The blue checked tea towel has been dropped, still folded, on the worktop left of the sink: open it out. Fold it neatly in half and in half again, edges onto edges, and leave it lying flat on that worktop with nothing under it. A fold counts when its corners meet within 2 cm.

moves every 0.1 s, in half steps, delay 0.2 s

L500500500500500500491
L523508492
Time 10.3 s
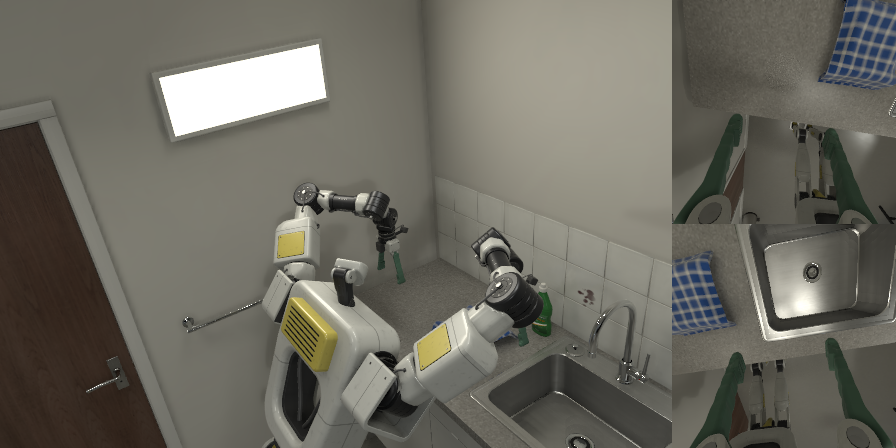C526 R598775574500600500549500413124e581692504 L516777681500600500549500413124e448694702

L558520478500500500481
L584528469
L593530466500500500491
L592530468e587504464
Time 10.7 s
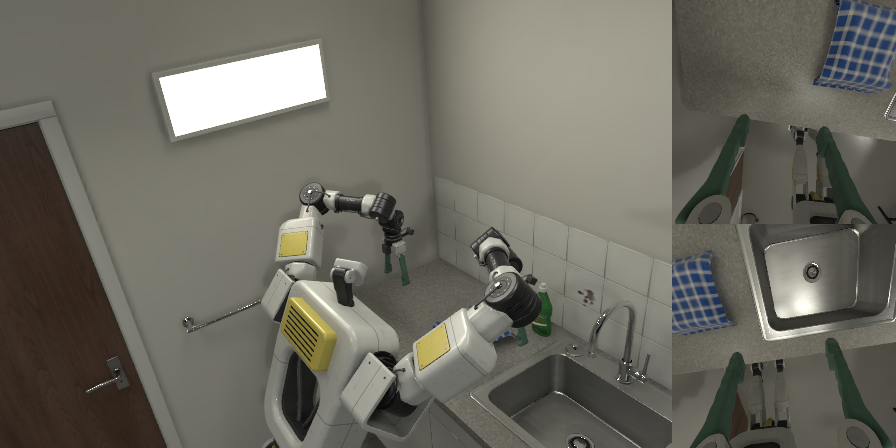C526 R597775574500600500549500413124e581692504 L522779679500600500549500413105e454694701

L591528467501500498489e584506459
L589526465e582512458
L591526467500500497488e580514454
L589530468
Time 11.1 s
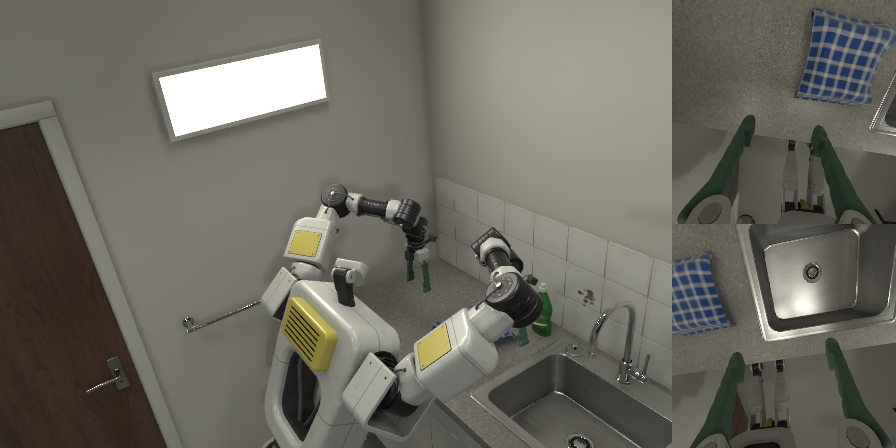C526 R597775574500600500549500413124e581692504 L544786671499600500549501413086e474695693

L583538471500500497494
L571546473
L560550474501500498496
L549558473
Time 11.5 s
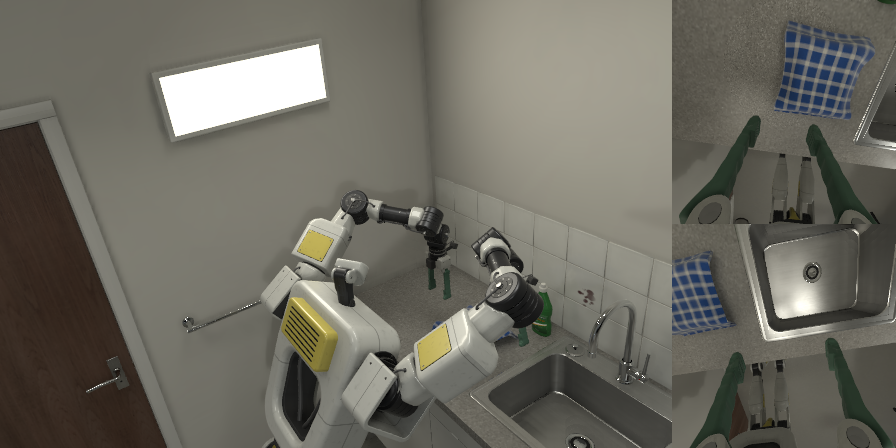C526 R598775574500600500549500413124e581692504 L562793664499600500549500413073e491699683

L543564474501500498497
L540566475e541542478
L540566475e538540475
L530550479e526528482
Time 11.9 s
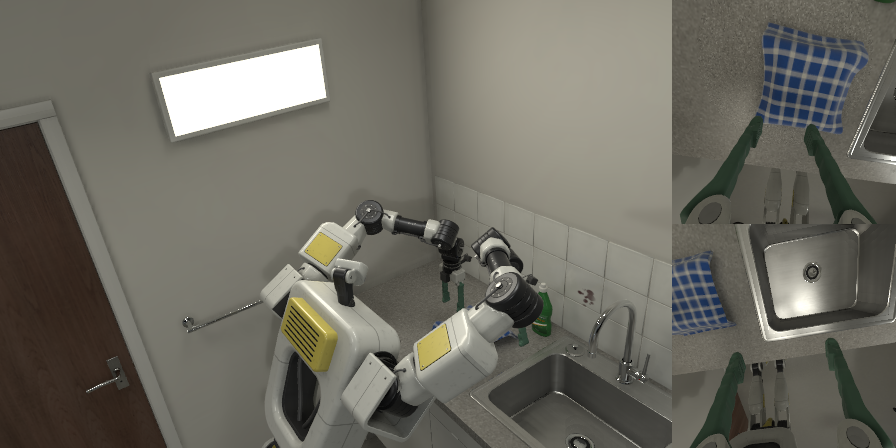C526 R598775574500600500549500413124e581692504 L573806658499600500549501413066e503708676

Le509512494
L503502500
hold
hold
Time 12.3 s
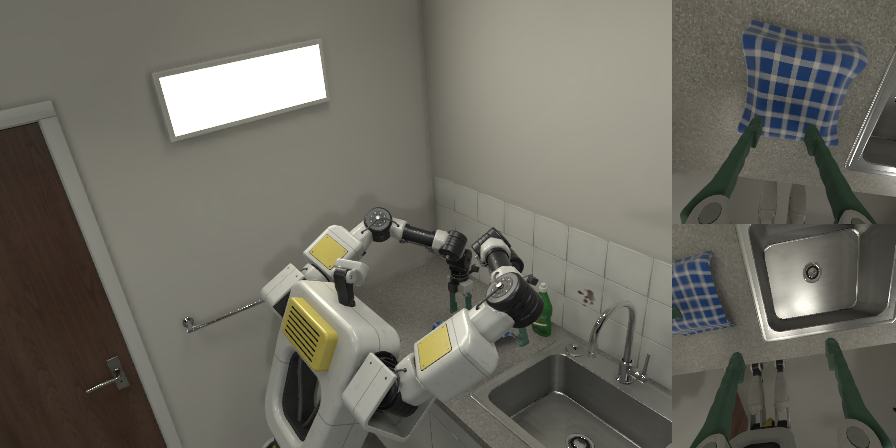C526 R598775574500600500549500413124e581692504 L578814655499600500549501413066e509714671

L500514500
L501532498
L500546497
L500548497
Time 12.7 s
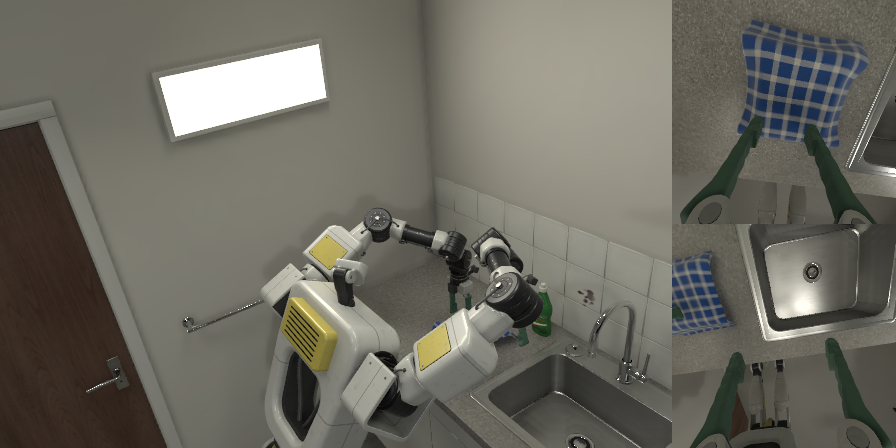C526 R598775574500600500549500413124e581692504 L578816655500600500549500413066e509715671

L501540498
L500528500500500500491
L498514499
L498506499500500500482
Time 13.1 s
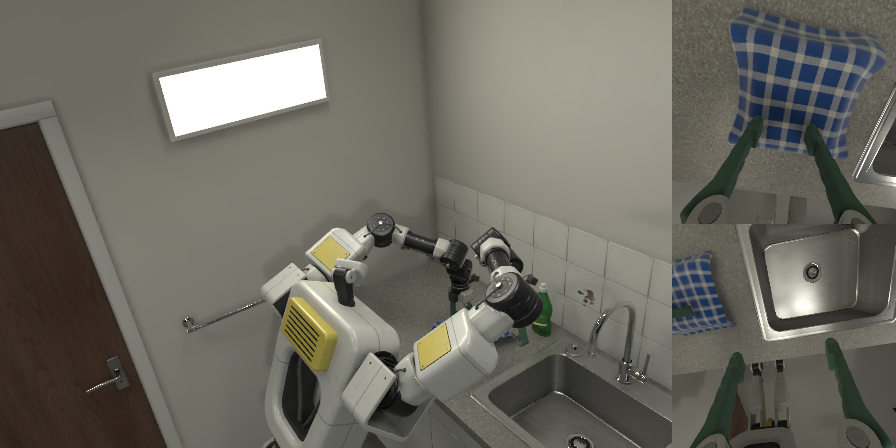C526 R598775574500600500549500413124e581692504 L578825655500600500549500413066e511721673

L497502500
L496502499500500500490
L496502499500500500490
L497502500500500500490
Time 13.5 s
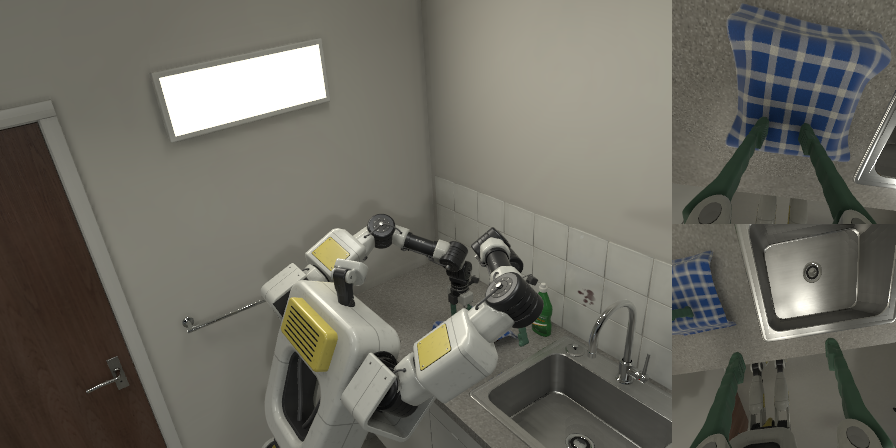C526 R598775574500600500549500413124e581692504 L577826654500600500549500413046e511722673

L497502500500500500490
L497502498500500500490
L497502498500500500490
L498500499500500500490
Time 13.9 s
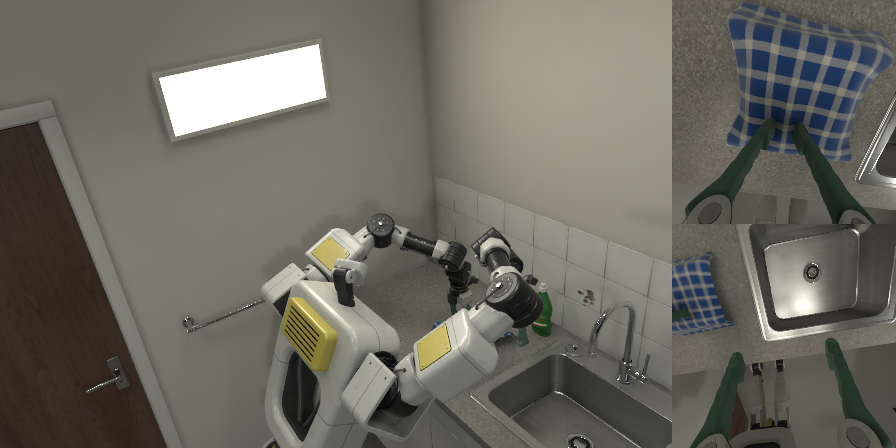C526 R598775574500600500549500413124e581692504 L577827654500600500549500413026e511722674

L498500499500500500491
L497500498500500500493
L496502499
L497504500500500500495
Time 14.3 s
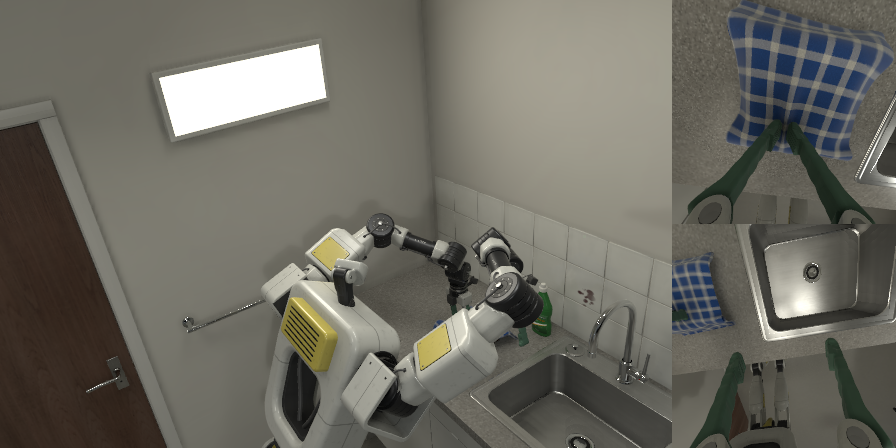C526 R598775574500600500549500413124e581692504 L576827654500600500549500413009e511722674

L498504499
L497504498
L500494497
L503474500e495480496
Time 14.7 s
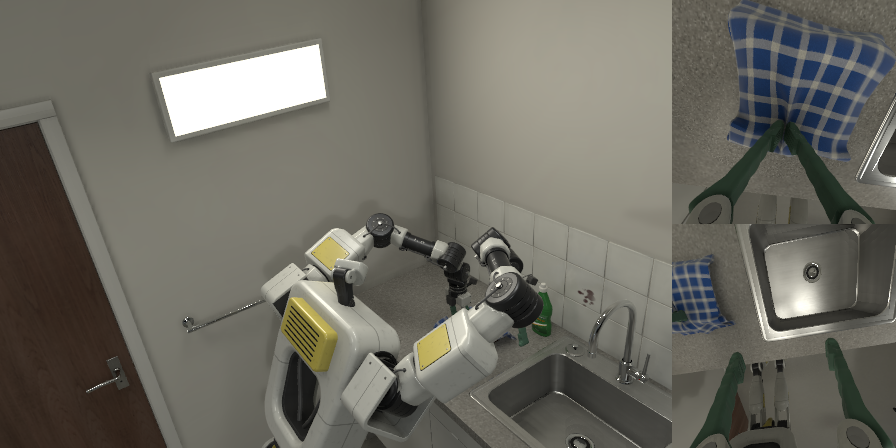C526 R597775574500600500549500413124e581692504 L576827654500600500549500413002e510722674

L503450502e490464493
L500428503e487456491
L502418501e487454488
L504416501e488454482
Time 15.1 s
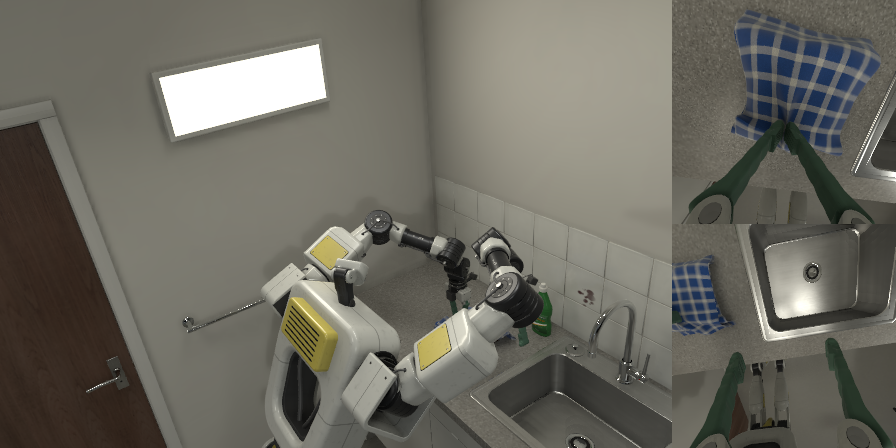C526 R598775574500600500549500413124e581692504 L576820654500600500549500413002e509719674

L504438501e492466484
L500474500e497484490
hold
hold
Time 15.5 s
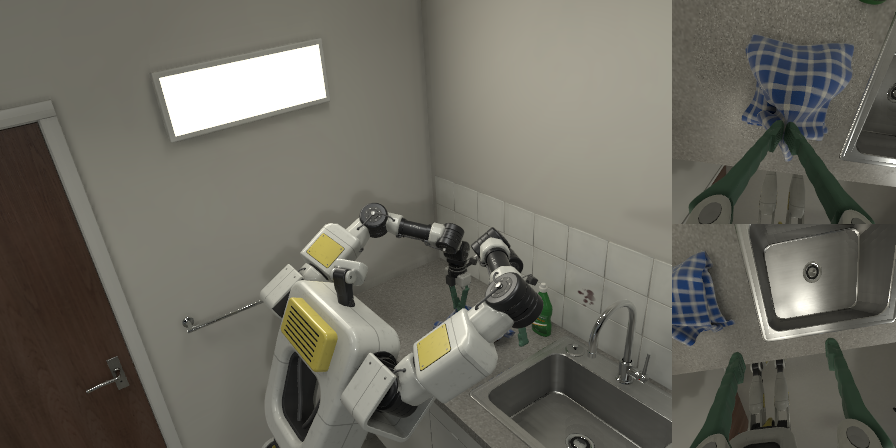C526 R597775574500600500549500413124e581692504 L576805654500600500549500413002e507710671

hold
hold
L501500498
hold
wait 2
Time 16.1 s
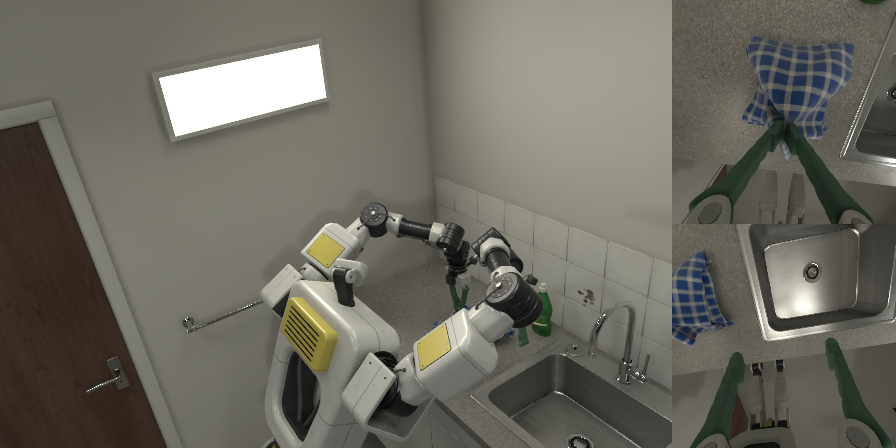C526 R597775574500600500549500413124e581692504 L576805654500600500549500413001e507709671

hold
hold
hold
hold
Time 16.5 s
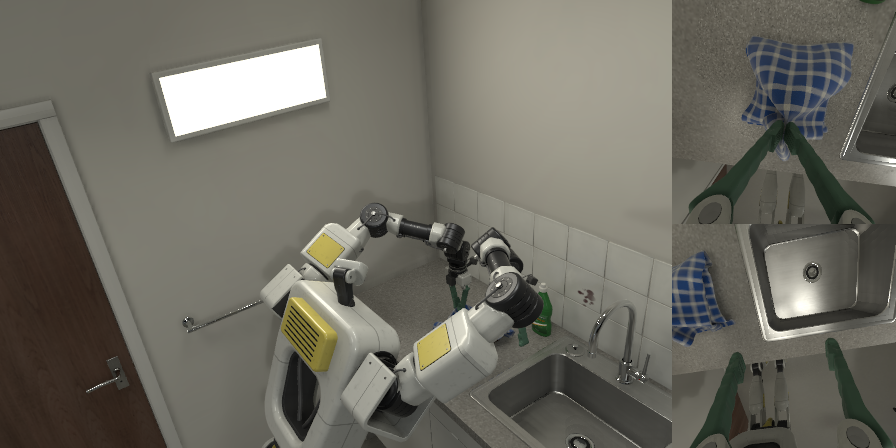C526 R598775574500600500549500413124e581692504 L576805654500600500549500413002e507709670

hold
hold
hold
hold
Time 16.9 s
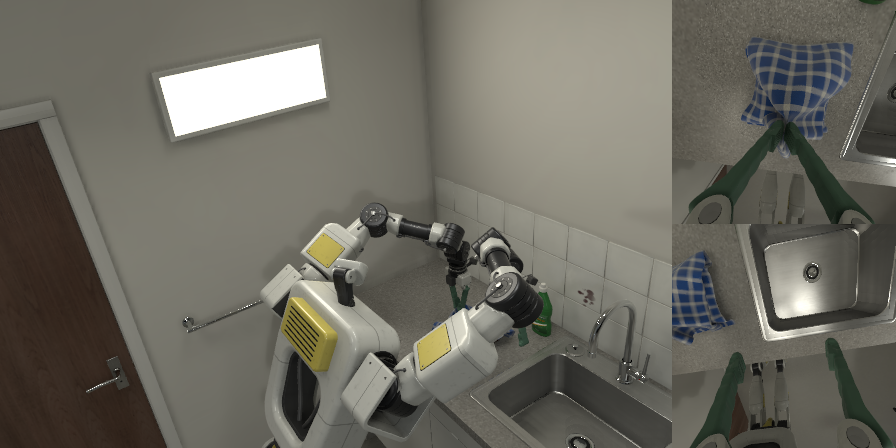C526 R598775574500600500549500413124e581692504 L576805654500600500549500413002e507709671

hold
hold
hold
hold
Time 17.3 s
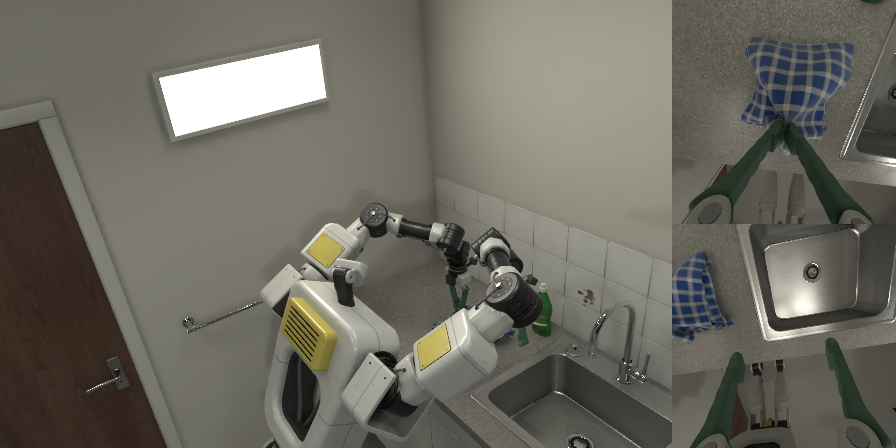C526 R598775574500600500549500413124e581692504 L576805654500600500549500413002e507709670

hold
hold
hold
hold
hold
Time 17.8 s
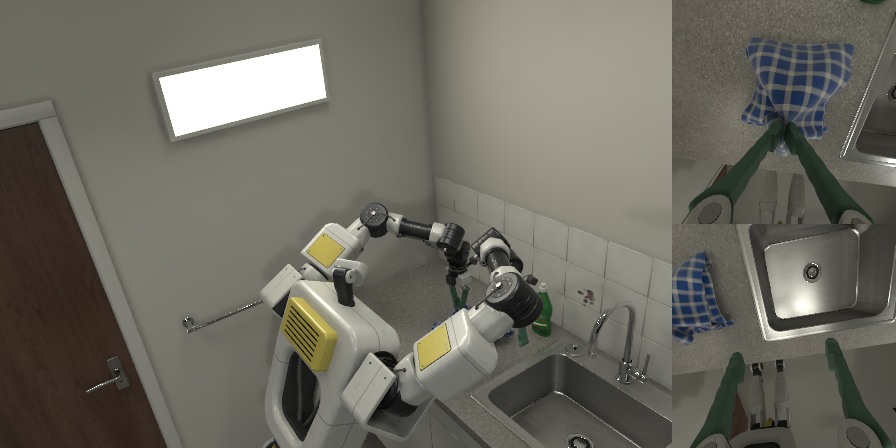C526 R598775574500600500549500413124e581692504 L576805654500600500549500413002e507709670

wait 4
R492508497503496500496 L500458500501508491500
R485516494507494497491e503504468 L498416499504514481500
R480518493508492499500e504504461 L498396496506516477500
R479516492508492499488 L495400494508518479500
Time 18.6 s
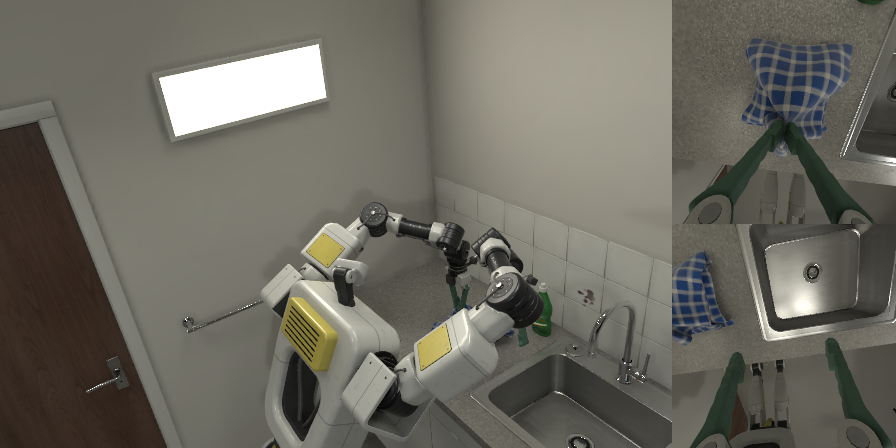C526 R597776574500600501550501414124e581693503 L577802654502600501547500412002e505707671

R485518494508492499500 L498402496507518480500e443442511
R486520495510492500495 L501404498505518479500e440446511
R484520496510492500500 L503400500505518479500e441452510
R480520493508492499496 L500398497505518479500e443456508
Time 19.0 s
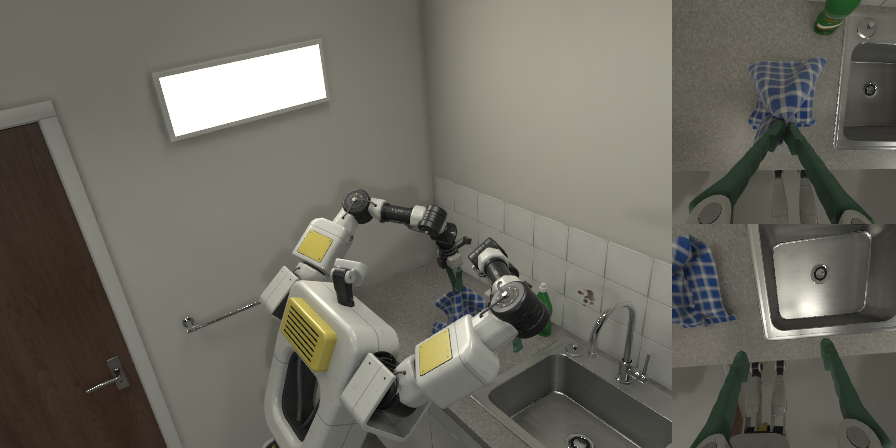C526 R593779573502600506555504416111e583694496 L576783653518598505537498407002e493694675

R479518495508494499500 L499396494506518477500e445462507
R479518495508494499495 L499396494506516477500e453478513
R482520494508492499500 L499400494506516477500e457484516
R485518494510492500496 L500402493506518477500e453478511
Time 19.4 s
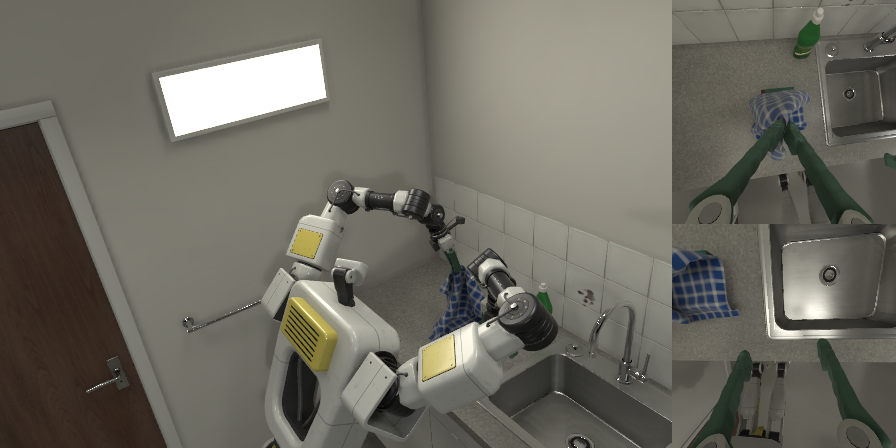C526 R590783571502599513559509420102e584698488 L576761653534594505524497403002e481684677

R484518496510492500500 L495402489506518477500
R483518493508492499495 L490404483505516476500
R481518492508492499500 L487406481502514477500e463496520
R480518493508492499496 L487410481502512477500e474506523
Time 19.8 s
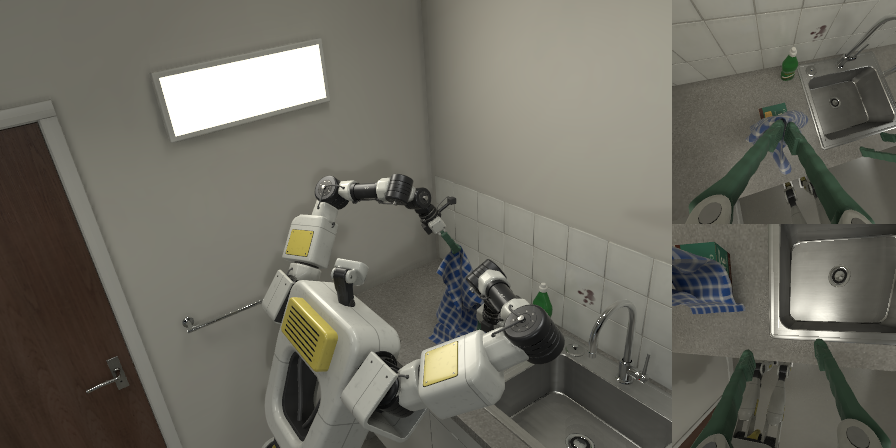C526 R585788570502598520564514425093e586702482 L576737651551586504509499400002e470680679

R484520496508492499500 L487414481502512477500e478506521
R485520494507492500495e509530474 L486414478502512477500e477504518
R483518493508492499500 L482412474502512477500e477504515
R483520493508492499496 L478414472502512477500e479504515
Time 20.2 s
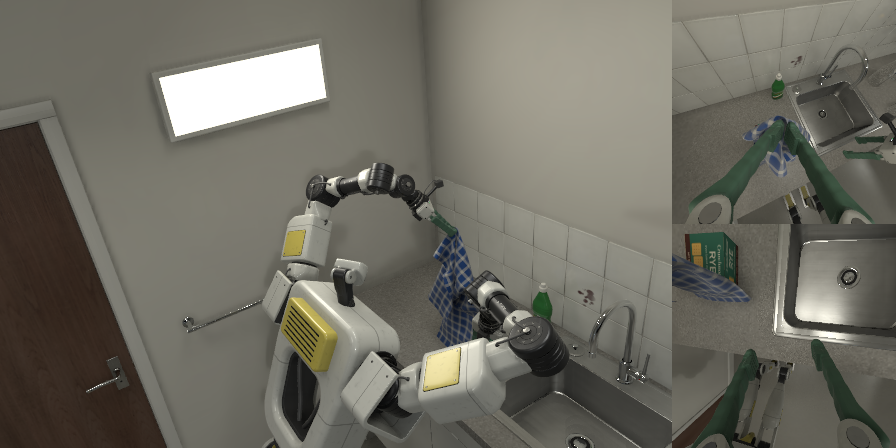C526 R582791569502597525568517429084e587706476 L573719647564577501501501400002e463680684

R482518494508492499500 L475412470502512477500e481502513
R482518494508492499495 L476414468501512478500e483502510
R482520494510492500500 L478426469498512479500e485506511
R485516494508494499500 L476436468497512480500e482508514
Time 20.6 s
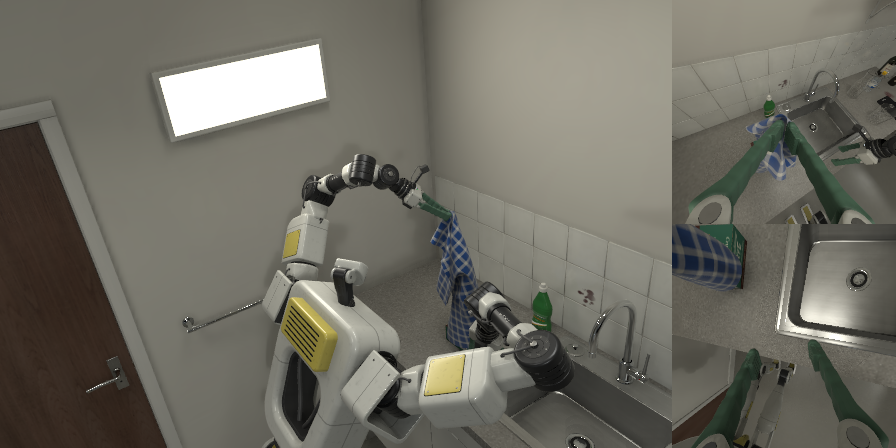C526 R578795567502595531573521434075e588712471 L569700641577564496492503400002e459680687

R491510496506496499500 L473444466498512482500e482506514
L471446465498512482500e483504513
L471448465496512482500e485506511
L473452469496512485500e487506511
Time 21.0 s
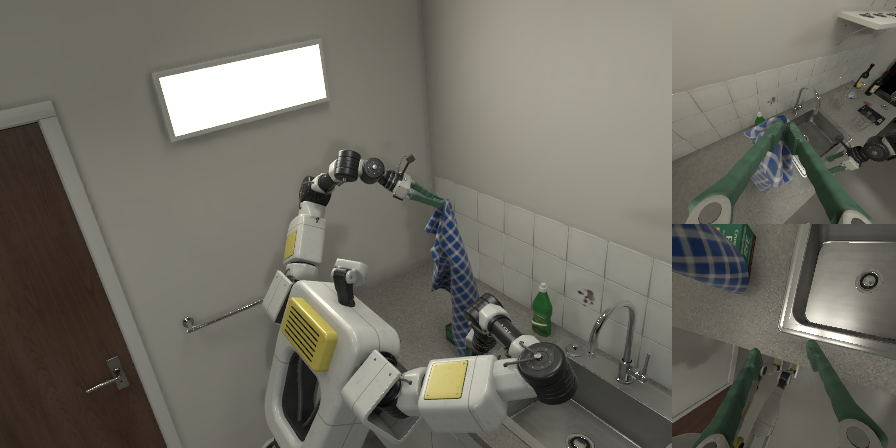C526 R575799566501593538576524440070e588716466 L563684633585551488483504402002e455681689

L485470479497508490500
hold
hold
hold
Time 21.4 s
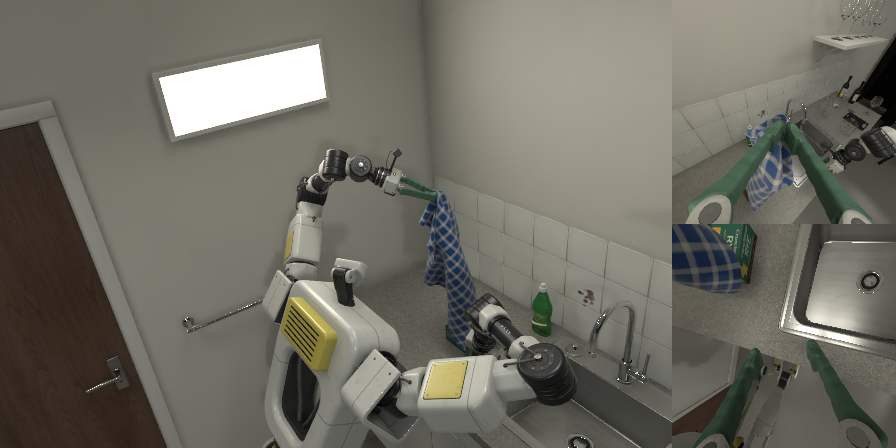C526 R574799566501593538576524440070e588716465 L557674627589541481477505403002e452682691

hold
hold
hold
hold
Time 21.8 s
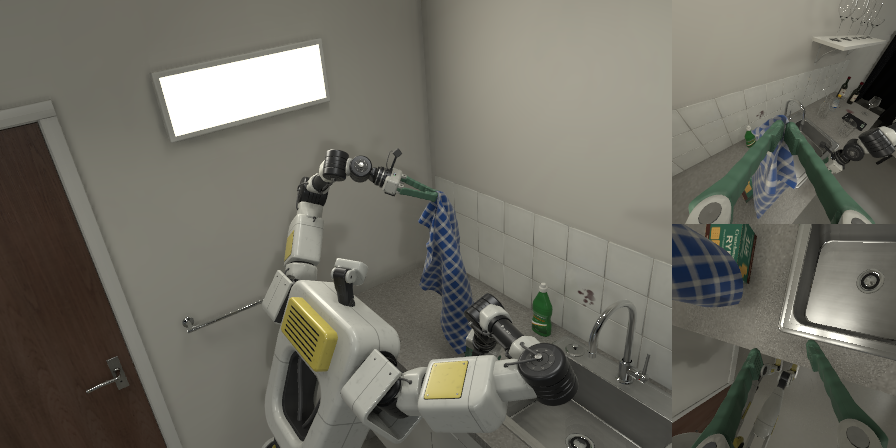C526 R575799566500593538576524440070e588716466 L558674627589541480476504403002e453682691

hold
hold
hold
hold
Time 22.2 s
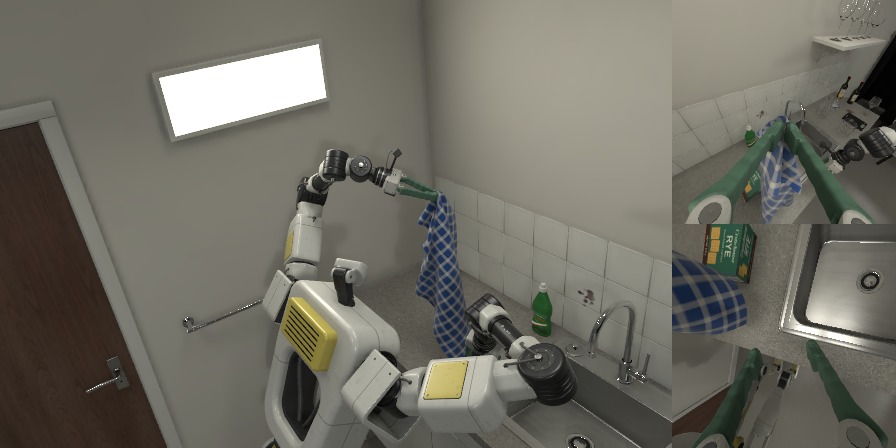C526 R575799566500593538576524440070e588716466 L557674627589541480476504403002e453682691

hold
hold
hold
hold
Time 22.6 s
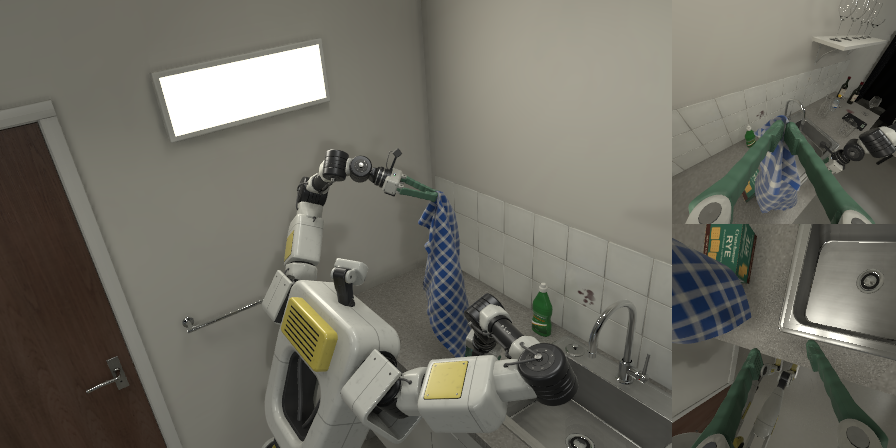C526 R575799566500593538576524440070e588716466 L558674627589541480476504403002e453682691

hold
hold
hold
hold
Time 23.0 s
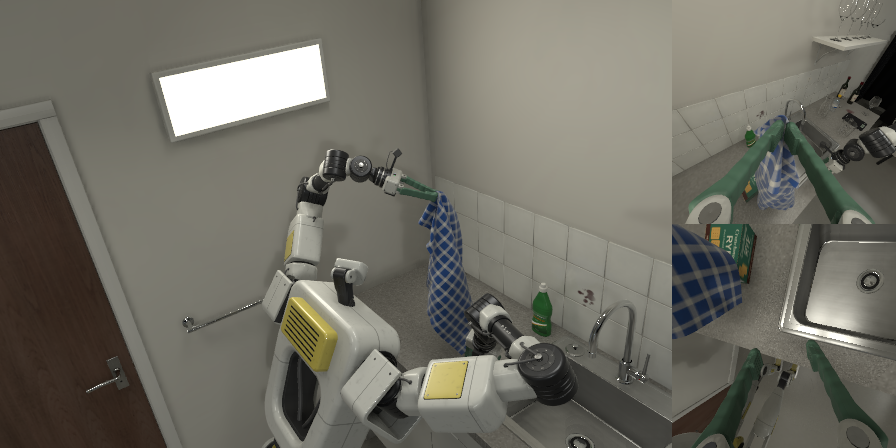C526 R575799566500593538576524440070e588716466 L558674627589541480476504403002e453682691

hold
hold
hold
hold
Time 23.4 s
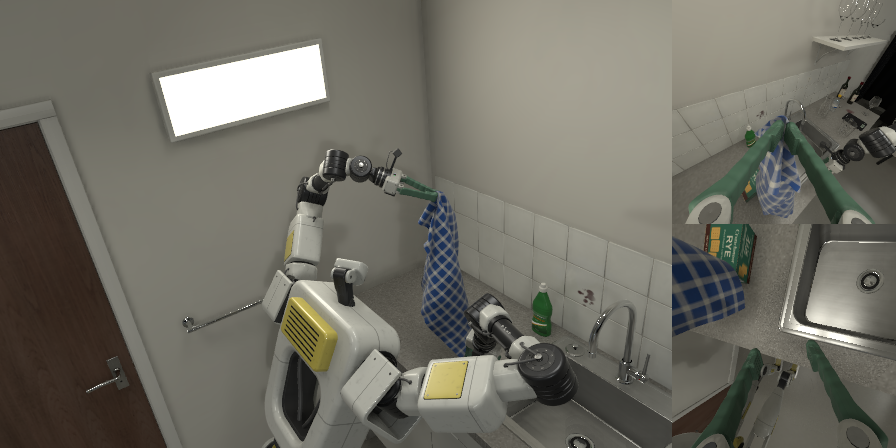C526 R575799566500593538576524440070e588716466 L558674627589541480476504403002e453682691

hold
hold
hold
hold
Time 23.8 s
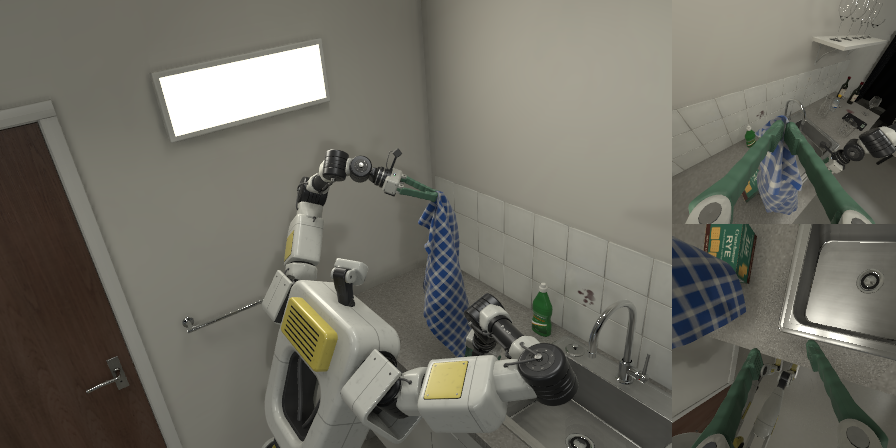C526 R575799566500593538576524440070e588716466 L558674627589541480476504403002e453682691

hold
hold
hold
hold
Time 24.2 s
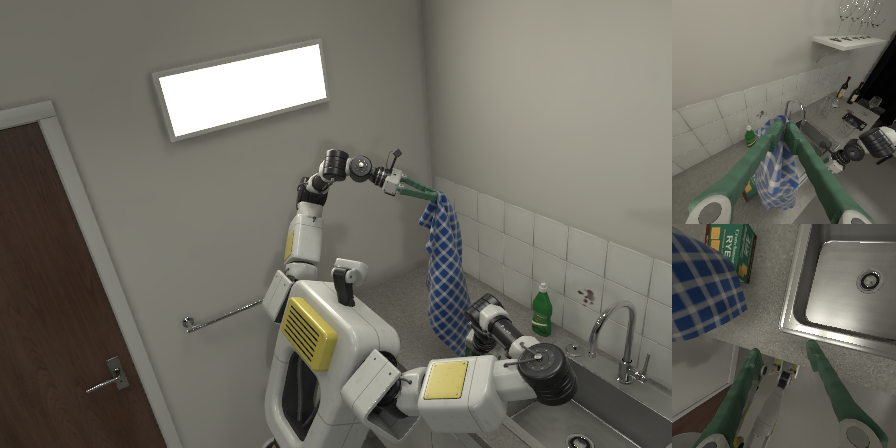C526 R575799566500593538576524440070e588716466 L558674627589541480476504403002e453682691

hold
hold
hold
hold
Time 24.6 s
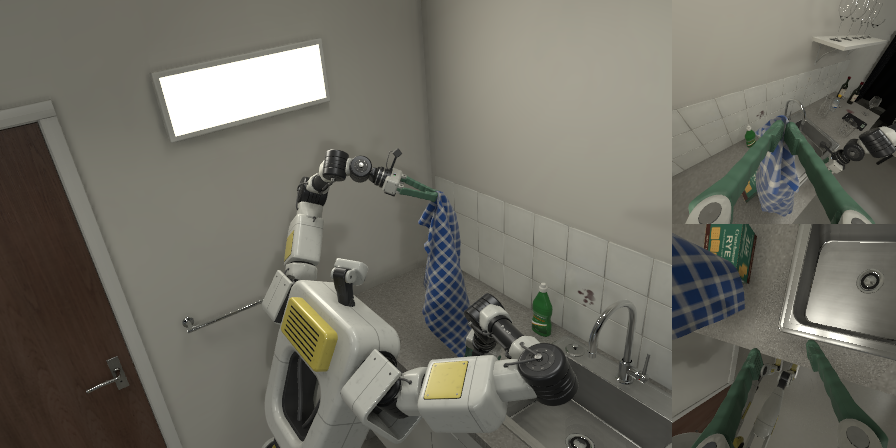C526 R575799566500593538576524440070e588716466 L558674627589541480476504403002e453682691

hold
hold
hold
hold
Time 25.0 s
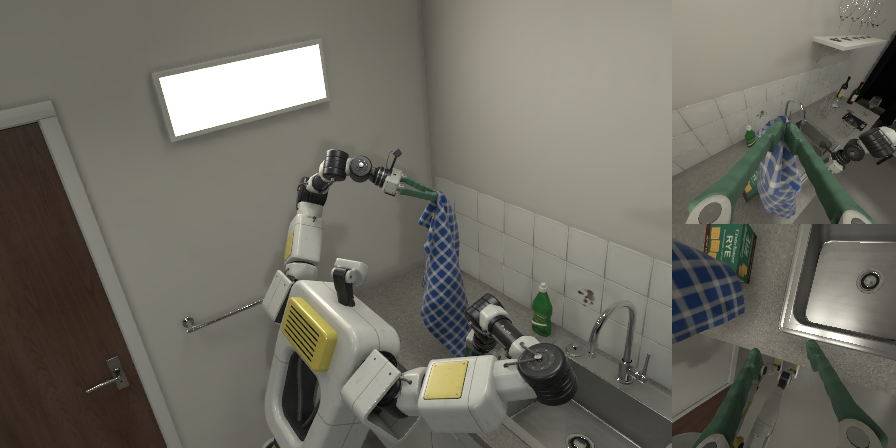C526 R575799566500593538576524440070e588716466 L558674627589541480476504403002e453682691

hold
hold
hold
hold
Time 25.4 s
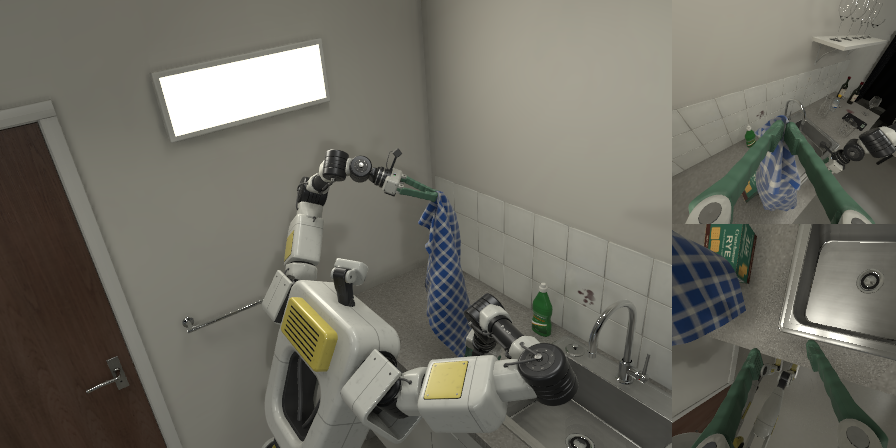C526 R575799566500593538576524440070e588716466 L558674627589541480476504403002e453682691

hold
hold
hold
hold
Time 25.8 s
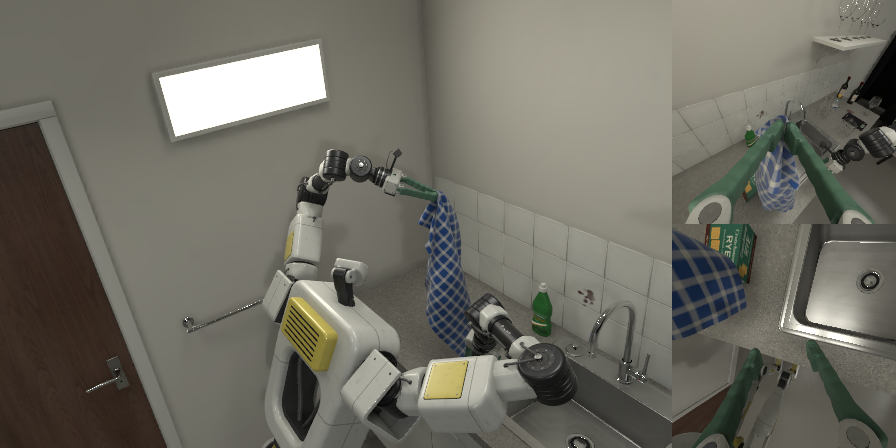C526 R575799566500593538576524440070e588716466 L558674627589541480476504403002e453682691

hold
hold
hold
hold
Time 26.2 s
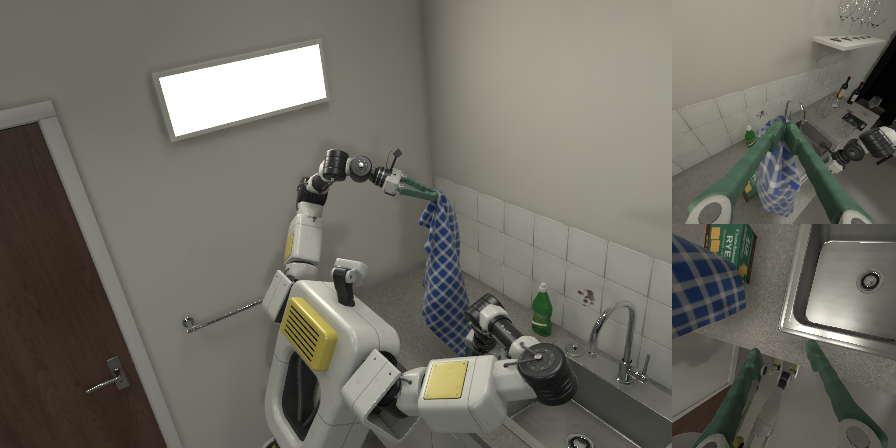C526 R575799566500593538576524440070e588716466 L558674627589541480476504403002e453682691

hold
hold
hold
hold
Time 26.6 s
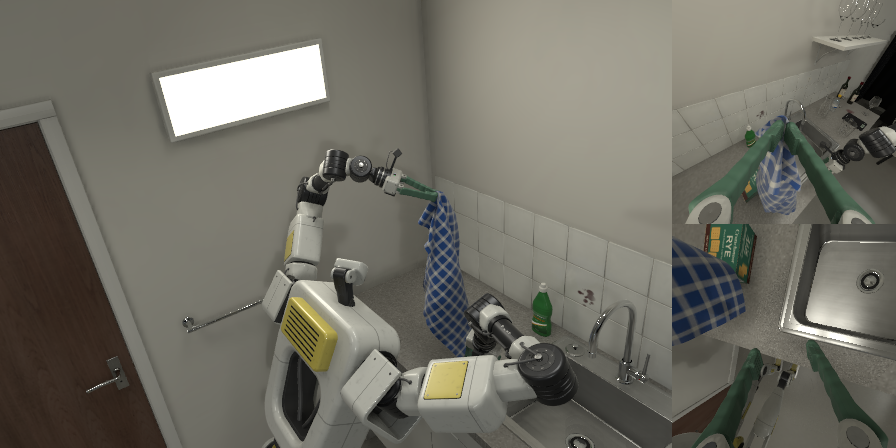C526 R575799566500593538576524440070e588716466 L558674627589541480476504403002e453682691

hold
hold
hold
hold
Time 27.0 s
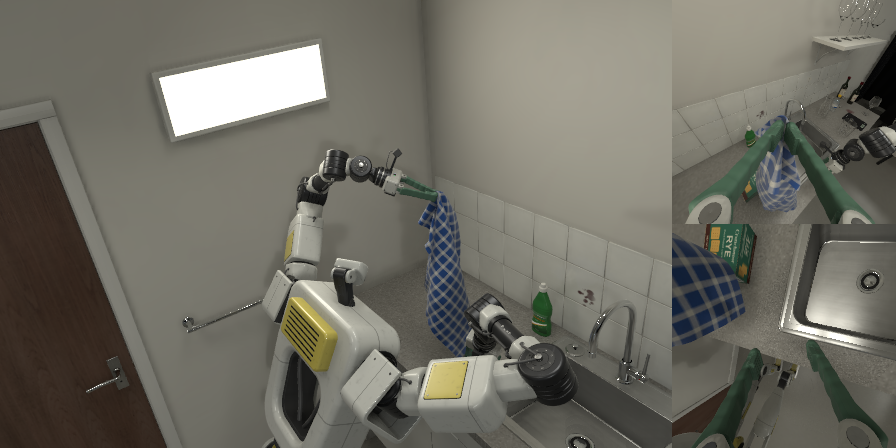C526 R575799566500593538576524440070e588716466 L558674627589541480476504403002e453682691

hold
hold
hold
hold
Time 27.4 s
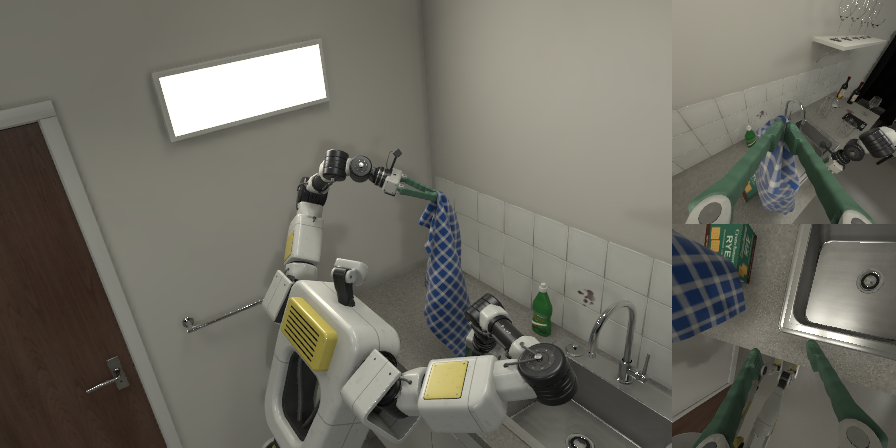C526 R575799566500593538576524440070e588716466 L558674627589541480476504403002e453682691

hold
hold
hold
hold
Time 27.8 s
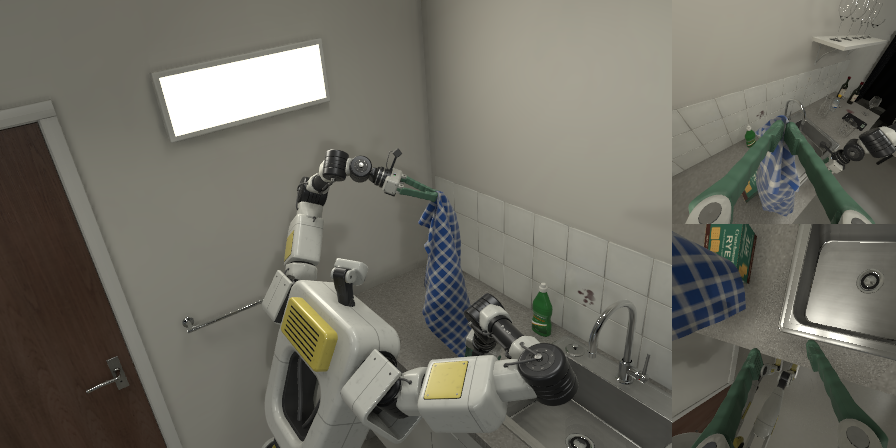C526 R575799566500593538576524440070e588716466 L558674627589541480476504403002e453682691

hold
hold
hold
hold
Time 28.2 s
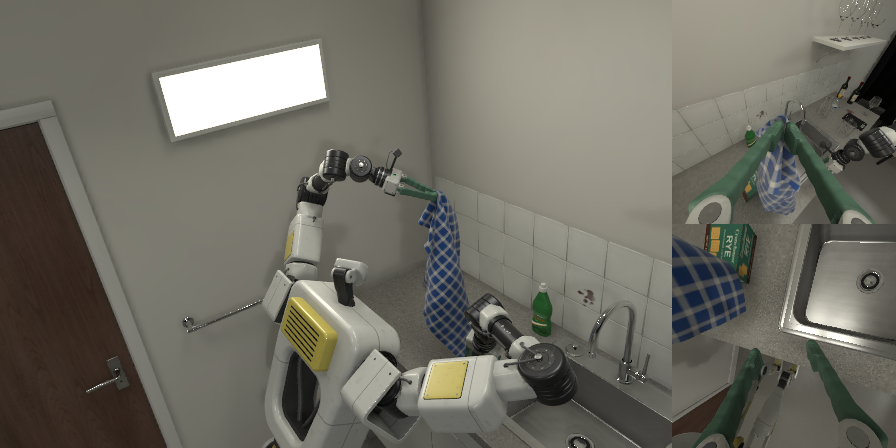C526 R575799566500593538576524440070e588716466 L558674627589541480476504403002e453682691

hold
hold
hold
hold
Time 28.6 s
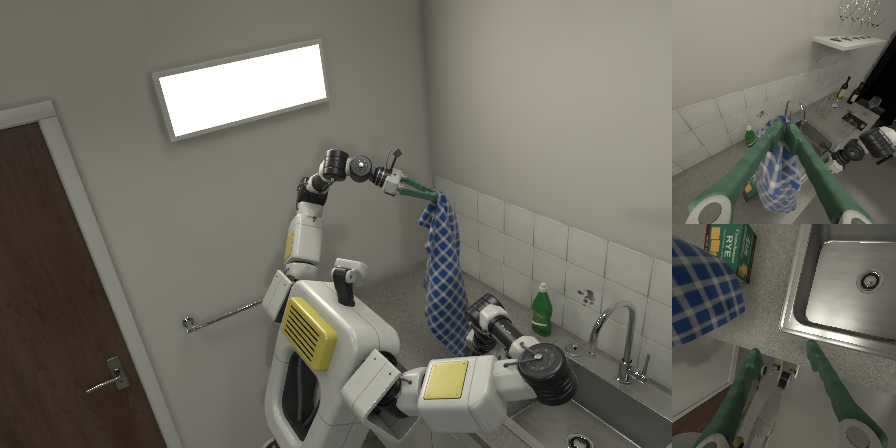C526 R575799566500593538576524440070e588716466 L558674627589541480476504403002e453682691

hold
hold
hold
hold
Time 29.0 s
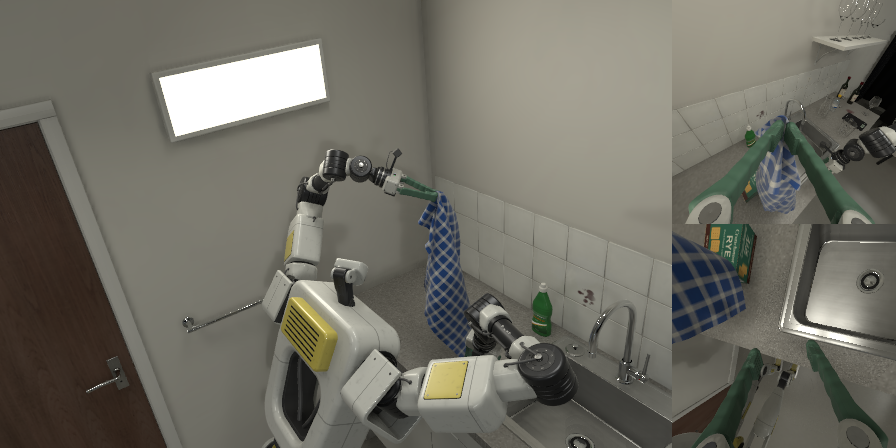C526 R575799566500593538576524440070e588716466 L558674627589541480476504403002e453682691

hold
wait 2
R499504504500498497497 L495536506504500505500
R499508509499496494493 L492574514506498512500
R499510512499494494500 L491590523504498515500
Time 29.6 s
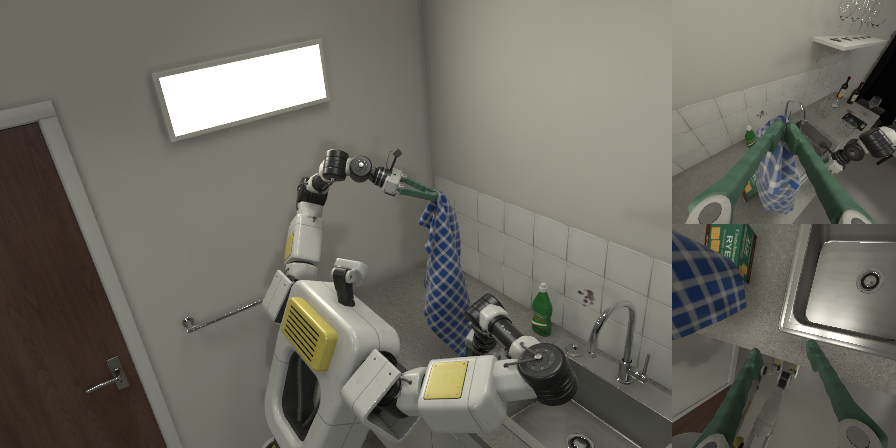C526 R575799566500593538576524440070e588716466 L558674627589541480476504403002e453682691

R499512514499494494495 L489586526504500518500
R496518522500494493500 L484582536503500517500e487526525
R491524530501494491495 L483574544501498516500
R488526538500494490500 L476564554499498514500
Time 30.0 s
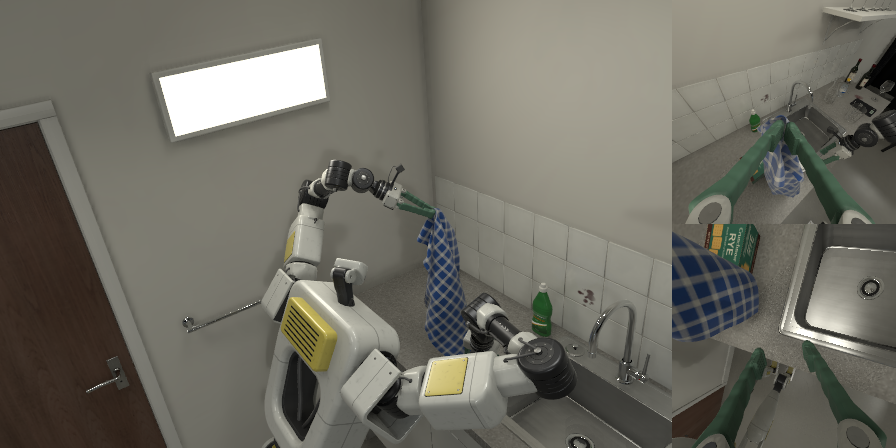C526 R574801569503593537579520443058e589715469 L555691631585550482477506403002e453687696

R490524542501494488495 L471558561499498514500
R490526545501494488500 L470556565501498513500
R492528546501494488495 L469556564501498513500
R491532547500494490500e508500577 L470550559499496512500e462532525
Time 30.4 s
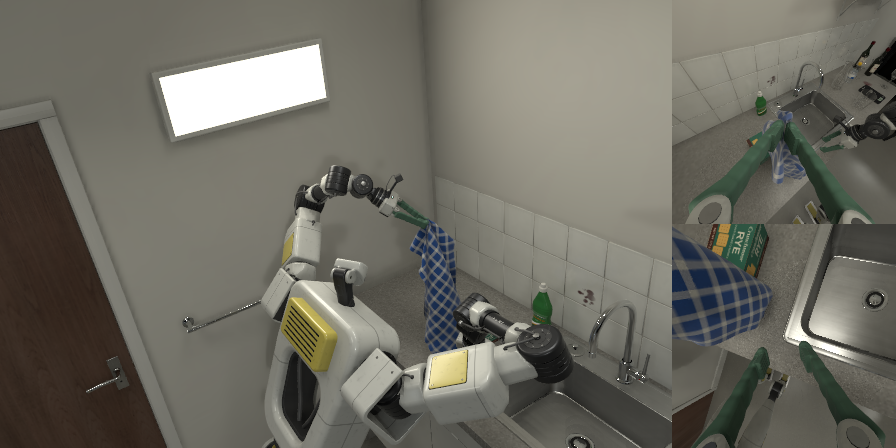C526 R572807577509592538584514447048e592715481 L549707644579559484478503403002e448695703

R485532551500494490497e505502582 L469544557499496512500e464524519
R482534556500496493500e503508591 L470540555501498513500e468524517
R480536562500496493497e498510595 L470538552501498513500
R483538569500496493500 L473540552501498513500
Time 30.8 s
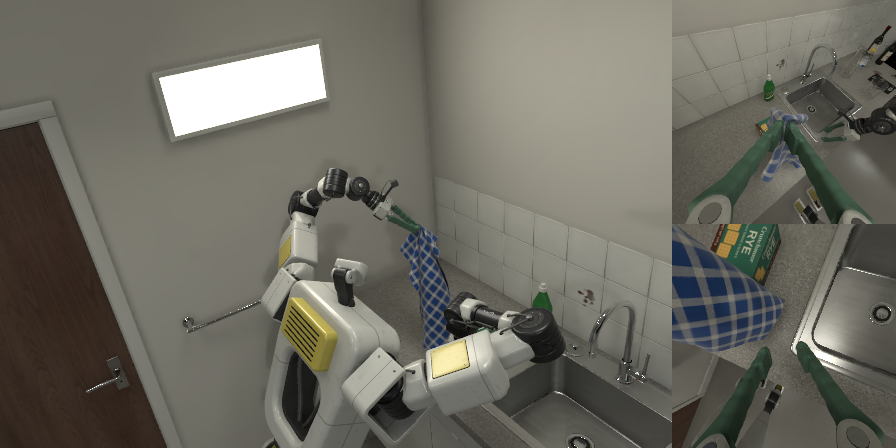C526 R570813586513592538586508450040e594716498 L543716655575565485479501402002e440702709

R484538570499496492497 L474538553502498511500
R484536567497496493500 L474536553502498511500
R483532562499498494500 L475532548502496511500
R489520536501498496500 L485520528
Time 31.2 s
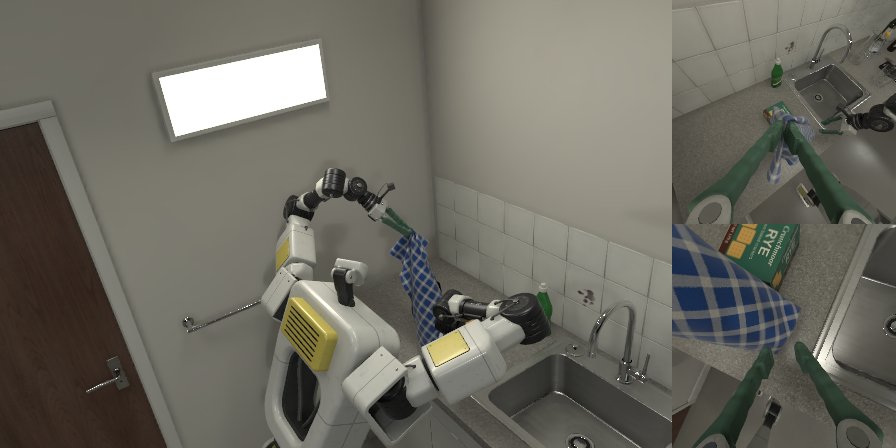C526 R565822603518591537588502453034e593719519 L536726668568572486480500402002e434708712

hold
hold
hold
R500500500
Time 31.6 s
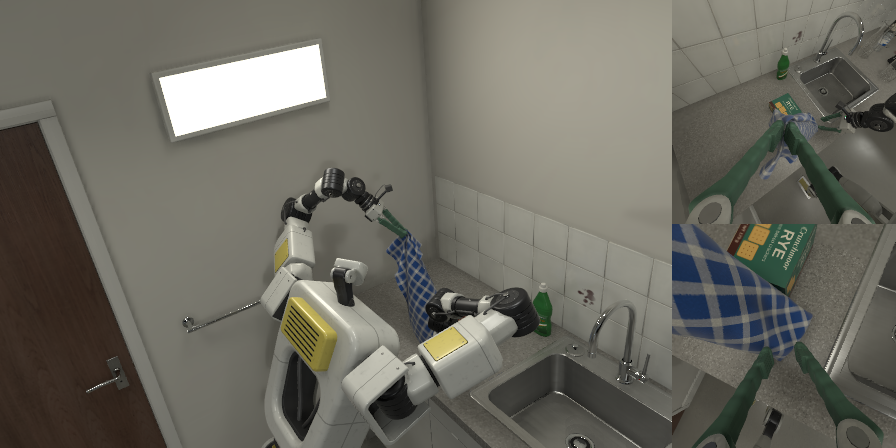C526 R563826609520591537589500454034e591722531 L533729673566574487482500402002e431711713

L499500502
L498500503
hold
hold
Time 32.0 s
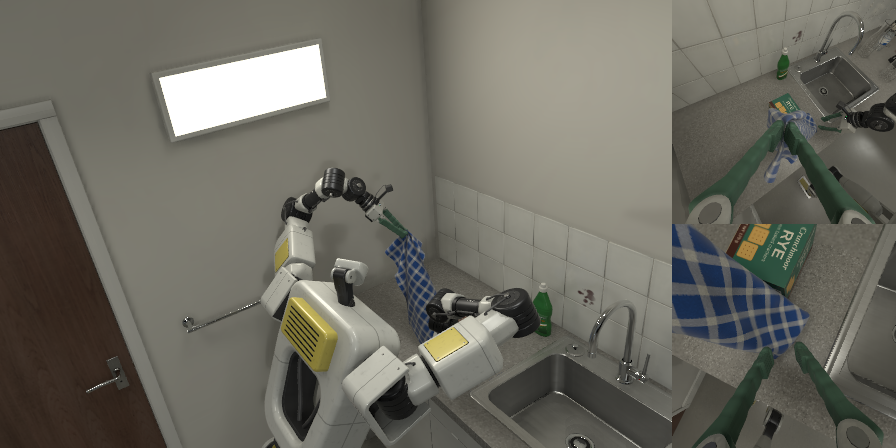C526 R563825609519591537589500454034e591722531 L533729673566574488482500402002e431710713

hold
hold
hold
hold
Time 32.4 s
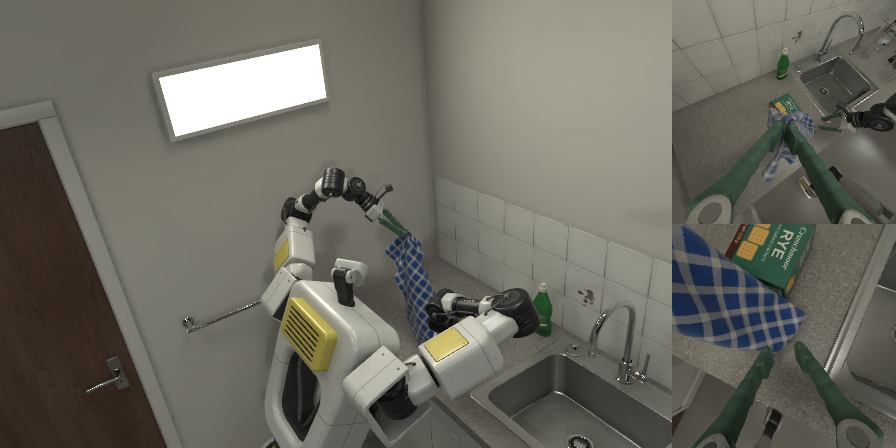C526 R563825609519591537589500454034e591722531 L533729673566574488482500402002e431710713

L500500500
hold
hold
hold
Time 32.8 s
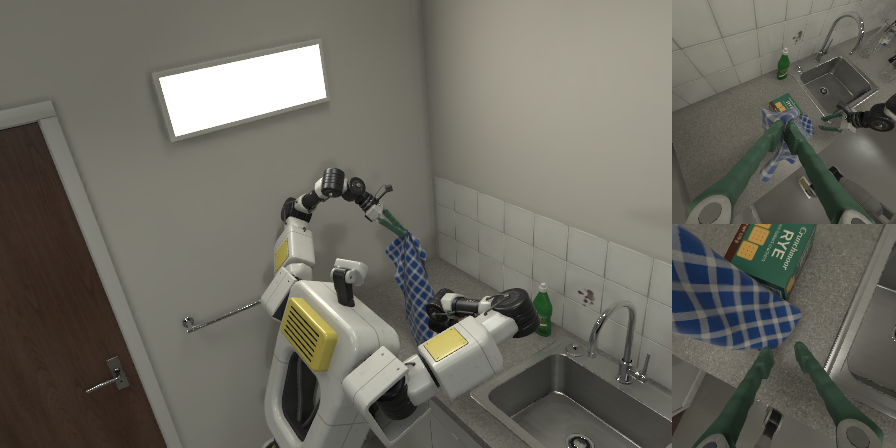C526 R563825609520591538589500454034e591722531 L533729673566574488482500402002e431710713

hold
R500500500
hold
hold
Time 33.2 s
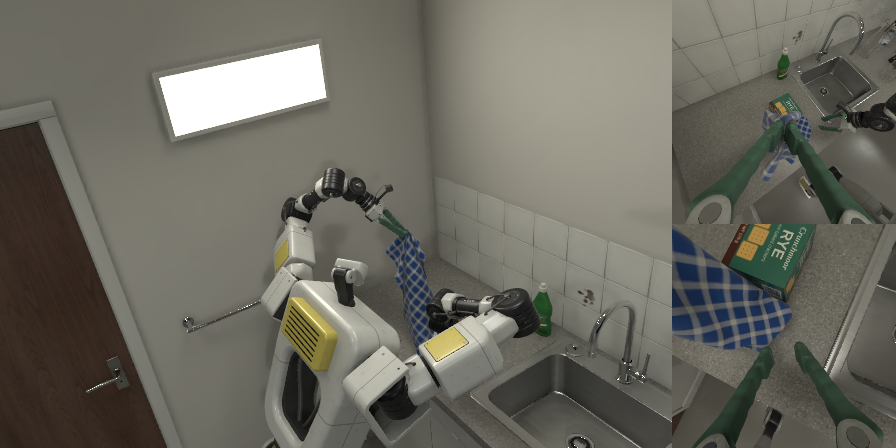C526 R563825609519591537589500454034e591722531 L533729673566574488482500402002e431711713

hold
hold
hold
hold
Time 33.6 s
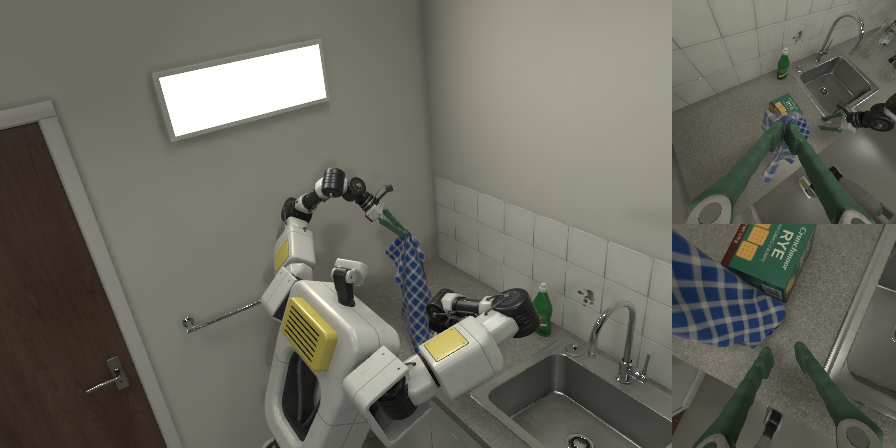C526 R563826609519591537589500454034e591722531 L533729673566574488482500402002e431711713

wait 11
L504474508503496492500e488492496
L508450516504492484500e482488494
L508438520507492480500
L509440521507492480500
L511440523505490479500
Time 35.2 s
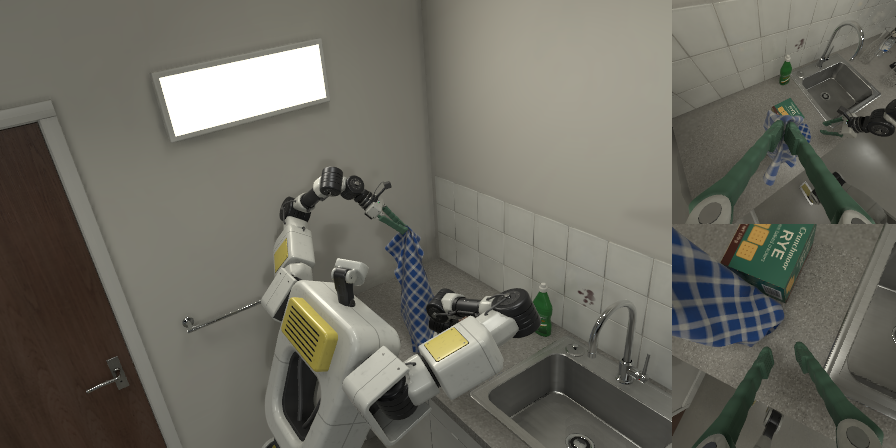C526 R563826609519591537589500454034e591722530 L534726674569572490484502401002e429709712

L510440520505490479500
L509440519507490480500
L506444516506490482500
L503466510504494488500
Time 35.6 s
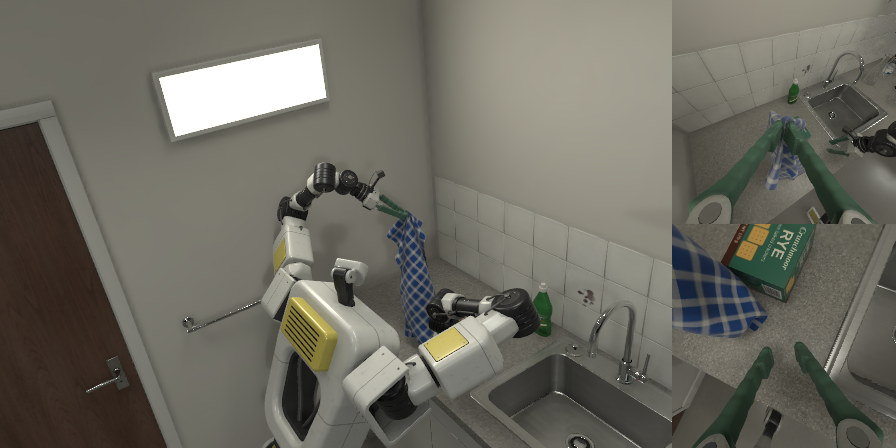C526 R563826609519591537589500454034e591722530 L536711679580560498491509401002e427708712

L502488504
hold
hold
hold
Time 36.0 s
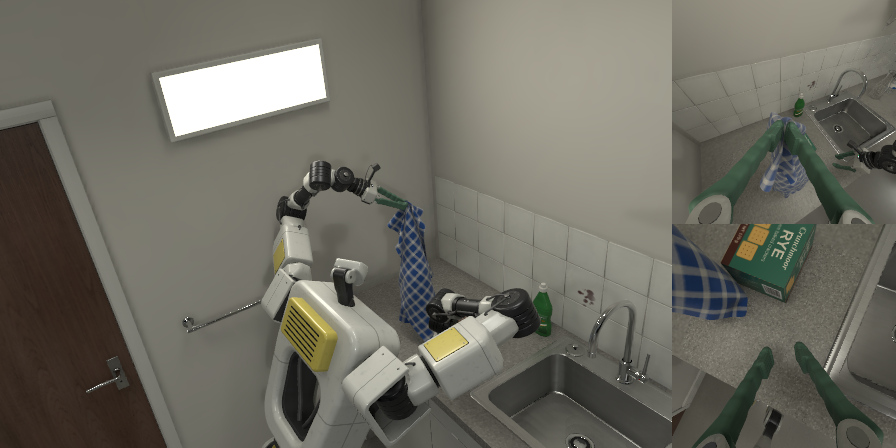C526 R563825609519591538589500454034e591722531 L537703681585553504497512401002e427707711

L500500500
hold
L501502498
hold
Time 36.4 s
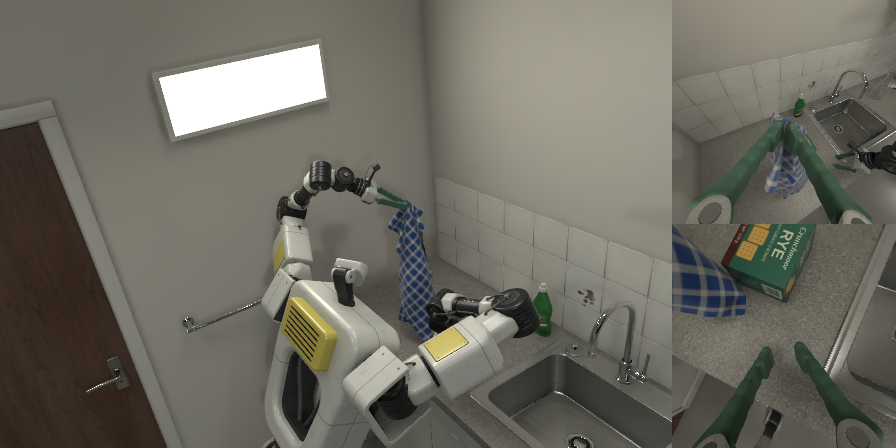C526 R563826609519591537589500454034e591722531 L537703681585553504497512401002e427707711

hold
hold
L500498500500498500500
hold
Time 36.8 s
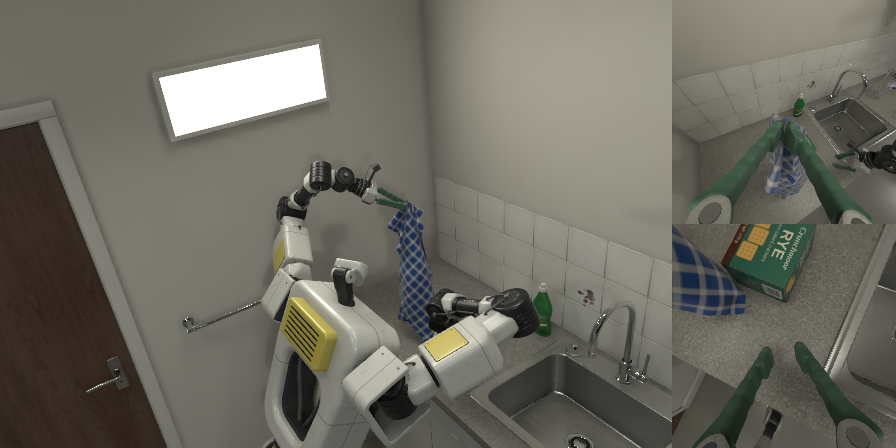C526 R563826609519591537589500454034e591722530 L537704681585553503496512401002e427707711

hold
hold
hold
hold
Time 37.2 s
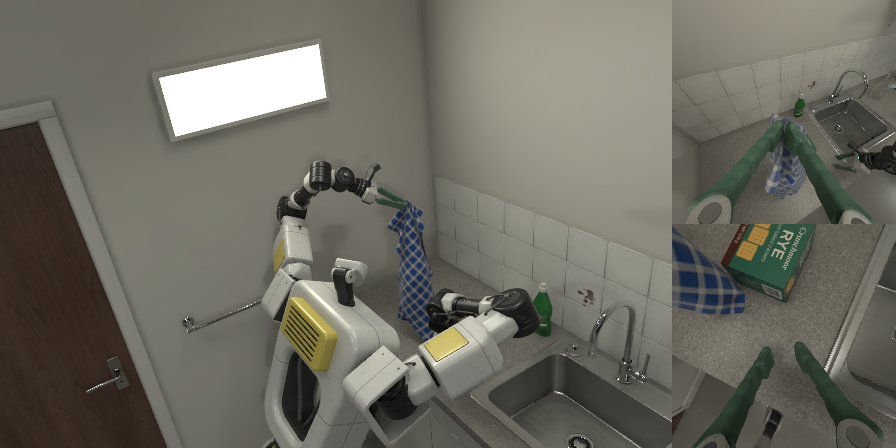C526 R563826609519591537589500454034e591722530 L537704681585553504497512401002e427707711

hold
hold
hold
hold
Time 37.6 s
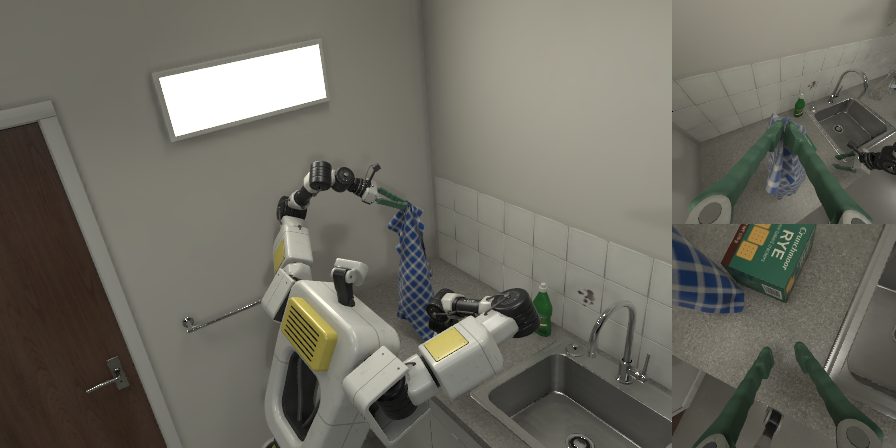C526 R563826609519591537589500454034e591722531 L537704681585553504497512401002e427707711

L500500500
hold
hold
hold
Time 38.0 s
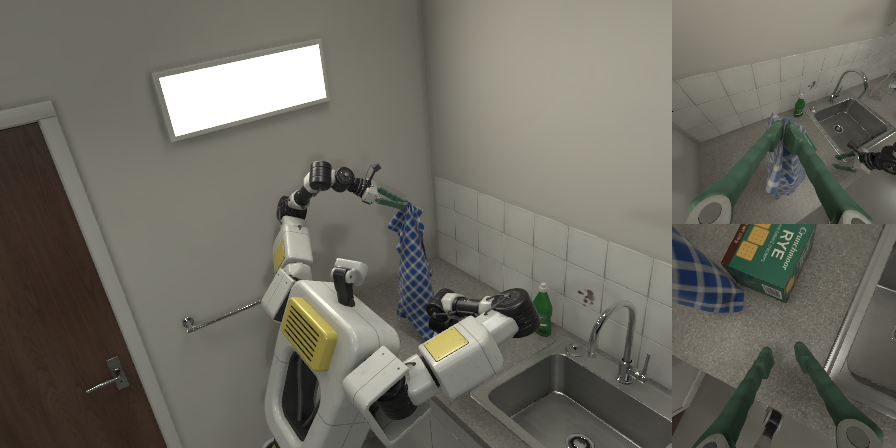C526 R563826609519591537589500454034e591722531 L537704681585553504497512401002e427707711

hold
hold
hold
hold
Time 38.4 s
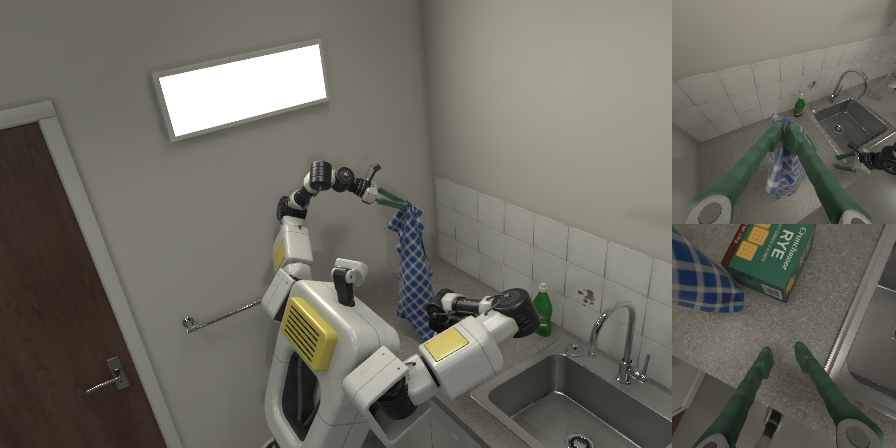C526 R563826609519591537589500454034e591722531 L537704681585553504497512401002e427707711

hold
hold
hold
hold
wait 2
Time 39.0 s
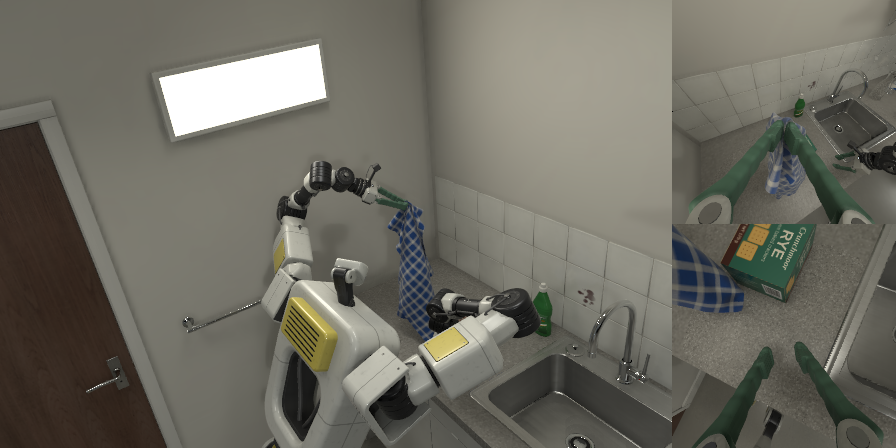C526 R563826609519591537589500454034e591722531 L537704681585553504497512401002e427707711

hold
R508492499515498503504e518510454 L512464479497504488500e495494496
R518486496530496507508e536530405 L524430456495508476500
R521482491536496509500 L531414443494508471500
R521482491536496509506 L535414444493508468500
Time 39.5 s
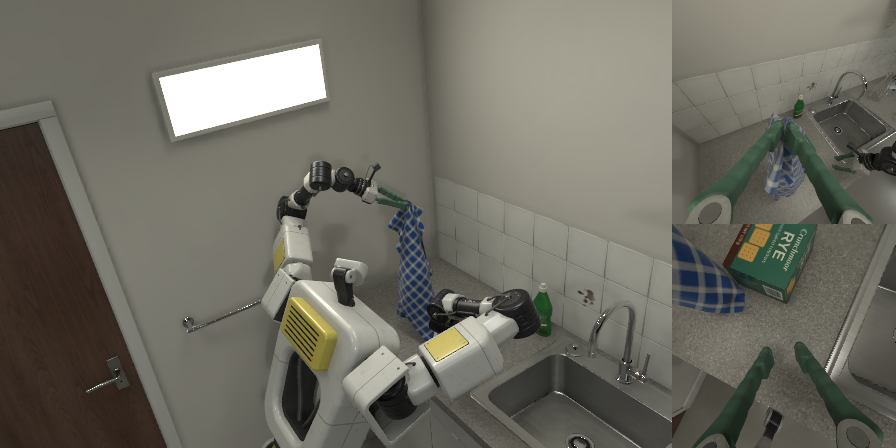C526 R564825609519589541589502455034e592723527 L538701680586550503497511401002e427706711

R522482494537494507500 L536414450493510468500
R521482495537494507504 L538416454493510468500e539502501
R524480495537496507500 L539418456494506471500e548496498
R524480495537496507504 L542420456496502475500e560490492
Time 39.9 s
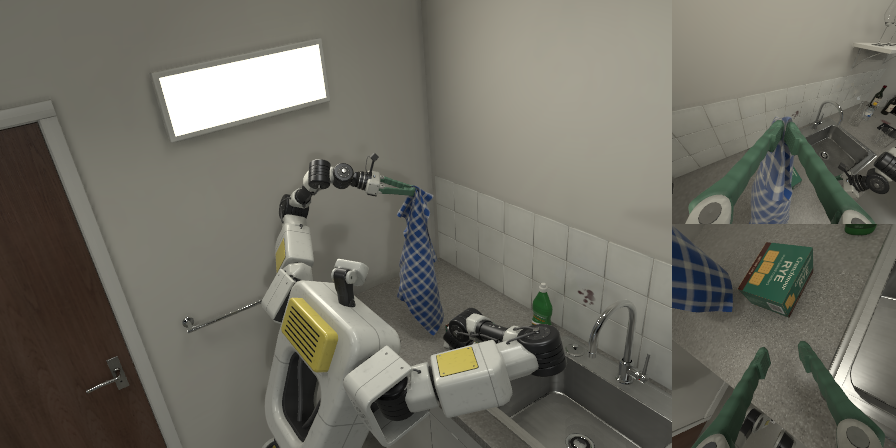C526 R568821608512577563590518460045e599735501 L545683668595531495492508401002e430704710

R523480492537496507500 L543420457498496476500e560478482
R520480490537494507503 L545426461496494478500
R517476493537494507500 L545424461495494479500
R516476494539496508504 L547426462497494480500
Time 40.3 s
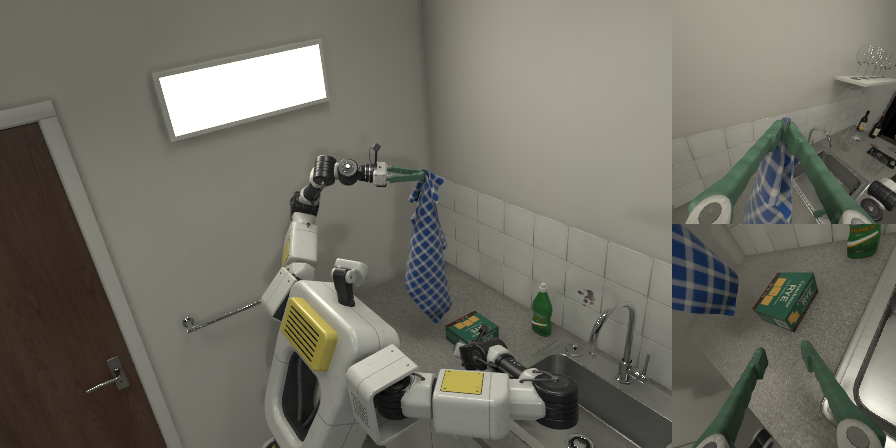C526 R573817607507559581590532469053e598752476 L554666659599513493492506401002e442702708

R515476496539496508500 L549426463497492480500e561468463
R515476496536498504504 L549428463497492480500e572476461
R515476496530506492500 L549428463497492480500e569478459
R514478498523516482503 L547428465497492480500e564480455
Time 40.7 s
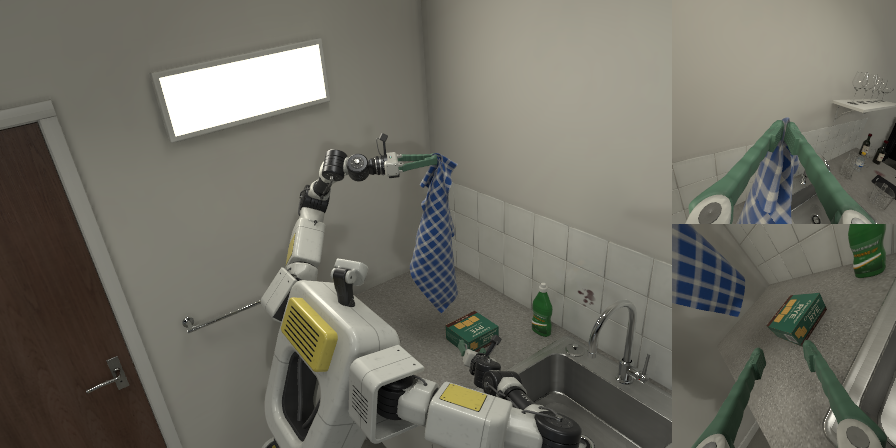C526 R577812605502536593588543482060e591764460 L564649651600499497497505400002e454694701

R511476498521522478500 L541434468497492483500e558480453
R508474499520524480504 L535442471497494488500e558486453
R510476497518524478500 L533450475497494490500e546484457
R508476499518522478503 L532458479497492493500e533480457
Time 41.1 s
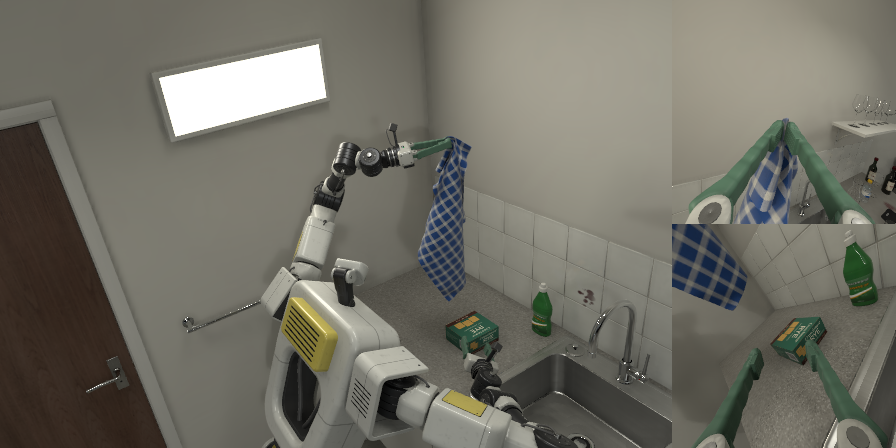C526 R580807604513518598591537481067e588772457 L574634644599487503503502400002e468689691

R508474499519524477500 L528458481500492493500e532480456
R506472499519524477504 L527458483499492494500e537486452
R506472499519524477500 L528458485499492494500e539490452
R506470499519524477503 L526460484499492494500e535490451
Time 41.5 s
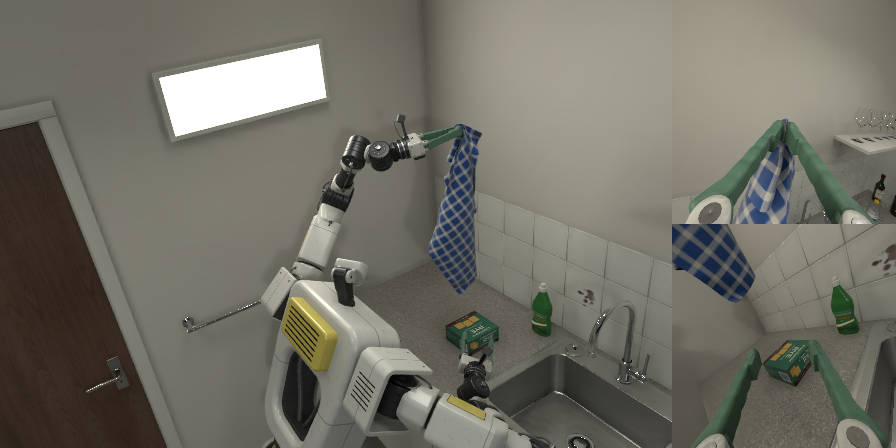C526 R582802604528504596592527472074e585785461 L581625639598483507508501400002e477685681

R504472498518524478500e475574551 L517476490e522494469
R504470498520524480504e473570555
R503470500519524477500
R500472500519524477503e458572548
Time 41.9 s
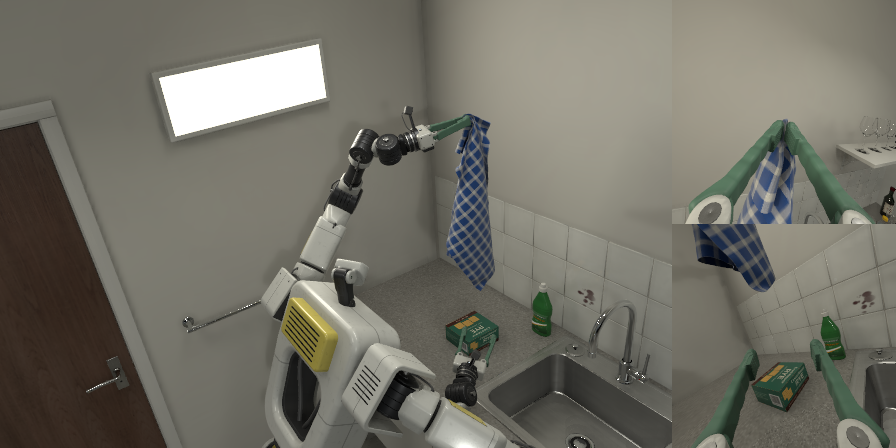C526 R583795603545484588589515457081e581801469 L587617635597480513513500401002e483683672

R501472498519524477500e448574541
R502472497519524477504e445570539
R504472495518524478500e445562539
R502474497517522480500e450552535
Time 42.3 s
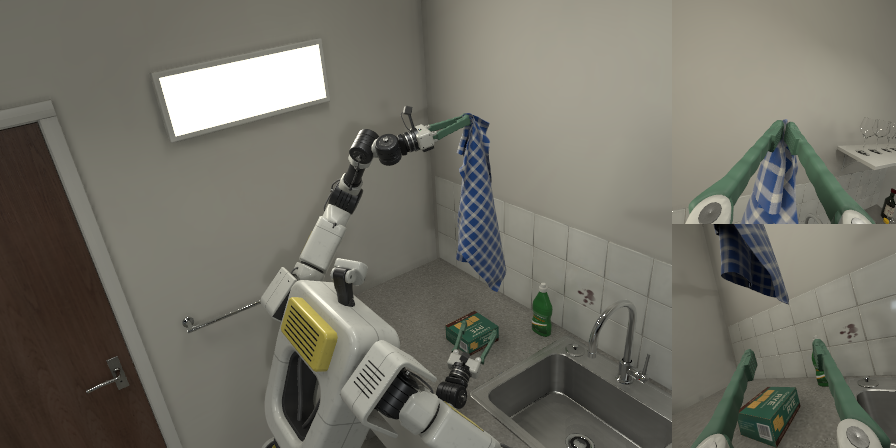C526 R584789603555464576583507444088e573815479 L586617636597479512513500401002e484683672

R501486498511514488500e468532524
R500496500
R500500500501500498500
hold
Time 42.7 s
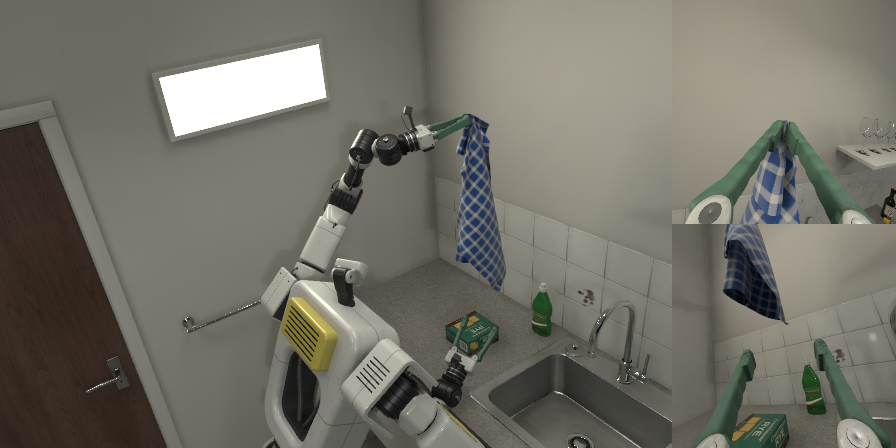C526 R585784602559450563575503433092e563826486 L586617636597479512513500401002e484683672

R500500500
hold
hold
hold
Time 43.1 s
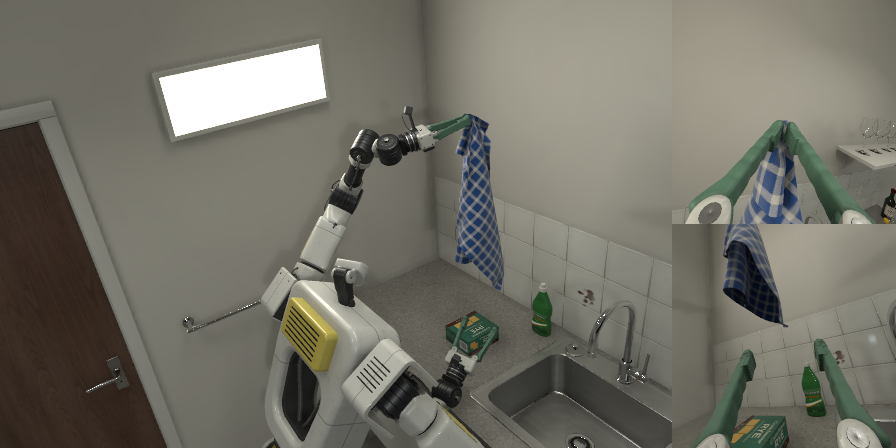C526 R585784602559448562574503433092e563826486 L586617636597479512513500401002e484683672

hold
hold
hold
hold
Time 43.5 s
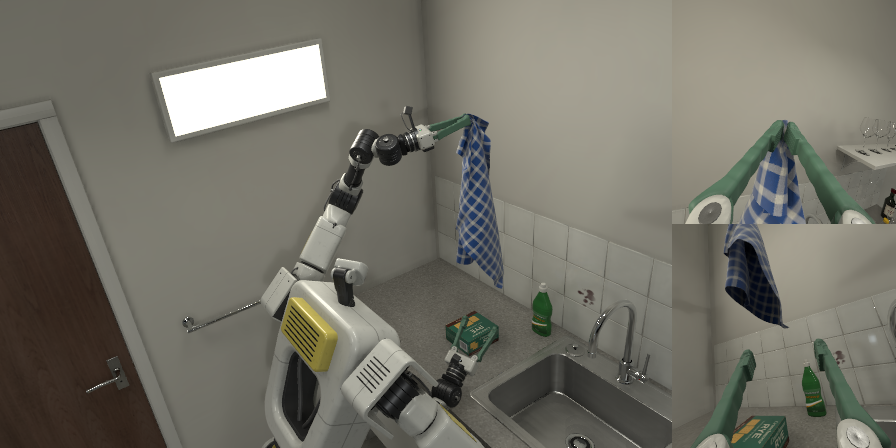C526 R584784602559448562574503433092e563826486 L586617636597479512513500401002e484683672

hold
hold
hold
hold
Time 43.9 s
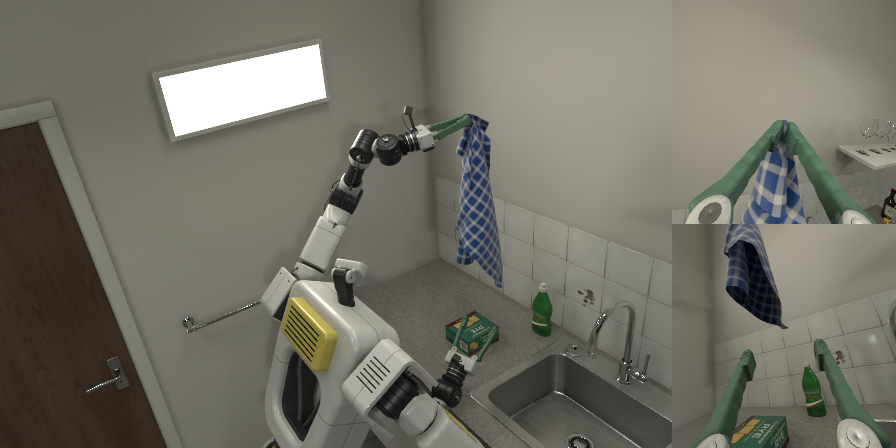C526 R584784602559448562574503433092e563826486 L586617636597479512513500401002e484683672

hold
hold
hold
hold
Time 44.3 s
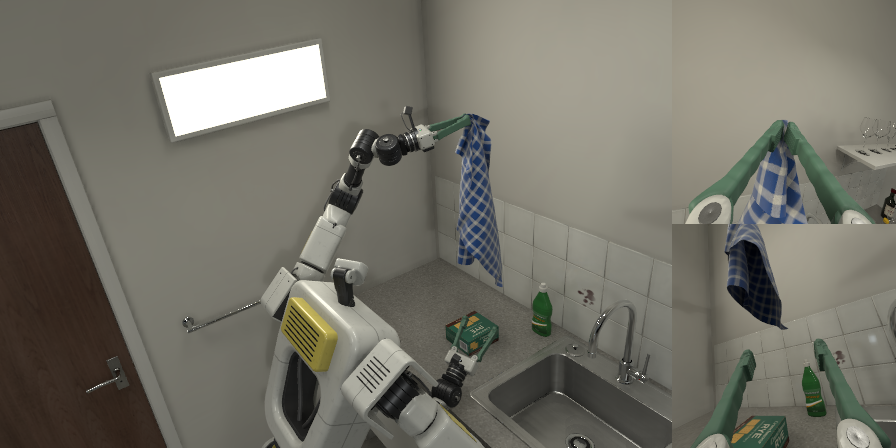C526 R584784602559448562574503433092e563826486 L586617636597479512513500401002e484683672

hold
hold
hold
hold
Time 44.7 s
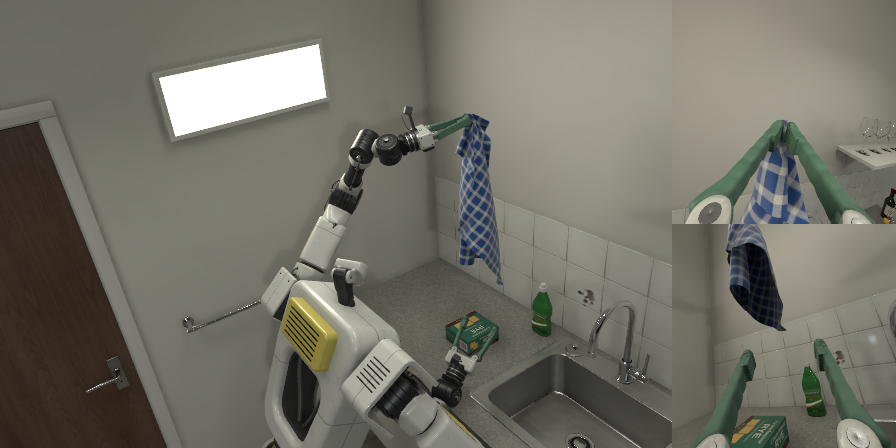C526 R584784602559448562574503433092e563826486 L586617636597479512513500401002e484683672

hold
hold
hold
R516492509494494488496
R533482519489488475493
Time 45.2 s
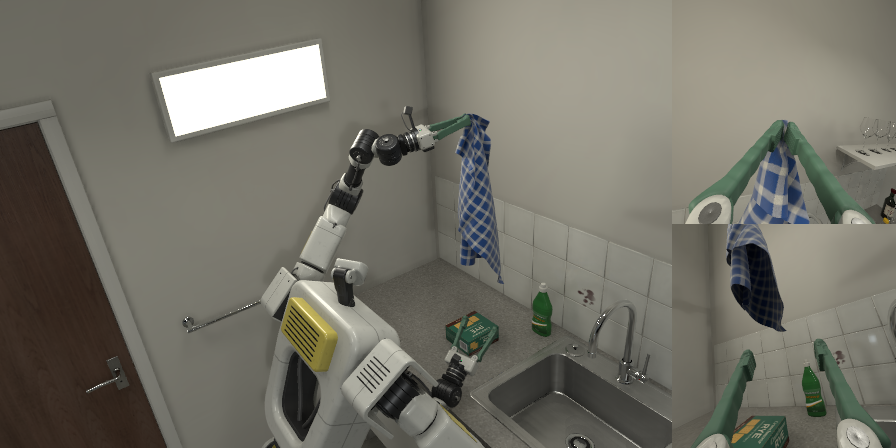C526 R584784602559448562574503433092e563826486 L586617636597479512513500401002e484683672

R541478522485484469500 L503500500
R541480522485484469493
R539480521485484469500
R540480519483484468496
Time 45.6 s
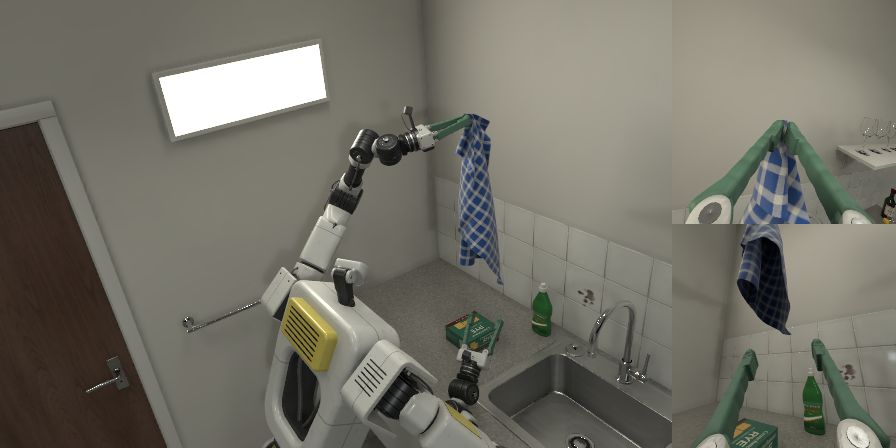C526 R591780606544445571578485440083e572817481 L587617636597479512513500401002e484683672

R540480519483484468500e548426478
R540480519485484469497e542428486
R539480518484486471500
R538480520484486471496
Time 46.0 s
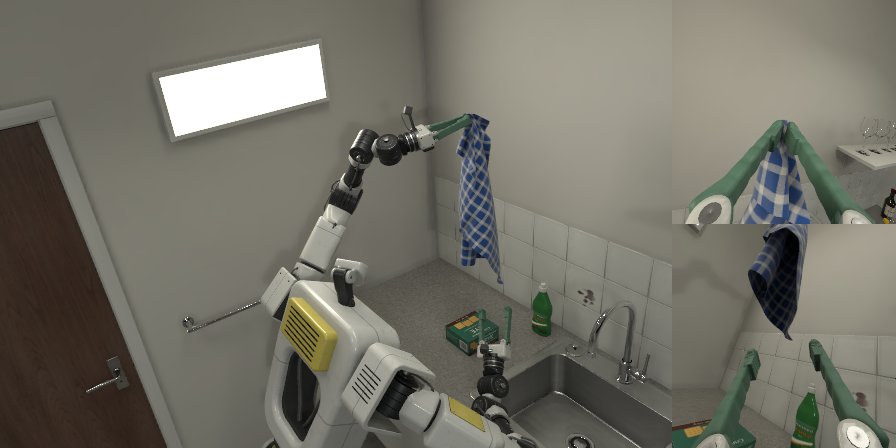C526 R599776610522445581578461452076e582802476 L586617636597479512513500401002e484684672

R532480523484486471500
R529478531487488473496
R520474544492492484500
R509470556496496495494
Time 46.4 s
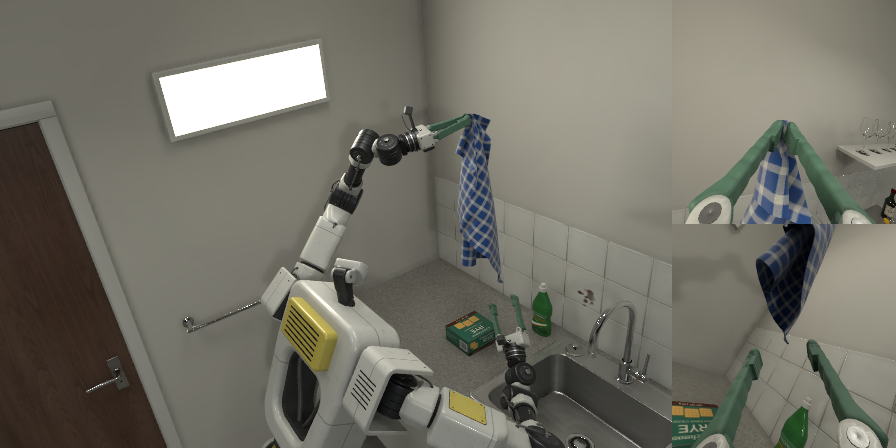C526 R607772615502451587572440465069e589790475 L586617636597479512513500401002e484683673

R502470558
R499472556499502502489e513488547
R499476546
R497482535500500500461
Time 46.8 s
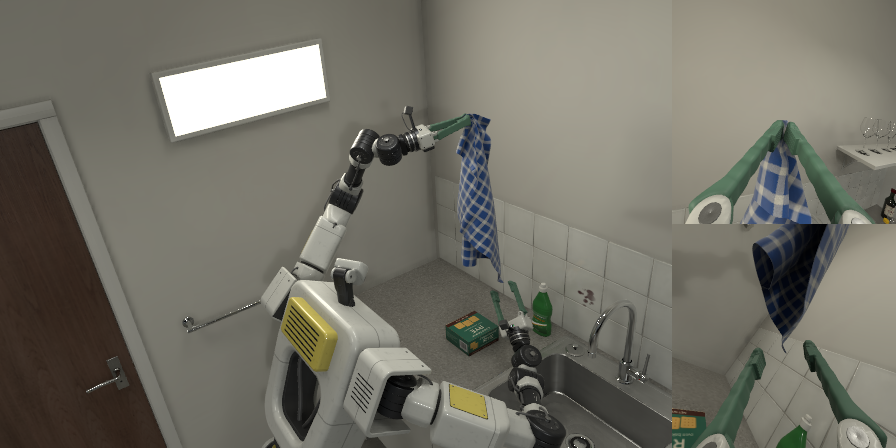C526 R609766627497453588570436468059e592786484 L586617636597479513513500401002e484683672

R500490520500500500500
R501496508
hold
hold
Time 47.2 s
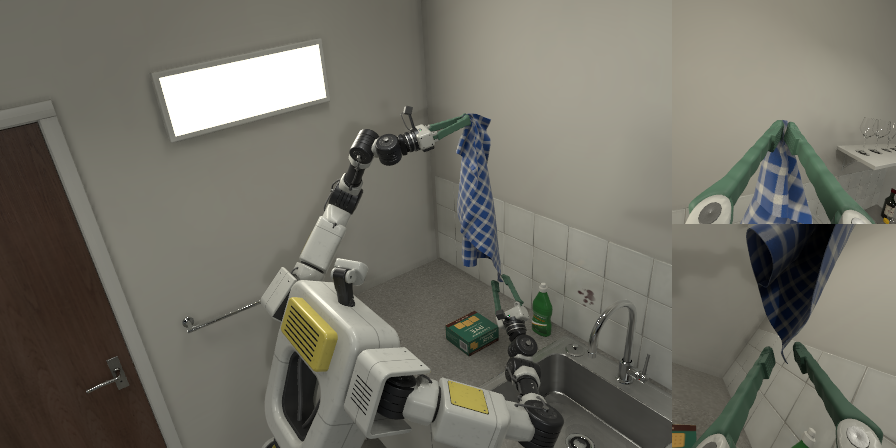C526 R609762633497453588570436468023e594785491 L586617636597479513513500401002e484683672

R498498499500500500486
hold
R500500500
hold
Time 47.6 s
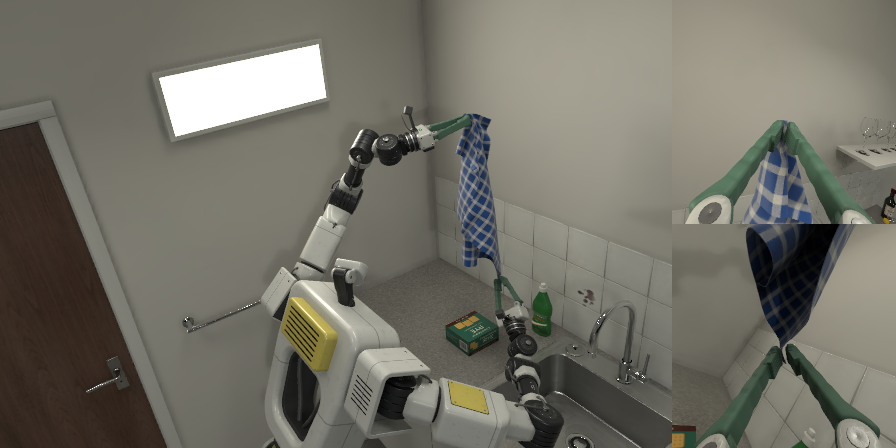C526 R609762633498453588570436468002e594784491 L586617636597479512513500401002e484683672

hold
hold
hold
hold
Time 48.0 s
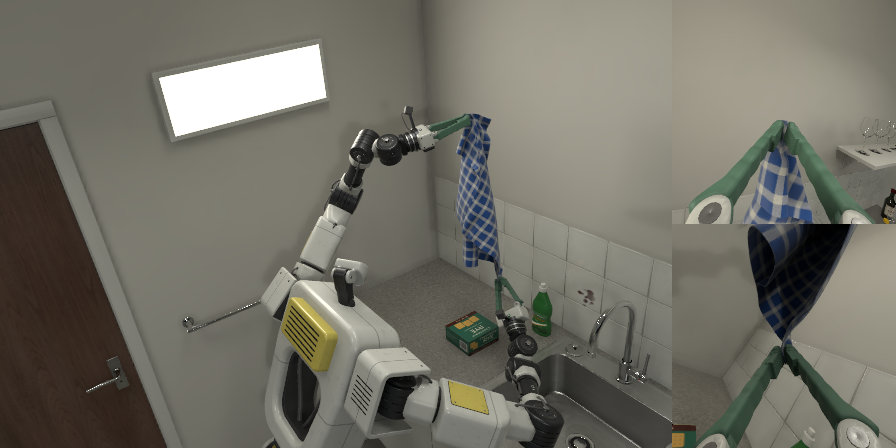C526 R609762633498453588570436468002e594785491 L587617635597479512513500401002e484683672

hold
hold
hold
hold
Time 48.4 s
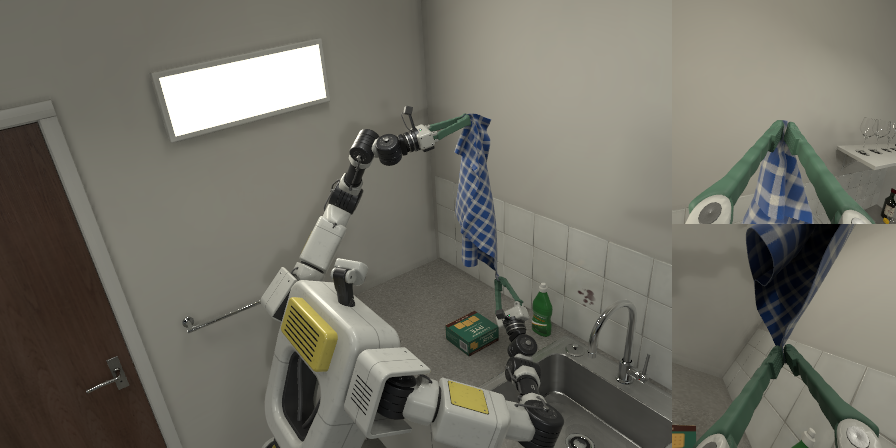C526 R609762633498453588570436468001e594785491 L586617636597479512513500401002e484683672

hold
hold
hold
hold
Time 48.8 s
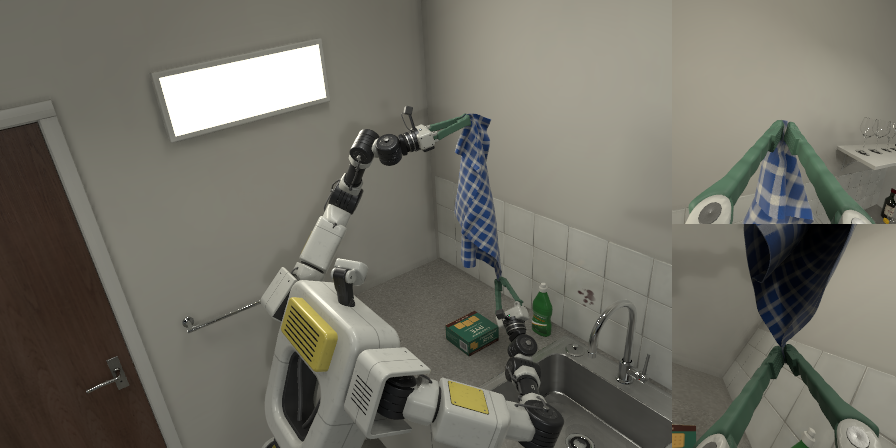C526 R609762633498453588570436468001e594785491 L586617636597479512513500401002e484683672

hold
hold
hold
hold
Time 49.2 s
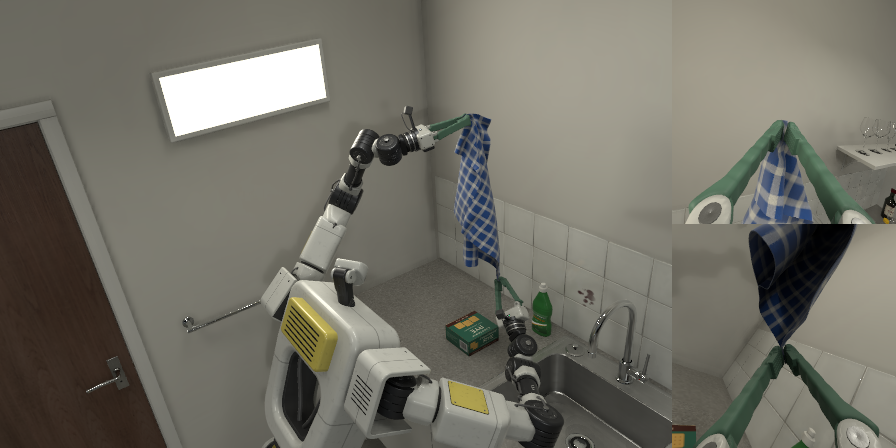C526 R609762633498453588570436468001e594785491 L586617636597479512513500401002e484683672

hold
hold
hold
hold
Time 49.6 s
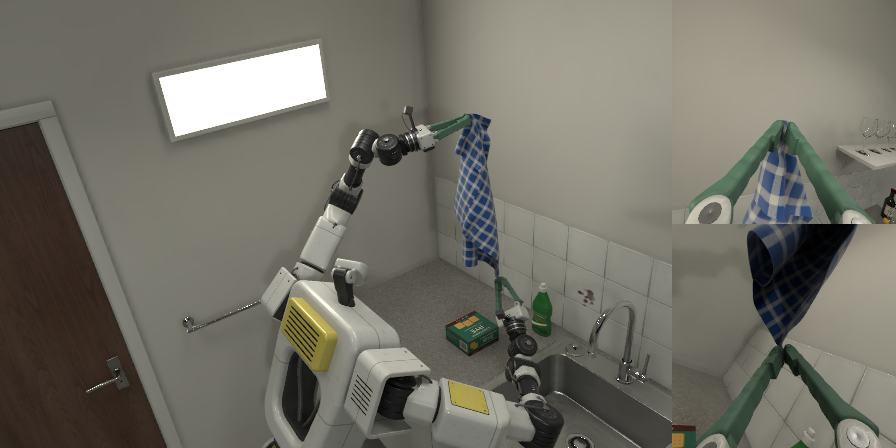C526 R609762633498453588570436468001e594785491 L586617635597479512513500401002e484683672

hold
hold
hold
hold
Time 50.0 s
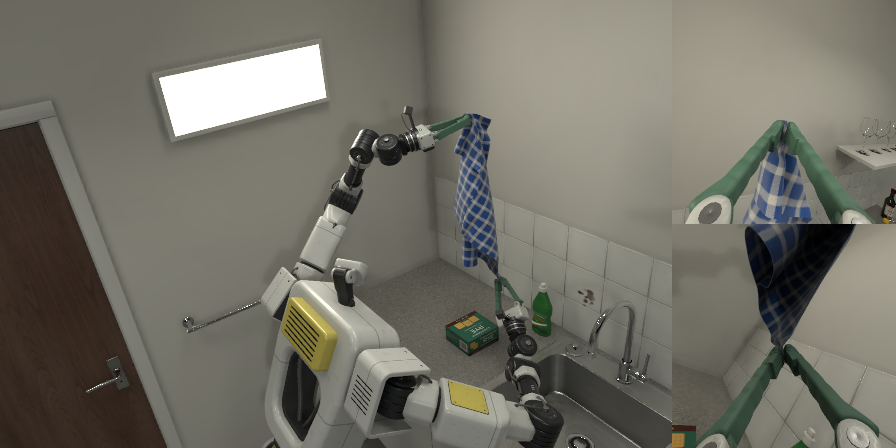C526 R609762633498453588570436468002e594785491 L586617636597479512513500401002e484683672

hold
hold
hold
hold
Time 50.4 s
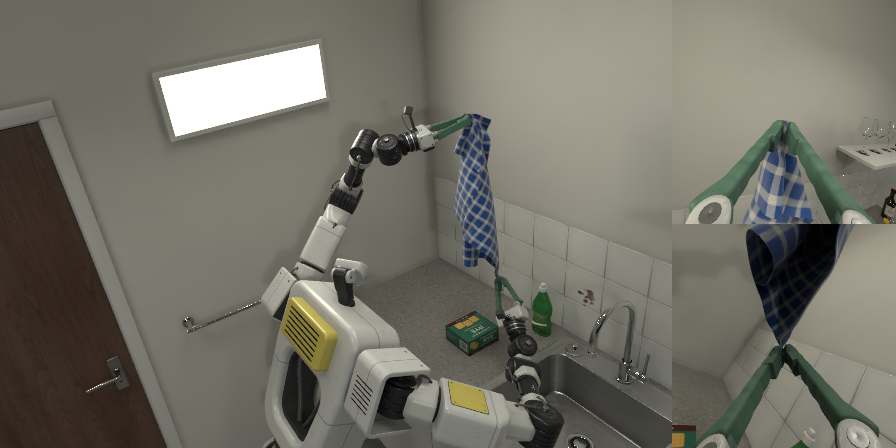C526 R609762633498454589570436468002e594784491 L586617636597479512513500401002e484683672

hold
hold
hold
hold
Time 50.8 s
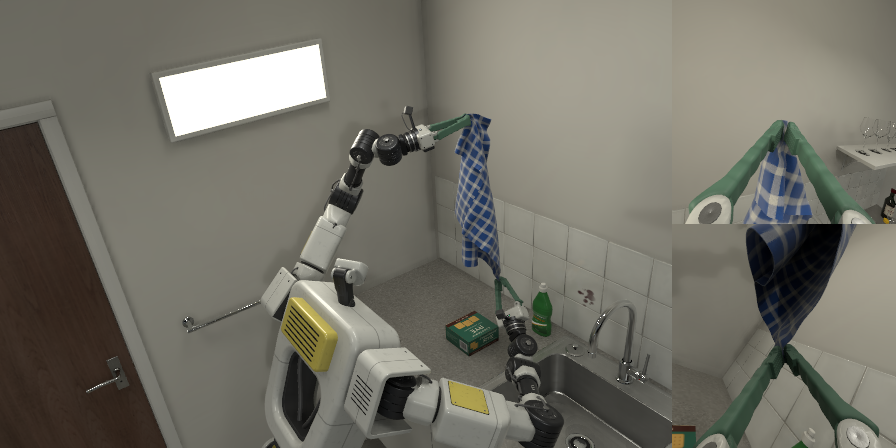C526 R609762633498453588570436468002e594785491 L586617636597479512513500401002e484683672

hold
hold
hold
hold
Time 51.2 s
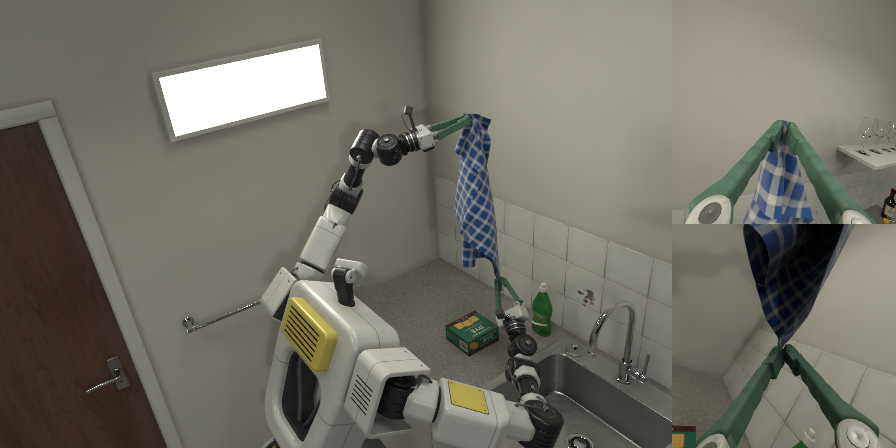C526 R609762633497453588570436468002e594784491 L586617636597479512513500401002e484683672

hold
hold
hold
hold
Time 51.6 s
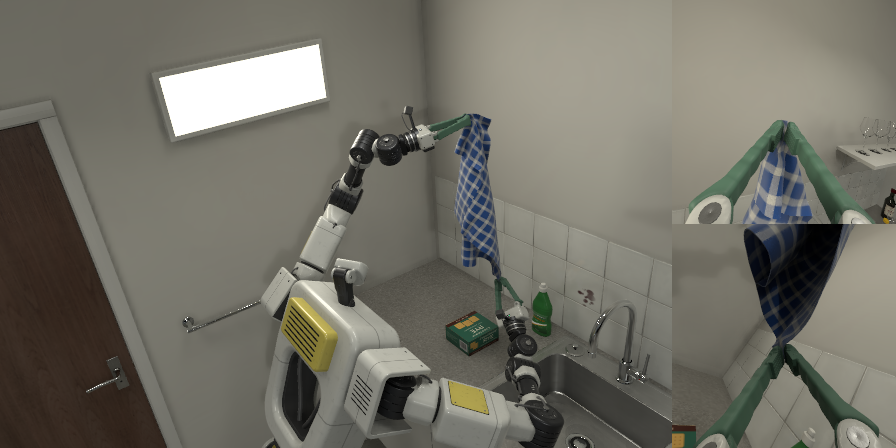C526 R609762633498453588570436468001e594785491 L586617636597479512513500401002e484683672

hold
hold
hold
hold
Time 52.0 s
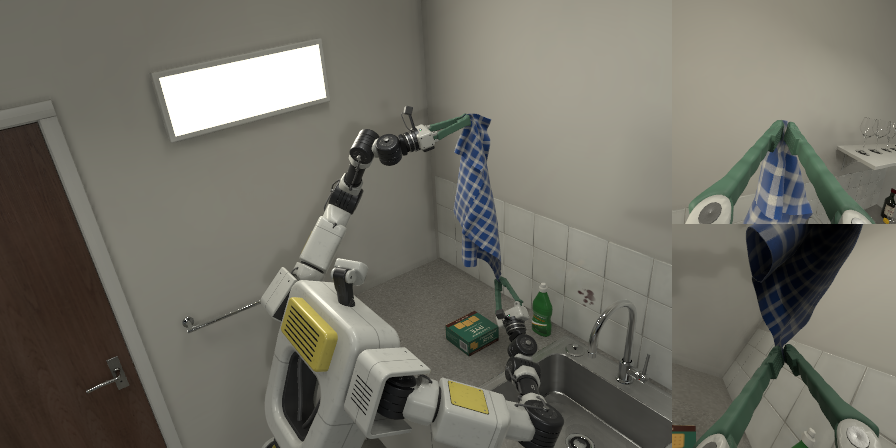C526 R609762633498453588570436468002e594785491 L586617636597479512513500401002e484683672

hold
hold
hold
hold
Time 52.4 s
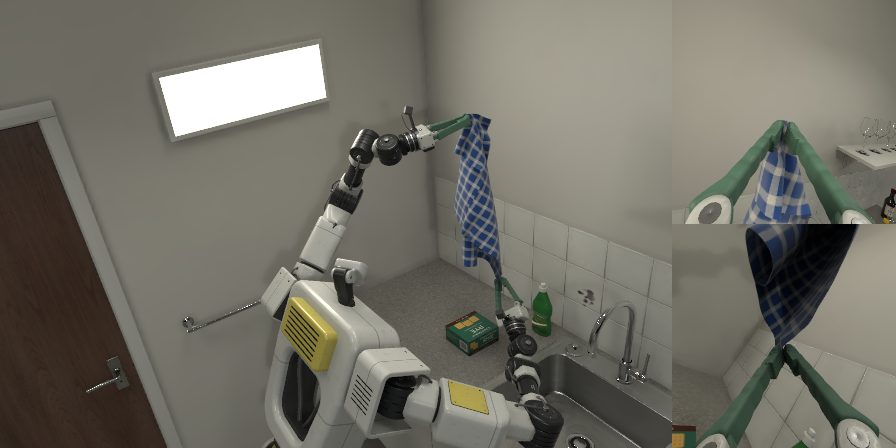C526 R609762633498453588570436468002e594785491 L586617636597479512513500401002e484683672

hold
hold
hold
hold
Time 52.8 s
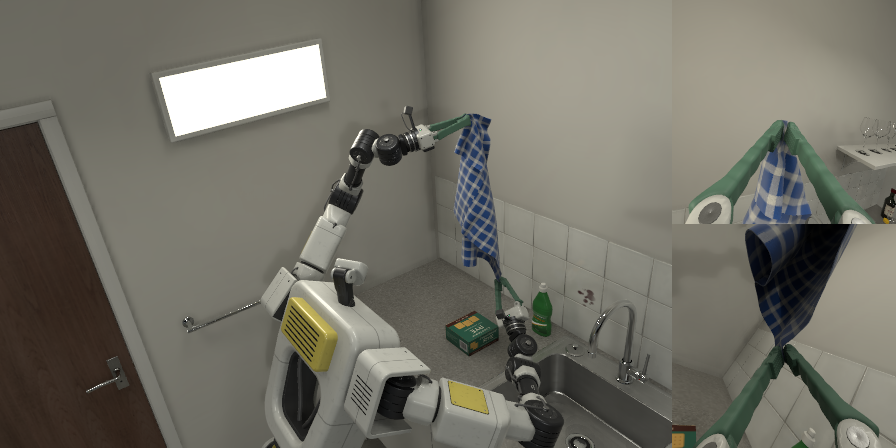C526 R609762633498453588570436468002e594785491 L586617636597479512513500401002e484683672

hold
hold
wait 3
R505468479499506494500 L474518536496504509500
R510436455498510489500 L449538571493508517500
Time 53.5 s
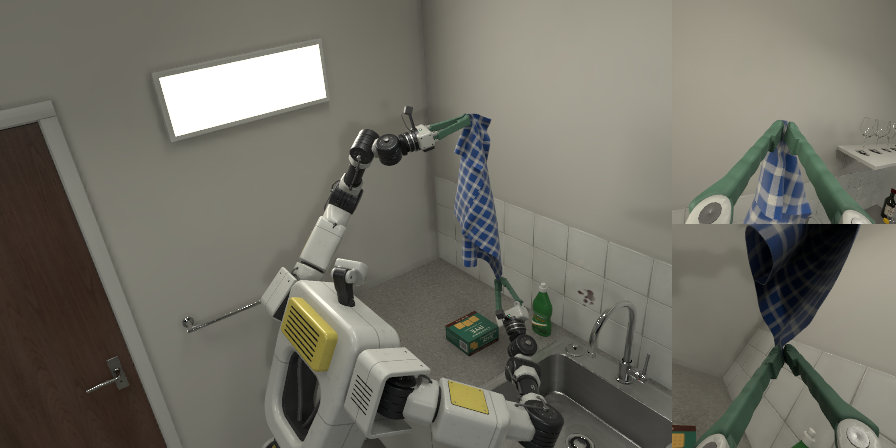C526 R609762633498453588570436468002e594785491 L586617636597479512513500401002e484683672

R507420446495510486500 L434544588490510520500
R504422446495510486500e505440435 L436544585489510522500e451514554
R509420443498510486500e501440437 L444546578489510522500e433504553
R513418438498510486500e496444438 L447548573491510523500e417502554
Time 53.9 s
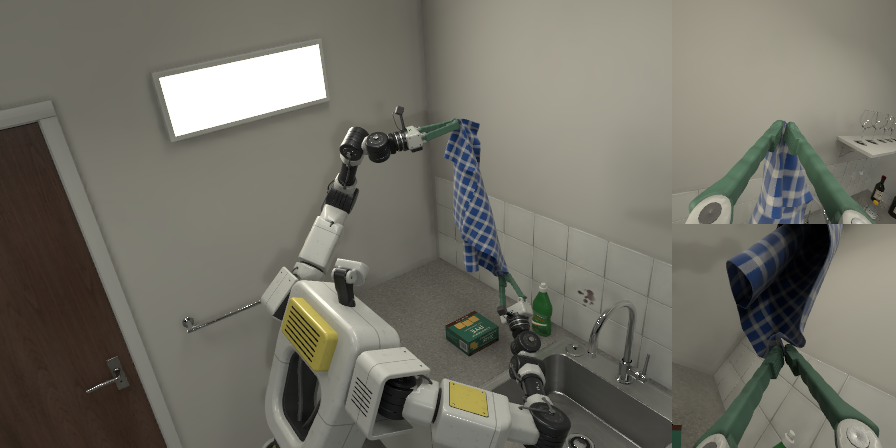C526 R611752625500455589564431465001e595778482 L578623647599488509508497400002e478687682

R511416444498510486500e493446441 L452554574491510523500e415506550
R509414450498512486500e491448447 L455562576491510523500e431516544
R509414457495514489500e489448450 L461574575498506523500e439520540
R511414461493514490500e487446453 L468582568504502522500e444522536
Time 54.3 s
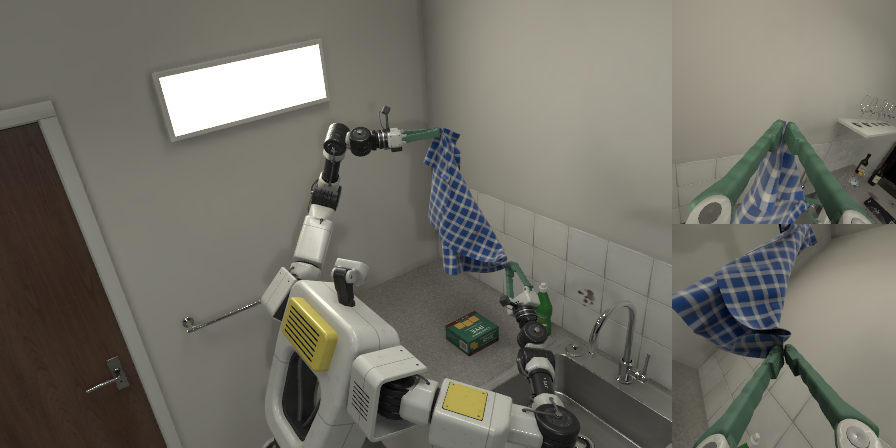C526 R613734613503456590553425462002e594765469 L566634663600504502502490401002e462689693

R509414464491514491500e486446461 L474588557506500522500e445522532
R503416468491514491500e486448465 L478594551506500522500e446522527
R499416470491514491500e487450471 L479596549508500520500e451524527
R500416473491514491500e486452475 L480600552508500520500e464530526
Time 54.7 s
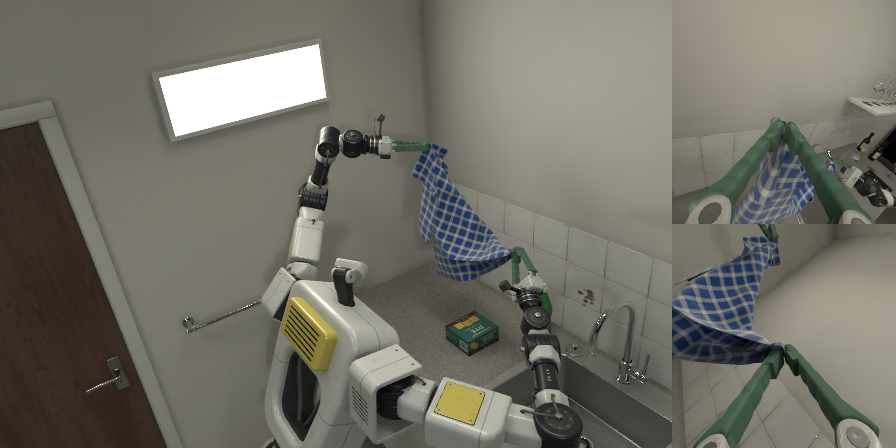C526 R615715604509460591543419460002e592754459 L559651678598520500502491400002e450694702

R501416478491516491500e487450481 L483604554506500522500e472532525
R498414482491516491500e488450486 L485606548506502522500e467526518
R496410485493516493500e490448493 L487608535508500523500e468524517
R492412487493516493500e493446503 L488610523506500522500e481528516
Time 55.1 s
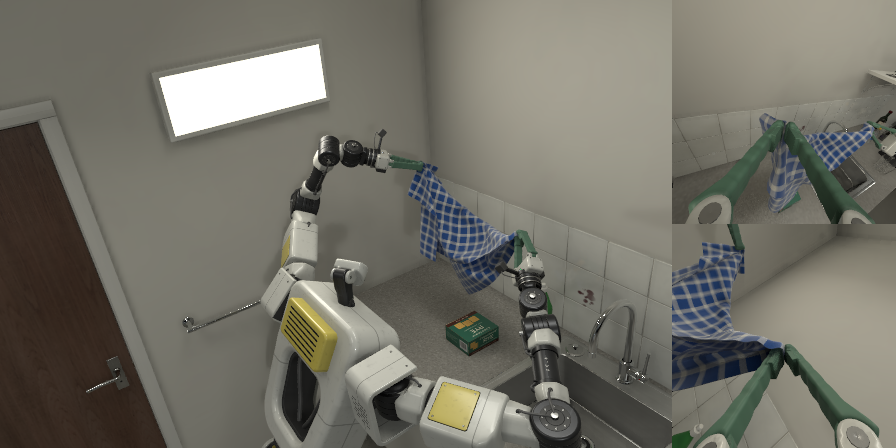C526 R614697598516465592533414461002e589744453 L555672688594534502503497400002e441701708

R487416493494516491500e494444508 L492610511505498521500e494528515
R484428501493518493500e498448516 L498614503504498522500e499524512
R479428512495518494500e499444526 L502610494502498521500e494510505
R478430521496518492500e500440534 L504612488502496521500e500506503
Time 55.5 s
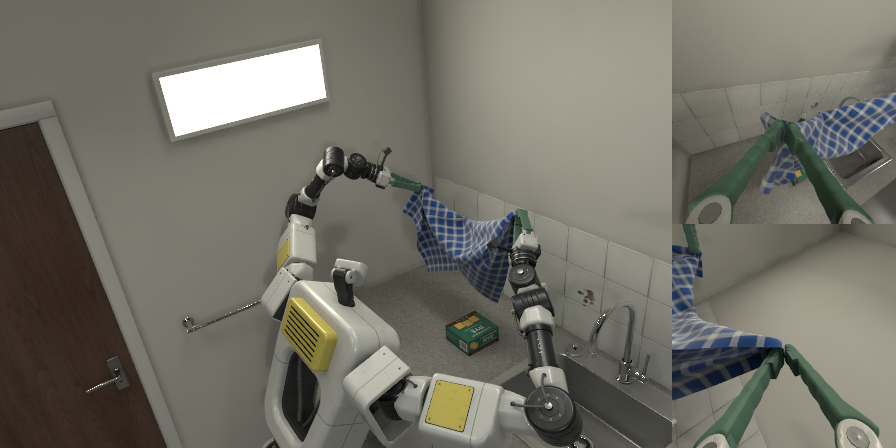C526 R613679595525467591523410462001e587732453 L552696694588548504503502400002e436707712

R475432524496518492500 L504610481500496520500e514512505
R474432523497518493500 L506608475500498520500e524512505
R474434526496518495500 L508608471502498521500e524498498
R472434529496518492500e494436557 L511604468500498520500e524492495
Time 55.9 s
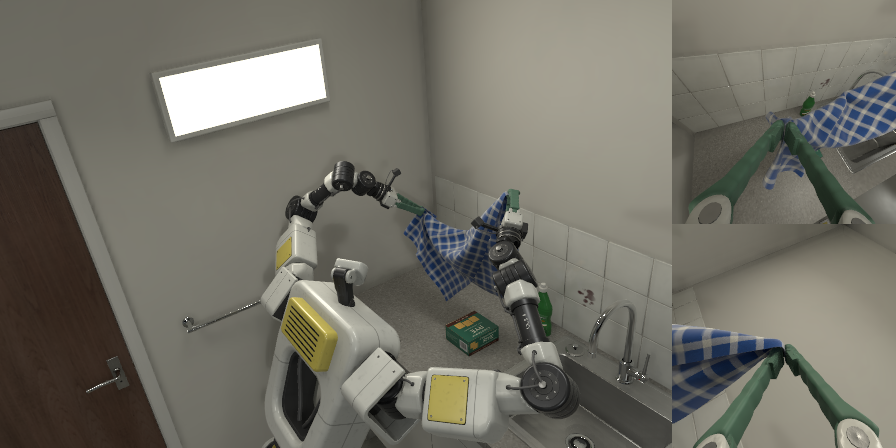C526 R608663599534469589513408463002e587720460 L553720691580560507505504400002e437710713

R468440534496516492500e496446566 L513600458498502513500e527506500
R465444541499516492500e499454576 L516594450495506506500e529532511
R463448548500514490500e499460580 L523586440490512497500
R464456553500514490500e498466585 L529578432487518491500
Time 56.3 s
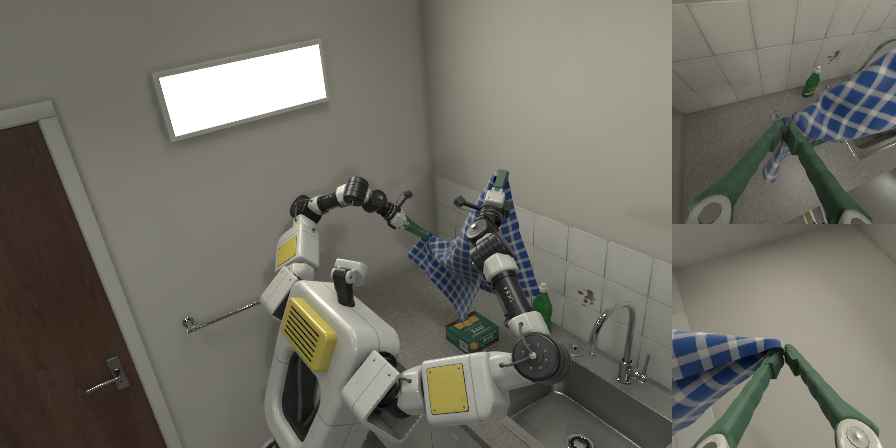C526 R603651603542469585504407464002e586707472 L555739685571570508506505400002e442711713

R464456550500512490500e495468583 L531572423485520487500
R464458550500512490500e488466578 L531568419485520487500
R464458550503510490500e487474579 L531568419485518487500
R467464545501510491500e485478573 L529564422485518487500
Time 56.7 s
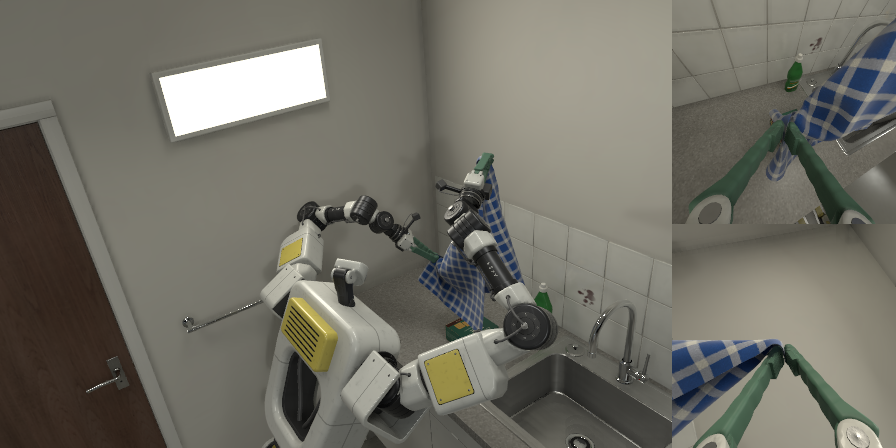C526 R594639614549466580493407465001e585699489 L561760669574567495495497400002e447721716

R482478529 L518540454
R492490511 L506512485496506495500
R498498499501500498500
R499500494
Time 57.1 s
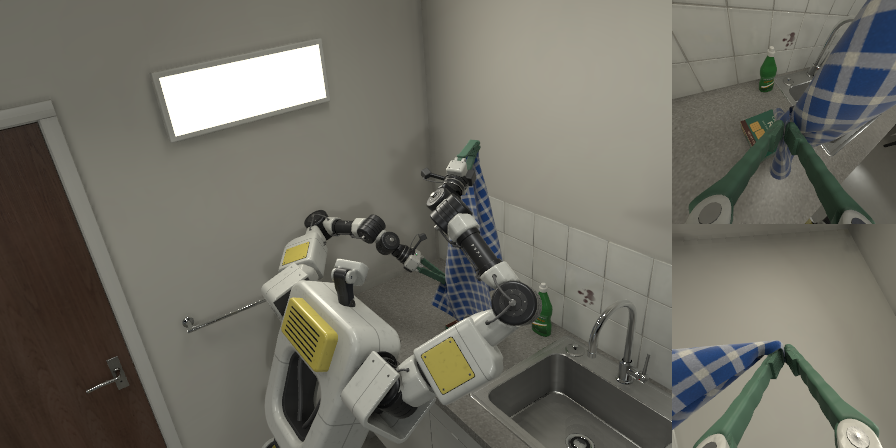C526 R588632623552463577485407466002e582694503 L566772654578560481484489402002e451731718

hold
hold
hold
R498500503 L500500503
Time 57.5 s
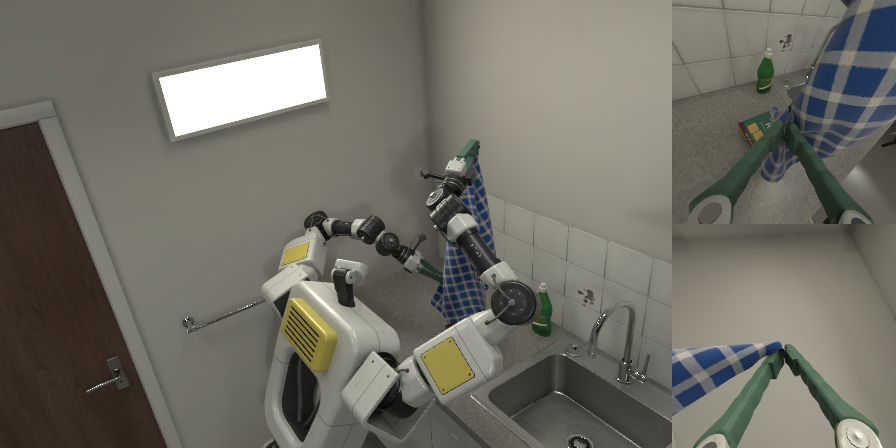C526 R587632622552462577484408465001e582694503 L566772653578559480483489402002e451732718

R499500504 L500500503
R503500507
hold
hold
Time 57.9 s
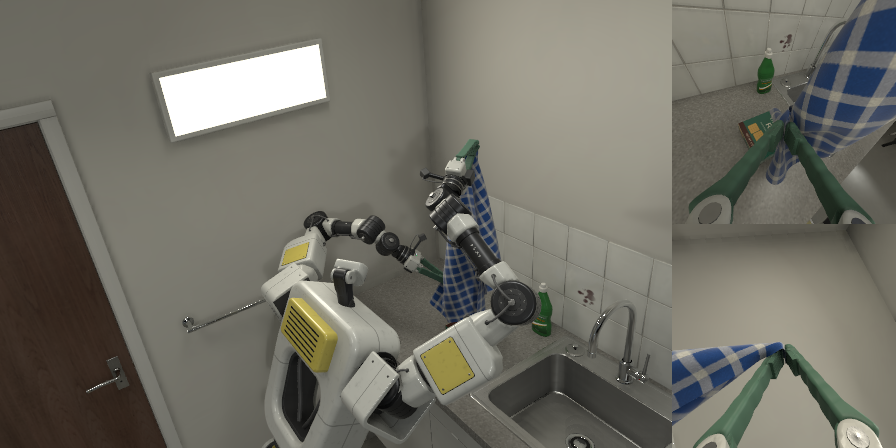C526 R587632623552462577484408465002e582694503 L566772653578559480483489402002e451732718

hold
L500500500
hold
hold
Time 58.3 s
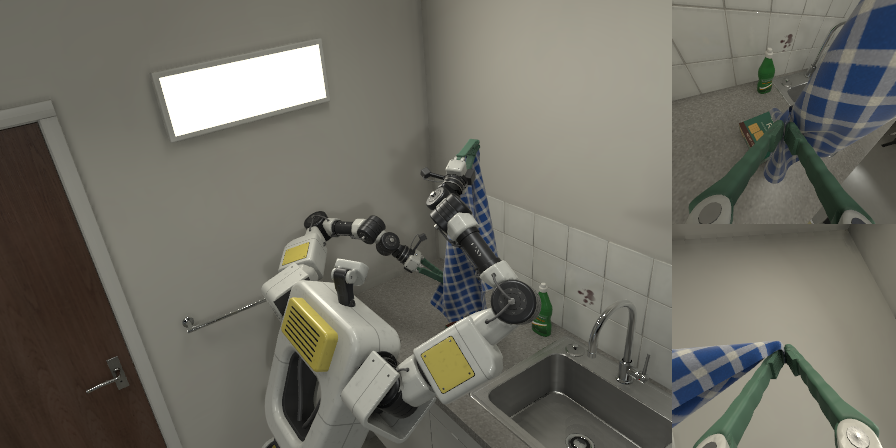C526 R588632623552462577484408465002e582694503 L567772654578559480483489402002e451732718

hold
hold
hold
hold
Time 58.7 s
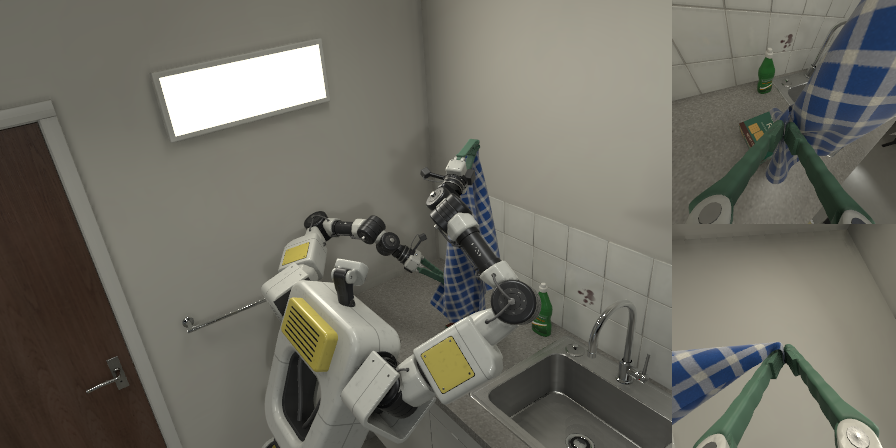C526 R587632623552462577484408465002e582694503 L567772654578559480483489402002e451732718

hold
hold
hold
hold
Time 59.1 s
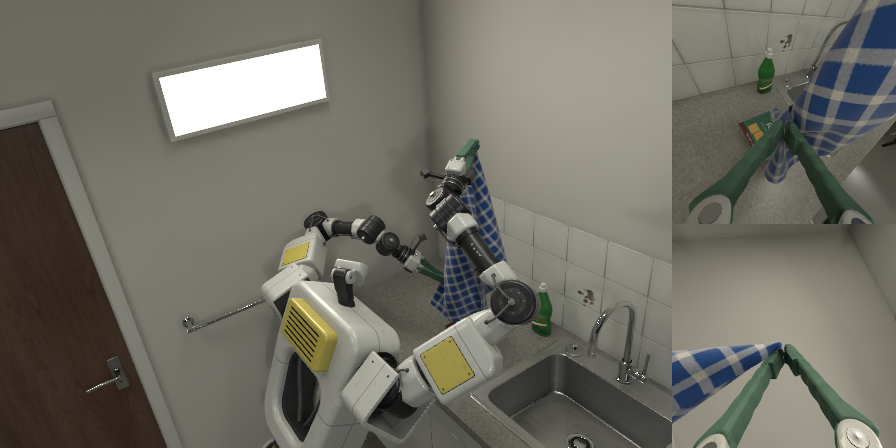C526 R587632623552462577484408465002e582694503 L567772654578559480483489402002e451732718

hold
hold
hold
hold
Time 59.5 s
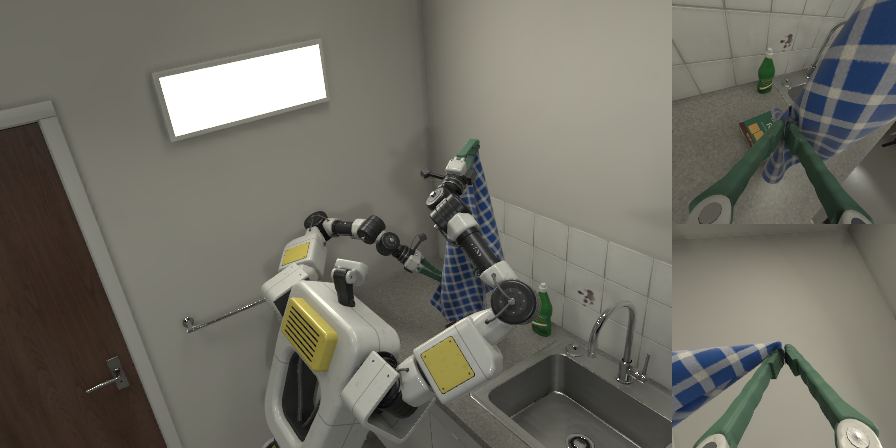C526 R587632623552462577484408465002e582694503 L567772654578559480483489402002e451732718

hold
hold
hold
hold
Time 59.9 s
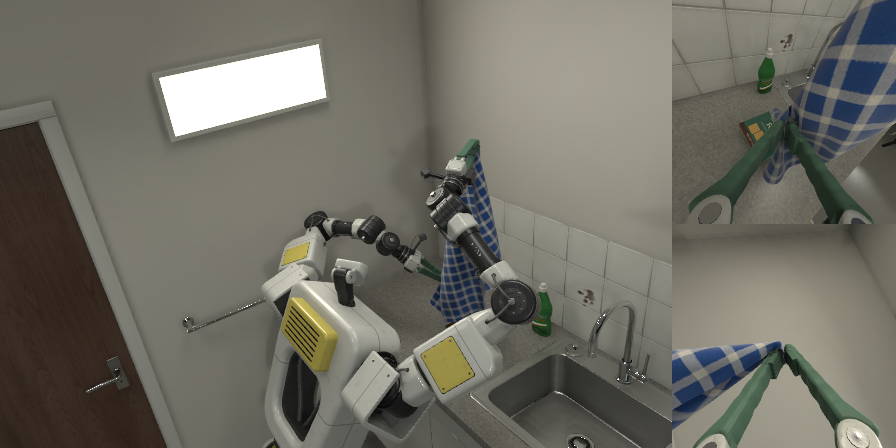C526 R587632623552462577484408465002e582694503 L567772654578559480483489402002e451732718

hold
hold
hold
hold
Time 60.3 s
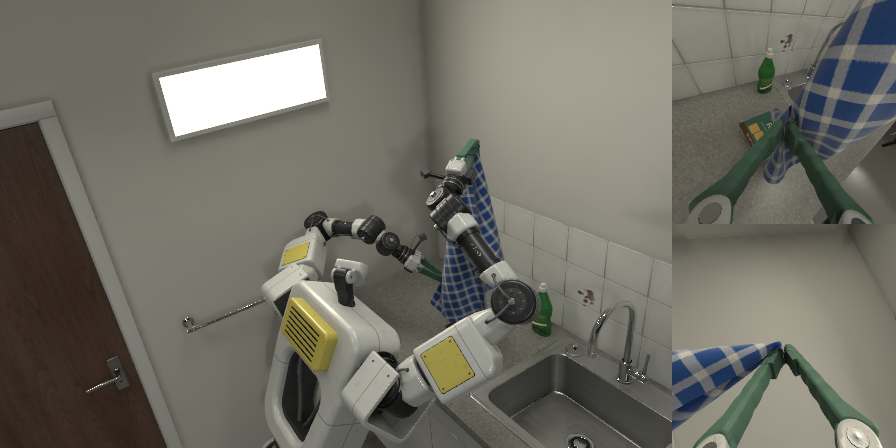C526 R587632623552462577484408465002e582694503 L567772654578559480483489402002e451732718

hold
hold
L497498500500500500518
L497498500500500500538
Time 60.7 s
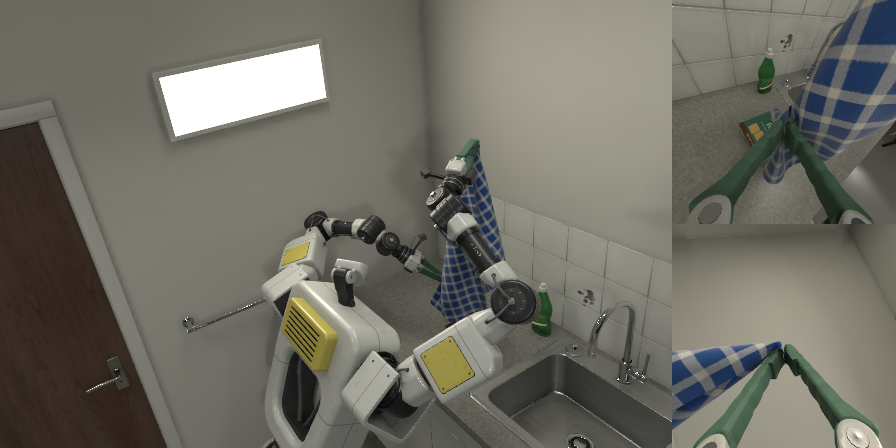C526 R587632623552462577484408465002e582694503 L567772654578559480483489402002e451732718

L497498500
L493496503499498502540
L475488507500496507536
L455480512501492513533
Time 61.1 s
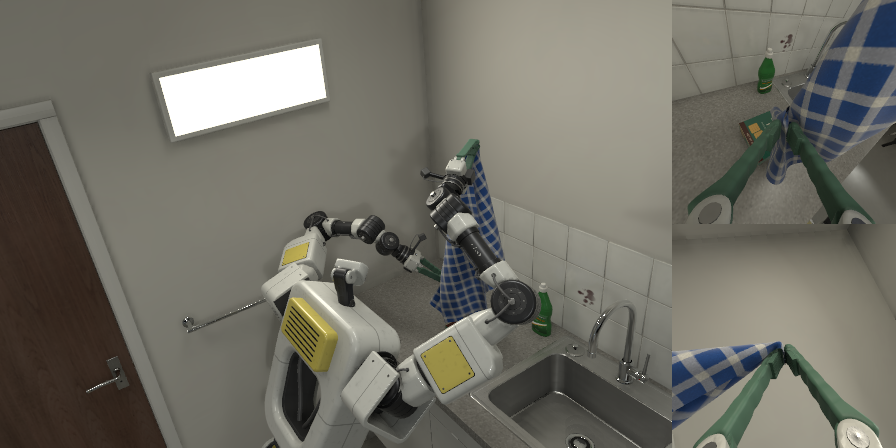C526 R587632623552462577484408465002e582694503 L566772654578559480483489402016e450732718

L440480511503492517500
L437486506503496517511
L431496497506502516500
L428506490506506516507e474476496
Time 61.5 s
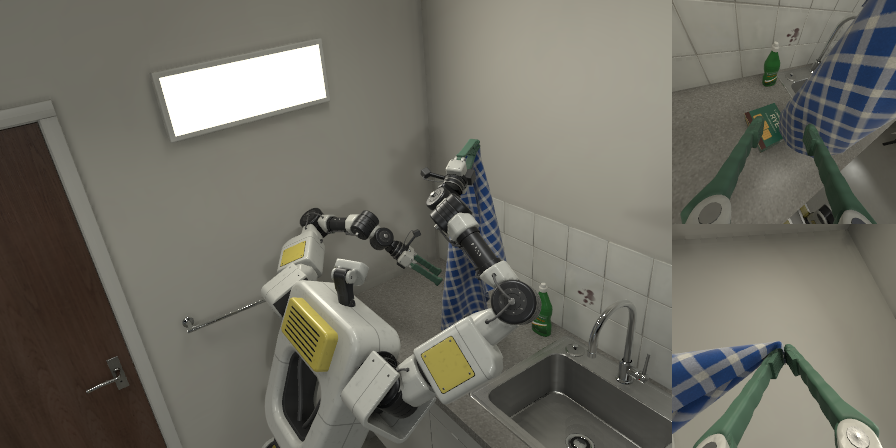C526 R587632623552462577484408465002e582694503 L558769656574565483488488401062e447727718

L429512486506508516500e475476494
L434512485506506516500
L458508490505504511500
hold
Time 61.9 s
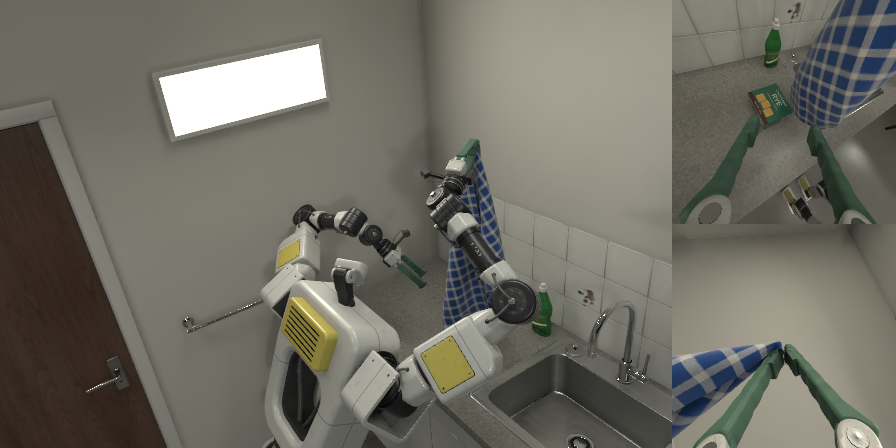C526 R587632623552462577484408465002e582694503 L543769655566573484486491401076e440722717

hold
hold
hold
hold
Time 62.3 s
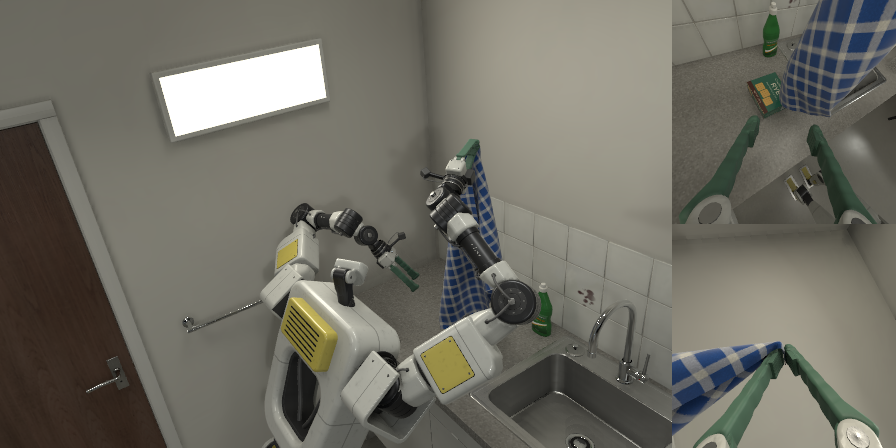C526 R587632623552462577484408465002e582694503 L538770653562577484485492401076e439721717

L500498497
L498498496
hold
hold
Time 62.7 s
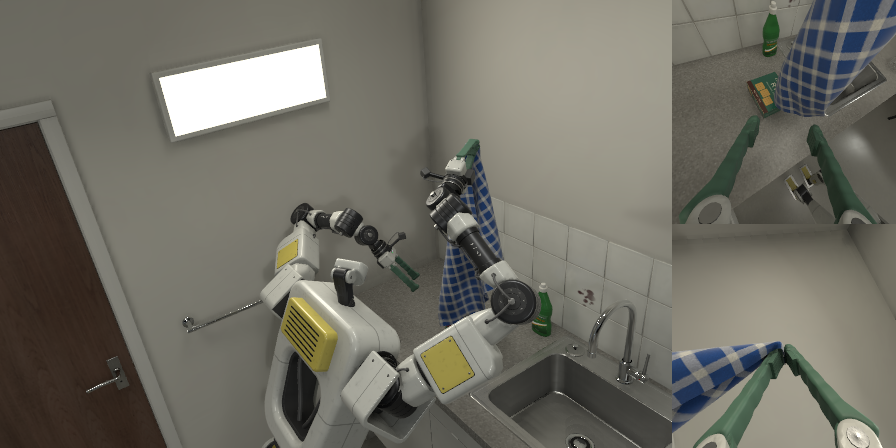C526 R587632623552462577484408465002e582694503 L538770653562577484485492401076e439721717

hold
hold
hold
hold
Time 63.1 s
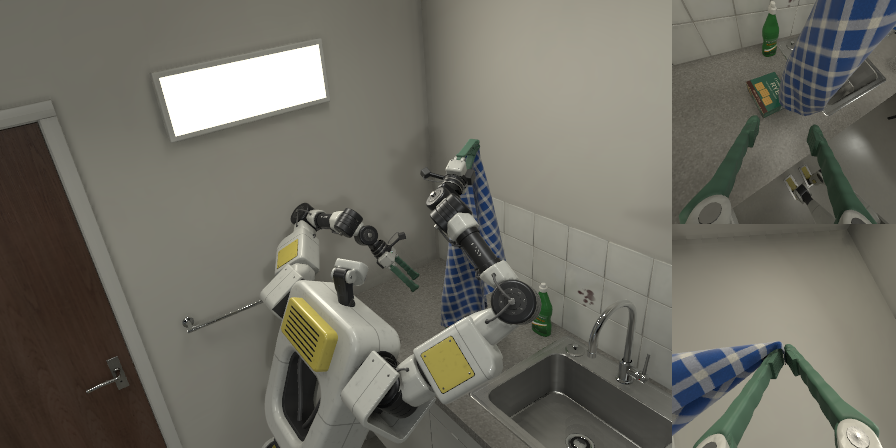C526 R587632623552462577484408465002e582694503 L537770653562577484485492401076e440721717

hold
hold
hold
hold
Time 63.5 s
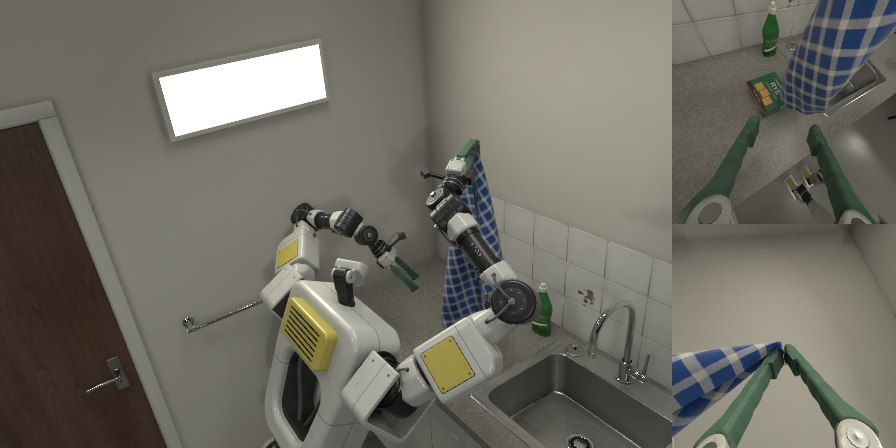C526 R587632623552462577484408465002e582694503 L537770653562577484485492401076e439721717

hold
hold
hold
hold
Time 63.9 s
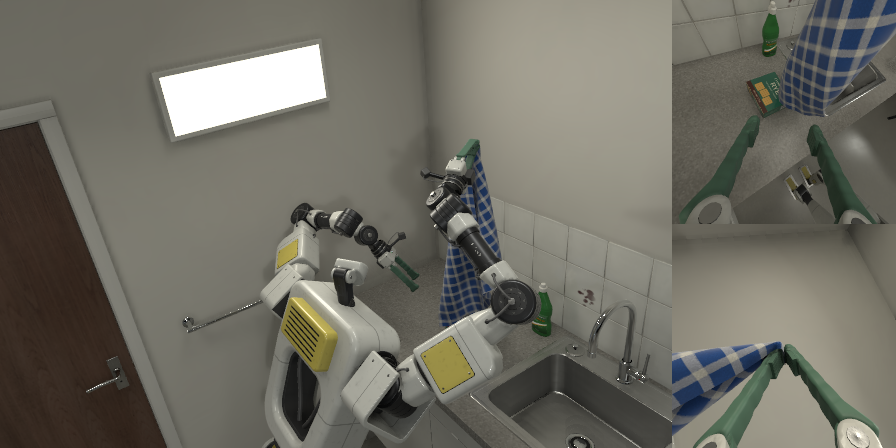C526 R587632623552462577484408465002e582694503 L537770653562577484485492401076e439721717

hold
hold
hold
hold
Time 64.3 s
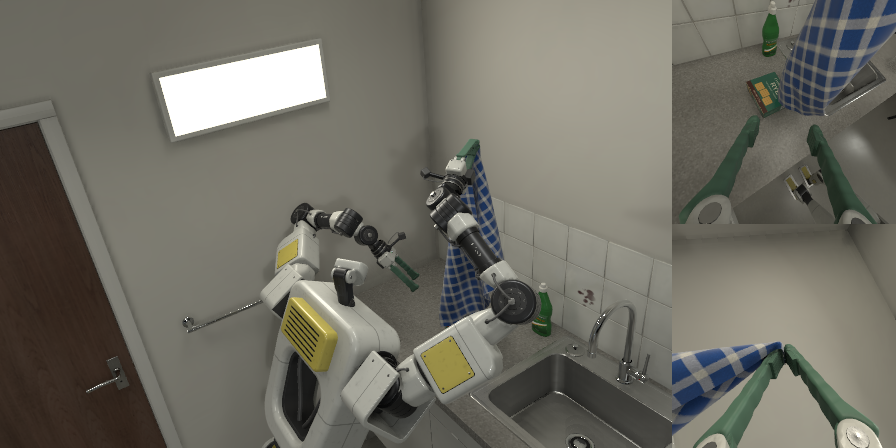C526 R587632623552462577484408465002e582694503 L537770653562577484485492401076e439721717

hold
hold
hold
hold
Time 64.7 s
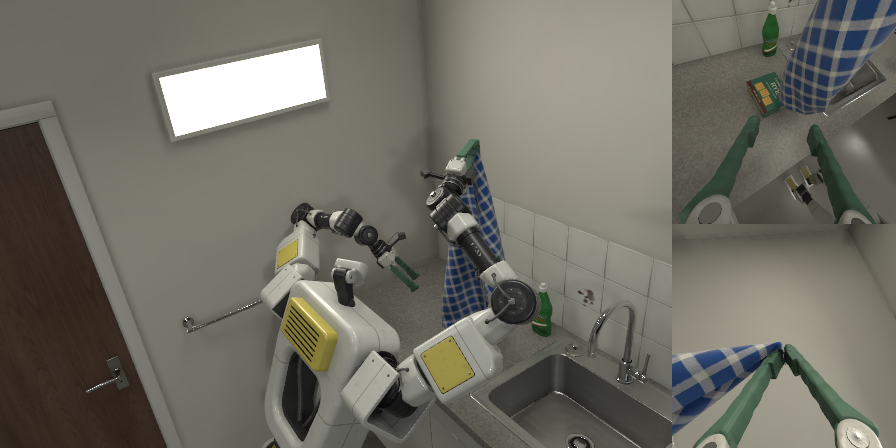C526 R587632623552462577484408465002e582694503 L537770653562577484485492401076e439721717

hold
hold
hold
hold
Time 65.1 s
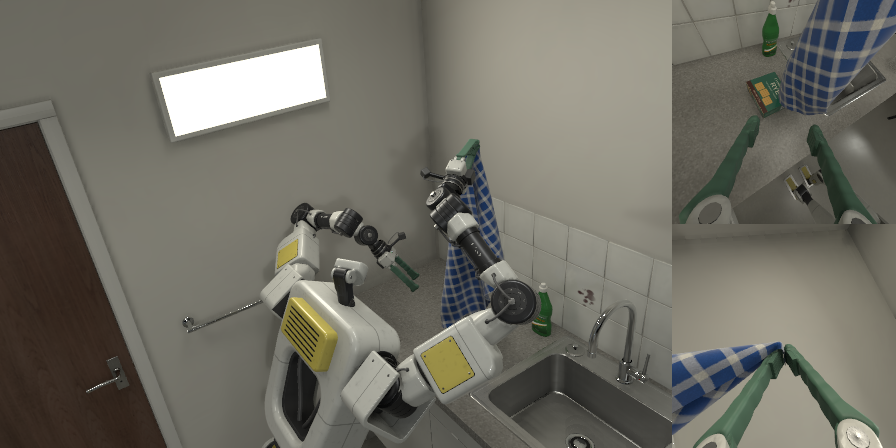C526 R587632623552462577484408465002e582694503 L537770653562577484485492401076e439721717

hold
hold
hold
hold
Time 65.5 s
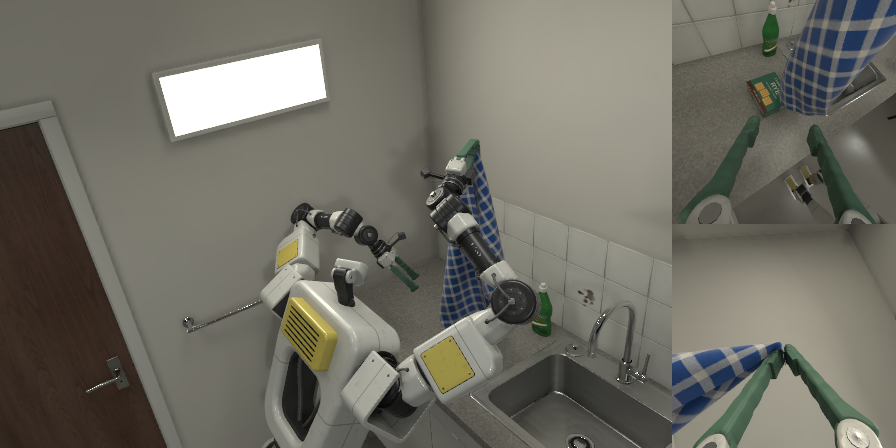C526 R587632623552462577484408465002e582694503 L537770653562577484485492401076e439721717

hold
hold
hold
hold
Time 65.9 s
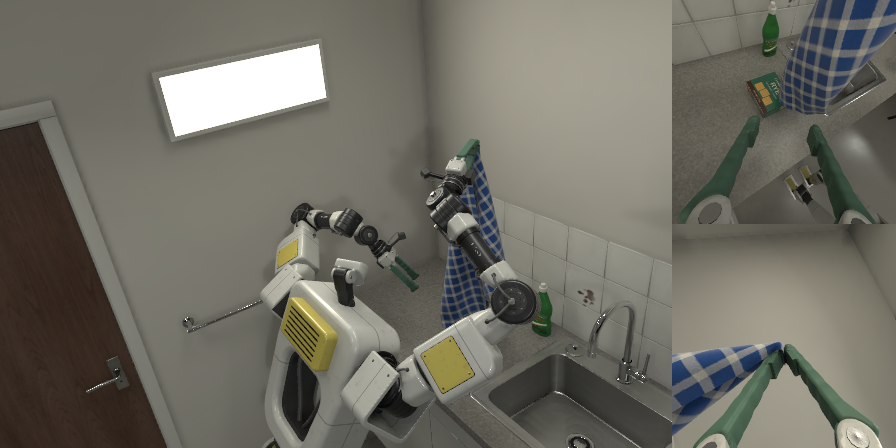C526 R587632623552462577484408465002e582694503 L537770653562577484485492401076e439721717

hold
hold
hold
hold
hold
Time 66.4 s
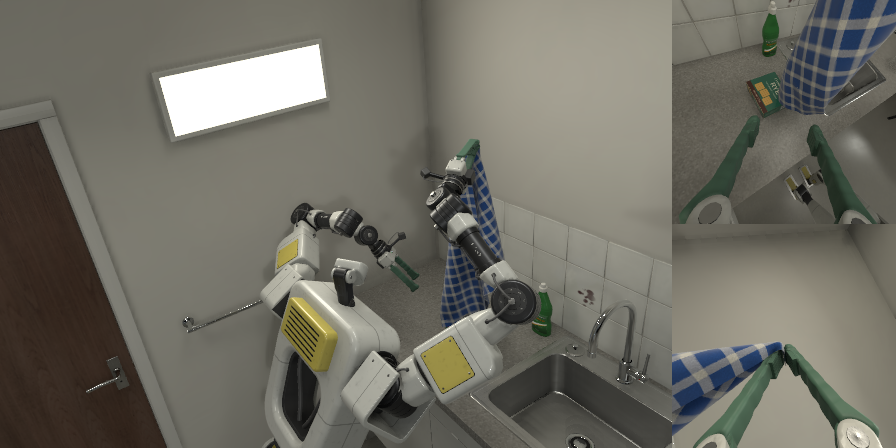C526 R587632623552462577484408465002e582694503 L537770653562577484485492401076e439721717

hold
hold
hold
hold
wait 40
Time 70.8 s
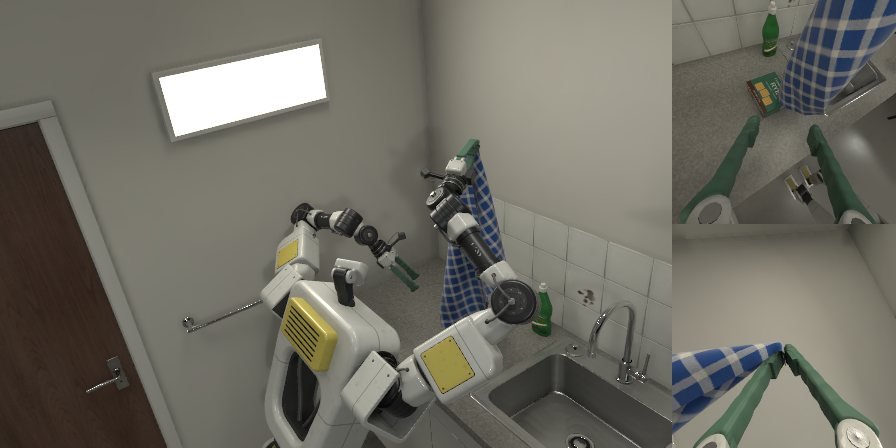C526 R587632623552462577484408465002e582694503 L537770653562577484485492401076e439721717

hold
hold
hold
hold
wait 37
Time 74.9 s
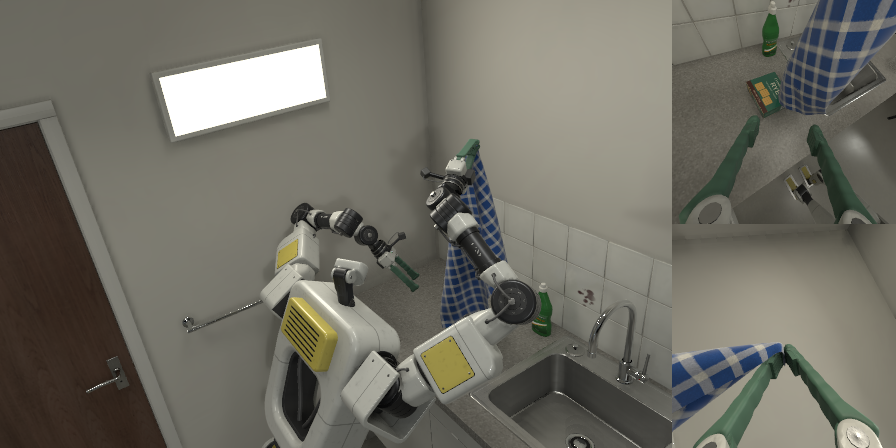C526 R587632623552462577484408465002e582694503 L537770653562577484485492401076e439721717

hold
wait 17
R519498491501516498500e498498513 L512500477500500497500
R540498482504530495500e499502532 L522500452499500492505
R551500477505538494500e497500535 L529502442500500490500
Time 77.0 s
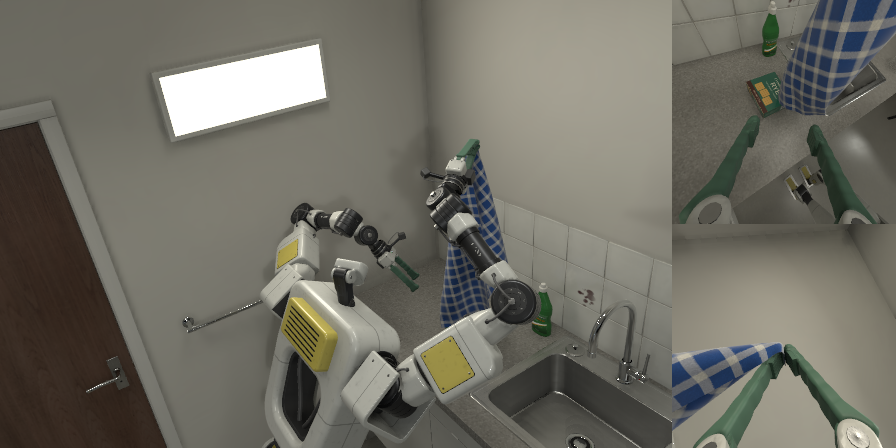C526 R587632623552462577484408465002e582694503 L537770653562577484485492401076e439721717

R554502477505538494500 L533504445500500490500
R550500479505538494500 L537502445498500489500
R547498479502540494500 L538500444499502487500
R544496480502540494500 L545498441501500486500
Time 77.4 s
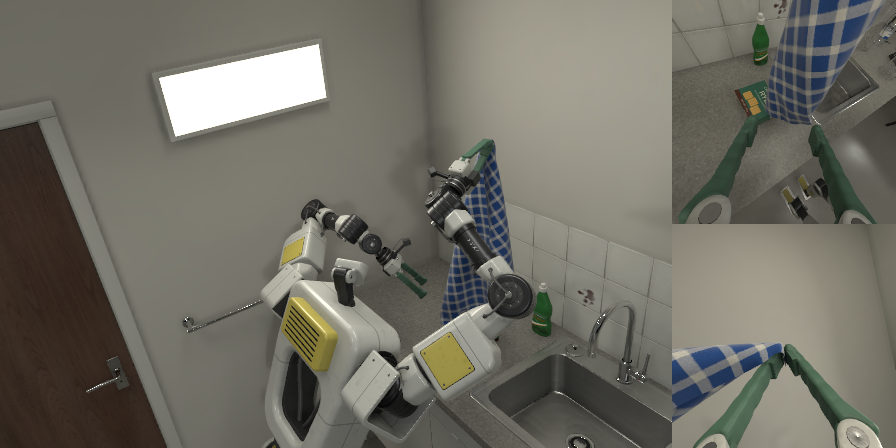C526 R597632619567458562472409468002e581694509 L543770642567573484485493401081e451717714

R545496478505538494500 L550498437499500484500e578484463
R548498475505538494500 L554500435499500484500e579486458
R546500477505538494500 L556502437499500484503e580490454
R546500477505538494500 L556502439499500484503
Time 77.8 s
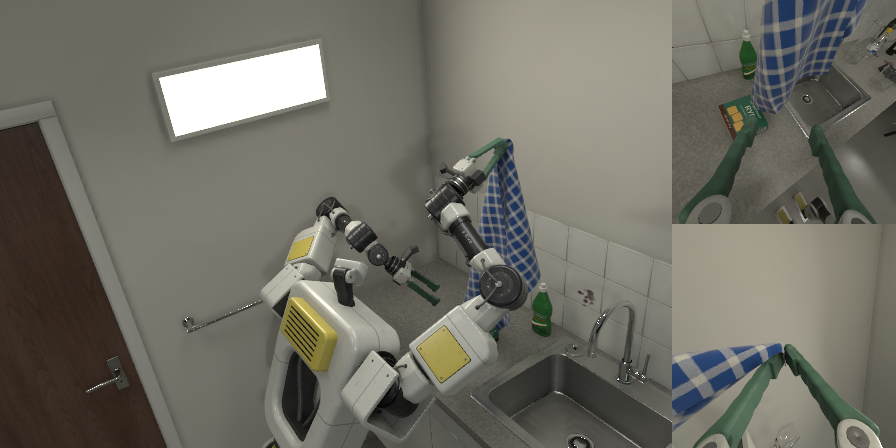C526 R608631614580453537459412477002e579691516 L554770628574565484484494402081e467714708

R545500478503538492500 L554500443499500484503
R544500480502538494500 L554500443500500483495
R544498477504536495500 L553500440500500483496
R544498477505536494500 L556500439499498484500
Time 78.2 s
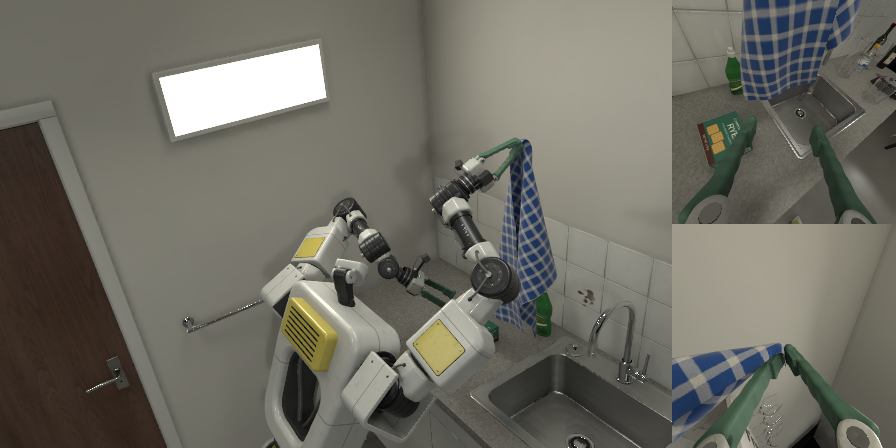C526 R617631610584449516450414487002e575690522 L565770616580557484484495401084e484713698

R541498478503534492500 L556500439499498484506e563506440
R525500486501522496500 L556500439500500483500e558508440
L551500443501500486500
L531500463500500490500
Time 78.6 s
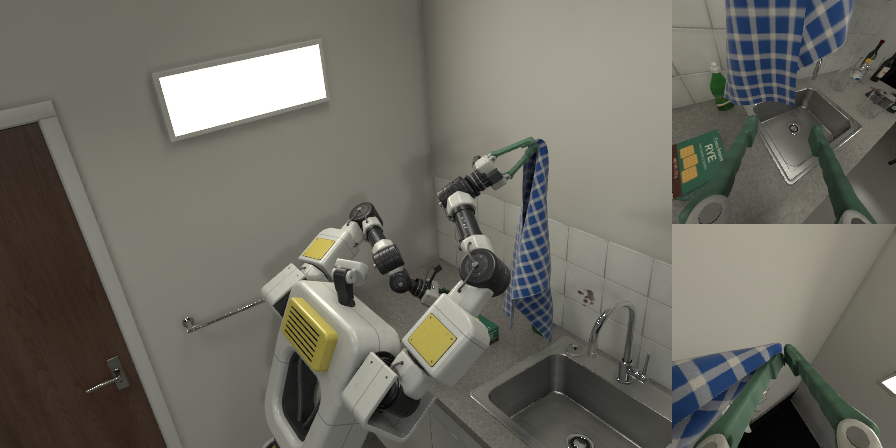C526 R627631605583444490444417500002e571688530 L579770601587547484484497401080e499715685

hold
hold
hold
hold
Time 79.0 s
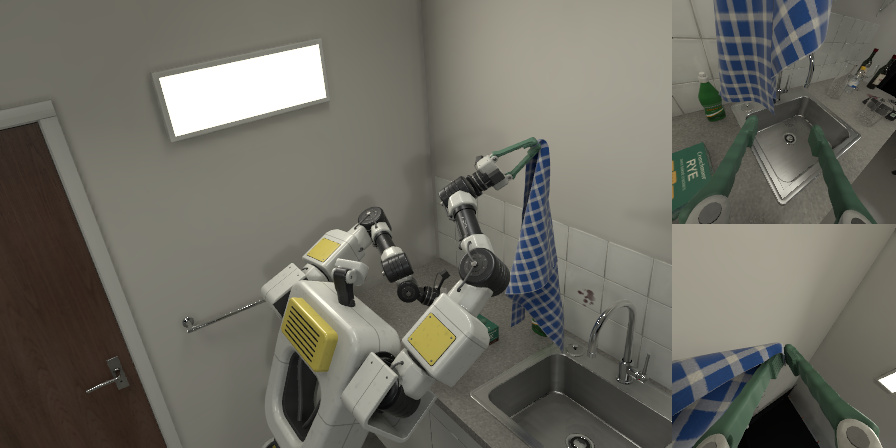C526 R628631604582445489444417501002e570688531 L584771595590542485484498401080e506717678

hold
hold
hold
hold
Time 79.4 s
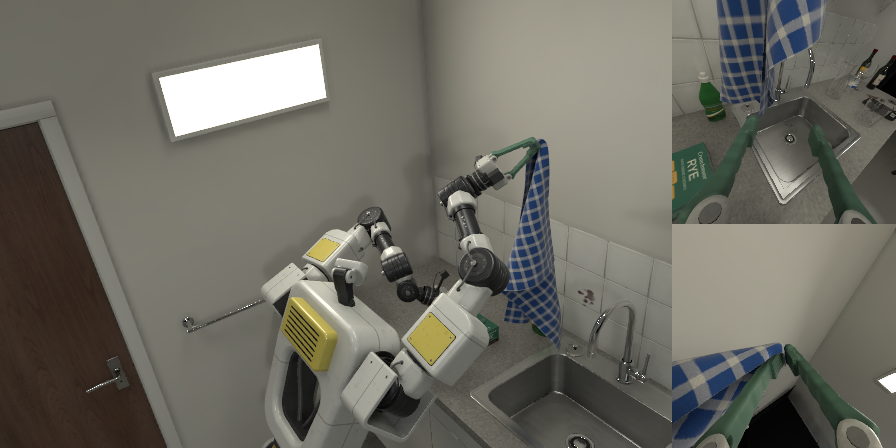C526 R628631604583445489444417500002e570688531 L584771595590541484484498401080e506717678

hold
hold
R500500497
R499500494
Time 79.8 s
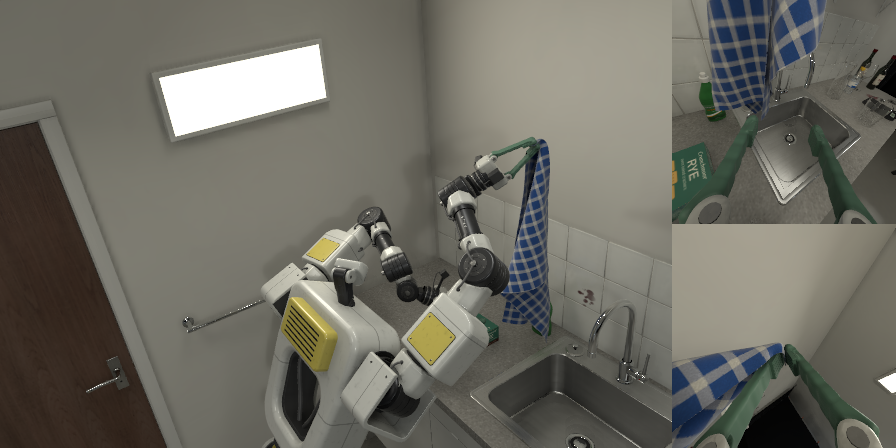C526 R627631605582444489444417501002e570688531 L584770595590541484484498401080e506717678

hold
hold
hold
hold
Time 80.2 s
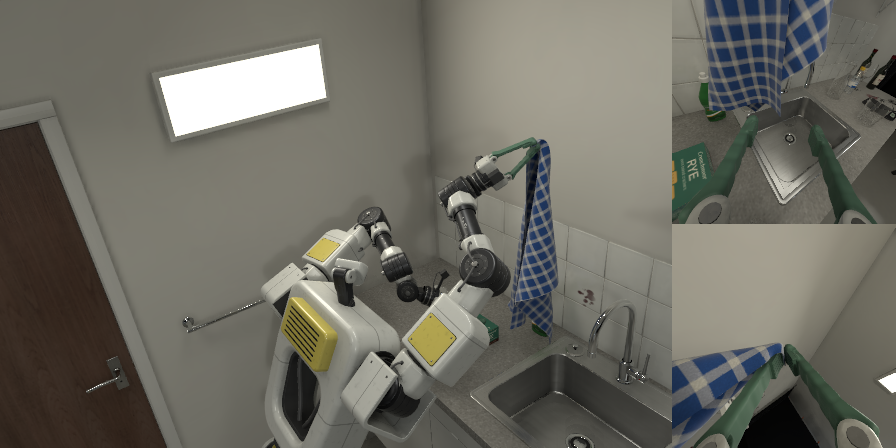C526 R627631604583445489444417500002e571688531 L584770595590541484484498401080e506717678

hold
hold
hold
hold
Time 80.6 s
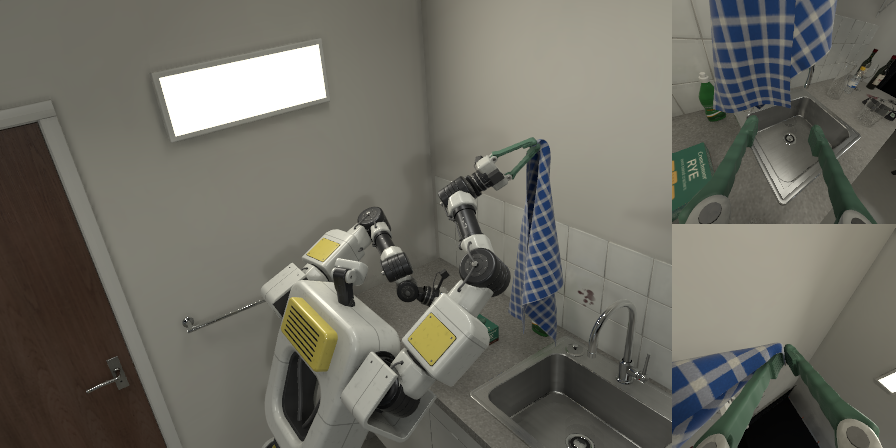C526 R627631604582445489444417500002e571688531 L584770595590541484484498401080e506717678

hold
hold
hold
hold
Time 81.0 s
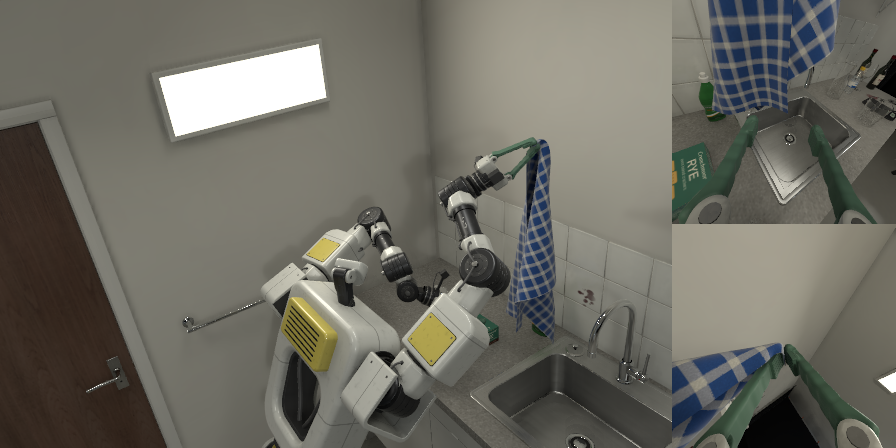C526 R627631604582445489444417500002e571688531 L584770595590541484484498401080e506717678

hold
hold
hold
hold
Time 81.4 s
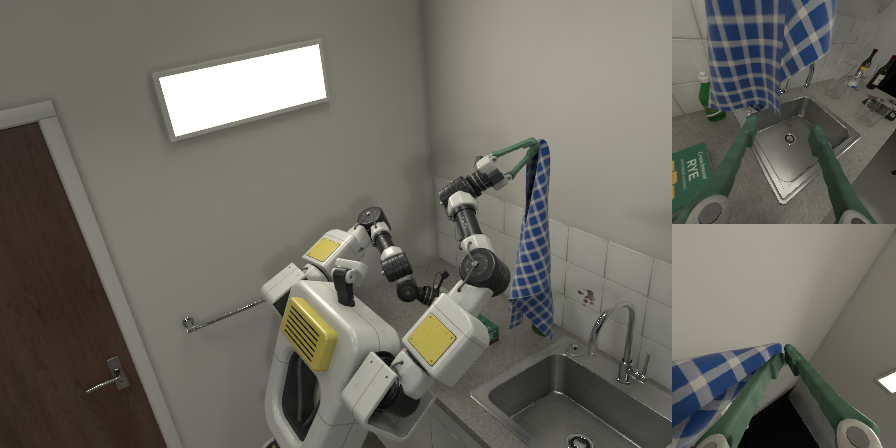C526 R627631604582445489444417500002e571688531 L584770595590541484484498401080e506717678

hold
hold
hold
hold
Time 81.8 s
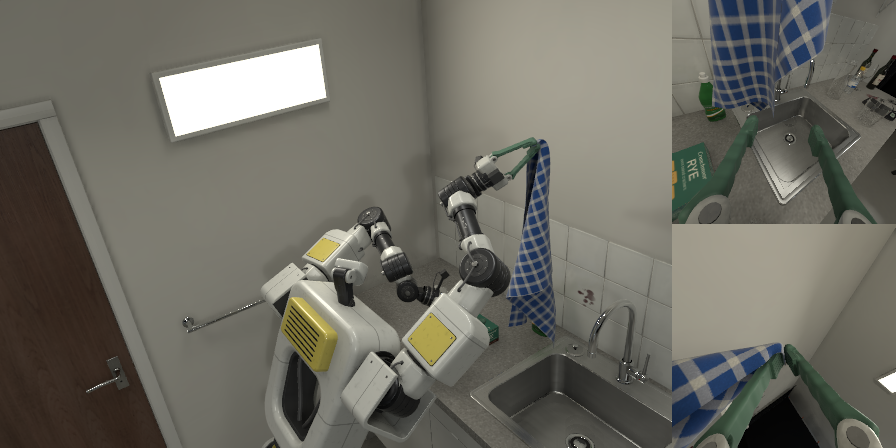C526 R627631604582445489444417500002e571688531 L584770595590541484484498401080e506717678

hold
hold
hold
hold
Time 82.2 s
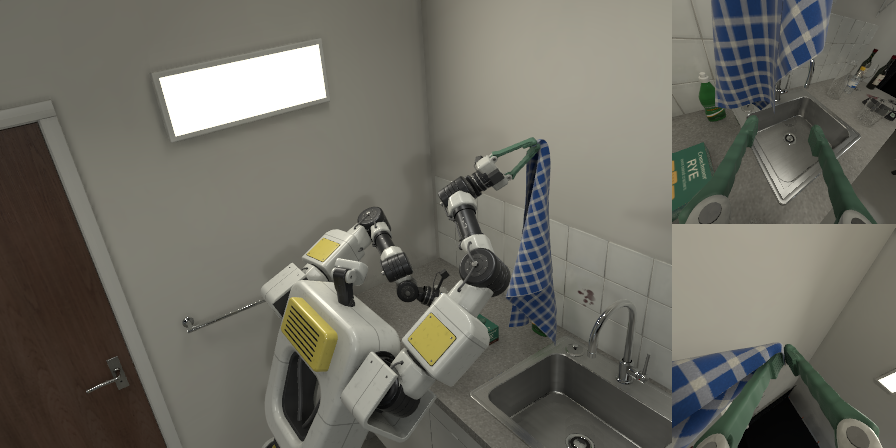C526 R627631604582445489444417500002e571688531 L584770595590541484484498401080e506717678

hold
hold
hold
hold
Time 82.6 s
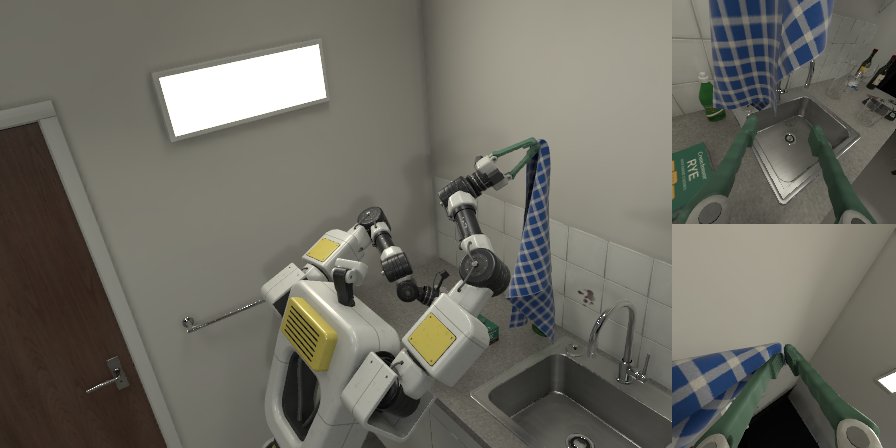C526 R627631604582445489444417500002e571688531 L584770595590541484484498401080e506717678

hold
hold
hold
hold
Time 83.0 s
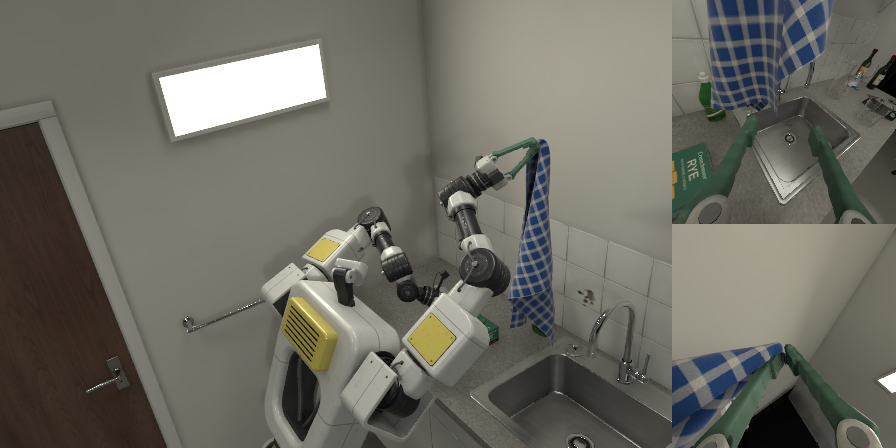C526 R627631604582444489444417500002e571688531 L584770595590541484484498401080e506717678

hold
hold
hold
hold
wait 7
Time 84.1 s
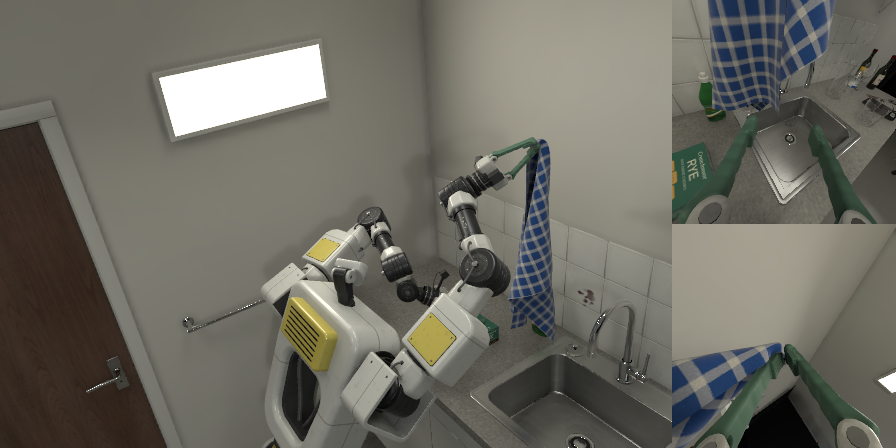C526 R627631604582445489444417500002e571688531 L584770595590541484484498401080e506717678

hold
hold
hold
hold
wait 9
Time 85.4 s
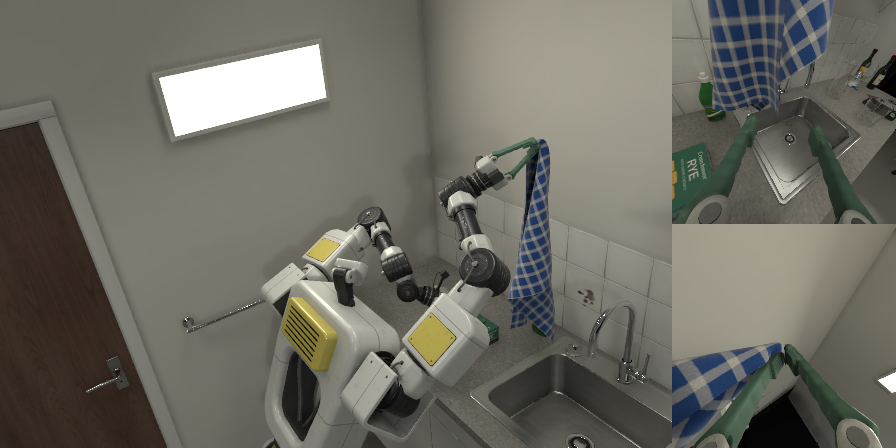C526 R627631604582444489444417500002e571688531 L584770595590541484484498401080e506717678

hold
hold
hold
hold
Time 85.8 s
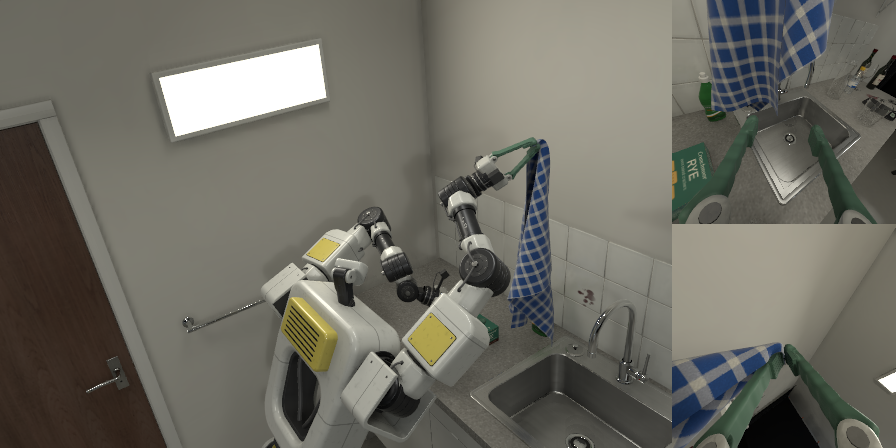C526 R627631604582445489444417500002e571688531 L584770595590541484484498401080e506717678

hold
hold
hold
hold
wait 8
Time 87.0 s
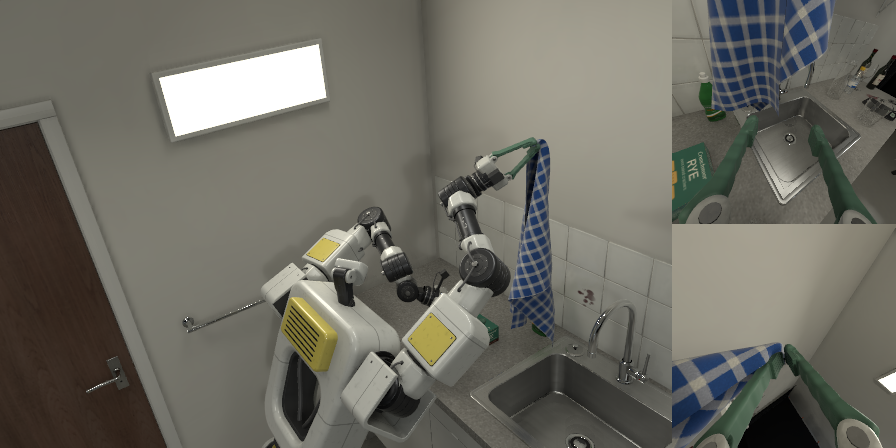C526 R627631604582445489444417500002e571688531 L584770595590541484484498401080e506717678

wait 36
L524514505502494501503
L549530508503488500495
R503500500 L560536509501486498500
L560534506501486498486e528528468
L554530504501490498500e524520473
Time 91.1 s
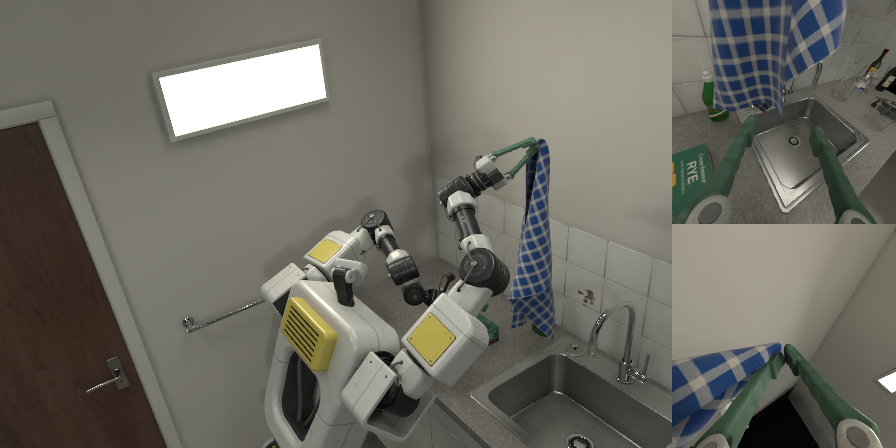C526 R627631604582444489444417501002e571688531 L589773596590542489488499401083e509719675

R497498500 L550526502501494498491
L549522501
L546522501500500500487
L540518499
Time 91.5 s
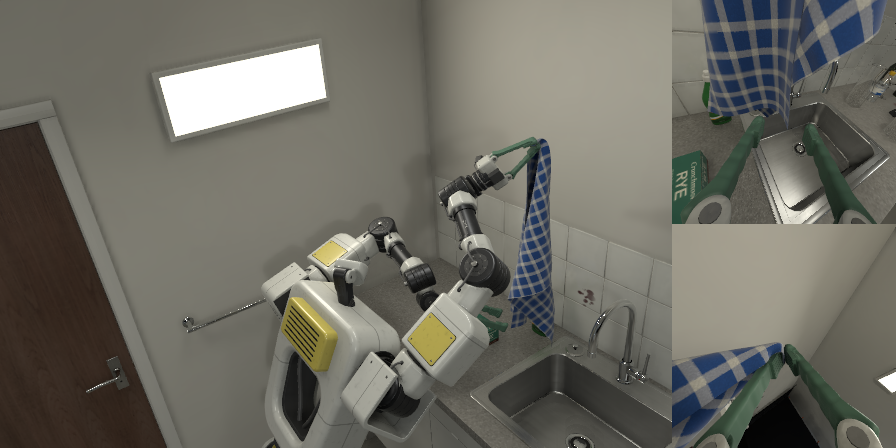C526 R627631604582444489444417500002e570688531 L603781597591541496496500400060e514725670

L534514497500500500462e507512493
L520508497e503502492
L507504497
hold
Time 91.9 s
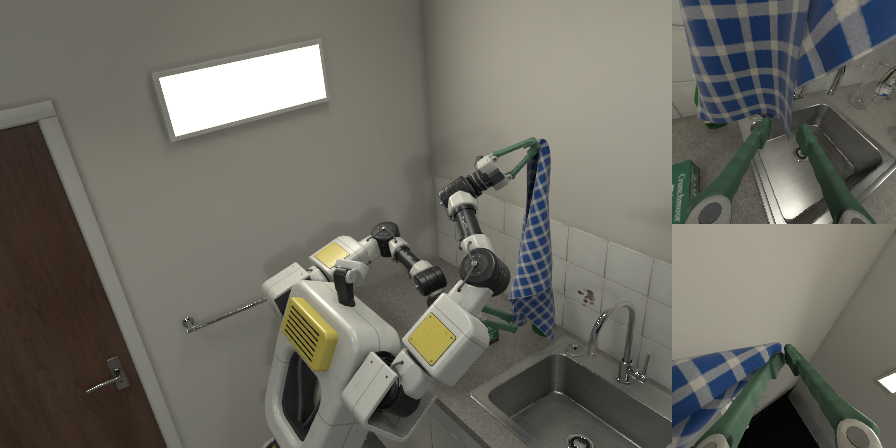C526 R628631604583445489444417501002e570688531 L610784597591541496496500400041e516729669

hold
hold
L502500501500500500486
hold
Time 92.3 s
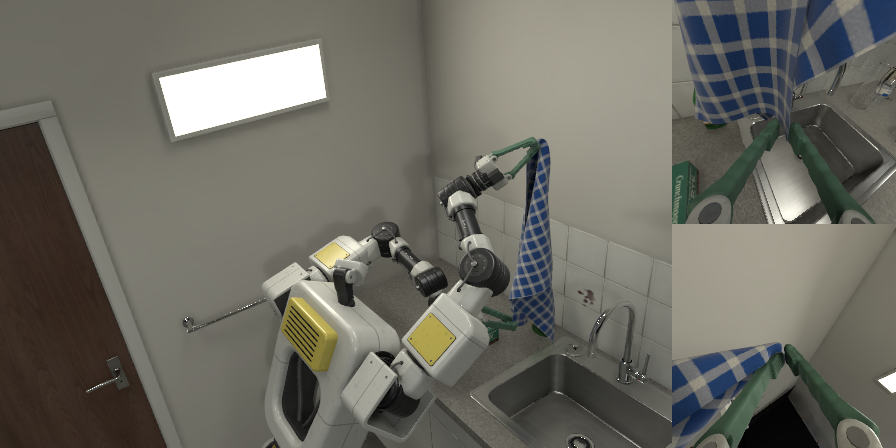C526 R627631604582445489444417501002e570688531 L611785597591541496496500400014e516729669

hold
hold
hold
hold
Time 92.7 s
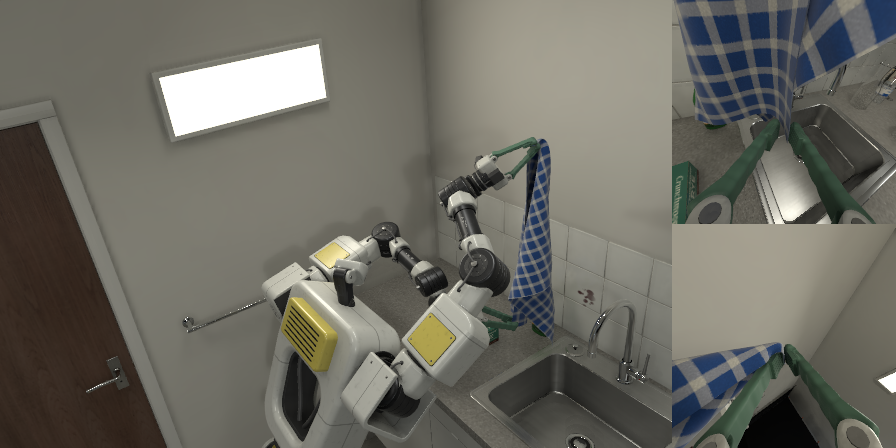C526 R627631604582444489444417501002e570688531 L611785597591541496496500400014e516729669

hold
hold
hold
L501500498
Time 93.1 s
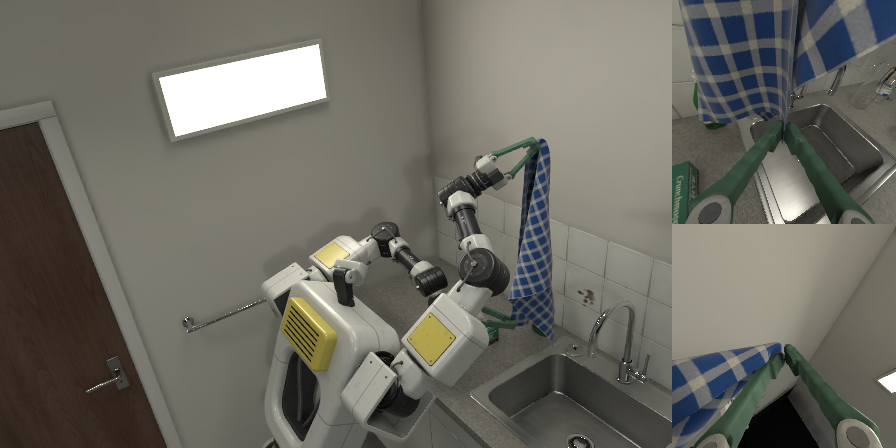C526 R627631604582444489444417501002e570688531 L611785597591541496496500400001e516729669

hold
hold
hold
hold
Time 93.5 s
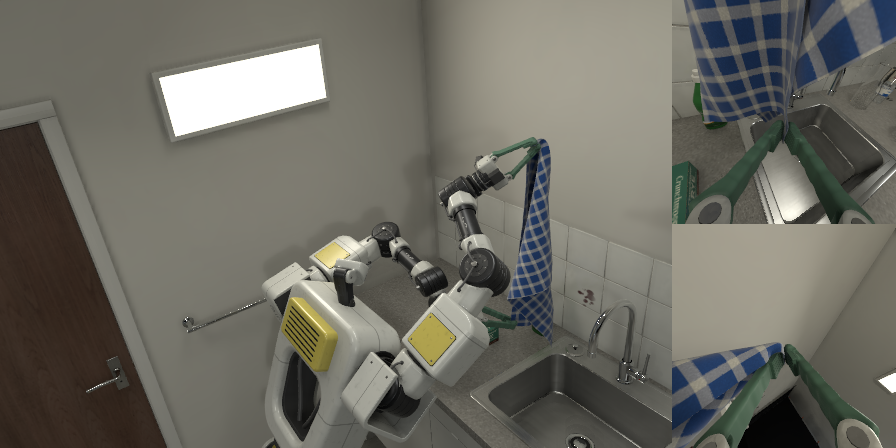C526 R628631604582445489444417501002e571688531 L611785597591541496496500400001e516729669

hold
hold
hold
hold
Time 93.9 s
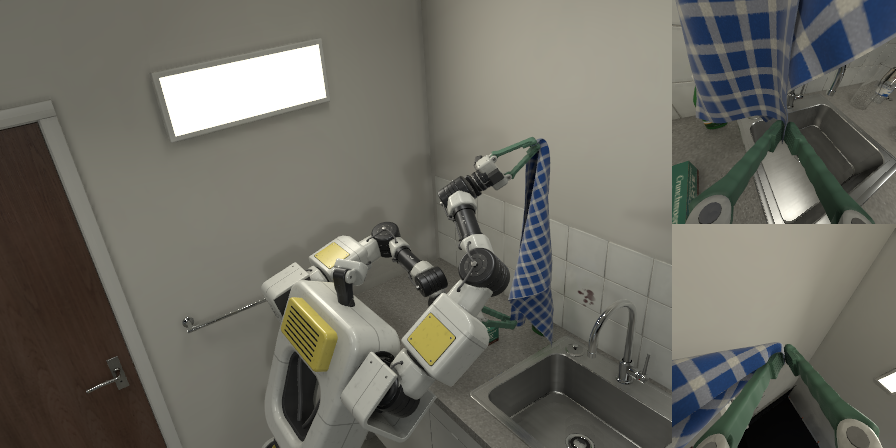C526 R627631604582444489444417501002e570688531 L611784597591541497496500400001e516729669

hold
hold
hold
R500500500
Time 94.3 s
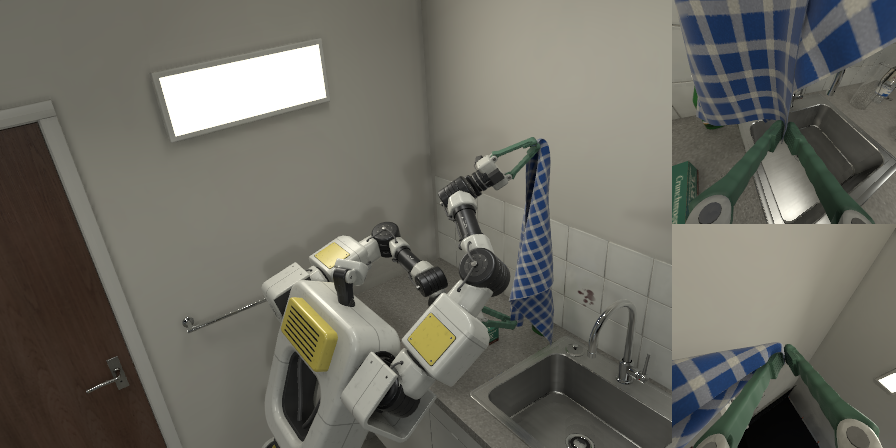C526 R627631604582444489444417501002e571688531 L611785597591541496496500400001e516729669

hold
hold
hold
hold
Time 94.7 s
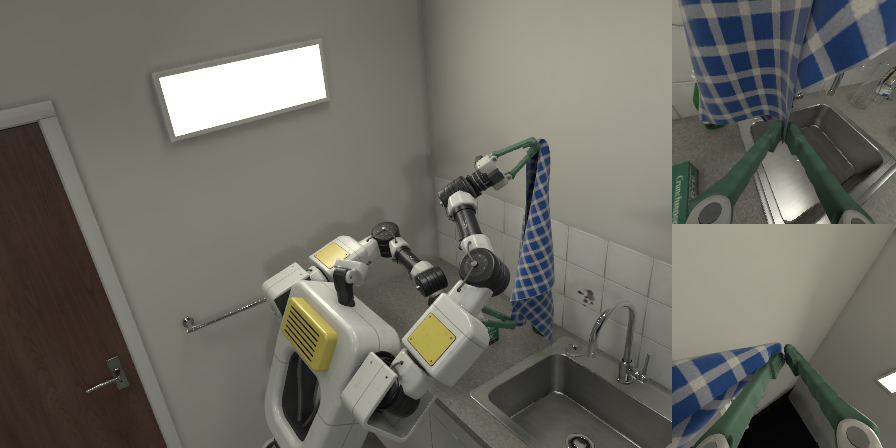C526 R627631604582444489444417501002e570688531 L611785597591541496496500400001e516729669

hold
hold
hold
hold
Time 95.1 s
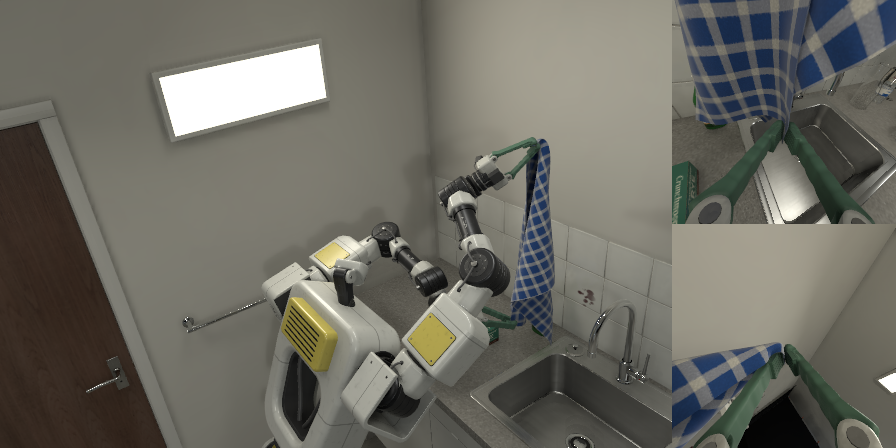C526 R627631604582445489444417501002e570688531 L611785597591541496496500400001e516729669

hold
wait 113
R494500508500488503500 L490490527512508494500
R487502515499474504500 L481478553525514489500e460470555
R483502517499468504500 L476472564531516485500e447462563
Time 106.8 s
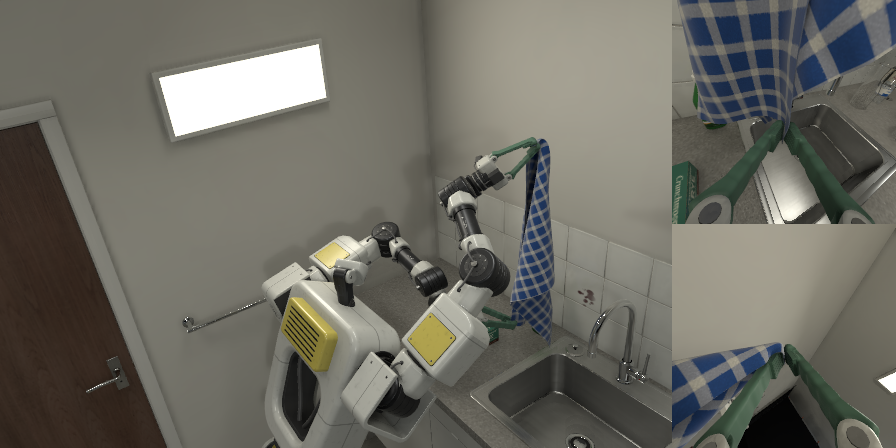C526 R627631604582444489444417501002e570688531 L611785597591541496496500400002e516729669

R484502516499468504500 L474472563531516485500e447466563
R487502515500468507500 L474476563532516486500e440476566
R486504517500468507500 L477476562532518486500e436478565
R483502517501468506500e507494456 L477472562531518485500e430478563
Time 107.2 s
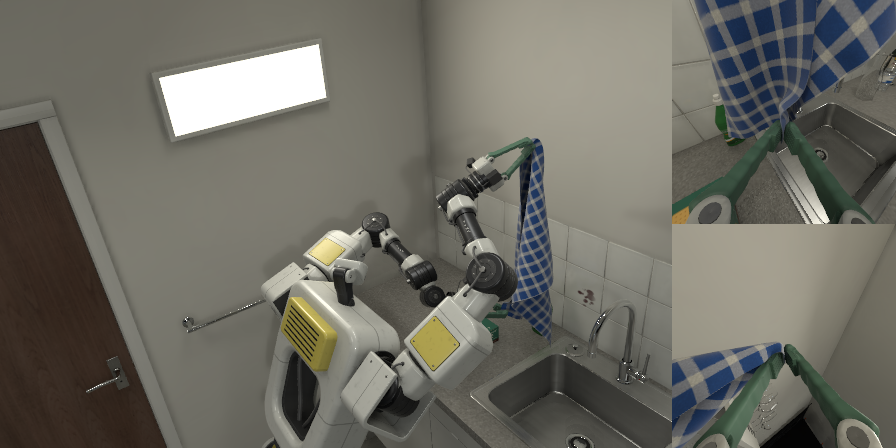C526 R625631607585447504447415491002e574688523 L607780607594534495488519402002e506723681

R483504520499468504500 L476474564531518485500e428486562
R482500519498468506500e511502454 L476472564531516485500
R483504517498468506500e525520459 L476474561532516486500
R484504516498468506500e528526458 L478474561532516486500
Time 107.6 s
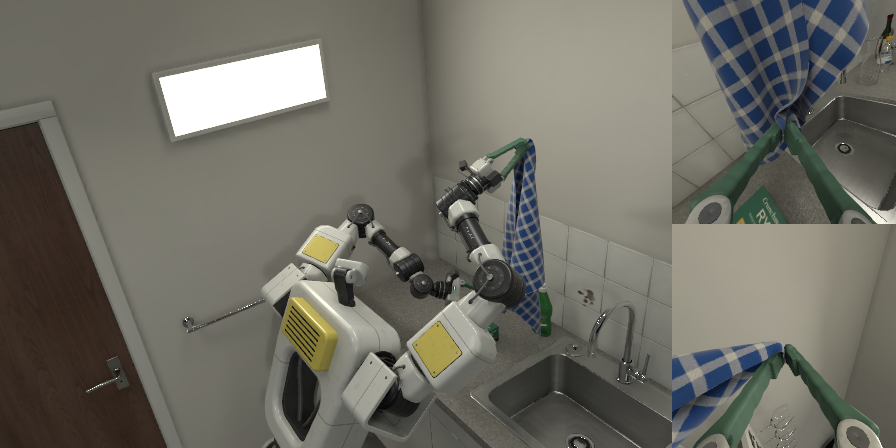C526 R621632611583451526455413478002e575687514 L602774623596525490479545413002e492718694

R485506514498466506500e529530459 L478474561531518485500
R483504513501466506500e530536465 L474474560531518485500e419540558
R481502509501468506500e529540469 L470474559531518485500e416544555
R483504507499468504500e526538467 L468474558532516486500
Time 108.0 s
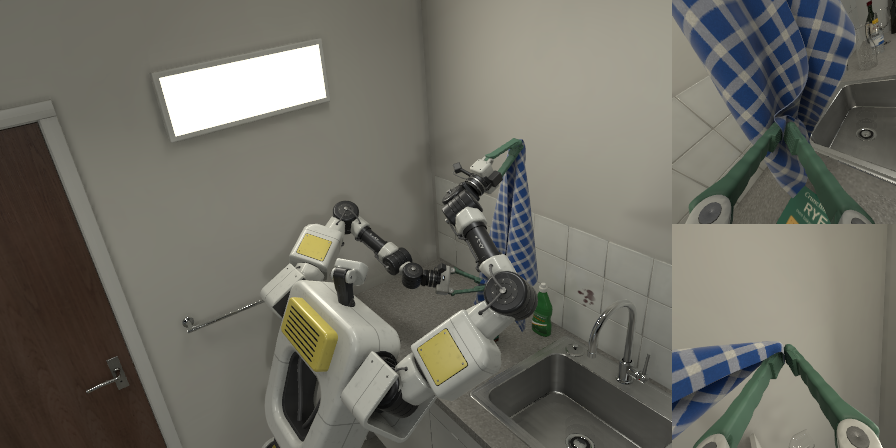C526 R618633614578455544465411471002e581693506 L597769634597520484475564427002e477719705

R483504503499468504500e519528464 L467470553531514485500
R481508499499476504500e511518468 L470470545521504478500
R479508495499484504500 L472472542509492470500
R477510494499488504500 L471470543502484467500
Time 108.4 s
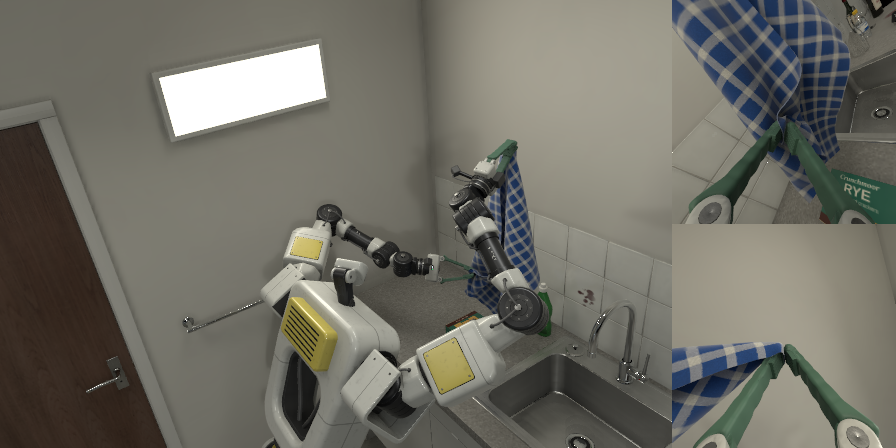C526 R614634616567458561476410464002e586700500 L590763647596514476475581447002e459724714

R479514492499490504500 L468470544500482466500
R478516486499490504500 L468470541501480464500
R480514480499490504500 L465468539501480464500
R478514479499488504500 L461468536501480464500e514574501
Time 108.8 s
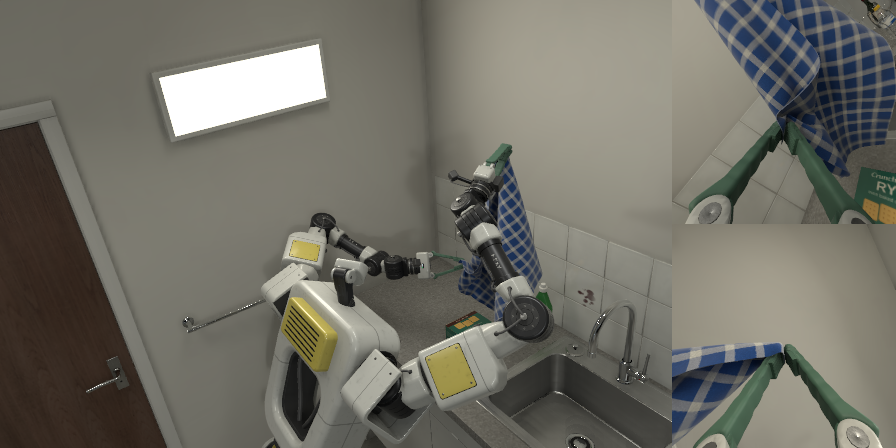C526 R608636615560461569484409462002e588702496 L583756657598493484498588452002e452736719

R475514480500488503500 L460466535500482463500
R475516480499490504500 L461468536500482463500
R477516481499490504500 L463470535500480463500e515592493
R478514482498490503500 L461468534500480463500e511600488
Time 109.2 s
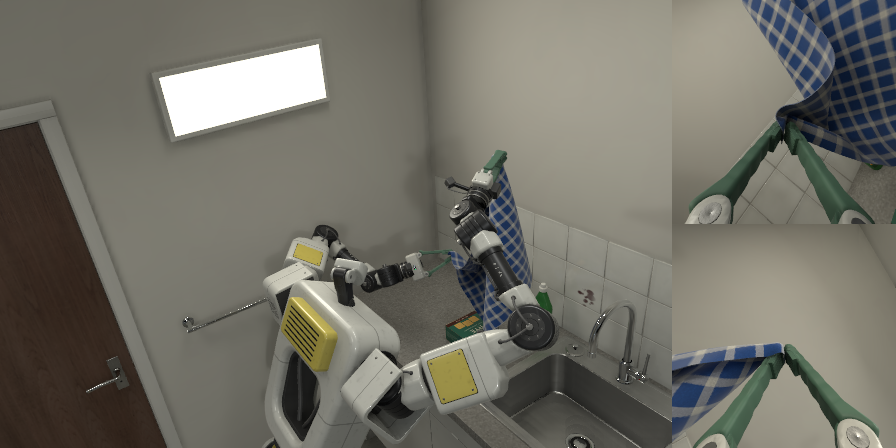C526 R603639610555462574490409461002e589705490 L575749665595469497526586456001e452750720

R478516482498490503500 L459468532500482463500e506596485
R480516480499490504500 L458466534501482464500e502588480
R480518483499490504500 L458468534501482464500e502584477
R481518486499488504500 L457470536499482464500e503578475
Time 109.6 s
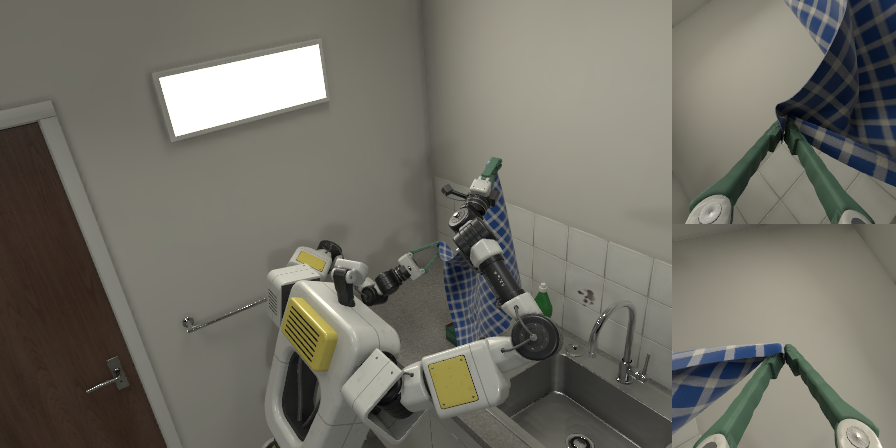C526 R599643606551464578495408461002e589707485 L566742673584446508553576462001e453768718

R482522487499488504500 L457474536499482464500e505574472
R484524488499490504500 L459472537501482464500e505568472
R485522489500490503500 L463474535502484467500e507560473
R492514494499494502500 L476486522500490480500e507540480
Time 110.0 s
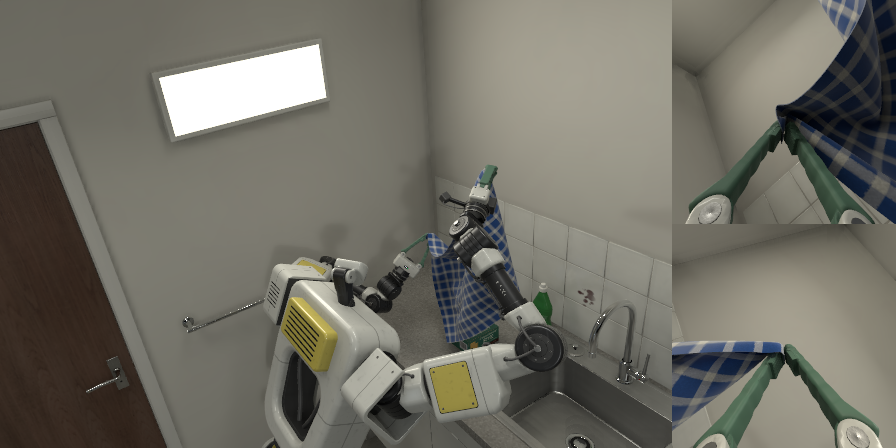C526 R594647603546466582501408461002e590710480 L557735680566427518574560471001e452784713

L493494507499496492500
L497498500
hold
hold
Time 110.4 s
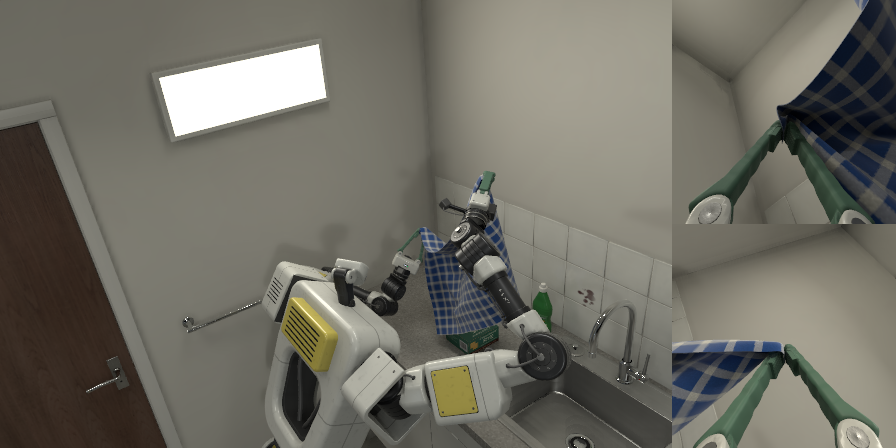C526 R592650601542467584504408462002e590713477 L551732685552418522585548478001e453792710

hold
hold
hold
hold
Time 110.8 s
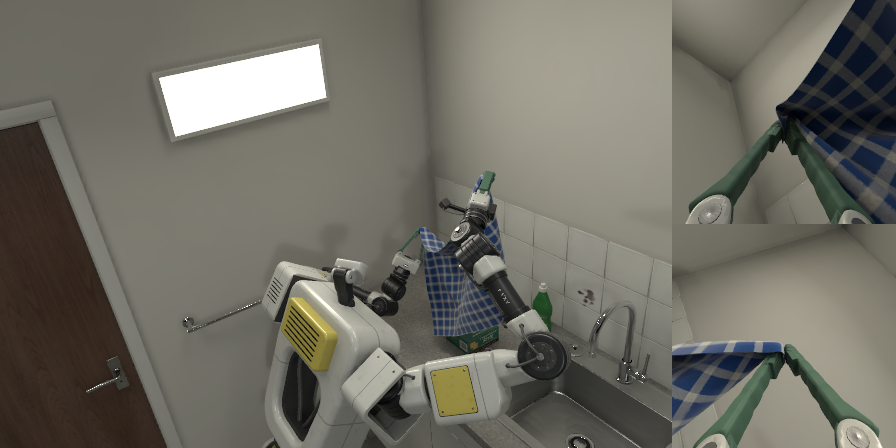C526 R592650601543467584504408462002e590713477 L551732685552418522585548478001e453792710

hold
hold
hold
hold
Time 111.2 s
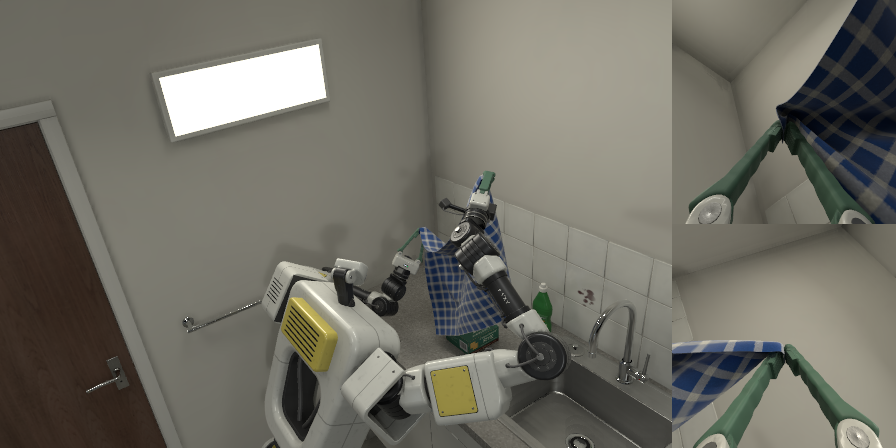C526 R592650602542467584504408462002e590713477 L551732685552418522585548478001e453792710

hold
R488530496489498509500e489482487 L476484527498486499500e481516496
R477562491476498517500e480468480 L450470555496472499500e461532492
R476580492469500519500e479464488 L436466568494464501500e451538489
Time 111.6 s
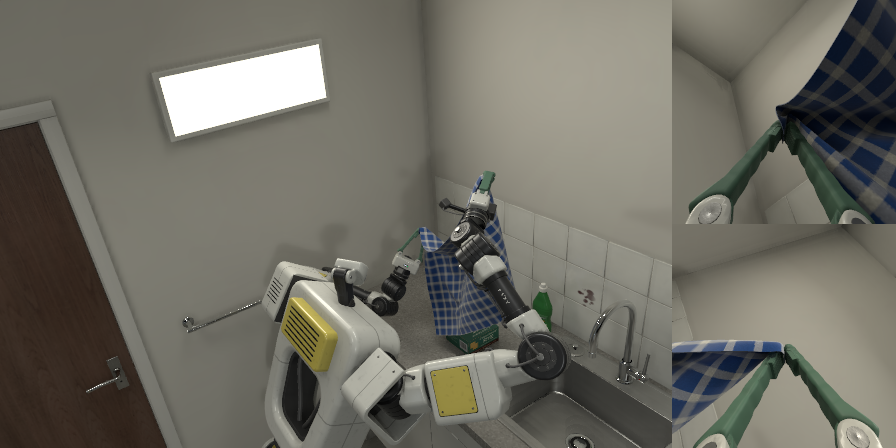C526 R592650602542467584504408462002e590713477 L551732685552418522585548478001e453792710

R481590499466500520500e482468497 L433468570494464501500e457540484
R489598505465500521500e486472502 L437474573493464503500e462540480
R495604506465500521500e489476509 L441478576492464501500e470542476
R494598505468500521500e491478513 L439474574493464500500e478542472
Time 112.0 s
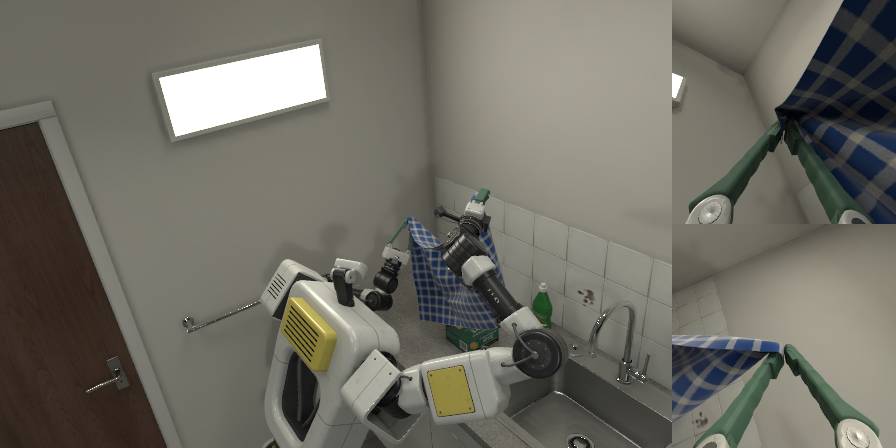C526 R588666600544489589516403480002e587707474 L539725698546419536588548496001e444799707

R490598503468500521500 L436474575494464501500e484544471
R489596502466500520500 L435474574493464503500e491544469
R489596505465500521500 L435474574493464503500e501540468
R491596506465500521500e492476521 L433472575493464500500e505522479
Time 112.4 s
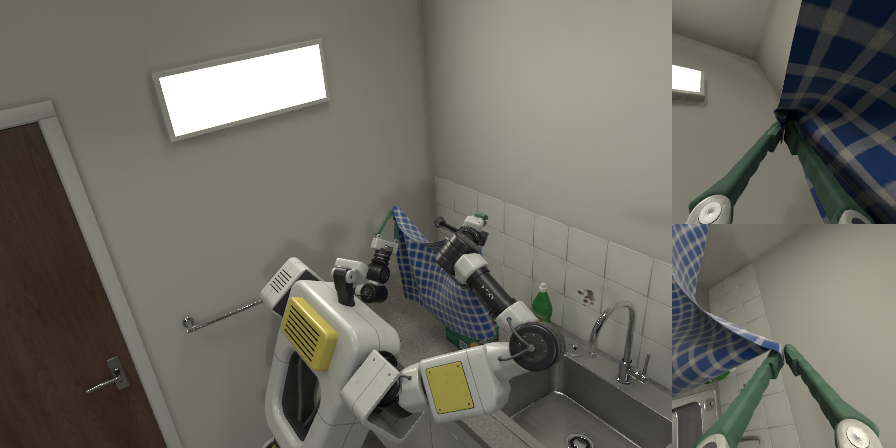C526 R586688601544517588531405503002e585704476 L526719714536422551585550517001e438808702

R489592505469500519500e489476515 L439474572494466501500e512518484
R493556500481500513500e491484509 L461482544496478499500e512514487
L485496514497492500500e509508491
R501500498
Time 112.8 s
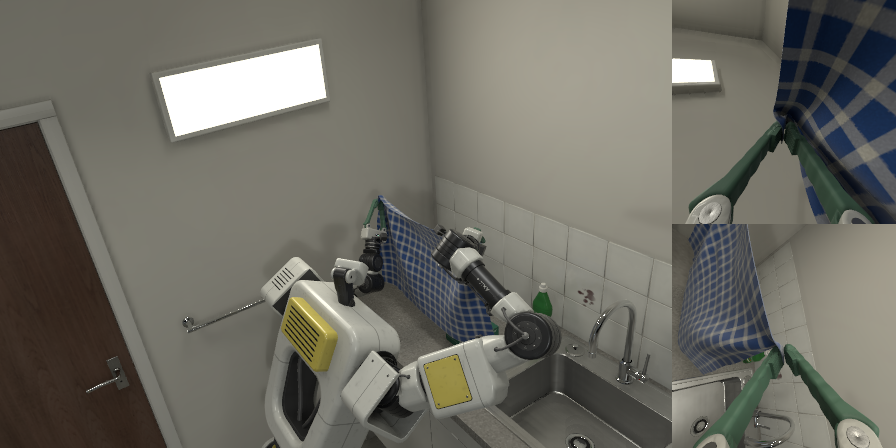C526 R584706602540541582543413523002e584699480 L513714728524424561579552534001e438813698

L501500498
hold
hold
L502500501
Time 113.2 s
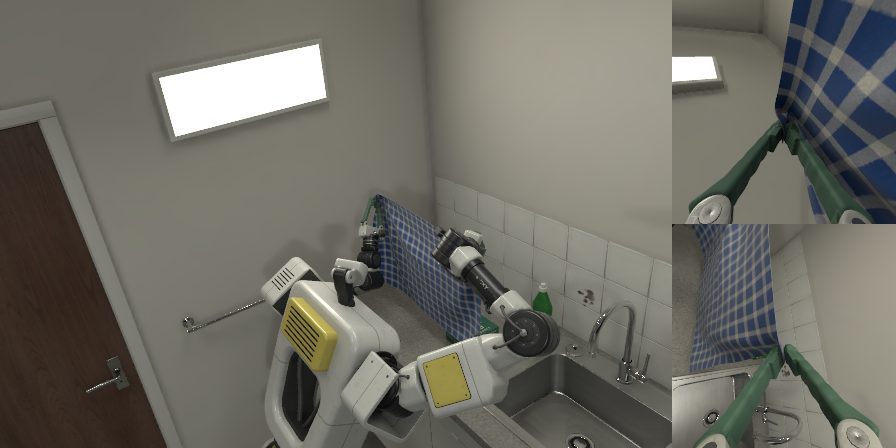C526 R584711602538548579546416528002e584699480 L510713732520425563576553538001e439815697

L502500501
hold
hold
hold
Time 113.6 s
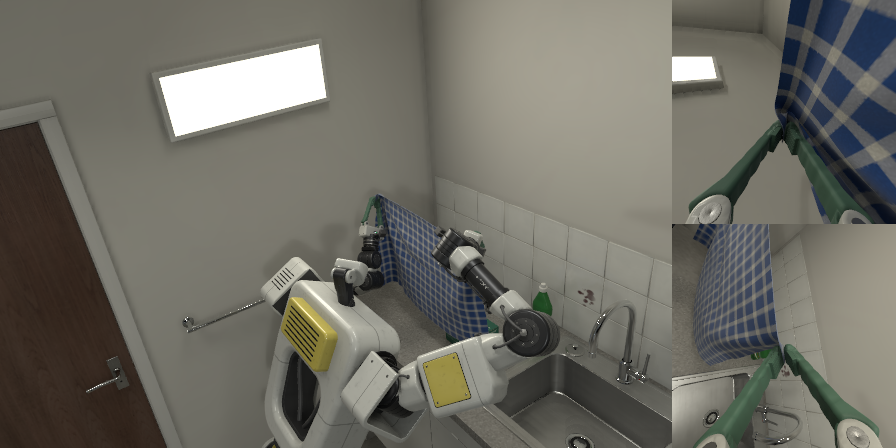C526 R584711602538547579546416528002e584699480 L510713732520425563576553538001e439814697

hold
hold
hold
hold
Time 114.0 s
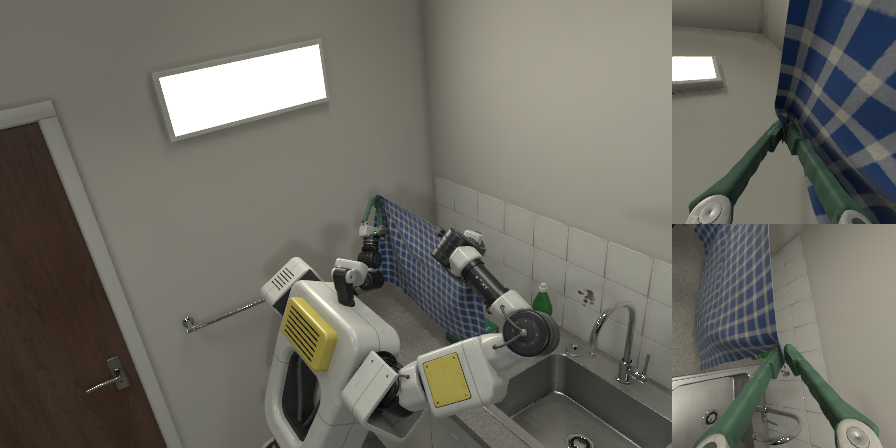C526 R584711602538547579546416528002e584699480 L510713732520425563576553538001e439814697

hold
hold
hold
hold
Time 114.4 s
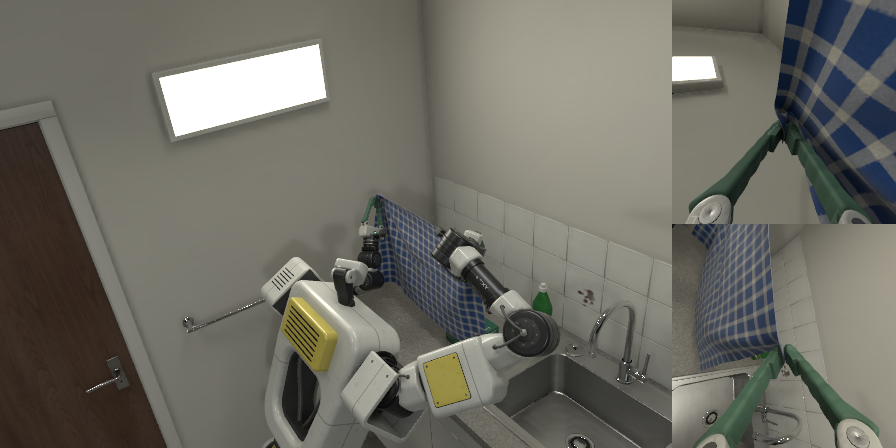C526 R584711602538547579546416528002e584699480 L510713732520425563576553538002e439814697

hold
hold
hold
hold
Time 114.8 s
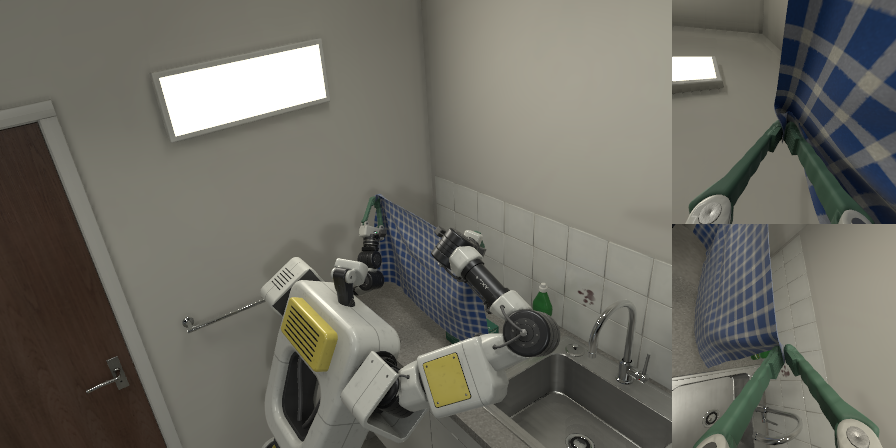C526 R584711602538547579546416528002e584699480 L510713732520425563576553538002e439815697

hold
hold
hold
hold
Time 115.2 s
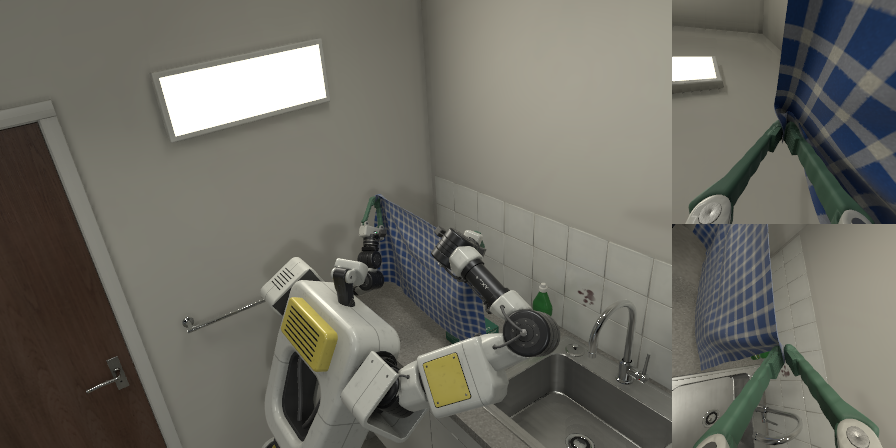C526 R584711602538547579546416528002e584699480 L510713732520425563576553538002e439814697

hold
hold
hold
hold
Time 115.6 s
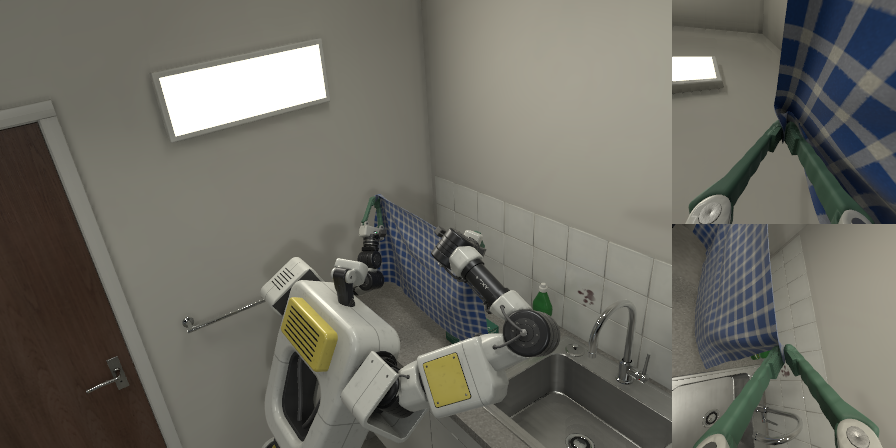C526 R584711602538547579546416528002e584699480 L510713732520425563576553538002e439814697

hold
hold
hold
hold
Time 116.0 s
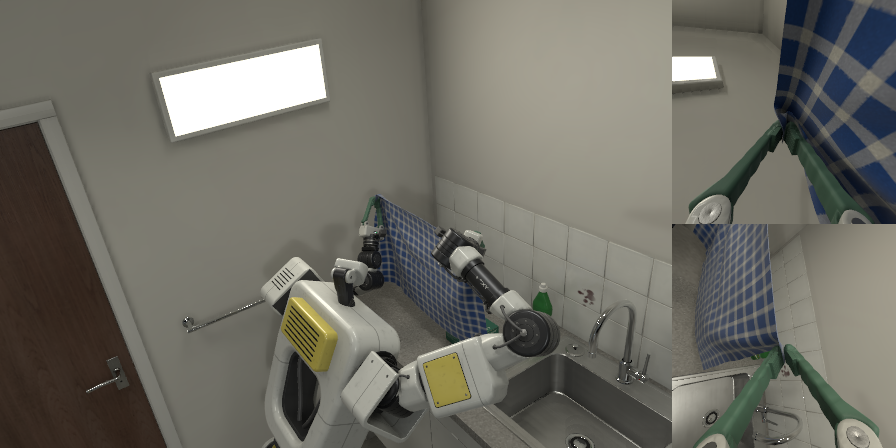C526 R584711602538547579546416528002e584699480 L510713732520425563576553538002e439814697

hold
hold
hold
hold
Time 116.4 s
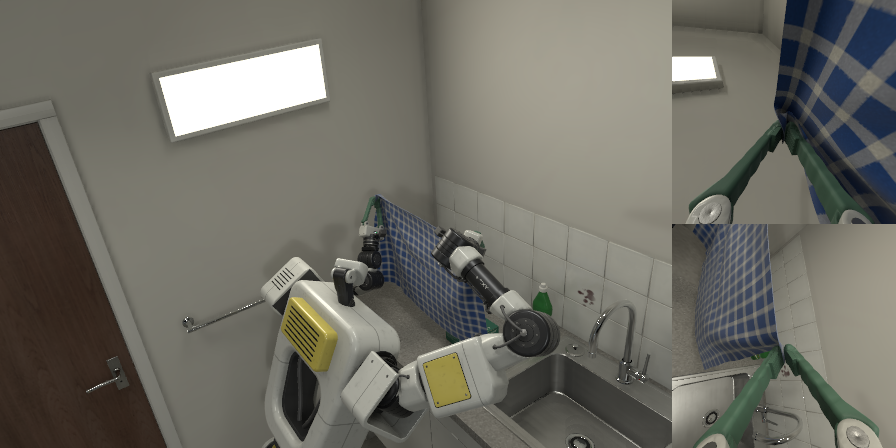C526 R584711602538547579546416528002e584699480 L510713732520425563576553538002e439814697

hold
hold
hold
hold
hold
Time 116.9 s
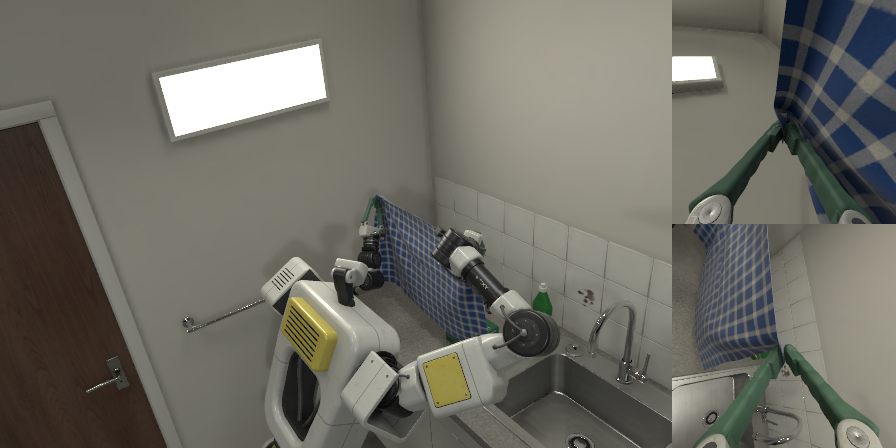C526 R584711602538547579546416528002e584699480 L510713732520425563576553538002e439815697

hold
hold
hold
hold
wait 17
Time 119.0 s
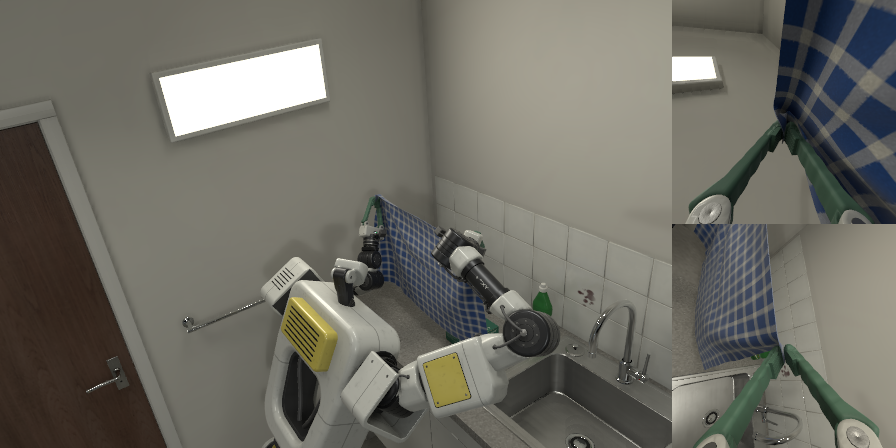C526 R584711602538547579546416528002e584699480 L510713732520425563576553538002e439814697

hold
hold
hold
hold
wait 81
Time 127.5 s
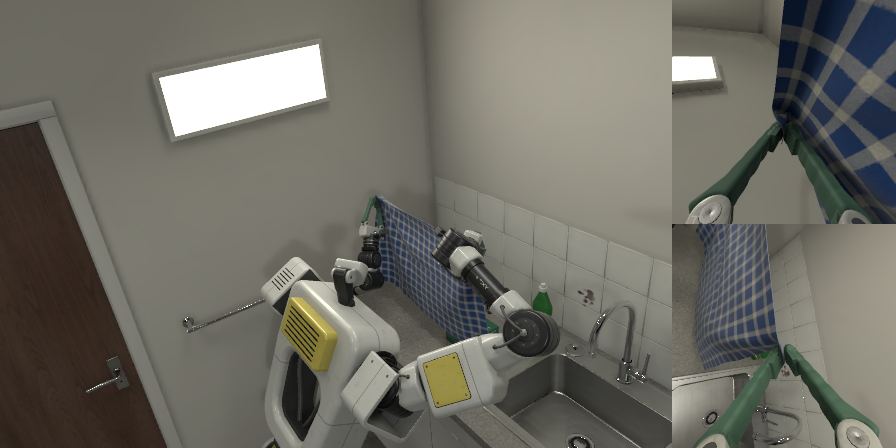C526 R584711602538547579546416528002e584699480 L510713732520425563576553538002e439814697

hold
hold
hold
hold
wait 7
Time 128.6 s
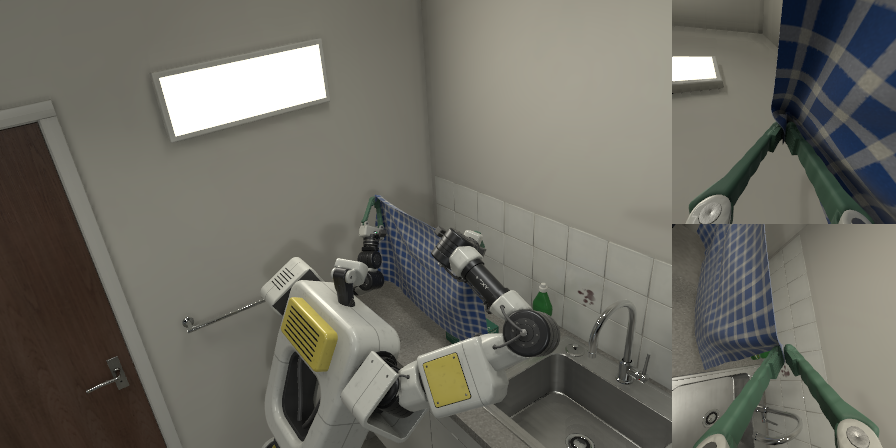C526 R584711602538547579546416528002e584699480 L510713732520425563576553538002e439814697

hold
hold
hold
hold
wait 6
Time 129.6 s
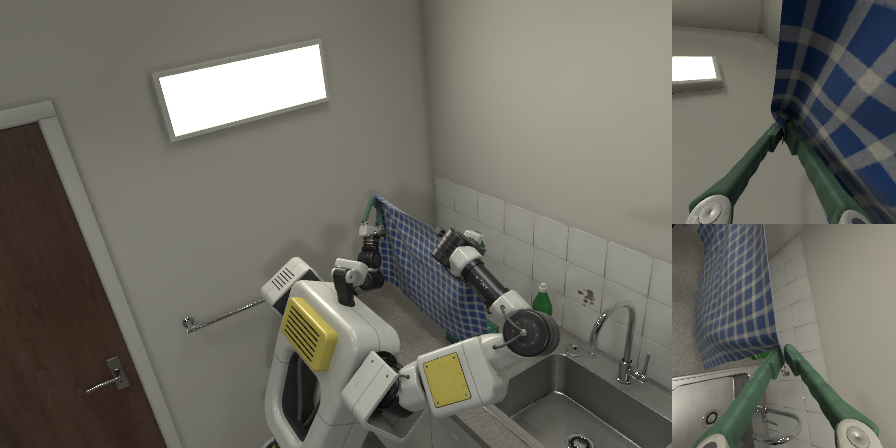C526 R584711602538547579546416528002e584699480 L510713732520425563576553538002e439814697

hold
hold
hold
hold
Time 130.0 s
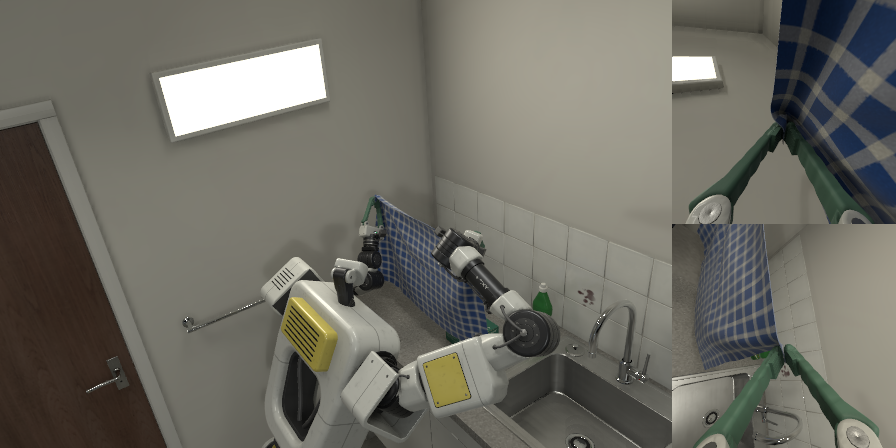C526 R584711602538547579546416528002e584699480 L510713732520425563576553538002e439814697

R473508486495496514500 L474514484509500491500
R449516471492492529500 L448528470518500486500
R438518463491492536500 L435532463522498484500
R440520464491492536500 L434530465523498482500e445530467
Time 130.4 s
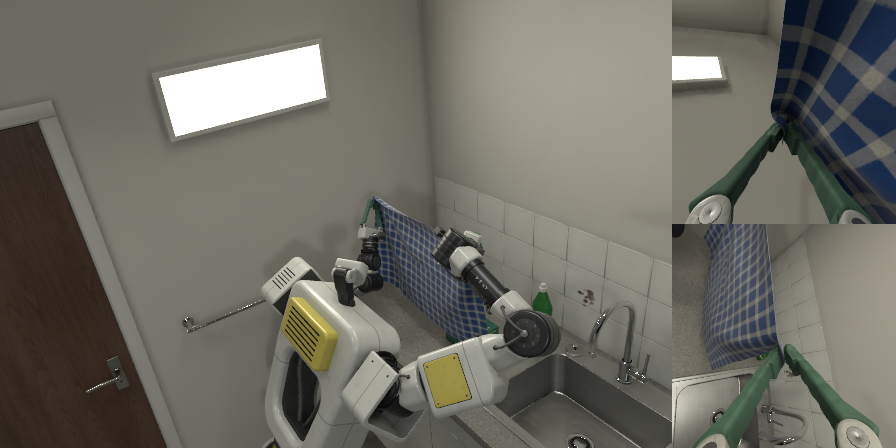C526 R580712600533551579551420531002e584699480 L507715730518422561578549540002e437815696

R443520466491490536500 L439532466523498482500e451532462
R443520469490490537500 L439534466523498482500e456534458
R442522468490490537500 L439532466521498481500e464534454
R440522467489492536500 L439532466521498481500e469528461
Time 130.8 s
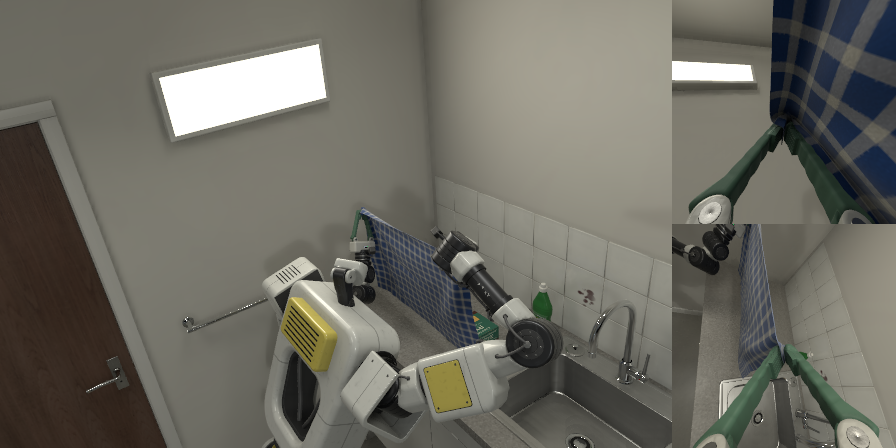C526 R568716593514562577567437538002e584701476 L493722723508412547582532547002e423821691

R445520467487492535500 L443528466519498484500e472522463
R451520472482494532500 L446528469518498486500e478530455
R456518476478494531500e499492512 L449526471515498486500e482526457
R456518478475496528500e493480513 L452524475513496489500e479518468
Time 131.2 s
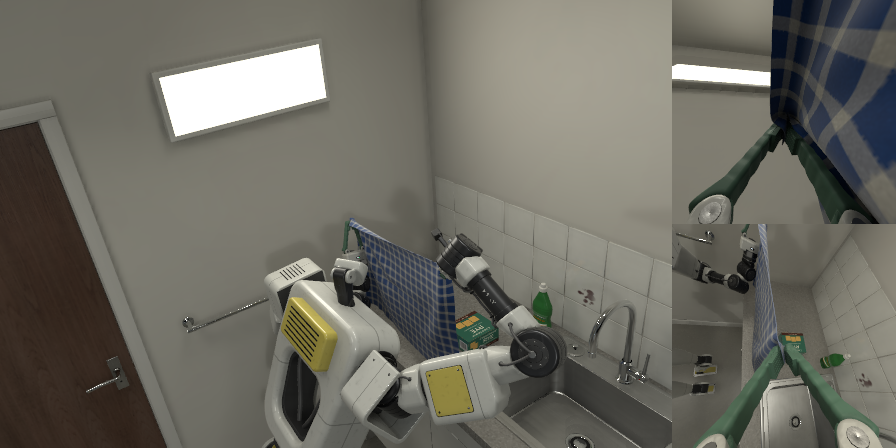C526 R556721586494569572579459546002e585705473 L481728715497406535585516551002e415826682

R456514478473496527500e489476512 L452520475511496491500e481518464
R455516477473496527500e494482518 L452522475513498489500e487524453
R455516477474496526500 L453522473511498488500
R458518477474496526500 L455524473511498491500
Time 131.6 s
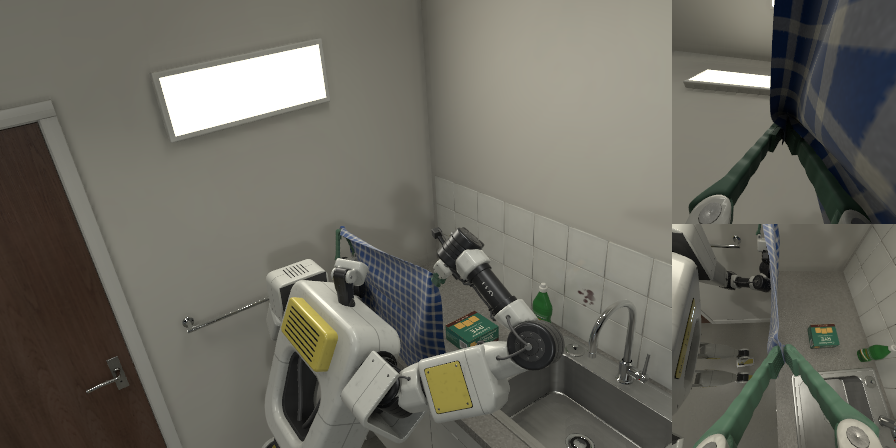C526 R547724582479577560583482553002e584702475 L472733710491404527584507553002e410831674

R462520478473496527500e506500519 L459526475511498491500e490518459
R467524481473496527500e501498513 L459530478510496490500e501526444
R471534482473496520500e503500520 L466540483502496497500e485520442
R474542484472496515500e509504529 L475550487495498506500
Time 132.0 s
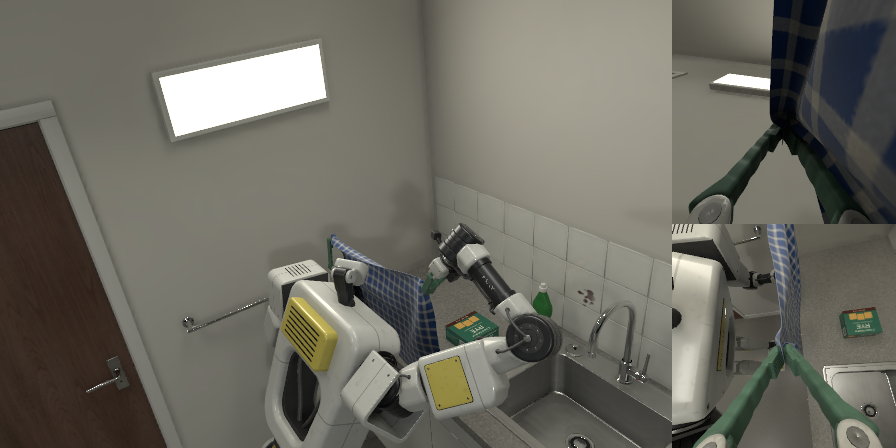C526 R537728576460582541582512556002e585701479 L461739704483403518584495554002e407834665

R480552490473496510500 L484558491489500515500
R490558497474494506500e502492538 L489564495484500518500
R496562499473494503500e496484536 L495566496483500520500
R500558500476496502500e496488536 L498562499484500518500
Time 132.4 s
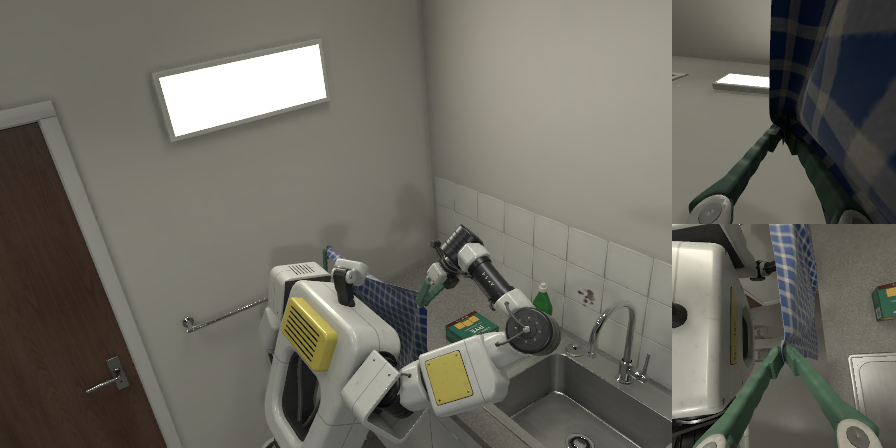C526 R533736573451583526579529554002e586702485 L456748701487403521583501555002e399836653

R501538498486498499500e501498526 L500540500489500512500
R503512500496500499500e500498510
hold
hold
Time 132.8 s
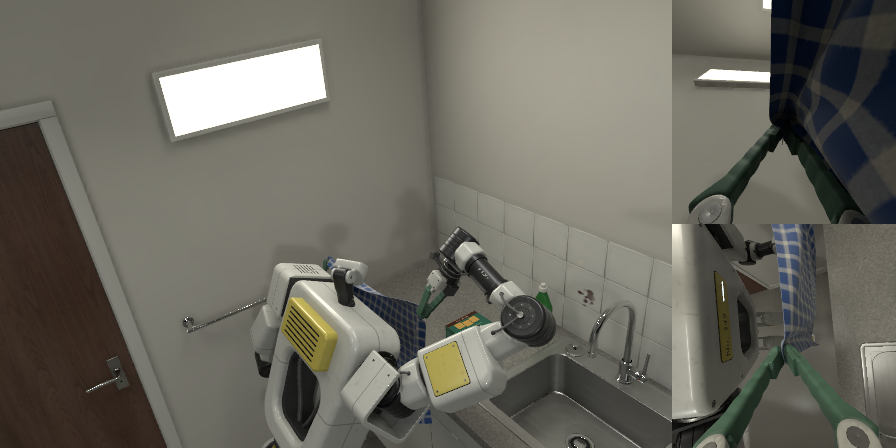C526 R532748573449585510576540551002e586700492 L456761701500405532582518554002e387834643

hold
L500500500
hold
R500500500
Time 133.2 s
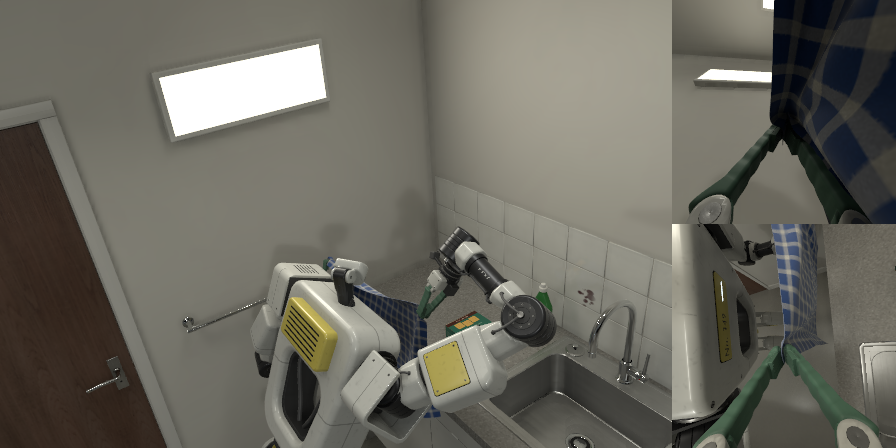C526 R532748573449586510577539551002e586700492 L456761701500405532582518554002e388834643

hold
hold
hold
hold
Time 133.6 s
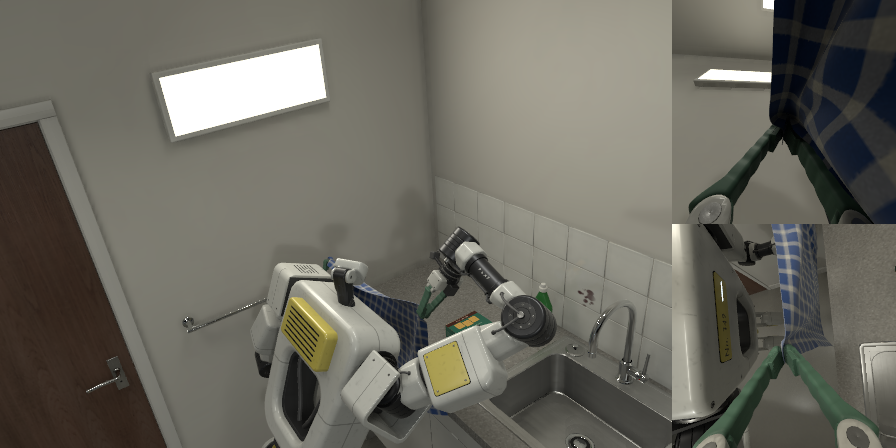C526 R532748573449586510577539551002e586700492 L456761701500405532582518554002e388834643

hold
hold
hold
hold
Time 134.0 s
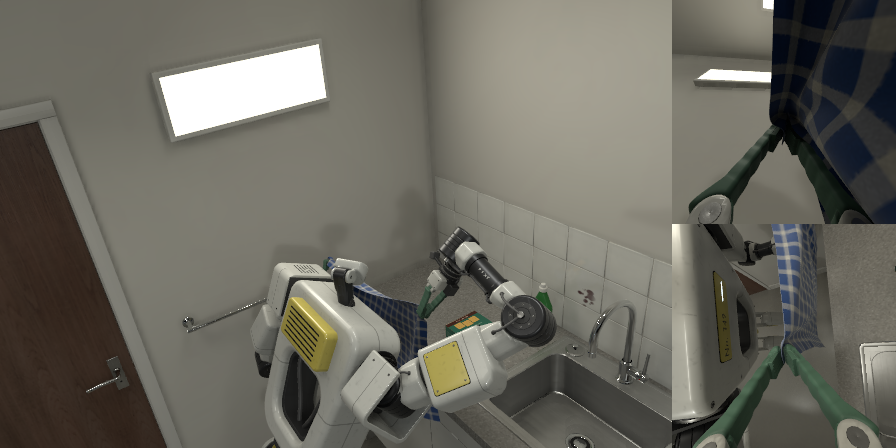C526 R532748573449586510577539551002e586700492 L456761701500405532582518554002e388834643

hold
hold
hold
hold
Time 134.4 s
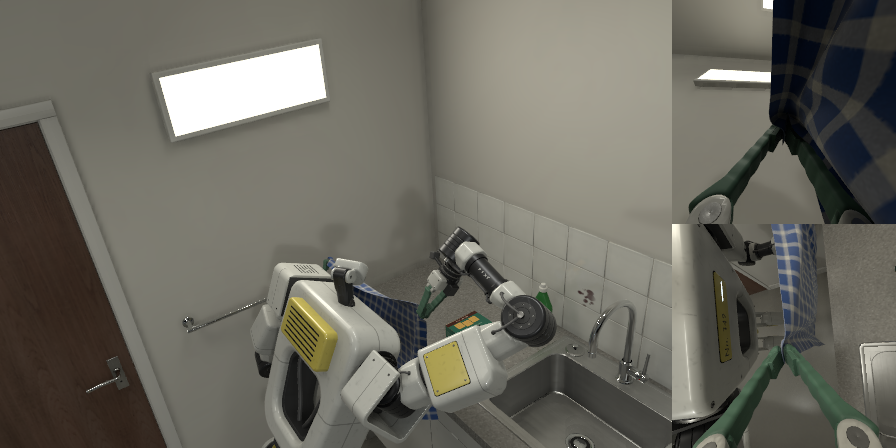C526 R532748573449586510577539551002e586700492 L456761701500405532582518554002e388834643

hold
hold
hold
hold
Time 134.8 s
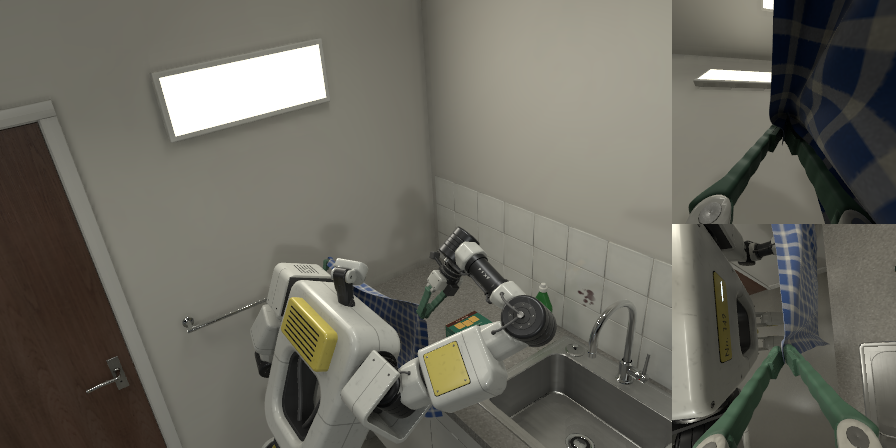C526 R532748573449586510577539551002e586700492 L456761701500405532582518554002e388834643

hold
hold
hold
hold
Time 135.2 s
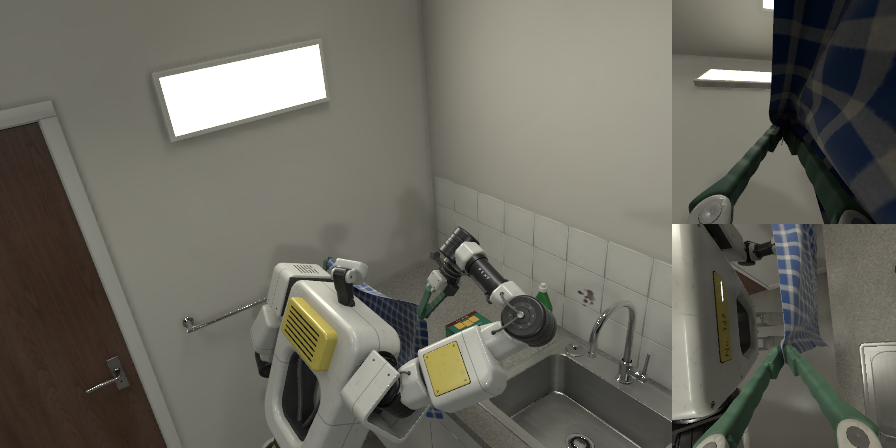C526 R532748573449586510577539551002e586700492 L456761701500405532582518554002e388834643

hold
hold
hold
hold
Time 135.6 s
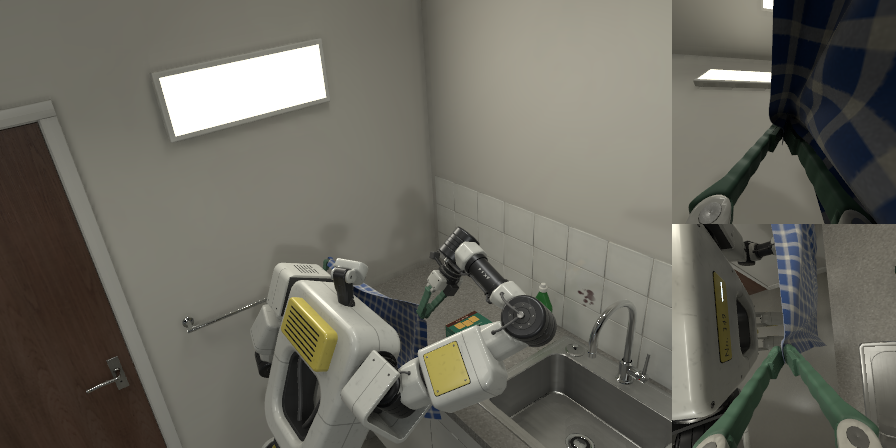C526 R532748573449586510577539551002e586700492 L456761701500405532582518554002e388834643

hold
hold
hold
hold
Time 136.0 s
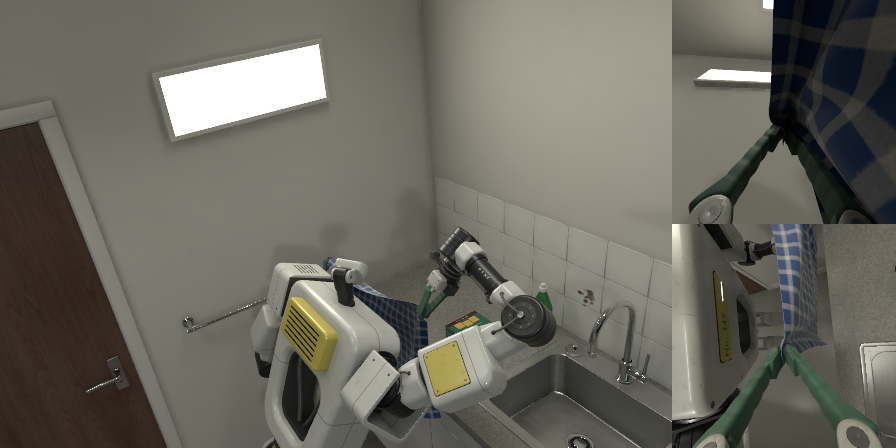C526 R532748573449586510577539551002e586700492 L456761701500405532582518554002e388834643

hold
hold
hold
hold
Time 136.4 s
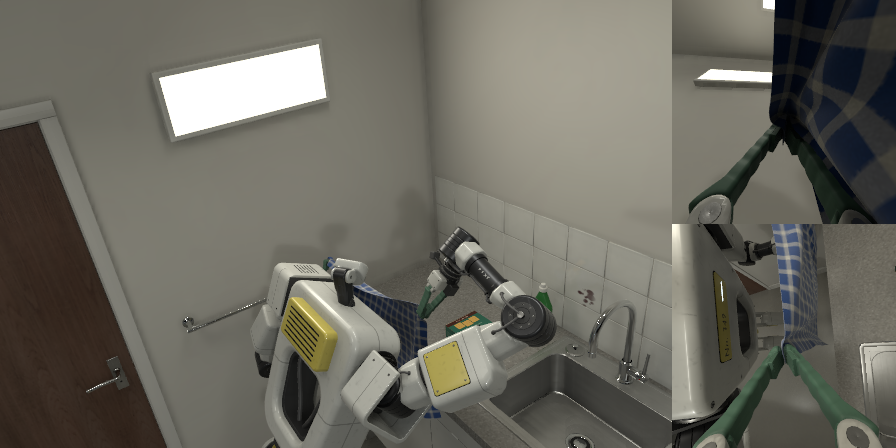C526 R532748573449586510577539551002e586700492 L456761701500405532582518554002e388834643

hold
hold
hold
hold
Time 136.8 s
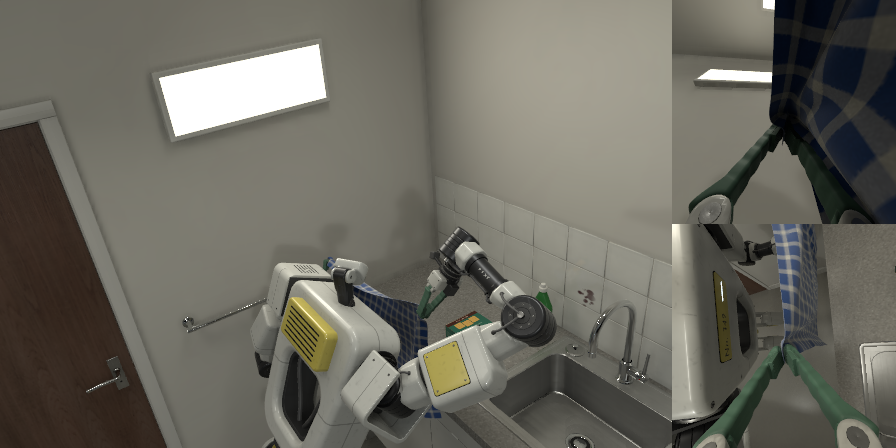C526 R532748573449586510577539551002e586700492 L456761701500405532582518554002e387834643

hold
hold
hold
hold
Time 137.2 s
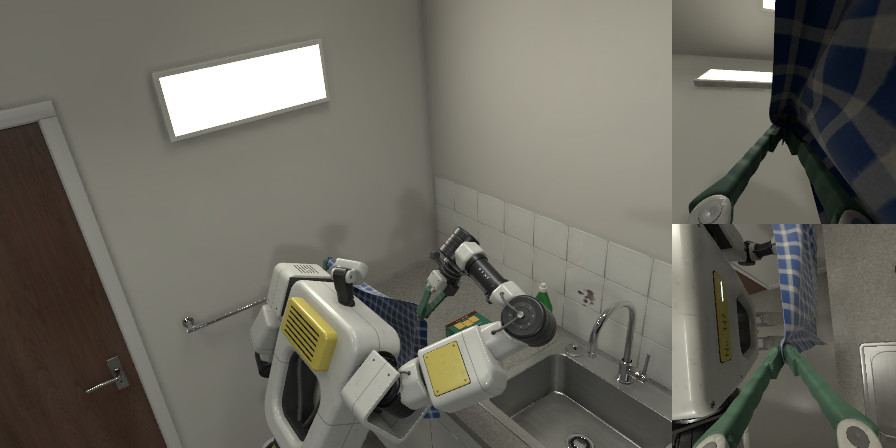C526 R532748573449586510577539551002e586700492 L456761701500405532582518554002e388834643

hold
hold
hold
hold
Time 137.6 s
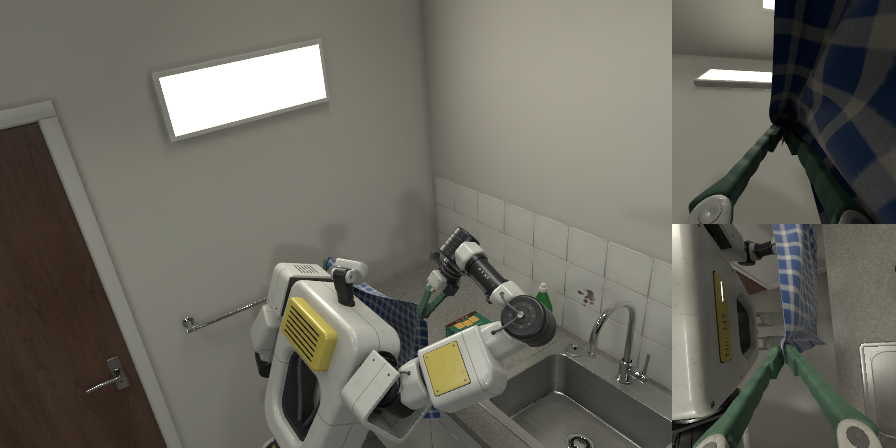C526 R532748573449586510577539551002e586700492 L456761701500405532582518554002e388834643

hold
hold
hold
hold
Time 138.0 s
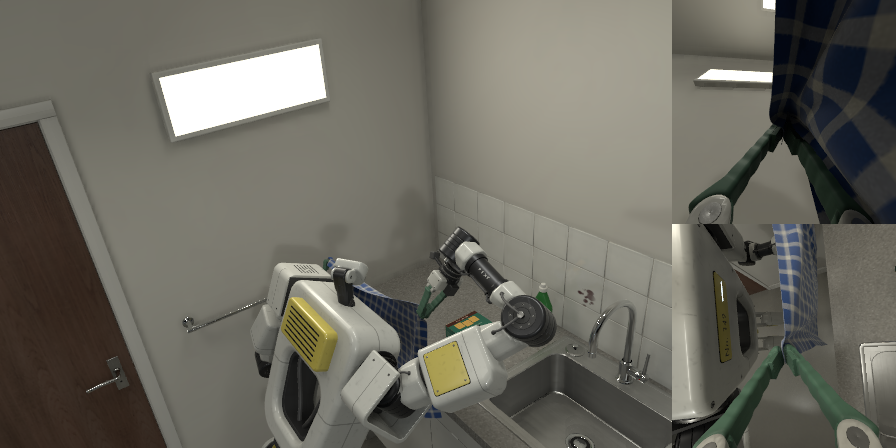C526 R532748573449586510577539551002e586700492 L456761701500405532582518554002e388834643

hold
hold
hold
hold
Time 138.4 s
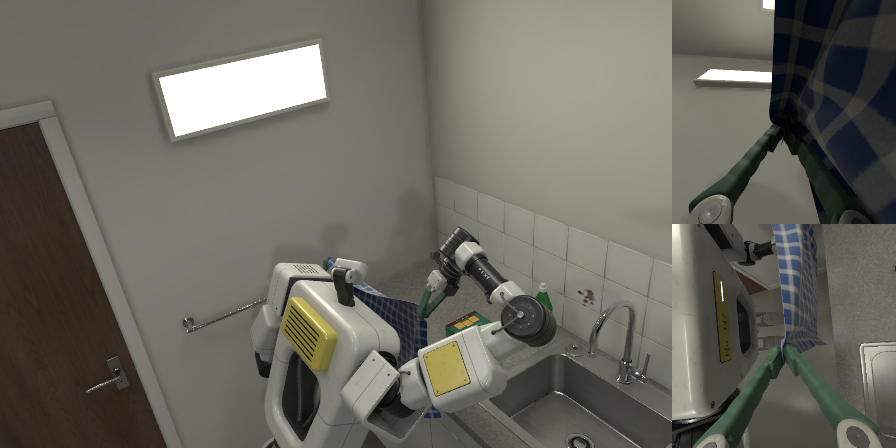C526 R532748573449586510577539551002e586700492 L456761701500405532582518554002e388834643

hold
hold
hold
hold
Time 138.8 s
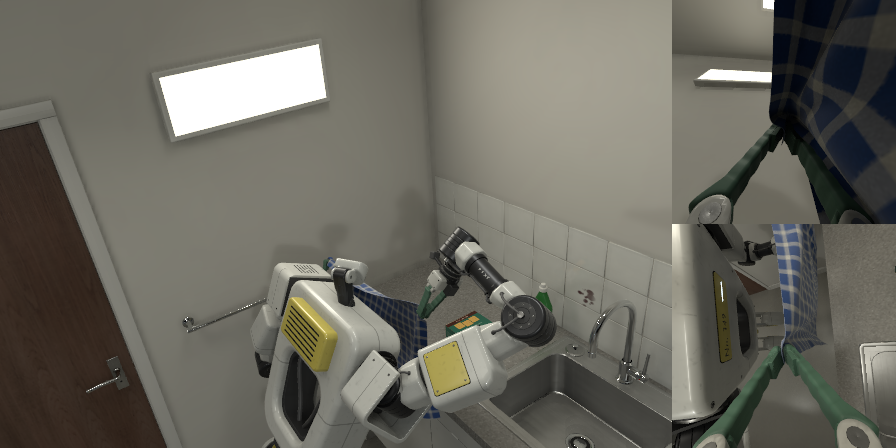C526 R532748573449586510577539551002e586700492 L456761701500405532582518554002e388834643

hold
hold
hold
hold
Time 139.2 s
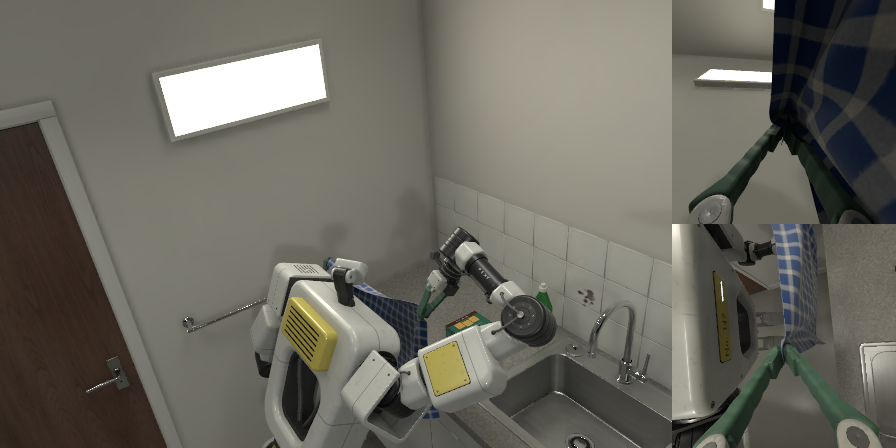C526 R532748573449586510577539551002e586700492 L456761701500405532582518554002e388834643

hold
hold
hold
R508526503 L513498509
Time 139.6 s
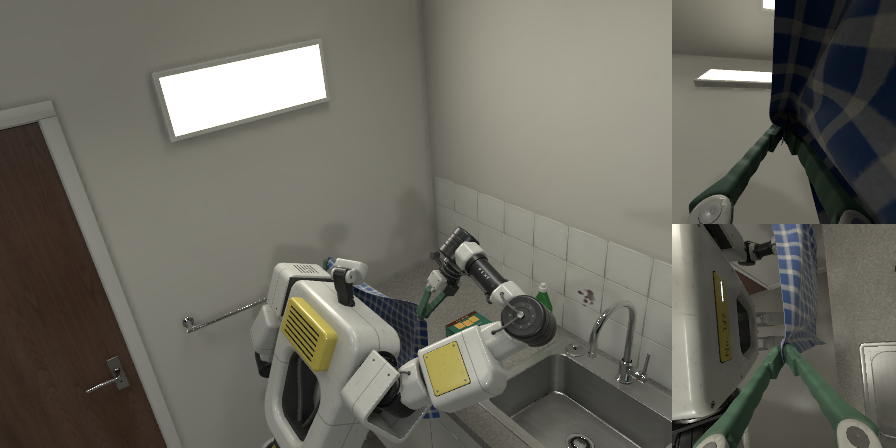C526 R532748573449586510577539551002e586700492 L456761701500405532582518554002e388834643

R517550507 L527498517
R530554517503502500500 L544498524496500505500
R542542523508504496500 L555498530495502511500
R557522531513506492500 L563494533489504519500
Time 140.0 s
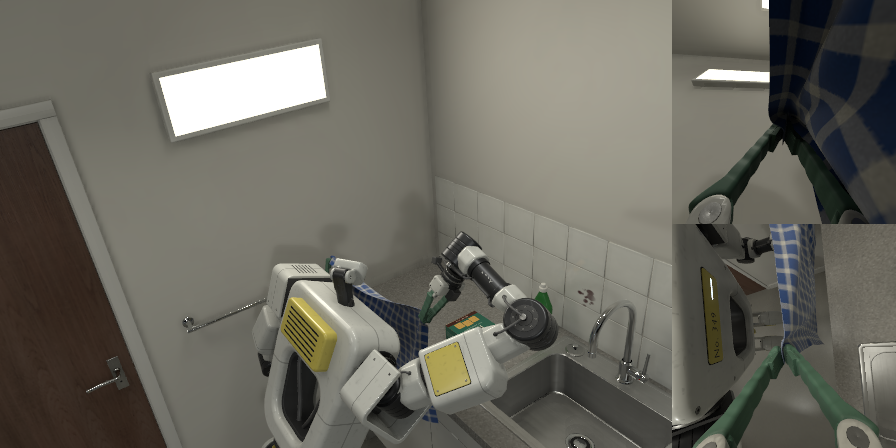C526 R535755575449586510577539551002e588703493 L459760703500405532582518554002e390835645

R566506538517508490500e500502483 L570492536484506526500
R570500540520510490500e500502480 L574496538482508529500
R572504540521512488500e501508481 L574502541482508529500
R572512540516510484500e503506492 L574510541482506529500
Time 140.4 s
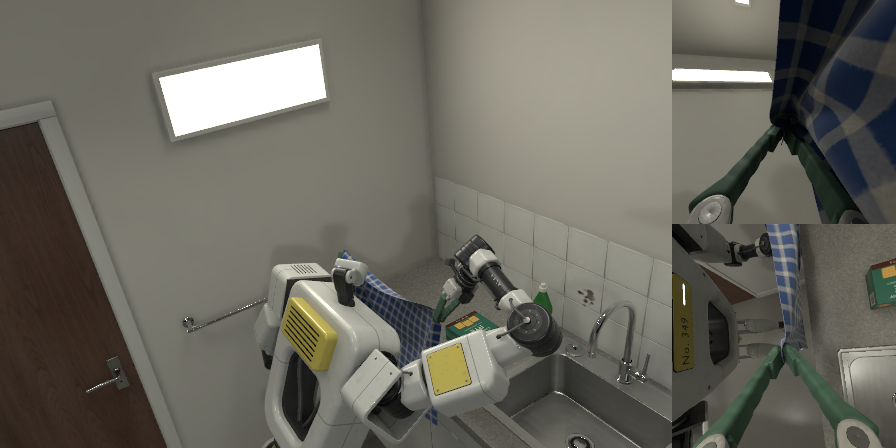C526 R547759582454586521580531551002e589706491 L474759711514409540580534550002e392834653

R569518537510506483500e500498510 L573518543481504530500
R565524537504502481500e496488526 L567526541479500532500
R563532536498502479500e492482539 L562534537479500532500
R563536533495502476500 L563538536479500532500
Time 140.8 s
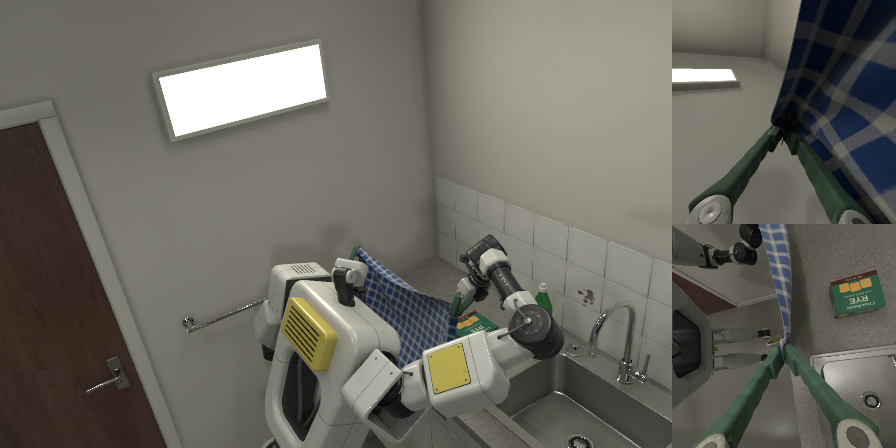C526 R561761589463587531585519549002e590707491 L487761719531418549574553542002e391830661

R561538532495502476500 L563540536481498533500
R561540534495502476500 L561542534479498532500
R562542537495500476500 L560544533479498532500e509486531
R559542538495500476500 L560546533479500532500e513486534
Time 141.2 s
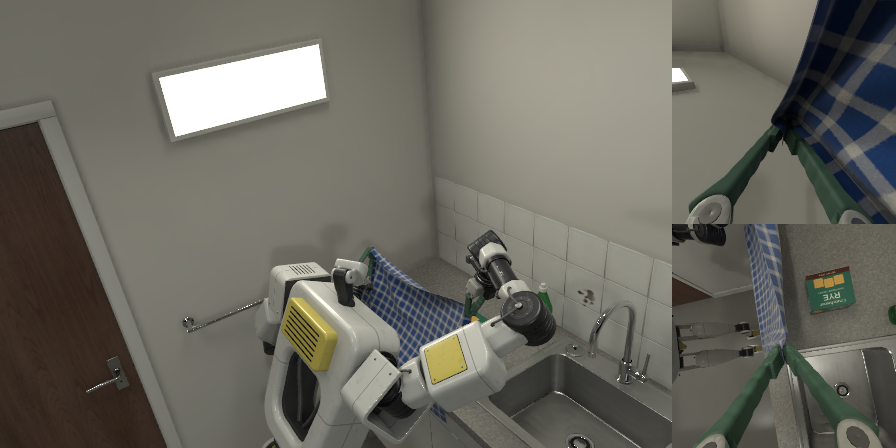C526 R576770597478593529588506548002e589704500 L503770727548437561557575533002e392828667

R556544535496502478500 L556548535479500532500e517488532
R554546531497502483500 L554548531481498533500
R552546530501500488500 L553546529483498534500
R552548527501500491500 L552548527481498533500
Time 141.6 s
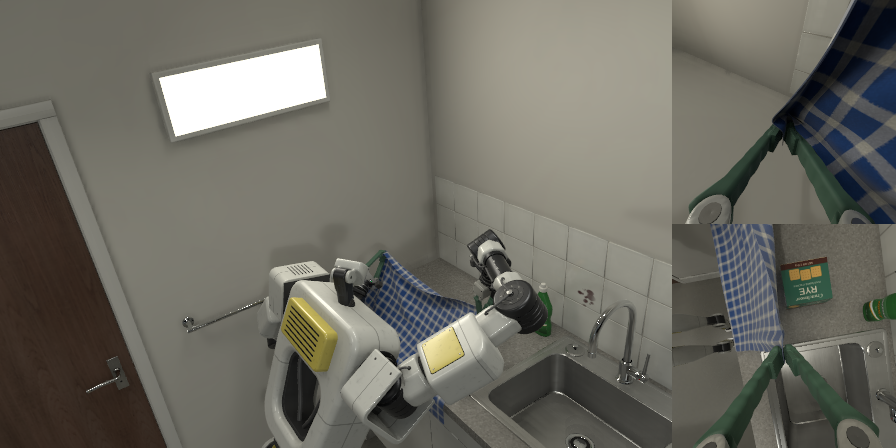C526 R587778604491596525588495548002e587703511 L514778734559456568540589523002e395826673

R552548527501502491500 L551550529482500532500
R552548527501502491500e503520530 L551550529482500532500
R551548529501500491500e502518528 L553550529483498534500
R548548529501500491500 L552550527483498534500
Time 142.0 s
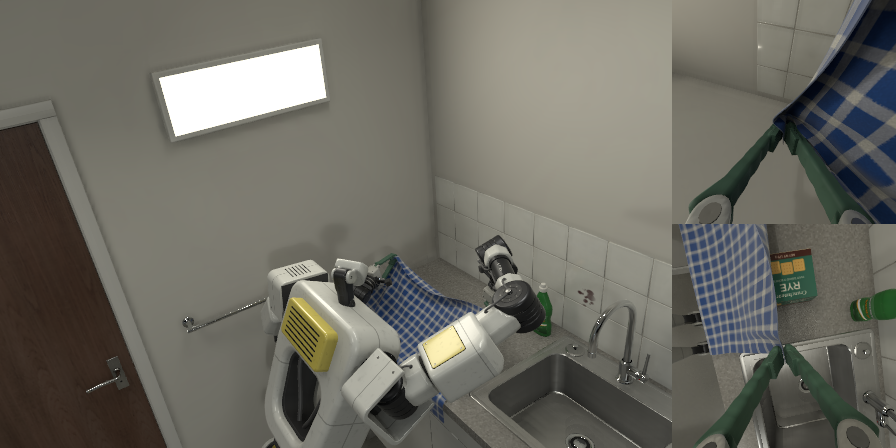C526 R599789611498597525587489547002e589708518 L526790741566483573515598510002e401825679

R548548529501502491500 L552550527482500532500
R549550528501502491500 L550552526482500532500
R545546527503500492500 L544550524483500530500
R526528516 L526530516489500519500
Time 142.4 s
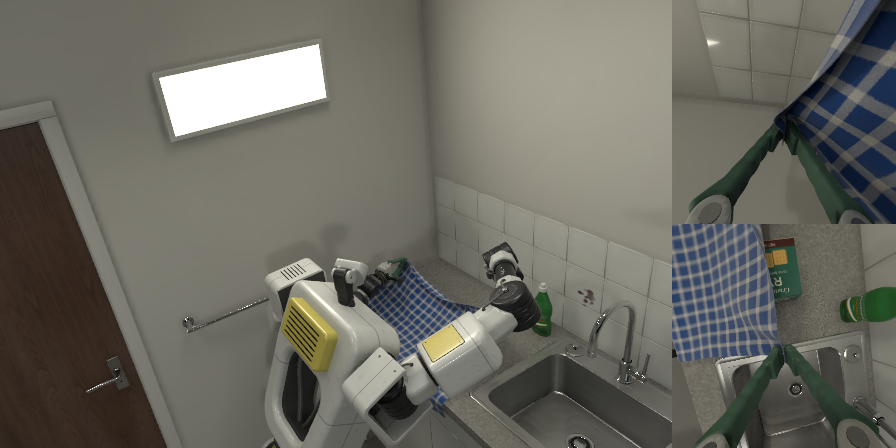C526 R610800617504597525587484547002e589713526 L537801747566507575492600498002e411823686

R508508506 L509510504494500508500
hold
L497498498
hold
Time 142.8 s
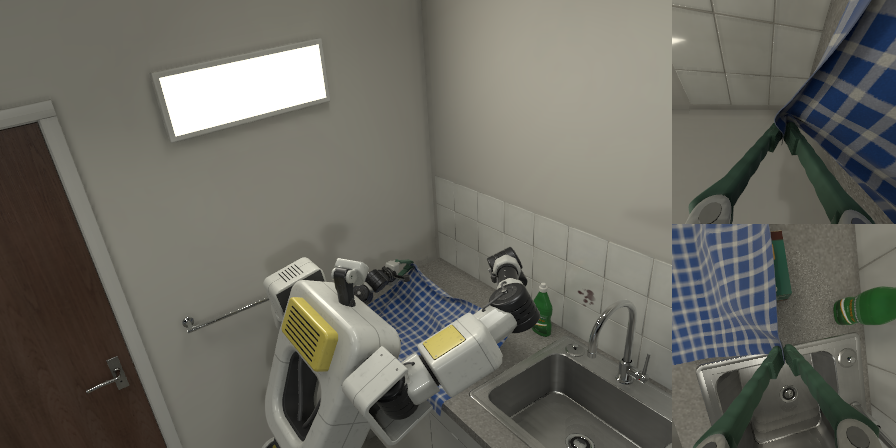C526 R615805620506596526586482547002e589718530 L542807750564520574480598491002e418821690

hold
hold
R500500500
hold
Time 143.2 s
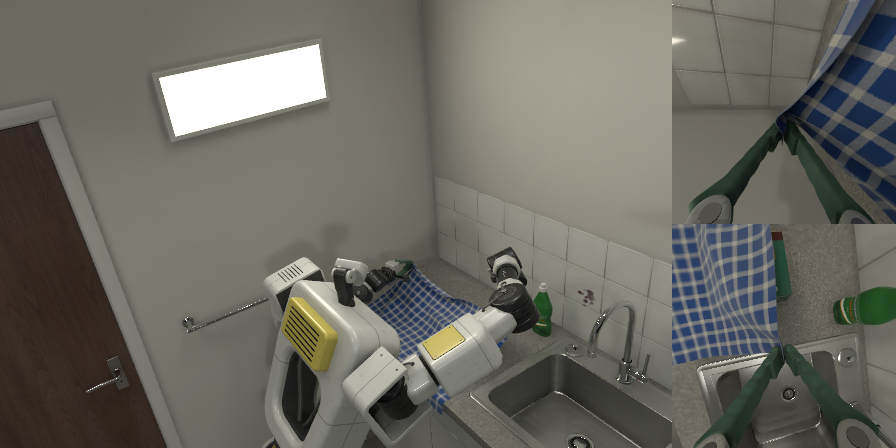C526 R615805620506596526586482547002e589718530 L542807750564520574480598491002e417820690

hold
hold
hold
hold
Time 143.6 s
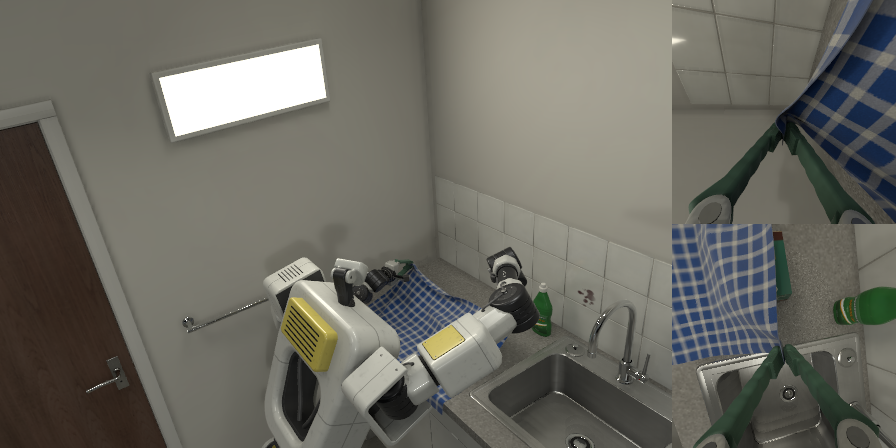C526 R614805620506596526586481547002e589718530 L542806750564520574480598491002e417820690

hold
hold
hold
hold
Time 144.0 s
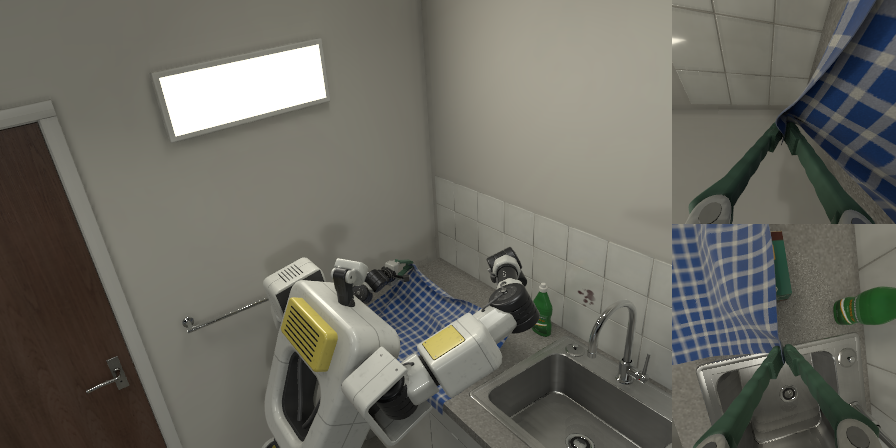C526 R614805620506596526586481547002e589718530 L542806750564520574480598491002e417820690

hold
hold
hold
hold
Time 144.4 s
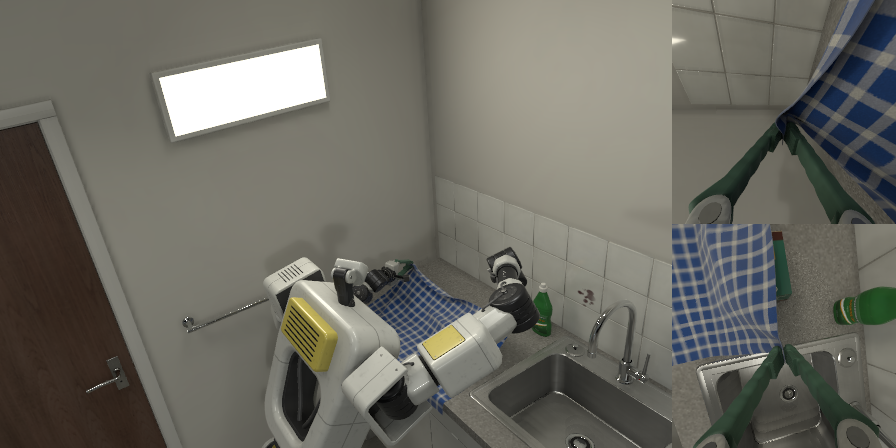C526 R614805620506596526586481547002e589718530 L542806750564520574480598491002e417820690

hold
hold
hold
hold
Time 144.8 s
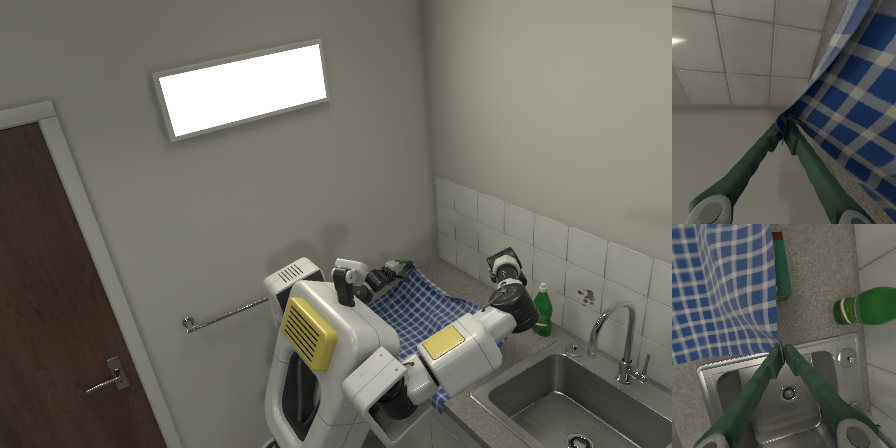C526 R614805620506596526586481547002e589718530 L542806750564520574480598491002e417820690

hold
hold
hold
hold
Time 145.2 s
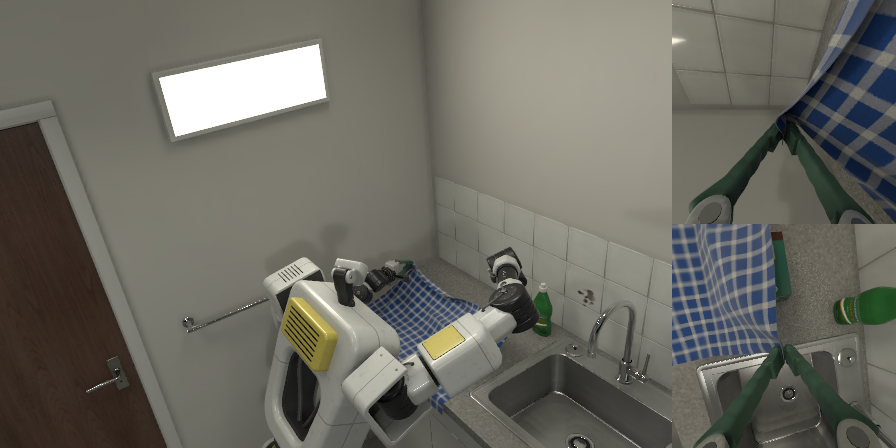C526 R614805620506596526586481547002e589718530 L542806750564520574480598491002e417820690

hold
hold
hold
hold
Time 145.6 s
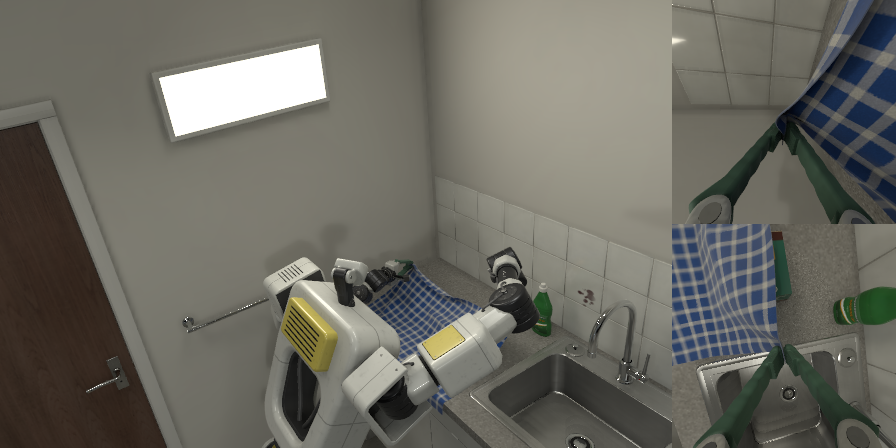C526 R614805620506596526586481547002e589718530 L542806750564520574480598491002e417820690

hold
hold
hold
hold
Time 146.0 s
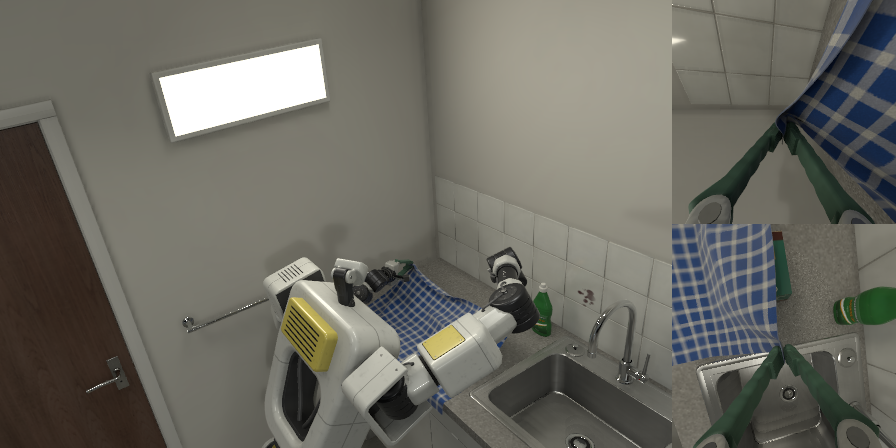C526 R614805620506596526586481547002e589718530 L542806750564520574480598491002e417820690

hold
hold
hold
hold
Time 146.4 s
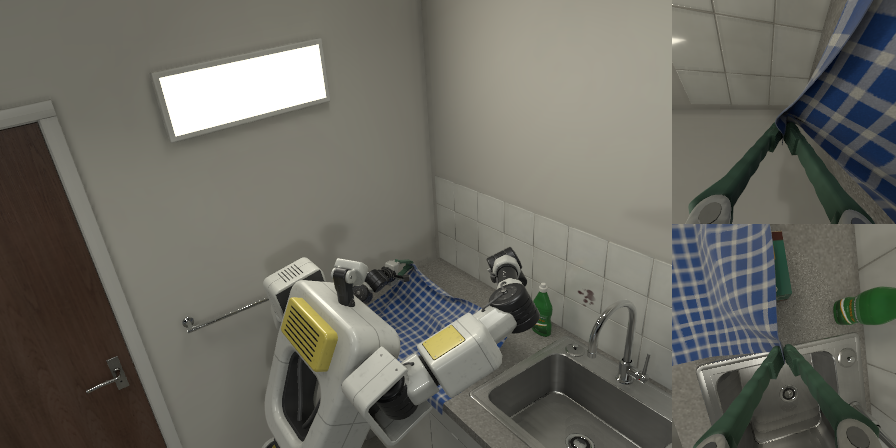C526 R614805620506596526586481547002e589718530 L542806750564520574480598491002e417820690

hold
R502500501
hold
hold
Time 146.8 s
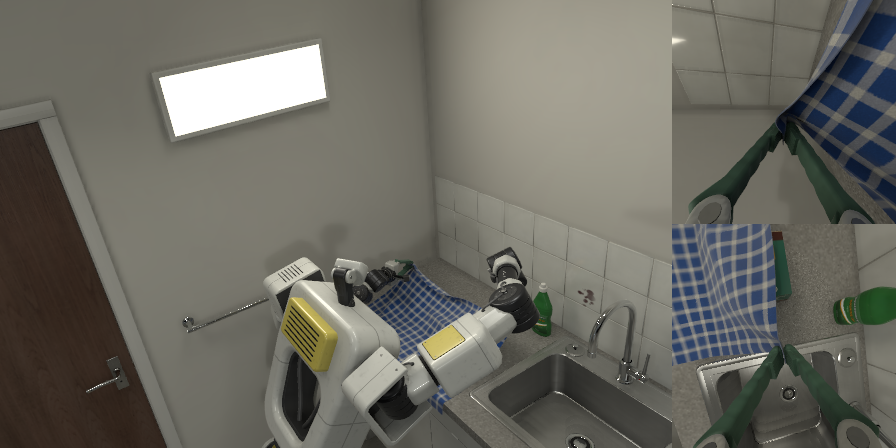C526 R614805620506596526586481547002e589718530 L542806750564520574480598491002e417820690

hold
hold
hold
hold
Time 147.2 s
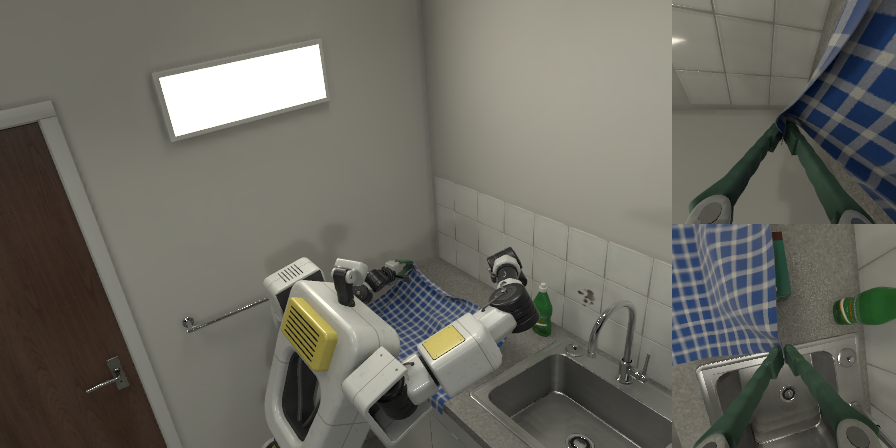C526 R615805620506596526586481547002e589718530 L542806750564520574480598491002e417820690

hold
hold
hold
hold
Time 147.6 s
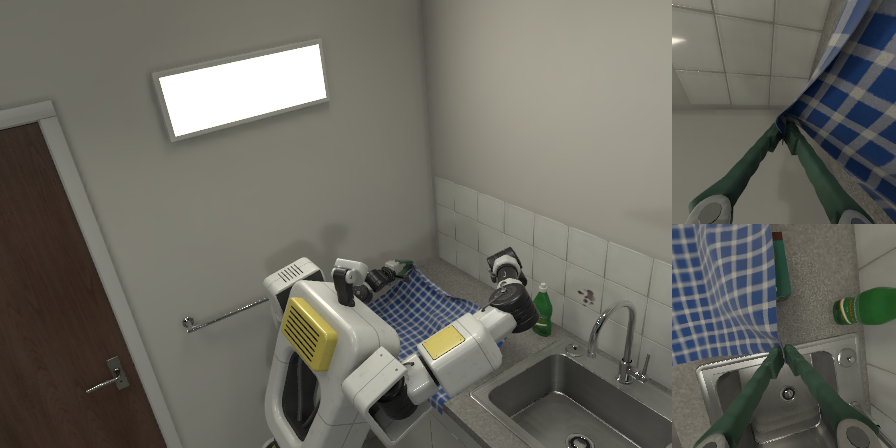C526 R615805620506596526586481547002e589718530 L542806750564520574480598491002e417820690

hold
hold
hold
hold
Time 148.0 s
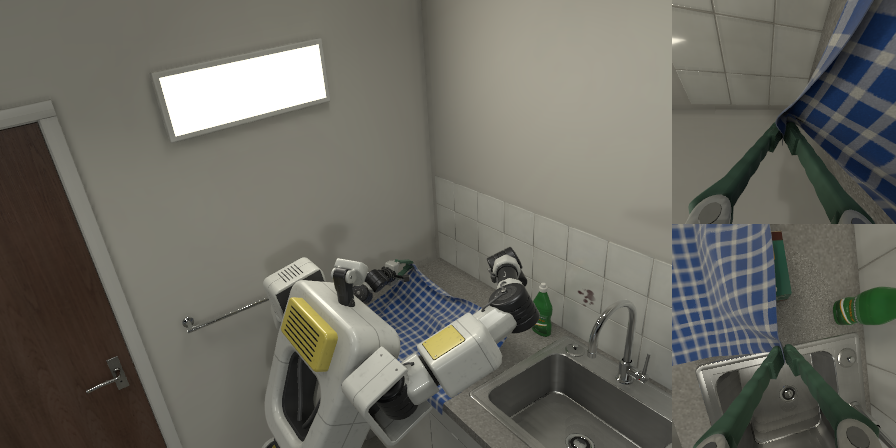C526 R615805620506596526586481547002e589718530 L542806750564520574480598491002e417820690

hold
hold
hold
hold
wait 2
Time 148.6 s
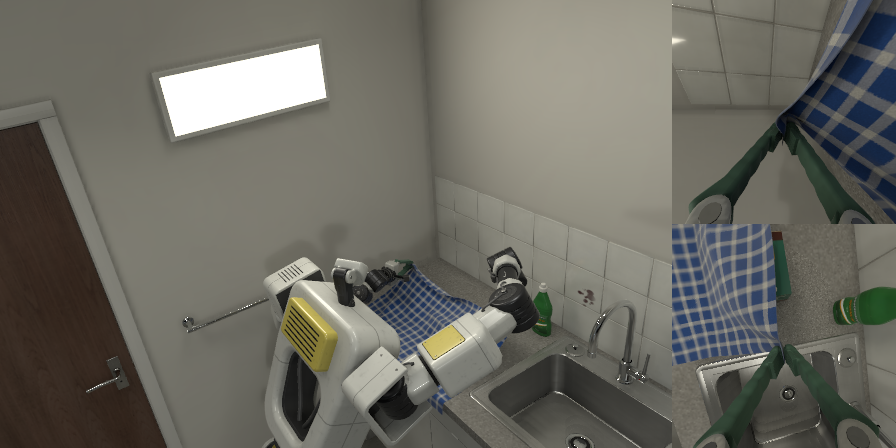C526 R615805620506596526586481547002e589718530 L542806750564520574480598491002e417820690

hold
hold
hold
hold
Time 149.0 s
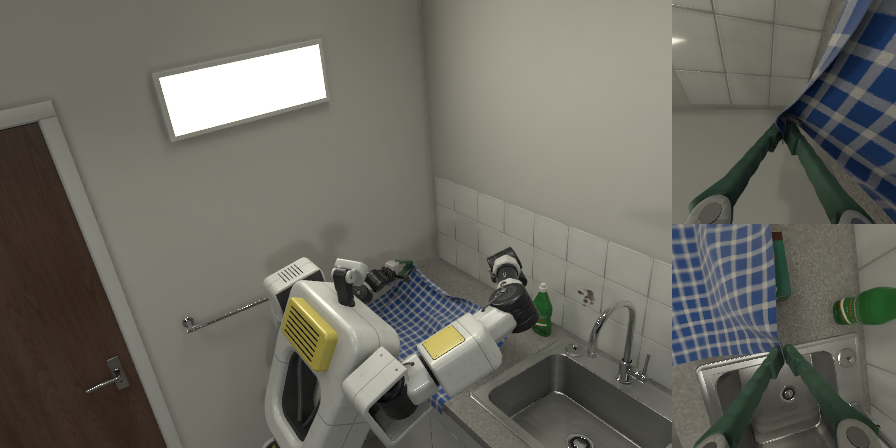C526 R615805620506596526586481547002e589718530 L542806750564520574480598491002e417820690

hold
hold
hold
hold
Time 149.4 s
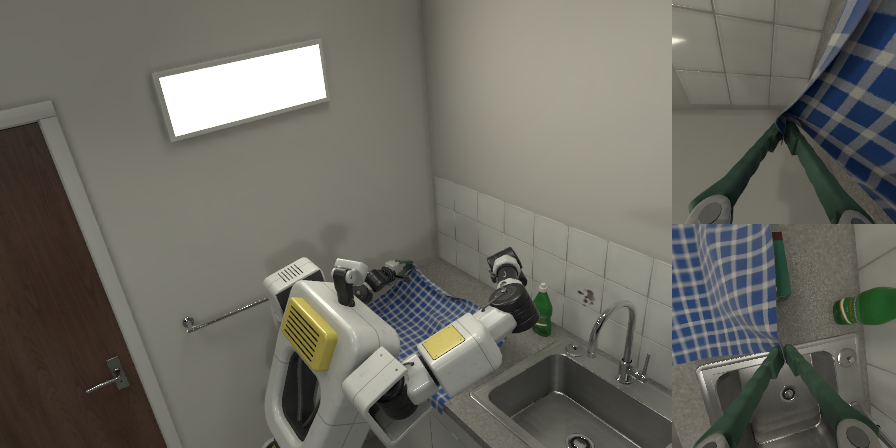C526 R615805620506596526586481547002e589718530 L542806750564520574480598491002e417820690

hold
hold
hold
hold
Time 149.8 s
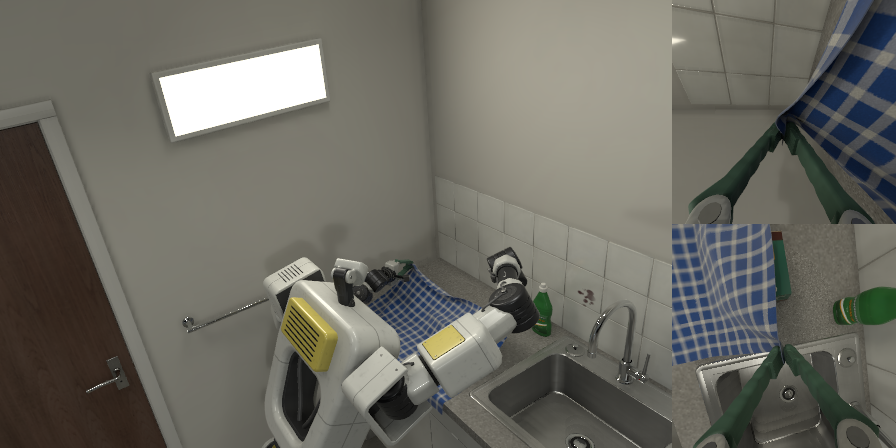C526 R615805620506596526586481547002e589718530 L542806750564520574480598491002e417820690

hold
hold
hold
hold
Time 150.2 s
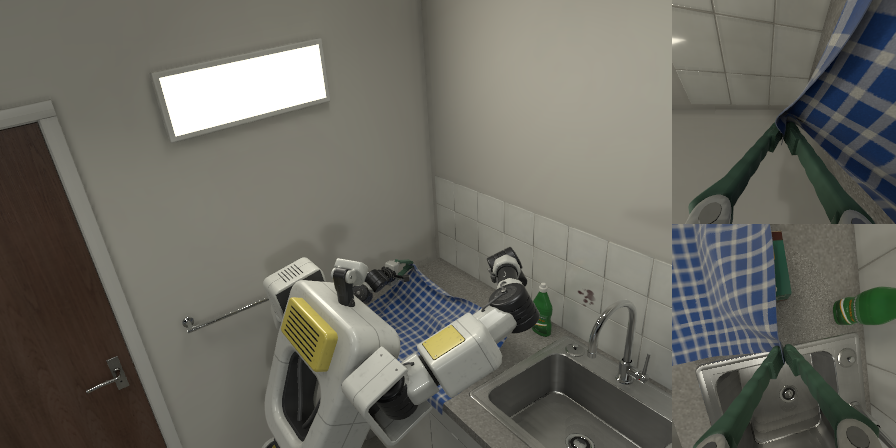C526 R615805620506596526586481547002e589718530 L542806750564520574480598491002e417820690

hold
hold
hold
hold
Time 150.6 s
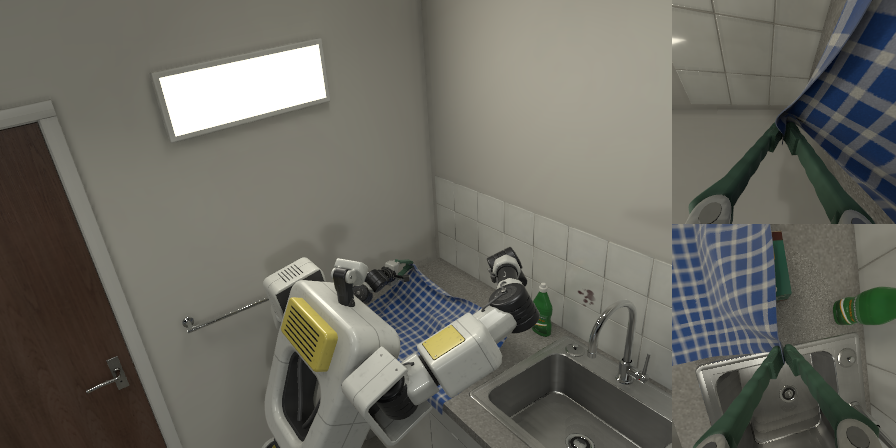C526 R615805620506596526586481547002e589718530 L542806750564520574480598491002e417820690

hold
hold
hold
hold
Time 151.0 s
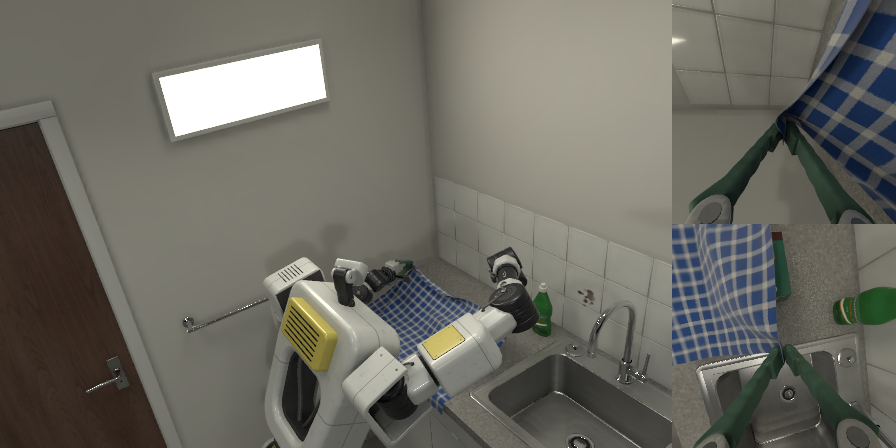C526 R615805620506596526586481547002e589718530 L542806750564520574480598491002e417820690

hold
hold
hold
hold
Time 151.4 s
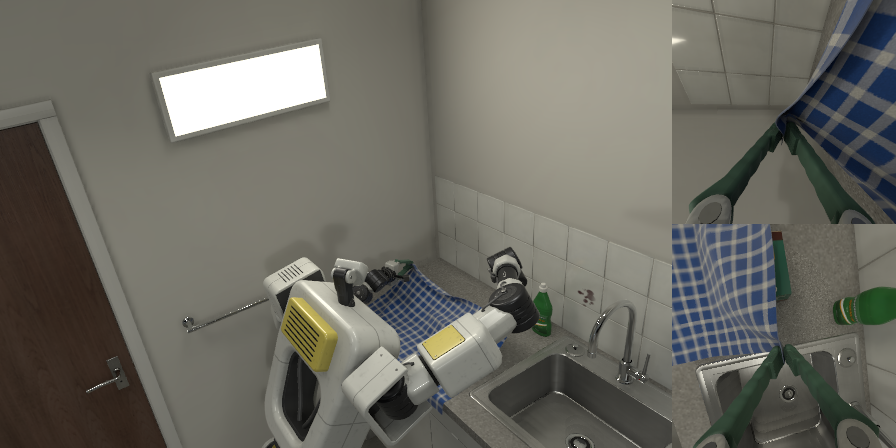C526 R615805620506596526586481547002e589718530 L542806750564520574480598491002e417820690

hold
hold
hold
hold
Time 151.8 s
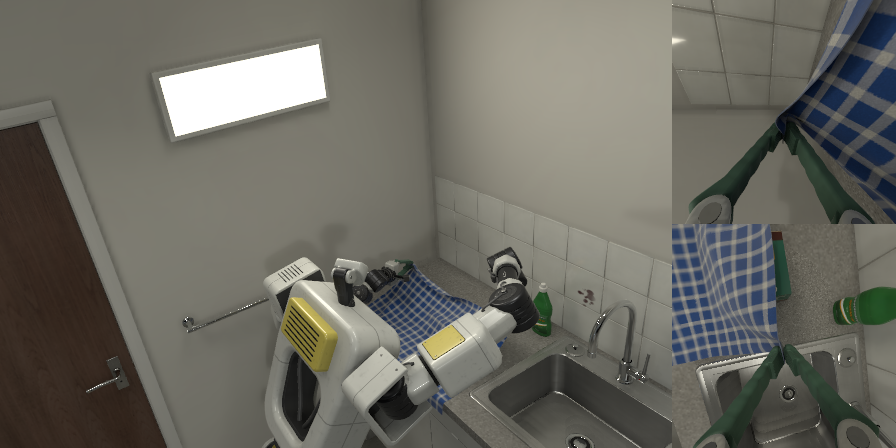C526 R615805620506596526586481547002e589718530 L542806750564520574480598491002e417820690

hold
hold
hold
hold
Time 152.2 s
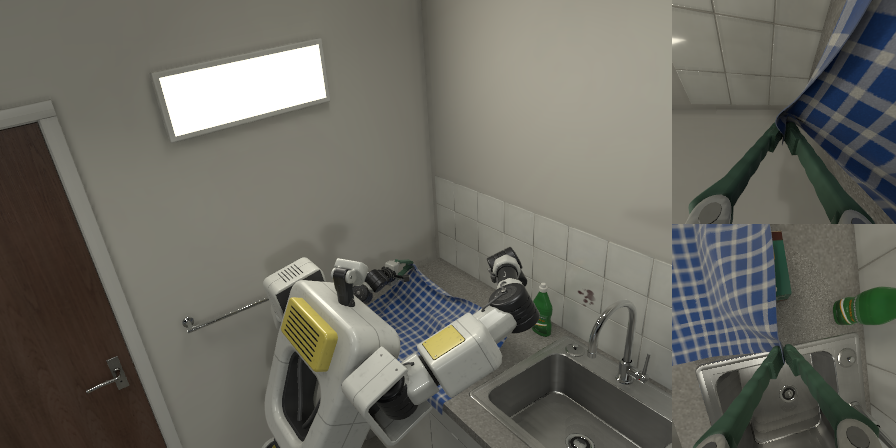C526 R615805620506596526586481547002e589718530 L542806750564520574480598491002e417820690

hold
hold
hold
hold
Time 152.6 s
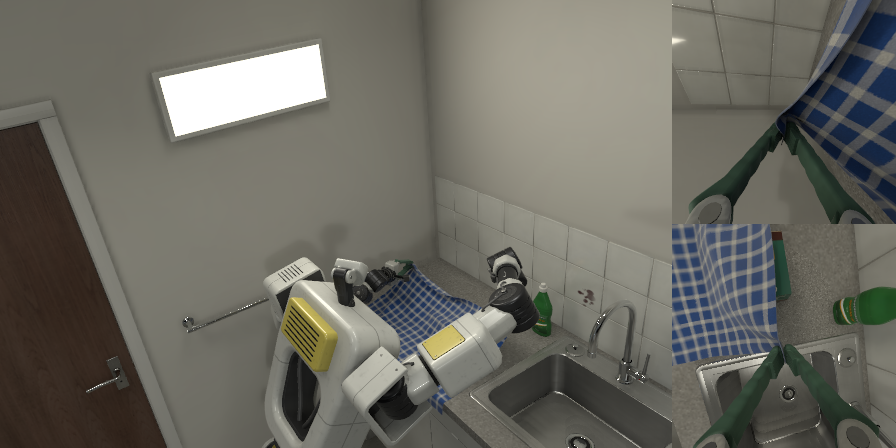C526 R615805620506596526586481547002e589718530 L542806750564520574480598491002e417820690

hold
hold
hold
hold
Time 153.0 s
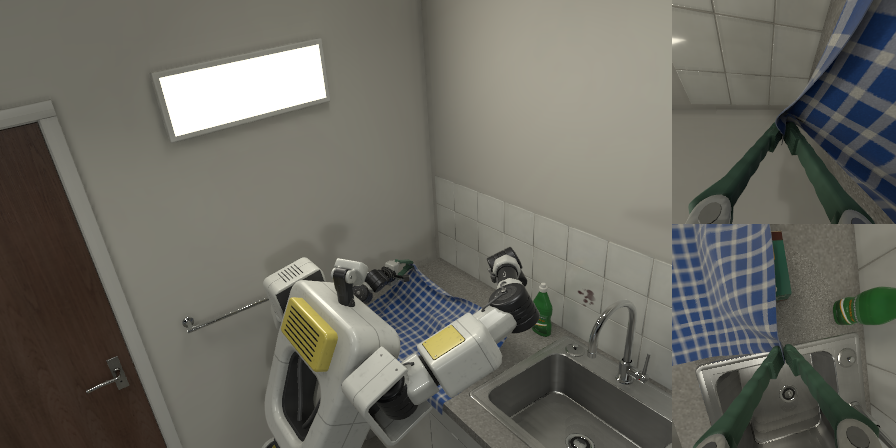C526 R615805620506596526586481547002e589718530 L542806750564520574480598491002e417820690

hold
hold
hold
R513516507501500498500 L514518515495500514500
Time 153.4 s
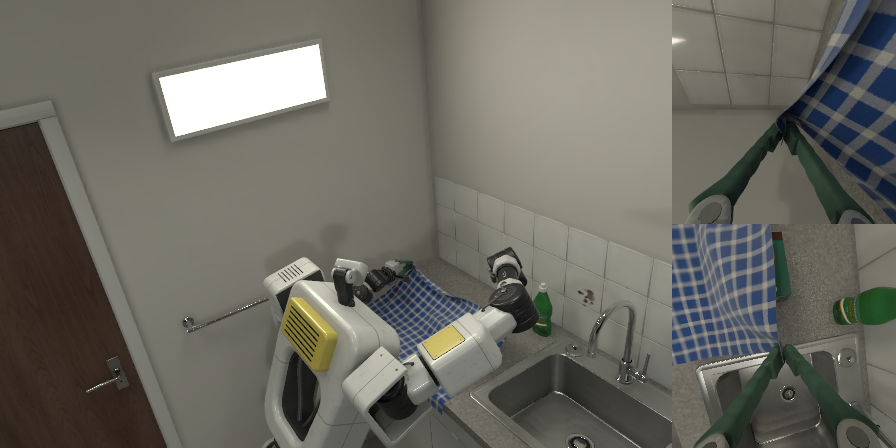C526 R615805620506596526586481547002e589718530 L542806750564520574480598491002e417820690

R525530513502502497500 L526536529489500526500
R532538518504502498500 L531546535485500531500
R532538521505502496500 L529548535483500530500
R532536518505502496500 L527546531483500530500
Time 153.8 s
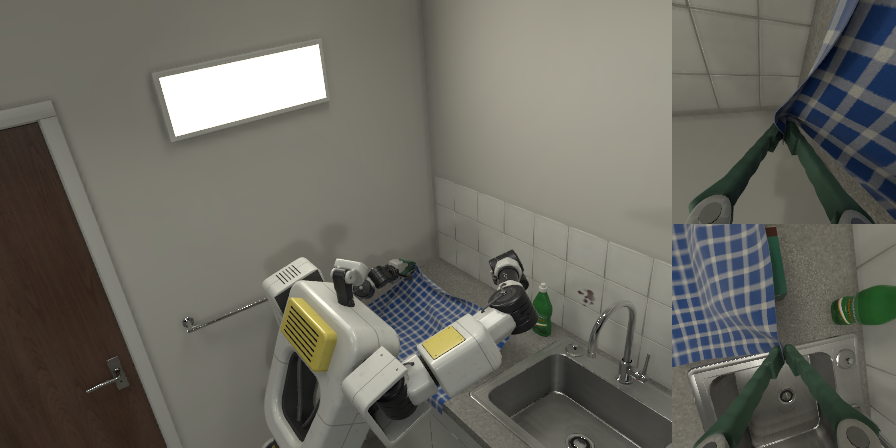C526 R618809622508596527586480546002e590720532 L545811754560531573468594486002e422819692

R530534517505502496500 L525546530483500530500
R528534515507502497500 L526546529483502530500
R528534515507502497500 L526548526483504527500
R527536514505502496500 L522548524484504526500
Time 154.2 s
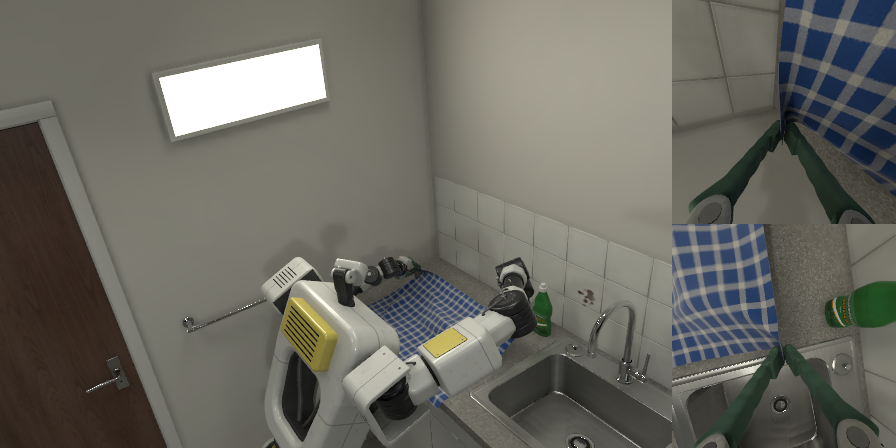C526 R624817626509595530587477544002e590726535 L551821761551552569449583476002e437821691

R526534516505502496500 L521548522485502524500
R524536515505502496500 L520548520485502524500
R525532513505502496500 L518548516485504521500
R515522506 L511530508491502513500
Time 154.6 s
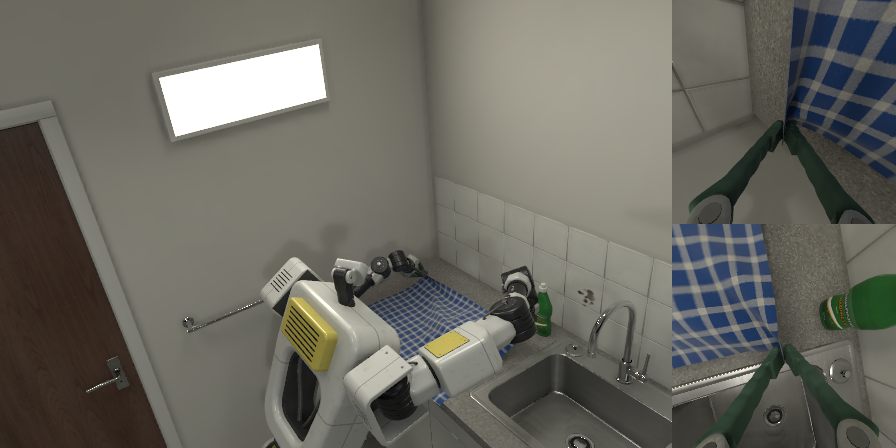C526 R629824629511594533587475543002e591733537 L556831766543566562436570470002e454819690

R505506504 L503510502496500505500
hold
hold
R500500500
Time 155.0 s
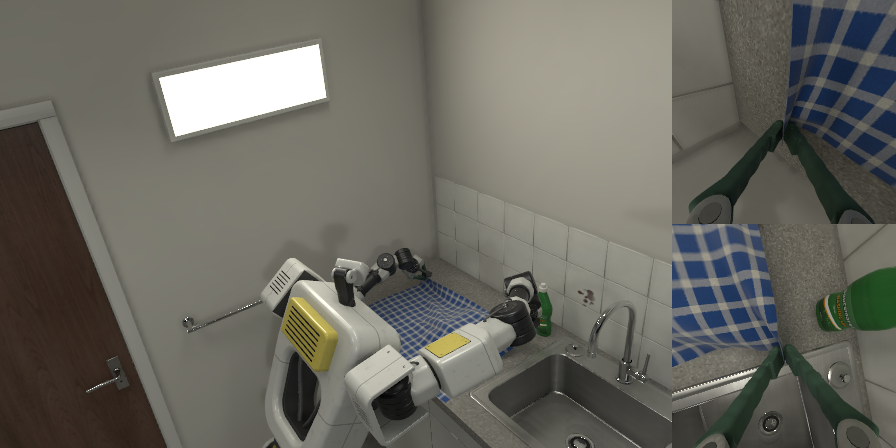C526 R633828631513593535587472541002e591737539 L558837768537574556429561466002e462815690

hold
hold
hold
hold
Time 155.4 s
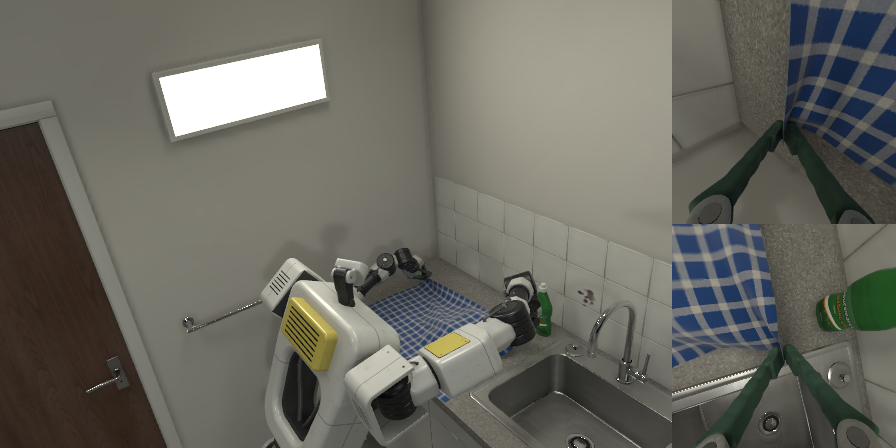C526 R633828631513593535587472541002e591737539 L558837768537574556429561466002e462815690

hold
hold
hold
hold
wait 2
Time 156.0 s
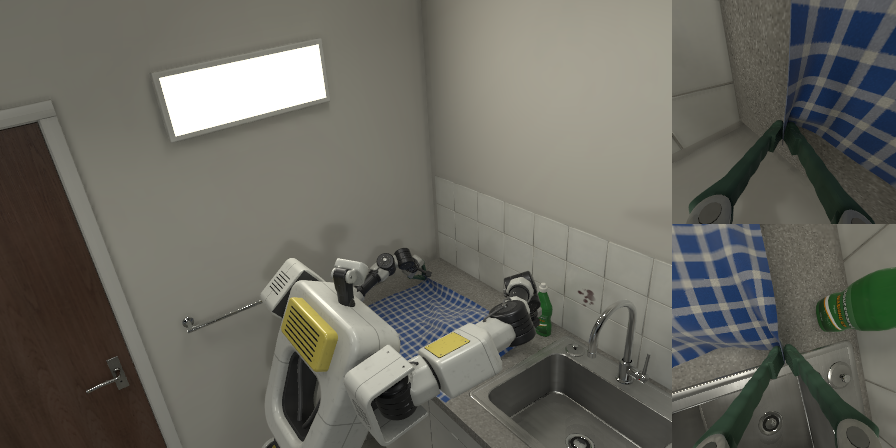C526 R633828631513593535587472541002e591737539 L558837768537574556429561466002e462815690

hold
hold
hold
hold
hold
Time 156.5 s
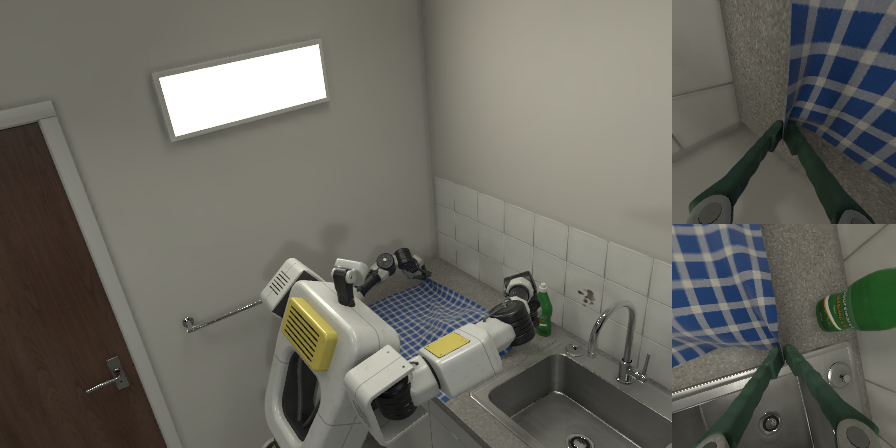C526 R633828631513593535587472541002e591737539 L558837768537574556429561466002e462815690

hold
hold
hold
hold
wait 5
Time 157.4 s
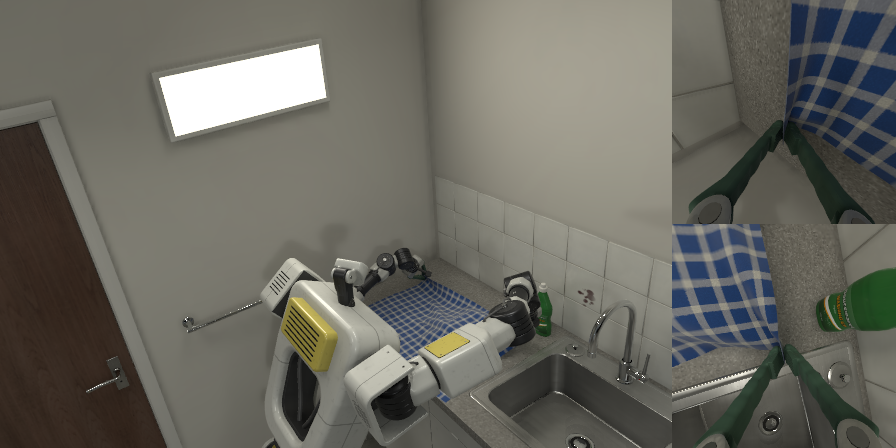C526 R633828631513593535587472541002e591737539 L558837768537574556429561466002e462815690

hold
hold
hold
hold
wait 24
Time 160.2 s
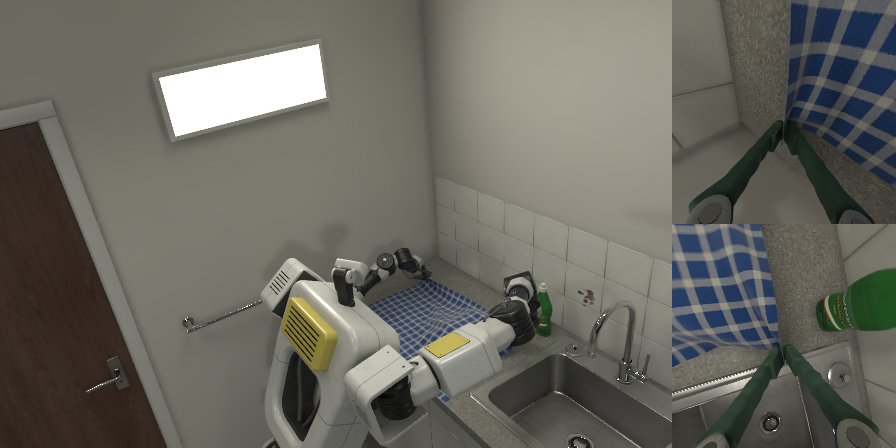C526 R633828631513593535587472541002e591737539 L558837768537574556429561466002e462815690

hold
hold
hold
hold
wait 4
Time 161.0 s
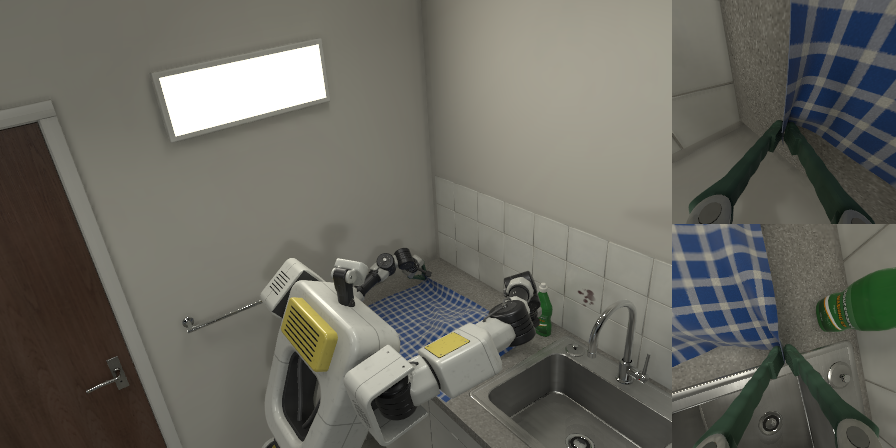C526 R633828631513593535587472541002e591737539 L558837768537574556429561466002e462815690

hold
hold
hold
hold
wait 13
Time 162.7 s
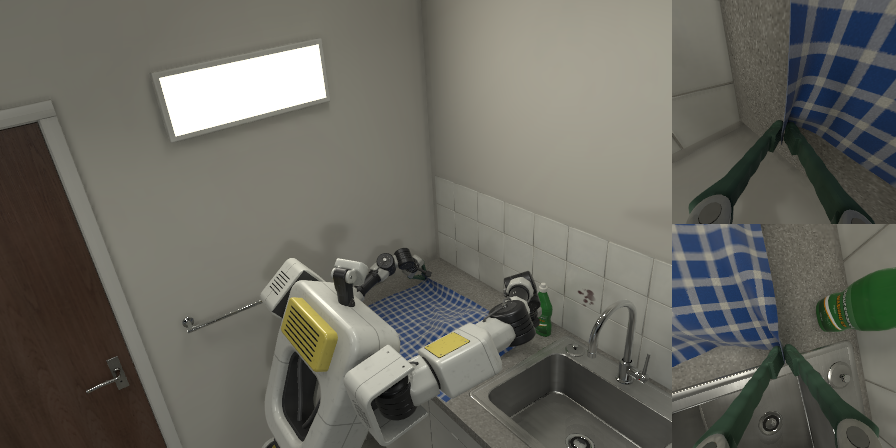C526 R633828631513593535587472541002e591737539 L558837768537574556429561466002e462815690

hold
hold
hold
hold
hold
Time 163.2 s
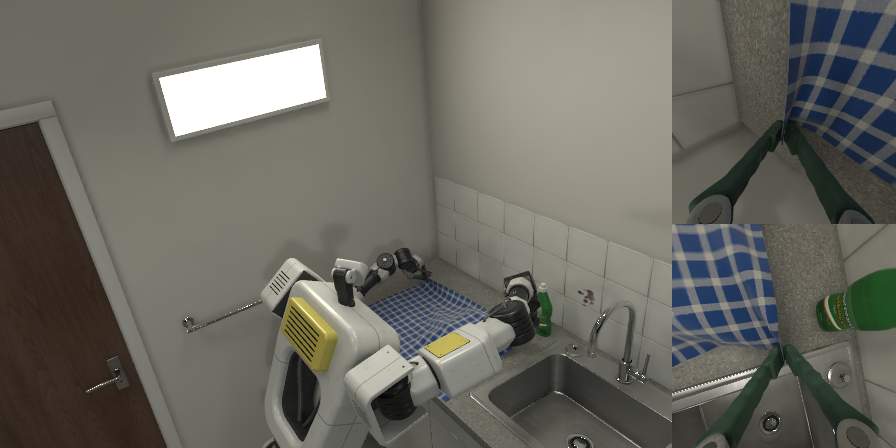C526 R633828631513593535587472541002e591737539 L558837768537574556429561466002e462815690

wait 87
R500500500500500497500e500492503 L502502501
R503504502500500490500e500492497 L506506505499502494500
R505508504501500486500 L510510510498502489500
R506510502500500483500 L512514511498502486500
R508510503500500480500 L511516508498502486500
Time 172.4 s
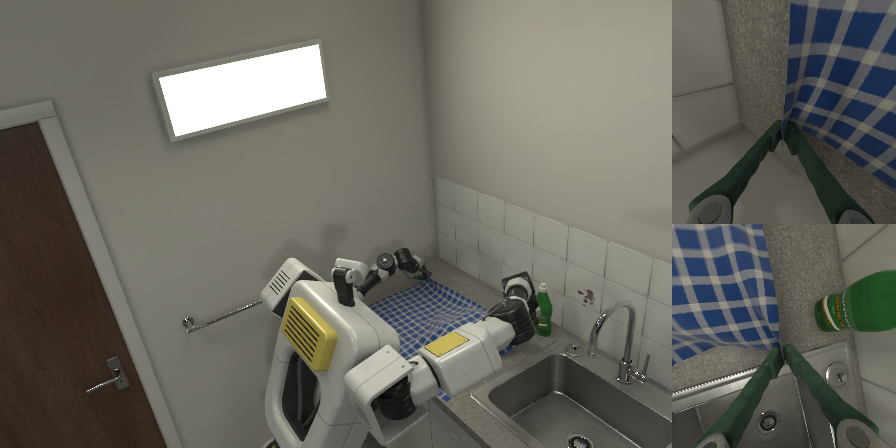C526 R633828631517592535585469542002e591736539 L559838769539574555430563466002e462815690

L508510503500502490500
hold
hold
hold
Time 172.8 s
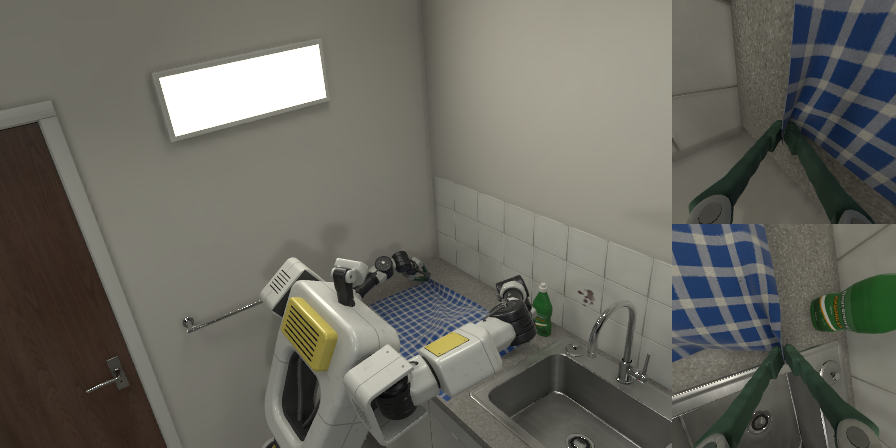C526 R634830632526590535582460542002e591736538 L561841770545571554435568466002e460816690

hold
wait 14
R480486490 L478476489505500486500e466532483
R461470479499498502500 L458452477513500472500e428554470
R454460472496498502500 L447442471516500467500e407554468
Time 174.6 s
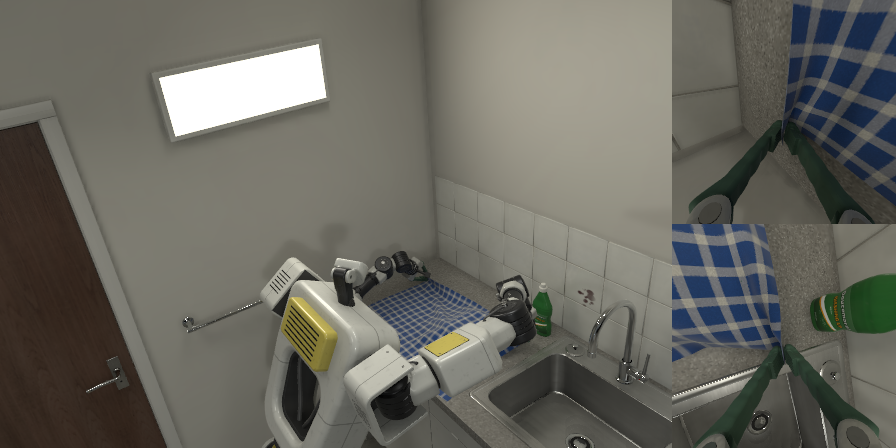C526 R634830632526590535582460542002e591736538 L561840770546571554435568466002e460816690

R452460471495498504500 L447440471518498468500e405542471
R454464474 L448446473516500467500e405536468
R457464474496500505500 L449446471517500466500e405532464
R454464472 L445440470517500466500e409528459
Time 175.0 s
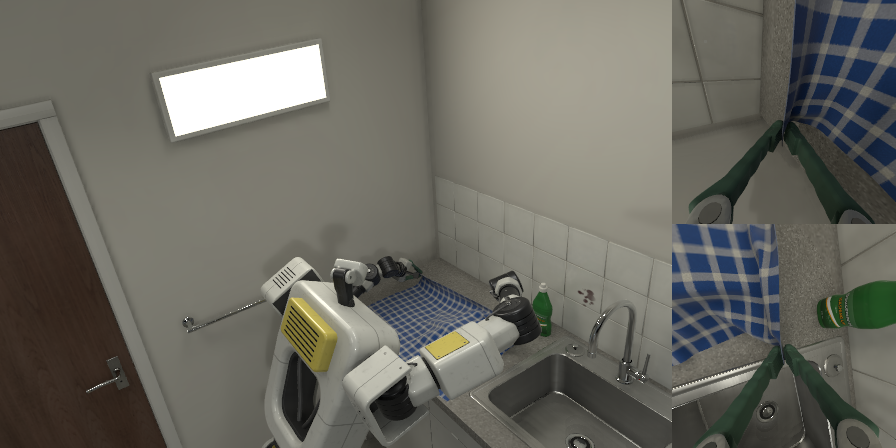C526 R626824627525591534582461543002e592729531 L552830765557556560449581473002e443827683

R448462473496498502500 L440438467519500467500e413524452
R442456471 L434436465518500468500e420522447
R439448468499498502500 L431434465519498470500
R434444465499498502500e491452464 L430436464518498471500
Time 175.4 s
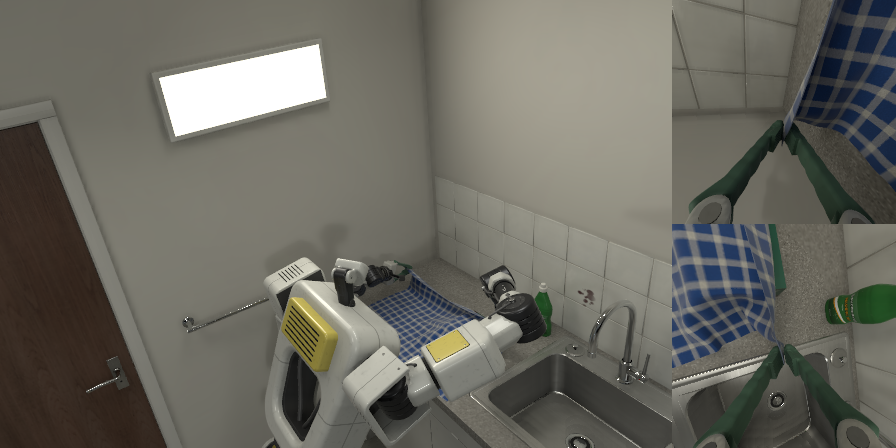C526 R615815621523592532582463544002e592722525 L540817758569531566472595484002e424833675

R434446462e488450469 L429438461519498470500
R432454461497498500500e489460470 L426444459518500468500
R432470461499496502500e494474471 L423456459517500470500
R430496460502496504500e502492467 L425486461512500479500
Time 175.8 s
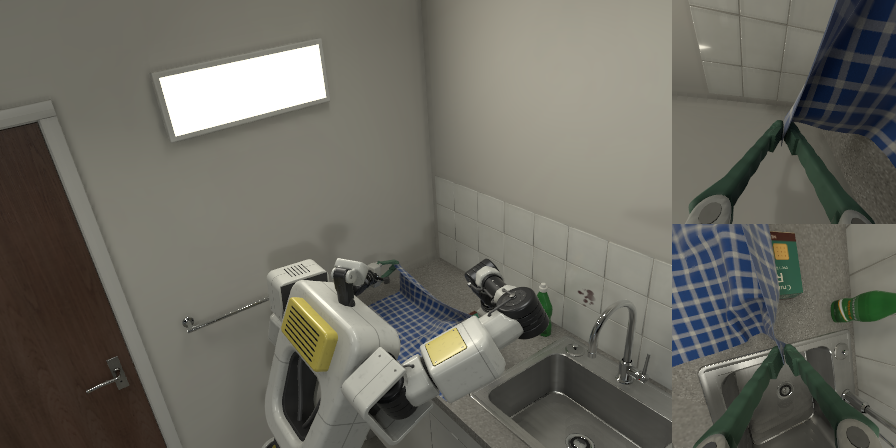C526 R603805614523592533581463545002e591713518 L527805751572510568490599495002e409836662

R429518461505496506500e509506464 L426516462507500490500
R434540462507496510500e515526466 L431540463
R437550464507496510500e517532470 L435548463
R440556467507496510500 L437556464
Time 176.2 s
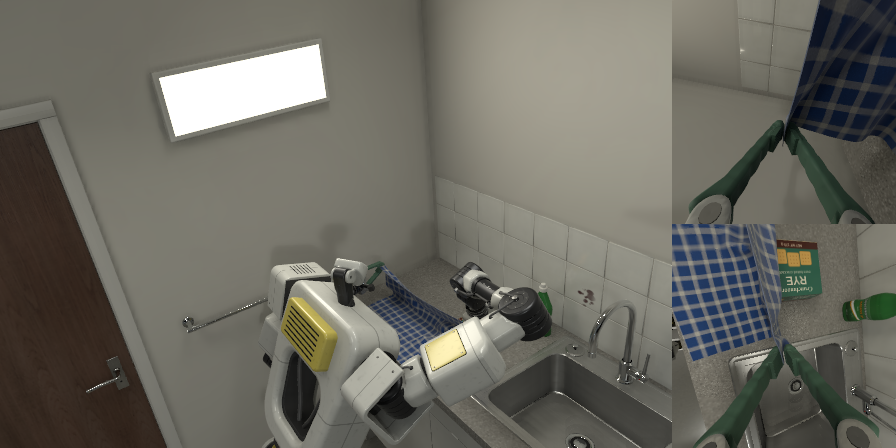C526 R588801606522592534581464546002e591710511 L510799742572491568507600505002e395837646

R441556470509496509500 L437556464501502498500
R443554469509496509500 L440556464499502502500
R448554470507496510500 L443554466498502506500
R453554473509494511500e517554463 L448554470495502511500
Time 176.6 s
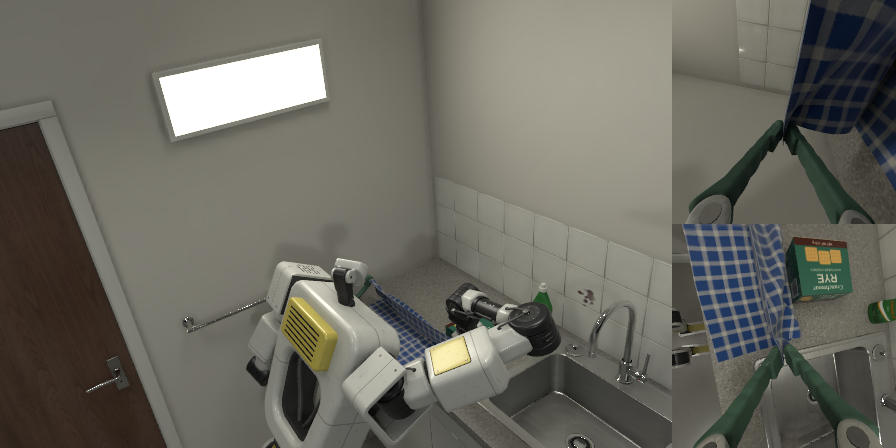C526 R573813597514590541582466546002e595718505 L495811733573490568508600506002e382832630

R457554474511494513500e516560457 L453556473492500514500
R459552475512494514500e514566446 L454556474492500514500
R464548479511494513500e509568450 L458552477495502514500
R478528486506496509500 L473532486496502509500
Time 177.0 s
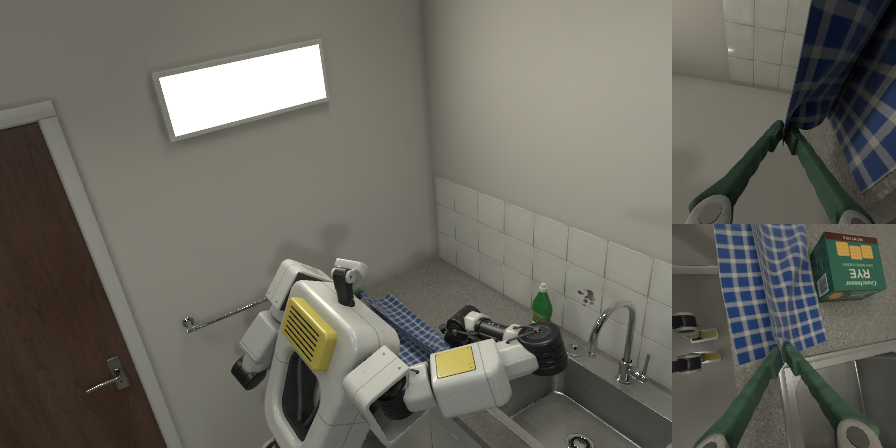C526 R563824591506588547583470547002e598730499 L483823726574498567501600502002e371825620

R491508496
R499502502502500501500
L500502503
R501500498500500500500
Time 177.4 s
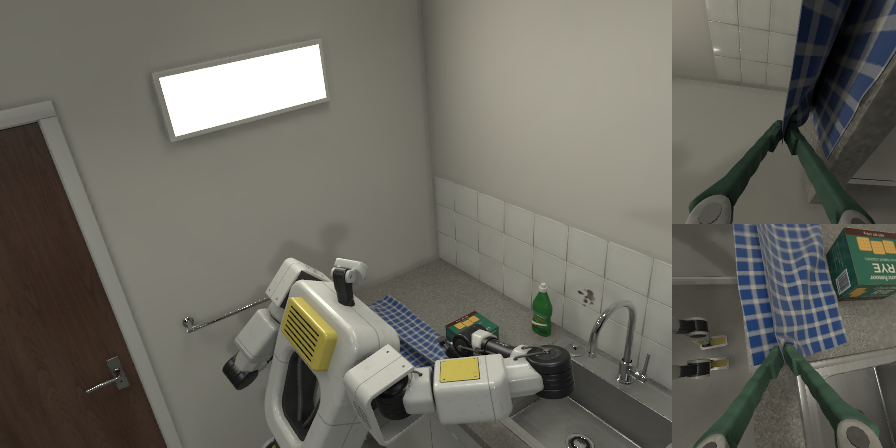C526 R558831588499586551583473548002e600739492 L477829723574505567495600499002e366820616

hold
R500498500
hold
hold
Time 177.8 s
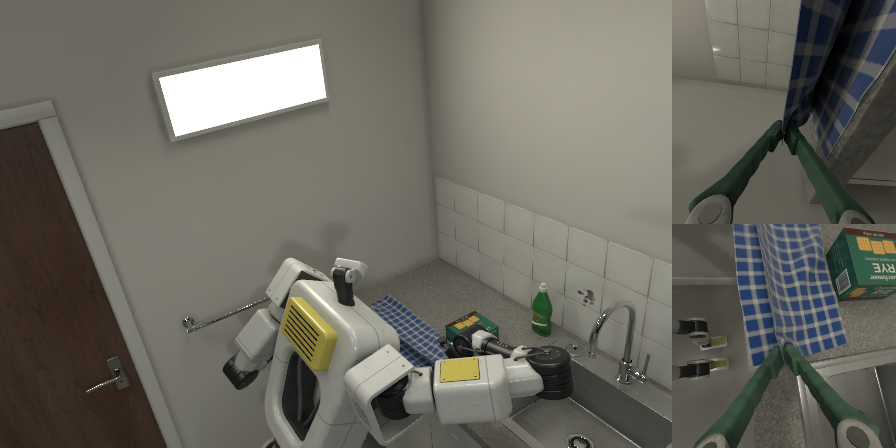C526 R558831588499586551584473548002e600739491 L477830723574505567495600499002e367820616

hold
hold
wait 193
R492514494503498502500 L492510497497500508500
R483526490506498505500 L486522492492500514500
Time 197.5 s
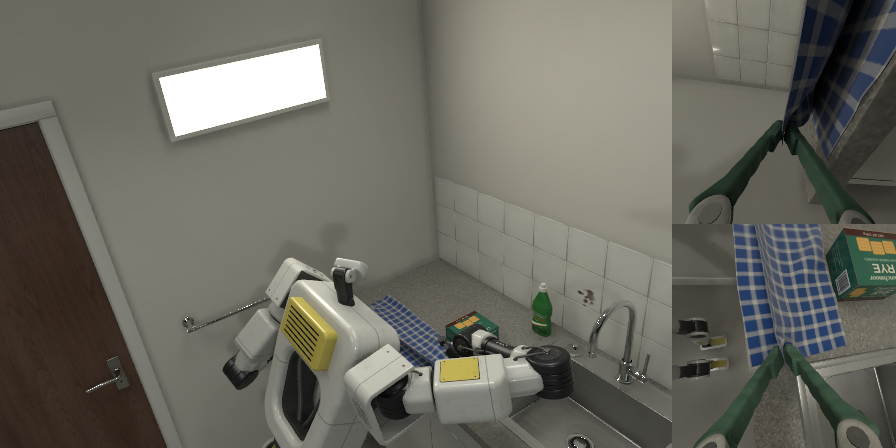C526 R558831588499586551584473548002e600739491 L477830723574505567494600499002e367820616

R481532486508498506500 L485526489491502516500
R482530487509496504500 L485526489491502516500
R482530487509496504500 L486526492491502516500
R482530487506498505515 L486524495491500513514
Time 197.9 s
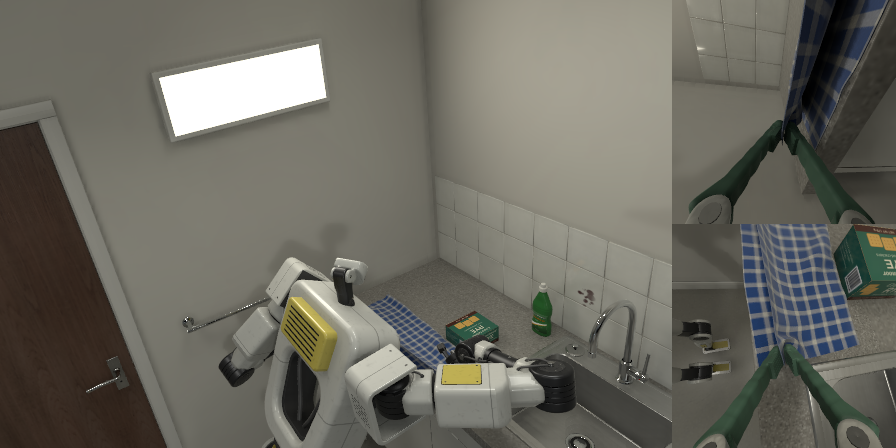C526 R554836586496584555584473548002e600746487 L475834721574515566485599494002e363817617

R487518491505498504509 L491514496494500508507
R494506495502498501520 L496502499498500503512
R496500499 L500494500
L500494500
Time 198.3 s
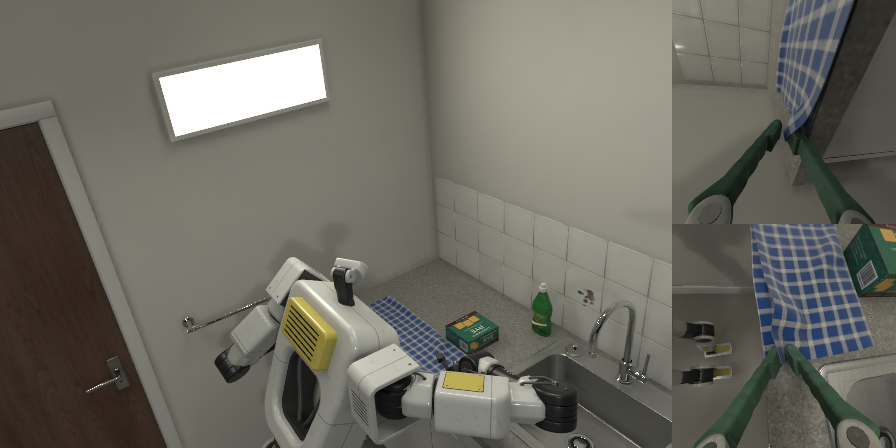C526 R551841584492581558583473548010e598755480 L472838720573524564478597489010e360813618

R496500499 L498496499
R492500497 L495498496
R480500490500500507500e500496497 L481498489
R467500481498498513500 L468496482
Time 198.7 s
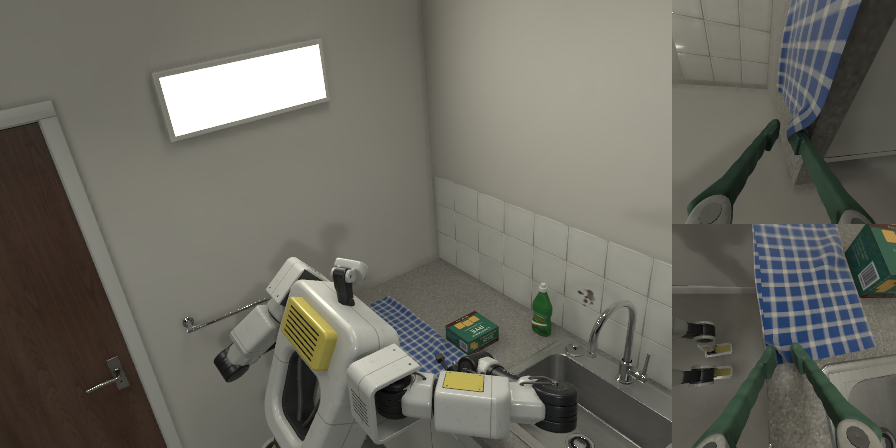C526 R550841584492581558583473549022e598755480 L472837720573524564478597489014e359812619

R462498478496496516500 L461494479
R466492475496496516507 L464490479501500498509
R487470471498498513500 L478474482505502494500
R503452468500498510514e485460445 L494458488508506486516
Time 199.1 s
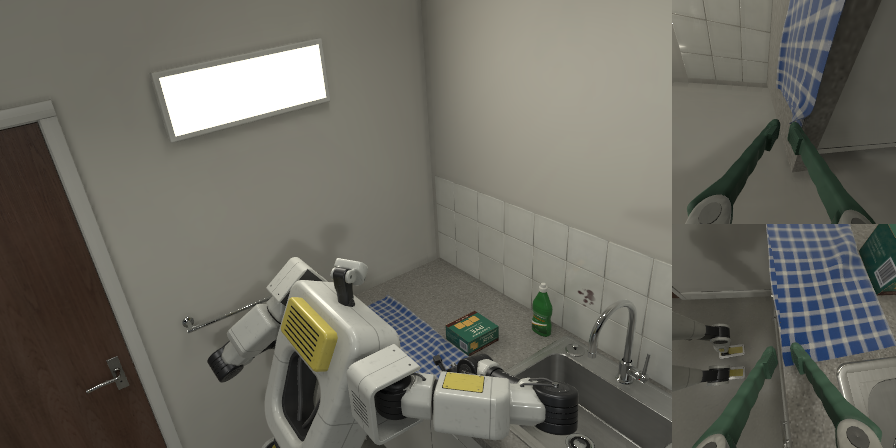C526 R544841580484581556585482550022e598754478 L465836716573524564478597489014e356808614

R496460482501494508500e493436475 L499464494507504487500
R485480497503494507500e499412519 L501482498503502492500
R493492500e500392542 L502492501
R514492491500500500500e488382541 L502494501501502498500
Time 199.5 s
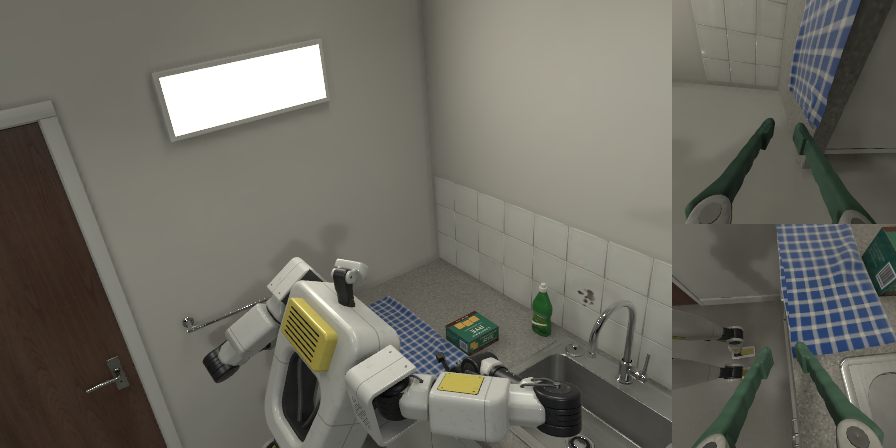C526 R542833575476579556584488553036e596747470 L463829714576516564485599494030e353804609

R524490483498504499500e482402524 L501492498502502497500
R518488486e485442507 L501488496
R509490491e491472499 L501488496502500497500
R505494494499498502500e494480498 L501492498
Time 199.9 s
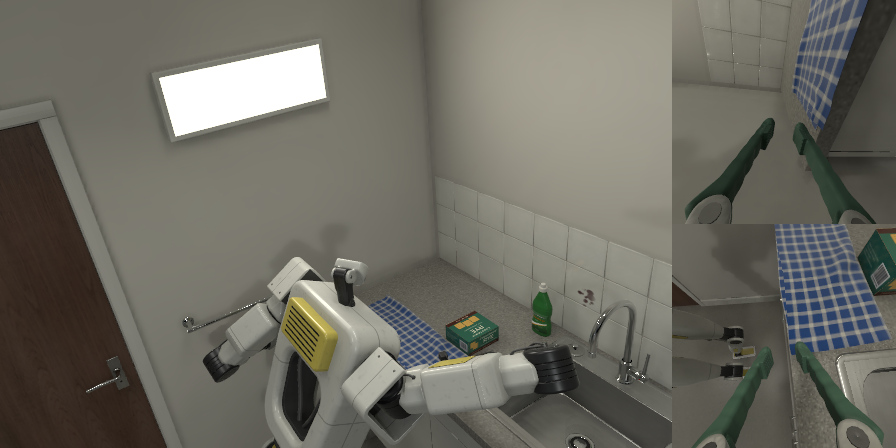C526 R544831574477579556585488552036e594724477 L464828714577514563486599495030e353803609

R505494496500498503500e494482495 L502494501501500498500
R502494497 L500492500502502497500
L500490497
L500490497501502496500
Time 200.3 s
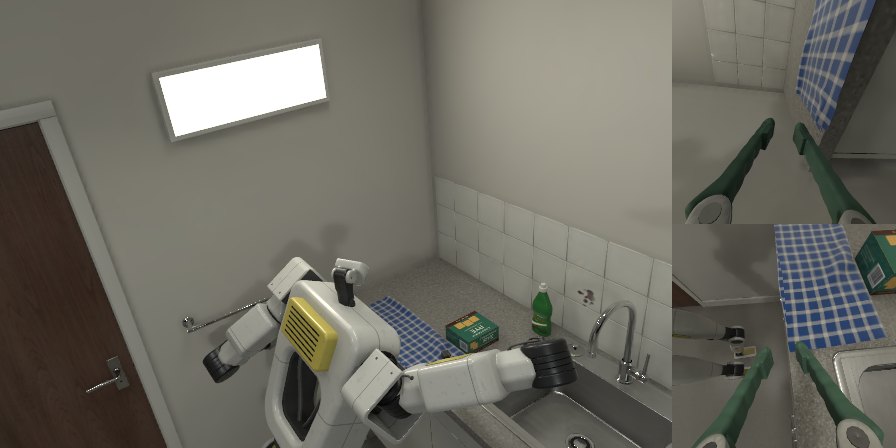C526 R546829572476579556585489552036e593719477 L464826714577512563488599496030e353803609

L501492498
L502494501501500498500
hold
hold
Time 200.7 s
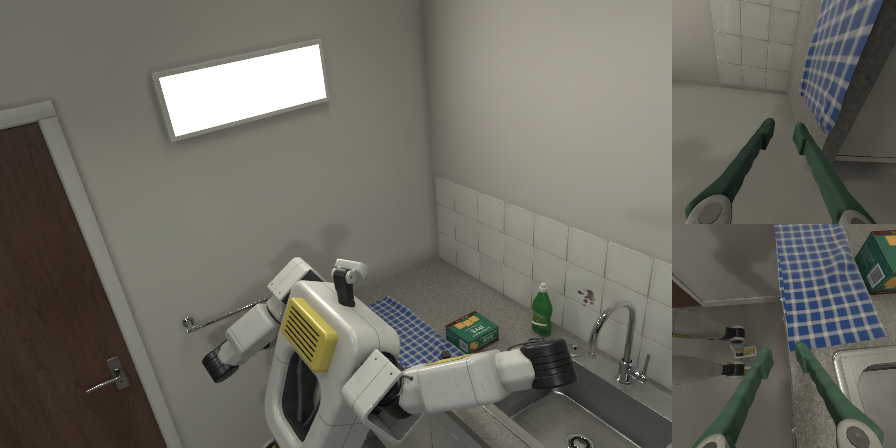C526 R546829572476579556585489552036e592718476 L464824713578509562491599497030e353803609

hold
hold
L542504518491500509489
L582506537484500518479
L602506546482502522500
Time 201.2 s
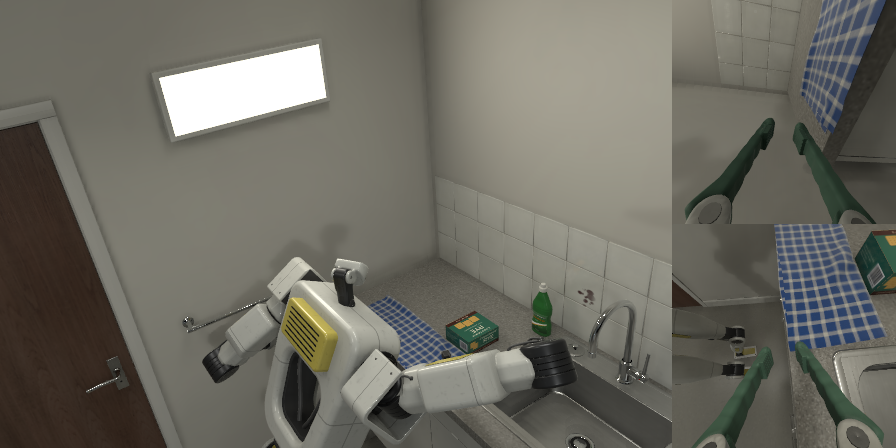C526 R545829572476579556585489552036e592718476 L465824714578510562490599496030e353803608

L598510546481502523477
L591516541481500523500
L583524535483500520500
L571534531487500515500
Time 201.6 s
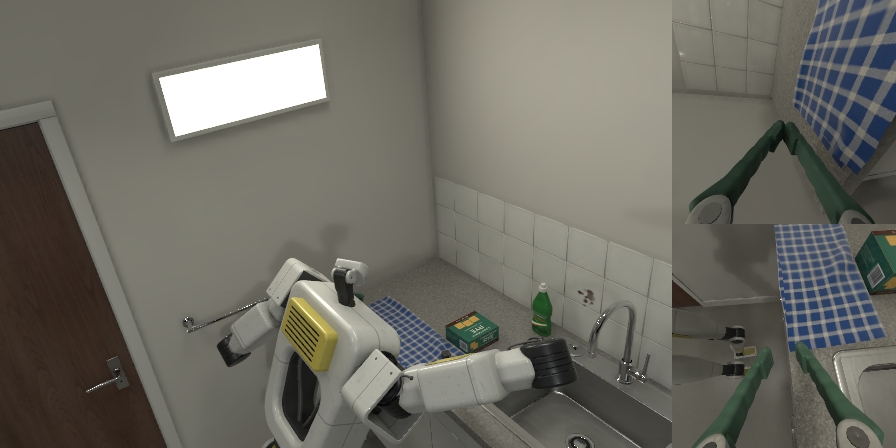C526 R545829572476579556585489552036e592718476 L483825722576527559477596485000e358811637

L559540530492500511500
L553544529494500508500
L550544526495500506500
R500500500 L542534523496500505500
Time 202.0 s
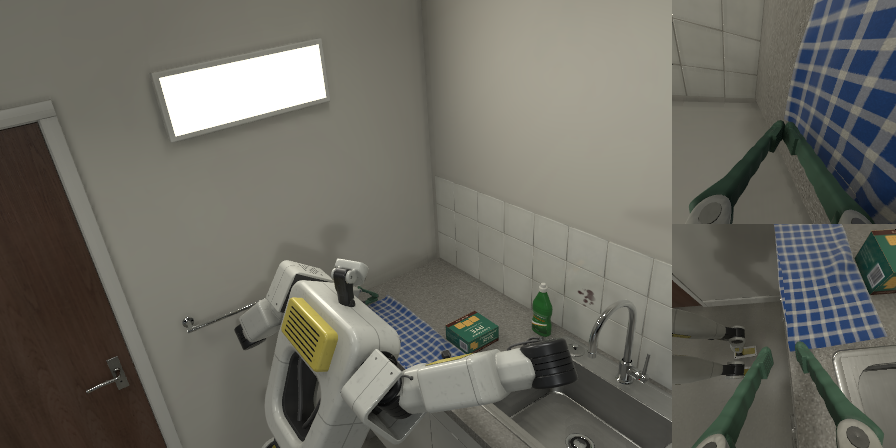C526 R546829572476579556585489552036e592718476 L501833730572542556466591476000e370814662

L535522520
L530510517
L530504517
L530502517
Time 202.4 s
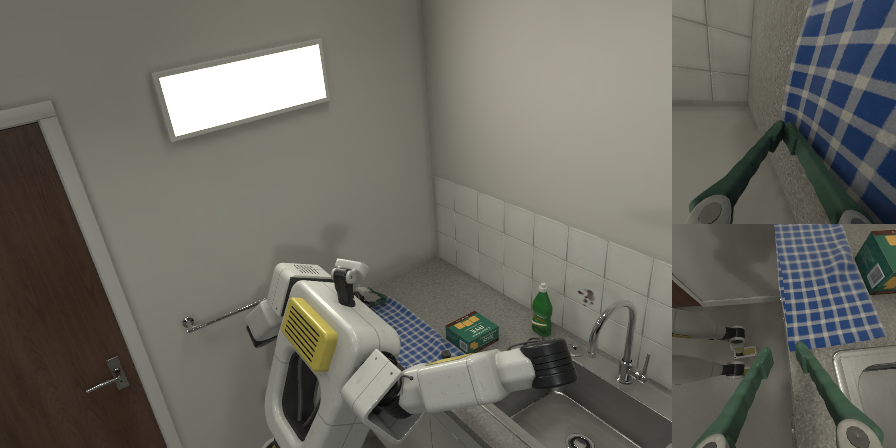C526 R546829572476579556585489552036e592718476 L509839735570545555463589474000e380818669

L530502517
L527502517
L527504514
L523504512
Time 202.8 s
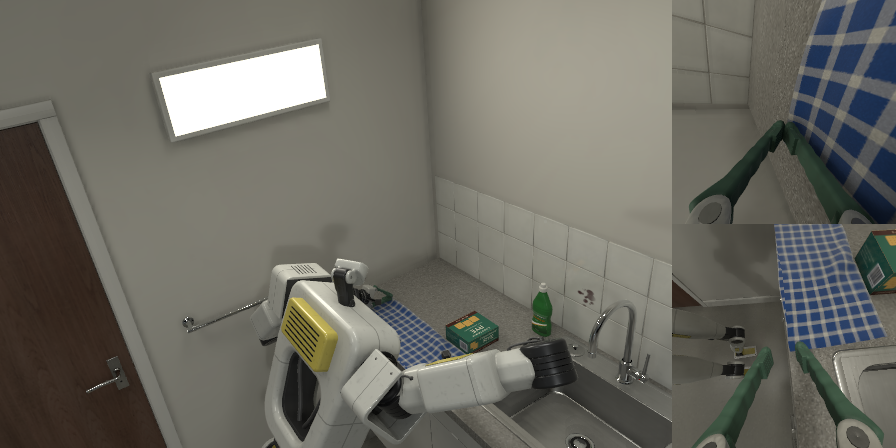C526 R546829572476579556585489552036e592718476 L515840739571545555463589474000e386820674

L520506510
L513508507
L505508504
L502504501
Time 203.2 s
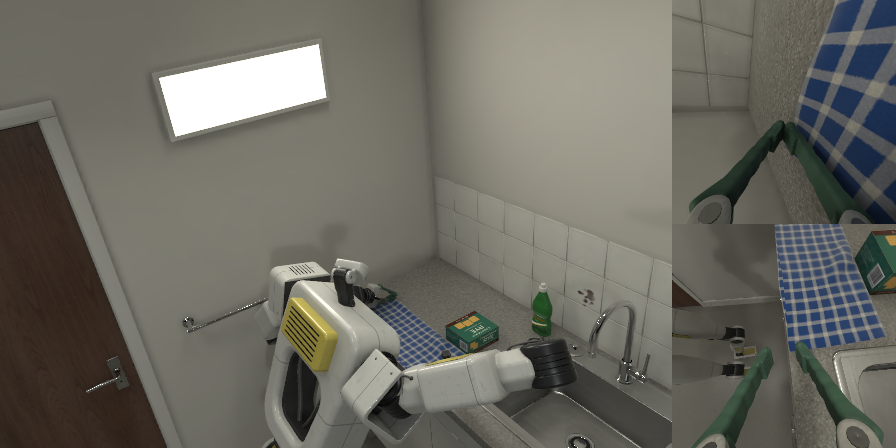C526 R546829572476579556585489552036e592718476 L520841741570545555463589474000e391822676

L500500500
L500492500
L497478500
L491454496
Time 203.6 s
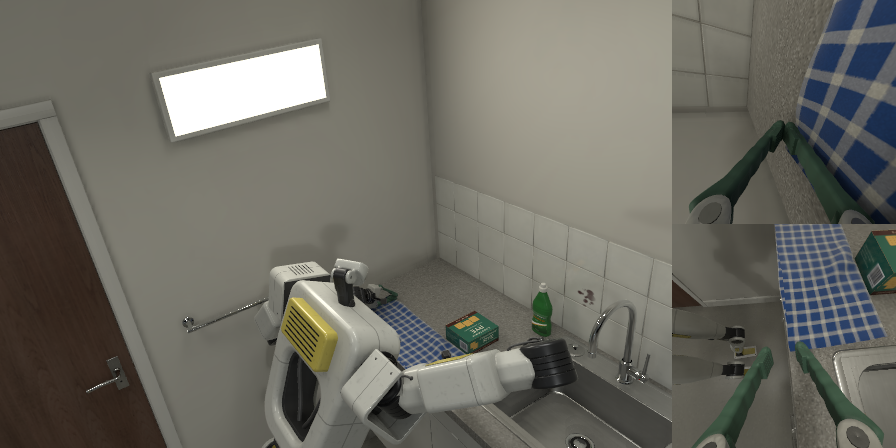C526 R545829572476579556585489552036e592718476 L521842742571545555463589474000e392822676

L485440489
L489458492
L497486498
hold
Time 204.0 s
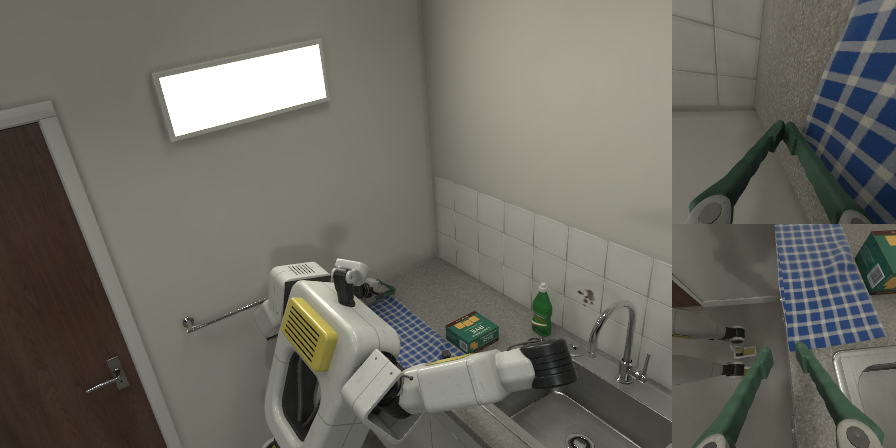C526 R545829572476579556585489552036e592718476 L519832741571545555463589474000e390818679

L502500501
L497502498
L477518494
L463534490e467510457
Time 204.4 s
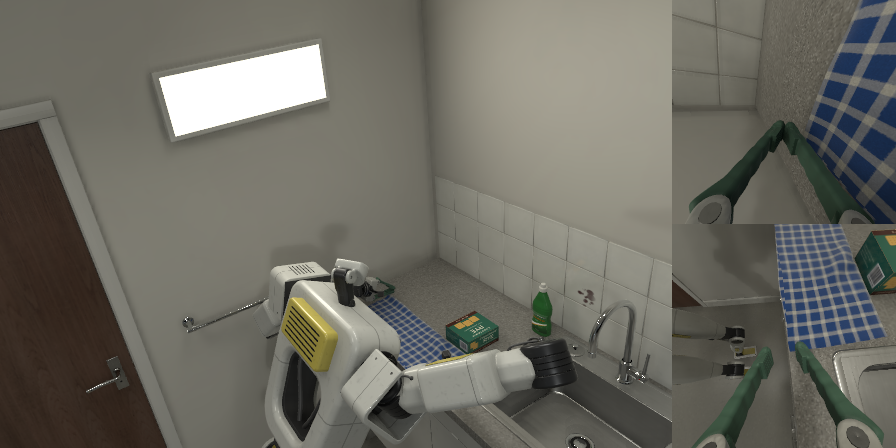C526 R546829572476579556585489552036e592718476 L519832741571545555463589474000e390817681

L469536495
L488530503
L507520515
L519512521
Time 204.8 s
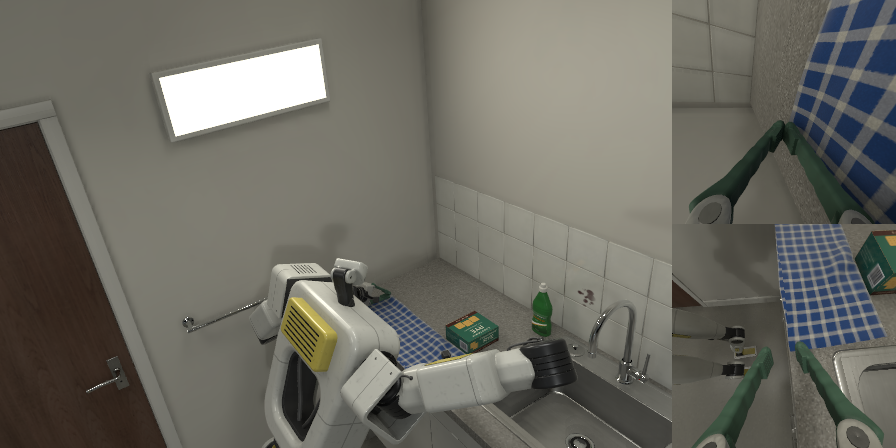C526 R545829572476579556585489552036e592718476 L513837739571545555463589474000e385819674

L525508520
L523506519
L520506517
L519506514
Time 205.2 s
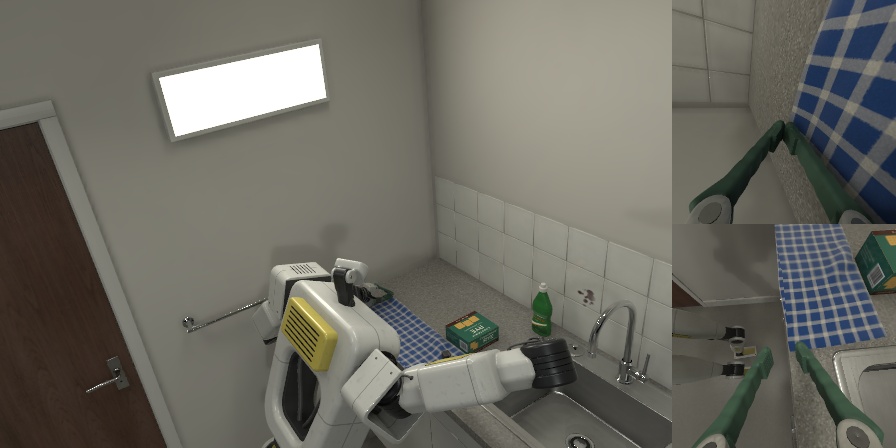C526 R546829572476579556585489552036e592718477 L517840743571545555463589474000e388820675

L515506511
L506506505
L502504501
hold
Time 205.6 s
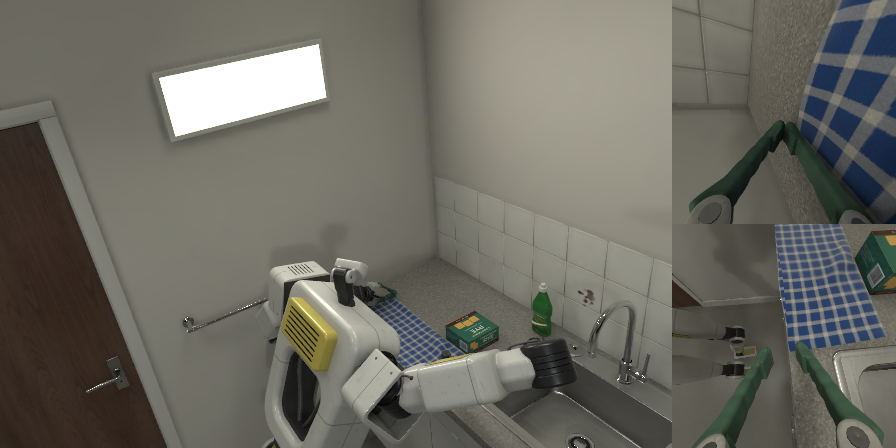C526 R546829572476579556585489552036e592718477 L520842746571545555463589474000e393821677

hold
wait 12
L500498500
L500492500
L500482497
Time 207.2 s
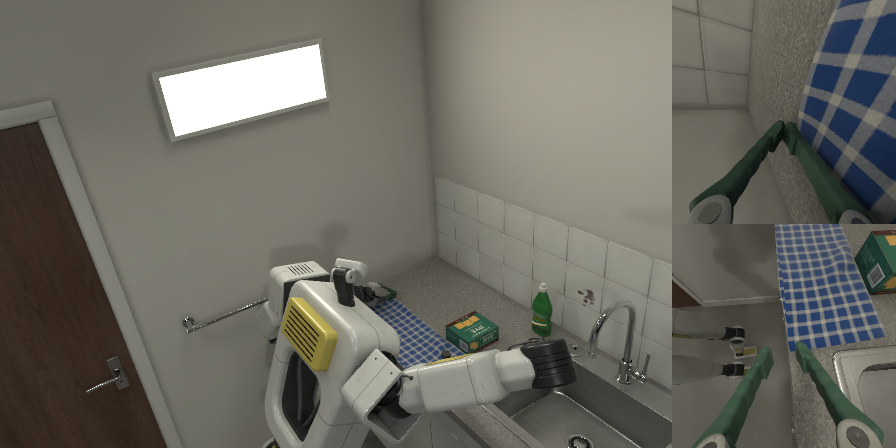C526 R546829572476579556585489552036e592718476 L521842746571545555463589474000e393822677

L494462481
L490446466
L493460473
hold
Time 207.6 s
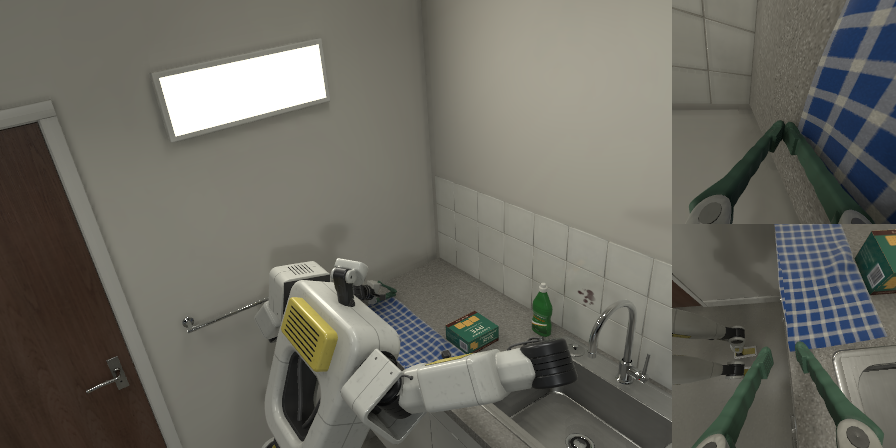C526 R546829572476579556585489552036e592718476 L520839746570545555463589474000e392820678

hold
hold
L463502483500504497500
L424502465501508496500
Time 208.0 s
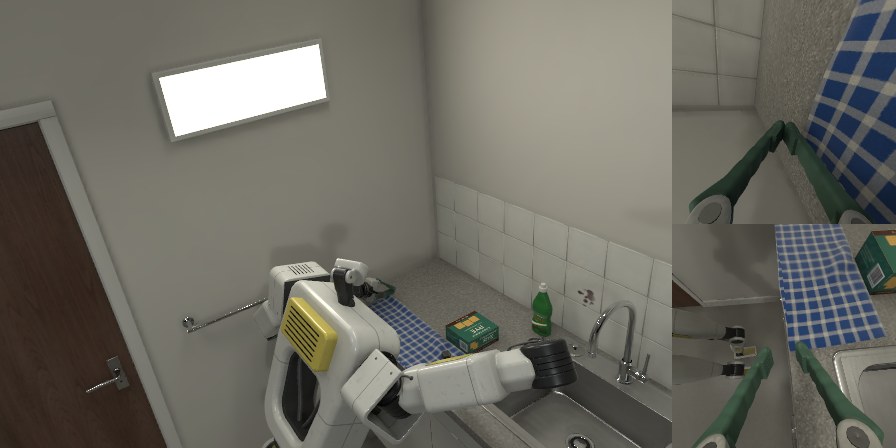C526 R546829572476579556585489552036e592718476 L519833741570545555463589474000e391818679

L404502455501508496500e401476429
L404500455501508496500
L407500455504508495500
L410504457504508495500
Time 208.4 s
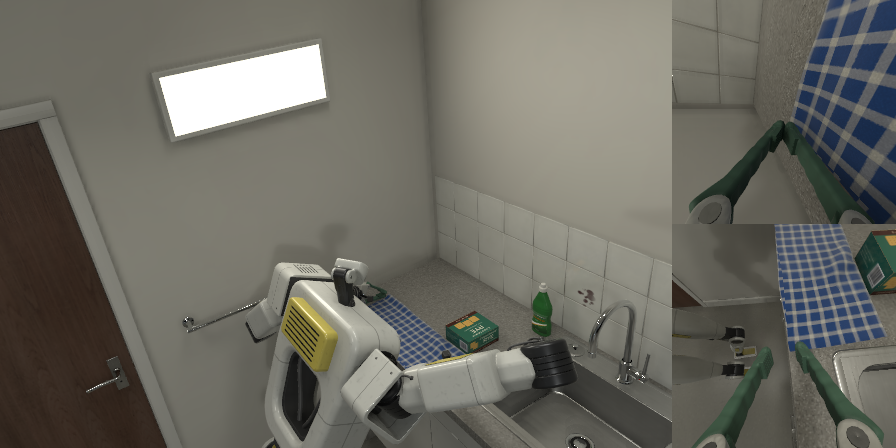C526 R546829572476579556585489552036e592718476 L509833736573544552464590475000e377815671

L427524467
L451542479
L477542491498502499500
L494532498
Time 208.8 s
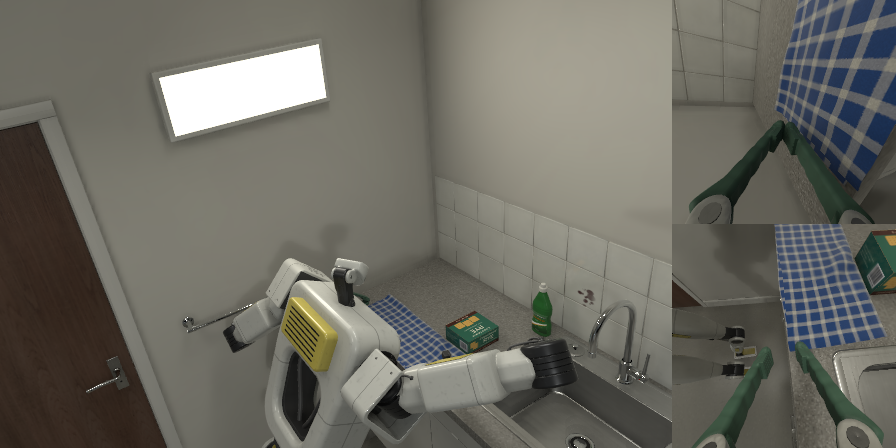C526 R546829572476579556585489552036e592718476 L489834727577541549465591479000e360809652

L500518500500500500500
L497510498
L492504494
L487502493
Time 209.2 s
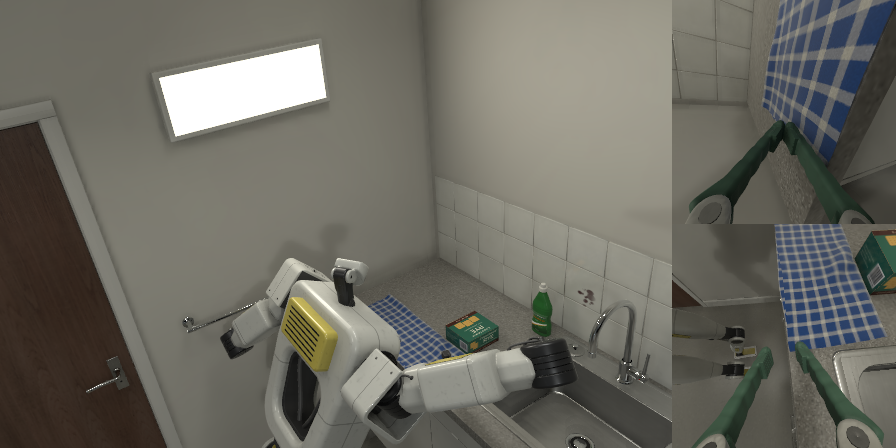C526 R546829572476579556585489552036e592718476 L485842725578540548466591479000e360810646

L483502493
L480502490
L486502492
hold
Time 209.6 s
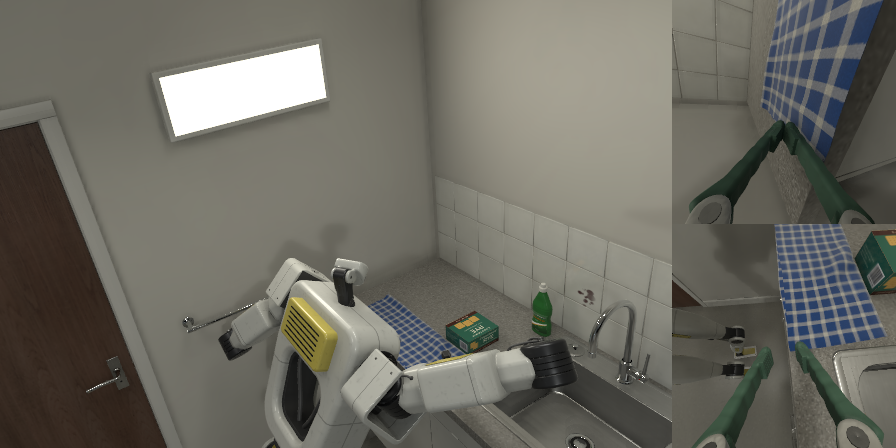C526 R546829572476579556585489552036e592718476 L482842724578540548466592479000e358809644

hold
hold
L491502496
L481500492
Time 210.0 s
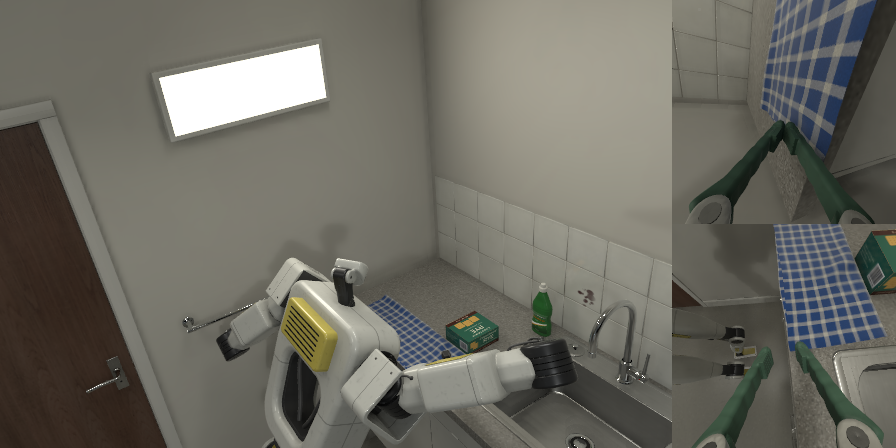C526 R546829572476579556585489552036e592718476 L481842723578540548466592479000e357808642

L479500488
L479500488
L483500490
L486500492
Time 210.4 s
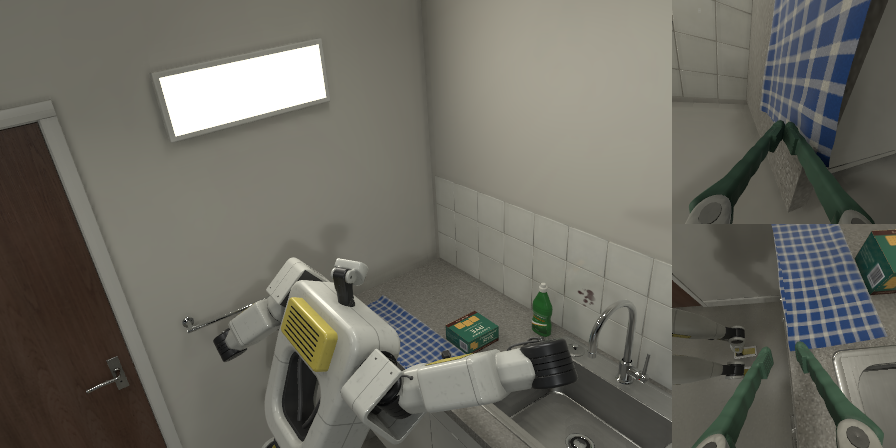C526 R545829572476579556585489552036e592718476 L477842721578540548466591479000e355807639

L492492494
L495480496501500498500
L485464494507504490500
L469456488511506481500
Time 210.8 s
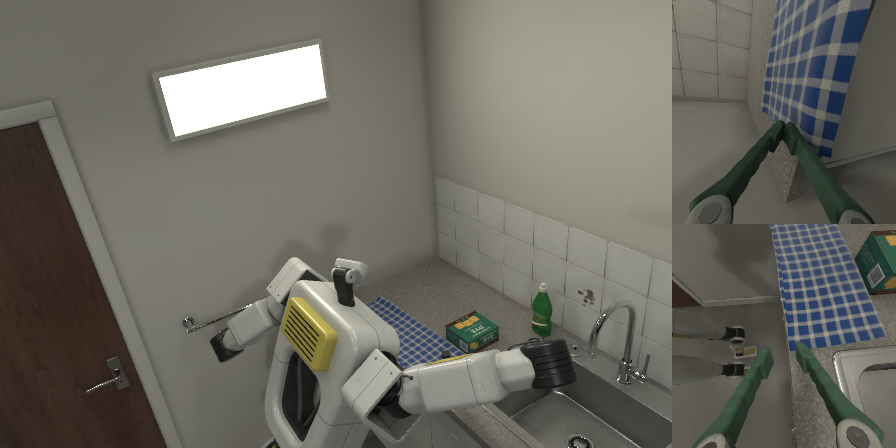C526 R545829572476579556585489552036e592718476 L475841719578540548466592479000e353804636

L455470477513508475500
L447492471515506472500
L440506467515506472500
L442512468508504471500
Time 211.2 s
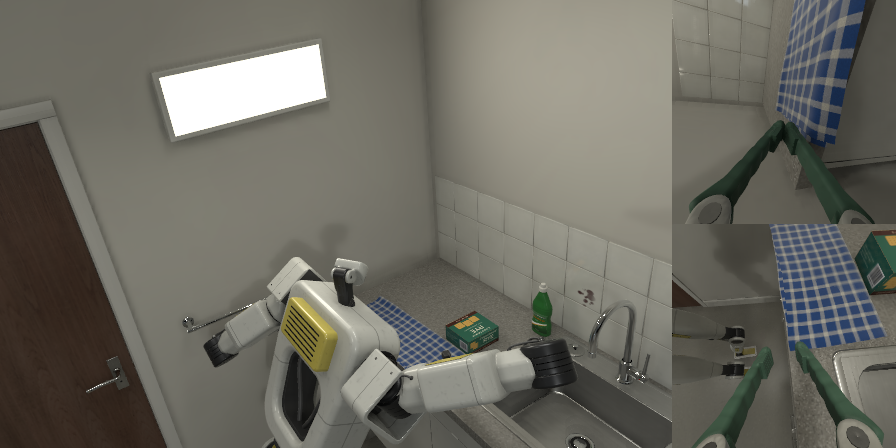C526 R546829572476579556585489552036e592718476 L469834716584528547476596486000e350801627

L462510480471498465500e520520445
L487504493433494456500
L500500500415492454500
L502502501412492454500
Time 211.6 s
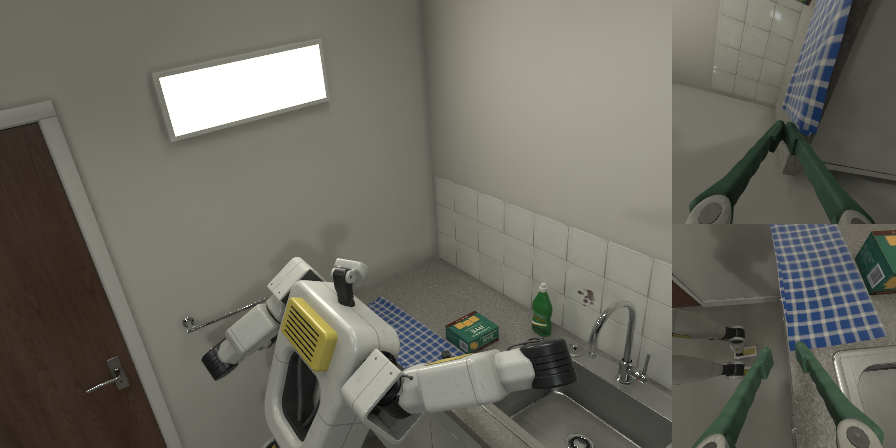C526 R545829572476579556585489552036e592718476 L457836710588509546502597478000e352802611

L501502498411492456500
L500502500411490456514
L500500500411490456509e526528482
L500500500411492453519
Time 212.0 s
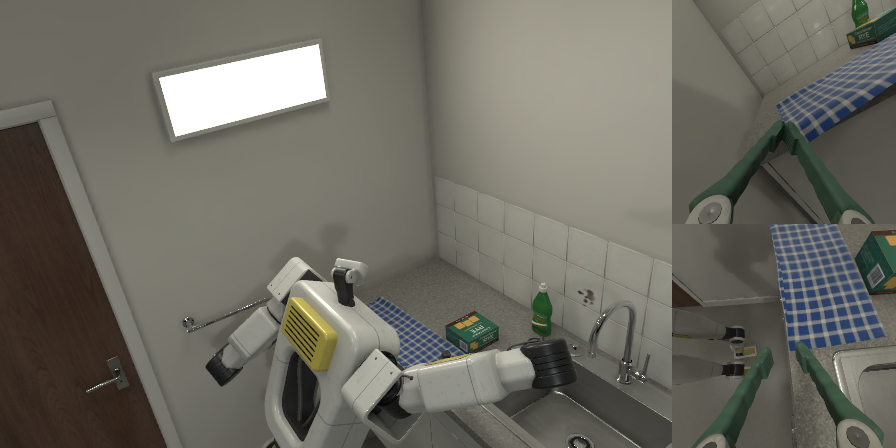C526 R545829572476579556585489552036e592718476 L458836710588509546533558426000e356807608

L502500501412492454500e529530487
L500500500414492455500
L500500500416492456512
L500500500419492459500
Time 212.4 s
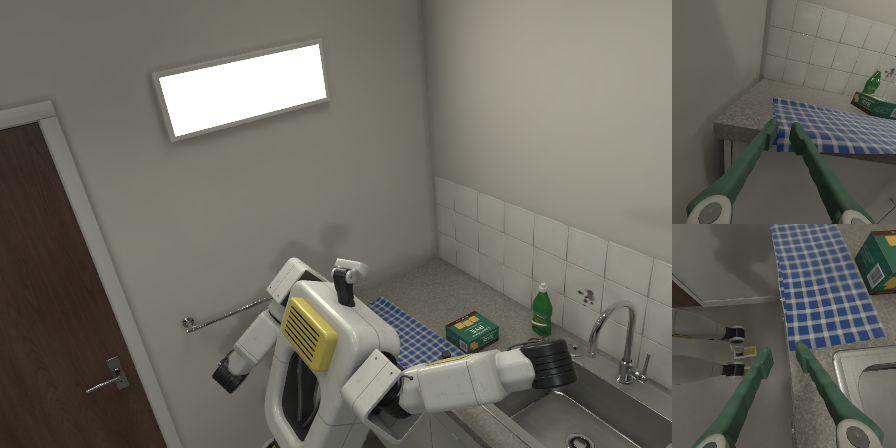C526 R546829572476579556585489552036e592718476 L458836710588509547547488413019e361812604

L500500500422492461515
L500500500423494459500e504506501
L503500500423494459514
L502500501423492459500e499500502
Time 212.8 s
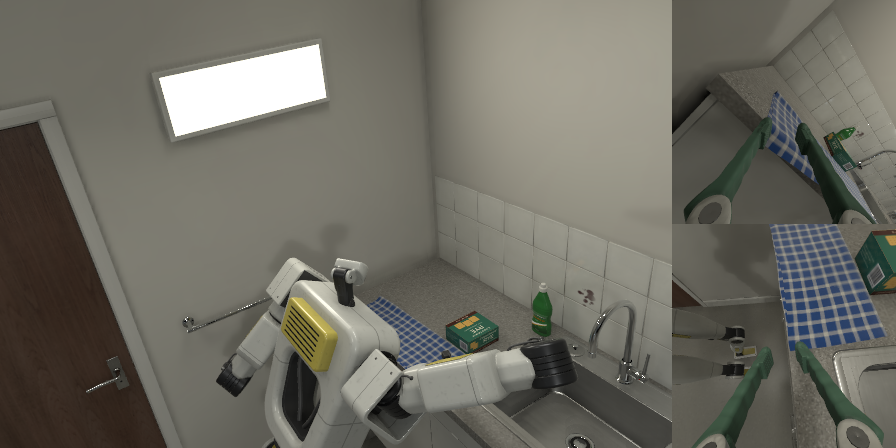C526 R546829572476579556585489552036e592718476 L458836710588510546539429442041e365815603

L500500500423492459500
L494504498431496465500e487488511
L481518499460508481500e467472533
L466534495487518493500e457466553
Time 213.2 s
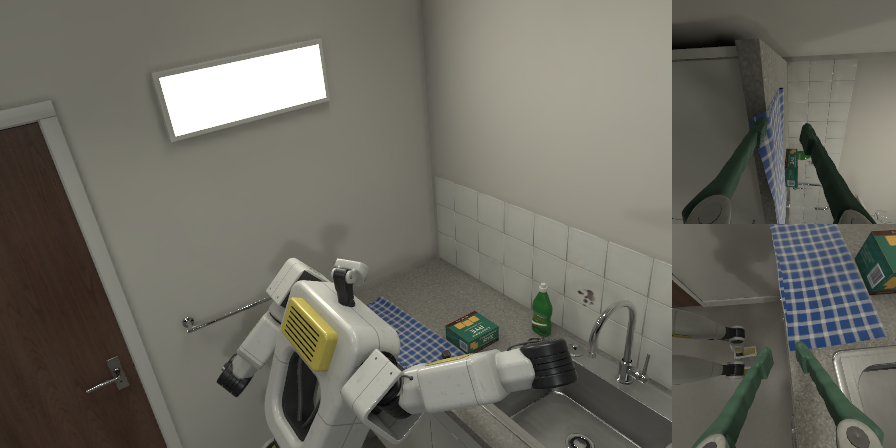C526 R546829572476579556585489552036e592718476 L458836710588509546517402487052e365816603

L459542495498524499500e461468558
L462534495500520500500
L480518498500512500500
L494506498
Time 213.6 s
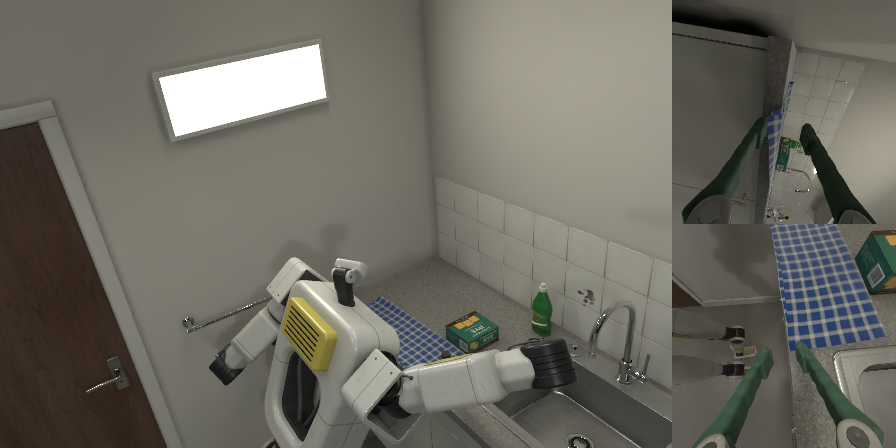C526 R545829572476579556585489552036e592718476 L451843709594509533508400503052e357810612

hold
hold
L513514502502502494504
L526528504505504486500
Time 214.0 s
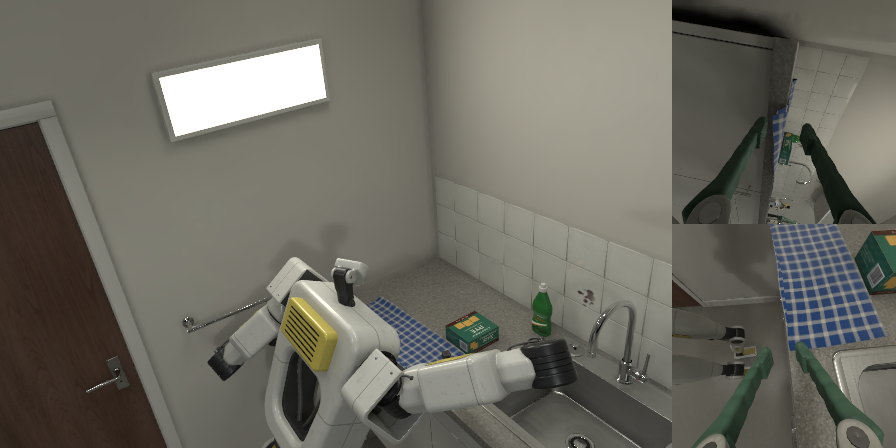C526 R546829572476579556585489552036e592718476 L449844709595509530508400503052e355808616

L537528507506502485500
L542520510504500488500
L541510512501500491500
L538502512500500497496
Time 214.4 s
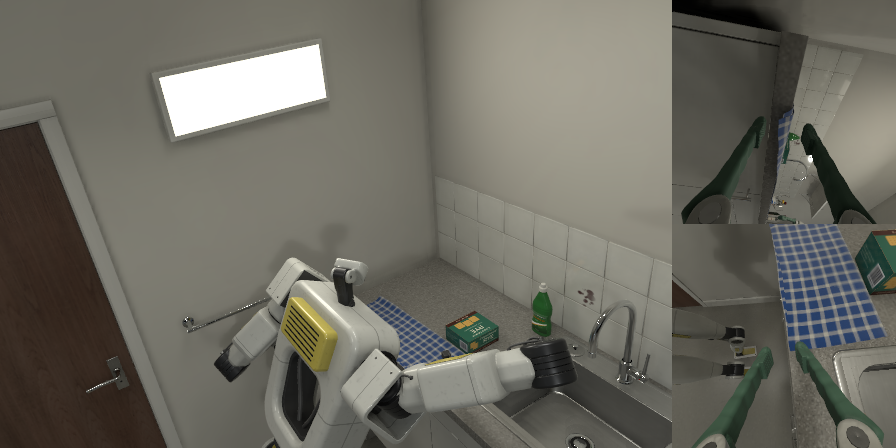C526 R545829572476579556585489552036e592718476 L454849710596500528500400500056e359813620

L530500509
L525496506502500501478
L516490502
L507484500500500500473
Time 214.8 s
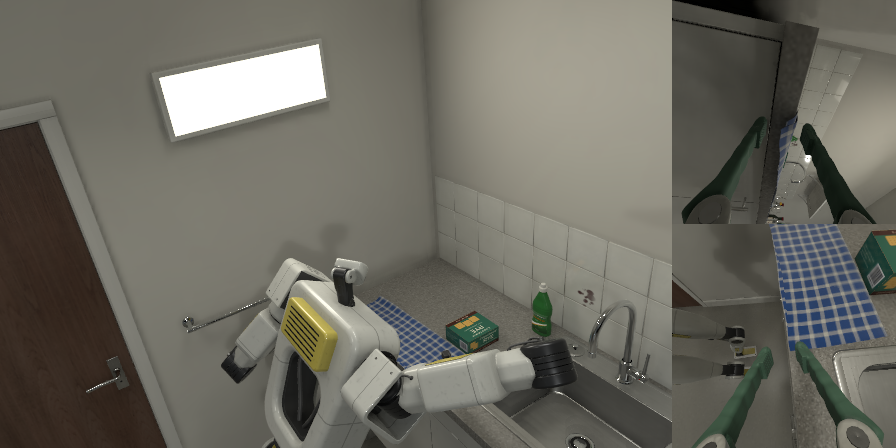C526 R546829572476579556585489552036e592718476 L462850712596497528497400499049e364818623

L500482500
L500484500500500500473
L500488500
L500492500
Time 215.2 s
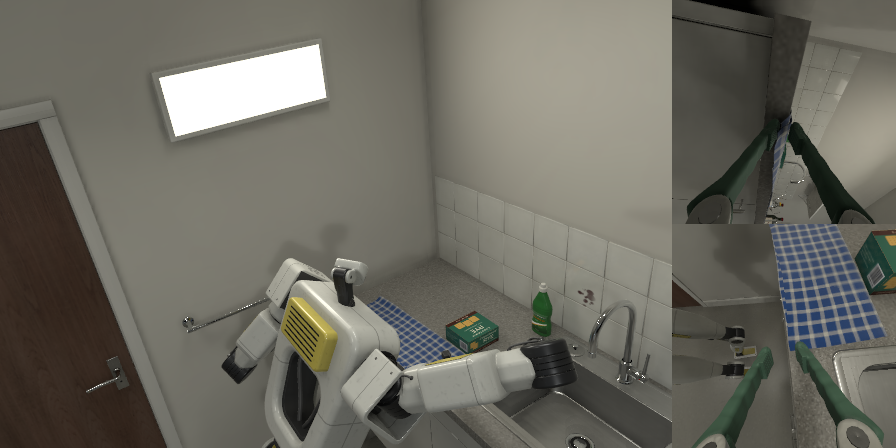C526 R546829572476579556585489552036e592718476 L464847712596497528497400499015e364819623

L500496500
L500496500
L500488500
L503476500502500501500
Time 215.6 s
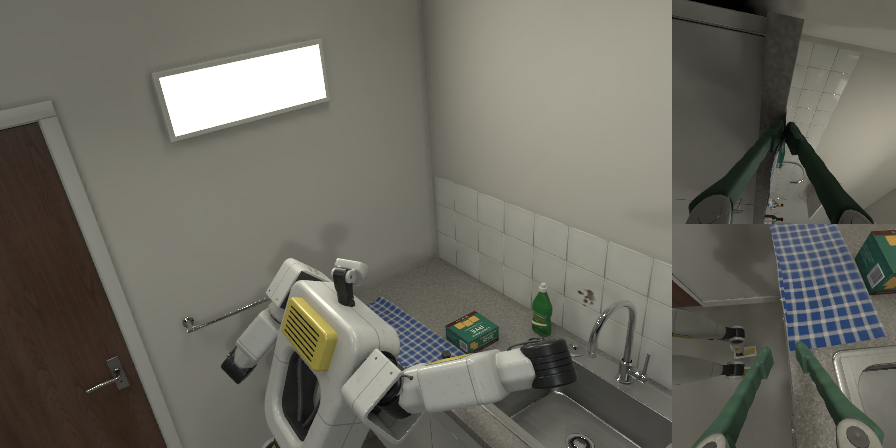C526 R545829572476579556585489552036e592718476 L464845712596497528497400499002e364818622

L509460501510502507500
L512446504519504514500
L516430502528506515500
L518428498531508512500
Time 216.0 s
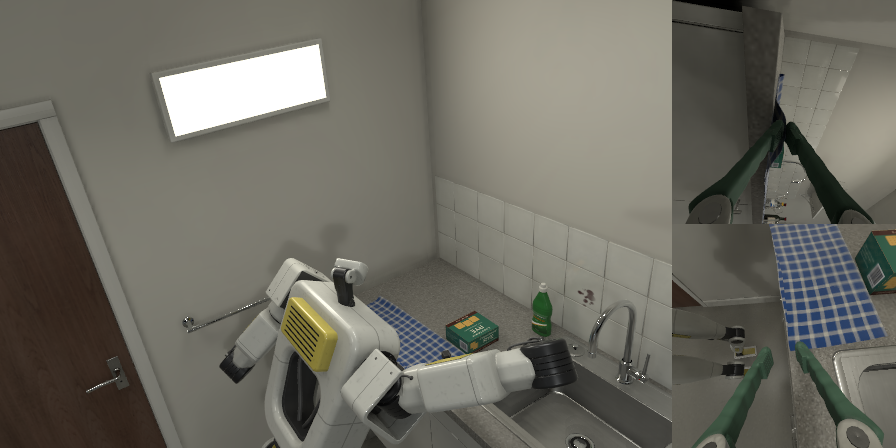C526 R545829572476579556585489552036e592718476 L465839713596499527500400494002e363817622

L513452499520506507500
hold
hold
hold
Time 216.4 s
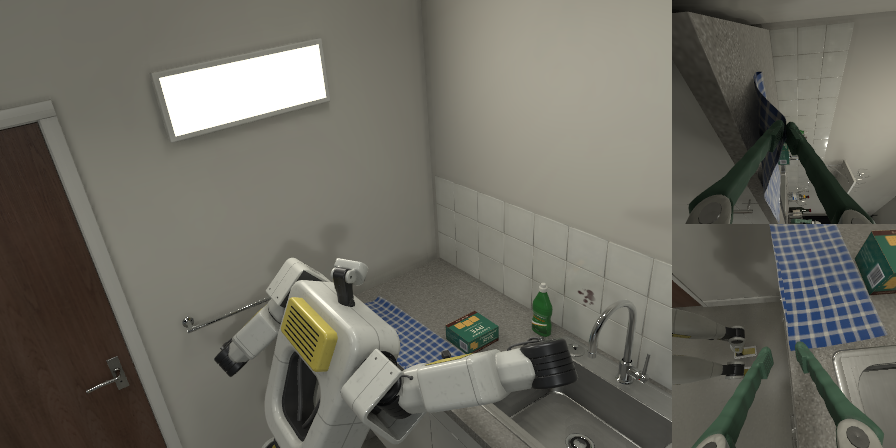C526 R545829572476579556585489552036e592718476 L468827713597503523508403477002e358812626

hold
L500500500502500501500
hold
hold
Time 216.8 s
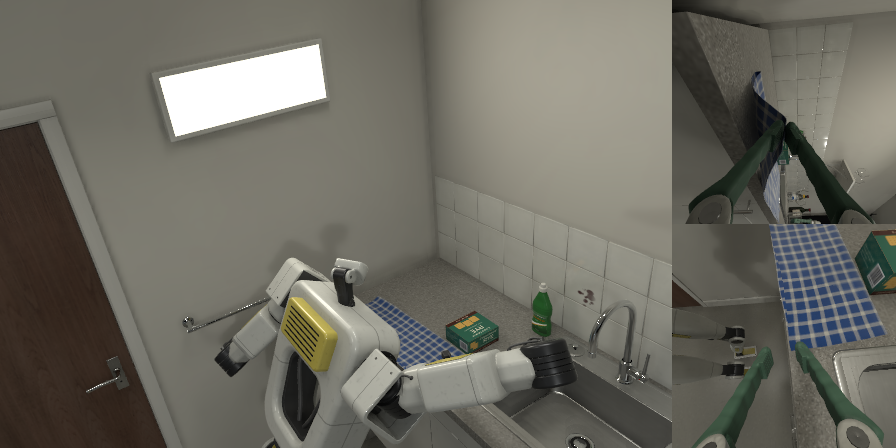C526 R545829572476579556585489552036e592718476 L468827713597502523507403477002e359812626

hold
hold
hold
hold
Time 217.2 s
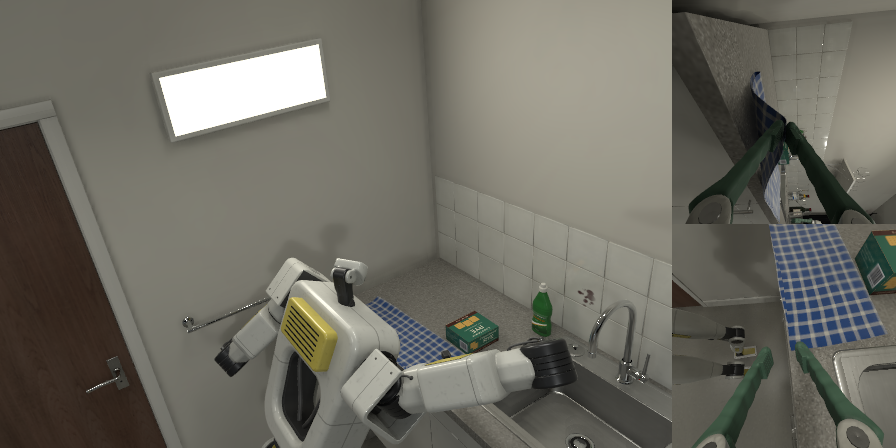C526 R545829572476579556585489552036e592718476 L468827713597502523507403477002e359812626

hold
hold
hold
hold
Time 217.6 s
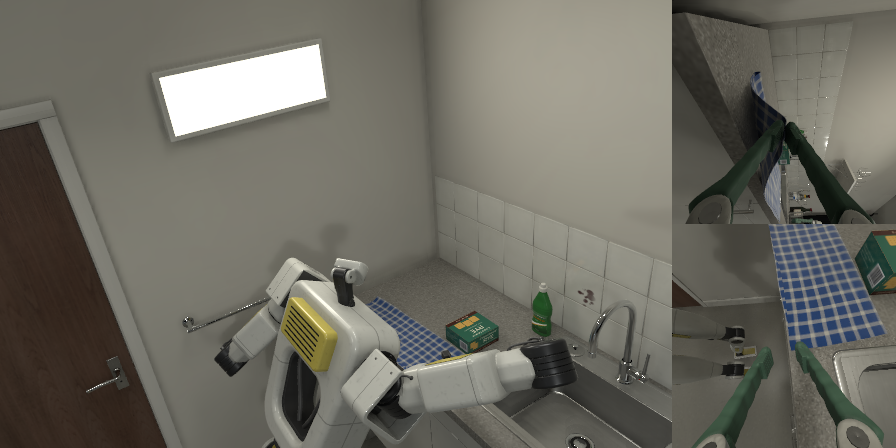C526 R546829572476579556585489552036e592718476 L468827713597502523508403477002e358812626

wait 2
R508486506502502501503e496504485 L514478495513498502500
R516472512505502504506e494512461 L527454493529498504500
R519468511504502505500e493516458 L535442489536496504500
R519468511504502505508e494518461 L537444487536496504500
R518468513504502505500e494520464 L537448487536496504500
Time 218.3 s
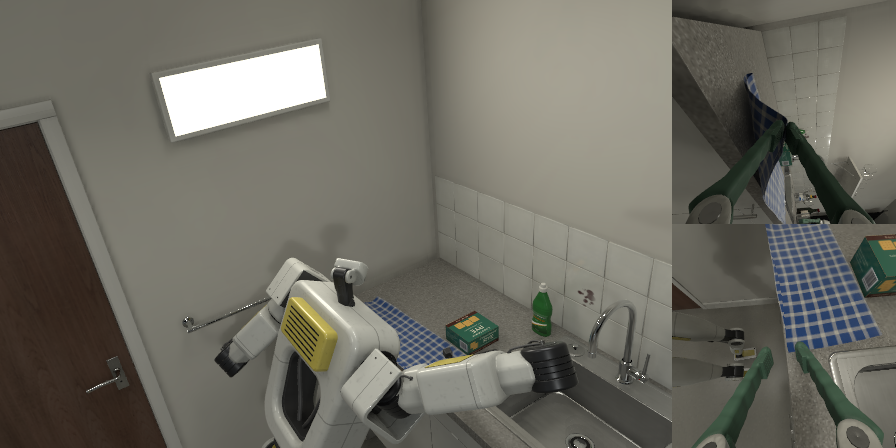C526 R547826573475578558585489551037e592719473 L471822712597501524510406467002e359813626

R517468514506502505504e494522464 L538448485535498503500
R519462514508502506500e491522461 L542446479530506497500
R522454514508500506504e490522459 L547442472527514490500
R524448515510498507500e489528460 L551444467525520486500
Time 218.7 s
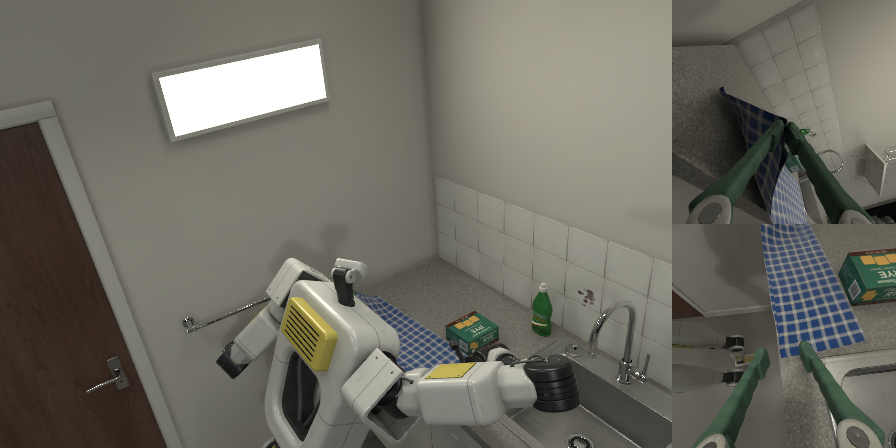C526 R551820575474576560586490550047e590724465 L478812709596498526513417446002e360815625

R524446515510498507505e491530461 L555446465523522485500
R522448514510500507500 L554448463522524484500
R522446514511500508505 L552446459523524482500
R522444514511498508500 L551444460523524485500
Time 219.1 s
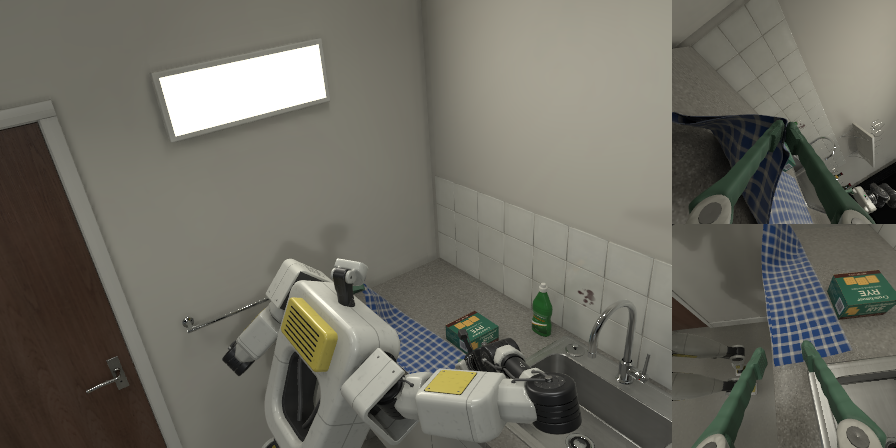C526 R555810578470570565587491549055e588729456 L488800703598487515501428430002e364818634

R524444515511498508504 L551444463523522485500
R522446518511500508500 L555444465522524484500
R520448520511500508505 L553446467522524484500
R520446520510498507500e498488496 L548442468523522485500
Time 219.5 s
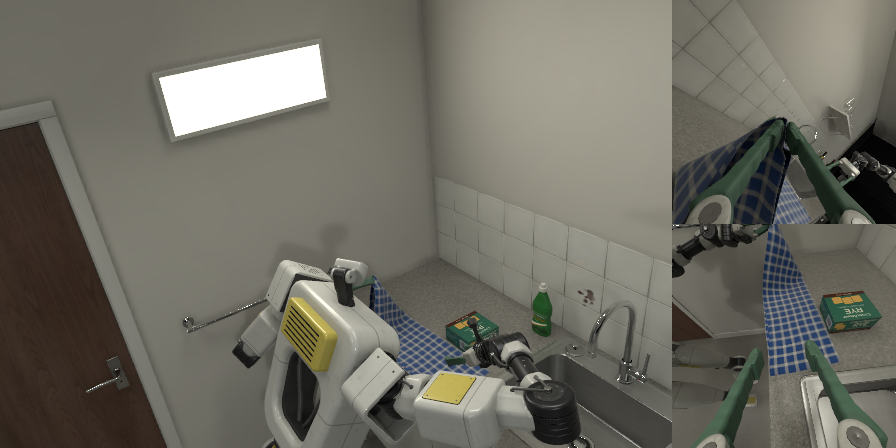C526 R561796581465562570587493549067e586730452 L501786694596473492478444420002e371821647

R517444517510498507500 L542440469522520484500
R516448516508500506500 L538436468518518486500
R514456515507500507500 L537432470513516489500
R512460514505498506500 L535426471510516490500
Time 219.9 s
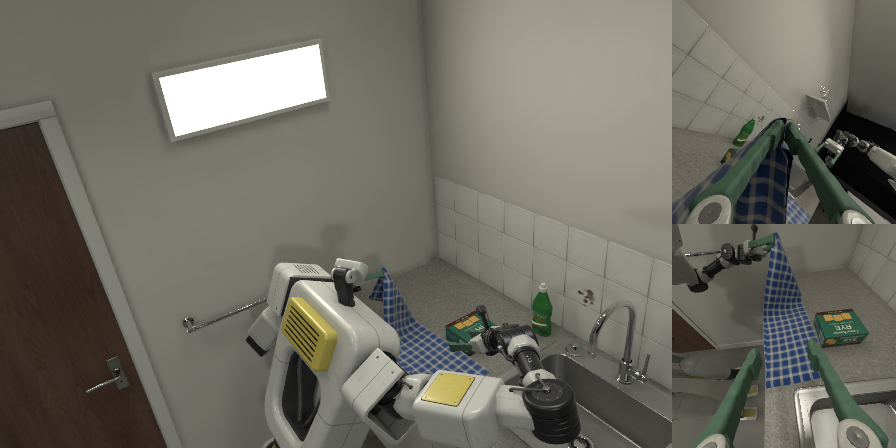C526 R565784586462555574587494550072e585728452 L511774687589465471458462418002e382823664

R512462514505498506500 L533422475510514490500
R512458514505498504500 L529420477510514490500
R512458514505498504500e500484510 L528420475510514490500
R511458515504500505500 L528420475510514490500
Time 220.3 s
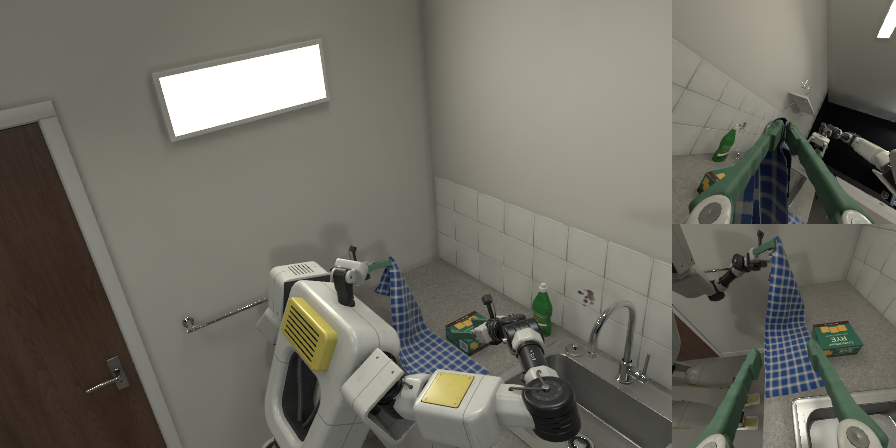C526 R567775589458550576586496550072e586728453 L519758681582461458446473420002e393821678

R511460515505500506500 L529420474508512489500
R510460517 L529418474508512489500
R511460515505498504500 L529420474510514490500
R511460515505498506500 L528420475510514490500
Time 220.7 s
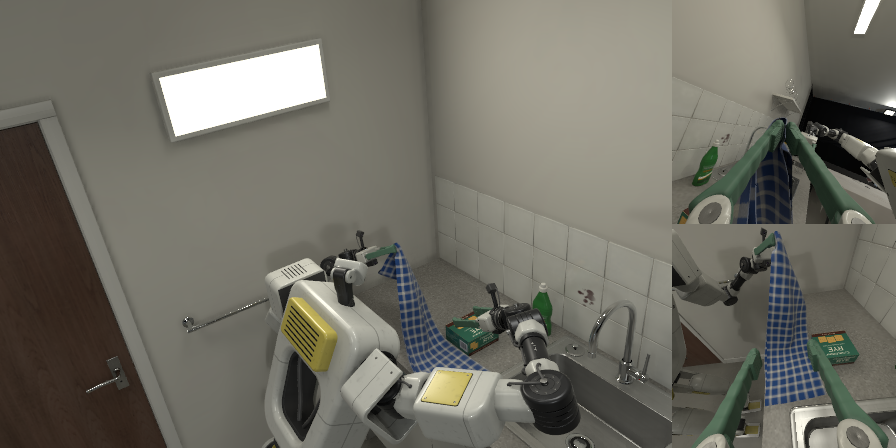C526 R570766592456546577586497551072e586725455 L525741675574459446436483425002e407816692

R511462515505500506500 L526420474509514491500
R500500500500500500500 L500500500500500500500
hold
hold
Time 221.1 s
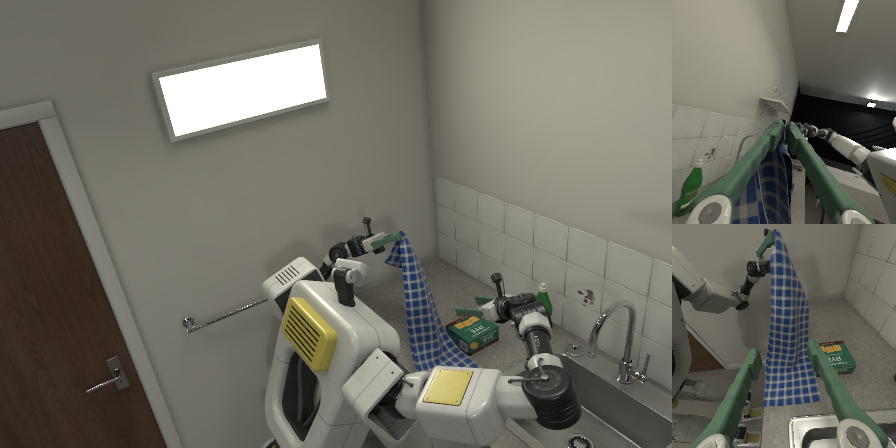C526 R573758595454542578586499551072e587724457 L530729671567458439430490429002e419810700

hold
hold
hold
hold
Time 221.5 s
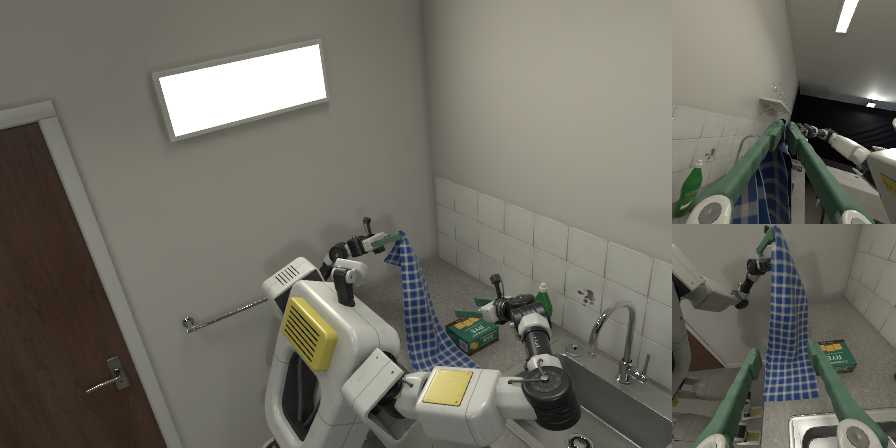C526 R572760594454543578586498552072e587724457 L530728671567458439429491430002e419810700

hold
hold
hold
hold
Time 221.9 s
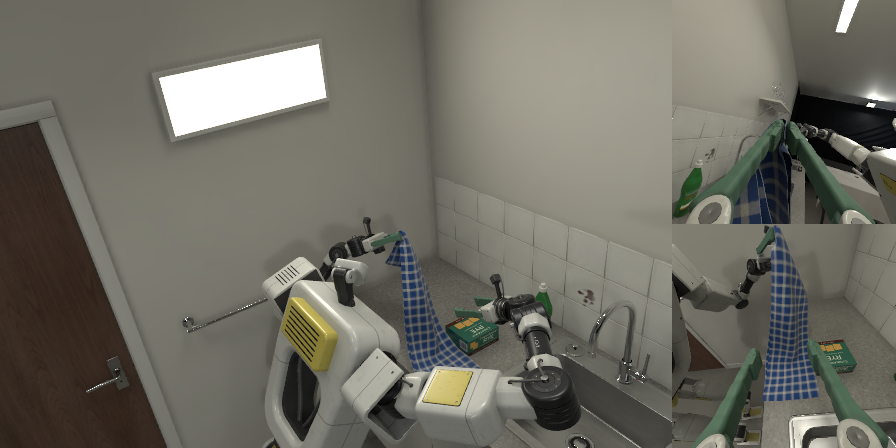C526 R572760594454543578586498552072e587724457 L530728671567458439429491430002e419810700

hold
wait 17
R526498484507506500500 L515498472496504495500
R551496470514512501500 L530494445495508489500
R564494462519516501500 L540482430495510489500
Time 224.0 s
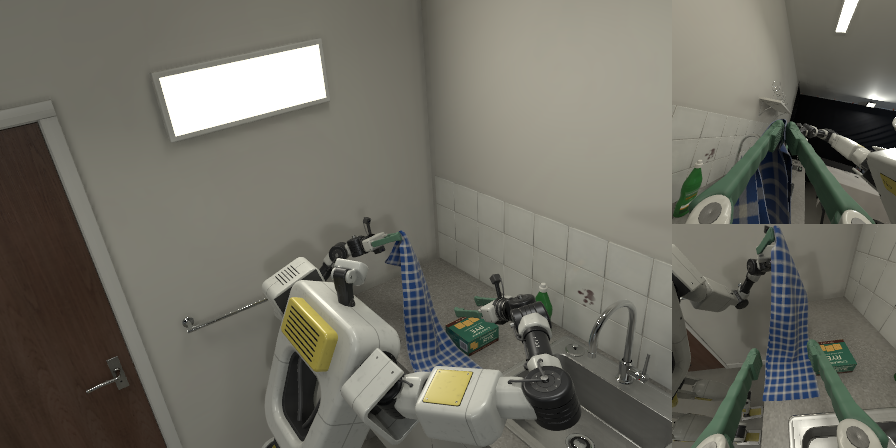C526 R572760594454543578586498552072e587724457 L530728671567458439429491430002e419810700

R561494467521514498500 L539472432499514492500
R548492478524512495500e480526463 L533456437502520494500
R539494486525510493500e483526468 L527442445504526498500
R535494489525508493500 L525434449507528500500
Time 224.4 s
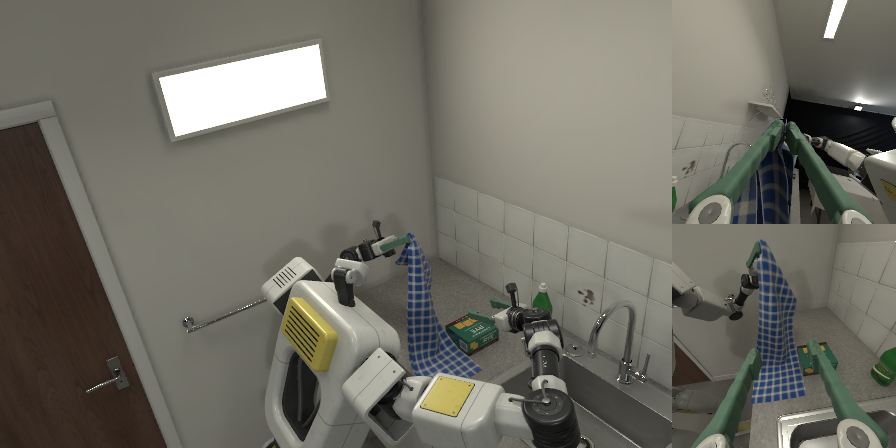C526 R584759588462533587590492542072e583732447 L537725658558451435423494436002e433813698

R536496484525508493500 L526434447509528501500
R534494483525508493500 L525432444509528501500
R534494483526508494500 L524432443507528500500
R533492489527510493500 L520430445507526500500
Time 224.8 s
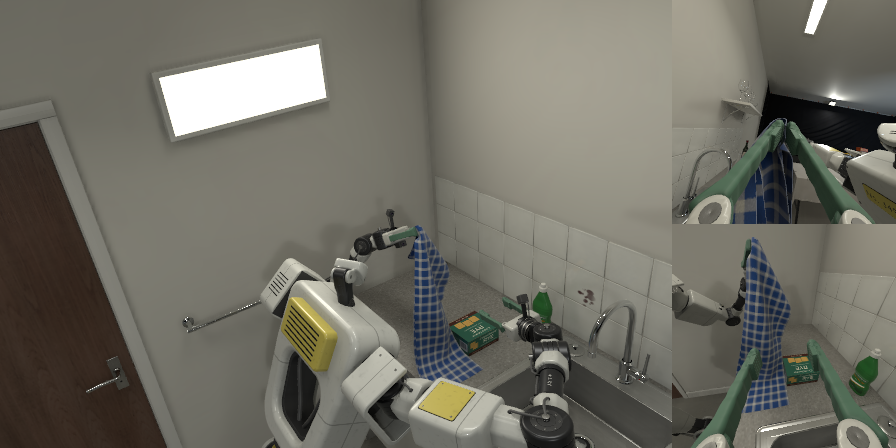C526 R590757586468521593592482535072e580738441 L542713648545453424413498450002e455803703

R530490492526508491500 L515432444508526499500
R520490497524506490500 L510438448510530500500
R510492500525504489500 L506444455510532500500
R506492502525502489500 L502446460510532500500
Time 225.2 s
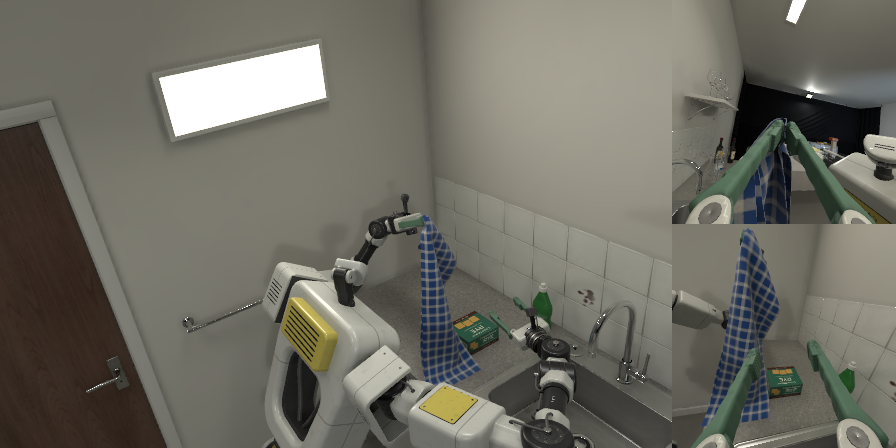C526 R599755582476502597592469524072e579744438 L548697634525459412404500472002e476787703

R505492504525500489500 L499448460511532498500
R504490505525500489500 L496448460511534498500
R504490505524502488500 L495448462510534500500
R505490504524502488500 L494448461510532500500
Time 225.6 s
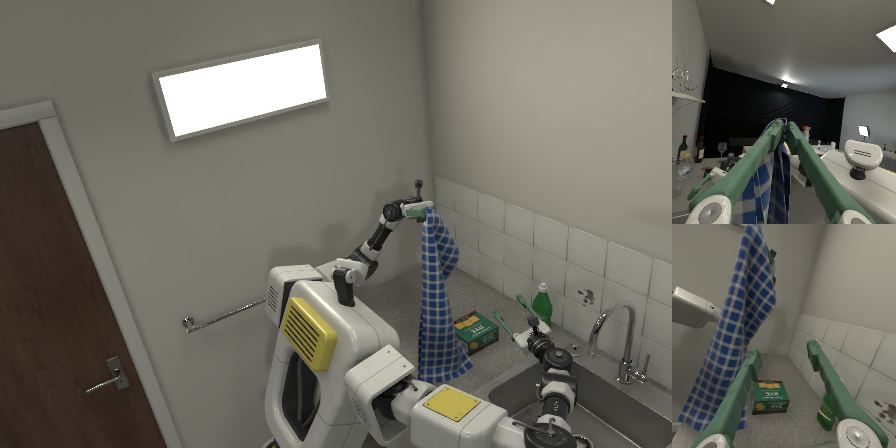C526 R600754583476486596589458516072e581748440 L548685625503466406400502496002e491769700

R505492504525502489500e521518530 L494448461511532498500
R505492504525502489500 L495448462511534498500
R505492504524500488500 L497448463511532498500
R505492504521500491500 L495454466510528500500
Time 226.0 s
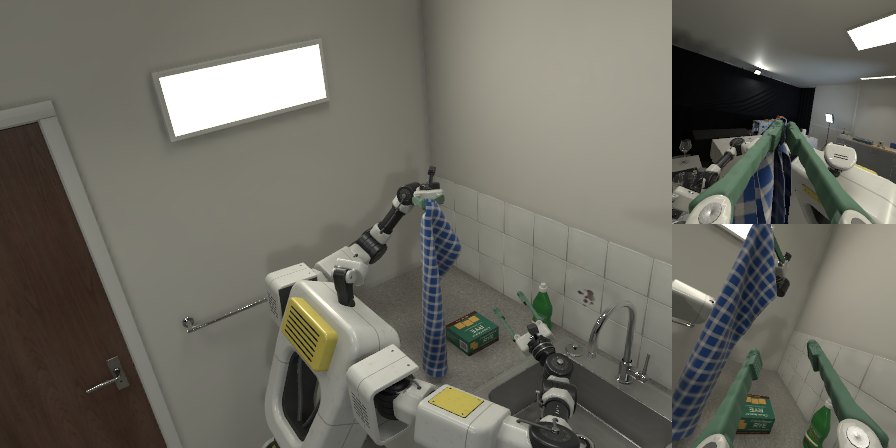C526 R601752584476472593585448506072e584752445 L547674617478474406402502522002e501746693

R502492504519502491500 L495462472508524499500
R499494504515502493500 L497472480506518499500
R500496503510500497500 L498482486503512500500
L497492493
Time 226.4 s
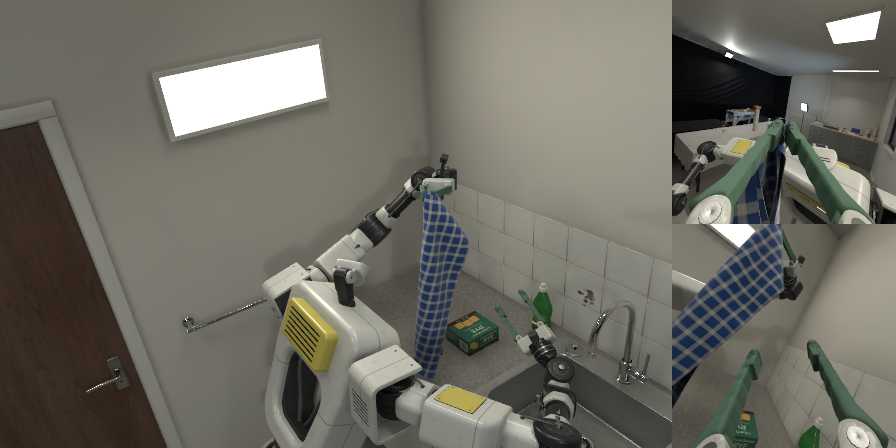C526 R602750584473460588581441497072e588757451 L547664610458481411409501542002e505723682

R500498500 L498498499500502500500
L500500500
hold
hold
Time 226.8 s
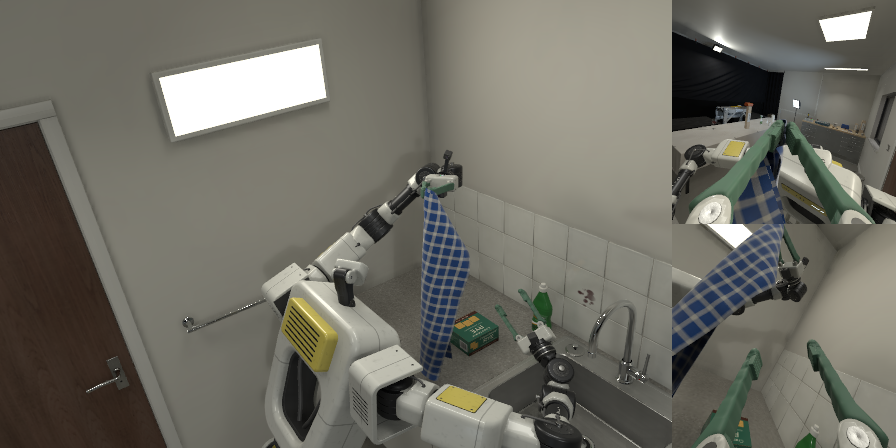C526 R603749584473456586580440495072e589759453 L546662608453483413412500547002e507719678

hold
hold
L501498498
L500498497
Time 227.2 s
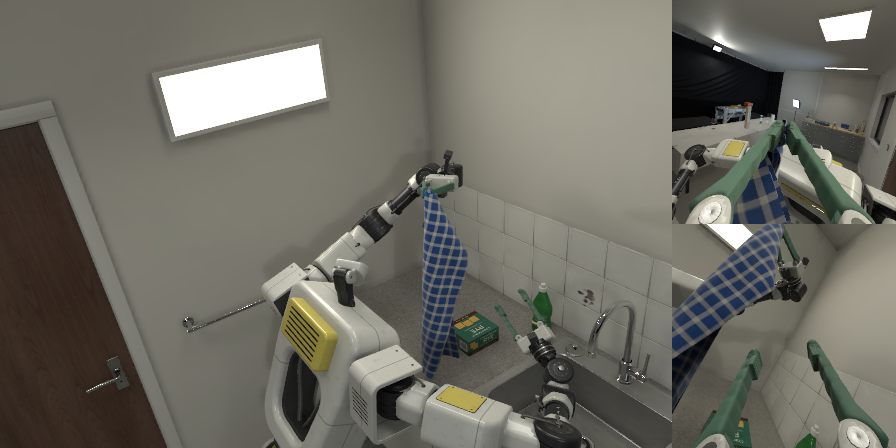C526 R602749584473456586580440495072e589759453 L546662608453483413412500548002e507718678

R498498499
hold
hold
hold
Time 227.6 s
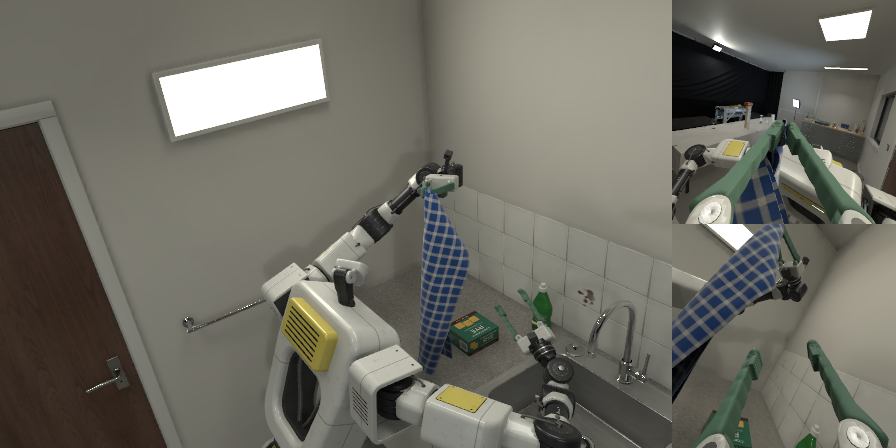C526 R602749584473456586580440495072e589759453 L546662608453483413412500548002e507718678

hold
hold
hold
hold
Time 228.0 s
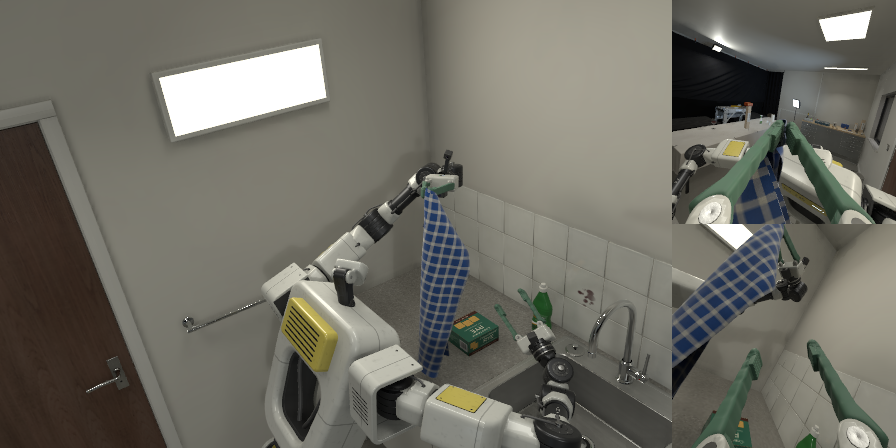C526 R602749585473456586580440495072e589758453 L546662608453483413412500548002e507718678

hold
hold
hold
hold
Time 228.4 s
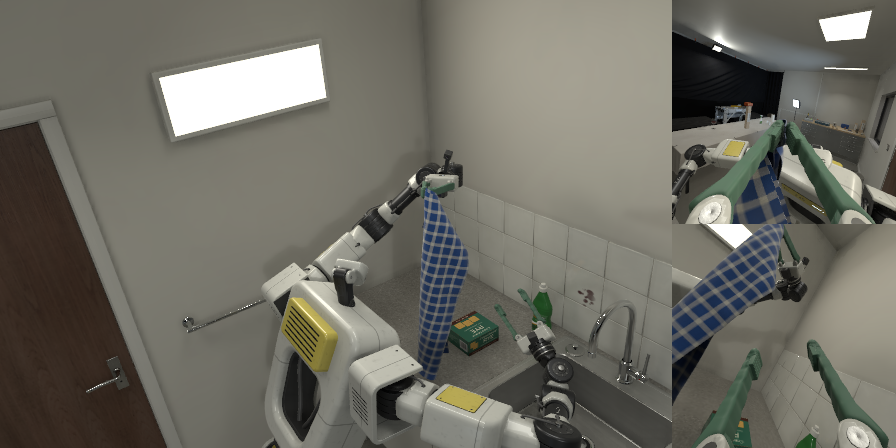C526 R602749584473456586580440495072e589758453 L546662608453483413412500548002e507718678

hold
hold
hold
hold
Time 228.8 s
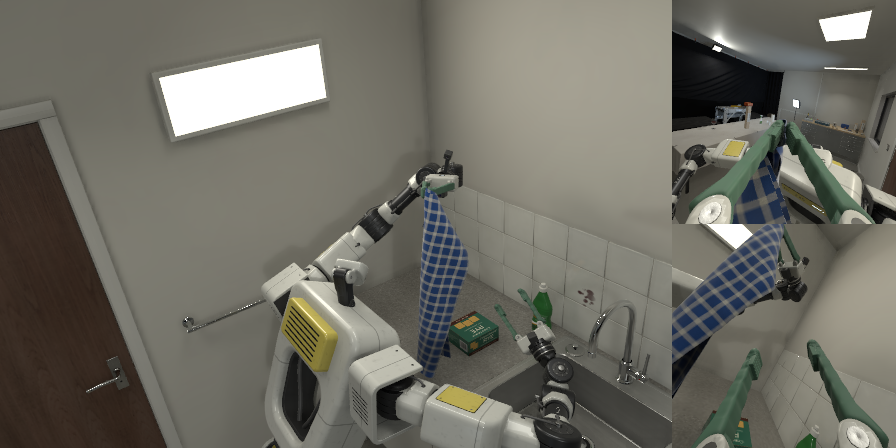C526 R602749584473456586580440495072e589758453 L546662608453483413412500548002e507718678

hold
hold
hold
hold
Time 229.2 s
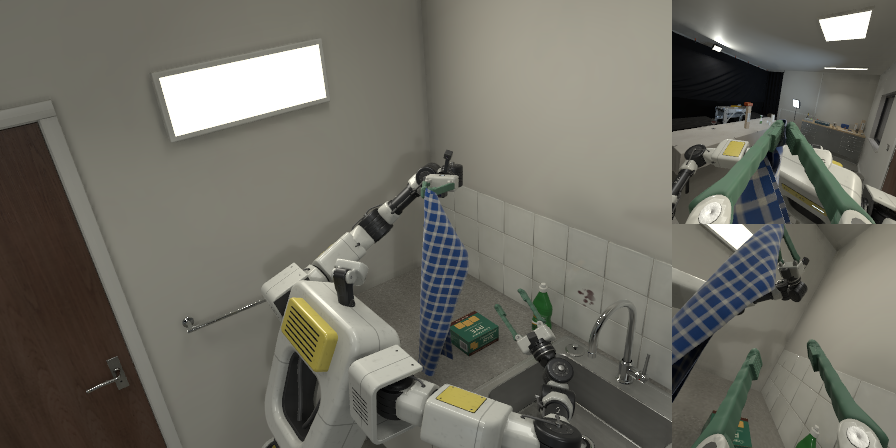C526 R602749584473456586580440495072e589758453 L546662608453483413412500548002e507718678

hold
hold
hold
hold
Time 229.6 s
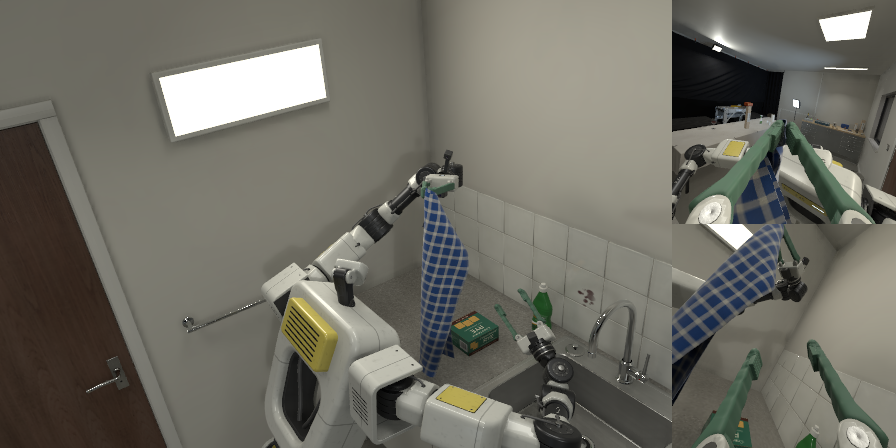C526 R602749584473456586580440495072e589758453 L546662608453483413412500548002e507718678

hold
hold
hold
hold
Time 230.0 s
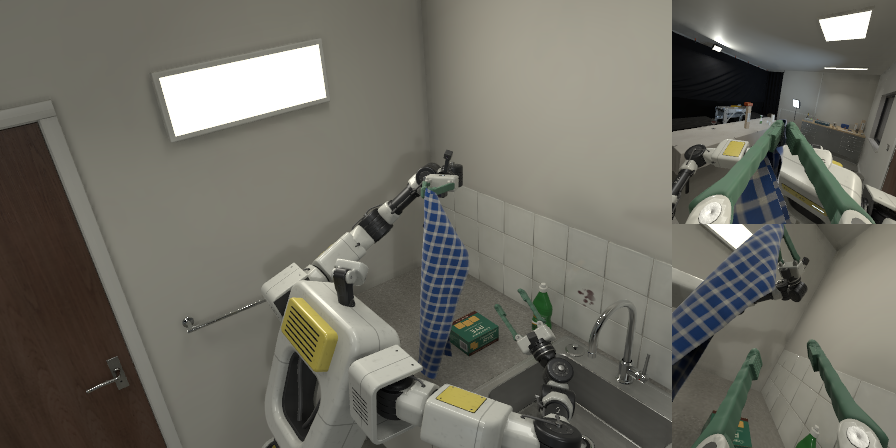C526 R602749584473456586580440495072e589758453 L546662608453483413412500548002e507718678

hold
hold
hold
hold
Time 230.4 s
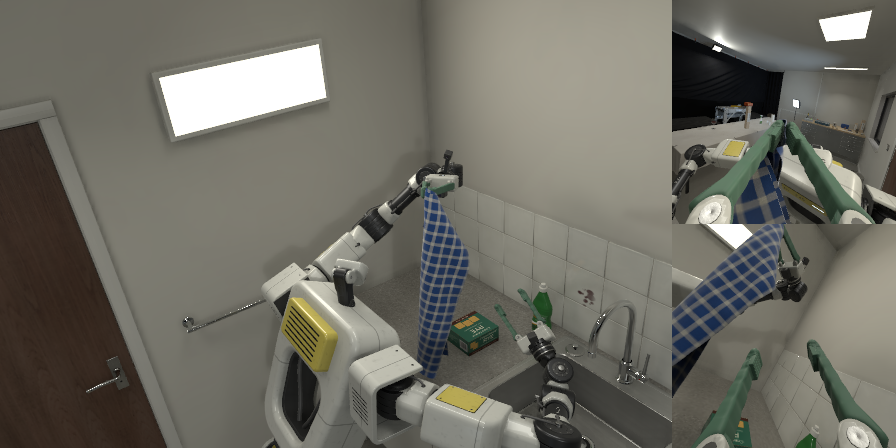C526 R602749584473456586580440495072e589758453 L546662608453483413412500548002e507718678

hold
hold
hold
hold
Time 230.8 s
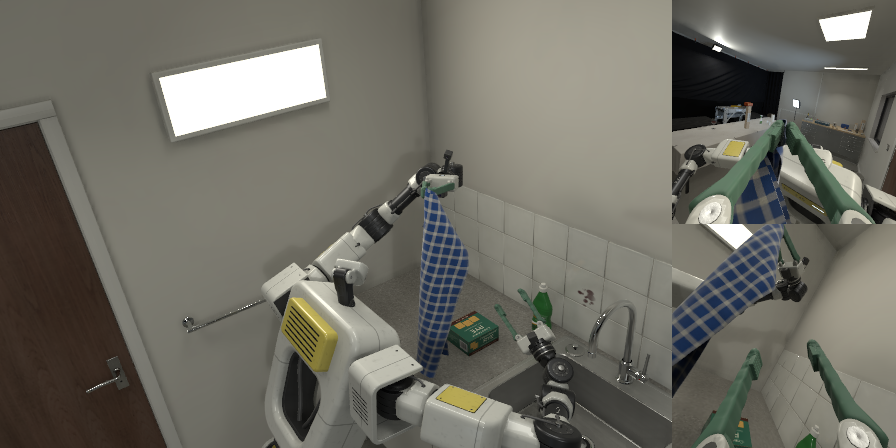C526 R602749584473456586580440495072e589758453 L546662608453483413412500548002e507718678

hold
hold
hold
hold
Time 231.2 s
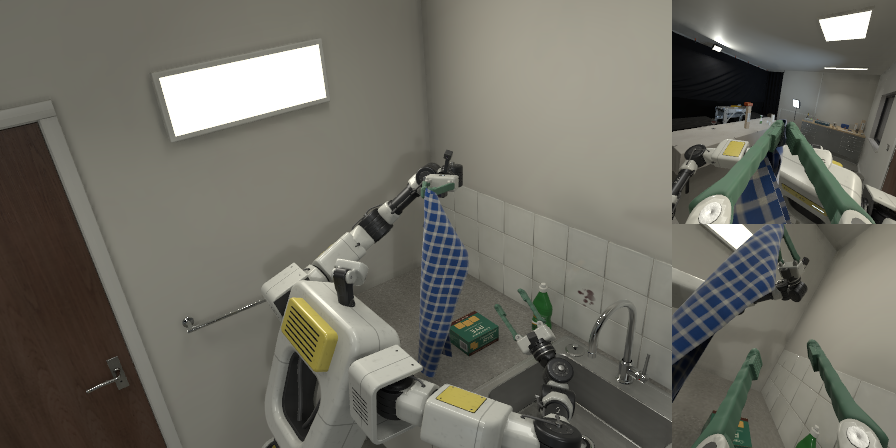C526 R602749584473456586580440495072e589758453 L546662608453483413412500548002e507718678

hold
hold
hold
hold
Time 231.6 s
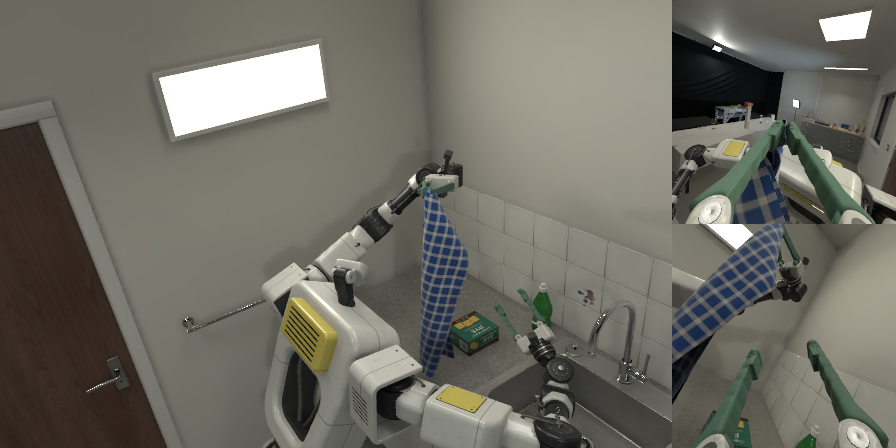C526 R602749584473456586580440495072e589758453 L546662608453483413412500548002e507718678

R495494504504486505500 L500500497
R487488508509474511500
R485486511511468513500 L499500494
R486484512512468514500 L497500493
R486482509512466514500 L495500489
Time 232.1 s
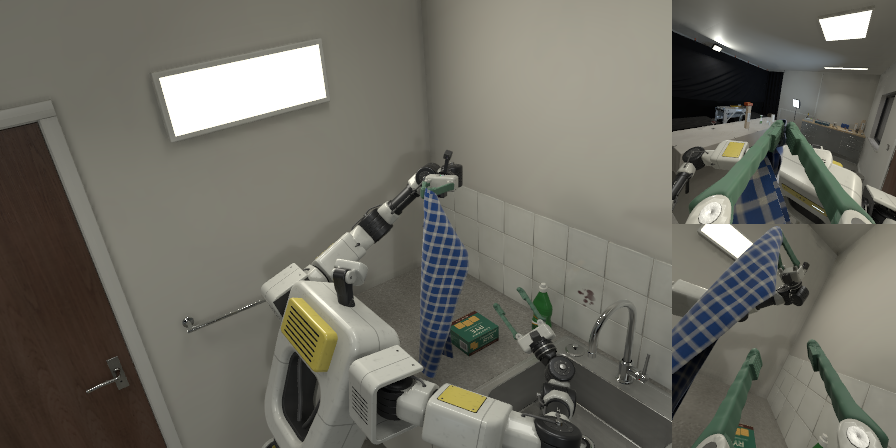C526 R601748585467453582582443501072e591761458 L546662607453483413412500548002e507718678

R484484508512466514500e515546572 L494500488
R484484508512468514500 L493500485
R485484511512468514500 L493500483
R485484511509468514500 L494500481
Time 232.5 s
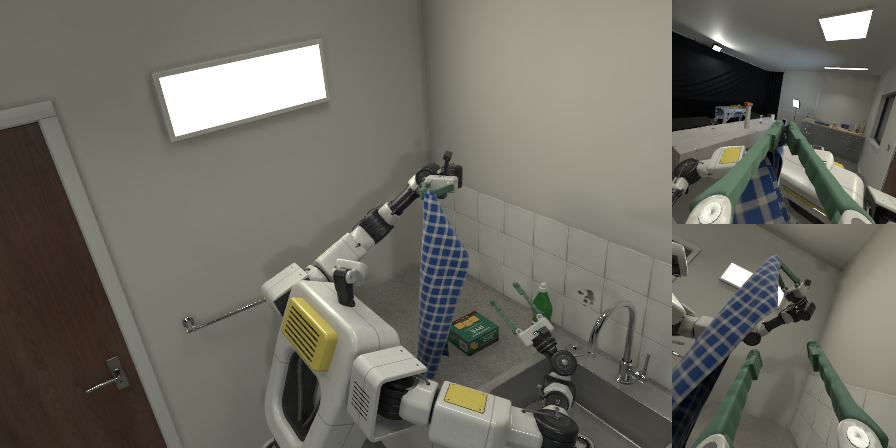C526 R598745587455444569585450515072e594771471 L546662605453483413412500548002e507719677

R483482510509468514500e487576572 L491498479
R477482511512468514500e478582575 L490500476
R473482513512468514500e473578579 L492500477
R466480517511468515500e473562579 L494500478
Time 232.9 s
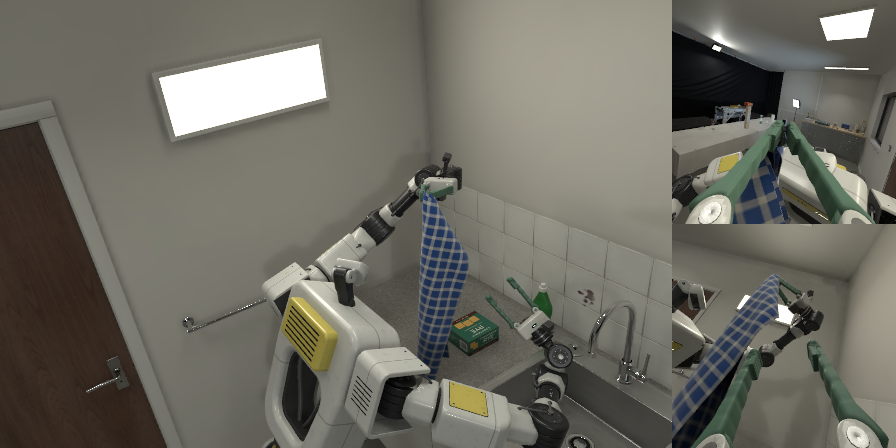C526 R595740589445434551584458535072e594784487 L544662601453483413412500548002e508721677

R459480520511468515500 L491500479
R456478520511468515500 L489500477
R456478520511468515500 L491500479
R456478520512468514500 L491500479
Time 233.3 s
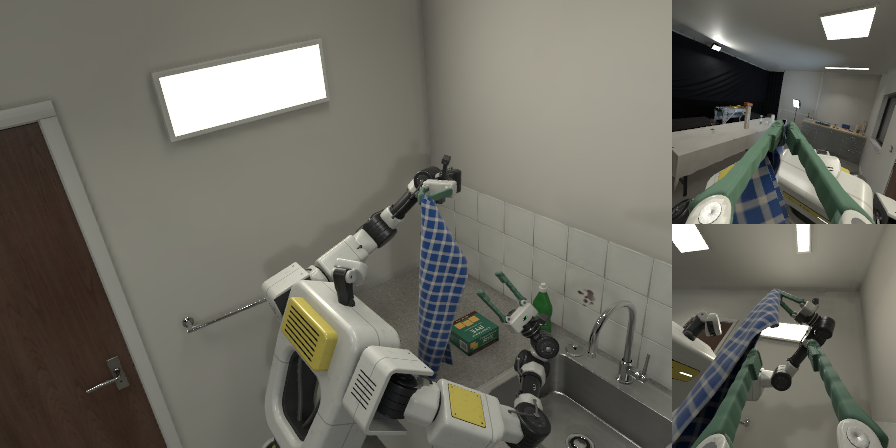C526 R588737593443424531578463551072e588797503 L542662596453483413412500548002e510723676

R458478521511466513500 L491500479
R457478518511466513500 L492500480
R457478516509468514500 L494500481
R452476515508474513500 L496500482
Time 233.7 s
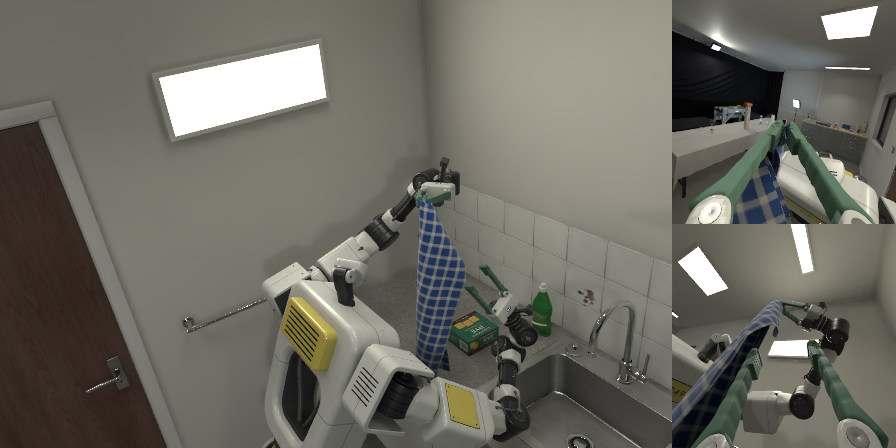C526 R578732597446417511567466566072e579806521 L540662591453483413412500548002e512726674

R447474516507478510500 L494500484
R443472513507480507500 L495500486
R441470514507482507500e488494533 L497500490
R440470511504484508500e495490528 L497500493
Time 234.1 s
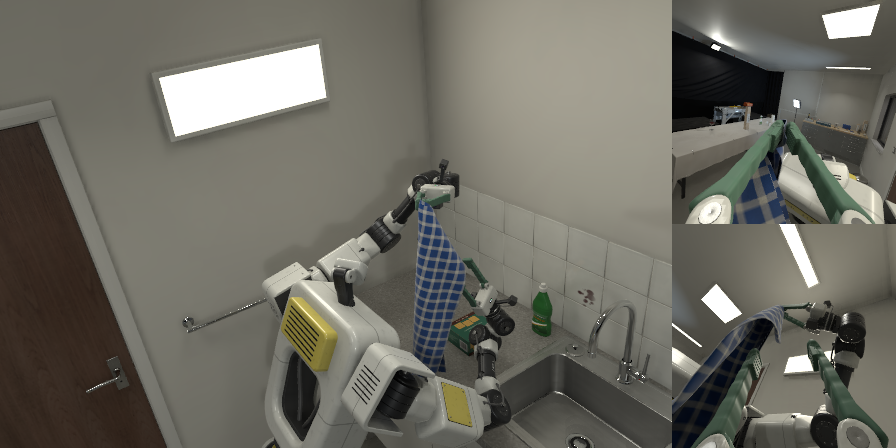C526 R568727601453412495555466576072e571810533 L539662588453483413412500548002e513727673

R440470508505484506500
R442470505505484506500 L498498496
R447474506504486505500
R468484504502492504500 L500500500
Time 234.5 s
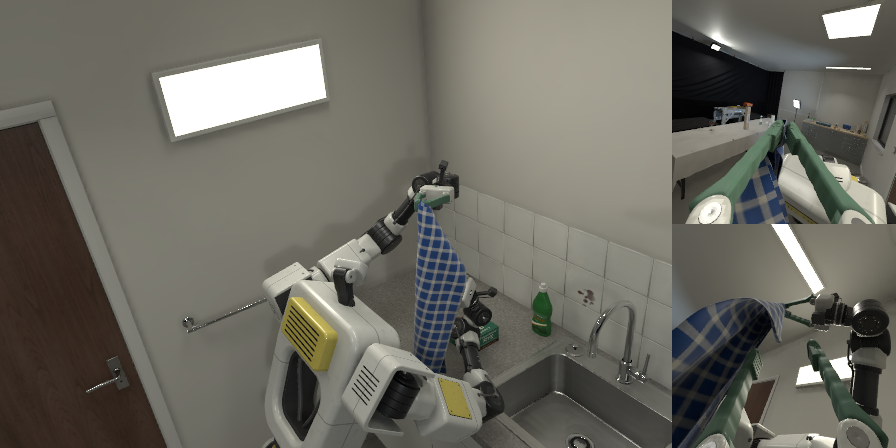C526 R557721603459410487548466581072e568809540 L539662586453483413412500548002e514728672

R487494501
hold
hold
hold
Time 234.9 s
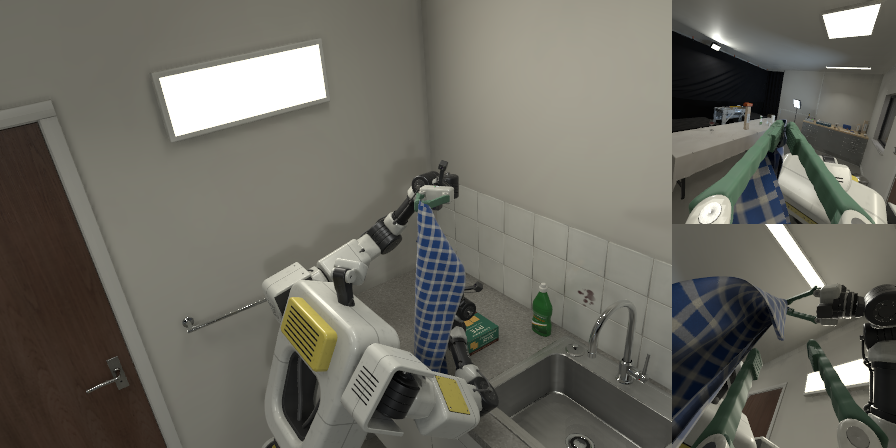C526 R548716604464409481542465584072e566809543 L538662586453483413412500548002e514728672

hold
hold
hold
hold
hold
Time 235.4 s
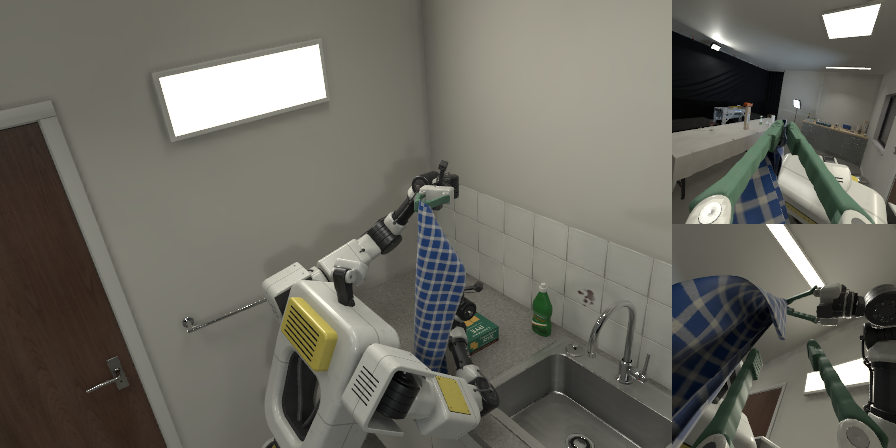C526 R548716604463409481542465584072e566809543 L538662586453483413412500548002e514728672

hold
hold
R500500500
hold
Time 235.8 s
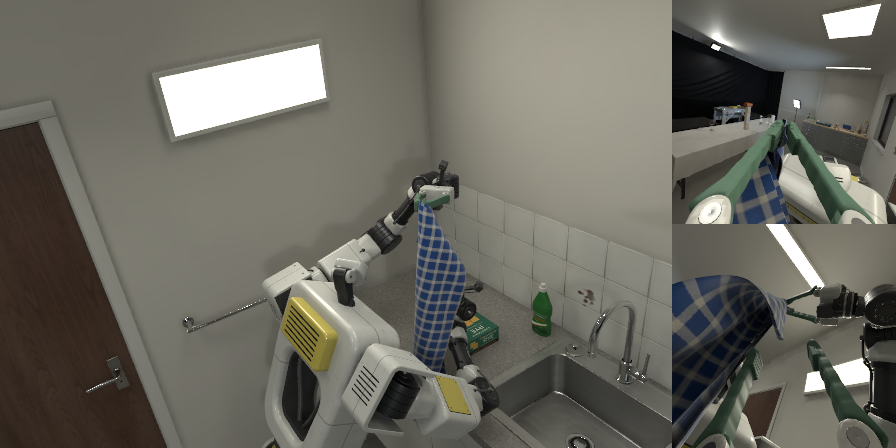C526 R548716604463409481542465584072e566809543 L538662586453483413412500548002e514728672

hold
hold
hold
hold
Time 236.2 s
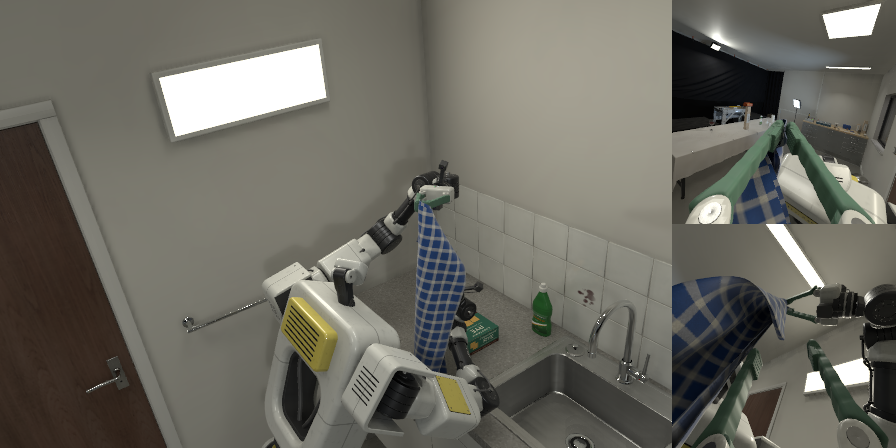C526 R548716604463409481542465584072e566809543 L538662586453483413412500548002e514728672

hold
hold
hold
hold
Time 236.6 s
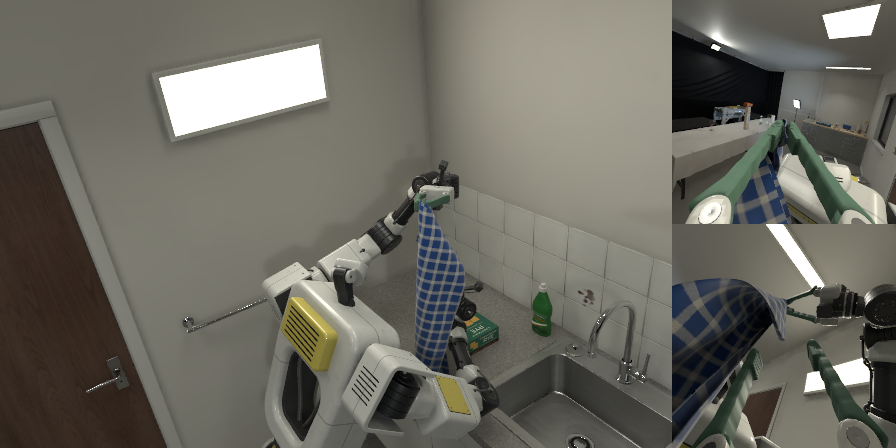C526 R548716604463409481542465584072e566809543 L538662586453483413412500548002e514728672

hold
hold
hold
hold
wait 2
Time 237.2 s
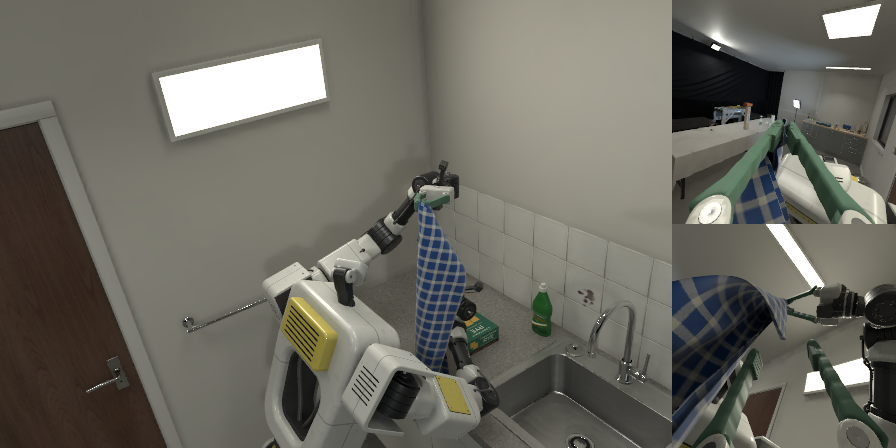C526 R548716604463409481542465584072e566809543 L539662586453483413412500548002e514728672

hold
hold
hold
hold
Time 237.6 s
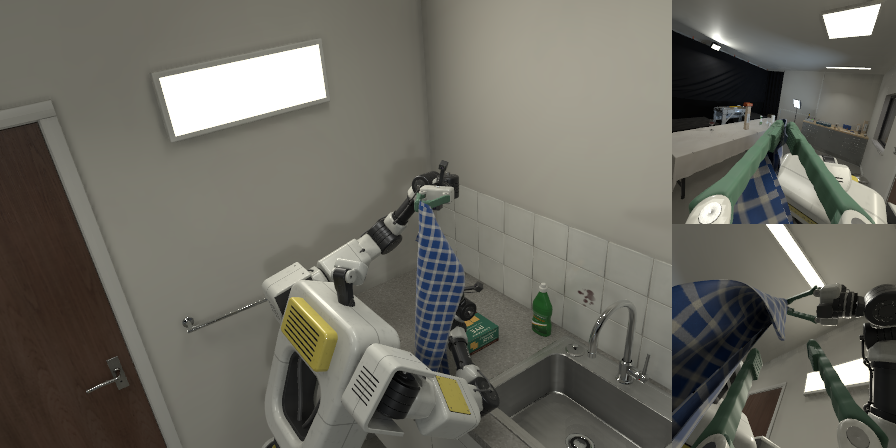C526 R548716604463409481542465584072e566809543 L539662586453483413412500548002e514728672

hold
hold
hold
hold
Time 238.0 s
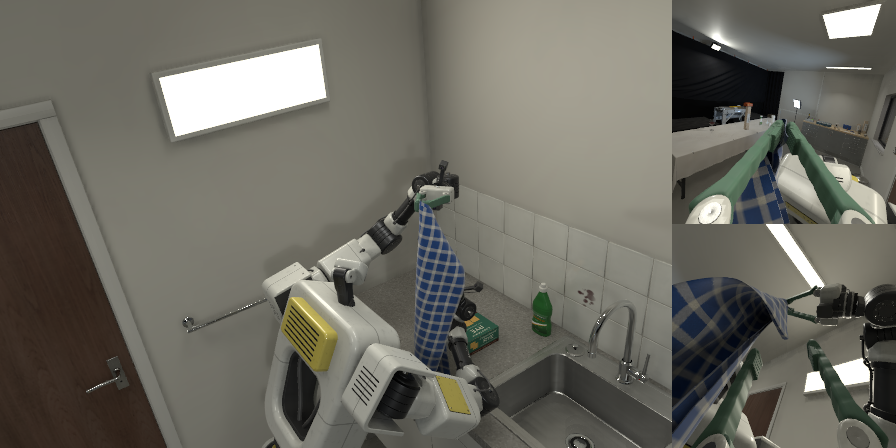C526 R548716604463409481542465584072e566809543 L539662586453483413412500548002e514728672

hold
hold
hold
hold
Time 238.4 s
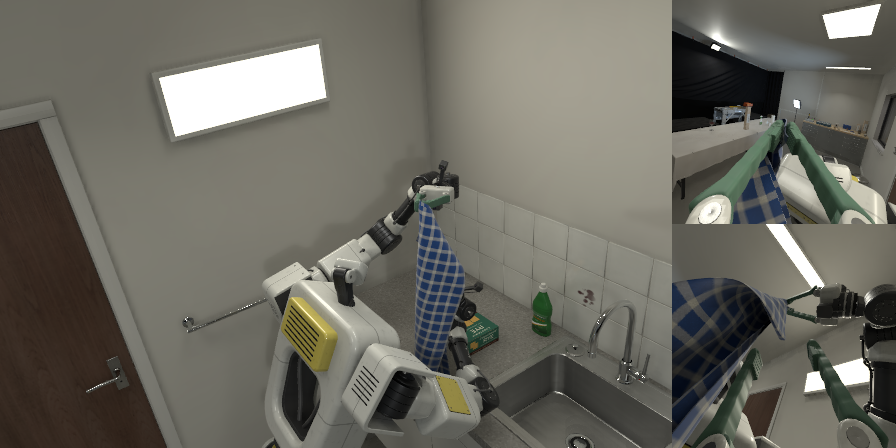C526 R548716604463409481542465584072e566809543 L538662586453483413412500548002e514728672

hold
hold
hold
hold
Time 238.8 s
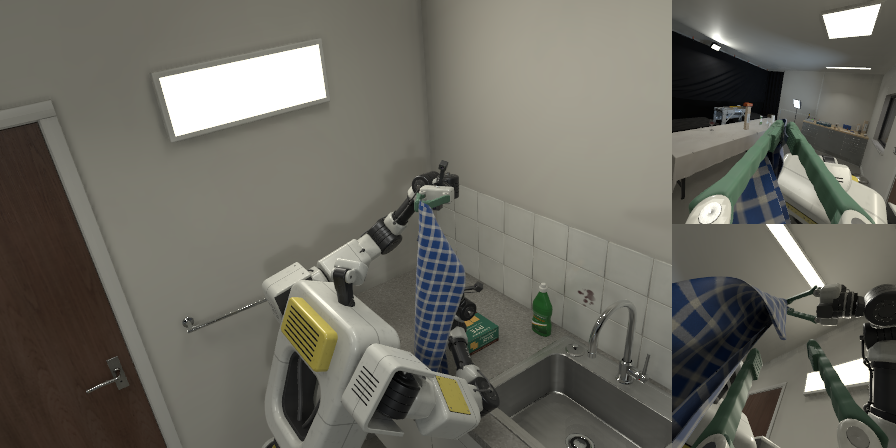C526 R548716604463409481542465584072e566809543 L538662586453483413412500548002e514728672

hold
hold
hold
hold
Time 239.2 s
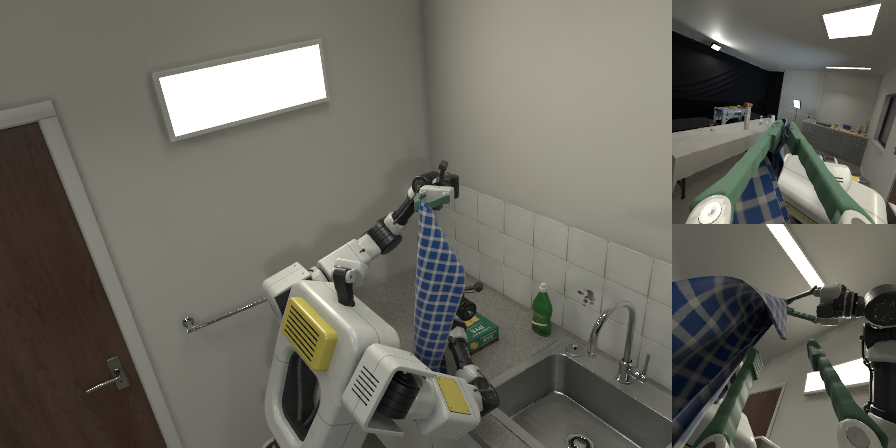C526 R548716604463409481542465584072e566809543 L538662586453483413412500548002e514728672

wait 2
R503492492500500500472
R507482483
R510472480
R508468481
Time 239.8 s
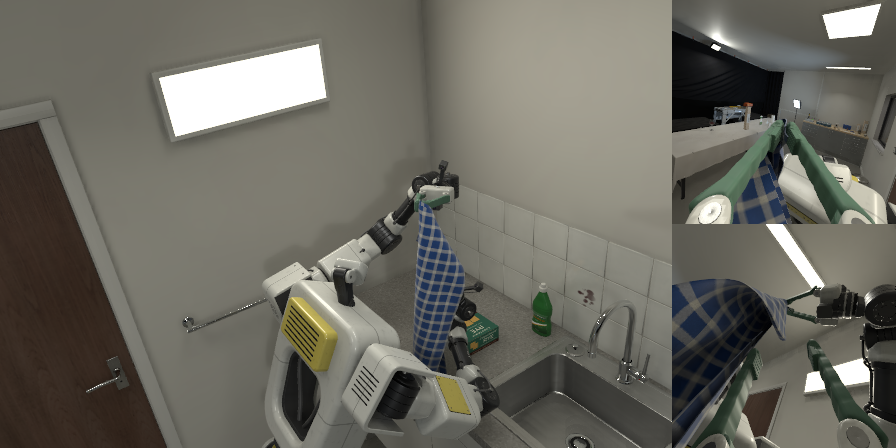C526 R548716604463409481542466584072e567808543 L538662586453483413412500548002e514728672

R500462483
R492458487e529472494
R488456489e527468497
R489456492e523470499
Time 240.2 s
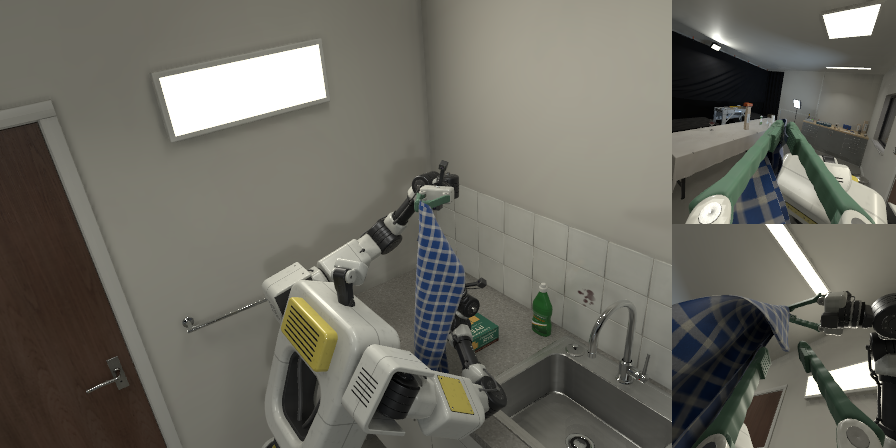C526 R550710600463409481542465584044e572805540 L539662586453483413412500548002e514728672

R488454496
R489454502
R491456506
R493462507
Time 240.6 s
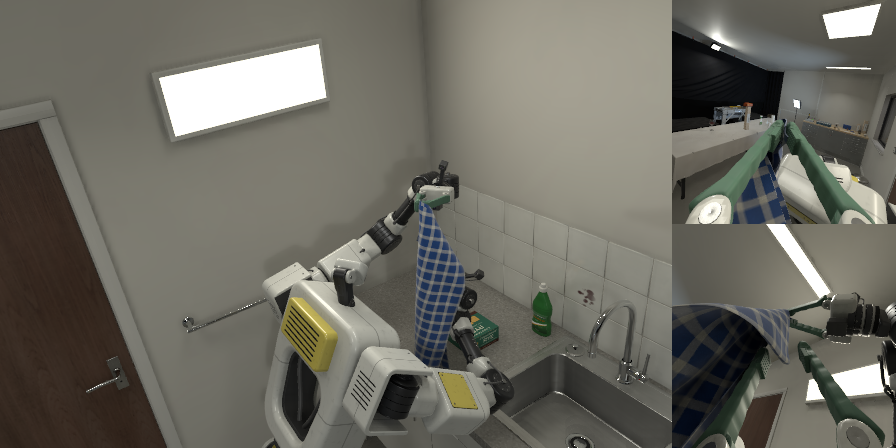C526 R547699597463409481542465584044e577799540 L539662586453483413412500548002e514728672

R496476505
hold
hold
hold
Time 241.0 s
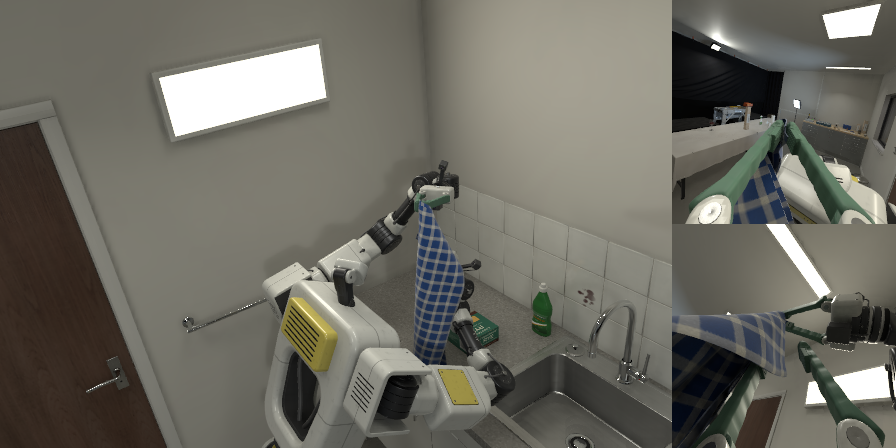C526 R545691598463409481542465584044e578794543 L538662586453483413412500548002e514728672

hold
hold
hold
hold
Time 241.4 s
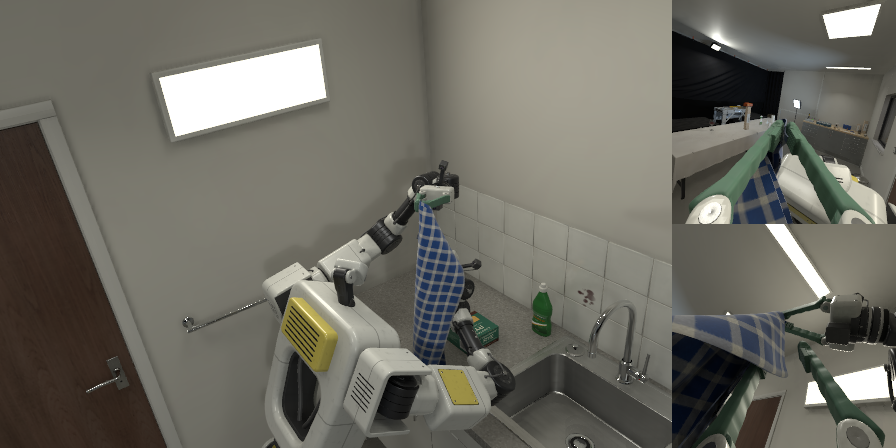C526 R545691599463409481542465584044e578794543 L539662586453483413412500548002e514728672

hold
hold
hold
hold
hold
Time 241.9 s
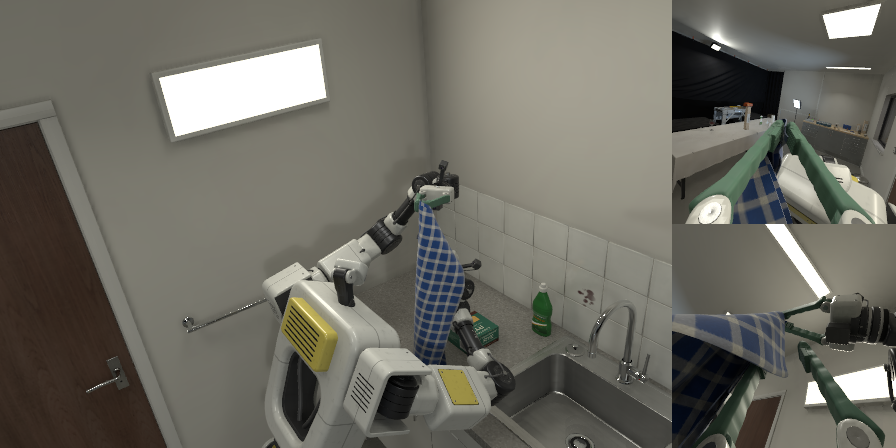C526 R545691599463409481542465584044e578794543 L539662586453483413412500548002e514728672

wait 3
R498500499500500500470
hold
R500500500
hold
hold
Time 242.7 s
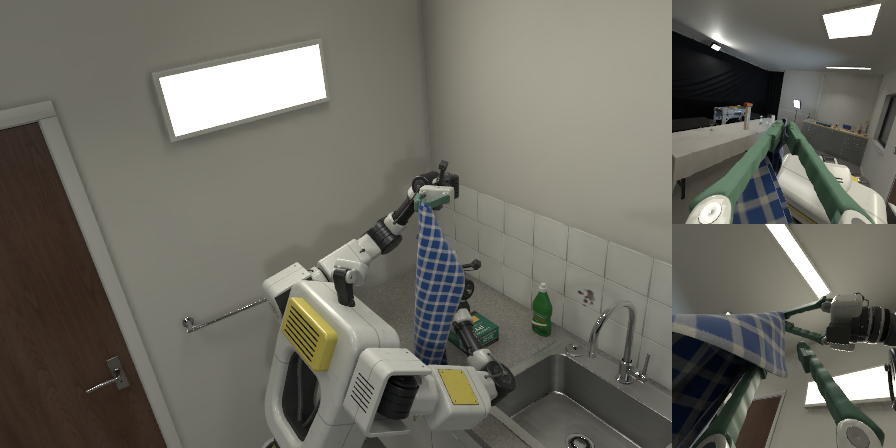C526 R545691598463409481542466584037e578794542 L538662586453483413412500548002e514728672

hold
R500500500500500500486
hold
hold
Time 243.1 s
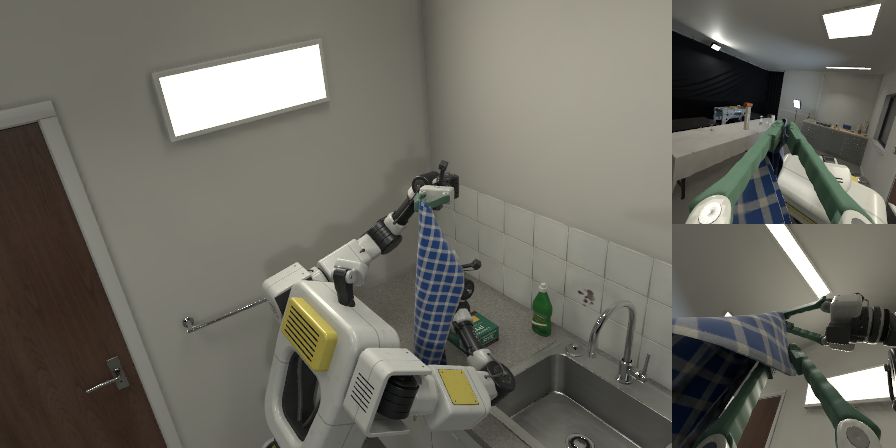C526 R545691598463409481542465584012e578794542 L538662586453483413412500548002e514728672

hold
hold
R501500498500510500500
R505500496500524500500 L499498502
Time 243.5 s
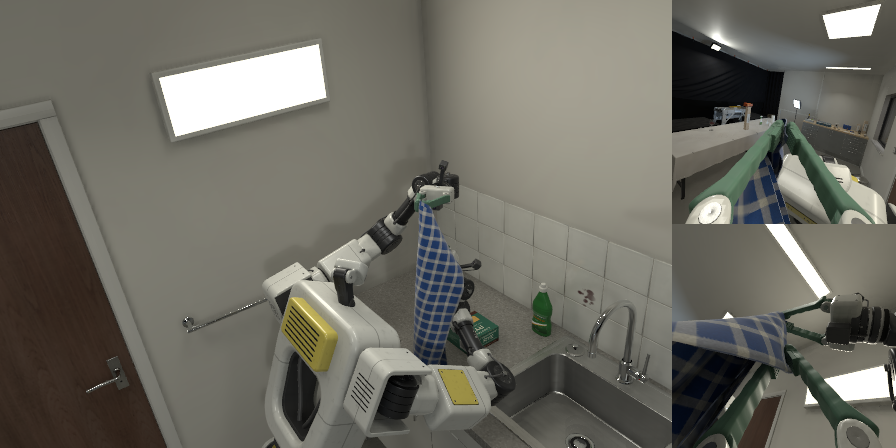C526 R545692599463409481542466584002e578794542 L539662586453483413412500548002e514728672

R508498496498534499500e538472454 L500498503500498500500
R507498497498538499500e540468448 L503500502
R507498497498538499500 L502500501500498500500
R507498497498536499500 L500500503500498500500
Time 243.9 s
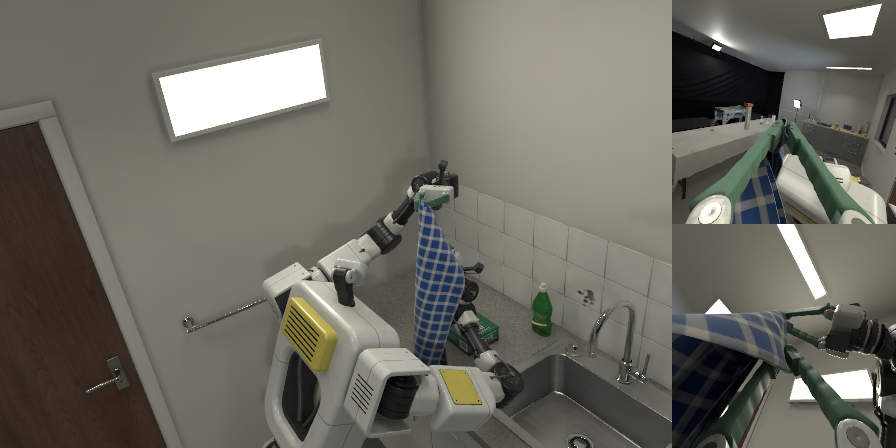C526 R546691598460409489557466575002e583791537 L539662586454483413412500547002e514728672

R507500497497536500500 L500500503500496500500
R508498496497538500500 L500500503
R510498497498538499500e525474449 L500500503
R510498497498538499500e522474452 L500500503500498500500
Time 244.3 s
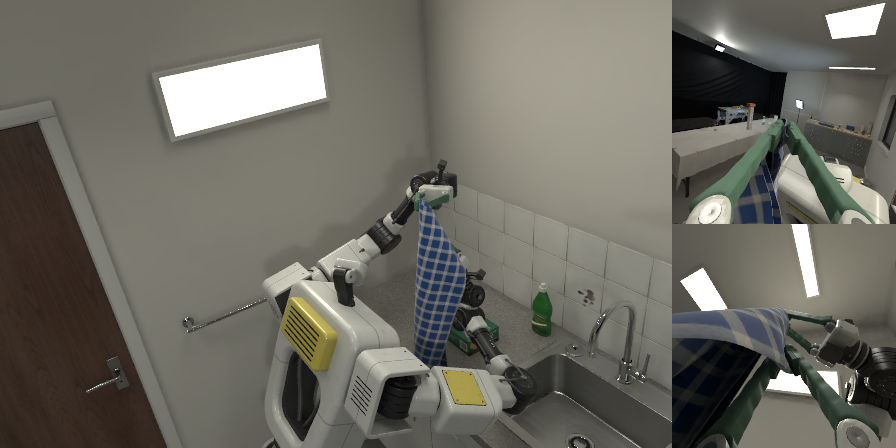C526 R548691597459409501575467557002e589786526 L539662587456483412411500545002e513728673

R510500497498536499500e518480454
R508500496497536500500e514482456 L500500503500498500500
R508498496499538502500e512482457 L499498502500498500500
R508498496500538500500 L498500503500496500500
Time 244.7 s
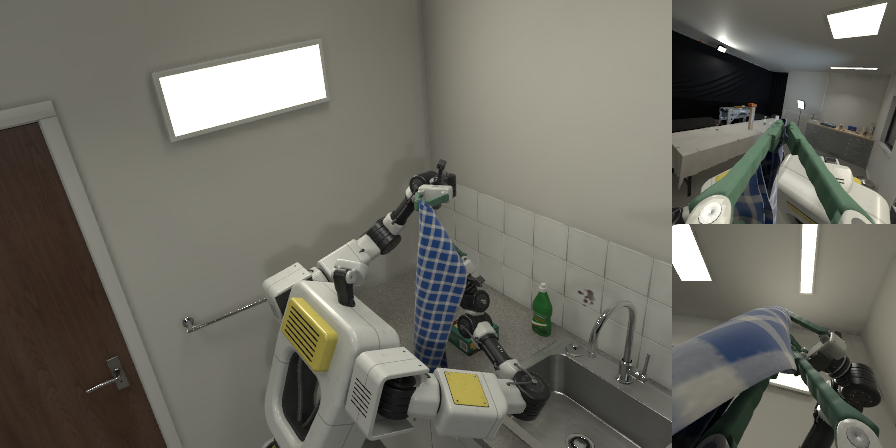C526 R550691597460409513588467535002e594782516 L539662587456483412410500544002e513729674

R510498497498536499500 L499500504
R510498497498536499500
R508496499500536497500 L501500506500496500500
R506498499502536497500 L499502509497494500500
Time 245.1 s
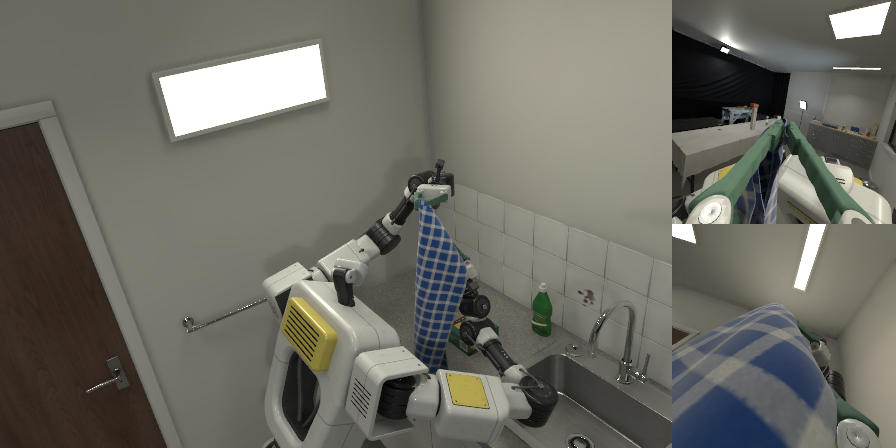C526 R552690596466409525594467509002e596778507 L539662588458483411409500542002e513730675

R503498500506536495500e504488488 L497502515497494500500
R503500502506536495500 L497502515498494499500
R504498501506536495500 L497500515500494500500
R506500499505536494500 L496500512500494500500
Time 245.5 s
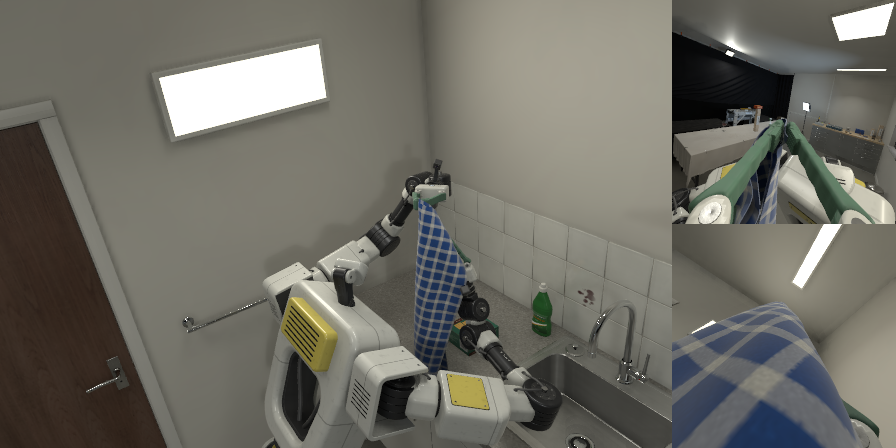C526 R553690596471409531592464483002e597776502 L539662590462482409408500539002e512733677

R504498498505536494500 L496500512498494499500
R503498500506536495500e502494497 L496502512498494499500
R502498501505528496500 L497502510
L498500506500498500500
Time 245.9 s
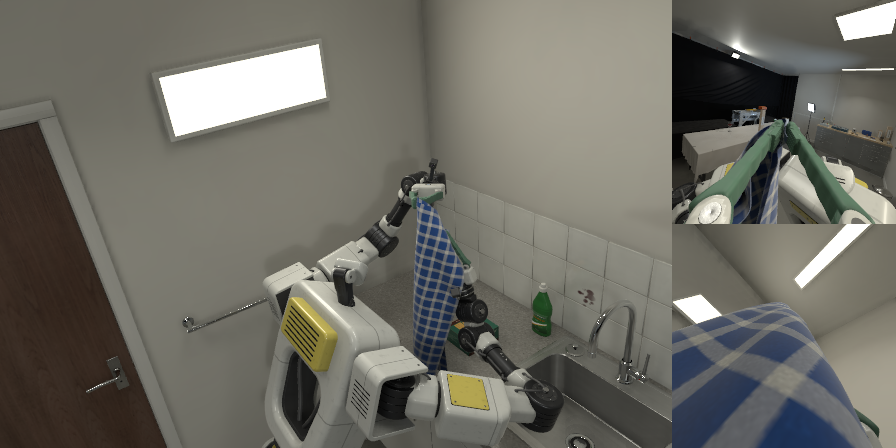C526 R554690595475409534582462458002e597776500 L538662593466482408406501535002e511735680

hold
hold
hold
hold
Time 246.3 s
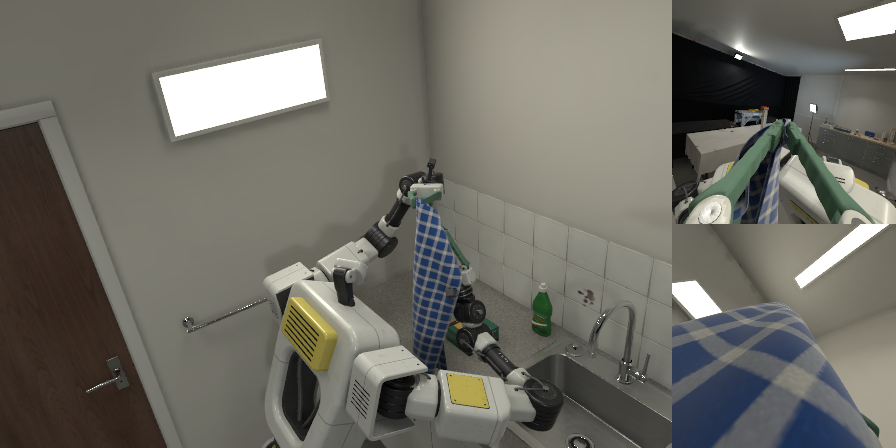C526 R554689596478409535578461450002e597775500 L538663594467482407406501533002e510736681

hold
hold
hold
hold
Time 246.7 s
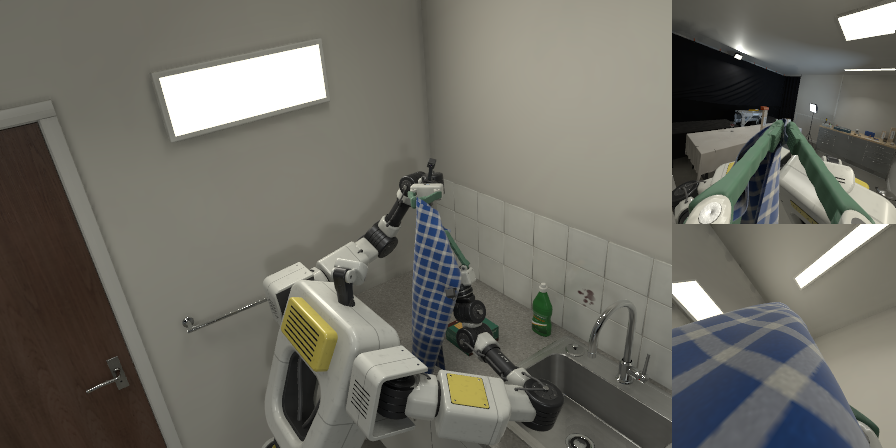C526 R554689596477409535578461450002e597775500 L538663594467481407406501533002e510736681

hold
hold
hold
hold
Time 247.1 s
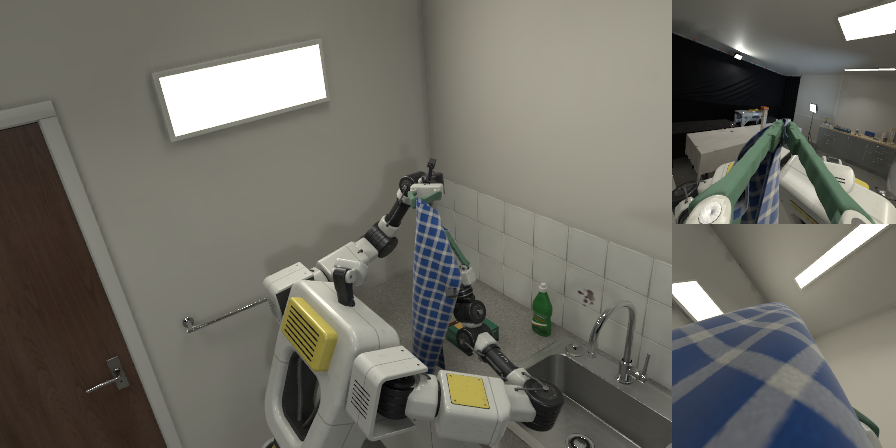C526 R554689596477409535578461450002e597775500 L538663594467482407406501533002e510736681

hold
hold
hold
hold
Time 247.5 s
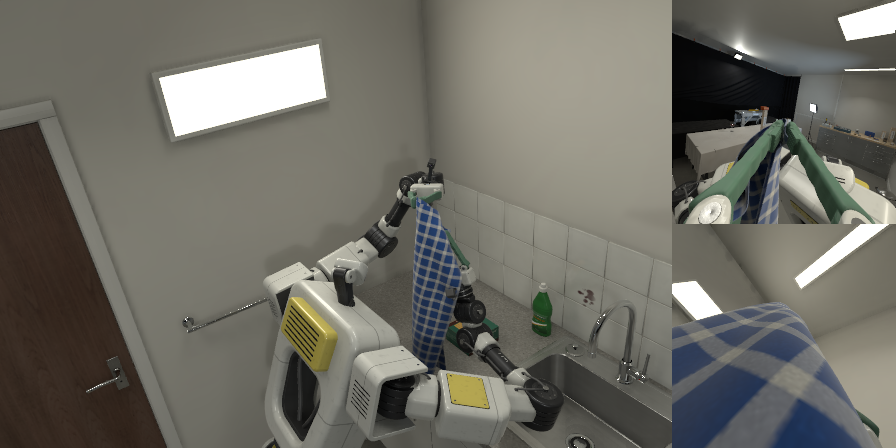C526 R554689596477409535578461450002e597775500 L538663594467482407406501533002e510736681

hold
hold
hold
hold
hold
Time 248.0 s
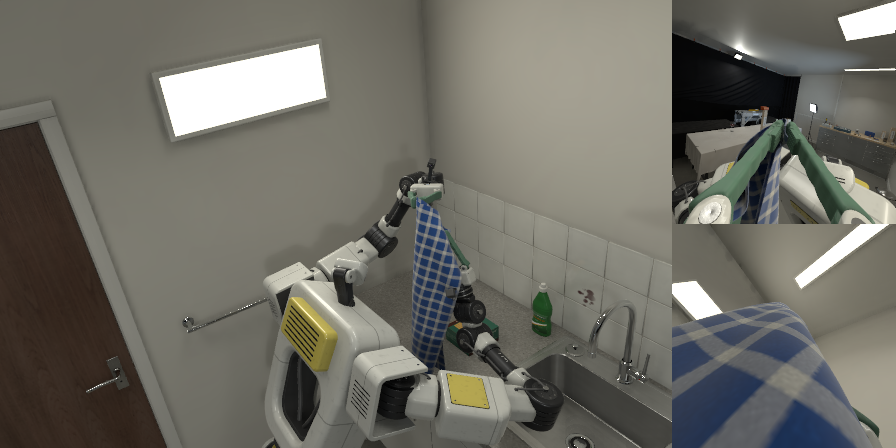C526 R554689596477409535578461450002e597775500 L538663594467482407406501533002e510736681

hold
hold
R503498500502516497500 L499500504500496500500
R506498499504530495500 L497502510497494500500
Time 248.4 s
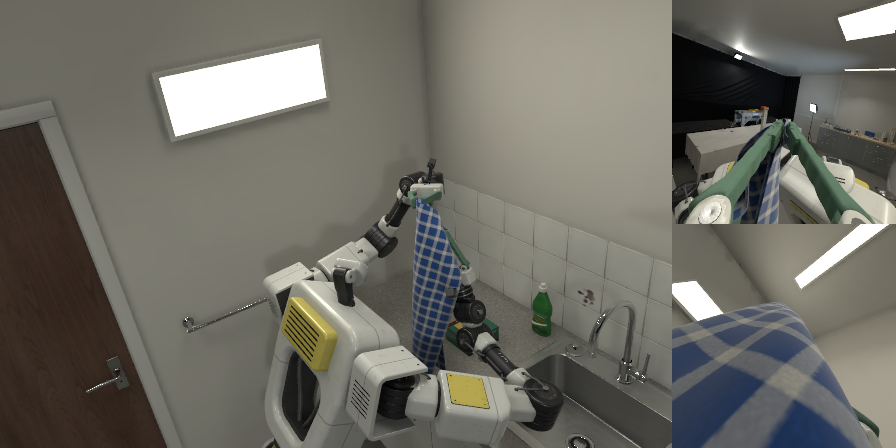C526 R554689596477409535578461450002e597775500 L538663594467482407406501533002e510736681

R504498501506536495500 L497502515497494500500
R504498501506538495500 L495502514498494499500
R504498501506536495500e501498508 L495500514500494500500
R503498500505536494500 L495502514500494500500
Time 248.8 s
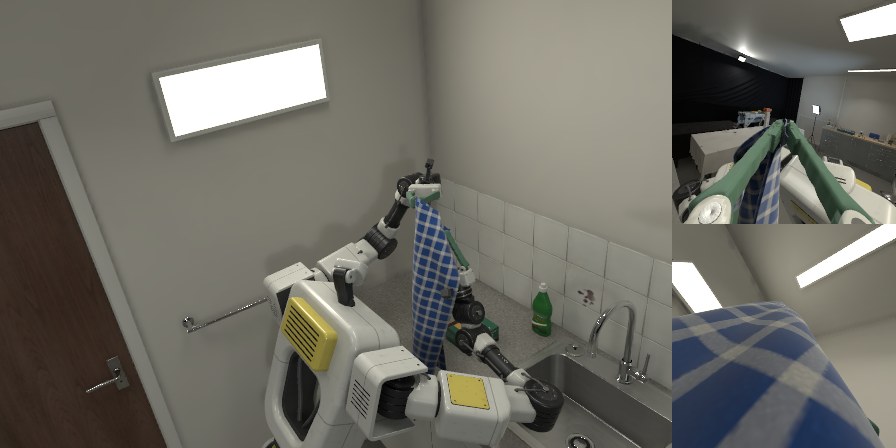C526 R555689595480409536569461439002e597775500 L537663595470481407405501531002e509739682

R503496500506536495500 L497502515498494499500
R503496500506536495500 L497502515498494499500
R502496501506536495500 L495502514499494502500
R501496498506536495500 L495502514499494502500
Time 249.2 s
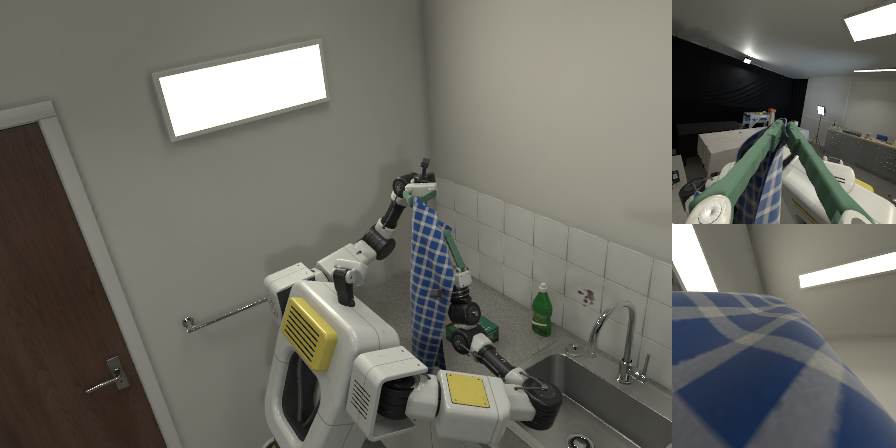C526 R556688596487408537545462419002e597776502 L536663598474480405403502526002e507741685

R498496499504534491500e500496510 L493502517498494499500
R494494498503534485500 L493502520498492499500
R490492497503534482500 L493504520500490500500
R486492499503532482500 L489504522500490500500
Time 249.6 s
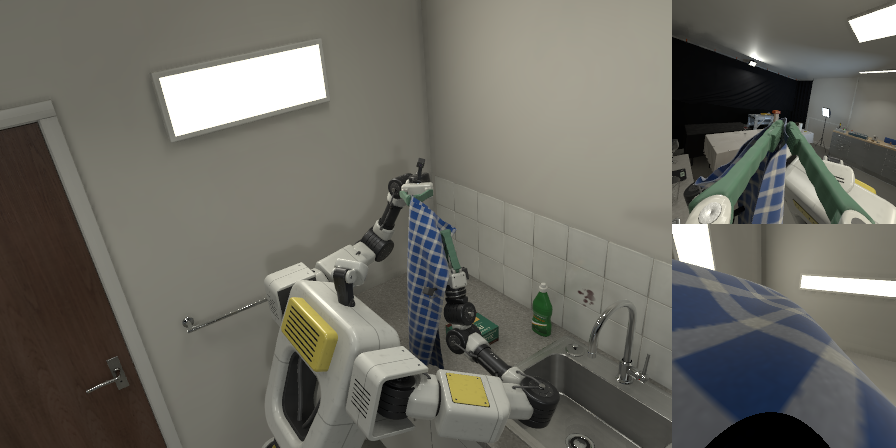C526 R556688595492407536520463409002e597777505 L535664602479479405402502521002e506744688

R483490500501530481500 L488504521497492500500
R483488500502530480500e507472493 L488502521497492500500
R484490498502532480500 L490502520498490499500
R484490498501532481500 L489504522500490500500
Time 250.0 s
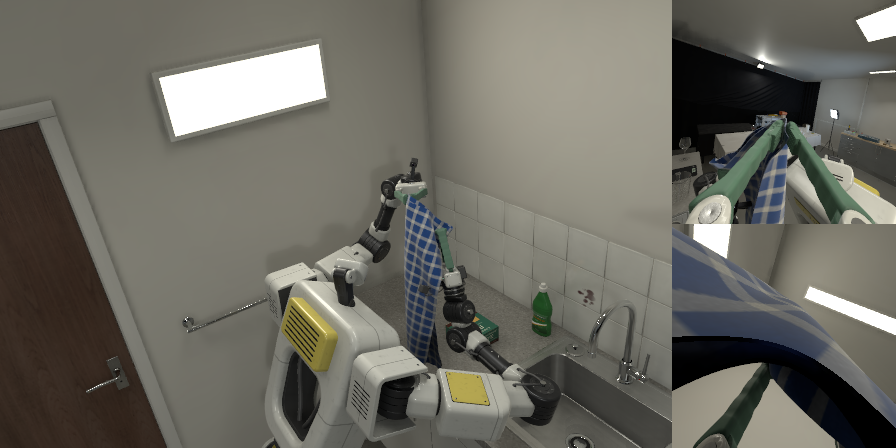C526 R553686595488408536493464407002e597774505 L533664606485478403401502515002e503748691

R483490500501532481500 L488504523500492500500
R483490500502532480500 L486502522498492499500
R483490500502532480500 L486502522498490499500
R484490498501530481500 L488502521499490502500
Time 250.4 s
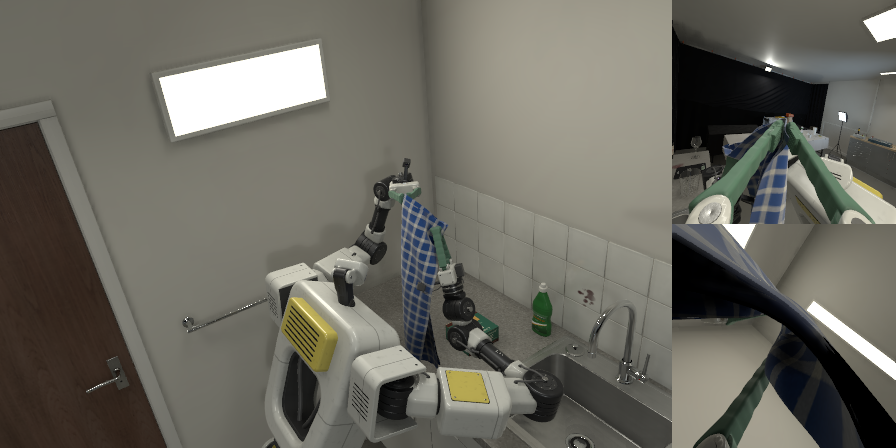C526 R550684595484409538466469411002e598770503 L530665611492478403400502507002e499751695

R483490503501532481500e505474494 L486502522499492502500
R482492504501532481500e505474494 L486502522498492499500
R482494504501532481500e504478495 L488504523498492499500
R481492506500530480500 L486504522498490499500
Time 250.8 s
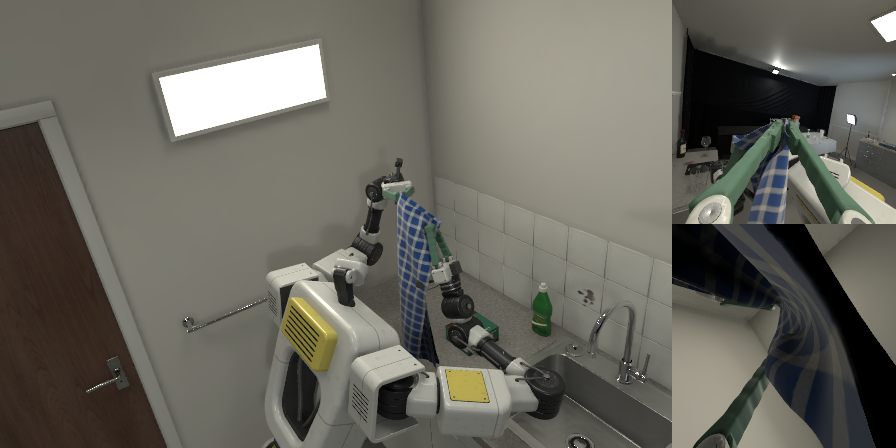C526 R546681595480411541442477422002e599765502 L528666616499477403400501500002e495754699

R466488513496526478500 L469508532496486499500
R449480523490522476500 L452510547491480499500
R434478534486516475500 L442516557490478497500
R429480540483514476500e500424510 L438520559490480497500
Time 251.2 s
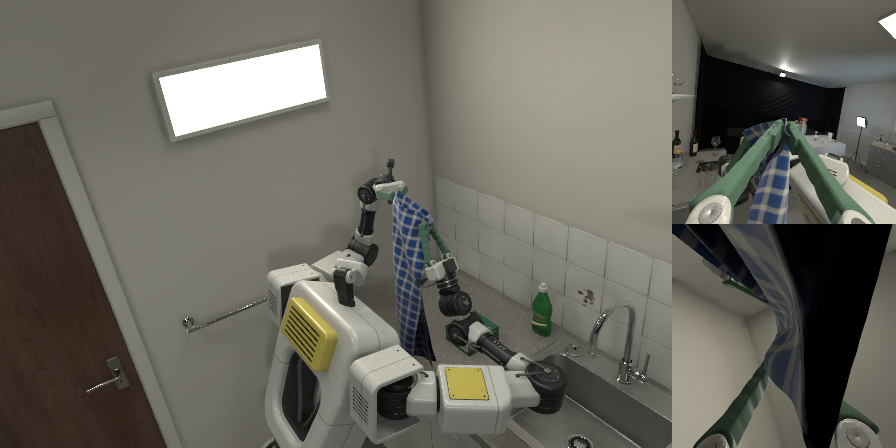C526 R541679597476414546423487437002e600760501 L524667621507475403400502492002e490759703

R436484538485514477500e499422509 L444520551491482499500
R449486530487512481500e496430505 L455516539492484497500
R465488521491508486500 L469508527494490498500
R475492514493504490500 L477504518496494499500
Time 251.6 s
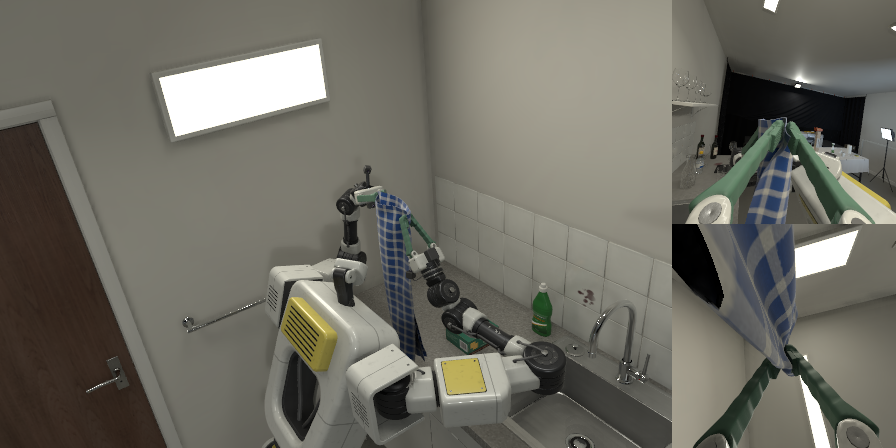C526 R527675605468425557415496447002e600745504 L511671633522467408403502476002e477771708

R488496506496502495500 L489502509
hold
hold
R501500498
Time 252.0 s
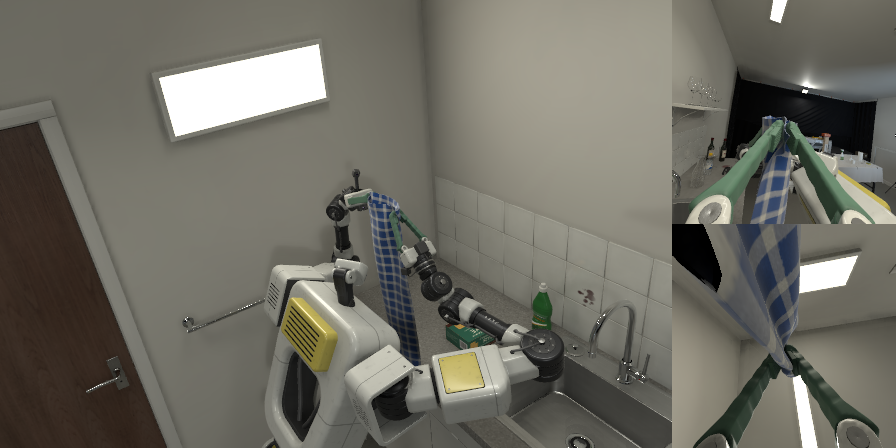C526 R521674608465430563413500451002e599737504 L506672637528464411405502470002e471776710

hold
hold
hold
hold
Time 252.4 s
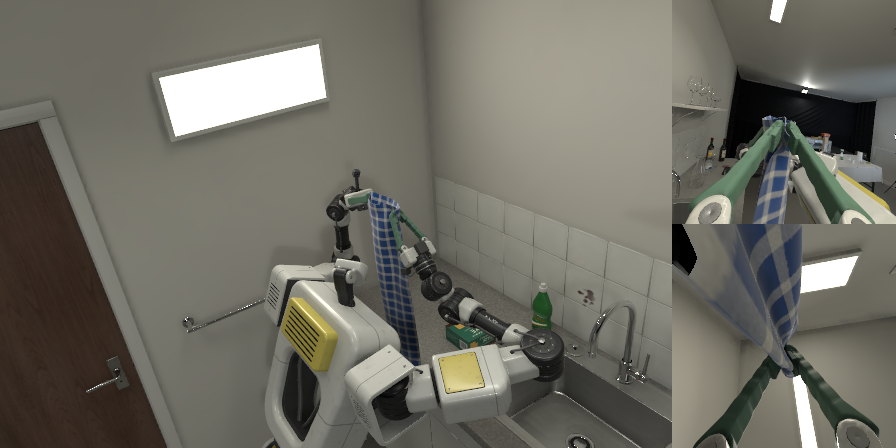C526 R521673608465431563413500451002e599737504 L506672637527464411405502470002e471776710

L501500498500498500500
hold
hold
hold
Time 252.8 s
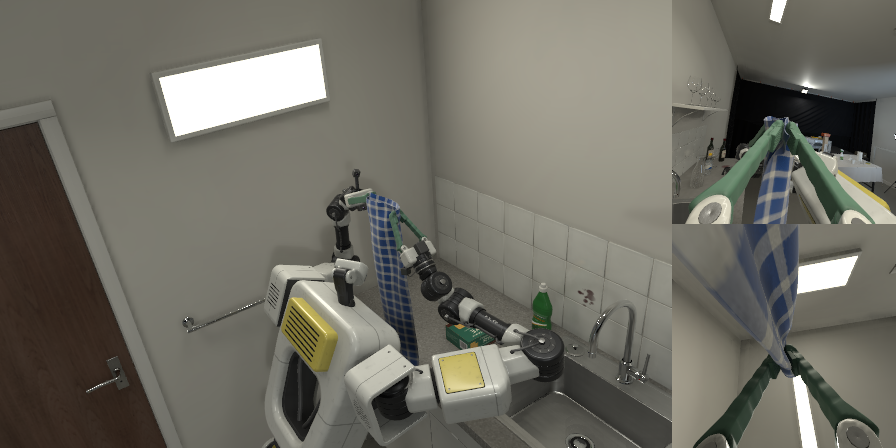C526 R521673608465430563413500451002e599737504 L506672638528464411405502470002e471776710

hold
hold
hold
hold
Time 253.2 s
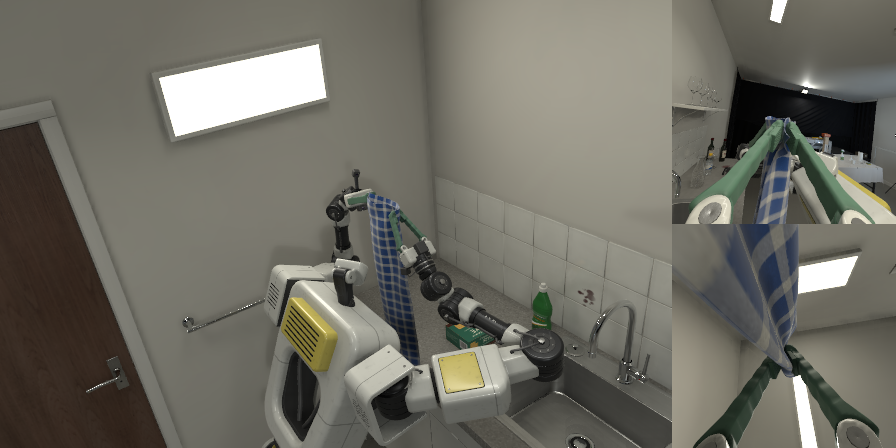C526 R521673608465431563413500451002e599737504 L506672638528464411405502469002e471776710

hold
hold
hold
hold
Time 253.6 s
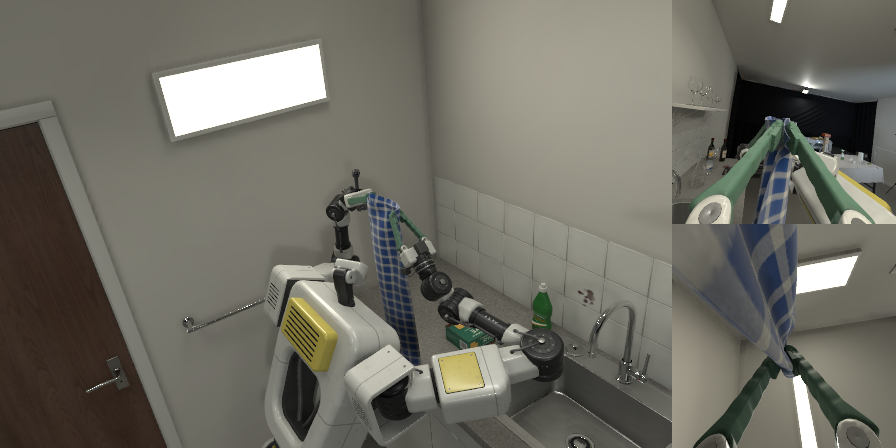C526 R521673608465430563413500451002e599737504 L506672637528464411405502469002e471776710

hold
hold
hold
hold
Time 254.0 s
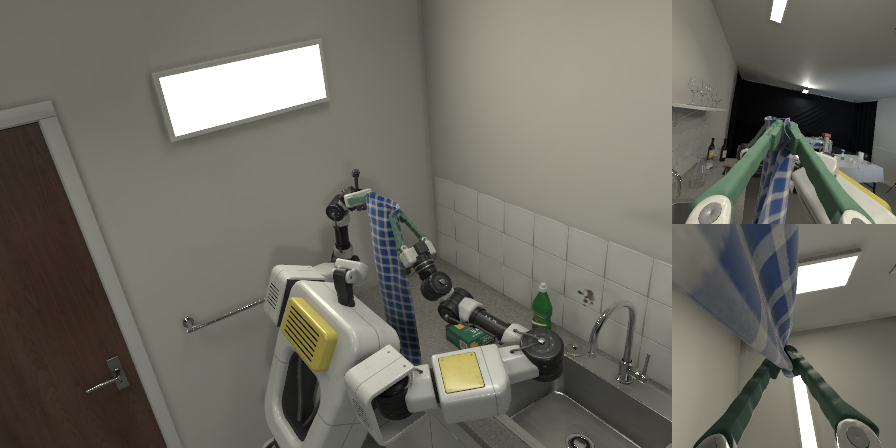C526 R521673608465431563413500451002e599737504 L506672638528464411405502469002e471776710

hold
hold
hold
hold
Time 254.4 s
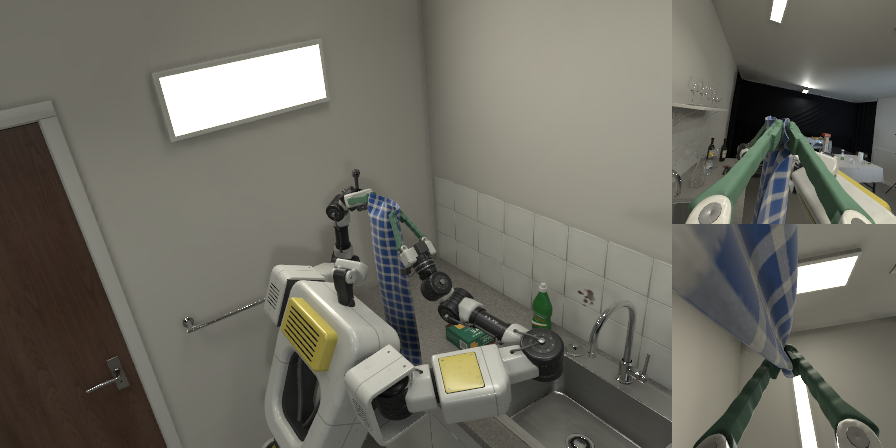C526 R521673608465431563413500451002e599737504 L506672637528464411405502469002e471776710

hold
hold
hold
hold
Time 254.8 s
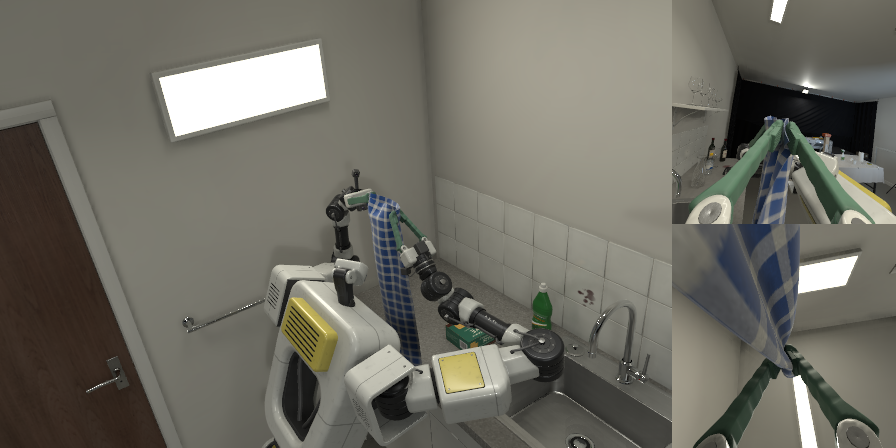C526 R521673608465430563413500451002e599737504 L506672637528464411405502469002e471776710

hold
hold
hold
hold
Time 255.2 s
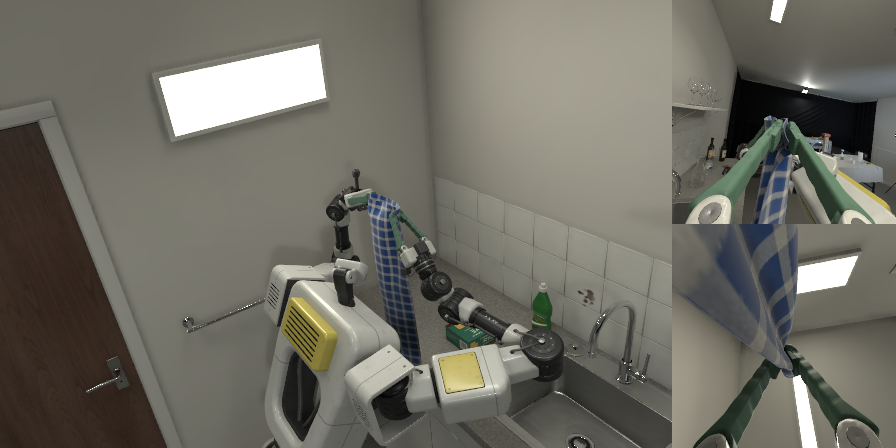C526 R521673608465430563413500451002e599737504 L506672637528464411405502470002e471776710

hold
hold
hold
hold
hold
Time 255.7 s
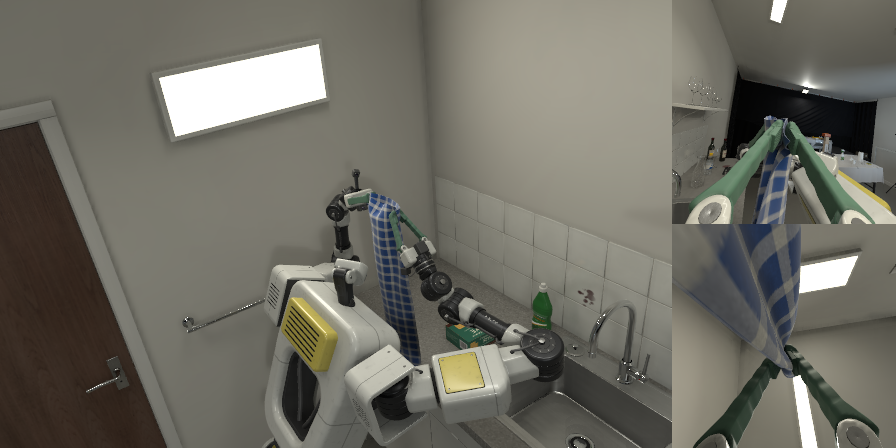C526 R521673608465430563413500451002e599737504 L506672637528464411405502469002e471776710

hold
hold
hold
hold
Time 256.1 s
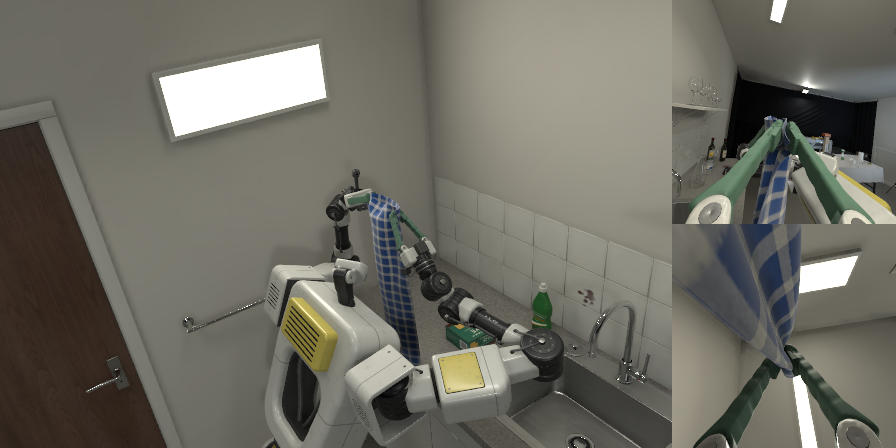C526 R521673608465430563413500451002e599737504 L506672637528464411405502469002e471776710

hold
hold
hold
hold
hold
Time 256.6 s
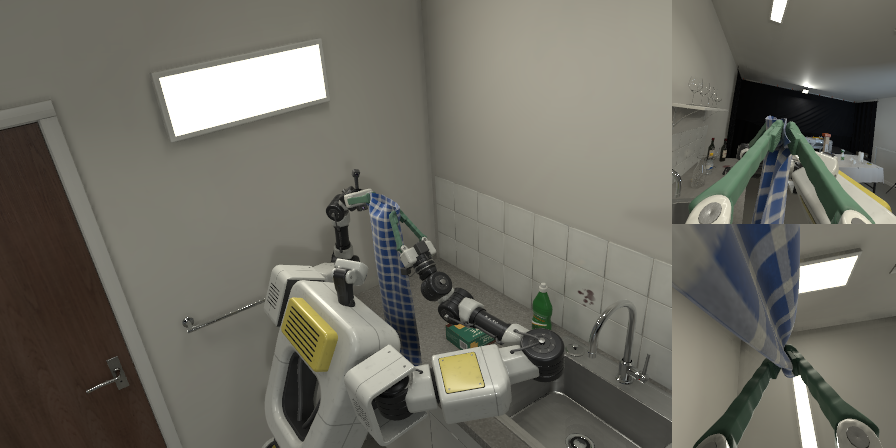C526 R521673608465430563413500451002e599737504 L506672637528464411405502469002e471776710

hold
hold
hold
hold
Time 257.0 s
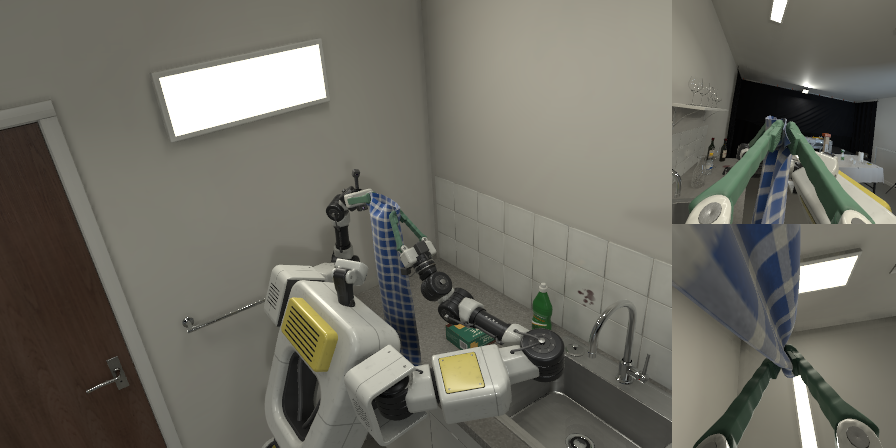C526 R521673608465430563413500451002e599737504 L506672637528464411405502469002e471776710

hold
hold
hold
hold
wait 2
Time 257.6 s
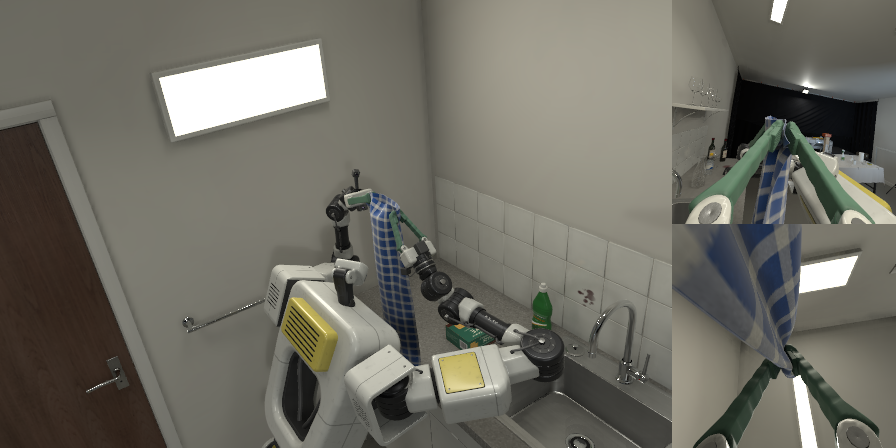C526 R521673608465430563413500451002e599737504 L506672637528464411405502469002e471776710

hold
hold
hold
hold
hold
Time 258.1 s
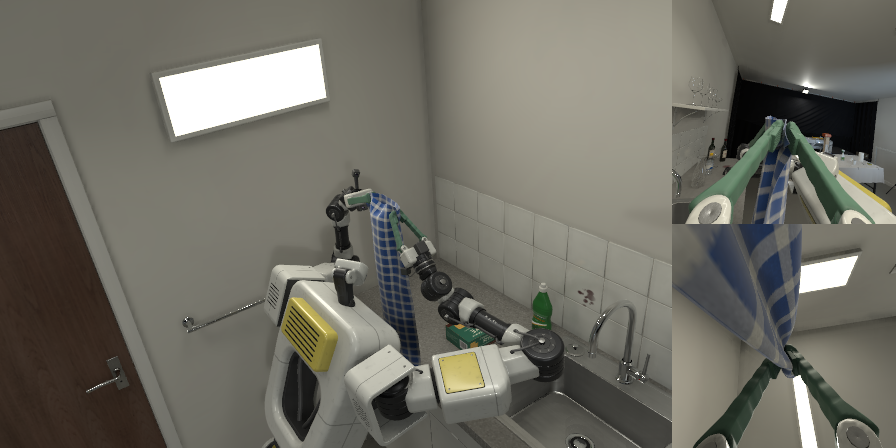C526 R521673608465430563413500451002e599737504 L506672637528464411405502469002e471776710

hold
hold
hold
hold
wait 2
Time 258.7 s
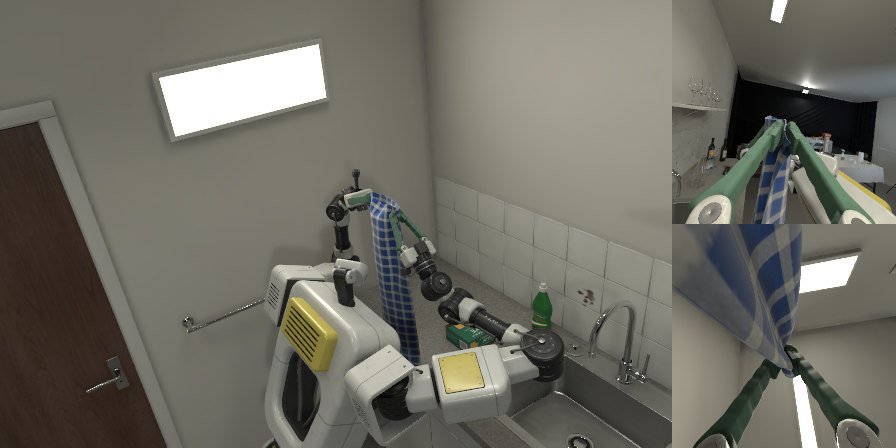C526 R521673608465430563413500451002e599737504 L506672637528464411405502469002e471776710

hold
hold
hold
hold
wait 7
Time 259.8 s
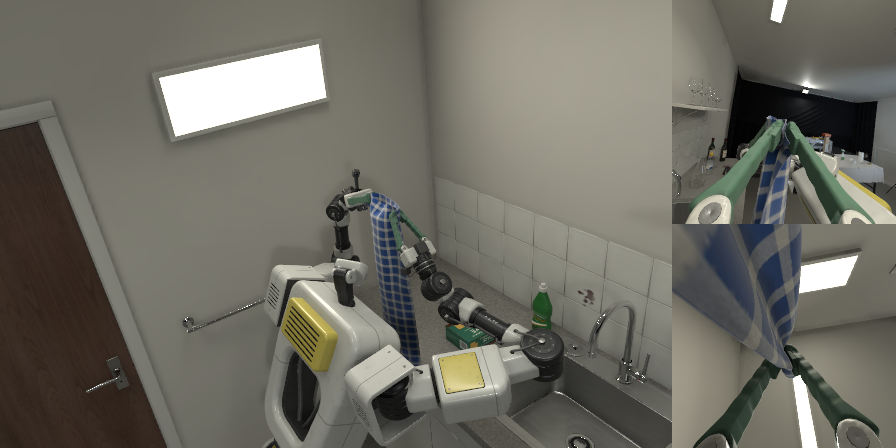C526 R521673608465430563413500451002e599737504 L506672637528464411405502469002e471776710

hold
hold
hold
hold
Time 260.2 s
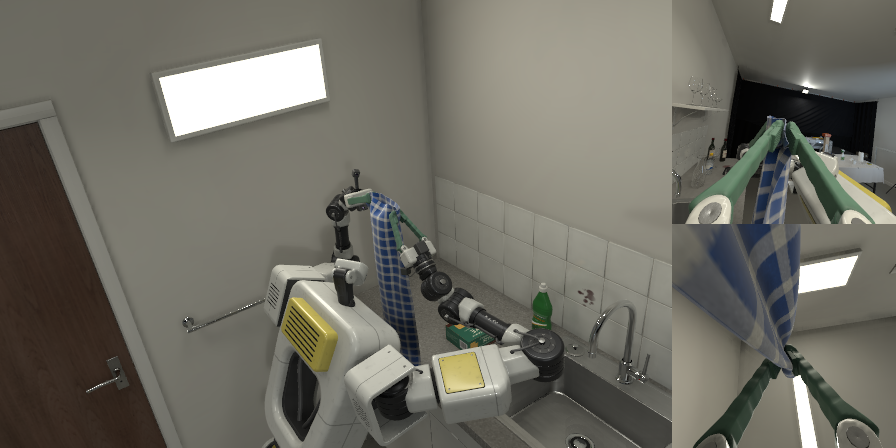C526 R521673608465430563413500451002e599737504 L506672637528464411405502469002e471776710

hold
hold
hold
hold
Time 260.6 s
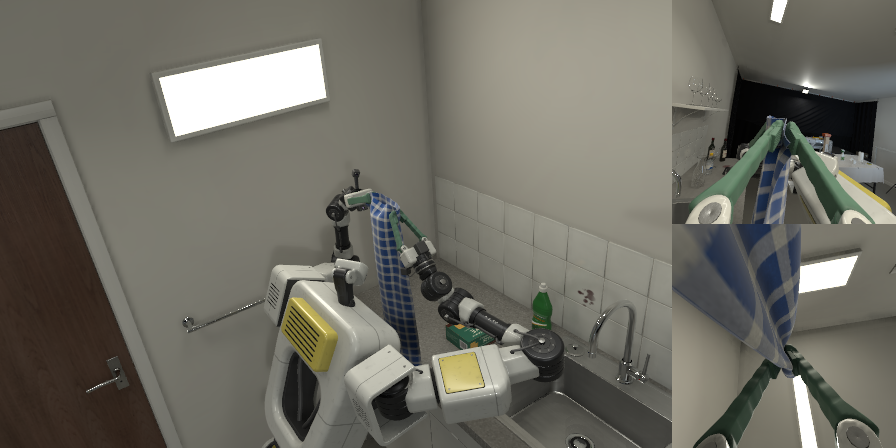C526 R521673608465430563413500451002e599737504 L506672637528464411405502469002e471776710

hold
hold
hold
hold
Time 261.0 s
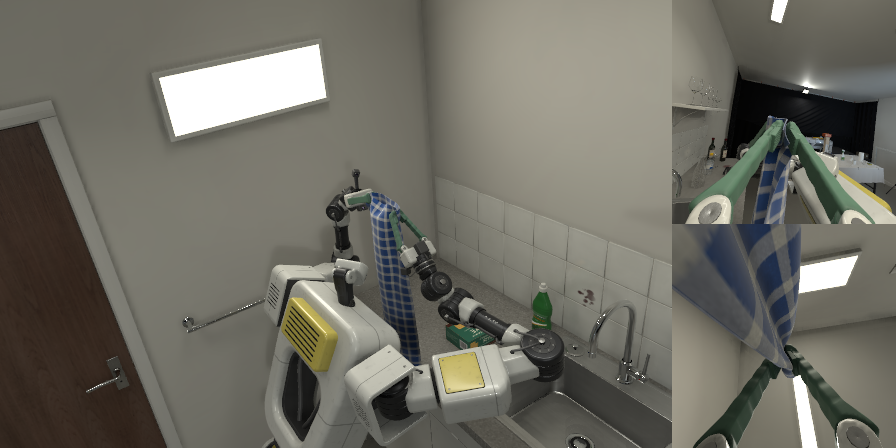C526 R521673608465430563413500451002e599737504 L506672637528464411405502469002e471776710

hold
hold
hold
hold
hold
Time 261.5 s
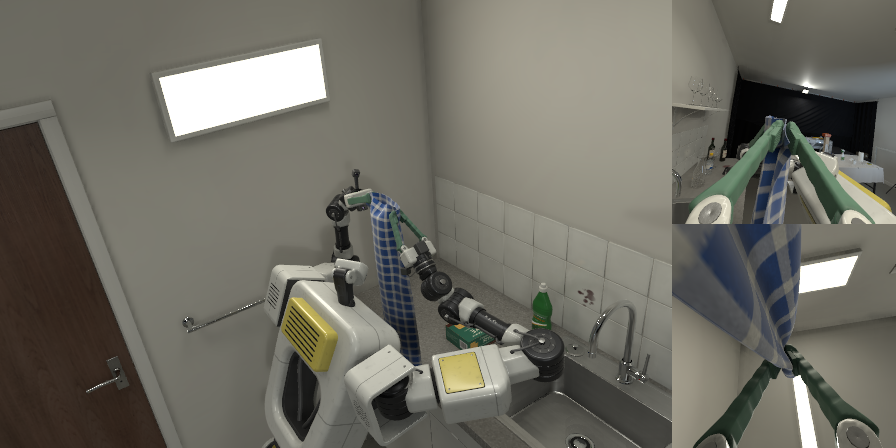C526 R521673608465430563413500451002e599737504 L506672637528464411405502469002e471776710

hold
hold
hold
hold
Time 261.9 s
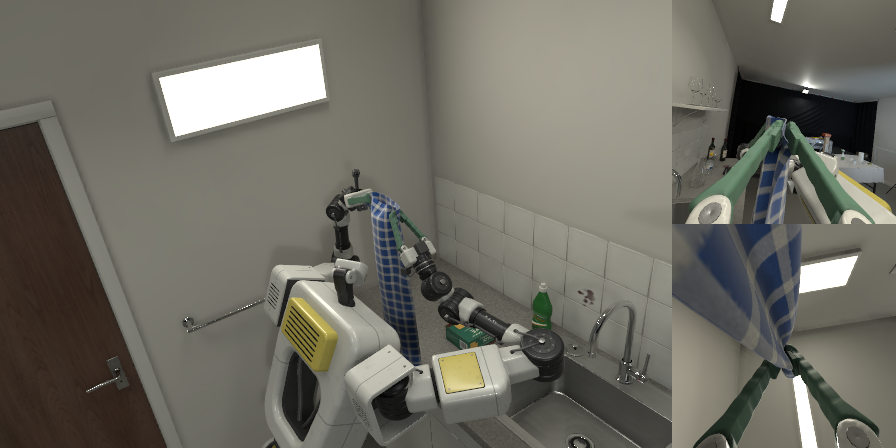C526 R521673608465430563413500451002e599737504 L506672637528464411405502469002e471776710

hold
hold
hold
hold
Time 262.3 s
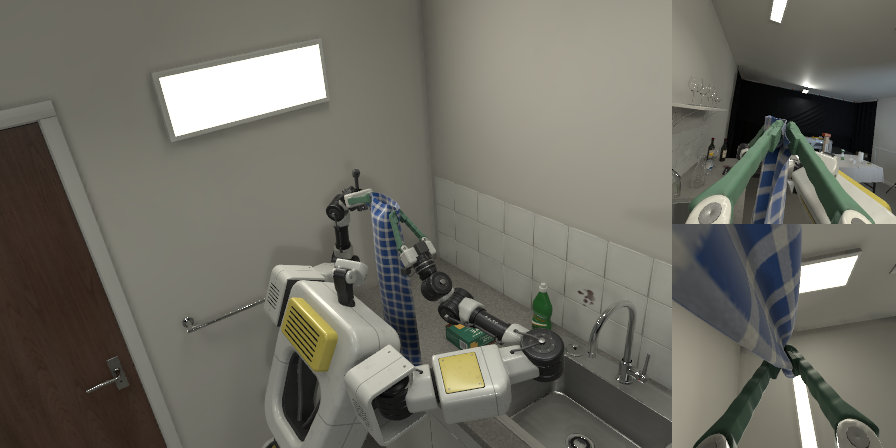C526 R521673608465430563413500451002e599737504 L506672637528464411405502469002e471776710

hold
hold
hold
hold
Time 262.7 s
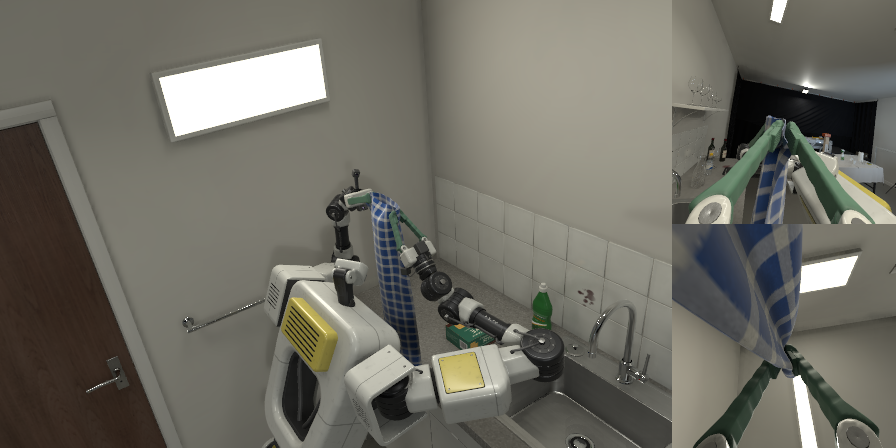C526 R521673608465430563413500451002e599737504 L506672637528464411405502469002e471776710

hold
hold
hold
hold
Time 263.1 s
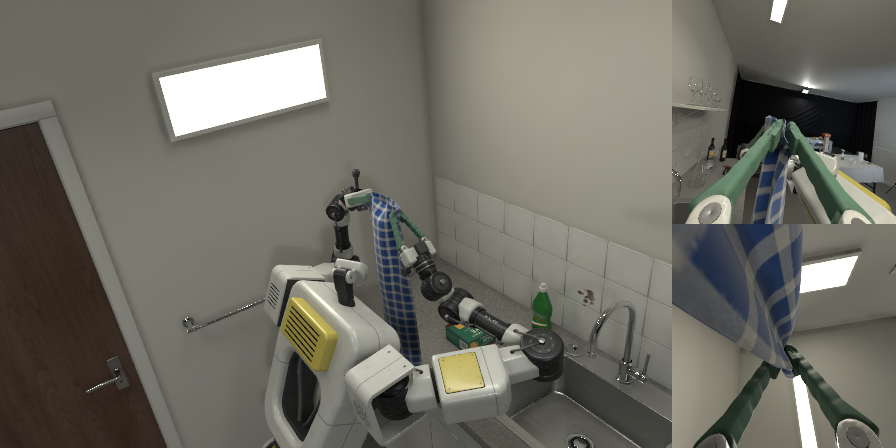C526 R521673608465430563413500451002e599737504 L506672637528464411405502469002e471776710

hold
hold
hold
hold
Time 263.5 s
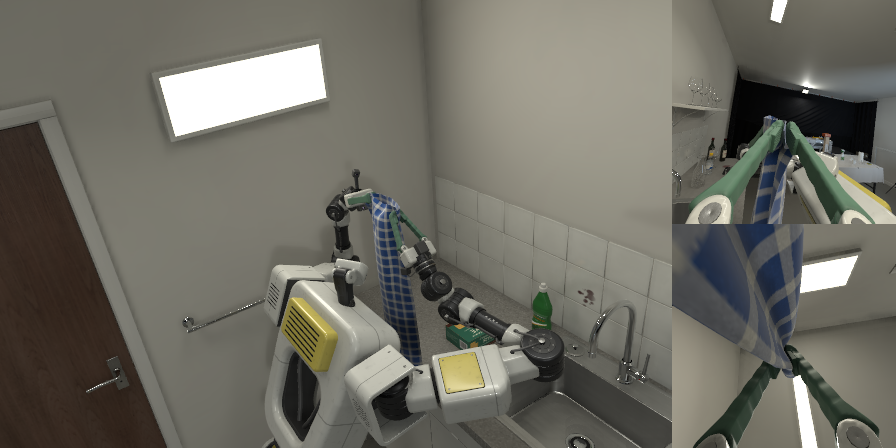C526 R521673608465430563413500451002e599737504 L506672637528464411405502469002e471776710

hold
hold
hold
hold
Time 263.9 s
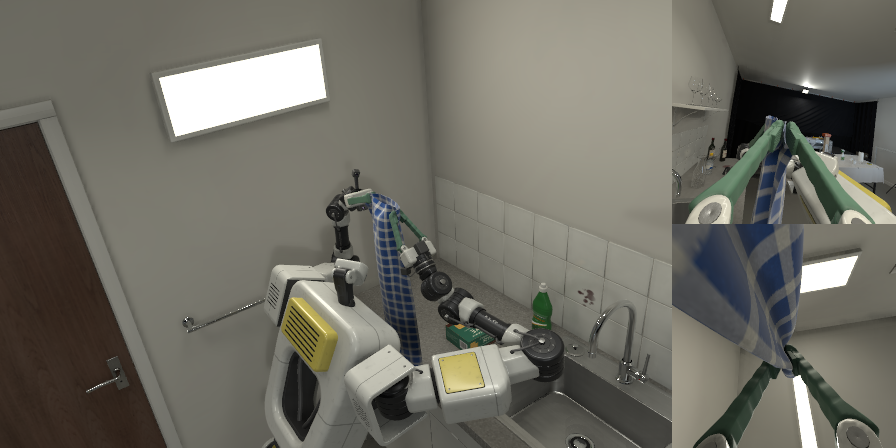C526 R521673608465430563413500451002e599737504 L506672637528464411405502469002e471776710

hold
hold
hold
hold
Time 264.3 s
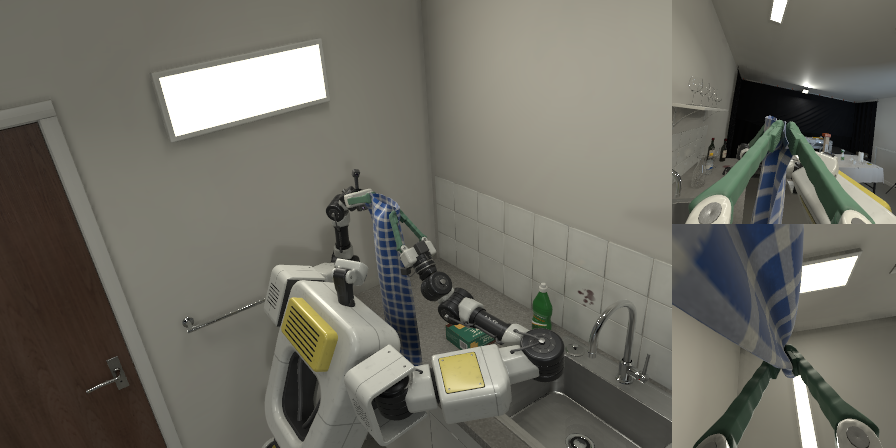C526 R521673608465430563413500451002e599737504 L506672637528464411405502469002e471776710

hold
hold
hold
hold
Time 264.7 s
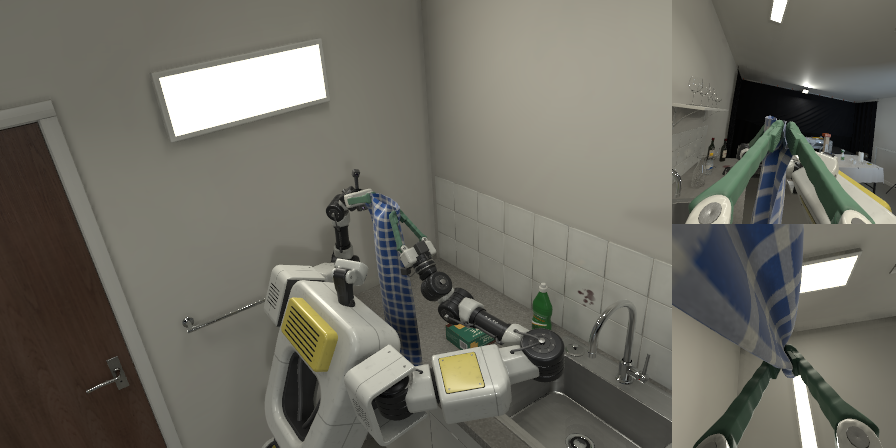C526 R521673608465430563413500451002e599737504 L506672637528464411405502469002e471776710

hold
hold
hold
hold
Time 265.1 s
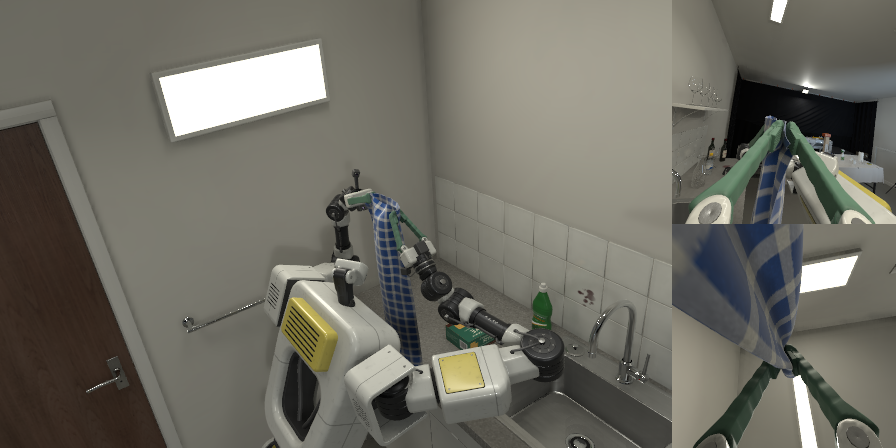C526 R521673608465430563413500451002e599737504 L506672637528464411405502469002e471776710

hold
hold
hold
hold
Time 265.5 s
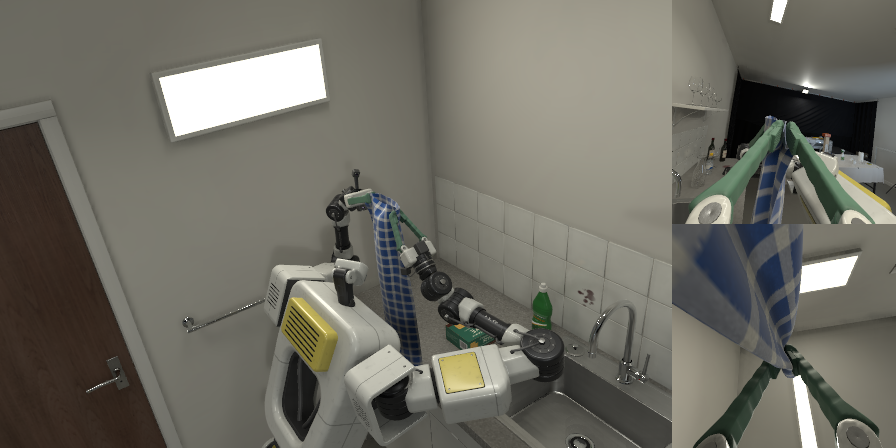C526 R521673608465430563413500451002e599737504 L506672637528464411405502469002e471776710

hold
hold
R481506516500496497500 L472506515496498499500
R463514530500492493500 L446512527491496499500
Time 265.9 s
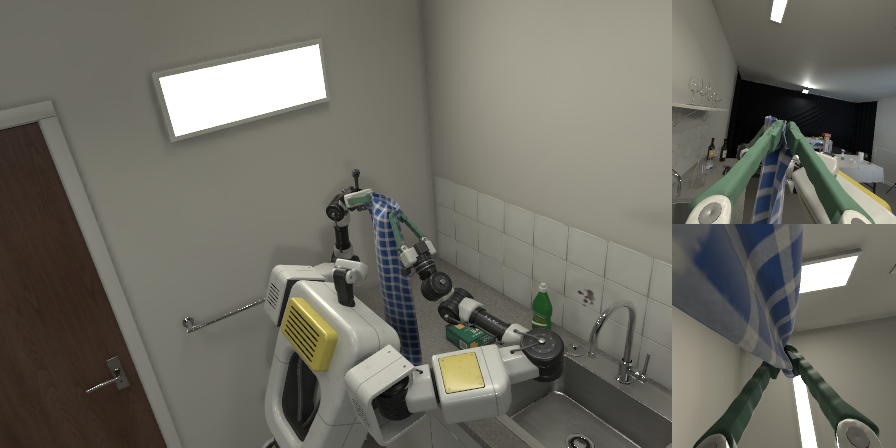C526 R521673608465430563413500451002e599737504 L506672637528464411405502469002e471776710

R455520539500490493500e494500553 L434520536490494497500
R456522540499490492500 L438524539490494497500
R464528540499490494500 L448530539490492497500
R468538544498490496500 L456536540491488496500
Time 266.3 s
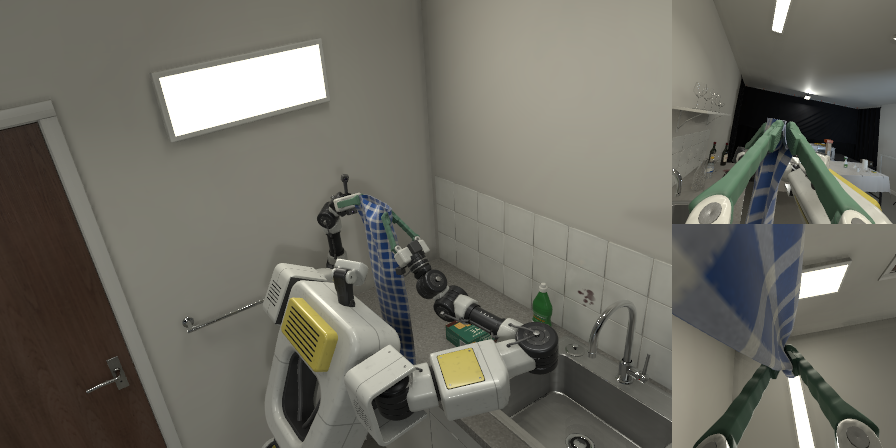C526 R515676613459432561415503447002e599738512 L497674642531459414406501466002e465783710

R472544546498490496500 L466544544492484494500
R472548549497490498500e488526551 L469548547492484494500
R472550549497490498500e487526549 L470550545492484497500
R474552546497490498500e486530547 L472552542492482497500
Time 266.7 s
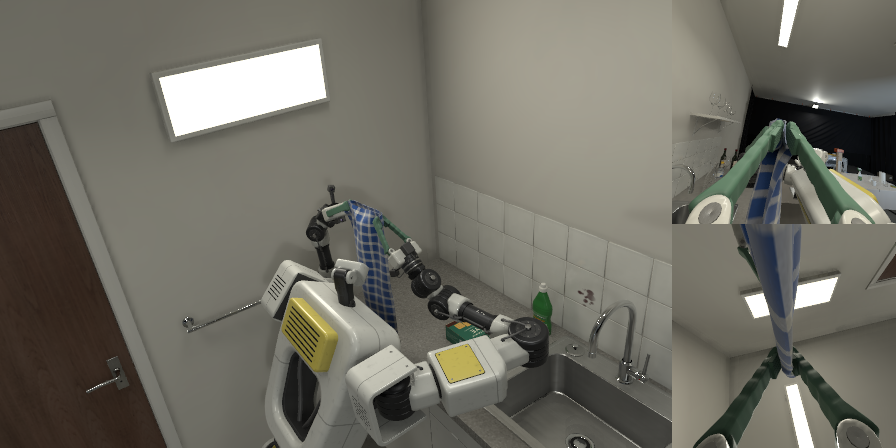C526 R507685624452434558420505440002e597742523 L486684652539451422410500456002e455797707

R481560540497492498500e488534538 L478558538495482496500
R485562534497494498500e489534529 L484560533500482497500
R490558527497494498500 L489556526501484498500
R489550522497494498500 L492550519501486498500
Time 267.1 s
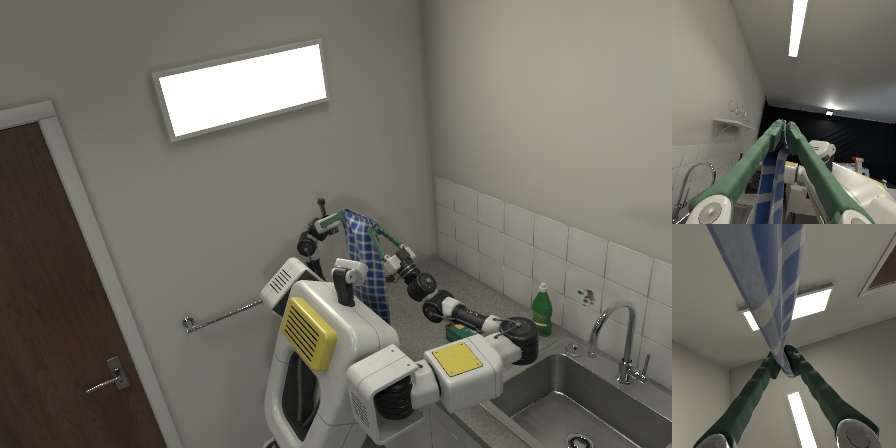C526 R502697633447436556424505435002e594749533 L480696661547446430417500444002e444812699

R492536514498496496500 L493536513501490498500
R494522508 L494524508501494498500
R498512503 L498512503
hold
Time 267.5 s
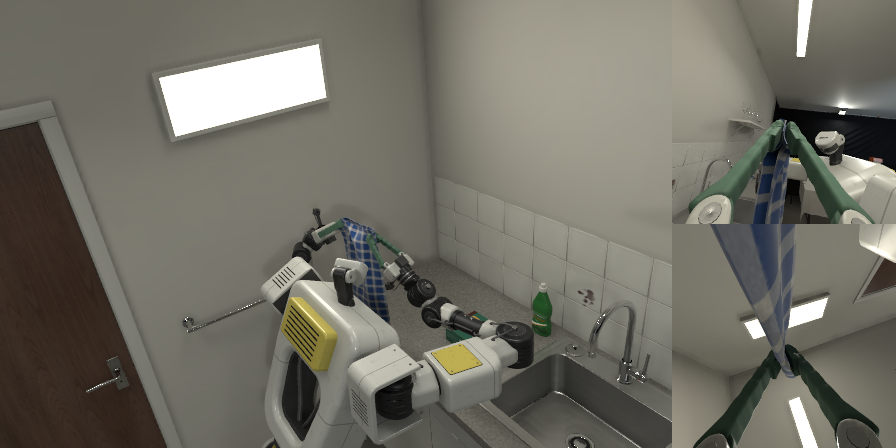C526 R500706637444438555427506432002e592755537 L479705665553446435423501437002e436821691

hold
hold
hold
L500500500
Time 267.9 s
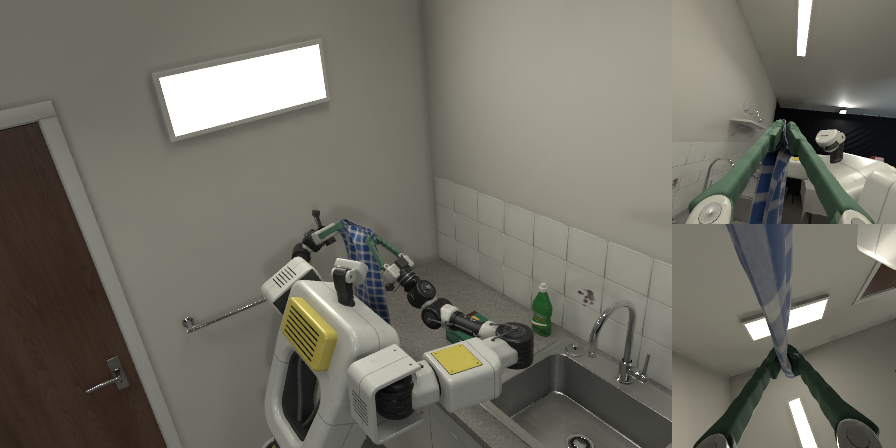C526 R500707637444439555427506432002e592756537 L478706666553446435423502436002e435822690

hold
hold
hold
hold
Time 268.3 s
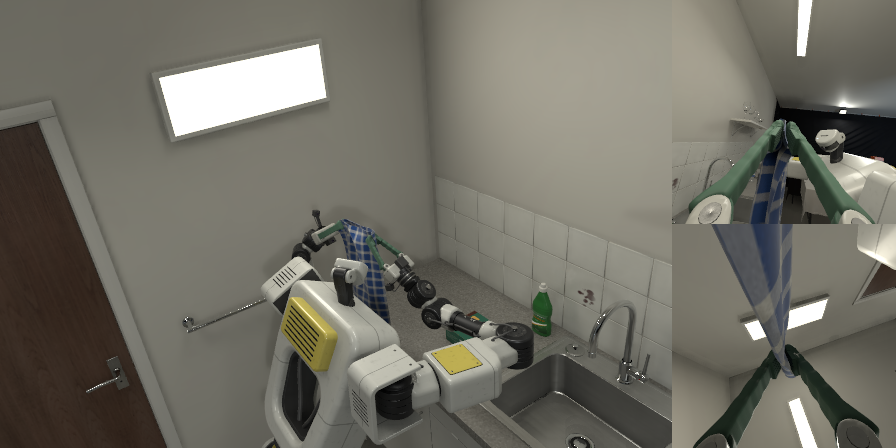C526 R500707637444439555427506432002e592756537 L478706666553446435423502436002e435822690

hold
hold
hold
hold
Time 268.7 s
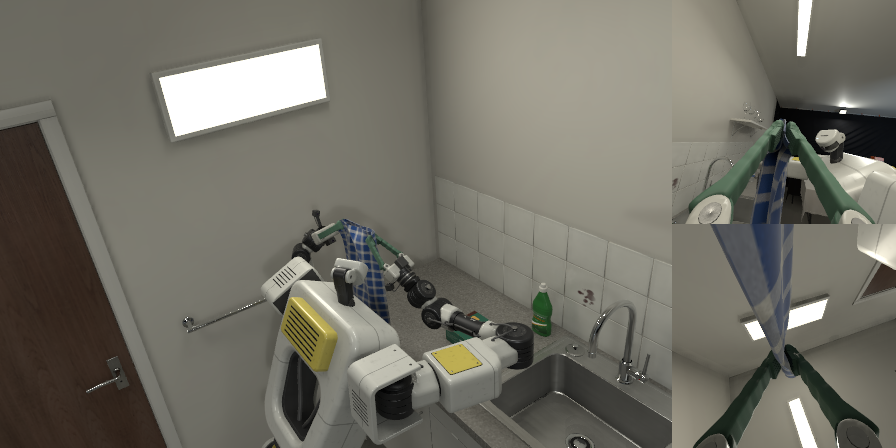C526 R500707637444439555427506432002e592755537 L478706666553446435423502436002e435822690

hold
hold
hold
hold
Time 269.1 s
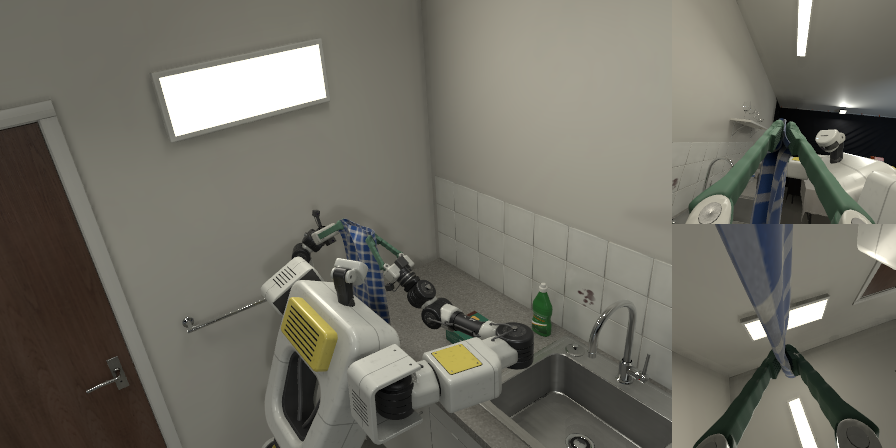C526 R500707637444439555427506432002e592755537 L478706666553446435423502436002e435822690

hold
hold
hold
hold
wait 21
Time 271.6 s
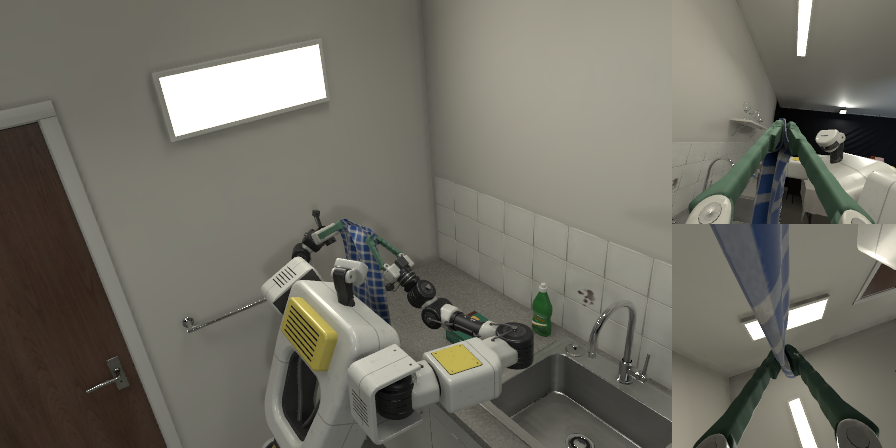C526 R500707637444438555427506432002e592755537 L478706666553446435423502436002e435822690

hold
hold
hold
hold
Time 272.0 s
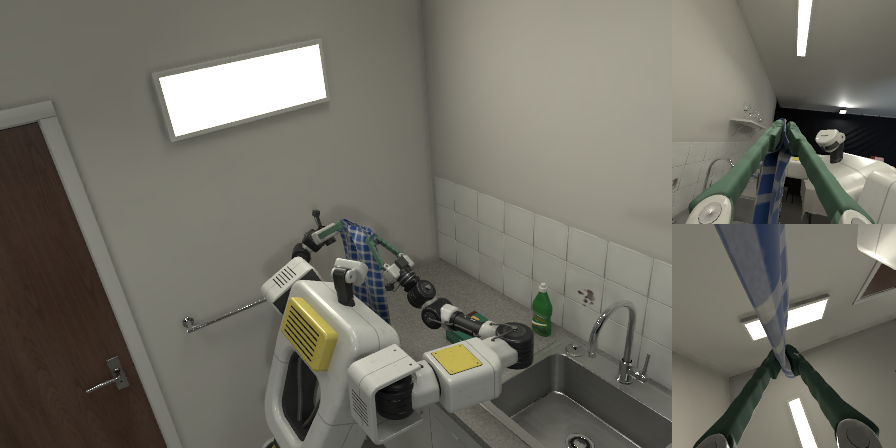C526 R500707637444439555427506432002e592755537 L478706666553446435423502436002e435822690

hold
hold
hold
hold
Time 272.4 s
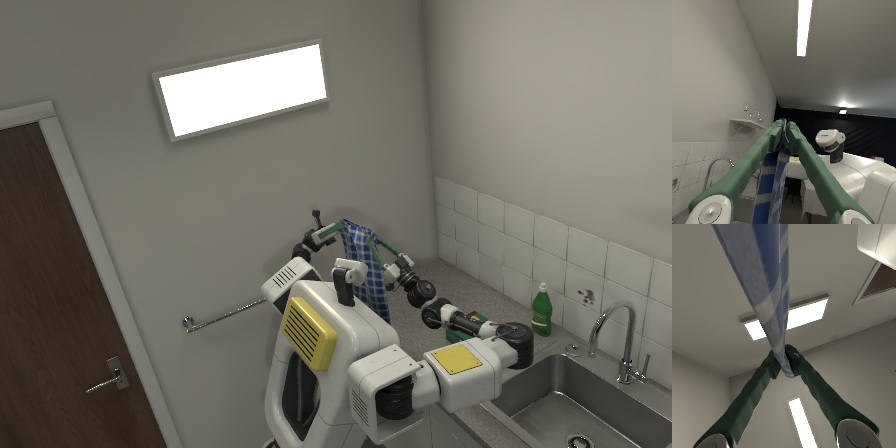C526 R500707637444438555427506432002e592755537 L478706666553446435423502436002e435822690

hold
hold
hold
hold
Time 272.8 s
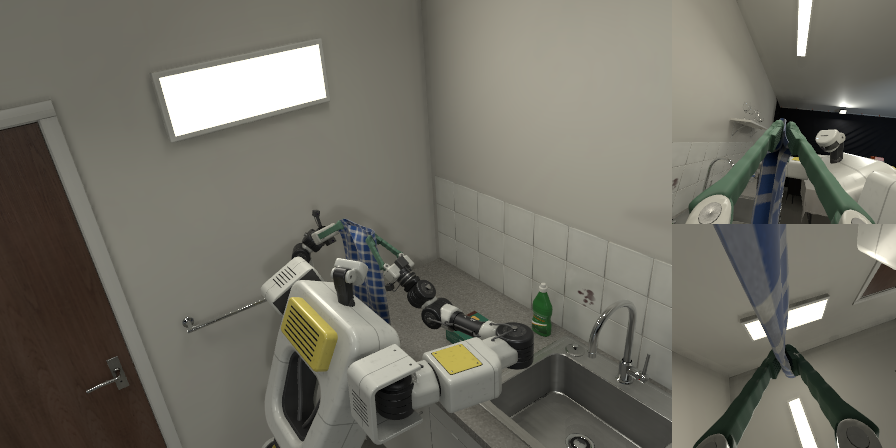C526 R500707637444438555427506432002e592755537 L478706666553446435423502436002e435822690

R524504518499502504500 L522502518496496502500
R547506534498504506500e499508502 L546504536494492505500
R556508543498504506500e499510502 L556506543493492507500
R556508543498504506500e498510503 L554506541493490507500
R554508539497506508500 L552506540493490507500
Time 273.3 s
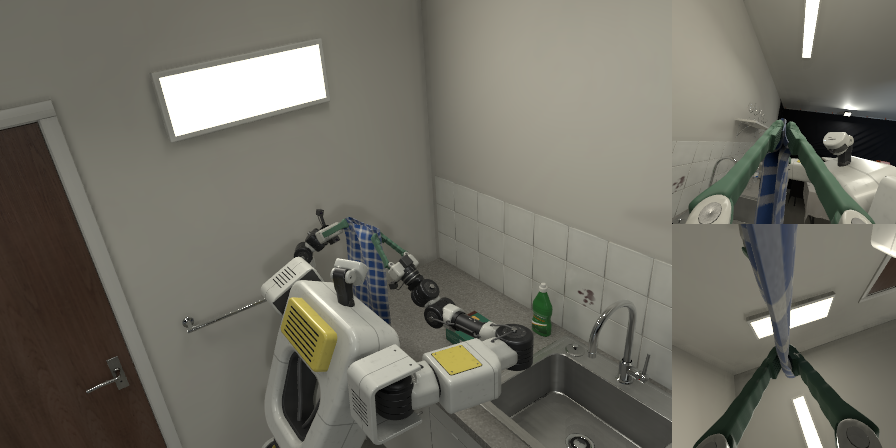C526 R506708642447437557425503434002e592757537 L484707670556445438425498434002e435822690

R552506537498506506500 L551504539493490507500
R552504540498506506500 L552506540493490507500
R553506543497506508500 L554508541493490507500
R554508544497506508500e493510513 L554508541493492507500e511496505
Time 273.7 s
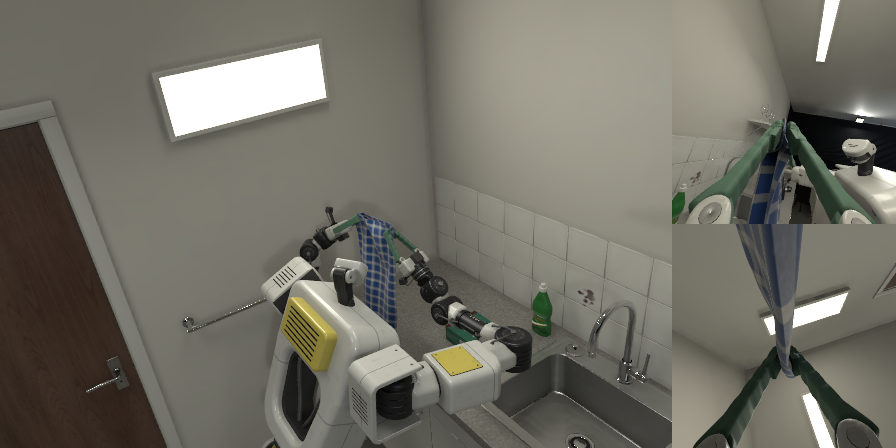C526 R518709651451436559423499436002e591760538 L495708679562445444429492430002e434820692

R554508544498506506500e492510514 L553508543493490507500
R553508543498506506500e490510517 L553510543493490507500
R553512543497506508500 L552512540493490507500
R553516543495506506500 L552514540495488506500
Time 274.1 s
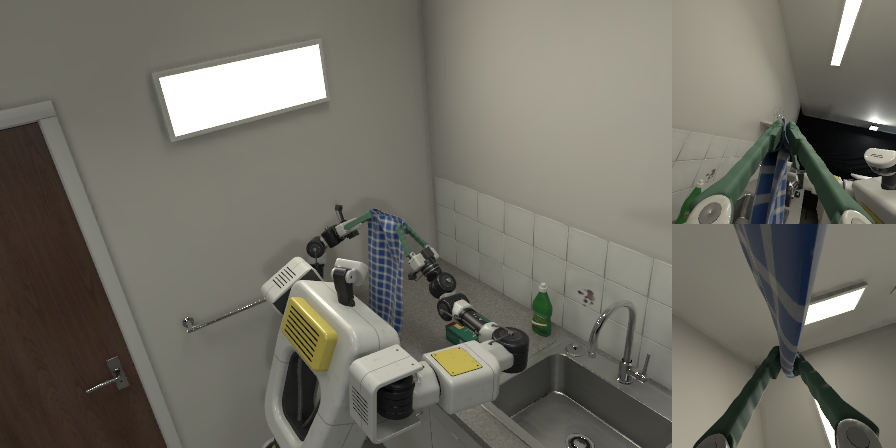C526 R529711660457435562421495439002e590762541 L507710688568445451434485426002e436819693

R554518541494508505500 L551516542498488506500
R552520540494508505500 L550518541498488506500
R551522539494508505500 L550522541498486506500
R548524539494506505500 L550524541498486506500
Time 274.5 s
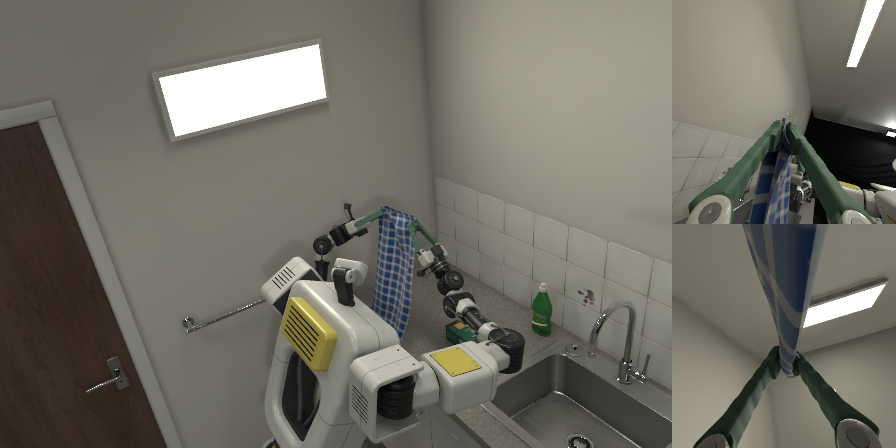C526 R541714669462435566418490443002e588765544 L518713697573447457441480422002e436817695

R545522540492506504500e491502516 L550522541498486506500
R543520536493508503500e492498514 L544520534499488504500
R536516529496506502500 L537516527499490504500
R528512520496504502500 L526512519499492504500
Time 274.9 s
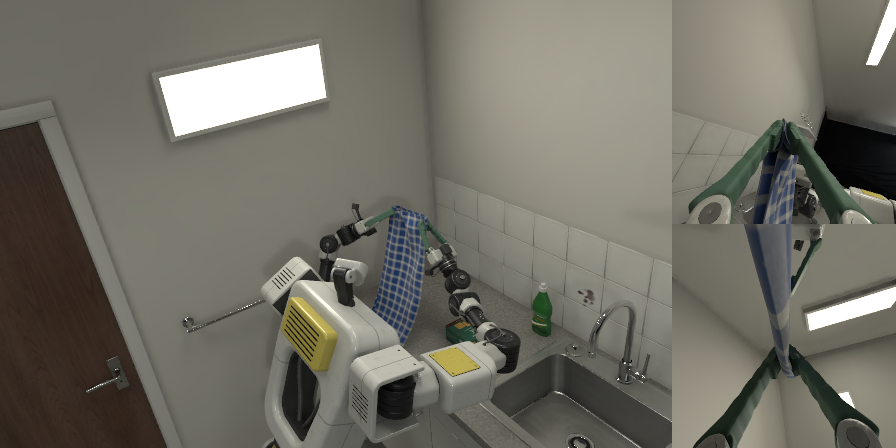C526 R551719678467437571416485447002e585768547 L529718706579450465449477417002e437816696

R521508512498504503500 L517506514
R510504507 L507502507499496502500
hold
L500500500
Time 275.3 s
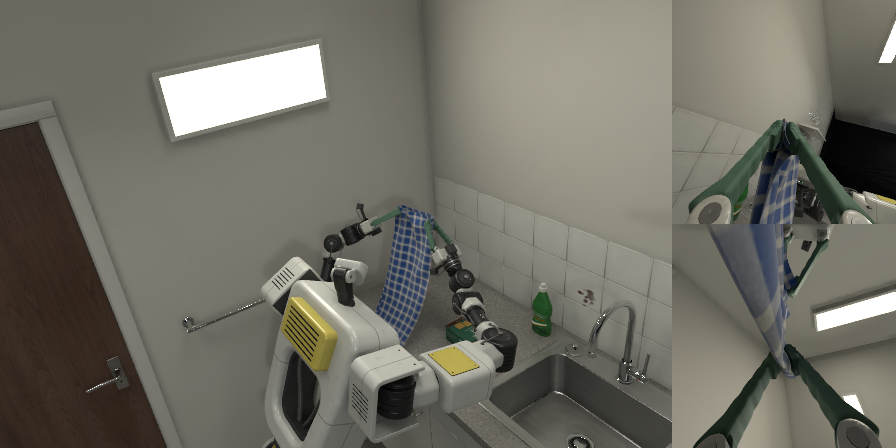C526 R556722682470438573415483450002e584768549 L534720710582451469453476415002e438815697

hold
hold
hold
hold
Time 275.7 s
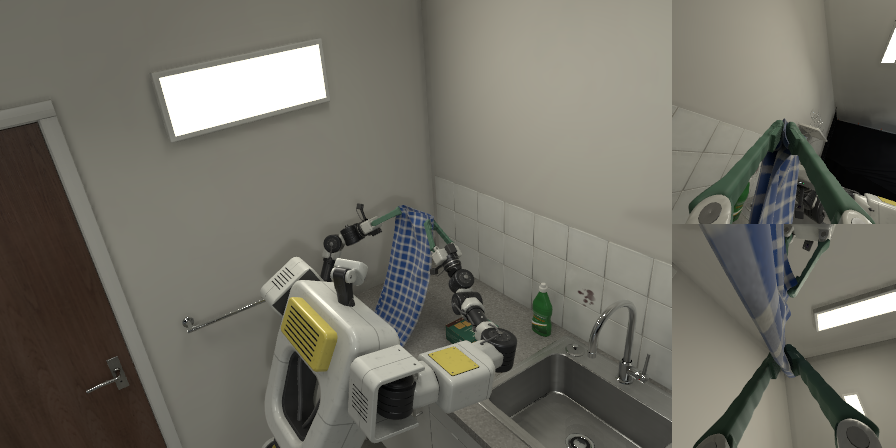C526 R556722682470438573415482450002e584769550 L534720710582452470454476415002e438815697

hold
hold
hold
R500500500
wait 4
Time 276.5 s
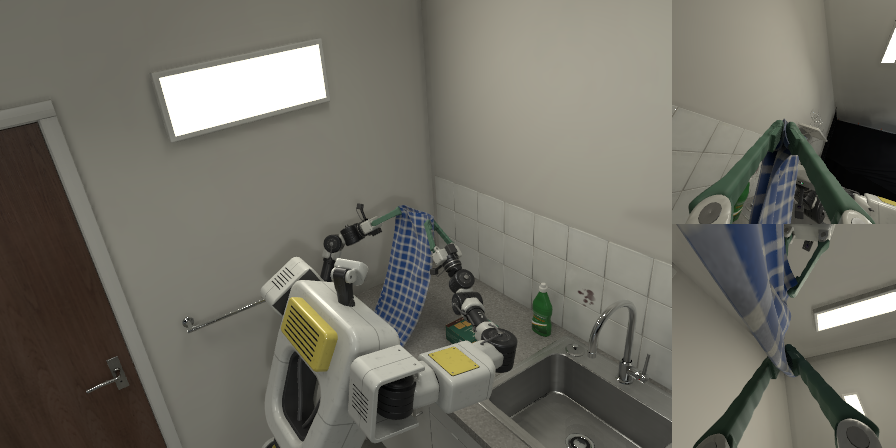C526 R556722682470438573415482450002e584769550 L534720710582452470454476415002e438815697

hold
hold
hold
hold
hold
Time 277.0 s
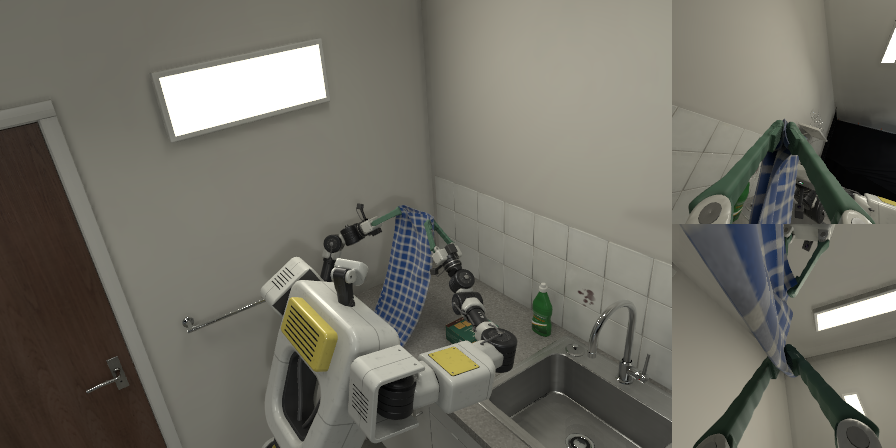C526 R556722682470438573415482450002e584769550 L534720710582452470454476415002e438815697

hold
hold
hold
hold
hold
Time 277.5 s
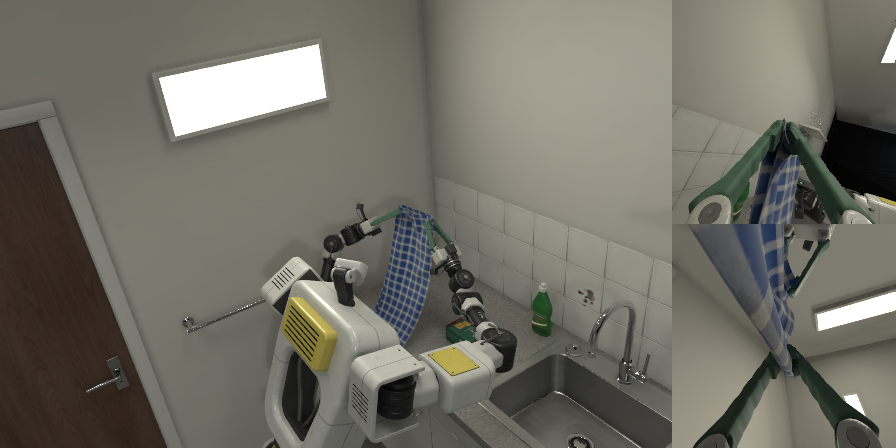C526 R556722682470438573415482450002e584769550 L534720710582452470454476415002e438815697

hold
hold
hold
hold
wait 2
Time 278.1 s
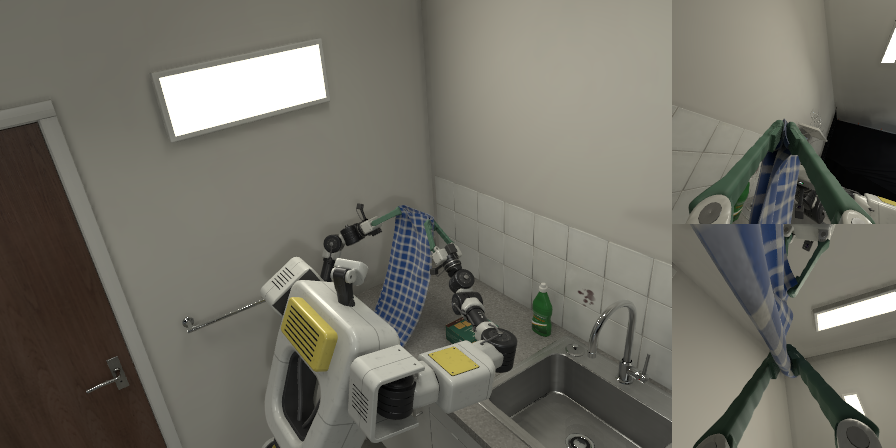C526 R556722682470438573415482450002e584769550 L534720710582452470454476415002e438815697

hold
hold
hold
hold
hold
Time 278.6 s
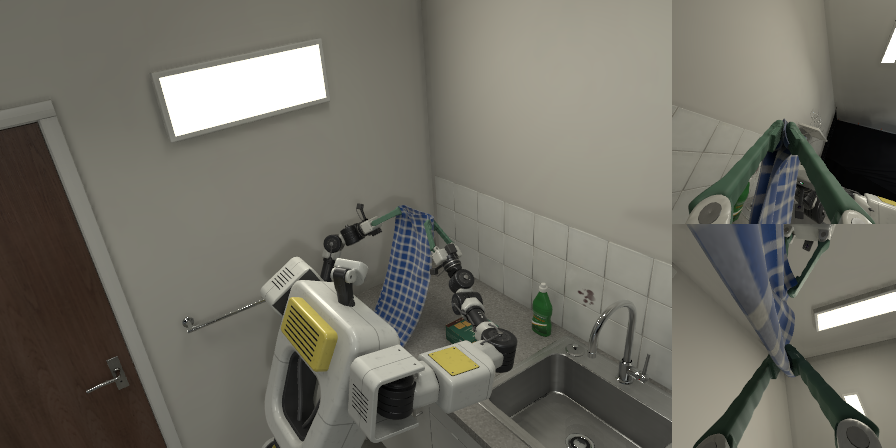C526 R556722682470438573415482450002e584769550 L534720710582452470454476415002e438815697

hold
hold
hold
hold
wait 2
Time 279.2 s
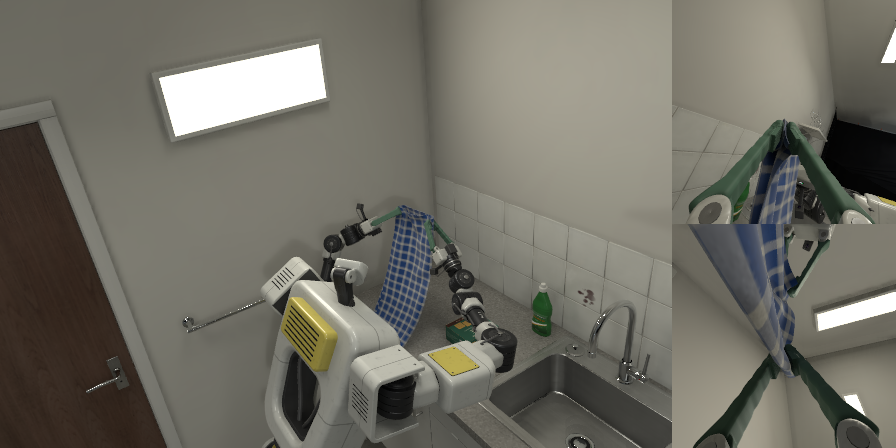C526 R556722682470438573415482450002e584769550 L534720710582452470454476415002e438815697

hold
hold
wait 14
R511500505497502500500 L513500507500498500500
R523500509 L525500513500496500500
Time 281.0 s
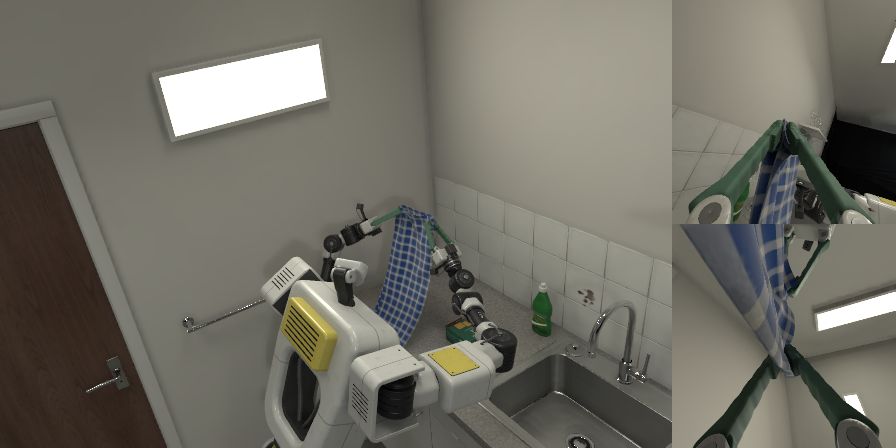C526 R556722682470438573415482450002e584769550 L534720710582452470454476415002e438815697

R529500511497504500500 L533500516500494500500
R528500513496506502500 L534500517497494500500
R525498513494506501500 L532500518497494500500
R523498512494504501500 L527500514499494502500
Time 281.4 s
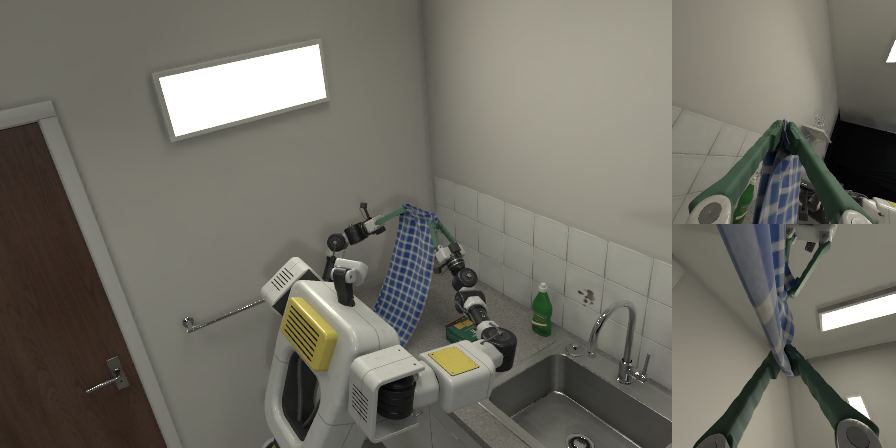C526 R561722684472439575414481452002e584768550 L540720712583451472456476413002e440814697

R515498506 L516500509
R506500502499502502500 L506500505500498500500
hold
hold
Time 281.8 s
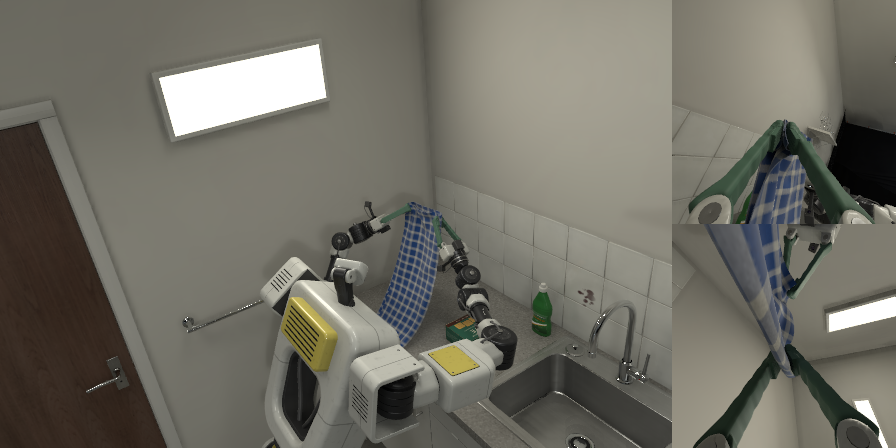C526 R565722686474441577413479455002e584767550 L544720715584452475459475412002e443813698

hold
hold
hold
hold
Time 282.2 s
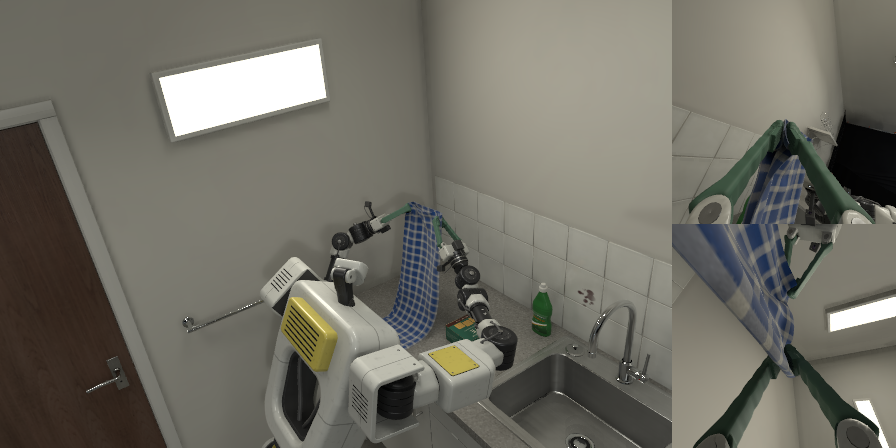C526 R565722686475441577413479455002e584767550 L544720715584452475459475412002e443813698

L497502500
hold
L500500500
hold
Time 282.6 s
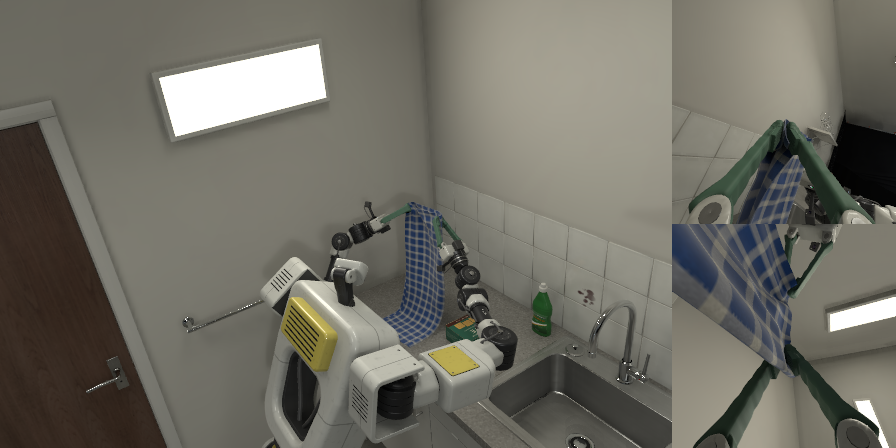C526 R565722686475441577413479455002e584767550 L544720715584452475459475412002e443813698

hold
hold
hold
hold
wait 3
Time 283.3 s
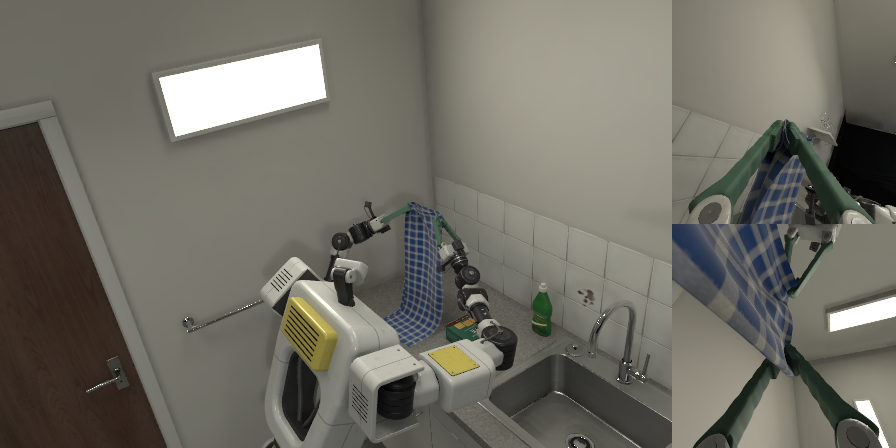C526 R565722686475441577413479455002e584767550 L544720715584452475459475412002e443813698

hold
hold
hold
hold
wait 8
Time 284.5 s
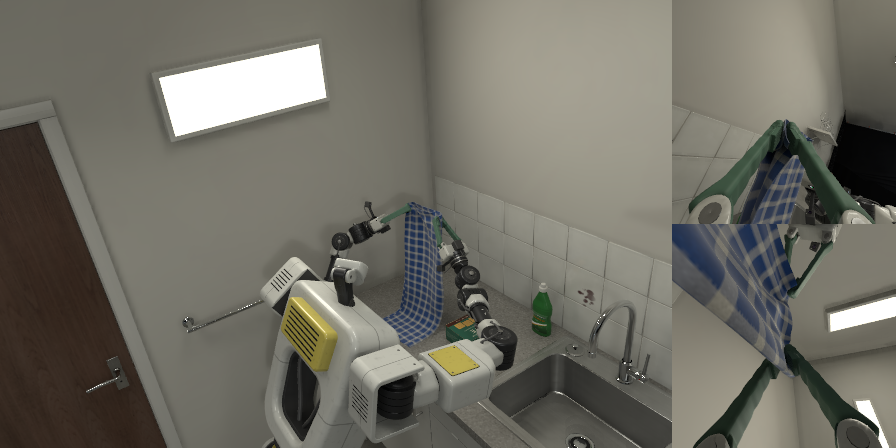C526 R565722686475441577413479455002e584767550 L544720715584452475459475412002e443813698

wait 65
R512528514497502493500 L512528514502494504500e500506497
R523558529493506490500 L526556529507488507500
R532570538491508489500 L536570539509488509500
R533566536491510489500 L536566539509486511500
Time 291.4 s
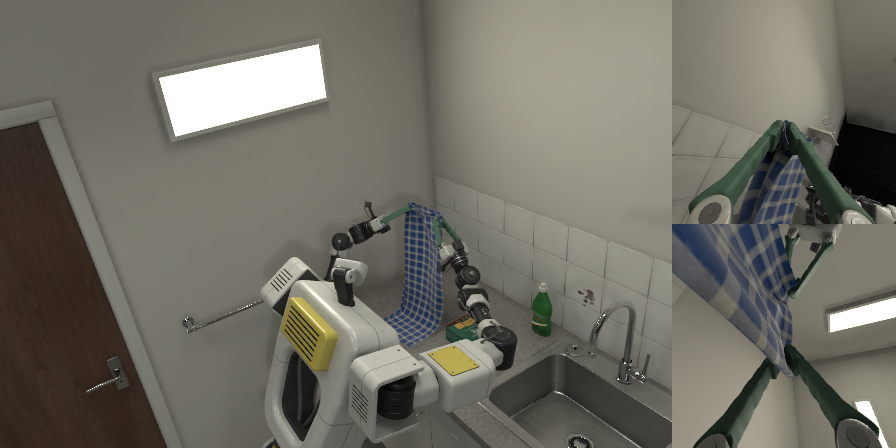C526 R566724687474442578412480456002e584767551 L545722716585453476461475411002e443813698

R531568535491510489500 L536566536509486511500
R528568533491510489500 L533566533509486511500
R525570530488508489500 L525570530510486510500
R523576526484510488500 L518574526510484510500
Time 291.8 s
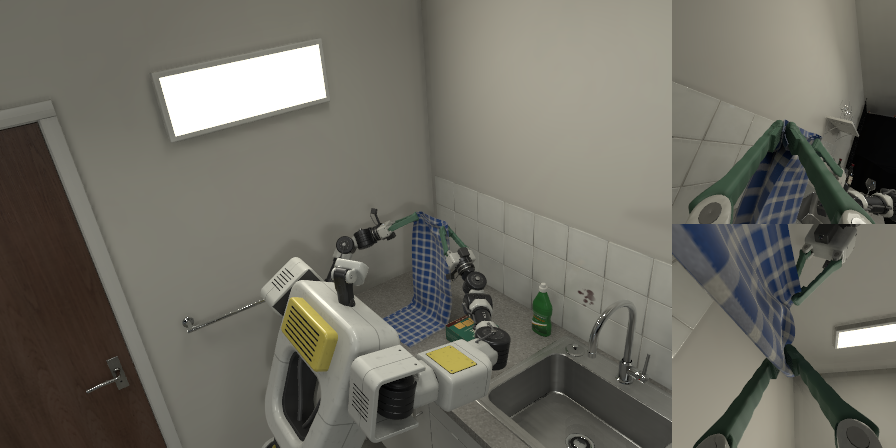C526 R572739695475450583408485463002e580771555 L553737724590460481471479407002e441814697

R519580521482510487500 L515576521512484511500
R516578516482510487500 L513578517513486509500
R511580515479508488500e504492498 L511582515513486509500
R508580513479508488500e505490496 L508582513513484509500
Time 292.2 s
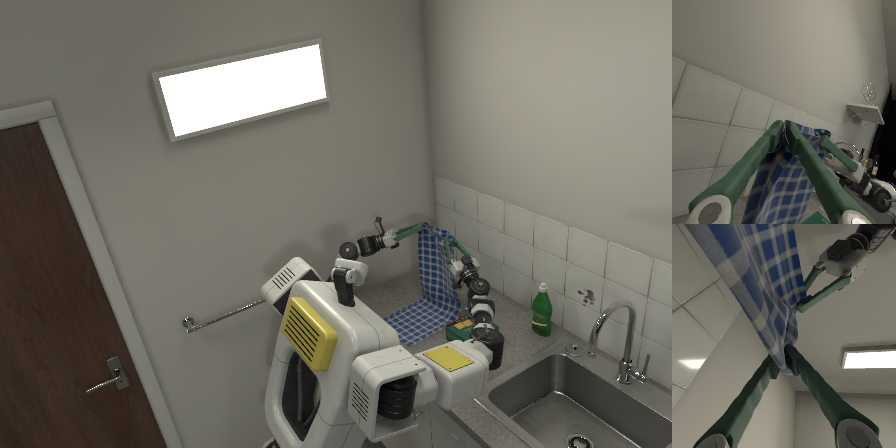C526 R577752700476459588406489469002e577773558 L557751729594467487481484403002e437816696

R495570504484506481500 L496572505517484507500
R480560493488502472500 L482562494523486506500
R470548483492496467500 L468552482526490504500
R462540478494494464500 L462546478528490503500
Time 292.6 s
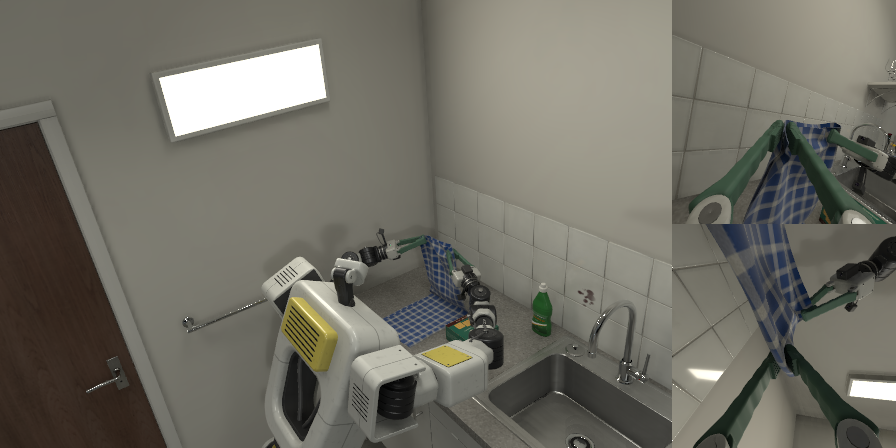C526 R579769703478473594403495476002e578773557 L559768732597475494492493401002e431821691

R460540476494494464500 L460544476528490503500
R460542476494492464500 L460542476530490502500e450518467
R460544476494492464500 L459544475530492502500e450516467
R460544476494492464500 L458544477528492503500
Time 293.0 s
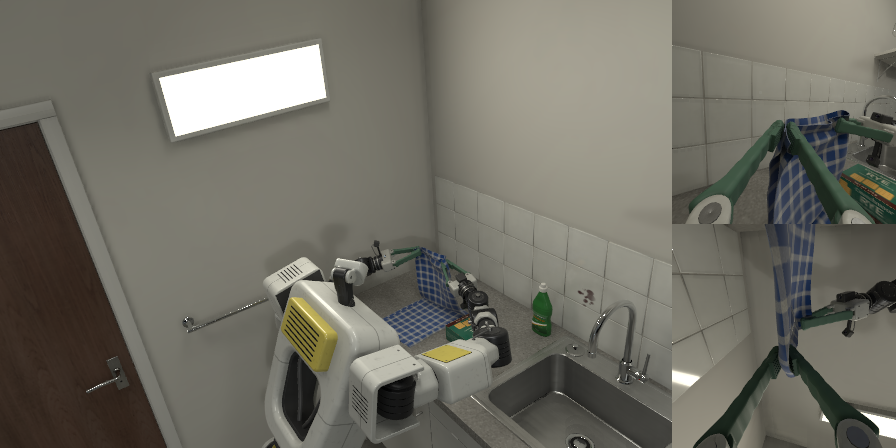C526 R571781699470486594406521473002e582768553 L551780728598479499502515401002e420825686

R459544478494494464500 L458544477528490503500
R462542478494494464500 L458544477530490502500
R462542478494494464500 L458544477530490502500
R463544476493492465500 L458544477528490503500
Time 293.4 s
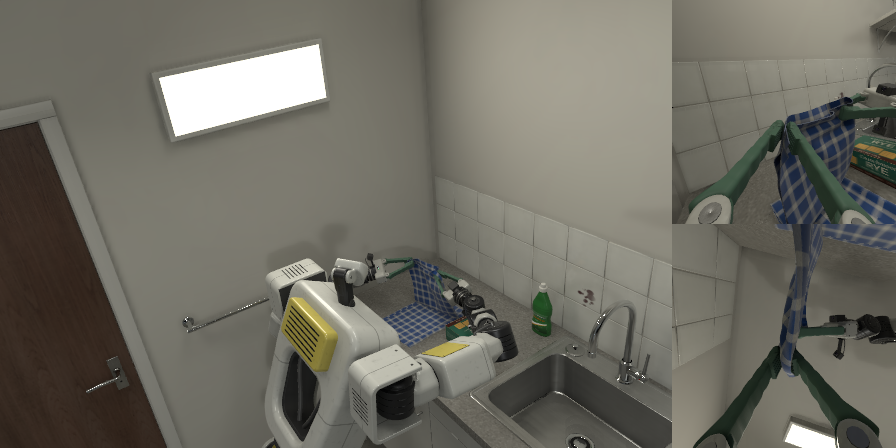C526 R563789694464497593414541468002e584761551 L543788723598481501507533406002e409828678

R462548475493490465500e504474498 L458546477529492504500
R460550474493490468500e506486492 L456548476531494508500
R461550472493488473500e506492492 L456550476533494512500
R462550470491486474500e502488497 L457552474535494513500
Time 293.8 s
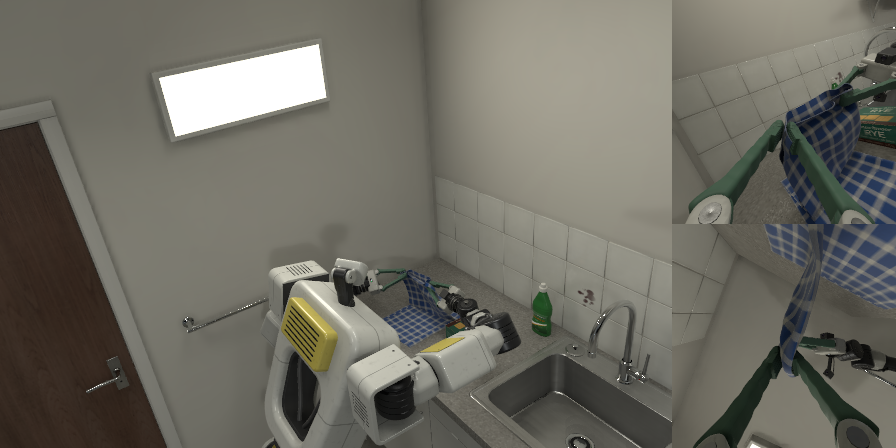C526 R555799689461510591430560463002e585754551 L534798718599483504512553416002e397829669

R462552470491486474500e502492497 L459552475535496513500
R462552470491486474500e501492498 L459552478534496515500
R461554469491486474500e498484503 L458552477534494515500
R458550470491486474500e491474516 L456552476534494515500
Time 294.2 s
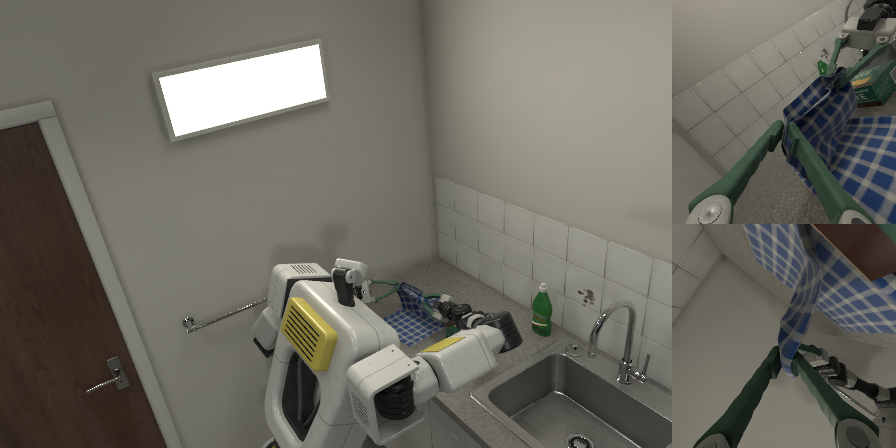C526 R546809684456523587447572454002e586753550 L525809712599490504510573432002e385826663

R458552470493486475500 L455552477534494515500
R462548470493488475500 L458548480532496513500
R477532481494492484500 L475530487520498507500
L491512496
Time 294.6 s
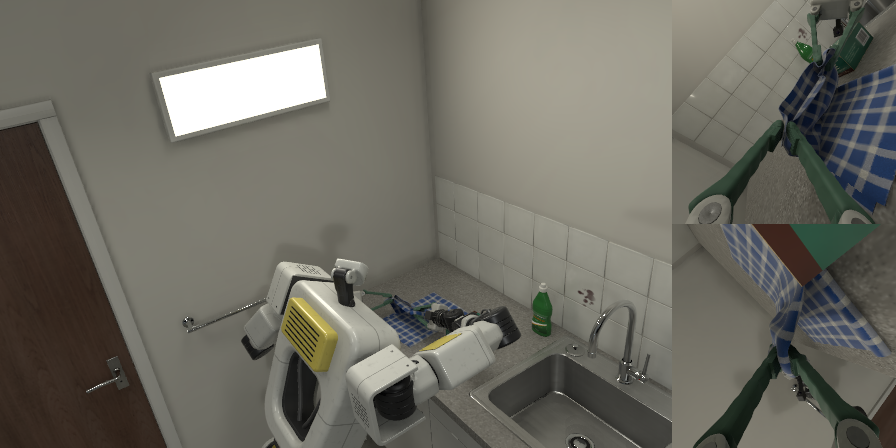C526 R536822677452537580469578446002e584750552 L515821706600501507502590456002e375822656

hold
hold
L499500504
hold
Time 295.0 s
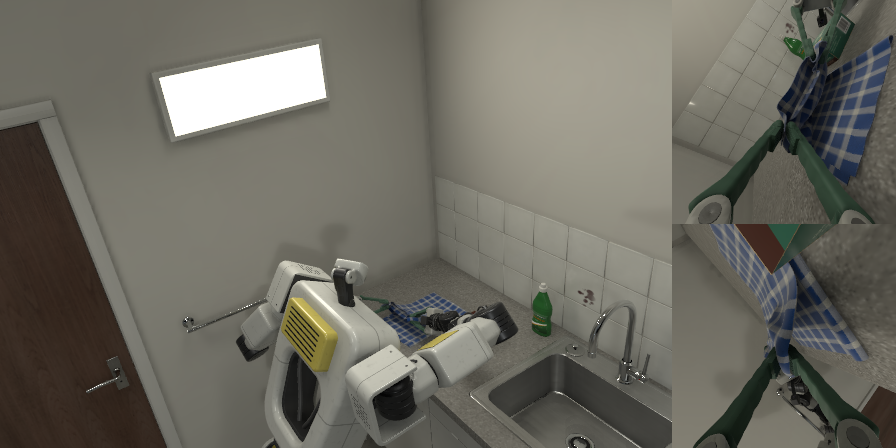C526 R533826674452542577477579443002e583748554 L512825703600503507500593464002e372820653

hold
hold
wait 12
L499500504499498502500
hold
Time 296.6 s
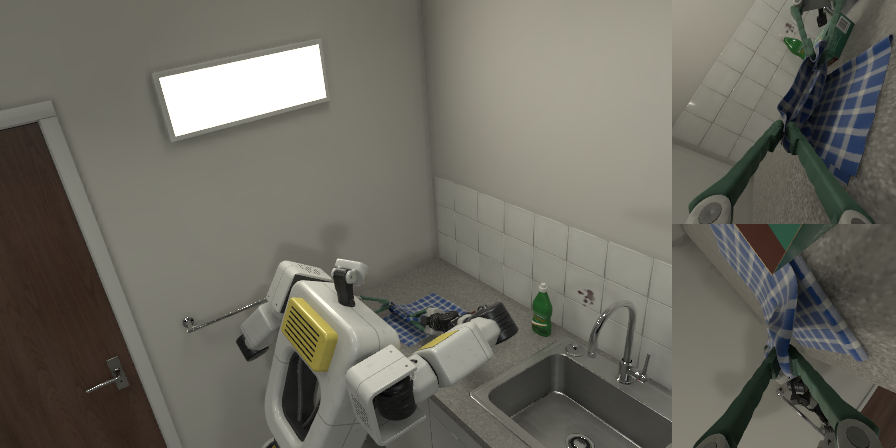C526 R533826674452542577477579443002e583748554 L512825704600503507499593464002e372820653

hold
hold
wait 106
R490516490497496493500 L487514493513500507500
R477530481495492486500 L474528484523502512500
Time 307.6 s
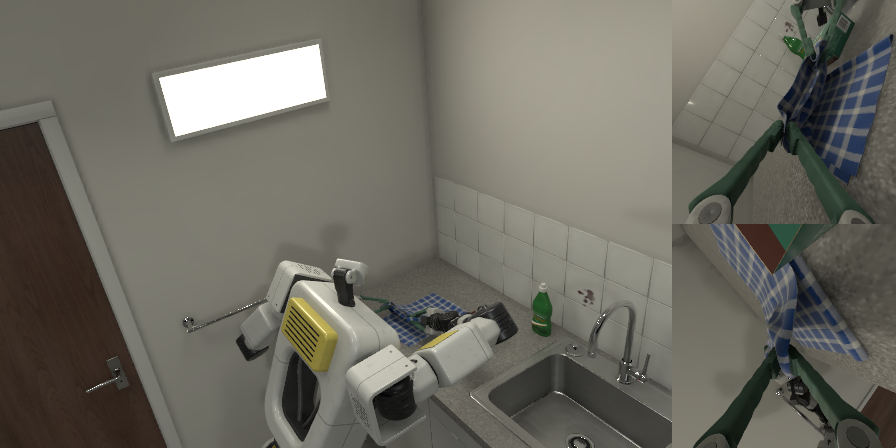C526 R533826674452542577477579443002e583748554 L512825704600504508499593464002e372820653

R470538476494490484500 L470536481528502513500
R472538477493490483500 L471536482527502514500
R474538479492490484500 L471538482528502515500
R477534481492492484500 L473536483527502514500
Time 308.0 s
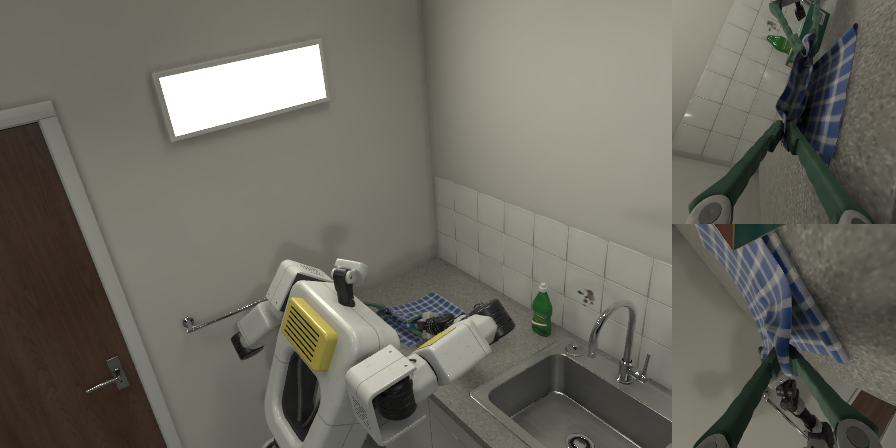C526 R528832671452549573488579440002e582746556 L507831700599511507491598480002e368817652

R487522488495494489500 L481524489516502509500
R495508494
hold
R503500500
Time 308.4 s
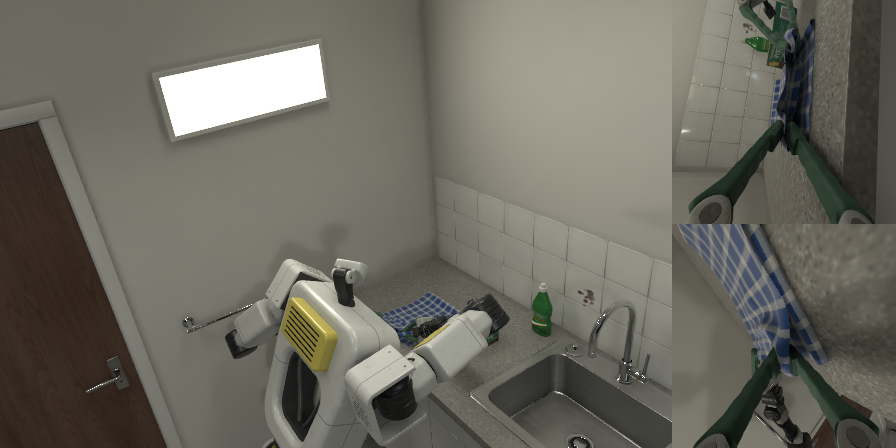C526 R524838668453555569499577437002e579744560 L502837697598517508483598495002e363813649

hold
hold
hold
hold
hold
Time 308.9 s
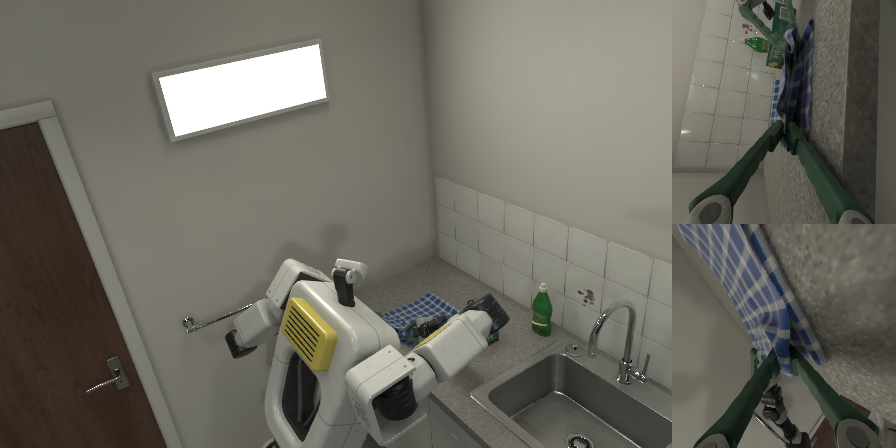C526 R524838667453556568499577437002e578744560 L502837697598518507483598495002e363813650

hold
hold
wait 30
R508492506 L509492509
R517484510 L518486516
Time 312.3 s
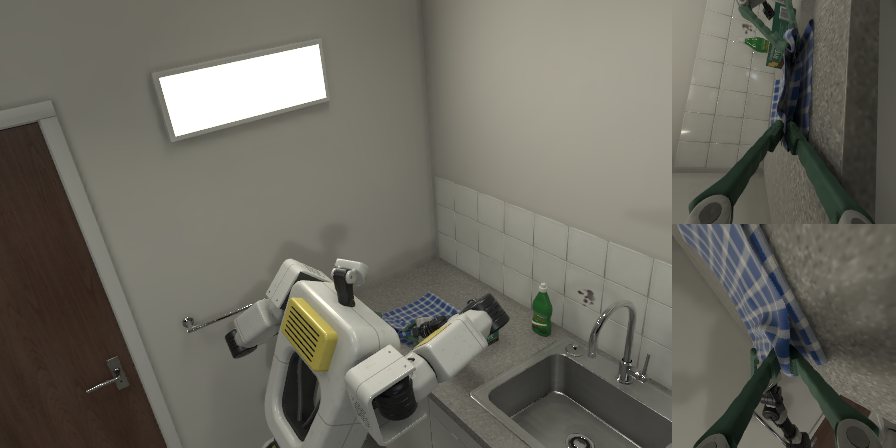C526 R524838667453556568499577437002e578744560 L502837697598518507483598495002e363813650

R527484514 L525486520
R528490515 L524492518
R514504508 L512508511500498500500
R498516499 L496520502
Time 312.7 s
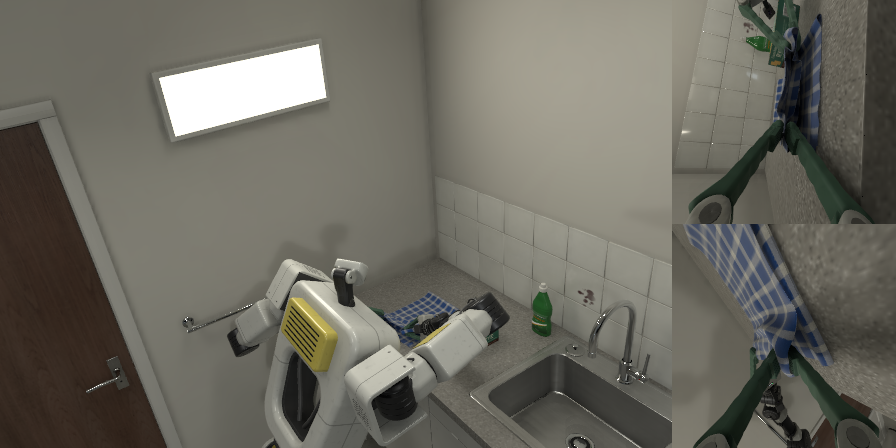C526 R527836669453556568499577437002e578743560 L505835699598517507483598495002e365813653

R492516497 L491516499
R498506499
hold
hold
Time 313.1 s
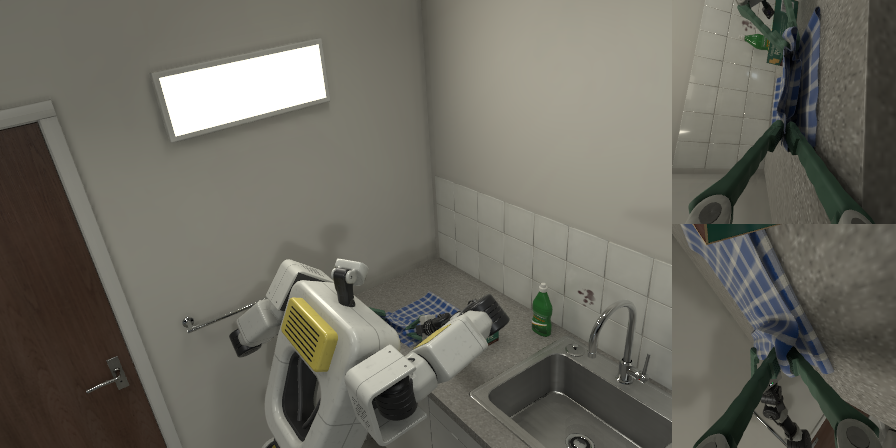C526 R527838670453556568499577437002e578745560 L506837700598517508483598496002e366815653

L500500503
hold
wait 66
R516462512501506508500 L516464512489498492500
R531424522504510515500 L532428523477496484500
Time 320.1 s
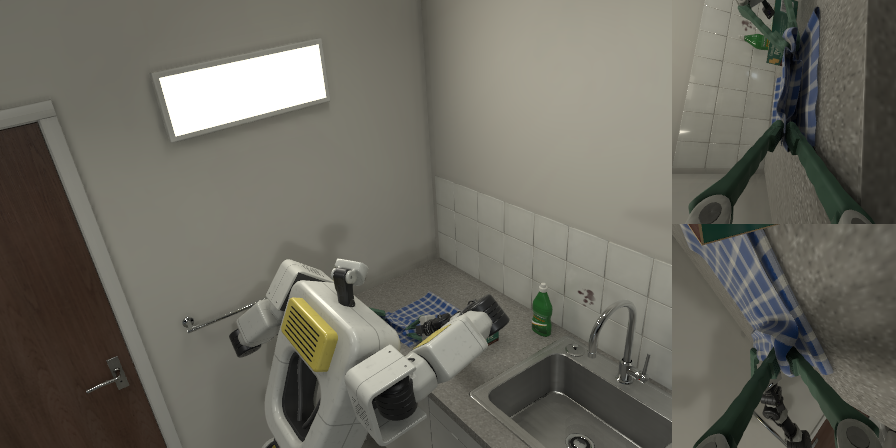C526 R528838670453556568499577437002e578745560 L506837700598517508483598496002e366815653

R540408524506510516500 L542412528472494480500
R538408525506510516500 L542414528472494477500
R542410528506512516500 L542414528473494476500e548534512
R543414529506512519500 L543418529472496477500e553534516
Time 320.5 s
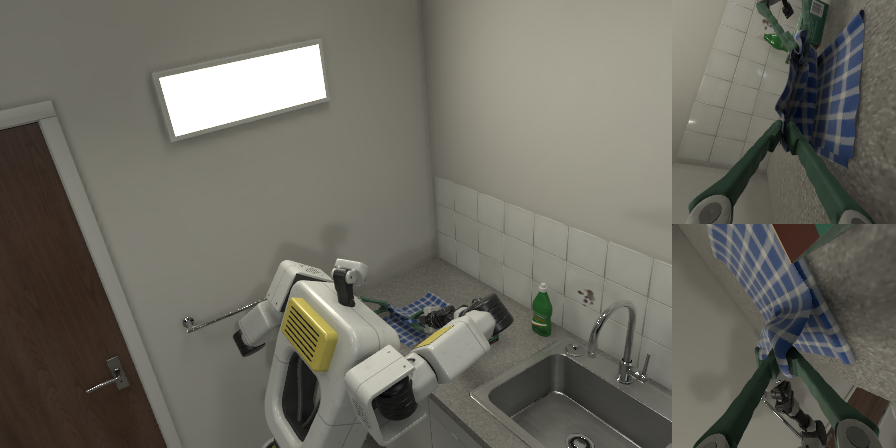C526 R531828673452551571492578438002e581742556 L511827702599511508490598485002e370817656

R542422528506512522500 L542428528470498481500
R538432525507514525500 L540438526468502482500
R538440525507514525500 L538446525467504484500
R538446525507514525500 L538450525466506485500
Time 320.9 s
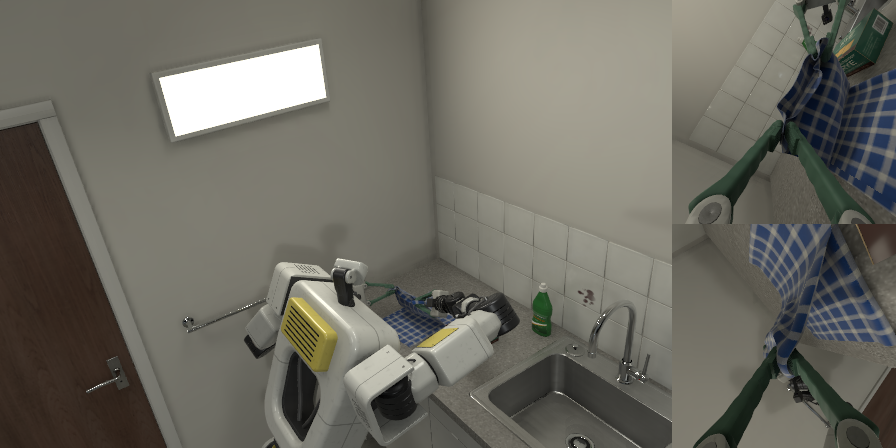C526 R541808679452542577475578443002e584739552 L521808709599495510508593463002e380823660

R543450526509516526500 L540452526466508485500
R543450526509516526500 L540454526466508485500
R546454526507514525500 L542456528468506487500
R546456526506514526500 L543458529468506487500
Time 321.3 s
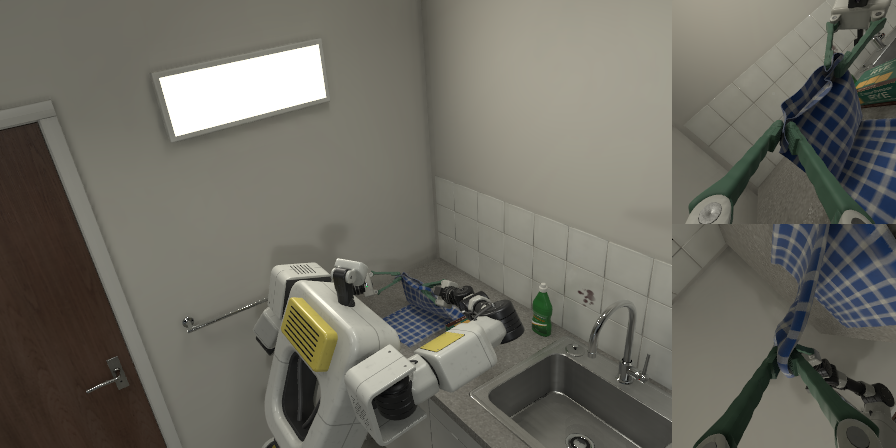C526 R548798684454531583458575449002e586744548 L528798714599488509515581444002e391826668

R543464526507514527500 L543464529467506488500
R542468528507514527500 L542468528468506489500
R538474525507510532500 L540472524470508493500
R535478523505508534500 L535476523471510496500
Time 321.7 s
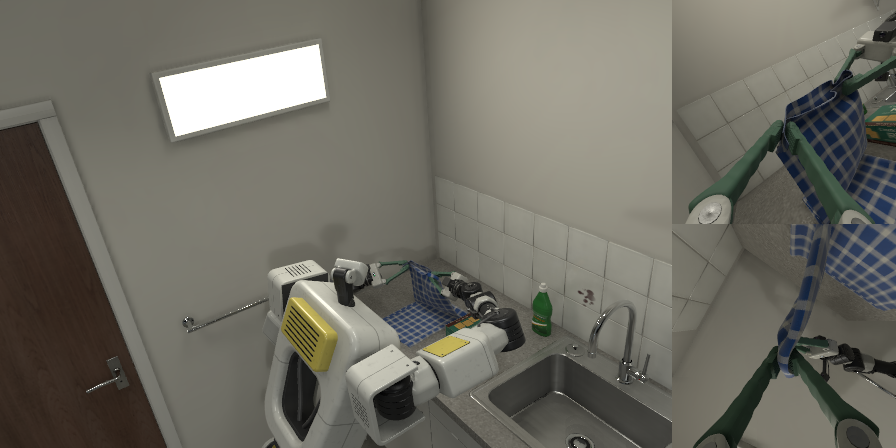C526 R558788690458518589439567457002e587750547 L537789720598479507519564425002e403829674

R534484522507508535500 L534480522471510499500
R532484521506508536500 L534484522471510499500
R535486520506508536500 L535486523471510499500
R536486521506506536500 L537488524471512499500
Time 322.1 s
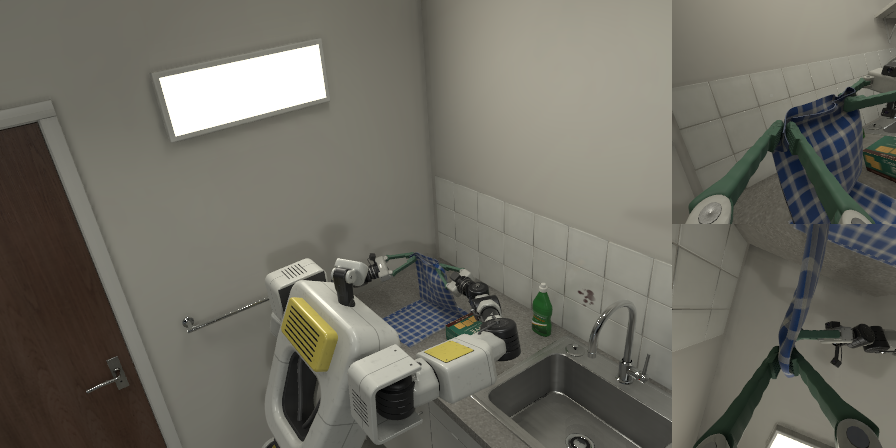C526 R567782696462504592421550465002e585760549 L547783725597476505515542411002e414828679

R537490524506506536500 L537490524471512499500
R537492524506508536500 L536490526471510499500
R537490524504508535500 L537488524471510499500
R534488525505508534500 L535486523474510499500
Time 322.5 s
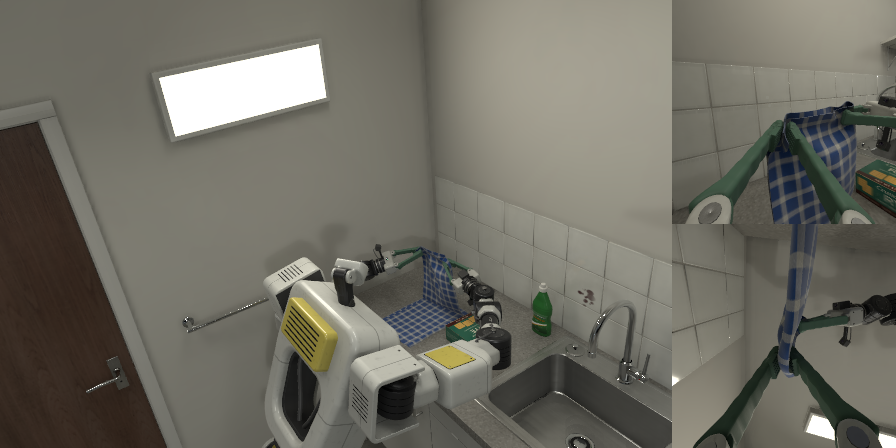C526 R574780700466490594409528470002e581771554 L555780730597475502508522403002e423826685

R531490522505508531500 L530488519476508500500
R527494517505506528500 L526494516478508499500
R522494511503504520500 L519494511486506499500
R514496508503502512500 L511494508490504500500
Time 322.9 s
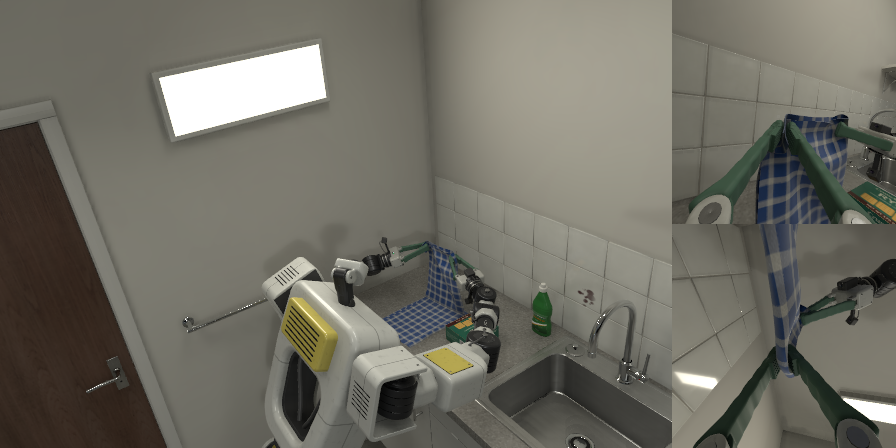C526 R582778706475480595403505475002e573778560 L562778735597475500500502400002e433823689

R508498503501502506500 L505496504
R502500501500502503500
L500500500
hold
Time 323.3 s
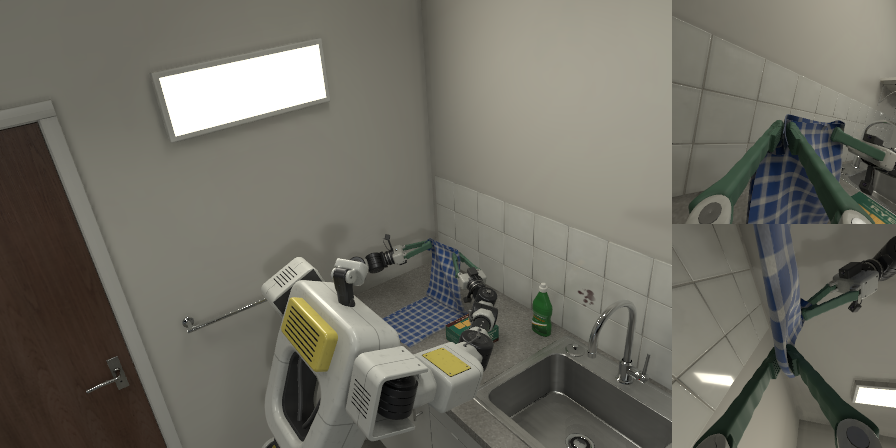C526 R585777707478476595403496477002e569780563 L565777737597474499497494400002e437821690

hold
hold
hold
hold
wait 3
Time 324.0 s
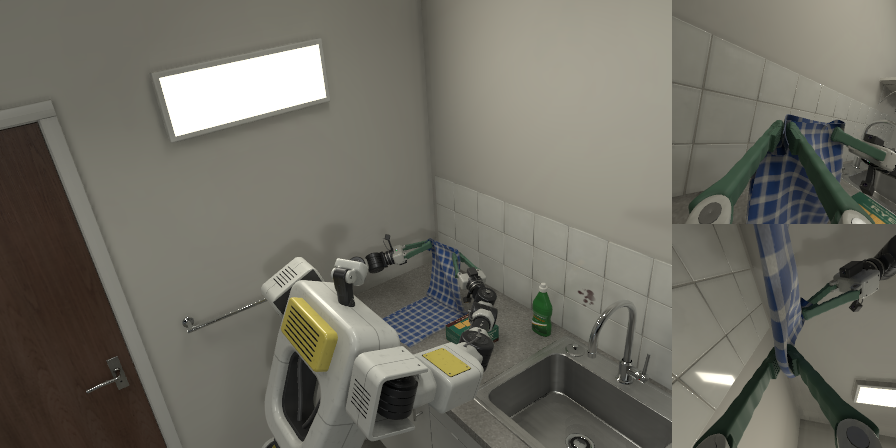C526 R585777707479475595403495477002e569780563 L565777737597474499497494400002e437821690

hold
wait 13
R484508491496498485500 L486510492510496500500
R468518482495494469500 L473520483519492501500
R463522476494492464500 L465522477522490501500
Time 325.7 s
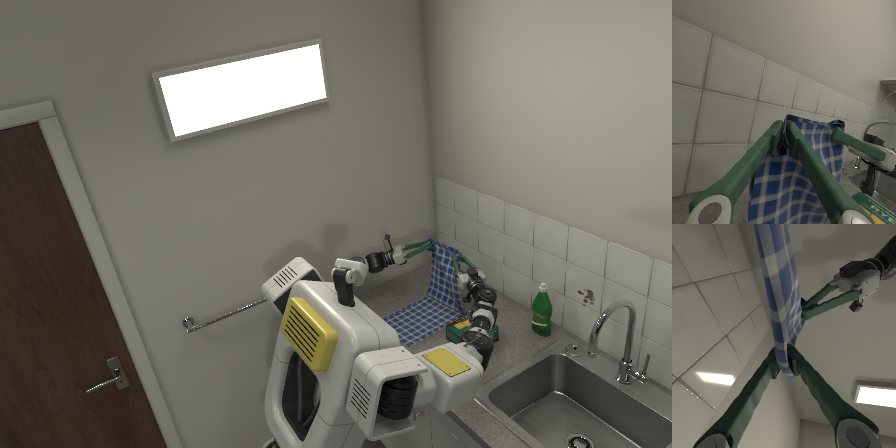C526 R585777707479476595403496477002e569780563 L565777737597474499497494400002e437821690

R465522477495492462500 L465522477524490500500
R465522477494492461500 L465522477524490500500
R466522478494492464500 L466522478524490500500e461518472
R465522477494492464500 L465522477524492500500e461516472
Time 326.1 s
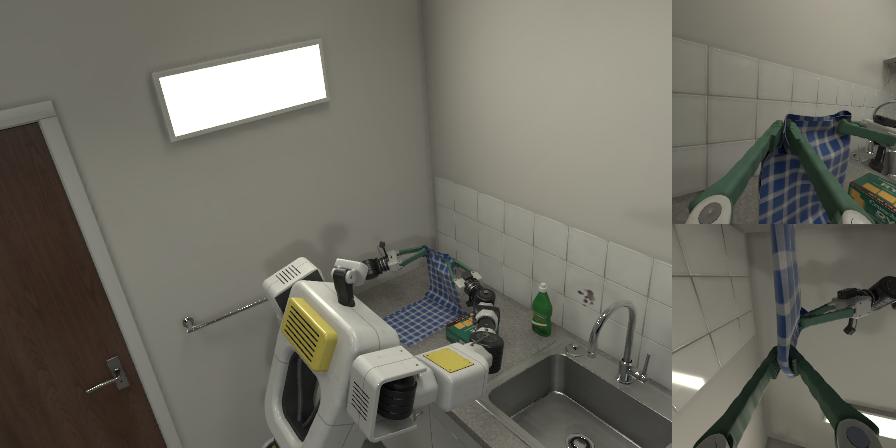C526 R577782703470486594406521473002e576776557 L558782732597476502505512401002e428825686

R465522477494494464500 L465522477523492502500
R466520478492494463500 L464522479523490502500
R466522478492492463500 L465524480524490500500
R466524478494492464500 L468524479524490500500
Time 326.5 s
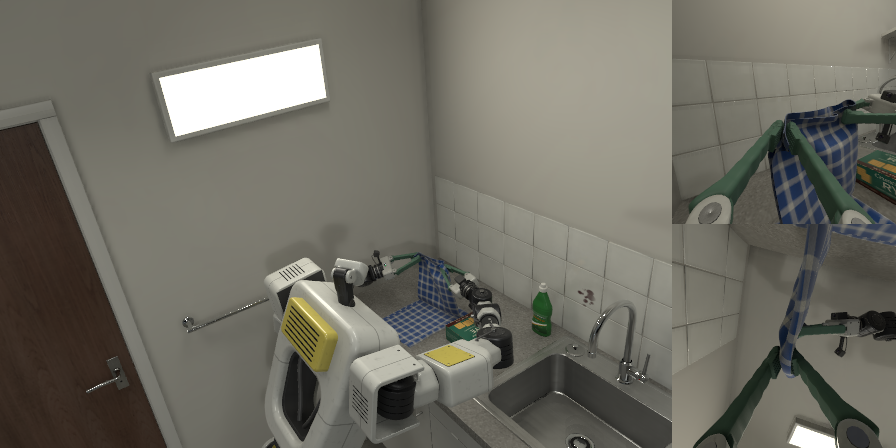C526 R571786698464497593415542469002e582768552 L551786728597476504511527404002e419828680

R466528478494492464500 L468524479524490500500
R463530476495490466500e506450499 L465528477528492505500
R460534474494488471500 L460532474532494511500
R458538472493486475500 L457536474532494513500
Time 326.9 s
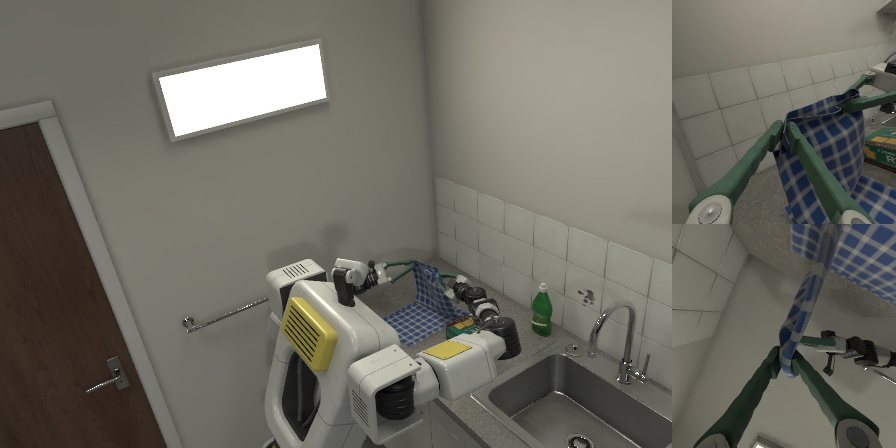C526 R563792693461513591433564462002e586758549 L543792723597477507518546413002e410831674

R460542474493486475500 L457540474534492515500
R463544473493486475500 L459542475534492515500
R462542475491486474500 L460544476534494515500
R462542475491486474500 L462542478534494515500
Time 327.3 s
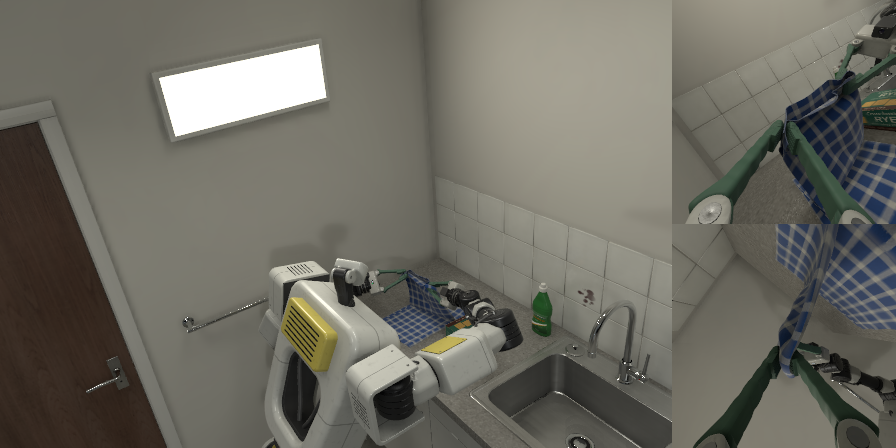C526 R555799688456523587448572454002e586750549 L535799718598484507516565426002e397828670

R462544475491486474500 L461540479534494515500
R460546474492486477500 L460542476533494516500
R460546474494486478500 L459544475533494516500
R461550472494488481500 L459548475534496515500
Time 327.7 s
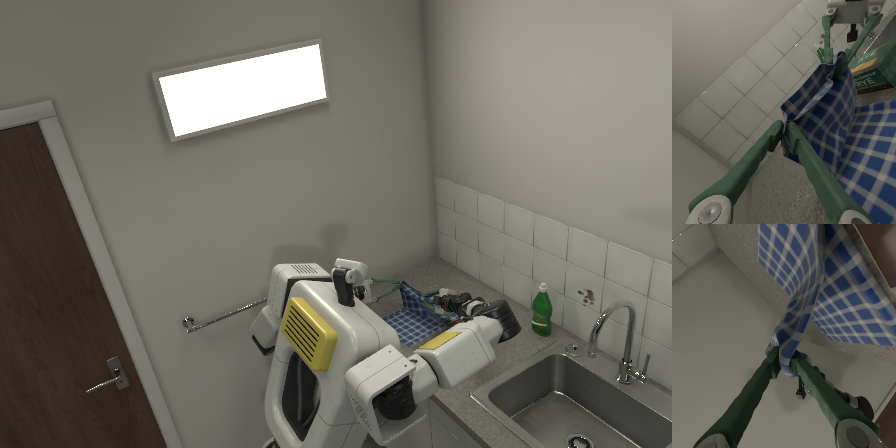C526 R545810682453538580470578445002e585744551 L525809712599494509510585448002e385825665

R464552474494490484500 L459550475533500516500
R466554475494492484500 L462552475533502516500
R466554475495492486500 L463554476532502518500
R471548479495492489500 L470550481524500515500
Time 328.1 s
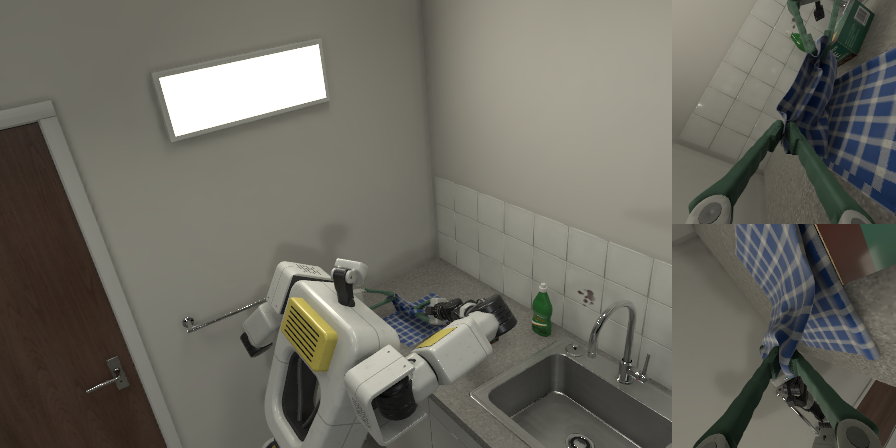C526 R537820677452547574485579441002e582742554 L517819706599503511500596471002e375820659

R476544482496494492500e488504516 L476542485516500512500
R482536487497496493500 L479538488513502509500
R484534488497498493500 L481536489511502508500
R485530489496498495500 L483532490510500507500
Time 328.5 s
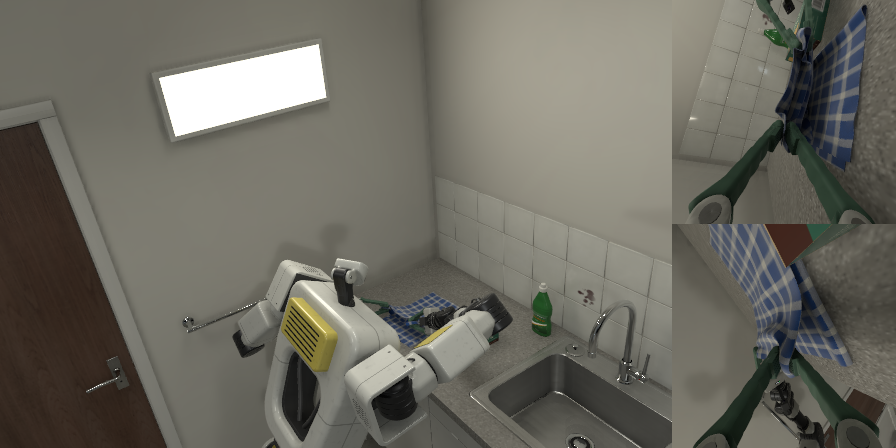C526 R531831672452552571494578438002e580742558 L510829702599511511490599487002e369817655

R488526489498498496500 L485528494507500507500
R493520493497498498500 L488520496505500506500e496498492
R496516495498498499500 L494514498
R500508497 L497508500502500501500
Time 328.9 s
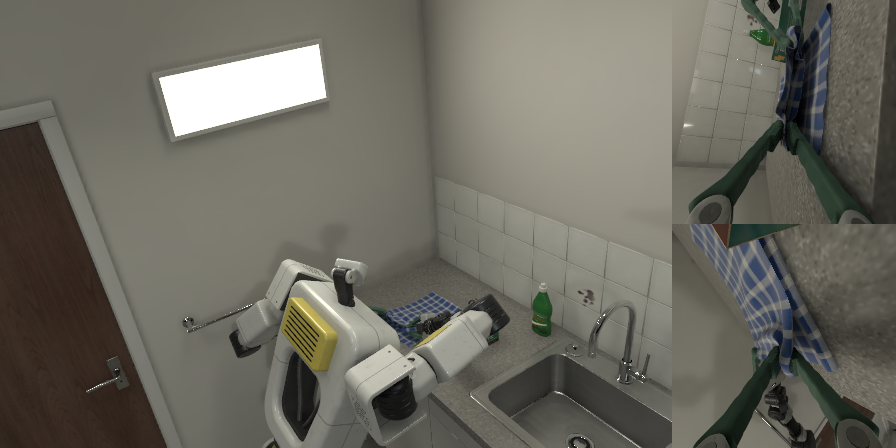C526 R528837670453555569498578437002e579744559 L507836700598516511485599493002e366815652

hold
hold
L499498502
hold
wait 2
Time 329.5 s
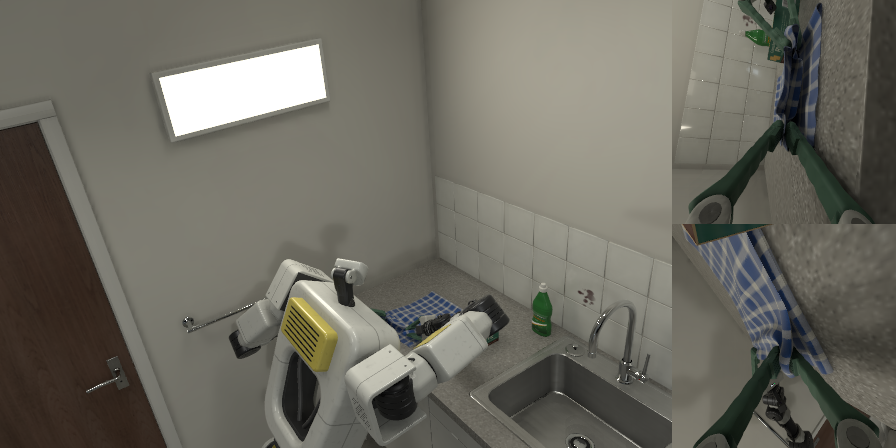C526 R527838670453555568498577436002e578745560 L506837700598517511484599495002e366815651

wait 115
R500496500500500500515 L499498502500500500515
R500494500500500500522 L499496502500500500513
R502492501
R501490498500500500514 L500496497500500500507
R505490489 L492496497
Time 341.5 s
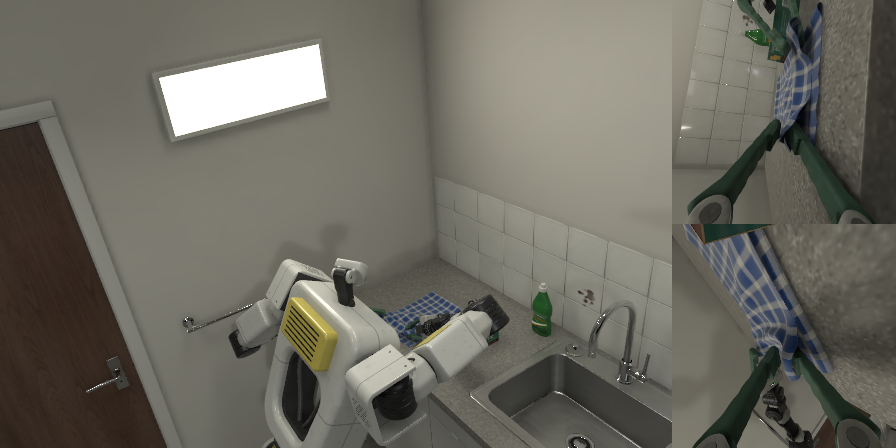C526 R528838670453555568499577436019e578745560 L506837700598517511484599495017e365815652

R509492477 L482496497
R513494468 L472498497500498500500
R515496462 L466498495
R519500457 L462498495500498500500
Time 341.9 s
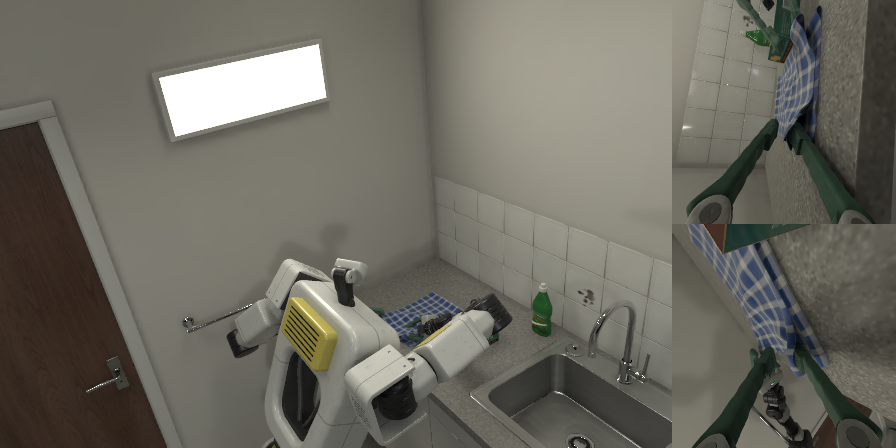C526 R529836667453556568499577436026e580743558 L504836699598517511483598495018e364813651

R520500455 L461500496498498499500
R520498455e529498452 L461498496500496497500
R520492455e529494449 L465494494500496497500
R516480454497502500500 L474480496501494496500
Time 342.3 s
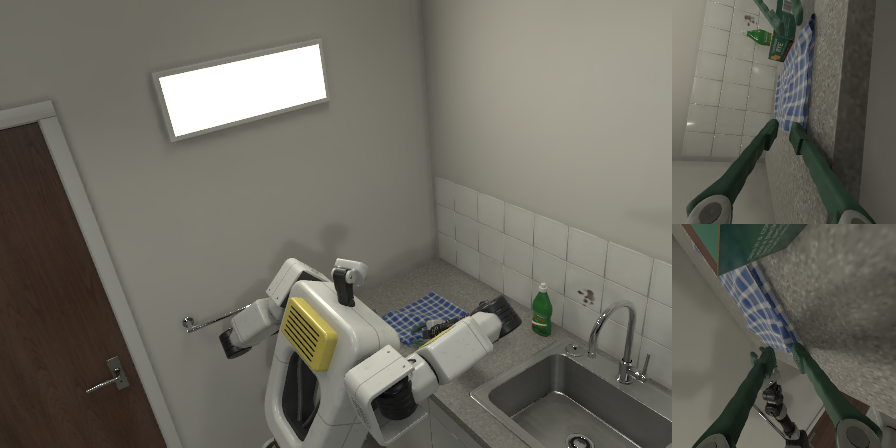C526 R533835657453556569499577436026e584740551 L495836699598517513484598494018e359809646

R508464459494502501500 L482466497501494491500
R499448464493502500500 L490450500503494490500
R491438469493502500500 L499438502503494490500
R485436469492502501500 L504438501501494491500
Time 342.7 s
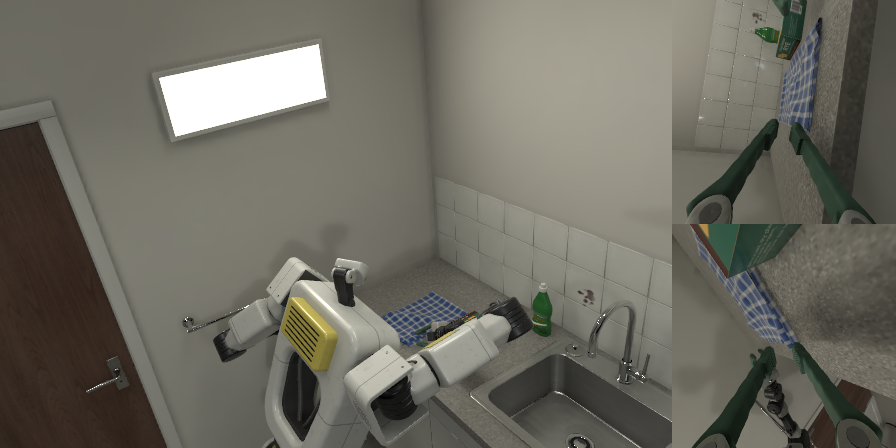C526 R536830648454557568497576435026e589736542 L490831698598512517488599494018e355806638

R482442470489504502500 L506444499501494491500
R485458479 L504460501
R489476487 L503476502501500496500
R495490496 L503490502
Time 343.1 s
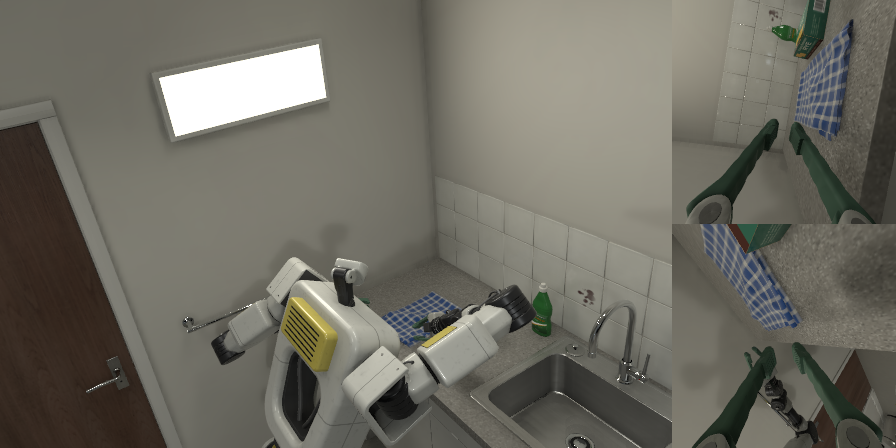C526 R533817642456561566495572430026e589722536 L491818698597506522495600495018e354806635

L502496501
R500500500
hold
hold
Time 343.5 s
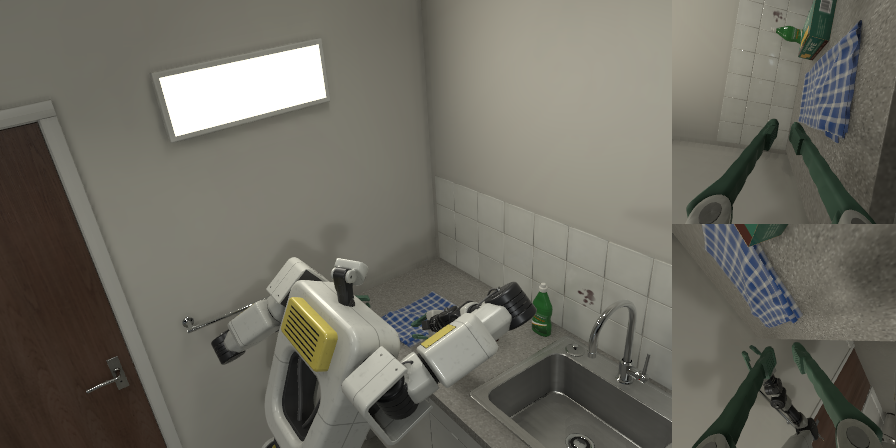C526 R532815641455561565495571430026e588719534 L491816698598505521496600495018e354806635

hold
L512520514499492512495
L524540525497484525491
L528548530496482529500
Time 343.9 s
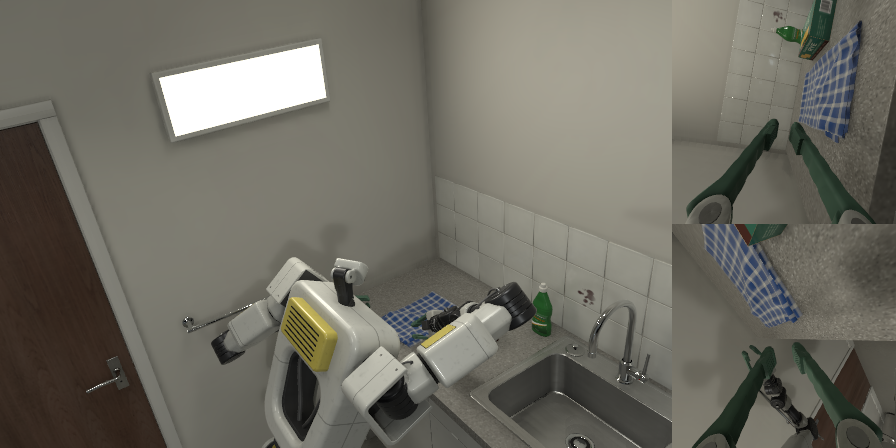C526 R532815641455561565495571430026e588719534 L491816698598505521496600496018e354806635

L527550531496482529492
L525550530496482529500
L523546526495482528495
L522540524496484526500
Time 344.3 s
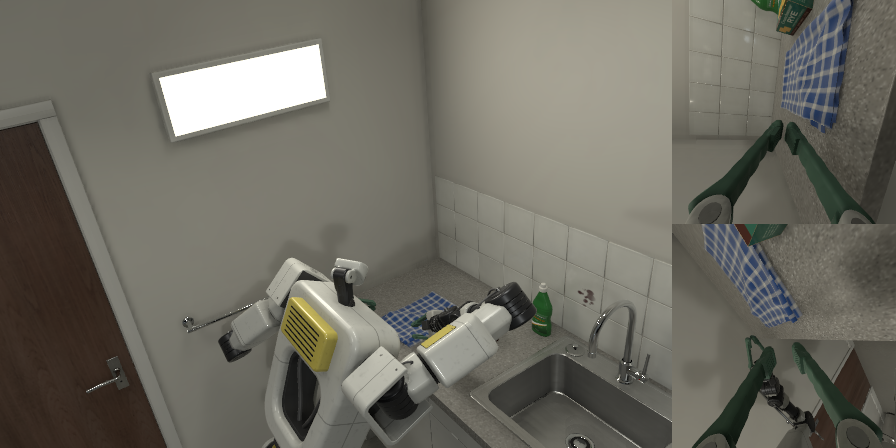C526 R532815641455561565495571430026e588719534 L497827705590526534476597491004e358810642

L520534520496486522500
L515524513497490518500
L509516509498492513500
hold
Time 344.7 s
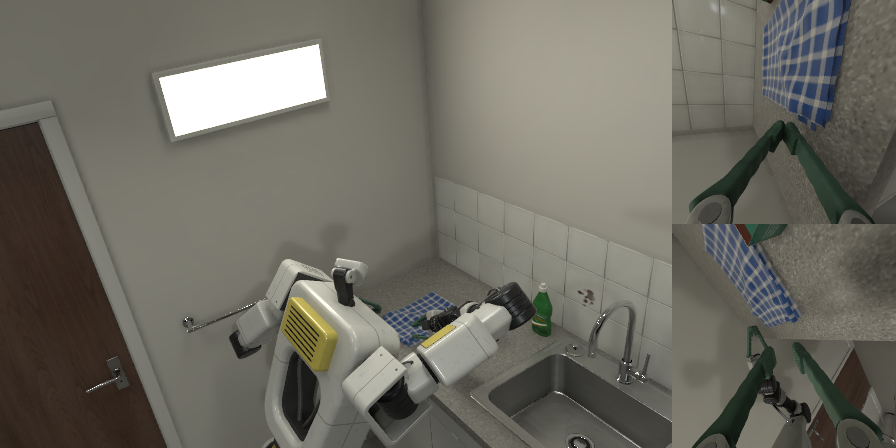C526 R532815641455561565495571430026e588719534 L501834709581541542462591485000e366815652

hold
hold
L502516501
L503530502
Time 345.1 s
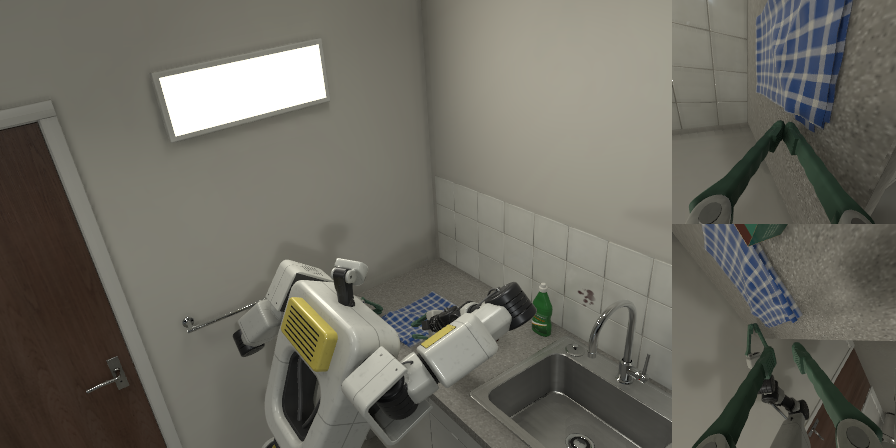C526 R532815641455561565495571430026e588719534 L502836710577546544457589483000e369816655

L503528502
L502520501
L500516500
L498512499
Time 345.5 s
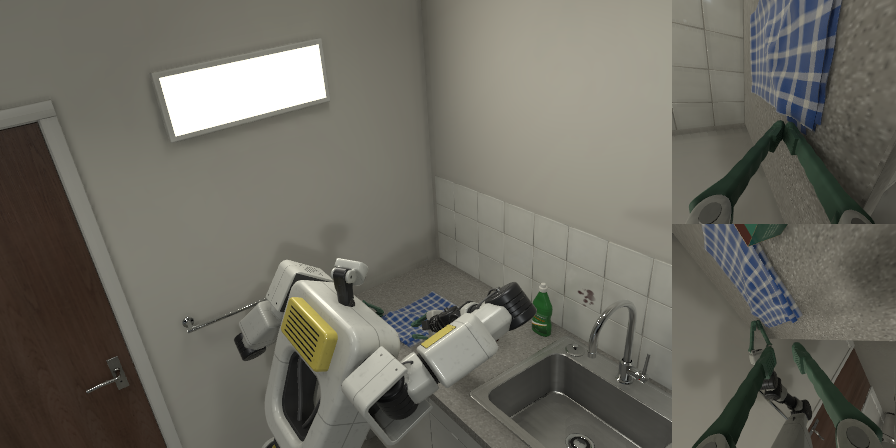C526 R532815641455561565495571430026e588719534 L503841711577546544457589483000e370819652

L497506498
L495506496
L493506493
L490506490
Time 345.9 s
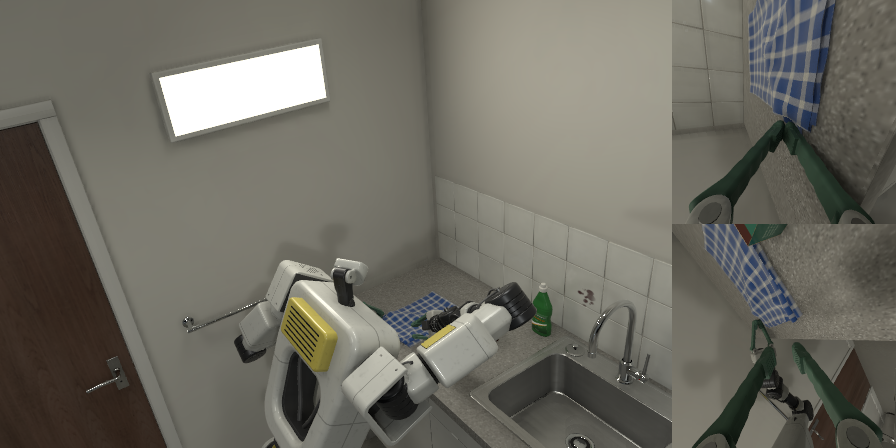C526 R532815641455561565495571430026e588719534 L503842710578545544458589483000e370820650

L487506488
L488506489
L490506493
L494506495
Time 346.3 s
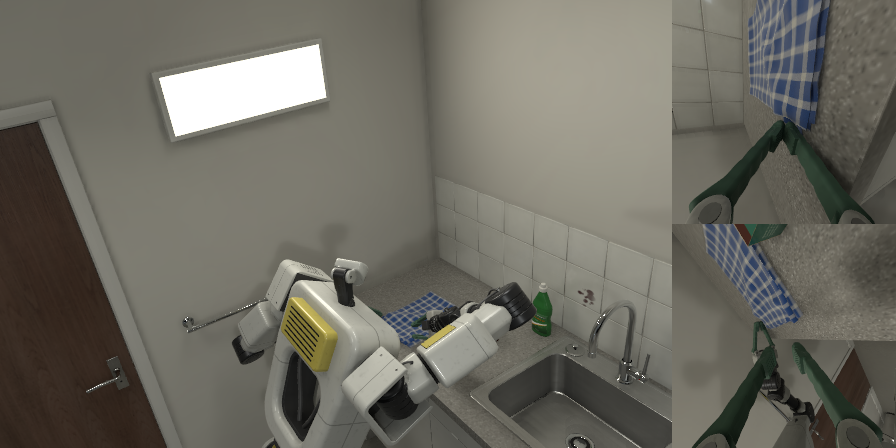C526 R532815641455561565495571430026e588719534 L501842708578545544458589483000e369819648

hold
hold
hold
R501506526497512510503
R501512550496524519495
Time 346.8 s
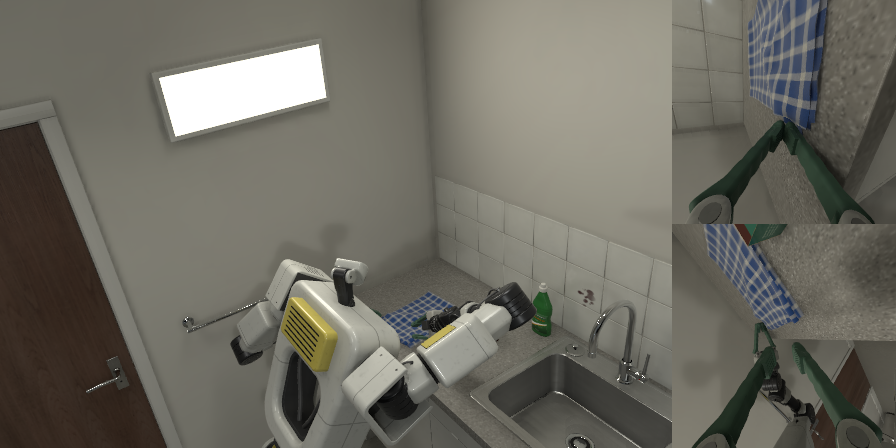C526 R532815641455561565495571430026e588719534 L500842708578545544458589483000e368819646

R502516563495528524500
R504512562496530522490
R506514561496530522500
R506514561498530523497
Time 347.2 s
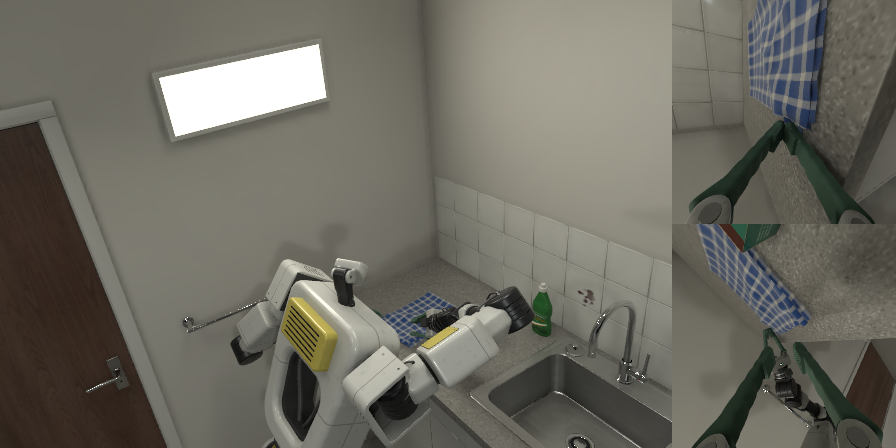C526 R532816647457558569481569430029e589726538 L500842708578545544458589483000e367819646

R507516562498530523500
R509514563498530523500
R507516562495530524500
R507518562495530524496
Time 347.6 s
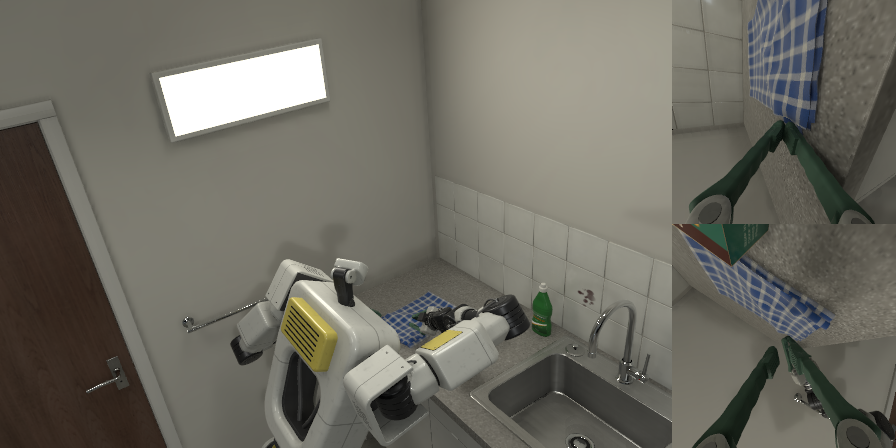C526 R533820662464553577452560436016e588737544 L500842708578545544458589483000e367818646

R506518561498530523500
R507520559496530522500
R507518559496530522500
R504516560496530522496
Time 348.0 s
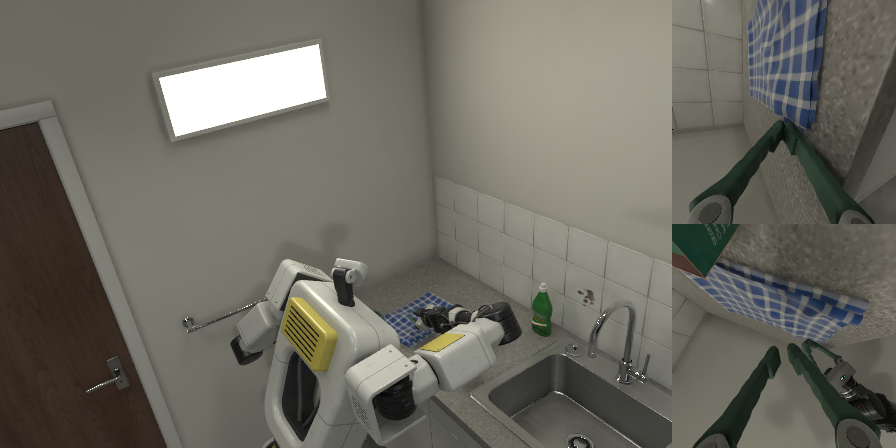C526 R534823676472550582429547447012e585747551 L500842708578545544458589483000e367818646

R504514560496530522500
R506512561498530523500
R506516561498528523500
R508516560496528522494
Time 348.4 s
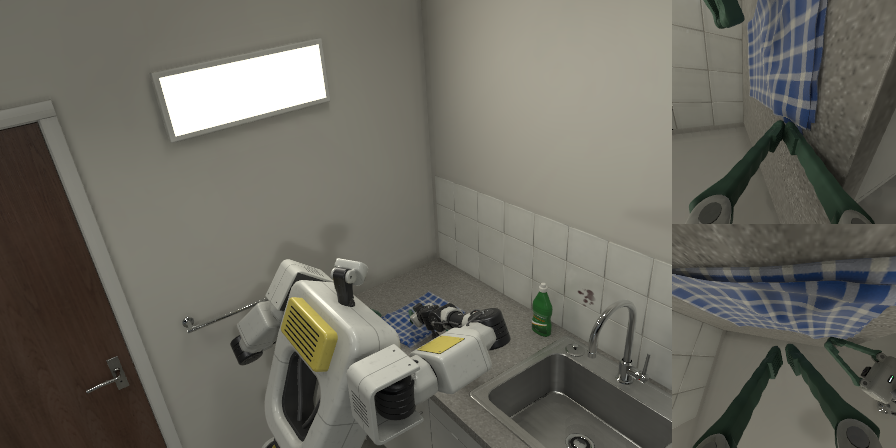C526 R535827687481549585414534461007e579756559 L500842708578545544458589483000e367818646

R507516559496530522500e458560531
R507518552498528520500e457574526
R505514531498518513500e470562511
R503502512e487540498
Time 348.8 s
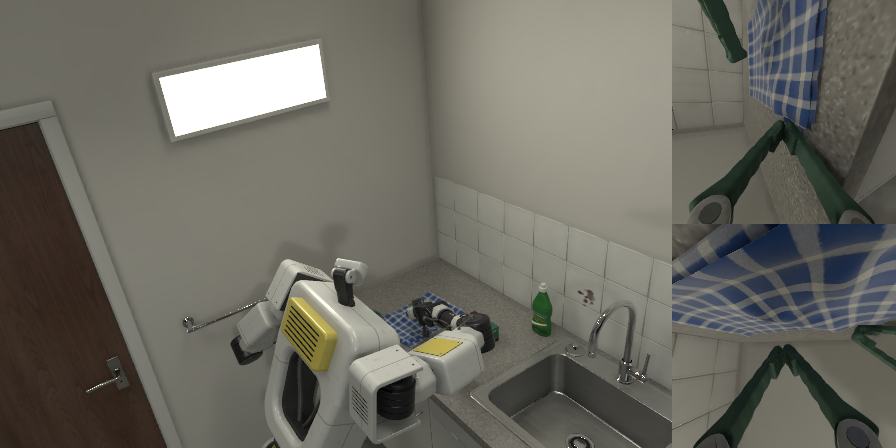C526 R537829700490548587404517480000e571767567 L500842708578545544458589483000e367819646

R502500501e495530494
R503502510500506503500e486534499
R503508534499516512500e460534521
R501520547497520515500e443530535
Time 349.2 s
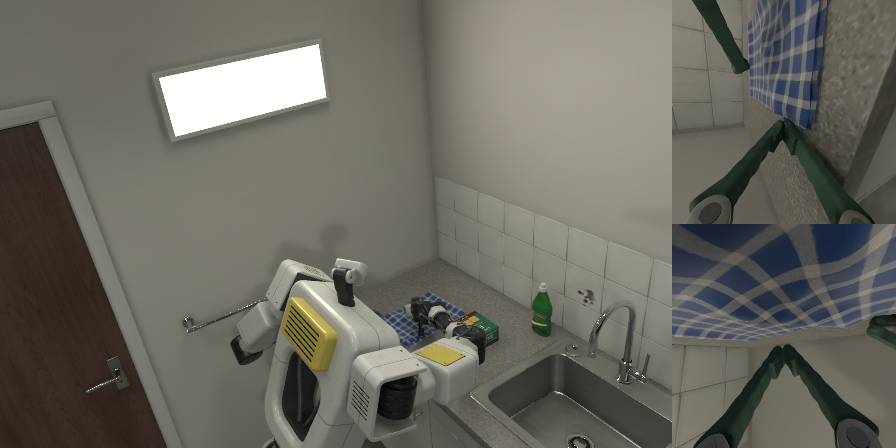C526 R538832705495549587401509490000e566777567 L500842708578545544458589483000e367818646

R501532540497514510500e445532529
R502540524e457532516
R502534511
R501522506
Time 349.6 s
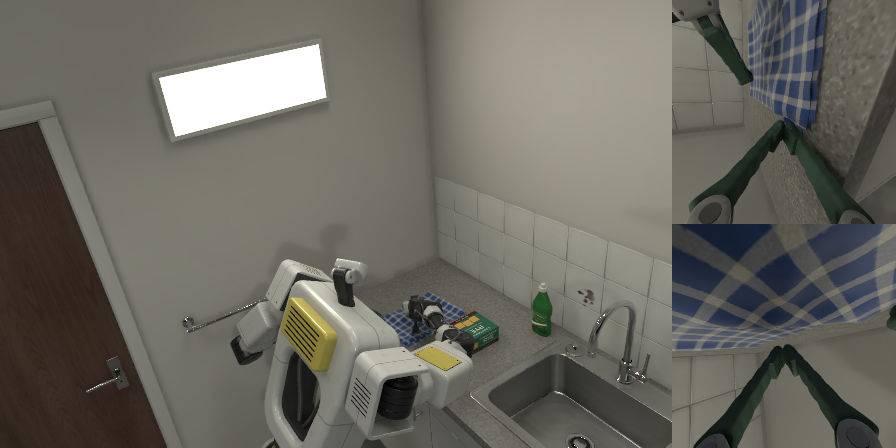C526 R538834712500550587400501500000e556784572 L500842708578545544458589483000e367819647

R498516503
R500510503
hold
hold
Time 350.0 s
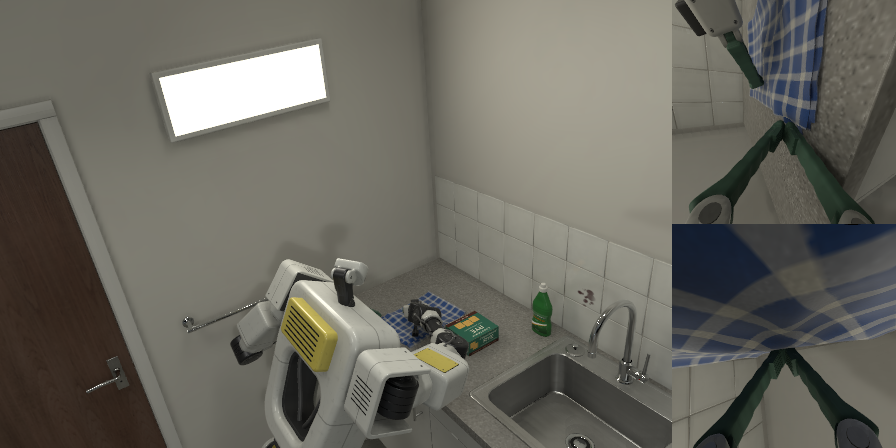C526 R538841715501550587400500501000e552787574 L500842708578545544458589483000e367818646

hold
hold
R502504501
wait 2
L496506499
L494506495
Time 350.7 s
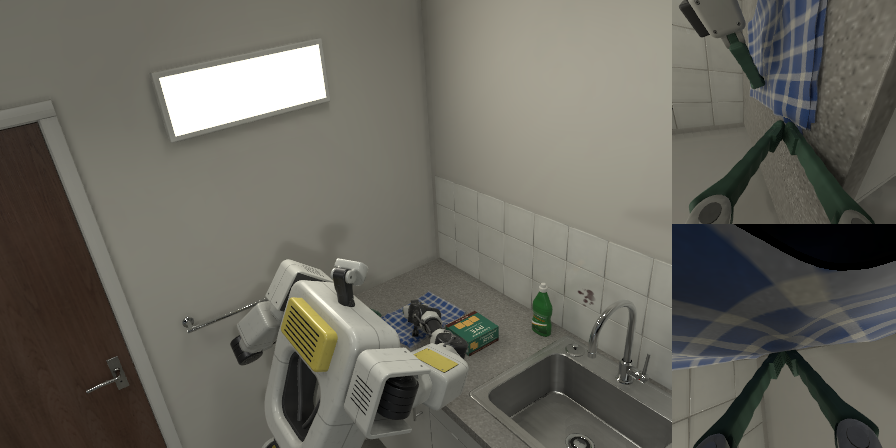C526 R538842715501550587400500501000e552787574 L500842708578545544458589483000e367819646

L490508493
L489508492
L487508491
L489508492
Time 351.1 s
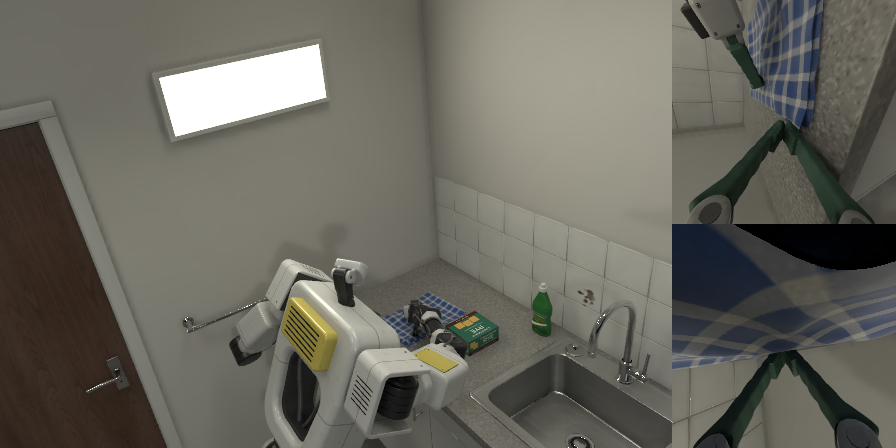C526 R538842715501550587400500501000e552787574 L499842707578545544458589483000e367818645

L490508493
L492506494
hold
hold
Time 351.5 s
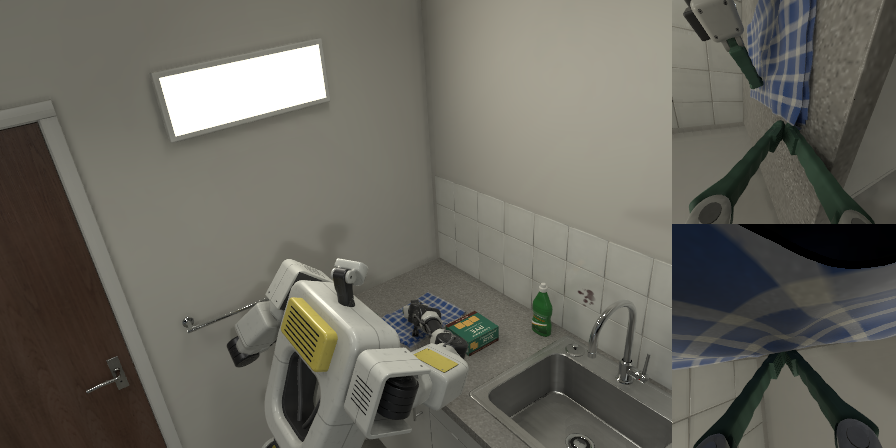C526 R538842715501550587400500501000e552787574 L497842705578545544458589483000e365817642

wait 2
L500506497
L500506493
L501504491
L503504492
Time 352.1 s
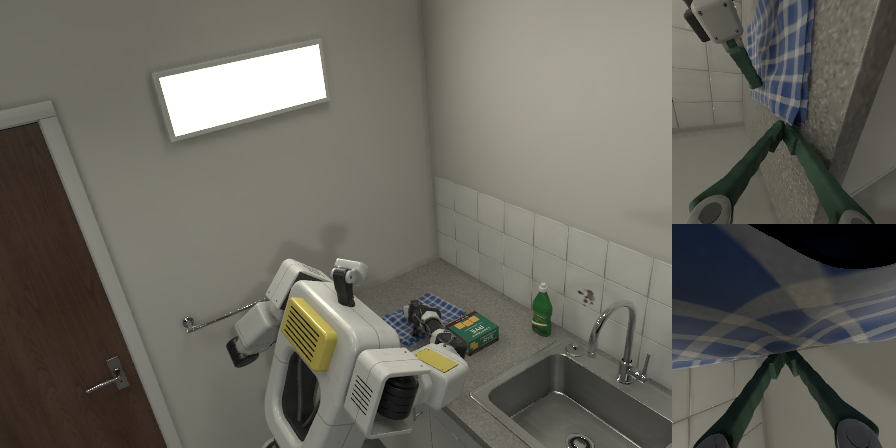C526 R538842715501550587400500501000e552787574 L497842705578545544458589483000e365817642

L502500497
L500496500
L498494503
L496490509
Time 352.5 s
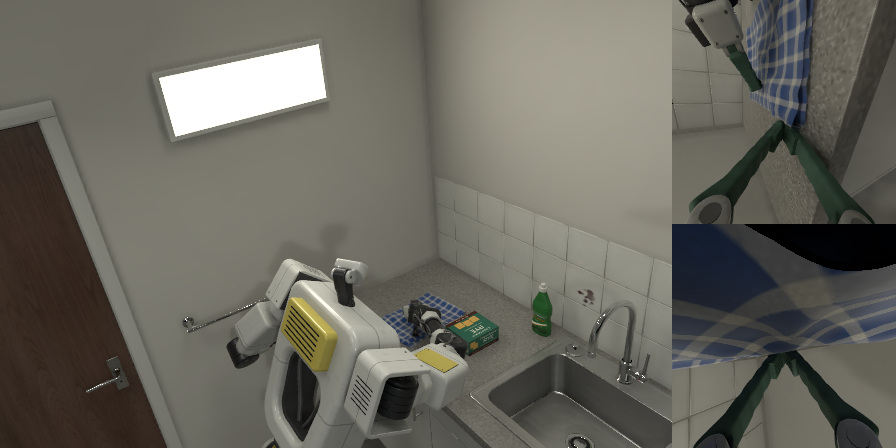C526 R538842715501550587400500501000e552787574 L497842703577546544457589483000e365817641

L488488516
L483486520501502498500
L479470512503506490500
L478452499502510480500
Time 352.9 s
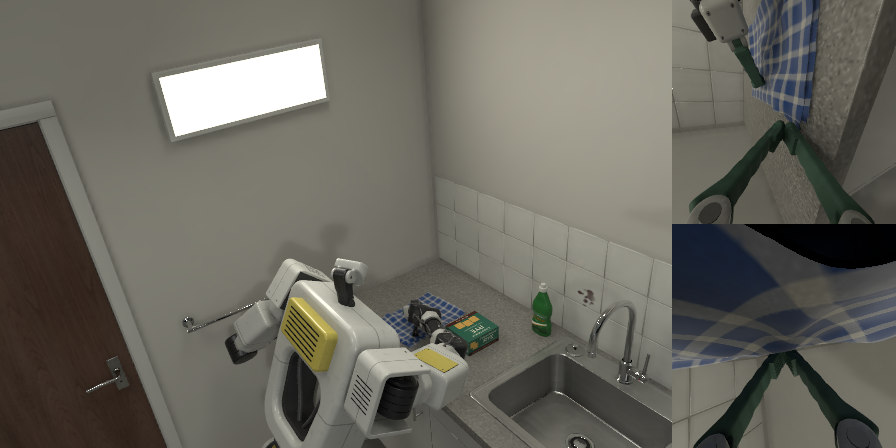C526 R538842715501550587400500501000e552787574 L495840706577546544457589483000e363815644

L478446489504514474500
L482448487505514472500
L489454485504514474500
L493460483504514474500
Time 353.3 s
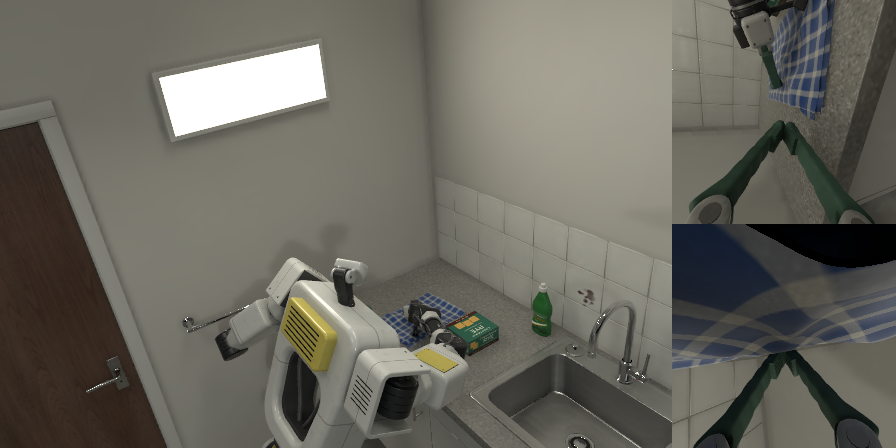C526 R538842715501550587400500501000e552787574 L491830705587532538470595488000e356807641

L494468484503514475500
L496472485502512480500
L498478489502508487500
L499484494501504491500
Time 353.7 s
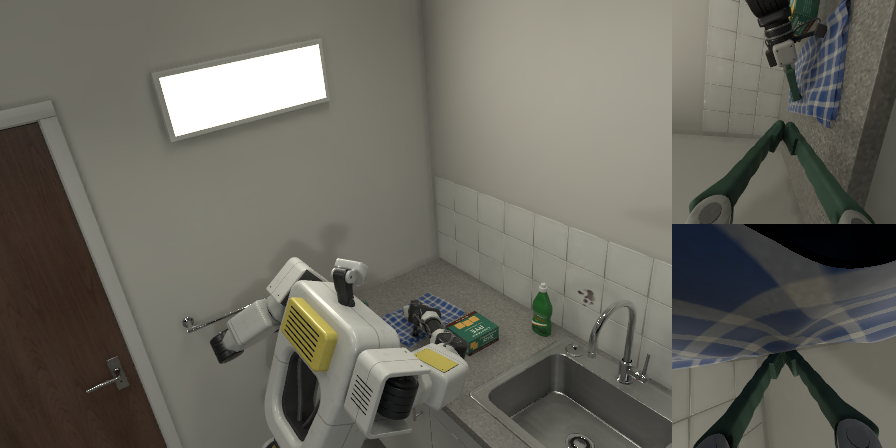C526 R538842715501550587400500501000e552787574 L489822701594515530487599493000e353805635

hold
L501500498500502497500
hold
L500500500
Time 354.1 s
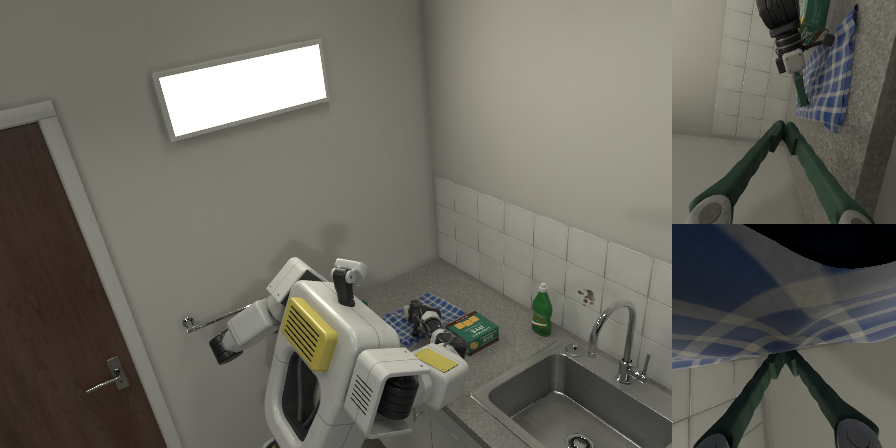C526 R538842715501550587400500501000e552787574 L489819700596510527492599494000e353805634

R500502500
R501492498
R500480493499500502514
R494470474493508510507
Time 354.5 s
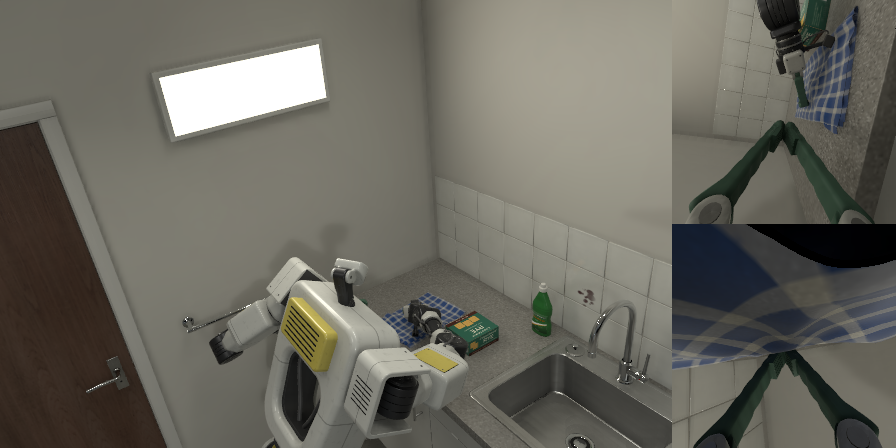C526 R538842715501550587400500501000e552787574 L489819700596509526492600494000e353805634

R489468453484516518510
R489470443479520522500
R489472443479520522509
R489478443479520522500
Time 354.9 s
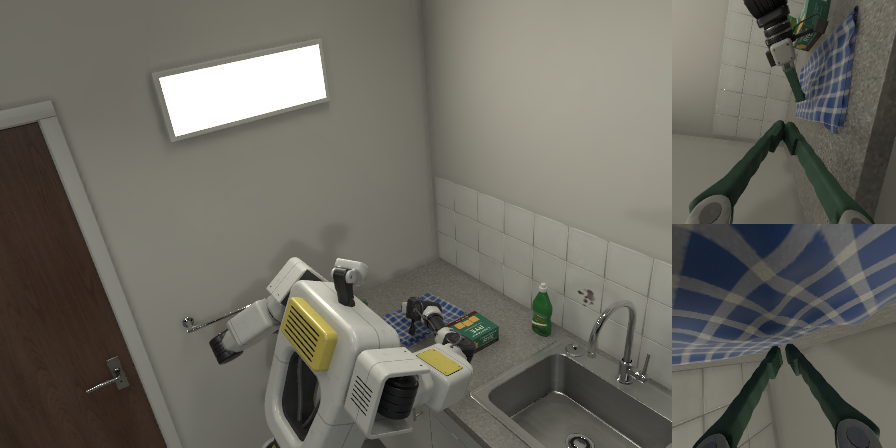C526 R537836709503555584400494507007e557786571 L489819700596509526492600494000e353805634

R489482440479520522500
R490488441476520522500
R494494444476520522504
R491500447476520522500
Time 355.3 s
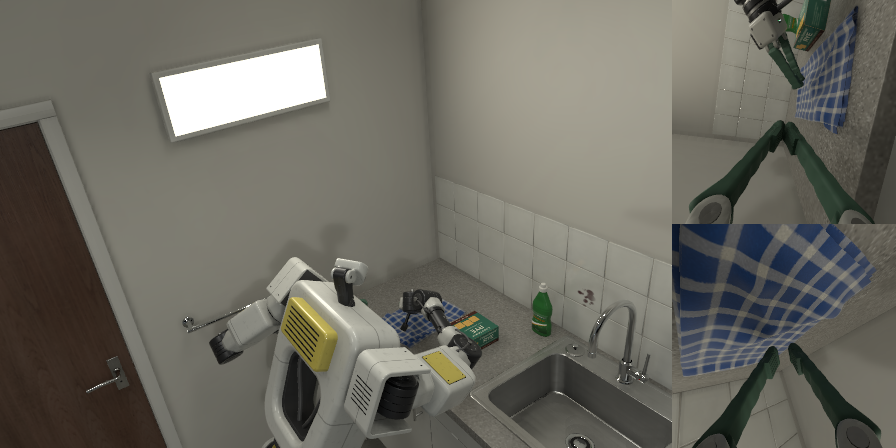C526 R535831695504568573406479526016e560787568 L489819700596509526492600494000e353805634

R490504446478520524500
R487504443478522524500
R486506441478522521504e496482512
R486506441478520521500e506468512
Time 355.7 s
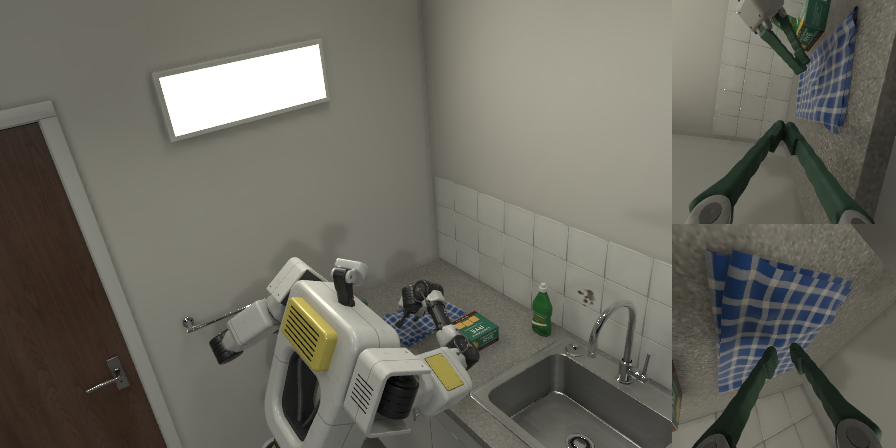C526 R533830683502579561415469543020e558788569 L489819700596509526492600494000e353805634

R488506442476520522500e514462508
R487506443477520525500e526446504
R488506442476520522504e536434499
R489506440476520522500e534436495
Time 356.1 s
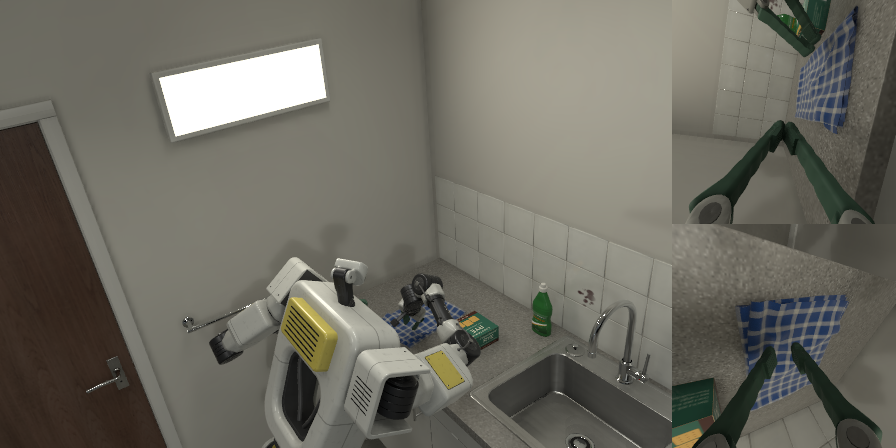C526 R530831671497587549429464560024e559784570 L489819700596509526492600494000e353805634

R488506442478520524500e530446492
R489506447479518522500e524460490
R491504454482514519500e517474493
R492502467486510512500e512482494
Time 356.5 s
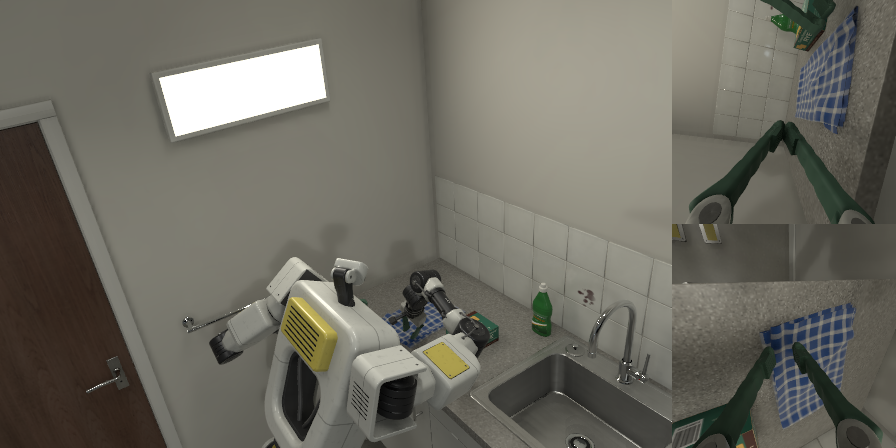C526 R528833659489592537445464575028e567772568 L489819700596509526492600494000e353805634

R495502479491506509506e508488496
R498500489494504505500
hold
R498500499499500502497
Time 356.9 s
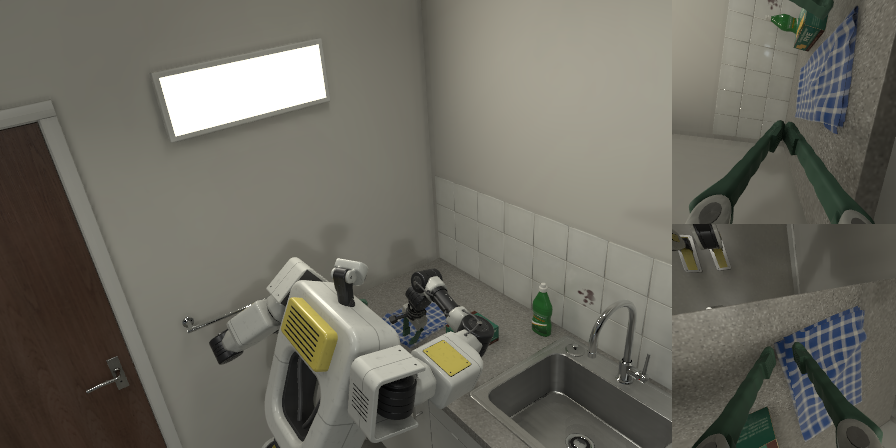C526 R527833653484594530453466581029e570768567 L489819700596509526492600494000e353805634

hold
hold
hold
hold
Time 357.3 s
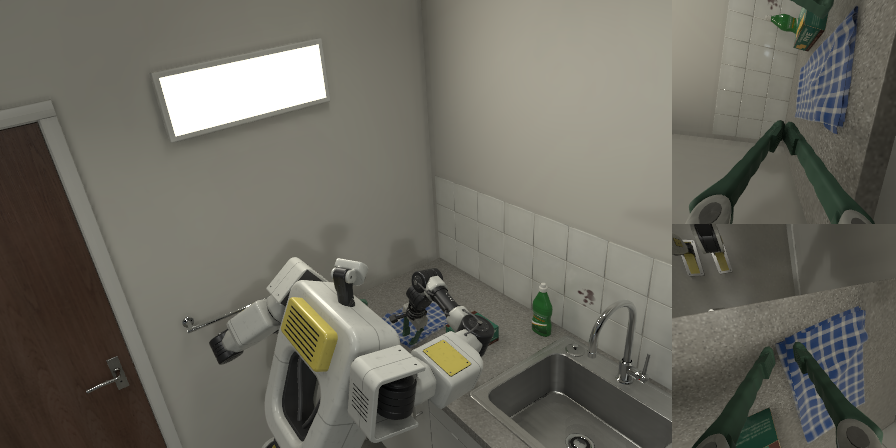C526 R527833652483594529454466582030e570768567 L489819700596509526492600494000e353805634

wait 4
R493500517504500501490e498488506
R484502536506500502480e495476511
R481504543506500505500e489476515
R482504542506500505478e489478515
R482502542508500503500e489480512
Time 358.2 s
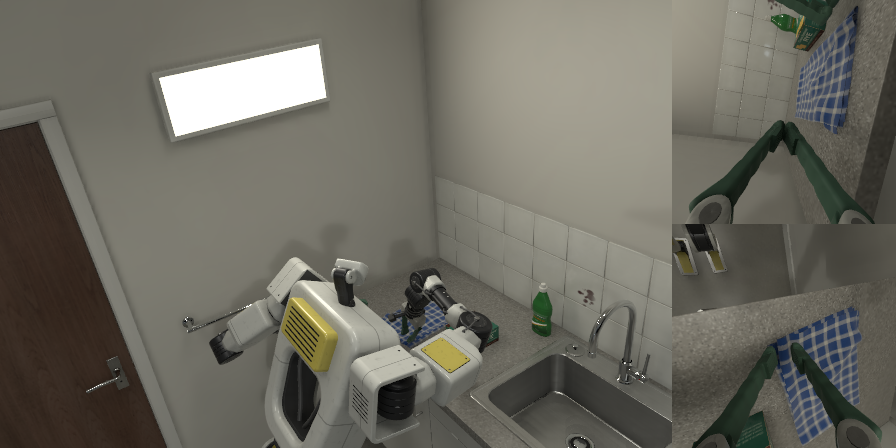C526 R525833657482593532454464581016e569765568 L489819700596509527492600494000e353805634

R485504538508500503500e486494512
R487514528
R492528514
R498530506e496528499
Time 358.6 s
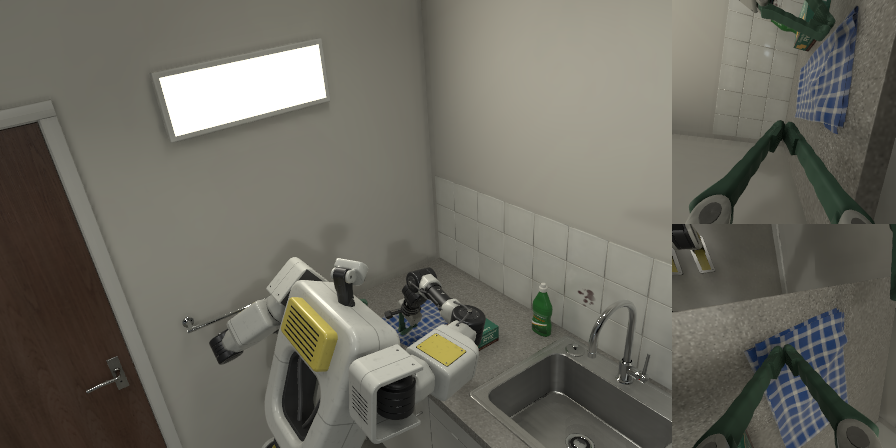C526 R521834665480591536455459579000e566761572 L489819700596509526492600494000e353804634

R500526500
R501520498
R502510497
R505506494
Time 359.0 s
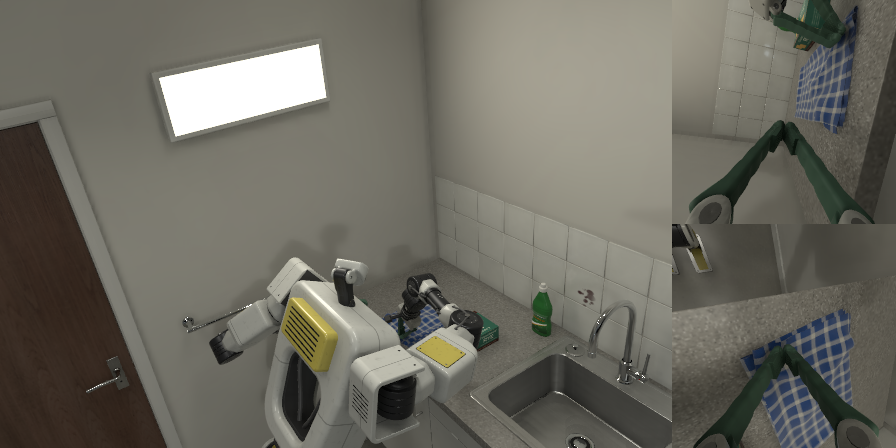C526 R520840667479591536455458579000e564766572 L489819700596509526492600494000e353805634

R507502487
R509500484
R509500484
R505500486
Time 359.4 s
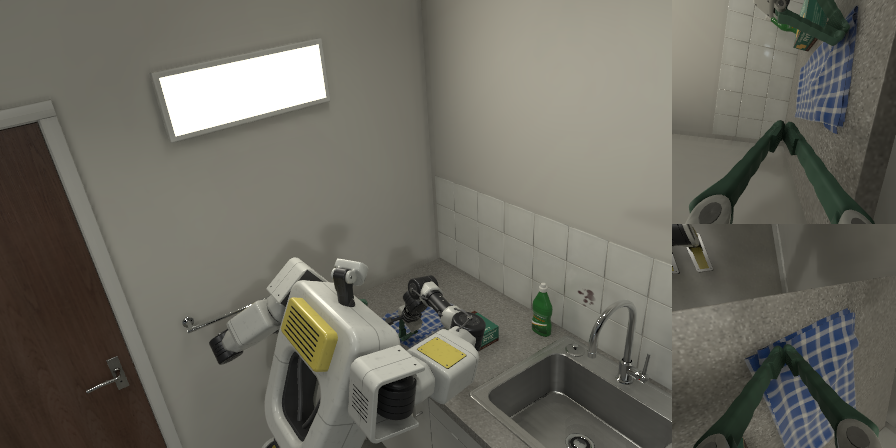C526 R522841665480591536455458579000e566767571 L489819700596509526492600494000e353805634

R504500488
R504500491
R504502495
R502502497
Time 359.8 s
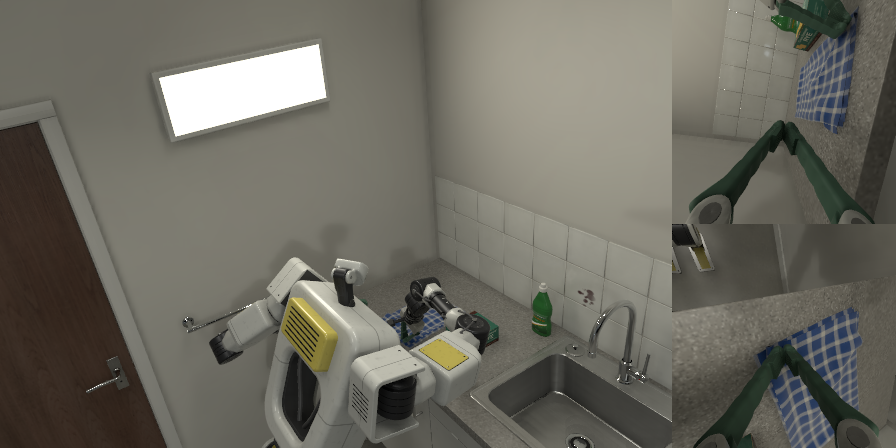C526 R523841662480591536455458579000e568768568 L489819700596509526492600494000e353805634

hold
R500500500
hold
R500498500
R499490502
R499484502500500500514
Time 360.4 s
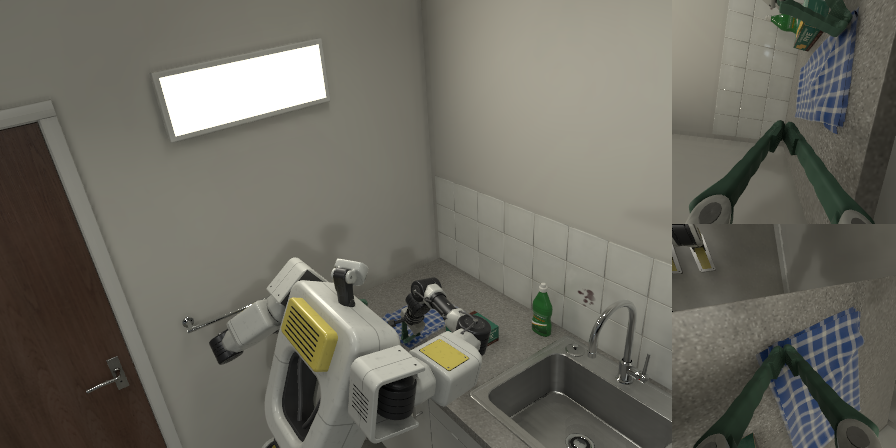C526 R523841662480591536455458579000e569768568 L489819700596509526492600494000e353805634

R500484497497500498511
R502488494492500497521e492468514
R503490492489500495500e486472517
R504492491490500493500e483484517
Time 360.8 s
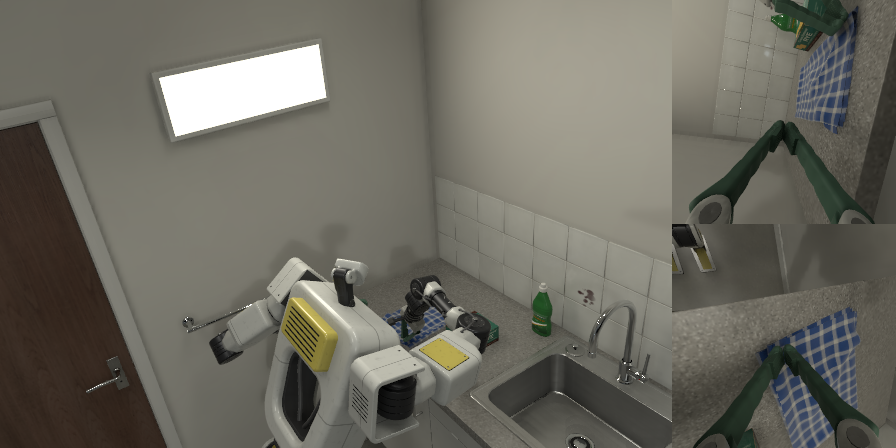C526 R523839661480591536455459579005e569766569 L489819700596509526492600494000e353805634

R502494494e487504511
R501498498e491520506
Re490528503
R501498498497500500511e488520506
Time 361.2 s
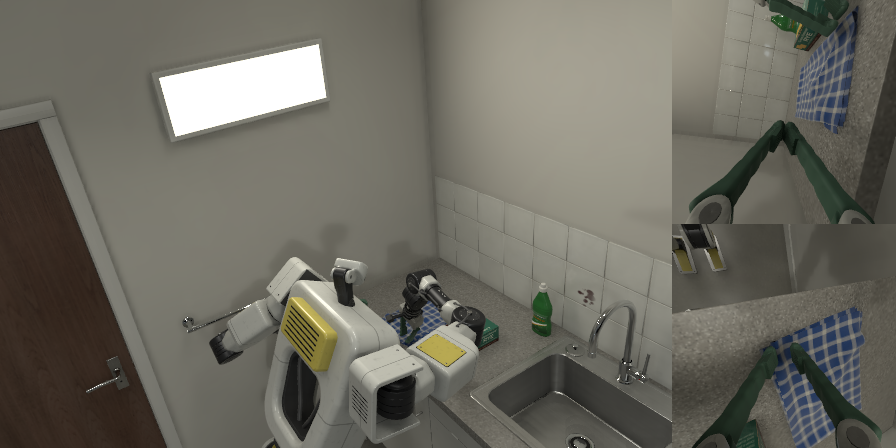C526 R524837660484594530453466582021e566763571 L489819700596509526492600494000e353805634

R504494495492500497500e483504513
R503496492492500494500e485494514
Re491494509
hold
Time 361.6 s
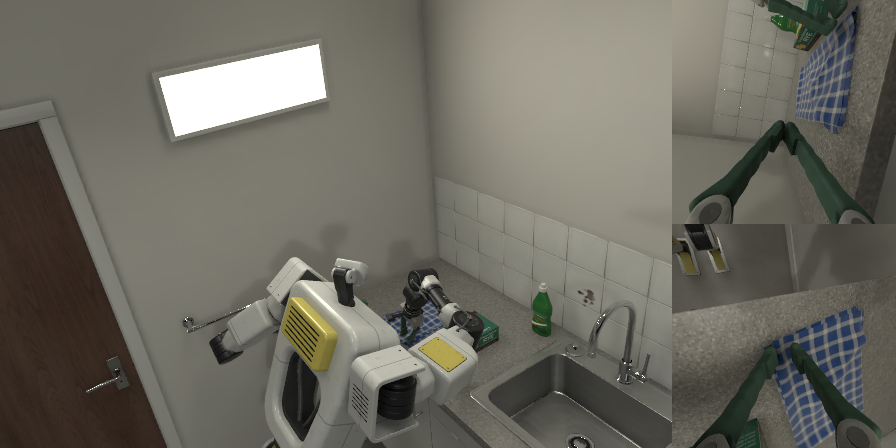C526 R524837659484595528453468582024e564767573 L489819700596509527492600494000e353805634

hold
hold
R500500500
hold
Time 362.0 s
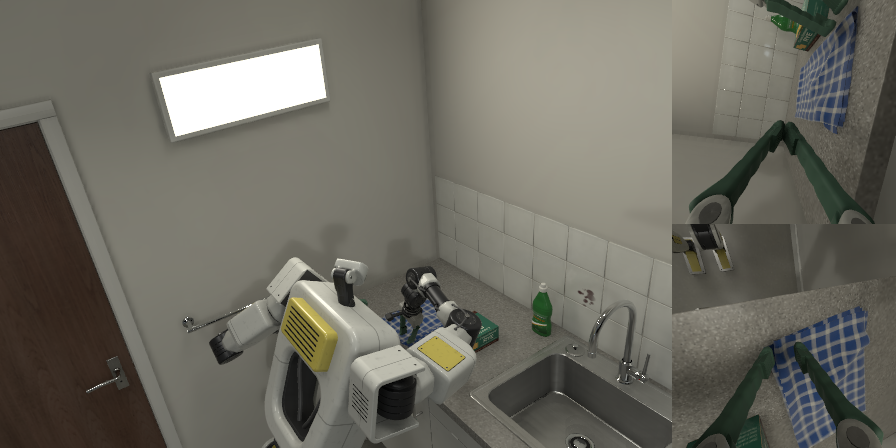C526 R524836659486595526453470583032e563766574 L489819700596509526492600494000e353805634

hold
R502510501
R502520501e502502497
R500522500
R502516501500500500493
R501512498
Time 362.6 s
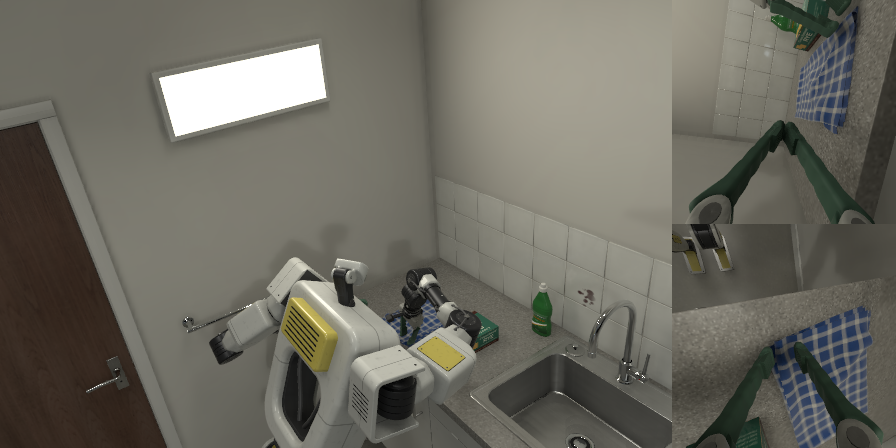C526 R525838659486595526453470583032e563767574 L489819700596509526492600494000e353805634

R501506498500500500486e505494496
R502504497e509486494
R504502495500500500490e509488494
R504504495e507498493
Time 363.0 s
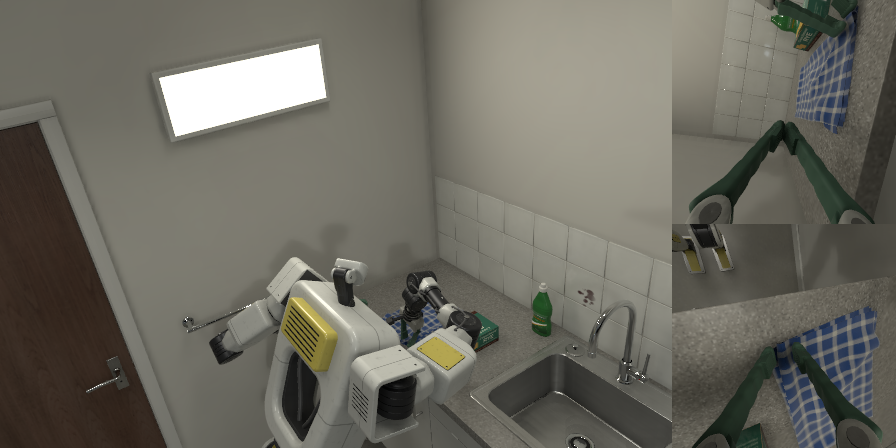C526 R525841659485596526453470583027e563767573 L489819700596509526492600494000e353805634

R504504495500500500496e506500495
R502504494e506498495
R501504496500500500495e506496495
R501504496e505494496
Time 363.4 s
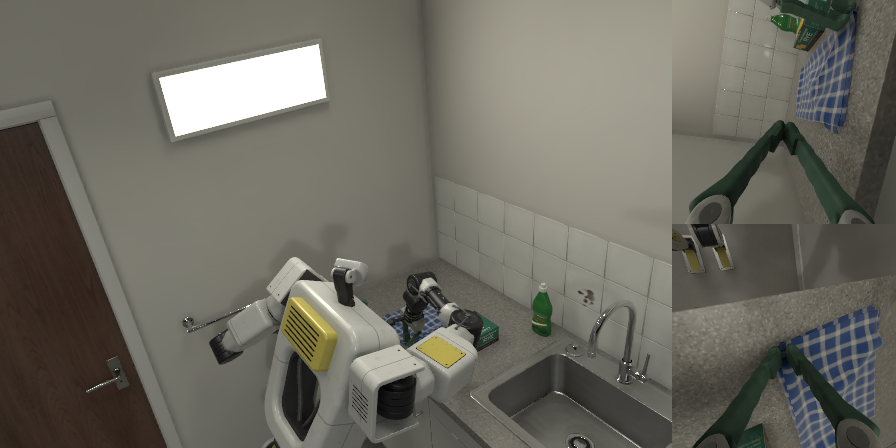C526 R525842658486595526453470583009e565766572 L489819700596509526492600494000e353805634

R502506497
hold
hold
R501496498
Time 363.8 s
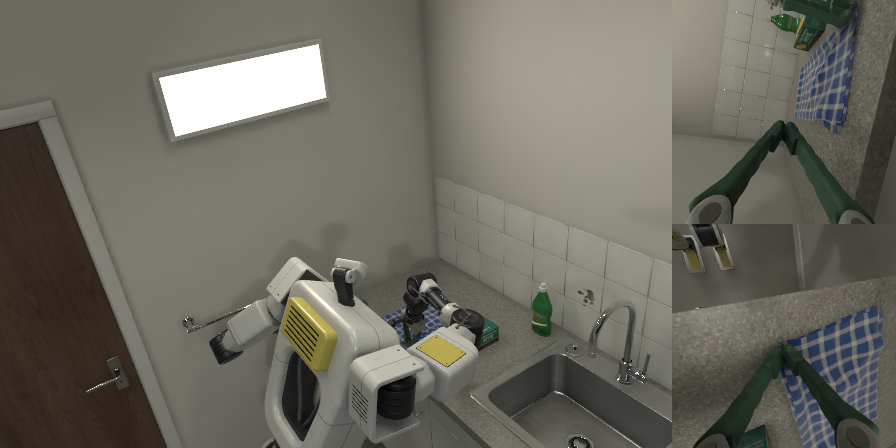C526 R526843657486595526453470583001e566765571 L489819700596509526492600494000e353804634

R502492497e507484497
R504488495e510476497
R506486492e512478494
R507490490e511484491
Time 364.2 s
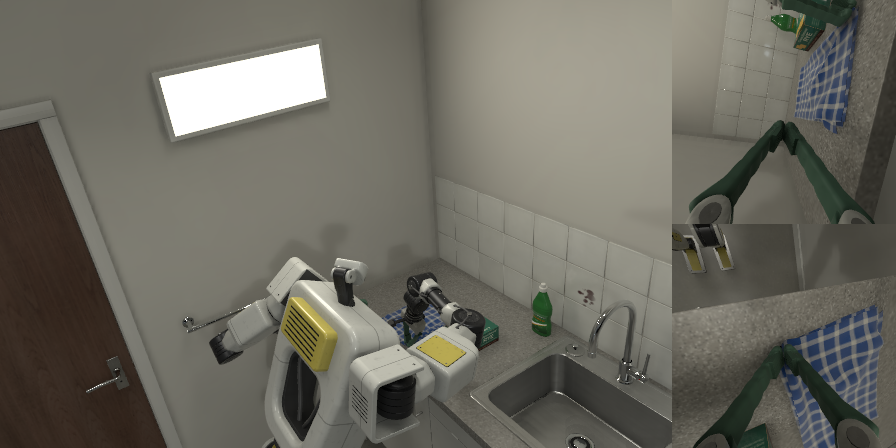C526 R526842656486595526453470583001e566763571 L489819700596509526492600494000e353805634

R507494490e511484491
R505498494e507492493
Re504496498
hold
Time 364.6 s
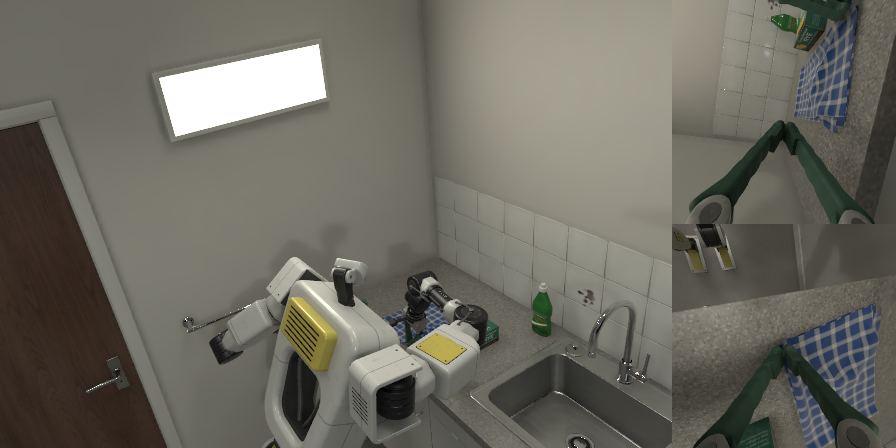C526 R527840655486595526453470583001e569759570 L489819700596509526492600494000e353804634

hold
R500498500
hold
hold
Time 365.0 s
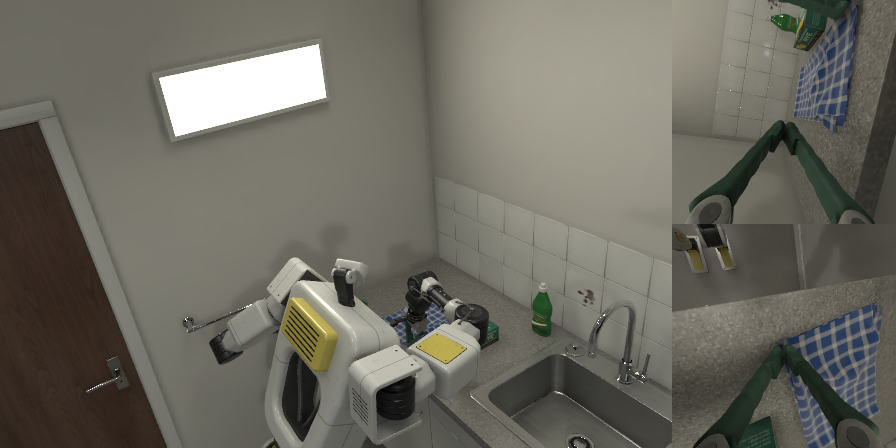C526 R528840654486595526453470583001e569759569 L489819700596509526492600494000e353805634

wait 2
R504502495
R504502491e509492491
R507504487e511484491
R507504487e511484491
R507504487
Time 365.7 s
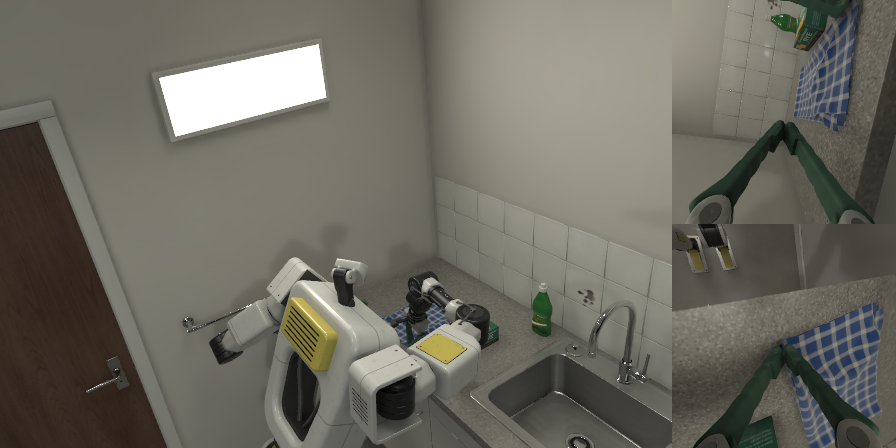C526 R528840653486595526453470583001e570758569 L489819700596509526492600494000e353805634

R507500490
hold
hold
hold
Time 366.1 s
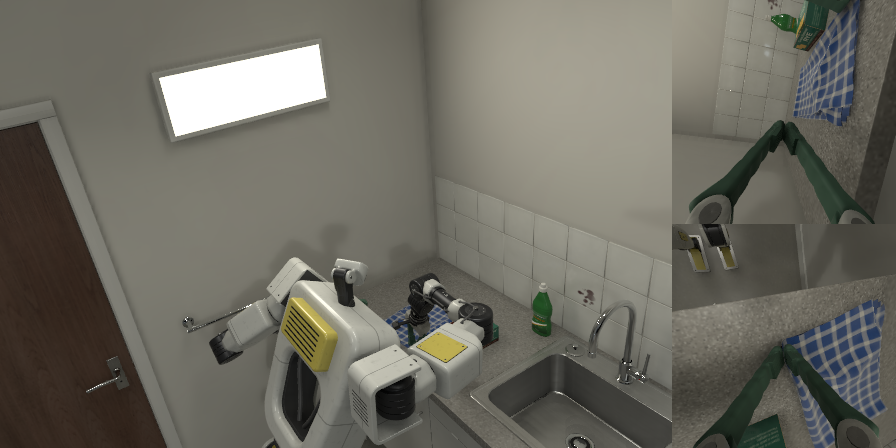C526 R530841651486595526453470583001e572756567 L489819700596509526492600494000e353805634

hold
L509522491499496512500
L516546482497494525500
L519556477498492530500
L515556479498492530500
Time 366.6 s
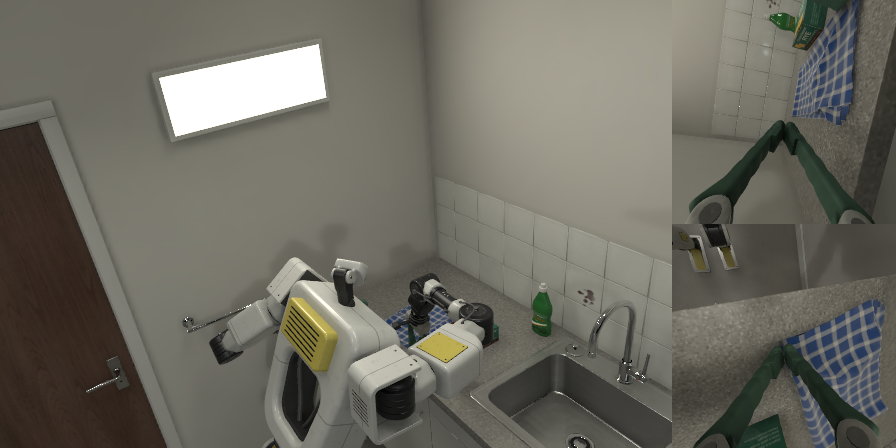C526 R530841651486595526453470583001e572756567 L489821699595512527489599494000e353805634

L514554478495492531500
L514552478496492529500
L511546485499496519500
L508536496
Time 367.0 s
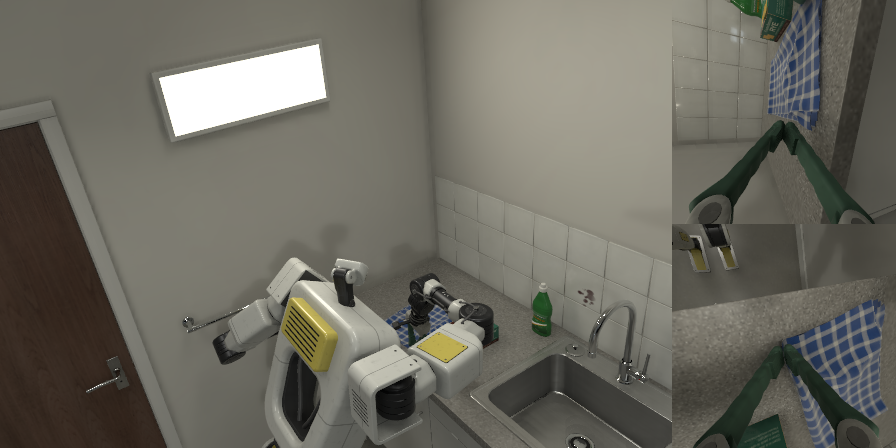C526 R530841651486595526453470583001e572756567 L493833695589533532468594490000e355807636

L504528501499500502500
L502520501
L499512502
L499506502
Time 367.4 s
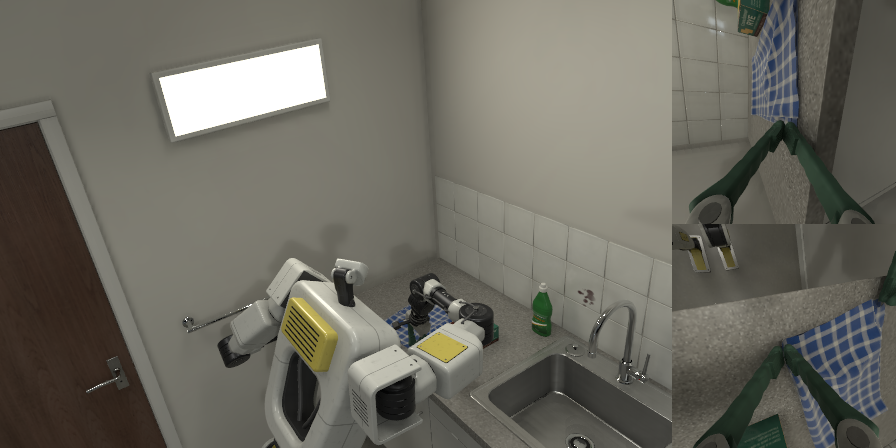C526 R530841651486595526453470583001e572756567 L495841693585541534461591489000e358812636

hold
hold
R502502497
R504502491
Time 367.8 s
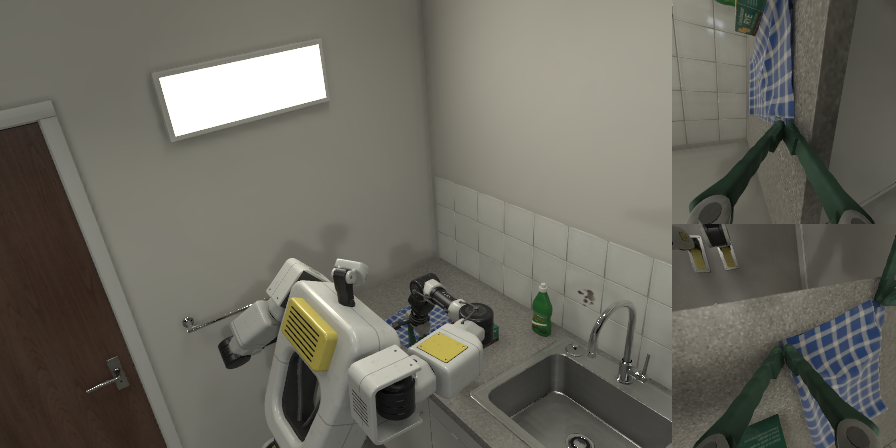C526 R530841651486595526453470583001e572756567 L495843693585541534461591489000e359812635

R507502487
R507504487
R504504491
R503502492
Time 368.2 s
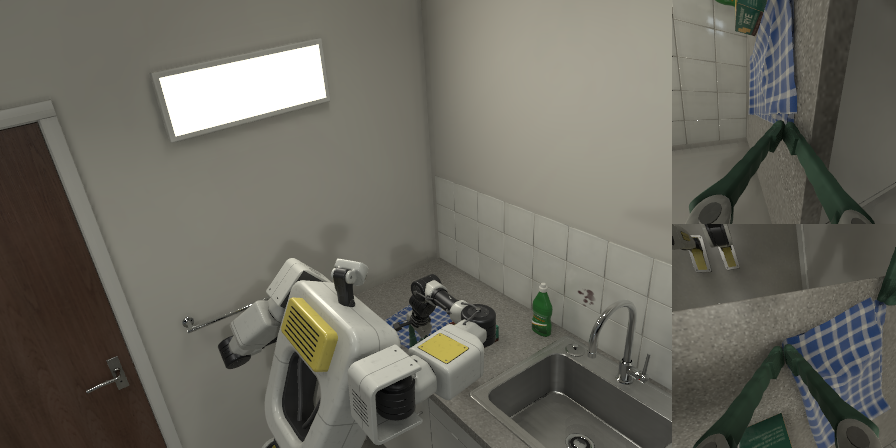C526 R531841649486595526453470583001e574757565 L495843693585541534461591488000e359812635

hold
hold
hold
L500496500
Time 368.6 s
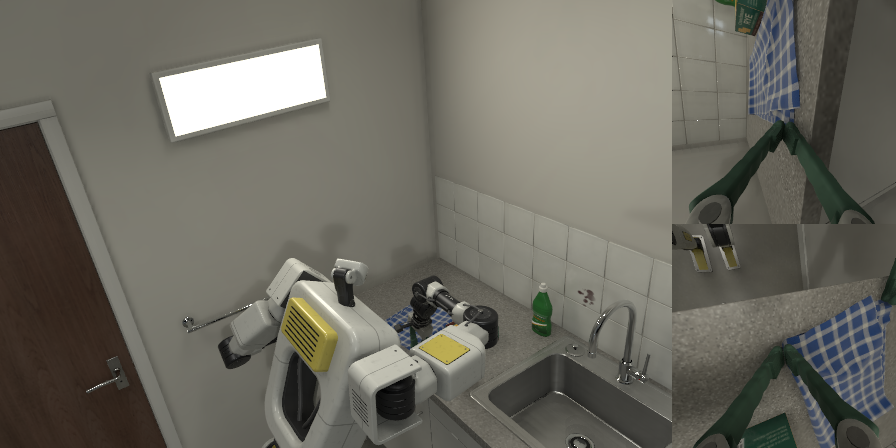C526 R531841647486595526453470583001e575757564 L495843693585541534461591488000e359812635

L498490499
L491482496
L482478494500502497500
R500500500 L477468494502506487500
L474458496503510475500
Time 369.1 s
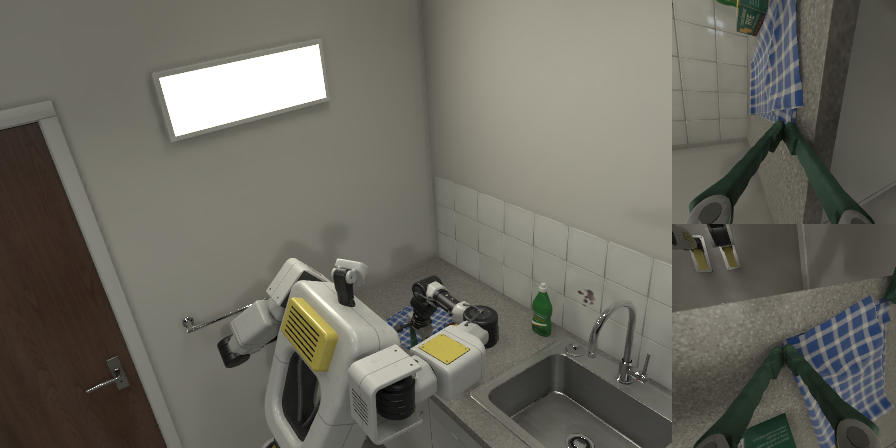C526 R531841647486595526453470583001e575757564 L494841693585541534461591488000e358811636

L476452500505512469500
L480450500503512468500
L486454502503510472500
L492460504502508477500
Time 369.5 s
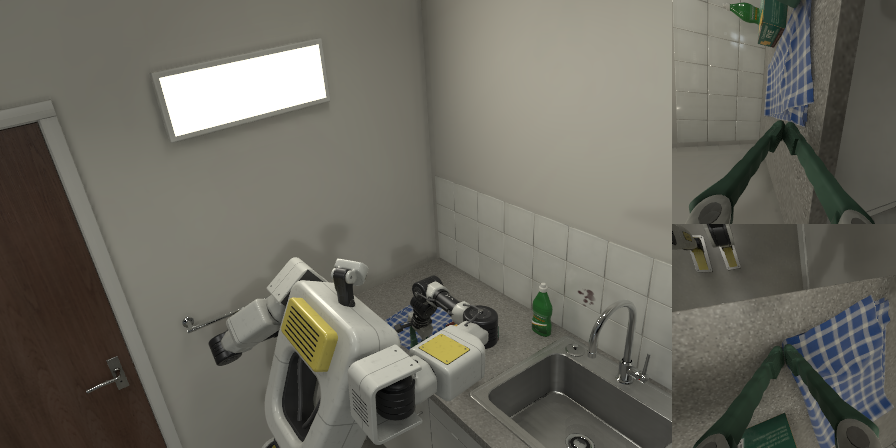C526 R531841647486595526453470583001e575757564 L489834692591530529471595491000e352804631

L496470505501506481500
L499480504501506486500
L500490503
hold
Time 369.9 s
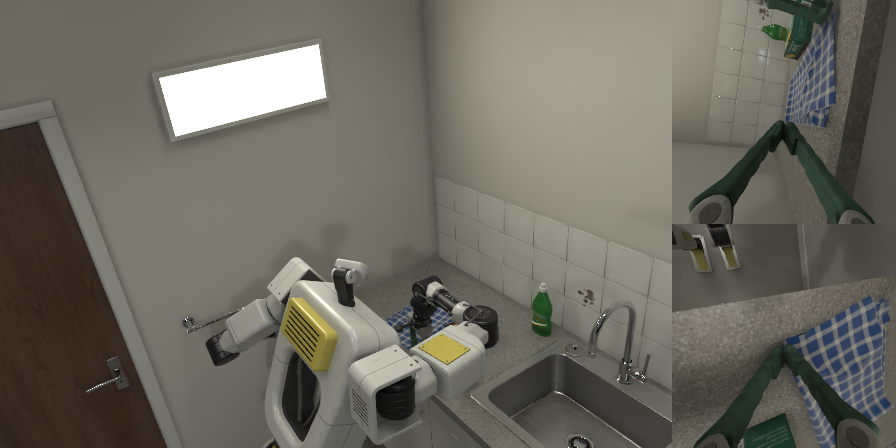C526 R531841647486595526453470583001e575757564 L487824692597510523491599495000e351802629

hold
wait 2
L517520483499492509500
L535540466498484520500
L543548457497480525500
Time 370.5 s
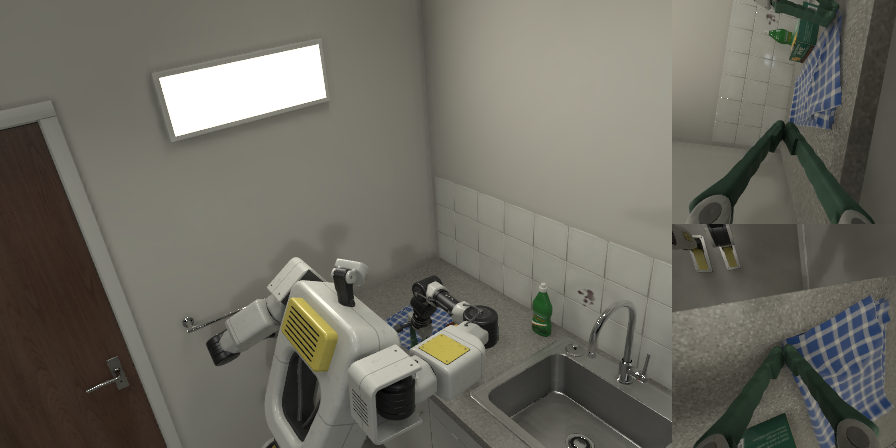C526 R531841647486595526453470583001e575757564 L487822693597507521494600495000e351803629

R501500498 L542546459498480523500
L531534468497486518500
L520522480498490513500
L514518483497492510500
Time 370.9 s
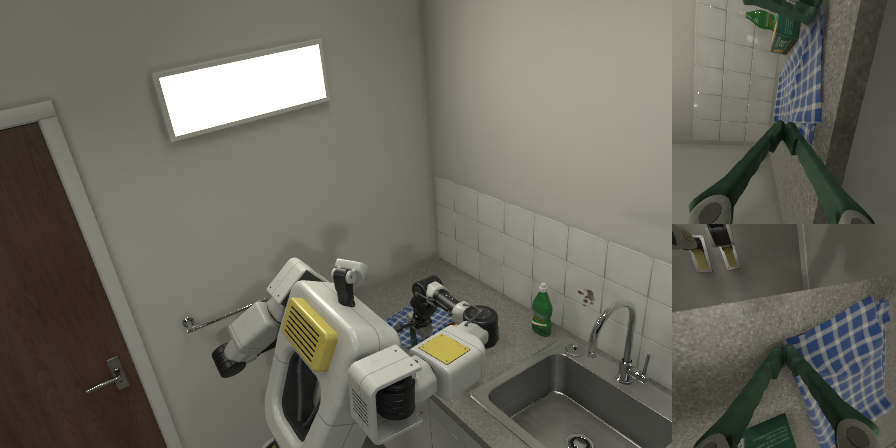C526 R531841647486595526453470583001e575757564 L495832685591522534479598492000e358812620

L518514486499494509500e510510507
L518518486499494509500e484488563
L510526490e482486559
L504530495499498504500e498498520
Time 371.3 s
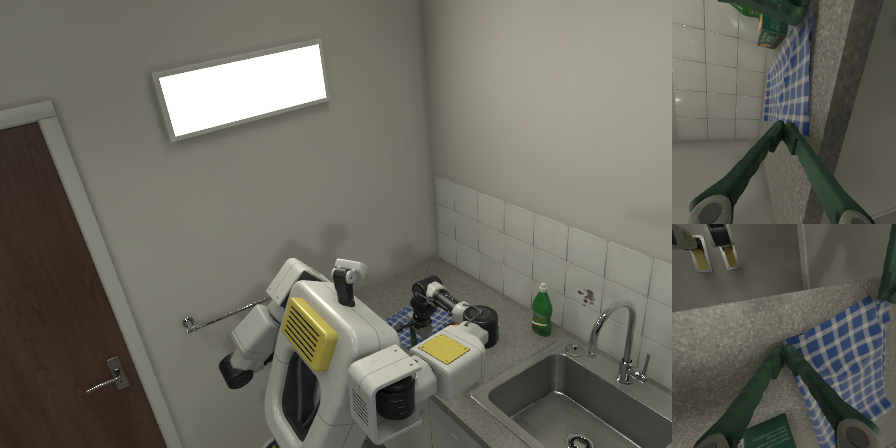C526 R531841647486595526453470583001e575757564 L499836681587530539472595489000e363817616

L503524500
L504516498
L500512500
L499508502
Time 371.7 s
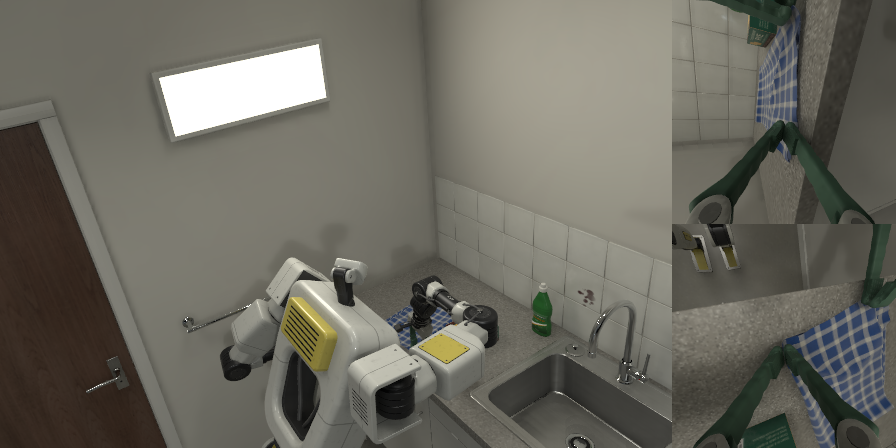C526 R531841648486595526453470583001e575757564 L501841680585533541469594488000e361816623

hold
hold
hold
Re500522497
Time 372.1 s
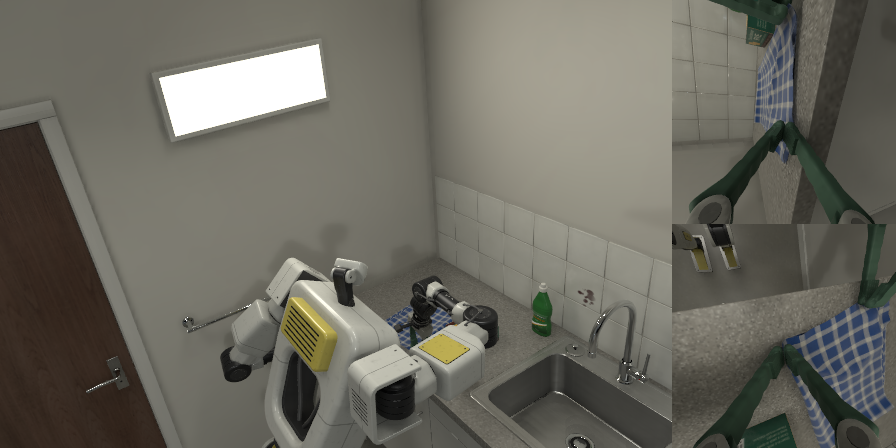C526 R531841647486595526453470583001e575757564 L501842679585532541470595488000e362816622

Re497532500
Re497534498
R500496503 L498508503
R499492504e498490503 L495508506
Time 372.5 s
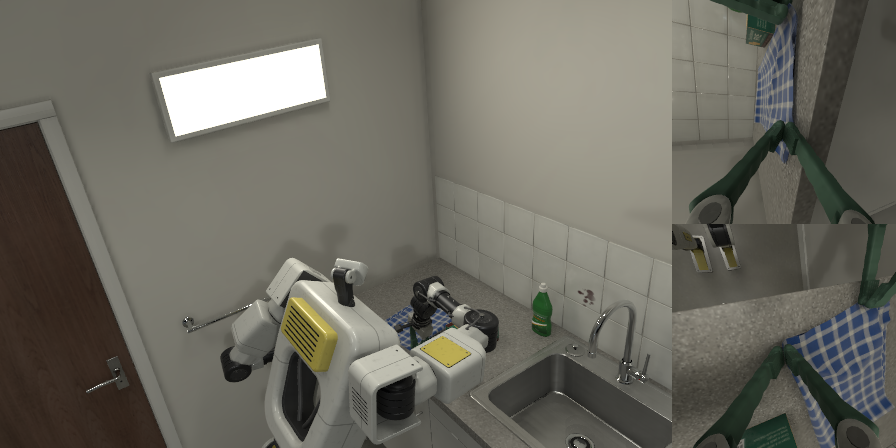C526 R531842647486595526453470583001e575761564 L501842679585532541470595488000e362816622

R495490506e498476506 L496508509
R493490510e497476508 L495506511
R492492514e493478510 L494506515
R493494517e490480510 L492506519
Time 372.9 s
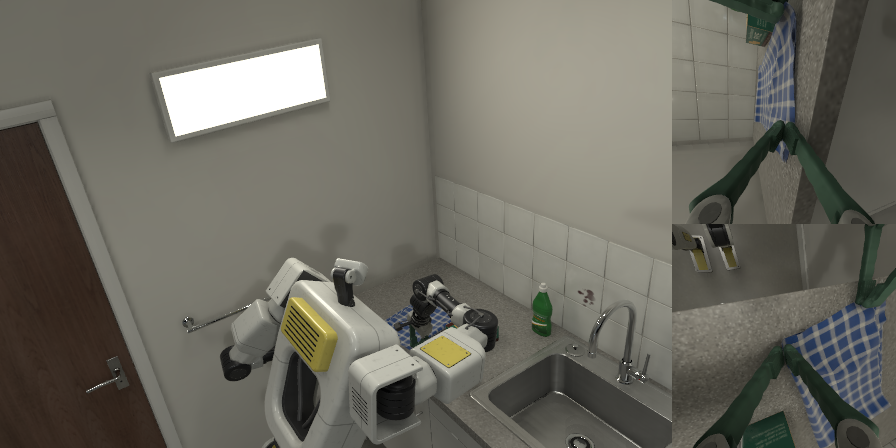C526 R531840648486595526453470583001e574760564 L501842680585532541470595488000e361816623

R490498517e488486513 L492506519
R491504516 L490506517
R491506516 L490506517
R493506517e487514511 L492506519
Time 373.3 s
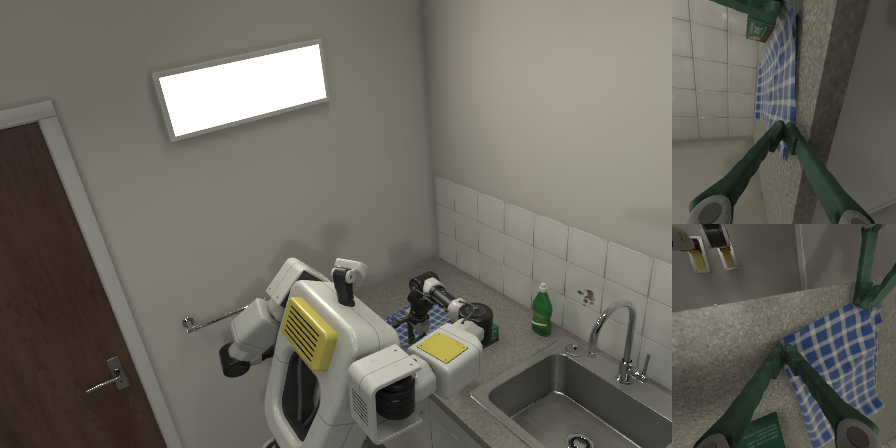C526 R529839651486596526453470583001e572756567 L499842684585532541470595488000e360814626

R493510513e490522507 L494506515
R496510509500500500514e492522504 L496506512
R499504504500500500508 L497506508
R500502500500500500515
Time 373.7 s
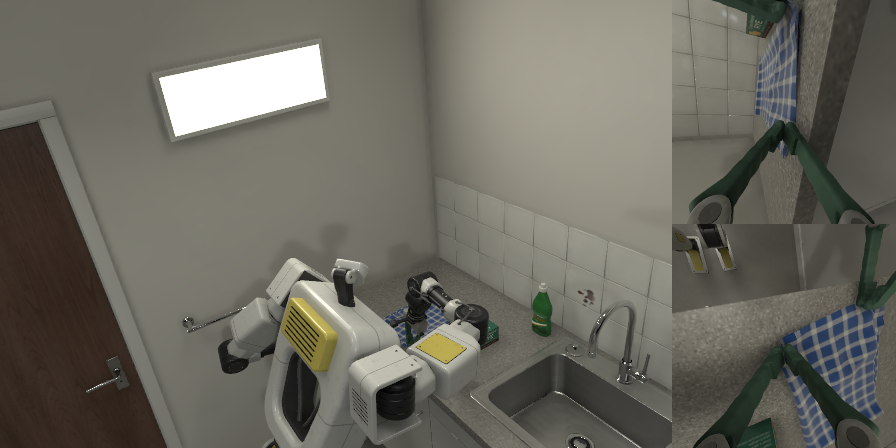C526 R527841654485595526453470583001e569759569 L498842686585532541470595488000e359813630

R500498500 L498506503
R502492501500500500510
R502482501 L496506505
R500476500 L495506506
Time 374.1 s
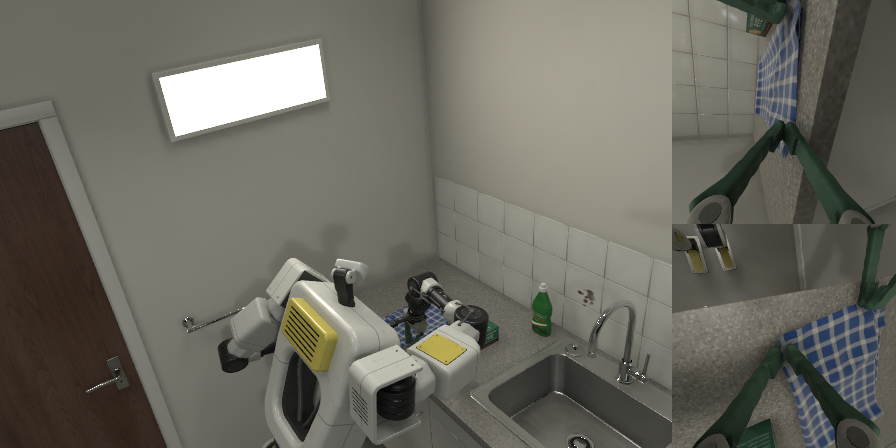C526 R527841654485595526453470583008e569760570 L497842687585532541470595488000e358812631

R500472500 L497506508
R500472500e503472500 L497506508
R500480500
hold
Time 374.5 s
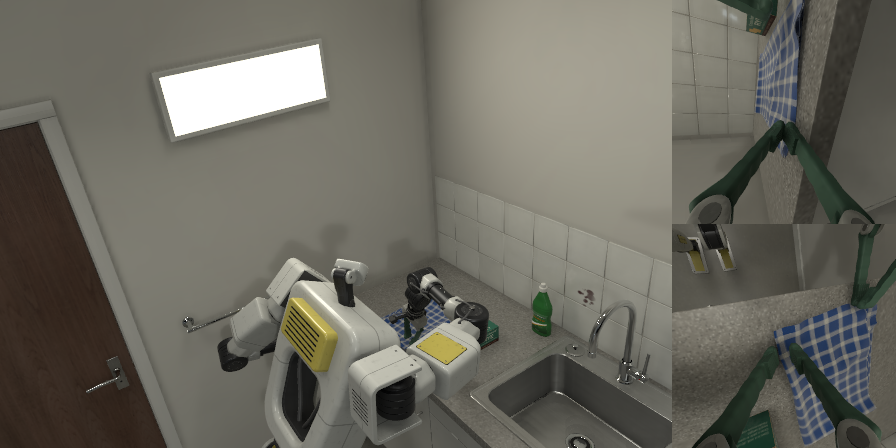C526 R527835654485595526453470583018e569757570 L497842688585532541470595488000e358812631

hold
hold
R498500503512508504505e525504476
R492500504525516506503e545516451
R490500500531518508500e550534440
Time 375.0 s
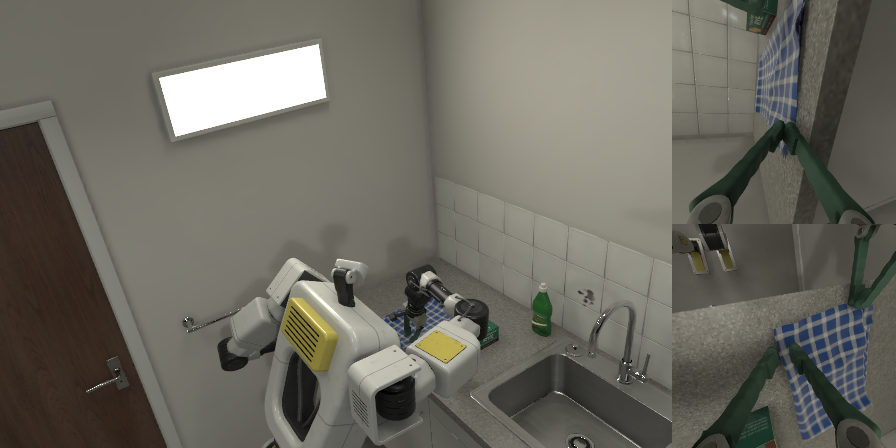C526 R527833654485595526453470583018e569754570 L497842689585532541470595488000e358812632

R488500499533518509500e545544441 L500506500
R487500501532518511500
R488498503531518508504
R489498505531518508500
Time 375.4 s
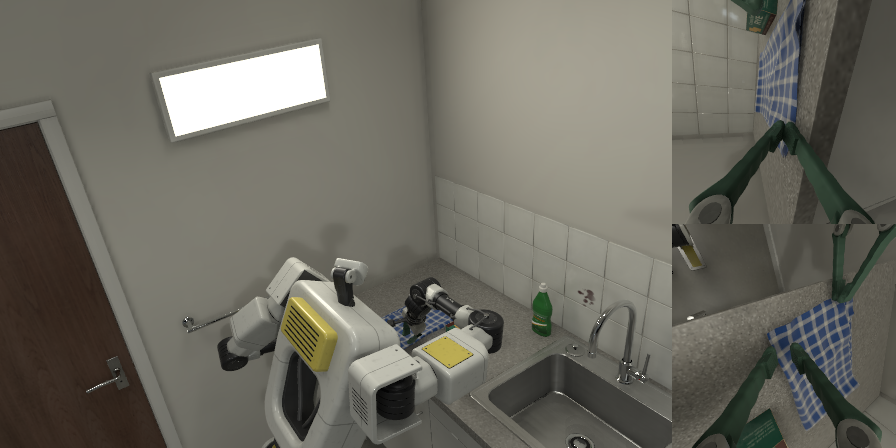C526 R525833654486587547465451580021e579760559 L497842689585532541470595488000e358811632

R489498502533518509505
R490498500533518509500
R490498500531518508500
R489498502531516508500
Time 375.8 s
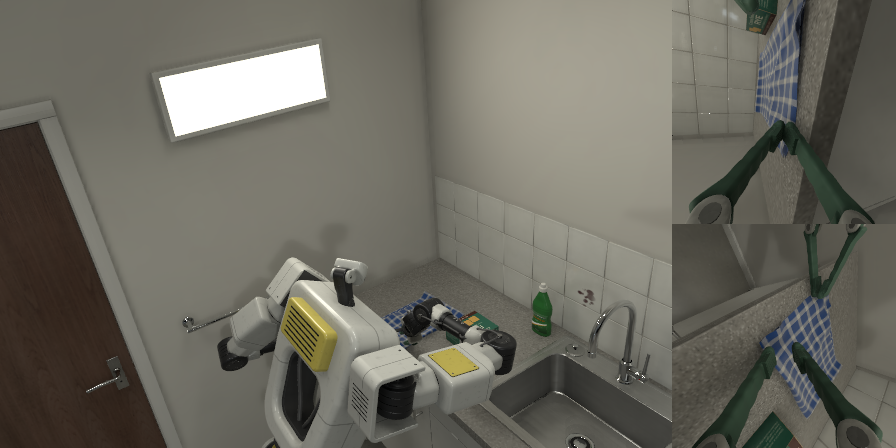C526 R523833655488573567479432570026e584773548 L497842689585532541470595488000e358811632

R489496502531516508504
R492498501529516508500
R493496503527514507500e477582454
R493496503524516505500 L500506500
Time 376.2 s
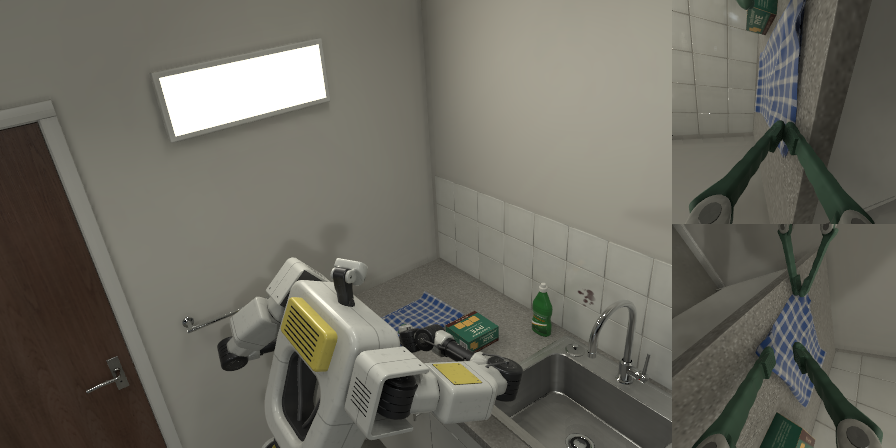C526 R521832655494556583491417555030e584788537 L497842689585532541470595488000e358811632

R490500503516522502500 L501506496
R484500506510524500503 L502506494
R481502506504526501500 L502506494
R483502507503528500500e466476589 L503506492
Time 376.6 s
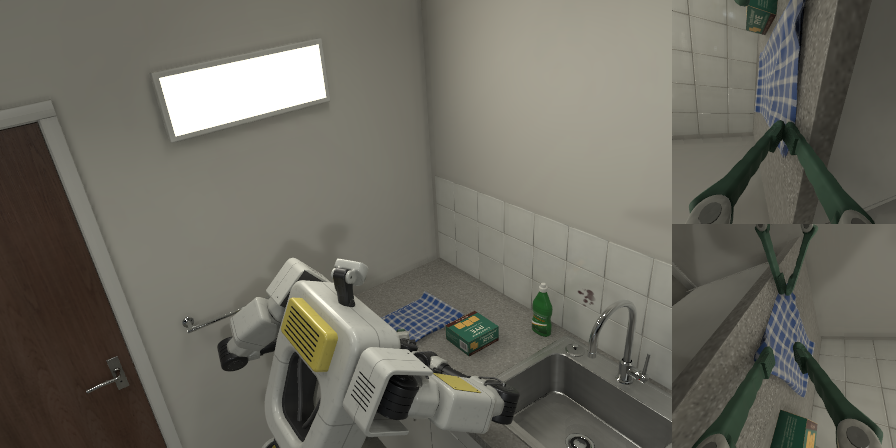C526 R519832655502543590500410543030e578802532 L497842689585533541470595488000e358812631

R481502509501528498500e468436620 L504506491
R483502510501528498500 L504506491
R480502510498528499500 L503506492
R483500510500524497505 L503506492
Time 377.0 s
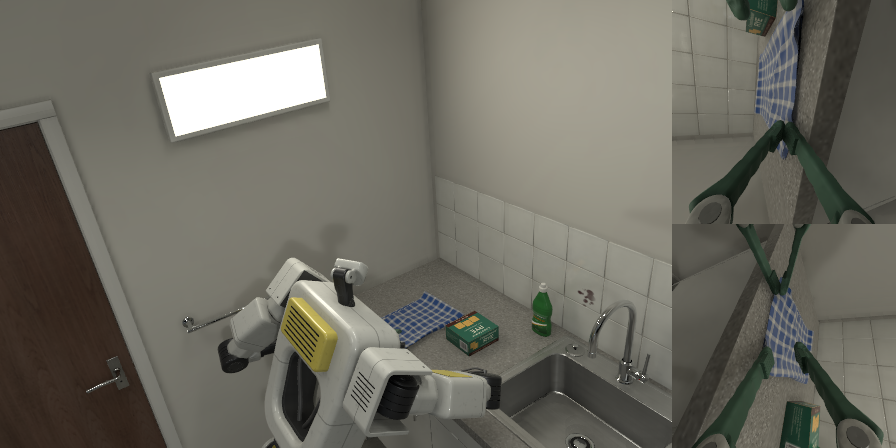C526 R515832656521541589510409540033e571799548 L497842687585533541470595488000e359812630

R490498507501516498500e464436568
Re495468521
hold
R502498501498500499497e513498489
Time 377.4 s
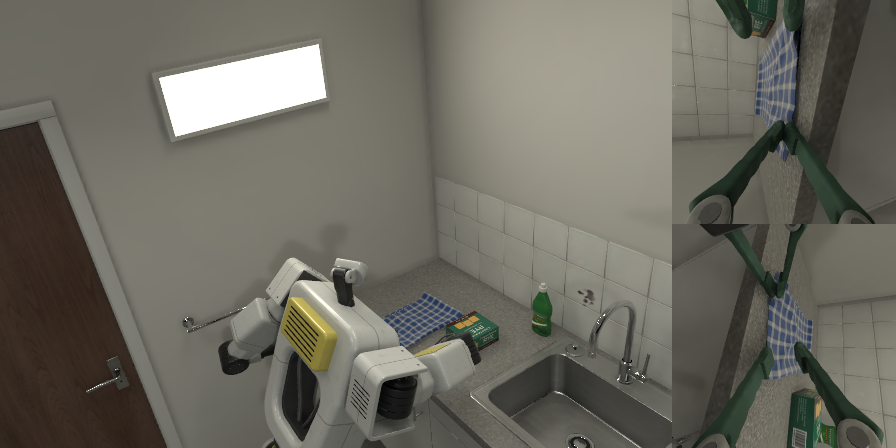C526 R512833657534541585515409538033e561782570 L498842686585532541470595488000e359813629

Re517498487
hold
Re513502489
R500500500
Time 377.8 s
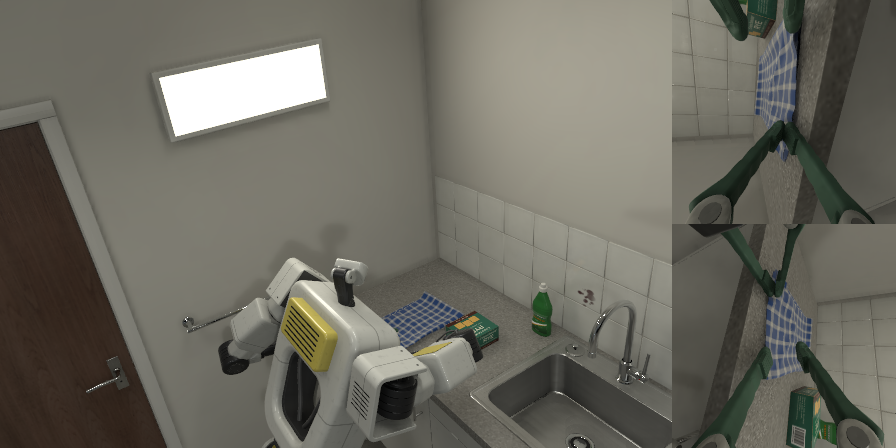C526 R512832657536541584515409537036e562780569 L498842686585532541470595488000e359813629

Re513498489
hold
hold
hold
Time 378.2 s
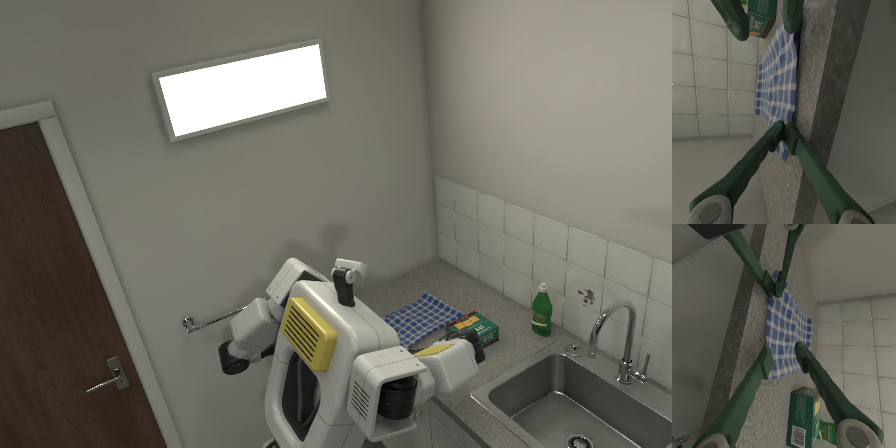C526 R512832657536541584516409538035e564780568 L498842686585532541470595488000e359813629

Re509502491
hold
hold
R500500500499500502504
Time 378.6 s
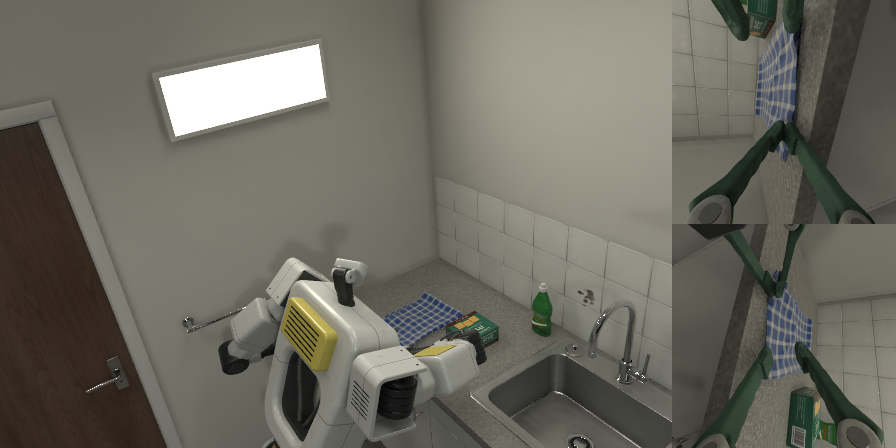C526 R512832657536541584515409538035e565780567 L498842686585532541470595488000e359813629

R493500503500508500500e484530501 L501506496
R486502505500518500500e462548512 L503506492
R485498504500522500500e454548516 L504506491
R489498502500516500497 L504508491
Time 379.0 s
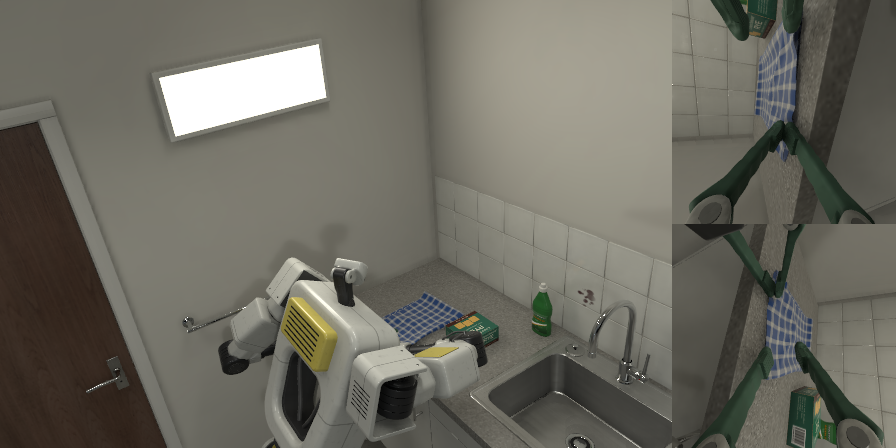C526 R511832657536541584516409538035e565781567 L498842686585532541470595488000e359813629

R496500499500508500500
L504508495
hold
hold
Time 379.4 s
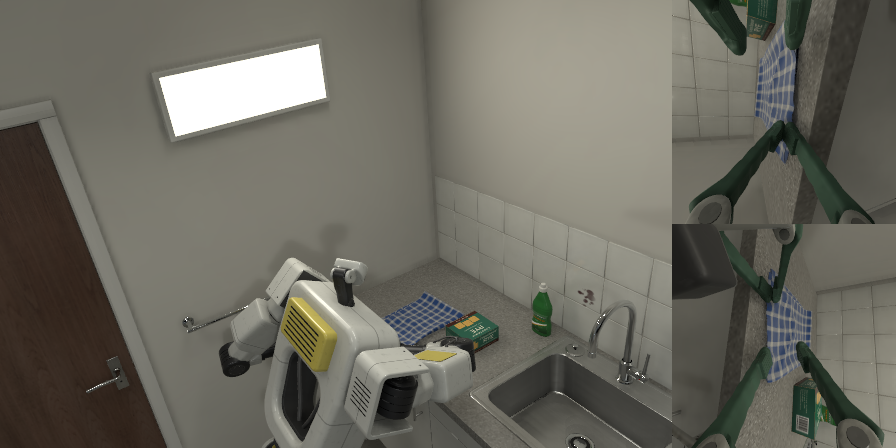C526 R509832658546541579521409535039e558788569 L499842684585532541470595488000e360814627

hold
hold
L498502499
R502500504 L496496499
R514500518500494500500 L490484497
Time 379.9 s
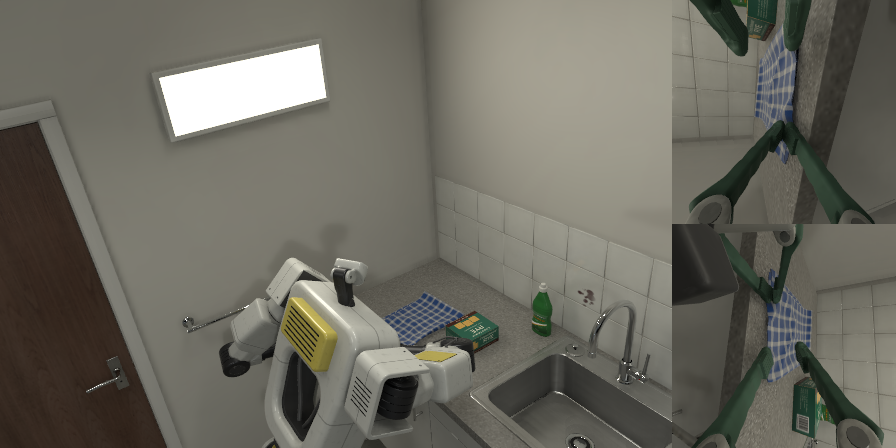C526 R509832658546541579521409535036e558788569 L499842684585532541470595488000e360814627

R528498530500488500500 L480474493500500497514
R535494537500484500500 L464478484503498492510
R535494537500484500500 L450486477505496486520
R531496535500484500500 L442492475506494482500
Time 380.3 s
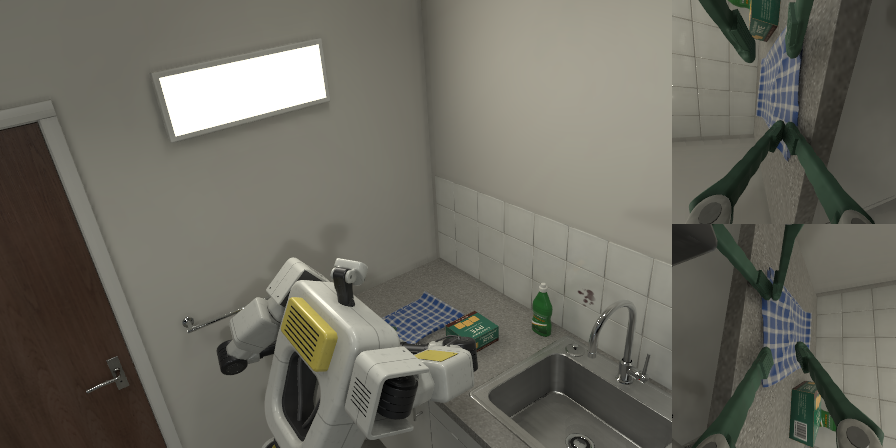C526 R512832661543541581519409536036e561786568 L497839683585533541470595487000e357811627

R530498534500484500500 L443498476507494480519
R521512525 L451510479507494483500
R512528514 L460522481509496484519
R501530506 L469526485508496486500
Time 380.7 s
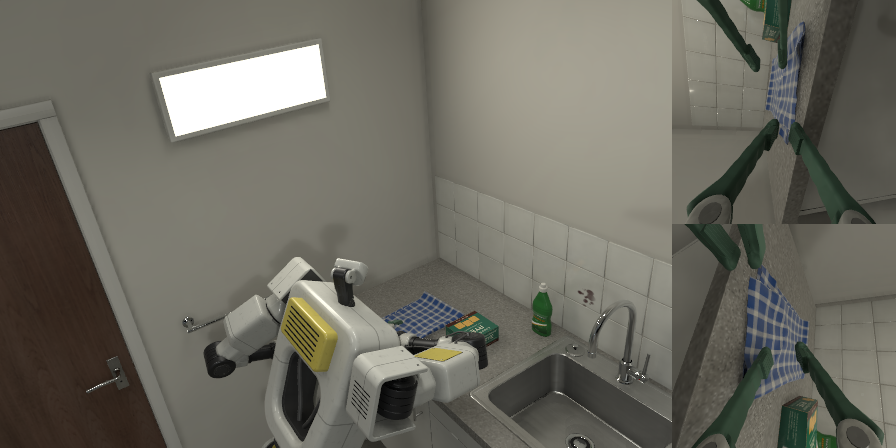C526 R519831669533541585514409538036e567780565 L485837678587521545481598490021e351801612

R499522502 L475526490505496489500
R497514500 L483520493503498492500
R498508499 L489514495504498495500
R497504498
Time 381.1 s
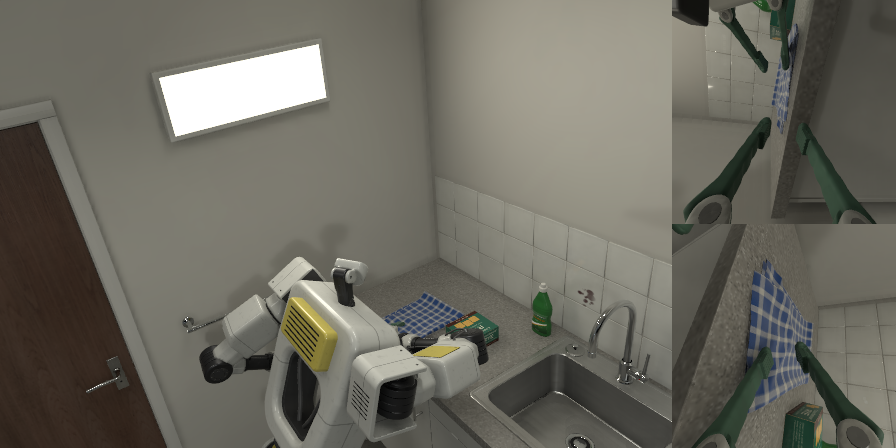C526 R520836671532541585514409538036e567778567 L479841675587511548491599495040e352798603

R492502494
R484502488
R476504485
R473504486
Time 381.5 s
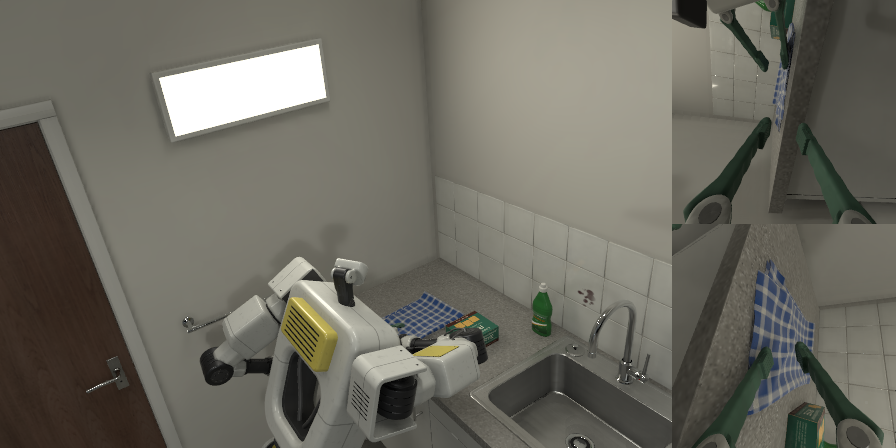C526 R519837670532541586514409538036e566778567 L477844674587507550494600497040e352798601

R473504486
R475504487
R479504488
R486504492
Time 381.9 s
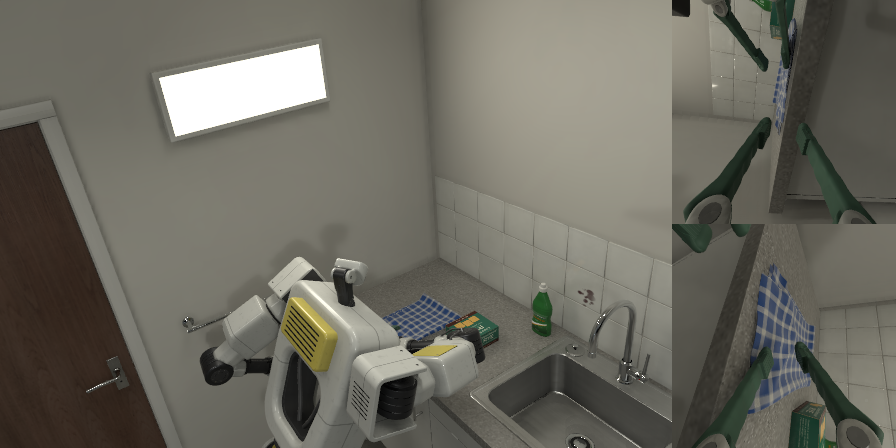C526 R514837667532541586514409538035e564779569 L477844674587507549493600497040e352798601

R491504496
hold
hold
hold
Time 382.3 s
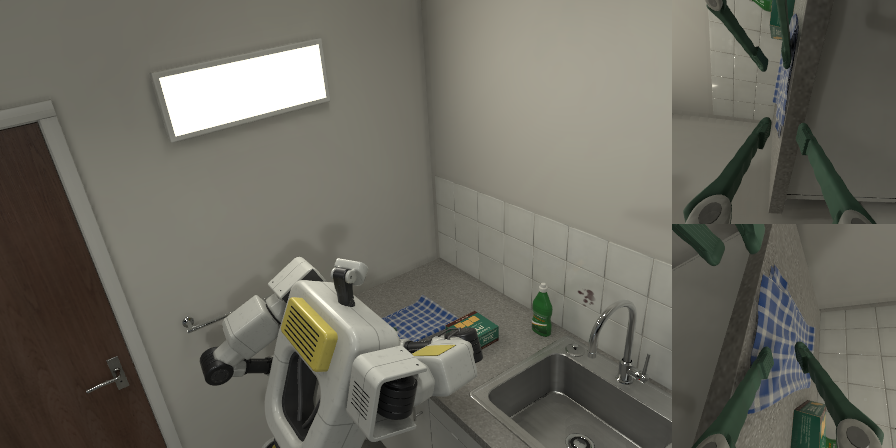C526 R511837666532540586514409538035e563779570 L477844674587507549493600497040e352798601

R495504496
R489502495
R486502492
R486502492
R487502493
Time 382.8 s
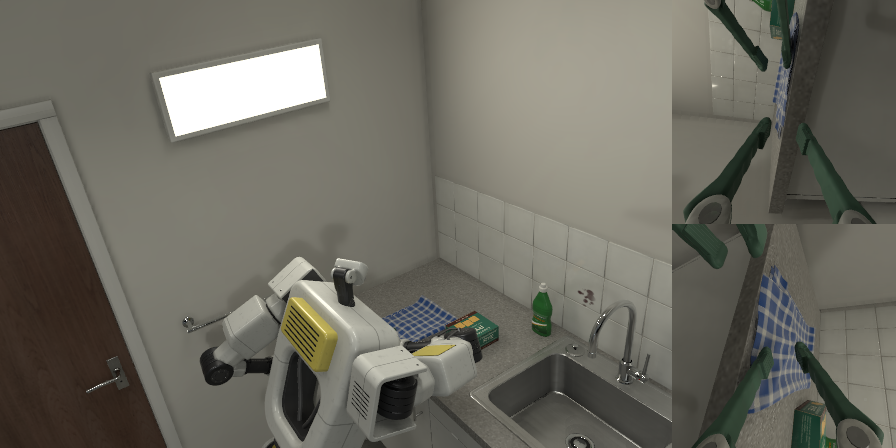C526 R510837665532541586514409538035e562779570 L477844674587507549493600497040e352798601

R491502496
hold
hold
hold
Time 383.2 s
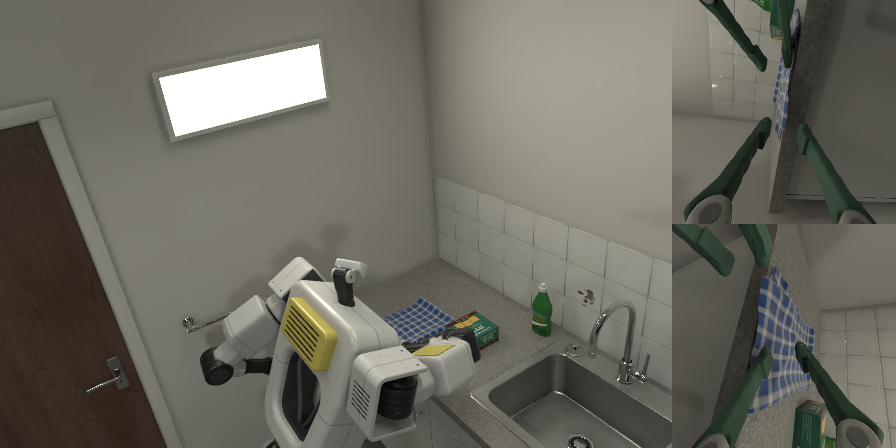C526 R508837664532541585514409538036e561780570 L477844674587507549493600497040e352798601

R494502498 L508502506500500497503
R492502497 L518504513501500496503
R494502495 L523502519501500498503
R495502496 L526500521500500500496
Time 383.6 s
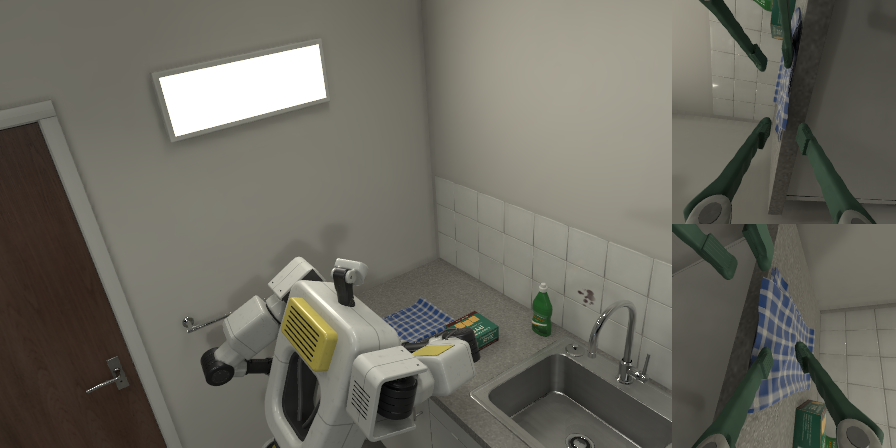C526 R507837664532541585514409538036e561780571 L477844675587507549494600497040e353799601

L526500519
L524500515
R498502499 L520500510
L517500507
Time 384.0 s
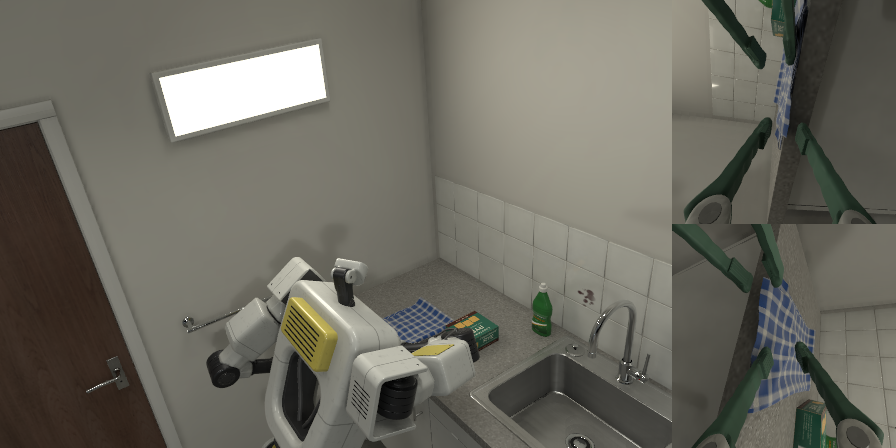C526 R506837663532541585514409538036e561780571 L483844679587505549495600497038e356805605

L509500504
L506500502
hold
hold
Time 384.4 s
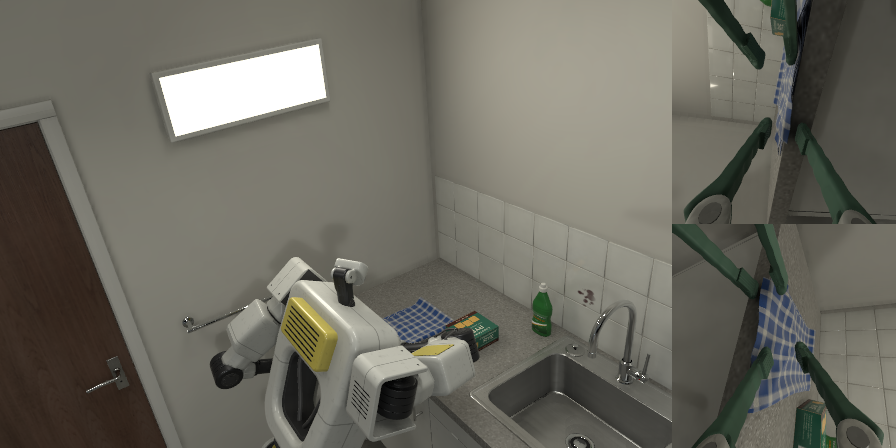C526 R506837663532541585514409538036e560780571 L486844681587506550495600497038e358808606

L500500500500500500488
hold
hold
hold
L499500502500500500488
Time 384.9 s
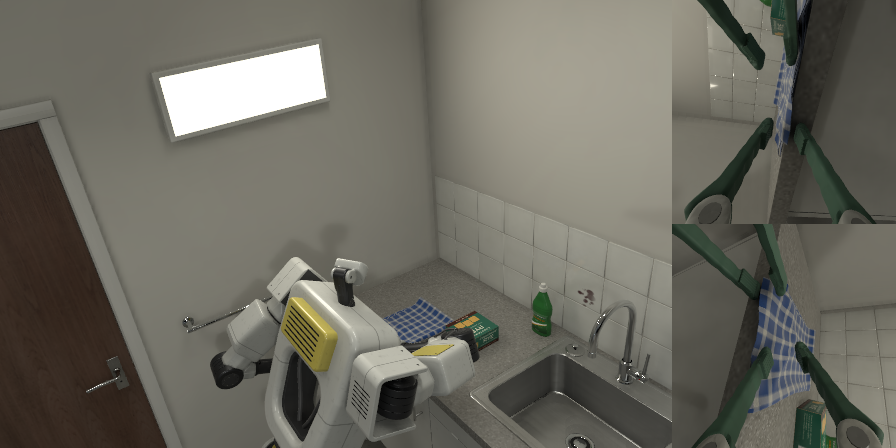C526 R506837663532541585514409538036e560780571 L487844681587506549495600497034e358809606

L500500503
L502500501500500500481
L503498502
L503498502
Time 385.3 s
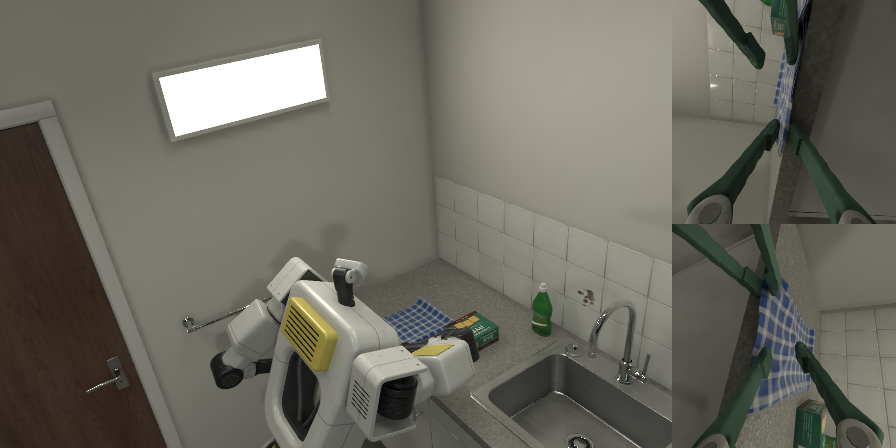C526 R506837663532541585514409538036e560780571 L486844681587506549495600497014e358809607

L504500501
L504500501
L503500502
hold
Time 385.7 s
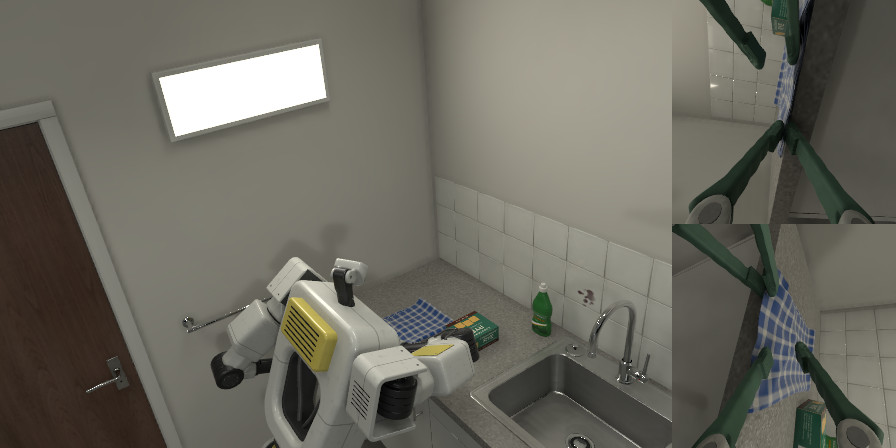C526 R506837663532541585514409538036e560780571 L487844681587505550495600497001e358809607

L503494502
L503484502
L506474502
L507472500
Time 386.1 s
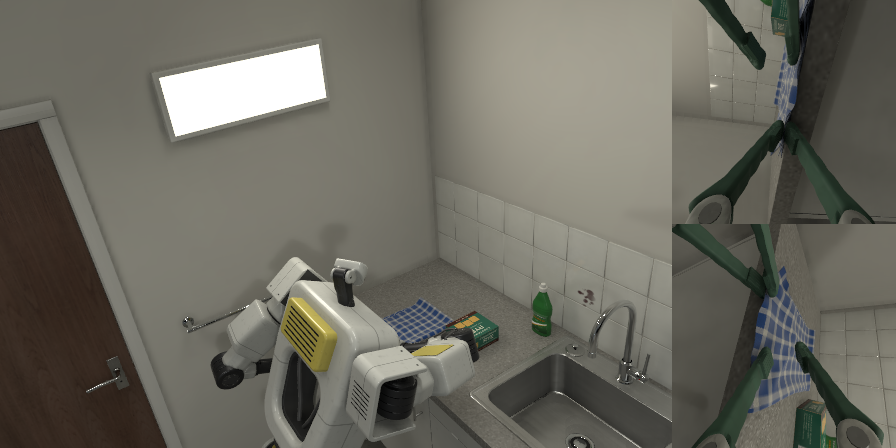C526 R506837663532541586514409538036e560780571 L487844681587506549495600497002e358809607

L506476499
L503482500
L502490501
L500496500
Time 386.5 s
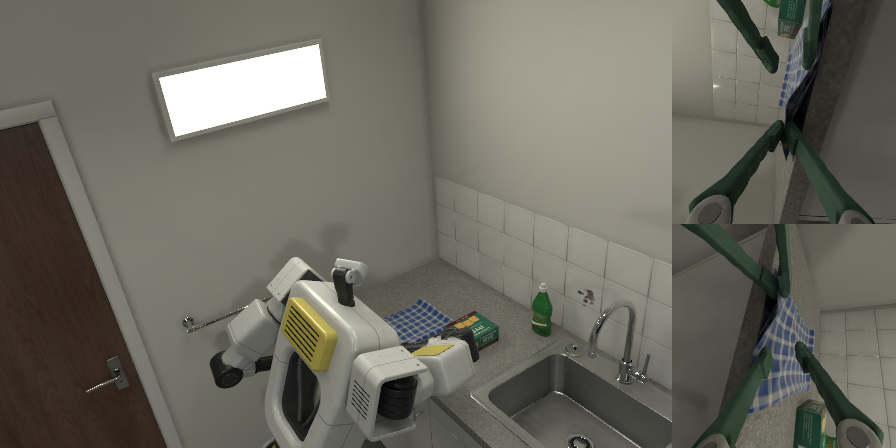C526 R506837663532541585514409538036e560780571 L488838681587506549495600497001e357808607

hold
hold
hold
hold
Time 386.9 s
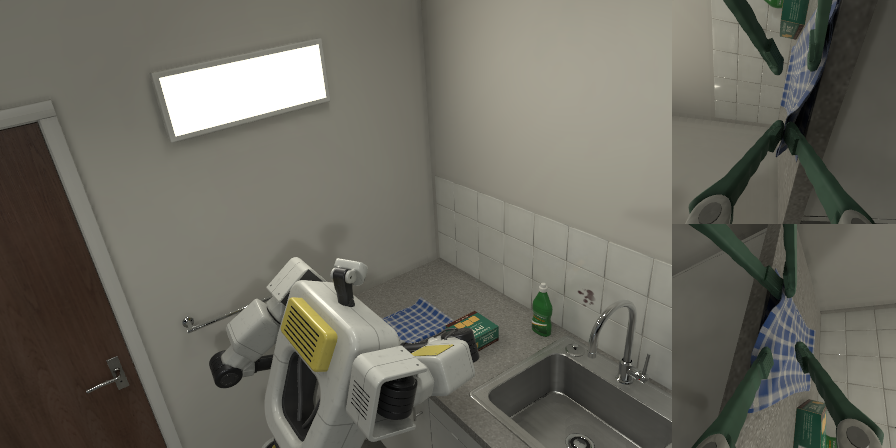C526 R506837663532541585514409538036e560780571 L488837681587506549495600497001e357808607

hold
hold
L502500501
hold
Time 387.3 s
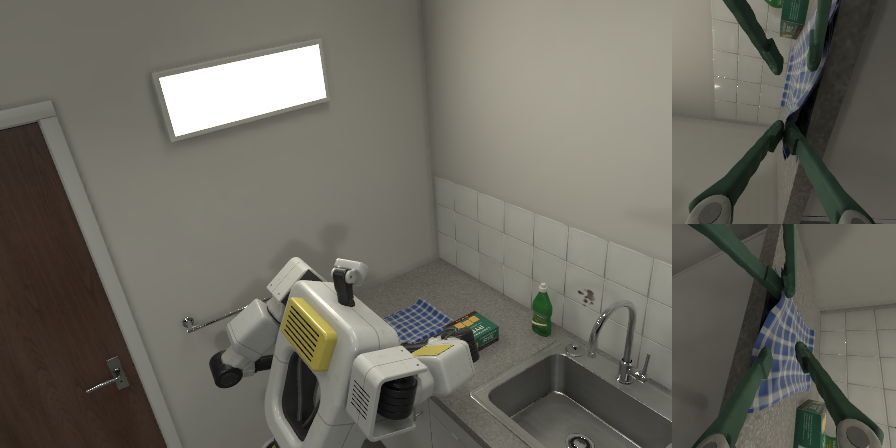C526 R506837663532541585514409538036e560780571 L488837681587506550495600497001e357808607

hold
hold
hold
hold
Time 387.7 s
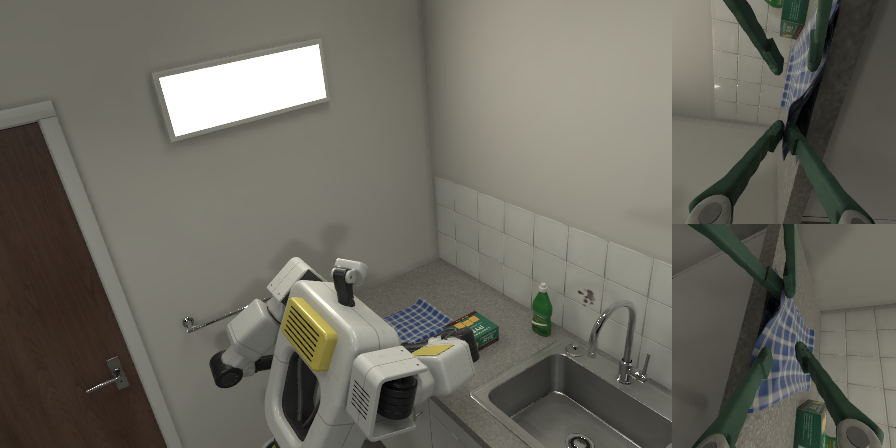C526 R506837663532541585514409538036e560780571 L489837681587506549495600497001e357808607

hold
hold
hold
hold
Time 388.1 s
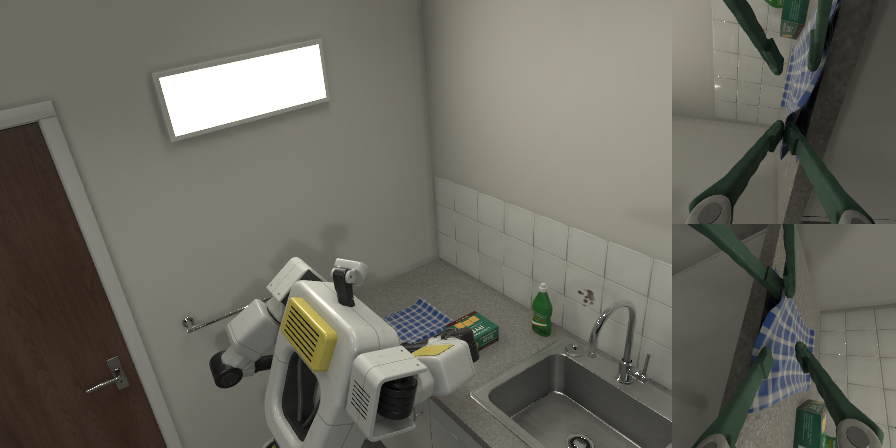C526 R506837663532541585514409538036e560780571 L488837681587506550495600497001e357808607

hold
hold
hold
hold
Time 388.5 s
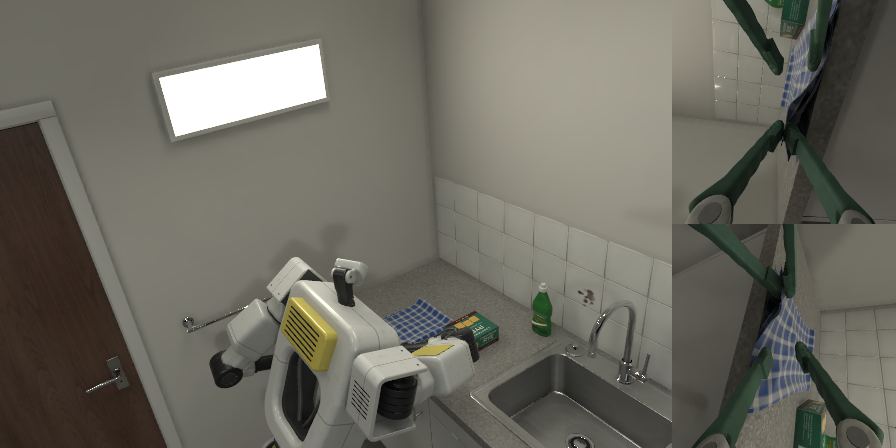C526 R506837663532541585514409538036e560780571 L489837681587506550495600497001e357808607

hold
hold
hold
hold
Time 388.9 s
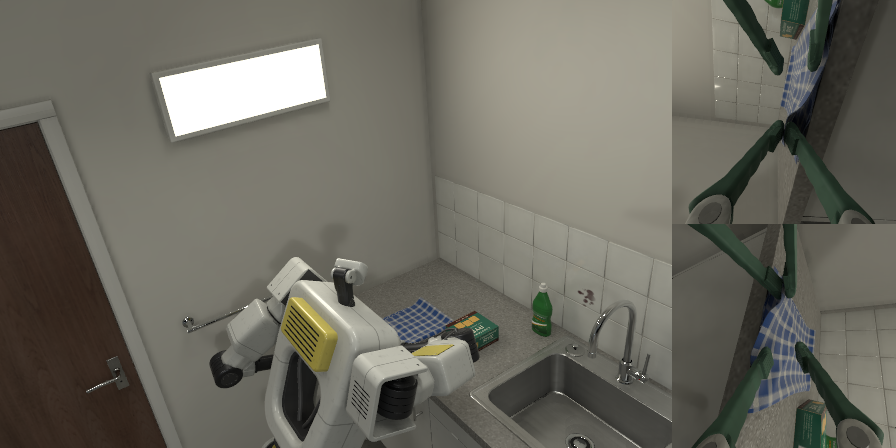C526 R506837663532541585514409538036e560780571 L489837681587506550495600497001e357808607

hold
hold
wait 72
R503502502 L503500502
R509502504 L509500504
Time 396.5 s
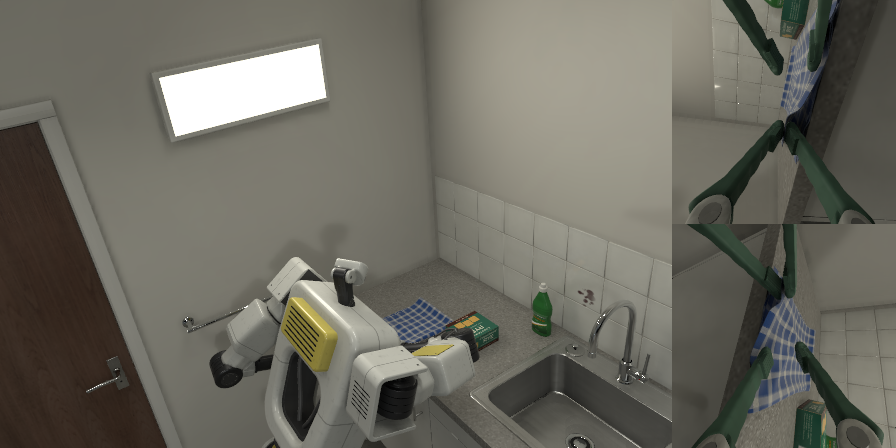C526 R506837663532541586514409538036e560780571 L489837681587506549495600497002e357808607

R517502507 L517500507
R525502510 L523500509
R530502517e515504486 L528502513
R530500519e515504486 L531502512
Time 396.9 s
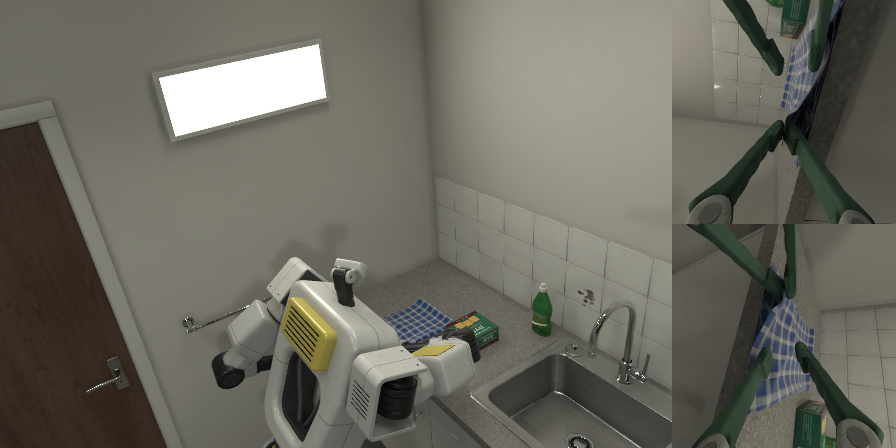C526 R508837664532541585514409538036e561780570 L491837682587505550495600497002e359810608

R532500518 L531500512
R528498515 L526498511
R521498512 L520500510
R514498508 L515500506
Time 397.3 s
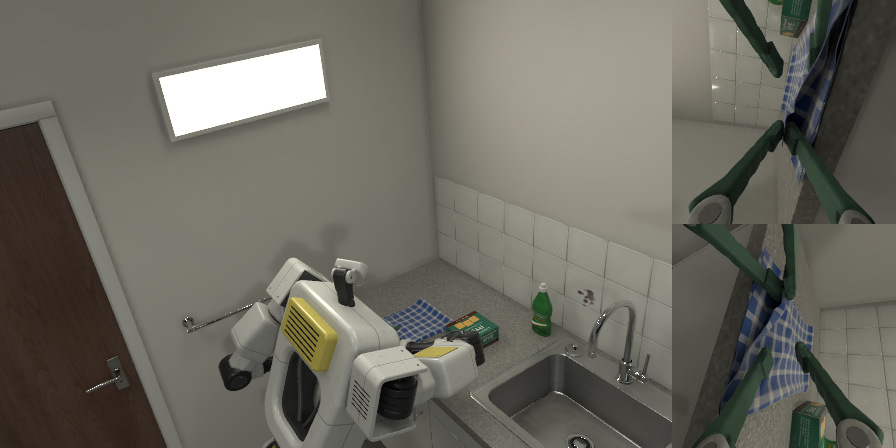C526 R514837668532541585514409538036e564781568 L497837685587505550495600497002e363816611

R506492502 L508502503
R500484497 L504498501502502501500
R491476486 L504488498507504497500
R483470476500500500508 L505476496512508494500
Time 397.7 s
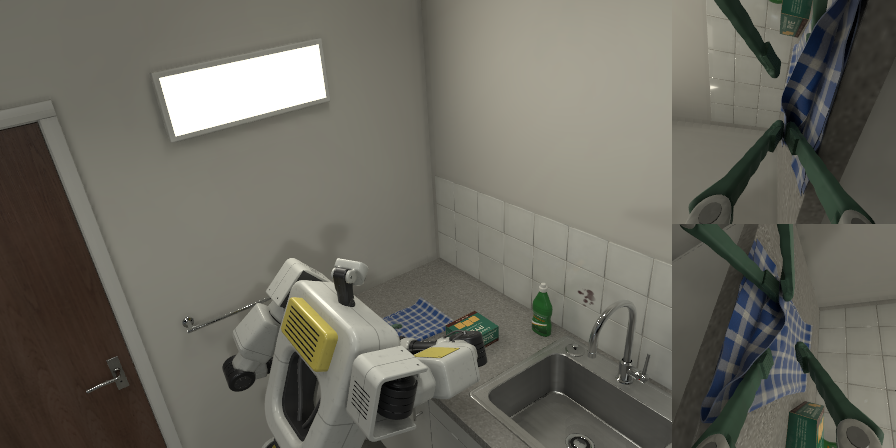C526 R517836669532541585514409538036e566780567 L500837686587506549495600497002e366819613

R479470465500508500500 L512462494520512492500
R476474458500516500514 L519450491527516493500
R472484460500518500500 L525446489530518492500
R475494467500518500500 L529448487532518493500
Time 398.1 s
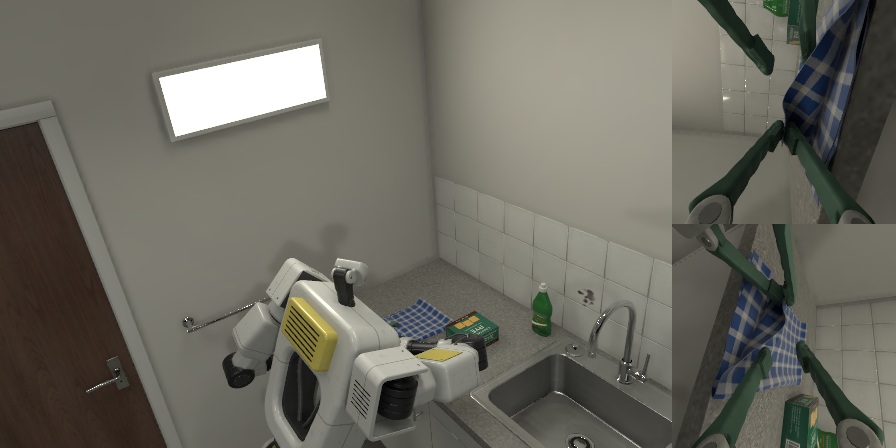C526 R513830663535541584516409538044e566782565 L502830685590497543499600509002e365819617

R482502477501516498500 L533450485532516493500
R489504485501512498500 L534452483532514493500
L531460485529512494500
L524470488525510496500
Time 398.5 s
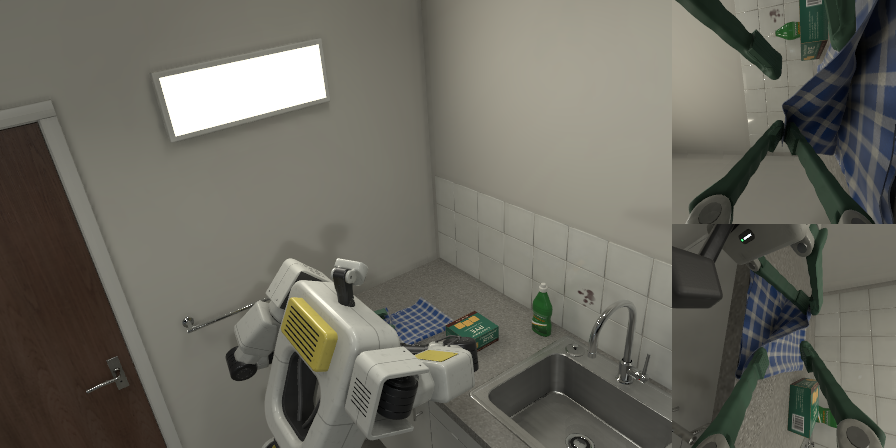C526 R508829656545541580520409535050e560786568 L509819682594484530506595531002e365820627

R500500500 L517480490518508496500
L509490494512504497500
L504496498
hold
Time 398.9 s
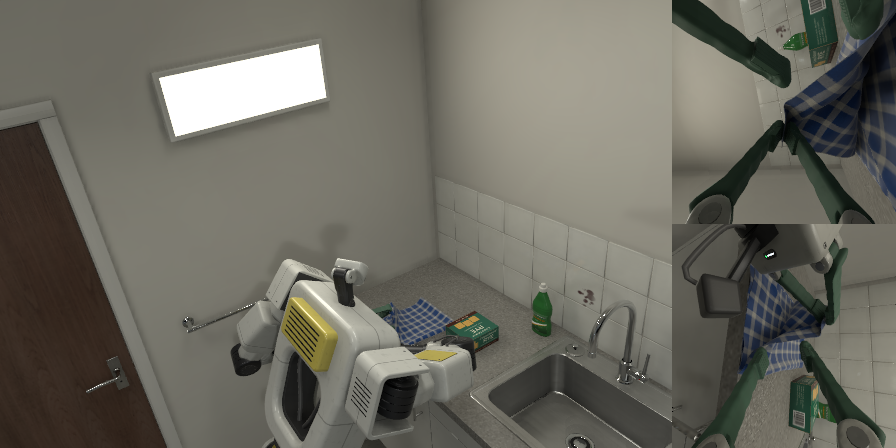C526 R508829656546541579520409535050e559787569 L513814680595477520512588546002e368822635

hold
hold
hold
hold
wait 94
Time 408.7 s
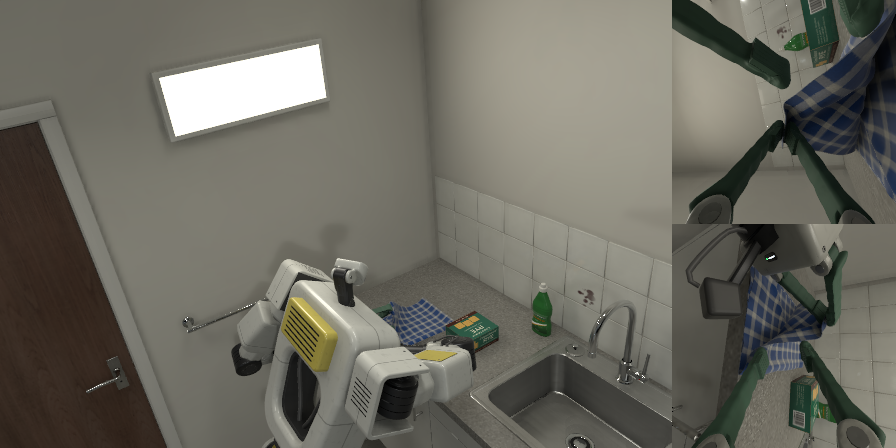C526 R508829656546541579520409535050e559787569 L514813679595476520512587547002e368822635

hold
hold
hold
hold
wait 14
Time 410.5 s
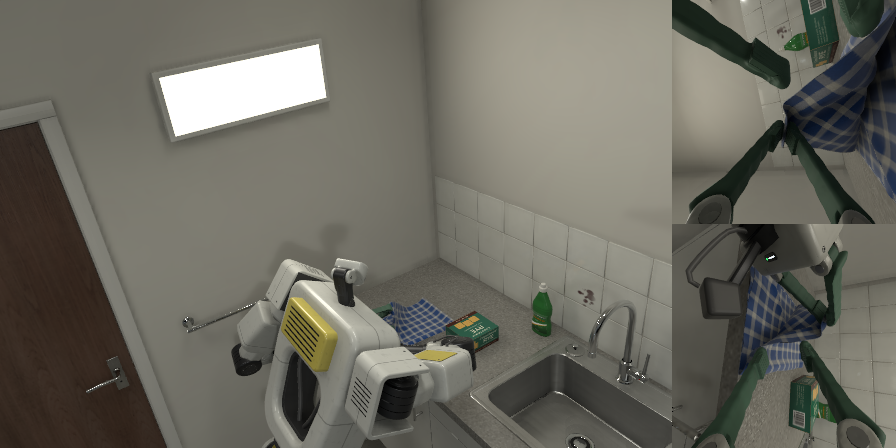C526 R508829656546541579520409535050e559787569 L514813679595476520512587547002e368822635

hold
hold
hold
hold
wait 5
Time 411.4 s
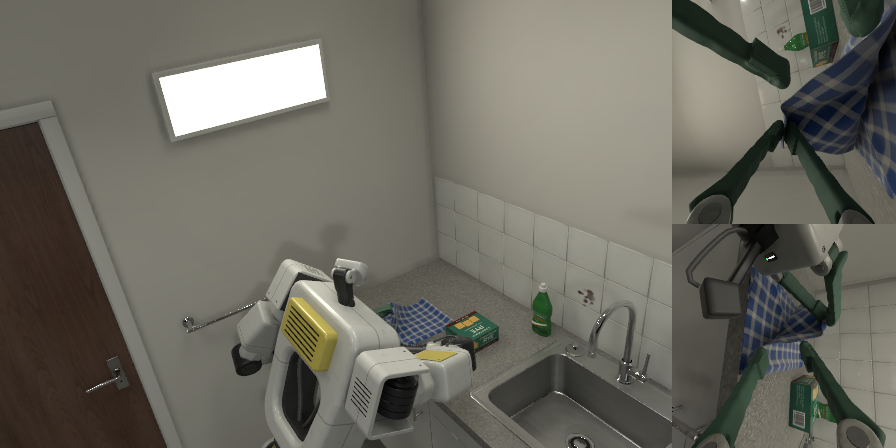C526 R508829656546541579520409535050e559787569 L514813679595476520512587547002e368822635

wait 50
R501486491499498502494
R504472484496492502486
R514464483492486504500 L497500500
R524466490492484504484 L493500503
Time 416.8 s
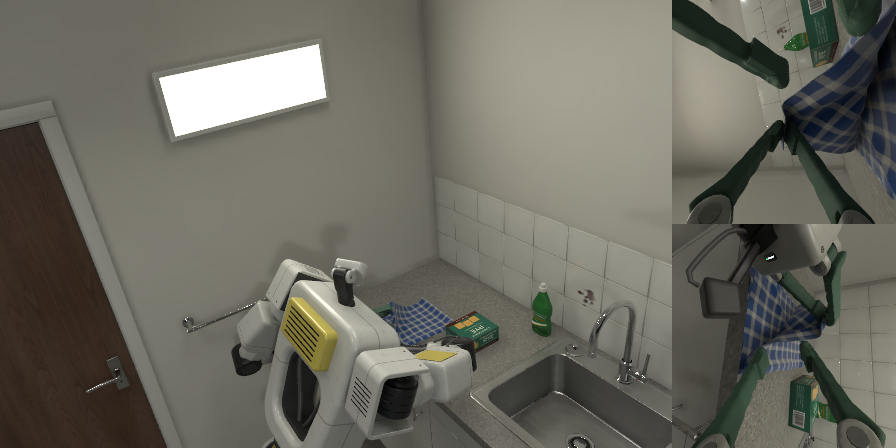C526 R508828655545541579520409536050e559787569 L514813680595476520512587547002e368822635

R532476503492482504500 L484508508493498503500
R536486519492480504500 L475516514486494505500
R539496531492482504494 L467524518483492507500
R543504543493482503500 L462532519475490507500
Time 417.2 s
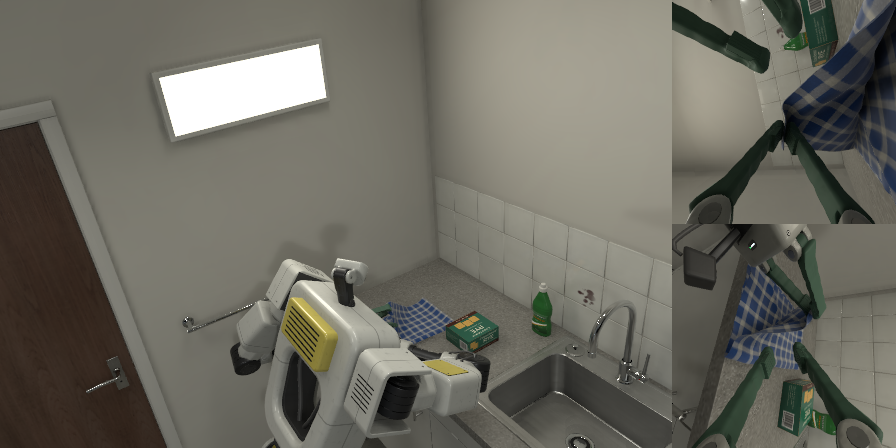C526 R512822653537546581519411542030e566798555 L513813680595476520512588547002e367821635

R542514555494484501500 L455542522471490506500
R538524564494484501500e431554493 L448550524470488508500
R531532567494488501500e449528510 L447554526470488508500
R522538558497494500500e487498518 L448552521471488506500
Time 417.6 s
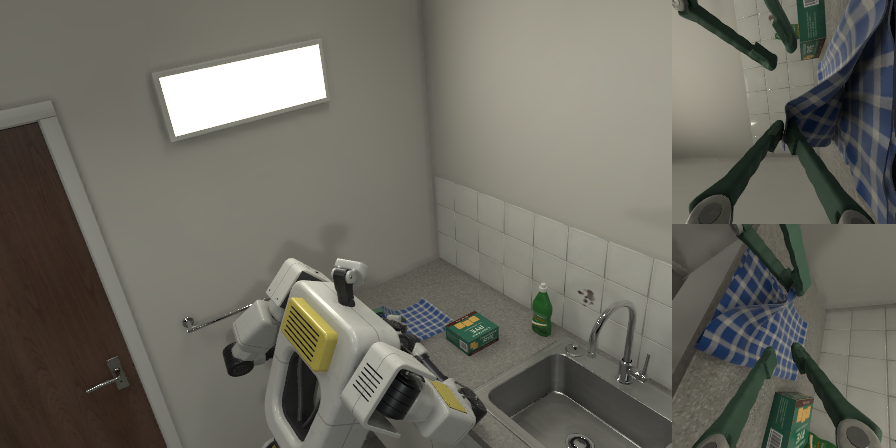C526 R521822660524553581515415551024e555820542 L505819684595485529505594533002e362816629

R516540543 L454548516472488505500
R509544529 L462542512475488504500
R502542518 L469534512479490505500
R499534509 L476524510486492505500
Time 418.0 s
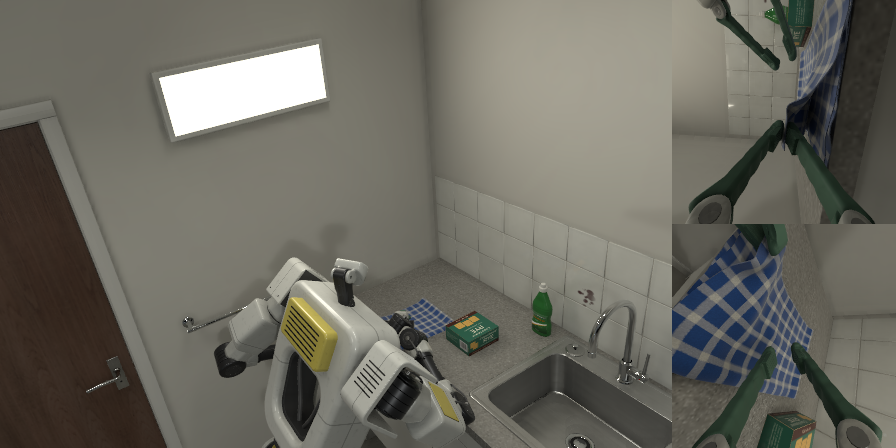C526 R527830674518557580512418555024e549822545 L493832689592498539498600509002e357810622

R500526503 L484516508492494504500
R500520500 L492508504
R498512499 L497504500
R497506500
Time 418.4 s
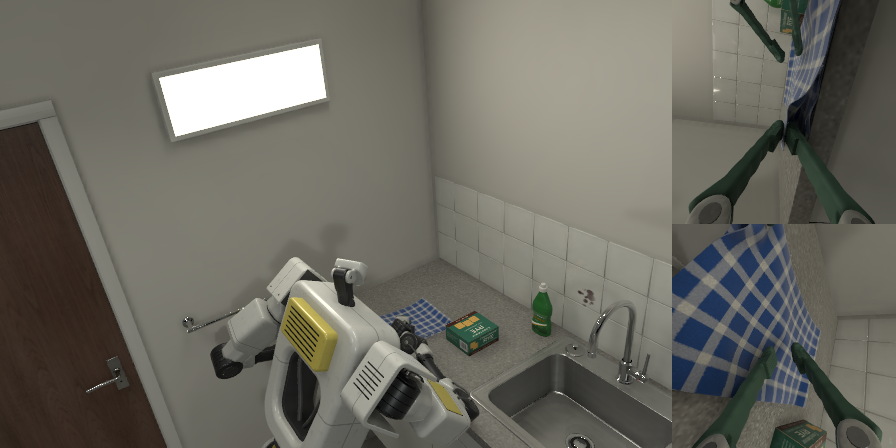C526 R527838676518556581512417555024e552821545 L487837691589505545495600498002e355808619

L500502500
hold
hold
hold
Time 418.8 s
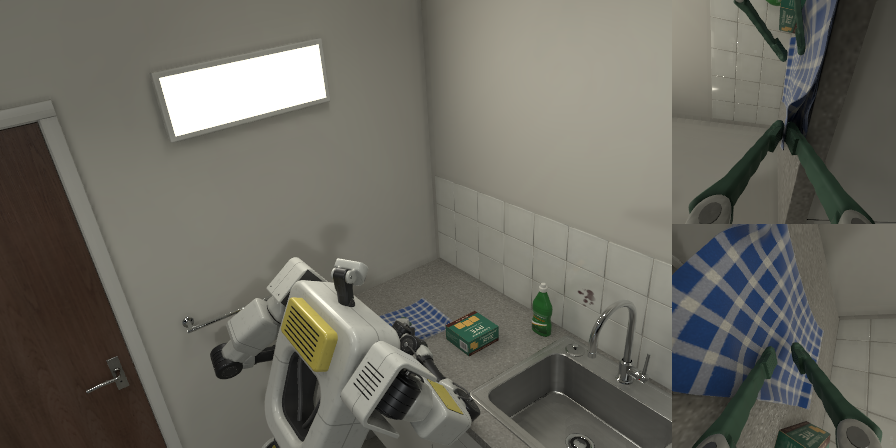C526 R527840676518556581512417555024e552820544 L487838691589506545495600497002e355808618

hold
hold
hold
hold
hold
hold
R500500500
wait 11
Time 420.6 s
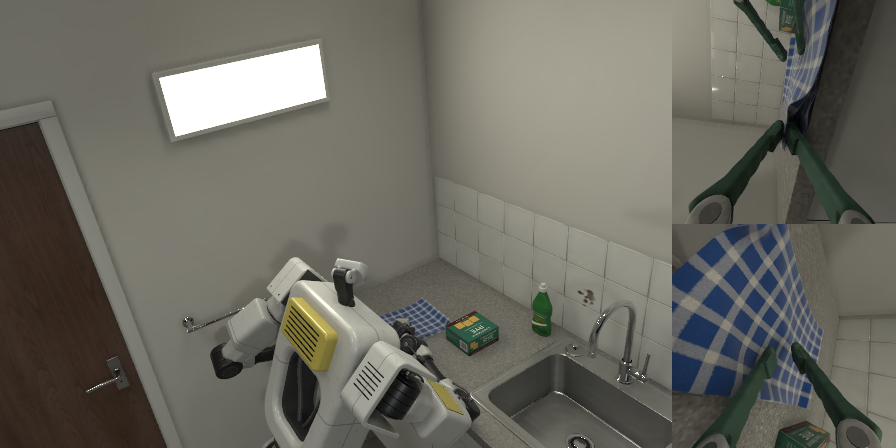C526 R527839676518556581512417555024e552820544 L487838691589506545495600498002e355808619

hold
hold
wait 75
R500502500 L498500503
L495500506500500500515
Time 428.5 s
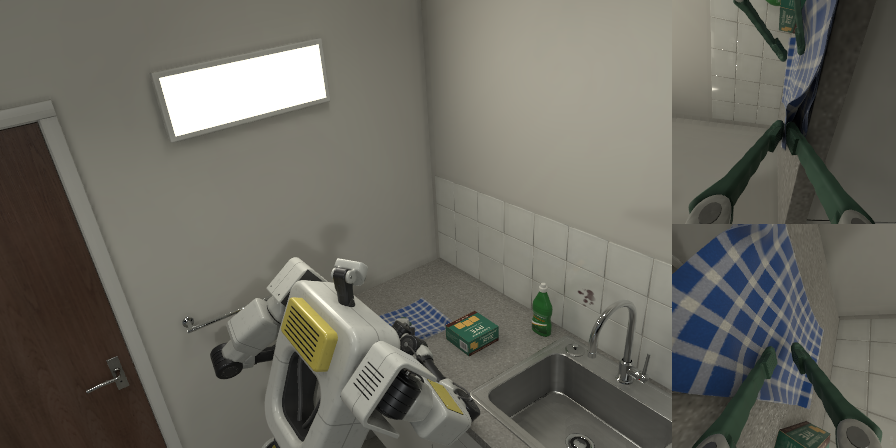C526 R527839676518556581512417555024e552820544 L487838691589506545495600497002e355808619

R500502500 L495498504500502500508
L496496502500500500514
L497492500
L497492498500500500500
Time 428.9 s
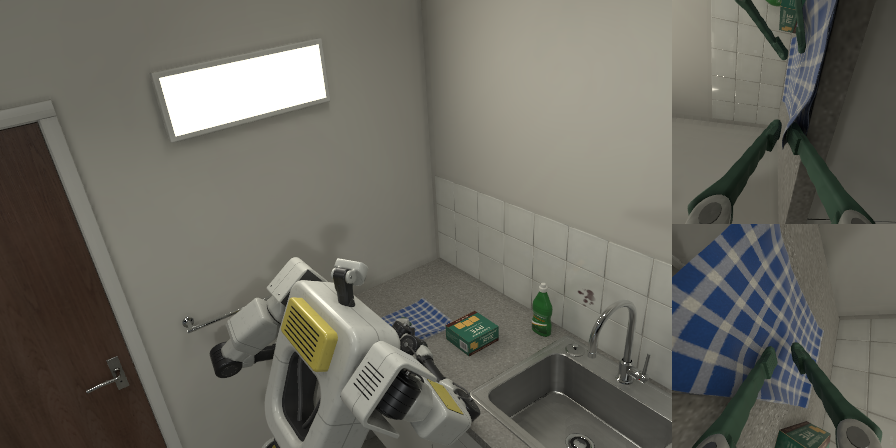C526 R527840676518556581512417555024e552820544 L486838692589506544495600497010e355808619

Re513488502
Re526474509 L500498500
R500502500e532468511
Re531468512
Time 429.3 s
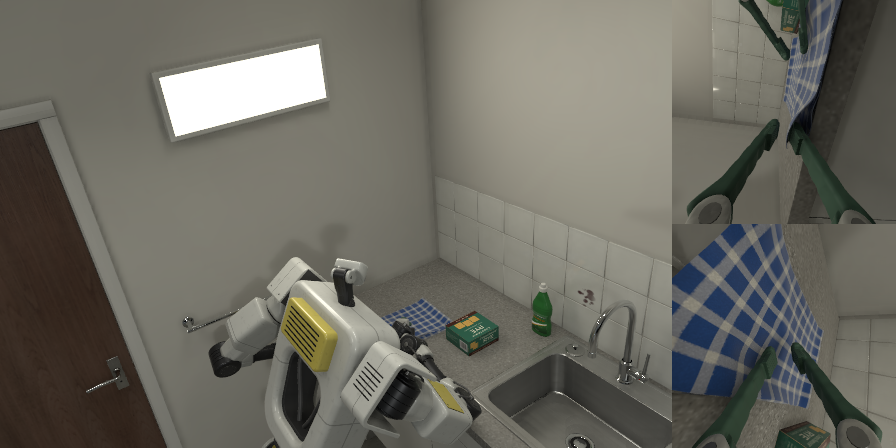C526 R527840676518556581512417555024e553820545 L486837691589506545495600497016e354807619

Re528468513 L500500500500500500504
R503502502 L497500500
R508502506e508490503 L496498499
R514502508e503494502 L494498498500500500497
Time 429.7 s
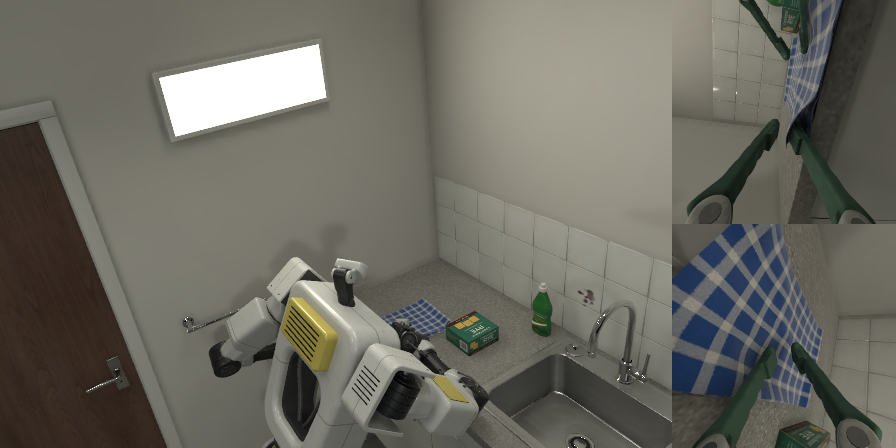C526 R527840676519556581512417554023e560812547 L486837692589506545495600497016e354807619

R521504512e503494502 L494498498
R526504516 L491498496
R527502517 L489498495
R525502513 L487494493
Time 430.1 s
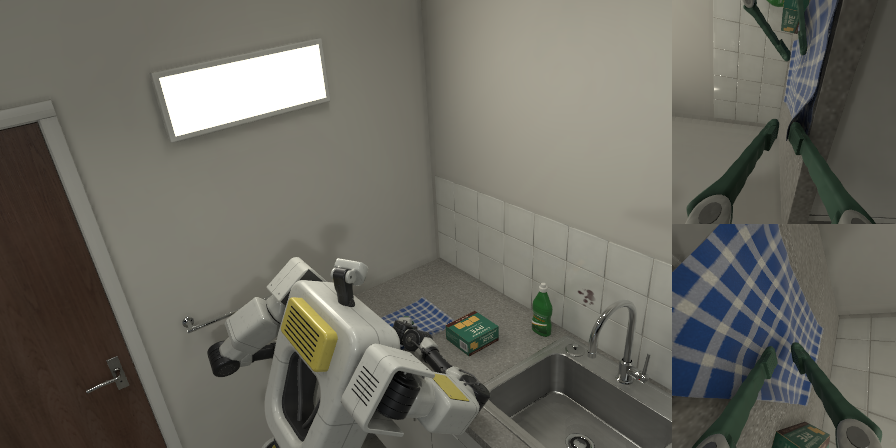C526 R530840678518556581512417555023e561810548 L484836691589506545495600497017e353805619

R519502511 L489488495
R514496508 L491478499500504500500
R508488503 L492468501500510500500
R502472497 L496460505498516499500
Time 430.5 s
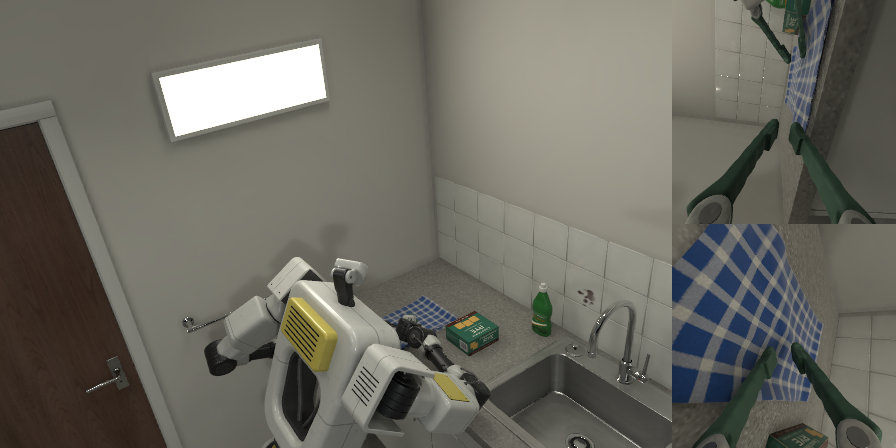C526 R534840680518556581512417555023e561810549 L482835690589506545495600497017e352802617

R497456490 L500460510497520498500
R494446481497496500500 L502464514497522498500
R493440473493492503500 L502470514497520498500
R493448473492492501500e477512511 L503476512497514498500
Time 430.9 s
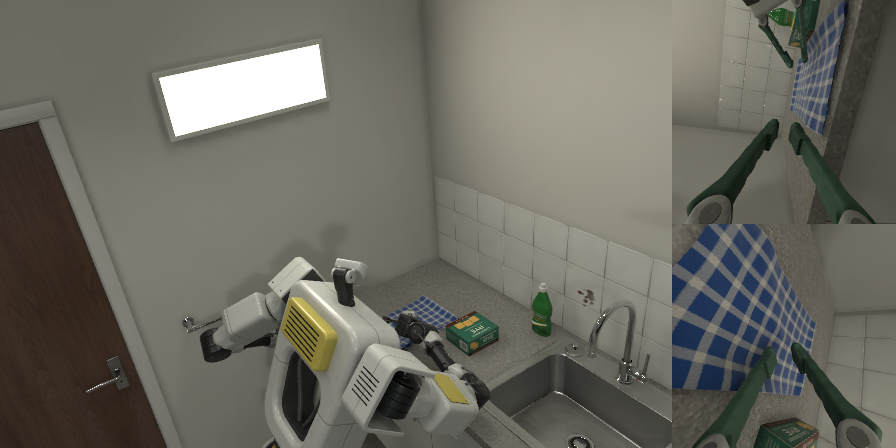C526 R535833679518556581512417555024e561810549 L481826691594506533495600496017e347795626

R494462478494492501500e484502516 L502484511498508499500
R497478488496494499500e489500512 L501492506500504500500
Re493500507
hold
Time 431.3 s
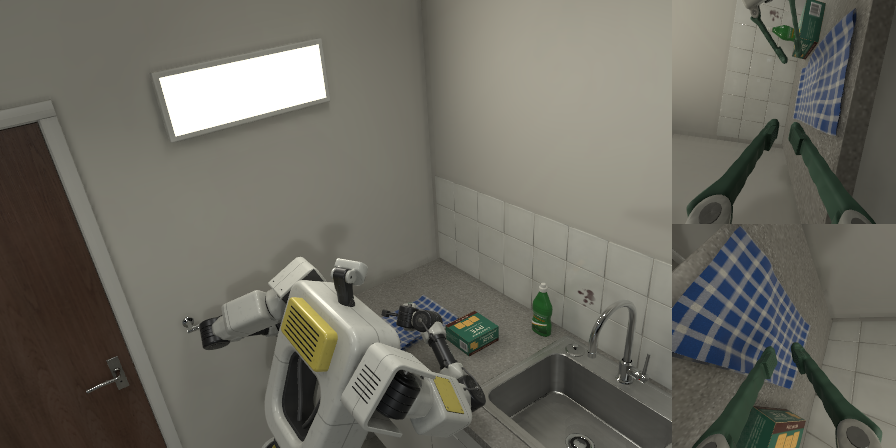C526 R533823674512560579509420559024e558812550 L482821694597505524496600495017e345789636

L500500500
R500500500499500502507 L499500502500500500510
R500490480 L490504500500498500500
R500476456500502500500 L475512497503494500500
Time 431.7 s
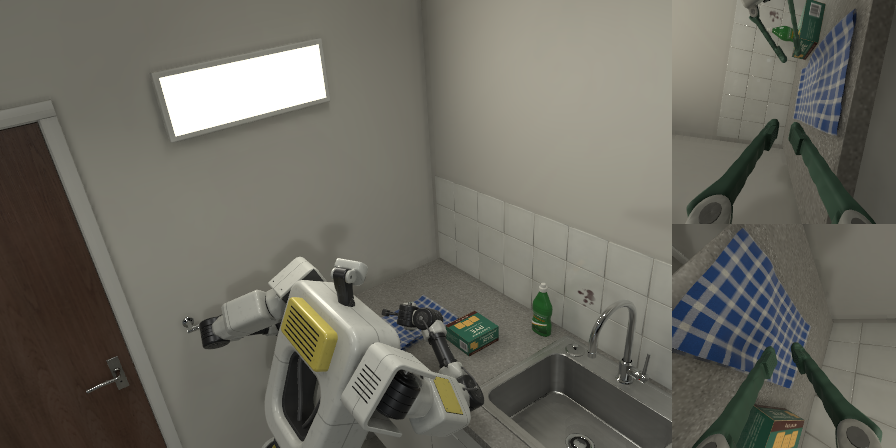C526 R533823674512560579508420560024e557812551 L482821694597505523495600495017e345789637

R502470442500504500513e480516500 L467516494503492500517
R504476454e489500509 L474512496501492498500
R504484471497502500500e501488513 L484510501
R502490480e507482515 L490508500500496500500
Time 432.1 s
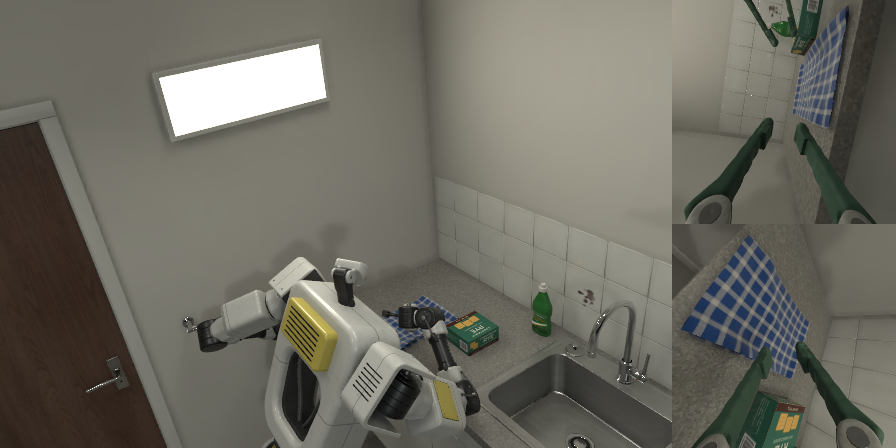C526 R533818665513560579510420559038e554815550 L477824693596505528496600496037e344788632

R501488481e533462512 L488508499
R501488478498502499500e575426505 L488508496501496498500
R503488475e584410499 L490506497
R506492475497502500504e563424498 L490508500502496501505
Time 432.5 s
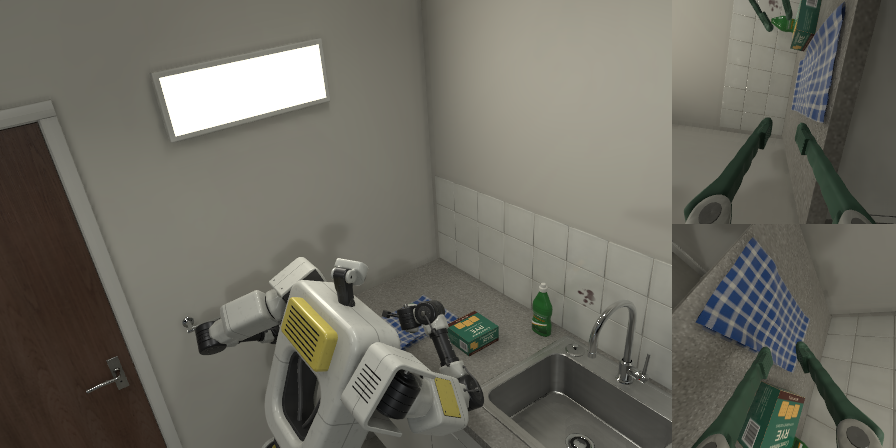C526 R534815660513561578510421560038e557811551 L474825693595505530496600496037e343788628

R505490469496502502500e560416499 L487510501
R506486457496502502500e568392495 L486514499500498500500
R507486449496504502500e565380492 L486514499501498498500
R508486444496504502503e553376491 L488514499501496498500
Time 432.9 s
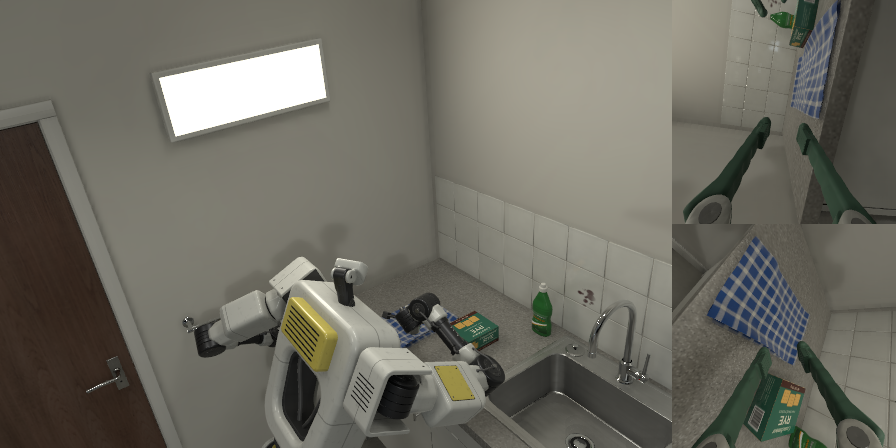C526 R535812653515561578511421560042e572794551 L471827693594504533496600497042e343788625

R511484434494506501500e550366489 L489518502
R515484424493506503503e536358484 L489522502502498501505
R516480416492508501500e523354485 L489524502502498501500
R517480411492510501500e511358485 L487526501502498501503
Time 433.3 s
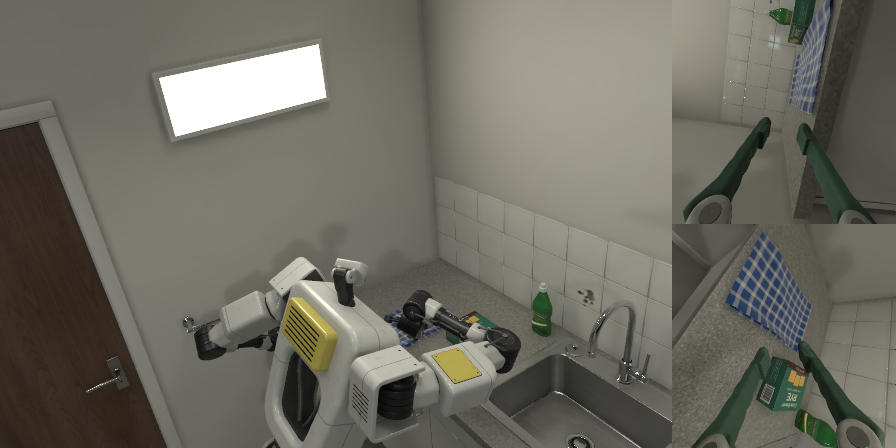C526 R537809640518562576514422561047e585768548 L469831693594503534497600498045e344789622

R516482416494508501500e501364478 L488522499500498500500
R513488428493508503500e492376480 L490520500499498502500
R510490445e491406486 L493514500
R506492465494504501505e489438492 L496510499
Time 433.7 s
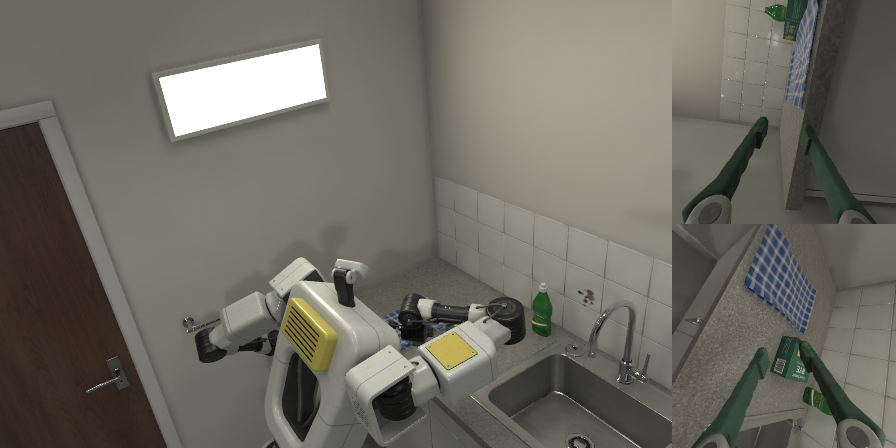C526 R541805622522565573519424562048e588739544 L466836693593504536497600498050e344790621

R501502481e494476498 L497508500500498500500
Re497490500
R500500500500500500497
hold
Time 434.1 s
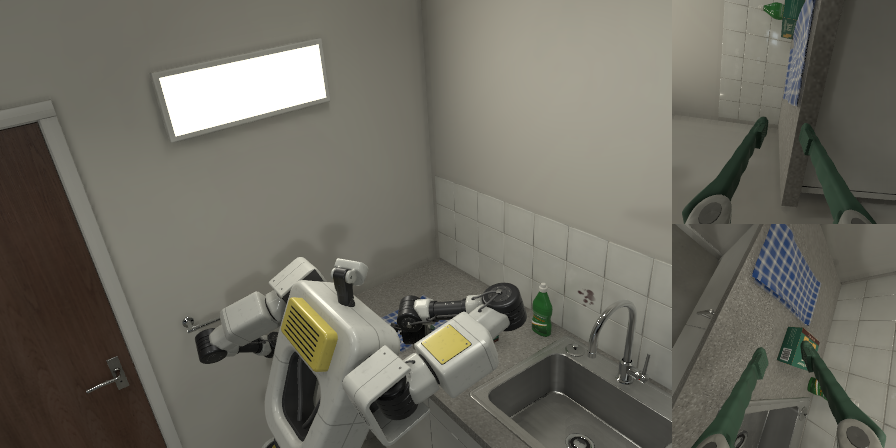C526 R542804615524567570521426563053e586725542 L465838693593504537497600498050e345791620

hold
hold
hold
hold
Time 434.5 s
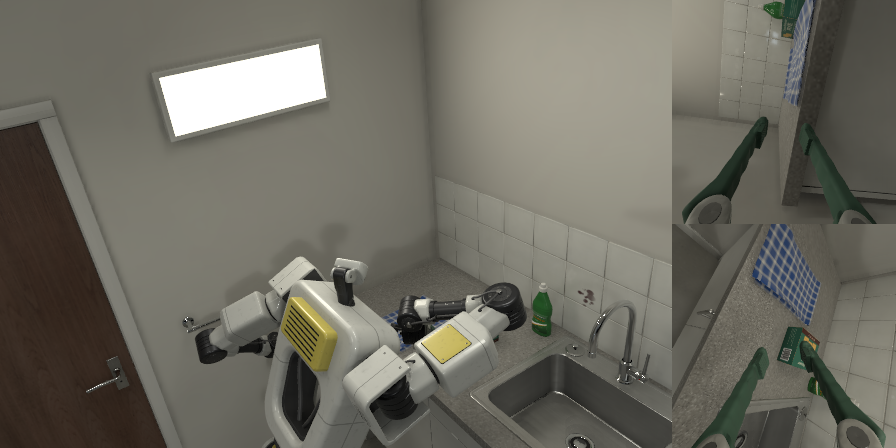C526 R542804615524567570521426563050e586725542 L465838693593504537497600498050e345791620

hold
hold
hold
hold
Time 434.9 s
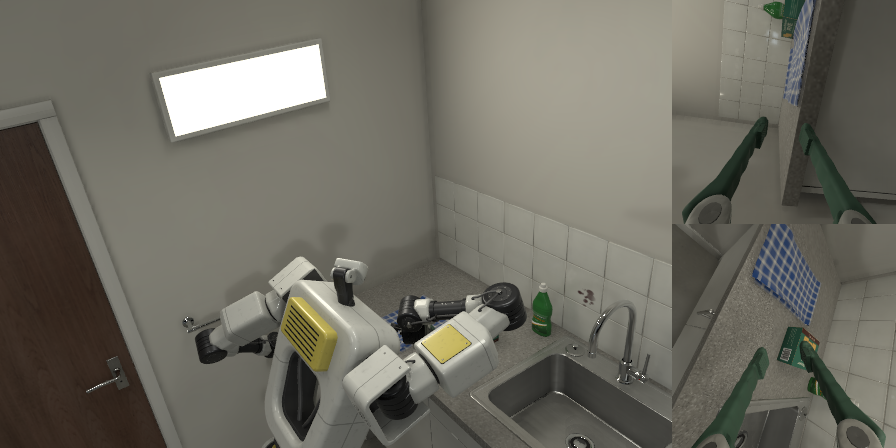C526 R542804615524567570521426563050e586725542 L465838693593504537497600498050e345791620

hold
hold
hold
hold
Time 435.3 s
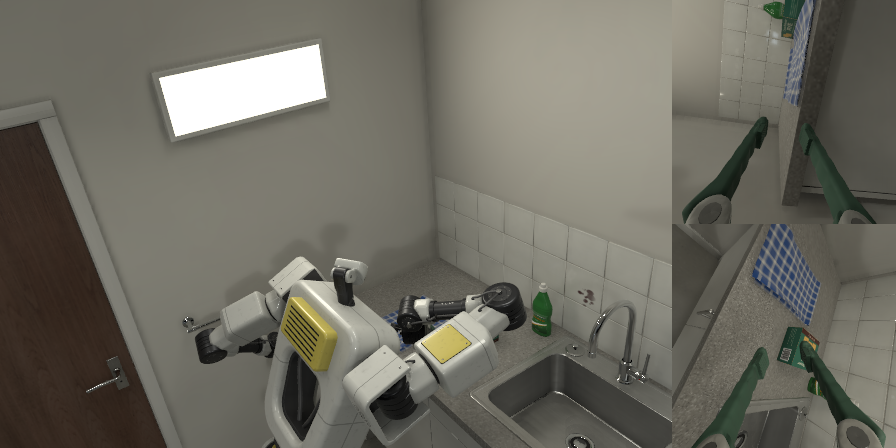C526 R542804615524567570521426563050e586725542 L465838693593504537497600498050e345791620

done
